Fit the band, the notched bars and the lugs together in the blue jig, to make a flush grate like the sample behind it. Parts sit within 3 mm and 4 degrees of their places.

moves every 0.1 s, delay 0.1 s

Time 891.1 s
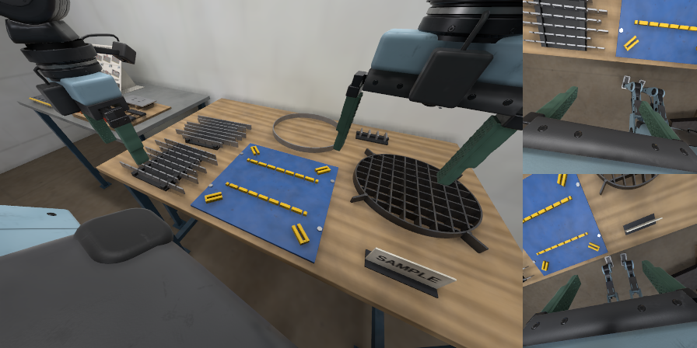C543 R541535297500600500583500444110e591514248 L435548320501600500583500445110e370506281 E534543

hold
B502502501
B509506503
B518512505
B527518507
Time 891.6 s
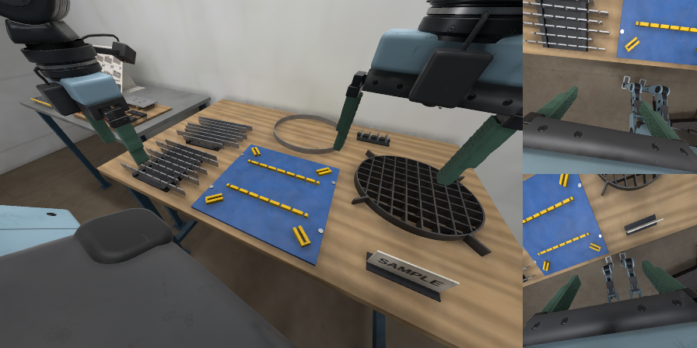C542 R541535297500600500583501444110e591514248 L435548320501600501583500445110e371506281 E534543

B535524509
B541528512
B546532514
B550534515
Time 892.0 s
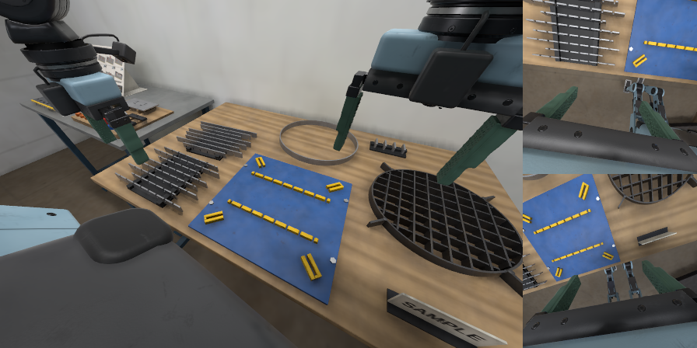C542 R541535297500600500583500444110e591514245 L435548320501600501583500445110e371506279 E534543

B552536515
B553537515
B552536514
B550534514
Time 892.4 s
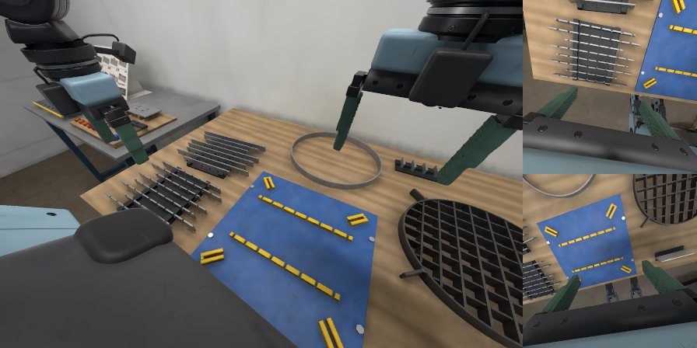C543 R541535297500600500583500444110e591514244 L435548320501600500583500445110e371506278 E534543

B546531513
B541528512
B534524510
B526518508
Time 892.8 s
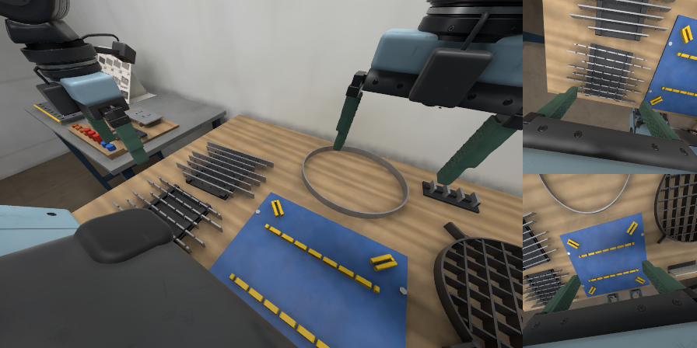C543 R541535297500600500583500444110e591514245 L435548320501600500583500445110e371506278 E534543

B518512505
B509506502
hold
hold
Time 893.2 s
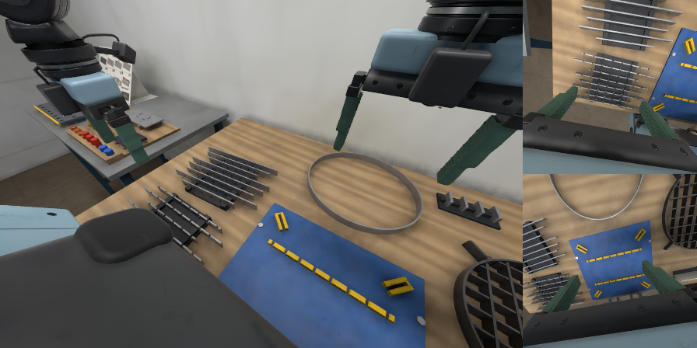C543 R541535297500600500583500444110e590514248 L435548320501600500583500445110e370506280 E534543

hold
hold
hold
hold
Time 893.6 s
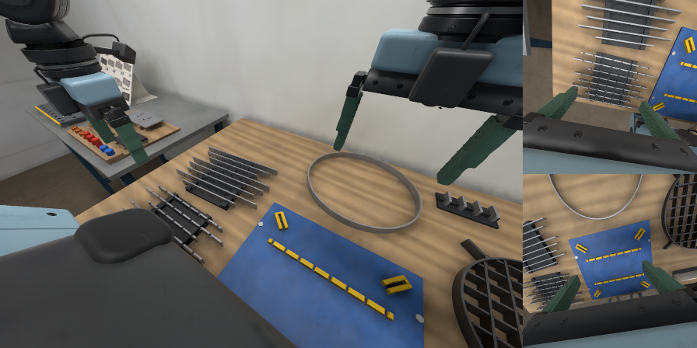C543 R541535297500600500583500444110e591514248 L435548320501600500583500445110e370506281 E534543

hold
R501500500500500500460
R504503502500500500460
R509507504501500499460e506498494
R518513506502500499460e512494488
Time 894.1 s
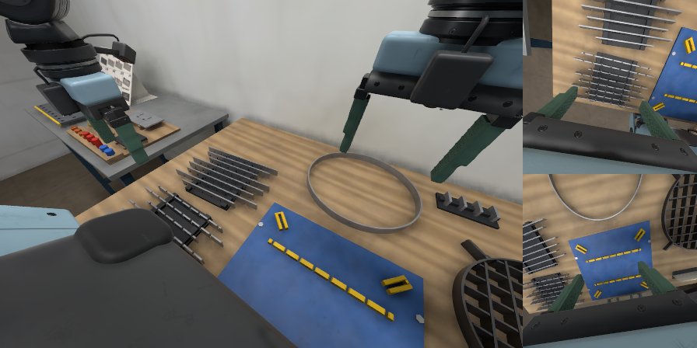C543 R542536297500600500583500444089e591514248 L435548320501600500583500445110e370506281 E534543

R526518508503500499462e516492483
R534524511503500498500e518494481
R539529514503500498500e519503485
R542529515504500498500
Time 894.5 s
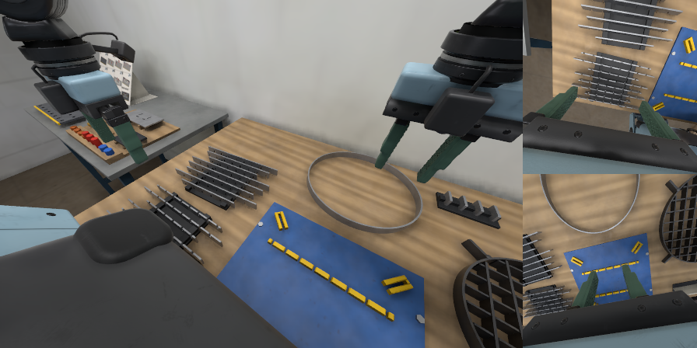C543 R554544302502600504583500444044e597512242 L435547320501600500583500445110e370506281 E534543

R542530515504500497500
R543529514504500497500
R541526514504500497500
R541527513504500497500
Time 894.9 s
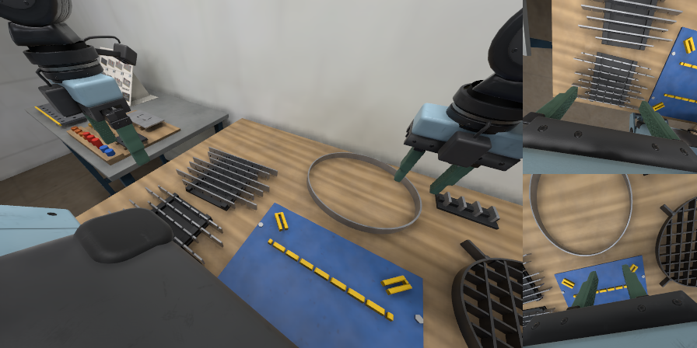C543 R573558308506599510583501444044e605519237 L435549320501600500583500445110e370506281 E534543

R541528513504500497500
R542528514504500498500e510513492
R542529514504500498500e509518494 Le501501500
R542529513504500497500
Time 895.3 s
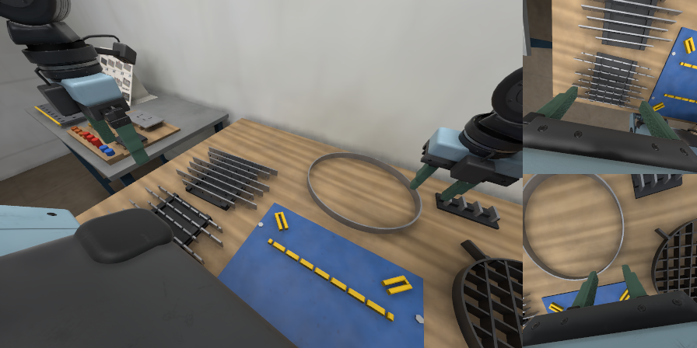C543 R591569314509598515583501444044e610526234 L435548320501600500583500445110e370506281 E534543

R541529513504500497500
R537527512503500498500
R530522510503500498500
R521515507503500498500
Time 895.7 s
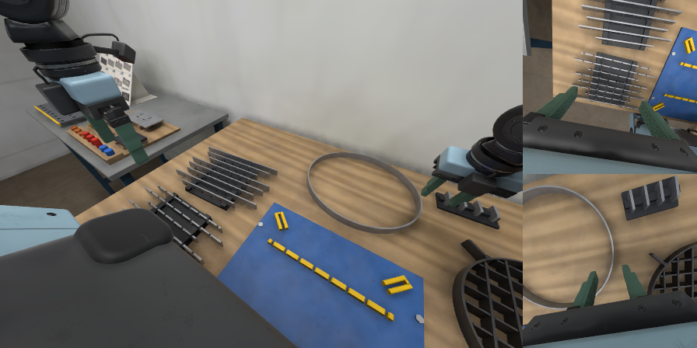C543 R607581319512597519583501444044e613534233 L435548320501600500583500445110e370506281 E534543

R513508505
R506504502
R501501501
hold
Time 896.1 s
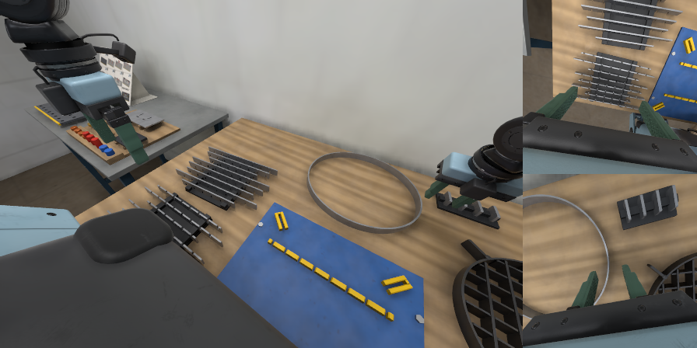C543 R612585321514597521583501445044e613537232 L435548320501600500583500445110e370506281 E534543

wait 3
L500500501
L500501503500499499500
L501502506500499497500
L502504509500498495500e496512507
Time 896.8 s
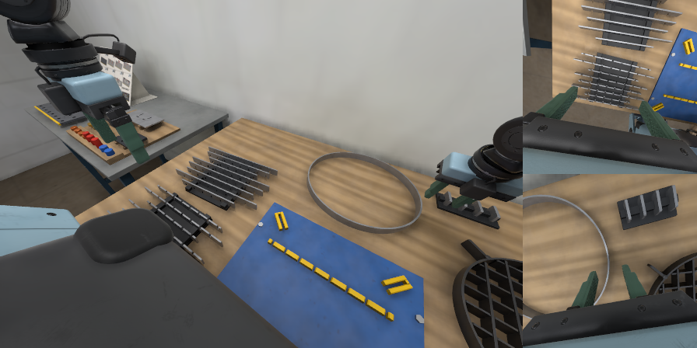C543 R612585321514597521583501444044e613537232 L435548321502600500584499445110e370506281 E534543

L502505512499497494500e495517510
L503506515499497493500e496519512
L504508518499497493500e497522514
L506510521499496492500e498525516
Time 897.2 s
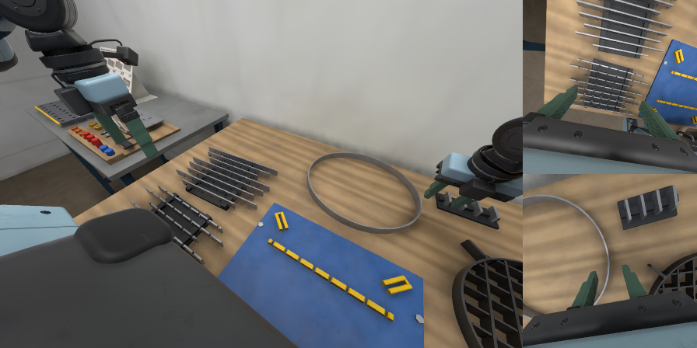C543 R612585321514597521583501444044e613537233 L436551327511599499585490448110e369513285 E534543

L508512522498495491500e499528518
L510514524498495491500e501530520
L513517527498496491500e504531523
L517519528497496491500e507533526
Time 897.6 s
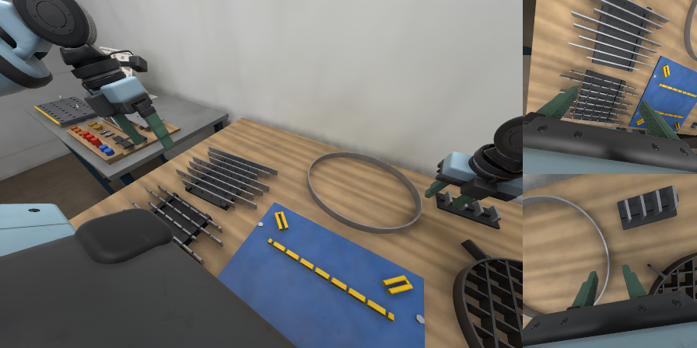C543 R612584321514597521583501444044e613537232 L440556337524597498586477455110e368524292 E534543

L522521528497496491500e511533527
L527523528497497492500
L531525528496498493500
L536524527496498494500e526529532
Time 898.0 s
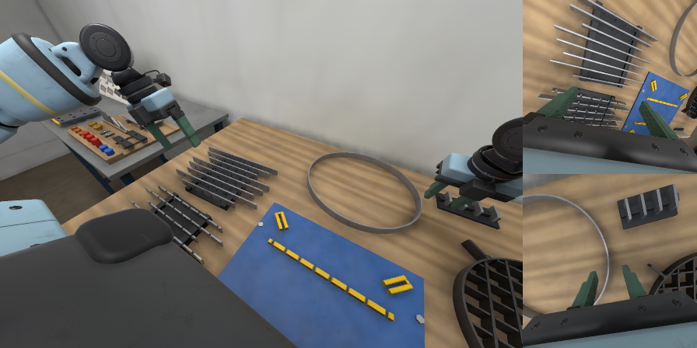C543 R612585321514597521583500444044e613537232 L450565349537593494585464461110e373538304 E534543

L541525525497499496500e530524531
L545524522498499498500e534520531
L549524519498500499500e539518531
L553521517499501500500e543514529
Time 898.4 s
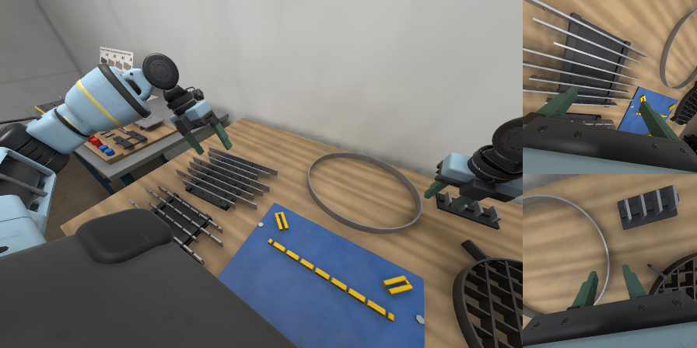C543 R612585321514597521583500444044e613537232 L468576359541590489583458464110e386549318 E534543

L554518514501502502500e545509526
L556518510502502503500e547505524
L556516507503502504500e548501521
L554512506505503505500e549497518
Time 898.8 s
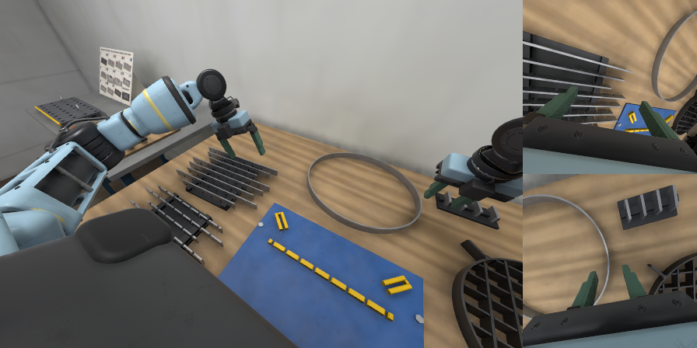C543 R612585321514597521583500444044e613537233 L492585365538592489583461461110e406555330 E534543

L551509504506503506500e548494515
L549507502507503506500e546491512
L546504501508503506500e544489508
L542501501509502505500e542487505
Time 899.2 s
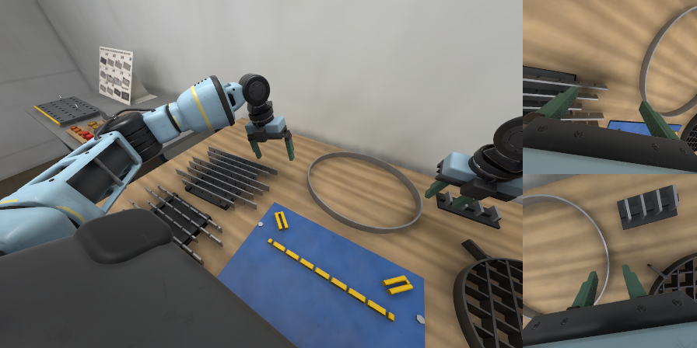C543 R612584320514597521583500444044e613537232 L514588366529596495584472454110e427551337 E534543

L538499501510502505500e539486502
L534499500510502505500e536486500
L531497500509502505500e533486499
L526496500509502504500e529488498
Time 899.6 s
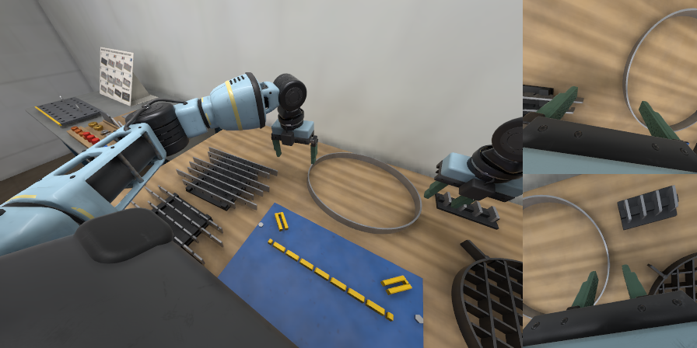C542 R612585321514597521583501444044e613537233 L530589366521597507584485448110e445547338 E534543

L522495501508502504500e525489497
L518493501507501503500e520488496
L514497500506501503500e517492497
L512495500505501501500e511493497
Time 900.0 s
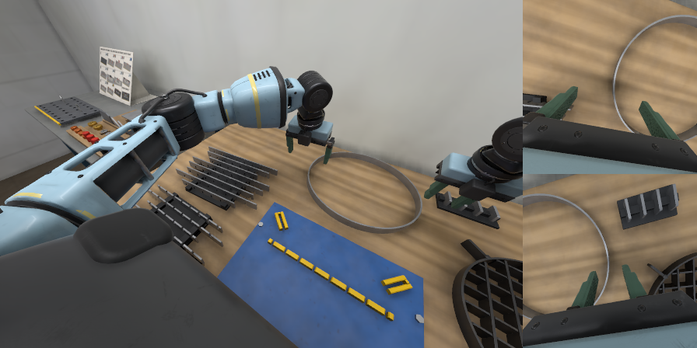C543 R612585321514597521583501444044e613538233 L539586367516597518584496446110e456542337 E534543

L507500500503501501500
L504497501502500500500
hold
hold
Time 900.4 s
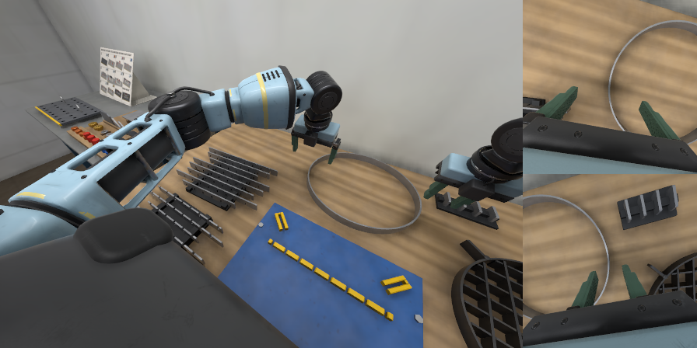C543 R612585321514597521583501444044e613537233 L542586367515596522584500445110e460540336 E534543

E499500
E486503
E458509
E424516
E399521
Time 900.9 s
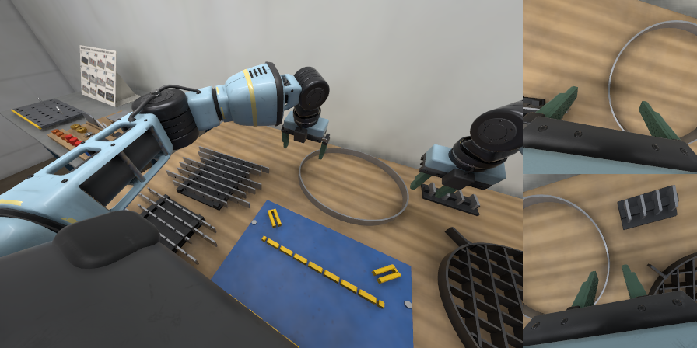C544 R603585331512597523588501452044e613537243 L529586370513596523588500453110e450540332 E529544

E392522
E407519
E439512
hold
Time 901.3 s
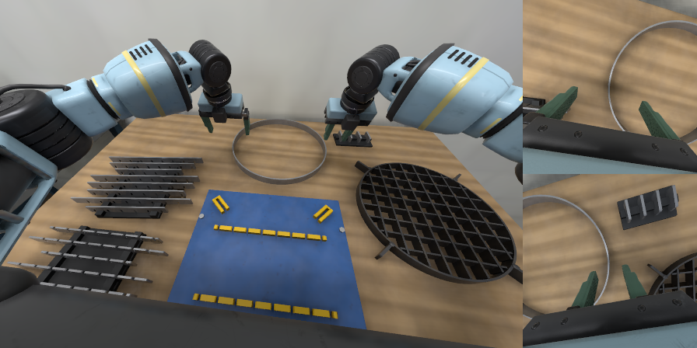C549 R552583366501597525600501493044e598535290 L468584371502596526600500494110e413538303 E504549

hold
hold
hold
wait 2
R500503502 L500502503500500500460
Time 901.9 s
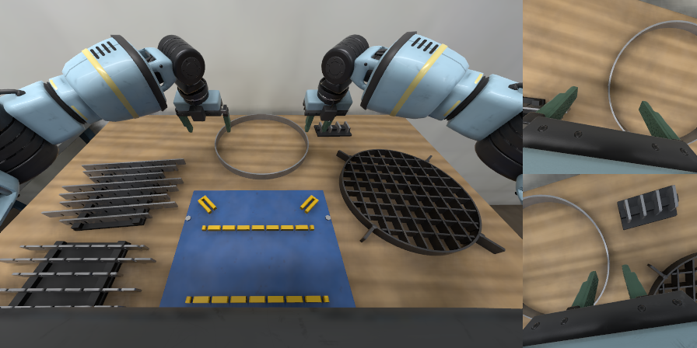C549 R543583369499597525600501500044e593535297 L459584369500596526600500501110e408538297 E500550

R500506506 L500506506500500500460
R499512511 L499512511500500500460
R498518516 L498517516500500500460
R497523519 L499521519500500500465
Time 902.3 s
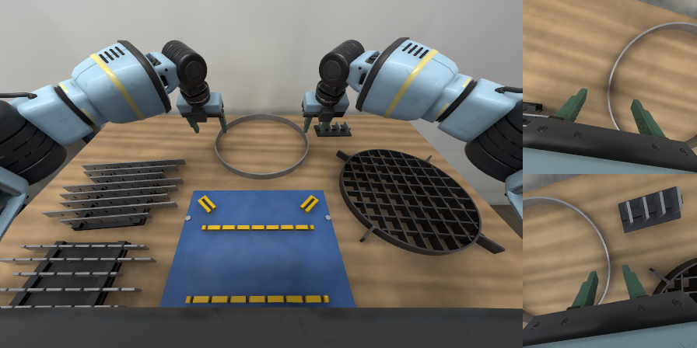C549 R543587373499597525600501500044e591537298 L459587372500596526600499501072e410539298 E500550

R498524519 L500523519
R499523514 L500522514
R499520508 L500520508
R499519503 L500519503
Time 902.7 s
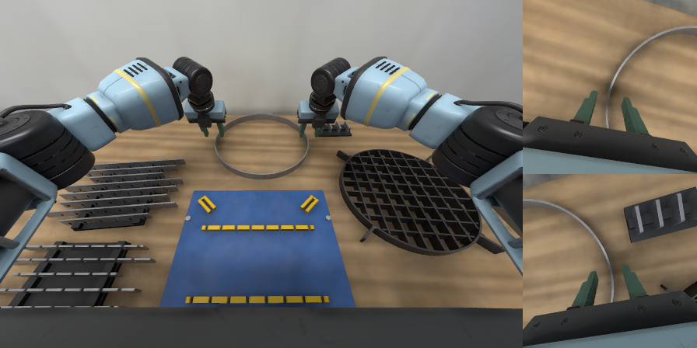C549 R542597379499597525600501500044e584542300 L459597379500597526600499501044e417544300 E500550

R500519500 L499519500
R501515500 L500515499
R501509500 L500510500
R500505500
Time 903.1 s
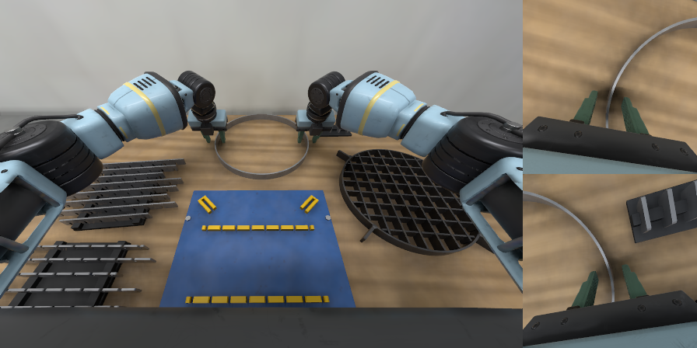C549 R542604380499597525600501500044e583546300 L459604379500596526600500501044e418548300 E500550

L500502500
hold
hold
R500499500500500500460 L500500500500500500460
R500499500500500500460 L500500500500500500460
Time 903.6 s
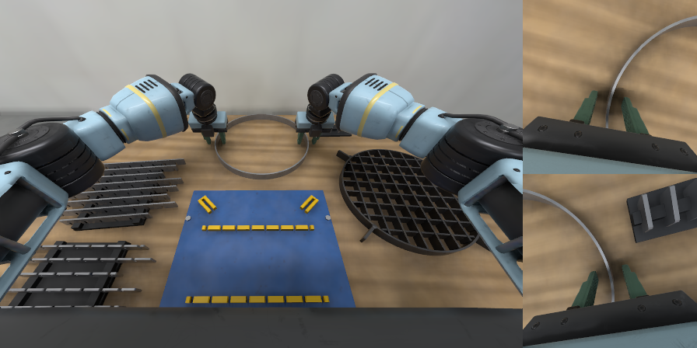C549 R542605380499597525600501500044e582547300 L459605379500596526600500501044e418549300 E500550

R500500500500500500466 L500500500500500500460
L500500500500500500473
hold
hold
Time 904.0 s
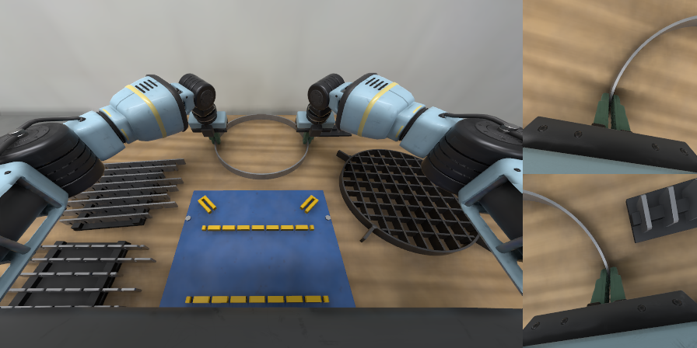C549 R542604380500597525600500500005e583547300 L458605379500596526600500501004e418549300 E500550

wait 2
R499497500 L501497500
R499494500 L501494500e499493501
R499487500e502490500 L501488500
R500481499 L501482499
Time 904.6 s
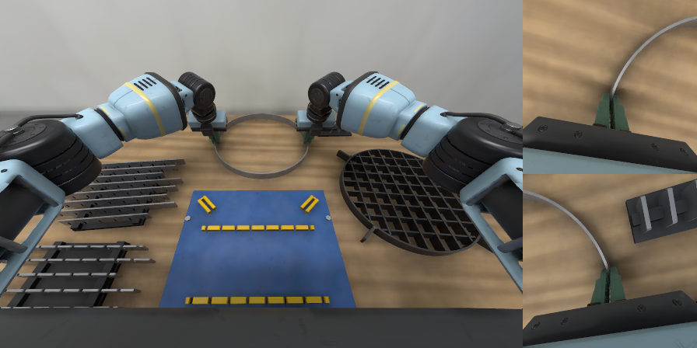C549 R542603380500597525600500500004e583546300 L458603379500597526600500501004e418547299 E500550

R500476498 L501478498
R500477496 L500477497
R500482489 L500481489
R501487481 L501486479
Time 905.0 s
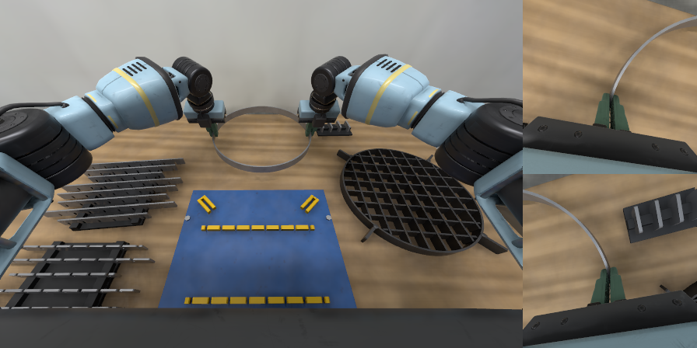C549 R542594378500597525600500500004e584541300 L458595378500597526600500501004e416543299 E500550

R501492472 L501491470
R500496465 L500495465e472496490
R499498461 L500498461e472497488
R499498460 L501499459e474499488
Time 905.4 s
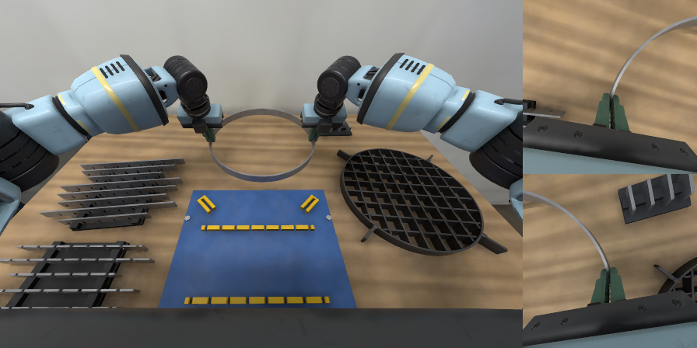C549 R543592366500597526600500500004e595539296 L459592365500596527600500501004e406542296 E500550

R499498459 L501499459e477500489
R499500458 L501500460e479501489
R499499460 L500497461e481499489
R499500461 L501498461e483499490
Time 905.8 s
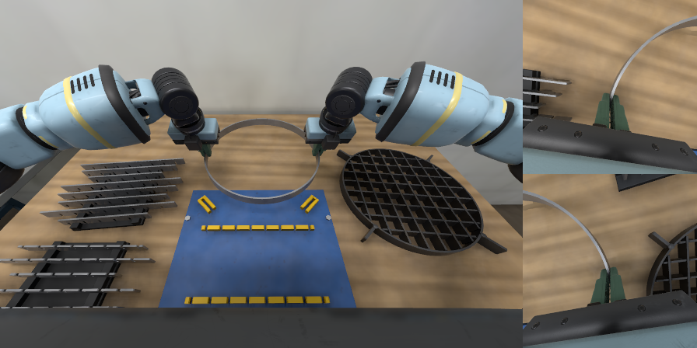C549 R543592349500597526600500500004e605539291 L459592348500596527600500501004e396542291 E500550

R500500465e515498490 L502499465e487499492
R501499469e512496491 L502499470e490499493
R500499476e509497493 L502498477
R499501481e506500496 L501500482
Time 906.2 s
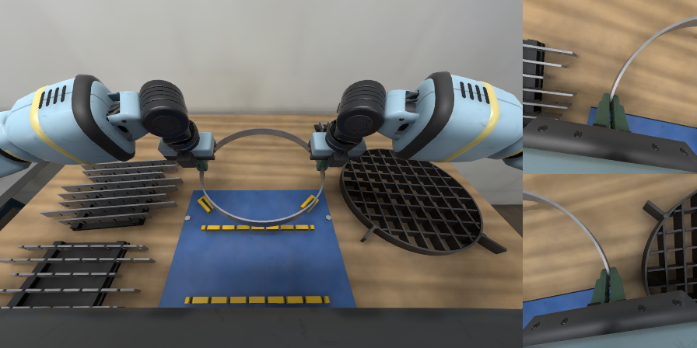C549 R543592335500597526600500500004e612538287 L459592334500596527600500501004e389541287 E500550

R499500487e503500498 L501500488
R499499492e501500499 L501499493
Re501498499 L501497498
L501500499
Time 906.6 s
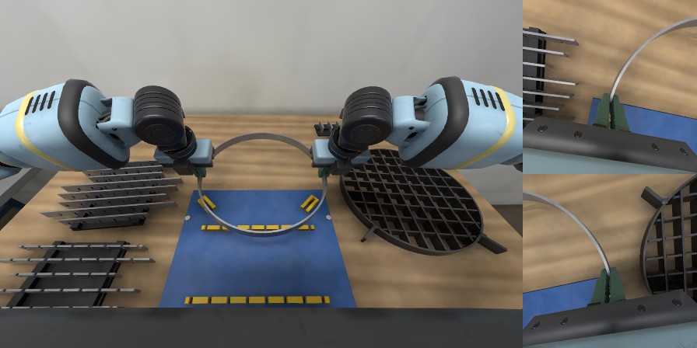C549 R543592330500597526600500500004e614538286 L459592329500596526600500501004e388541286 E500550

hold
hold
B499500500
B492500500
B480501500
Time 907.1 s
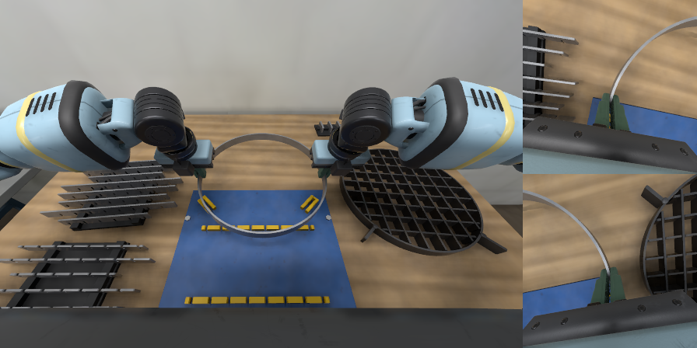C549 R543592330500597525600500500004e614538285 L459592329500597526600500501004e388541286 E500550

B466502500
R499496495 B453502500
B444502500
B440502500
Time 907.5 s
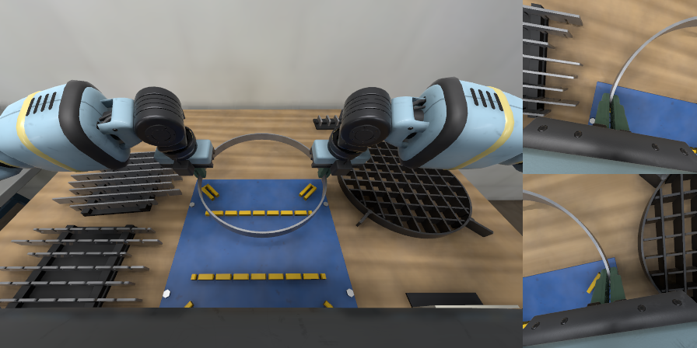C550 R543592329500597525600500500004e614538285 L459593329500597526600500501004e388541285 E500550

B440503501
B443503501
B450502500
B461501500
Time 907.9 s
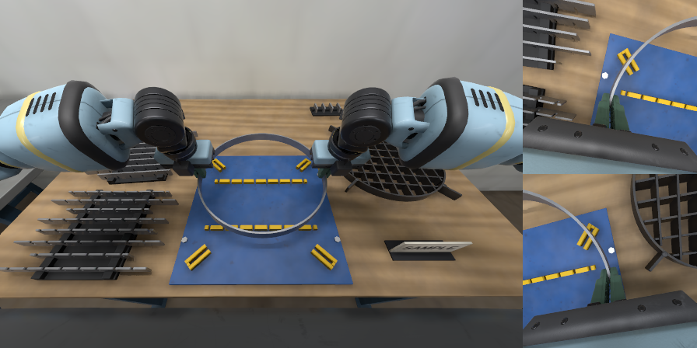C549 R543592330500597525600500500004e614538286 L459592329500596526600500501004e388542286 E500550

B474501500
B488501500
hold
hold
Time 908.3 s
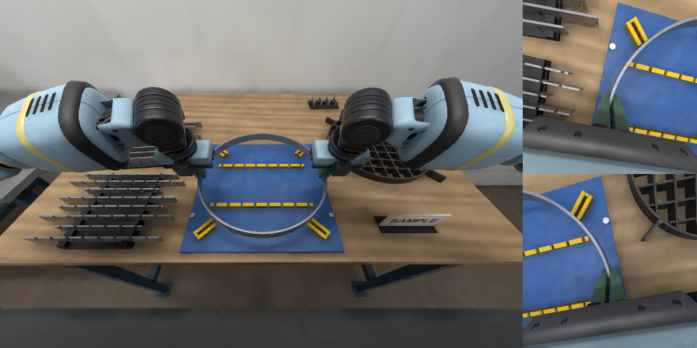C549 R543592330500597526600500500004e614538286 L459592329500596527600500501004e387542287 E500550

hold
hold
hold
hold
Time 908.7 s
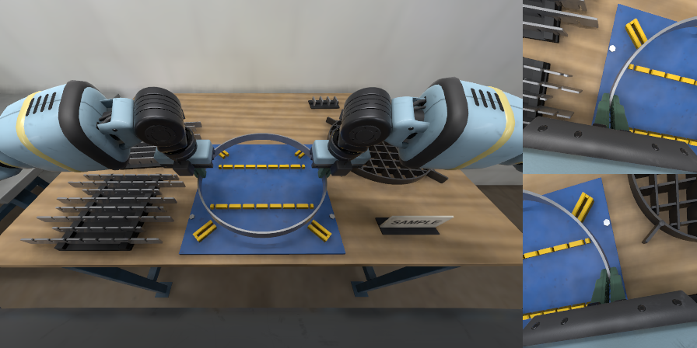C549 R543592330500597525600500500004e614538285 L459592329500597526600500501004e387541286 E500550

hold
R499501500 L501500500
R499503499 L501502500
R499506499 L501506500
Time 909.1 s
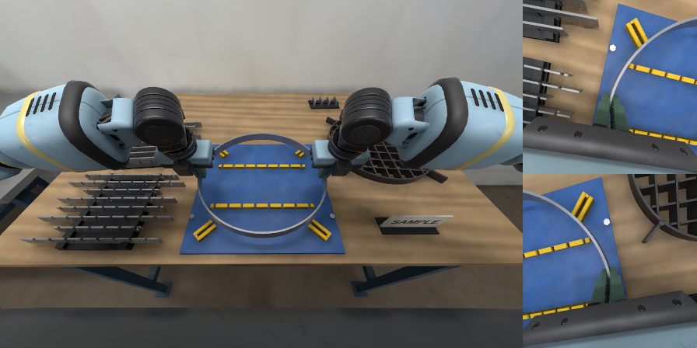C549 R543592330500597525600500500004e614538285 L459592329500597526600500501004e388542286 E500550

R499508500 L501508500
R499509500 L501509500
R499509500 L501509500
R499508500 L501507500
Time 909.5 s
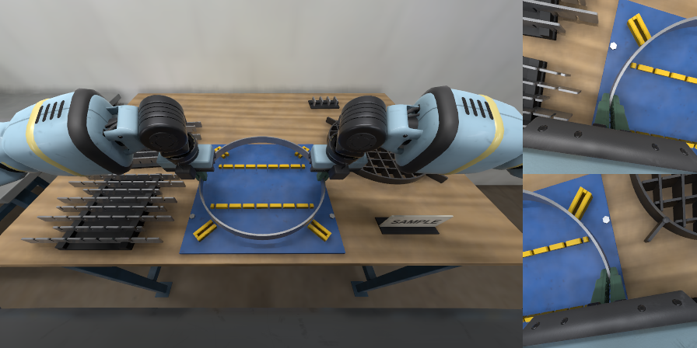C549 R543596330500597525600500500004e614540286 L459596329500597526600500501004e388543286 E500550

R499506500 L501505500
R499504500 L501504500
R499503499 L501503500
R499503499 L501503500
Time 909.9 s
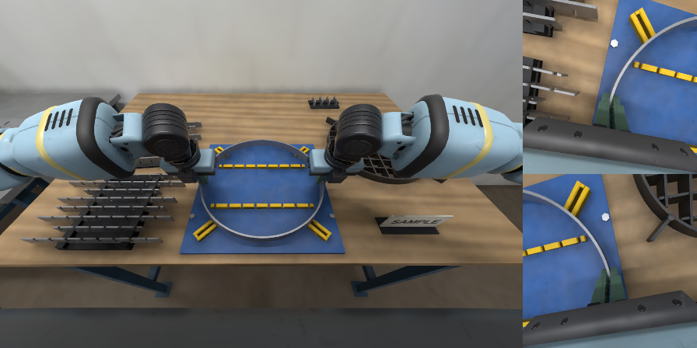C549 R543599330500597525600500500004e614541286 L459599329500597526600500501004e388545286 E500550

R499503500 L501503500
R500503500 L501503500
R499503499 L501503500
R499503499 L501502500
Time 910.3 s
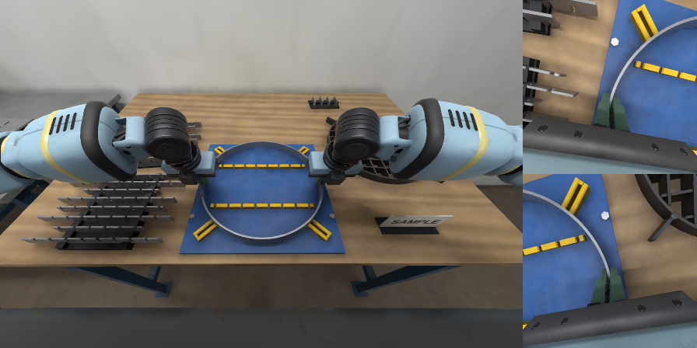C549 R543601330500597525600500500004e614542286 L459601329500597526600500501004e388546286 E500550

R499502500 L501501500
L501500500
hold
hold
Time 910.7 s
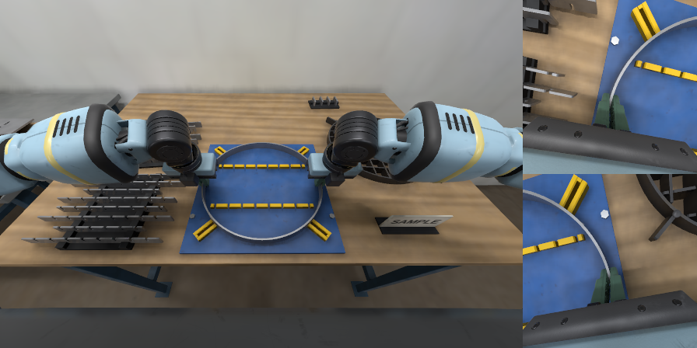C549 R543602330500597525600500500004e614543286 L459602329500596526600500501004e388547286 E500550

R499501500500499500514 L501500500500500500514
R499501500500499500513 L501500500500500500513
hold
hold
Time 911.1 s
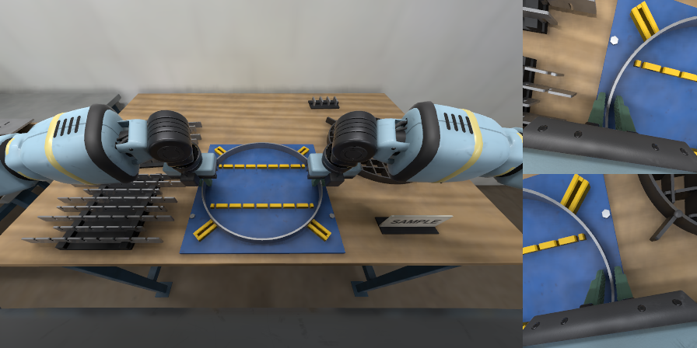C549 R542602330500597525600500501017e613543286 L459602329500596526600500501017e388547286 E500550

hold
hold
R501494500 L500495499
R501488500 L500489499
R500478500 L499479500
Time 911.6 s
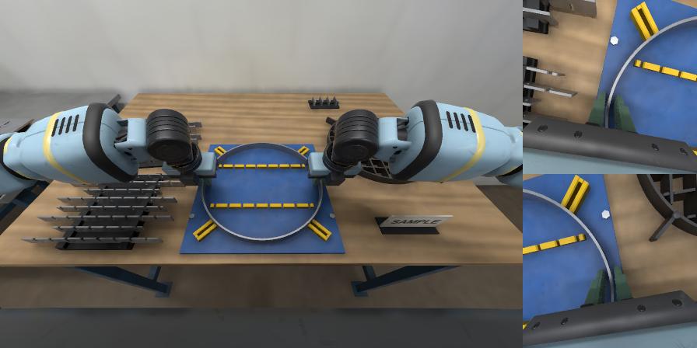C549 R543600330500597525600500501017e613543286 L459601329500596526600500501017e388546286 E500550

R501472500500500500540e501484499 L498472500e498484499
R503474501501497501540 L494476500500497499500
R507481500501492501540 L489486500499492499500
R510488500501487501540 L484494501498487499500
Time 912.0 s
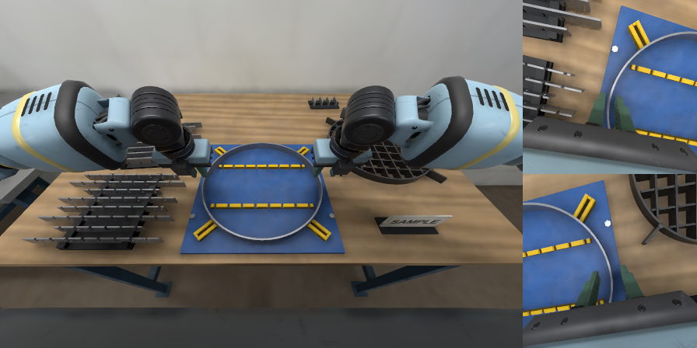C549 R544590330498596526600501504044e615538285 L457591329500597526600499504017e387542285 E500550

R511491500502485502540 L482497503498484498500
R512493500503483503540 L480500502497482498500
R514493500503483502530 L478501502497482498500
R514493501502483502500 L478501503498482498500
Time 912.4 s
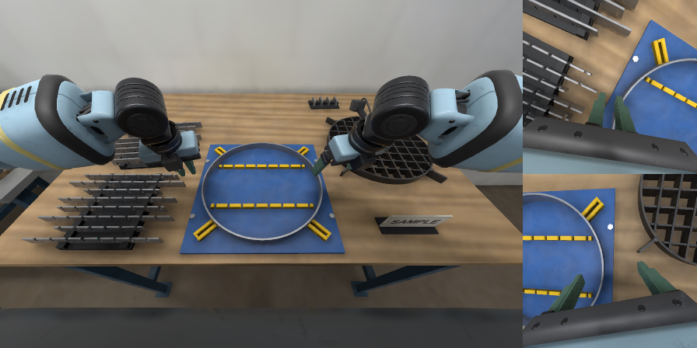C549 R549586330489595528596503527102e622537279 L449590330497597522596497528017e383541283 E500550

R513492501502482503500 L477500503498482497500
R514493501502482502500 L478500502498482497500
R514492501502483502500 L478501502498482498500e491498491
R514492500502483502500 L478501502497483498500e492497492
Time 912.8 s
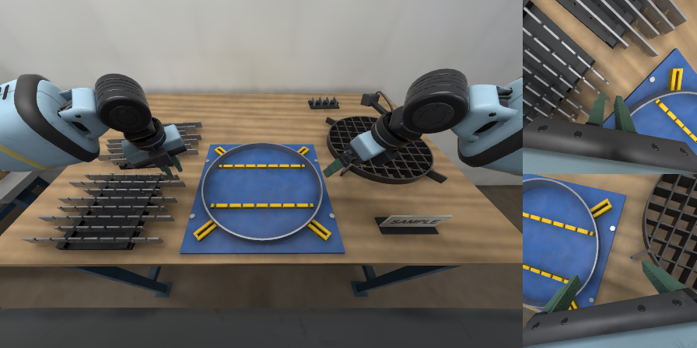C549 R555583330478594527585505552110e628538272 L440591331495598518585494553017e379542279 E500550

R515493500503483502500 L478500502497483498500
R514493500503483503500e510498485 L478501502498482498500
R514492501502483503500e508498488 L478500503498482498500
R514492500502483502500e507500489 L478501502498483498500
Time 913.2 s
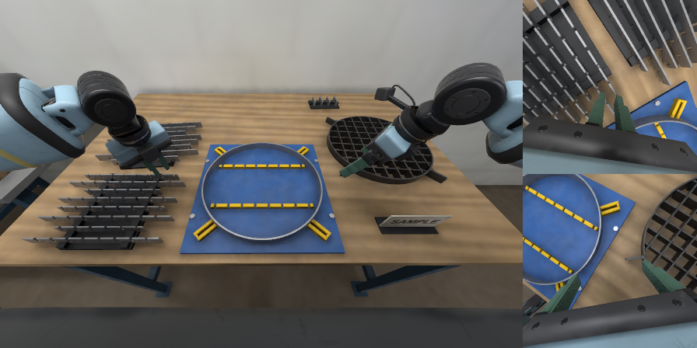C549 R561580330468592523569506572110e633539265 L430591332494599513567494574017e375542275 E500550

R515492499502482502500 L477502502497482498500
R515490500503482502500 L478500503498482497500
R515494499502483502500 L478503502497482498500
R515493499502483502500 L479500503498482498500
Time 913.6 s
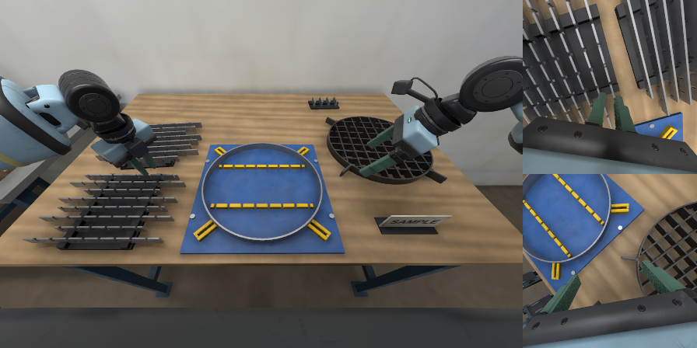C549 R567576330460590517548505588110e636539261 L420592333495600508545495589017e372542271 E500550

R515493499503482502500 L479499503498483498500
R514493499503482502500 L478500502498483498500
R513493499502483502500 L478500501498482498500
R512493499502484502500 L481501501498483498500
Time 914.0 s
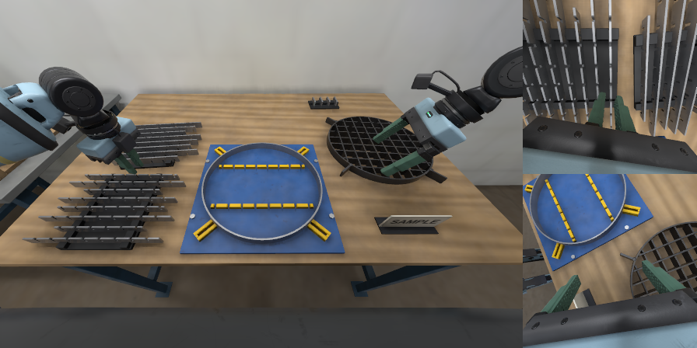C549 R574573330454588509523503597110e637540259 L411592334497600503520497598017e370543269 E500550

R510494499502485502500 L485501502498485498500
R508496499501489501500 L487504502498489498500
R506497500501494501500 L490508502499494499500
R504498501 L494513502
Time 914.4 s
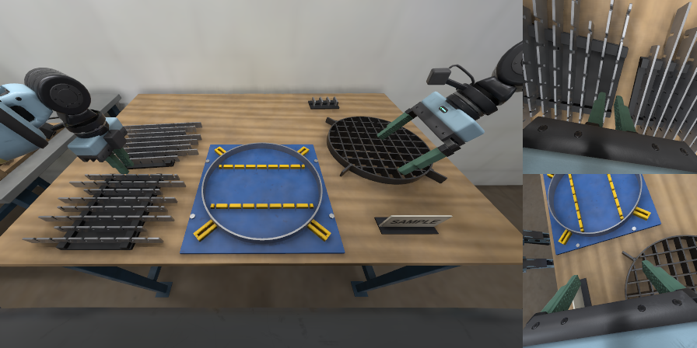C549 R577571329450587501504501600110e636540260 L405593335500600500500500600017e369543267 E500550

L497516501
L499517500
L499517500e499502499
Re500497500 L500515500
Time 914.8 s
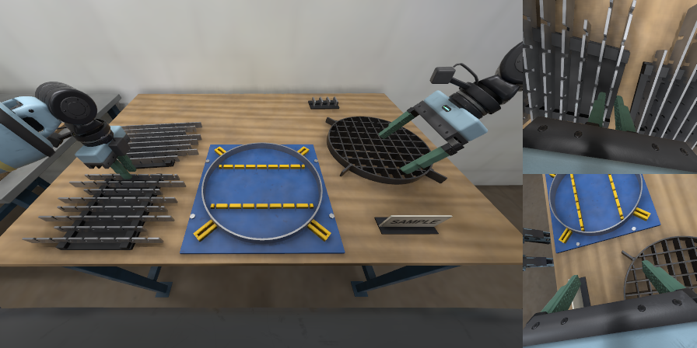C549 R578571330450587502503500600110e636540260 L403599335500600500499500600017e369546266 E500550

L501511500
L501506500
hold
hold
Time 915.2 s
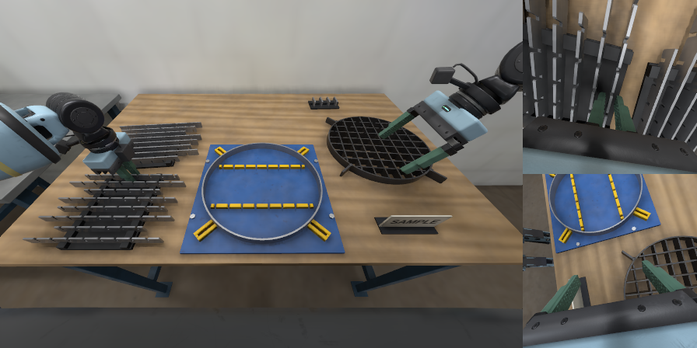C549 R578571330450587502503500600110e637539259 L404604335500600500500500600017e369546266 E500550

hold
L500500500500500500483
hold
hold
hold
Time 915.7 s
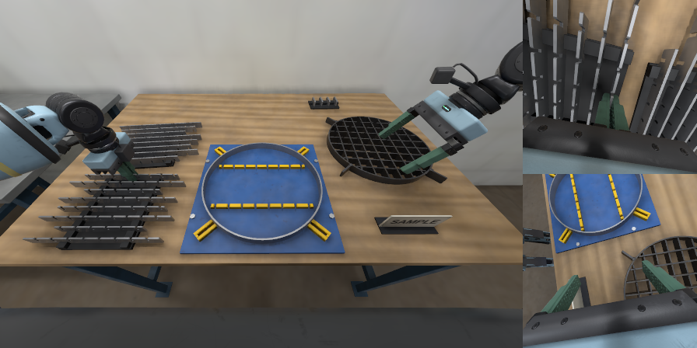C549 R578571330450587502503500600110e637539260 L404604335499600500500500600004e369546266 E500550

R500500500
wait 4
L500500501
hold
hold
L501495501
L501489501
L500480501
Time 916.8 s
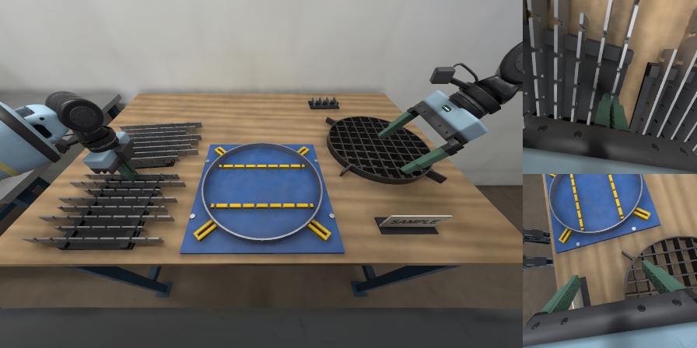C549 R578571330450587502503500600110e637539259 L404603335500600500499500600004e369546266 E500550

L501473501
L504473500
L510478499500503500500
L522487498500508500500
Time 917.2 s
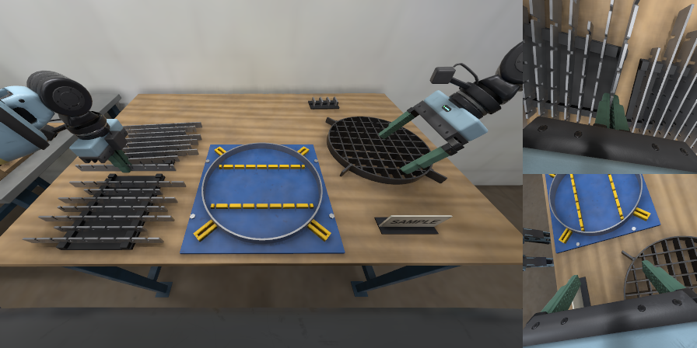C549 R578571330450587502503500600110e637539259 L405593335500600500500500600004e369543267 E500550

L534495498500514500500
L542499498500517500500
L546498498500517500500
L547499498500517500500e519498522
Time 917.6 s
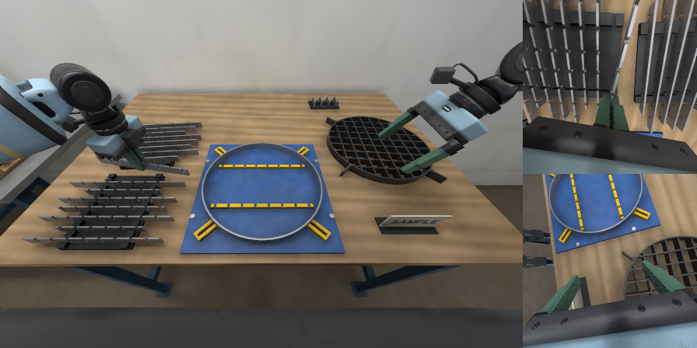C549 R578571330450587502503500600110e637539259 L420590334500600500521500598004e373543272 E500550

L548500498500518500500e521497522
L548500498500518500500e523499522
L548499498500518499500e525500522
L547502497500517499500e526501521
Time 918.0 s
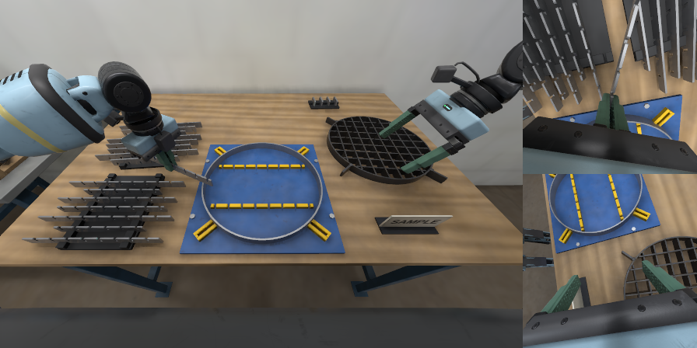C549 R578570330450587502503500600110e637539259 L441590333499600501546500589004e382542281 E500550

L547500498500517500500e529500521
L546500498500518500500e531500521
L546501498500518500500e532500519
L547500498500517500500e534500518
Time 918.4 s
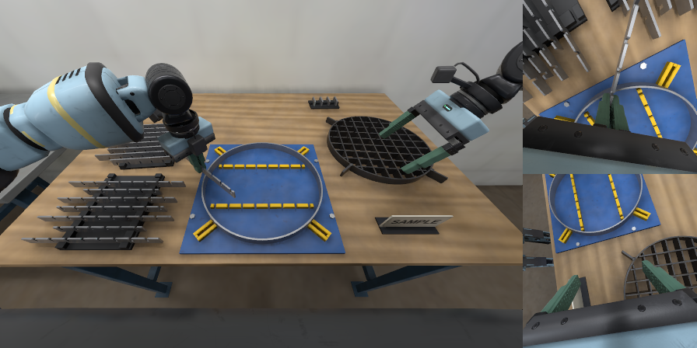C549 R578570329450587501503500600110e637539259 L461590332500600500568500574004e394542290 E500550

L548498499500517499500e537498517
L548501498500518500500e538500515
L547498498501518500500e539498513
L546500497500517500500e539499511
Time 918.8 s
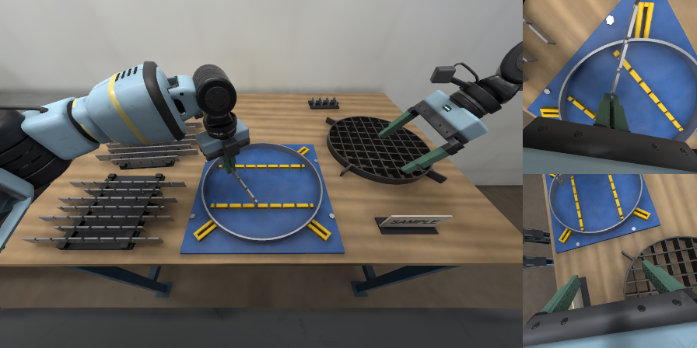C549 R578571330450587502503500600110e637539259 L481591332500600500585500553004e410542298 E500550

L546500498500517499500e540499509
L547499498500518500500e542499507
L548498499501518500500e544498505
L547499497501518500500e544498502
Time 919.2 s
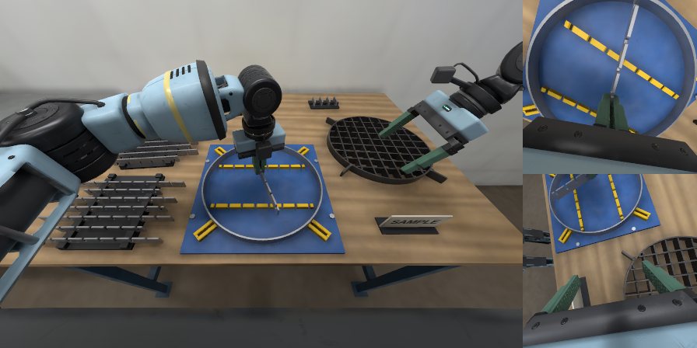C549 R578570329450587502503500600110e637539259 L501591331500600500596500529004e428541302 E500550

L545498497500517499500e543498500
L537500497500515499500e535499498
L527502497500513500500
L519503499501508500500
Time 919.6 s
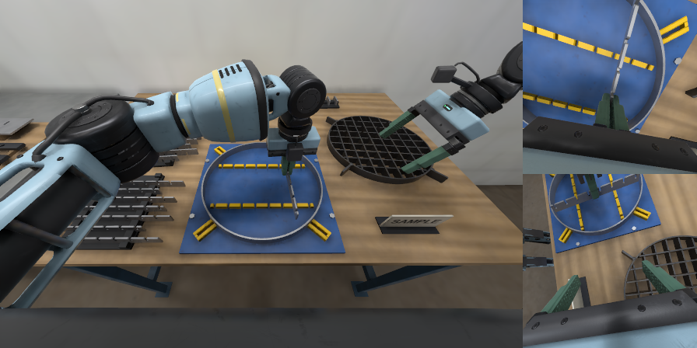C549 R578570329450587502503500600110e636540259 L519591329500600500600500505004e446541302 E500550

L512508499
L506509499
L501509500
L499506500
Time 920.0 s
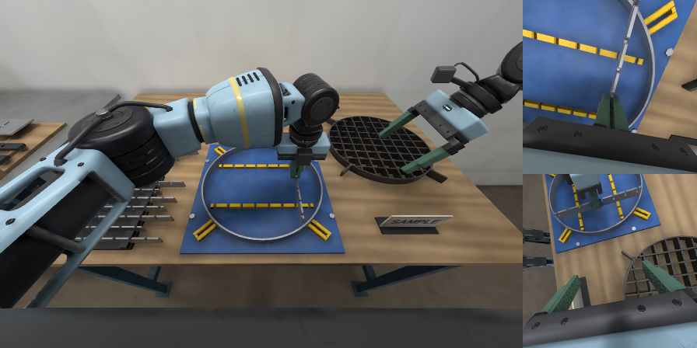C549 R578570329450587502503500600110e636539259 L523594329500600501600500501004e452542301 E500550

hold
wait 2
L500500499
L500500498
L500501498
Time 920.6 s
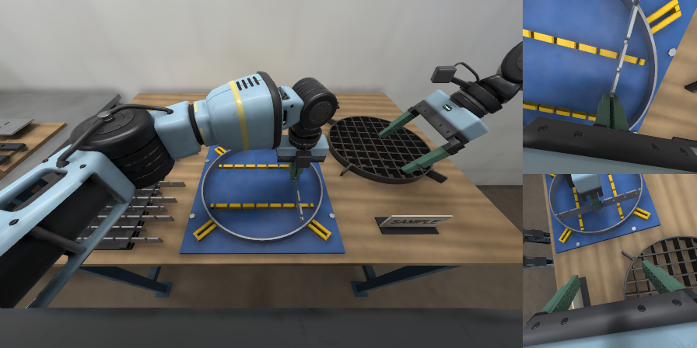C549 R578570330450587502503500600110e637539259 L523595329500600501600500501004e451543301 E500550

L500502499
L500505500
L500506500
L500507500
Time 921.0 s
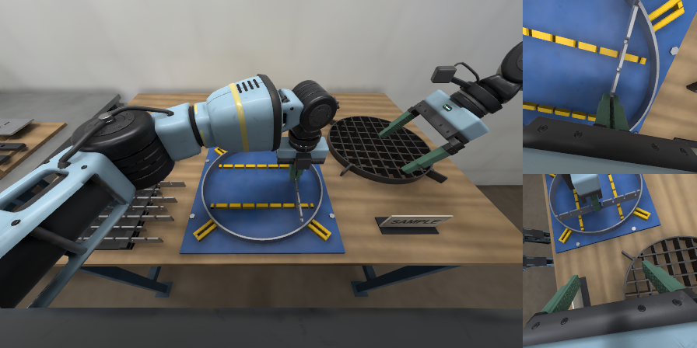C549 R578570330450587502503500600110e637539259 L523597329500600501600500501004e451544301 E500550

L501507500
L500506500
L500506499
L500506500
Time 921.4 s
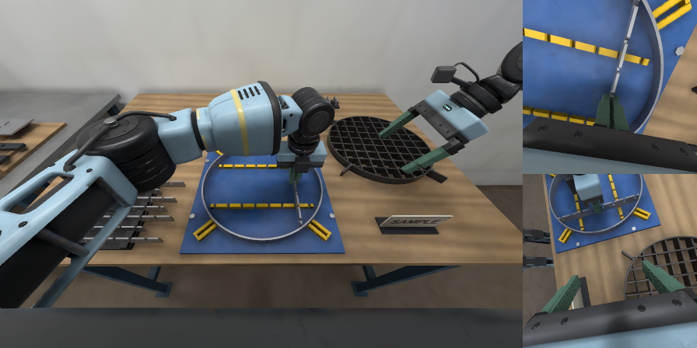C549 R578570329450587502503500600110e637539259 L523600329500600501600500500004e451546301 E500550

L500506500
L500505500
L500503500
L500501500
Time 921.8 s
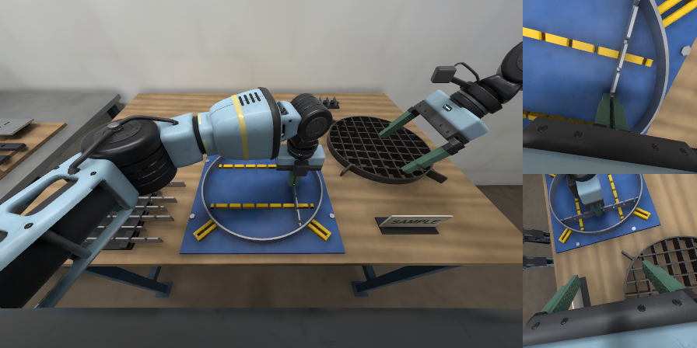C549 R578570329450587502503500600110e637539259 L523602329500600501600500500004e451547301 E500550

hold
hold
L500500499500500500514
L500500499500500500513
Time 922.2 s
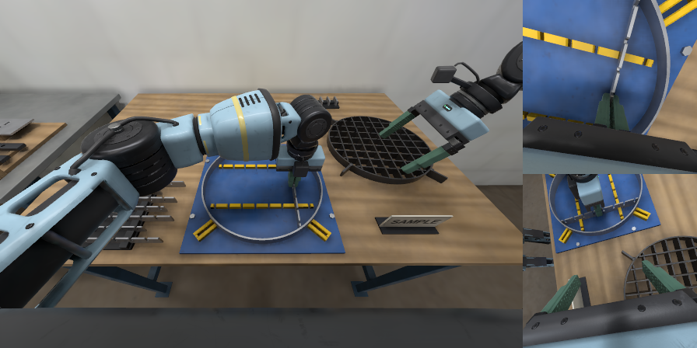C549 R578570330450587502503500600110e637539259 L523603329500600501600500501006e451548301 E500550

hold
hold
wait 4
L500495500
L499488500
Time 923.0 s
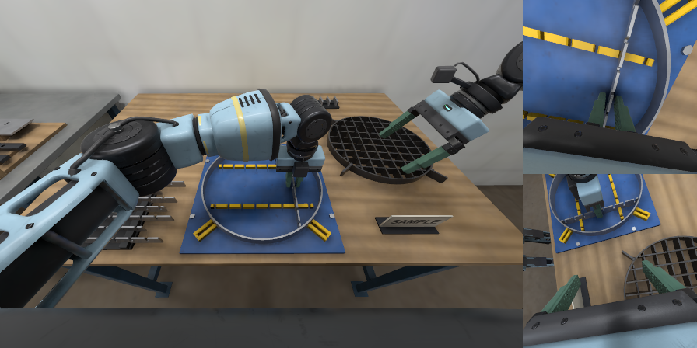C549 R578570330450587502503500600110e637539259 L523603328500600501600500501017e451548301 E500550

L499479500e499486501
L498473500e499483501
L491477500500497500500e491487502
L481486500499492500500e481493503
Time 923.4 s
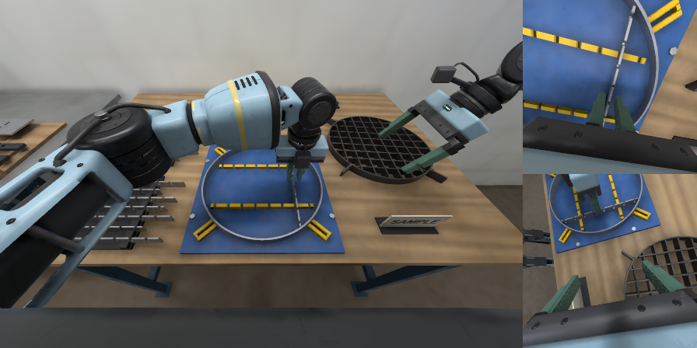C549 R578570330450587502503500600110e636539259 L522593328500600501600500501017e451543301 E500550

L468494500499487500500
L459497501500484500500
L454500500500483500500
L452500499500482500500
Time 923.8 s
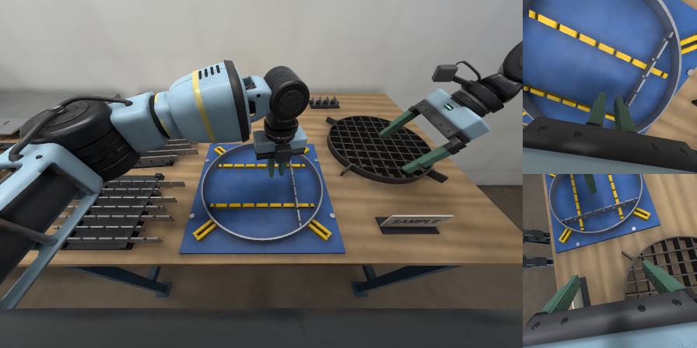C549 R578570329450587502503500600110e637539259 L508590328500600501598500521017e438541302 E500550

L452501500500482500500e454500494
L452501500499482500500e456498492
L451500500499482500500
L449500500499482501500
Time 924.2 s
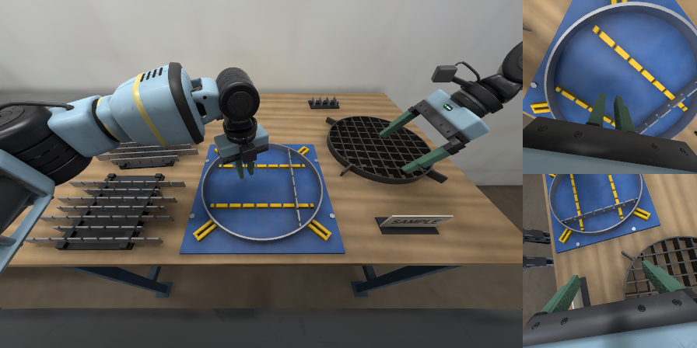C549 R578570329450587502503500600110e637539259 L487591328500600501588499547017e418541300 E500550

L450499500500482500500
L452501499500482500500
L452501499500482500500e463499480
L452501499499482501500e465498479
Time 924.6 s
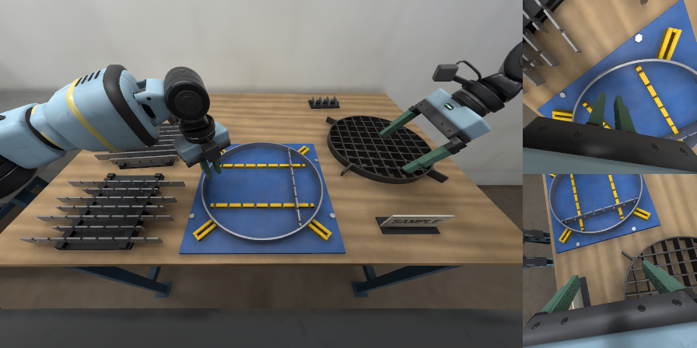C549 R578570329450587502503500600110e637539259 L466591328500600501573499569017e399543293 E500550

L451501499499482501500e466499477
L451502498499482500500e467501476
L452499500500482500500e470499475
L452500501500482500500e473500475
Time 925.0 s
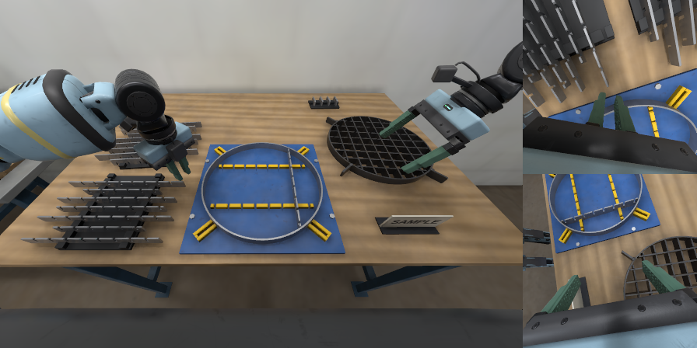C549 R578570329450587502503500600110e637539259 L445591327500600500551500586017e384542283 E500550

L453498502500482500500
L451501500500482501500
L451500499500482501500
L452501498500482500500
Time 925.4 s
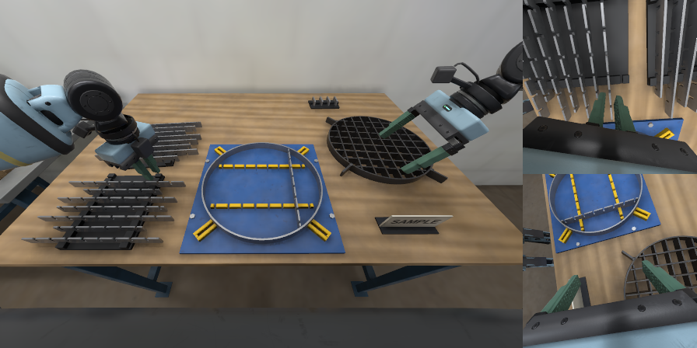C549 R578570329450587502503500600110e637539259 L424591328500600500526500596017e373543272 E500550

L457501499500483500500
L463501501500485500500
L474504501500489501500
L484508501500494501500
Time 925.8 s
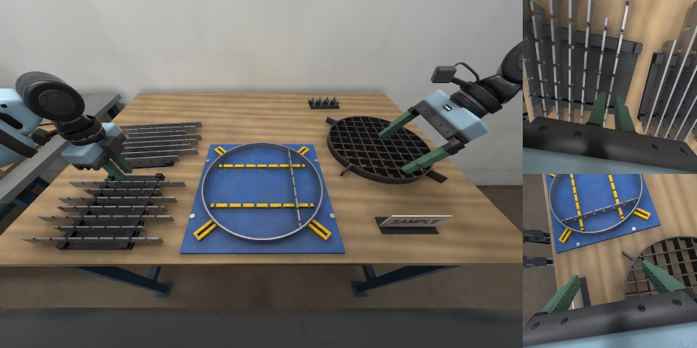C549 R578570330450587502503500600110e637539259 L406592328500600500503500600017e366543263 E500550

L492513500e498500496
L497515500
L500517501
L501518501
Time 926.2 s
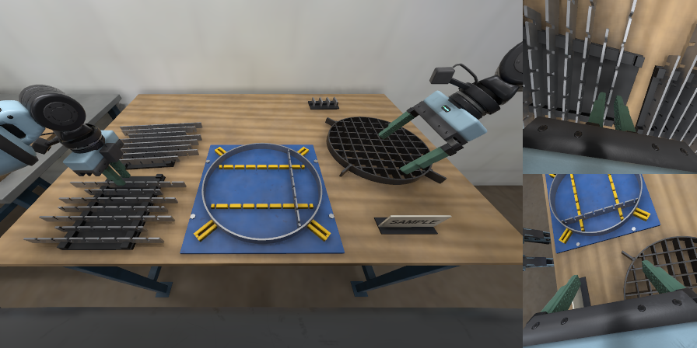C549 R578571330450587502503500600110e637539260 L403598328499600500499500600017e365544261 E500550

L501514501
L501511500
hold
L500502500
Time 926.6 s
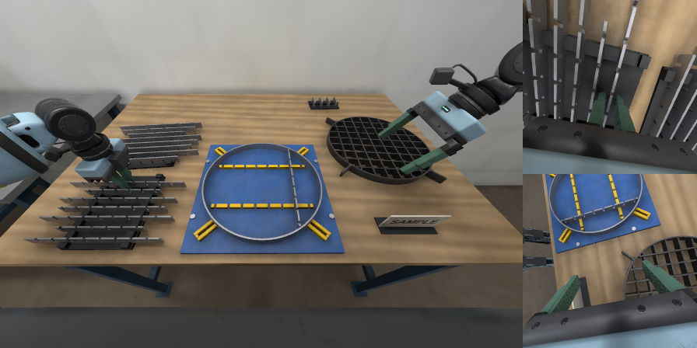C549 R578571330450587502503500600110e637540260 L403604328499600500500500600017e366547261 E500550

hold
hold
L500500500500500500483
hold
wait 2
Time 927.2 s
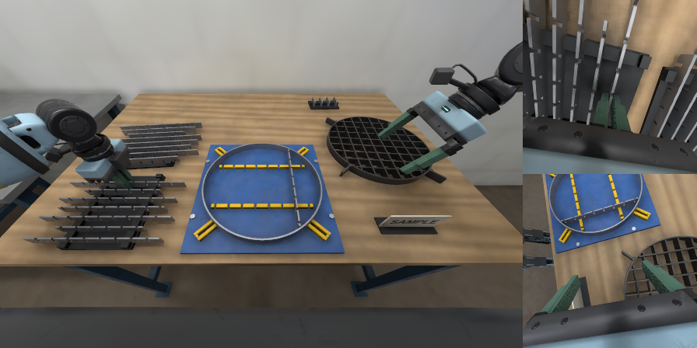C549 R578571330450587502503500600110e637540260 L403604328499600500500500600004e366547261 E500550

L500497500
L500493501
L500485501
L501476501
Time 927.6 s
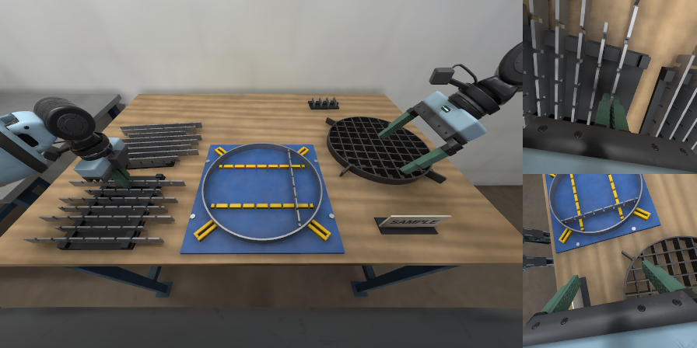C549 R578571330450587502503500600110e637540259 L403602328499600500500500600004e366547261 E500550

L503472501
L507474501500501500500
L514482501500505500500
L523491500500511500500e507495512
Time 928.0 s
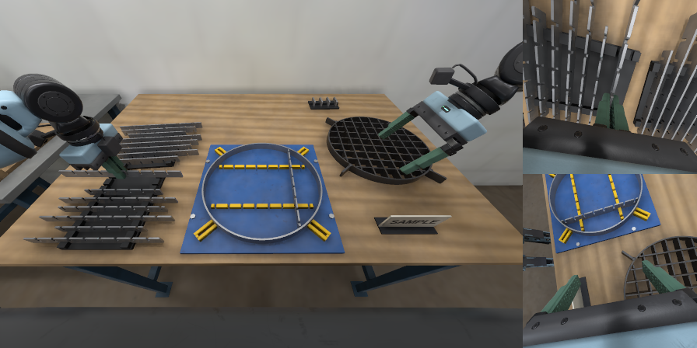C549 R578571330450587502503500600110e637540260 L406592329499600500501500600004e366544262 E500550

L532498500500516500500e509496515
L537500500500517500500
L539500501500517499500
L540500501500518499500
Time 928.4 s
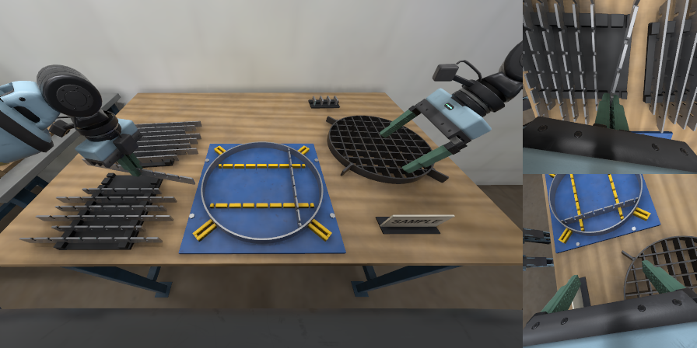C549 R578569329450587502503500600110e637539259 L419589328499600501524500597004e370541268 E500550

L540499500500518500500
L539499499500517500500
L540499500500517500500
L540499501500518500500e523497521
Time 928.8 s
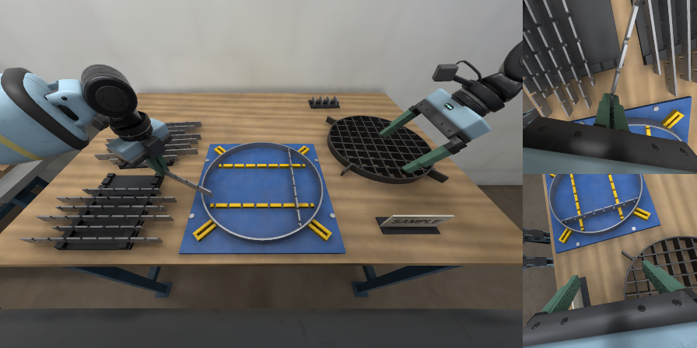C549 R578569329450587502503500600110e637539259 L436589328500600500548500588004e377542277 E500550

L540499500500518500500e524496520
L540499500500517499500e525498520
L540501499500517500500e527501520
L540499499500518500500e528500518
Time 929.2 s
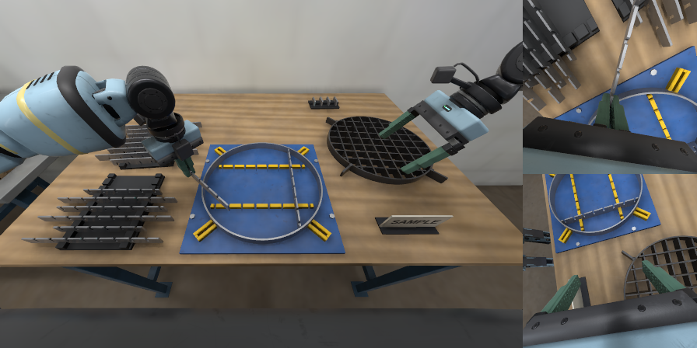C549 R578570329450587501503500600110e637539259 L454590329500600500570500572004e388542286 E500550

R500498500500500500500 L540498500500518500500e529499517
L539500500500517499500e529500516
L539501499500517500500e530500515
L540498500501517500500e533498514
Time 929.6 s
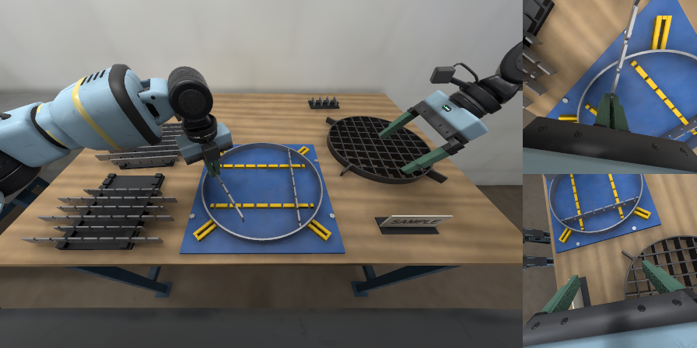C549 R578570329450587501503501600110e636539259 L471590328500600500586500551004e400542294 E500550

L540499501500518500500e534499513
L540500500500518499500e535499511
L540501499500517500500
L541499499501517500500
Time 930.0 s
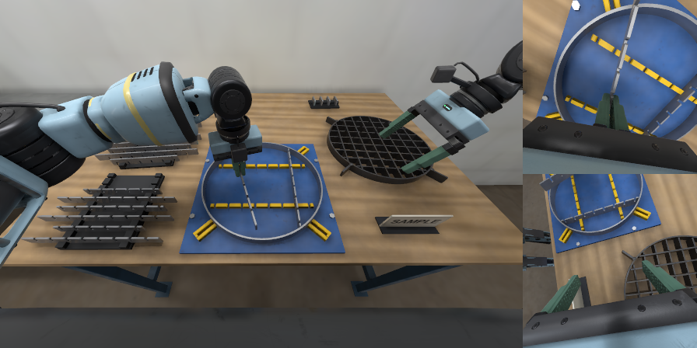C549 R578570330450587501503500600110e636540260 L488591329500600500597500526004e415542299 E500550

L536502499500516500500
L528499500500515499500
L519502501500511499500
L512506501
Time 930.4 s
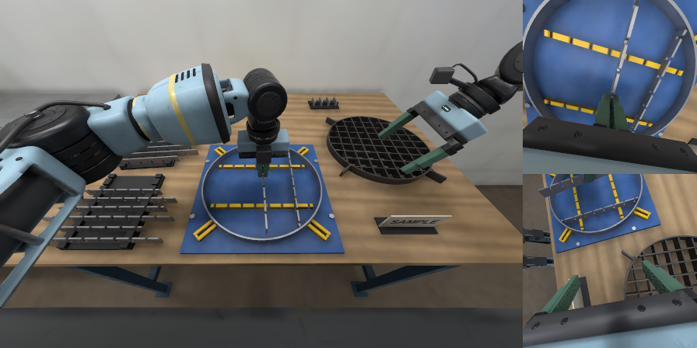C549 R578571330450587501503501600110e636539260 L502591329500600500600500503004e429543302 E500550

L508510500
L504510500
L501507501
hold
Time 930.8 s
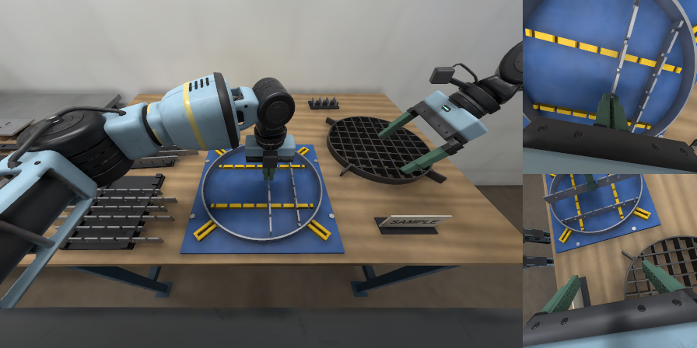C549 R578571330450587501503500600110e636539260 L505596329501600500600499501004e433545302 E500550

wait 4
L500499499
hold
hold
hold
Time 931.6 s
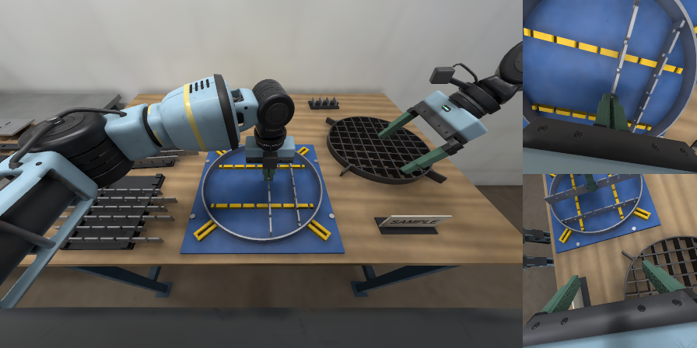C549 R578571330450587501503500600110e636539260 L505596329501600500600499501004e433545302 E500550

hold
L501500500
L501501500500501500500
L500502500
L500503500
L500504500
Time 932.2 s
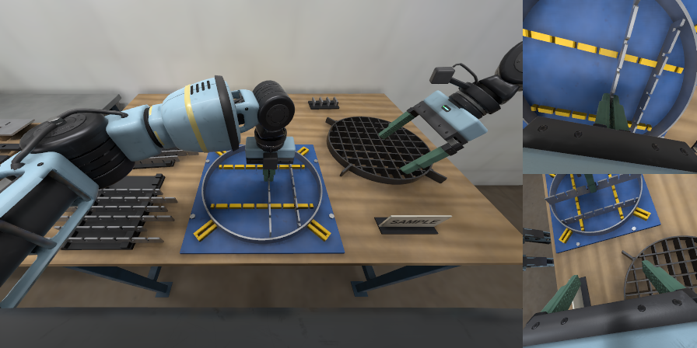C549 R578571330450587501503500600110e636539260 L505597329501600500600499500004e433546302 E500550

L500505500
L500506500
L500506500
L500505500e500499501
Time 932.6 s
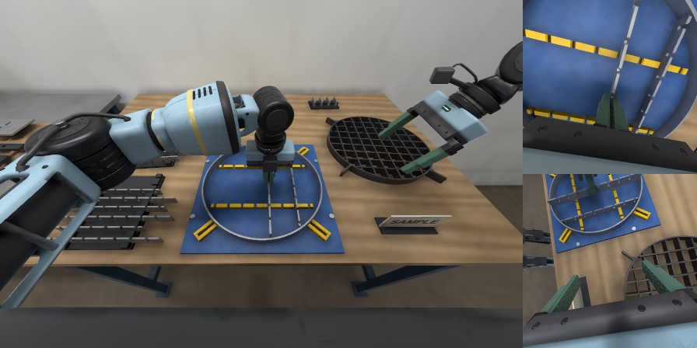C549 R578571330450587501503500600110e636539260 L505599329501600500600499500004e433547302 E500550

L500505500
L500504500
L500504500
L500506499
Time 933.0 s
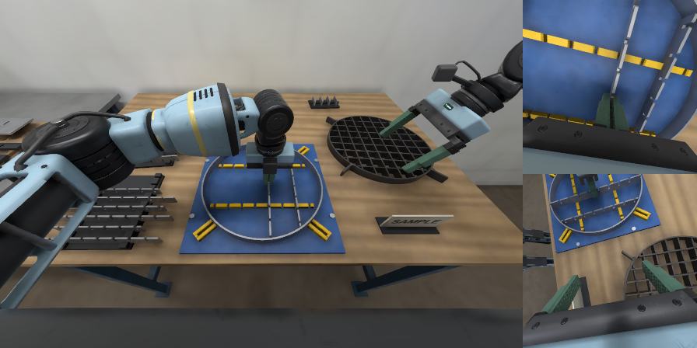C549 R578570329450587501503500600110e637539259 L505601329501600501600499500004e433546302 E500550

L501506499
L501503500500500500500
hold
hold
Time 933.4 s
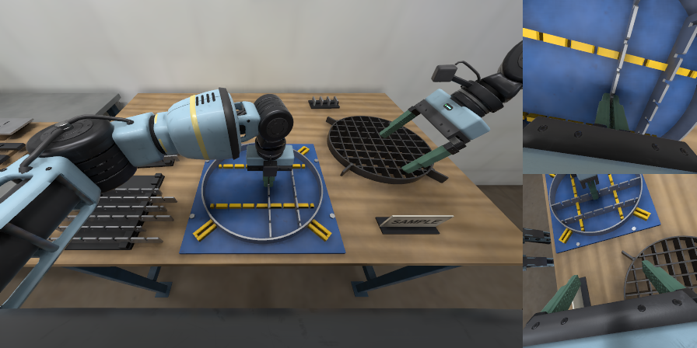C549 R578570329450587501503500600110e637539259 L505603329500600500600500501004e433548302 E500550

hold
L501500500500500500514
L501500500500500500513
L500500500
hold
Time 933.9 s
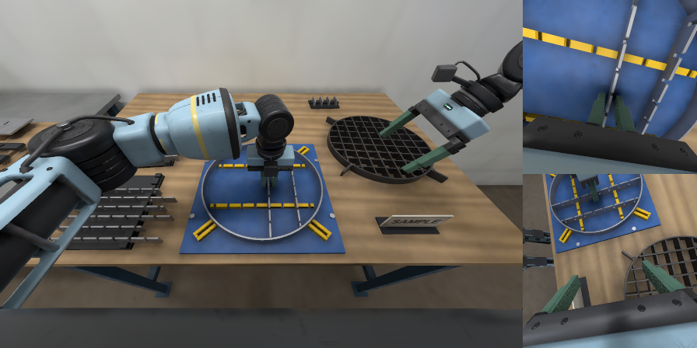C549 R578570329450587501503500600110e636539259 L506603329500600501600500501017e433548302 E500550

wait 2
L499495500
L499489501
L499480500
L499474499
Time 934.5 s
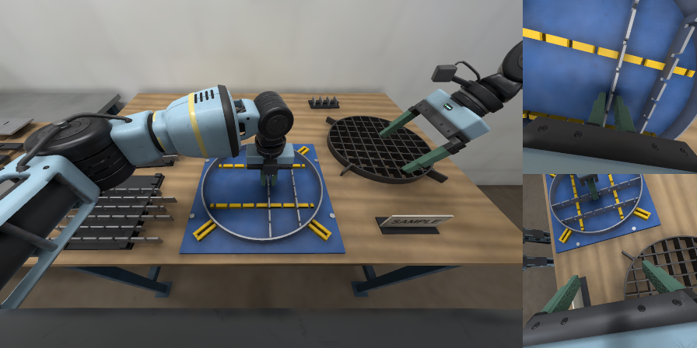C549 R578570329450587501503500600110e636539259 L505600329500600501600500501017e433547302 E500550

L493476499500497500500
L483483499500493500500
L472491498500488500500e473494497
L464497497500484500500e466496495
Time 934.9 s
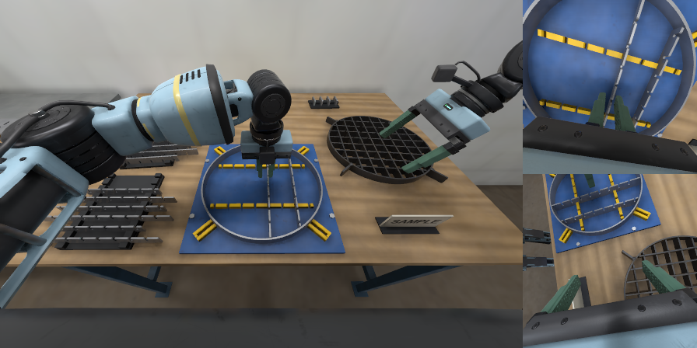C549 R578570329450587501503500600110e636539260 L502591328501600501600499505017e429542302 E500550

L460500497499482500500
L459500498499481500500
L459500498500481500500
L459502497500482501500
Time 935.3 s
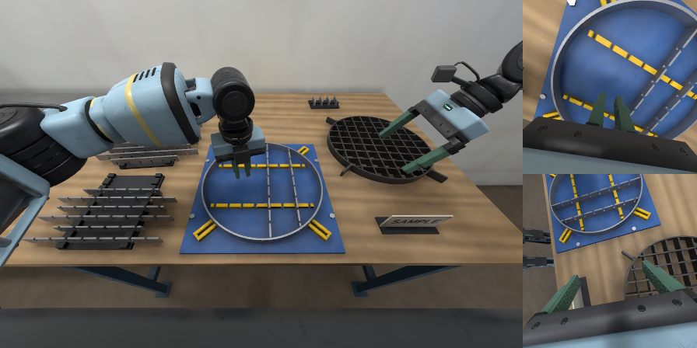C549 R578570329450587501503500600110e637539259 L485590327501600501595499531017e414542299 E500550

L459502496500483501500
L459501497499482500500e465499483
L459501497499482500500e466498482
L459501497500482500500e467499480
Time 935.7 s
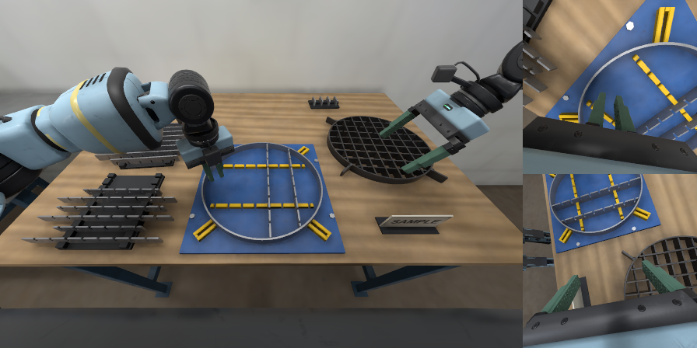C549 R578570329450587501503500600110e636539260 L468591326500600501583500555017e398543293 E500550

L459501496500482500500e468501479
L458498497500482500500e470499477
L458500496499482500500e472500477
L459498497500482500500
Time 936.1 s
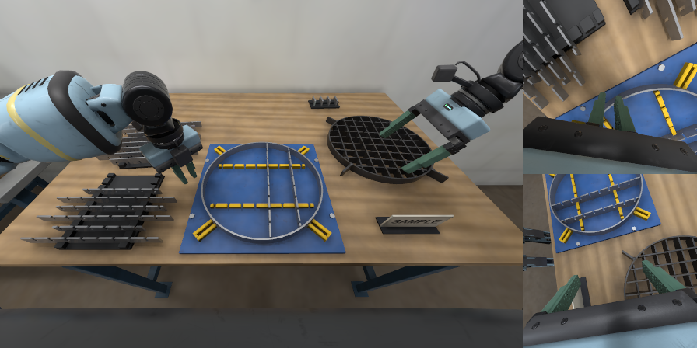C549 R578570329450587501503501600110e636539260 L450591324500600501565499576017e384543283 E500550

L460501496499482501500
L459498498500482501500
L459500497500482500500
L459500497500482500500
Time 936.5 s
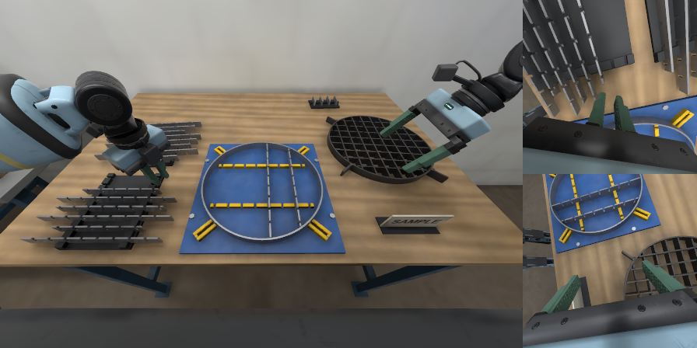C549 R578569329450587501503500600110e636539259 L432590323500600500542500591017e374542273 E500550

L459499496500482500500
L460499497500482500500e484496475
L464500498500483500500
L469502498500485501500
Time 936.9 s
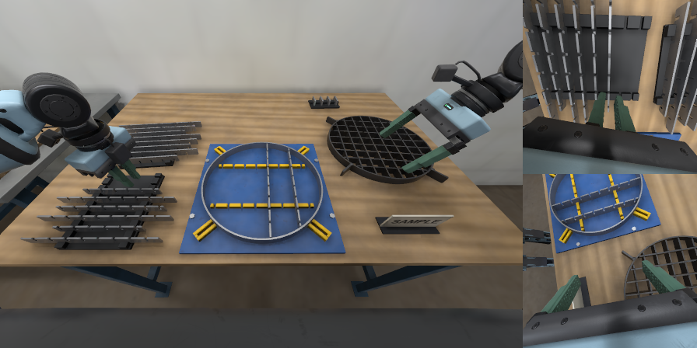C549 R578570329450587501503500600110e637539260 L415590322500600500516500599017e366542262 E500550

L477506498500489501500
L486509500500494500500
L493513500
L498516500
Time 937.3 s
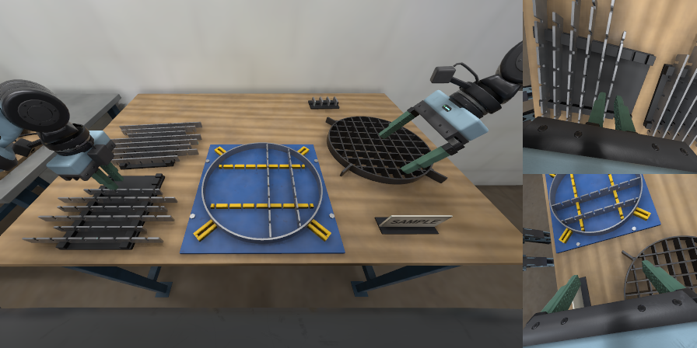C549 R578570330450587501503500600110e637539260 L404593321500600500500500600017e363543256 E500550

L500517499
L500517499
L500515500
L500512500
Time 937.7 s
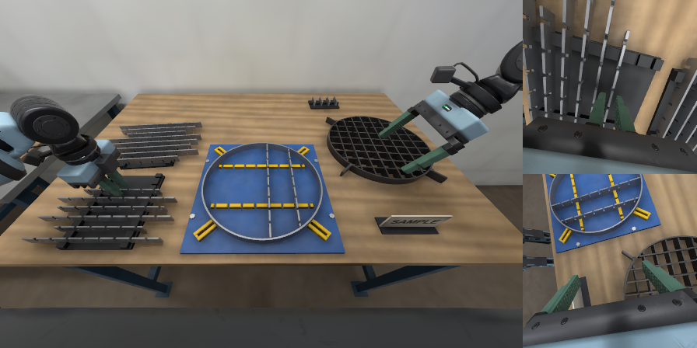C549 R578570330450587501503500600110e636539260 L404600321500600500500500600017e362545255 E500550

L500506500
L500502500
hold
hold
L500500500500500500483
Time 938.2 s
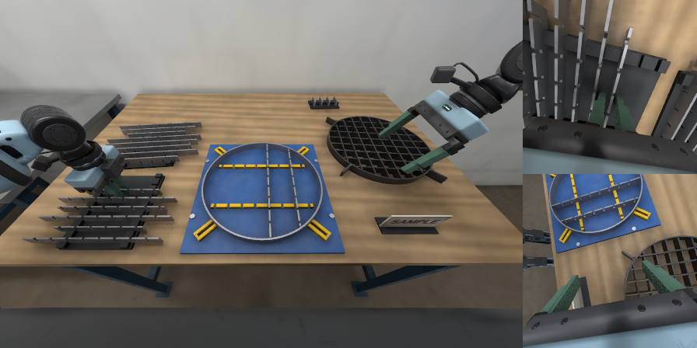C549 R578570330450587501503500600110e636539260 L404603321500600500500500600017e362546255 E500550

hold
hold
hold
L500497500
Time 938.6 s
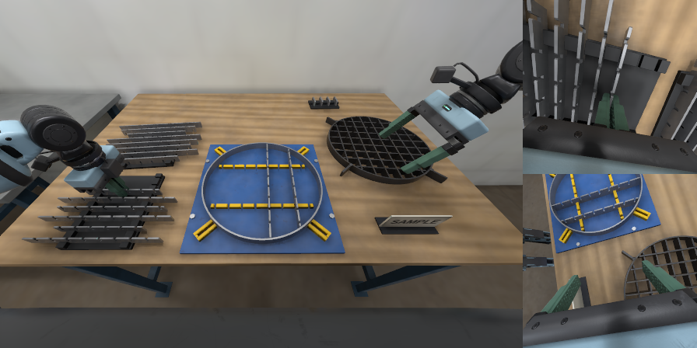C549 R578570330450587501503500600110e636539260 L404603321500600500500500600004e362546255 E500550

L500492500
L500485500
L499478499
L502474499
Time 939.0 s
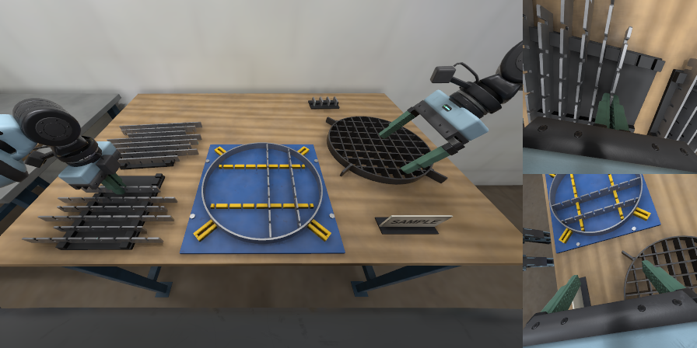C549 R578570330450587501503500600110e637539260 L404599321500600500500500600004e362545255 E500550

L507475500500501500500e502490505
L518483501500506500500
L531492503500512500500
L542498504500515500500
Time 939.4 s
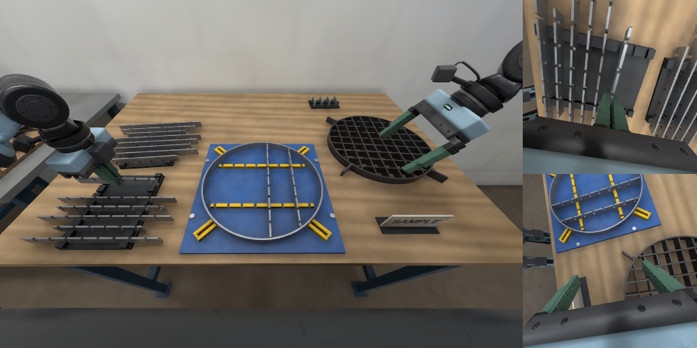C549 R578570329450587501503500600110e637539260 L409590321500600501506499600004e363542257 E500550

L548500503500517500500
L549500503500518500500
L549500502500517500500e523498530
L549500501500517500500
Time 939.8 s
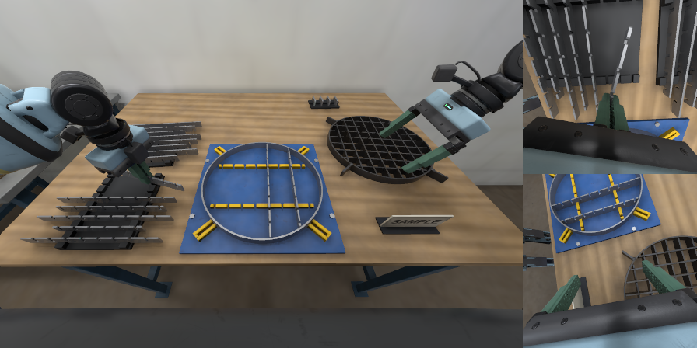C549 R578570329450587501503500600110e636539259 L429590322500600500531500595004e371542269 E500550

L549500501500518500500
L551499503500518499500
L551498505500517499500
L551498506500517500500e538497528
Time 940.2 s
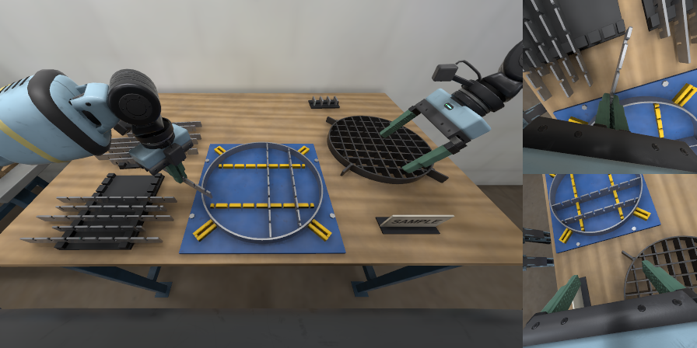C549 R578569329450587501503500600110e637539259 L451589323500600500555500584004e383542282 E500550

L551500505500518500500e540497526
L550500504500518500500e540498522
L549500503500517500500e541499520
L550500503501517499500e542499517
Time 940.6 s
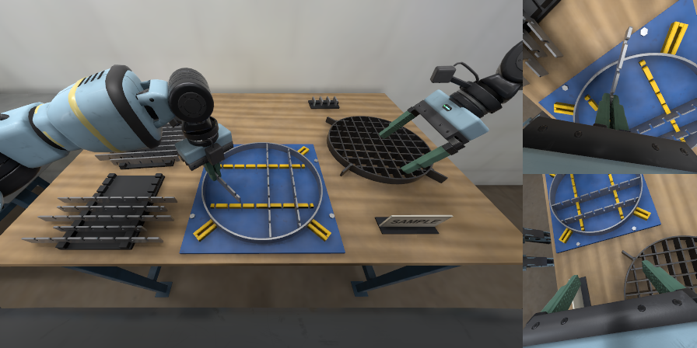C549 R578570330450587501503500600110e636540260 L472590326499600500575500566004e400542294 E500550

L551502502500518499500e545501516
L552499503501518499500e547498513
L551501502500517500500e548499510
L552497502501517500500
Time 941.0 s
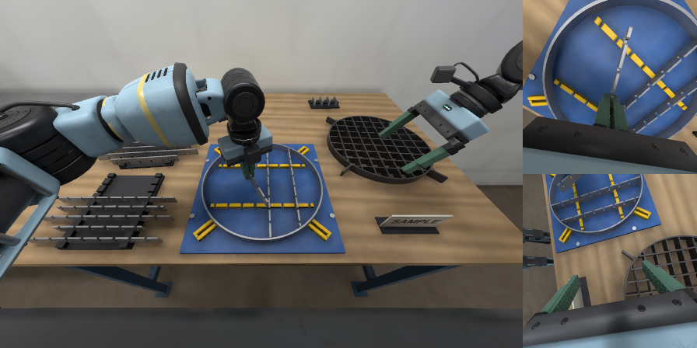C549 R578570329450587501503500600110e636540260 L495590327500600500590500544004e419542300 E500550

L551499503501518500500
L552499504501518500500
L551500503500517500500
L546501502500516499500
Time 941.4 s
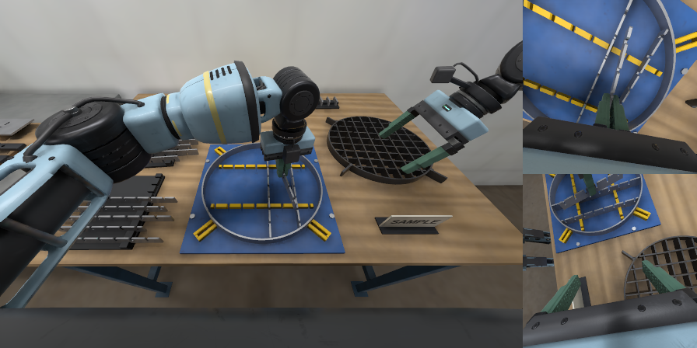C549 R578570330450587501503500600110e636539260 L517590328500600500598500519004e442541302 E500550

L536501501500514499500
L524503501501510500500e525497494
L514506501501505500500
L507508501
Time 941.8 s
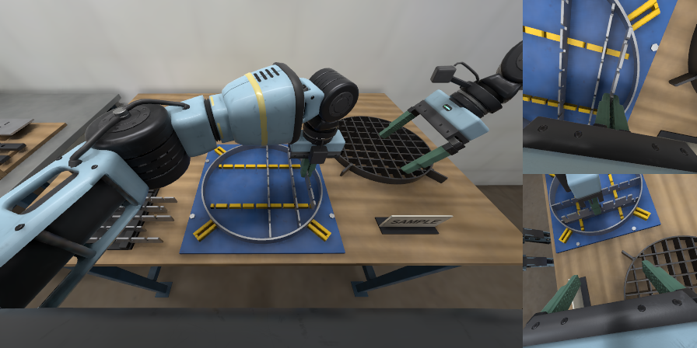C549 R578570329450587501503501600110e636539259 L531591328500600501600500501004e459541299 E500550

L503509500
L500508500
hold
hold
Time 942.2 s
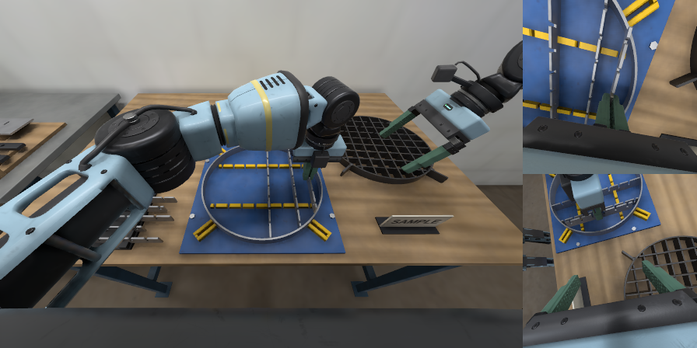C549 R578570329450587501503500600110e636539259 L532595328500600501600500501004e461542299 E500550

hold
L499500501
L499500502
L500501501
L500502500
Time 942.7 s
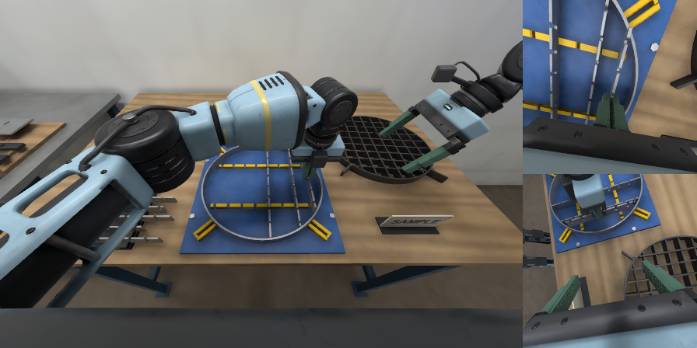C549 R578570329450587501503500600110e637539259 L532595329500600501600500501004e461542299 E500550

L500504500
L500506500
L500506500
L500506500
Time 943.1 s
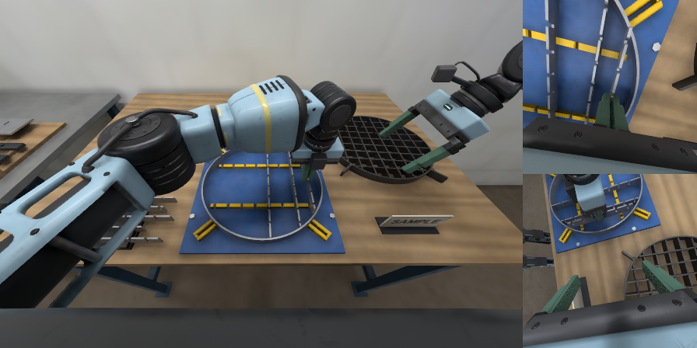C549 R578570329450587501503500600110e637539259 L532597329500600501600500501004e461544299 E500550

L500505500
L500506500
L500506500
L500506500
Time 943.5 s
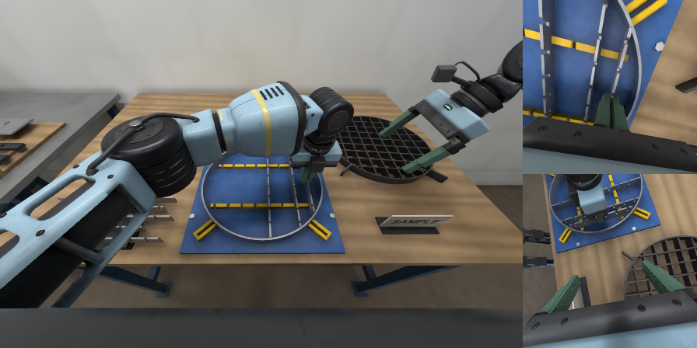C549 R578570329450587501503500600110e636539259 L532600329500600501600500501004e461545299 E500550

L500505500
L499505499
L499504500
L499503500
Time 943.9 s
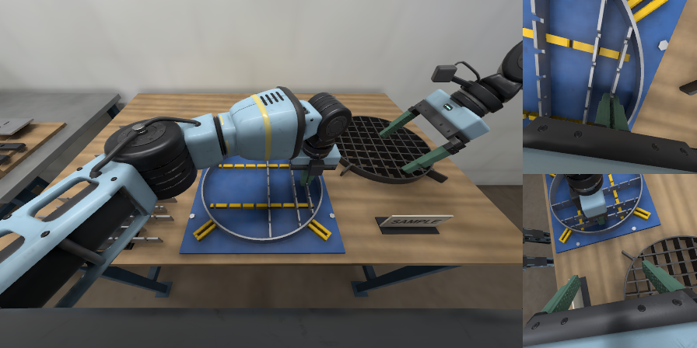C549 R578570329450587501503500600110e636539259 L532602329500600501600500501004e461547299 E500550

hold
hold
hold
L499500500500500500515
L499500500500500500513
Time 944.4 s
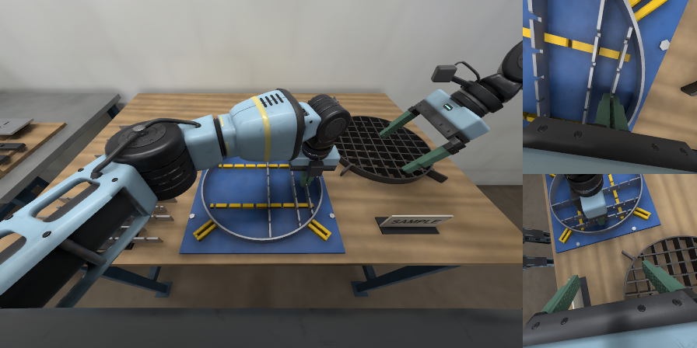C549 R578570329450587501503500600110e636539259 L532603329501600501600499501004e461547299 E500550

hold
hold
hold
hold
hold
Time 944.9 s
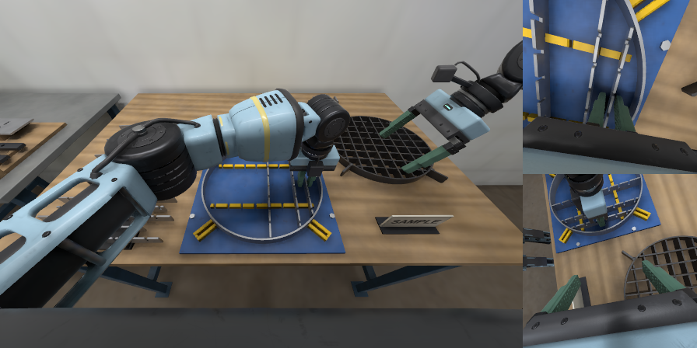C549 R578570329450587501503500600110e636539260 L532603329501600501600499501017e461547299 E500550

L500495500
L500488500
L500479500
L498474499e498483501
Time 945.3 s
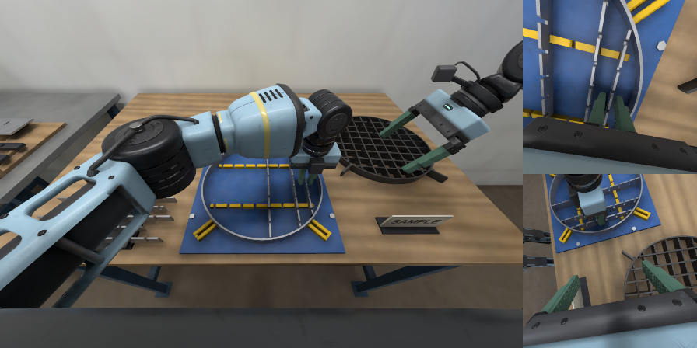C549 R578570329450587501503500600110e636539259 L532599329501600501600499501017e461546299 E500550

L489477498500497500500
L478485497500493500500
L464494496499487500500
L455498495499483500500
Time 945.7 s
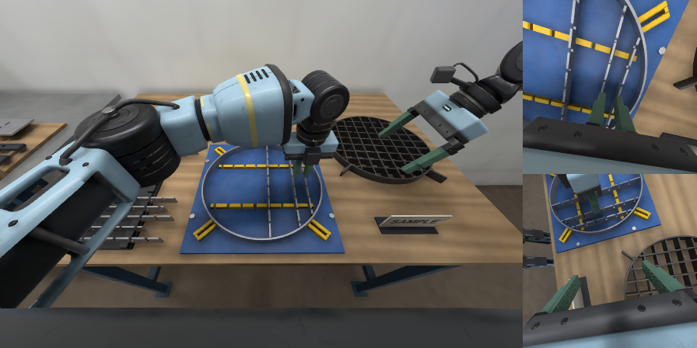C549 R578570330450587501503500600110e636539260 L525591328501600501600499508017e455541301 E500550

L450499495500482500500e447501504
L449499496500482500500e448499501
L449499496499482500500e450500497
L449500495499482501500e451502494
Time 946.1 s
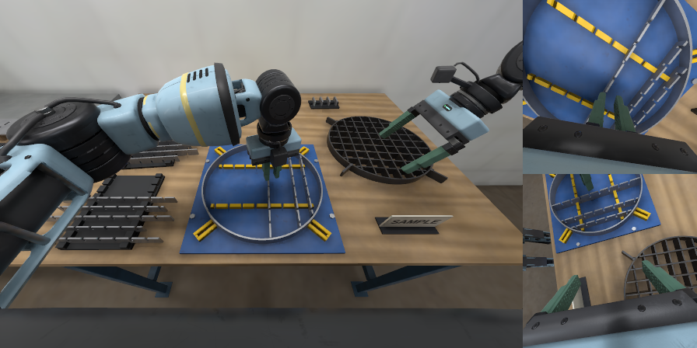C549 R578570329450587501503500600110e637539260 L504591326501600501594499534017e433541302 E500550

R500500500 L449500494500482501500e451501491
L447503494499481500500e450503487
L448501494499482500500
L448501494499482500500
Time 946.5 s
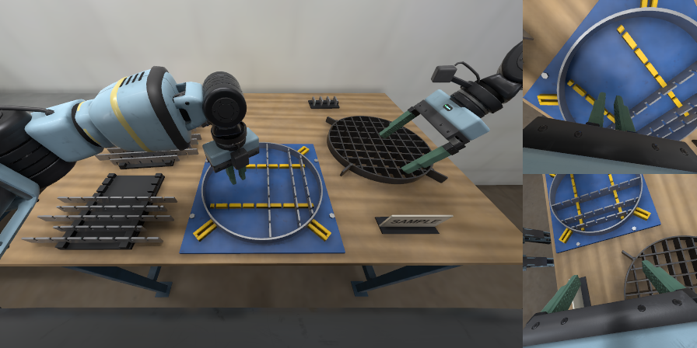C549 R578570330450587501503500600110e636540260 L482591324501600501581499558017e412543298 E500550

L449502495499482501500
L449499496500482501500
L449499495500482500500e459497474
L447499493500482500500
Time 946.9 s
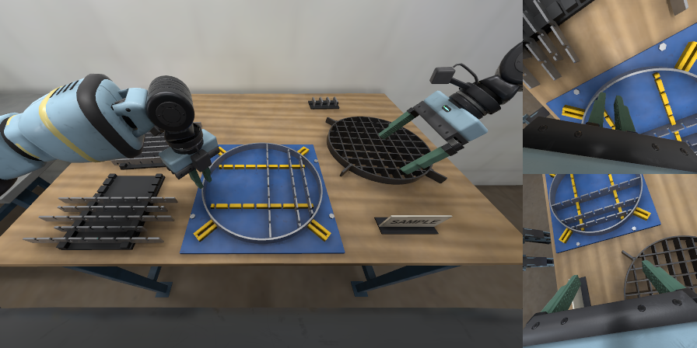C549 R578571330450587501503500600110e636539259 L460591321500600501563499578017e393544289 E500550

L447499493500482500500
L448499494500482500500
L449500494499482501500
L448500493499482501500
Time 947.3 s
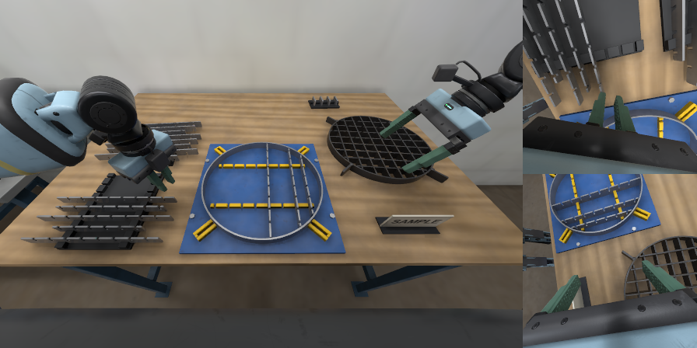C549 R578570329450587501503500600110e637539259 L437590318500600501539499592017e376543275 E500550

L447500493500482500500e474496463
L449500493500482500500
L452500494500483500500
L459502495500485500500
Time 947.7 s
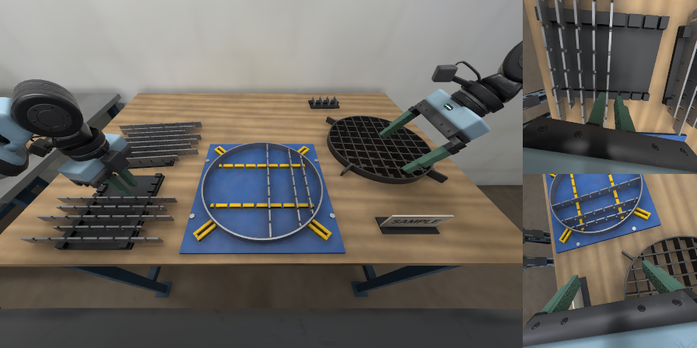C549 R578570329450587501503500600110e637539259 L415590315500600500513500599017e364542259 E500550

L472505498500489501500
L484508499500494501500
L493512499
L498515499
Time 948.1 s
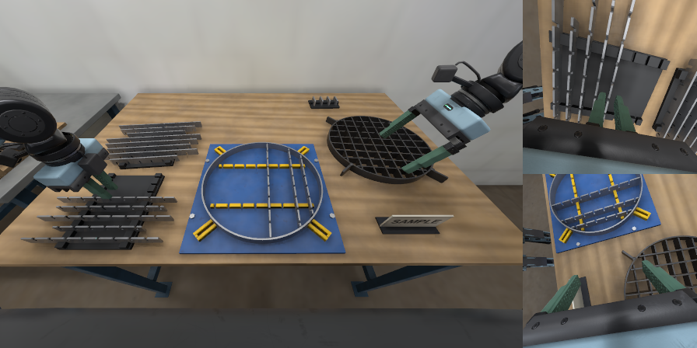C549 R578570329450587501503500600110e637539259 L404593314499600501499499600017e360542251 E500550

L500516500
L501516501
L501514501
L500512501
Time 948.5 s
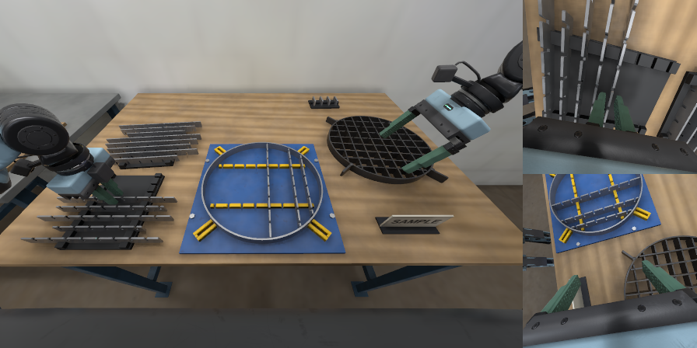C549 R578570329450587501503500600110e637539259 L404600314499600500500500600017e360544250 E500550

L500507501
hold
hold
L500500499500500500483
hold
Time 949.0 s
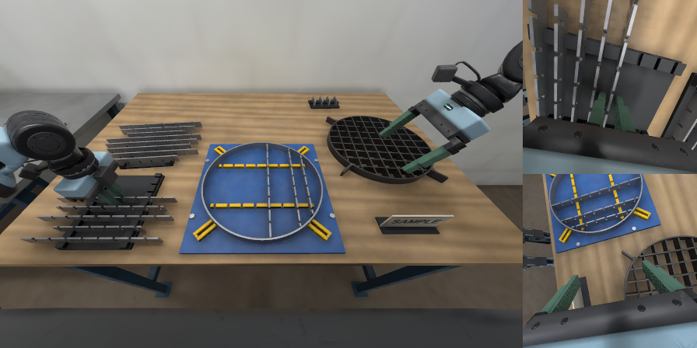C549 R578570329450587501503500600110e637539259 L404602314499600501500499600017e360545251 E500550

L500500500
hold
L500499500
L500495500
L500489501
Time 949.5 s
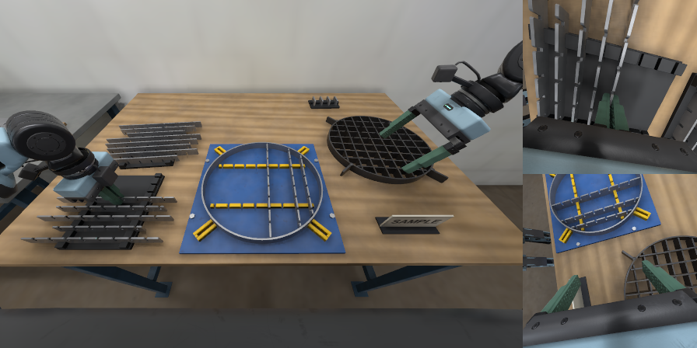C549 R578570329450587501503500600110e637539259 L404602314499600500500500600004e360545250 E500550

L500480501
L501474500e500490501
L504475500500501500500
L510480501500503500500
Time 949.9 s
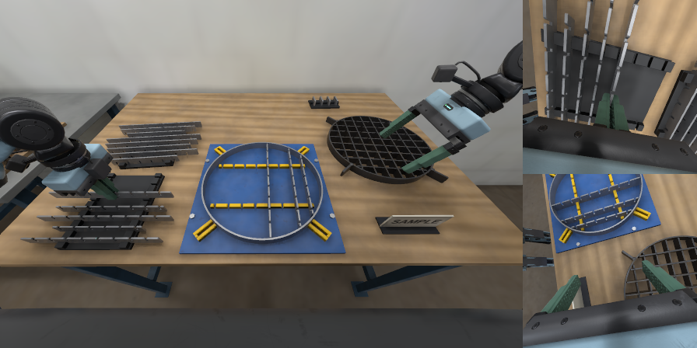C549 R578570329450587501503500600110e637539259 L404595314499600501500499600004e360543251 E500550

L522489503499508500500
L532496505500514500500
L539500506500517500500
L542501506500517500500
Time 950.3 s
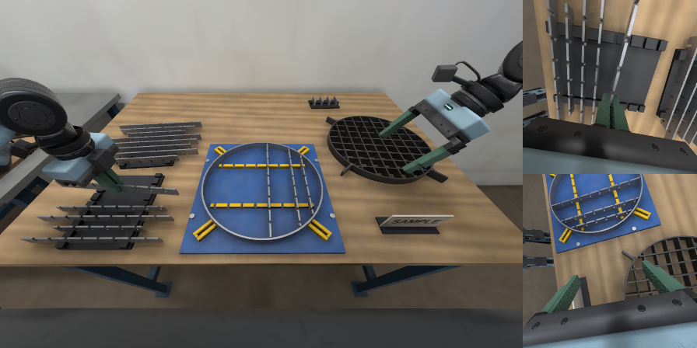C549 R578570329450587501503500600110e637539259 L413590315499600500512500599004e363542257 E500550

L543500505500517500500
L544499505500518500500e521498530
L544499506500518499500e524497530
L543499506500517499500
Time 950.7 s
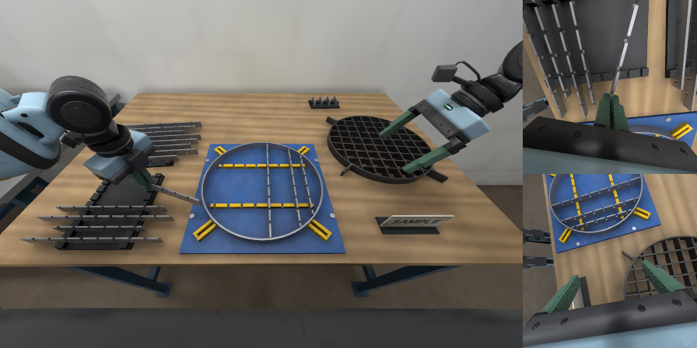C549 R578570329450587501503500600110e637539259 L431590318499600500537500593004e371542270 E500550

L542499505500517500500
L542500505500517500500
L542499506500517500500
L543498506501518500500
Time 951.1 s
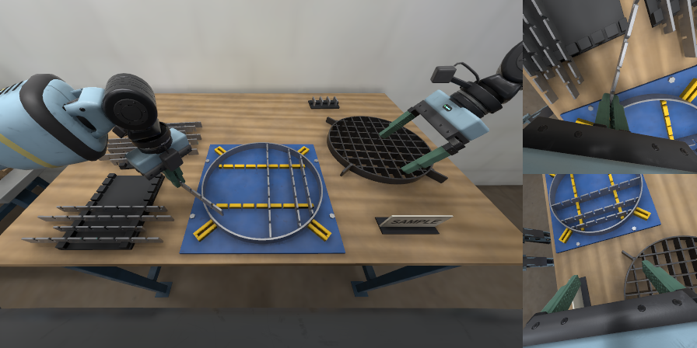C549 R578570329450587501503500600110e637539259 L449590320500600500560500580004e383543282 E500550

L543498505501518500500e534496523
L544499505500517499500e535496521
L544500505500517499500e537498519
L544501505500517500500e538500518
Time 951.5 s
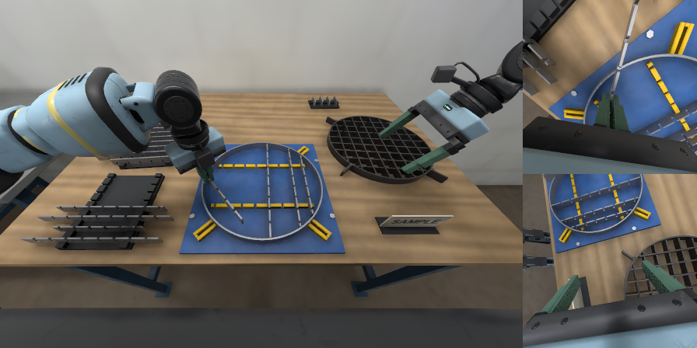C549 R578570329450587501503500600110e637539259 L468590323500600500579500562004e398542292 E500550

L543501505500517500500e539500516
L542501505500518500500e538500513
L542498505501518499500e539498510
L542500504500517500500e540499508
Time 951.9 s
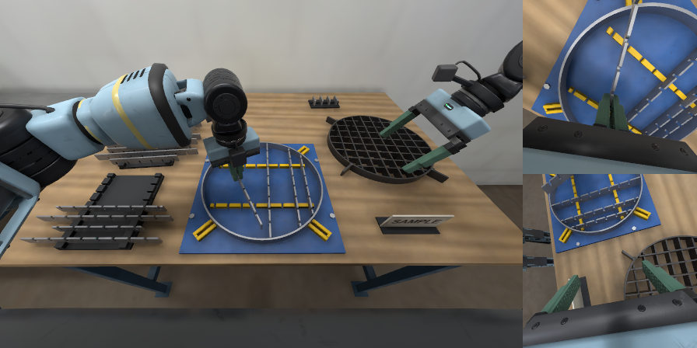C549 R578570329450587501503500600110e636539259 L487590325500600500592500539004e414541299 E500550

L543499505501517500500e541498507
L541500504501517500500e540499505
L535498504500515499500e534498502
L526498504500513499500
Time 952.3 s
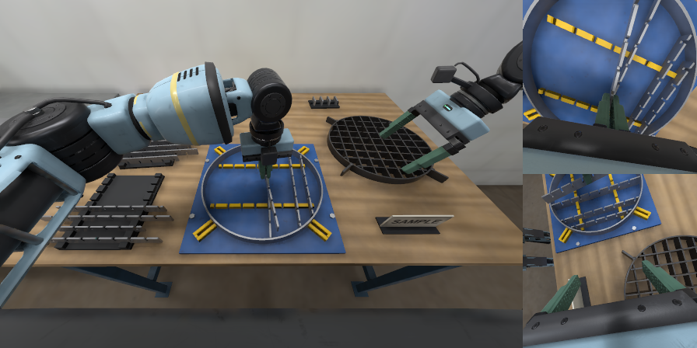C549 R578570329450587501503501600110e636539259 L505590327500600500599500514004e432541302 E500550

L518504503500508500500
L513508502501503500500
L507509502
L502509501
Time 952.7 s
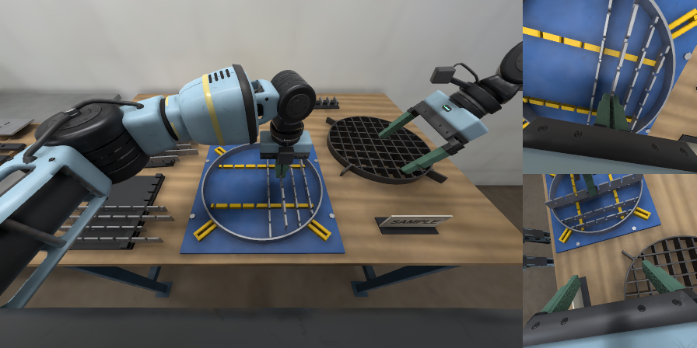C549 R578570329450587501503501600110e636539259 L514592328500600500600500501004e441542302 E500550

L500505500
hold
hold
L500500499
L499500499500501500500
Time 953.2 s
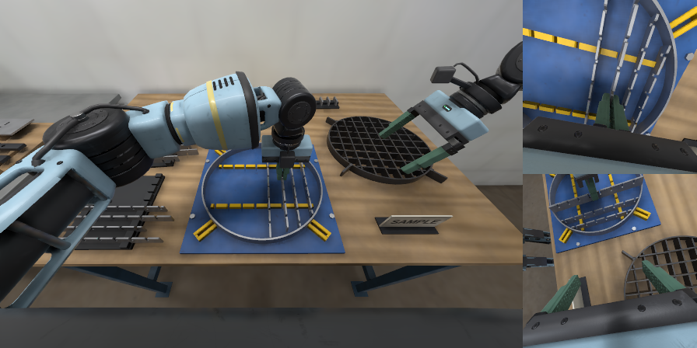C549 R578570329450587501503500600110e637539259 L514595329501600501600499501004e442544302 E500550

L499501500
L500502500
L500504500
L500504499
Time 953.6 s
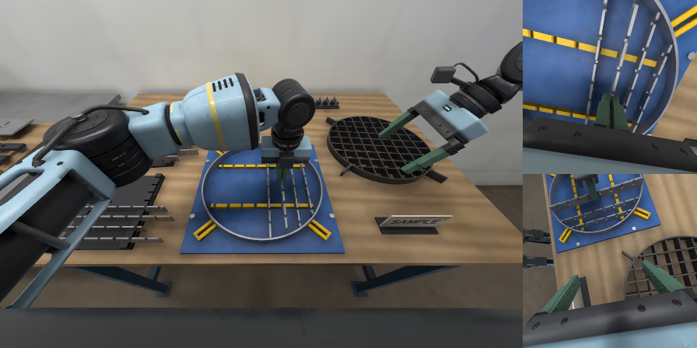C549 R578570329450587501503500600110e637539259 L514596329501600501600499500004e442544302 E500550

L500505500
L500506500
L499506500
L499505500
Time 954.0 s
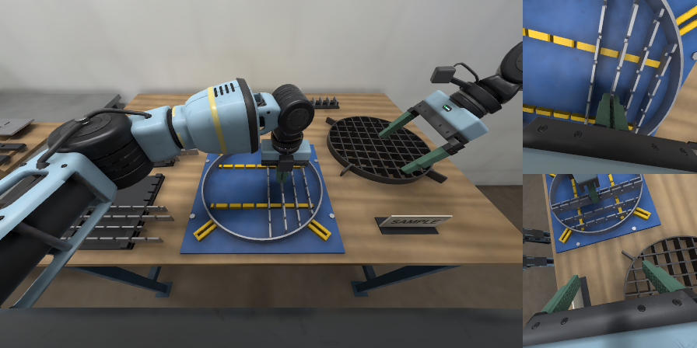C549 R578570329450587501503500600110e637539259 L514598329500600501600500500004e442546302 E500550

L500505500
L500505500
L500505500
L500506500
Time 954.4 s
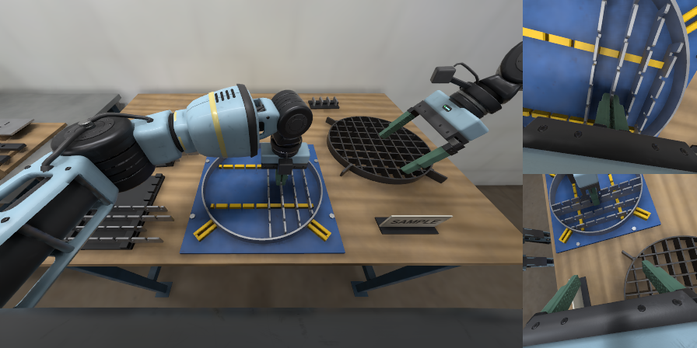C549 R578570329450587501503500600110e637539259 L514601329501600501600499500004e441547302 E500550

L500504500
L500503500
hold
hold
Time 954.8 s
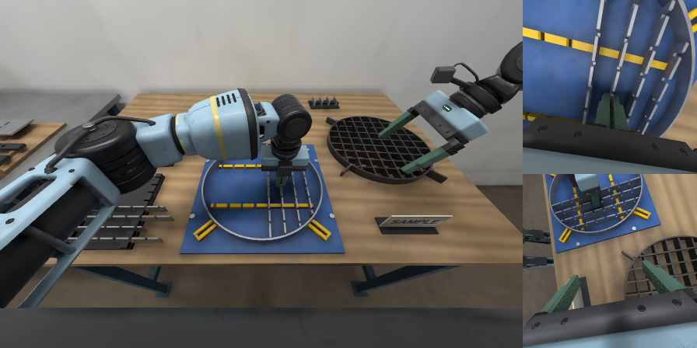C549 R578570329450587501503500600110e637539259 L514603329501600501600499500004e441548302 E500550

L500500499
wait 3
L500501499500500500514
L500501499500500500513
hold
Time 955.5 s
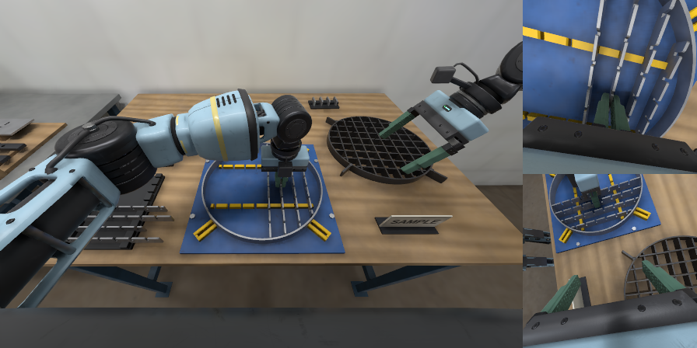C549 R578570329450587501503500600110e637539259 L514603328501600501600499500013e441548302 E500550

hold
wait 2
L499494500
L499488500
L500479500e501486501
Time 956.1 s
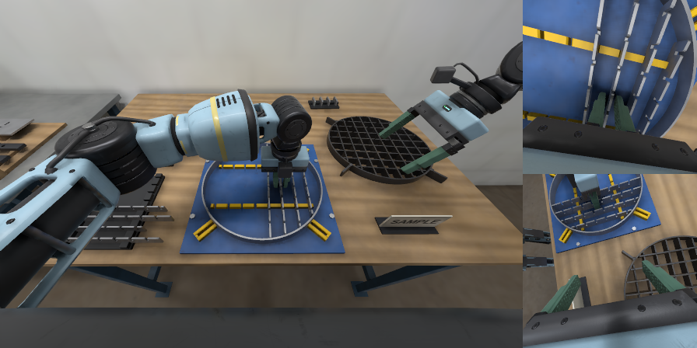C549 R578570329450587501503500600110e637539259 L514602328501600501600499500017e441548302 E500550

L499474500e500483501
L492476498500496500500
L482484496500492500500
L470493495499488500500
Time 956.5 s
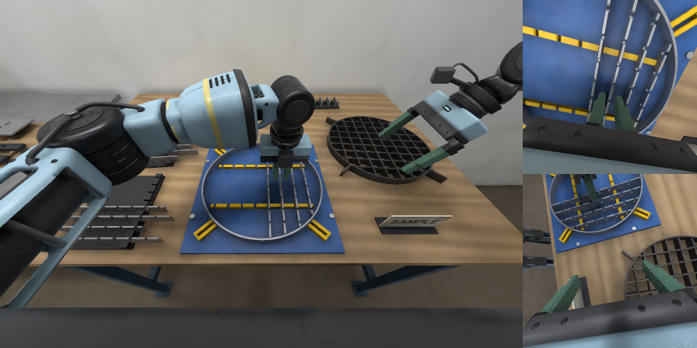C549 R578571330450587501503500600110e636539260 L512593328501600501600499502017e440542302 E500550

L461498494499484500500
L456501492500482500500
L455501490500482500500e455500493
L455501491499482500500e456498490
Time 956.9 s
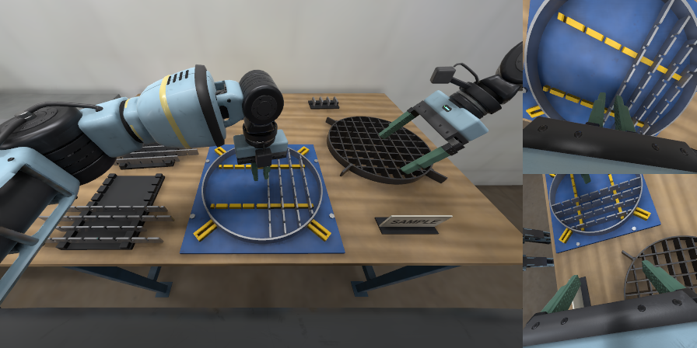C549 R578570329450587501503500600110e637539259 L497591325501600501597499524017e424543301 E500550

L455501492499482501500
L455500492500482501500
L455501491500482500500
L455499492499482500500
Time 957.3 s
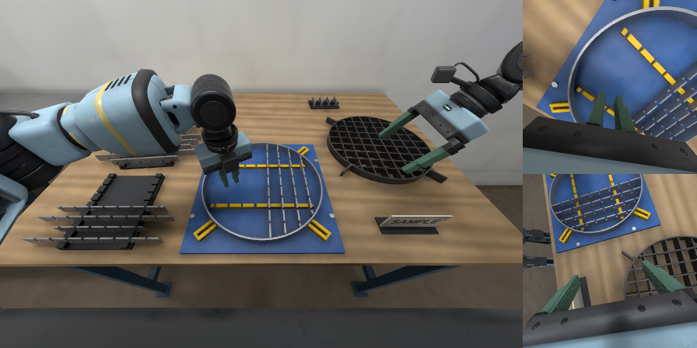C549 R578570329450587501503500600110e637539259 L478591321500600501587499549017e405543296 E500550

L456499493499482500500
L457499493500482500500e464497477
L457500492500482500500
L456500491499482501500
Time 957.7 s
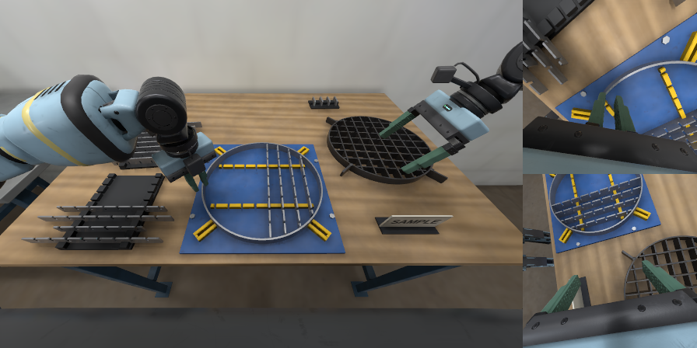C549 R578570329450587501503500600110e637539259 L459591318500600501570499571017e388543286 E500550

L456499492499482501500
L456500493500482500500
L455500493500482500500
L455500493500482500500e474497466
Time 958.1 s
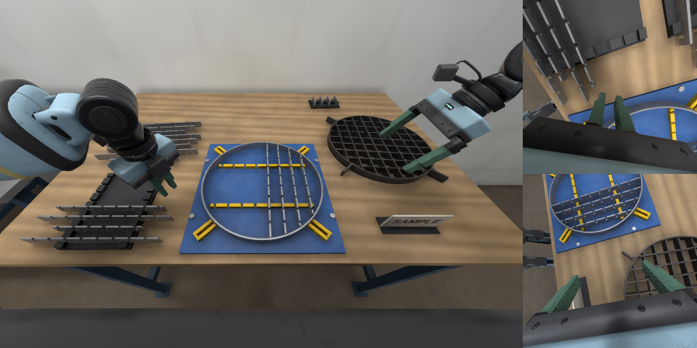C549 R578569329450587501503500600110e637539259 L440590314500600501549499587017e374543273 E500550

L457500493500482500500e478496467
L457500492500482500500e480497466
L457500491499482501500
L460500491499483501500
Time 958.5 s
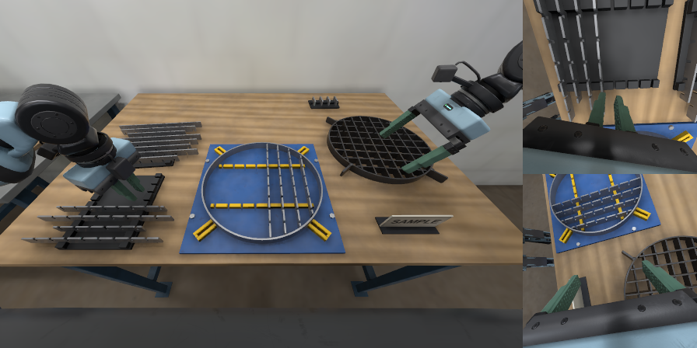C549 R578570329450587501503500600110e637539259 L421591311500600501523499597017e364542259 E500550

L466501493500485500500
L475504495500489500500
L485508497500494500500
L493512498
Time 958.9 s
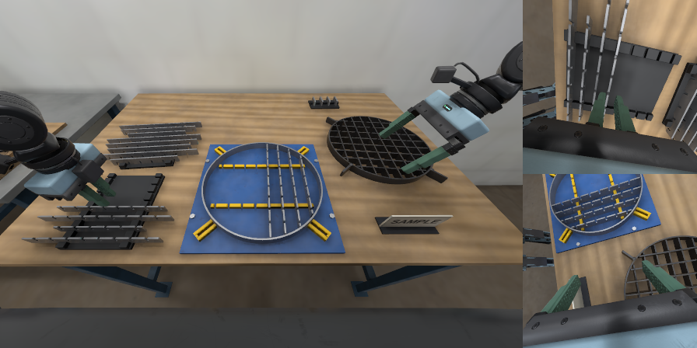C549 R578570329450587501503500600110e637539260 L406591308500600500502500600017e359542247 E500550

L498515499
L499517499
L500517499
L500515499
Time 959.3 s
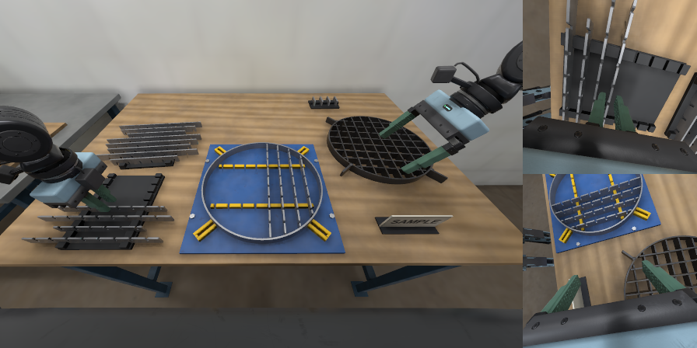C549 R578570329450587501503500600110e637539259 L404597307500600500500500600017e358544245 E500550

L500512500
L500507500
hold
hold
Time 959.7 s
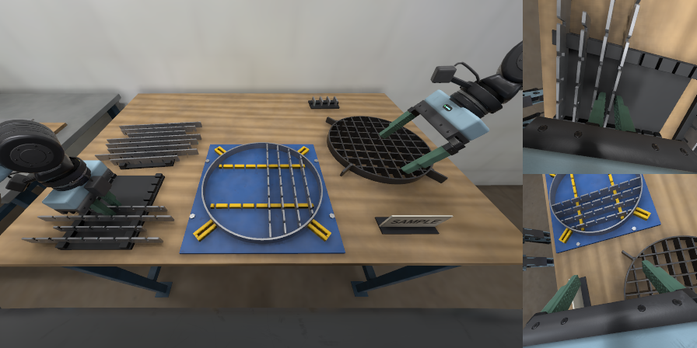C549 R578570329450587501503500600110e637539259 L404603307500600500500500600017e358545245 E500550

hold
L500500500500500500483
hold
hold
L500500500
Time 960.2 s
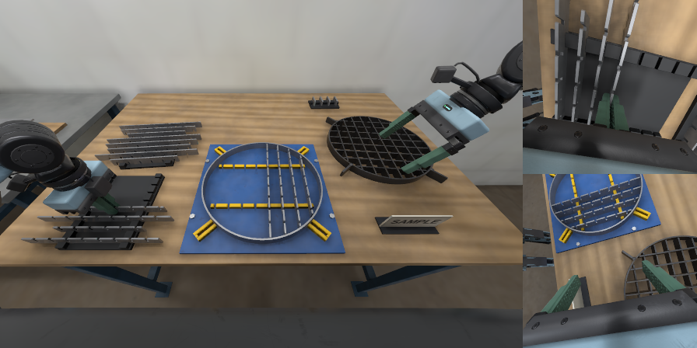C549 R578570329450587501503500600110e637539259 L404603307500600500500500600004e358545245 E500550

L500497500
L500493500
L500485500
L499477500
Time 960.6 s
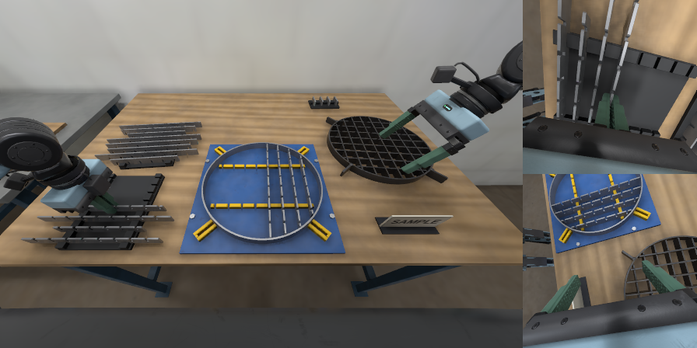C549 R578570329450587501503500600110e637539259 L404601307500600500500500600004e358545245 E500550

L501474500
L505475502500502500500
L512483504500506500500
L519492506500511500500e506496516
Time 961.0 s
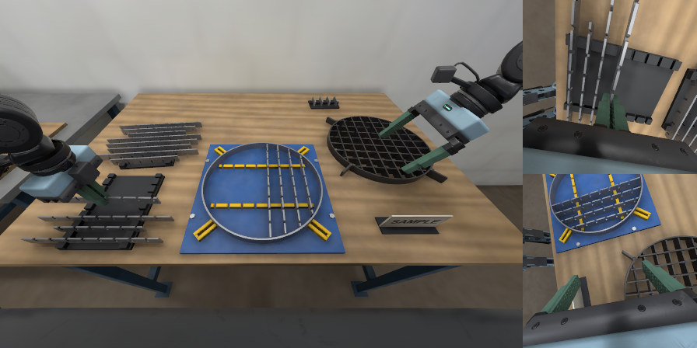C549 R578570329450587501503500600110e637539259 L406591308500600500502500600004e358543246 E500550

L524499507500516501500e509497522
L528500509500517500500e511499525
L529500508500517500500
L529499509500517500500
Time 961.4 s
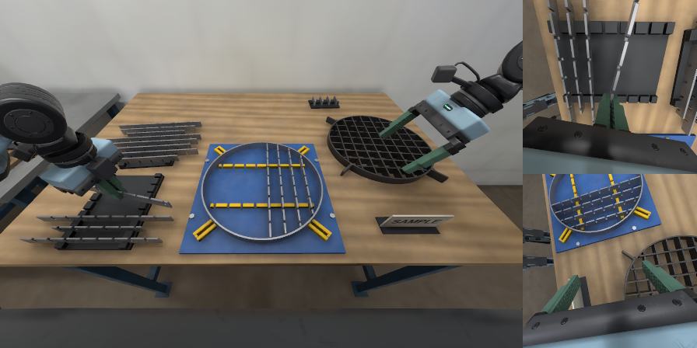C549 R578570329450587501503500600110e637539259 L416589311500600500524500597004e362541254 E500550

L528501508500518500500
L528500508500518499500
L528500508500517499500
L528500508500517500500
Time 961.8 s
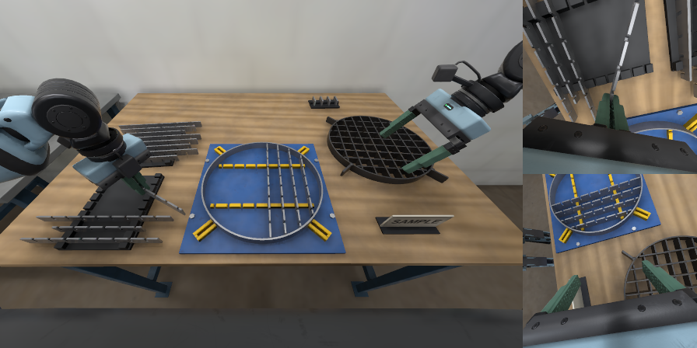C549 R578570329450587501503500600110e637539259 L429590314500600500549500587004e368542265 E500550

L528500508501517500500
L529500508501517500500e518498521
L529500508500517500500e520497521
L529500508500517500500
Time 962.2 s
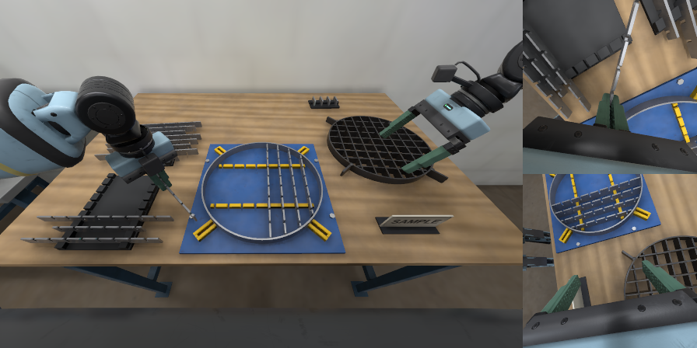C549 R578570329450587501503500600110e637539260 L441590318500600501570500572004e375543275 E500550

L529500508500518500500
L529500508500518500500
L529499508500517500500
L529499507500517500500
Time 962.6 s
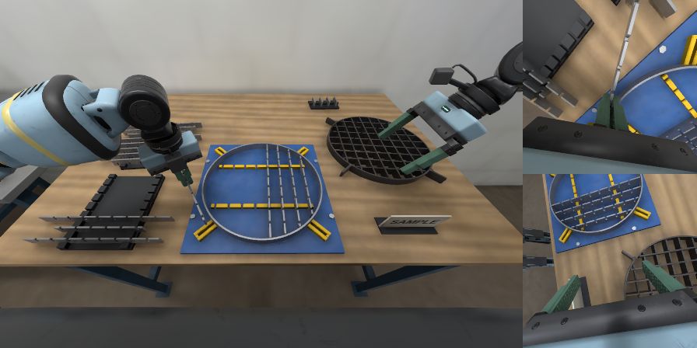C549 R578571330450587501503501600110e637539260 L453591322500600500586500550004e385544284 E500550

L528500507501517500500
L529500507501517499500
L529500508500517499500e524497515
L528498508500517500500e526495514
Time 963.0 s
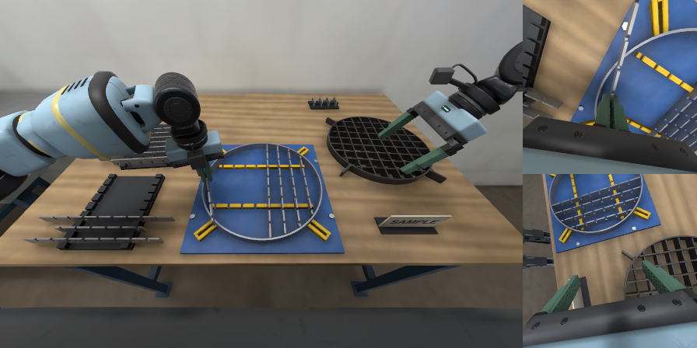C549 R578571330450587501503500600110e637539259 L466591325501600501596499527004e395544291 E500550

L525497507500516500500e523497511
L519498506501514500500
L513505503500511500500
L511506503500506500500
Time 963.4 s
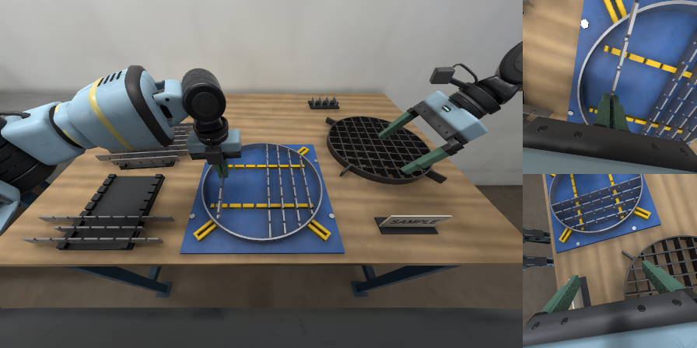C549 R578571330450587501503501600110e636539260 L475591328500600501600500504004e405543296 E500550

L508509502
L504510501
L501507500
L500503500
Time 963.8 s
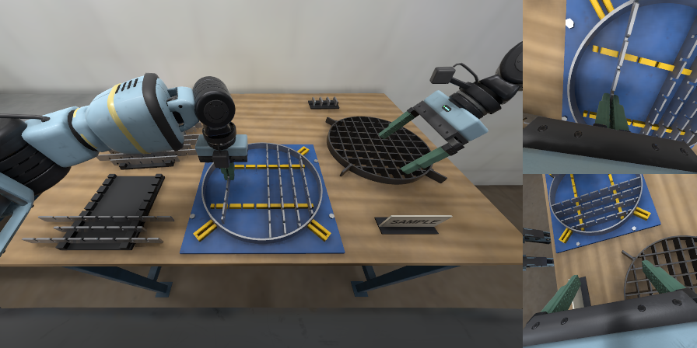C549 R578571330450587501503500600110e636539259 L478595328500600500600500501004e408545297 E500550

hold
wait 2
L501500500
L500501500
L500503500
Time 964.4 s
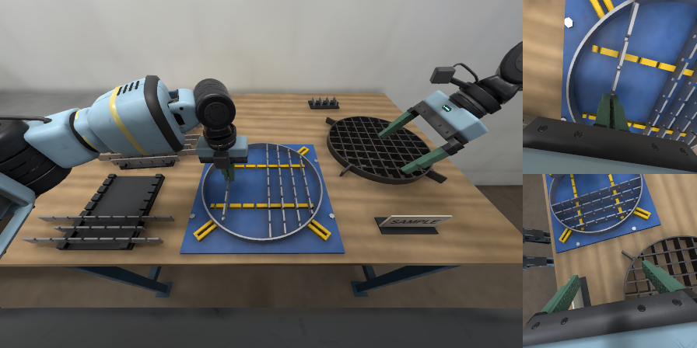C549 R578571330450587501503500600110e637539259 L478596328500600500600500501004e408545297 E500550

L500504500
L500505500
L500505500
L500507499
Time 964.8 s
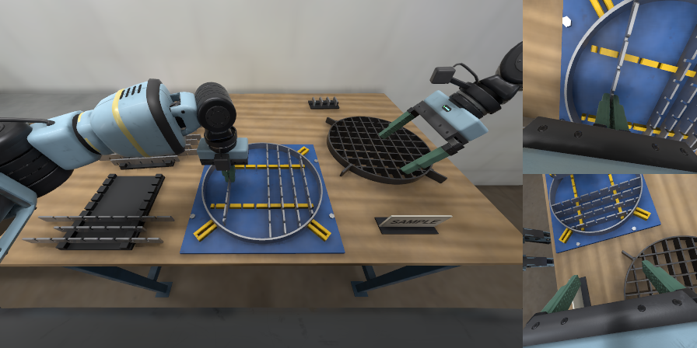C549 R578571330450587501503500600110e637539259 L478597329500600501600500501004e408546297 E500550

L500507499
L500507500
L500507500
L500508500
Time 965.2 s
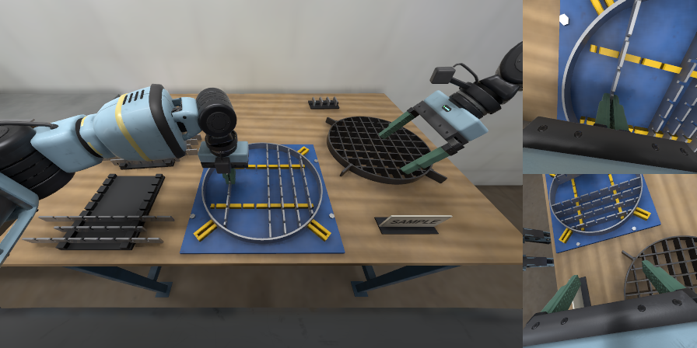C549 R578571330450587501503500600110e637539260 L478600329500600502600500501003e408547297 E500550

L500508500
L500510500
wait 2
L500508500
L500506500
L500505500
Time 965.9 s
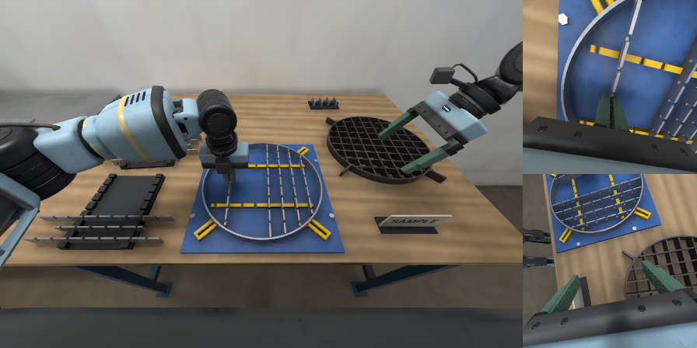C549 R578571330450587501503500600110e637540260 L478600329500600502600500501004e408548297 E500550

L500503500
L500503499
hold
L500503498
L501503498
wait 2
L501502498
L501500498
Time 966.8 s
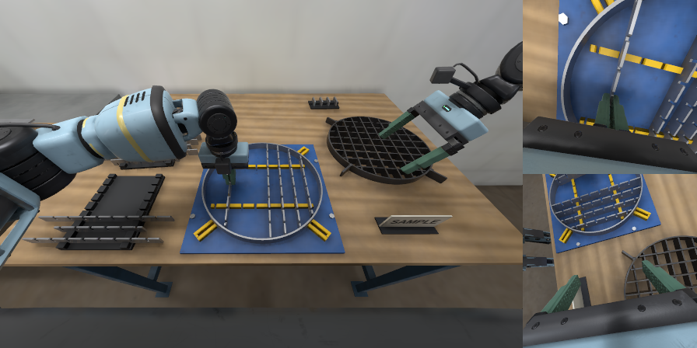C549 R578570330450587501503500600110e637539260 L478600328500600501600500501004e408548297 E500550

L501499498499501500500
L502498499
L501498500500501499500
hold
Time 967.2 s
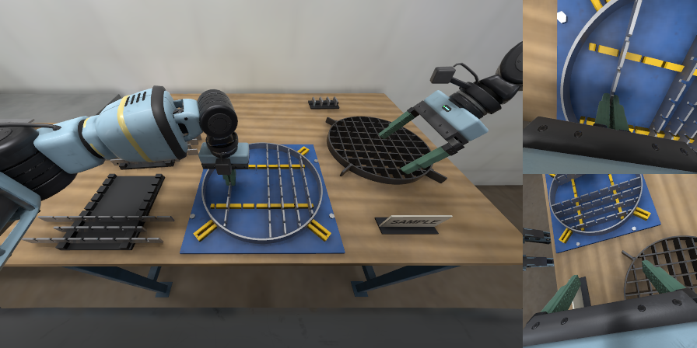C549 R578570330450587501503500600110e637539259 L478600328500600501600500500004e408548297 E500550

hold
L501500499
L501501499
L500502499
L500503499
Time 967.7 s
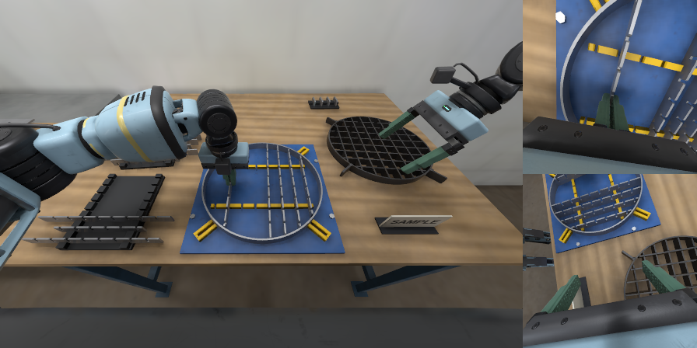C549 R578570330450587501503500600110e637539259 L479600328500600500600500499004e408548297 E500550

hold
L500503500501499500500
L500503500
L500503500
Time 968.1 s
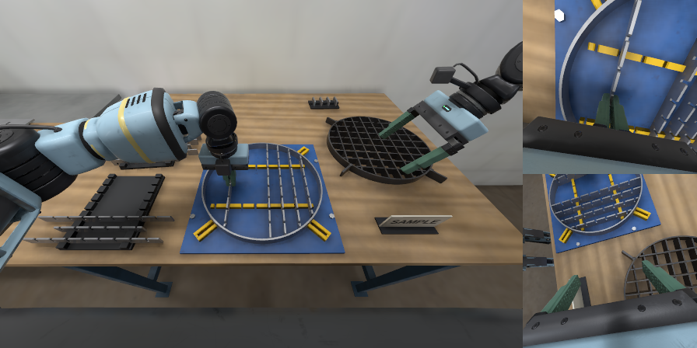C549 R578571330450587501503500600110e637539259 L478601328500600500600500500004e408549297 E500550

L500503500
L501504501e500498501
L501505501
L501506501
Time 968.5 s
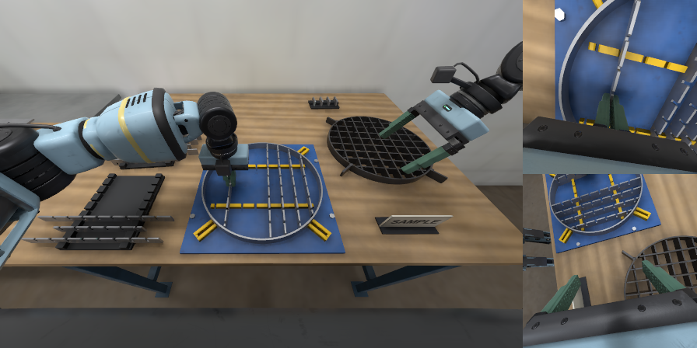C549 R578570329450587501503500600110e637539260 L478601328500600500600500500004e408548297 E500550

hold
hold
L501500501501500500500
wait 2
L501501500501500500514
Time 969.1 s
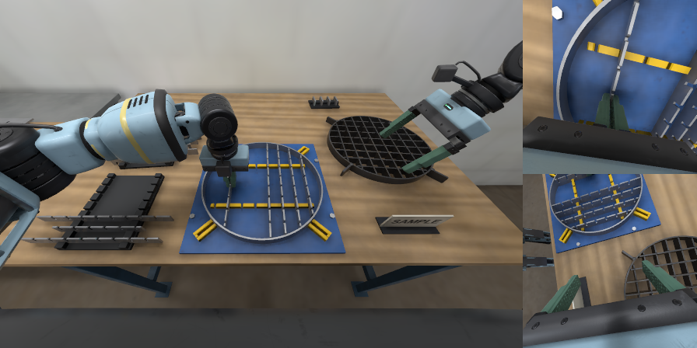C549 R578570329450587501503500600110e637539259 L478602328500600500600500501004e408548297 E500550

L501501500501500500513
hold
hold
hold
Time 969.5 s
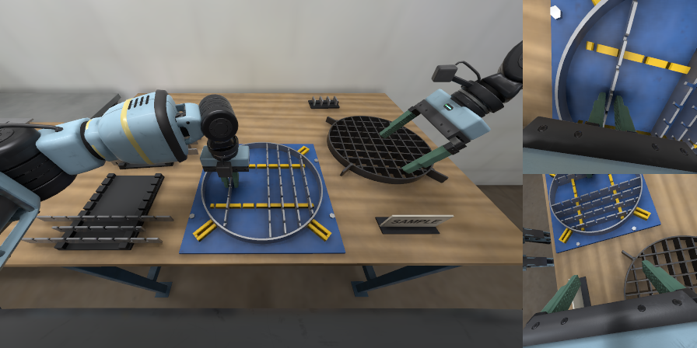C549 R578570329450587501503500600110e636539259 L479602328500600500600500500017e408548297 E500550

hold
hold
L500495500
L500488500
L499479501
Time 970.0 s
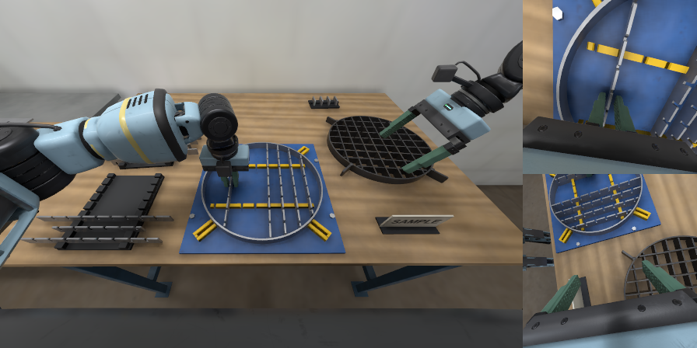C549 R578570329450587501503500600110e637539259 L478601328500600500600500501017e408548297 E500550

L498474501
L493478498500496500500
L487486495500492500500
L479494492500488500500
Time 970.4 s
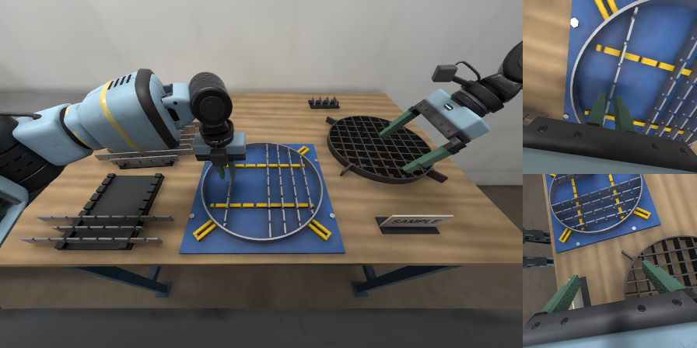C549 R578570329450587501503500600110e636539259 L476592327500600501600500504017e407543297 E500550

L474498490500484500500
L471500489500482500500e473498486
L471500489500482500500e472497484
L470500489499482500500
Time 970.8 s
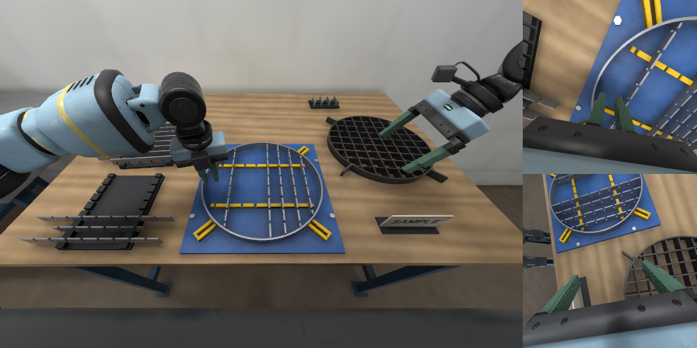C549 R578570329450587501503500600110e637539259 L465591323500600501596500528017e397543292 E500550

L470501489499482500500
L470500490500482500500
L470500490500482500500
L469500489500482500500
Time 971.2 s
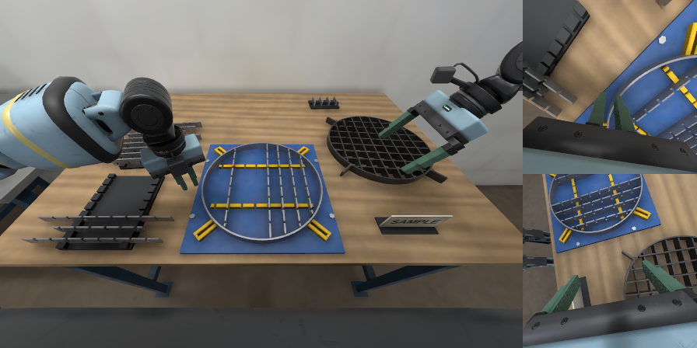C549 R578570329450587501503500600110e637539259 L452591319500600501585499553017e385543284 E500550

L470501488499482500500
L470501488499482500500
L470500489500482500500
L470500489500482500500
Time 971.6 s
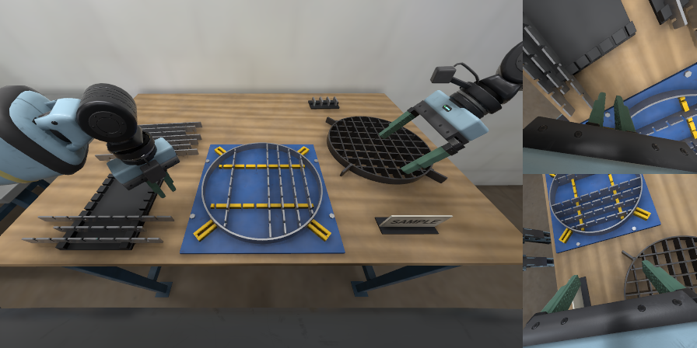C549 R578570329450587501503500600110e637539259 L439592314500600500568500574017e375544274 E500550

L471500489500482500500e482496475
L471500489500482500500e482495474
L470499489500482500500
L470499488499482500500
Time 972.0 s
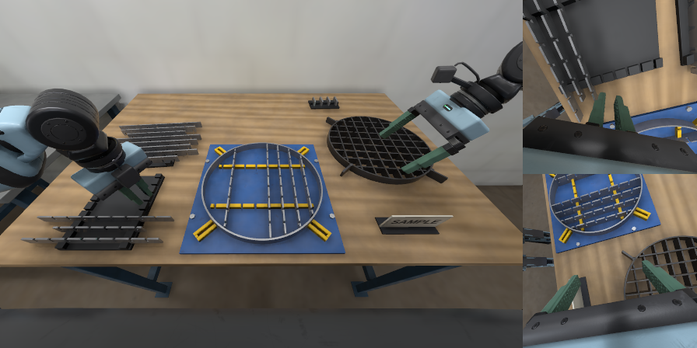C549 R578570329450587501503501600110e637539259 L427591309500600501545499589017e366542263 E500550

L470498489500482500500
L471500489500482501500
L472500490500483501500
L475500491499484500500
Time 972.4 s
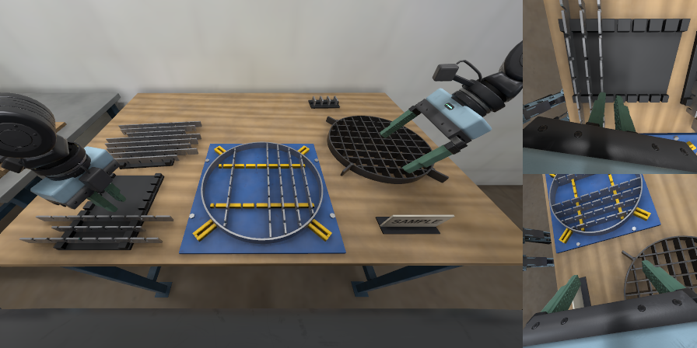C549 R578569329450587501503500600110e637539259 L414590304500600501519499598017e360542250 E500550

L478501491499485500500
L483504494500489500500
L489508496500494500500
L495512498
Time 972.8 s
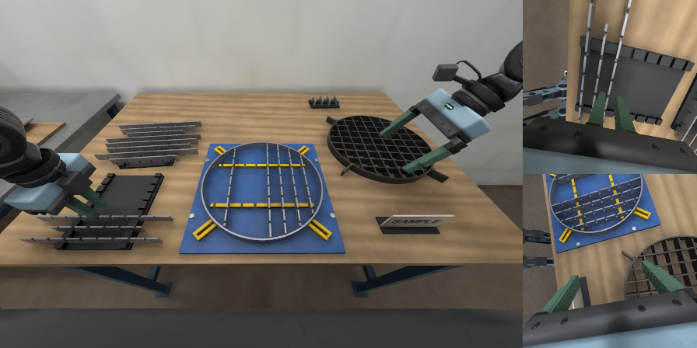C549 R578569329450587501503500600110e637539259 L405591301500600500501500600017e357542241 E500550

L497516500
L498517500
L499517500
L500514500
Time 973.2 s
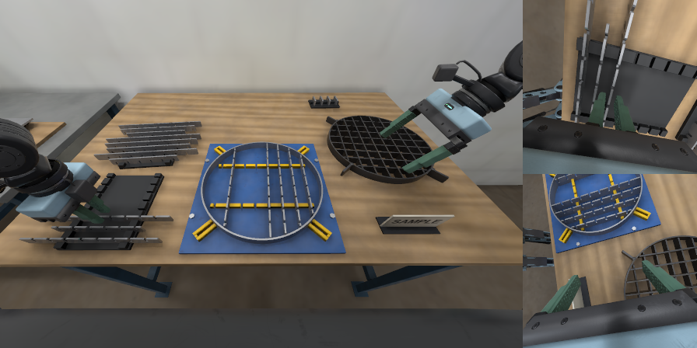C549 R578569329450587501503500600110e637539259 L404598300500600500500500600017e357543239 E500550

L501511500
L500506500
hold
L500500500
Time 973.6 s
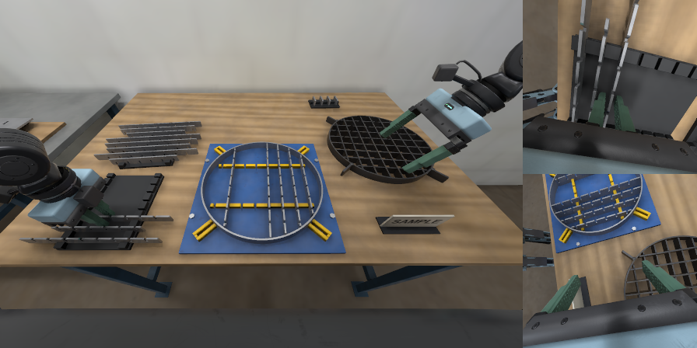C549 R578569329450587501503500600110e637539259 L404602300500600500500500600017e357544239 E500550

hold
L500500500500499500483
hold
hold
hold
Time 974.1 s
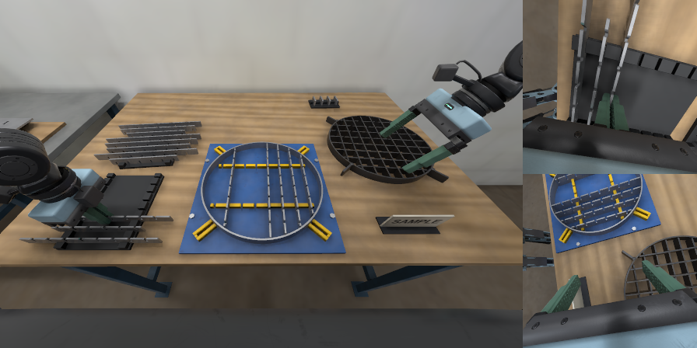C549 R578569329450587501503500600110e637539259 L404602300500600500499500600004e357544239 E500550

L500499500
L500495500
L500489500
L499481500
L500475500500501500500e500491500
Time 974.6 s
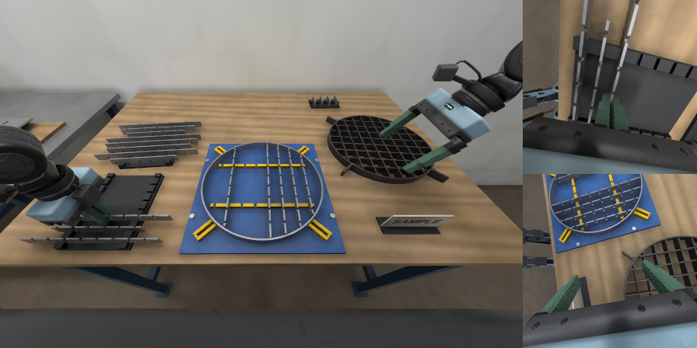C549 R578569329450587501503500600110e637539259 L404600300500600500499500600004e357544239 E500550

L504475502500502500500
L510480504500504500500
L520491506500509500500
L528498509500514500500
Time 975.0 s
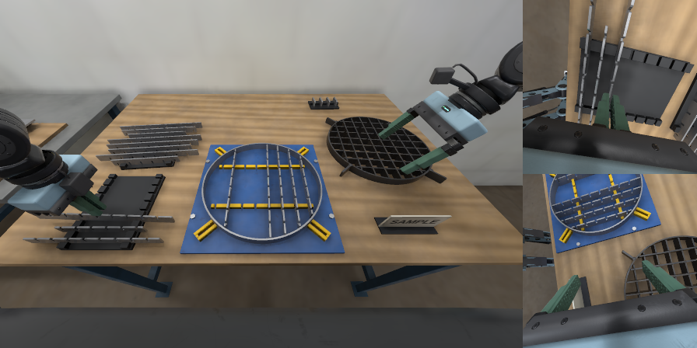C549 R578571330450587501503501600110e637540260 L406591302500600500502500600001e357542242 E500550

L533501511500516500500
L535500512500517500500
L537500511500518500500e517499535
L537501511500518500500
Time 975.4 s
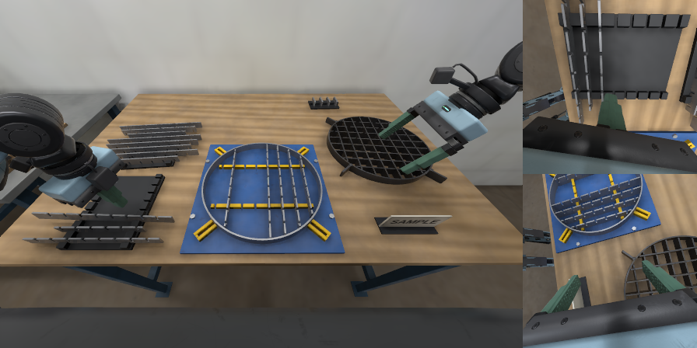C549 R578571330450587501503500600110e637539260 L419591306500600500525500597000e362543254 E500550

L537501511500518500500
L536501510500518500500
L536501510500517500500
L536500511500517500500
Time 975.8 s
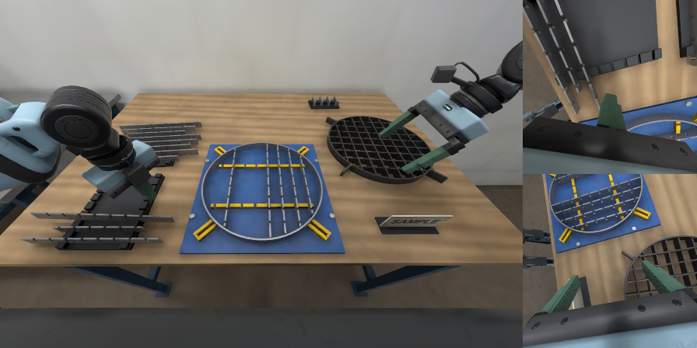C549 R578570329450587501503500600110e637539259 L435591310499600500550500587000e370543269 E500550

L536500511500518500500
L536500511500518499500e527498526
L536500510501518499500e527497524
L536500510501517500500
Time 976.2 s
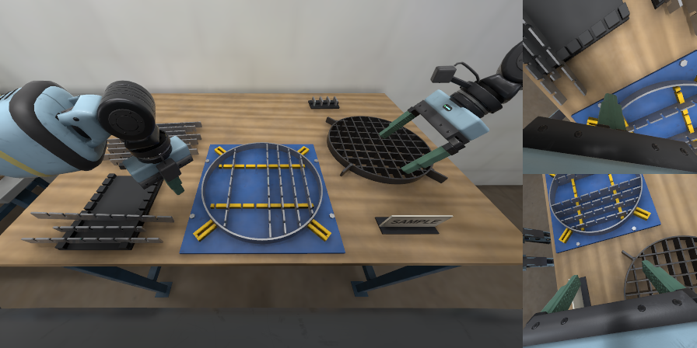C549 R578570329450587501503500600110e637539259 L451591315500600500571500571000e382543281 E500550

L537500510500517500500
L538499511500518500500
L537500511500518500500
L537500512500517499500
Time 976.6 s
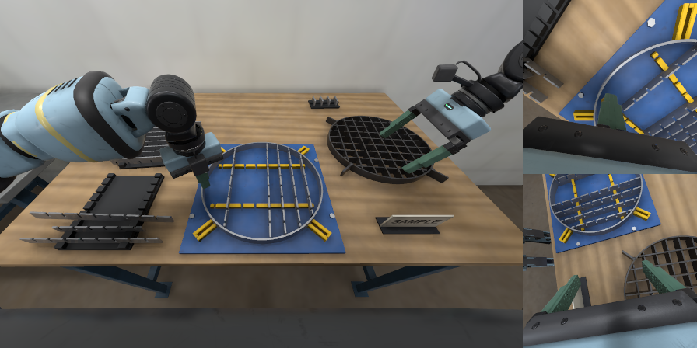C549 R578570329450587501503500600110e637539259 L466590319500600500587500550000e395543291 E500550

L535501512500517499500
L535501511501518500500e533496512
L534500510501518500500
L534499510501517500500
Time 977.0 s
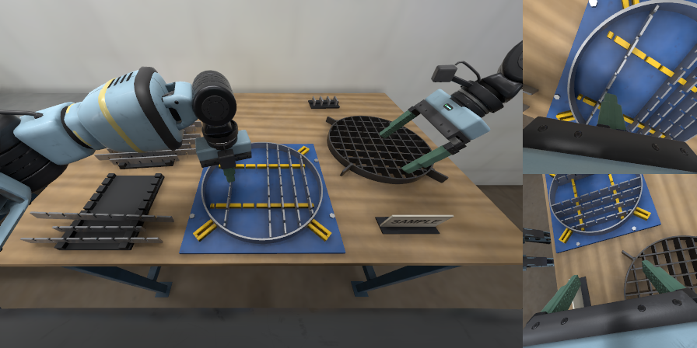C549 R578570329450587501503501600110e637539259 L482591324500600500597500525000e410543298 E500550

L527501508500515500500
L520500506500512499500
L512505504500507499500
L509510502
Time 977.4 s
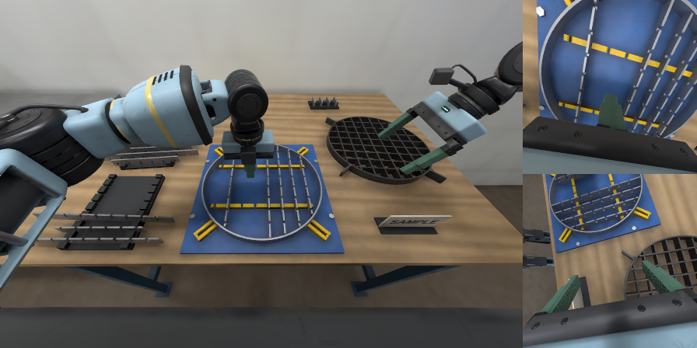C549 R578571330450587501503501600110e636540260 L494592328500600500600500503000e422543301 E500550

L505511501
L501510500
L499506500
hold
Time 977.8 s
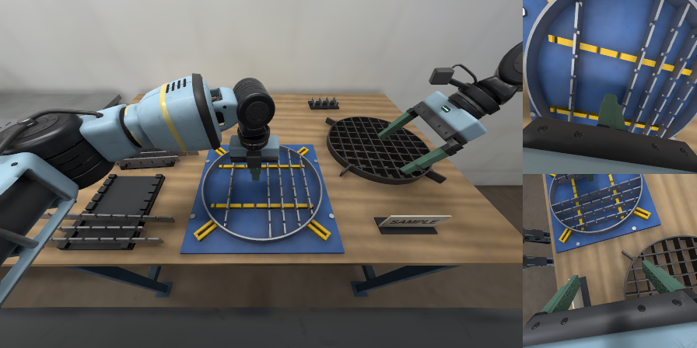C549 R578571330450587501503500600110e636539260 L496596329500600500600500500000e424546301 E500550

hold
L500495500500500500521
L498490500500499500500
L492489498500496500500
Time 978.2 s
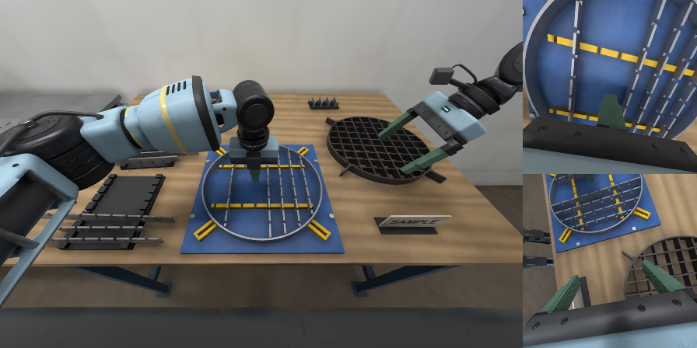C549 R578571330450587501503500600110e637540260 L496596329501600500600499501004e424546301 E500550

L484491495500492501500
L474495492501488501500e475495495
L467499491501484501500e467496492
L463501490500482501500
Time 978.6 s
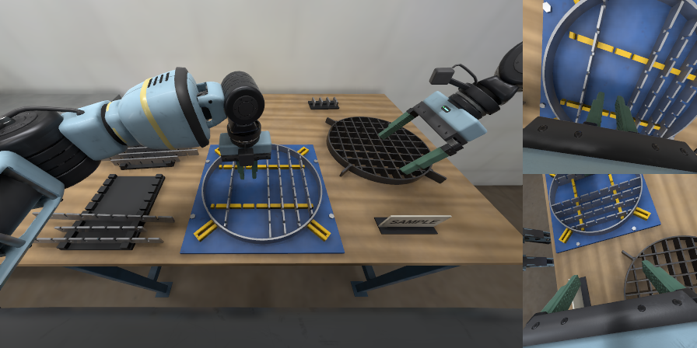C549 R578571330450587501503500600110e636539259 L489592327500600501599500511021e418543300 E500550

L463500490500482500500
L463501489500482500500
L463501488500482501500
L463501488501482501500
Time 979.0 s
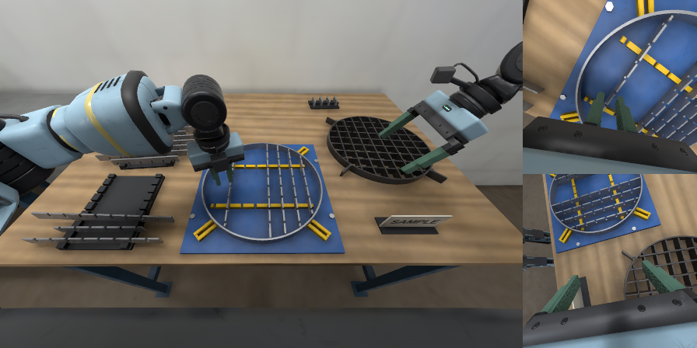C549 R578570330450587501503500600110e637539259 L474592322499600502593500538021e402543295 E500550

L464501488501482501500
L463501488500481501500e469497480
L463501488500482501500
L463500489500482501500
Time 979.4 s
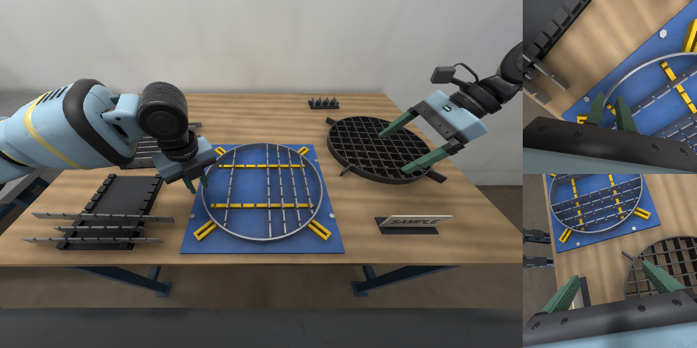C549 R578570329450587501503500600110e637539259 L458592317497600502579501562021e388543286 E500550

L464501489500482501500
L463501489500482501500
L463501489501482501500
L463501489501482501500
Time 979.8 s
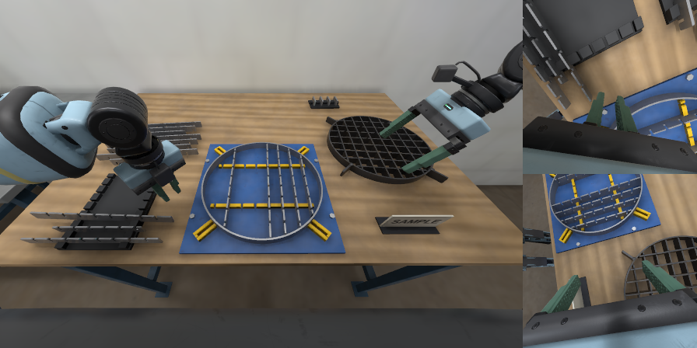C549 R578570329450587501503500600110e637539259 L442592312496600502559501581021e376543275 E500550

L462501488500482501500
L462501488500482501500e479496468
L463500488500482501500
L463500488501482501500
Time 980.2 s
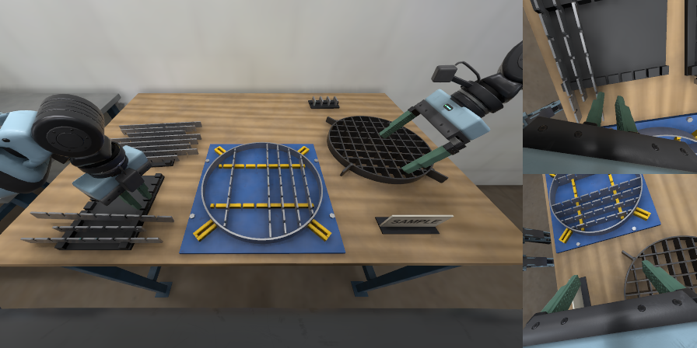C549 R578570329450587501503500600110e637539259 L426593307494600502535501594021e366543262 E500550

L464500488500482501500
L467500490500484501500
L472500492500487501500
L481499495501491500500
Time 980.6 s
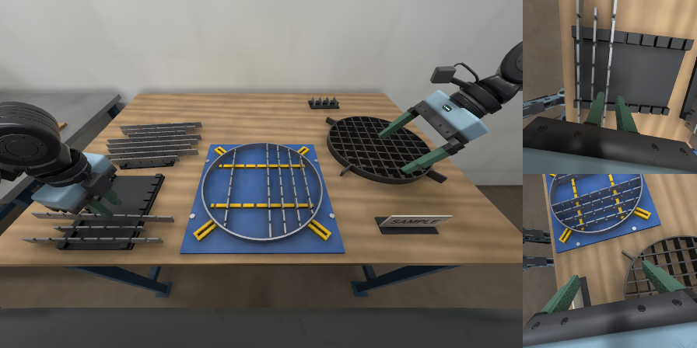C549 R578570329450587501503500600110e637539260 L410593302493600500510500600021e359542248 E500550

L488499497500494500500
hold
hold
hold
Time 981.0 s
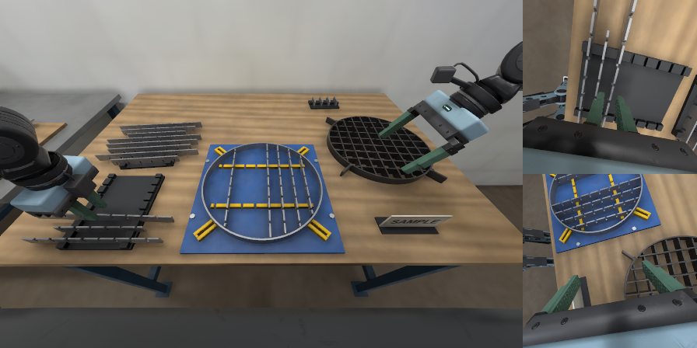C549 R578570329450587501503500600110e637539260 L404593301492600500500500600021e357542243 E500550

L499504501
L499507501
L498510500
L498512500
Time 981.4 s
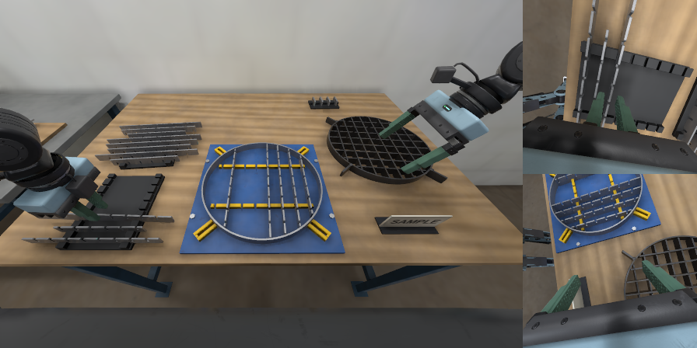C549 R578570329450587501503500600110e637539259 L404594301492600500500500600021e357543243 E500550

L498513501501499500500
L499513501
L499511501
L500508500
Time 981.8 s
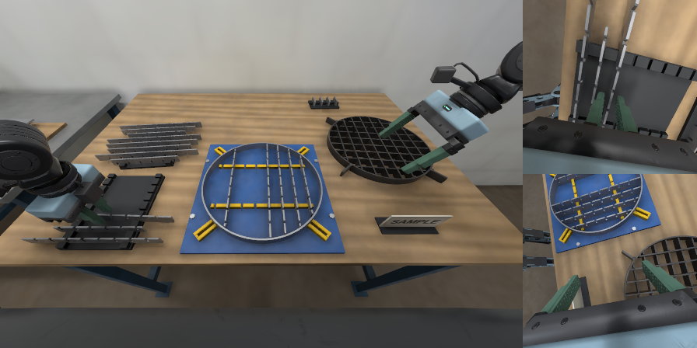C549 R578570329450587501503500600110e637539259 L403599301492600500499500600021e357544242 E500550

L500505500
L500502500500500501500
hold
hold
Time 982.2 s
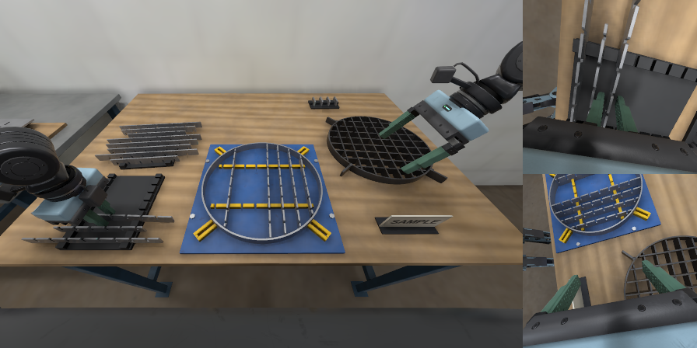C549 R578570329450587501503500600110e637539260 L403602301492600500499500600021e357544242 E500550

L500499500500500500479
hold
L500500500
hold
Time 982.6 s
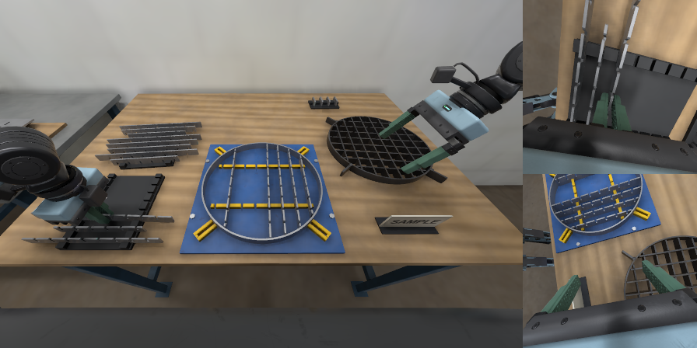C549 R578570329450587501503500600110e637539260 L403602301491600500499500600004e357544243 E500550

hold
L500500500500500500500
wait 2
L500494500
L501488501
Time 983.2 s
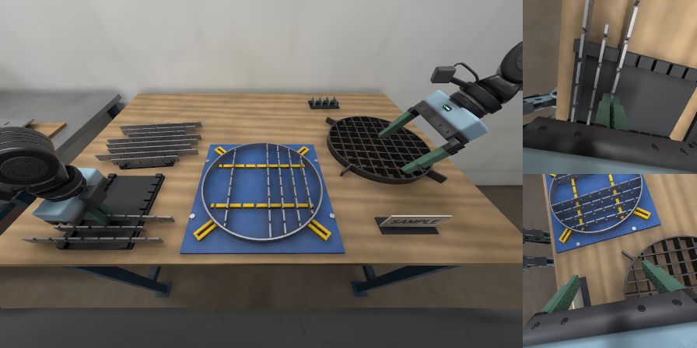C549 R578570329450587501503500600110e637539259 L403602301492600500499500600004e357544242 E500550

L501480501
L501475500
L504473500
L508475502500501500500
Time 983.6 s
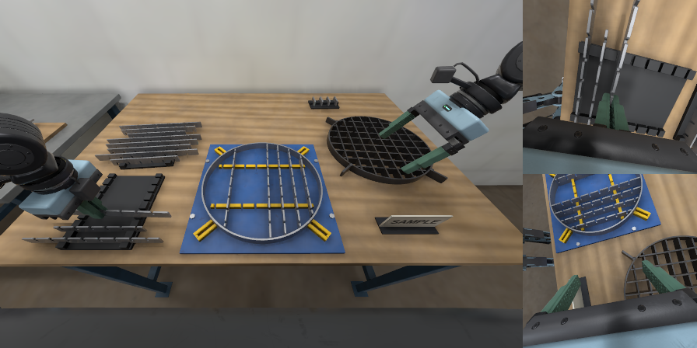C549 R578570329450587501503500600110e637539259 L404594301492600500499500600004e357543243 E500550

L516483505500507500500e505494516
L524493507499513500500e508495522
L531499510499516499500e511500528
L535501512499518499500e514499531
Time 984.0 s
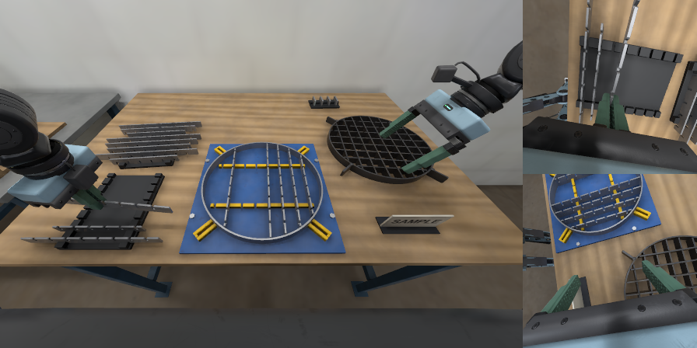C549 R578570329450587501503501600110e637539259 L410587303492600501509500600004e359541249 E500550

L537502511499518499500
L538500511500518499500
L537502509499518499500
L537500510500518499500
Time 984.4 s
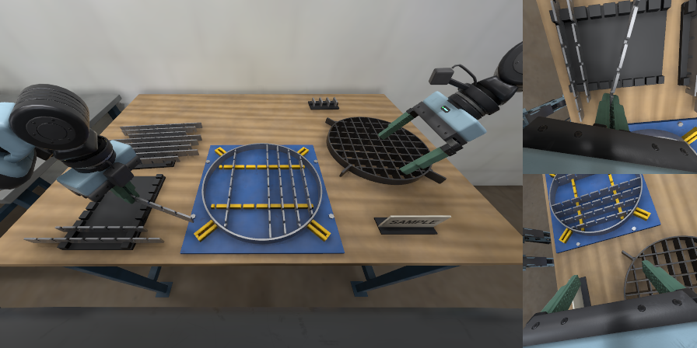C549 R578571330450587501503501600110e637540260 L426589308493600501535501593004e366542263 E500550

L537500511500517499500
L537500512499517499500e524499529
L537500512499518499500e526497528
L536499512500518499500
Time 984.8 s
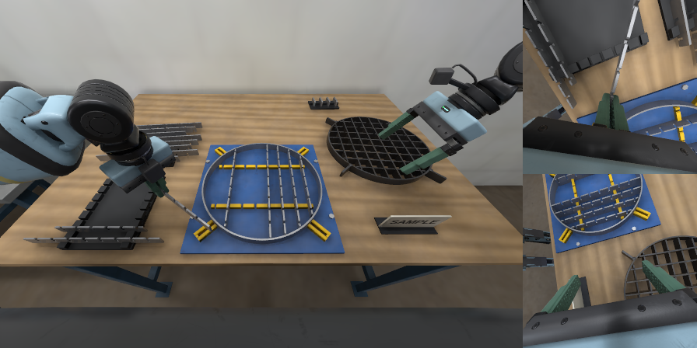C549 R578571330450587501503500600110e637539260 L442589312495600502559502581004e376542276 E500550

L536499512500518499500
L537501512499518499500
L537501511499517499500
L537500510500517499500
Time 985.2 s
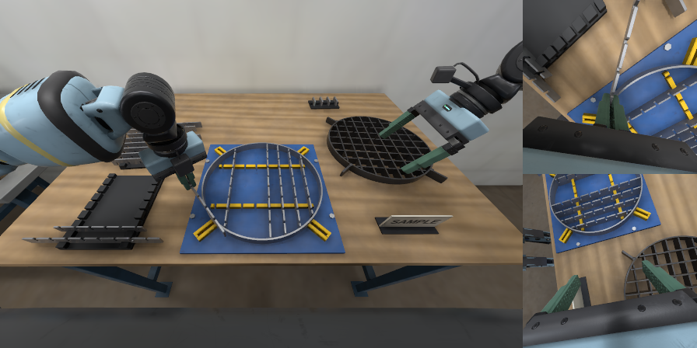C549 R578570329450587501503500600110e637539259 L457589318497600502579502562004e389542287 E500550

L537500510500518499500
L537501511500518499500e533497517
L537501511500518499500
L537499511500518499500
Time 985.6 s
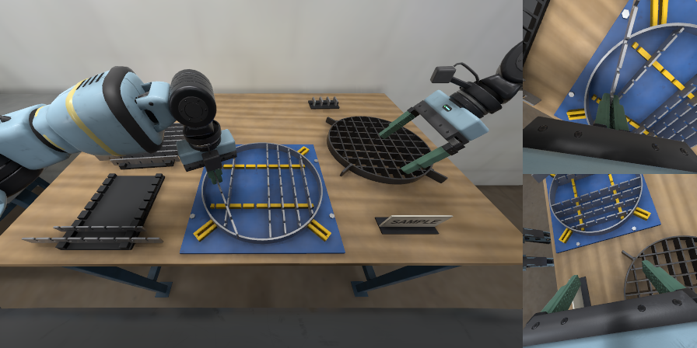C549 R578570329450587501503500600110e637539259 L473589322498600501592501539004e403542295 E500550

L536499511500517499500
L535501510500517499500
L528501508500516499500
L520501506500513499500
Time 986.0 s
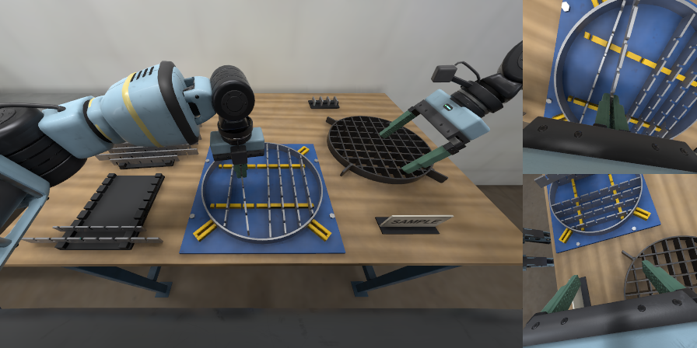C549 R578570329450587501503500600110e637539259 L489589327500600501599500513004e417542300 E500550

L514505504500507500500
L510509503
L506511502
L502511501
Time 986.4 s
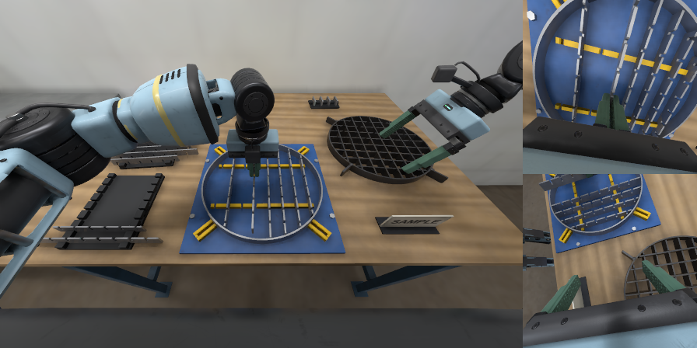C549 R578570329450587501503500600110e637539259 L496592329500600501600500501004e424543301 E500550

hold
hold
L500499499
hold
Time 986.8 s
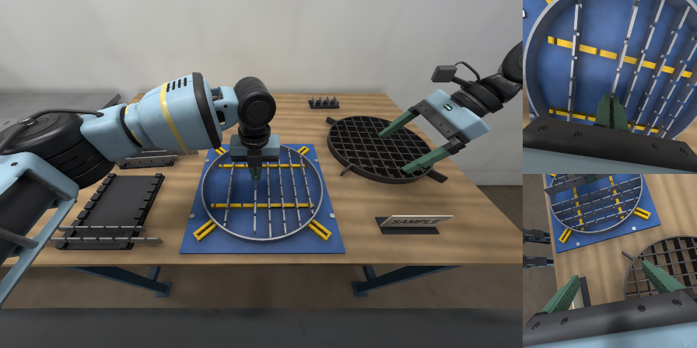C549 R578570329450587501503500600110e637539259 L496595329500600501600500501004e425545301 E500550

hold
L499501499
L499501497
Le498497500
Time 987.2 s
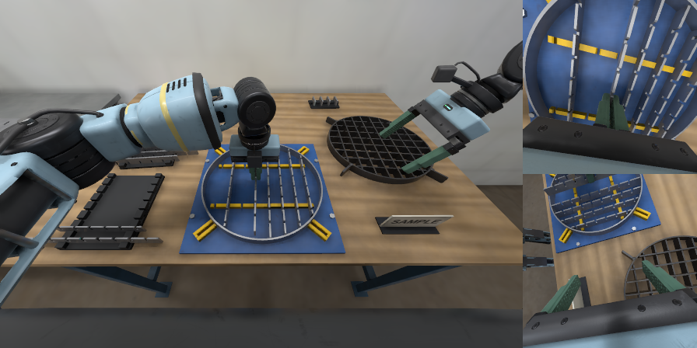C549 R578570329450587501503500600110e637539259 L496595329500600501600500501004e424545301 E500550

L500500499
hold
hold
hold
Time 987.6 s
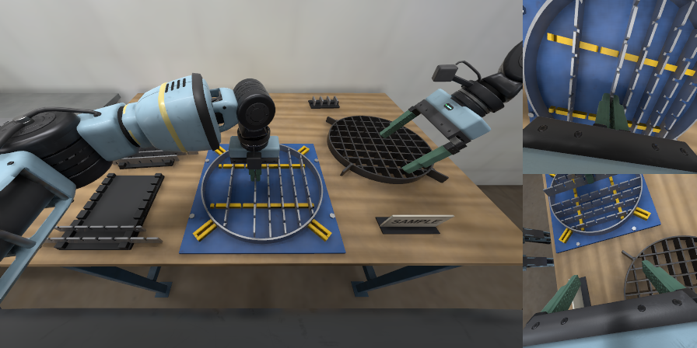C549 R578570329450587501503500600110e637539259 L496595328500600501600500501004e424544301 E500550

L501500501
L501500501500501500500
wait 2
L500500500
L500502500
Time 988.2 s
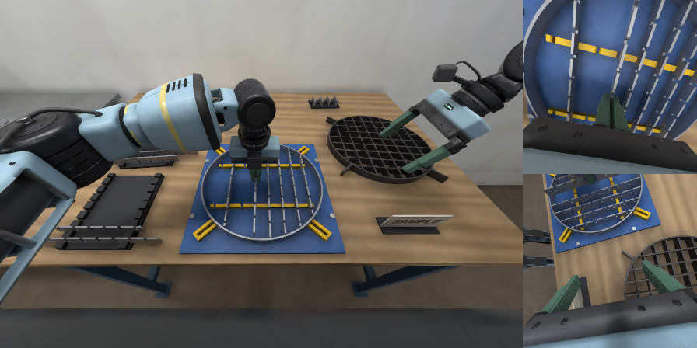C549 R578570329450587501503500600110e637539259 L496595328500600501600500500004e424544301 E500550

L500504500
L500504500
L499505500
L499506500
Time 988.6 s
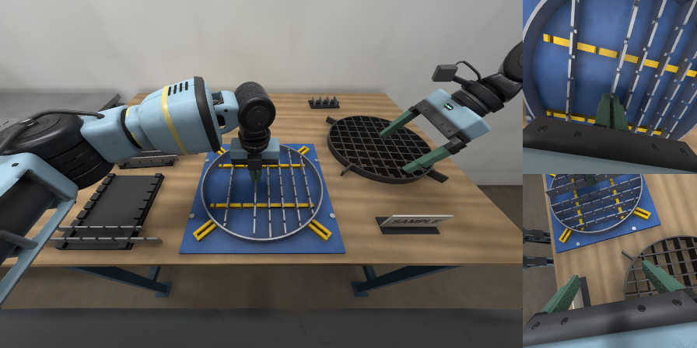C549 R578570329450587501503500600110e637539259 L496597328500600501600500500004e424545301 E500550

L499506500
L500506500
L500506500
L500506500
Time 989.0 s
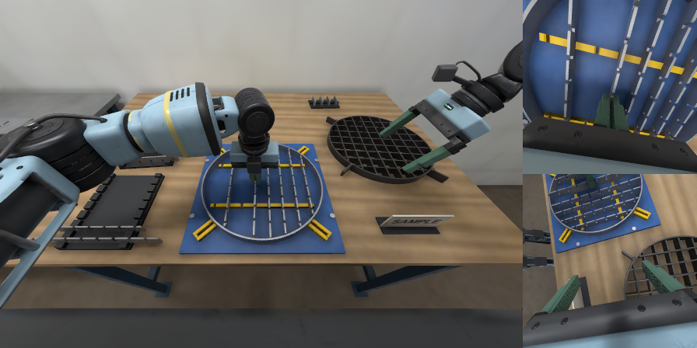C549 R578570329450587501503500600110e637539259 L496600328500600501600500500004e424547301 E500550

L499505500
L499503499
L500501499500500500500
hold
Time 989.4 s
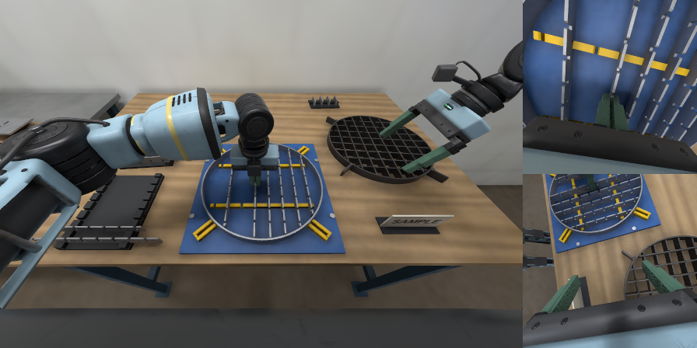C549 R578570329450587501503500600110e636539259 L496602328500600501600500501004e424548301 E500550

hold
L500500500499500500514
L500500500499500500513
hold
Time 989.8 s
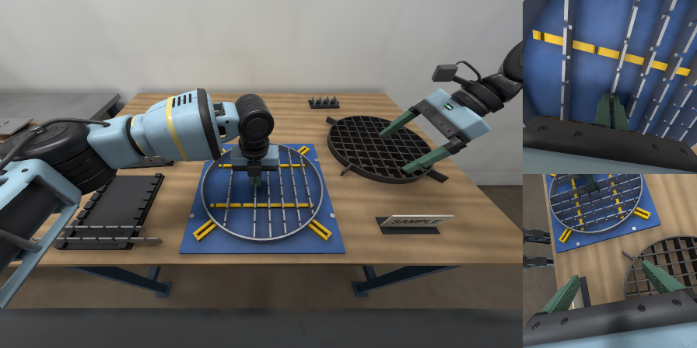C549 R578570329450587501503500600110e637539259 L496602328500600501600500501012e424548301 E500550

hold
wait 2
L500495500
L500488500
L500479500
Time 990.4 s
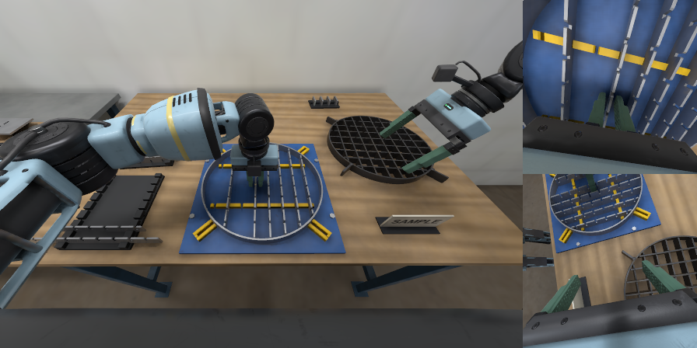C549 R578570329450587501503500600110e637539259 L496602328500600500600500501017e424548301 E500550

L498474499500499500500
L491477496500496500500e491486499
L483486493500492500500e482490497
L473494490500487500500e473496494
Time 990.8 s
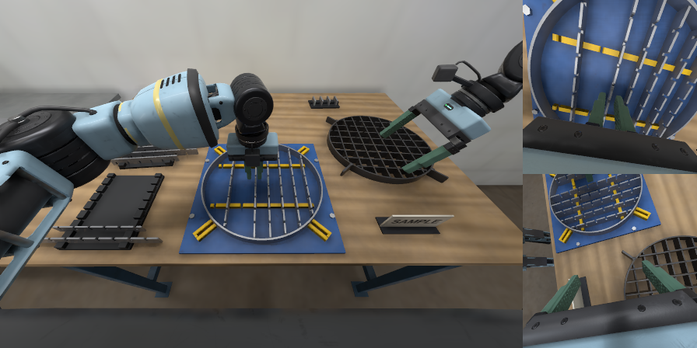C549 R578570329450587501503500600110e636539259 L494592328500600500600500503017e422543301 E500550

L466498488500483500500
L463500488500482500500
L463501487499482500500
L463500486499482500500
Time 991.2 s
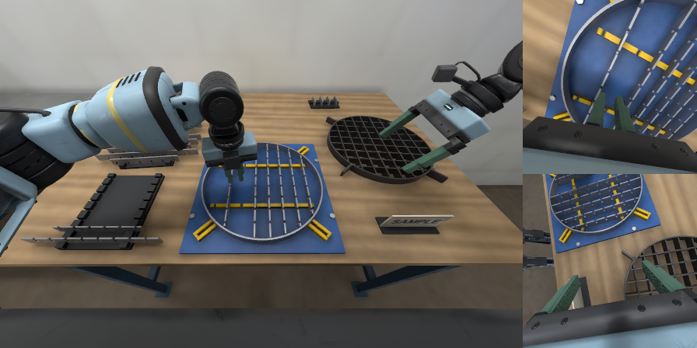C549 R578570329450587501503500600110e637539259 L481591323500600501597499526017e409543297 E500550

L464500486500482500500
L465500486500483500500
L465500486499483501500e468497480
L463500486499482501500
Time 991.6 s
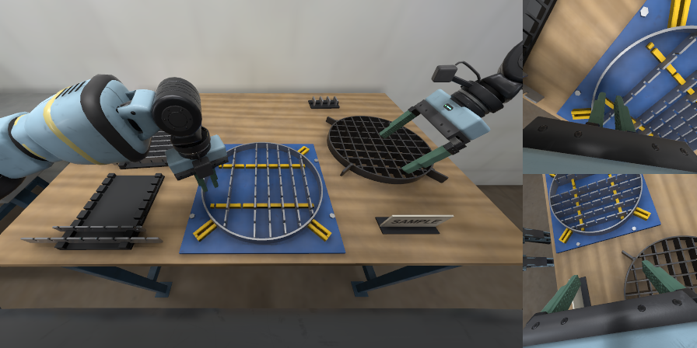C549 R578570329450587501503500600110e637539259 L466591317501600501586499550017e393544290 E500550

L463500486500482500500
L463501486500482500500
L464500486500482500500
L465500485499482500500
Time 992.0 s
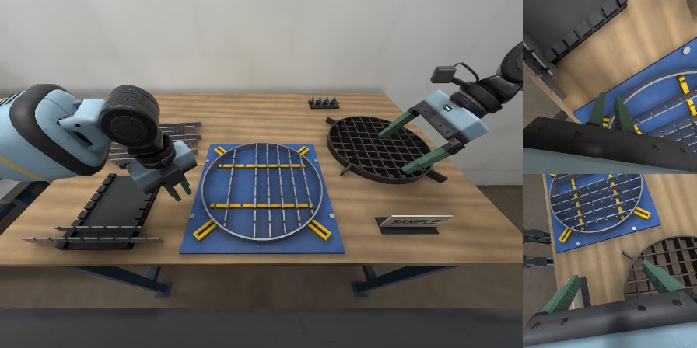C549 R578570329450587501503500600110e637539259 L450591311500600501570499572017e380544279 E500550

L464499485499482500500
L463498486500482501500
L462498487500482501500
L462499487500482500500
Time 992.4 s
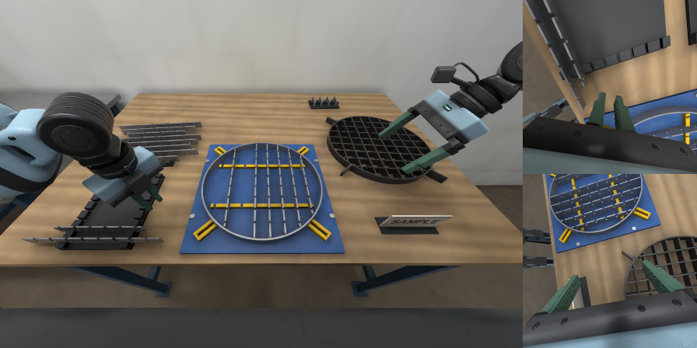C549 R578570329450587501503500600110e637539259 L434591305500600501548499588017e368544265 E500550

L462500486500482500500
L462500486499482500500
L464499487499483500500
L468499488500484500500
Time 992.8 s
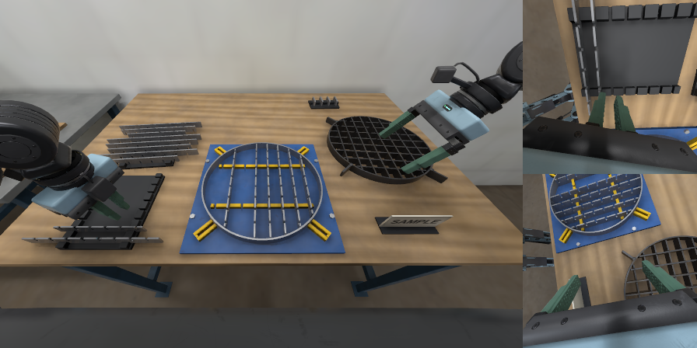C549 R578570329450587501503500600110e637539259 L418591299500600500522500597017e359543248 E500550

L473501489500485500500
L480505492500489501500
L487509496500494501500
L494513499
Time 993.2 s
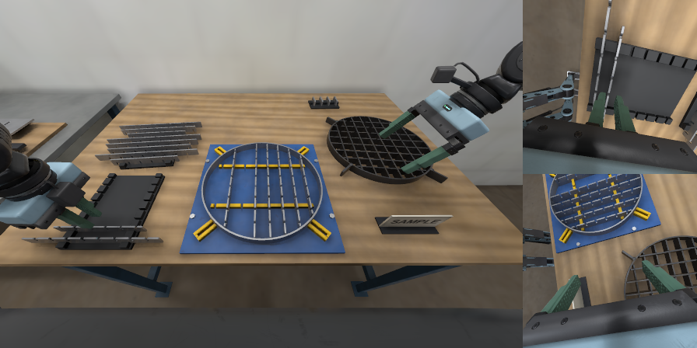C549 R578570329450587501503500600110e637539260 L406591294500600500501500600017e356542236 E500550

L497516500
L499518500
L500518500
L501515500
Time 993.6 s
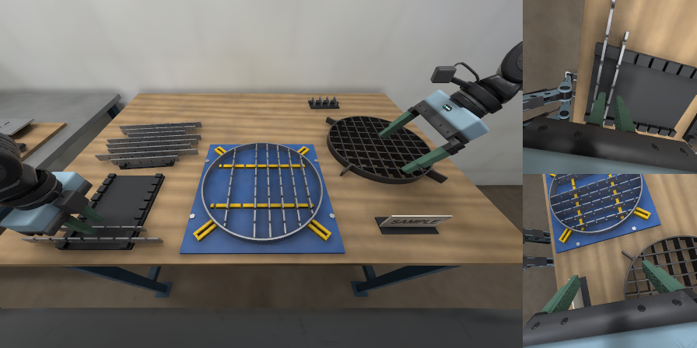C549 R578570329450587501503500600110e637539259 L404598294499600500499500600017e355543234 E500550

L500511500
L500506500
L500502500
hold
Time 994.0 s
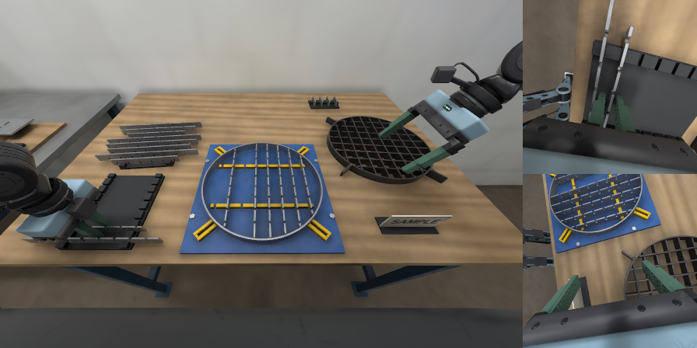C549 R578570329450587501503500600110e637539259 L404603294499600500499500600017e355544234 E500550

hold
L500500500500500500483
hold
hold
hold
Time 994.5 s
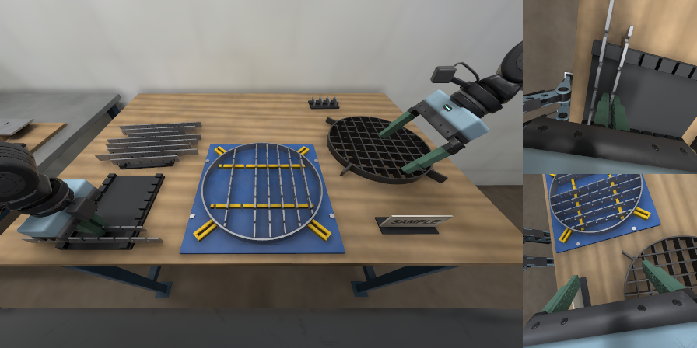C549 R578570329450587501503500600110e637539259 L404603294499600500499500600004e355544234 E500550

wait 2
L500495500
L500489500
L500481500
L501475501
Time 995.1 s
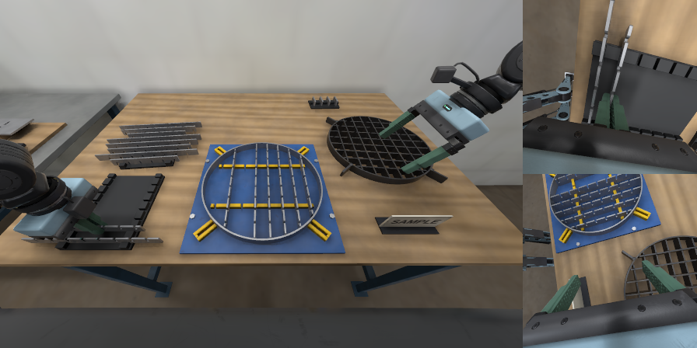C549 R578570329450587501503500600110e637539259 L404601294499600500499500600004e355543234 E500550

L504475503500502500500
L508480505500504500500
L514489507500509500500e504496518
L519496509500514500500
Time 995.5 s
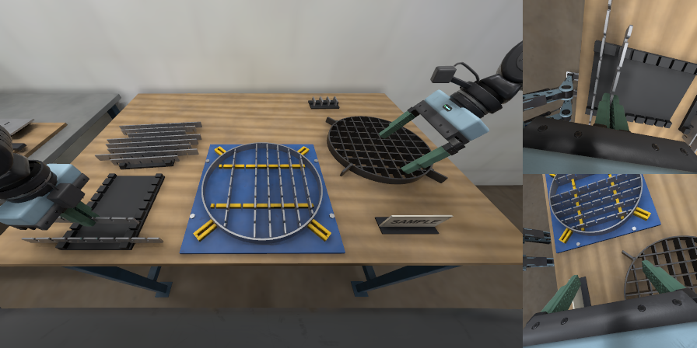C549 R578570329450587501503500600110e637539259 L406591295499600501502499600004e356542236 E500550

L522499512500517500500
L525500513500517500500
L526500514500517500500
L526501513500518500500
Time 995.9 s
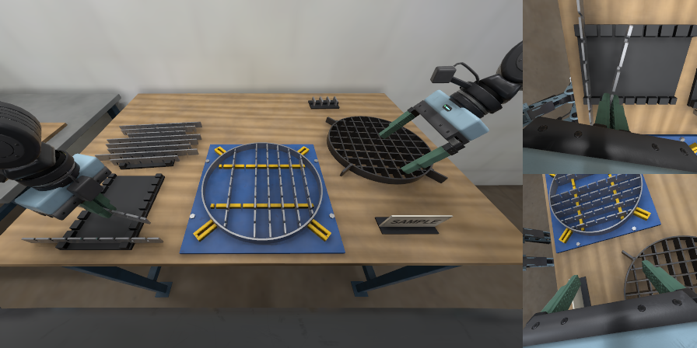C549 R578570329450587501503500600110e637539259 L415590300499600500525500597004e359542247 E500550

L526500512500518500500
L526499512500517499500
L526499513500517499500
L525499514500518500500e516498526
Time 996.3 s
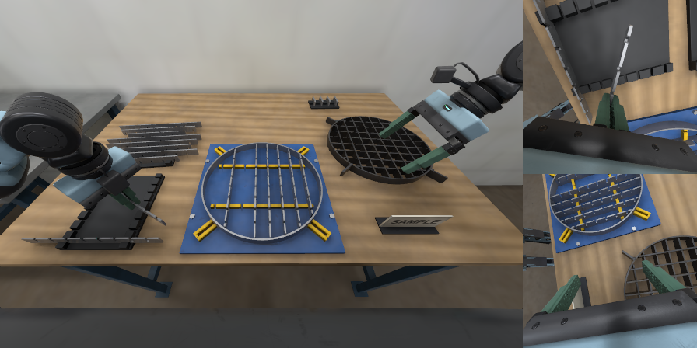C549 R578570329450587501503500600110e637539259 L426590305500600500550500587004e364543260 E500550

L525499514501518500500e517497525
L526500514501517500500
L526500513500517500500
L526499513500518500500
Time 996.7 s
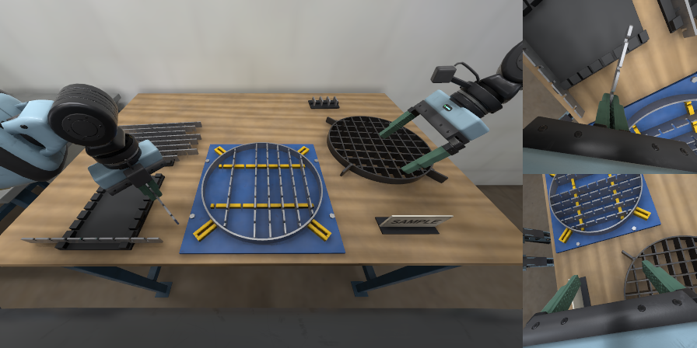C549 R578570329450587501503500600110e637539259 L437590311500600501571500571004e372543271 E500550

L526499513500517500500
L525500513500517500500
L526501514500518500500
L526501513500517500500
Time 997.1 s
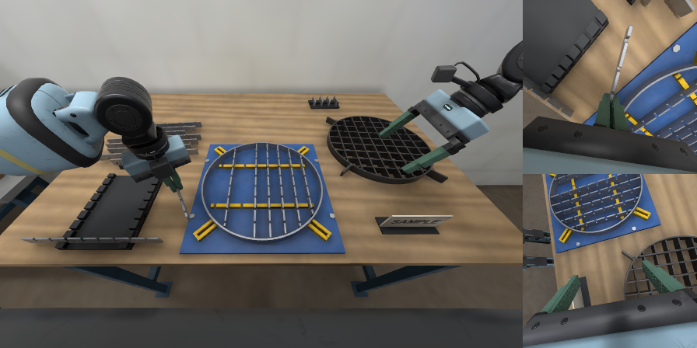C549 R578570329450587501503500600110e637539259 L448590317500600500587500550004e381544280 E500550

L526500513501517500500e523498517
L526500513501517499500e522497516
L525501513500518499500e523498515
L524501512500517500500
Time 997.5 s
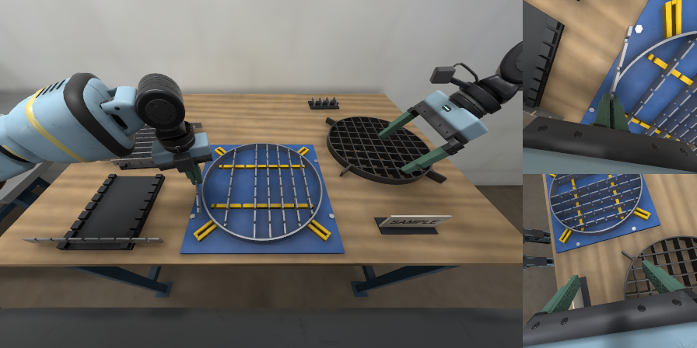C549 R578570330450587501503500600110e637539259 L460591323500600501597499526004e391543288 E500550

L519498510501515500500
L512502506500512500500
L508505504500507500500
L508509504
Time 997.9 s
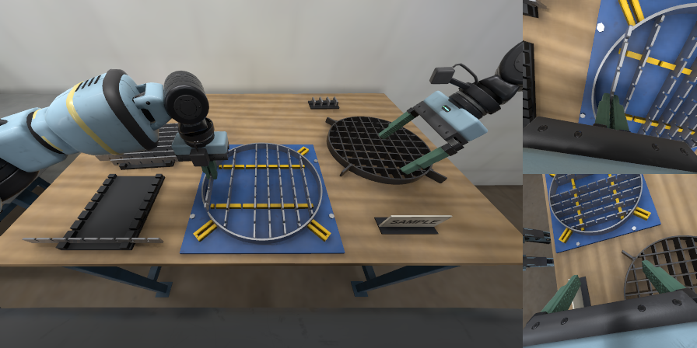C549 R578571330450587501503501600110e636539260 L467592327500600500600500503004e399544293 E500550

L505511502
L502509501
L500505500
hold
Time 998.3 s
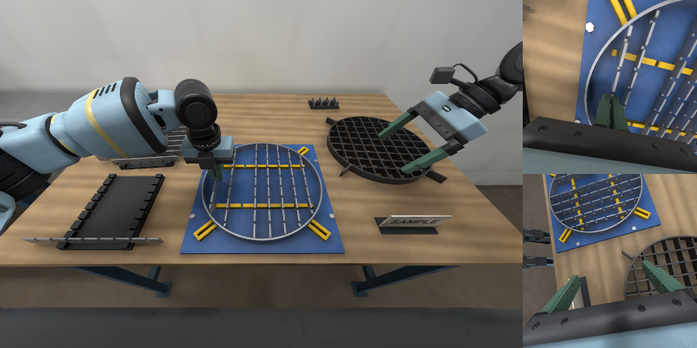C549 R578571330450587501503500600110e636539259 L470596328500600500600500501004e401546294 E500550

hold
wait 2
L500501500
L500502500
L500504501
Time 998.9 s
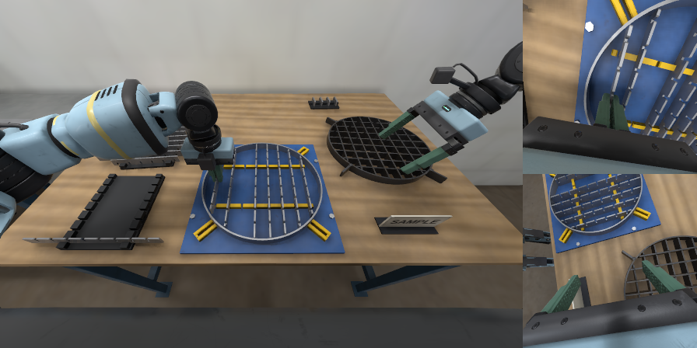C549 R578571330450587501503500600110e637539260 L470596328500600500600500501004e401546294 E500550

L499505501
L499505500
L499505500
L499506500
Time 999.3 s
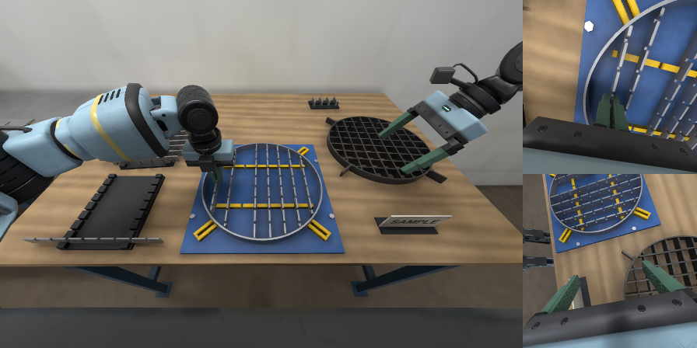C549 R578571330450587501503500600110e637539259 L469599328500600500600500501004e401548294 E500550

L499507500
L500506500
L500506500
L500505500
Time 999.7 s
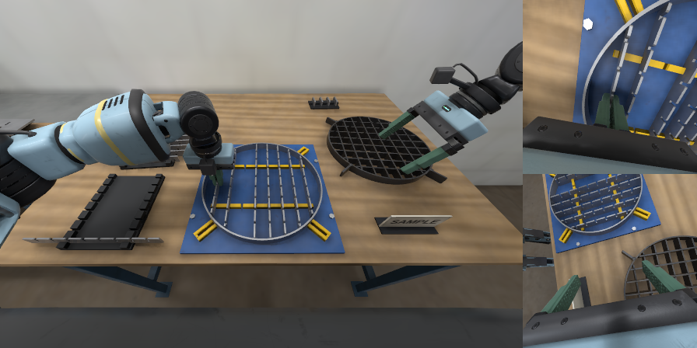C549 R578571330450587501503500600110e637539259 L469601328500600500600500501004e401549294 E500550

L500503500
L500501500
hold
hold
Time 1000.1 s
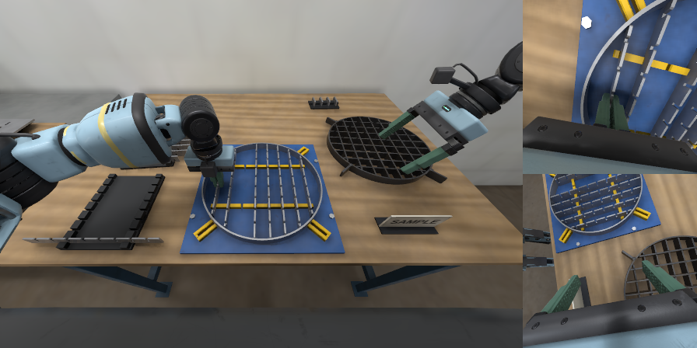C549 R578571330450587501503500600110e637539260 L469603328500600500600500501004e401550293 E500550

hold
L500500499
hold
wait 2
L500500500500501500515
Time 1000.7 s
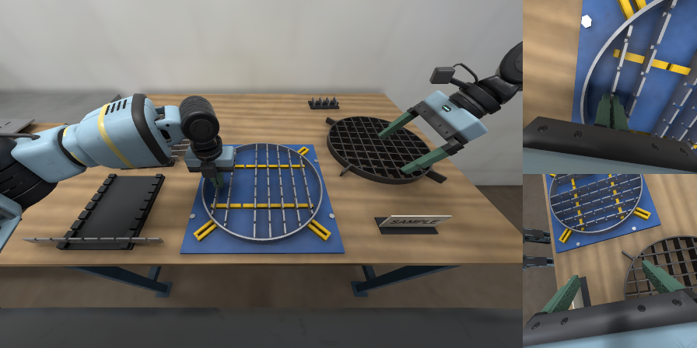C549 R578571330450587501503500600110e637539260 L469603328500600501600500501004e400550293 E500550

L500500500500501500513
L500500500500500500500
hold
hold
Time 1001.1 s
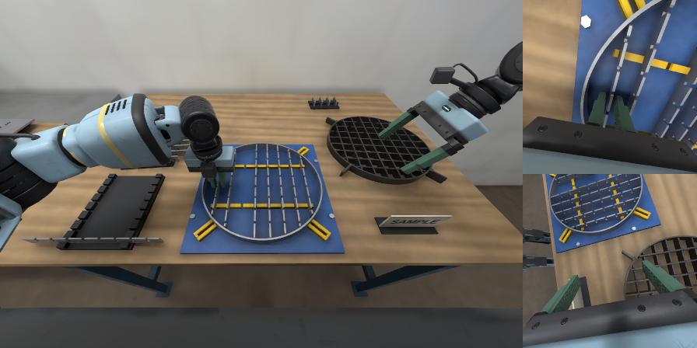C549 R578571330450587501503500600110e637539260 L469603328500600501600500501017e400550293 E500550

hold
L500495500
L500488500
L500479500
L498474498500499500500e498484501
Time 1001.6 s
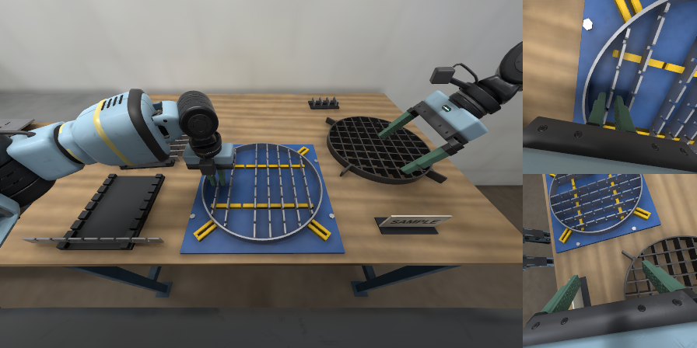C549 R578571330450587501503500600110e637539260 L469600328500600501600500501017e400549293 E500550

L494478496500496500500
L488486493500492500500
L481493489500487500500
L476499486499484500500
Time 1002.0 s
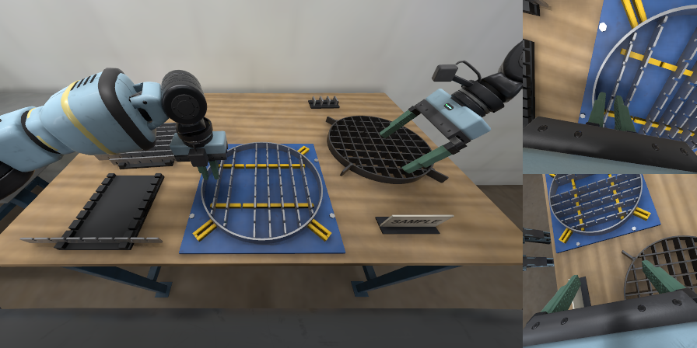C549 R578570329450587501503500600110e636539259 L466591326500600501600500509017e398543292 E500550

L475501484499482500500
L475500484500482500500
L474500483500482500500
L474500483500482500500
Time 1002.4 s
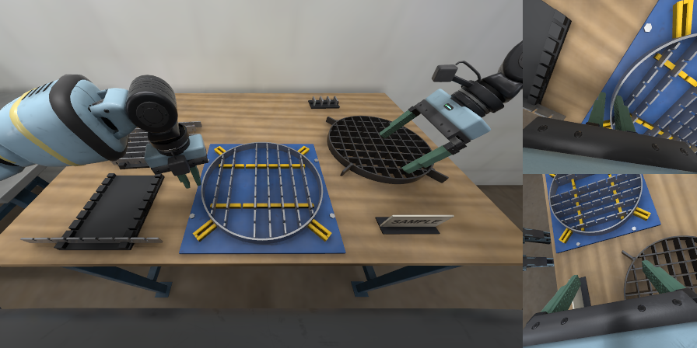C549 R578570329450587501503500600110e637539259 L455591319500600501594499535017e387544286 E500550

L474500483500482500500
L474500484499482500500e477496478
L474500484499482500500
L474500483500482500500
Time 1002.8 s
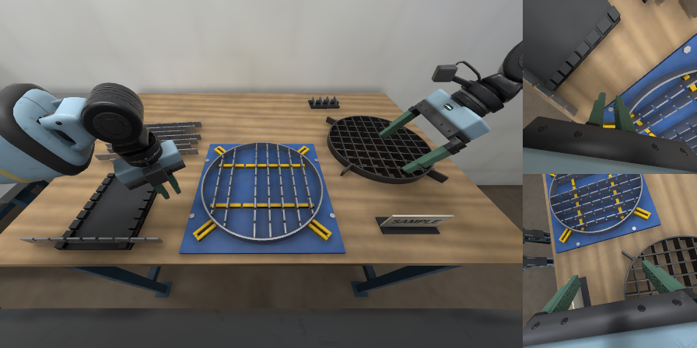C549 R578570329450587501503500600110e637539259 L444591312500600501581499559017e377543276 E500550

L473500483500482500500
L473499484500482500500
L474499484499482500500
L475499484499482500500
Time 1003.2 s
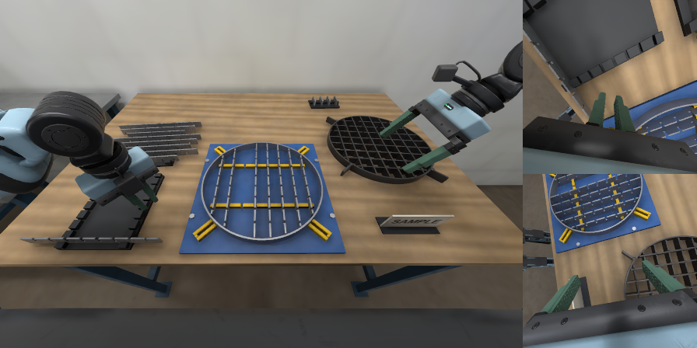C549 R578570329450587501503500600110e637539259 L432590304500600501562499579017e368543265 E500550

L474500484499483501500
L474500484500482501500
L475500483500482500500
L475499483500482500500
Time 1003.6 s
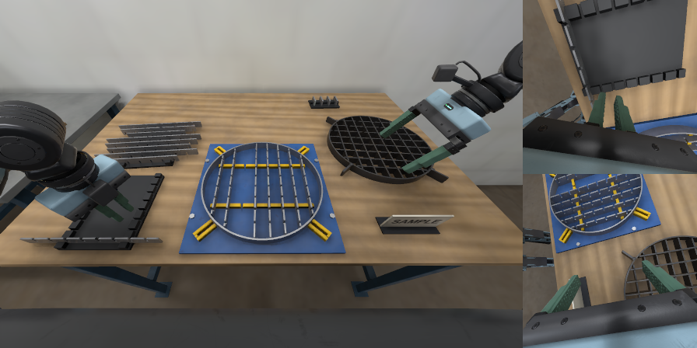C549 R578570329450587501503500600110e637539259 L421590297500600501539500592017e361542252 E500550

L474499484500482500500
L474500485500482500500
L477501486500483500500
L481501488499485500500
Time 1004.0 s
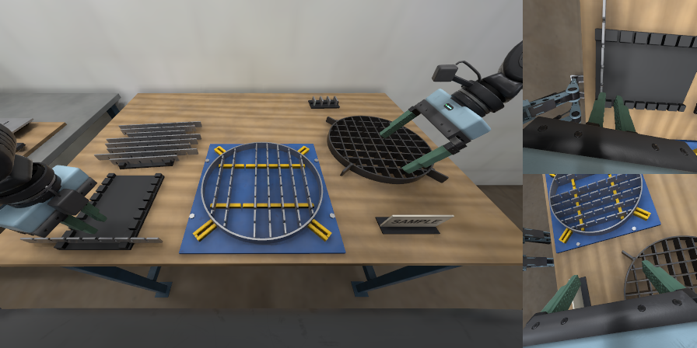C549 R578570329450587501503500600110e637539259 L410590291500600501513499599017e356542238 E500550

L486504492499490500500
L489508494500495500500
L494512497
L498516498
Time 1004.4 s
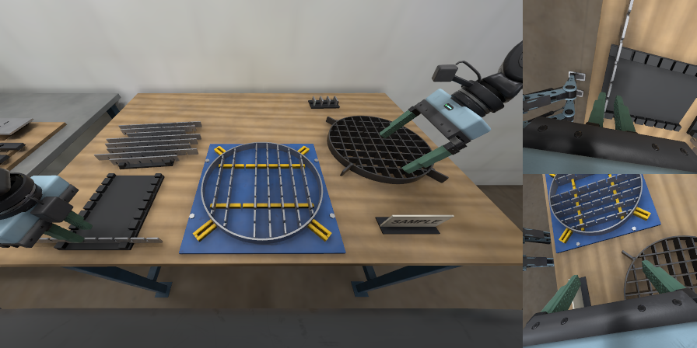C549 R578570329450587501503500600110e637539259 L404592287500600500500500600017e354541229 E500550

L500517499
L500516500
L500515500
L500512500
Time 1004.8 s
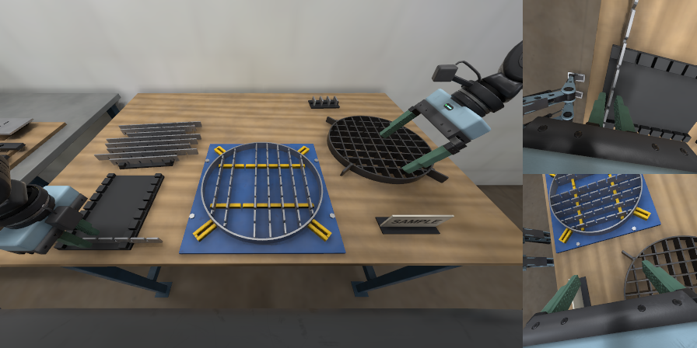C549 R578570329450587501503500600110e637539259 L404600287500600500500500600017e354542228 E500550

L500506500
L500502500
hold
hold
L500500500500499500483
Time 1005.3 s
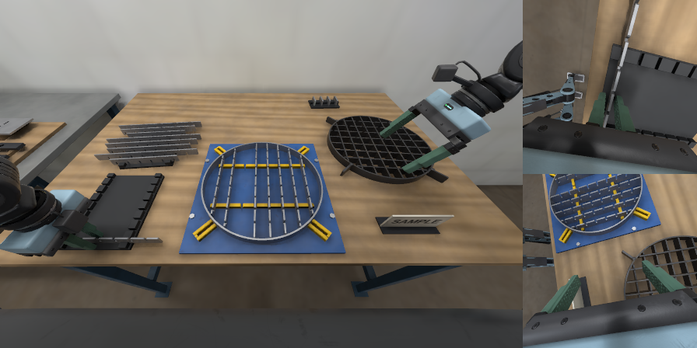C549 R578570329450587501503500600110e637539259 L404602287500600500500500600017e354542228 E500550

hold
hold
hold
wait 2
L500495500
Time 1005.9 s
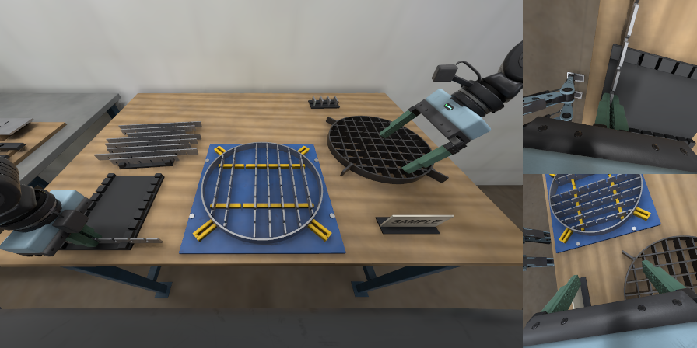C549 R578570329450587501503500600110e637539259 L404602287500600500499500600004e354542228 E500550

L500489500
L500480500
L501474501
L504475503500502500500
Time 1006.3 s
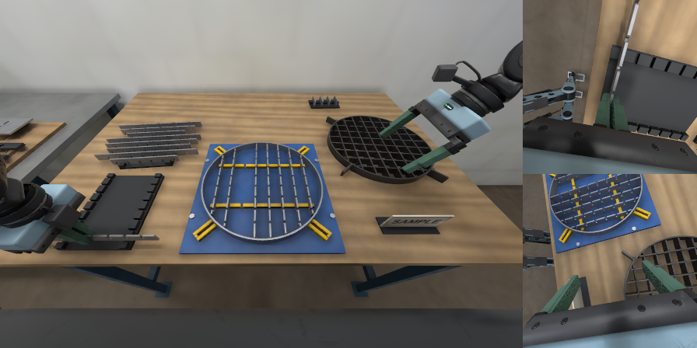C549 R578570329450587501503500600110e637539259 L404596287500600500499500600004e354542228 E500550

L509480506500504500500
L517489509500509500500e504498523
L524496512500514500500e506499531
L529499514500517500500e509500536
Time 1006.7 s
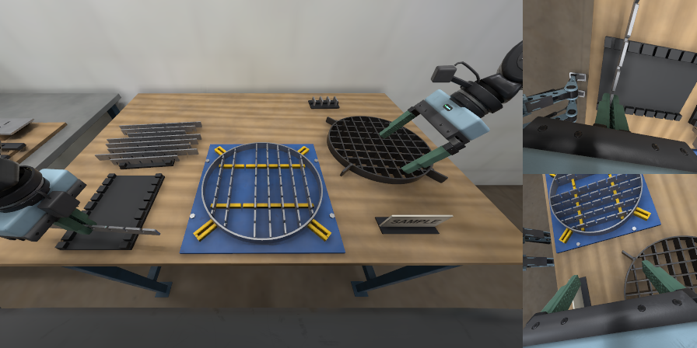C549 R578570330450587501503500600110e637540260 L410590290500600501509499600004e355542233 E500550

L532500515500517500500
L532500515500517500500
L533501516500518500500
L533499516501518500500
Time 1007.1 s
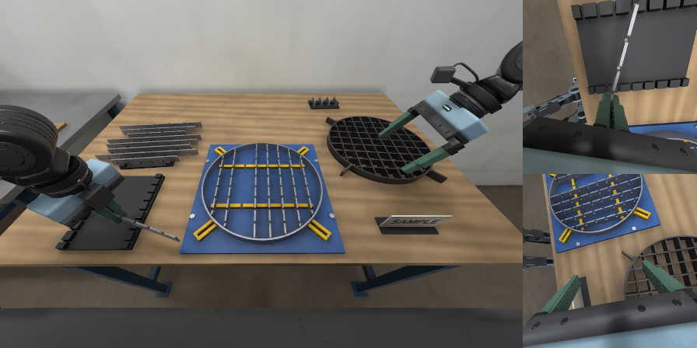C549 R578570329450587501503500600110e637539259 L423590296500600500535500594004e360542250 E500550

L532498516501517500500
L532499517500517500500e521499535
L533500517500517500500
L533499516500517500500
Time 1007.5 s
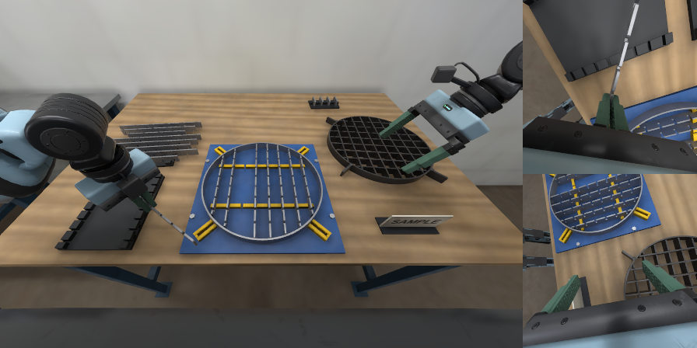C549 R578570329450587501503501600110e637539259 L437590304499600500558500582004e368543266 E500550

L533499516500517499500
L533499516500518499500
L533499516501518500500
L533500516501517500500
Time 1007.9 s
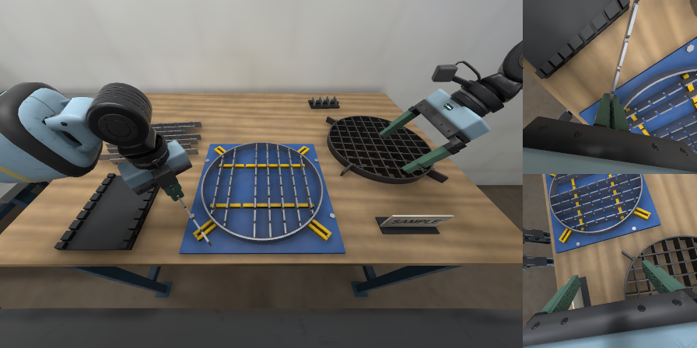C549 R578570329450587501503500600110e637539259 L451590310500600500577500564004e379543279 E500550

L532500515500517500500e529498522
L531500515500517500500e529497520
L532499516501517500500e530498519
L533500516500517500500e532500519
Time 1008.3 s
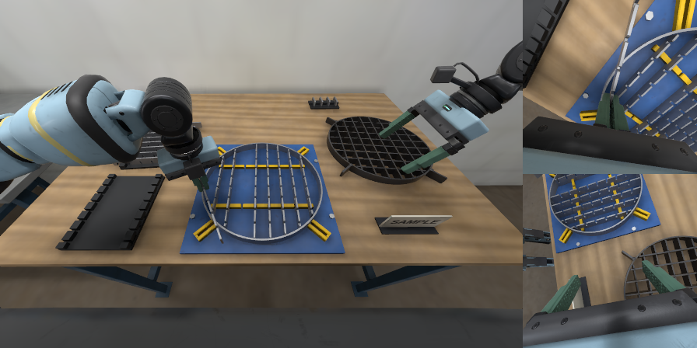C549 R578570329450587501503500600110e637539259 L465591317500600500591500541004e392543289 E500550

L534499516500518500500e533498517
L533500515500518500500
L531499515501517499500
L525501512501515499500
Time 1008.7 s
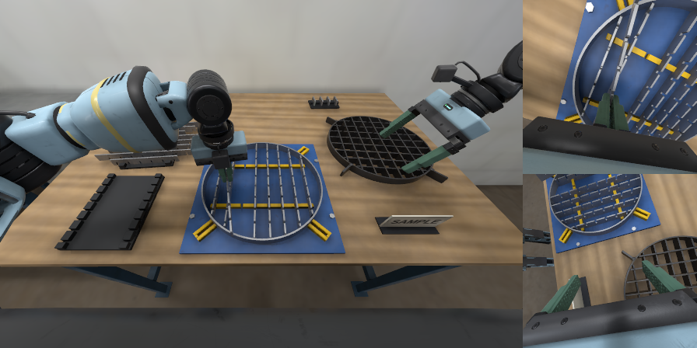C549 R578570329450587501503500600110e636539259 L479590324500600500599500516004e406543296 E500550

L519501510501512500500
L513504507500507500500
L509508504
L504510502
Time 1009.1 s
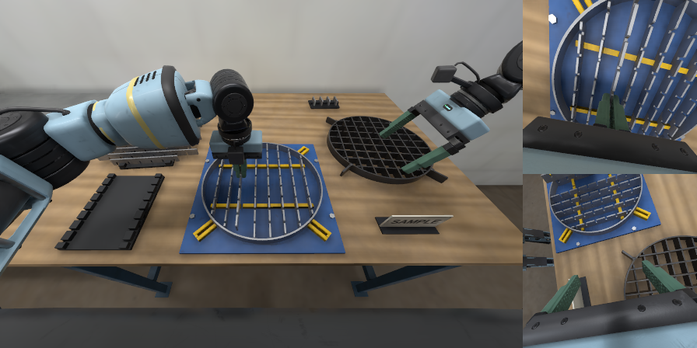C549 R578570329450587501503500600110e636539259 L487592328500600500600500501004e415543299 E500550

L502509501
L500506501
L500502500
hold
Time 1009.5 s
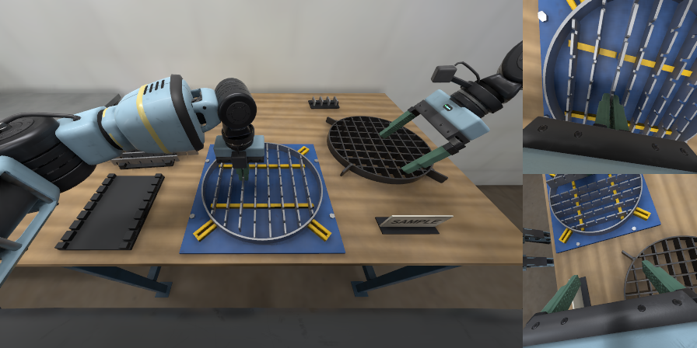C549 R578570329450587501503500600110e637539259 L488595329500600500600500501004e417546300 E500550

hold
hold
L499499499
L498499498500501500500
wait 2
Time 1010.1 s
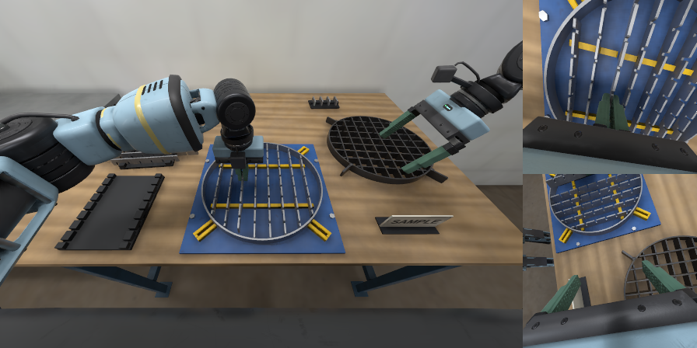C549 R578570329450587501503500600110e637539259 L487595328500600501600500500004e416546299 E500550

hold
L501500500
L502500500
hold
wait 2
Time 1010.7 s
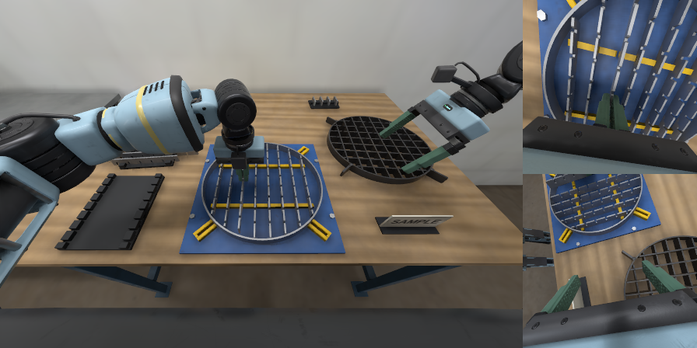C549 R578570329450587501503500600110e637539259 L488596328500600500600500500004e416546300 E500550

L499499500500499500500
hold
hold
L500499500
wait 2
L500500500
L500502500
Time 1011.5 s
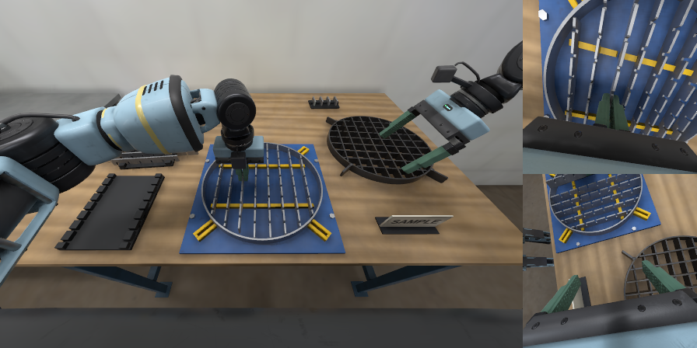C549 R578570329450587501503500600110e637539259 L488595328500600500600500501004e416546299 E500550

L499504500
L499505501
L499505501
L499505501
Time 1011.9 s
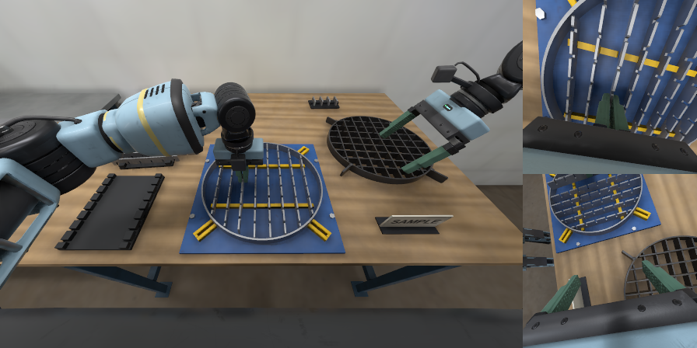C549 R578570329450587501503500600110e637539259 L487597328500600500600500501004e416547299 E500550

L499506500
L499506500
L499506500
L499506500
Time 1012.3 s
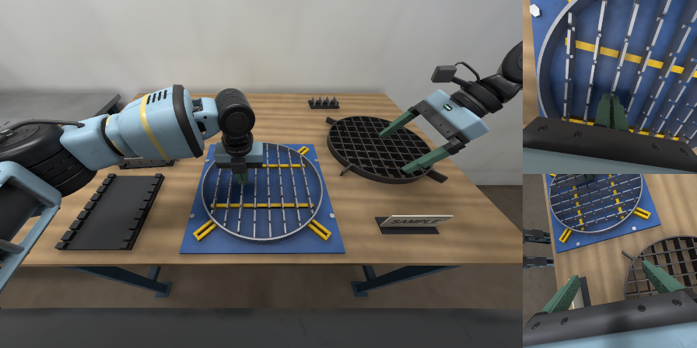C549 R578570329450587501503500600110e637539259 L487600328500600500600500501004e416548299 E500550

L500505501e500499500
L500504501
hold
hold
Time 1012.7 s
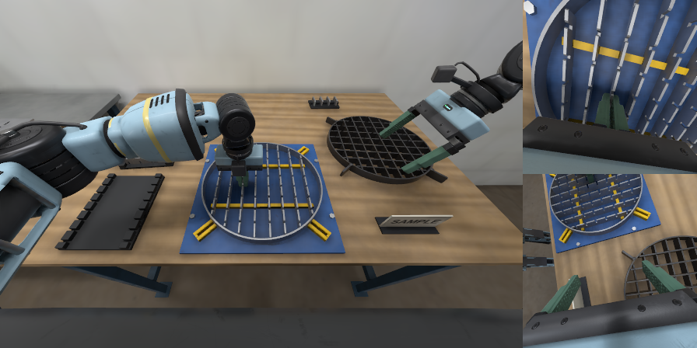C549 R578570329450587501503500600110e636539259 L487602328500600500600500501004e416549299 E500550

L500499500500500500500
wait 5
L501500499
hold
hold
L500499500
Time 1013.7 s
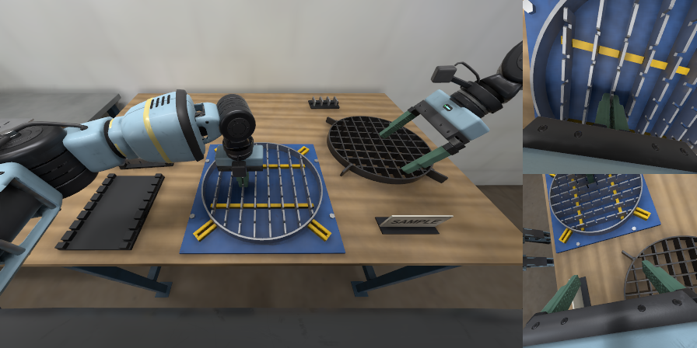C549 R578570329450587501503500600110e637539259 L487602328500600500600500501004e416549299 E500550

hold
L500500500500500500514
L500500500500500500513
hold
L500500500
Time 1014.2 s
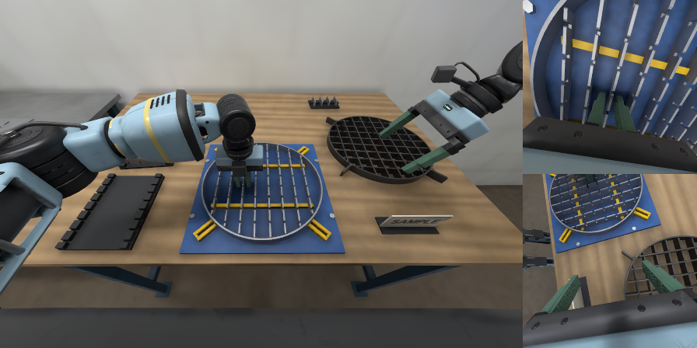C549 R578570329450587501503500600110e637539259 L487602328500600500600500501017e416549299 E500550

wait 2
L500496500
L500491500
L500484500
L499479500
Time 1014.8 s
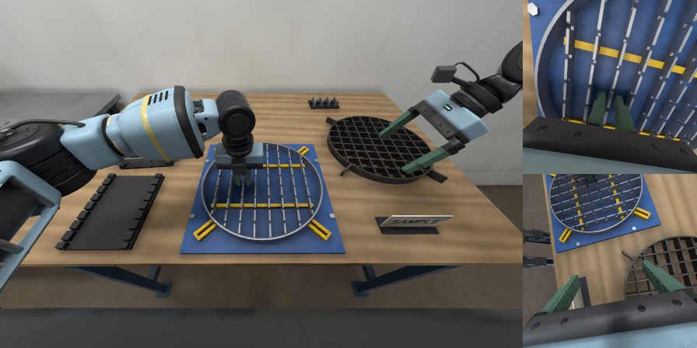C549 R578570329450587501503500600110e637539259 L487600328500600500600500501017e416548299 E500550

L499475500
L500475500
L500482500
L500488500
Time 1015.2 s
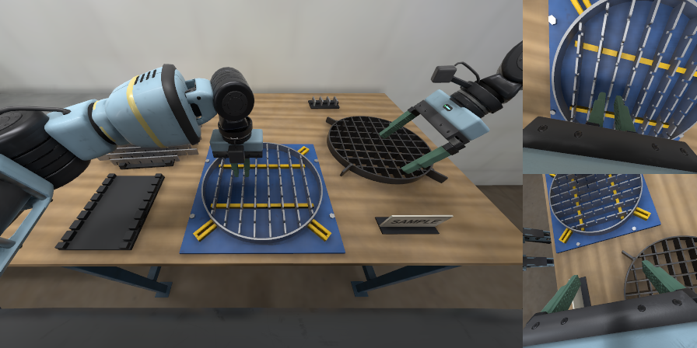C549 R578570329450587501503500600110e637539259 L487590328500600501600500501017e416543300 E500550

L500495500
hold
hold
B501501498
B501505494
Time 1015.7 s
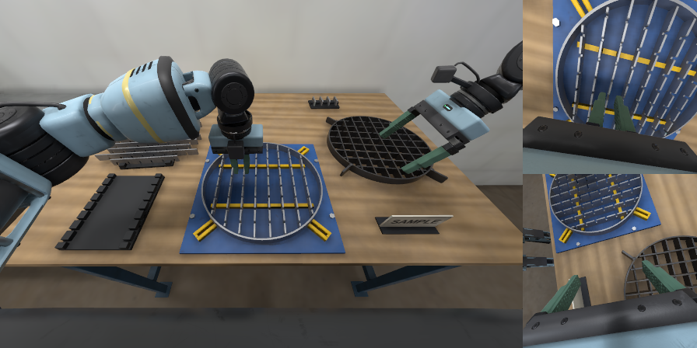C549 R578570329450587501503500600110e637539259 L487588328500600500600500501017e416542300 E500550

B502511487
B502517480
B503521474
B504526469
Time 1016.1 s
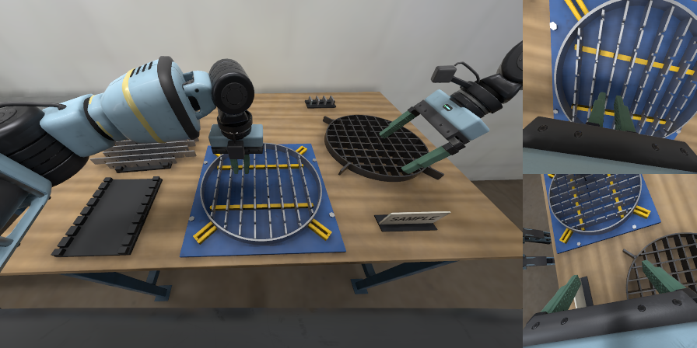C549 R578570329450587501503500600110e636539259 L487588328500600500600500501017e416542300 E500550

B505529464
B506532460
B506534458
B506536456
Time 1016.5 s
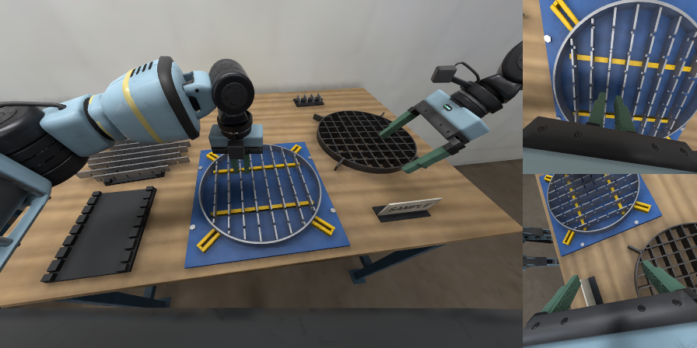C549 R578570329450587501503500600110e637539259 L487588328500600500600500501017e416542300 E500550

B506536456
B507536456
B506534459
B506532461
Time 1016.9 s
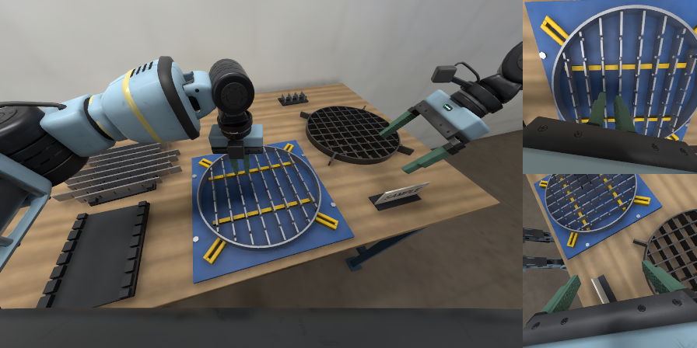C549 R578570329450587501503500600110e637539260 L487588328500600500600500501017e416542300 E500550

B505528466
B504524470
B503519476
B502515481
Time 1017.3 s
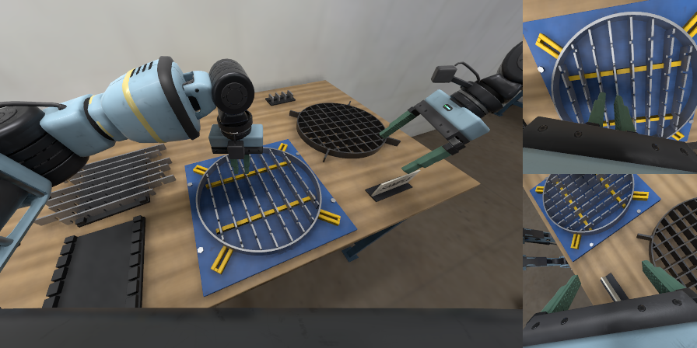C549 R578570329450587501503500600110e637539259 L487588328500600500600500501017e416542300 E500550

B501509488
hold
hold
hold
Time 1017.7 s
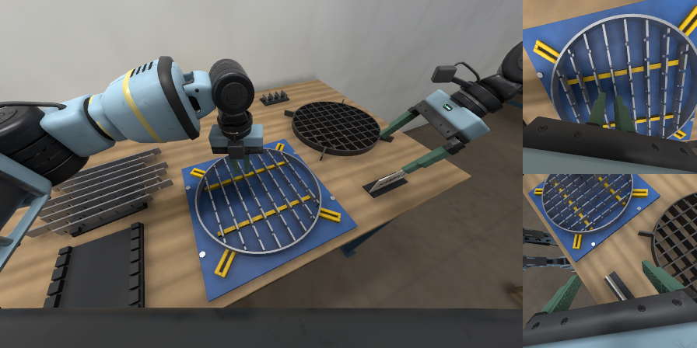C549 R578570329450587501503500600110e637539259 L487588328500600500600500501017e417542300 E500550

hold
hold
L495500499500502500500
L489501497500504500500
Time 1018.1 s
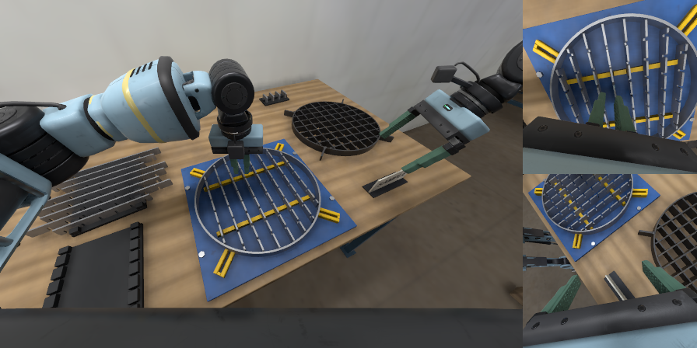C549 R578570329450587501503500600110e637539259 L487588328500600500600500501017e416542300 E500550

L478502493500508500500
L468502490500511500500
L458501488500515500500
L453501486500517500500
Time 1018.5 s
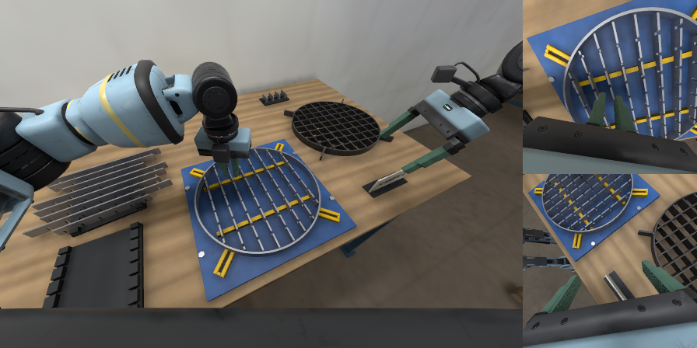C549 R578570329450587501503500600110e636539259 L478588325500600501599500490017e407543297 E500550

L451502486500517500500e456500476
L450502486499517500500e457499473
L451502487499518500500e460500470
L451502488500518500500e463500468
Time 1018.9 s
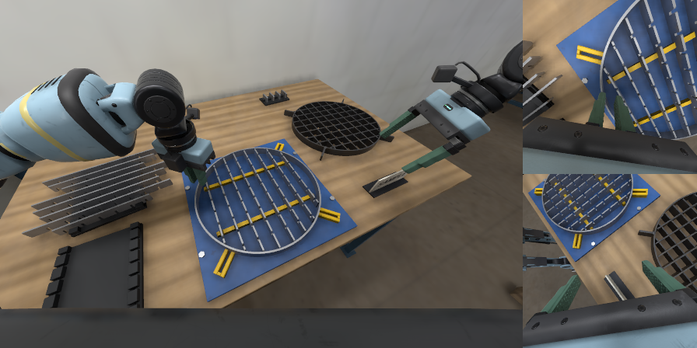C549 R578570329450587501503500600110e637539259 L457588319501600501594499465017e388543286 E500550

L450503487500518501500
L449504485499517501500
L450501486500517500500
L451501486500518500500
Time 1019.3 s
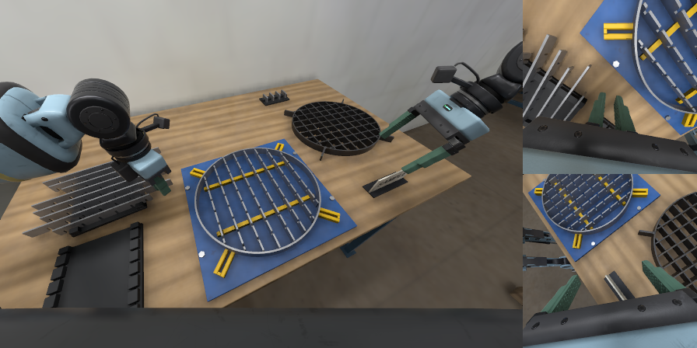C549 R578570329450587501503500600110e637539259 L436590314501600500581500441017e372544271 E500550

L451501486500518501500
L451500486500518501500
L455500487500517500500
L461501488499515500500
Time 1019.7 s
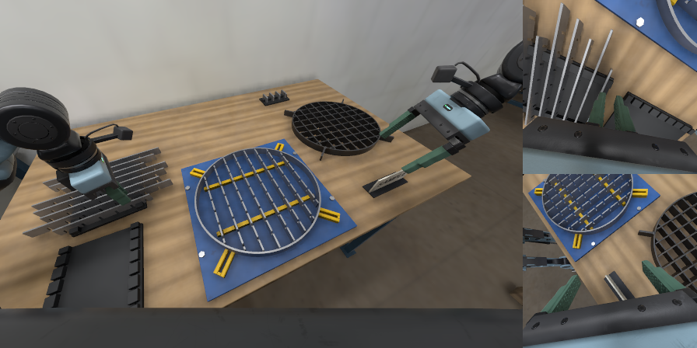C549 R578570329450587501503500600110e637539259 L414590308501600501563500422017e361544253 E500550

L472505491499510500500
L485509495500505501500
L493514498500502501500
L497517499
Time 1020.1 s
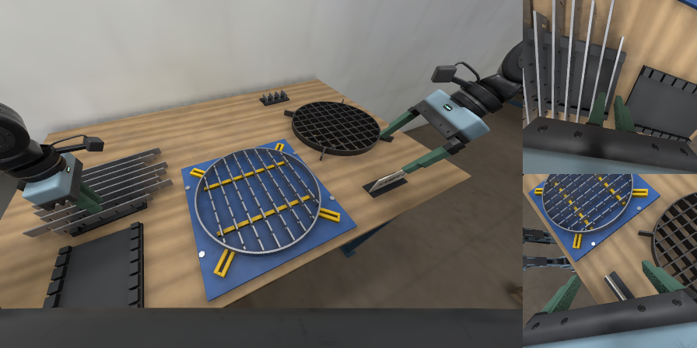C549 R578570329450587501503500600110e637539259 L402592304501600500550499413017e357543242 E500550

L499518500
L500517501
L501514501
L501512500
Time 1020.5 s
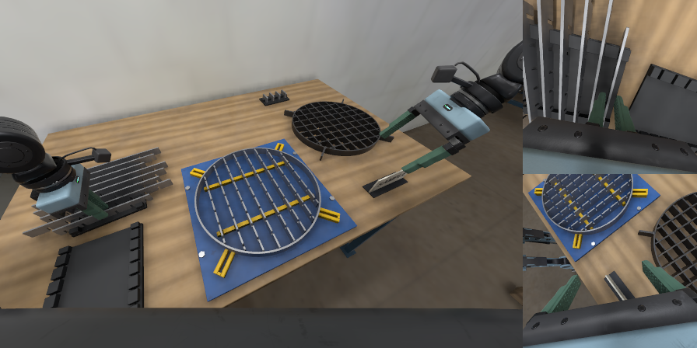C549 R578570329450587501503500600110e637539259 L401600304501600500549499413017e357545241 E500550

L500507500
L500502500
hold
hold
L500500500500500500483
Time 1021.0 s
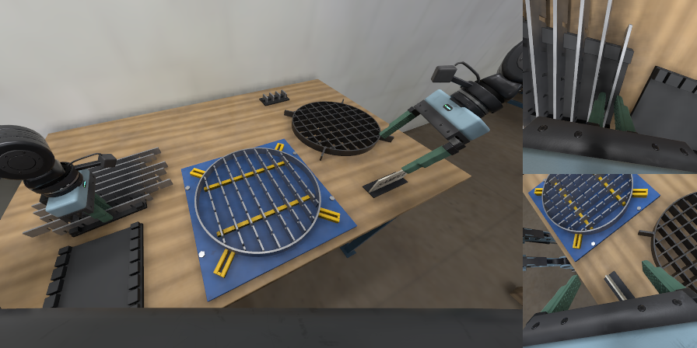C549 R578570329450587501503500600110e637539259 L401603304500600500549499413017e357545241 E500550

hold
hold
hold
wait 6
L501496499
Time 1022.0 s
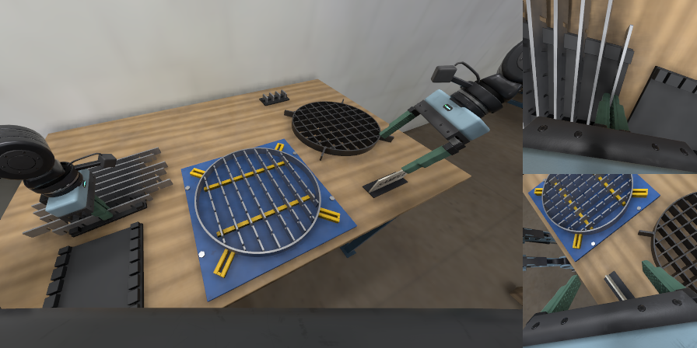C549 R578570329450587501503500600110e637539259 L401603304500600500549500413004e357545241 E500550

L501490500
L501481499
L501475500e499491500
L504474502
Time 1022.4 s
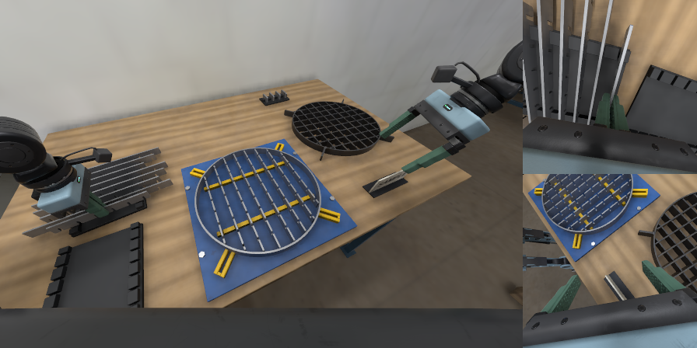C549 R578570329450587501503500600110e637539259 L402597304501600500549499413004e357545241 E500550

L510477506
L522486513500501500500
L533495519
L541500522500501500500
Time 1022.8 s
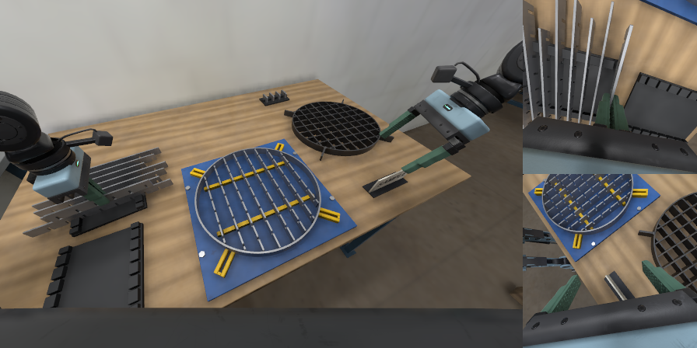C549 R578570329450587501503500600110e637539260 L408590308501600500548500413004e359542247 E500550

L543500524500502500500
L544499525
L544498525e528499541
L544499524501501499500e530498538
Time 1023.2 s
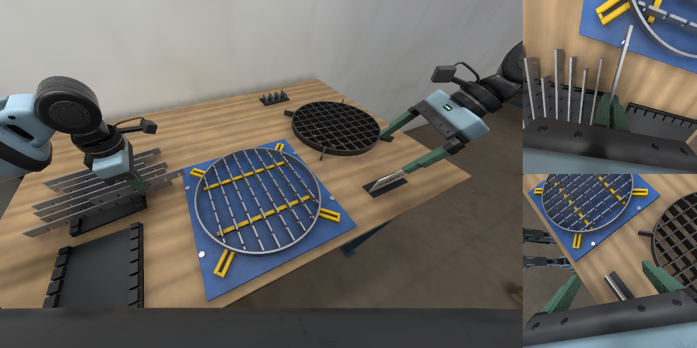C549 R578570329450587501503500600110e637539259 L427590318500600499547499412004e368544265 E500550

L544500523500502500500e532500536
L544501523500502500500e535501534
L543500523e536500531
L543500524501501499500e537500528
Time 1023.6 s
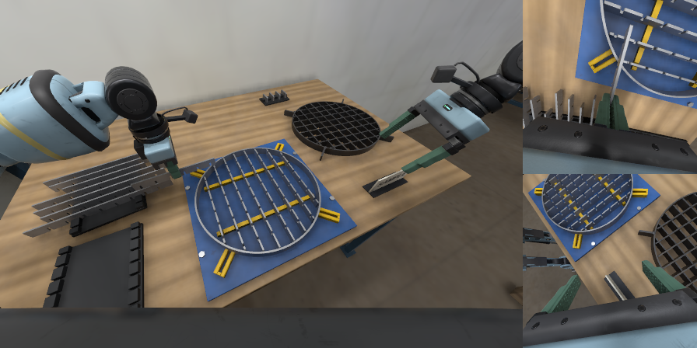C549 R578570329450587501503500600110e637540259 L446590328500600499545499411004e382544282 E500550

L543501524501502500500e539500526
L543499524e541498524
L542499523500501500500e543498521
L541498523e543498518
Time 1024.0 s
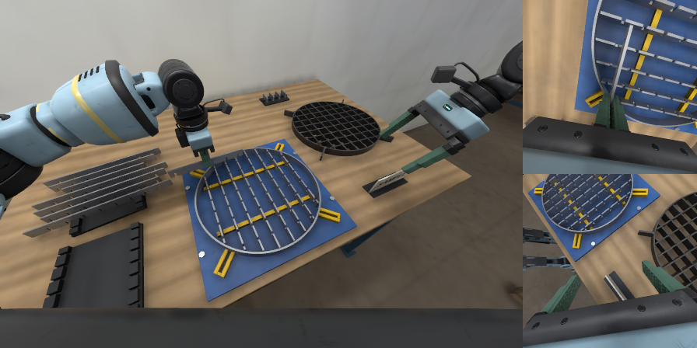C549 R578570329450587501503501600110e637539259 L464590338500600499543499410004e400544293 E500550

L540499523501501499500e544497516
L536501520501502500500e540498512
L530501517
L519506511
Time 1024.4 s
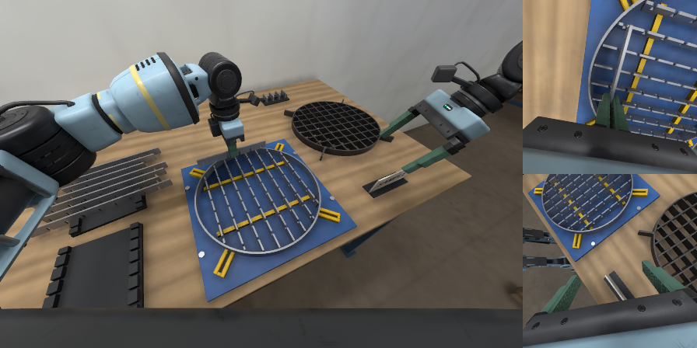C549 R578570329450587501503500600110e636539259 L480590347500600499541499409004e418542300 E500550

L510510506
L503512502
L500510501
L500505500
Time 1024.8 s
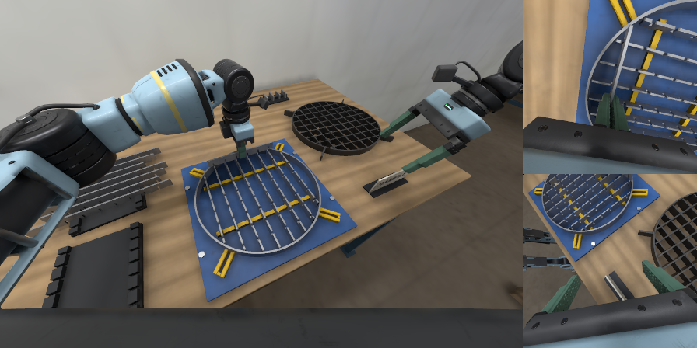C549 R578570329450587501503500600110e637539259 L485594350500600500541500409004e425544301 E500550

hold
L500500500
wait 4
L500500499
hold
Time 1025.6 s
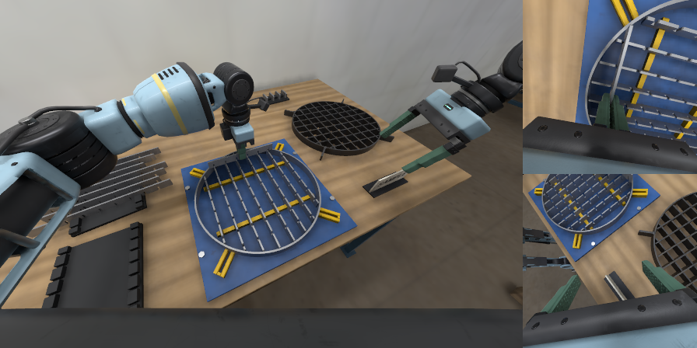C549 R578570329450587501503500600110e637539259 L485595350500600500541500409004e425545301 E500550

L499500499
hold
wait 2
L500501500
L500502500
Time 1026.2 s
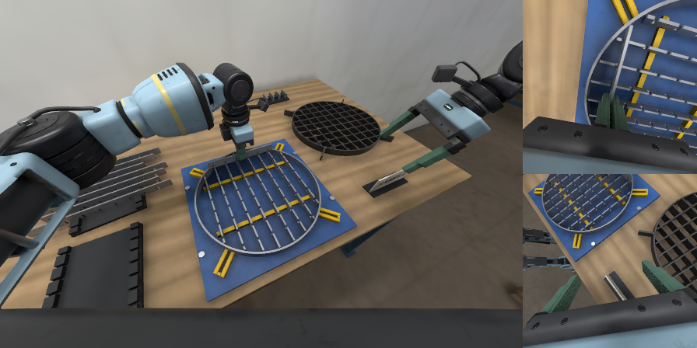C549 R578570329450587501503500600110e637539259 L484595350501600500541500409004e425545301 E500550

L500503500
L501504500
L501504500
L501505500
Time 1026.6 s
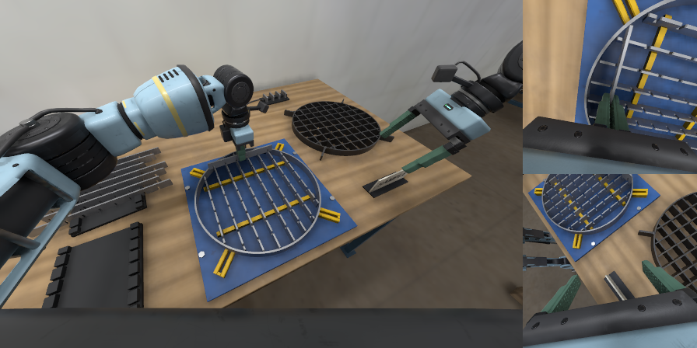C549 R578570329450587501503500600110e637539259 L484597350500600500541500409004e425546301 E500550

L500504500
L499502501
hold
L500500500
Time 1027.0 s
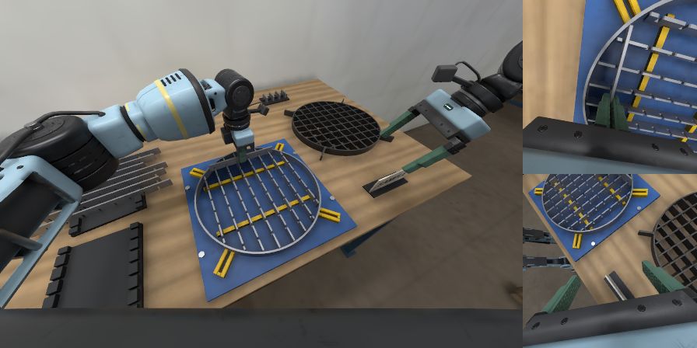C549 R578570329450587501503500600110e637539259 L484599350501600500541500409004e425547301 E500550

hold
hold
hold
L500500500
L500502500
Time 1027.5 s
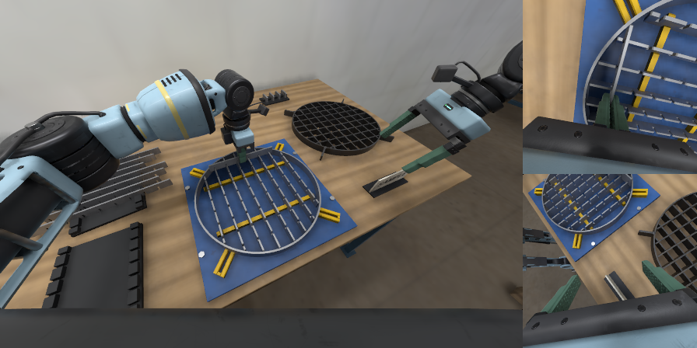C549 R578570329450587501503500600110e637539259 L484599350501600500541500409004e425547301 E500550

L500503500
L500503500
L500504500
L500505499
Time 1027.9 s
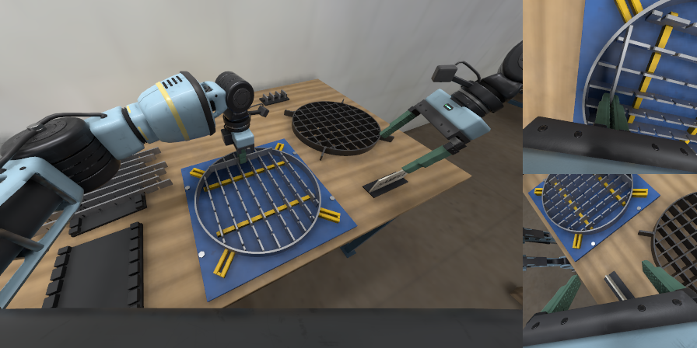C549 R578570329450587501503500600110e637539259 L484600350500600500541500409004e425548301 E500550

L500506499
L500504499
L500503499
L500503499
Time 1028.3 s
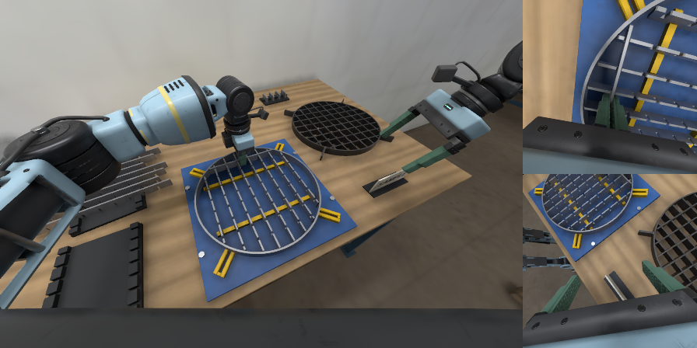C549 R578570329450587501503500600110e637539259 L484602350500600500541500409004e425549301 E500550

hold
hold
L500501499500500500515
L500501499500500500513
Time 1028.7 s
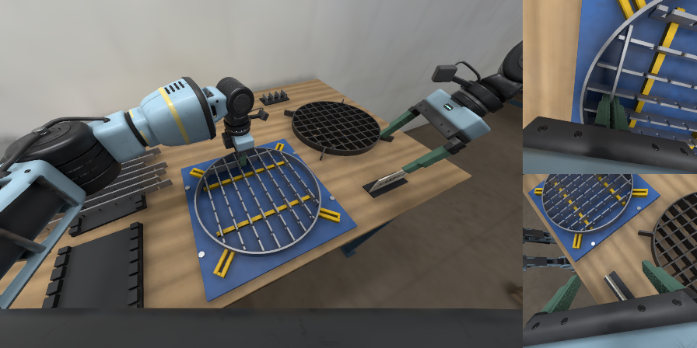C549 R578570329450587501503500600110e637539259 L484603350500600500541500409004e425549301 E500550

hold
hold
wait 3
L500494501
L500488501
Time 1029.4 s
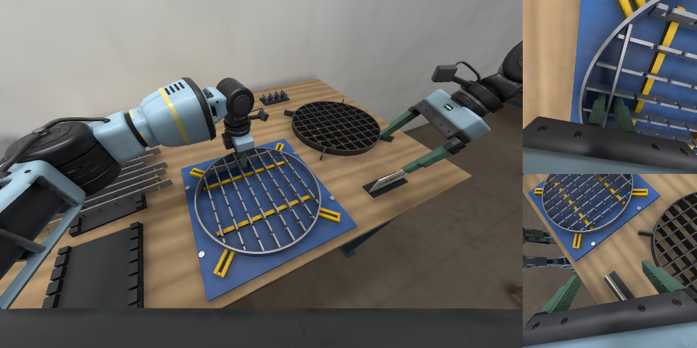C549 R578570329450587501503500600110e637539259 L484603350500600500541500409017e425549301 E500550

L500479500
L498475499e498484500
L488477495
L476484489
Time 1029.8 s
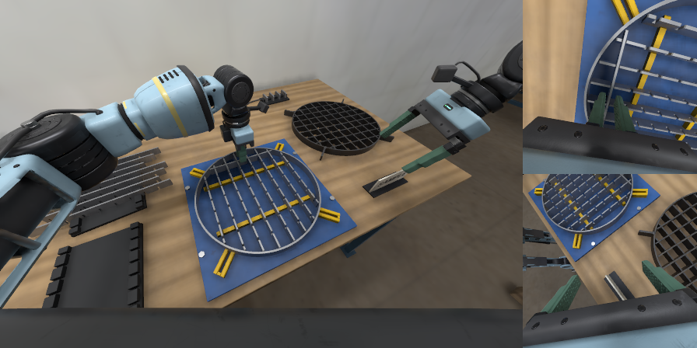C549 R578570329450587501503500600110e636539259 L484595350501600500541500409017e425545301 E500550

L465493484499499500500
L460496481
L457499479500498500500
L456500479e455500481
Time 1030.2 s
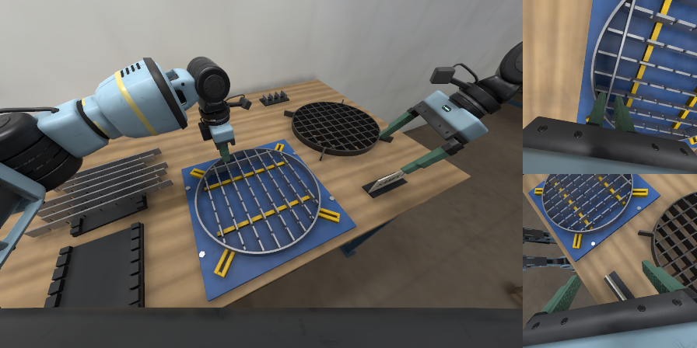C549 R578571330450587501503500600110e637539259 L471591344501600500542500409017e410544298 E500550

L454501479499499500500e456499478
L454501478499499500500e458500475
L455499478
L455499478499498500500
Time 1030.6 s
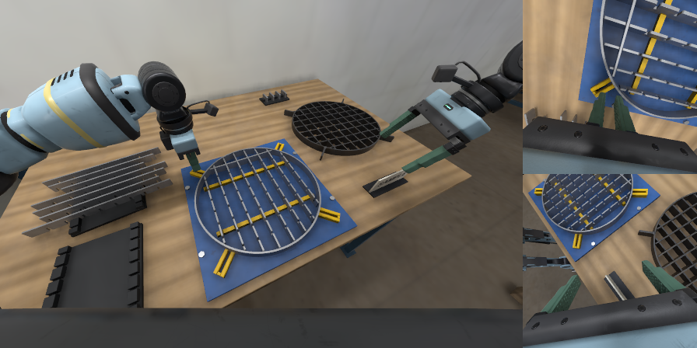C549 R578570329450587501503500600110e637539259 L451591334501600501544500410017e390544288 E500550

L455499478
L454500478
L454500480500499500500
L455500481500498500500e472496463
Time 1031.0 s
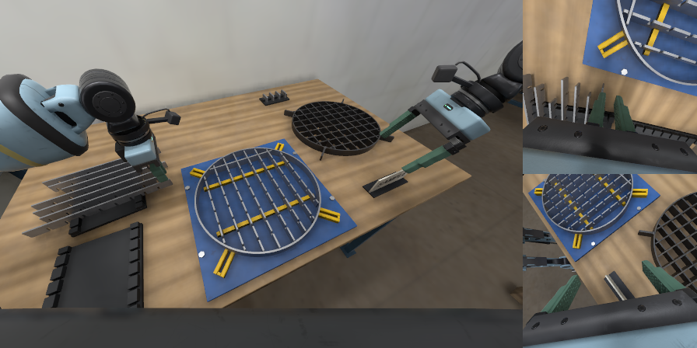C549 R578570329450587501503500600110e637539259 L432590325501600500546500411017e374544274 E500550

L455501481
L456501480499499500500
L458501480499499500500
L463500481500499501500
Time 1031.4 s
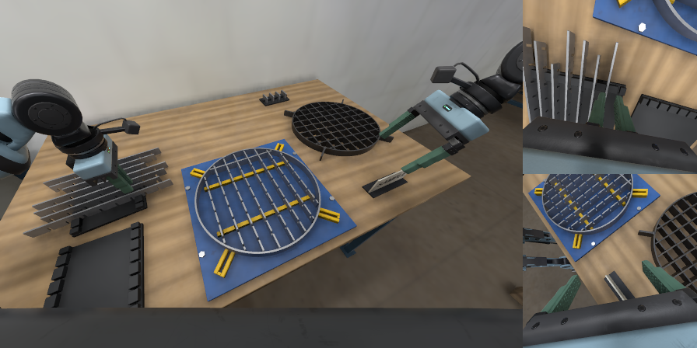C549 R578570329450587501503500600110e637539259 L412591316501600500548499412017e363544257 E500550

L471503486500499501500
L480507492
L490513497
L496516499
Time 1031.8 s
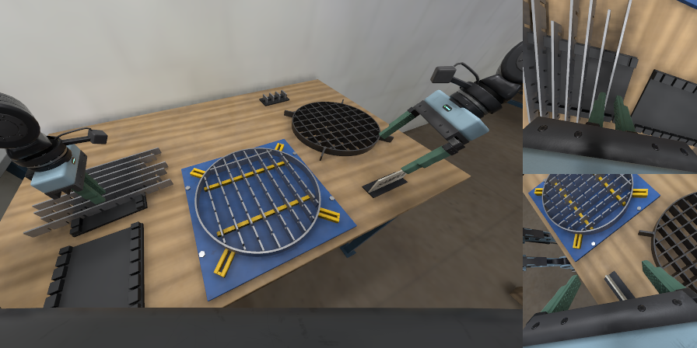C549 R578570329450587501503500600110e637539260 L399592310501600500549500413017e358543245 E500550

L499517500
L500515500
L501514500
L500511500
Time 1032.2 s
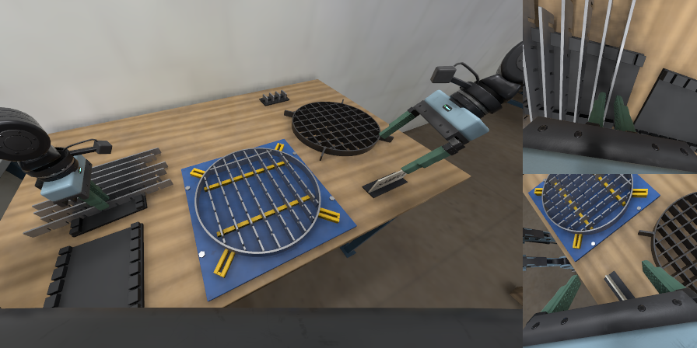C549 R578570329450587501503500600110e637539259 L398599310501600500549500413017e358545244 E500550

L500506500
hold
hold
L500500500500500500483
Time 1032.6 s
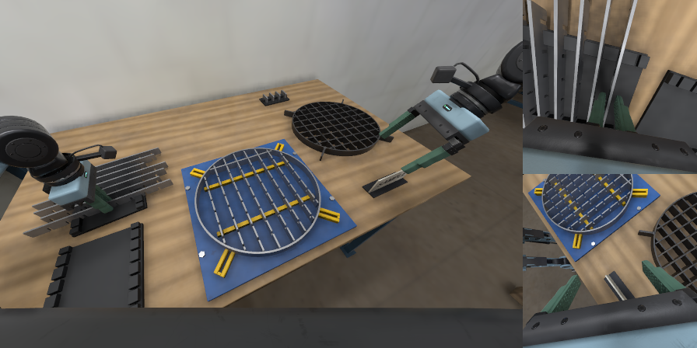C549 R578570329450587501503500600110e637539259 L399602310500600500549500413017e358546244 E500550

hold
hold
hold
hold
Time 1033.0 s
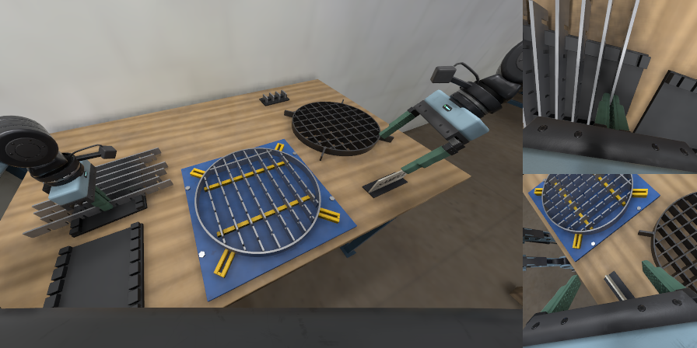C549 R578570329450587501503500600110e637539259 L398602310500600500549500413004e358546244 E500550

hold
L500499499
L500495499
L500489499
L501480500
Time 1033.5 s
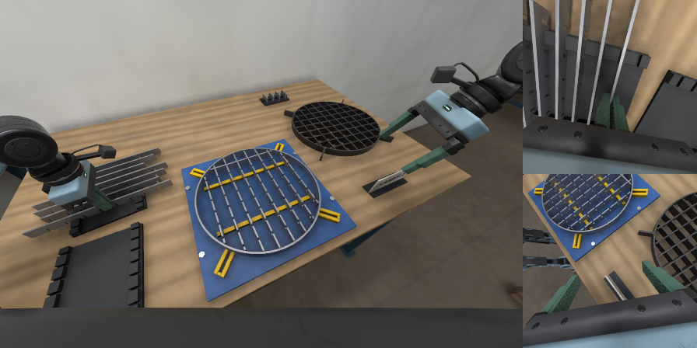C549 R578570329450587501503501600110e637539259 L398602310500600500549500413004e358545244 E500550

L501475500
L504474501
L510477502
L524485505e506495518
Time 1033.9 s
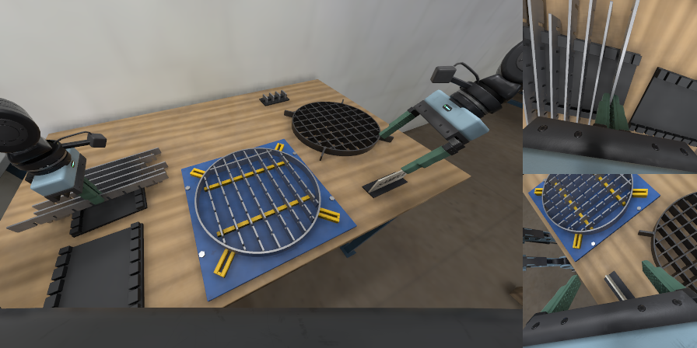C549 R578570329450587501503500600110e637539260 L399593310500600500549500413004e358544245 E500550

L538494507500501500500e511497528
L547498508e515500534
L552498508500502499500e519501537
L552499508e523501538
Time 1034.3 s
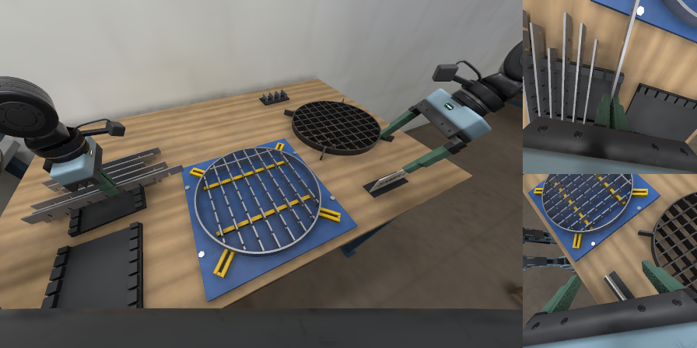C549 R578569329450587501503500600110e637539259 L414588312500600500548500412004e363542256 E500550

L551500508500501500500e524502537
L549499508500501500500e527501536
L549498508500502500500e529501535
L549497508e532499533
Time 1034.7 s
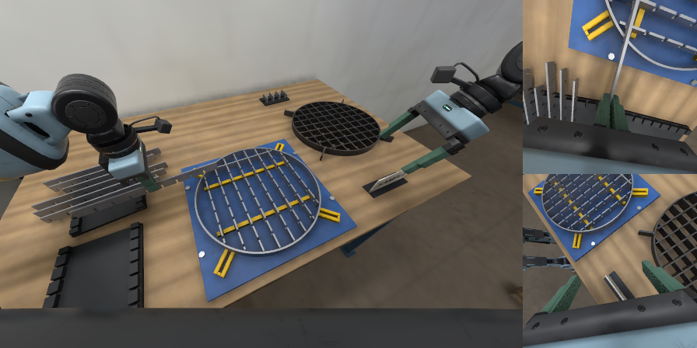C549 R578570329450587501503501600110e637539259 L436589316500600499546499411004e373543272 E500550

L551500507500501500500e536500533
L551499508501502499500e539500531
L550501508e539501528
L551500507e542499526
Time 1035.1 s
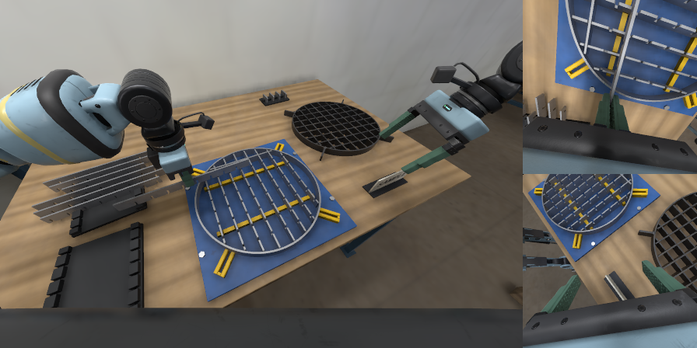C549 R578570329450587501503501600110e637539259 L457588319500600500544500410004e388543286 E500550

L551500506500501500500e544499523
L551500507500502500500e545499520
L549501508e545499517
L543500508500501500500e540499512
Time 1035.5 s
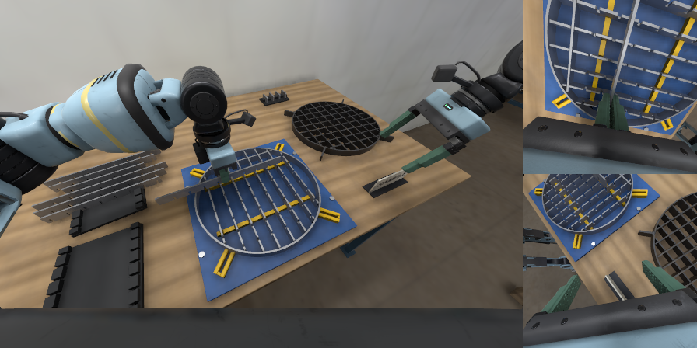C549 R578570329450587501503500600110e637539259 L479589323500600500543499410004e408543297 E500550

L536499507e534498508
L523503504501501499500
L511508502
L503509501
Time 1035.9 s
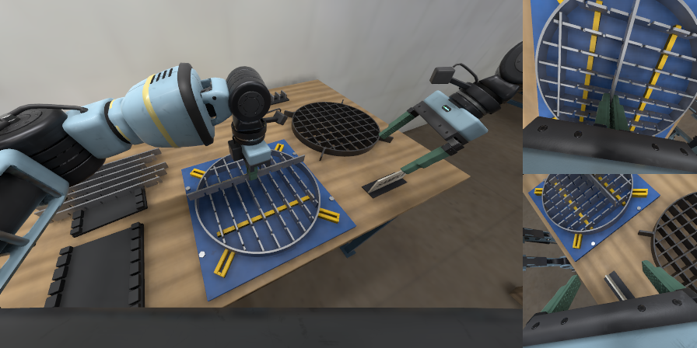C549 R578571330450587501503500600110e636539260 L494590326500600500542500409004e422544301 E500550

L500509500
hold
L500501500
L500499500
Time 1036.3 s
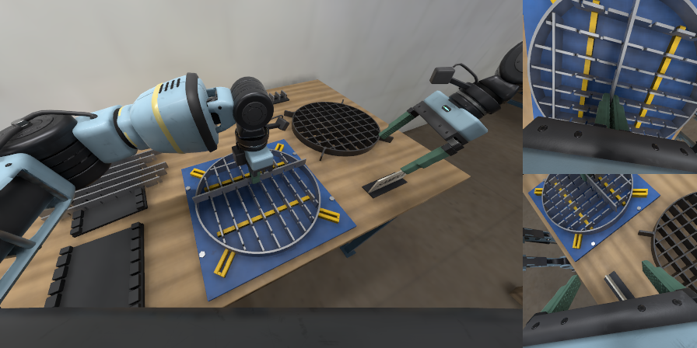C549 R578571330450587501503500600110e637539259 L495594326501600500541500409004e423546301 E500550

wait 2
L501500500
L502500499
L502502499
L502504500
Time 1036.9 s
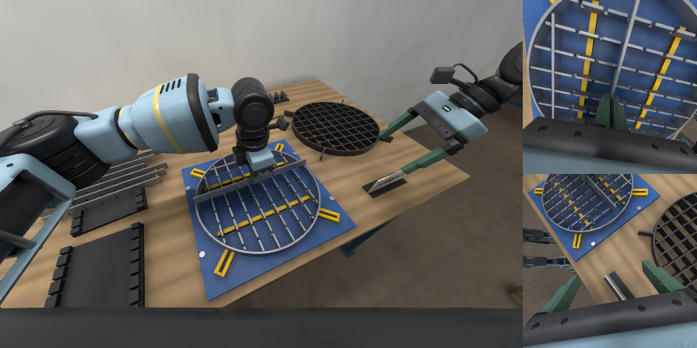C549 R578571330450587501503500600110e637539259 L496594326501600500541500409004e423546301 E500550

L501504500
hold
L500500499
hold
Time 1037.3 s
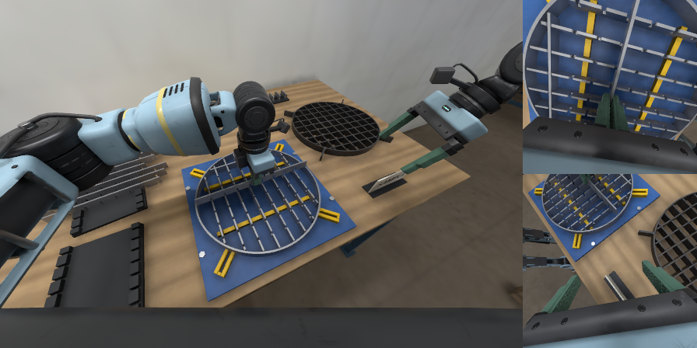C549 R578571330450587501503500600110e637539259 L496595326501600500541500409004e423547301 E500550

hold
hold
L499499500
hold
hold
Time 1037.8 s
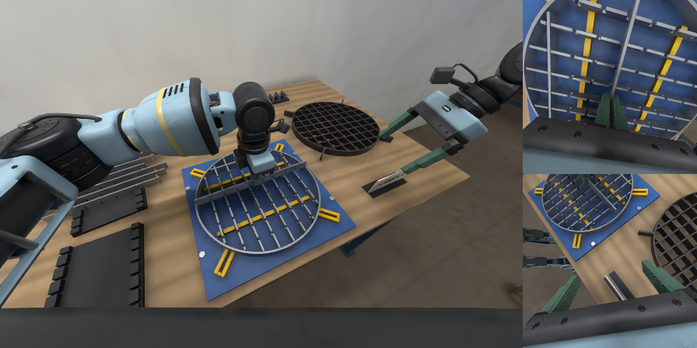C549 R578571330450587501503500600110e637539259 L496596325501600500541500409004e423547301 E500550

hold
L501500500
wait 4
L499499501
L499500501
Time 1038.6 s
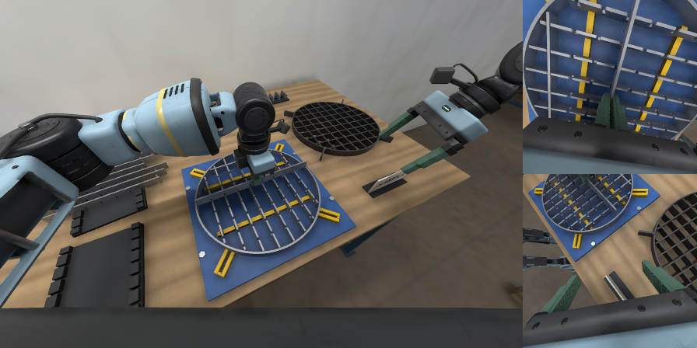C549 R578571330450587501503500600110e637539259 L496596325501600500541500409004e423547301 E500550

L499501501
hold
L499500500
L500501500
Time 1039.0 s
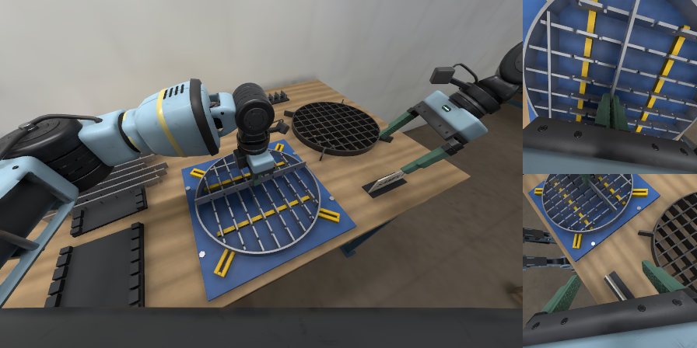C549 R578571330450587501503500600110e637539259 L496596326501600500541500409004e423547301 E500550

L500502500
L500502499
L500502499
L500502500
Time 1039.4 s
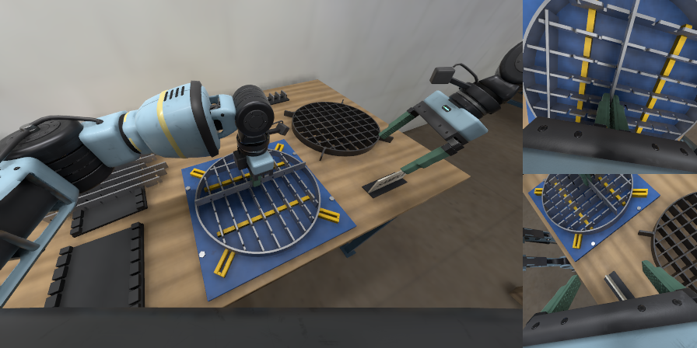C549 R578571330450587501503500600110e637539259 L496597326501600500541500409004e423548301 E500550

L500502500499500501500
hold
L501501499
hold
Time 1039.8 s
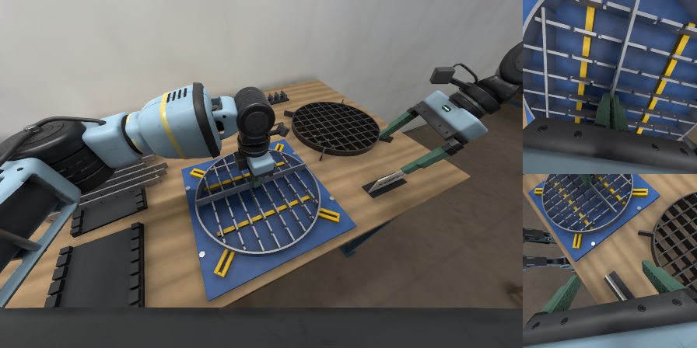C549 R578571330450587501503500600110e637539259 L496598326500600499541499409004e423548301 E500550

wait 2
L500501500
L500502500
L500504500
L500504499
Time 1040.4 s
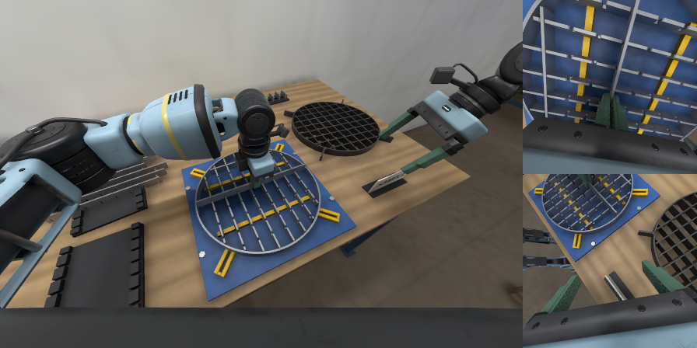C549 R578571330450587501503500600110e637539259 L496599326500600499541499409004e424549301 E500550

L500504499
L500505499
L500505500
L501504500
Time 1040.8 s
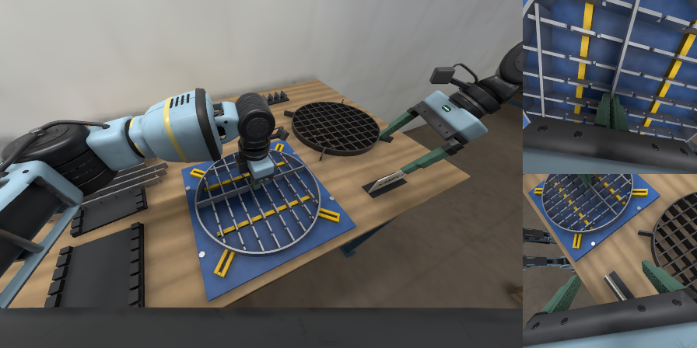C549 R578571330450587501503500600110e637539259 L496601326500600500541500409004e424550301 E500550

L501504500
L500503500
hold
hold
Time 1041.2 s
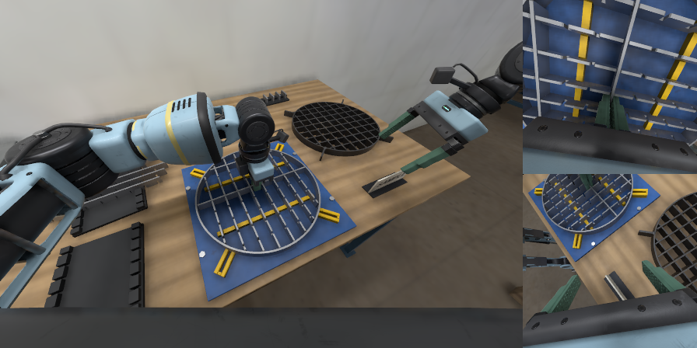C549 R578571330450587501503500600110e637539260 L496603326500600500541499409004e424551301 E500550

L500502499500500500515
L500502499500500500513
hold
hold
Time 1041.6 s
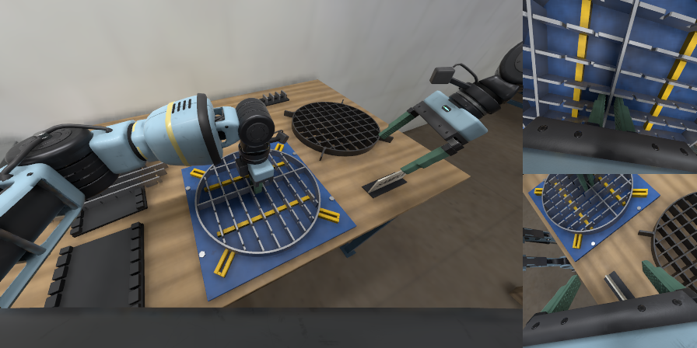C549 R578571330450587501503500600110e637539260 L496603326500600500541499409017e424551301 E500550

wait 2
L500494501
L500488501
L500479501
L497475500e498483501
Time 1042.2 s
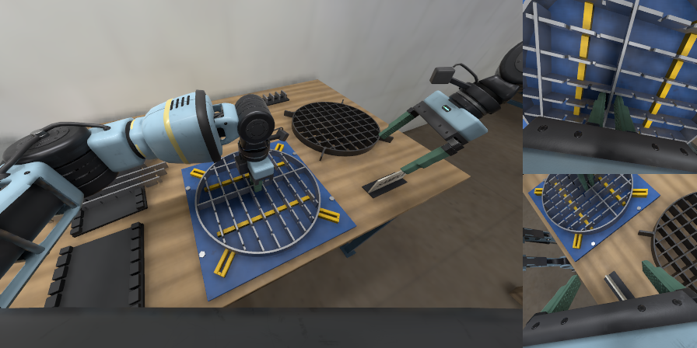C549 R578571330450587501503500600110e637539259 L496601326500600500541499409017e424550301 E500550

L486478498
L472487497
L460494496500499500500
L453498495500498500500
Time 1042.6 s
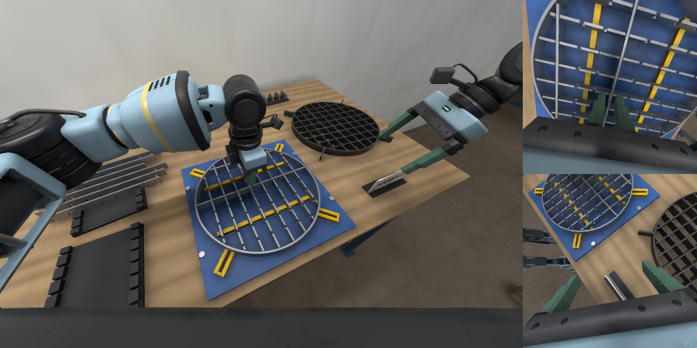C549 R578571330450587501503500600110e636539260 L490592325500600500541500409017e418545300 E500550

L449500495
L450501495499499500500
L450500496e458498478
L450500496500499500500e460496476
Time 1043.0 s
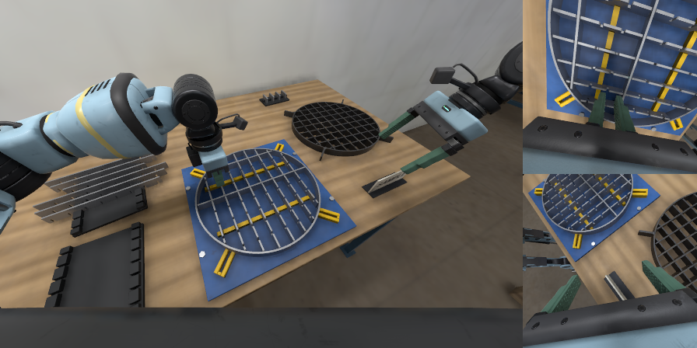C549 R578571330450587501503500600110e637539260 L469592323501600500543500410017e399546293 E500550

L450499495500498501500
L451499494
L451499495500499500500
L451500495500499500500
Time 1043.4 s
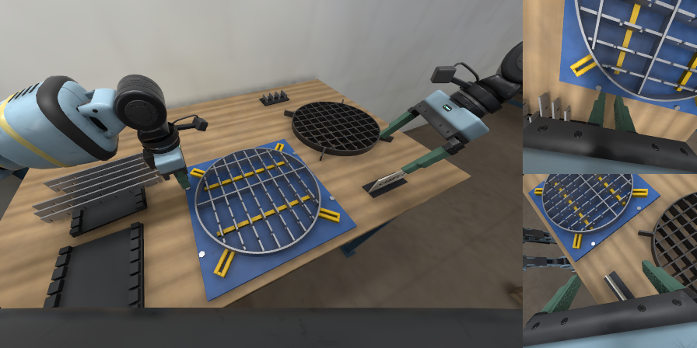C549 R578570329450587501503500600110e637539259 L448591321500600500545500411017e382545281 E500550

L450500495500498500500
L451500496
L450500496e477495468
L450500496500499501500
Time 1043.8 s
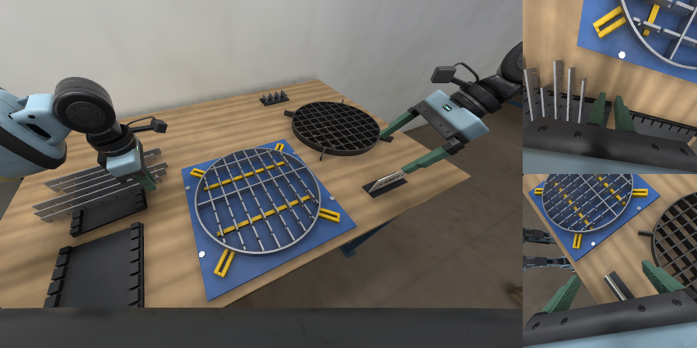C549 R578570329450587501503500600110e637539259 L426591319501600500547500412017e369545267 E500550

L450500496500498500500
L452500495
L459502495500499500500
L469504496
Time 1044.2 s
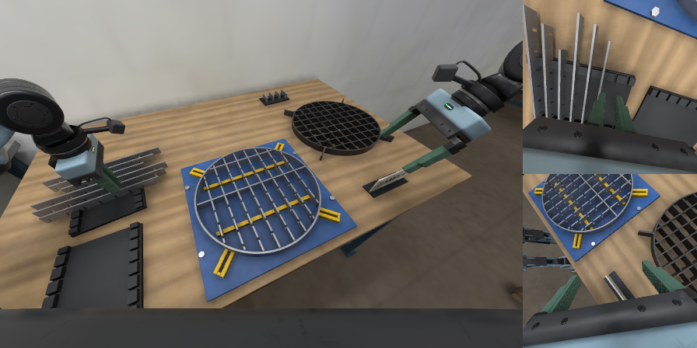C549 R578570329450587501503500600110e637539259 L405590316501600500548500412017e361543253 E500550

L481509498
L491513500
L497516501
L499516501
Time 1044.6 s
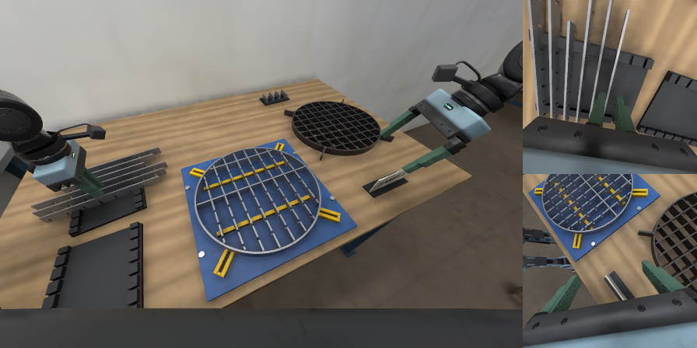C549 R578570329450587501503500600110e637539259 L396594315501600500549500413017e359544248 E500550

L500514501
L500511500
L500506500
hold
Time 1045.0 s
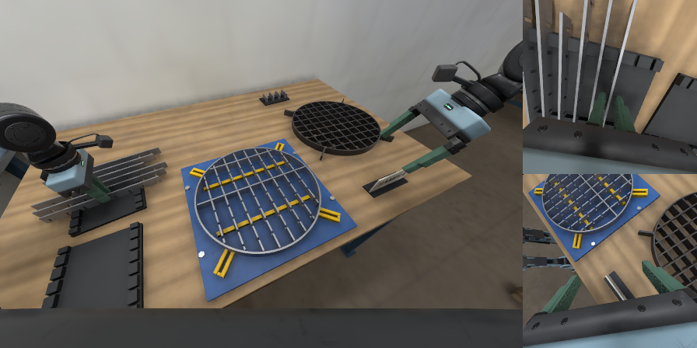C549 R578570329450587501503500600110e637539259 L395600316501600500549500413017e359545248 E500550

hold
L500500500500499500483
hold
hold
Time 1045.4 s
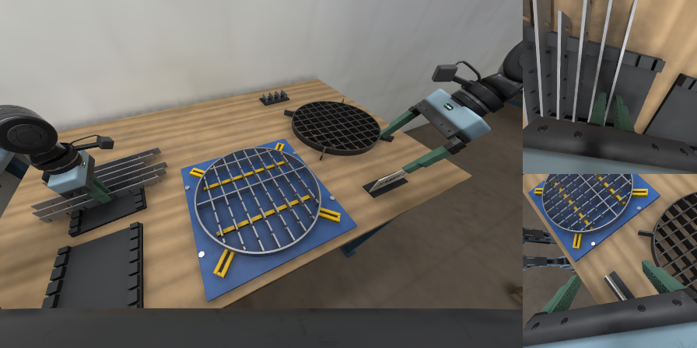C549 R578570329450587501503500600110e637539259 L395600316501600500549500413007e359545248 E500550

hold
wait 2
L500495500
L500489500
L500480499
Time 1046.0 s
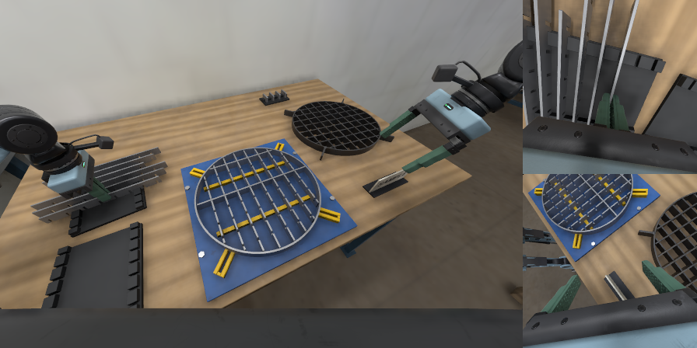C549 R578570329450587501503500600110e637539259 L395600316501600500549500413003e359545248 E500550

L501474499e500491501
L507474501e502491506
L515478505500501500500
L529488509
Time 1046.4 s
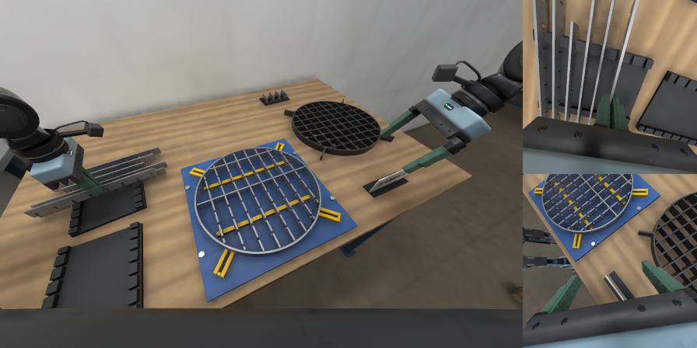C549 R578569329450587501503500600110e637539259 L396590316501600500549500413003e359542248 E500550

L541496512500501500500
L548500514500502500500
L549499514
L549499514500501500500
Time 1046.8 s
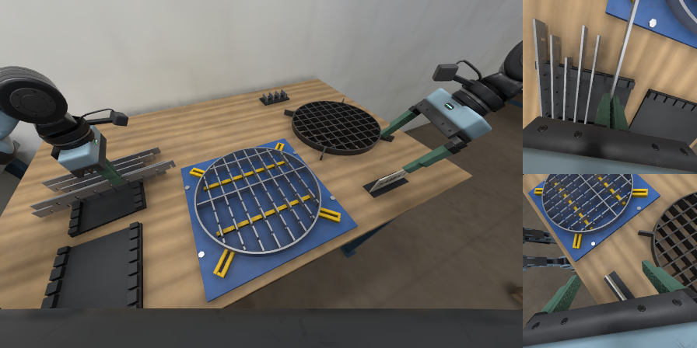C549 R578569329450587501503500600110e637539259 L412587320501600500548500412003e365542260 E500550

L549499514500502500500e527498535
L550500514e530497535
L550500514500501500500e532498533
L550501513500501500500e534501532
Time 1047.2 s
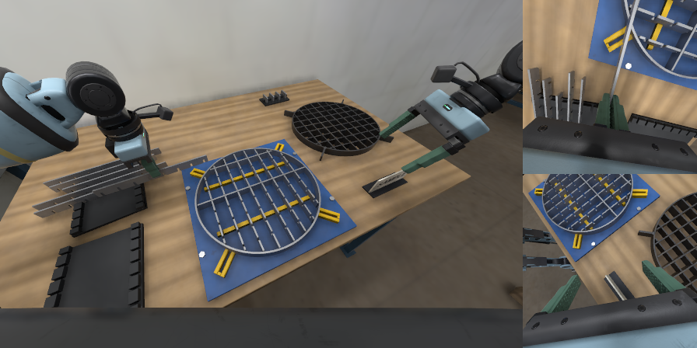C549 R578570329450587501503500600110e637539259 L433588327500600500546500411003e377543276 E500550

L549498514501502499500e535499529
L549499512e538500527
L550497512500501500500e541498525
L551499513500501500500e544498524
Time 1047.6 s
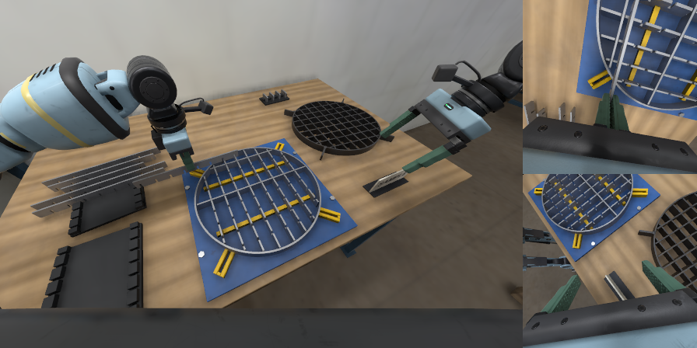C549 R578570329450587501503500600110e637539259 L455587332501600500544500410003e392543289 E500550

L551500515500502500500e545498521
L548498515e545497517
L545498513501501500500e543497513
L536501510501501500500e535499509
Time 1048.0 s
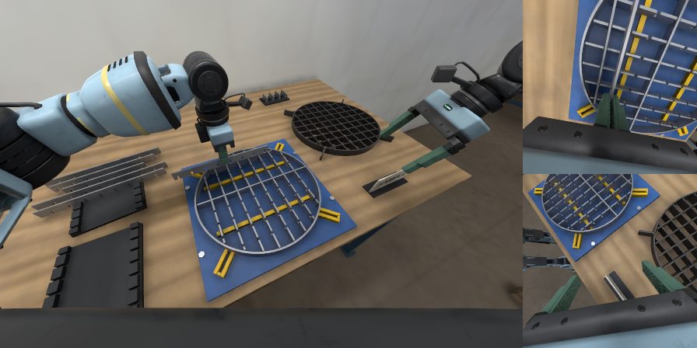C549 R578570329450587501503500600110e636539259 L476587339500600499542499409003e412542298 E500550

L527504507e526501506
L515507504
L506510502
L501510500
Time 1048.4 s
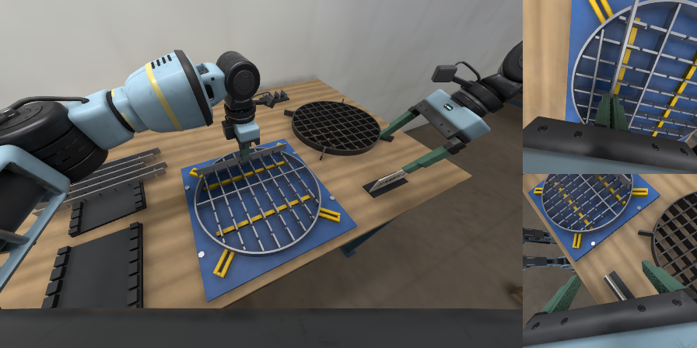C549 R578570329450587501503501600110e636539259 L488589342500600500541500409003e424542301 E500550

L500509499
L500505499
L500501500
hold
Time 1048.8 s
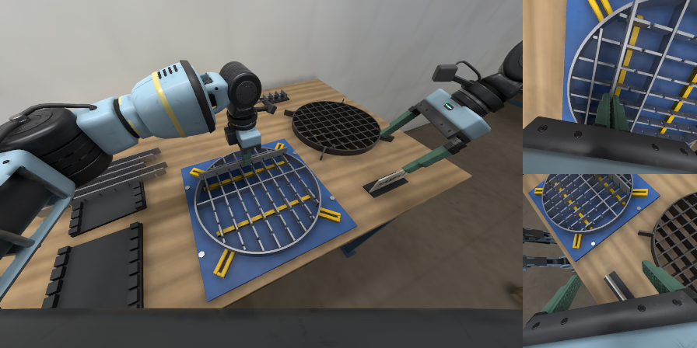C549 R578570329450587501503500600110e637539259 L489593342500600500541500409003e424544301 E500550

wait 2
L500501500500500499500
L501502500501500498500
L500503500501500498500
L499502500
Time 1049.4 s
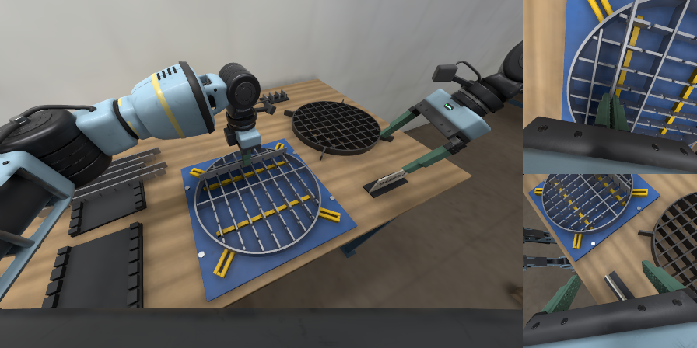C549 R578570329450587501503500600110e637539259 L489593342502600500541500409003e423544301 E500550

L499502499
L499501499
L499502500
L500502500
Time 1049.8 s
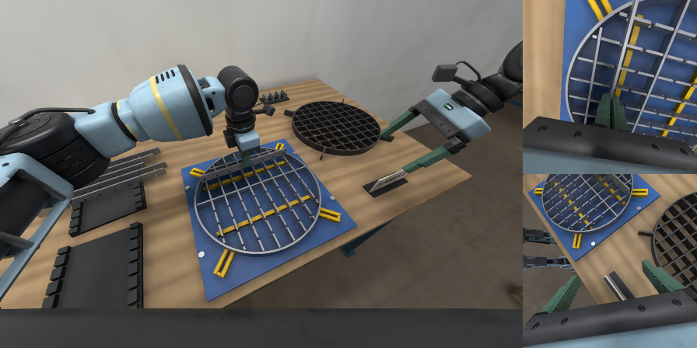C549 R578570329450587501503500600110e637539259 L489594342503600501541500409003e422545301 E500550

L500503500
L500503499499500501500
L499502500
L499502500500500502500
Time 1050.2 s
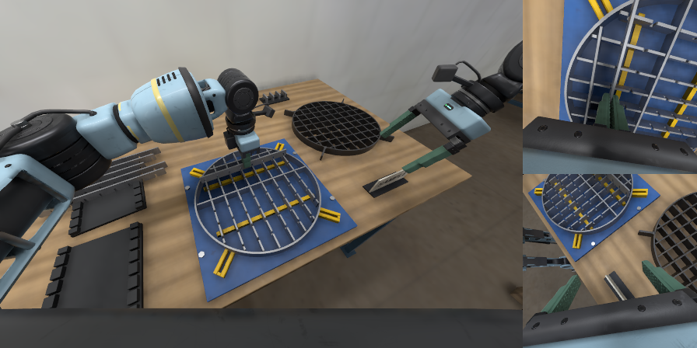C549 R578570329450587501503500600110e637539259 L489596342502600500541499409003e423546301 E500550

L499502500
L499502500
hold
hold
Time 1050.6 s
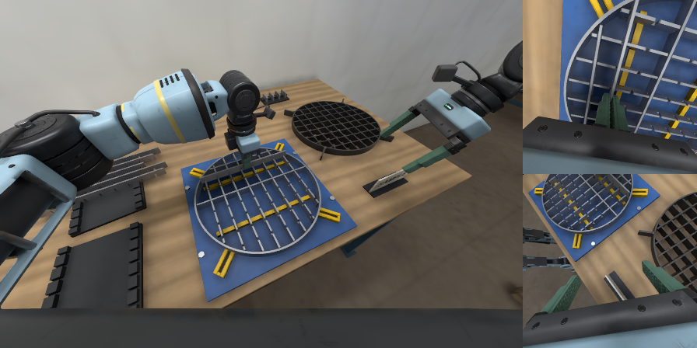C549 R578570329450587501503500600110e636539259 L488596342501600500541500409003e423546301 E500550

hold
hold
hold
L500501500
L500502500
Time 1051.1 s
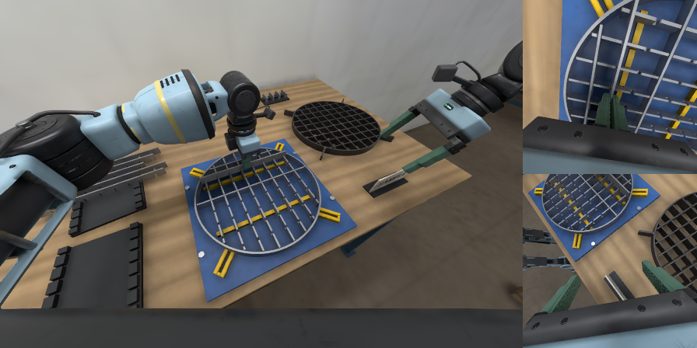C549 R578570329450587501503500600110e636539259 L488597342501600500541500409003e423546301 E500550

L500503500
L500504500
L500505499
L500506499
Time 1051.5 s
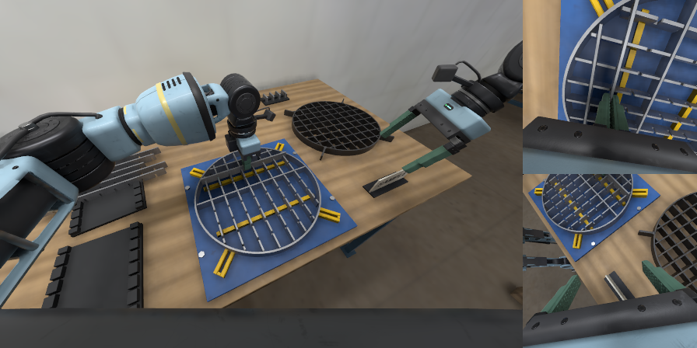C549 R578570329450587501503500600110e636539259 L489598342501600501541500409003e423547301 E500550

L500504500499500500500
L500503500
hold
hold
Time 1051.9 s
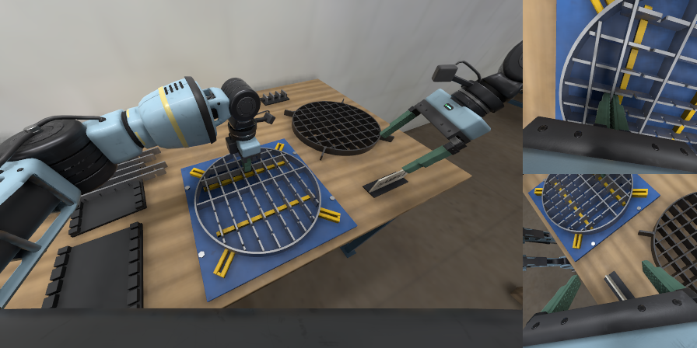C549 R578570329450587501503500600110e637539259 L489600342501600500541499409003e424548301 E500550

hold
L500500499500500500514
hold
L500500500
hold
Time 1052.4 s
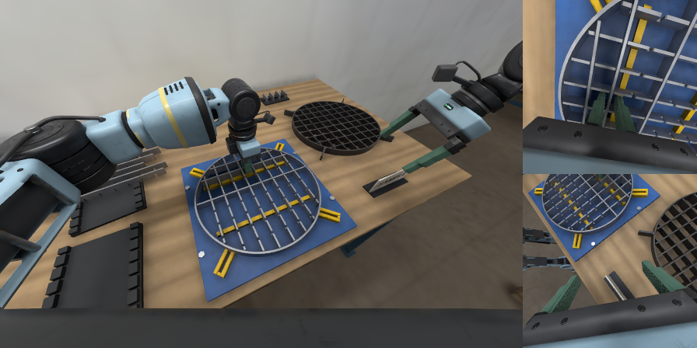C549 R578570329450587501503500600110e637539259 L489600342501600500541499409017e423548301 E500550

hold
hold
L500495500
L500490500
L499481499
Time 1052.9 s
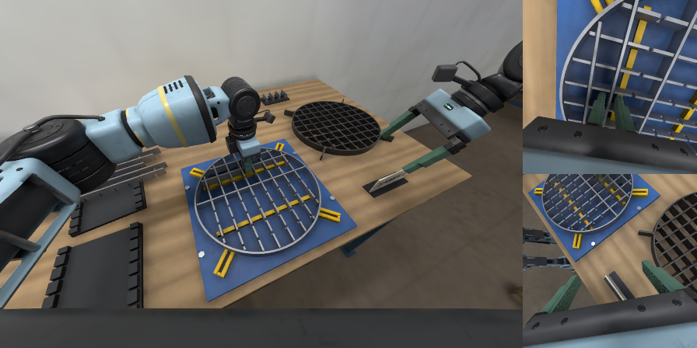C549 R578570329450587501503500600110e637539259 L489599342501600500541499409017e424548301 E500550

L495477498e495485499
L482481496
L468491494
L459499492500499500500
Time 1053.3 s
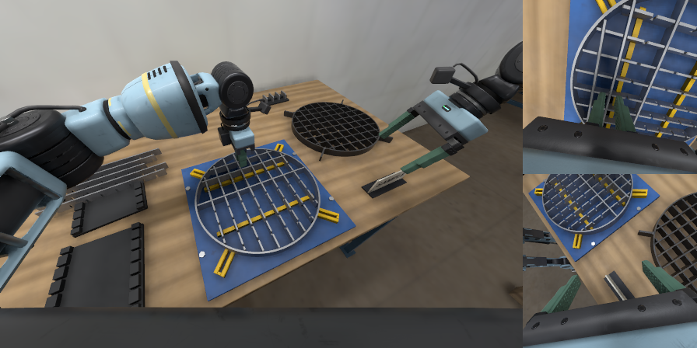C549 R578571330450587501503500600110e636539260 L483592341501600500541500409017e420544301 E500550

L455500491500498500500
L453501490
L452500490e458499481
L452499490500499500500e460497479
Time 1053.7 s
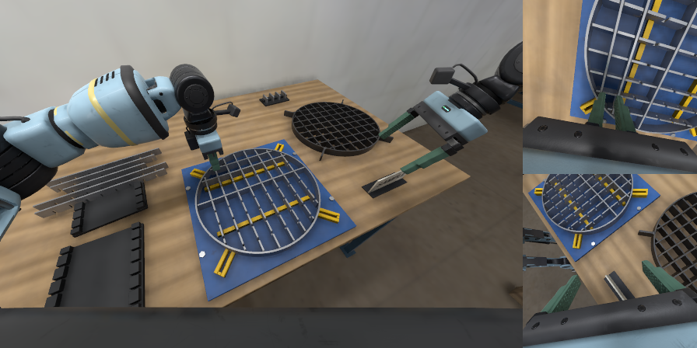C549 R578571330450587501503500600110e637539260 L464592337501600500543500410017e403545295 E500550

L451499491500498500500e462498477
L453499491
L454499490499499500500
L453499490
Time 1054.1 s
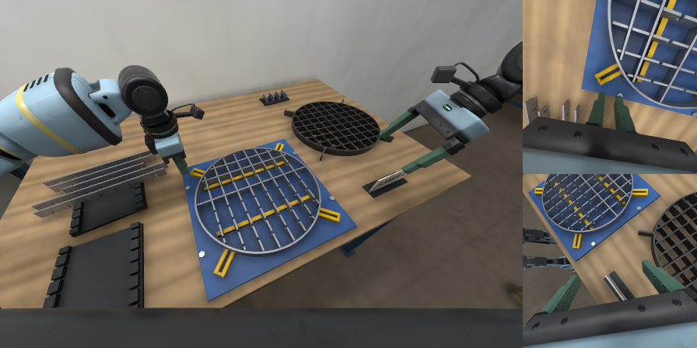C549 R578570329450587501503500600110e637539259 L444591332501600500545500411017e386544285 E500550

L452500490500499501500
L453500491500498501500
L453500491
L453501491499499500500e478496471
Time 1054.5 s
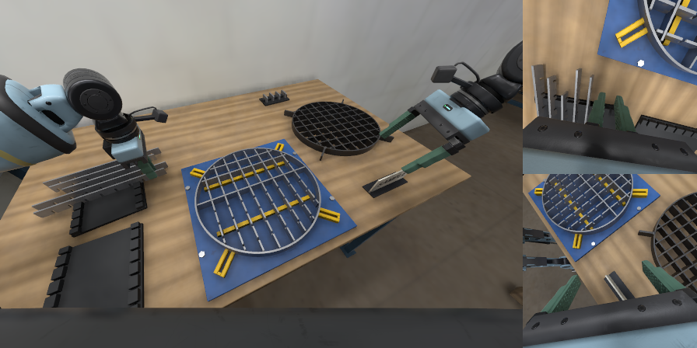C549 R578570329450587501503500600110e637539259 L423591328501600500547500412017e373545273 E500550

L453502490499499500500
L454500490500498500500
L456499491
L462500492
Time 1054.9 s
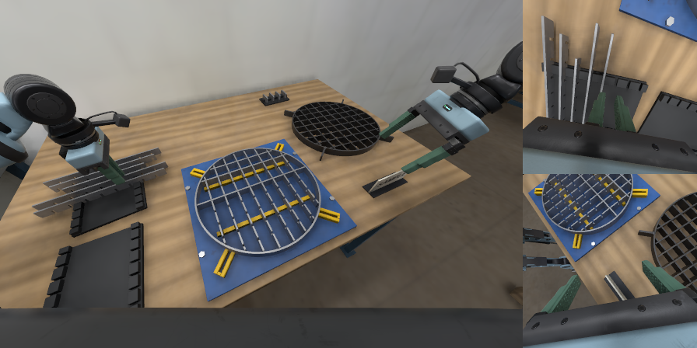C549 R578570329450587501503500600110e637539259 L403591324501600500548499412017e365544260 E500550

L471504493500499501500
L483509496
L492513498
L497516499
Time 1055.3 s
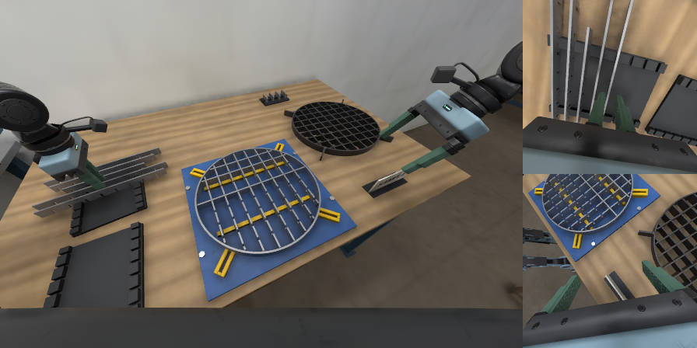C549 R578570329450587501503500600110e637539260 L392594322501600500549500413017e361544252 E500550

L499516500
L500514501
L501511501
L501506500
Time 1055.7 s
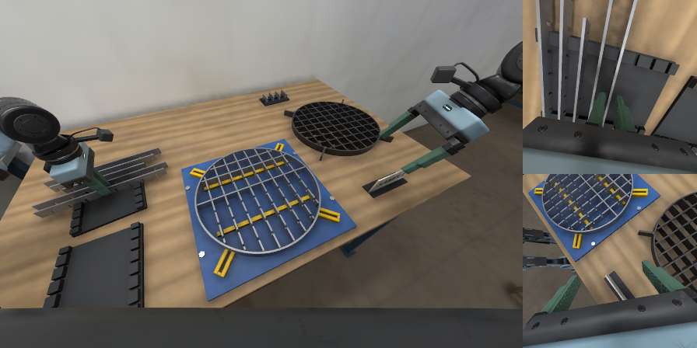C549 R578570329450587501503500600110e637539259 L392600322500600500549500413017e361546251 E500550

hold
hold
hold
L500500500500500499482
hold
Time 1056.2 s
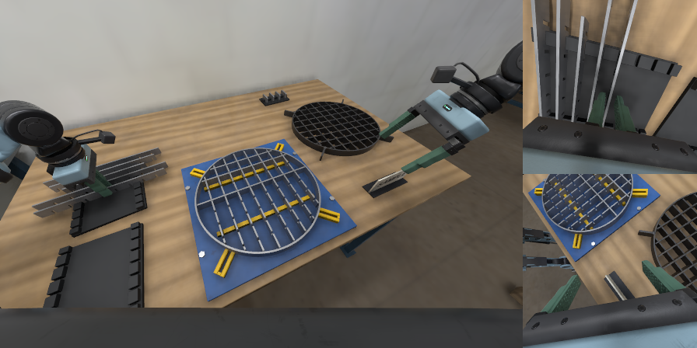C549 R578570329450587501503500600110e637539259 L392601322500600500549500413017e361546251 E500550

L500500500500500500500
hold
hold
hold
L501495500
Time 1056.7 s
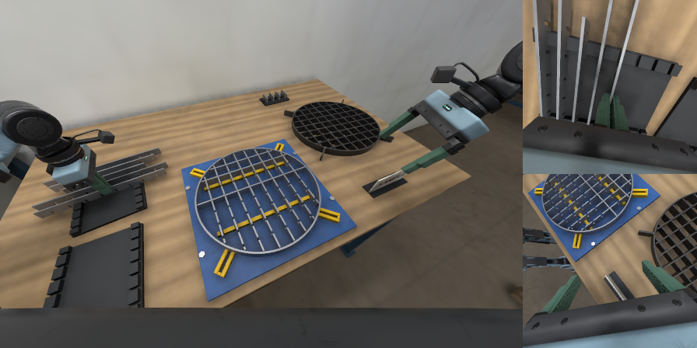C549 R578570329450587501503500600110e637539259 L392601322501600500549500413003e361546251 E500550

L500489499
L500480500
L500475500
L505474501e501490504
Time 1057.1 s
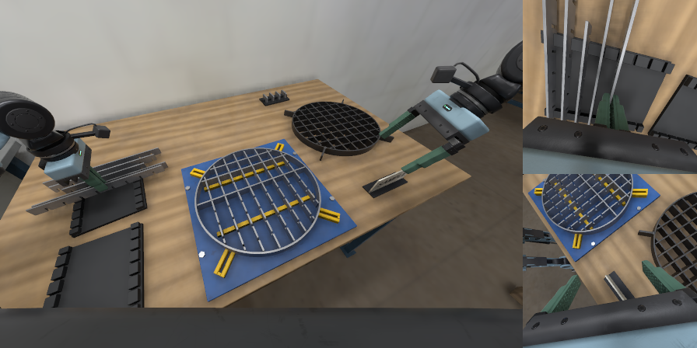C549 R578570329450587501503500600110e637539259 L392596322501600500549500413003e361545251 E500550

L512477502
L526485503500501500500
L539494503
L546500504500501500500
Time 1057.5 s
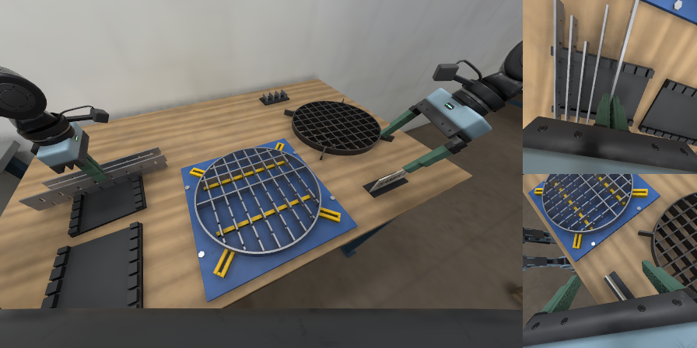C549 R578569329450587501503500600110e637539259 L400587322501600500549500413003e362541254 E500550

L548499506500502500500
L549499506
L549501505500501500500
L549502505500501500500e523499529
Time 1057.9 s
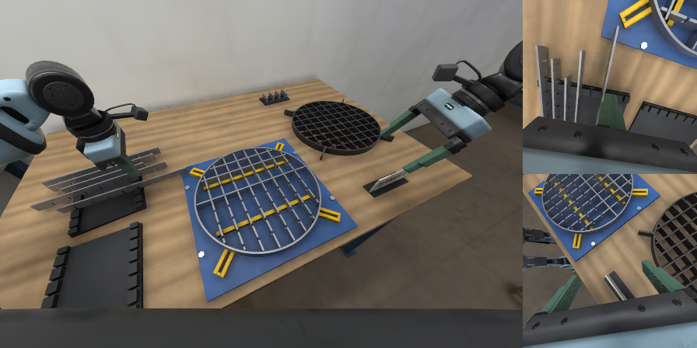C549 R578569329450587501503500600110e637539259 L421587325501600500547500412000e369542266 E500550

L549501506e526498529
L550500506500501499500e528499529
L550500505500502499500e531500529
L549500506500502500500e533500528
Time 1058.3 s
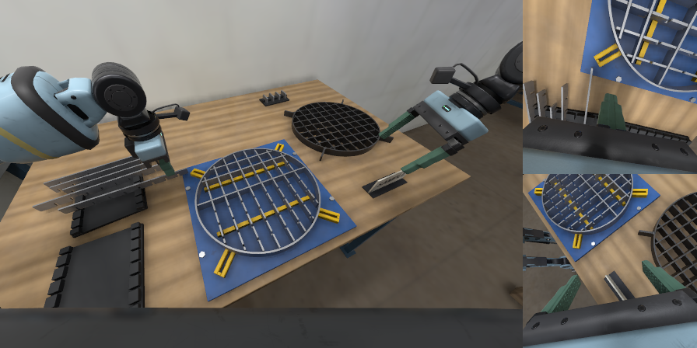C549 R578571329450587501503501600110e637539259 L442588327501600500545499411000e380543279 E500550

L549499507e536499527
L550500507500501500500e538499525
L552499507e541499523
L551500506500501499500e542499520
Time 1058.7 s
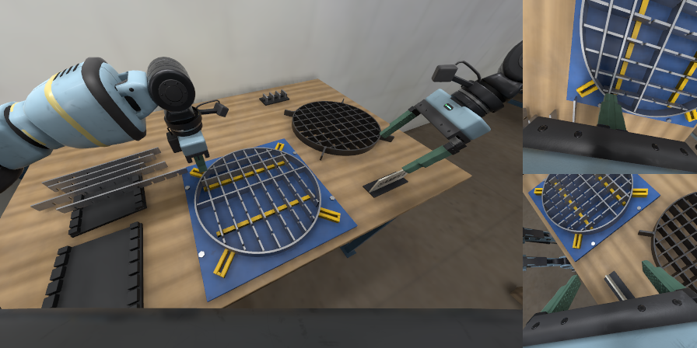C549 R578570329450587501503500600110e637539259 L464587330500600500544500410000e395542291 E500550

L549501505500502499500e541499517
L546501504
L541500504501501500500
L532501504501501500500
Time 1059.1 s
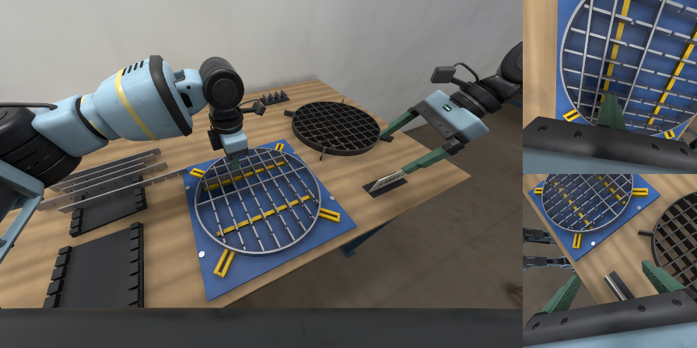C549 R578570329450587501503501600110e636539259 L484588332501600499542499409000e413542299 E500550

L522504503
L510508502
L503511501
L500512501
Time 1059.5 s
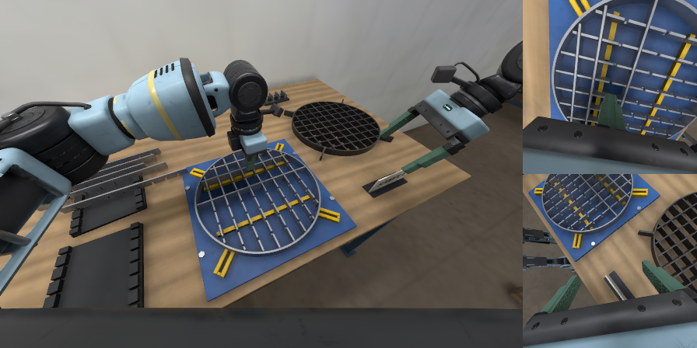C549 R578570329450587501503500600110e636539259 L492590333501600500541500409000e423543301 E500550

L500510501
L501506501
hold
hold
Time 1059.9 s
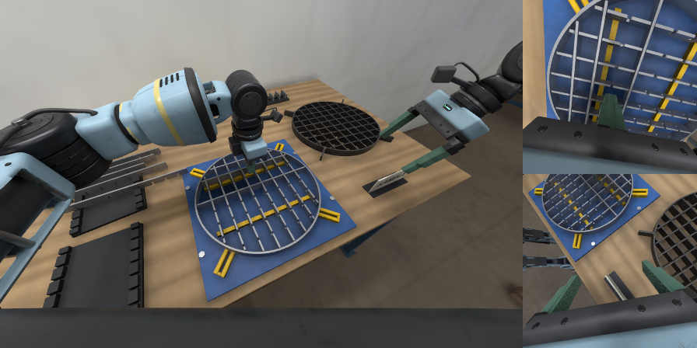C549 R578570329450587501503500600110e637539259 L492594334501600500541500409000e423545301 E500550

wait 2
L494498499500500500526
L488495498
L478491498
L469490497e472493493
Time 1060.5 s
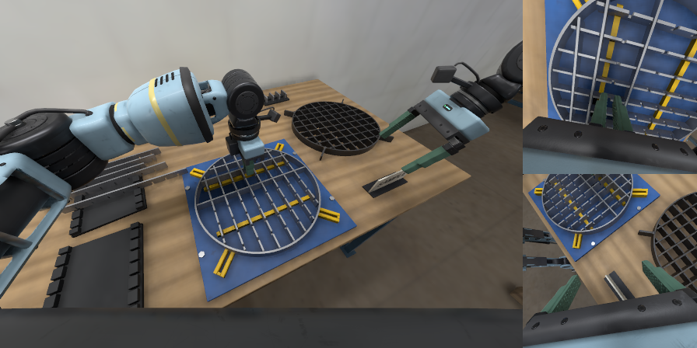C549 R578570329450587501503500600110e636539259 L490593333501600500541500409019e421545301 E500550

L459492497e464493490
L452494496500499501500
L448498493
L448498492499499501500
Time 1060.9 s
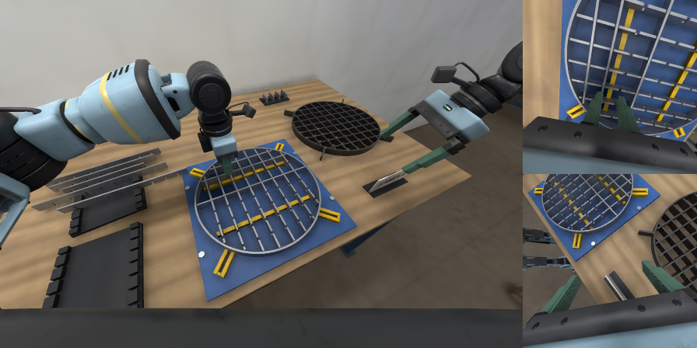C549 R578570329450587501503501600110e637539259 L473589332500600500542500409026e406543296 E500550

L448500491499498501500
L449499492e462498475
L449500493499498501500e464497473
L449500494e467498473
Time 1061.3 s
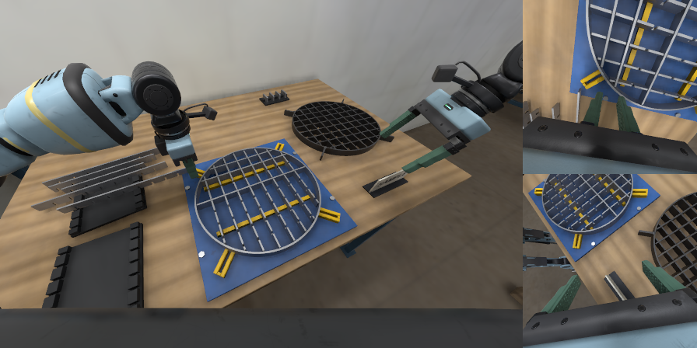C549 R578570329450587501503500600110e637539259 L451589328500600500544500410026e388543286 E500550

L450501493499498501500e470500472
L450500493e472500471
L451498493500498501500e474498470
L452501492e477500471
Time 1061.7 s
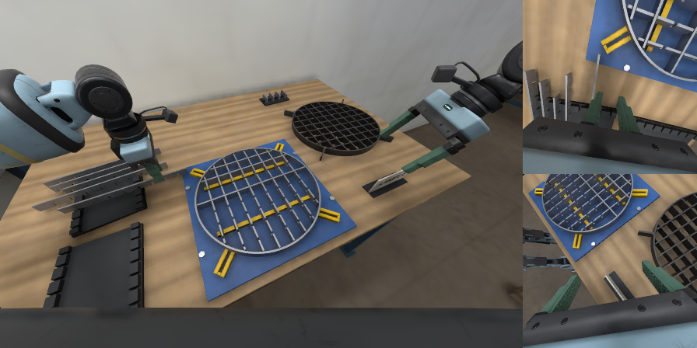C549 R578570329450587502503500600110e637539259 L429589326499600499546500411026e375543274 E500550

L458500495500499501500e482499475
L465502497499499501500e487500480
L477506499
L488511499
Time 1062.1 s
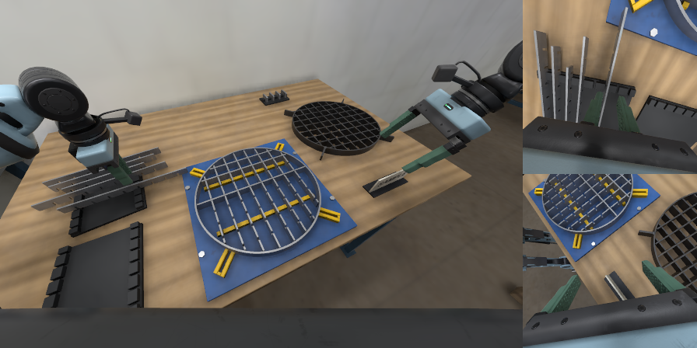C549 R578570329450587501503500600110e637539260 L411589323498600498548500412026e366543263 E500550

L495514499
L499513500
L500514500
L500513500
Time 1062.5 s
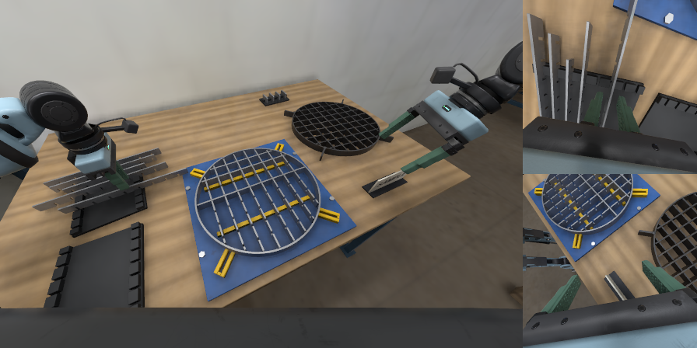C549 R578570330450587501503500600110e637539260 L408595323498600498548499412026e365545261 E500550

L500512500
L500510500
hold
L500502500
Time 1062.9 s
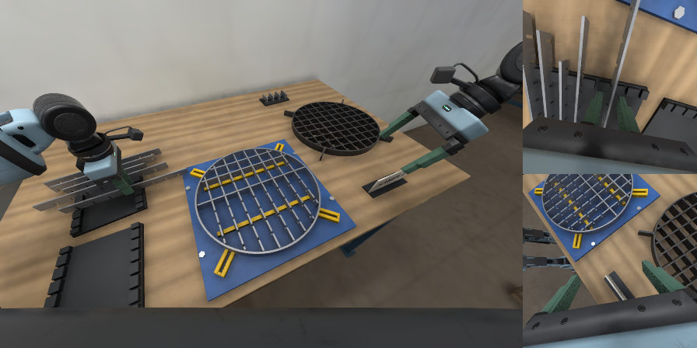C549 R578570330450587501503500600110e637539259 L408600323497600498548499412026e365546261 E500550

hold
L500500500
L500500500500500500474
hold
hold
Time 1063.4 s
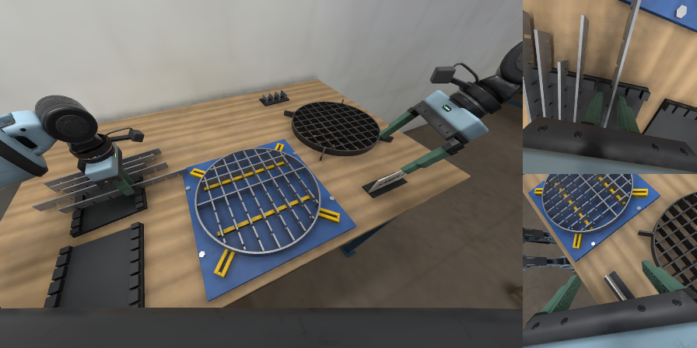C549 R578570330450587501503500600110e637539259 L408600323497600498548499412018e365547261 E500550

hold
hold
hold
L500495500
L500489500
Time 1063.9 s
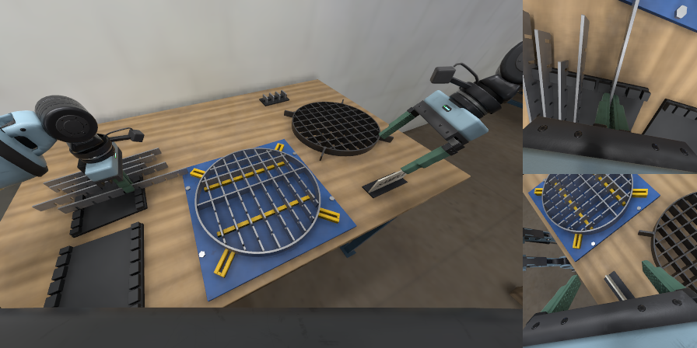C549 R578570330450587501503500600110e637539259 L408600323497600498548500412004e365546261 E500550

L500480501
L501475501
L504474501
L510477502
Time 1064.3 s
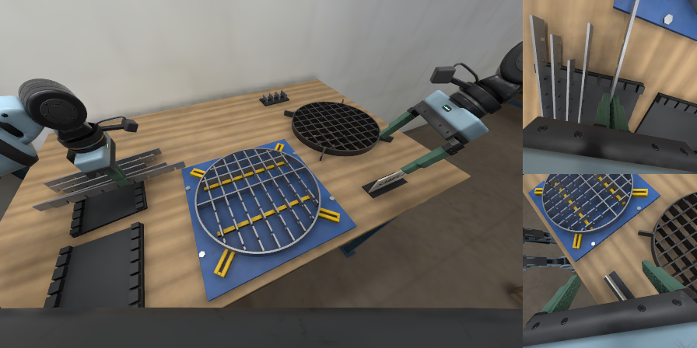C549 R578570330450587501503500600110e637539260 L408592323497600498548499412004e365545261 E500550

L524485503e509493515
L537493505500501499500e514495521
L545498506e519499526
L548500507501501499500e522500528
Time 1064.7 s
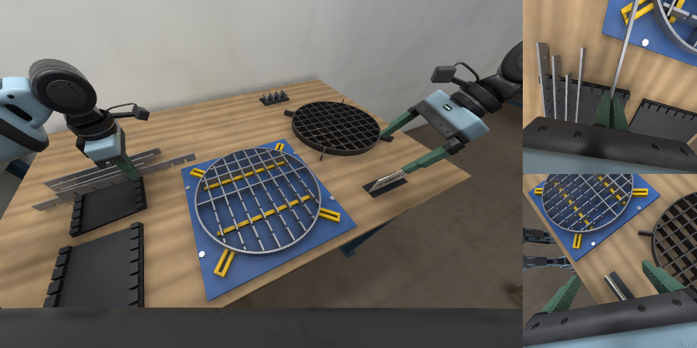C549 R578570330450587501503500600110e637540260 L420586325498600498547499412004e369542267 E500550

L549502507e525501529
L549501507501502499500e528501528
L549500507e530500527
L549500506500502499500e531499526
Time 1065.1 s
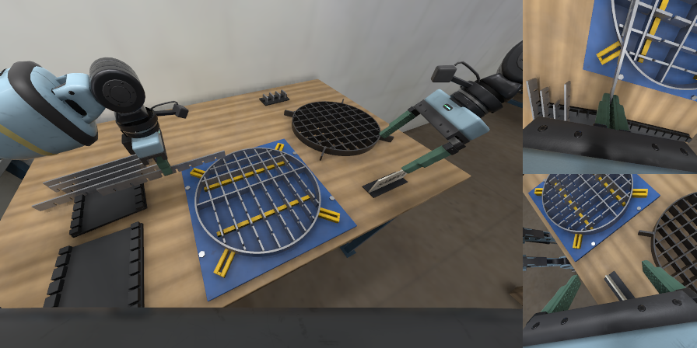C549 R578570330450587501503500600110e637540260 L441587328499600499545500411004e380543280 E500550

L548500504
L549499503
L550498504501501499500
L550499505501502499500
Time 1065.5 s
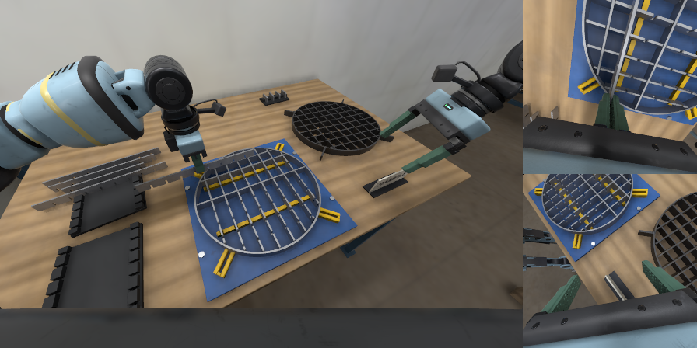C549 R578570329450587501503500600110e637539259 L462587330499600499544499410004e395542291 E500550

L549499506e540497517
L547500505500502499500e540496515
L541500505
L534502504
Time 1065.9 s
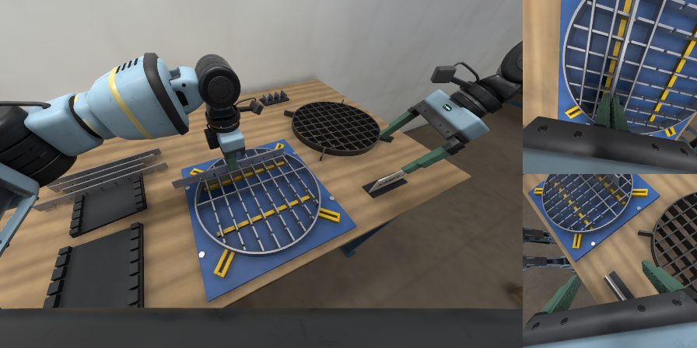C549 R578570329450587501503501600110e636539259 L483587332500600499542499409004e412541298 E500550

L524502503
L514506501
L505510501
L501512500
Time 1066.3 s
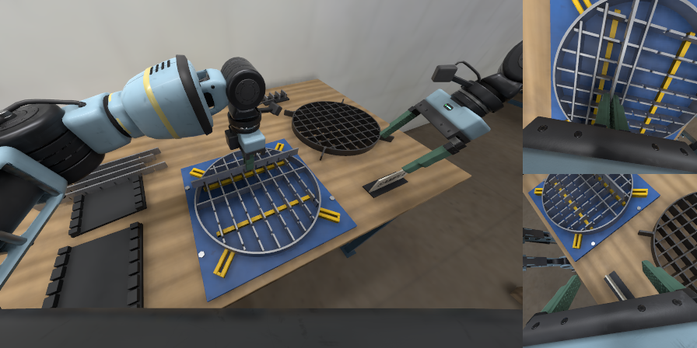C549 R578570329450587501503500600110e636539259 L492589333501600499542499409004e422542301 E500550

L500511500
L500508500
L500504500
hold
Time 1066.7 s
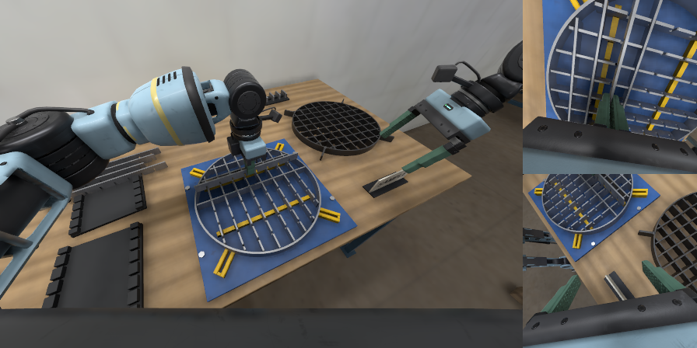C549 R578570329450587501503500600110e637539259 L492593333501600499542499409004e422545301 E500550

hold
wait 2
L500500501501501499500
L500501501501501498500
L500502500
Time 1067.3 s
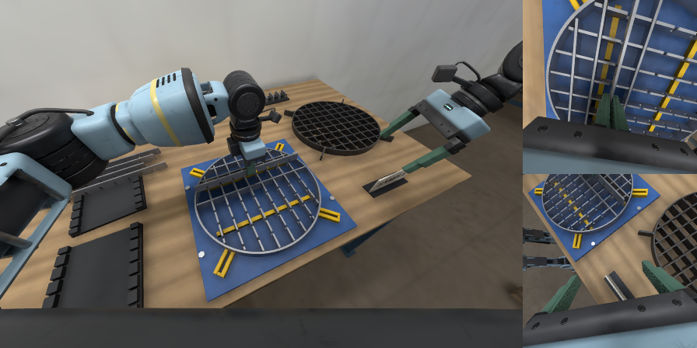C549 R578570329450587501503500600110e636539259 L492594333502600500541500409004e422545301 E500550

L500502500
L500501500
hold
L500501499
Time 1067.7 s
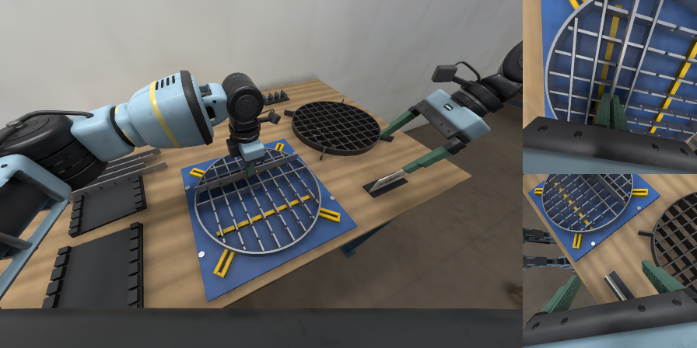C549 R578570329450587501503500600110e637539259 L492595333502600500541499409004e421546301 E500550

hold
L500502500
L500502501
L500503500500500501500
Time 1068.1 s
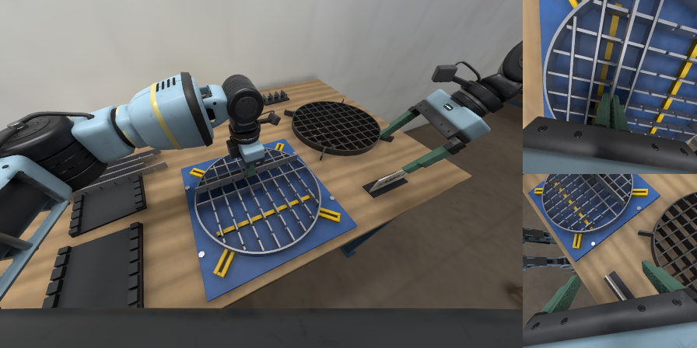C549 R578570329450587501503500600110e637539259 L491596333502600500541499409004e421546301 E500550

L500502499
L500502500500500501500
hold
hold
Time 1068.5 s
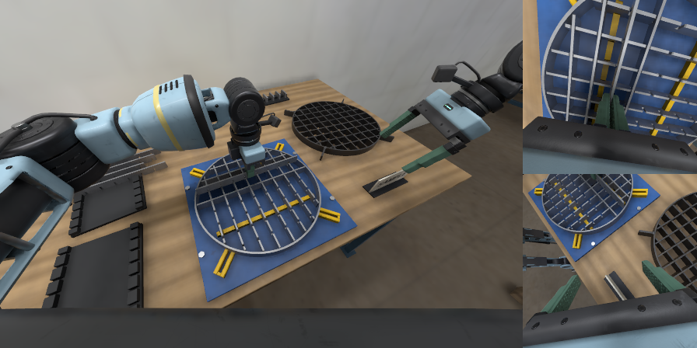C549 R578570329450587501503500600110e637539259 L492597333501600500541500409004e422547301 E500550

hold
L500501500
L500502500
L500503500
L500504499
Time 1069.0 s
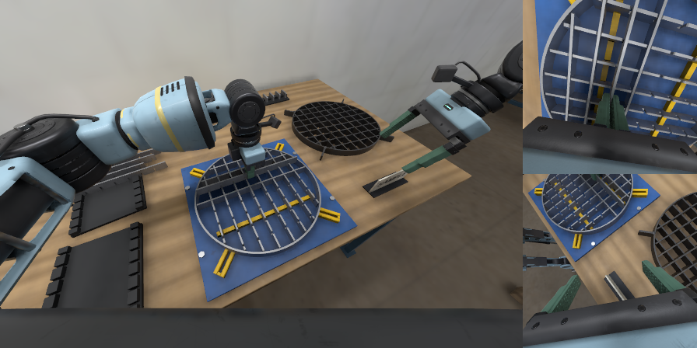C549 R578570329450587501503500600110e637539259 L492598333501600500541500409004e422547301 E500550

L500505499
L500505500
L500505500
L500504500
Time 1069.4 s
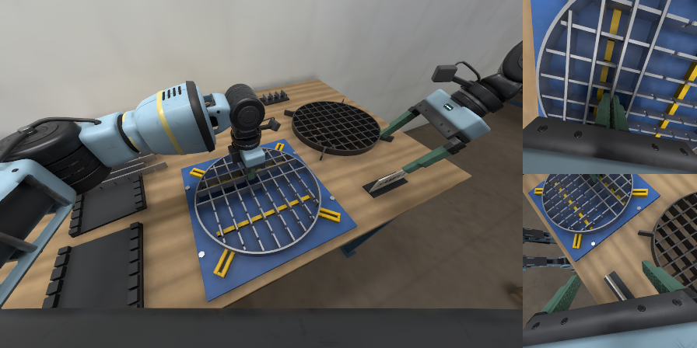C549 R578570329450587501503500600110e637539259 L492600333501600500541500409004e422548300 E500550

L500503500
L500502500
hold
hold
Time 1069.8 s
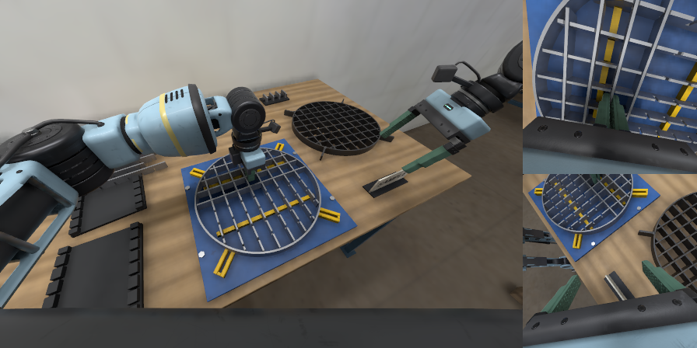C549 R578570329450587501503500600110e637539259 L492601333501600500541500409004e422549301 E500550

L500501500500500500514
L500501500500500500513
hold
hold
hold
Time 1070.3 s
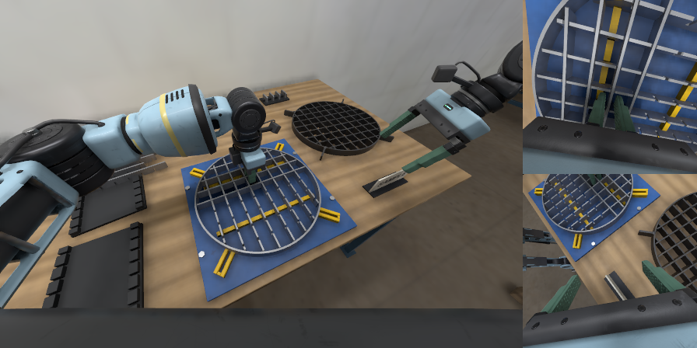C549 R578570329450587501503500600110e637539259 L492601333501600500541500409016e422549301 E500550

hold
L500495500
L500488500e499491500
L499479500e498486500
L495475499e495485500
L480480498500499500500
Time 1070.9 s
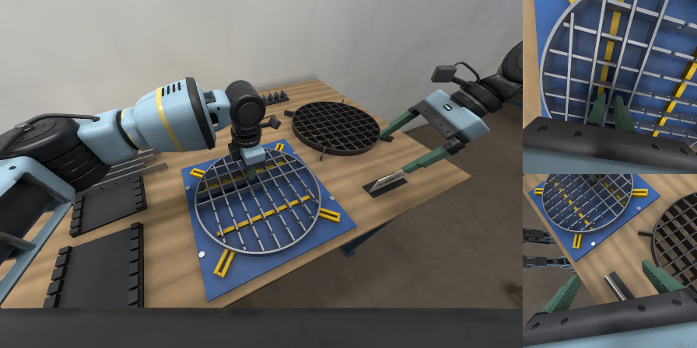C549 R578570329450587501503500600110e637539259 L491597333501600500541500409017e422546301 E500550

L465489498
L454496499500499500500
L450500497499499500500
L448500497499499500500e456500481
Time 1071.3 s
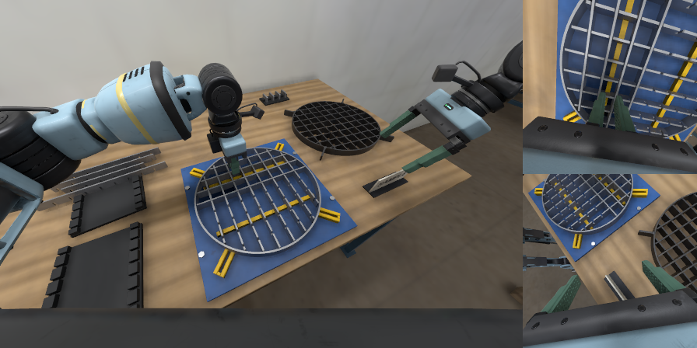C549 R578570329450587501503500600110e637539259 L478590333501600500542500409017e410543298 E500550

L447499497500499500500e458498479
L447499498500498500500e460498477
L447500499
L448500499
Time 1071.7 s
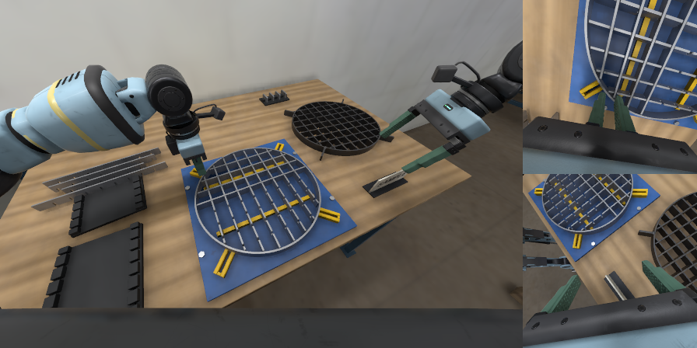C549 R578570329450587501503500600110e637539259 L456591331501600500544500410017e392543289 E500550

L450502498500499501500
L450502497500498501500
L450502497e474498473
L448501498500499500500e475496472
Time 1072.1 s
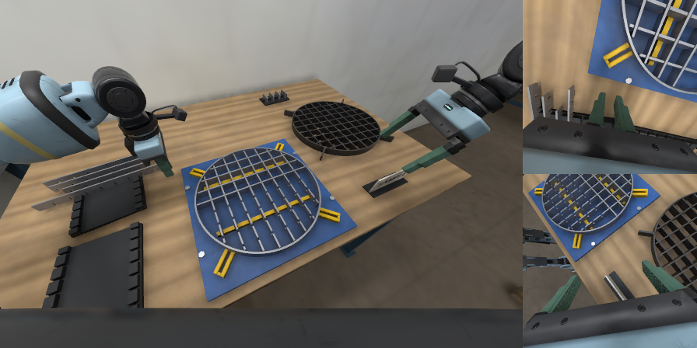C549 R578570329450587501503500600110e637539259 L433591330501600500546500411017e378544278 E500550

L447501498500498500500
L448501498
L450499498500499500500
L451499496
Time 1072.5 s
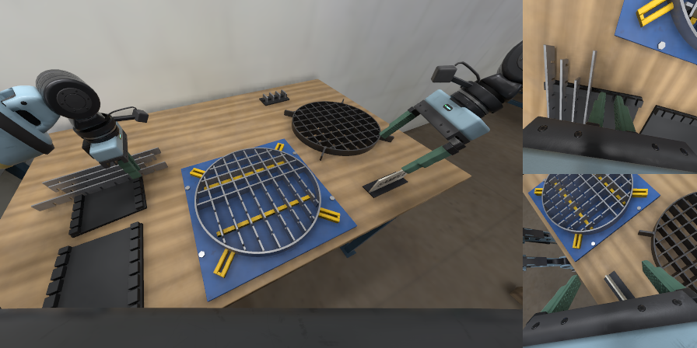C549 R578570329450587501503500600110e637539259 L411591330501600500547500412017e368544266 E500550

L454499496500499501500
L464503497
L475507498500499500500
L487511499
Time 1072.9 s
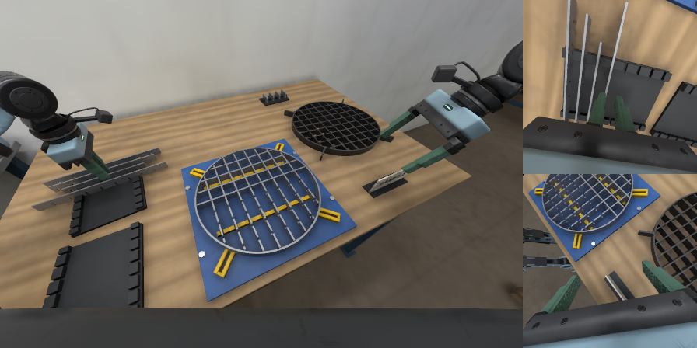C549 R578570329450587501503500600110e637539259 L392592328501600500548500412017e363544257 E500550

L495514500
L499517500e500501500
L500517500
L500515500
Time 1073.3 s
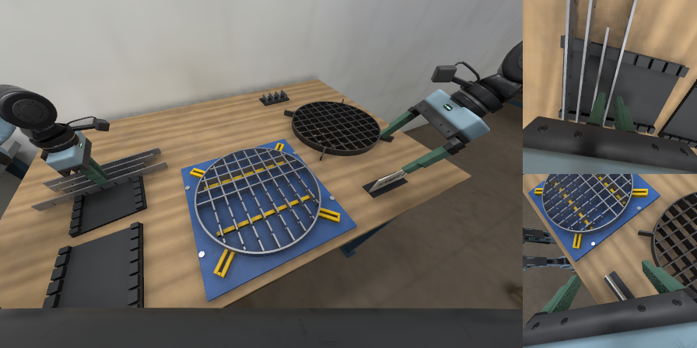C549 R578570329450587501503500600110e637539259 L388598328501600500549499413017e362545255 E500550

L500513499
hold
hold
L500500500
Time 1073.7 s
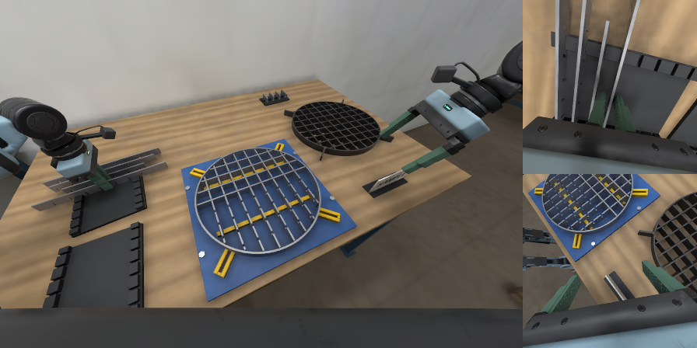C549 R578570329450587501503500600110e637539259 L388603328501600500549500413017e362546255 E500550

hold
L500500500500500500483
hold
hold
hold
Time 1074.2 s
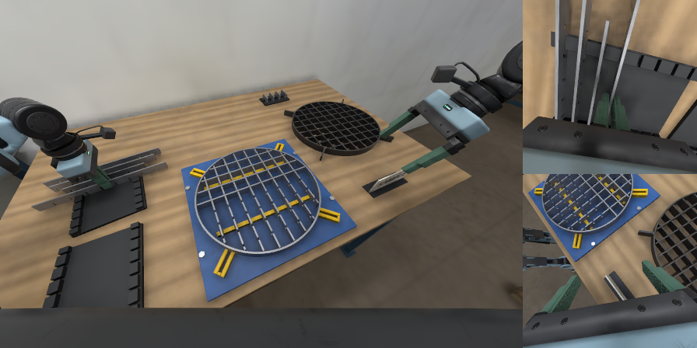C549 R578570329450587501503500600110e637539259 L388603328501600500549500413004e362546255 E500550

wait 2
L500495500
L500490499
L500481499
L500475499
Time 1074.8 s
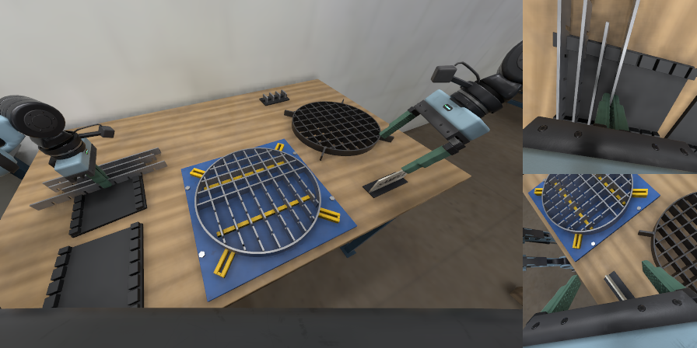C549 R578570329450587501503500600110e637539259 L388601327501600500549500413004e362545255 E500550

L505473499
L513477498
L526486498
L537495498500501500500
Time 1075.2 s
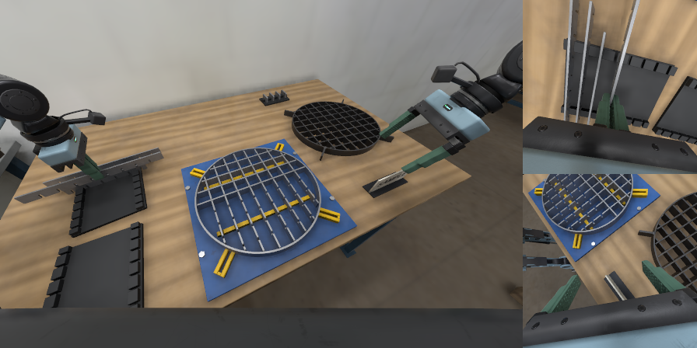C549 R578570329450587501503500600110e637539259 L391591327501600500549500413004e362543255 E500550

L545499497e509498517
L548499497499501500500e511498519
L550499496500501500500e514500522
L551500495500502500500e515500522
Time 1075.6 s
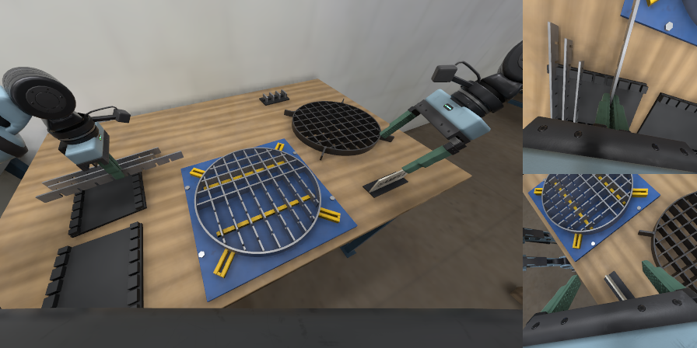C549 R578570329450587501503501600110e637539259 L409589326500600500548500412004e366543262 E500550

L550500494e517501524
L549498494e519500524
L549498494500501499500e521501525
L550497496500502499500e525499527
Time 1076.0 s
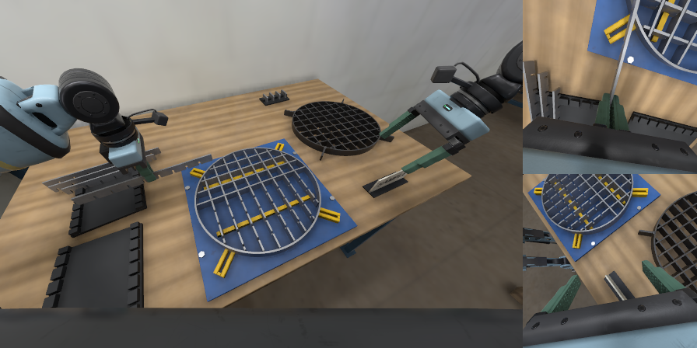C549 R578570329450587501503501600110e637539259 L430590323500600500547500412004e373543273 E500550

L549501495e528501527
L549498497e530499526
L549500496500501500500e532500525
L550499495500502500500e535500524
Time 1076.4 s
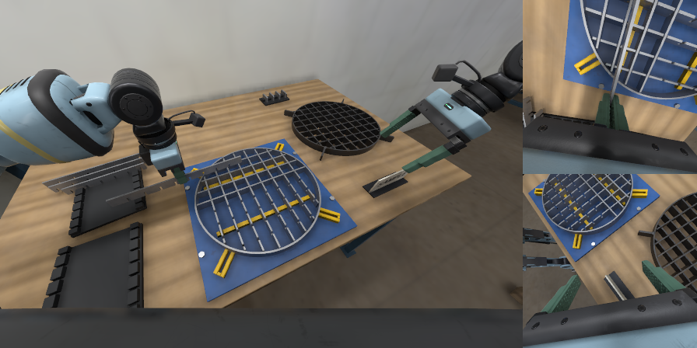C549 R578570329450587501503500600110e637539259 L452589322500600500545500411004e385543284 E500550

L551499495e537500523
L551501495500501499500e539500521
L550501495500502499500e541500519
L549499496e541499516
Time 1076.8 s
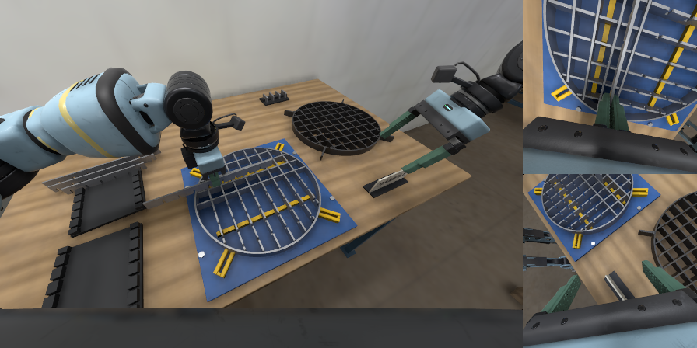C549 R578570329450587501503501600110e637539259 L473589319500600499544499410004e402543294 E500550

L546501495500501500500e541500514
L543500495500501500500e539499511
L533501497e530500507
L522502499e520500503
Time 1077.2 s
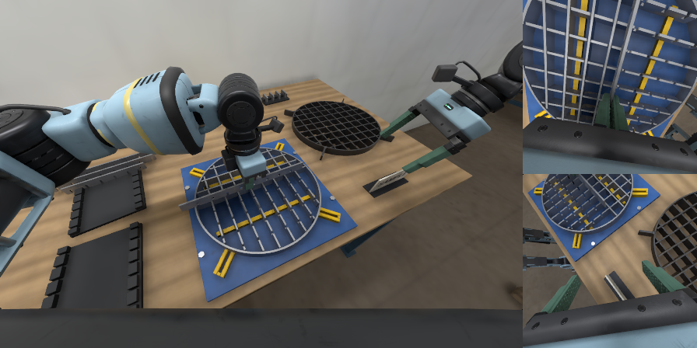C549 R578570329450587501503501600110e636539259 L494589317500600499542499409004e419542300 E500550

L511507499
L504510500
L500511500
L500508500
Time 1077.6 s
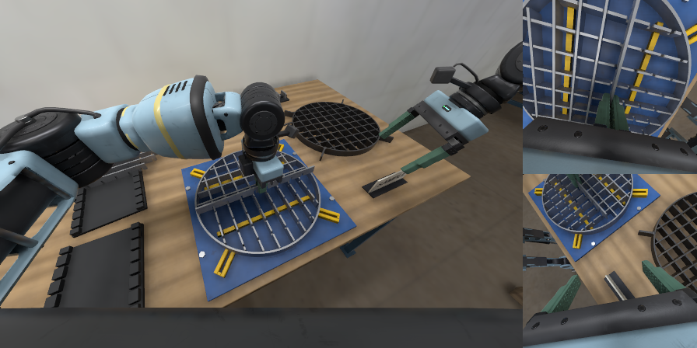C549 R578571329450587501503501600110e637539259 L500593317501600500542499409004e425545301 E500550

hold
L500501499
hold
hold
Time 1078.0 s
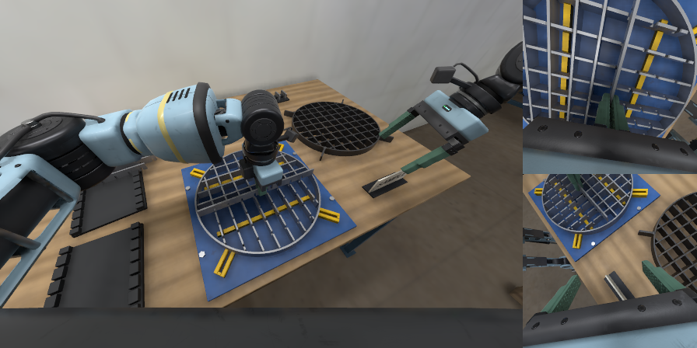C549 R578570329450587501503500600110e637539259 L500596317501600500542499409004e425546301 E500550

hold
L499499501501501499500
hold
L500501501500500499500
L500502500
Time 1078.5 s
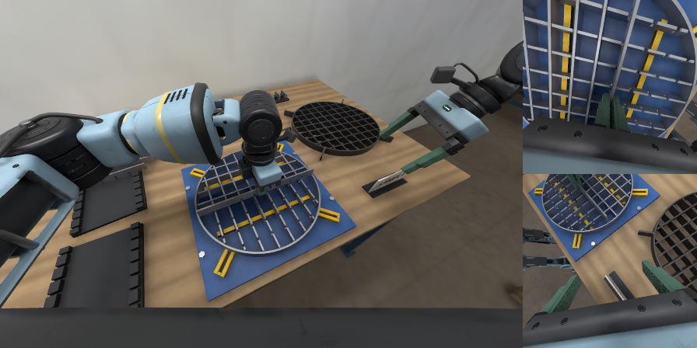C549 R578570330450587501503500600110e637539259 L499596318502600501541500409004e424546301 E500550

L499502500
hold
L500501499
L500502499
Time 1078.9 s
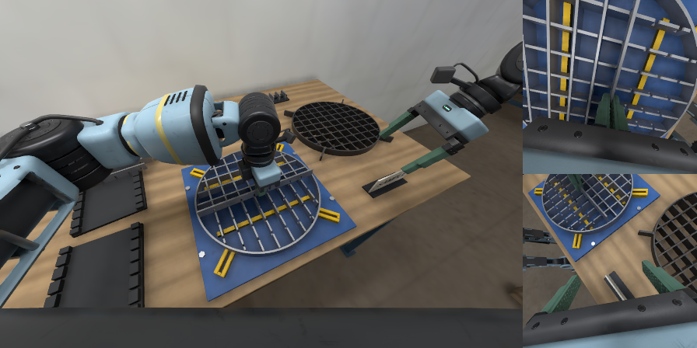C549 R578570329450587501503500600110e637539259 L499597318502600500541499409004e424547301 E500550

L500502500
L500502500
L500502500500500501500
L500502500
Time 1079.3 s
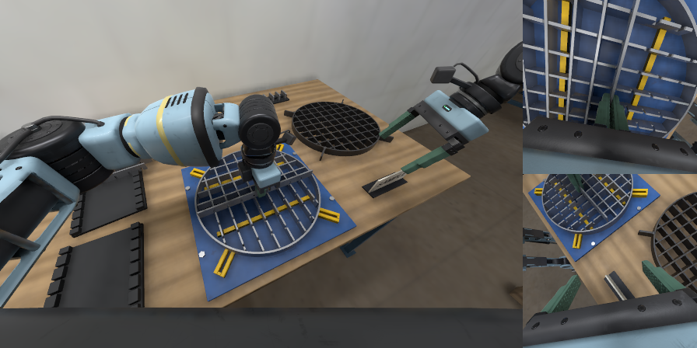C549 R578570329450587501503500600110e637539259 L499598317502600500541499409004e424547301 E500550

L500502500500500501500
hold
L500500500
hold
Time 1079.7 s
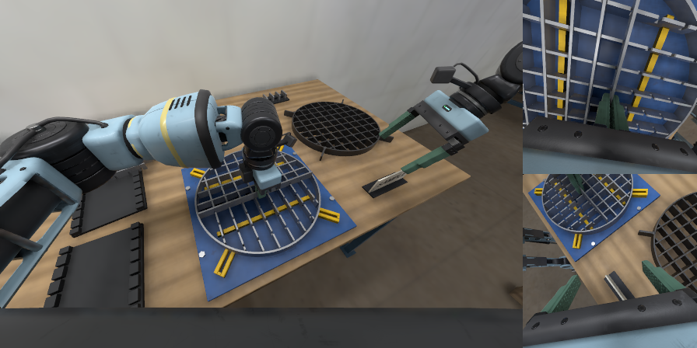C549 R578570329450587501503500600110e637539259 L499599318501600500541500409004e424548301 E500550

hold
L500500500
L500501500
L500503500
L500505500
L500505500
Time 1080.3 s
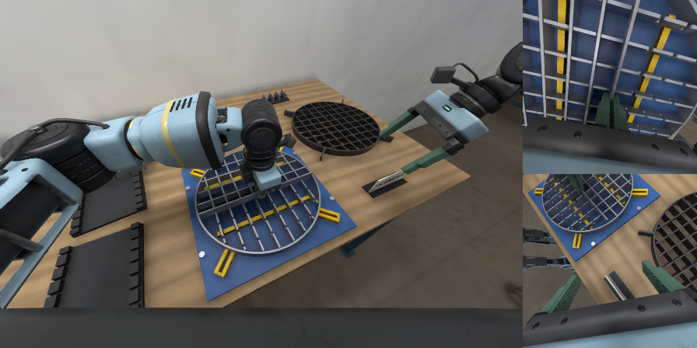C549 R578570329450587501503500600110e637539259 L499600318501600500541500409004e424548301 E500550

L500505500
L500505500
L500504500
L499503500
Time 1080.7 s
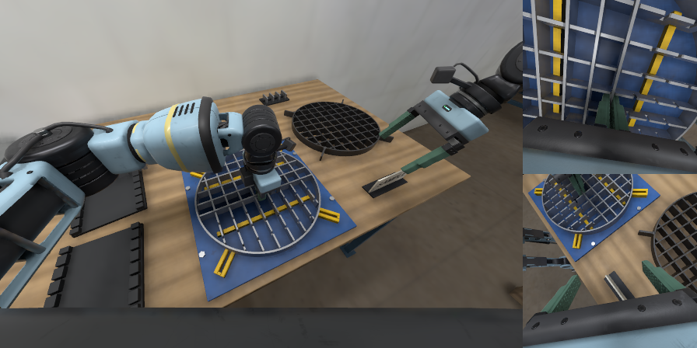C549 R578570329450587501503500600110e637539259 L500602318501600500541500409004e424550301 E500550

hold
L499501500
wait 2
L499502500500500500514
L499502500500500500513
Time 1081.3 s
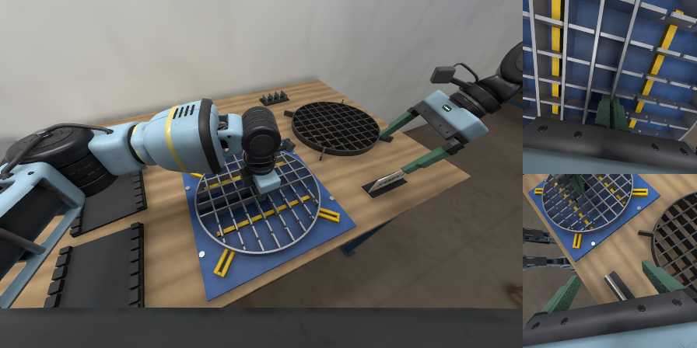C549 R578570330450587501503500600110e636539260 L499603318501600500541500409004e424550301 E500550

hold
hold
L501499499
hold
hold
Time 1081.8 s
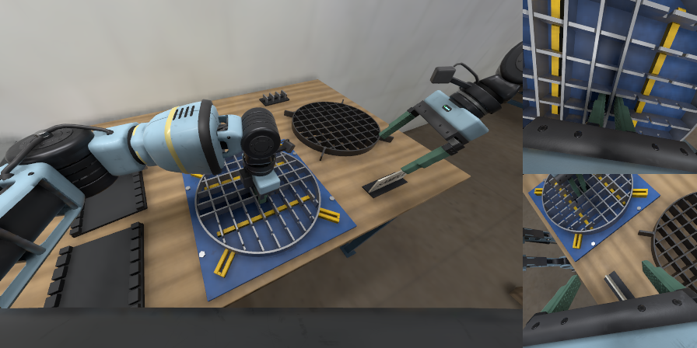C549 R578570329450587501503500600110e637539260 L499603318501600500541500409017e424550301 E500550

hold
L500495500
L500489500
L500480501
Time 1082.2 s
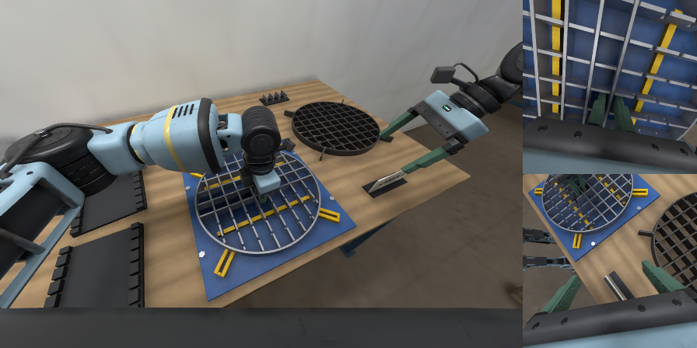C549 R578570329450587501503500600110e637539259 L499602317501600500541500409017e424550301 E500550

L497474501
L488477502
L476485502e479489497
L464493504500499500500e468493493
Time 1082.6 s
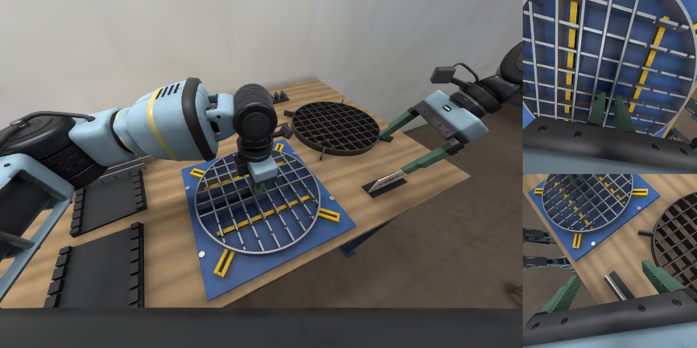C549 R578570329450587501503500600110e636539259 L496592318501600500541500409017e422545301 E500550

L455498506
L451499507499498500500
L451501507
L451501508
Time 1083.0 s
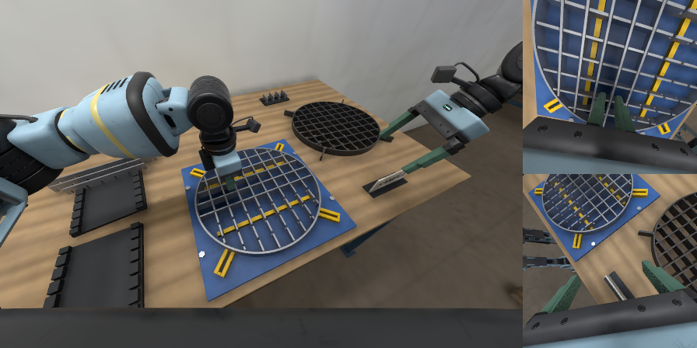C549 R578570329450587501503500600110e637539259 L477591320501600500543499410017e406544296 E500550

L451501509500499501500e463498480
L451500509e466497479
L452500508500499500500e468499478
L452501507500499500500e470500477
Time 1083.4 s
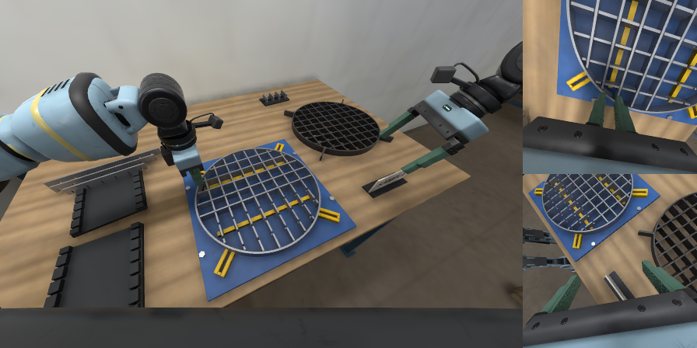C549 R578570330450587501503500600110e637539260 L456591324501600500544499410017e390544288 E500550

L452500507e472499477
L452499507500499500500e475498477
L451500507500498500500
L451499507
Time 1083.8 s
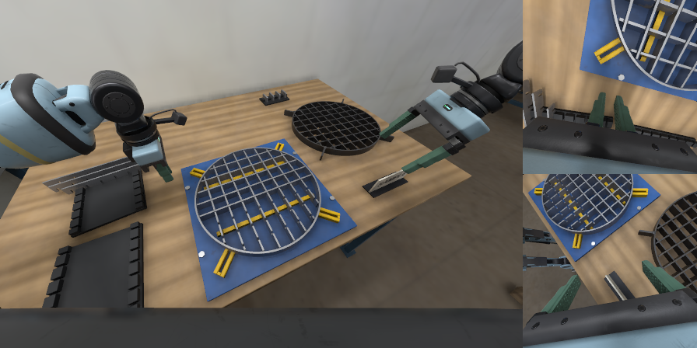C549 R578570329450587501503500600110e637540259 L435591327501600500545499411017e378544278 E500550

L451501507500499501500
L450499506500499501500
L450499505
L449499505500499500500
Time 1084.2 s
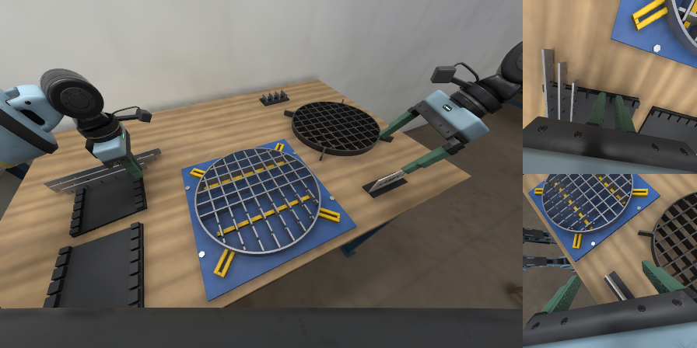C549 R578570329450587501503500600110e637539259 L413591330501600500547499412017e370544268 E500550

L449499506500498500500e489496483
L453500506e492495487
L460501506
L470504504500499501500
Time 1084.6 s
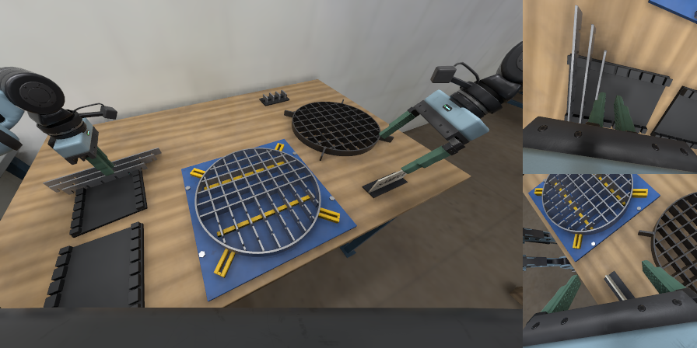C549 R578570329450587501503500600110e637539259 L392591332501600500548499413017e365543261 E500550

L480508503
L490513502
L496516501
L499517501
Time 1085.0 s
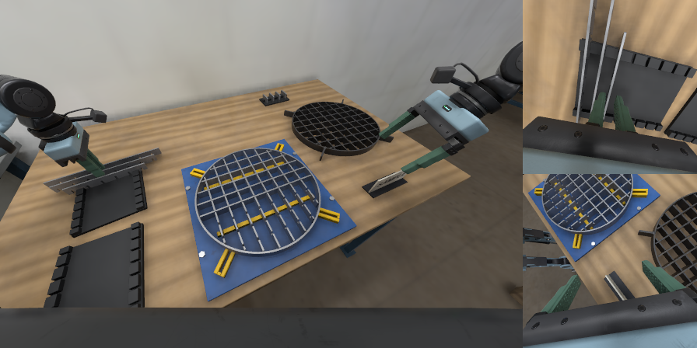C549 R578570329450587501503500600110e637539259 L385595333501600499549499413017e364544259 E500550

L500516500
L501514500
L501511500
L501506500
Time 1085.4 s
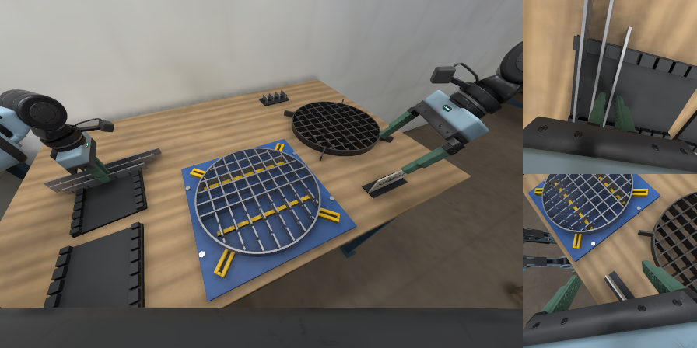C549 R578570329450587501503500600110e637539260 L385602333501600500549499413017e364546259 E500550

hold
hold
hold
L500500500500500500483
hold
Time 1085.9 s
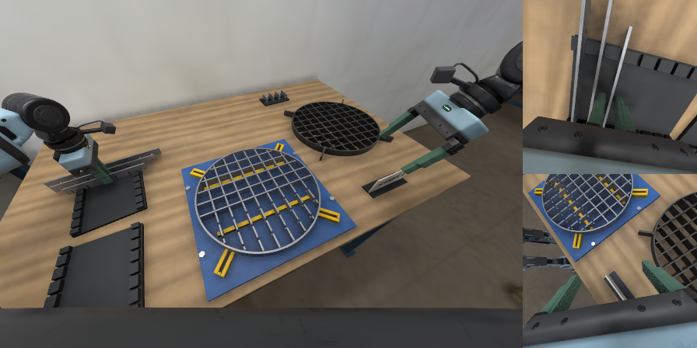C549 R578570330450587501503500600110e637539260 L385603333501600500549499413016e364547259 E500550

hold
hold
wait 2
L500495500
L499489500
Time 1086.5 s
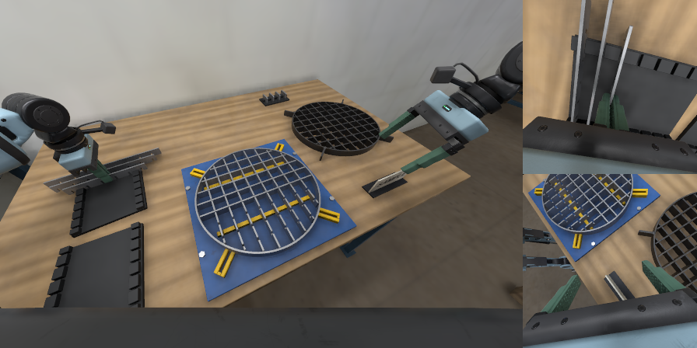C549 R578570329450587501503500600110e637539259 L385603333501600500549499413004e364547259 E500550

L499480500
L500474500
L507474498
L516479495
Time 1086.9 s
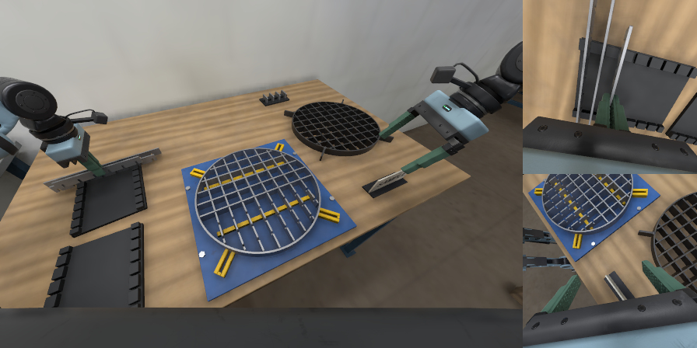C549 R578570330450587501503500600110e637539260 L385594333501600500549499413004e364545259 E500550

L530488491500501500500e500494501
L542495487e502496504
L548499486500501500500e504500507
L549499487e506500510
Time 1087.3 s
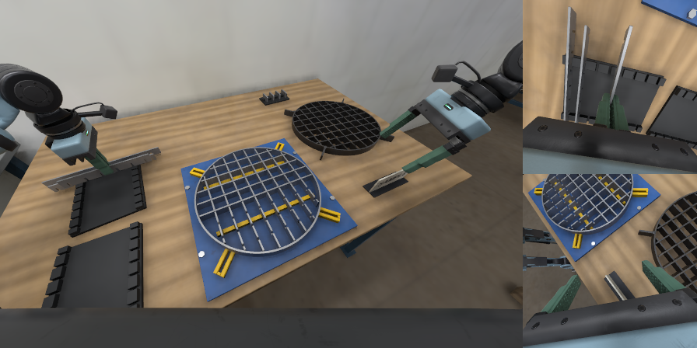C549 R578570329450587501503500600110e637540259 L399589329500600500548500412004e365542260 E500550

L550501485499501499500e508501513
L550498485500501499500e510500515
L550499484e512500517
L550500483500501500500
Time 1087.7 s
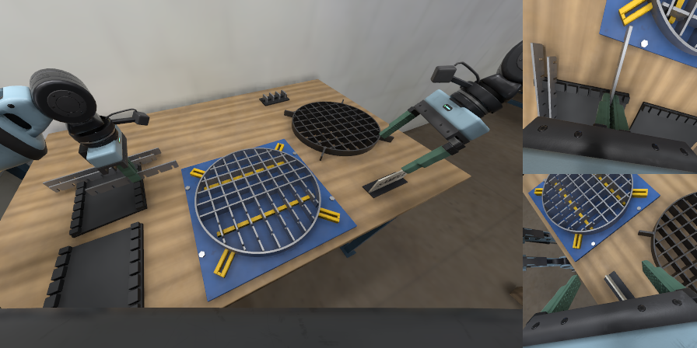C549 R578570329450587501503500600110e637539259 L421589323501600500547500412004e368543265 E500550

L550501483499502500500
L550502484
L551501485
L551499485500501499500e527498527
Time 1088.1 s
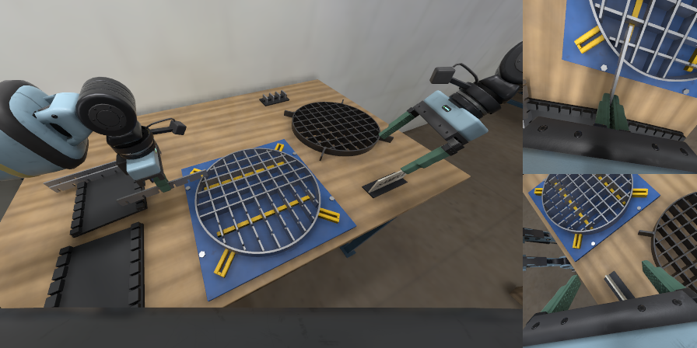C549 R578571330450587501503501600110e637539259 L442590316500600500546500411004e376544275 E500550

L551499483e529497526
L550499482500501500500e532498526
L549499483500501500500
L548500484500502500500
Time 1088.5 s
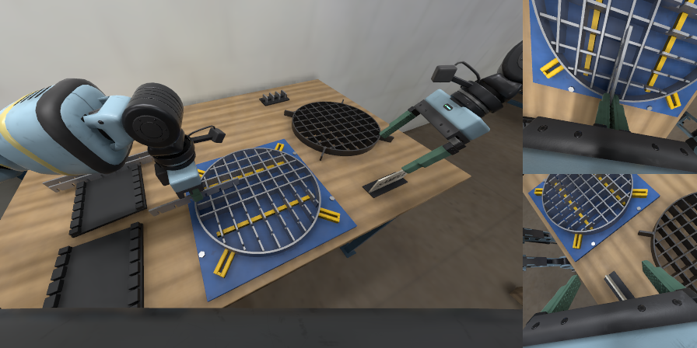C549 R578570329450587501503500600110e637539259 L464589308500600500545500411004e389543287 E500550

L549500485
L550500484
L549500483500501499500
L549500483e546497514
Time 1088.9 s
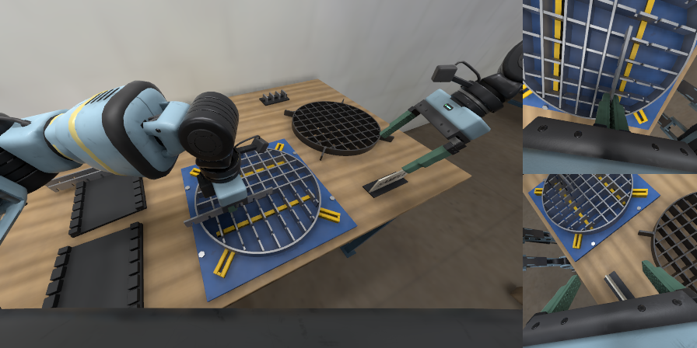C549 R578570329450587501503500600110e637539259 L486589301500600500543500410004e407543296 E500550

L546500483500501500500e546495511
L543499485500501500500
L535501488
L525503492500501499500
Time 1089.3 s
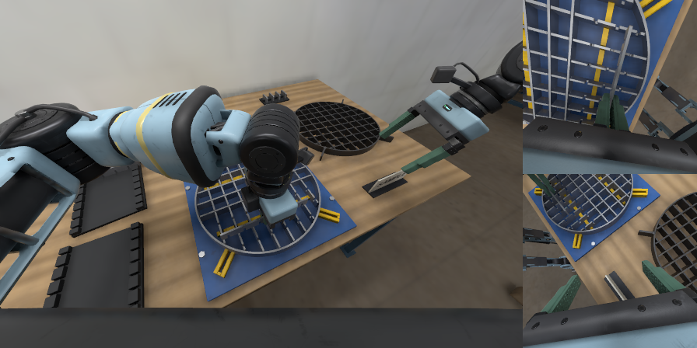C549 R578570329450587501503500600110e636539259 L505590295500600500542500409004e427542302 E500550

L514507495
L505510498
L501511500
L500509501
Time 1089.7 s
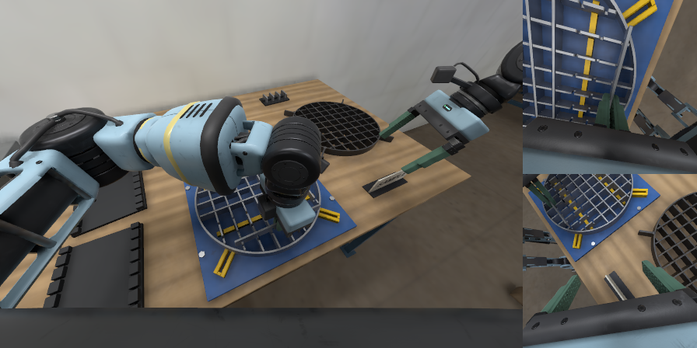C549 R578570329450587501503500600110e637539259 L510594293501600500541499409004e434544302 E500550

L500505500
hold
hold
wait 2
L500500500501500499500
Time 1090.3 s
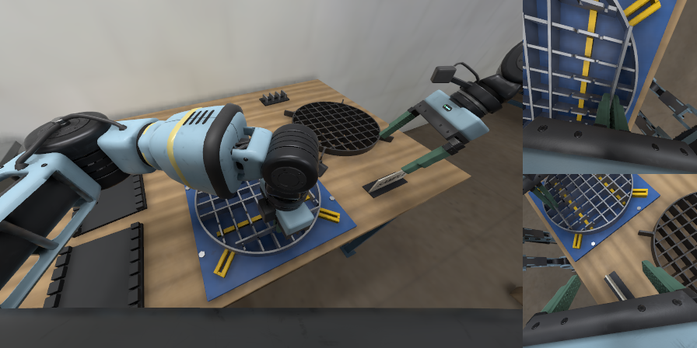C549 R578570329450587501503500600110e637539259 L510596293501600500541499409004e434546302 E500550

L501500501501500498500
L501502500
L501502500
hold
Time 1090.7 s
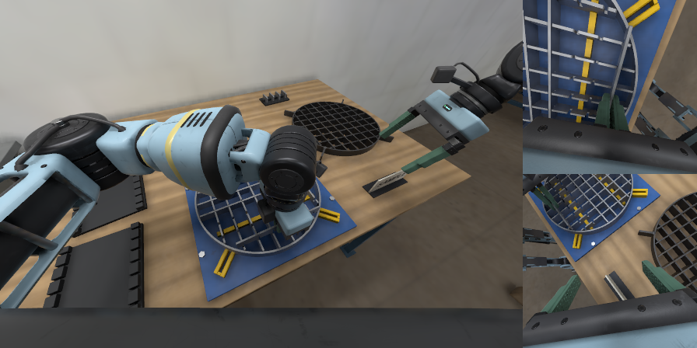C549 R578570329450587501503500600110e637539259 L511596293503600501541499409004e433546302 E500550

L500500500
L499501500
L499502500
L500503500
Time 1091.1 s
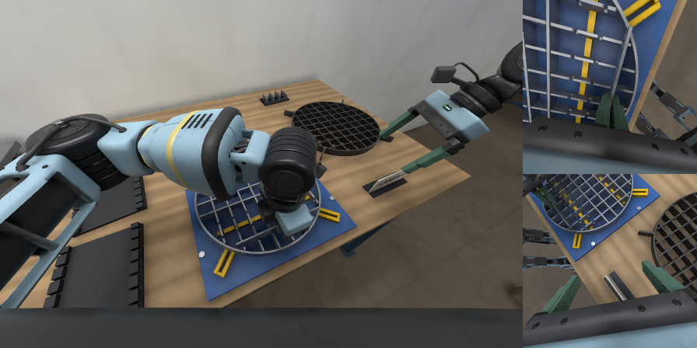C549 R578570329450587501503500600110e637539259 L510597293503600501541499409004e433547302 E500550

L500503499500500501500
L500502499499500502500
L499502500
L499502500
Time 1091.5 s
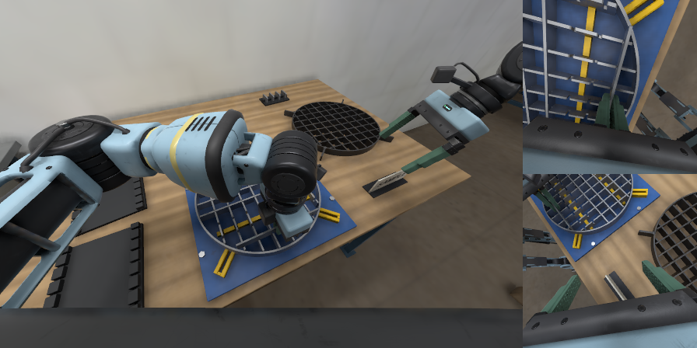C549 R578570329450587501503500600110e636539259 L510598293501600500541499409004e434547302 E500550

hold
L500501500
hold
hold
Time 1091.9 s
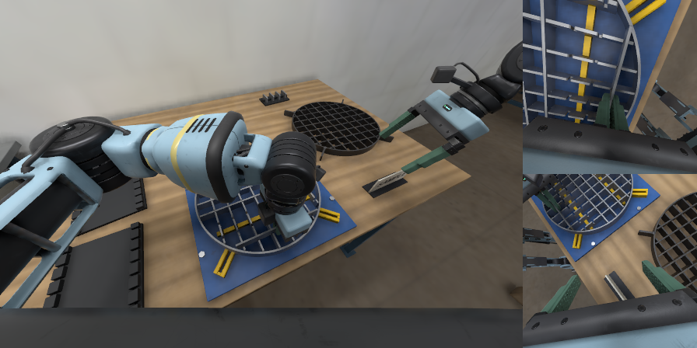C549 R578570329450587501503500600110e637539259 L510599293501600500541499409004e434548302 E500550

hold
L500500499
L500501499500500501500
L500503499
L500505500
L500505500
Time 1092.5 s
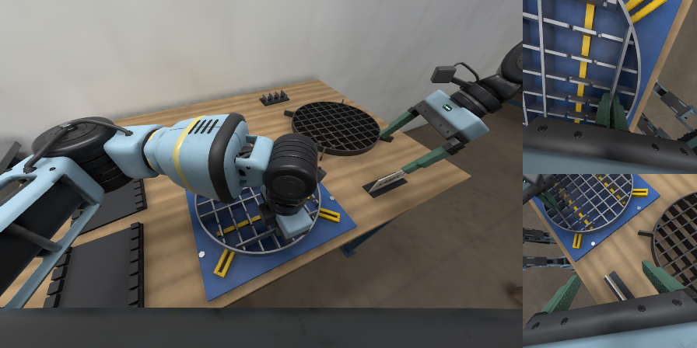C549 R578570329450587501503500600110e636539259 L510599293500600500541500409004e434548302 E500550

L500505500
L500505500
L500505500
L500503500
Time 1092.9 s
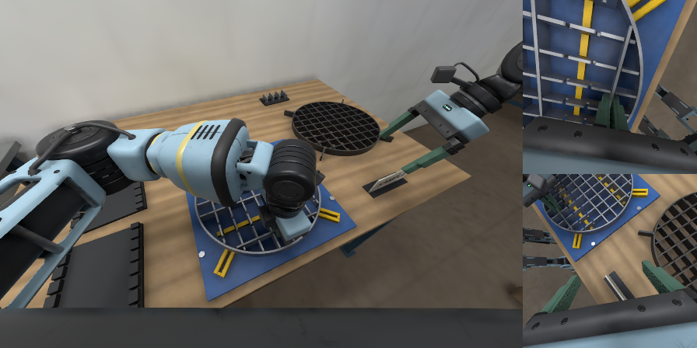C549 R578570329450587501503500600110e637539259 L510602293500600500541500409004e434549302 E500550

L500502500
hold
hold
L500502500500500500514
L500502500500500500513
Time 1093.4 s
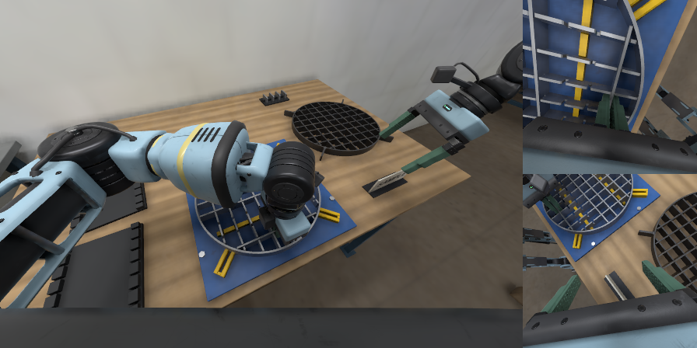C549 R578570329450587501503500600110e637539260 L510603293500600500541500409004e434550302 E500550

hold
hold
hold
hold
L500494500
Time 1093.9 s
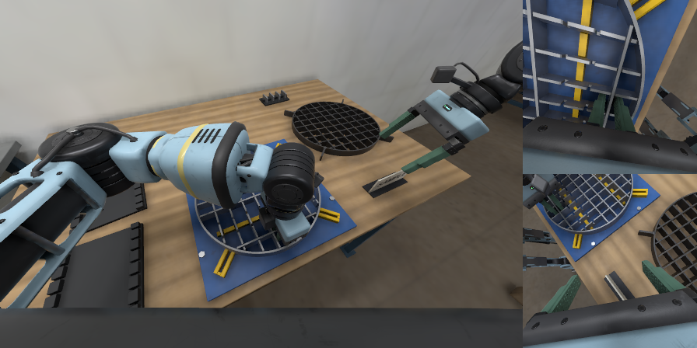C549 R578570329450587501503500600110e637539259 L510603293500600500541500409017e434550302 E500550

L500488500
L500480500e500486501
L498475501e498483501
L487477505
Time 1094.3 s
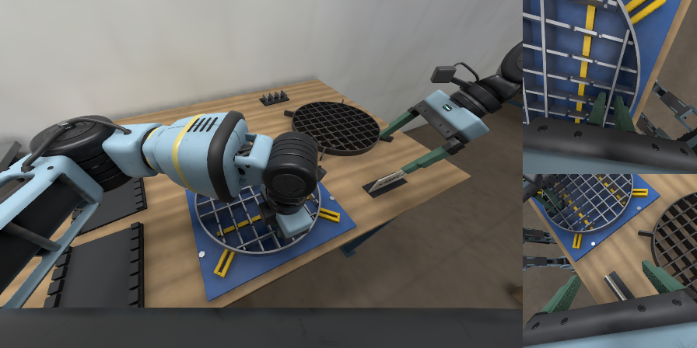C549 R578570329450587501503500600110e637539259 L510597293500600500541500409017e434547302 E500550

L474485510
L462493515500499500500
L455498517
L452501517500499500500
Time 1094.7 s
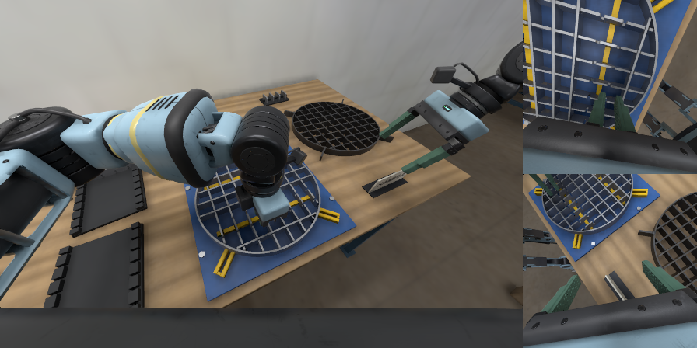C549 R578570329450587501503500600110e637539259 L498591298501600500542500409017e424544301 E500550

L451501517500499500500
L451501517500499500500e454498483
L451501516
L452500516500499501500
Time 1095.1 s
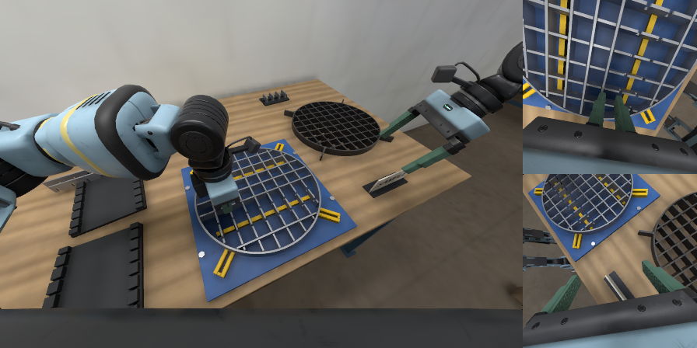C549 R578570329450587501503501600110e637539259 L477591305501600500543500410017e403543295 E500550

L452499517500498501500
L451500517
L451500517500499500500
L452499518500499500500e471496475
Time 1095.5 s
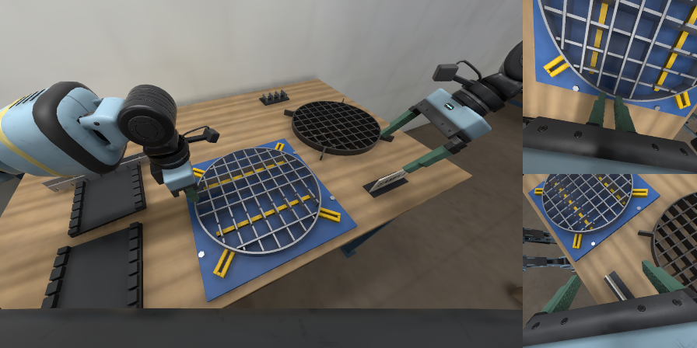C549 R578569329450587501503500600110e637539259 L456591312501600500545500411017e386544285 E500550

L452499518
L452499518500499500500
L451501517
L451501516500499501500
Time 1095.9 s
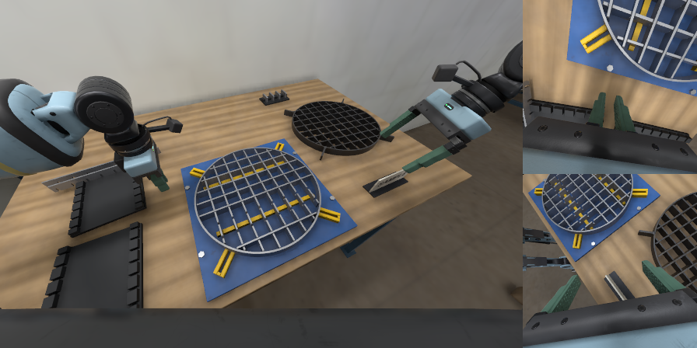C549 R578570329450587501503500600110e637539259 L435591319501600500546499411017e375543274 E500550

L452501516500499501500
L453501517500499500500e488497483
L453501518500499500500e491496487
L453499518e493497489
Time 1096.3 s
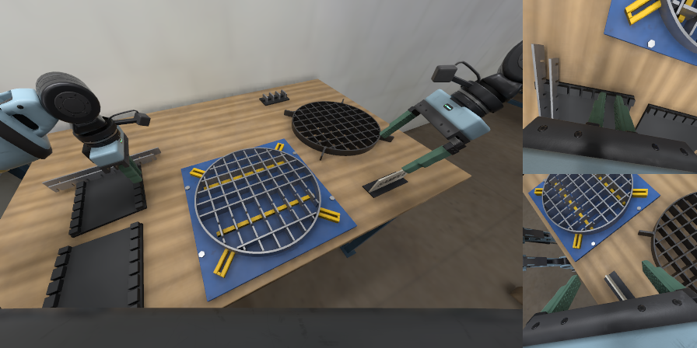C549 R578570329450587501503500600110e637539259 L414591327501600499547499412017e369544266 E500550

L453499517500499501500
L453499518501498501500
L455502517
L461501515
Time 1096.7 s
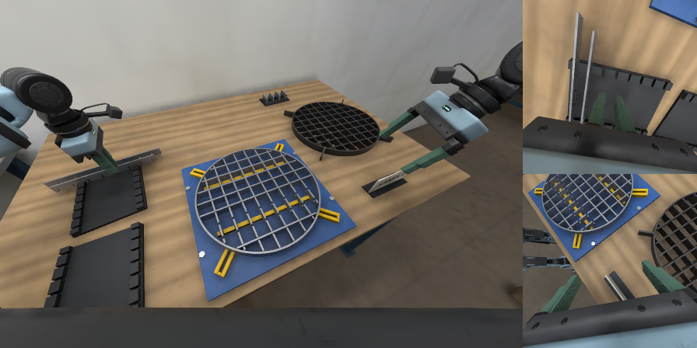C549 R578571330450587501503500600110e637539259 L394592334501600500549499413017e367543263 E500550

L468502512500499500500
L480507508
L491513505
L497516502
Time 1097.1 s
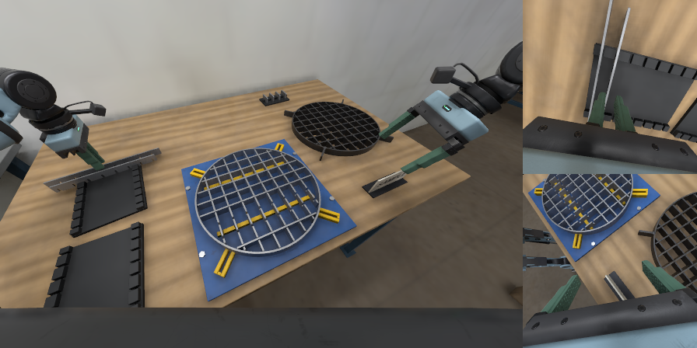C549 R578570330450587501503500600110e637539259 L382594339501600499549499413017e367544264 E500550

L500516501
L500514500
L500512500
hold
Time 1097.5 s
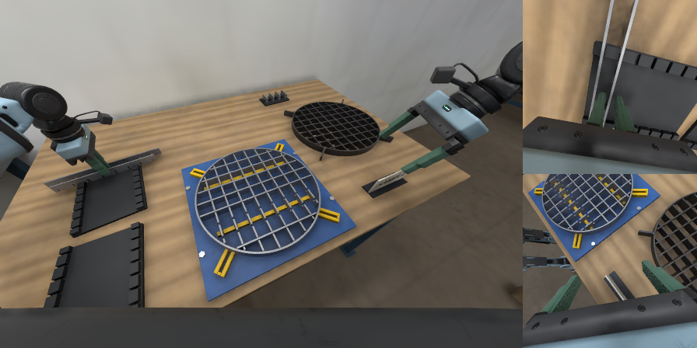C549 R578570330450587501503500600110e637539259 L382600339501600500549499413017e367546264 E500550

L500502500
hold
hold
L500500500500500500483
hold
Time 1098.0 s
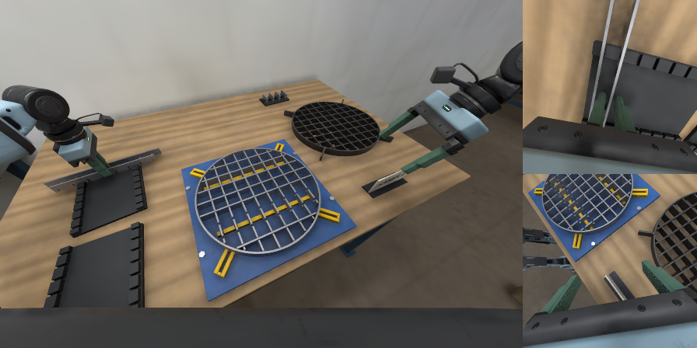C549 R578570330450587501503500600110e637539259 L382601339501600500549499413017e367547264 E500550

hold
hold
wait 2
L501495500e499494500
L501489500
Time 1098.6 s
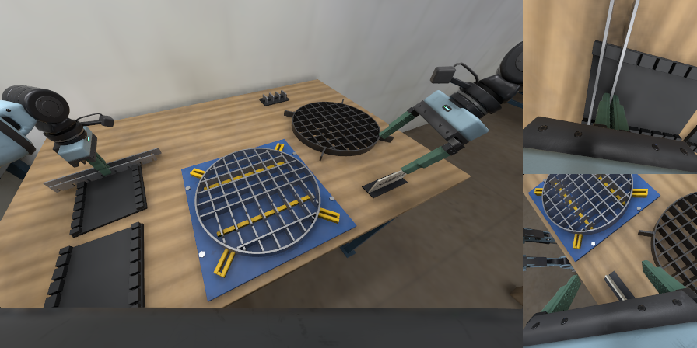C549 R578570330450587501503500600110e637539260 L382601339501600500549499413003e367547264 E500550

L500479501
L501473501
L507474498
L515478495
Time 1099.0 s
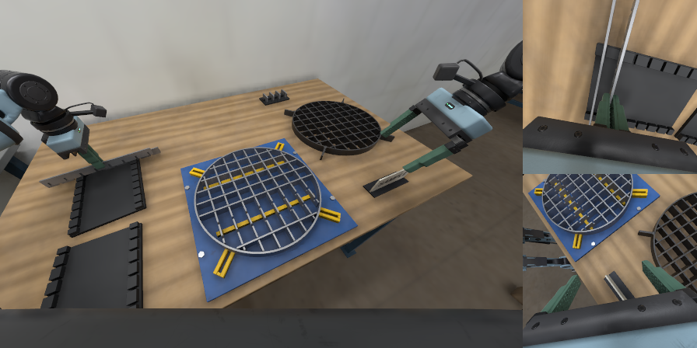C549 R578569329450587501503500600110e637539259 L382593339501600500549499413003e367542264 E500550

L529487491500501500500
L541496487
L547500486500501500500
L548499486500501500500e504499506
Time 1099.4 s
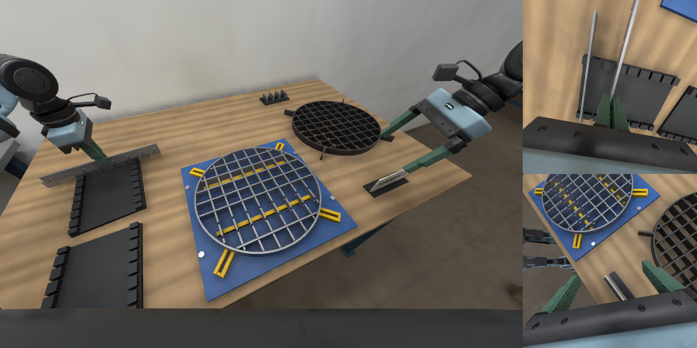C549 R578569329450587501503500600110e637539259 L393587335500600500549500413003e367541264 E500550

L549500486e507498510
L550500486500501499500e509499512
L549500485500502499500e510500513
L549500484e512500516
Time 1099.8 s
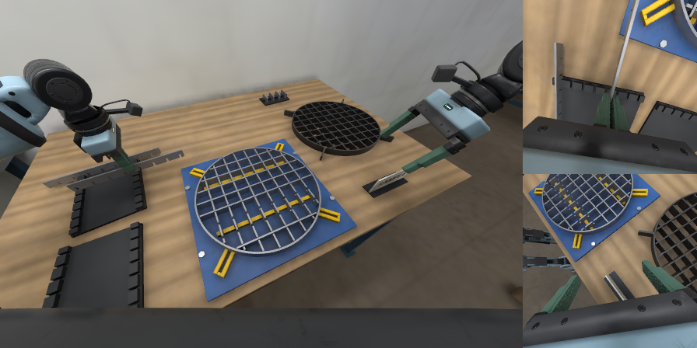C549 R578570329450587501503500600110e637539259 L414588330500600500548500412003e370542268 E500550

L548500485499501500500e515501519
L549498485e518500521
L549498486500501500500e520499521
L549500485500502500500e523500522
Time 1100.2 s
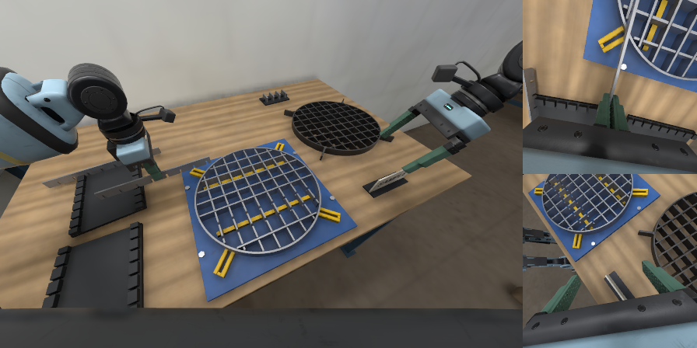C549 R578570329450587501503500600110e637539259 L435588323500600500546500411003e376542275 E500550

L549499485e525500523
L550499484500501499500e529500524
L550499484500501499500e531499523
L550498485
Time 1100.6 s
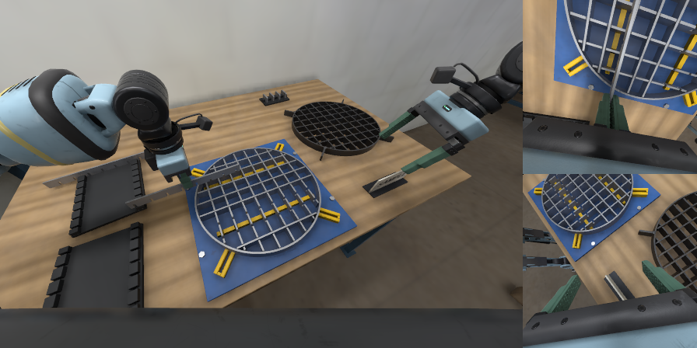C549 R578570329450587501503501600110e637539259 L457588317500600500545500411003e387542285 E500550

L549500485500501500500
L549500484
L549499484500502500500
L549499484e543497516
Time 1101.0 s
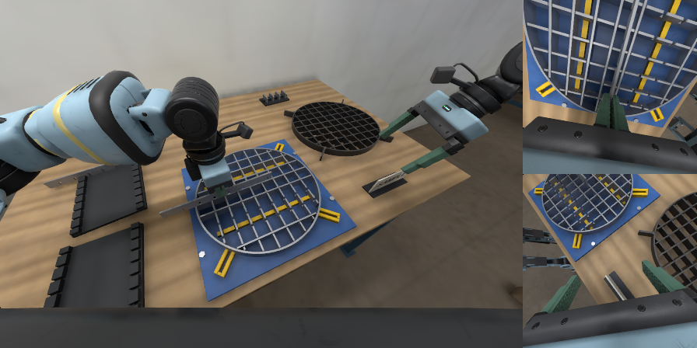C549 R578570329450587501503500600110e637539259 L478588310500600500544500410003e403542295 E500550

L548499485e543496513
L544500486500501499500e541498510
L536501489e534499506
L527503491
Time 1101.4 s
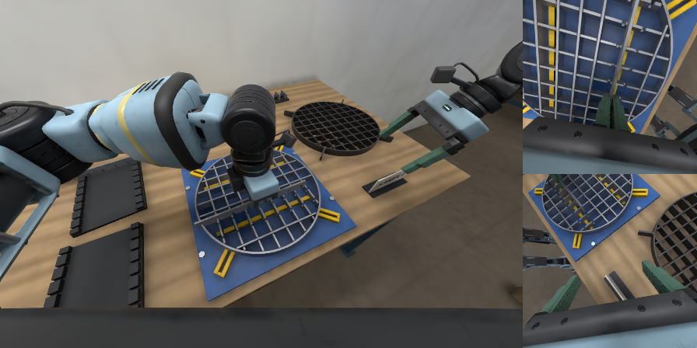C549 R578570329450587501503500600110e636539259 L498588304500600500542500409003e422541301 E500550

L516506495
L506511498
L501511499
L500509499
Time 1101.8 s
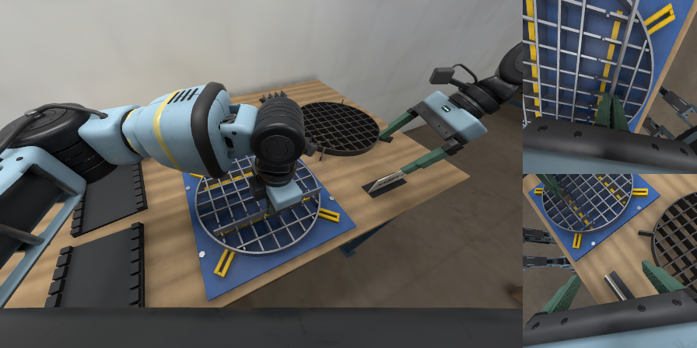C549 R578571330450587501503501600110e636539260 L506591301501600500542500409003e429543302 E500550

L500504500
hold
hold
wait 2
L500502500499500502500
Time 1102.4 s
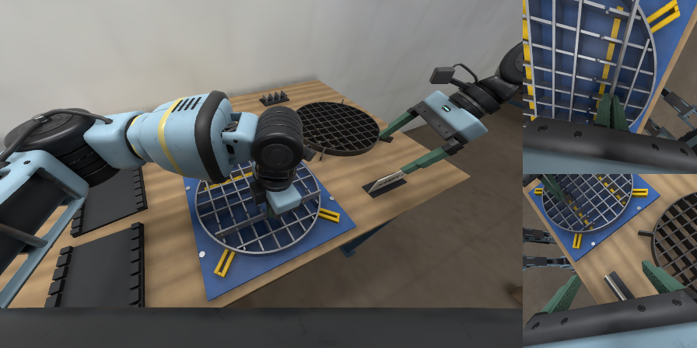C549 R578571330450587501503500600110e637539260 L506594301501600500542500409003e429544302 E500550

L500504499
L500504499499500502500
L500503500
hold
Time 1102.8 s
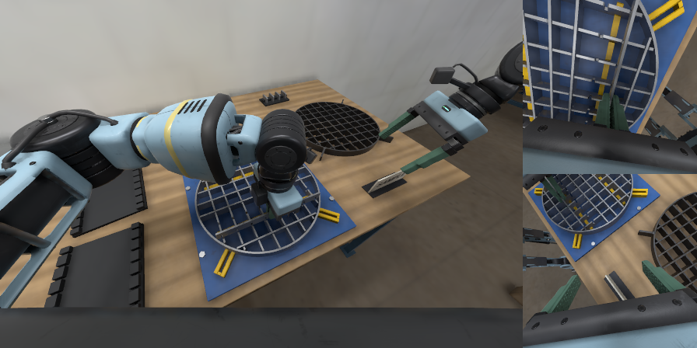C549 R578571330450587501503500600110e636539260 L506595301499600499541499409003e430545302 E500550

L501501500
L501501500
L501502500
L500502500
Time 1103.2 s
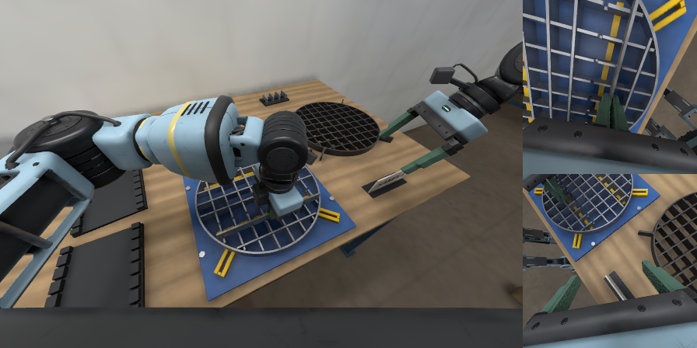C549 R578571330450587501503500600110e637539260 L507596301498600499542500409003e431545302 E500550

L500502500501500499500
L500503500501500498500
L500503500
hold
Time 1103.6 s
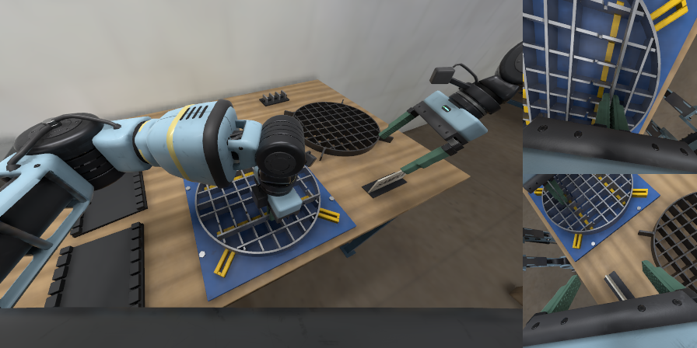C549 R578571330450587501503500600110e637539260 L507598301500600499542500409003e430546302 E500550

L499500500
L499500500
hold
hold
L500501500
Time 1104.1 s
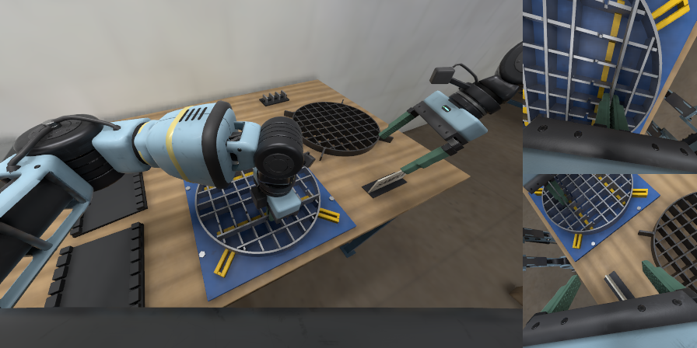C549 R578571330450587501503500600110e637539260 L506598301500600500542500409003e430547302 E500550

L501502500500500499500
L501504500
L500504500
L500506500
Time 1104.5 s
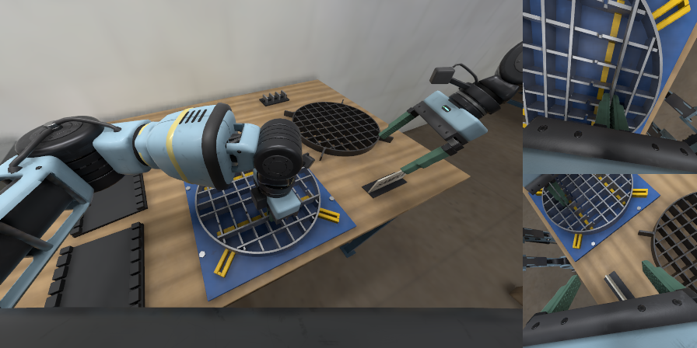C549 R578571330450587501503500600110e637539260 L507599301501600500542499409003e430547302 E500550

L500506501
L500504500
L500502500
L500501500
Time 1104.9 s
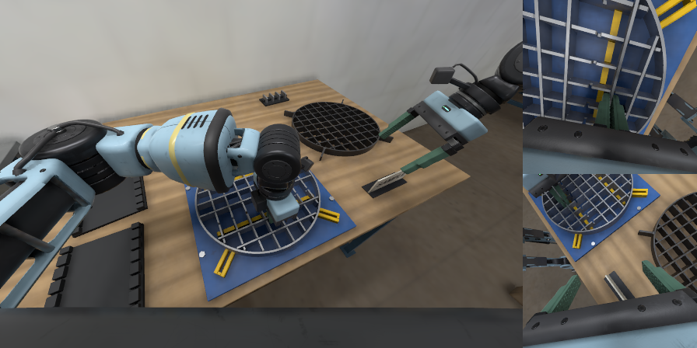C549 R578571330450587501503500600110e637539260 L507601301501600499541499409003e429549302 E500550

hold
hold
L500501501500500500514
hold
hold
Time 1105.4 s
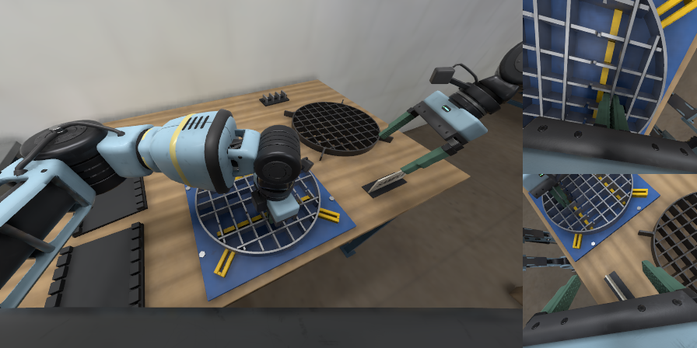C549 R578571330450587501503500600110e637539260 L507602301501600499541499409003e430549302 E500550

hold
hold
hold
L500495499
L500489499
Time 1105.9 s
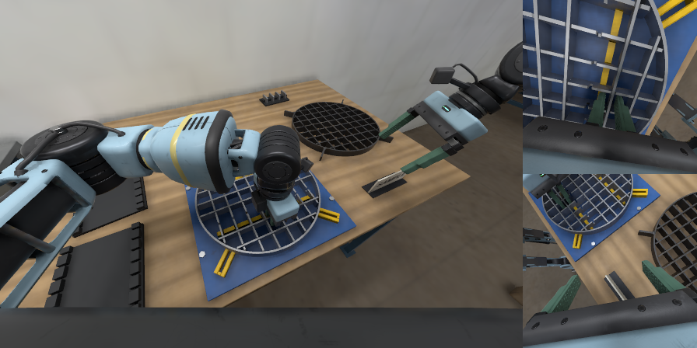C549 R578571330450587501503500600110e637539260 L507602301501600499542499409017e430549302 E500550

L500481500
L496476502
L482480506e483486499
L467490510
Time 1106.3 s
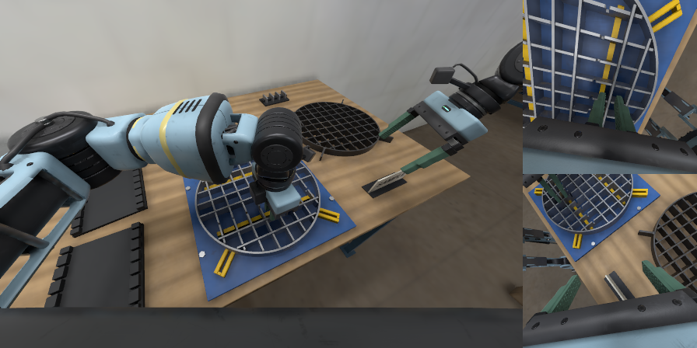C549 R578571330450587501503500600110e636539260 L505593302501600500541499409017e429545302 E500550

L458497513500499500500
L455499514
L454501515
L453501517500499501500
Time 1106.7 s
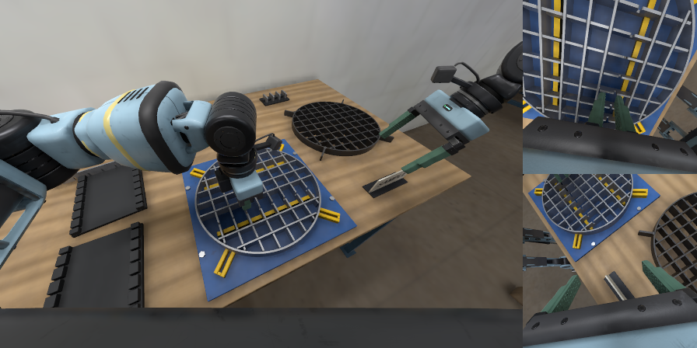C549 R578570329450587501503500600110e637539259 L487591307501600500542499409017e413543299 E500550

L452501517e460498482
L452501516500499500500e461497480
L452501516500499500500
L452500517500499500500
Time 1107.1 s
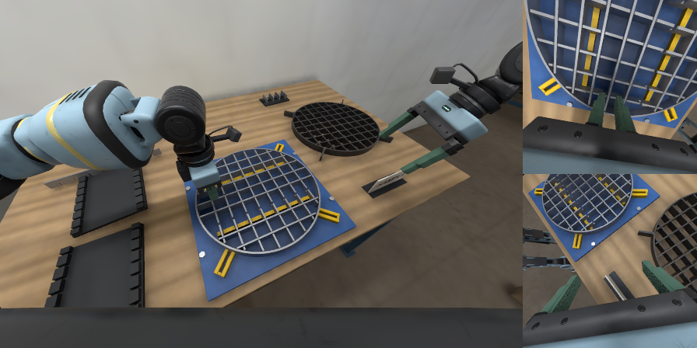C549 R578571330450587501503500600110e637539259 L467592314501600500544499410017e396544291 E500550

L453498517
L454499516500499501500
L453500517500498501500
L453500518
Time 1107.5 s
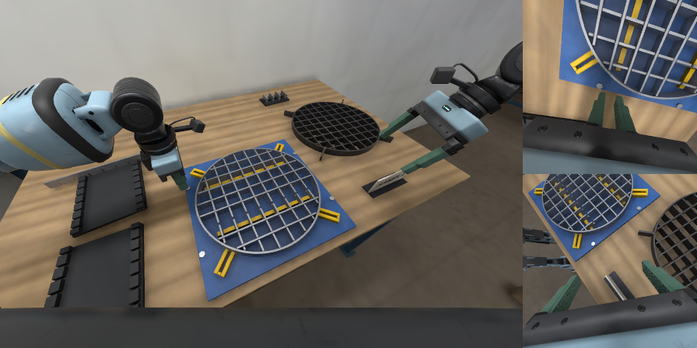C549 R578571330450587501503500600110e637539260 L446592322501600500545499411017e383544282 E500550

L453500518e481497481
L453499517500499500500e483496482
L452499517e486497484
L452500518
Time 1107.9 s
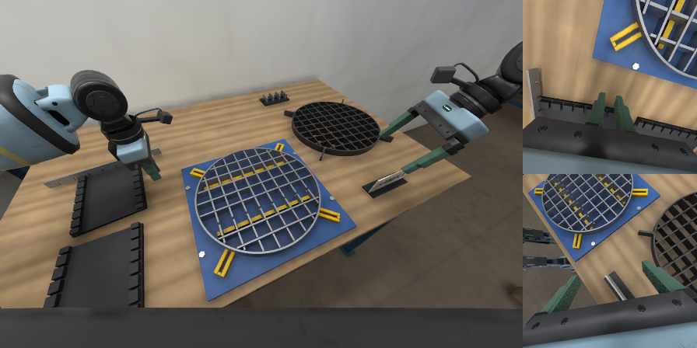C549 R578570329450587501503500600110e637539259 L426591329501600499546499411017e374543274 E500550

L452500518501499501500
L453500518
L454500517500499500500
L453500516500499500500
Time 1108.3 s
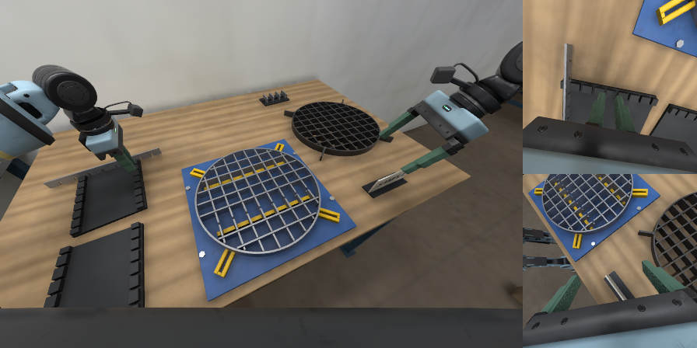C549 R578570330450587501503500600110e637539260 L405592337501600500547499412017e370543269 E500550

L454500515
L456500515501499501500e500496500
L462501513
L470503511500499500500
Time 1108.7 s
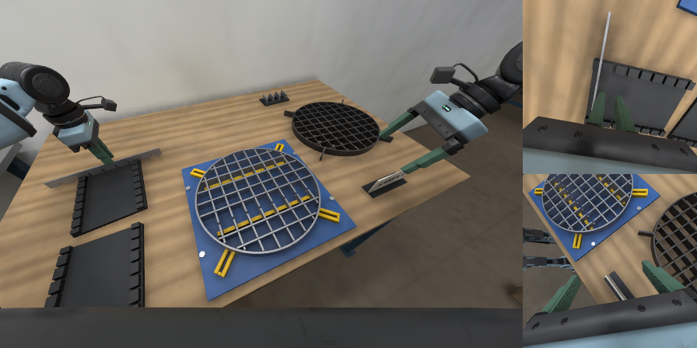C549 R578571330450587501503500600110e637540260 L386592343501600500548500412017e370543268 E500550

L482509507
L491513504
L497516501
L499516499
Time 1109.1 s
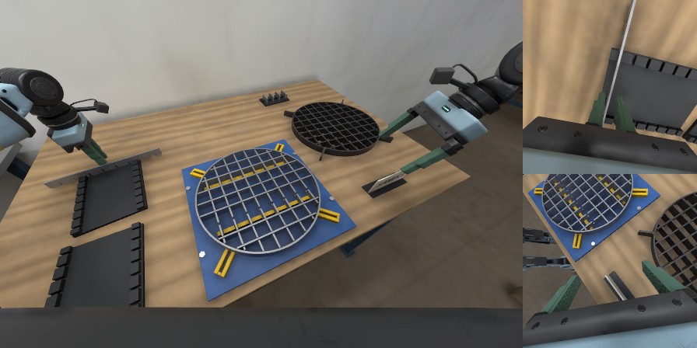C549 R578571330450587501503500600110e637539260 L379596346501600500549499413017e371544269 E500550

L500515499
L501512499
hold
L500502500
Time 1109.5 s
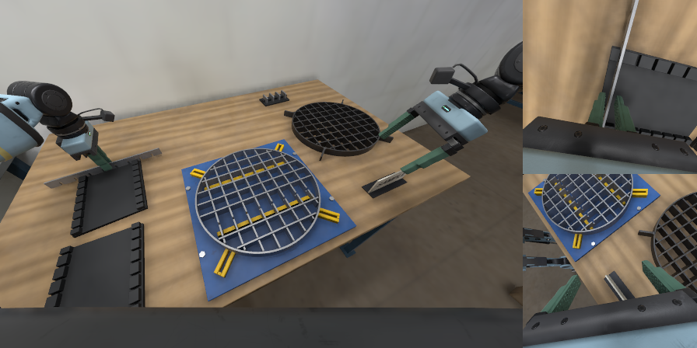C549 R578571330450587501503500600110e637539260 L379602345501600500549499413017e371546269 E500550

hold
hold
L500500500500500500482
hold
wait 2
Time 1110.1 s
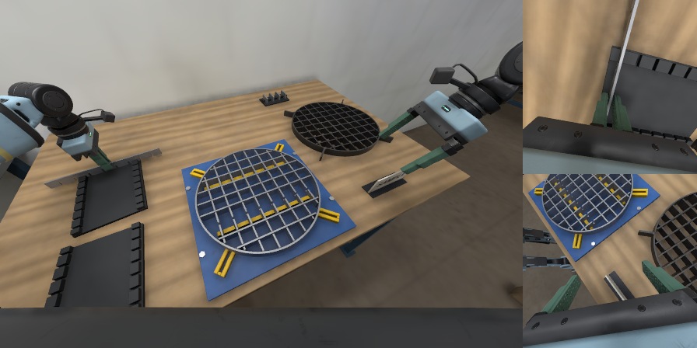C549 R578571330450587501503500600110e637539260 L379602345501600500549499413004e371547269 E500550

hold
hold
L499494500
L499488500
L499479500
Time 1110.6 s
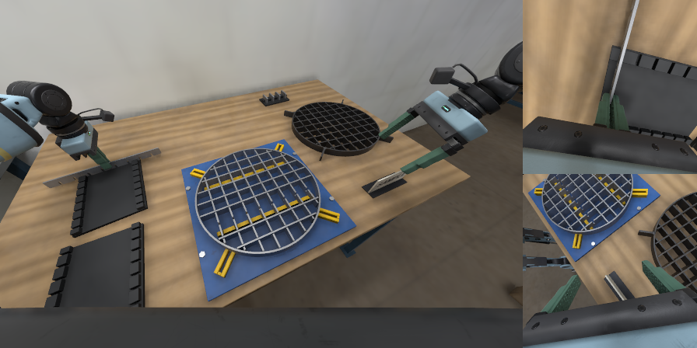C549 R578571330450587501503500600110e637539259 L378601345501600500549499413004e371546269 E500550

L501473499
L508473498
L517478496e499490499
L531487493e499493499
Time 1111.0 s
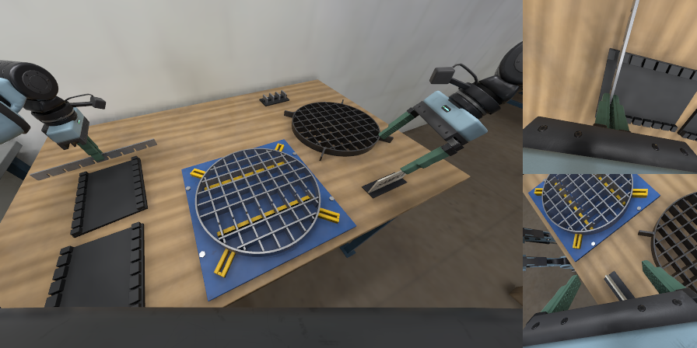C549 R578571330450587501503500600110e637539260 L381591345501600500549499413004e370543269 E500550

L542496489500501500500e499498499
L548499487
L548499485500501500500
L548498484
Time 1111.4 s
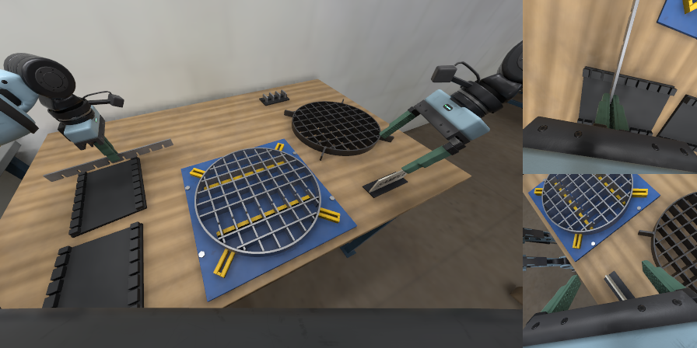C549 R578570329450587501503500600110e637539259 L398588340501600500548500412004e370541268 E500550

L548499484499501500500
L549500484e508499510
L549500485500502499500e510498512
L550500486e513499515
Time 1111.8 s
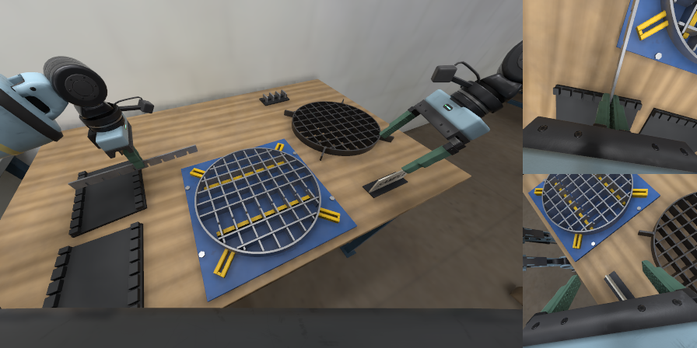C549 R578570329450587501503500600110e637539259 L419588333500600500547500412004e373541271 E500550

L550500487
L550499487500501500500
L549498486500502500500
L549499486
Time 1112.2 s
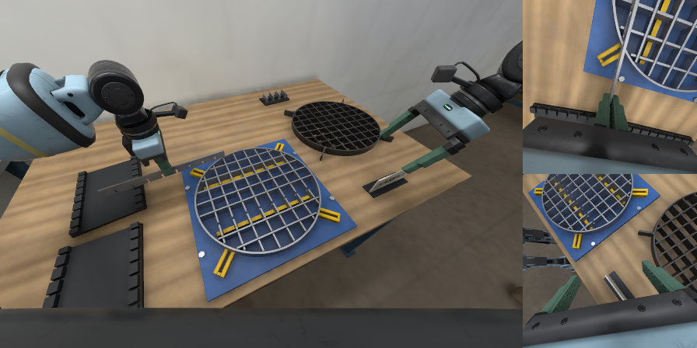C549 R578570329450587501503500600110e637539259 L441588327500600500546500411004e379541279 E500550

L549499486e528498522
L550499486500501500500e529497521
L550499486e532497521
L550500486500502500500e534499520
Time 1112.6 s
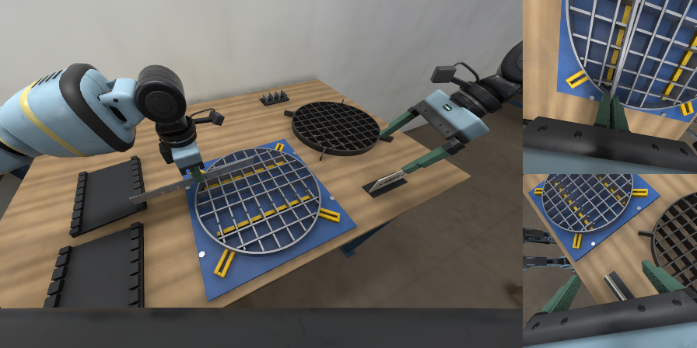C549 R578570329450587501503500600110e637539259 L462588321500600500544500410004e391541288 E500550

L549499486e536499519
L550498486500501499500e539499517
L550499486e541499515
L548499486500501499500e542498513
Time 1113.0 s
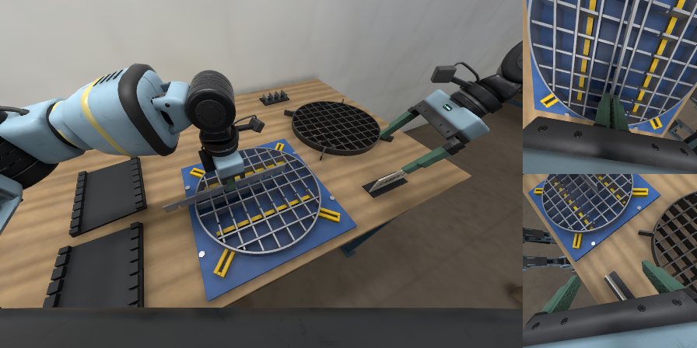C549 R578570330450587501503500600110e637540260 L484588315501600500543500410004e407541297 E500550

L544501486e540499511
L534500489500501500500
L524502492
L513507496
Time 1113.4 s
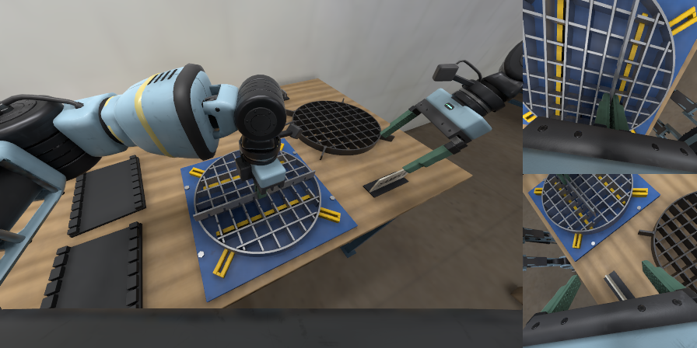C549 R578569329450587501503500600110e636539259 L501587310500600500542500409004e423539301 E500550

L505512498
L501512500
L500510500
hold
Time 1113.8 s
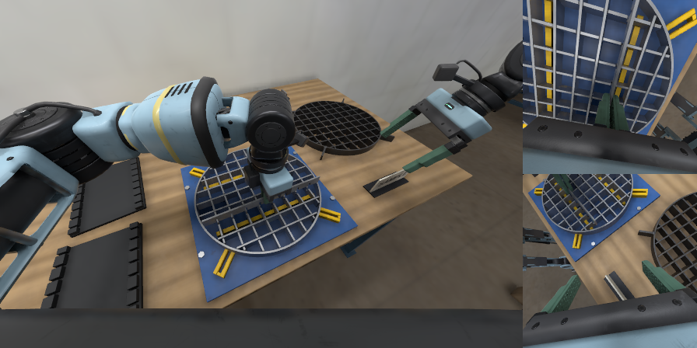C549 R578569329450587501503500600110e637539259 L503592309501600500542500409004e427542302 E500550

hold
hold
hold
L500500500
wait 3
L499500500
L499502500499500501500
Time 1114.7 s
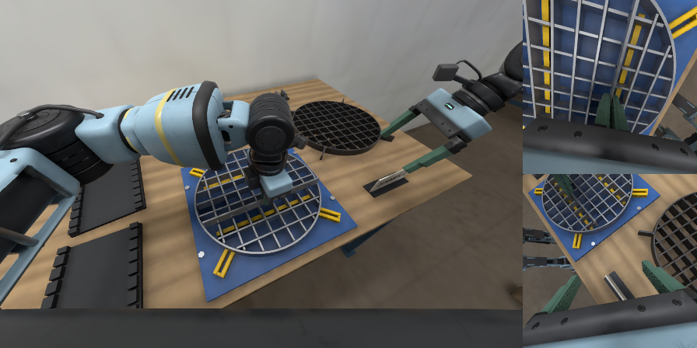C549 R578569329450587501503500600110e637539259 L503593309501600500542500409004e427543302 E500550

L499503500
L500503500
L501502500
hold
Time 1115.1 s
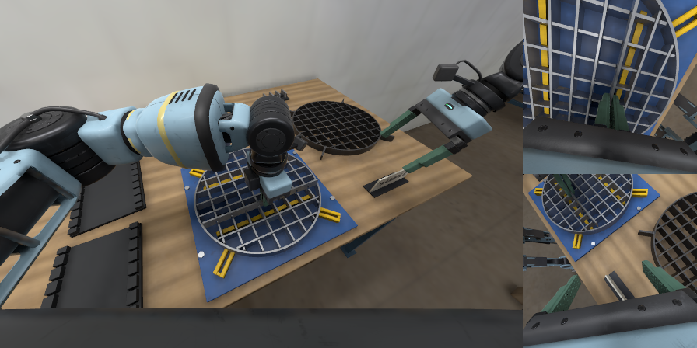C549 R578569329450587501503500600110e637539259 L503594309500600499542499409004e427544302 E500550

L500501500500500501500
L500502500
L500502501500500500500
L500502501
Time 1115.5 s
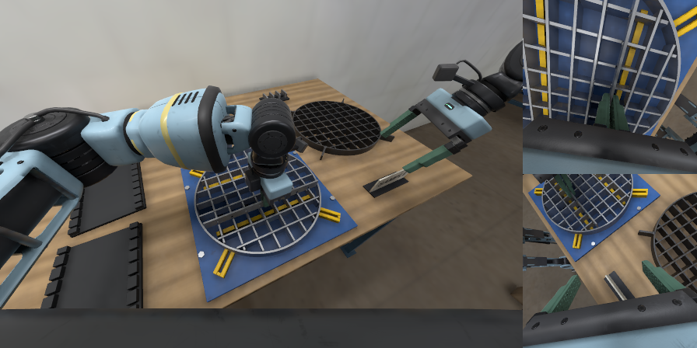C549 R578569329450587501503500600110e637539259 L503595309499600499541500409004e427544302 E500550

L500502500501500499500
L500502499
L500502500500500499500
hold
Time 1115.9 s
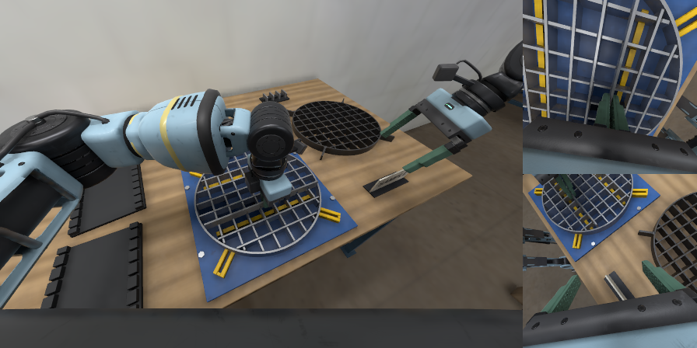C549 R578569329450587501503500600110e637539259 L503596309500600500541500409004e427545302 E500550

L500500500
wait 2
L500500500
L500501499
L500503499
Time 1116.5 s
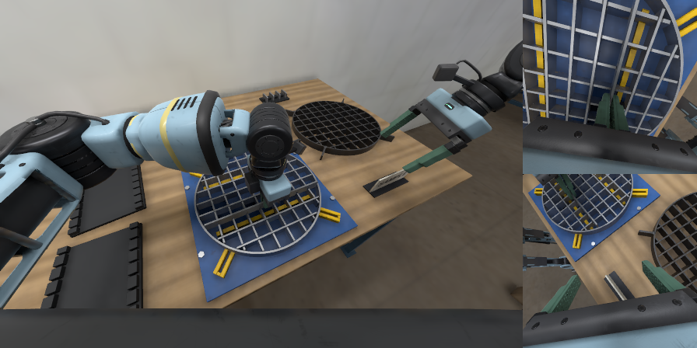C549 R578569329450587501503500600110e637539259 L503597309501600500541499409004e427545301 E500550

L500504499
L500504500
L500504500
L500504500
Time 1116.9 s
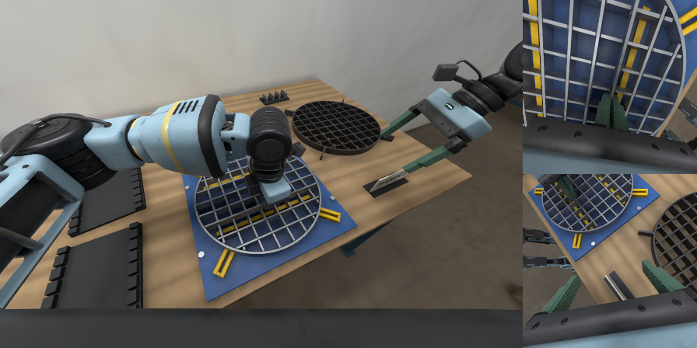C549 R578569329450587501503500600110e637539259 L503599309501600500541499409004e427546301 E500550

L500504500
L500504500
hold
L500501500
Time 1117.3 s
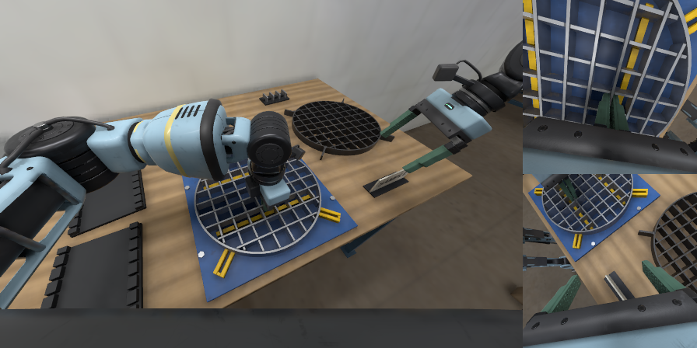C549 R578569329450587501503500600110e637539259 L503601309501600500541499409004e427547301 E500550

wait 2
L499501500500500500515
L499501500500500500513
hold
L500500499
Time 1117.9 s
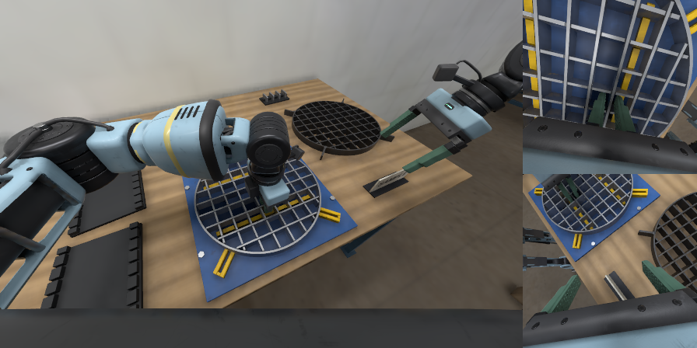C549 R578569329450587501503500600110e637539259 L503601309501600500541499409017e426547301 E500550

hold
hold
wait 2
L500495500
L500489501
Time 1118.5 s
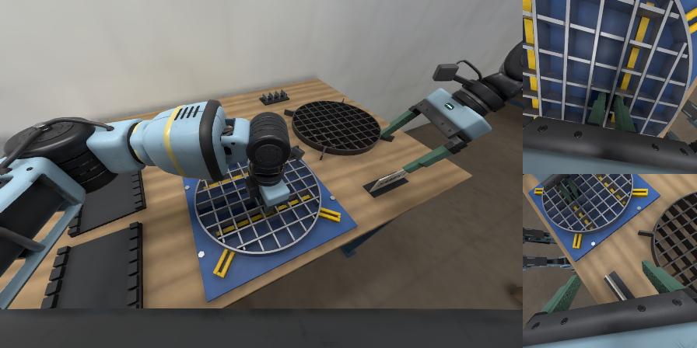C549 R578569329450587501503500600110e637539259 L503601309501600500541499409017e426547301 E500550

L500480501e500486500
L499474500
L491474498500498500500
L481480495500496500500
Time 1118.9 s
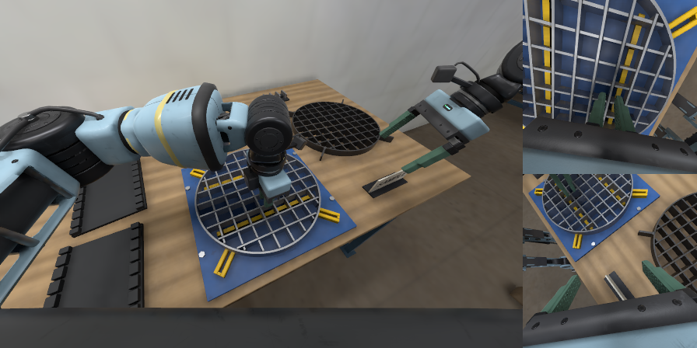C549 R578570329450587501503500600110e636539259 L502593309501600500542499409017e426543302 E500550

L468487494500492500500
L457493492500490500500
L452495489500489500500
L451494488500488500500e453495482
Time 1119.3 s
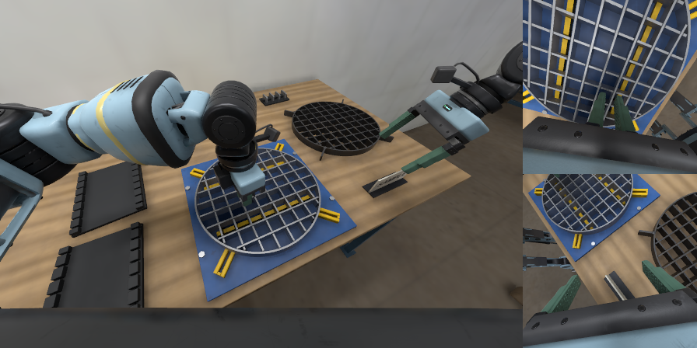C549 R578570329450587501503500600110e637539259 L487587306501600501552500415017e414541299 E500550

L452494488499488501500e454494479
L452494489499489501500e455496476
L451495489499489500500
L450495490500489500500
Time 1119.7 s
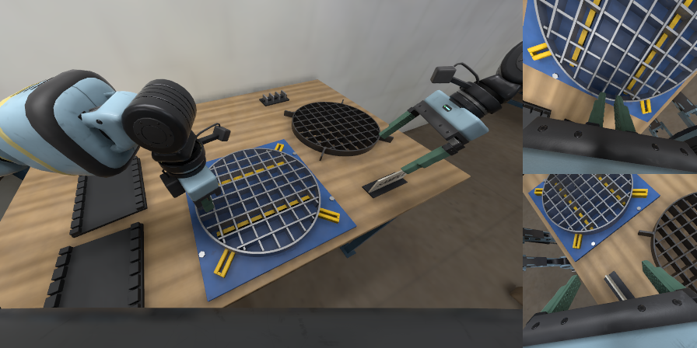C549 R578570329450587501503501600110e637539259 L467585301501600500566500425017e394539290 E500550

L450494491500488501500
L451496491499488501500
L451495490499489500500
L450495489500489500500
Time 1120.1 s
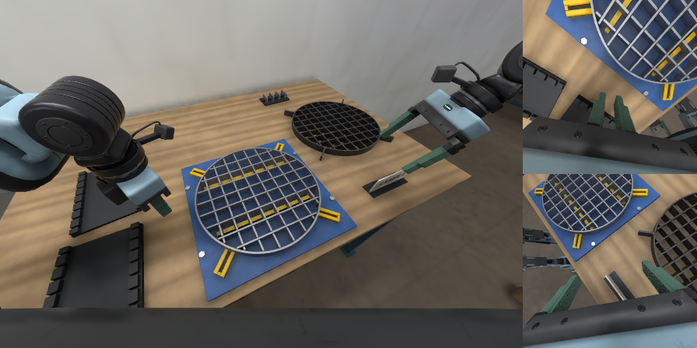C549 R578570329450587501503500600110e637539259 L445583297501600500578499438017e375540274 E500550

L450494489500489501500
L451494489500489501500
L452494490500488500500
L451495491499488500500
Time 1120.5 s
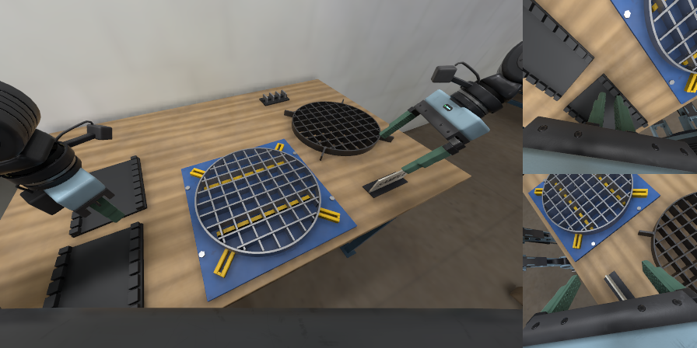C549 R578570329450587501503500600110e637539259 L424580292501600501588500452017e361540253 E500550

L451495491499489501500
L452494491500489501500
L458494491500490500500
L466495492500492500500
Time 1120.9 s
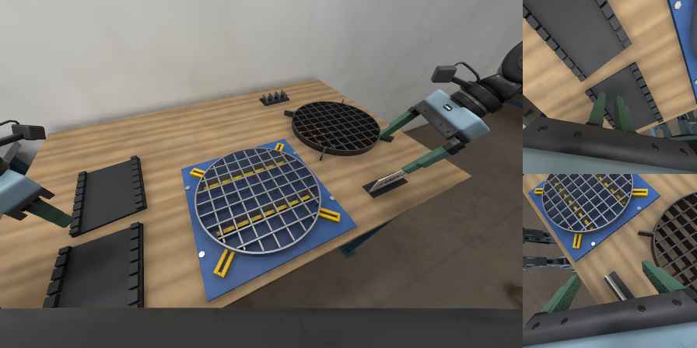C549 R578570329450587501503500600110e637539259 L403577288501600501595499467017e355539232 E500550

L476497494500494501500
L486499497500496501500
L494500499
hold
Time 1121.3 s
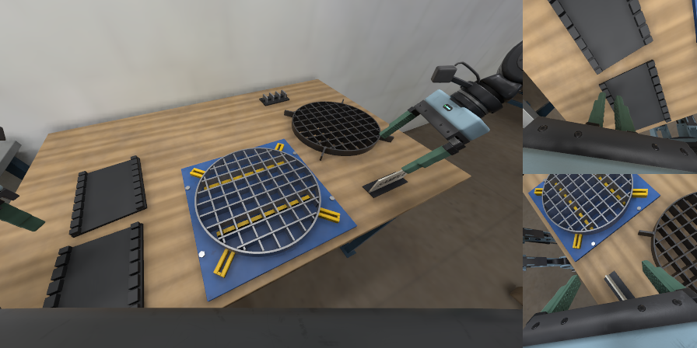C549 R578570329450587501503500600110e637539259 L394576286501600501597500475017e354539222 E500550

hold
R500499500
R500494500e499504501 L501495500e500496500
R500486500501500500500e497504503 L501487500e500487499
R500479500e496499503 L500479500501500500500e500478498
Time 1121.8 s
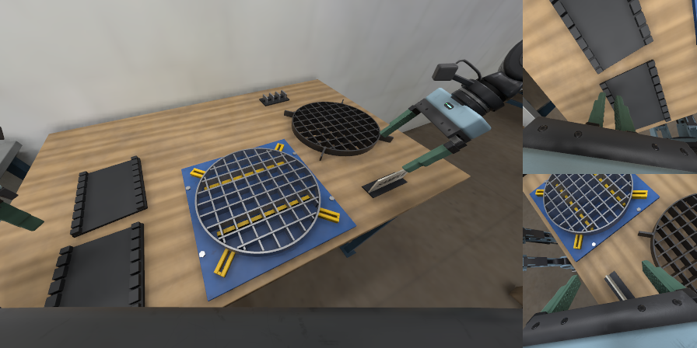C549 R578569330450587502503500600110e636541260 L394576286500600501597500475017e354540223 E500550

R500473500e494493503 L500474500e500474498
R500469500500500500500e493491504 L500470500e500474500
R500471500e493488503 L500472500500500500500e500475500
R500475500501500500500e493486501 L500475500e500476499
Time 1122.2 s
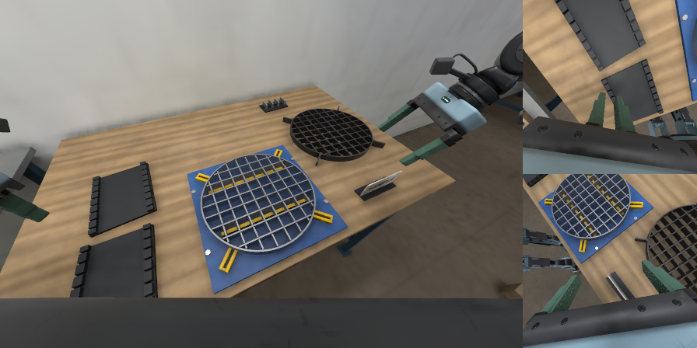C549 R578568334450586503504499600110e634550266 L394575290500600502597500475017e354541227 E500550

R500477500e493486500 L500476500e500477498
R500479500500500500500e491487501 L500478500e501479499
R500484500e490489501 L500483500e501482500
R500492500498500500500e489492499 L500490500499500500500e501487500
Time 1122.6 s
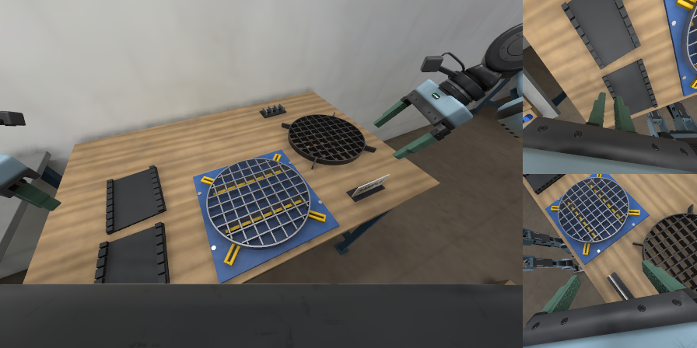C549 R578570341450586503504498600110e631556273 L394577297500600502597500475017e354543233 E500550

R500500501e490500500 L500498500498500500500
R500504500e494504501 L500505500
R499505500499500499500e499505502
hold
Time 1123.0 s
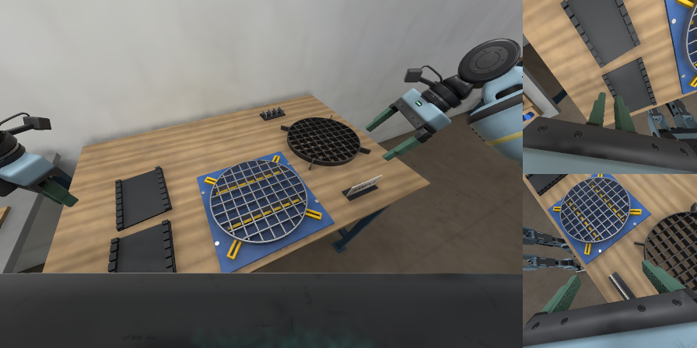C549 R578576345450586501503501600110e627561277 L394582302501600500597499475017e355545238 E500550

hold
hold
L500500500 B500498503
B501495508
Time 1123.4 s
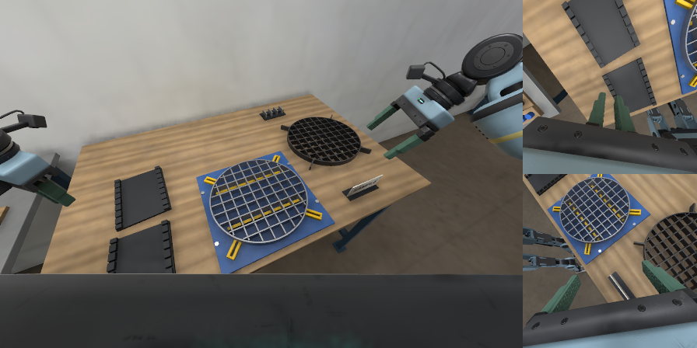C549 R578575345450587501504500600110e627561277 L394581301500600500597500475017e355545238 E500550

R501500500 B502492514
B504488520
B505485526
B505482533
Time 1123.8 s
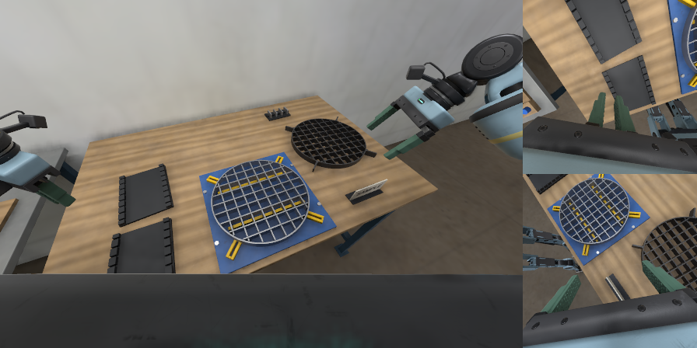C549 R578575345450587501504500600110e627561276 L394581301500600500597500475017e354545239 E500550

B506479538
B507476542
B508473547
B509471552
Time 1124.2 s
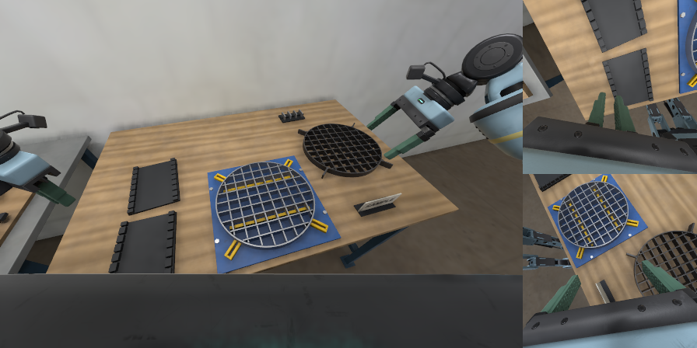C549 R578575345450587501504500600110e627561275 L394581301500600500597500475017e354545240 E500550

B510468556
B510466559
B511465562
B512464565
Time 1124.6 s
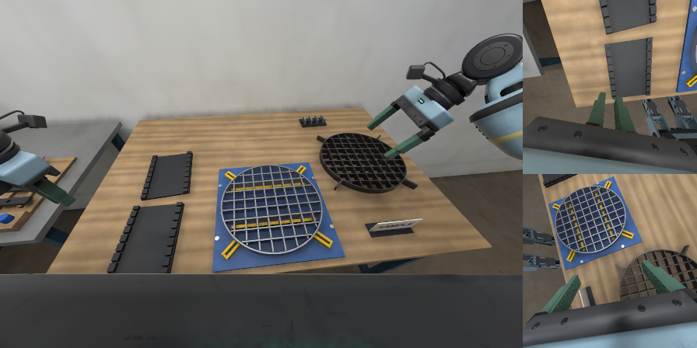C549 R578575345450587501503500600110e627561274 L394581301500600500597500475017e353545241 E500550

B512463567
B512462568
B512461569
B512461569
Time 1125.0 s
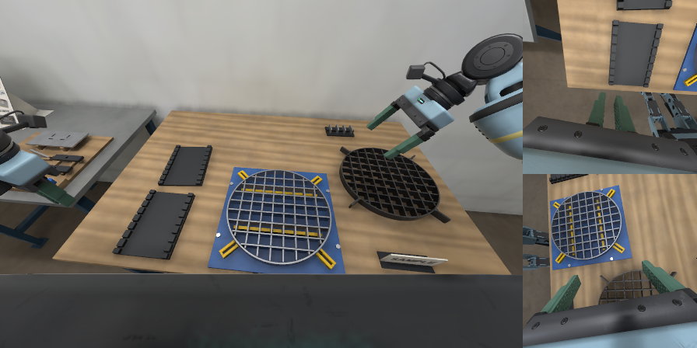C549 R578575345450587501503500600110e626561274 L394581301500600500597500475017e353545241 E500550

B512462568
B512463567
B512463566
B512464565
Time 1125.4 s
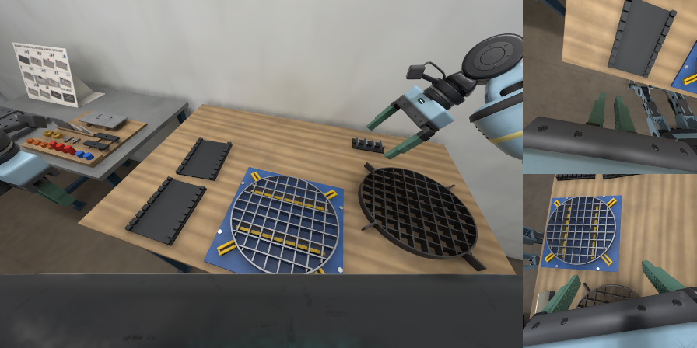C549 R578575345450587501503500600110e626561274 L394581301500600500597500475017e353545241 E500550

B511465562
B510467558
B510469555
B509471551
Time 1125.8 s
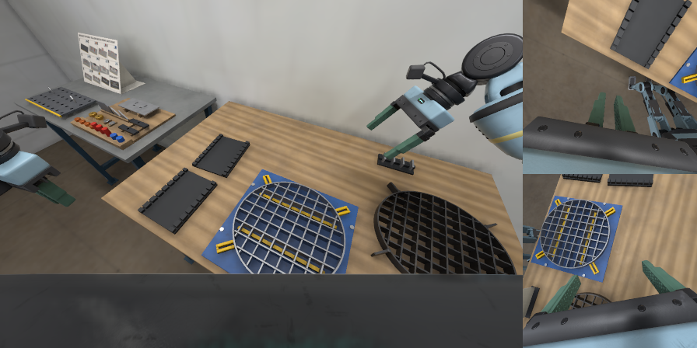C549 R578575345450587501503500600110e626561274 L394581301500600500597500475017e353545240 E500550

B508474546
B507477542
B506480536
B505482531
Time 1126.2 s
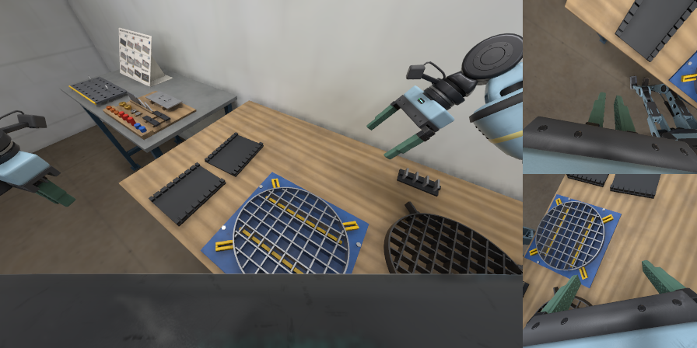C549 R578575345450587501503500600110e626561275 L394581301500600500597500475017e354545239 E500550

B504485525
B503489520
B502493513
B501496507
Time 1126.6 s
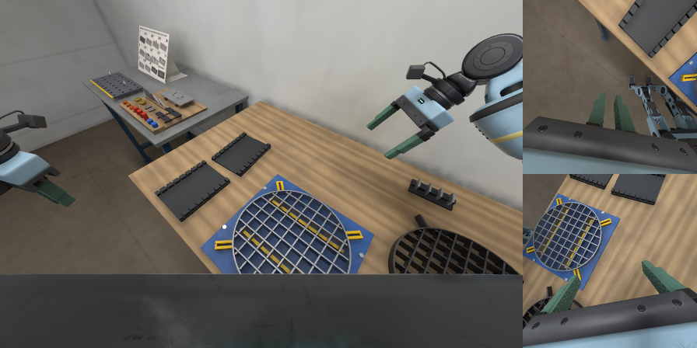C549 R578575345450587501503500600110e626561277 L394581301500600500597500475017e354545238 E500550

hold
hold
hold
hold
E498501
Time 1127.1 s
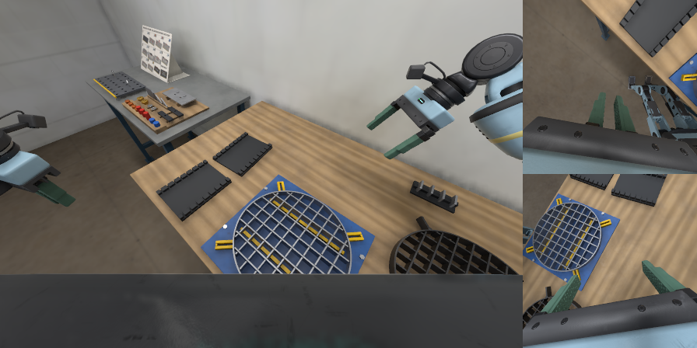C549 R578575345450587501503500600110e627561277 L394581301500600500597500475017e355545238 E500550

E481502
E452503
E419504
E396506
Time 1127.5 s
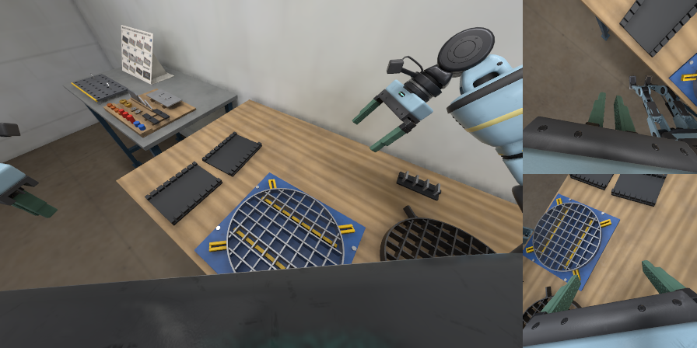C550 R566575353450587496493500600110e621560291 L387581289500600500599500486017e355545222 E494550

E391506
E407505
E439503
hold
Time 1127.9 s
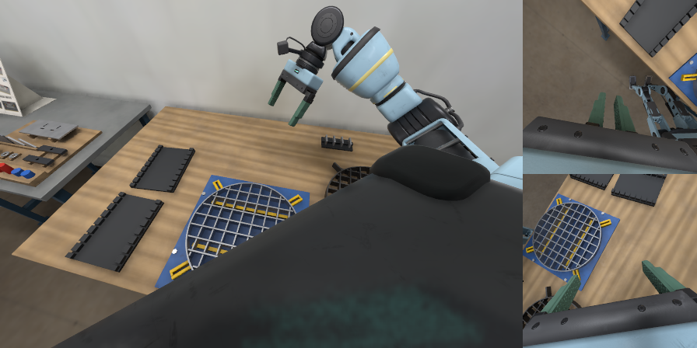C551 R509574369457587475451500587110e586560337 L374581236500600500596500529017e373544162 E469552

hold
hold
hold
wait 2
R501501501500502500500
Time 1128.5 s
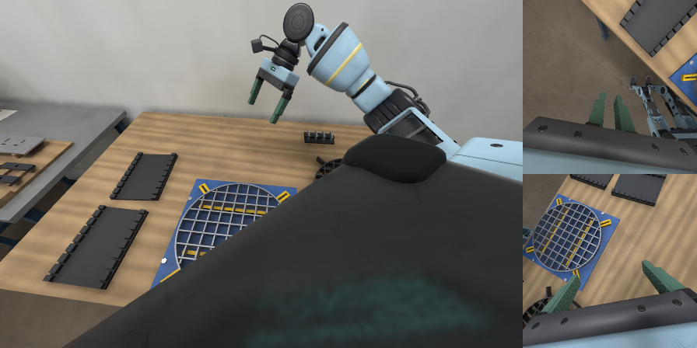C551 R500574370458587473445500584110e578560343 L374581228500600500594500535017e378544154 E465552

R503502503499504499495
R506504505499507498500
R508506507498510497491
R510507509498513497500
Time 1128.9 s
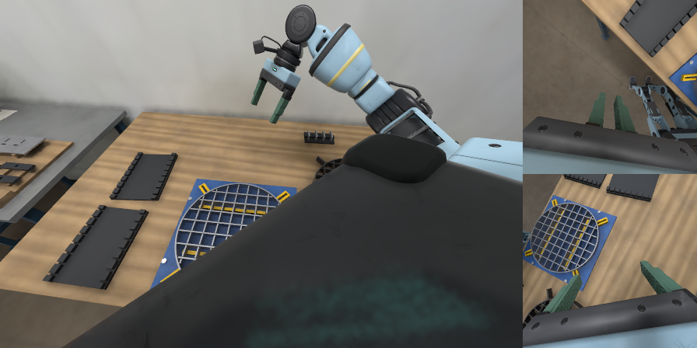C551 R501575371458587475452502588100e580560342 L374581228500600500594500535017e378544154 E465552

R512509511498516496495
R513510511498517496500
R513510511497517496495
R513510511497517496500
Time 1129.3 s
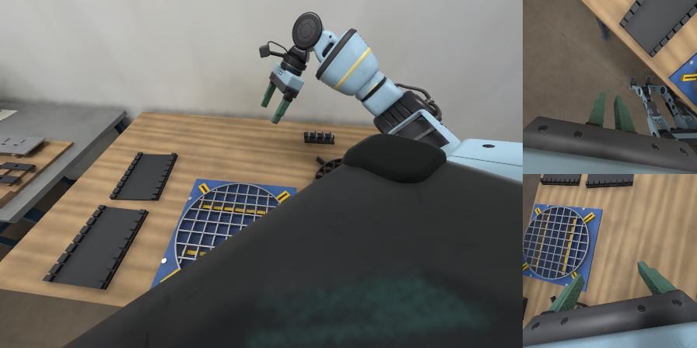C551 R506579376458589482474508596090e584560341 L374581228500600500594500535017e378544154 E465552

R513510511498517495495
R513510510498516495500
R512510510497516496494
R513510511497517496500
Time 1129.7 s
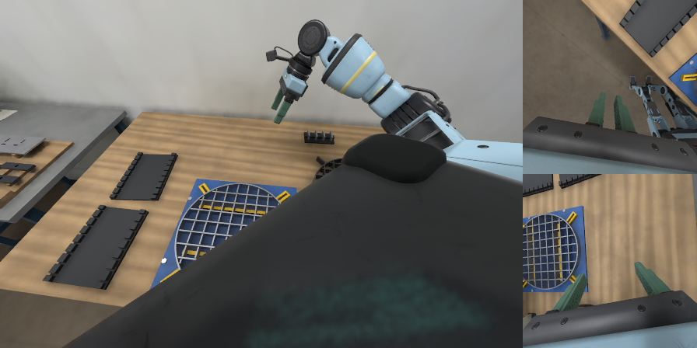C551 R512584380460591488499512599080e588560339 L374581228500600500594500535017e378544154 E465552

R514510511498517496495
R514510511498516496500
R514510510497516495495
R514510511497517495500
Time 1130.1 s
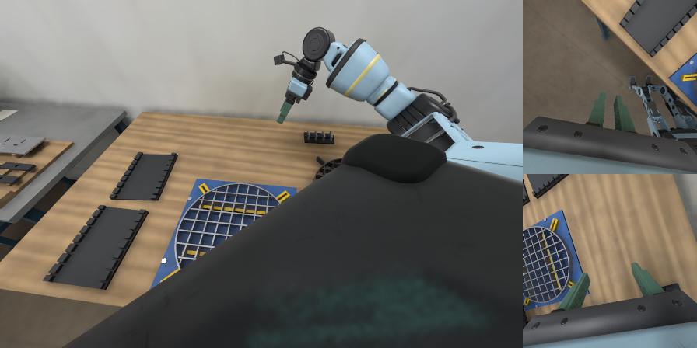C551 R518588385464593494525516596070e591560338 L374581228500600500594500535017e378544154 E465552

R513510511498517496495
R513510511498517496500
R513509511497516496495
R513509510497516496500
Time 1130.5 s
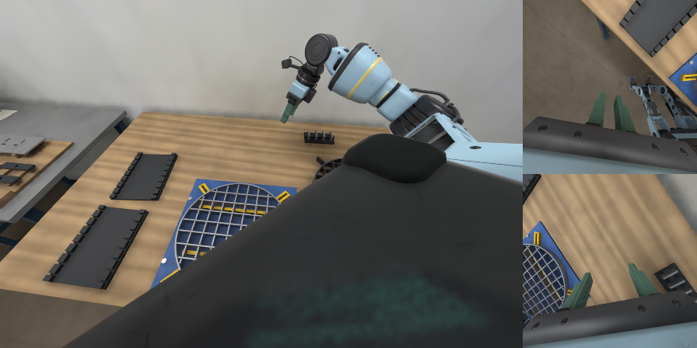C551 R524592390469595499549517585060e593560337 L374581228500600500594500535017e378544154 E465552

R514510510498517495495
R515510510498517495500
R515510510498517496495e502497500
R514510511497516496500
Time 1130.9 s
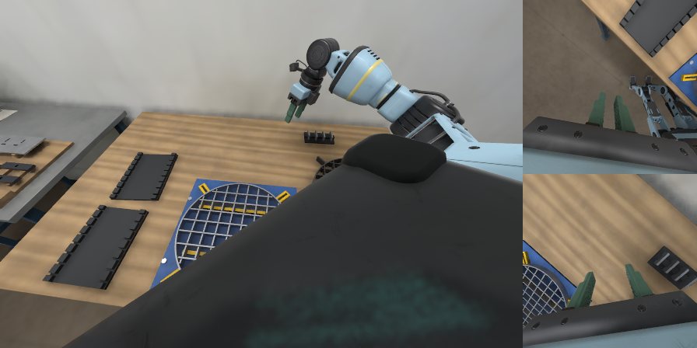C551 R530596394476597502570516570050e593561337 L374581228500600500594500535017e378544154 E465552

R514509512498516496495
R513509511498516495500
R514510509498517495495
R514510509497517496500
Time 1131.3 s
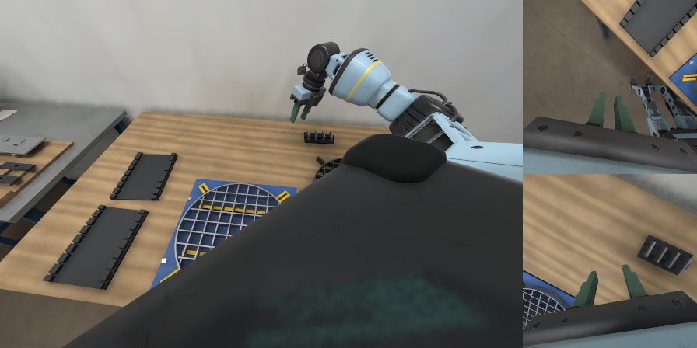C551 R536601399483598504586513550040e593560337 L374581228500600500594500535017e378544154 E465552

R515510510497517496495
R514510510498516496500
R514510509498516495495
R513509509497517495500
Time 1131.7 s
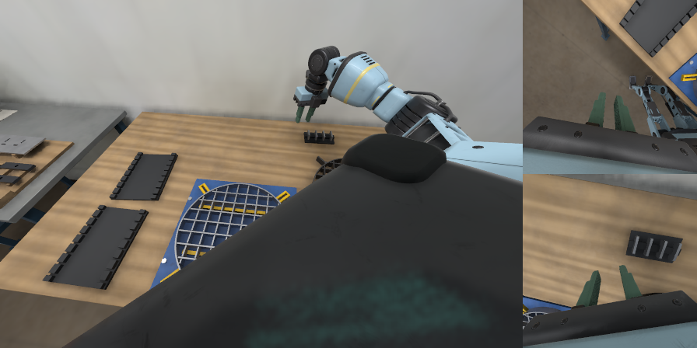C551 R542605403490599504596509527030e591561338 L374581228500600500594500535017e378544153 E465552

R512508509498517496500
R510508507498516496500
R510507505498516496495
R509507505498512497500
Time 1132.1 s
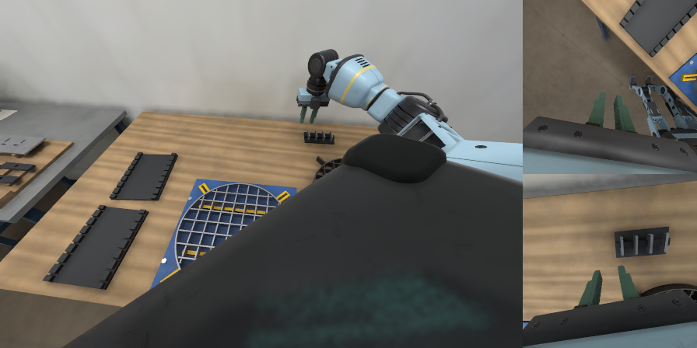C551 R547609407497600501600503501025e587562339 L374581228500600500594500535017e378544154 E465552

R509510506499508498500
R510514507
R510517508500501499500
R509519508
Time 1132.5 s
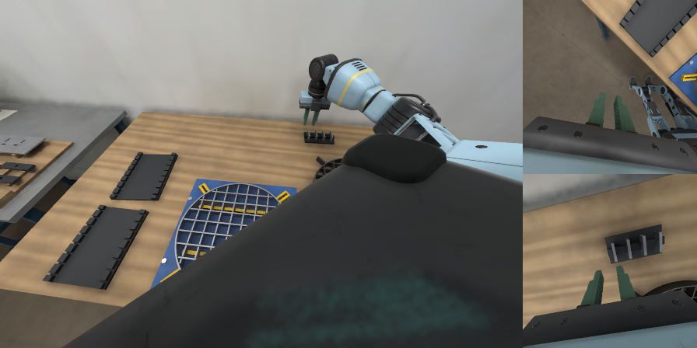C551 R551614409499600500600501491025e585563340 L374581228500600500594500535017e378544154 E465552

R507520507500500500503
R506517505
R505512503
R502506502500500500495
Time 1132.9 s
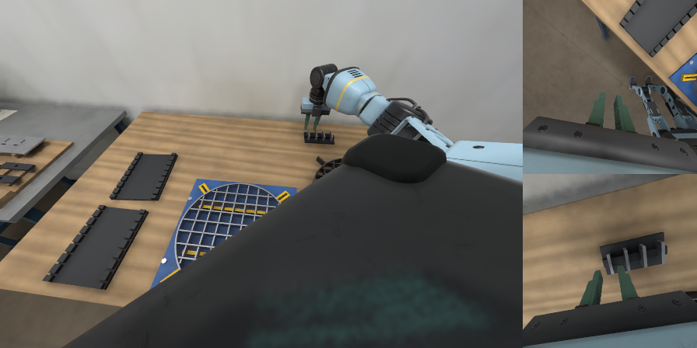C551 R554621412500600500600500491028e582565340 L374581228500600500594500535017e378544153 E465552

hold
hold
R501500500
hold
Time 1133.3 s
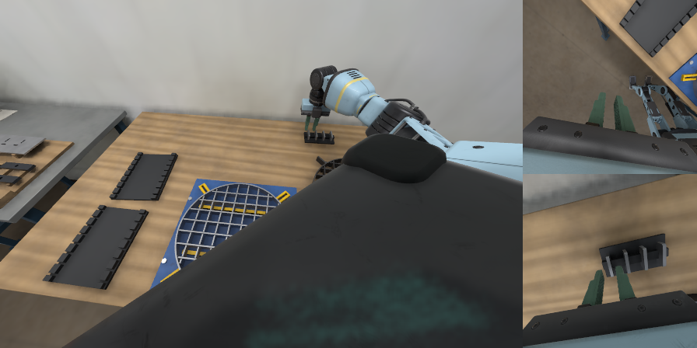C551 R554622412500600499600500491023e582566340 L374581228500600500594500535017e378544154 E465552

hold
hold
R499504500
R499509500
R500513501
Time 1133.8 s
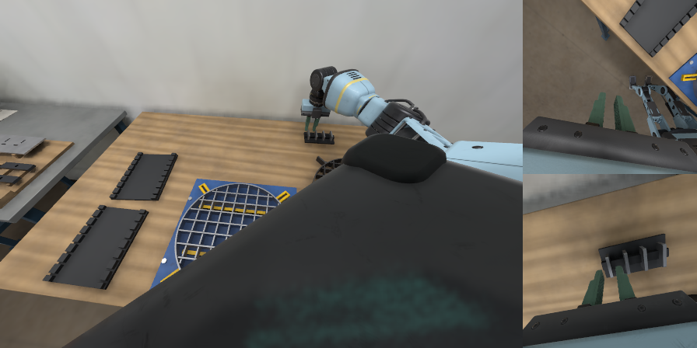C551 R554623412500600499600500491023e582566340 L374581228500600500594500535017e378544154 E465552

R501514501
R500513501500499500500
R499511500
R499506500
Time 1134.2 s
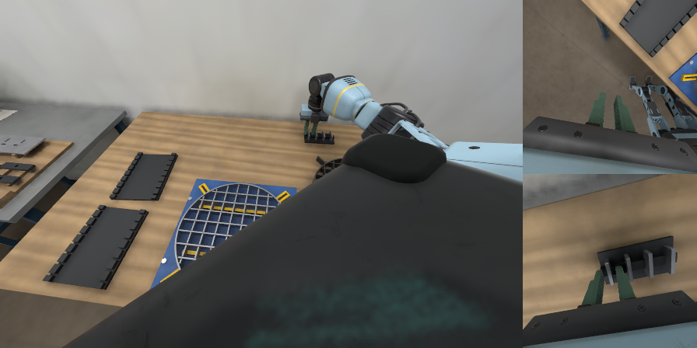C551 R554629413499600499600500492023e580568340 L374581228500600500594500535017e378544154 E465552

R500502500
hold
hold
R501500500500500500478
hold
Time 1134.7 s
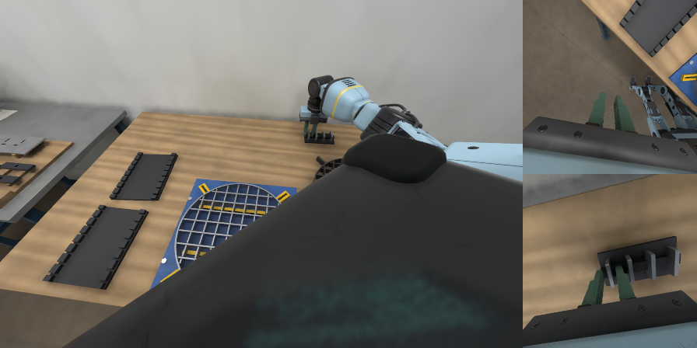C551 R554630413500600499600500492022e579569340 L374581228500600500594500535017e378544154 E465552

R500500500
hold
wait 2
R500495500
R500488499
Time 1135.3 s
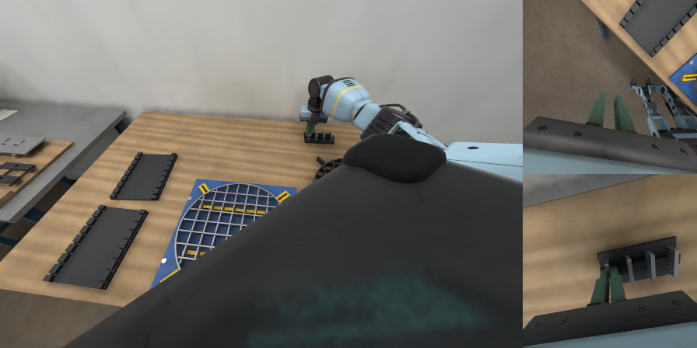C551 R555630413500600499600500492005e579569340 L374581228500600500594500535017e378544154 E465552

R500479499e508490501
R499474499e508488501
R495473497e507490501
R488476492500499500500e506493499
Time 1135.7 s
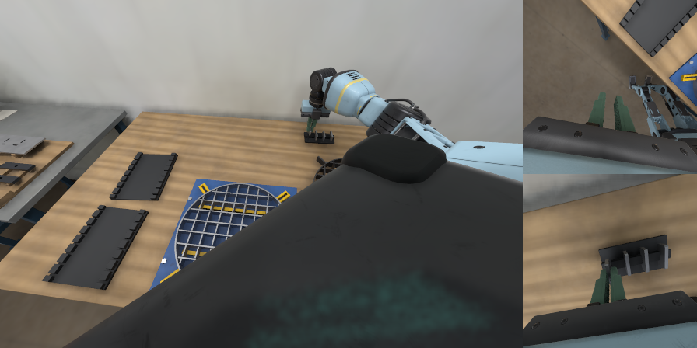C551 R555622412500600500600500492005e582565340 L374580228500600500594500535017e378544153 E465552

R477486484500496500500
R468495477500492500500
R461501472499491500500
R457498471500491500500
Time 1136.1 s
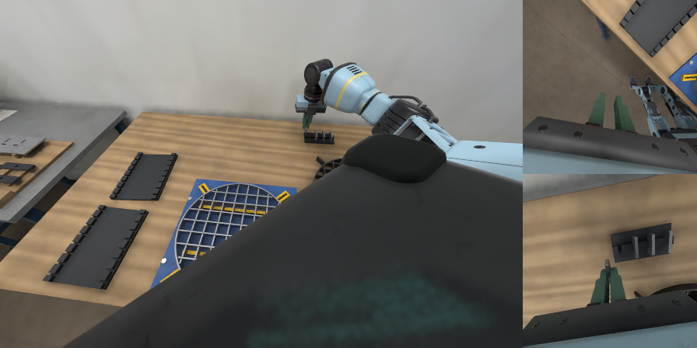C551 R545616406500600500600500498005e585564339 L374581228500600500594500535017e378544154 E465552

R456498469500491500500
R457500469499491500500
R457501469499491500500e487505503
R458501470500492500500
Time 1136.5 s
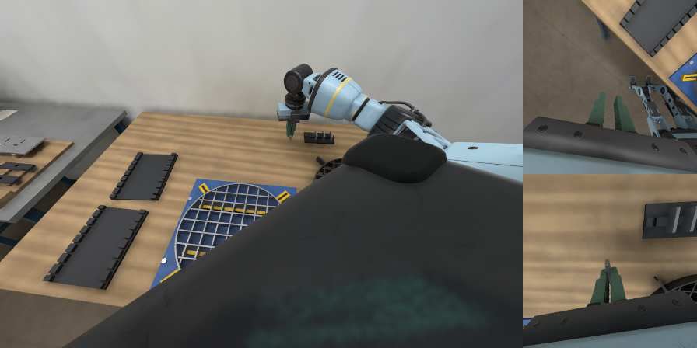C551 R527615393500600500599500511005e582568339 L374581228500600500594500535017e378544154 E465552

R458500470500492501500
R458501469499491500500
R458501469499491500500
R458501469500491500500
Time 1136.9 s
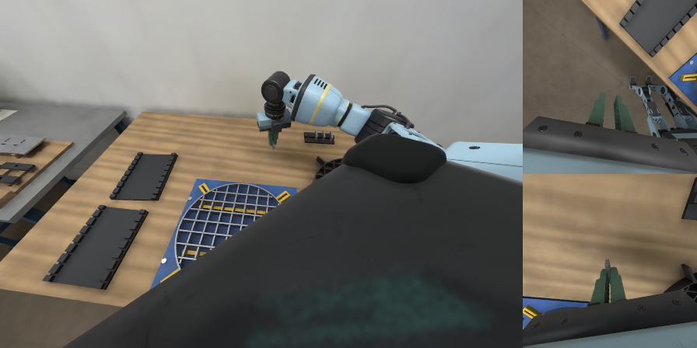C551 R509616380500600500597500524005e575570341 L374581228500600500594500535017e378544154 E465552

R459500470500491500500
R459499471500491500500e470504502
R459499472500492501500e469502501
R459500472500492501500e468503500
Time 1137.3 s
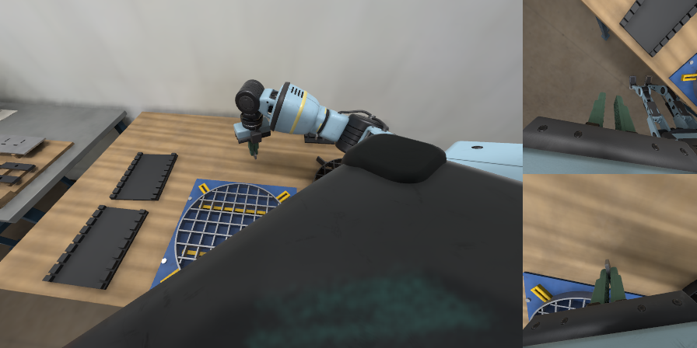C551 R491616367500600500593500537005e562574341 L374581228500600500594500535017e378544154 E465552

R458501470500491500500
R458500470500491500500
R458499470500491500500
R459500470500491500500
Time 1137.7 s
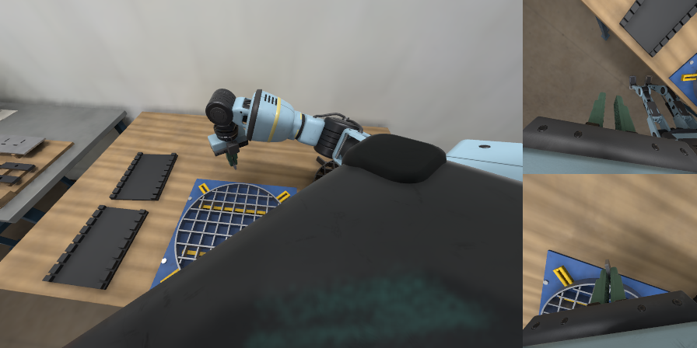C551 R473616354500600500587500548005e547575340 L374581228500600500594500535017e378544154 E465552

R461501471500492500500
R464501473500492501500
R472503479500494501500
R480506486500496500500
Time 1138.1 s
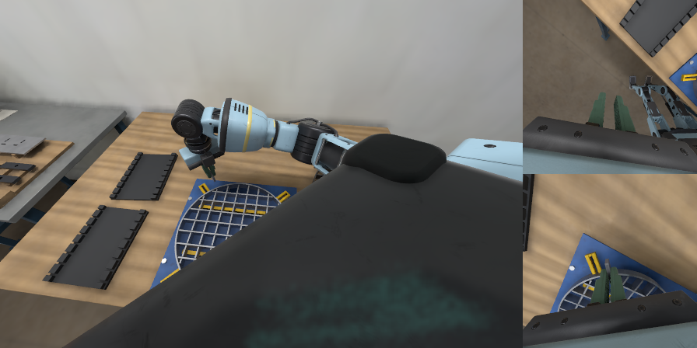C551 R456616341500600500581500559005e532576337 L374581228500600500594500535017e378544154 E465552

R488510493
R494513498
R498516499
R500515500
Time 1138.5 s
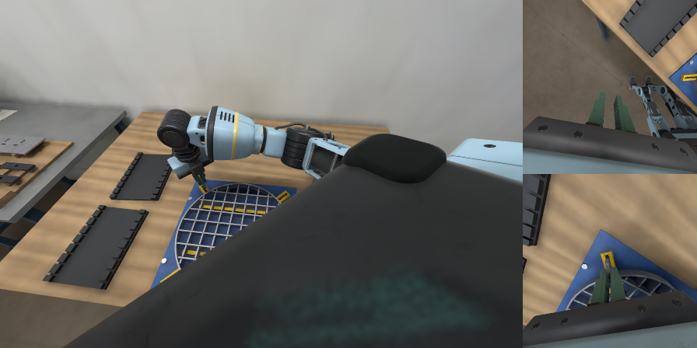C551 R450620337500600500578500562005e526577334 L374581228500600500594500535017e378544154 E465552

R500513500
R500510500e501501500
hold
hold
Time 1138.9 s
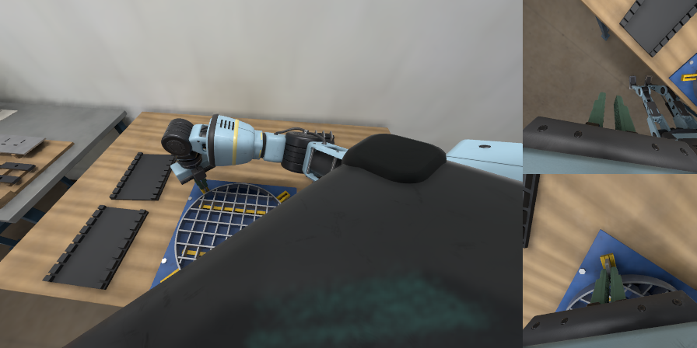C551 R450626337500600500578500562005e526579333 L374581228500600500594500535017e378544153 E465552

hold
R501501500500499500500
hold
R501503499
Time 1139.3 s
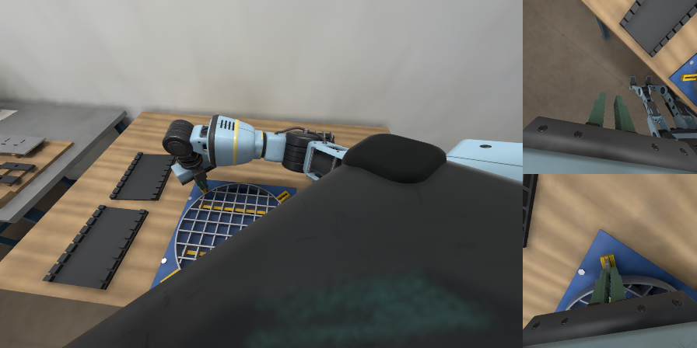C551 R450626337500600500578500563005e526579333 L374581228500600500594500535017e378544154 E465552

R500504499
R500505500
R500503500
hold
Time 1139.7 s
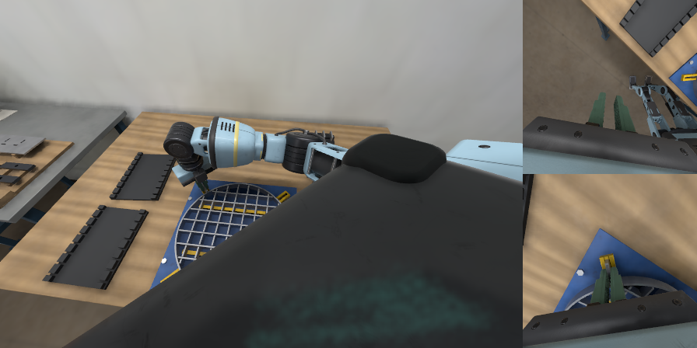C551 R450628337500600500578500563005e527580333 L374581228500600500594500535017e378544153 E465552

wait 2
R500501500
R500502501
R500504501
R500504501
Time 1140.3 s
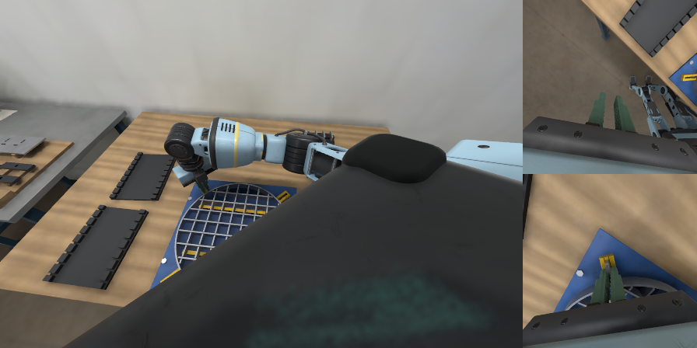C551 R450628337500600500578500563005e527580333 L374581228500600500594500535017e378544154 E465552

R500504501
hold
R500504501
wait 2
R500502501500500500517
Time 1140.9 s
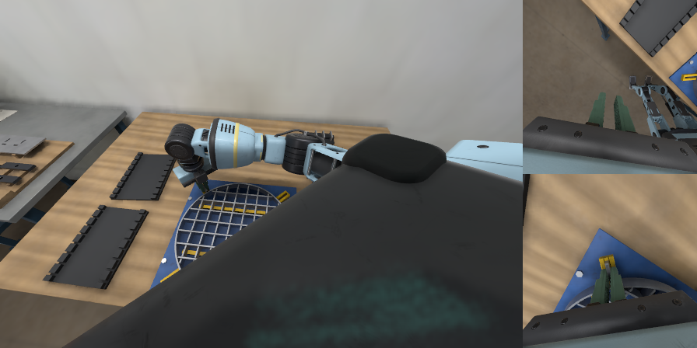C551 R450629337500600499578500563005e526580333 L374581228500600500594500535017e378544154 E465552

R500501500
R500500500
hold
hold
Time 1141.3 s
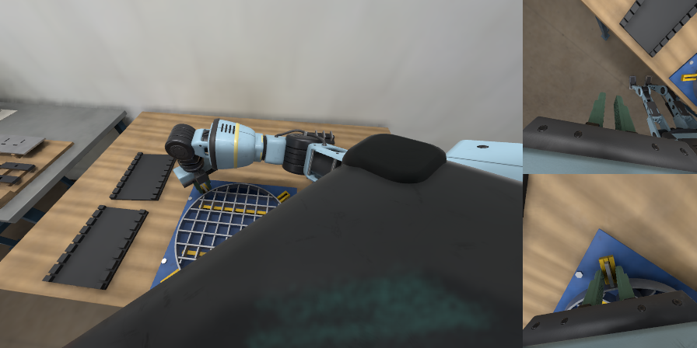C551 R450629337500600499578500563022e527581332 L374581228500600500594500535017e378544153 E465552

hold
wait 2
R500495500
R500489500
R500480500
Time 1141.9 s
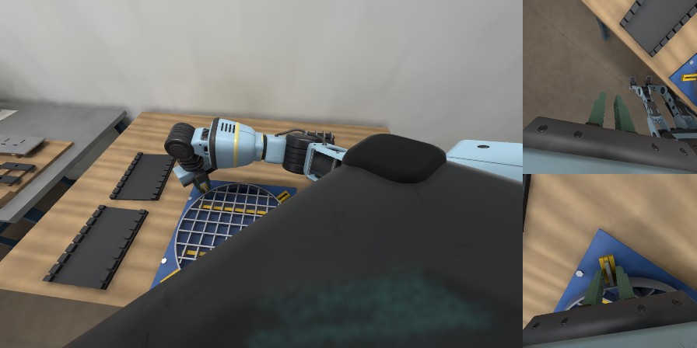C551 R450628337500600499578500563022e527580333 L374581228500600500594500535017e378544153 E465552

R503475501
R511477507500502500500
R522484513500505500500
R533493520500507500500
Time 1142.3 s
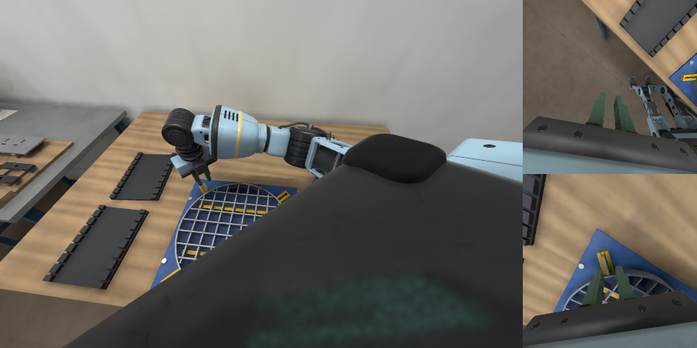C551 R453618339500600500579500561022e528577335 L374581228500600500594500535017e379544154 E465552

R539498525500507500500
R541500528500508500500e539497510
R541499529500508500500
R541500530500508499500
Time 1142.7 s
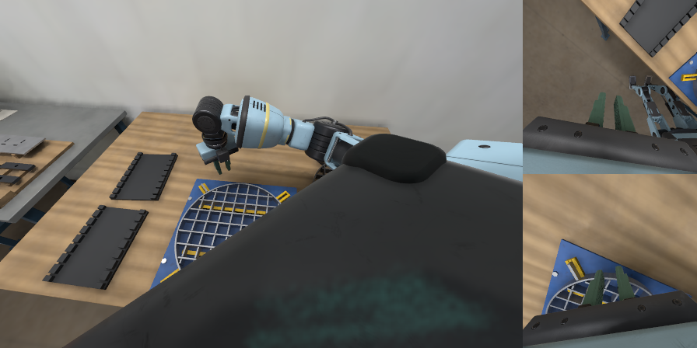C551 R470617350500600500586500551022e543577339 L374581228500600500594500535017e378544153 E465552

R543500530500508499500
R543499529500508500500
R544499528500508500500
R544500527500509500500
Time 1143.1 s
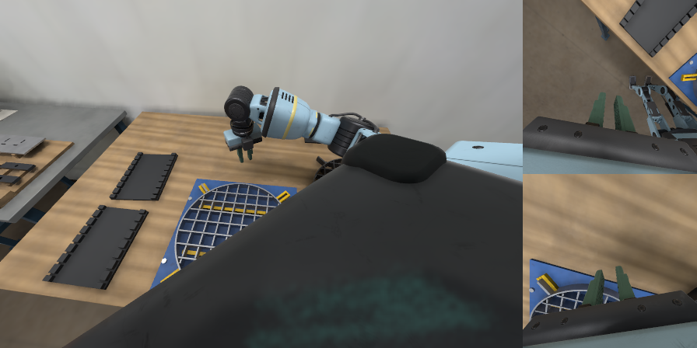C551 R488617363500600500591500541022e559575341 L374581228500600500594500535017e378544153 E465552

R543499527500509500500
R543500528500508500500e531489498
R542500529500508500500
R542500529500508500500
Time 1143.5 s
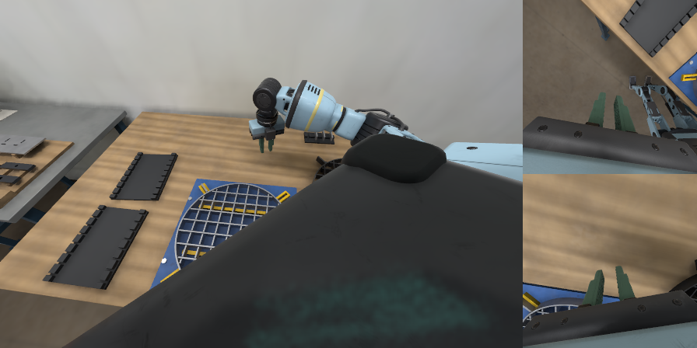C551 R507617375500600500596500529022e574572340 L374581228500600500594500535017e378544153 E465552

R543501527500508499500
R542501526500508500500
R542502526500508500500
R542501526500508500500
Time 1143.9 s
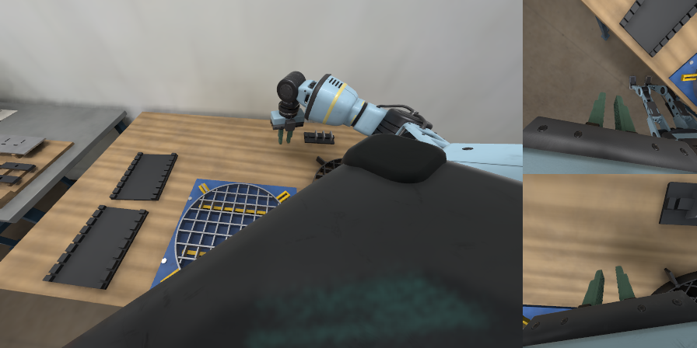C551 R525617387500600500599500517022e584569338 L374581228500600500594500535017e378544154 E465552

R541501526500508500500
R542500528500509500500
R542500529501509499500
R542499529501508499500
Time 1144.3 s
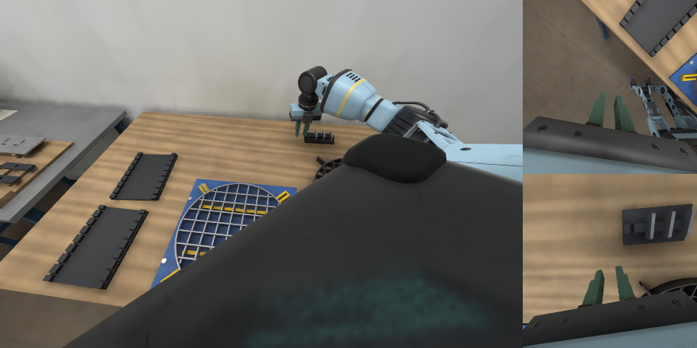C551 R543617398499600499600501504022e589566337 L374581228500600500594500535017e378544154 E465552

R541500527500508500500
R536501523500507500500e498493503
R527503518501506500500
R517507512
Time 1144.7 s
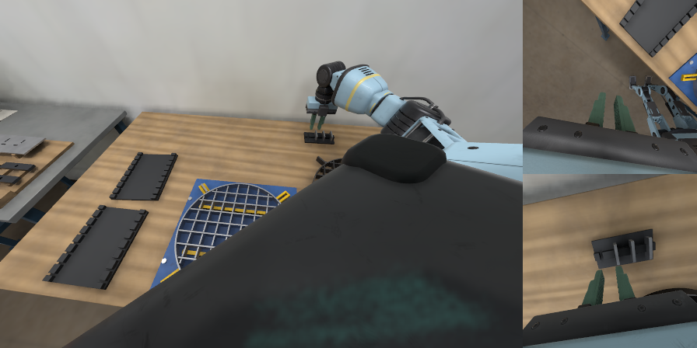C551 R560618409499600499600500493022e589564338 L374581228500600500594500535017e378544153 E465552

R509512506
R503515502500500499500
R500515501
R499515501
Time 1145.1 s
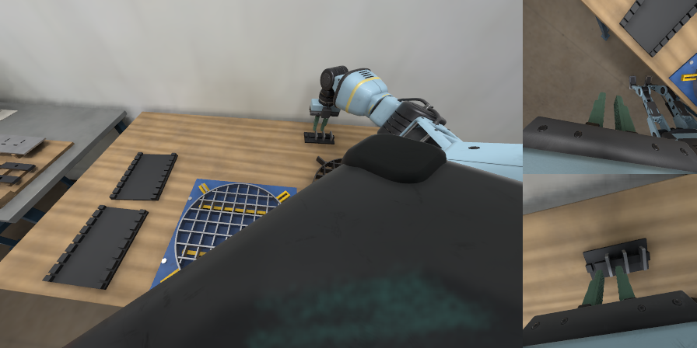C551 R563623411500600500600500492022e588564338 L374581228500600500594500535017e378544153 E465552

R500515501
R500513501
R500511500
hold
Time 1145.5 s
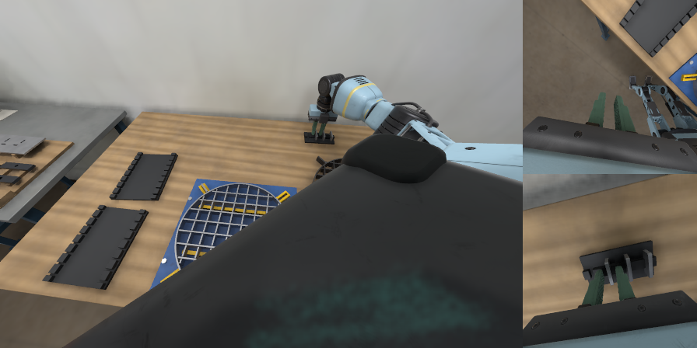C551 R563629412500600500600500492022e586567338 L374581228500600500594500535017e378544153 E465552

R500502500
R500500500
hold
R500500500500500500478
hold
R500500500
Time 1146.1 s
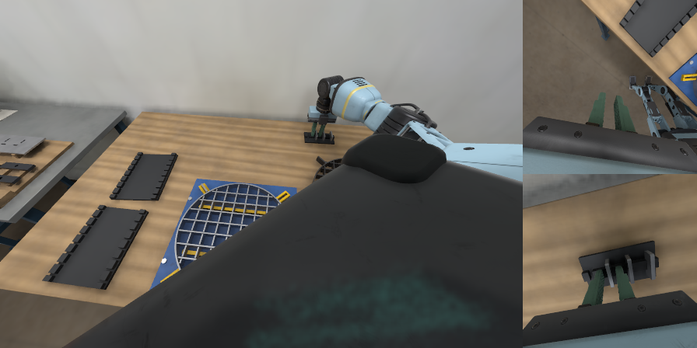C551 R563630412500600500600500492022e585567338 L374581228500600500594500535017e378544153 E465552

hold
hold
hold
R500495500
R500488500
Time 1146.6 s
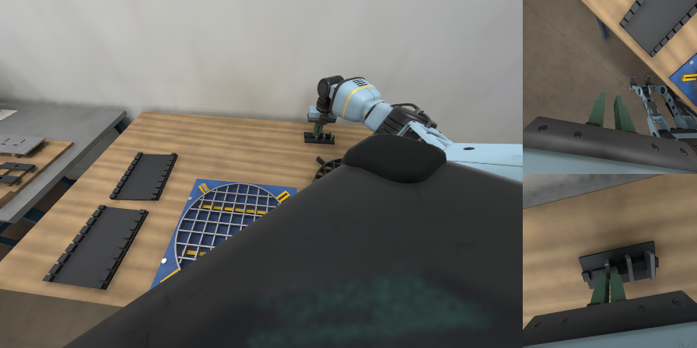C551 R563630412500600500600500492005e585567338 L374581228500600500594500535017e378544153 E465552

R500479500
R500475498
R498474494
R495477490500498500500
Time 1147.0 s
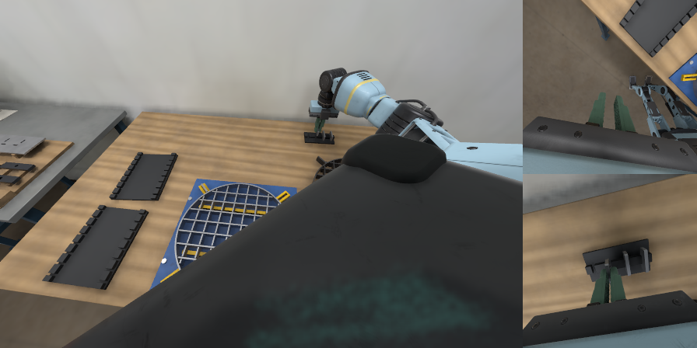C551 R563622411500600500600500492005e588565338 L374581228500600500594500535017e378544153 E465552

R494486489500492500500
R494495489499487500500
R492499485499484500500
R490500480500482500500
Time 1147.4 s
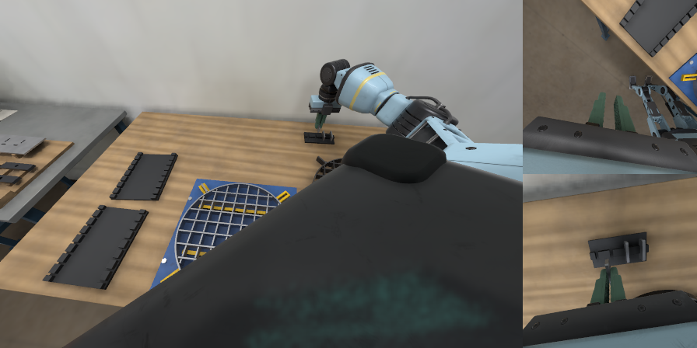C551 R561616407500600500600500502005e592563337 L374581228500600500594500535017e378544154 E465552

R488501477500482500500e516495492
R487501477499482500500
R487500478499482501500
R489500479499482501500
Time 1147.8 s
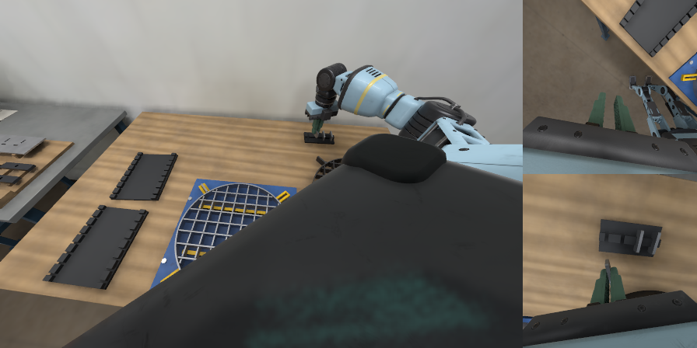C551 R556616398500600500596499529005e598561334 L374581228500600500594500535017e378544154 E465552

R489500479500482500500
R489500479500482500500
R488500479500483500500
R488499479499483500500
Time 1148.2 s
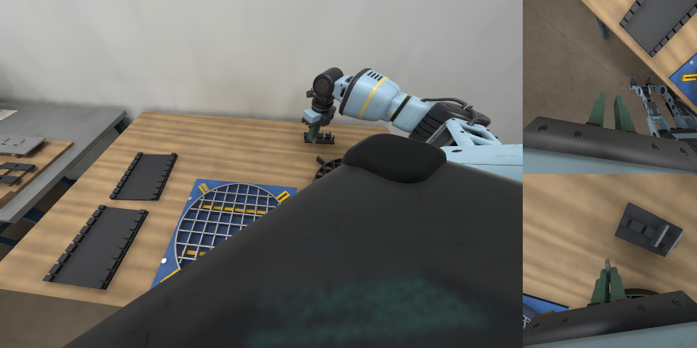C551 R551616389500600500584500554005e602560331 L374581228500600500594500535017e378544154 E465552

R487499478499482500500
R487500477500482500500
R488500477500482500500
R489500477500482500500
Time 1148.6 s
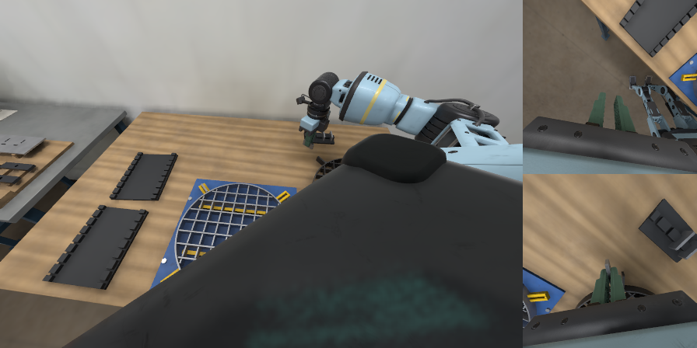C551 R545616379500600500568500574005e605560330 L374581228500600500594500535017e378544153 E465552

R489500478499482500500
R488501479499482500500
R488501479500482500500
R488501478500483500500
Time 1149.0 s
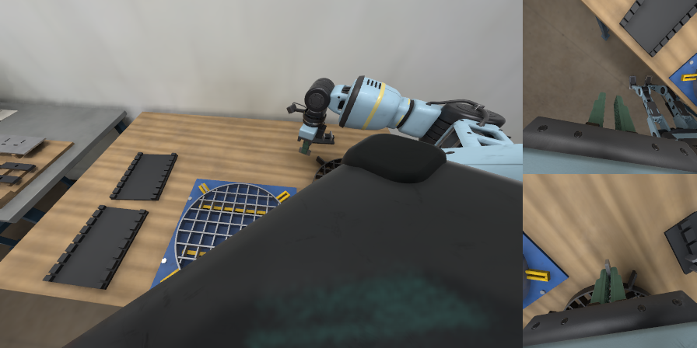C551 R540616370500600500545500589005e606559329 L374581228500600500594500535017e378544154 E465552

R488500477500483500500
R488499478500482500500
R488499478499482500500
R488500478499482500500
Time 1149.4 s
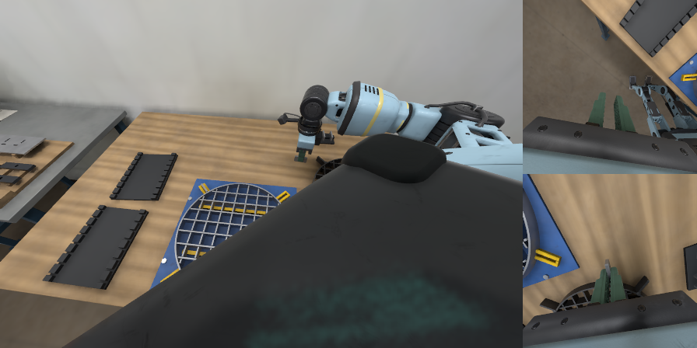C551 R535616360501600500520499598005e606560329 L374581228500600500594500535017e378544154 E465552

R488500479500482500500
R489500479500482500500
R488499479500482500500
R488499478499483500500
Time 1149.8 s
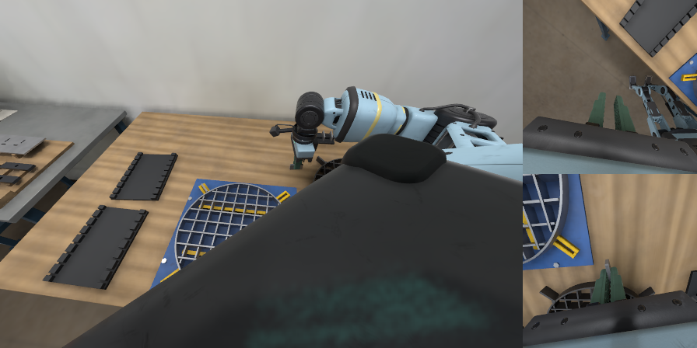C551 R530616351501600500493500600005e604562329 L374581228500600500594500535017e378544154 E465552

R487500478499483500500
R488501479500482500500e493503504
R488500478500482500500
R488499479500482500500
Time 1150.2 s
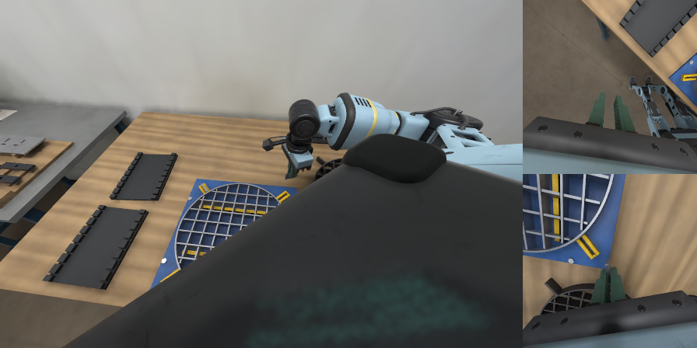C551 R525616341501600500467500594005e601564331 L374581228500600500594500535017e378544154 E465552

R489500481500483500500
R490500484500484500500
R493502487499488500500
R495505490499492500500
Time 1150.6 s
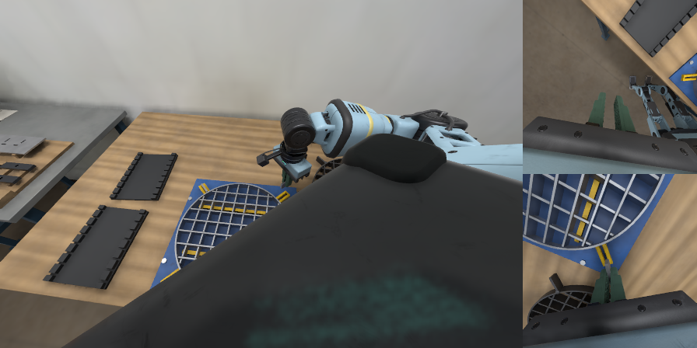C551 R520616333501600500444500583005e597567333 L374581228500600500594500535017e378544154 E465552

R496509492500496500500
R497512495
R499514498
R500514500
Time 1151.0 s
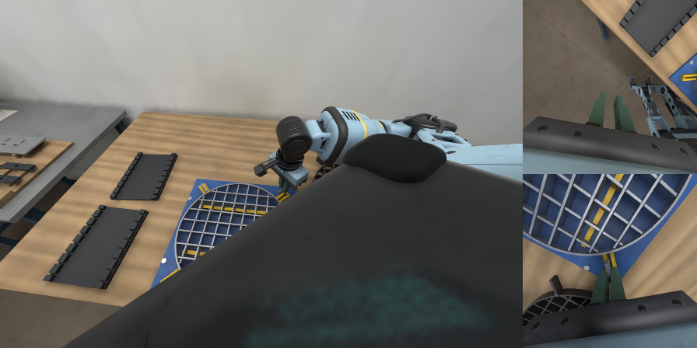C551 R518620330501600500438501578005e595569333 L374581228500600500594500535017e378544154 E465552

R501513500
R500510500
R500506500
hold
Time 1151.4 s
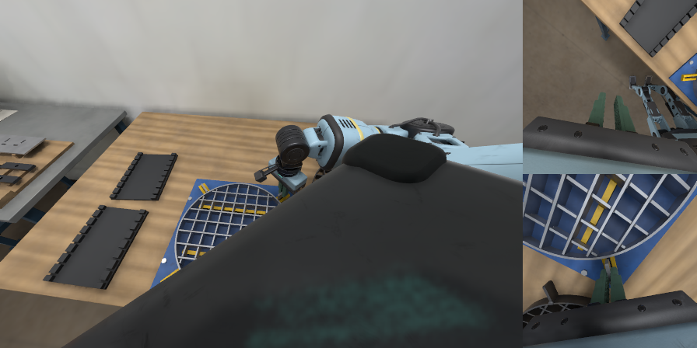C551 R518625329501600500438501578005e595571332 L374581228500600500594500535017e378544154 E465552

hold
hold
R500500499
R499501499500499500500
R498503499
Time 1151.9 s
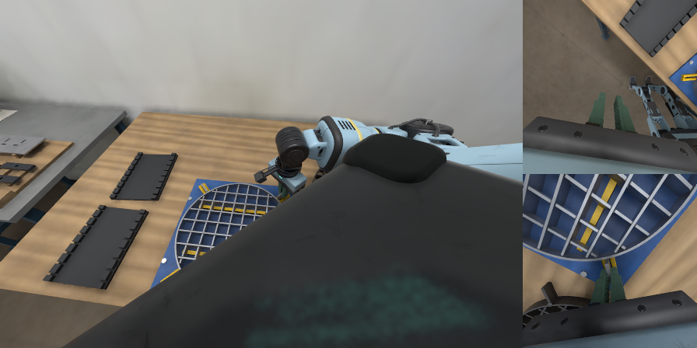C551 R518626329501600500438501578005e595571332 L374581228500600500594500535017e378544154 E465552

R498503499
R498503499
R499504500
R499504500
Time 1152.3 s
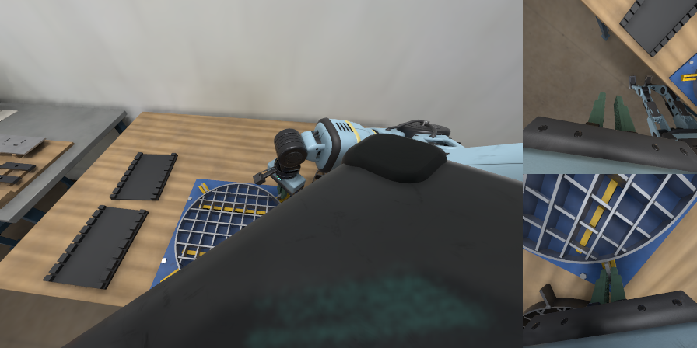C551 R517627329501600500437501578005e594572332 L374581228500600500594500535017e378544154 E465552

R500503500
hold
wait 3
R500501500
R500502500
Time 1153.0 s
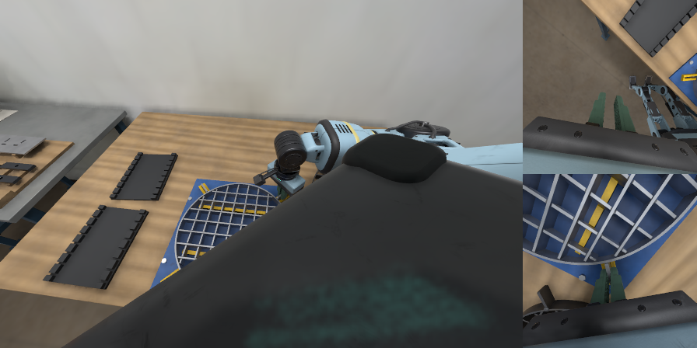C551 R517628329501600500437501578005e595573332 L374581228500600500594500535017e378544154 E465552

R500503500
R500503500
R499502500
hold
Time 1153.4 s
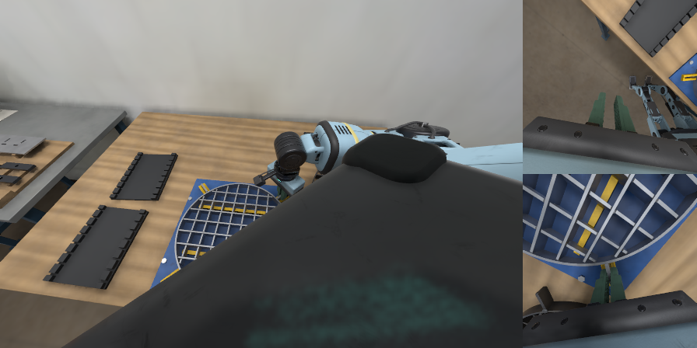C551 R517629329501600500437501578005e595573332 L374581228500600500594500535017e378544154 E465552

hold
R500500500500500501517
hold
R500500500500500500500
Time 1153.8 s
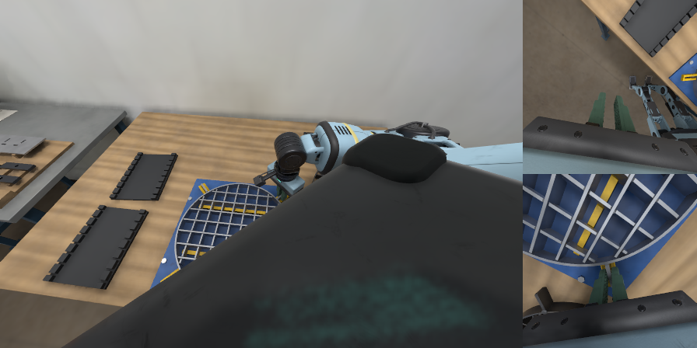C551 R517630329500600500437500578016e595573332 L374581228500600500594500535017e378544154 E465552

hold
hold
hold
R500494500
R500487500
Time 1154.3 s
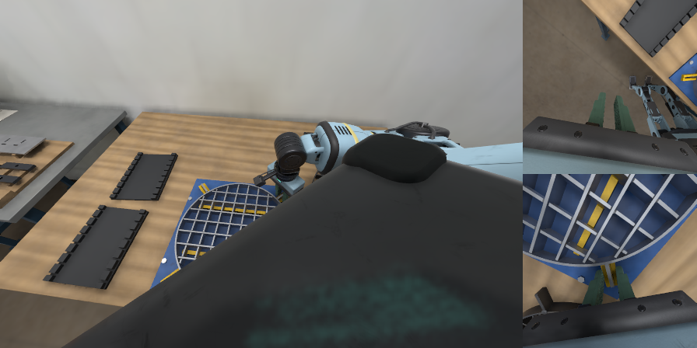C551 R517630329501600500437500578022e595573332 L374581228500600500594500535017e378544154 E465552

R500479502
R500475503
R503478507500503500500
R507485510500508500500
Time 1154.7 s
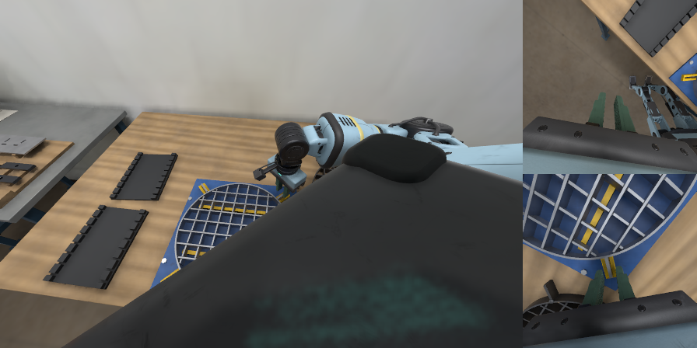C551 R517622330500600500437500578022e595570333 L374581228500600500594500535017e378544154 E465552

R511492514500513500500
R513497517500516500500
R515500519500518500500
R515500520500518500500
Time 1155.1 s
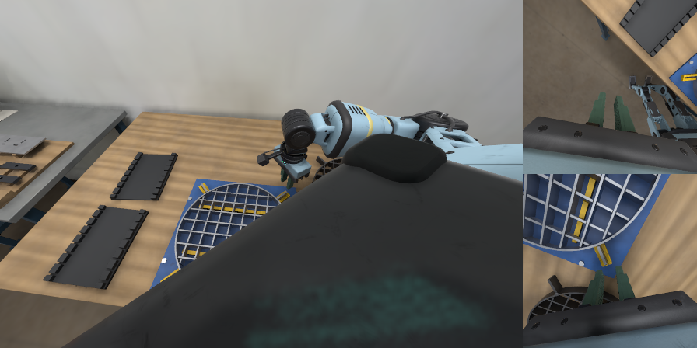C551 R522617336500600500452500588022e599566332 L374581228500600500594500535017e378544154 E465552

R515500522500518500500
R515500522500518500500
R514500522500518500500
R514500522500518500500
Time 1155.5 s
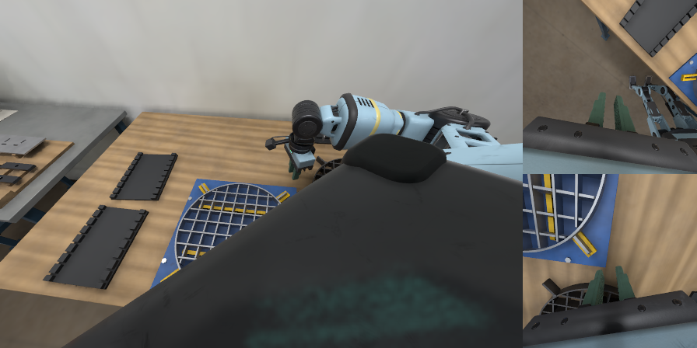C551 R528617345500600500477500597022e604563329 L374581228500600500594500535017e378544154 E465552

R514500522500518500500
R515500522500518500500
R515500522500518500500
R515500522501518500500
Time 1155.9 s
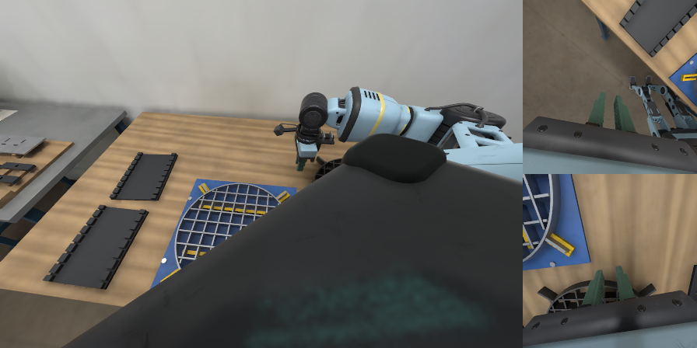C551 R534617354500600499504501600022e607560328 L374581228500600500594500535017e378544154 E465552

R515500522501518500500
R516500522500518500500
R515500522500518500500
R514500522500518499500
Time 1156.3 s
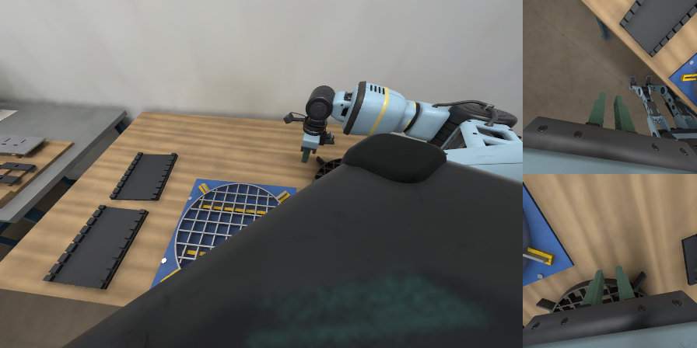C551 R541617364500600500531500595022e609558327 L374581228500600500594500535017e378544154 E465552

R514501521500518499500
R514501521500518500500
R515500522501518500500
R515499523501518500500e499497502
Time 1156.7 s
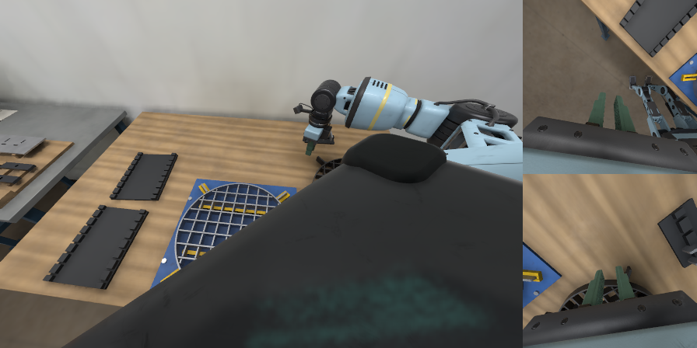C551 R547618373500600499555500583022e609558327 L374581228500600500594500535017e378544154 E465552

R514499523500518500500
R514499523500518500500
R513500522500518500500
R513501522500518500500
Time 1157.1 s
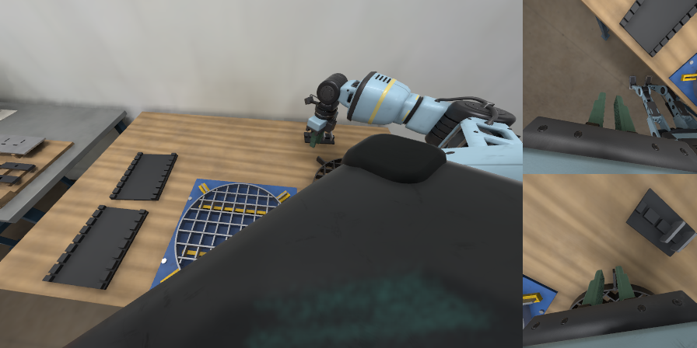C551 R554617383500600499576500565022e607558328 L374580228500600500594500535017e378544153 E465552

R514500522501518500500
R515499522501518500500
R515499522500518500500
R515499521500518500500
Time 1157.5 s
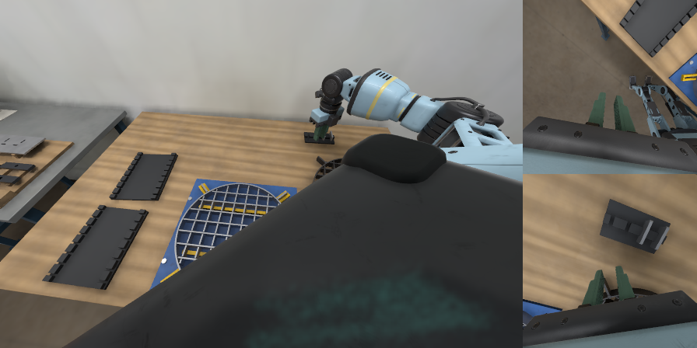C551 R560617393500600500591500542022e605559330 L374580228500600500594500535017e378544153 E465552

R515499522501518499500
R515500522501518499500
R514500522500518500500
R513500521500518500500
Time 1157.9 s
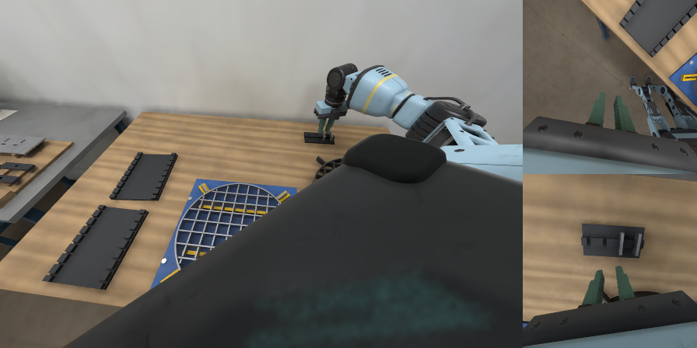C551 R566617402500600500599500516022e600561333 L374581228500600500594500535017e378544153 E465552

R509501516500515500500
R506503511501512500500
R505507508501507499500
R505512506
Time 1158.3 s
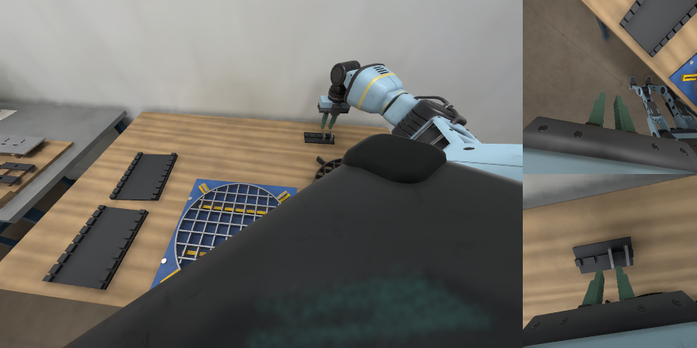C551 R570617409499600500600501493022e594562336 L374581228500600500594500535017e378544153 E465552

R503515504500500500500
R501516502
R500517500
R500516500
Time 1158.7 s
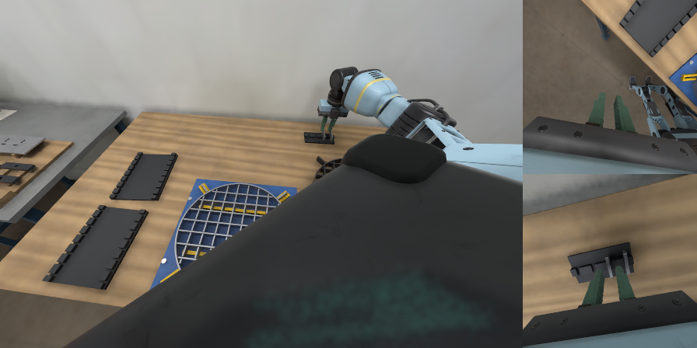C551 R572623411500600499600500491022e591564336 L374581228500600500594500535017e378544153 E465552

R500514500
R500511500
R500506500
hold
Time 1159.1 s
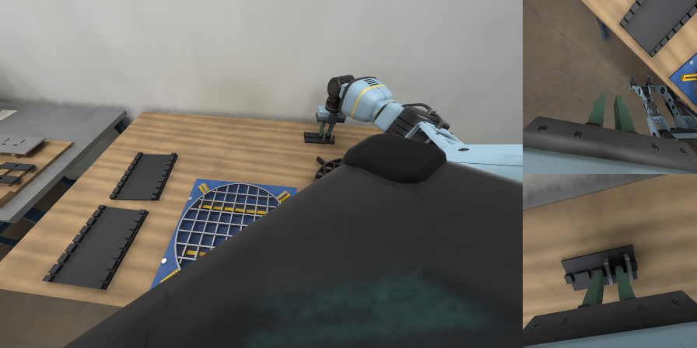C551 R572629411500600500600500491022e590567336 L374581228500600500594500535017e378544153 E465552

hold
R500500500500500500478
hold
hold
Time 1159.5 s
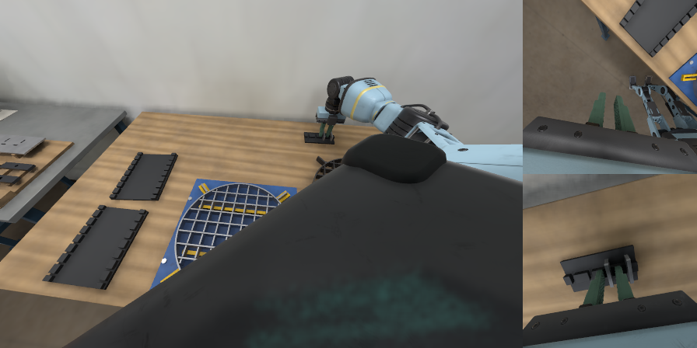C551 R572630411500600500600500491013e590567336 L374581228500600500594500535017e378544153 E465552

hold
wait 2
R500494500
R500488500
R500481500
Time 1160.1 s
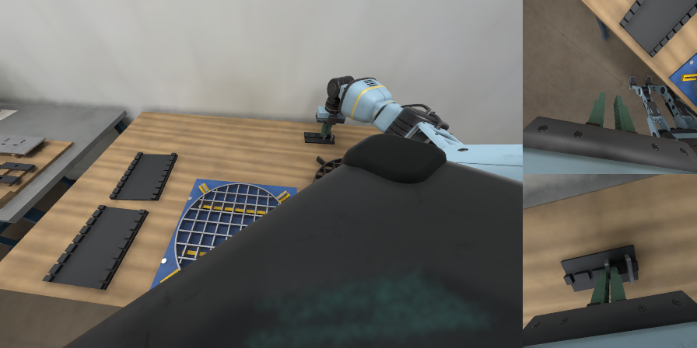C551 R572629411500600500600500491005e590566336 L374581228500600500594500535017e378544153 E465552

R499476499e506488500
R496475495
R492477490500499500500
R485487483500493500500
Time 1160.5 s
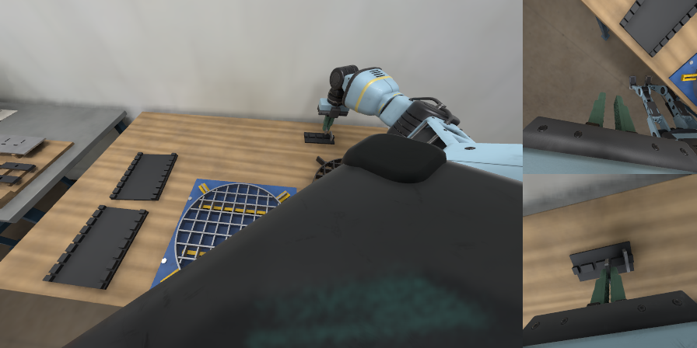C551 R571620410500600500600500491005e593562336 L374581228500600500594500535017e378544154 E465552

R479494478500487500500
R472499471499483500500
R466500465499482500500
R464500463499482500500
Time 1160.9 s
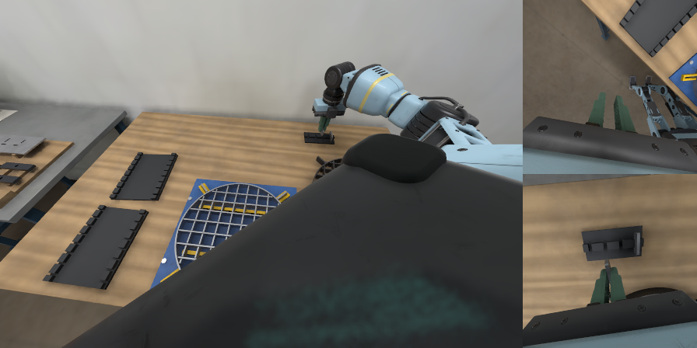C551 R562616401500600500600500508005e599561333 L374581228500600500594500535017e378544154 E465552

R464500462499482501500
R465500462499482501500
R465501462500482500500e501499500
R466501463500482500500
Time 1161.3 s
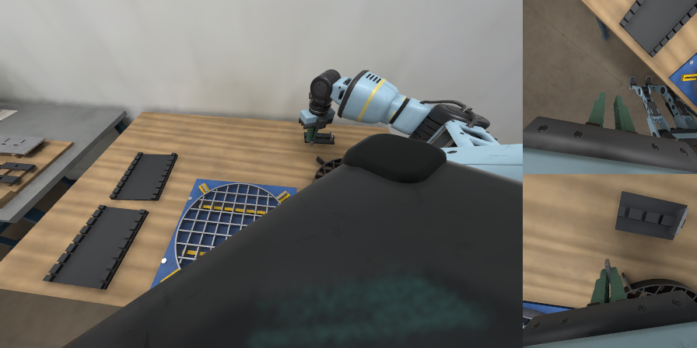C551 R547616385500600500594500534005e602562331 L374581228500600500594500535017e378544154 E465552

R466501463499482500500
R466501462499482500500
R465501460499482500500
R465500460499482500500
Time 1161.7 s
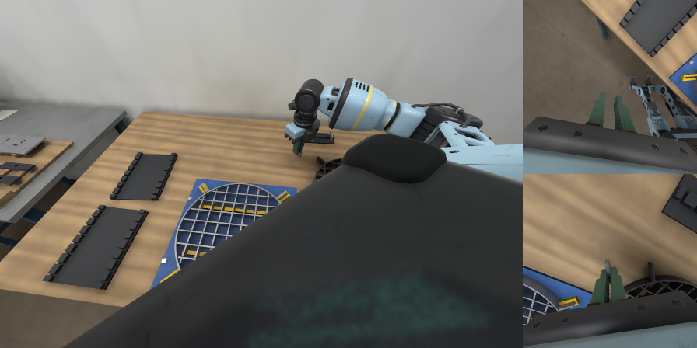C551 R532616368501600500581499558005e600563332 L374580228500600500594500535017e378544153 E465552

R464499461500482500500
R464499462500482501500
R464500461499482501500
R466500461499482500500
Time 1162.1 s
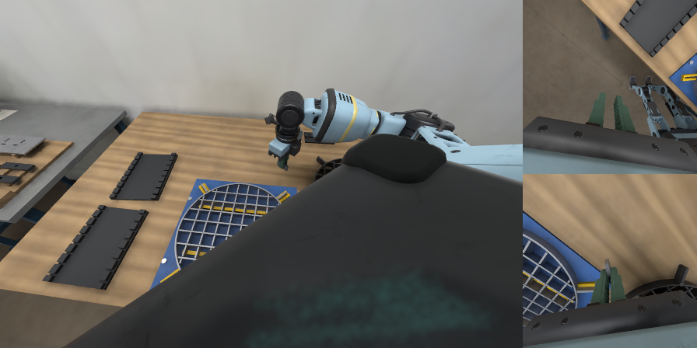C551 R517616351500600500563500578005e592569335 L374581228500600500594500535017e378544153 E465552

R466499462500482500500
R466499462500482500500e464511507
R465499462500482500500e461508507
R465500461500482500500e459502509
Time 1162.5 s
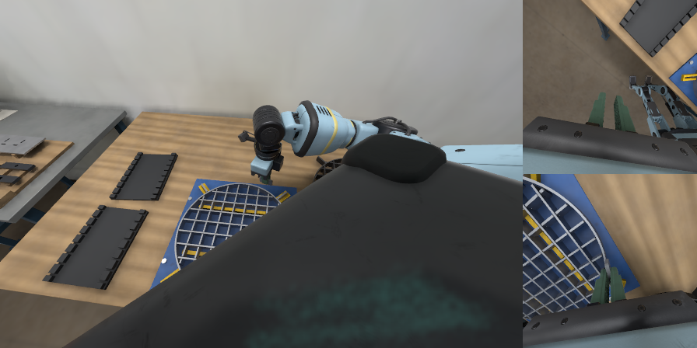C551 R502616334500600500539500592005e578575338 L374581228500600500594500535017e378544154 E465552

R465501461499482500500e457500508
R465500461499482500500e455495507
R465499461500482500500e452494504
R466499462500483501500e452490502
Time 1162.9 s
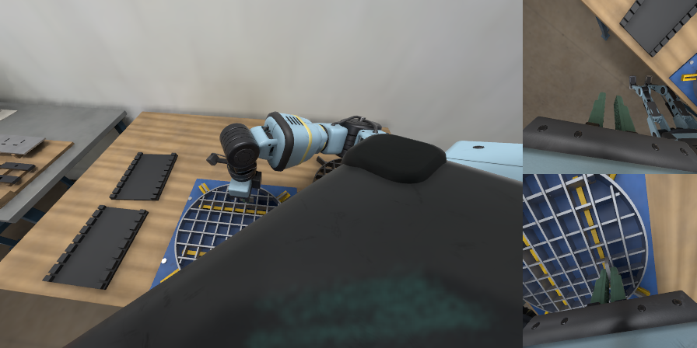C551 R487616317501600500513500599005e559575341 L374580228500600500594500535017e378544153 E465552

R465499463499482501500e451493498
R465499464500482500500e451498492
R465500463500482500500e450502486
R464500462500482500500e451501483
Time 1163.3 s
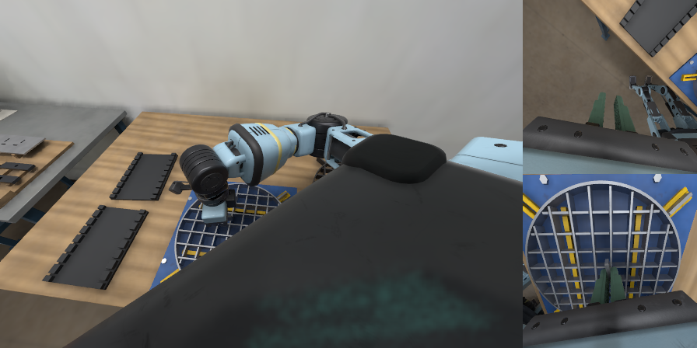C551 R472616301501600500486500599005e538572340 L374580228500600500594500535017e378544153 E465552

R464501461499482500500e452500480
R465500462500482501500
R466499463500483501500
R467500463500483501500
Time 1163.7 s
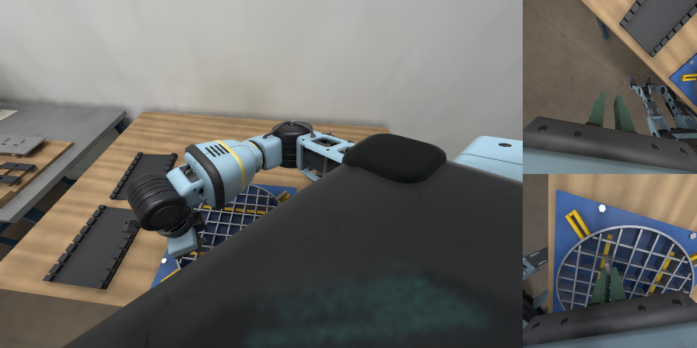C551 R456616285501600500460500592005e517573332 L374581228500600500594500535017e378544154 E465552

R469501466500484501500
R477502475500487500500
R486505485500492500500
R493509492499496501500
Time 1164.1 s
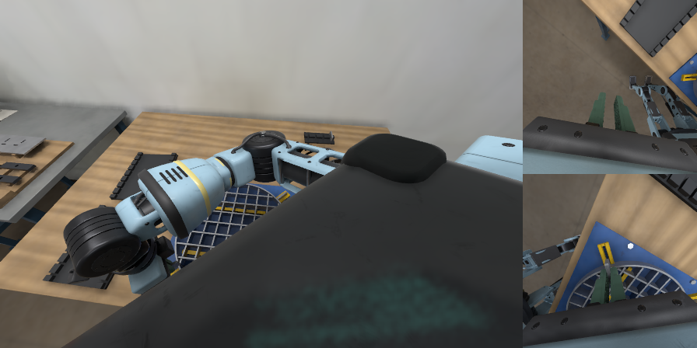C551 R444617271501600500440500580005e502571321 L374581228500600500594500535017e378544154 E465552

R497512496
R500514499500500500500
R501515499
R500513500
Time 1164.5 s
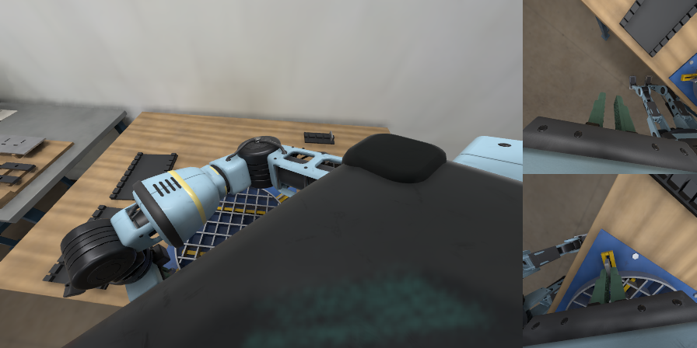C551 R442622268501600500437500578005e501574318 L374581228500600500594500535017e378544154 E465552

R500510500
R500506500
hold
hold
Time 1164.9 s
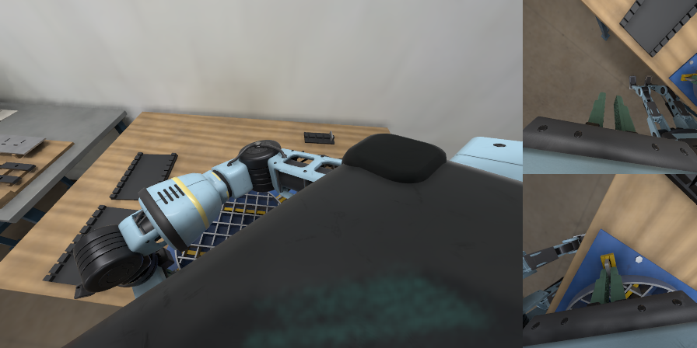C551 R442626268501600500438500578005e501576318 L374581228500600500594500535017e378544154 E465552

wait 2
R501500501
R501501501
R501502501
R501502501
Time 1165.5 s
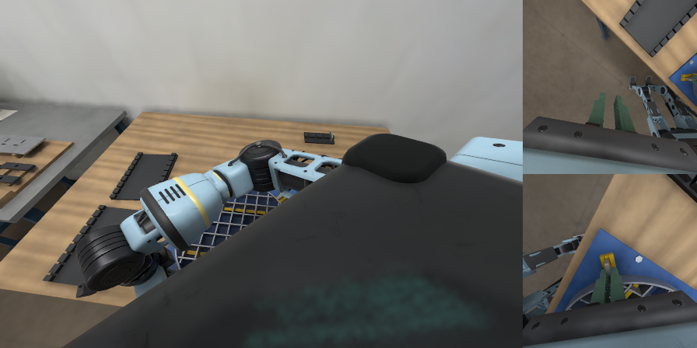C551 R442627269501600500438500578005e501576318 L374581228500600500594500535017e378544154 E465552

R500502500
R500502500
R500502500
hold
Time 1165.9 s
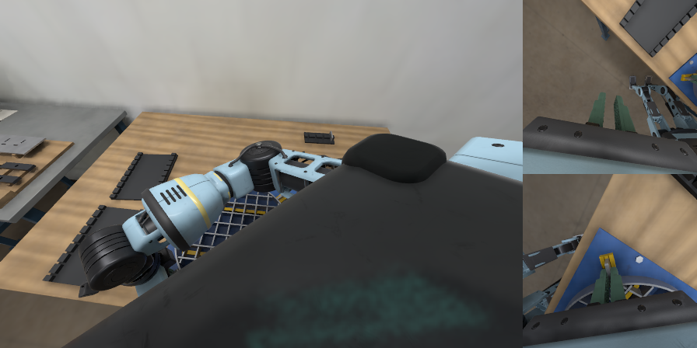C551 R442628269501600500438500578005e502576318 L374581228500600500594500535017e378544154 E465552

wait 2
R500501500
R500502500
R500503500
R500504500
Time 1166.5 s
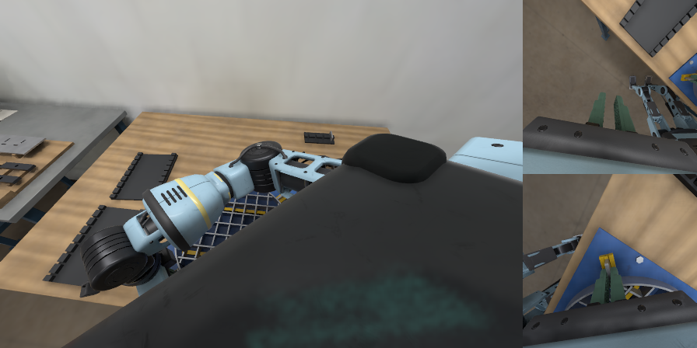C551 R442628269501600500438500578005e502577318 L374581228500600500594500535017e378544154 E465552

hold
R500502500
hold
hold
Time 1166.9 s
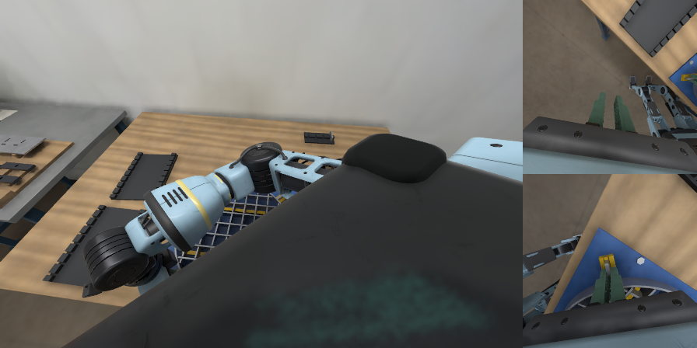C551 R442629269501600500438500578005e502577318 L374581228500600500594500535017e378544154 E465552

hold
R500500500500500500517
hold
hold
hold
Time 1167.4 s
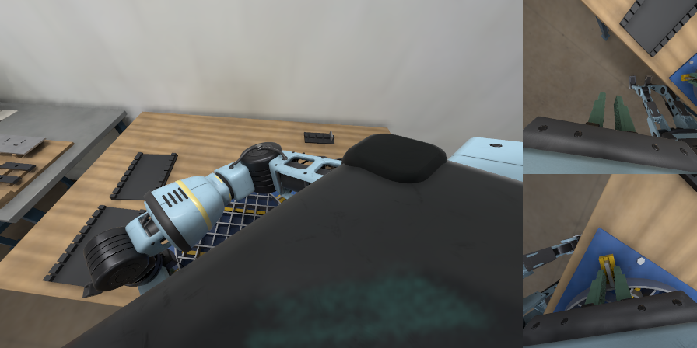C551 R442630269501600500438500578022e502577318 L374581228500600500594500535017e378544154 E465552

hold
hold
R501495500
R501488500
R500480500
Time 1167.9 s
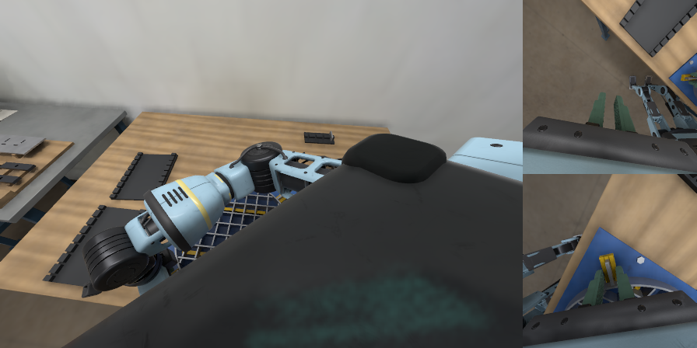C551 R443628269501600500438500578022e502577318 L374581228500600500594500535017e378544154 E465552

R501475501
R506477506500503500500
R513484513500507500500e511492514
R523492524500512500500e523497521
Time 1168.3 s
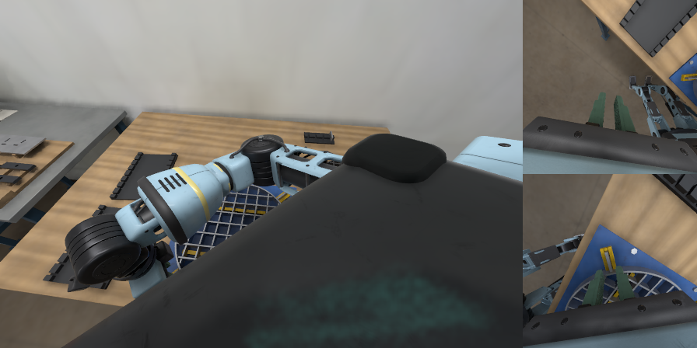C551 R444619271500600500440500580022e502573320 L374581228500600500594500535017e378544154 E465552

R530498532500515500500e534502526
R535501535500517499500
R536501535500517499500
R536500536500517500500
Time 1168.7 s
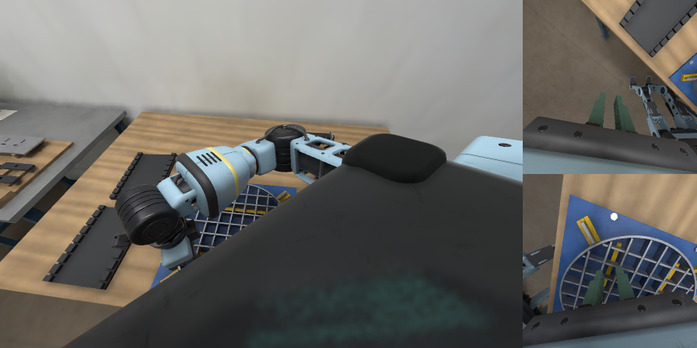C551 R457618284501600500460500591022e515573330 L374581228500600500594500535017e378544153 E465552

R536500537500517500500
R536500537500518499500
R536499537500518499500
R536499537500517500500
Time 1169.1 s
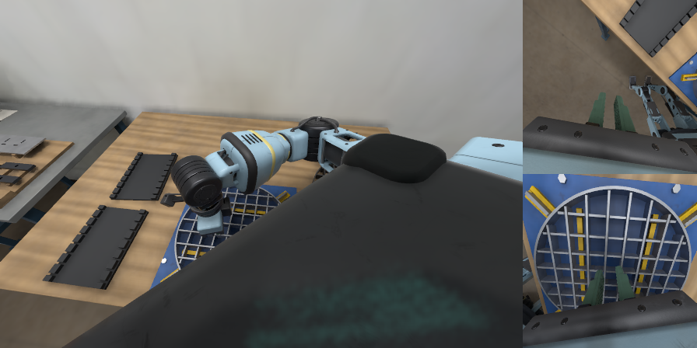C551 R473618300500600500485500599022e536574339 L374581228500600500594500535017e378544153 E465552

R536499536500517500500
R535501535500517500500
R534501536500517499500e548489502
R534501536500517499500e546487500
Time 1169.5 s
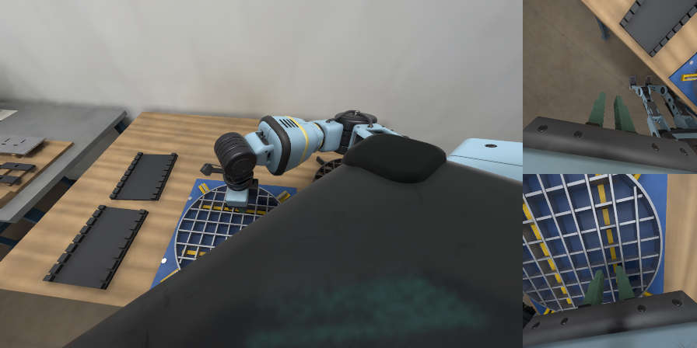C551 R488617316500600500510500599022e558572342 L374581228500600500594500535017e378544153 E465552

R534500537500517500500
R535500537500517500500
R535499538501517500500
R536500537500517500500
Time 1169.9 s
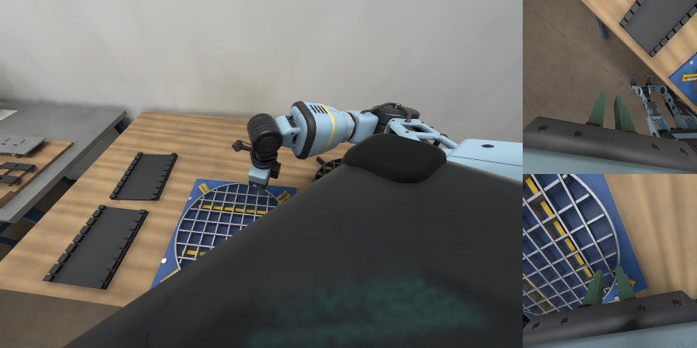C551 R503617332500600499536500593022e578567341 L374581228500600500594500535017e378544153 E465552

R537500536500517500500
R536500536500517500500
R536500536500517499500
R535500537501518499500
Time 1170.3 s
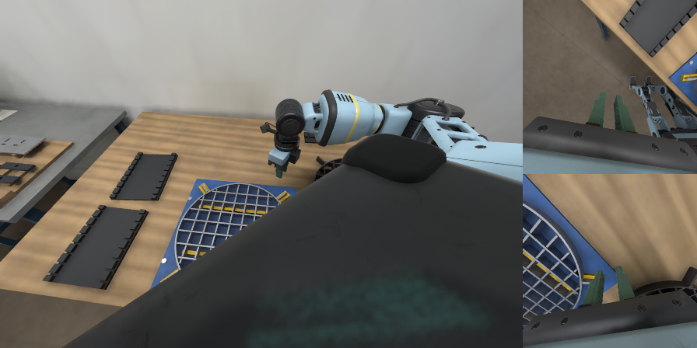C551 R519617348500600499558501581022e594561336 L374581228500600500594500535017e378544154 E465552

R536501537501518500500
R536500536500517500500
R537500536500517500500
R536500537500517500500
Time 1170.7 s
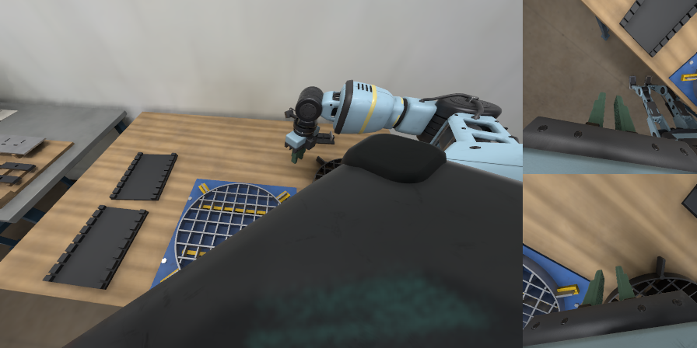C551 R535617364500600499577500563022e603557331 L374581228500600500594500535017e378544154 E465552

R535498538500517500500e508491496
R534498539501517500500
R534498538501517500500
R534499536500517500500
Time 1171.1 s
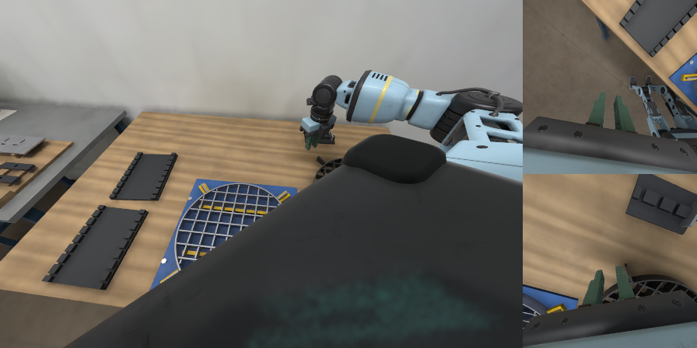C551 R550617380500600500591500541022e607553329 L374580228500600500594500535017e379544153 E465552

R534501535500517499500
R534501535501517499500
R536500536501517500500
R536499535501517500500
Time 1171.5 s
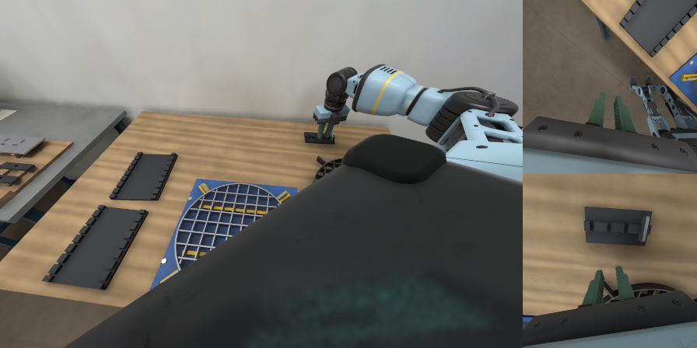C551 R565617395500600499599500517022e606554330 L374580228500600500594500535017e379544153 E465552

R536500533500517500500
R527501526500514499500
R517504518501510499500
R509508511
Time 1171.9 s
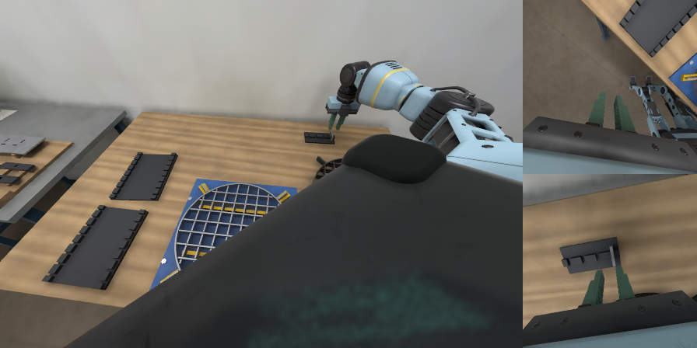C551 R578617408499600499600500494022e600556333 L374580228500600500594500535017e378544153 E465552

R506512507
R503515503
R500516501e496502501
R499516500500500500500
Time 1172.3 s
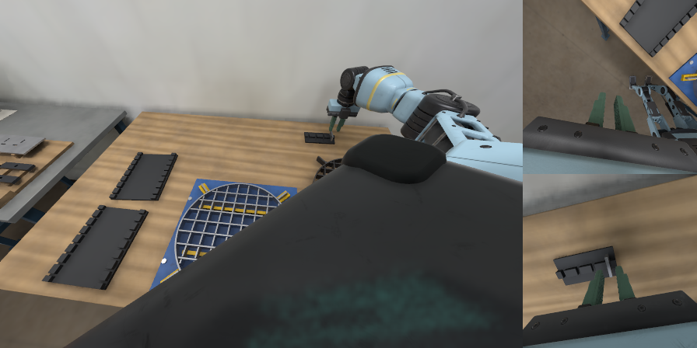C551 R581622410500600500600500492022e597558335 L374580228500600500594500535017e378544153 E465552

R499515500
R500515499
R500511500
R500506500
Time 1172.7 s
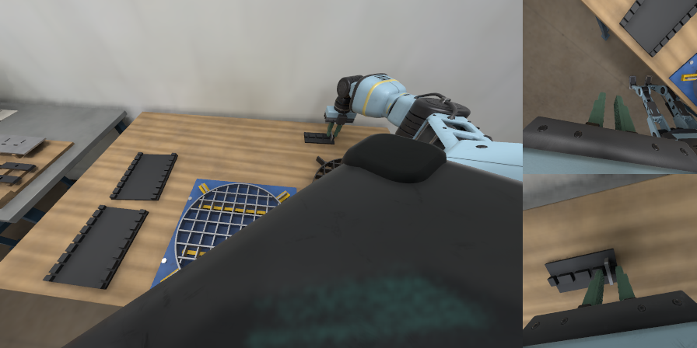C551 R580629410500600500600500492022e595560336 L374581228500600500594500535017e378544154 E465552

hold
hold
R500500500500500500478
hold
R499500500
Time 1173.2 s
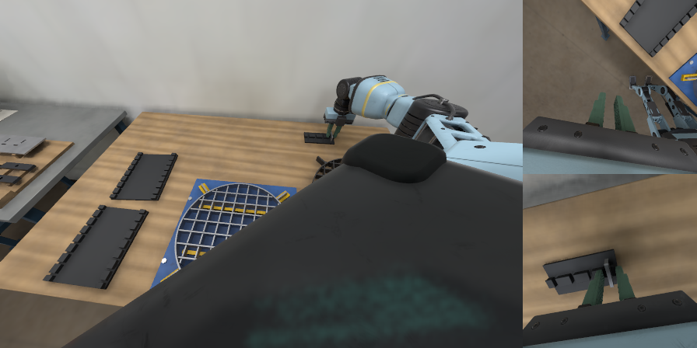C551 R580630410500600500600500492018e595561336 L374581228500600500594500535017e378544154 E465552

hold
hold
hold
R500495500
R500489500
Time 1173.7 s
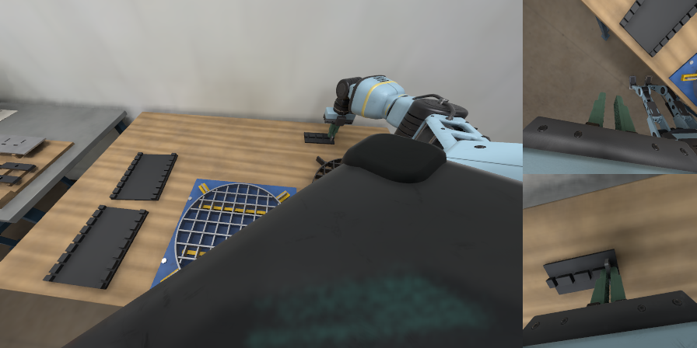C551 R580630410500600500600500492005e595561336 L374581228500600500594500535017e378544154 E465552

R500480501
R499474501
R497472498
R494475494
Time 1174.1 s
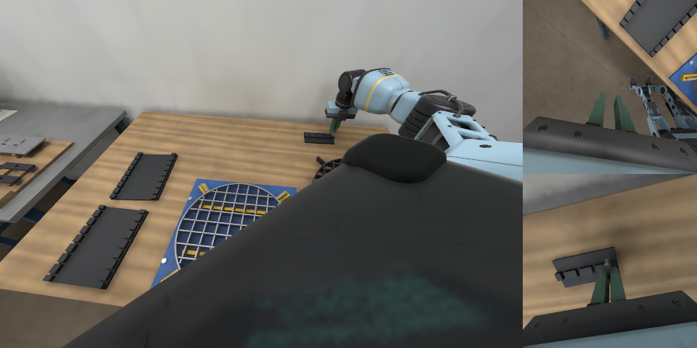C551 R580622411500600500600500492005e596558336 L374581228500600500594500535017e378544154 E465552

R484484486500497500500
R474492478500494500500
R468497472499492500500
R465498469499492500500
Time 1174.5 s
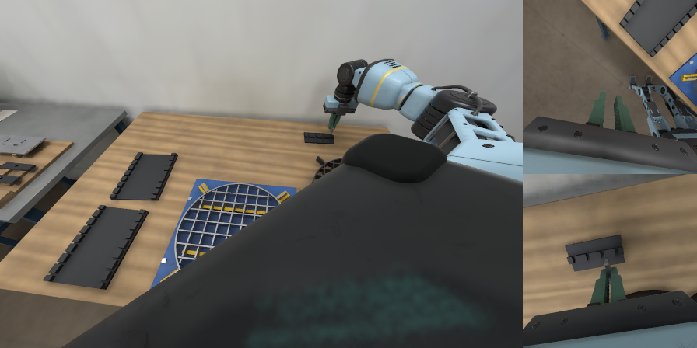C551 R573615405500600501600500496005e602555333 L374581228500600500594500535017e378544154 E465552

R463500467499491500500
R463501468500491500500
R463501467500492501500e502497499
R463500467499492501500e499498501
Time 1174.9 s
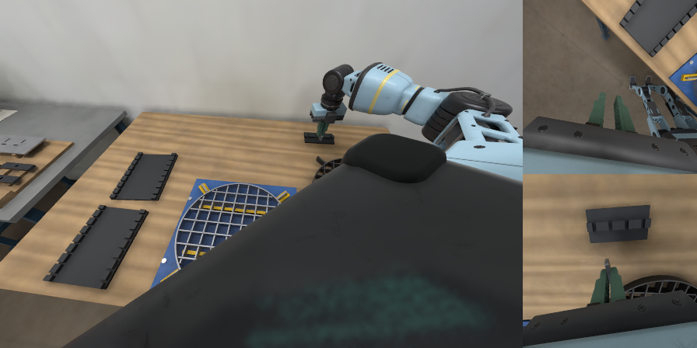C551 R558615391501600500600499509005e605554330 L374581228500600500594500535017e378544154 E465552

R461500467499491500500e495502504
R460501467499491500500
R461499467500492500500
R461497467500492501500
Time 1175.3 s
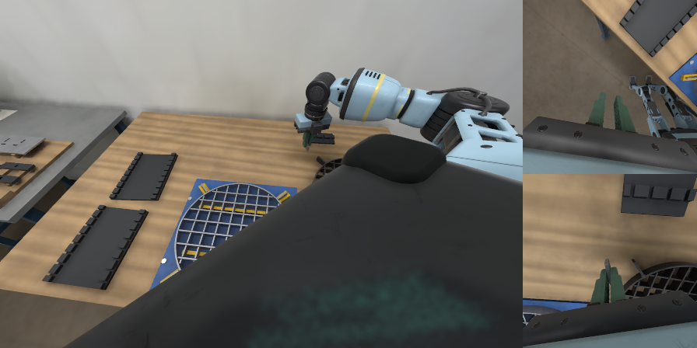C551 R542615377501600500598500522005e604554331 L374581228500600500594500535017e379544153 E465552

R462500467499491500500
R462501467499491500500
R462501467500492500500
R461500467500492500500e475508511
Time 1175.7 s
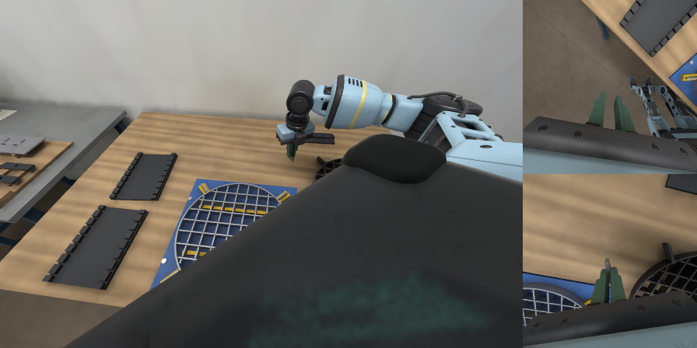C551 R525614362500600500594500534005e597558335 L374580228500600500594500535017e378544153 E465552

R462500468500491500500
R462500469500491500500
R463502468499491500500
R463500467499491501500
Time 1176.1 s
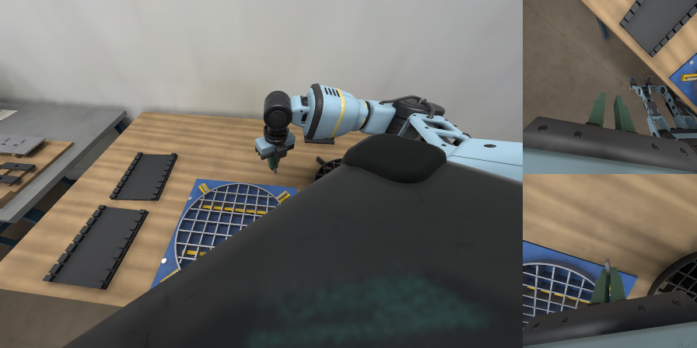C551 R508615349501600500589499546005e585563340 L374581228500600500594500535017e378544154 E465552

R463499466500492501500
R462499467500492500500e459507506
R465500472500493500500e461505505
R471501478500494500500
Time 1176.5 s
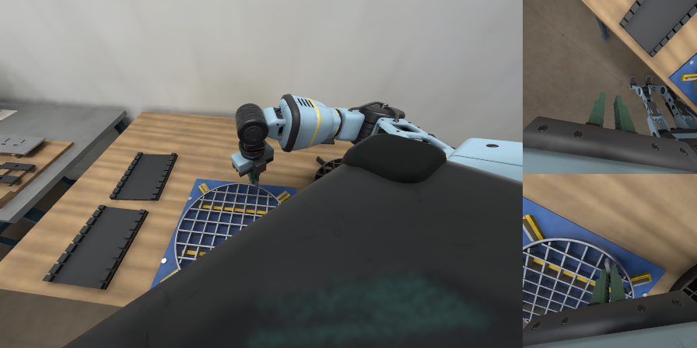C551 R492615334500600500582500557005e568567343 L374581228500600500594500535017e378544154 E465552

R481501484500495500500
R488499490
hold
R499500499
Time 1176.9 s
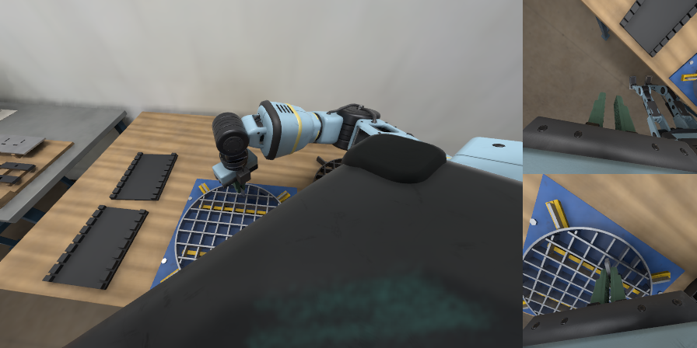C551 R483615327500600500578500562005e558569343 L374580228500600500594500535017e378544154 E465552

hold
hold
hold
B494502500
B483504500
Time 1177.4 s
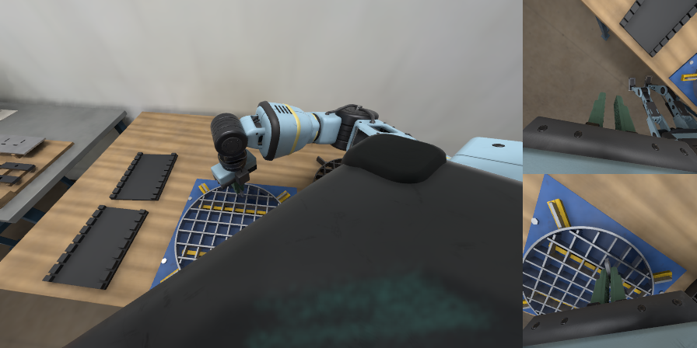C551 R483615326500600500578500562005e557569343 L374581228500600500594500535017e378544153 E465552

B470506500
B459509500
B450511500
B444513499
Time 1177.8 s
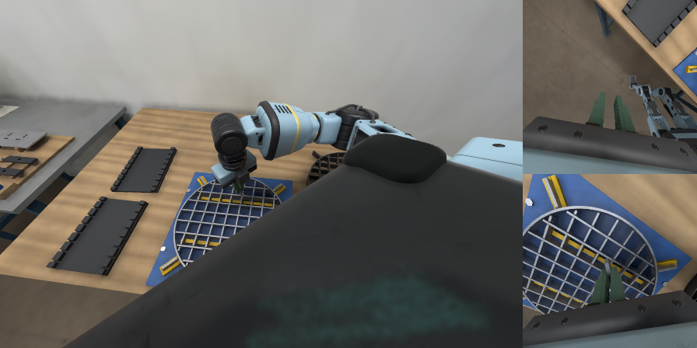C552 R483615326500600500578500562005e558569343 L374581228500600500594500535017e379544153 E465552

B440514499
B437514500
B437514500
B441513500
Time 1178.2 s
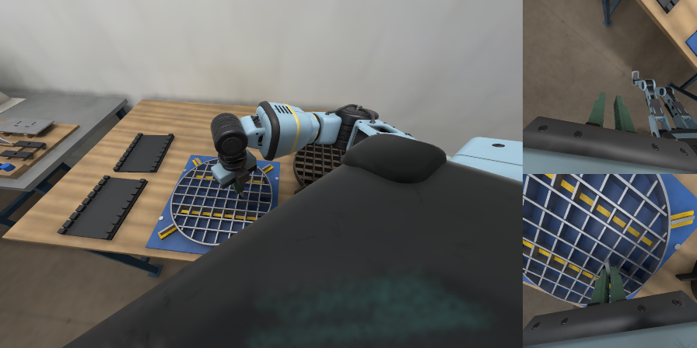C551 R483615326500600500578500562005e558569343 L374581228500600500594500535017e379544153 E465552

B446512500
B454510500
B463509499
B475506500
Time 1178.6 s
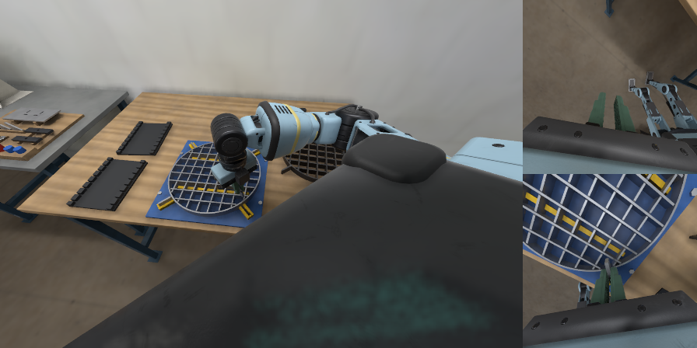C551 R483615327500600500578500562005e557569344 L374580228500600501594500535017e378544154 E465552

B487503500
hold
hold
hold
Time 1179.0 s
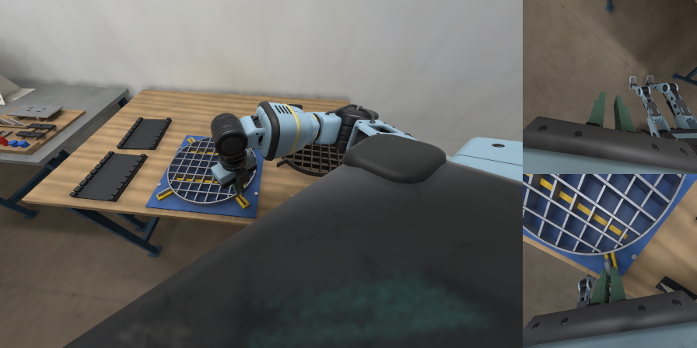C551 R483615327500600500578500562005e557569344 L374580228500600501594500535017e378544154 E465552

hold
hold
hold
hold
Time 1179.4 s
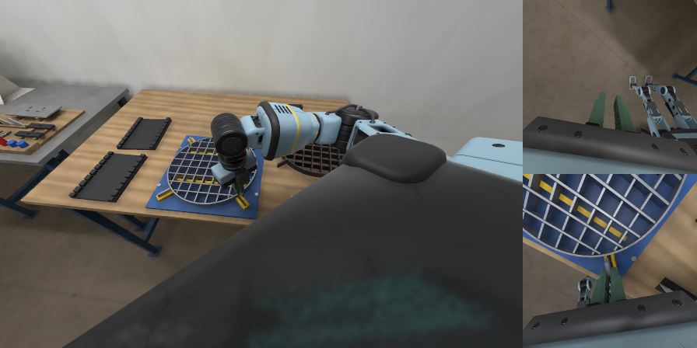C551 R483615327500600500578500562005e557569343 L374581228500600500594500535017e378544154 E465552

R500503500
R501506498
R503510497
R503512498
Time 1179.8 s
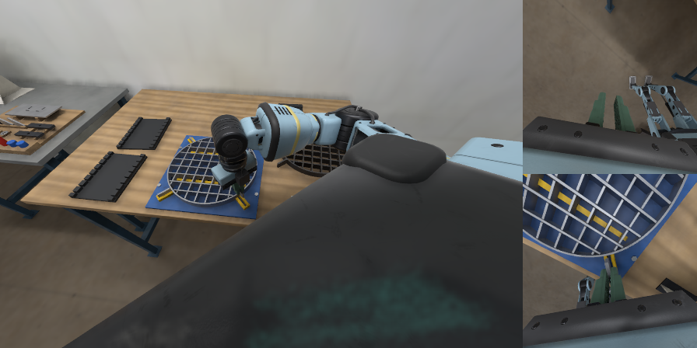C551 R483616326500600500578500562005e558570343 L374581228500600500594500535017e378544153 E465552

R502513498
R502513499
R501513499
R500513499
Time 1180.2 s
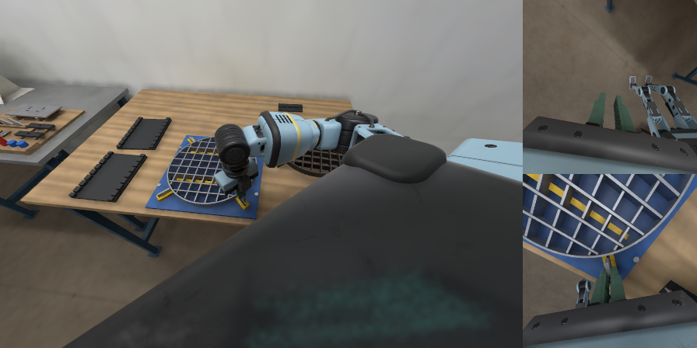C551 R484621325500600500578500562005e559572342 L374581228500600500594500535017e378544153 E465552

R499510500
R499506500
R500503500
R500501500
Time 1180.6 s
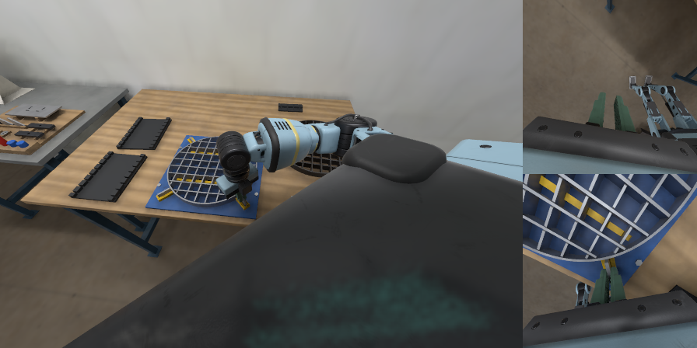C551 R484626325500600500578500562005e559574341 L374581228500600500594500535017e378544153 E465552

hold
hold
R500500501500499500500
R499500501
R500502501
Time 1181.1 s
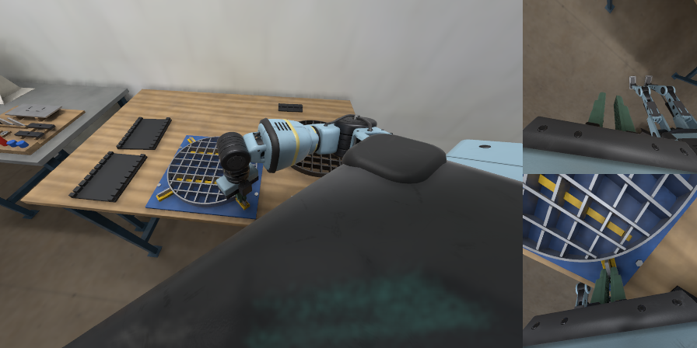C551 R484626325500600500578500563005e559574341 L374581228500600500594500535017e378544153 E465552

R500503500
R501503500
R500502500
R500502500
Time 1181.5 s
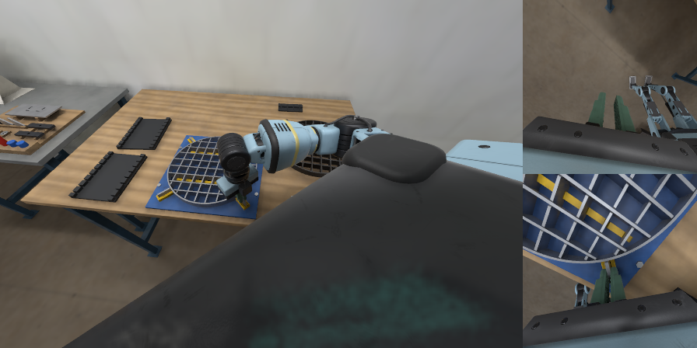C551 R484627326500600500578500563005e559575341 L374581228500600500594500535017e378544153 E465552

hold
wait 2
R500500500
R500501500
R500503500
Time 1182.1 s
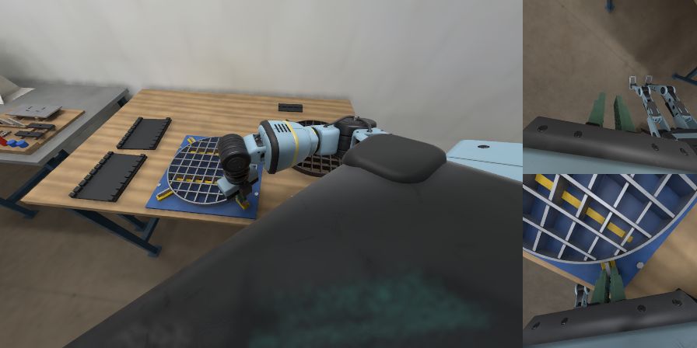C551 R484628326500600500578500563005e559575341 L374581228500600500594500535017e378544153 E465552

R500504501
R500503500
R500502500
hold
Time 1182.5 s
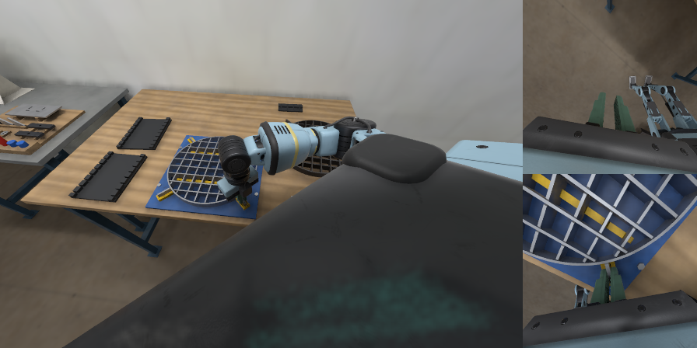C551 R484629326500600500578500563005e559576341 L374581228500600500594500535017e378544153 E465552

R500501500
hold
hold
R500500500500500500517
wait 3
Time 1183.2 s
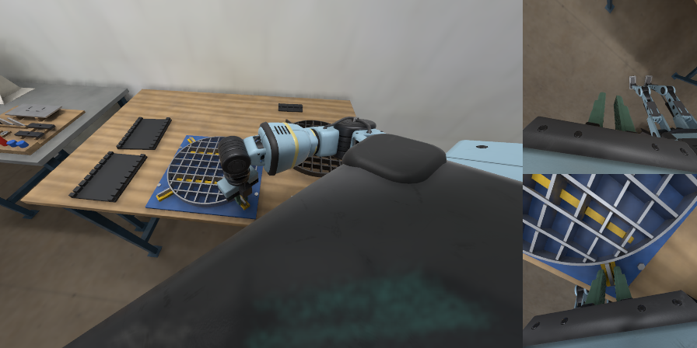C551 R484629326500600500578500563022e559576341 L374581228500600500594500535017e378544153 E465552

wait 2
R500495500
R501489500
R501481500
R501475499
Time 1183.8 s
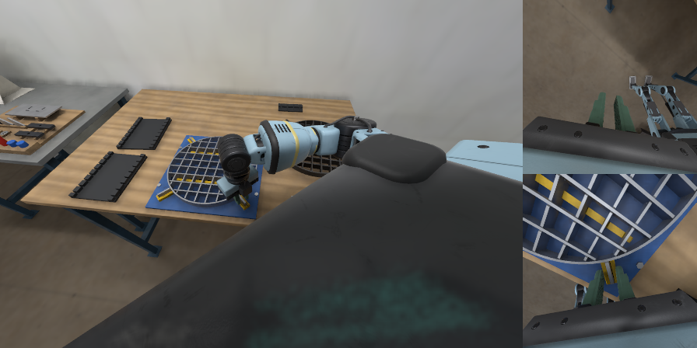C551 R484627326500600500578500563022e559575341 L374581228500600500594500535017e378544153 E465552

R502472500
R505473502500499500500
R512478502500495500500e510485504
R520483503500491500540
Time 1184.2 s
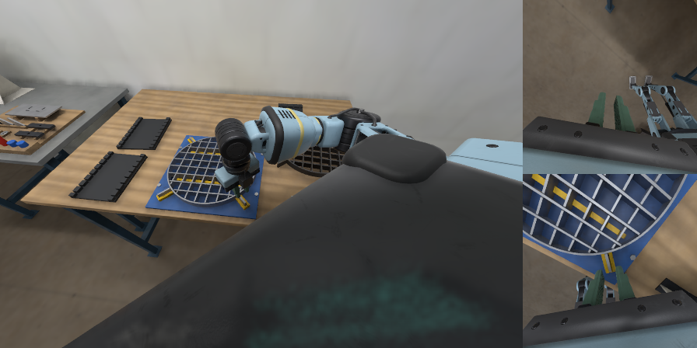C551 R485616326500600500578500563022e560570343 L374581228500600500594500535017e378544153 E465552

R530487506499487499540
R538488508499484499540
R540487509500484500540
R541487509500484500540
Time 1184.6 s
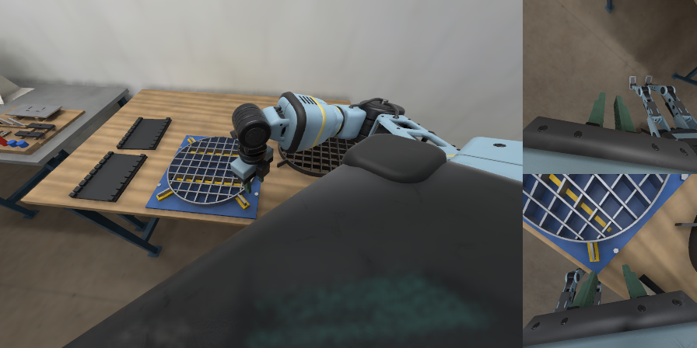C551 R497609328500600500565500576052e572564343 L374581228500600500594500535017e378544153 E465552

R541486509500483500540
R541485508500483499530
R541484508500484499500
R541485508500484500500
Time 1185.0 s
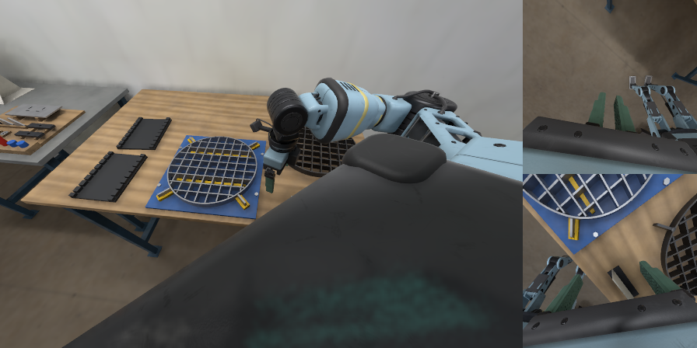C551 R515603332500600500544500590109e591557338 L374581228500600500594500535017e378544153 E465552

R540485509500483500500
R539486509500484499500
R535488508500486499500
R529490505500488500500
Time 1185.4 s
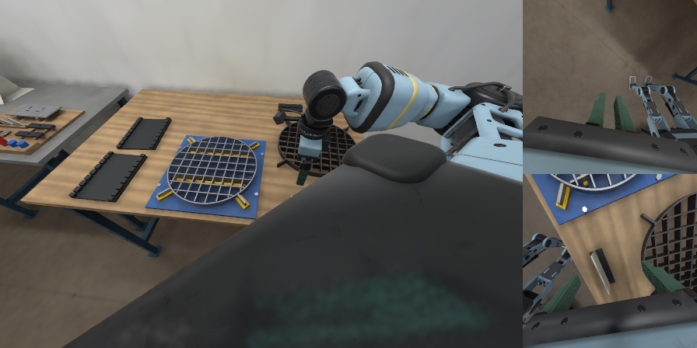C551 R532597336500600500521500598110e609549328 L374581228500600500594500535017e378544153 E465552

R521493503500492500500
R512496502500495499500
R505498501
hold
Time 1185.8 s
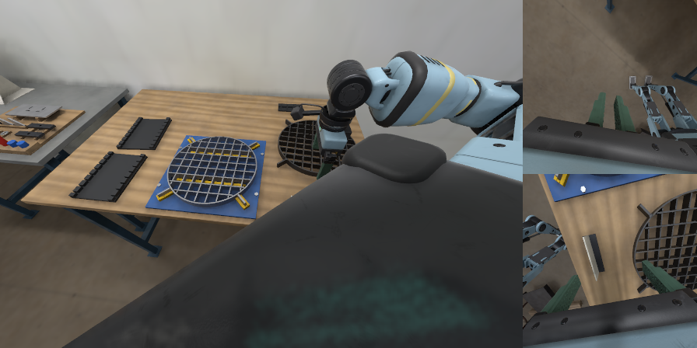C551 R541593337500600500508500600110e617544321 L374581228500600500594500535017e378544154 E465552

hold
hold
hold
hold
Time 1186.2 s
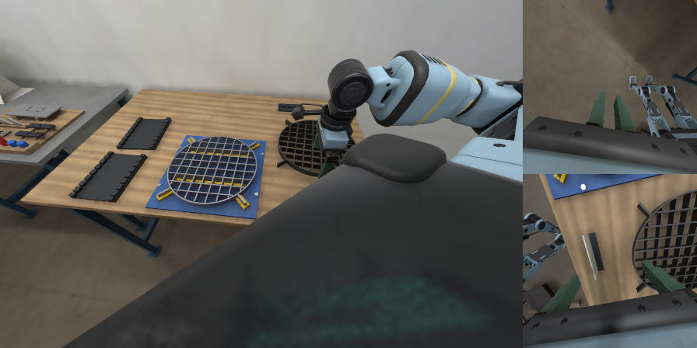C551 R542593337501600500507500600110e617544321 L374581228500600500594500535017e378544154 E465552

hold
hold
hold
hold
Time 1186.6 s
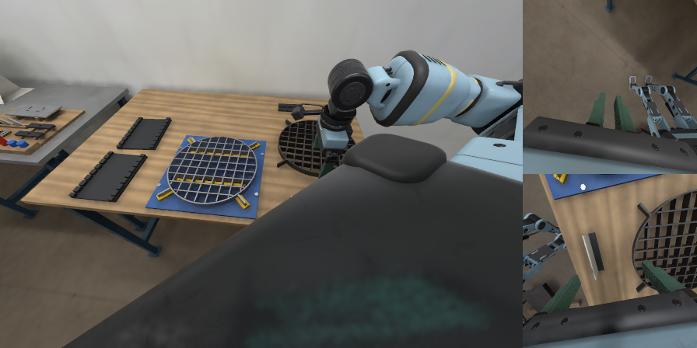C551 R542593337501600500507500600110e617544321 L374581228500600500594500535017e378544154 E465552

done
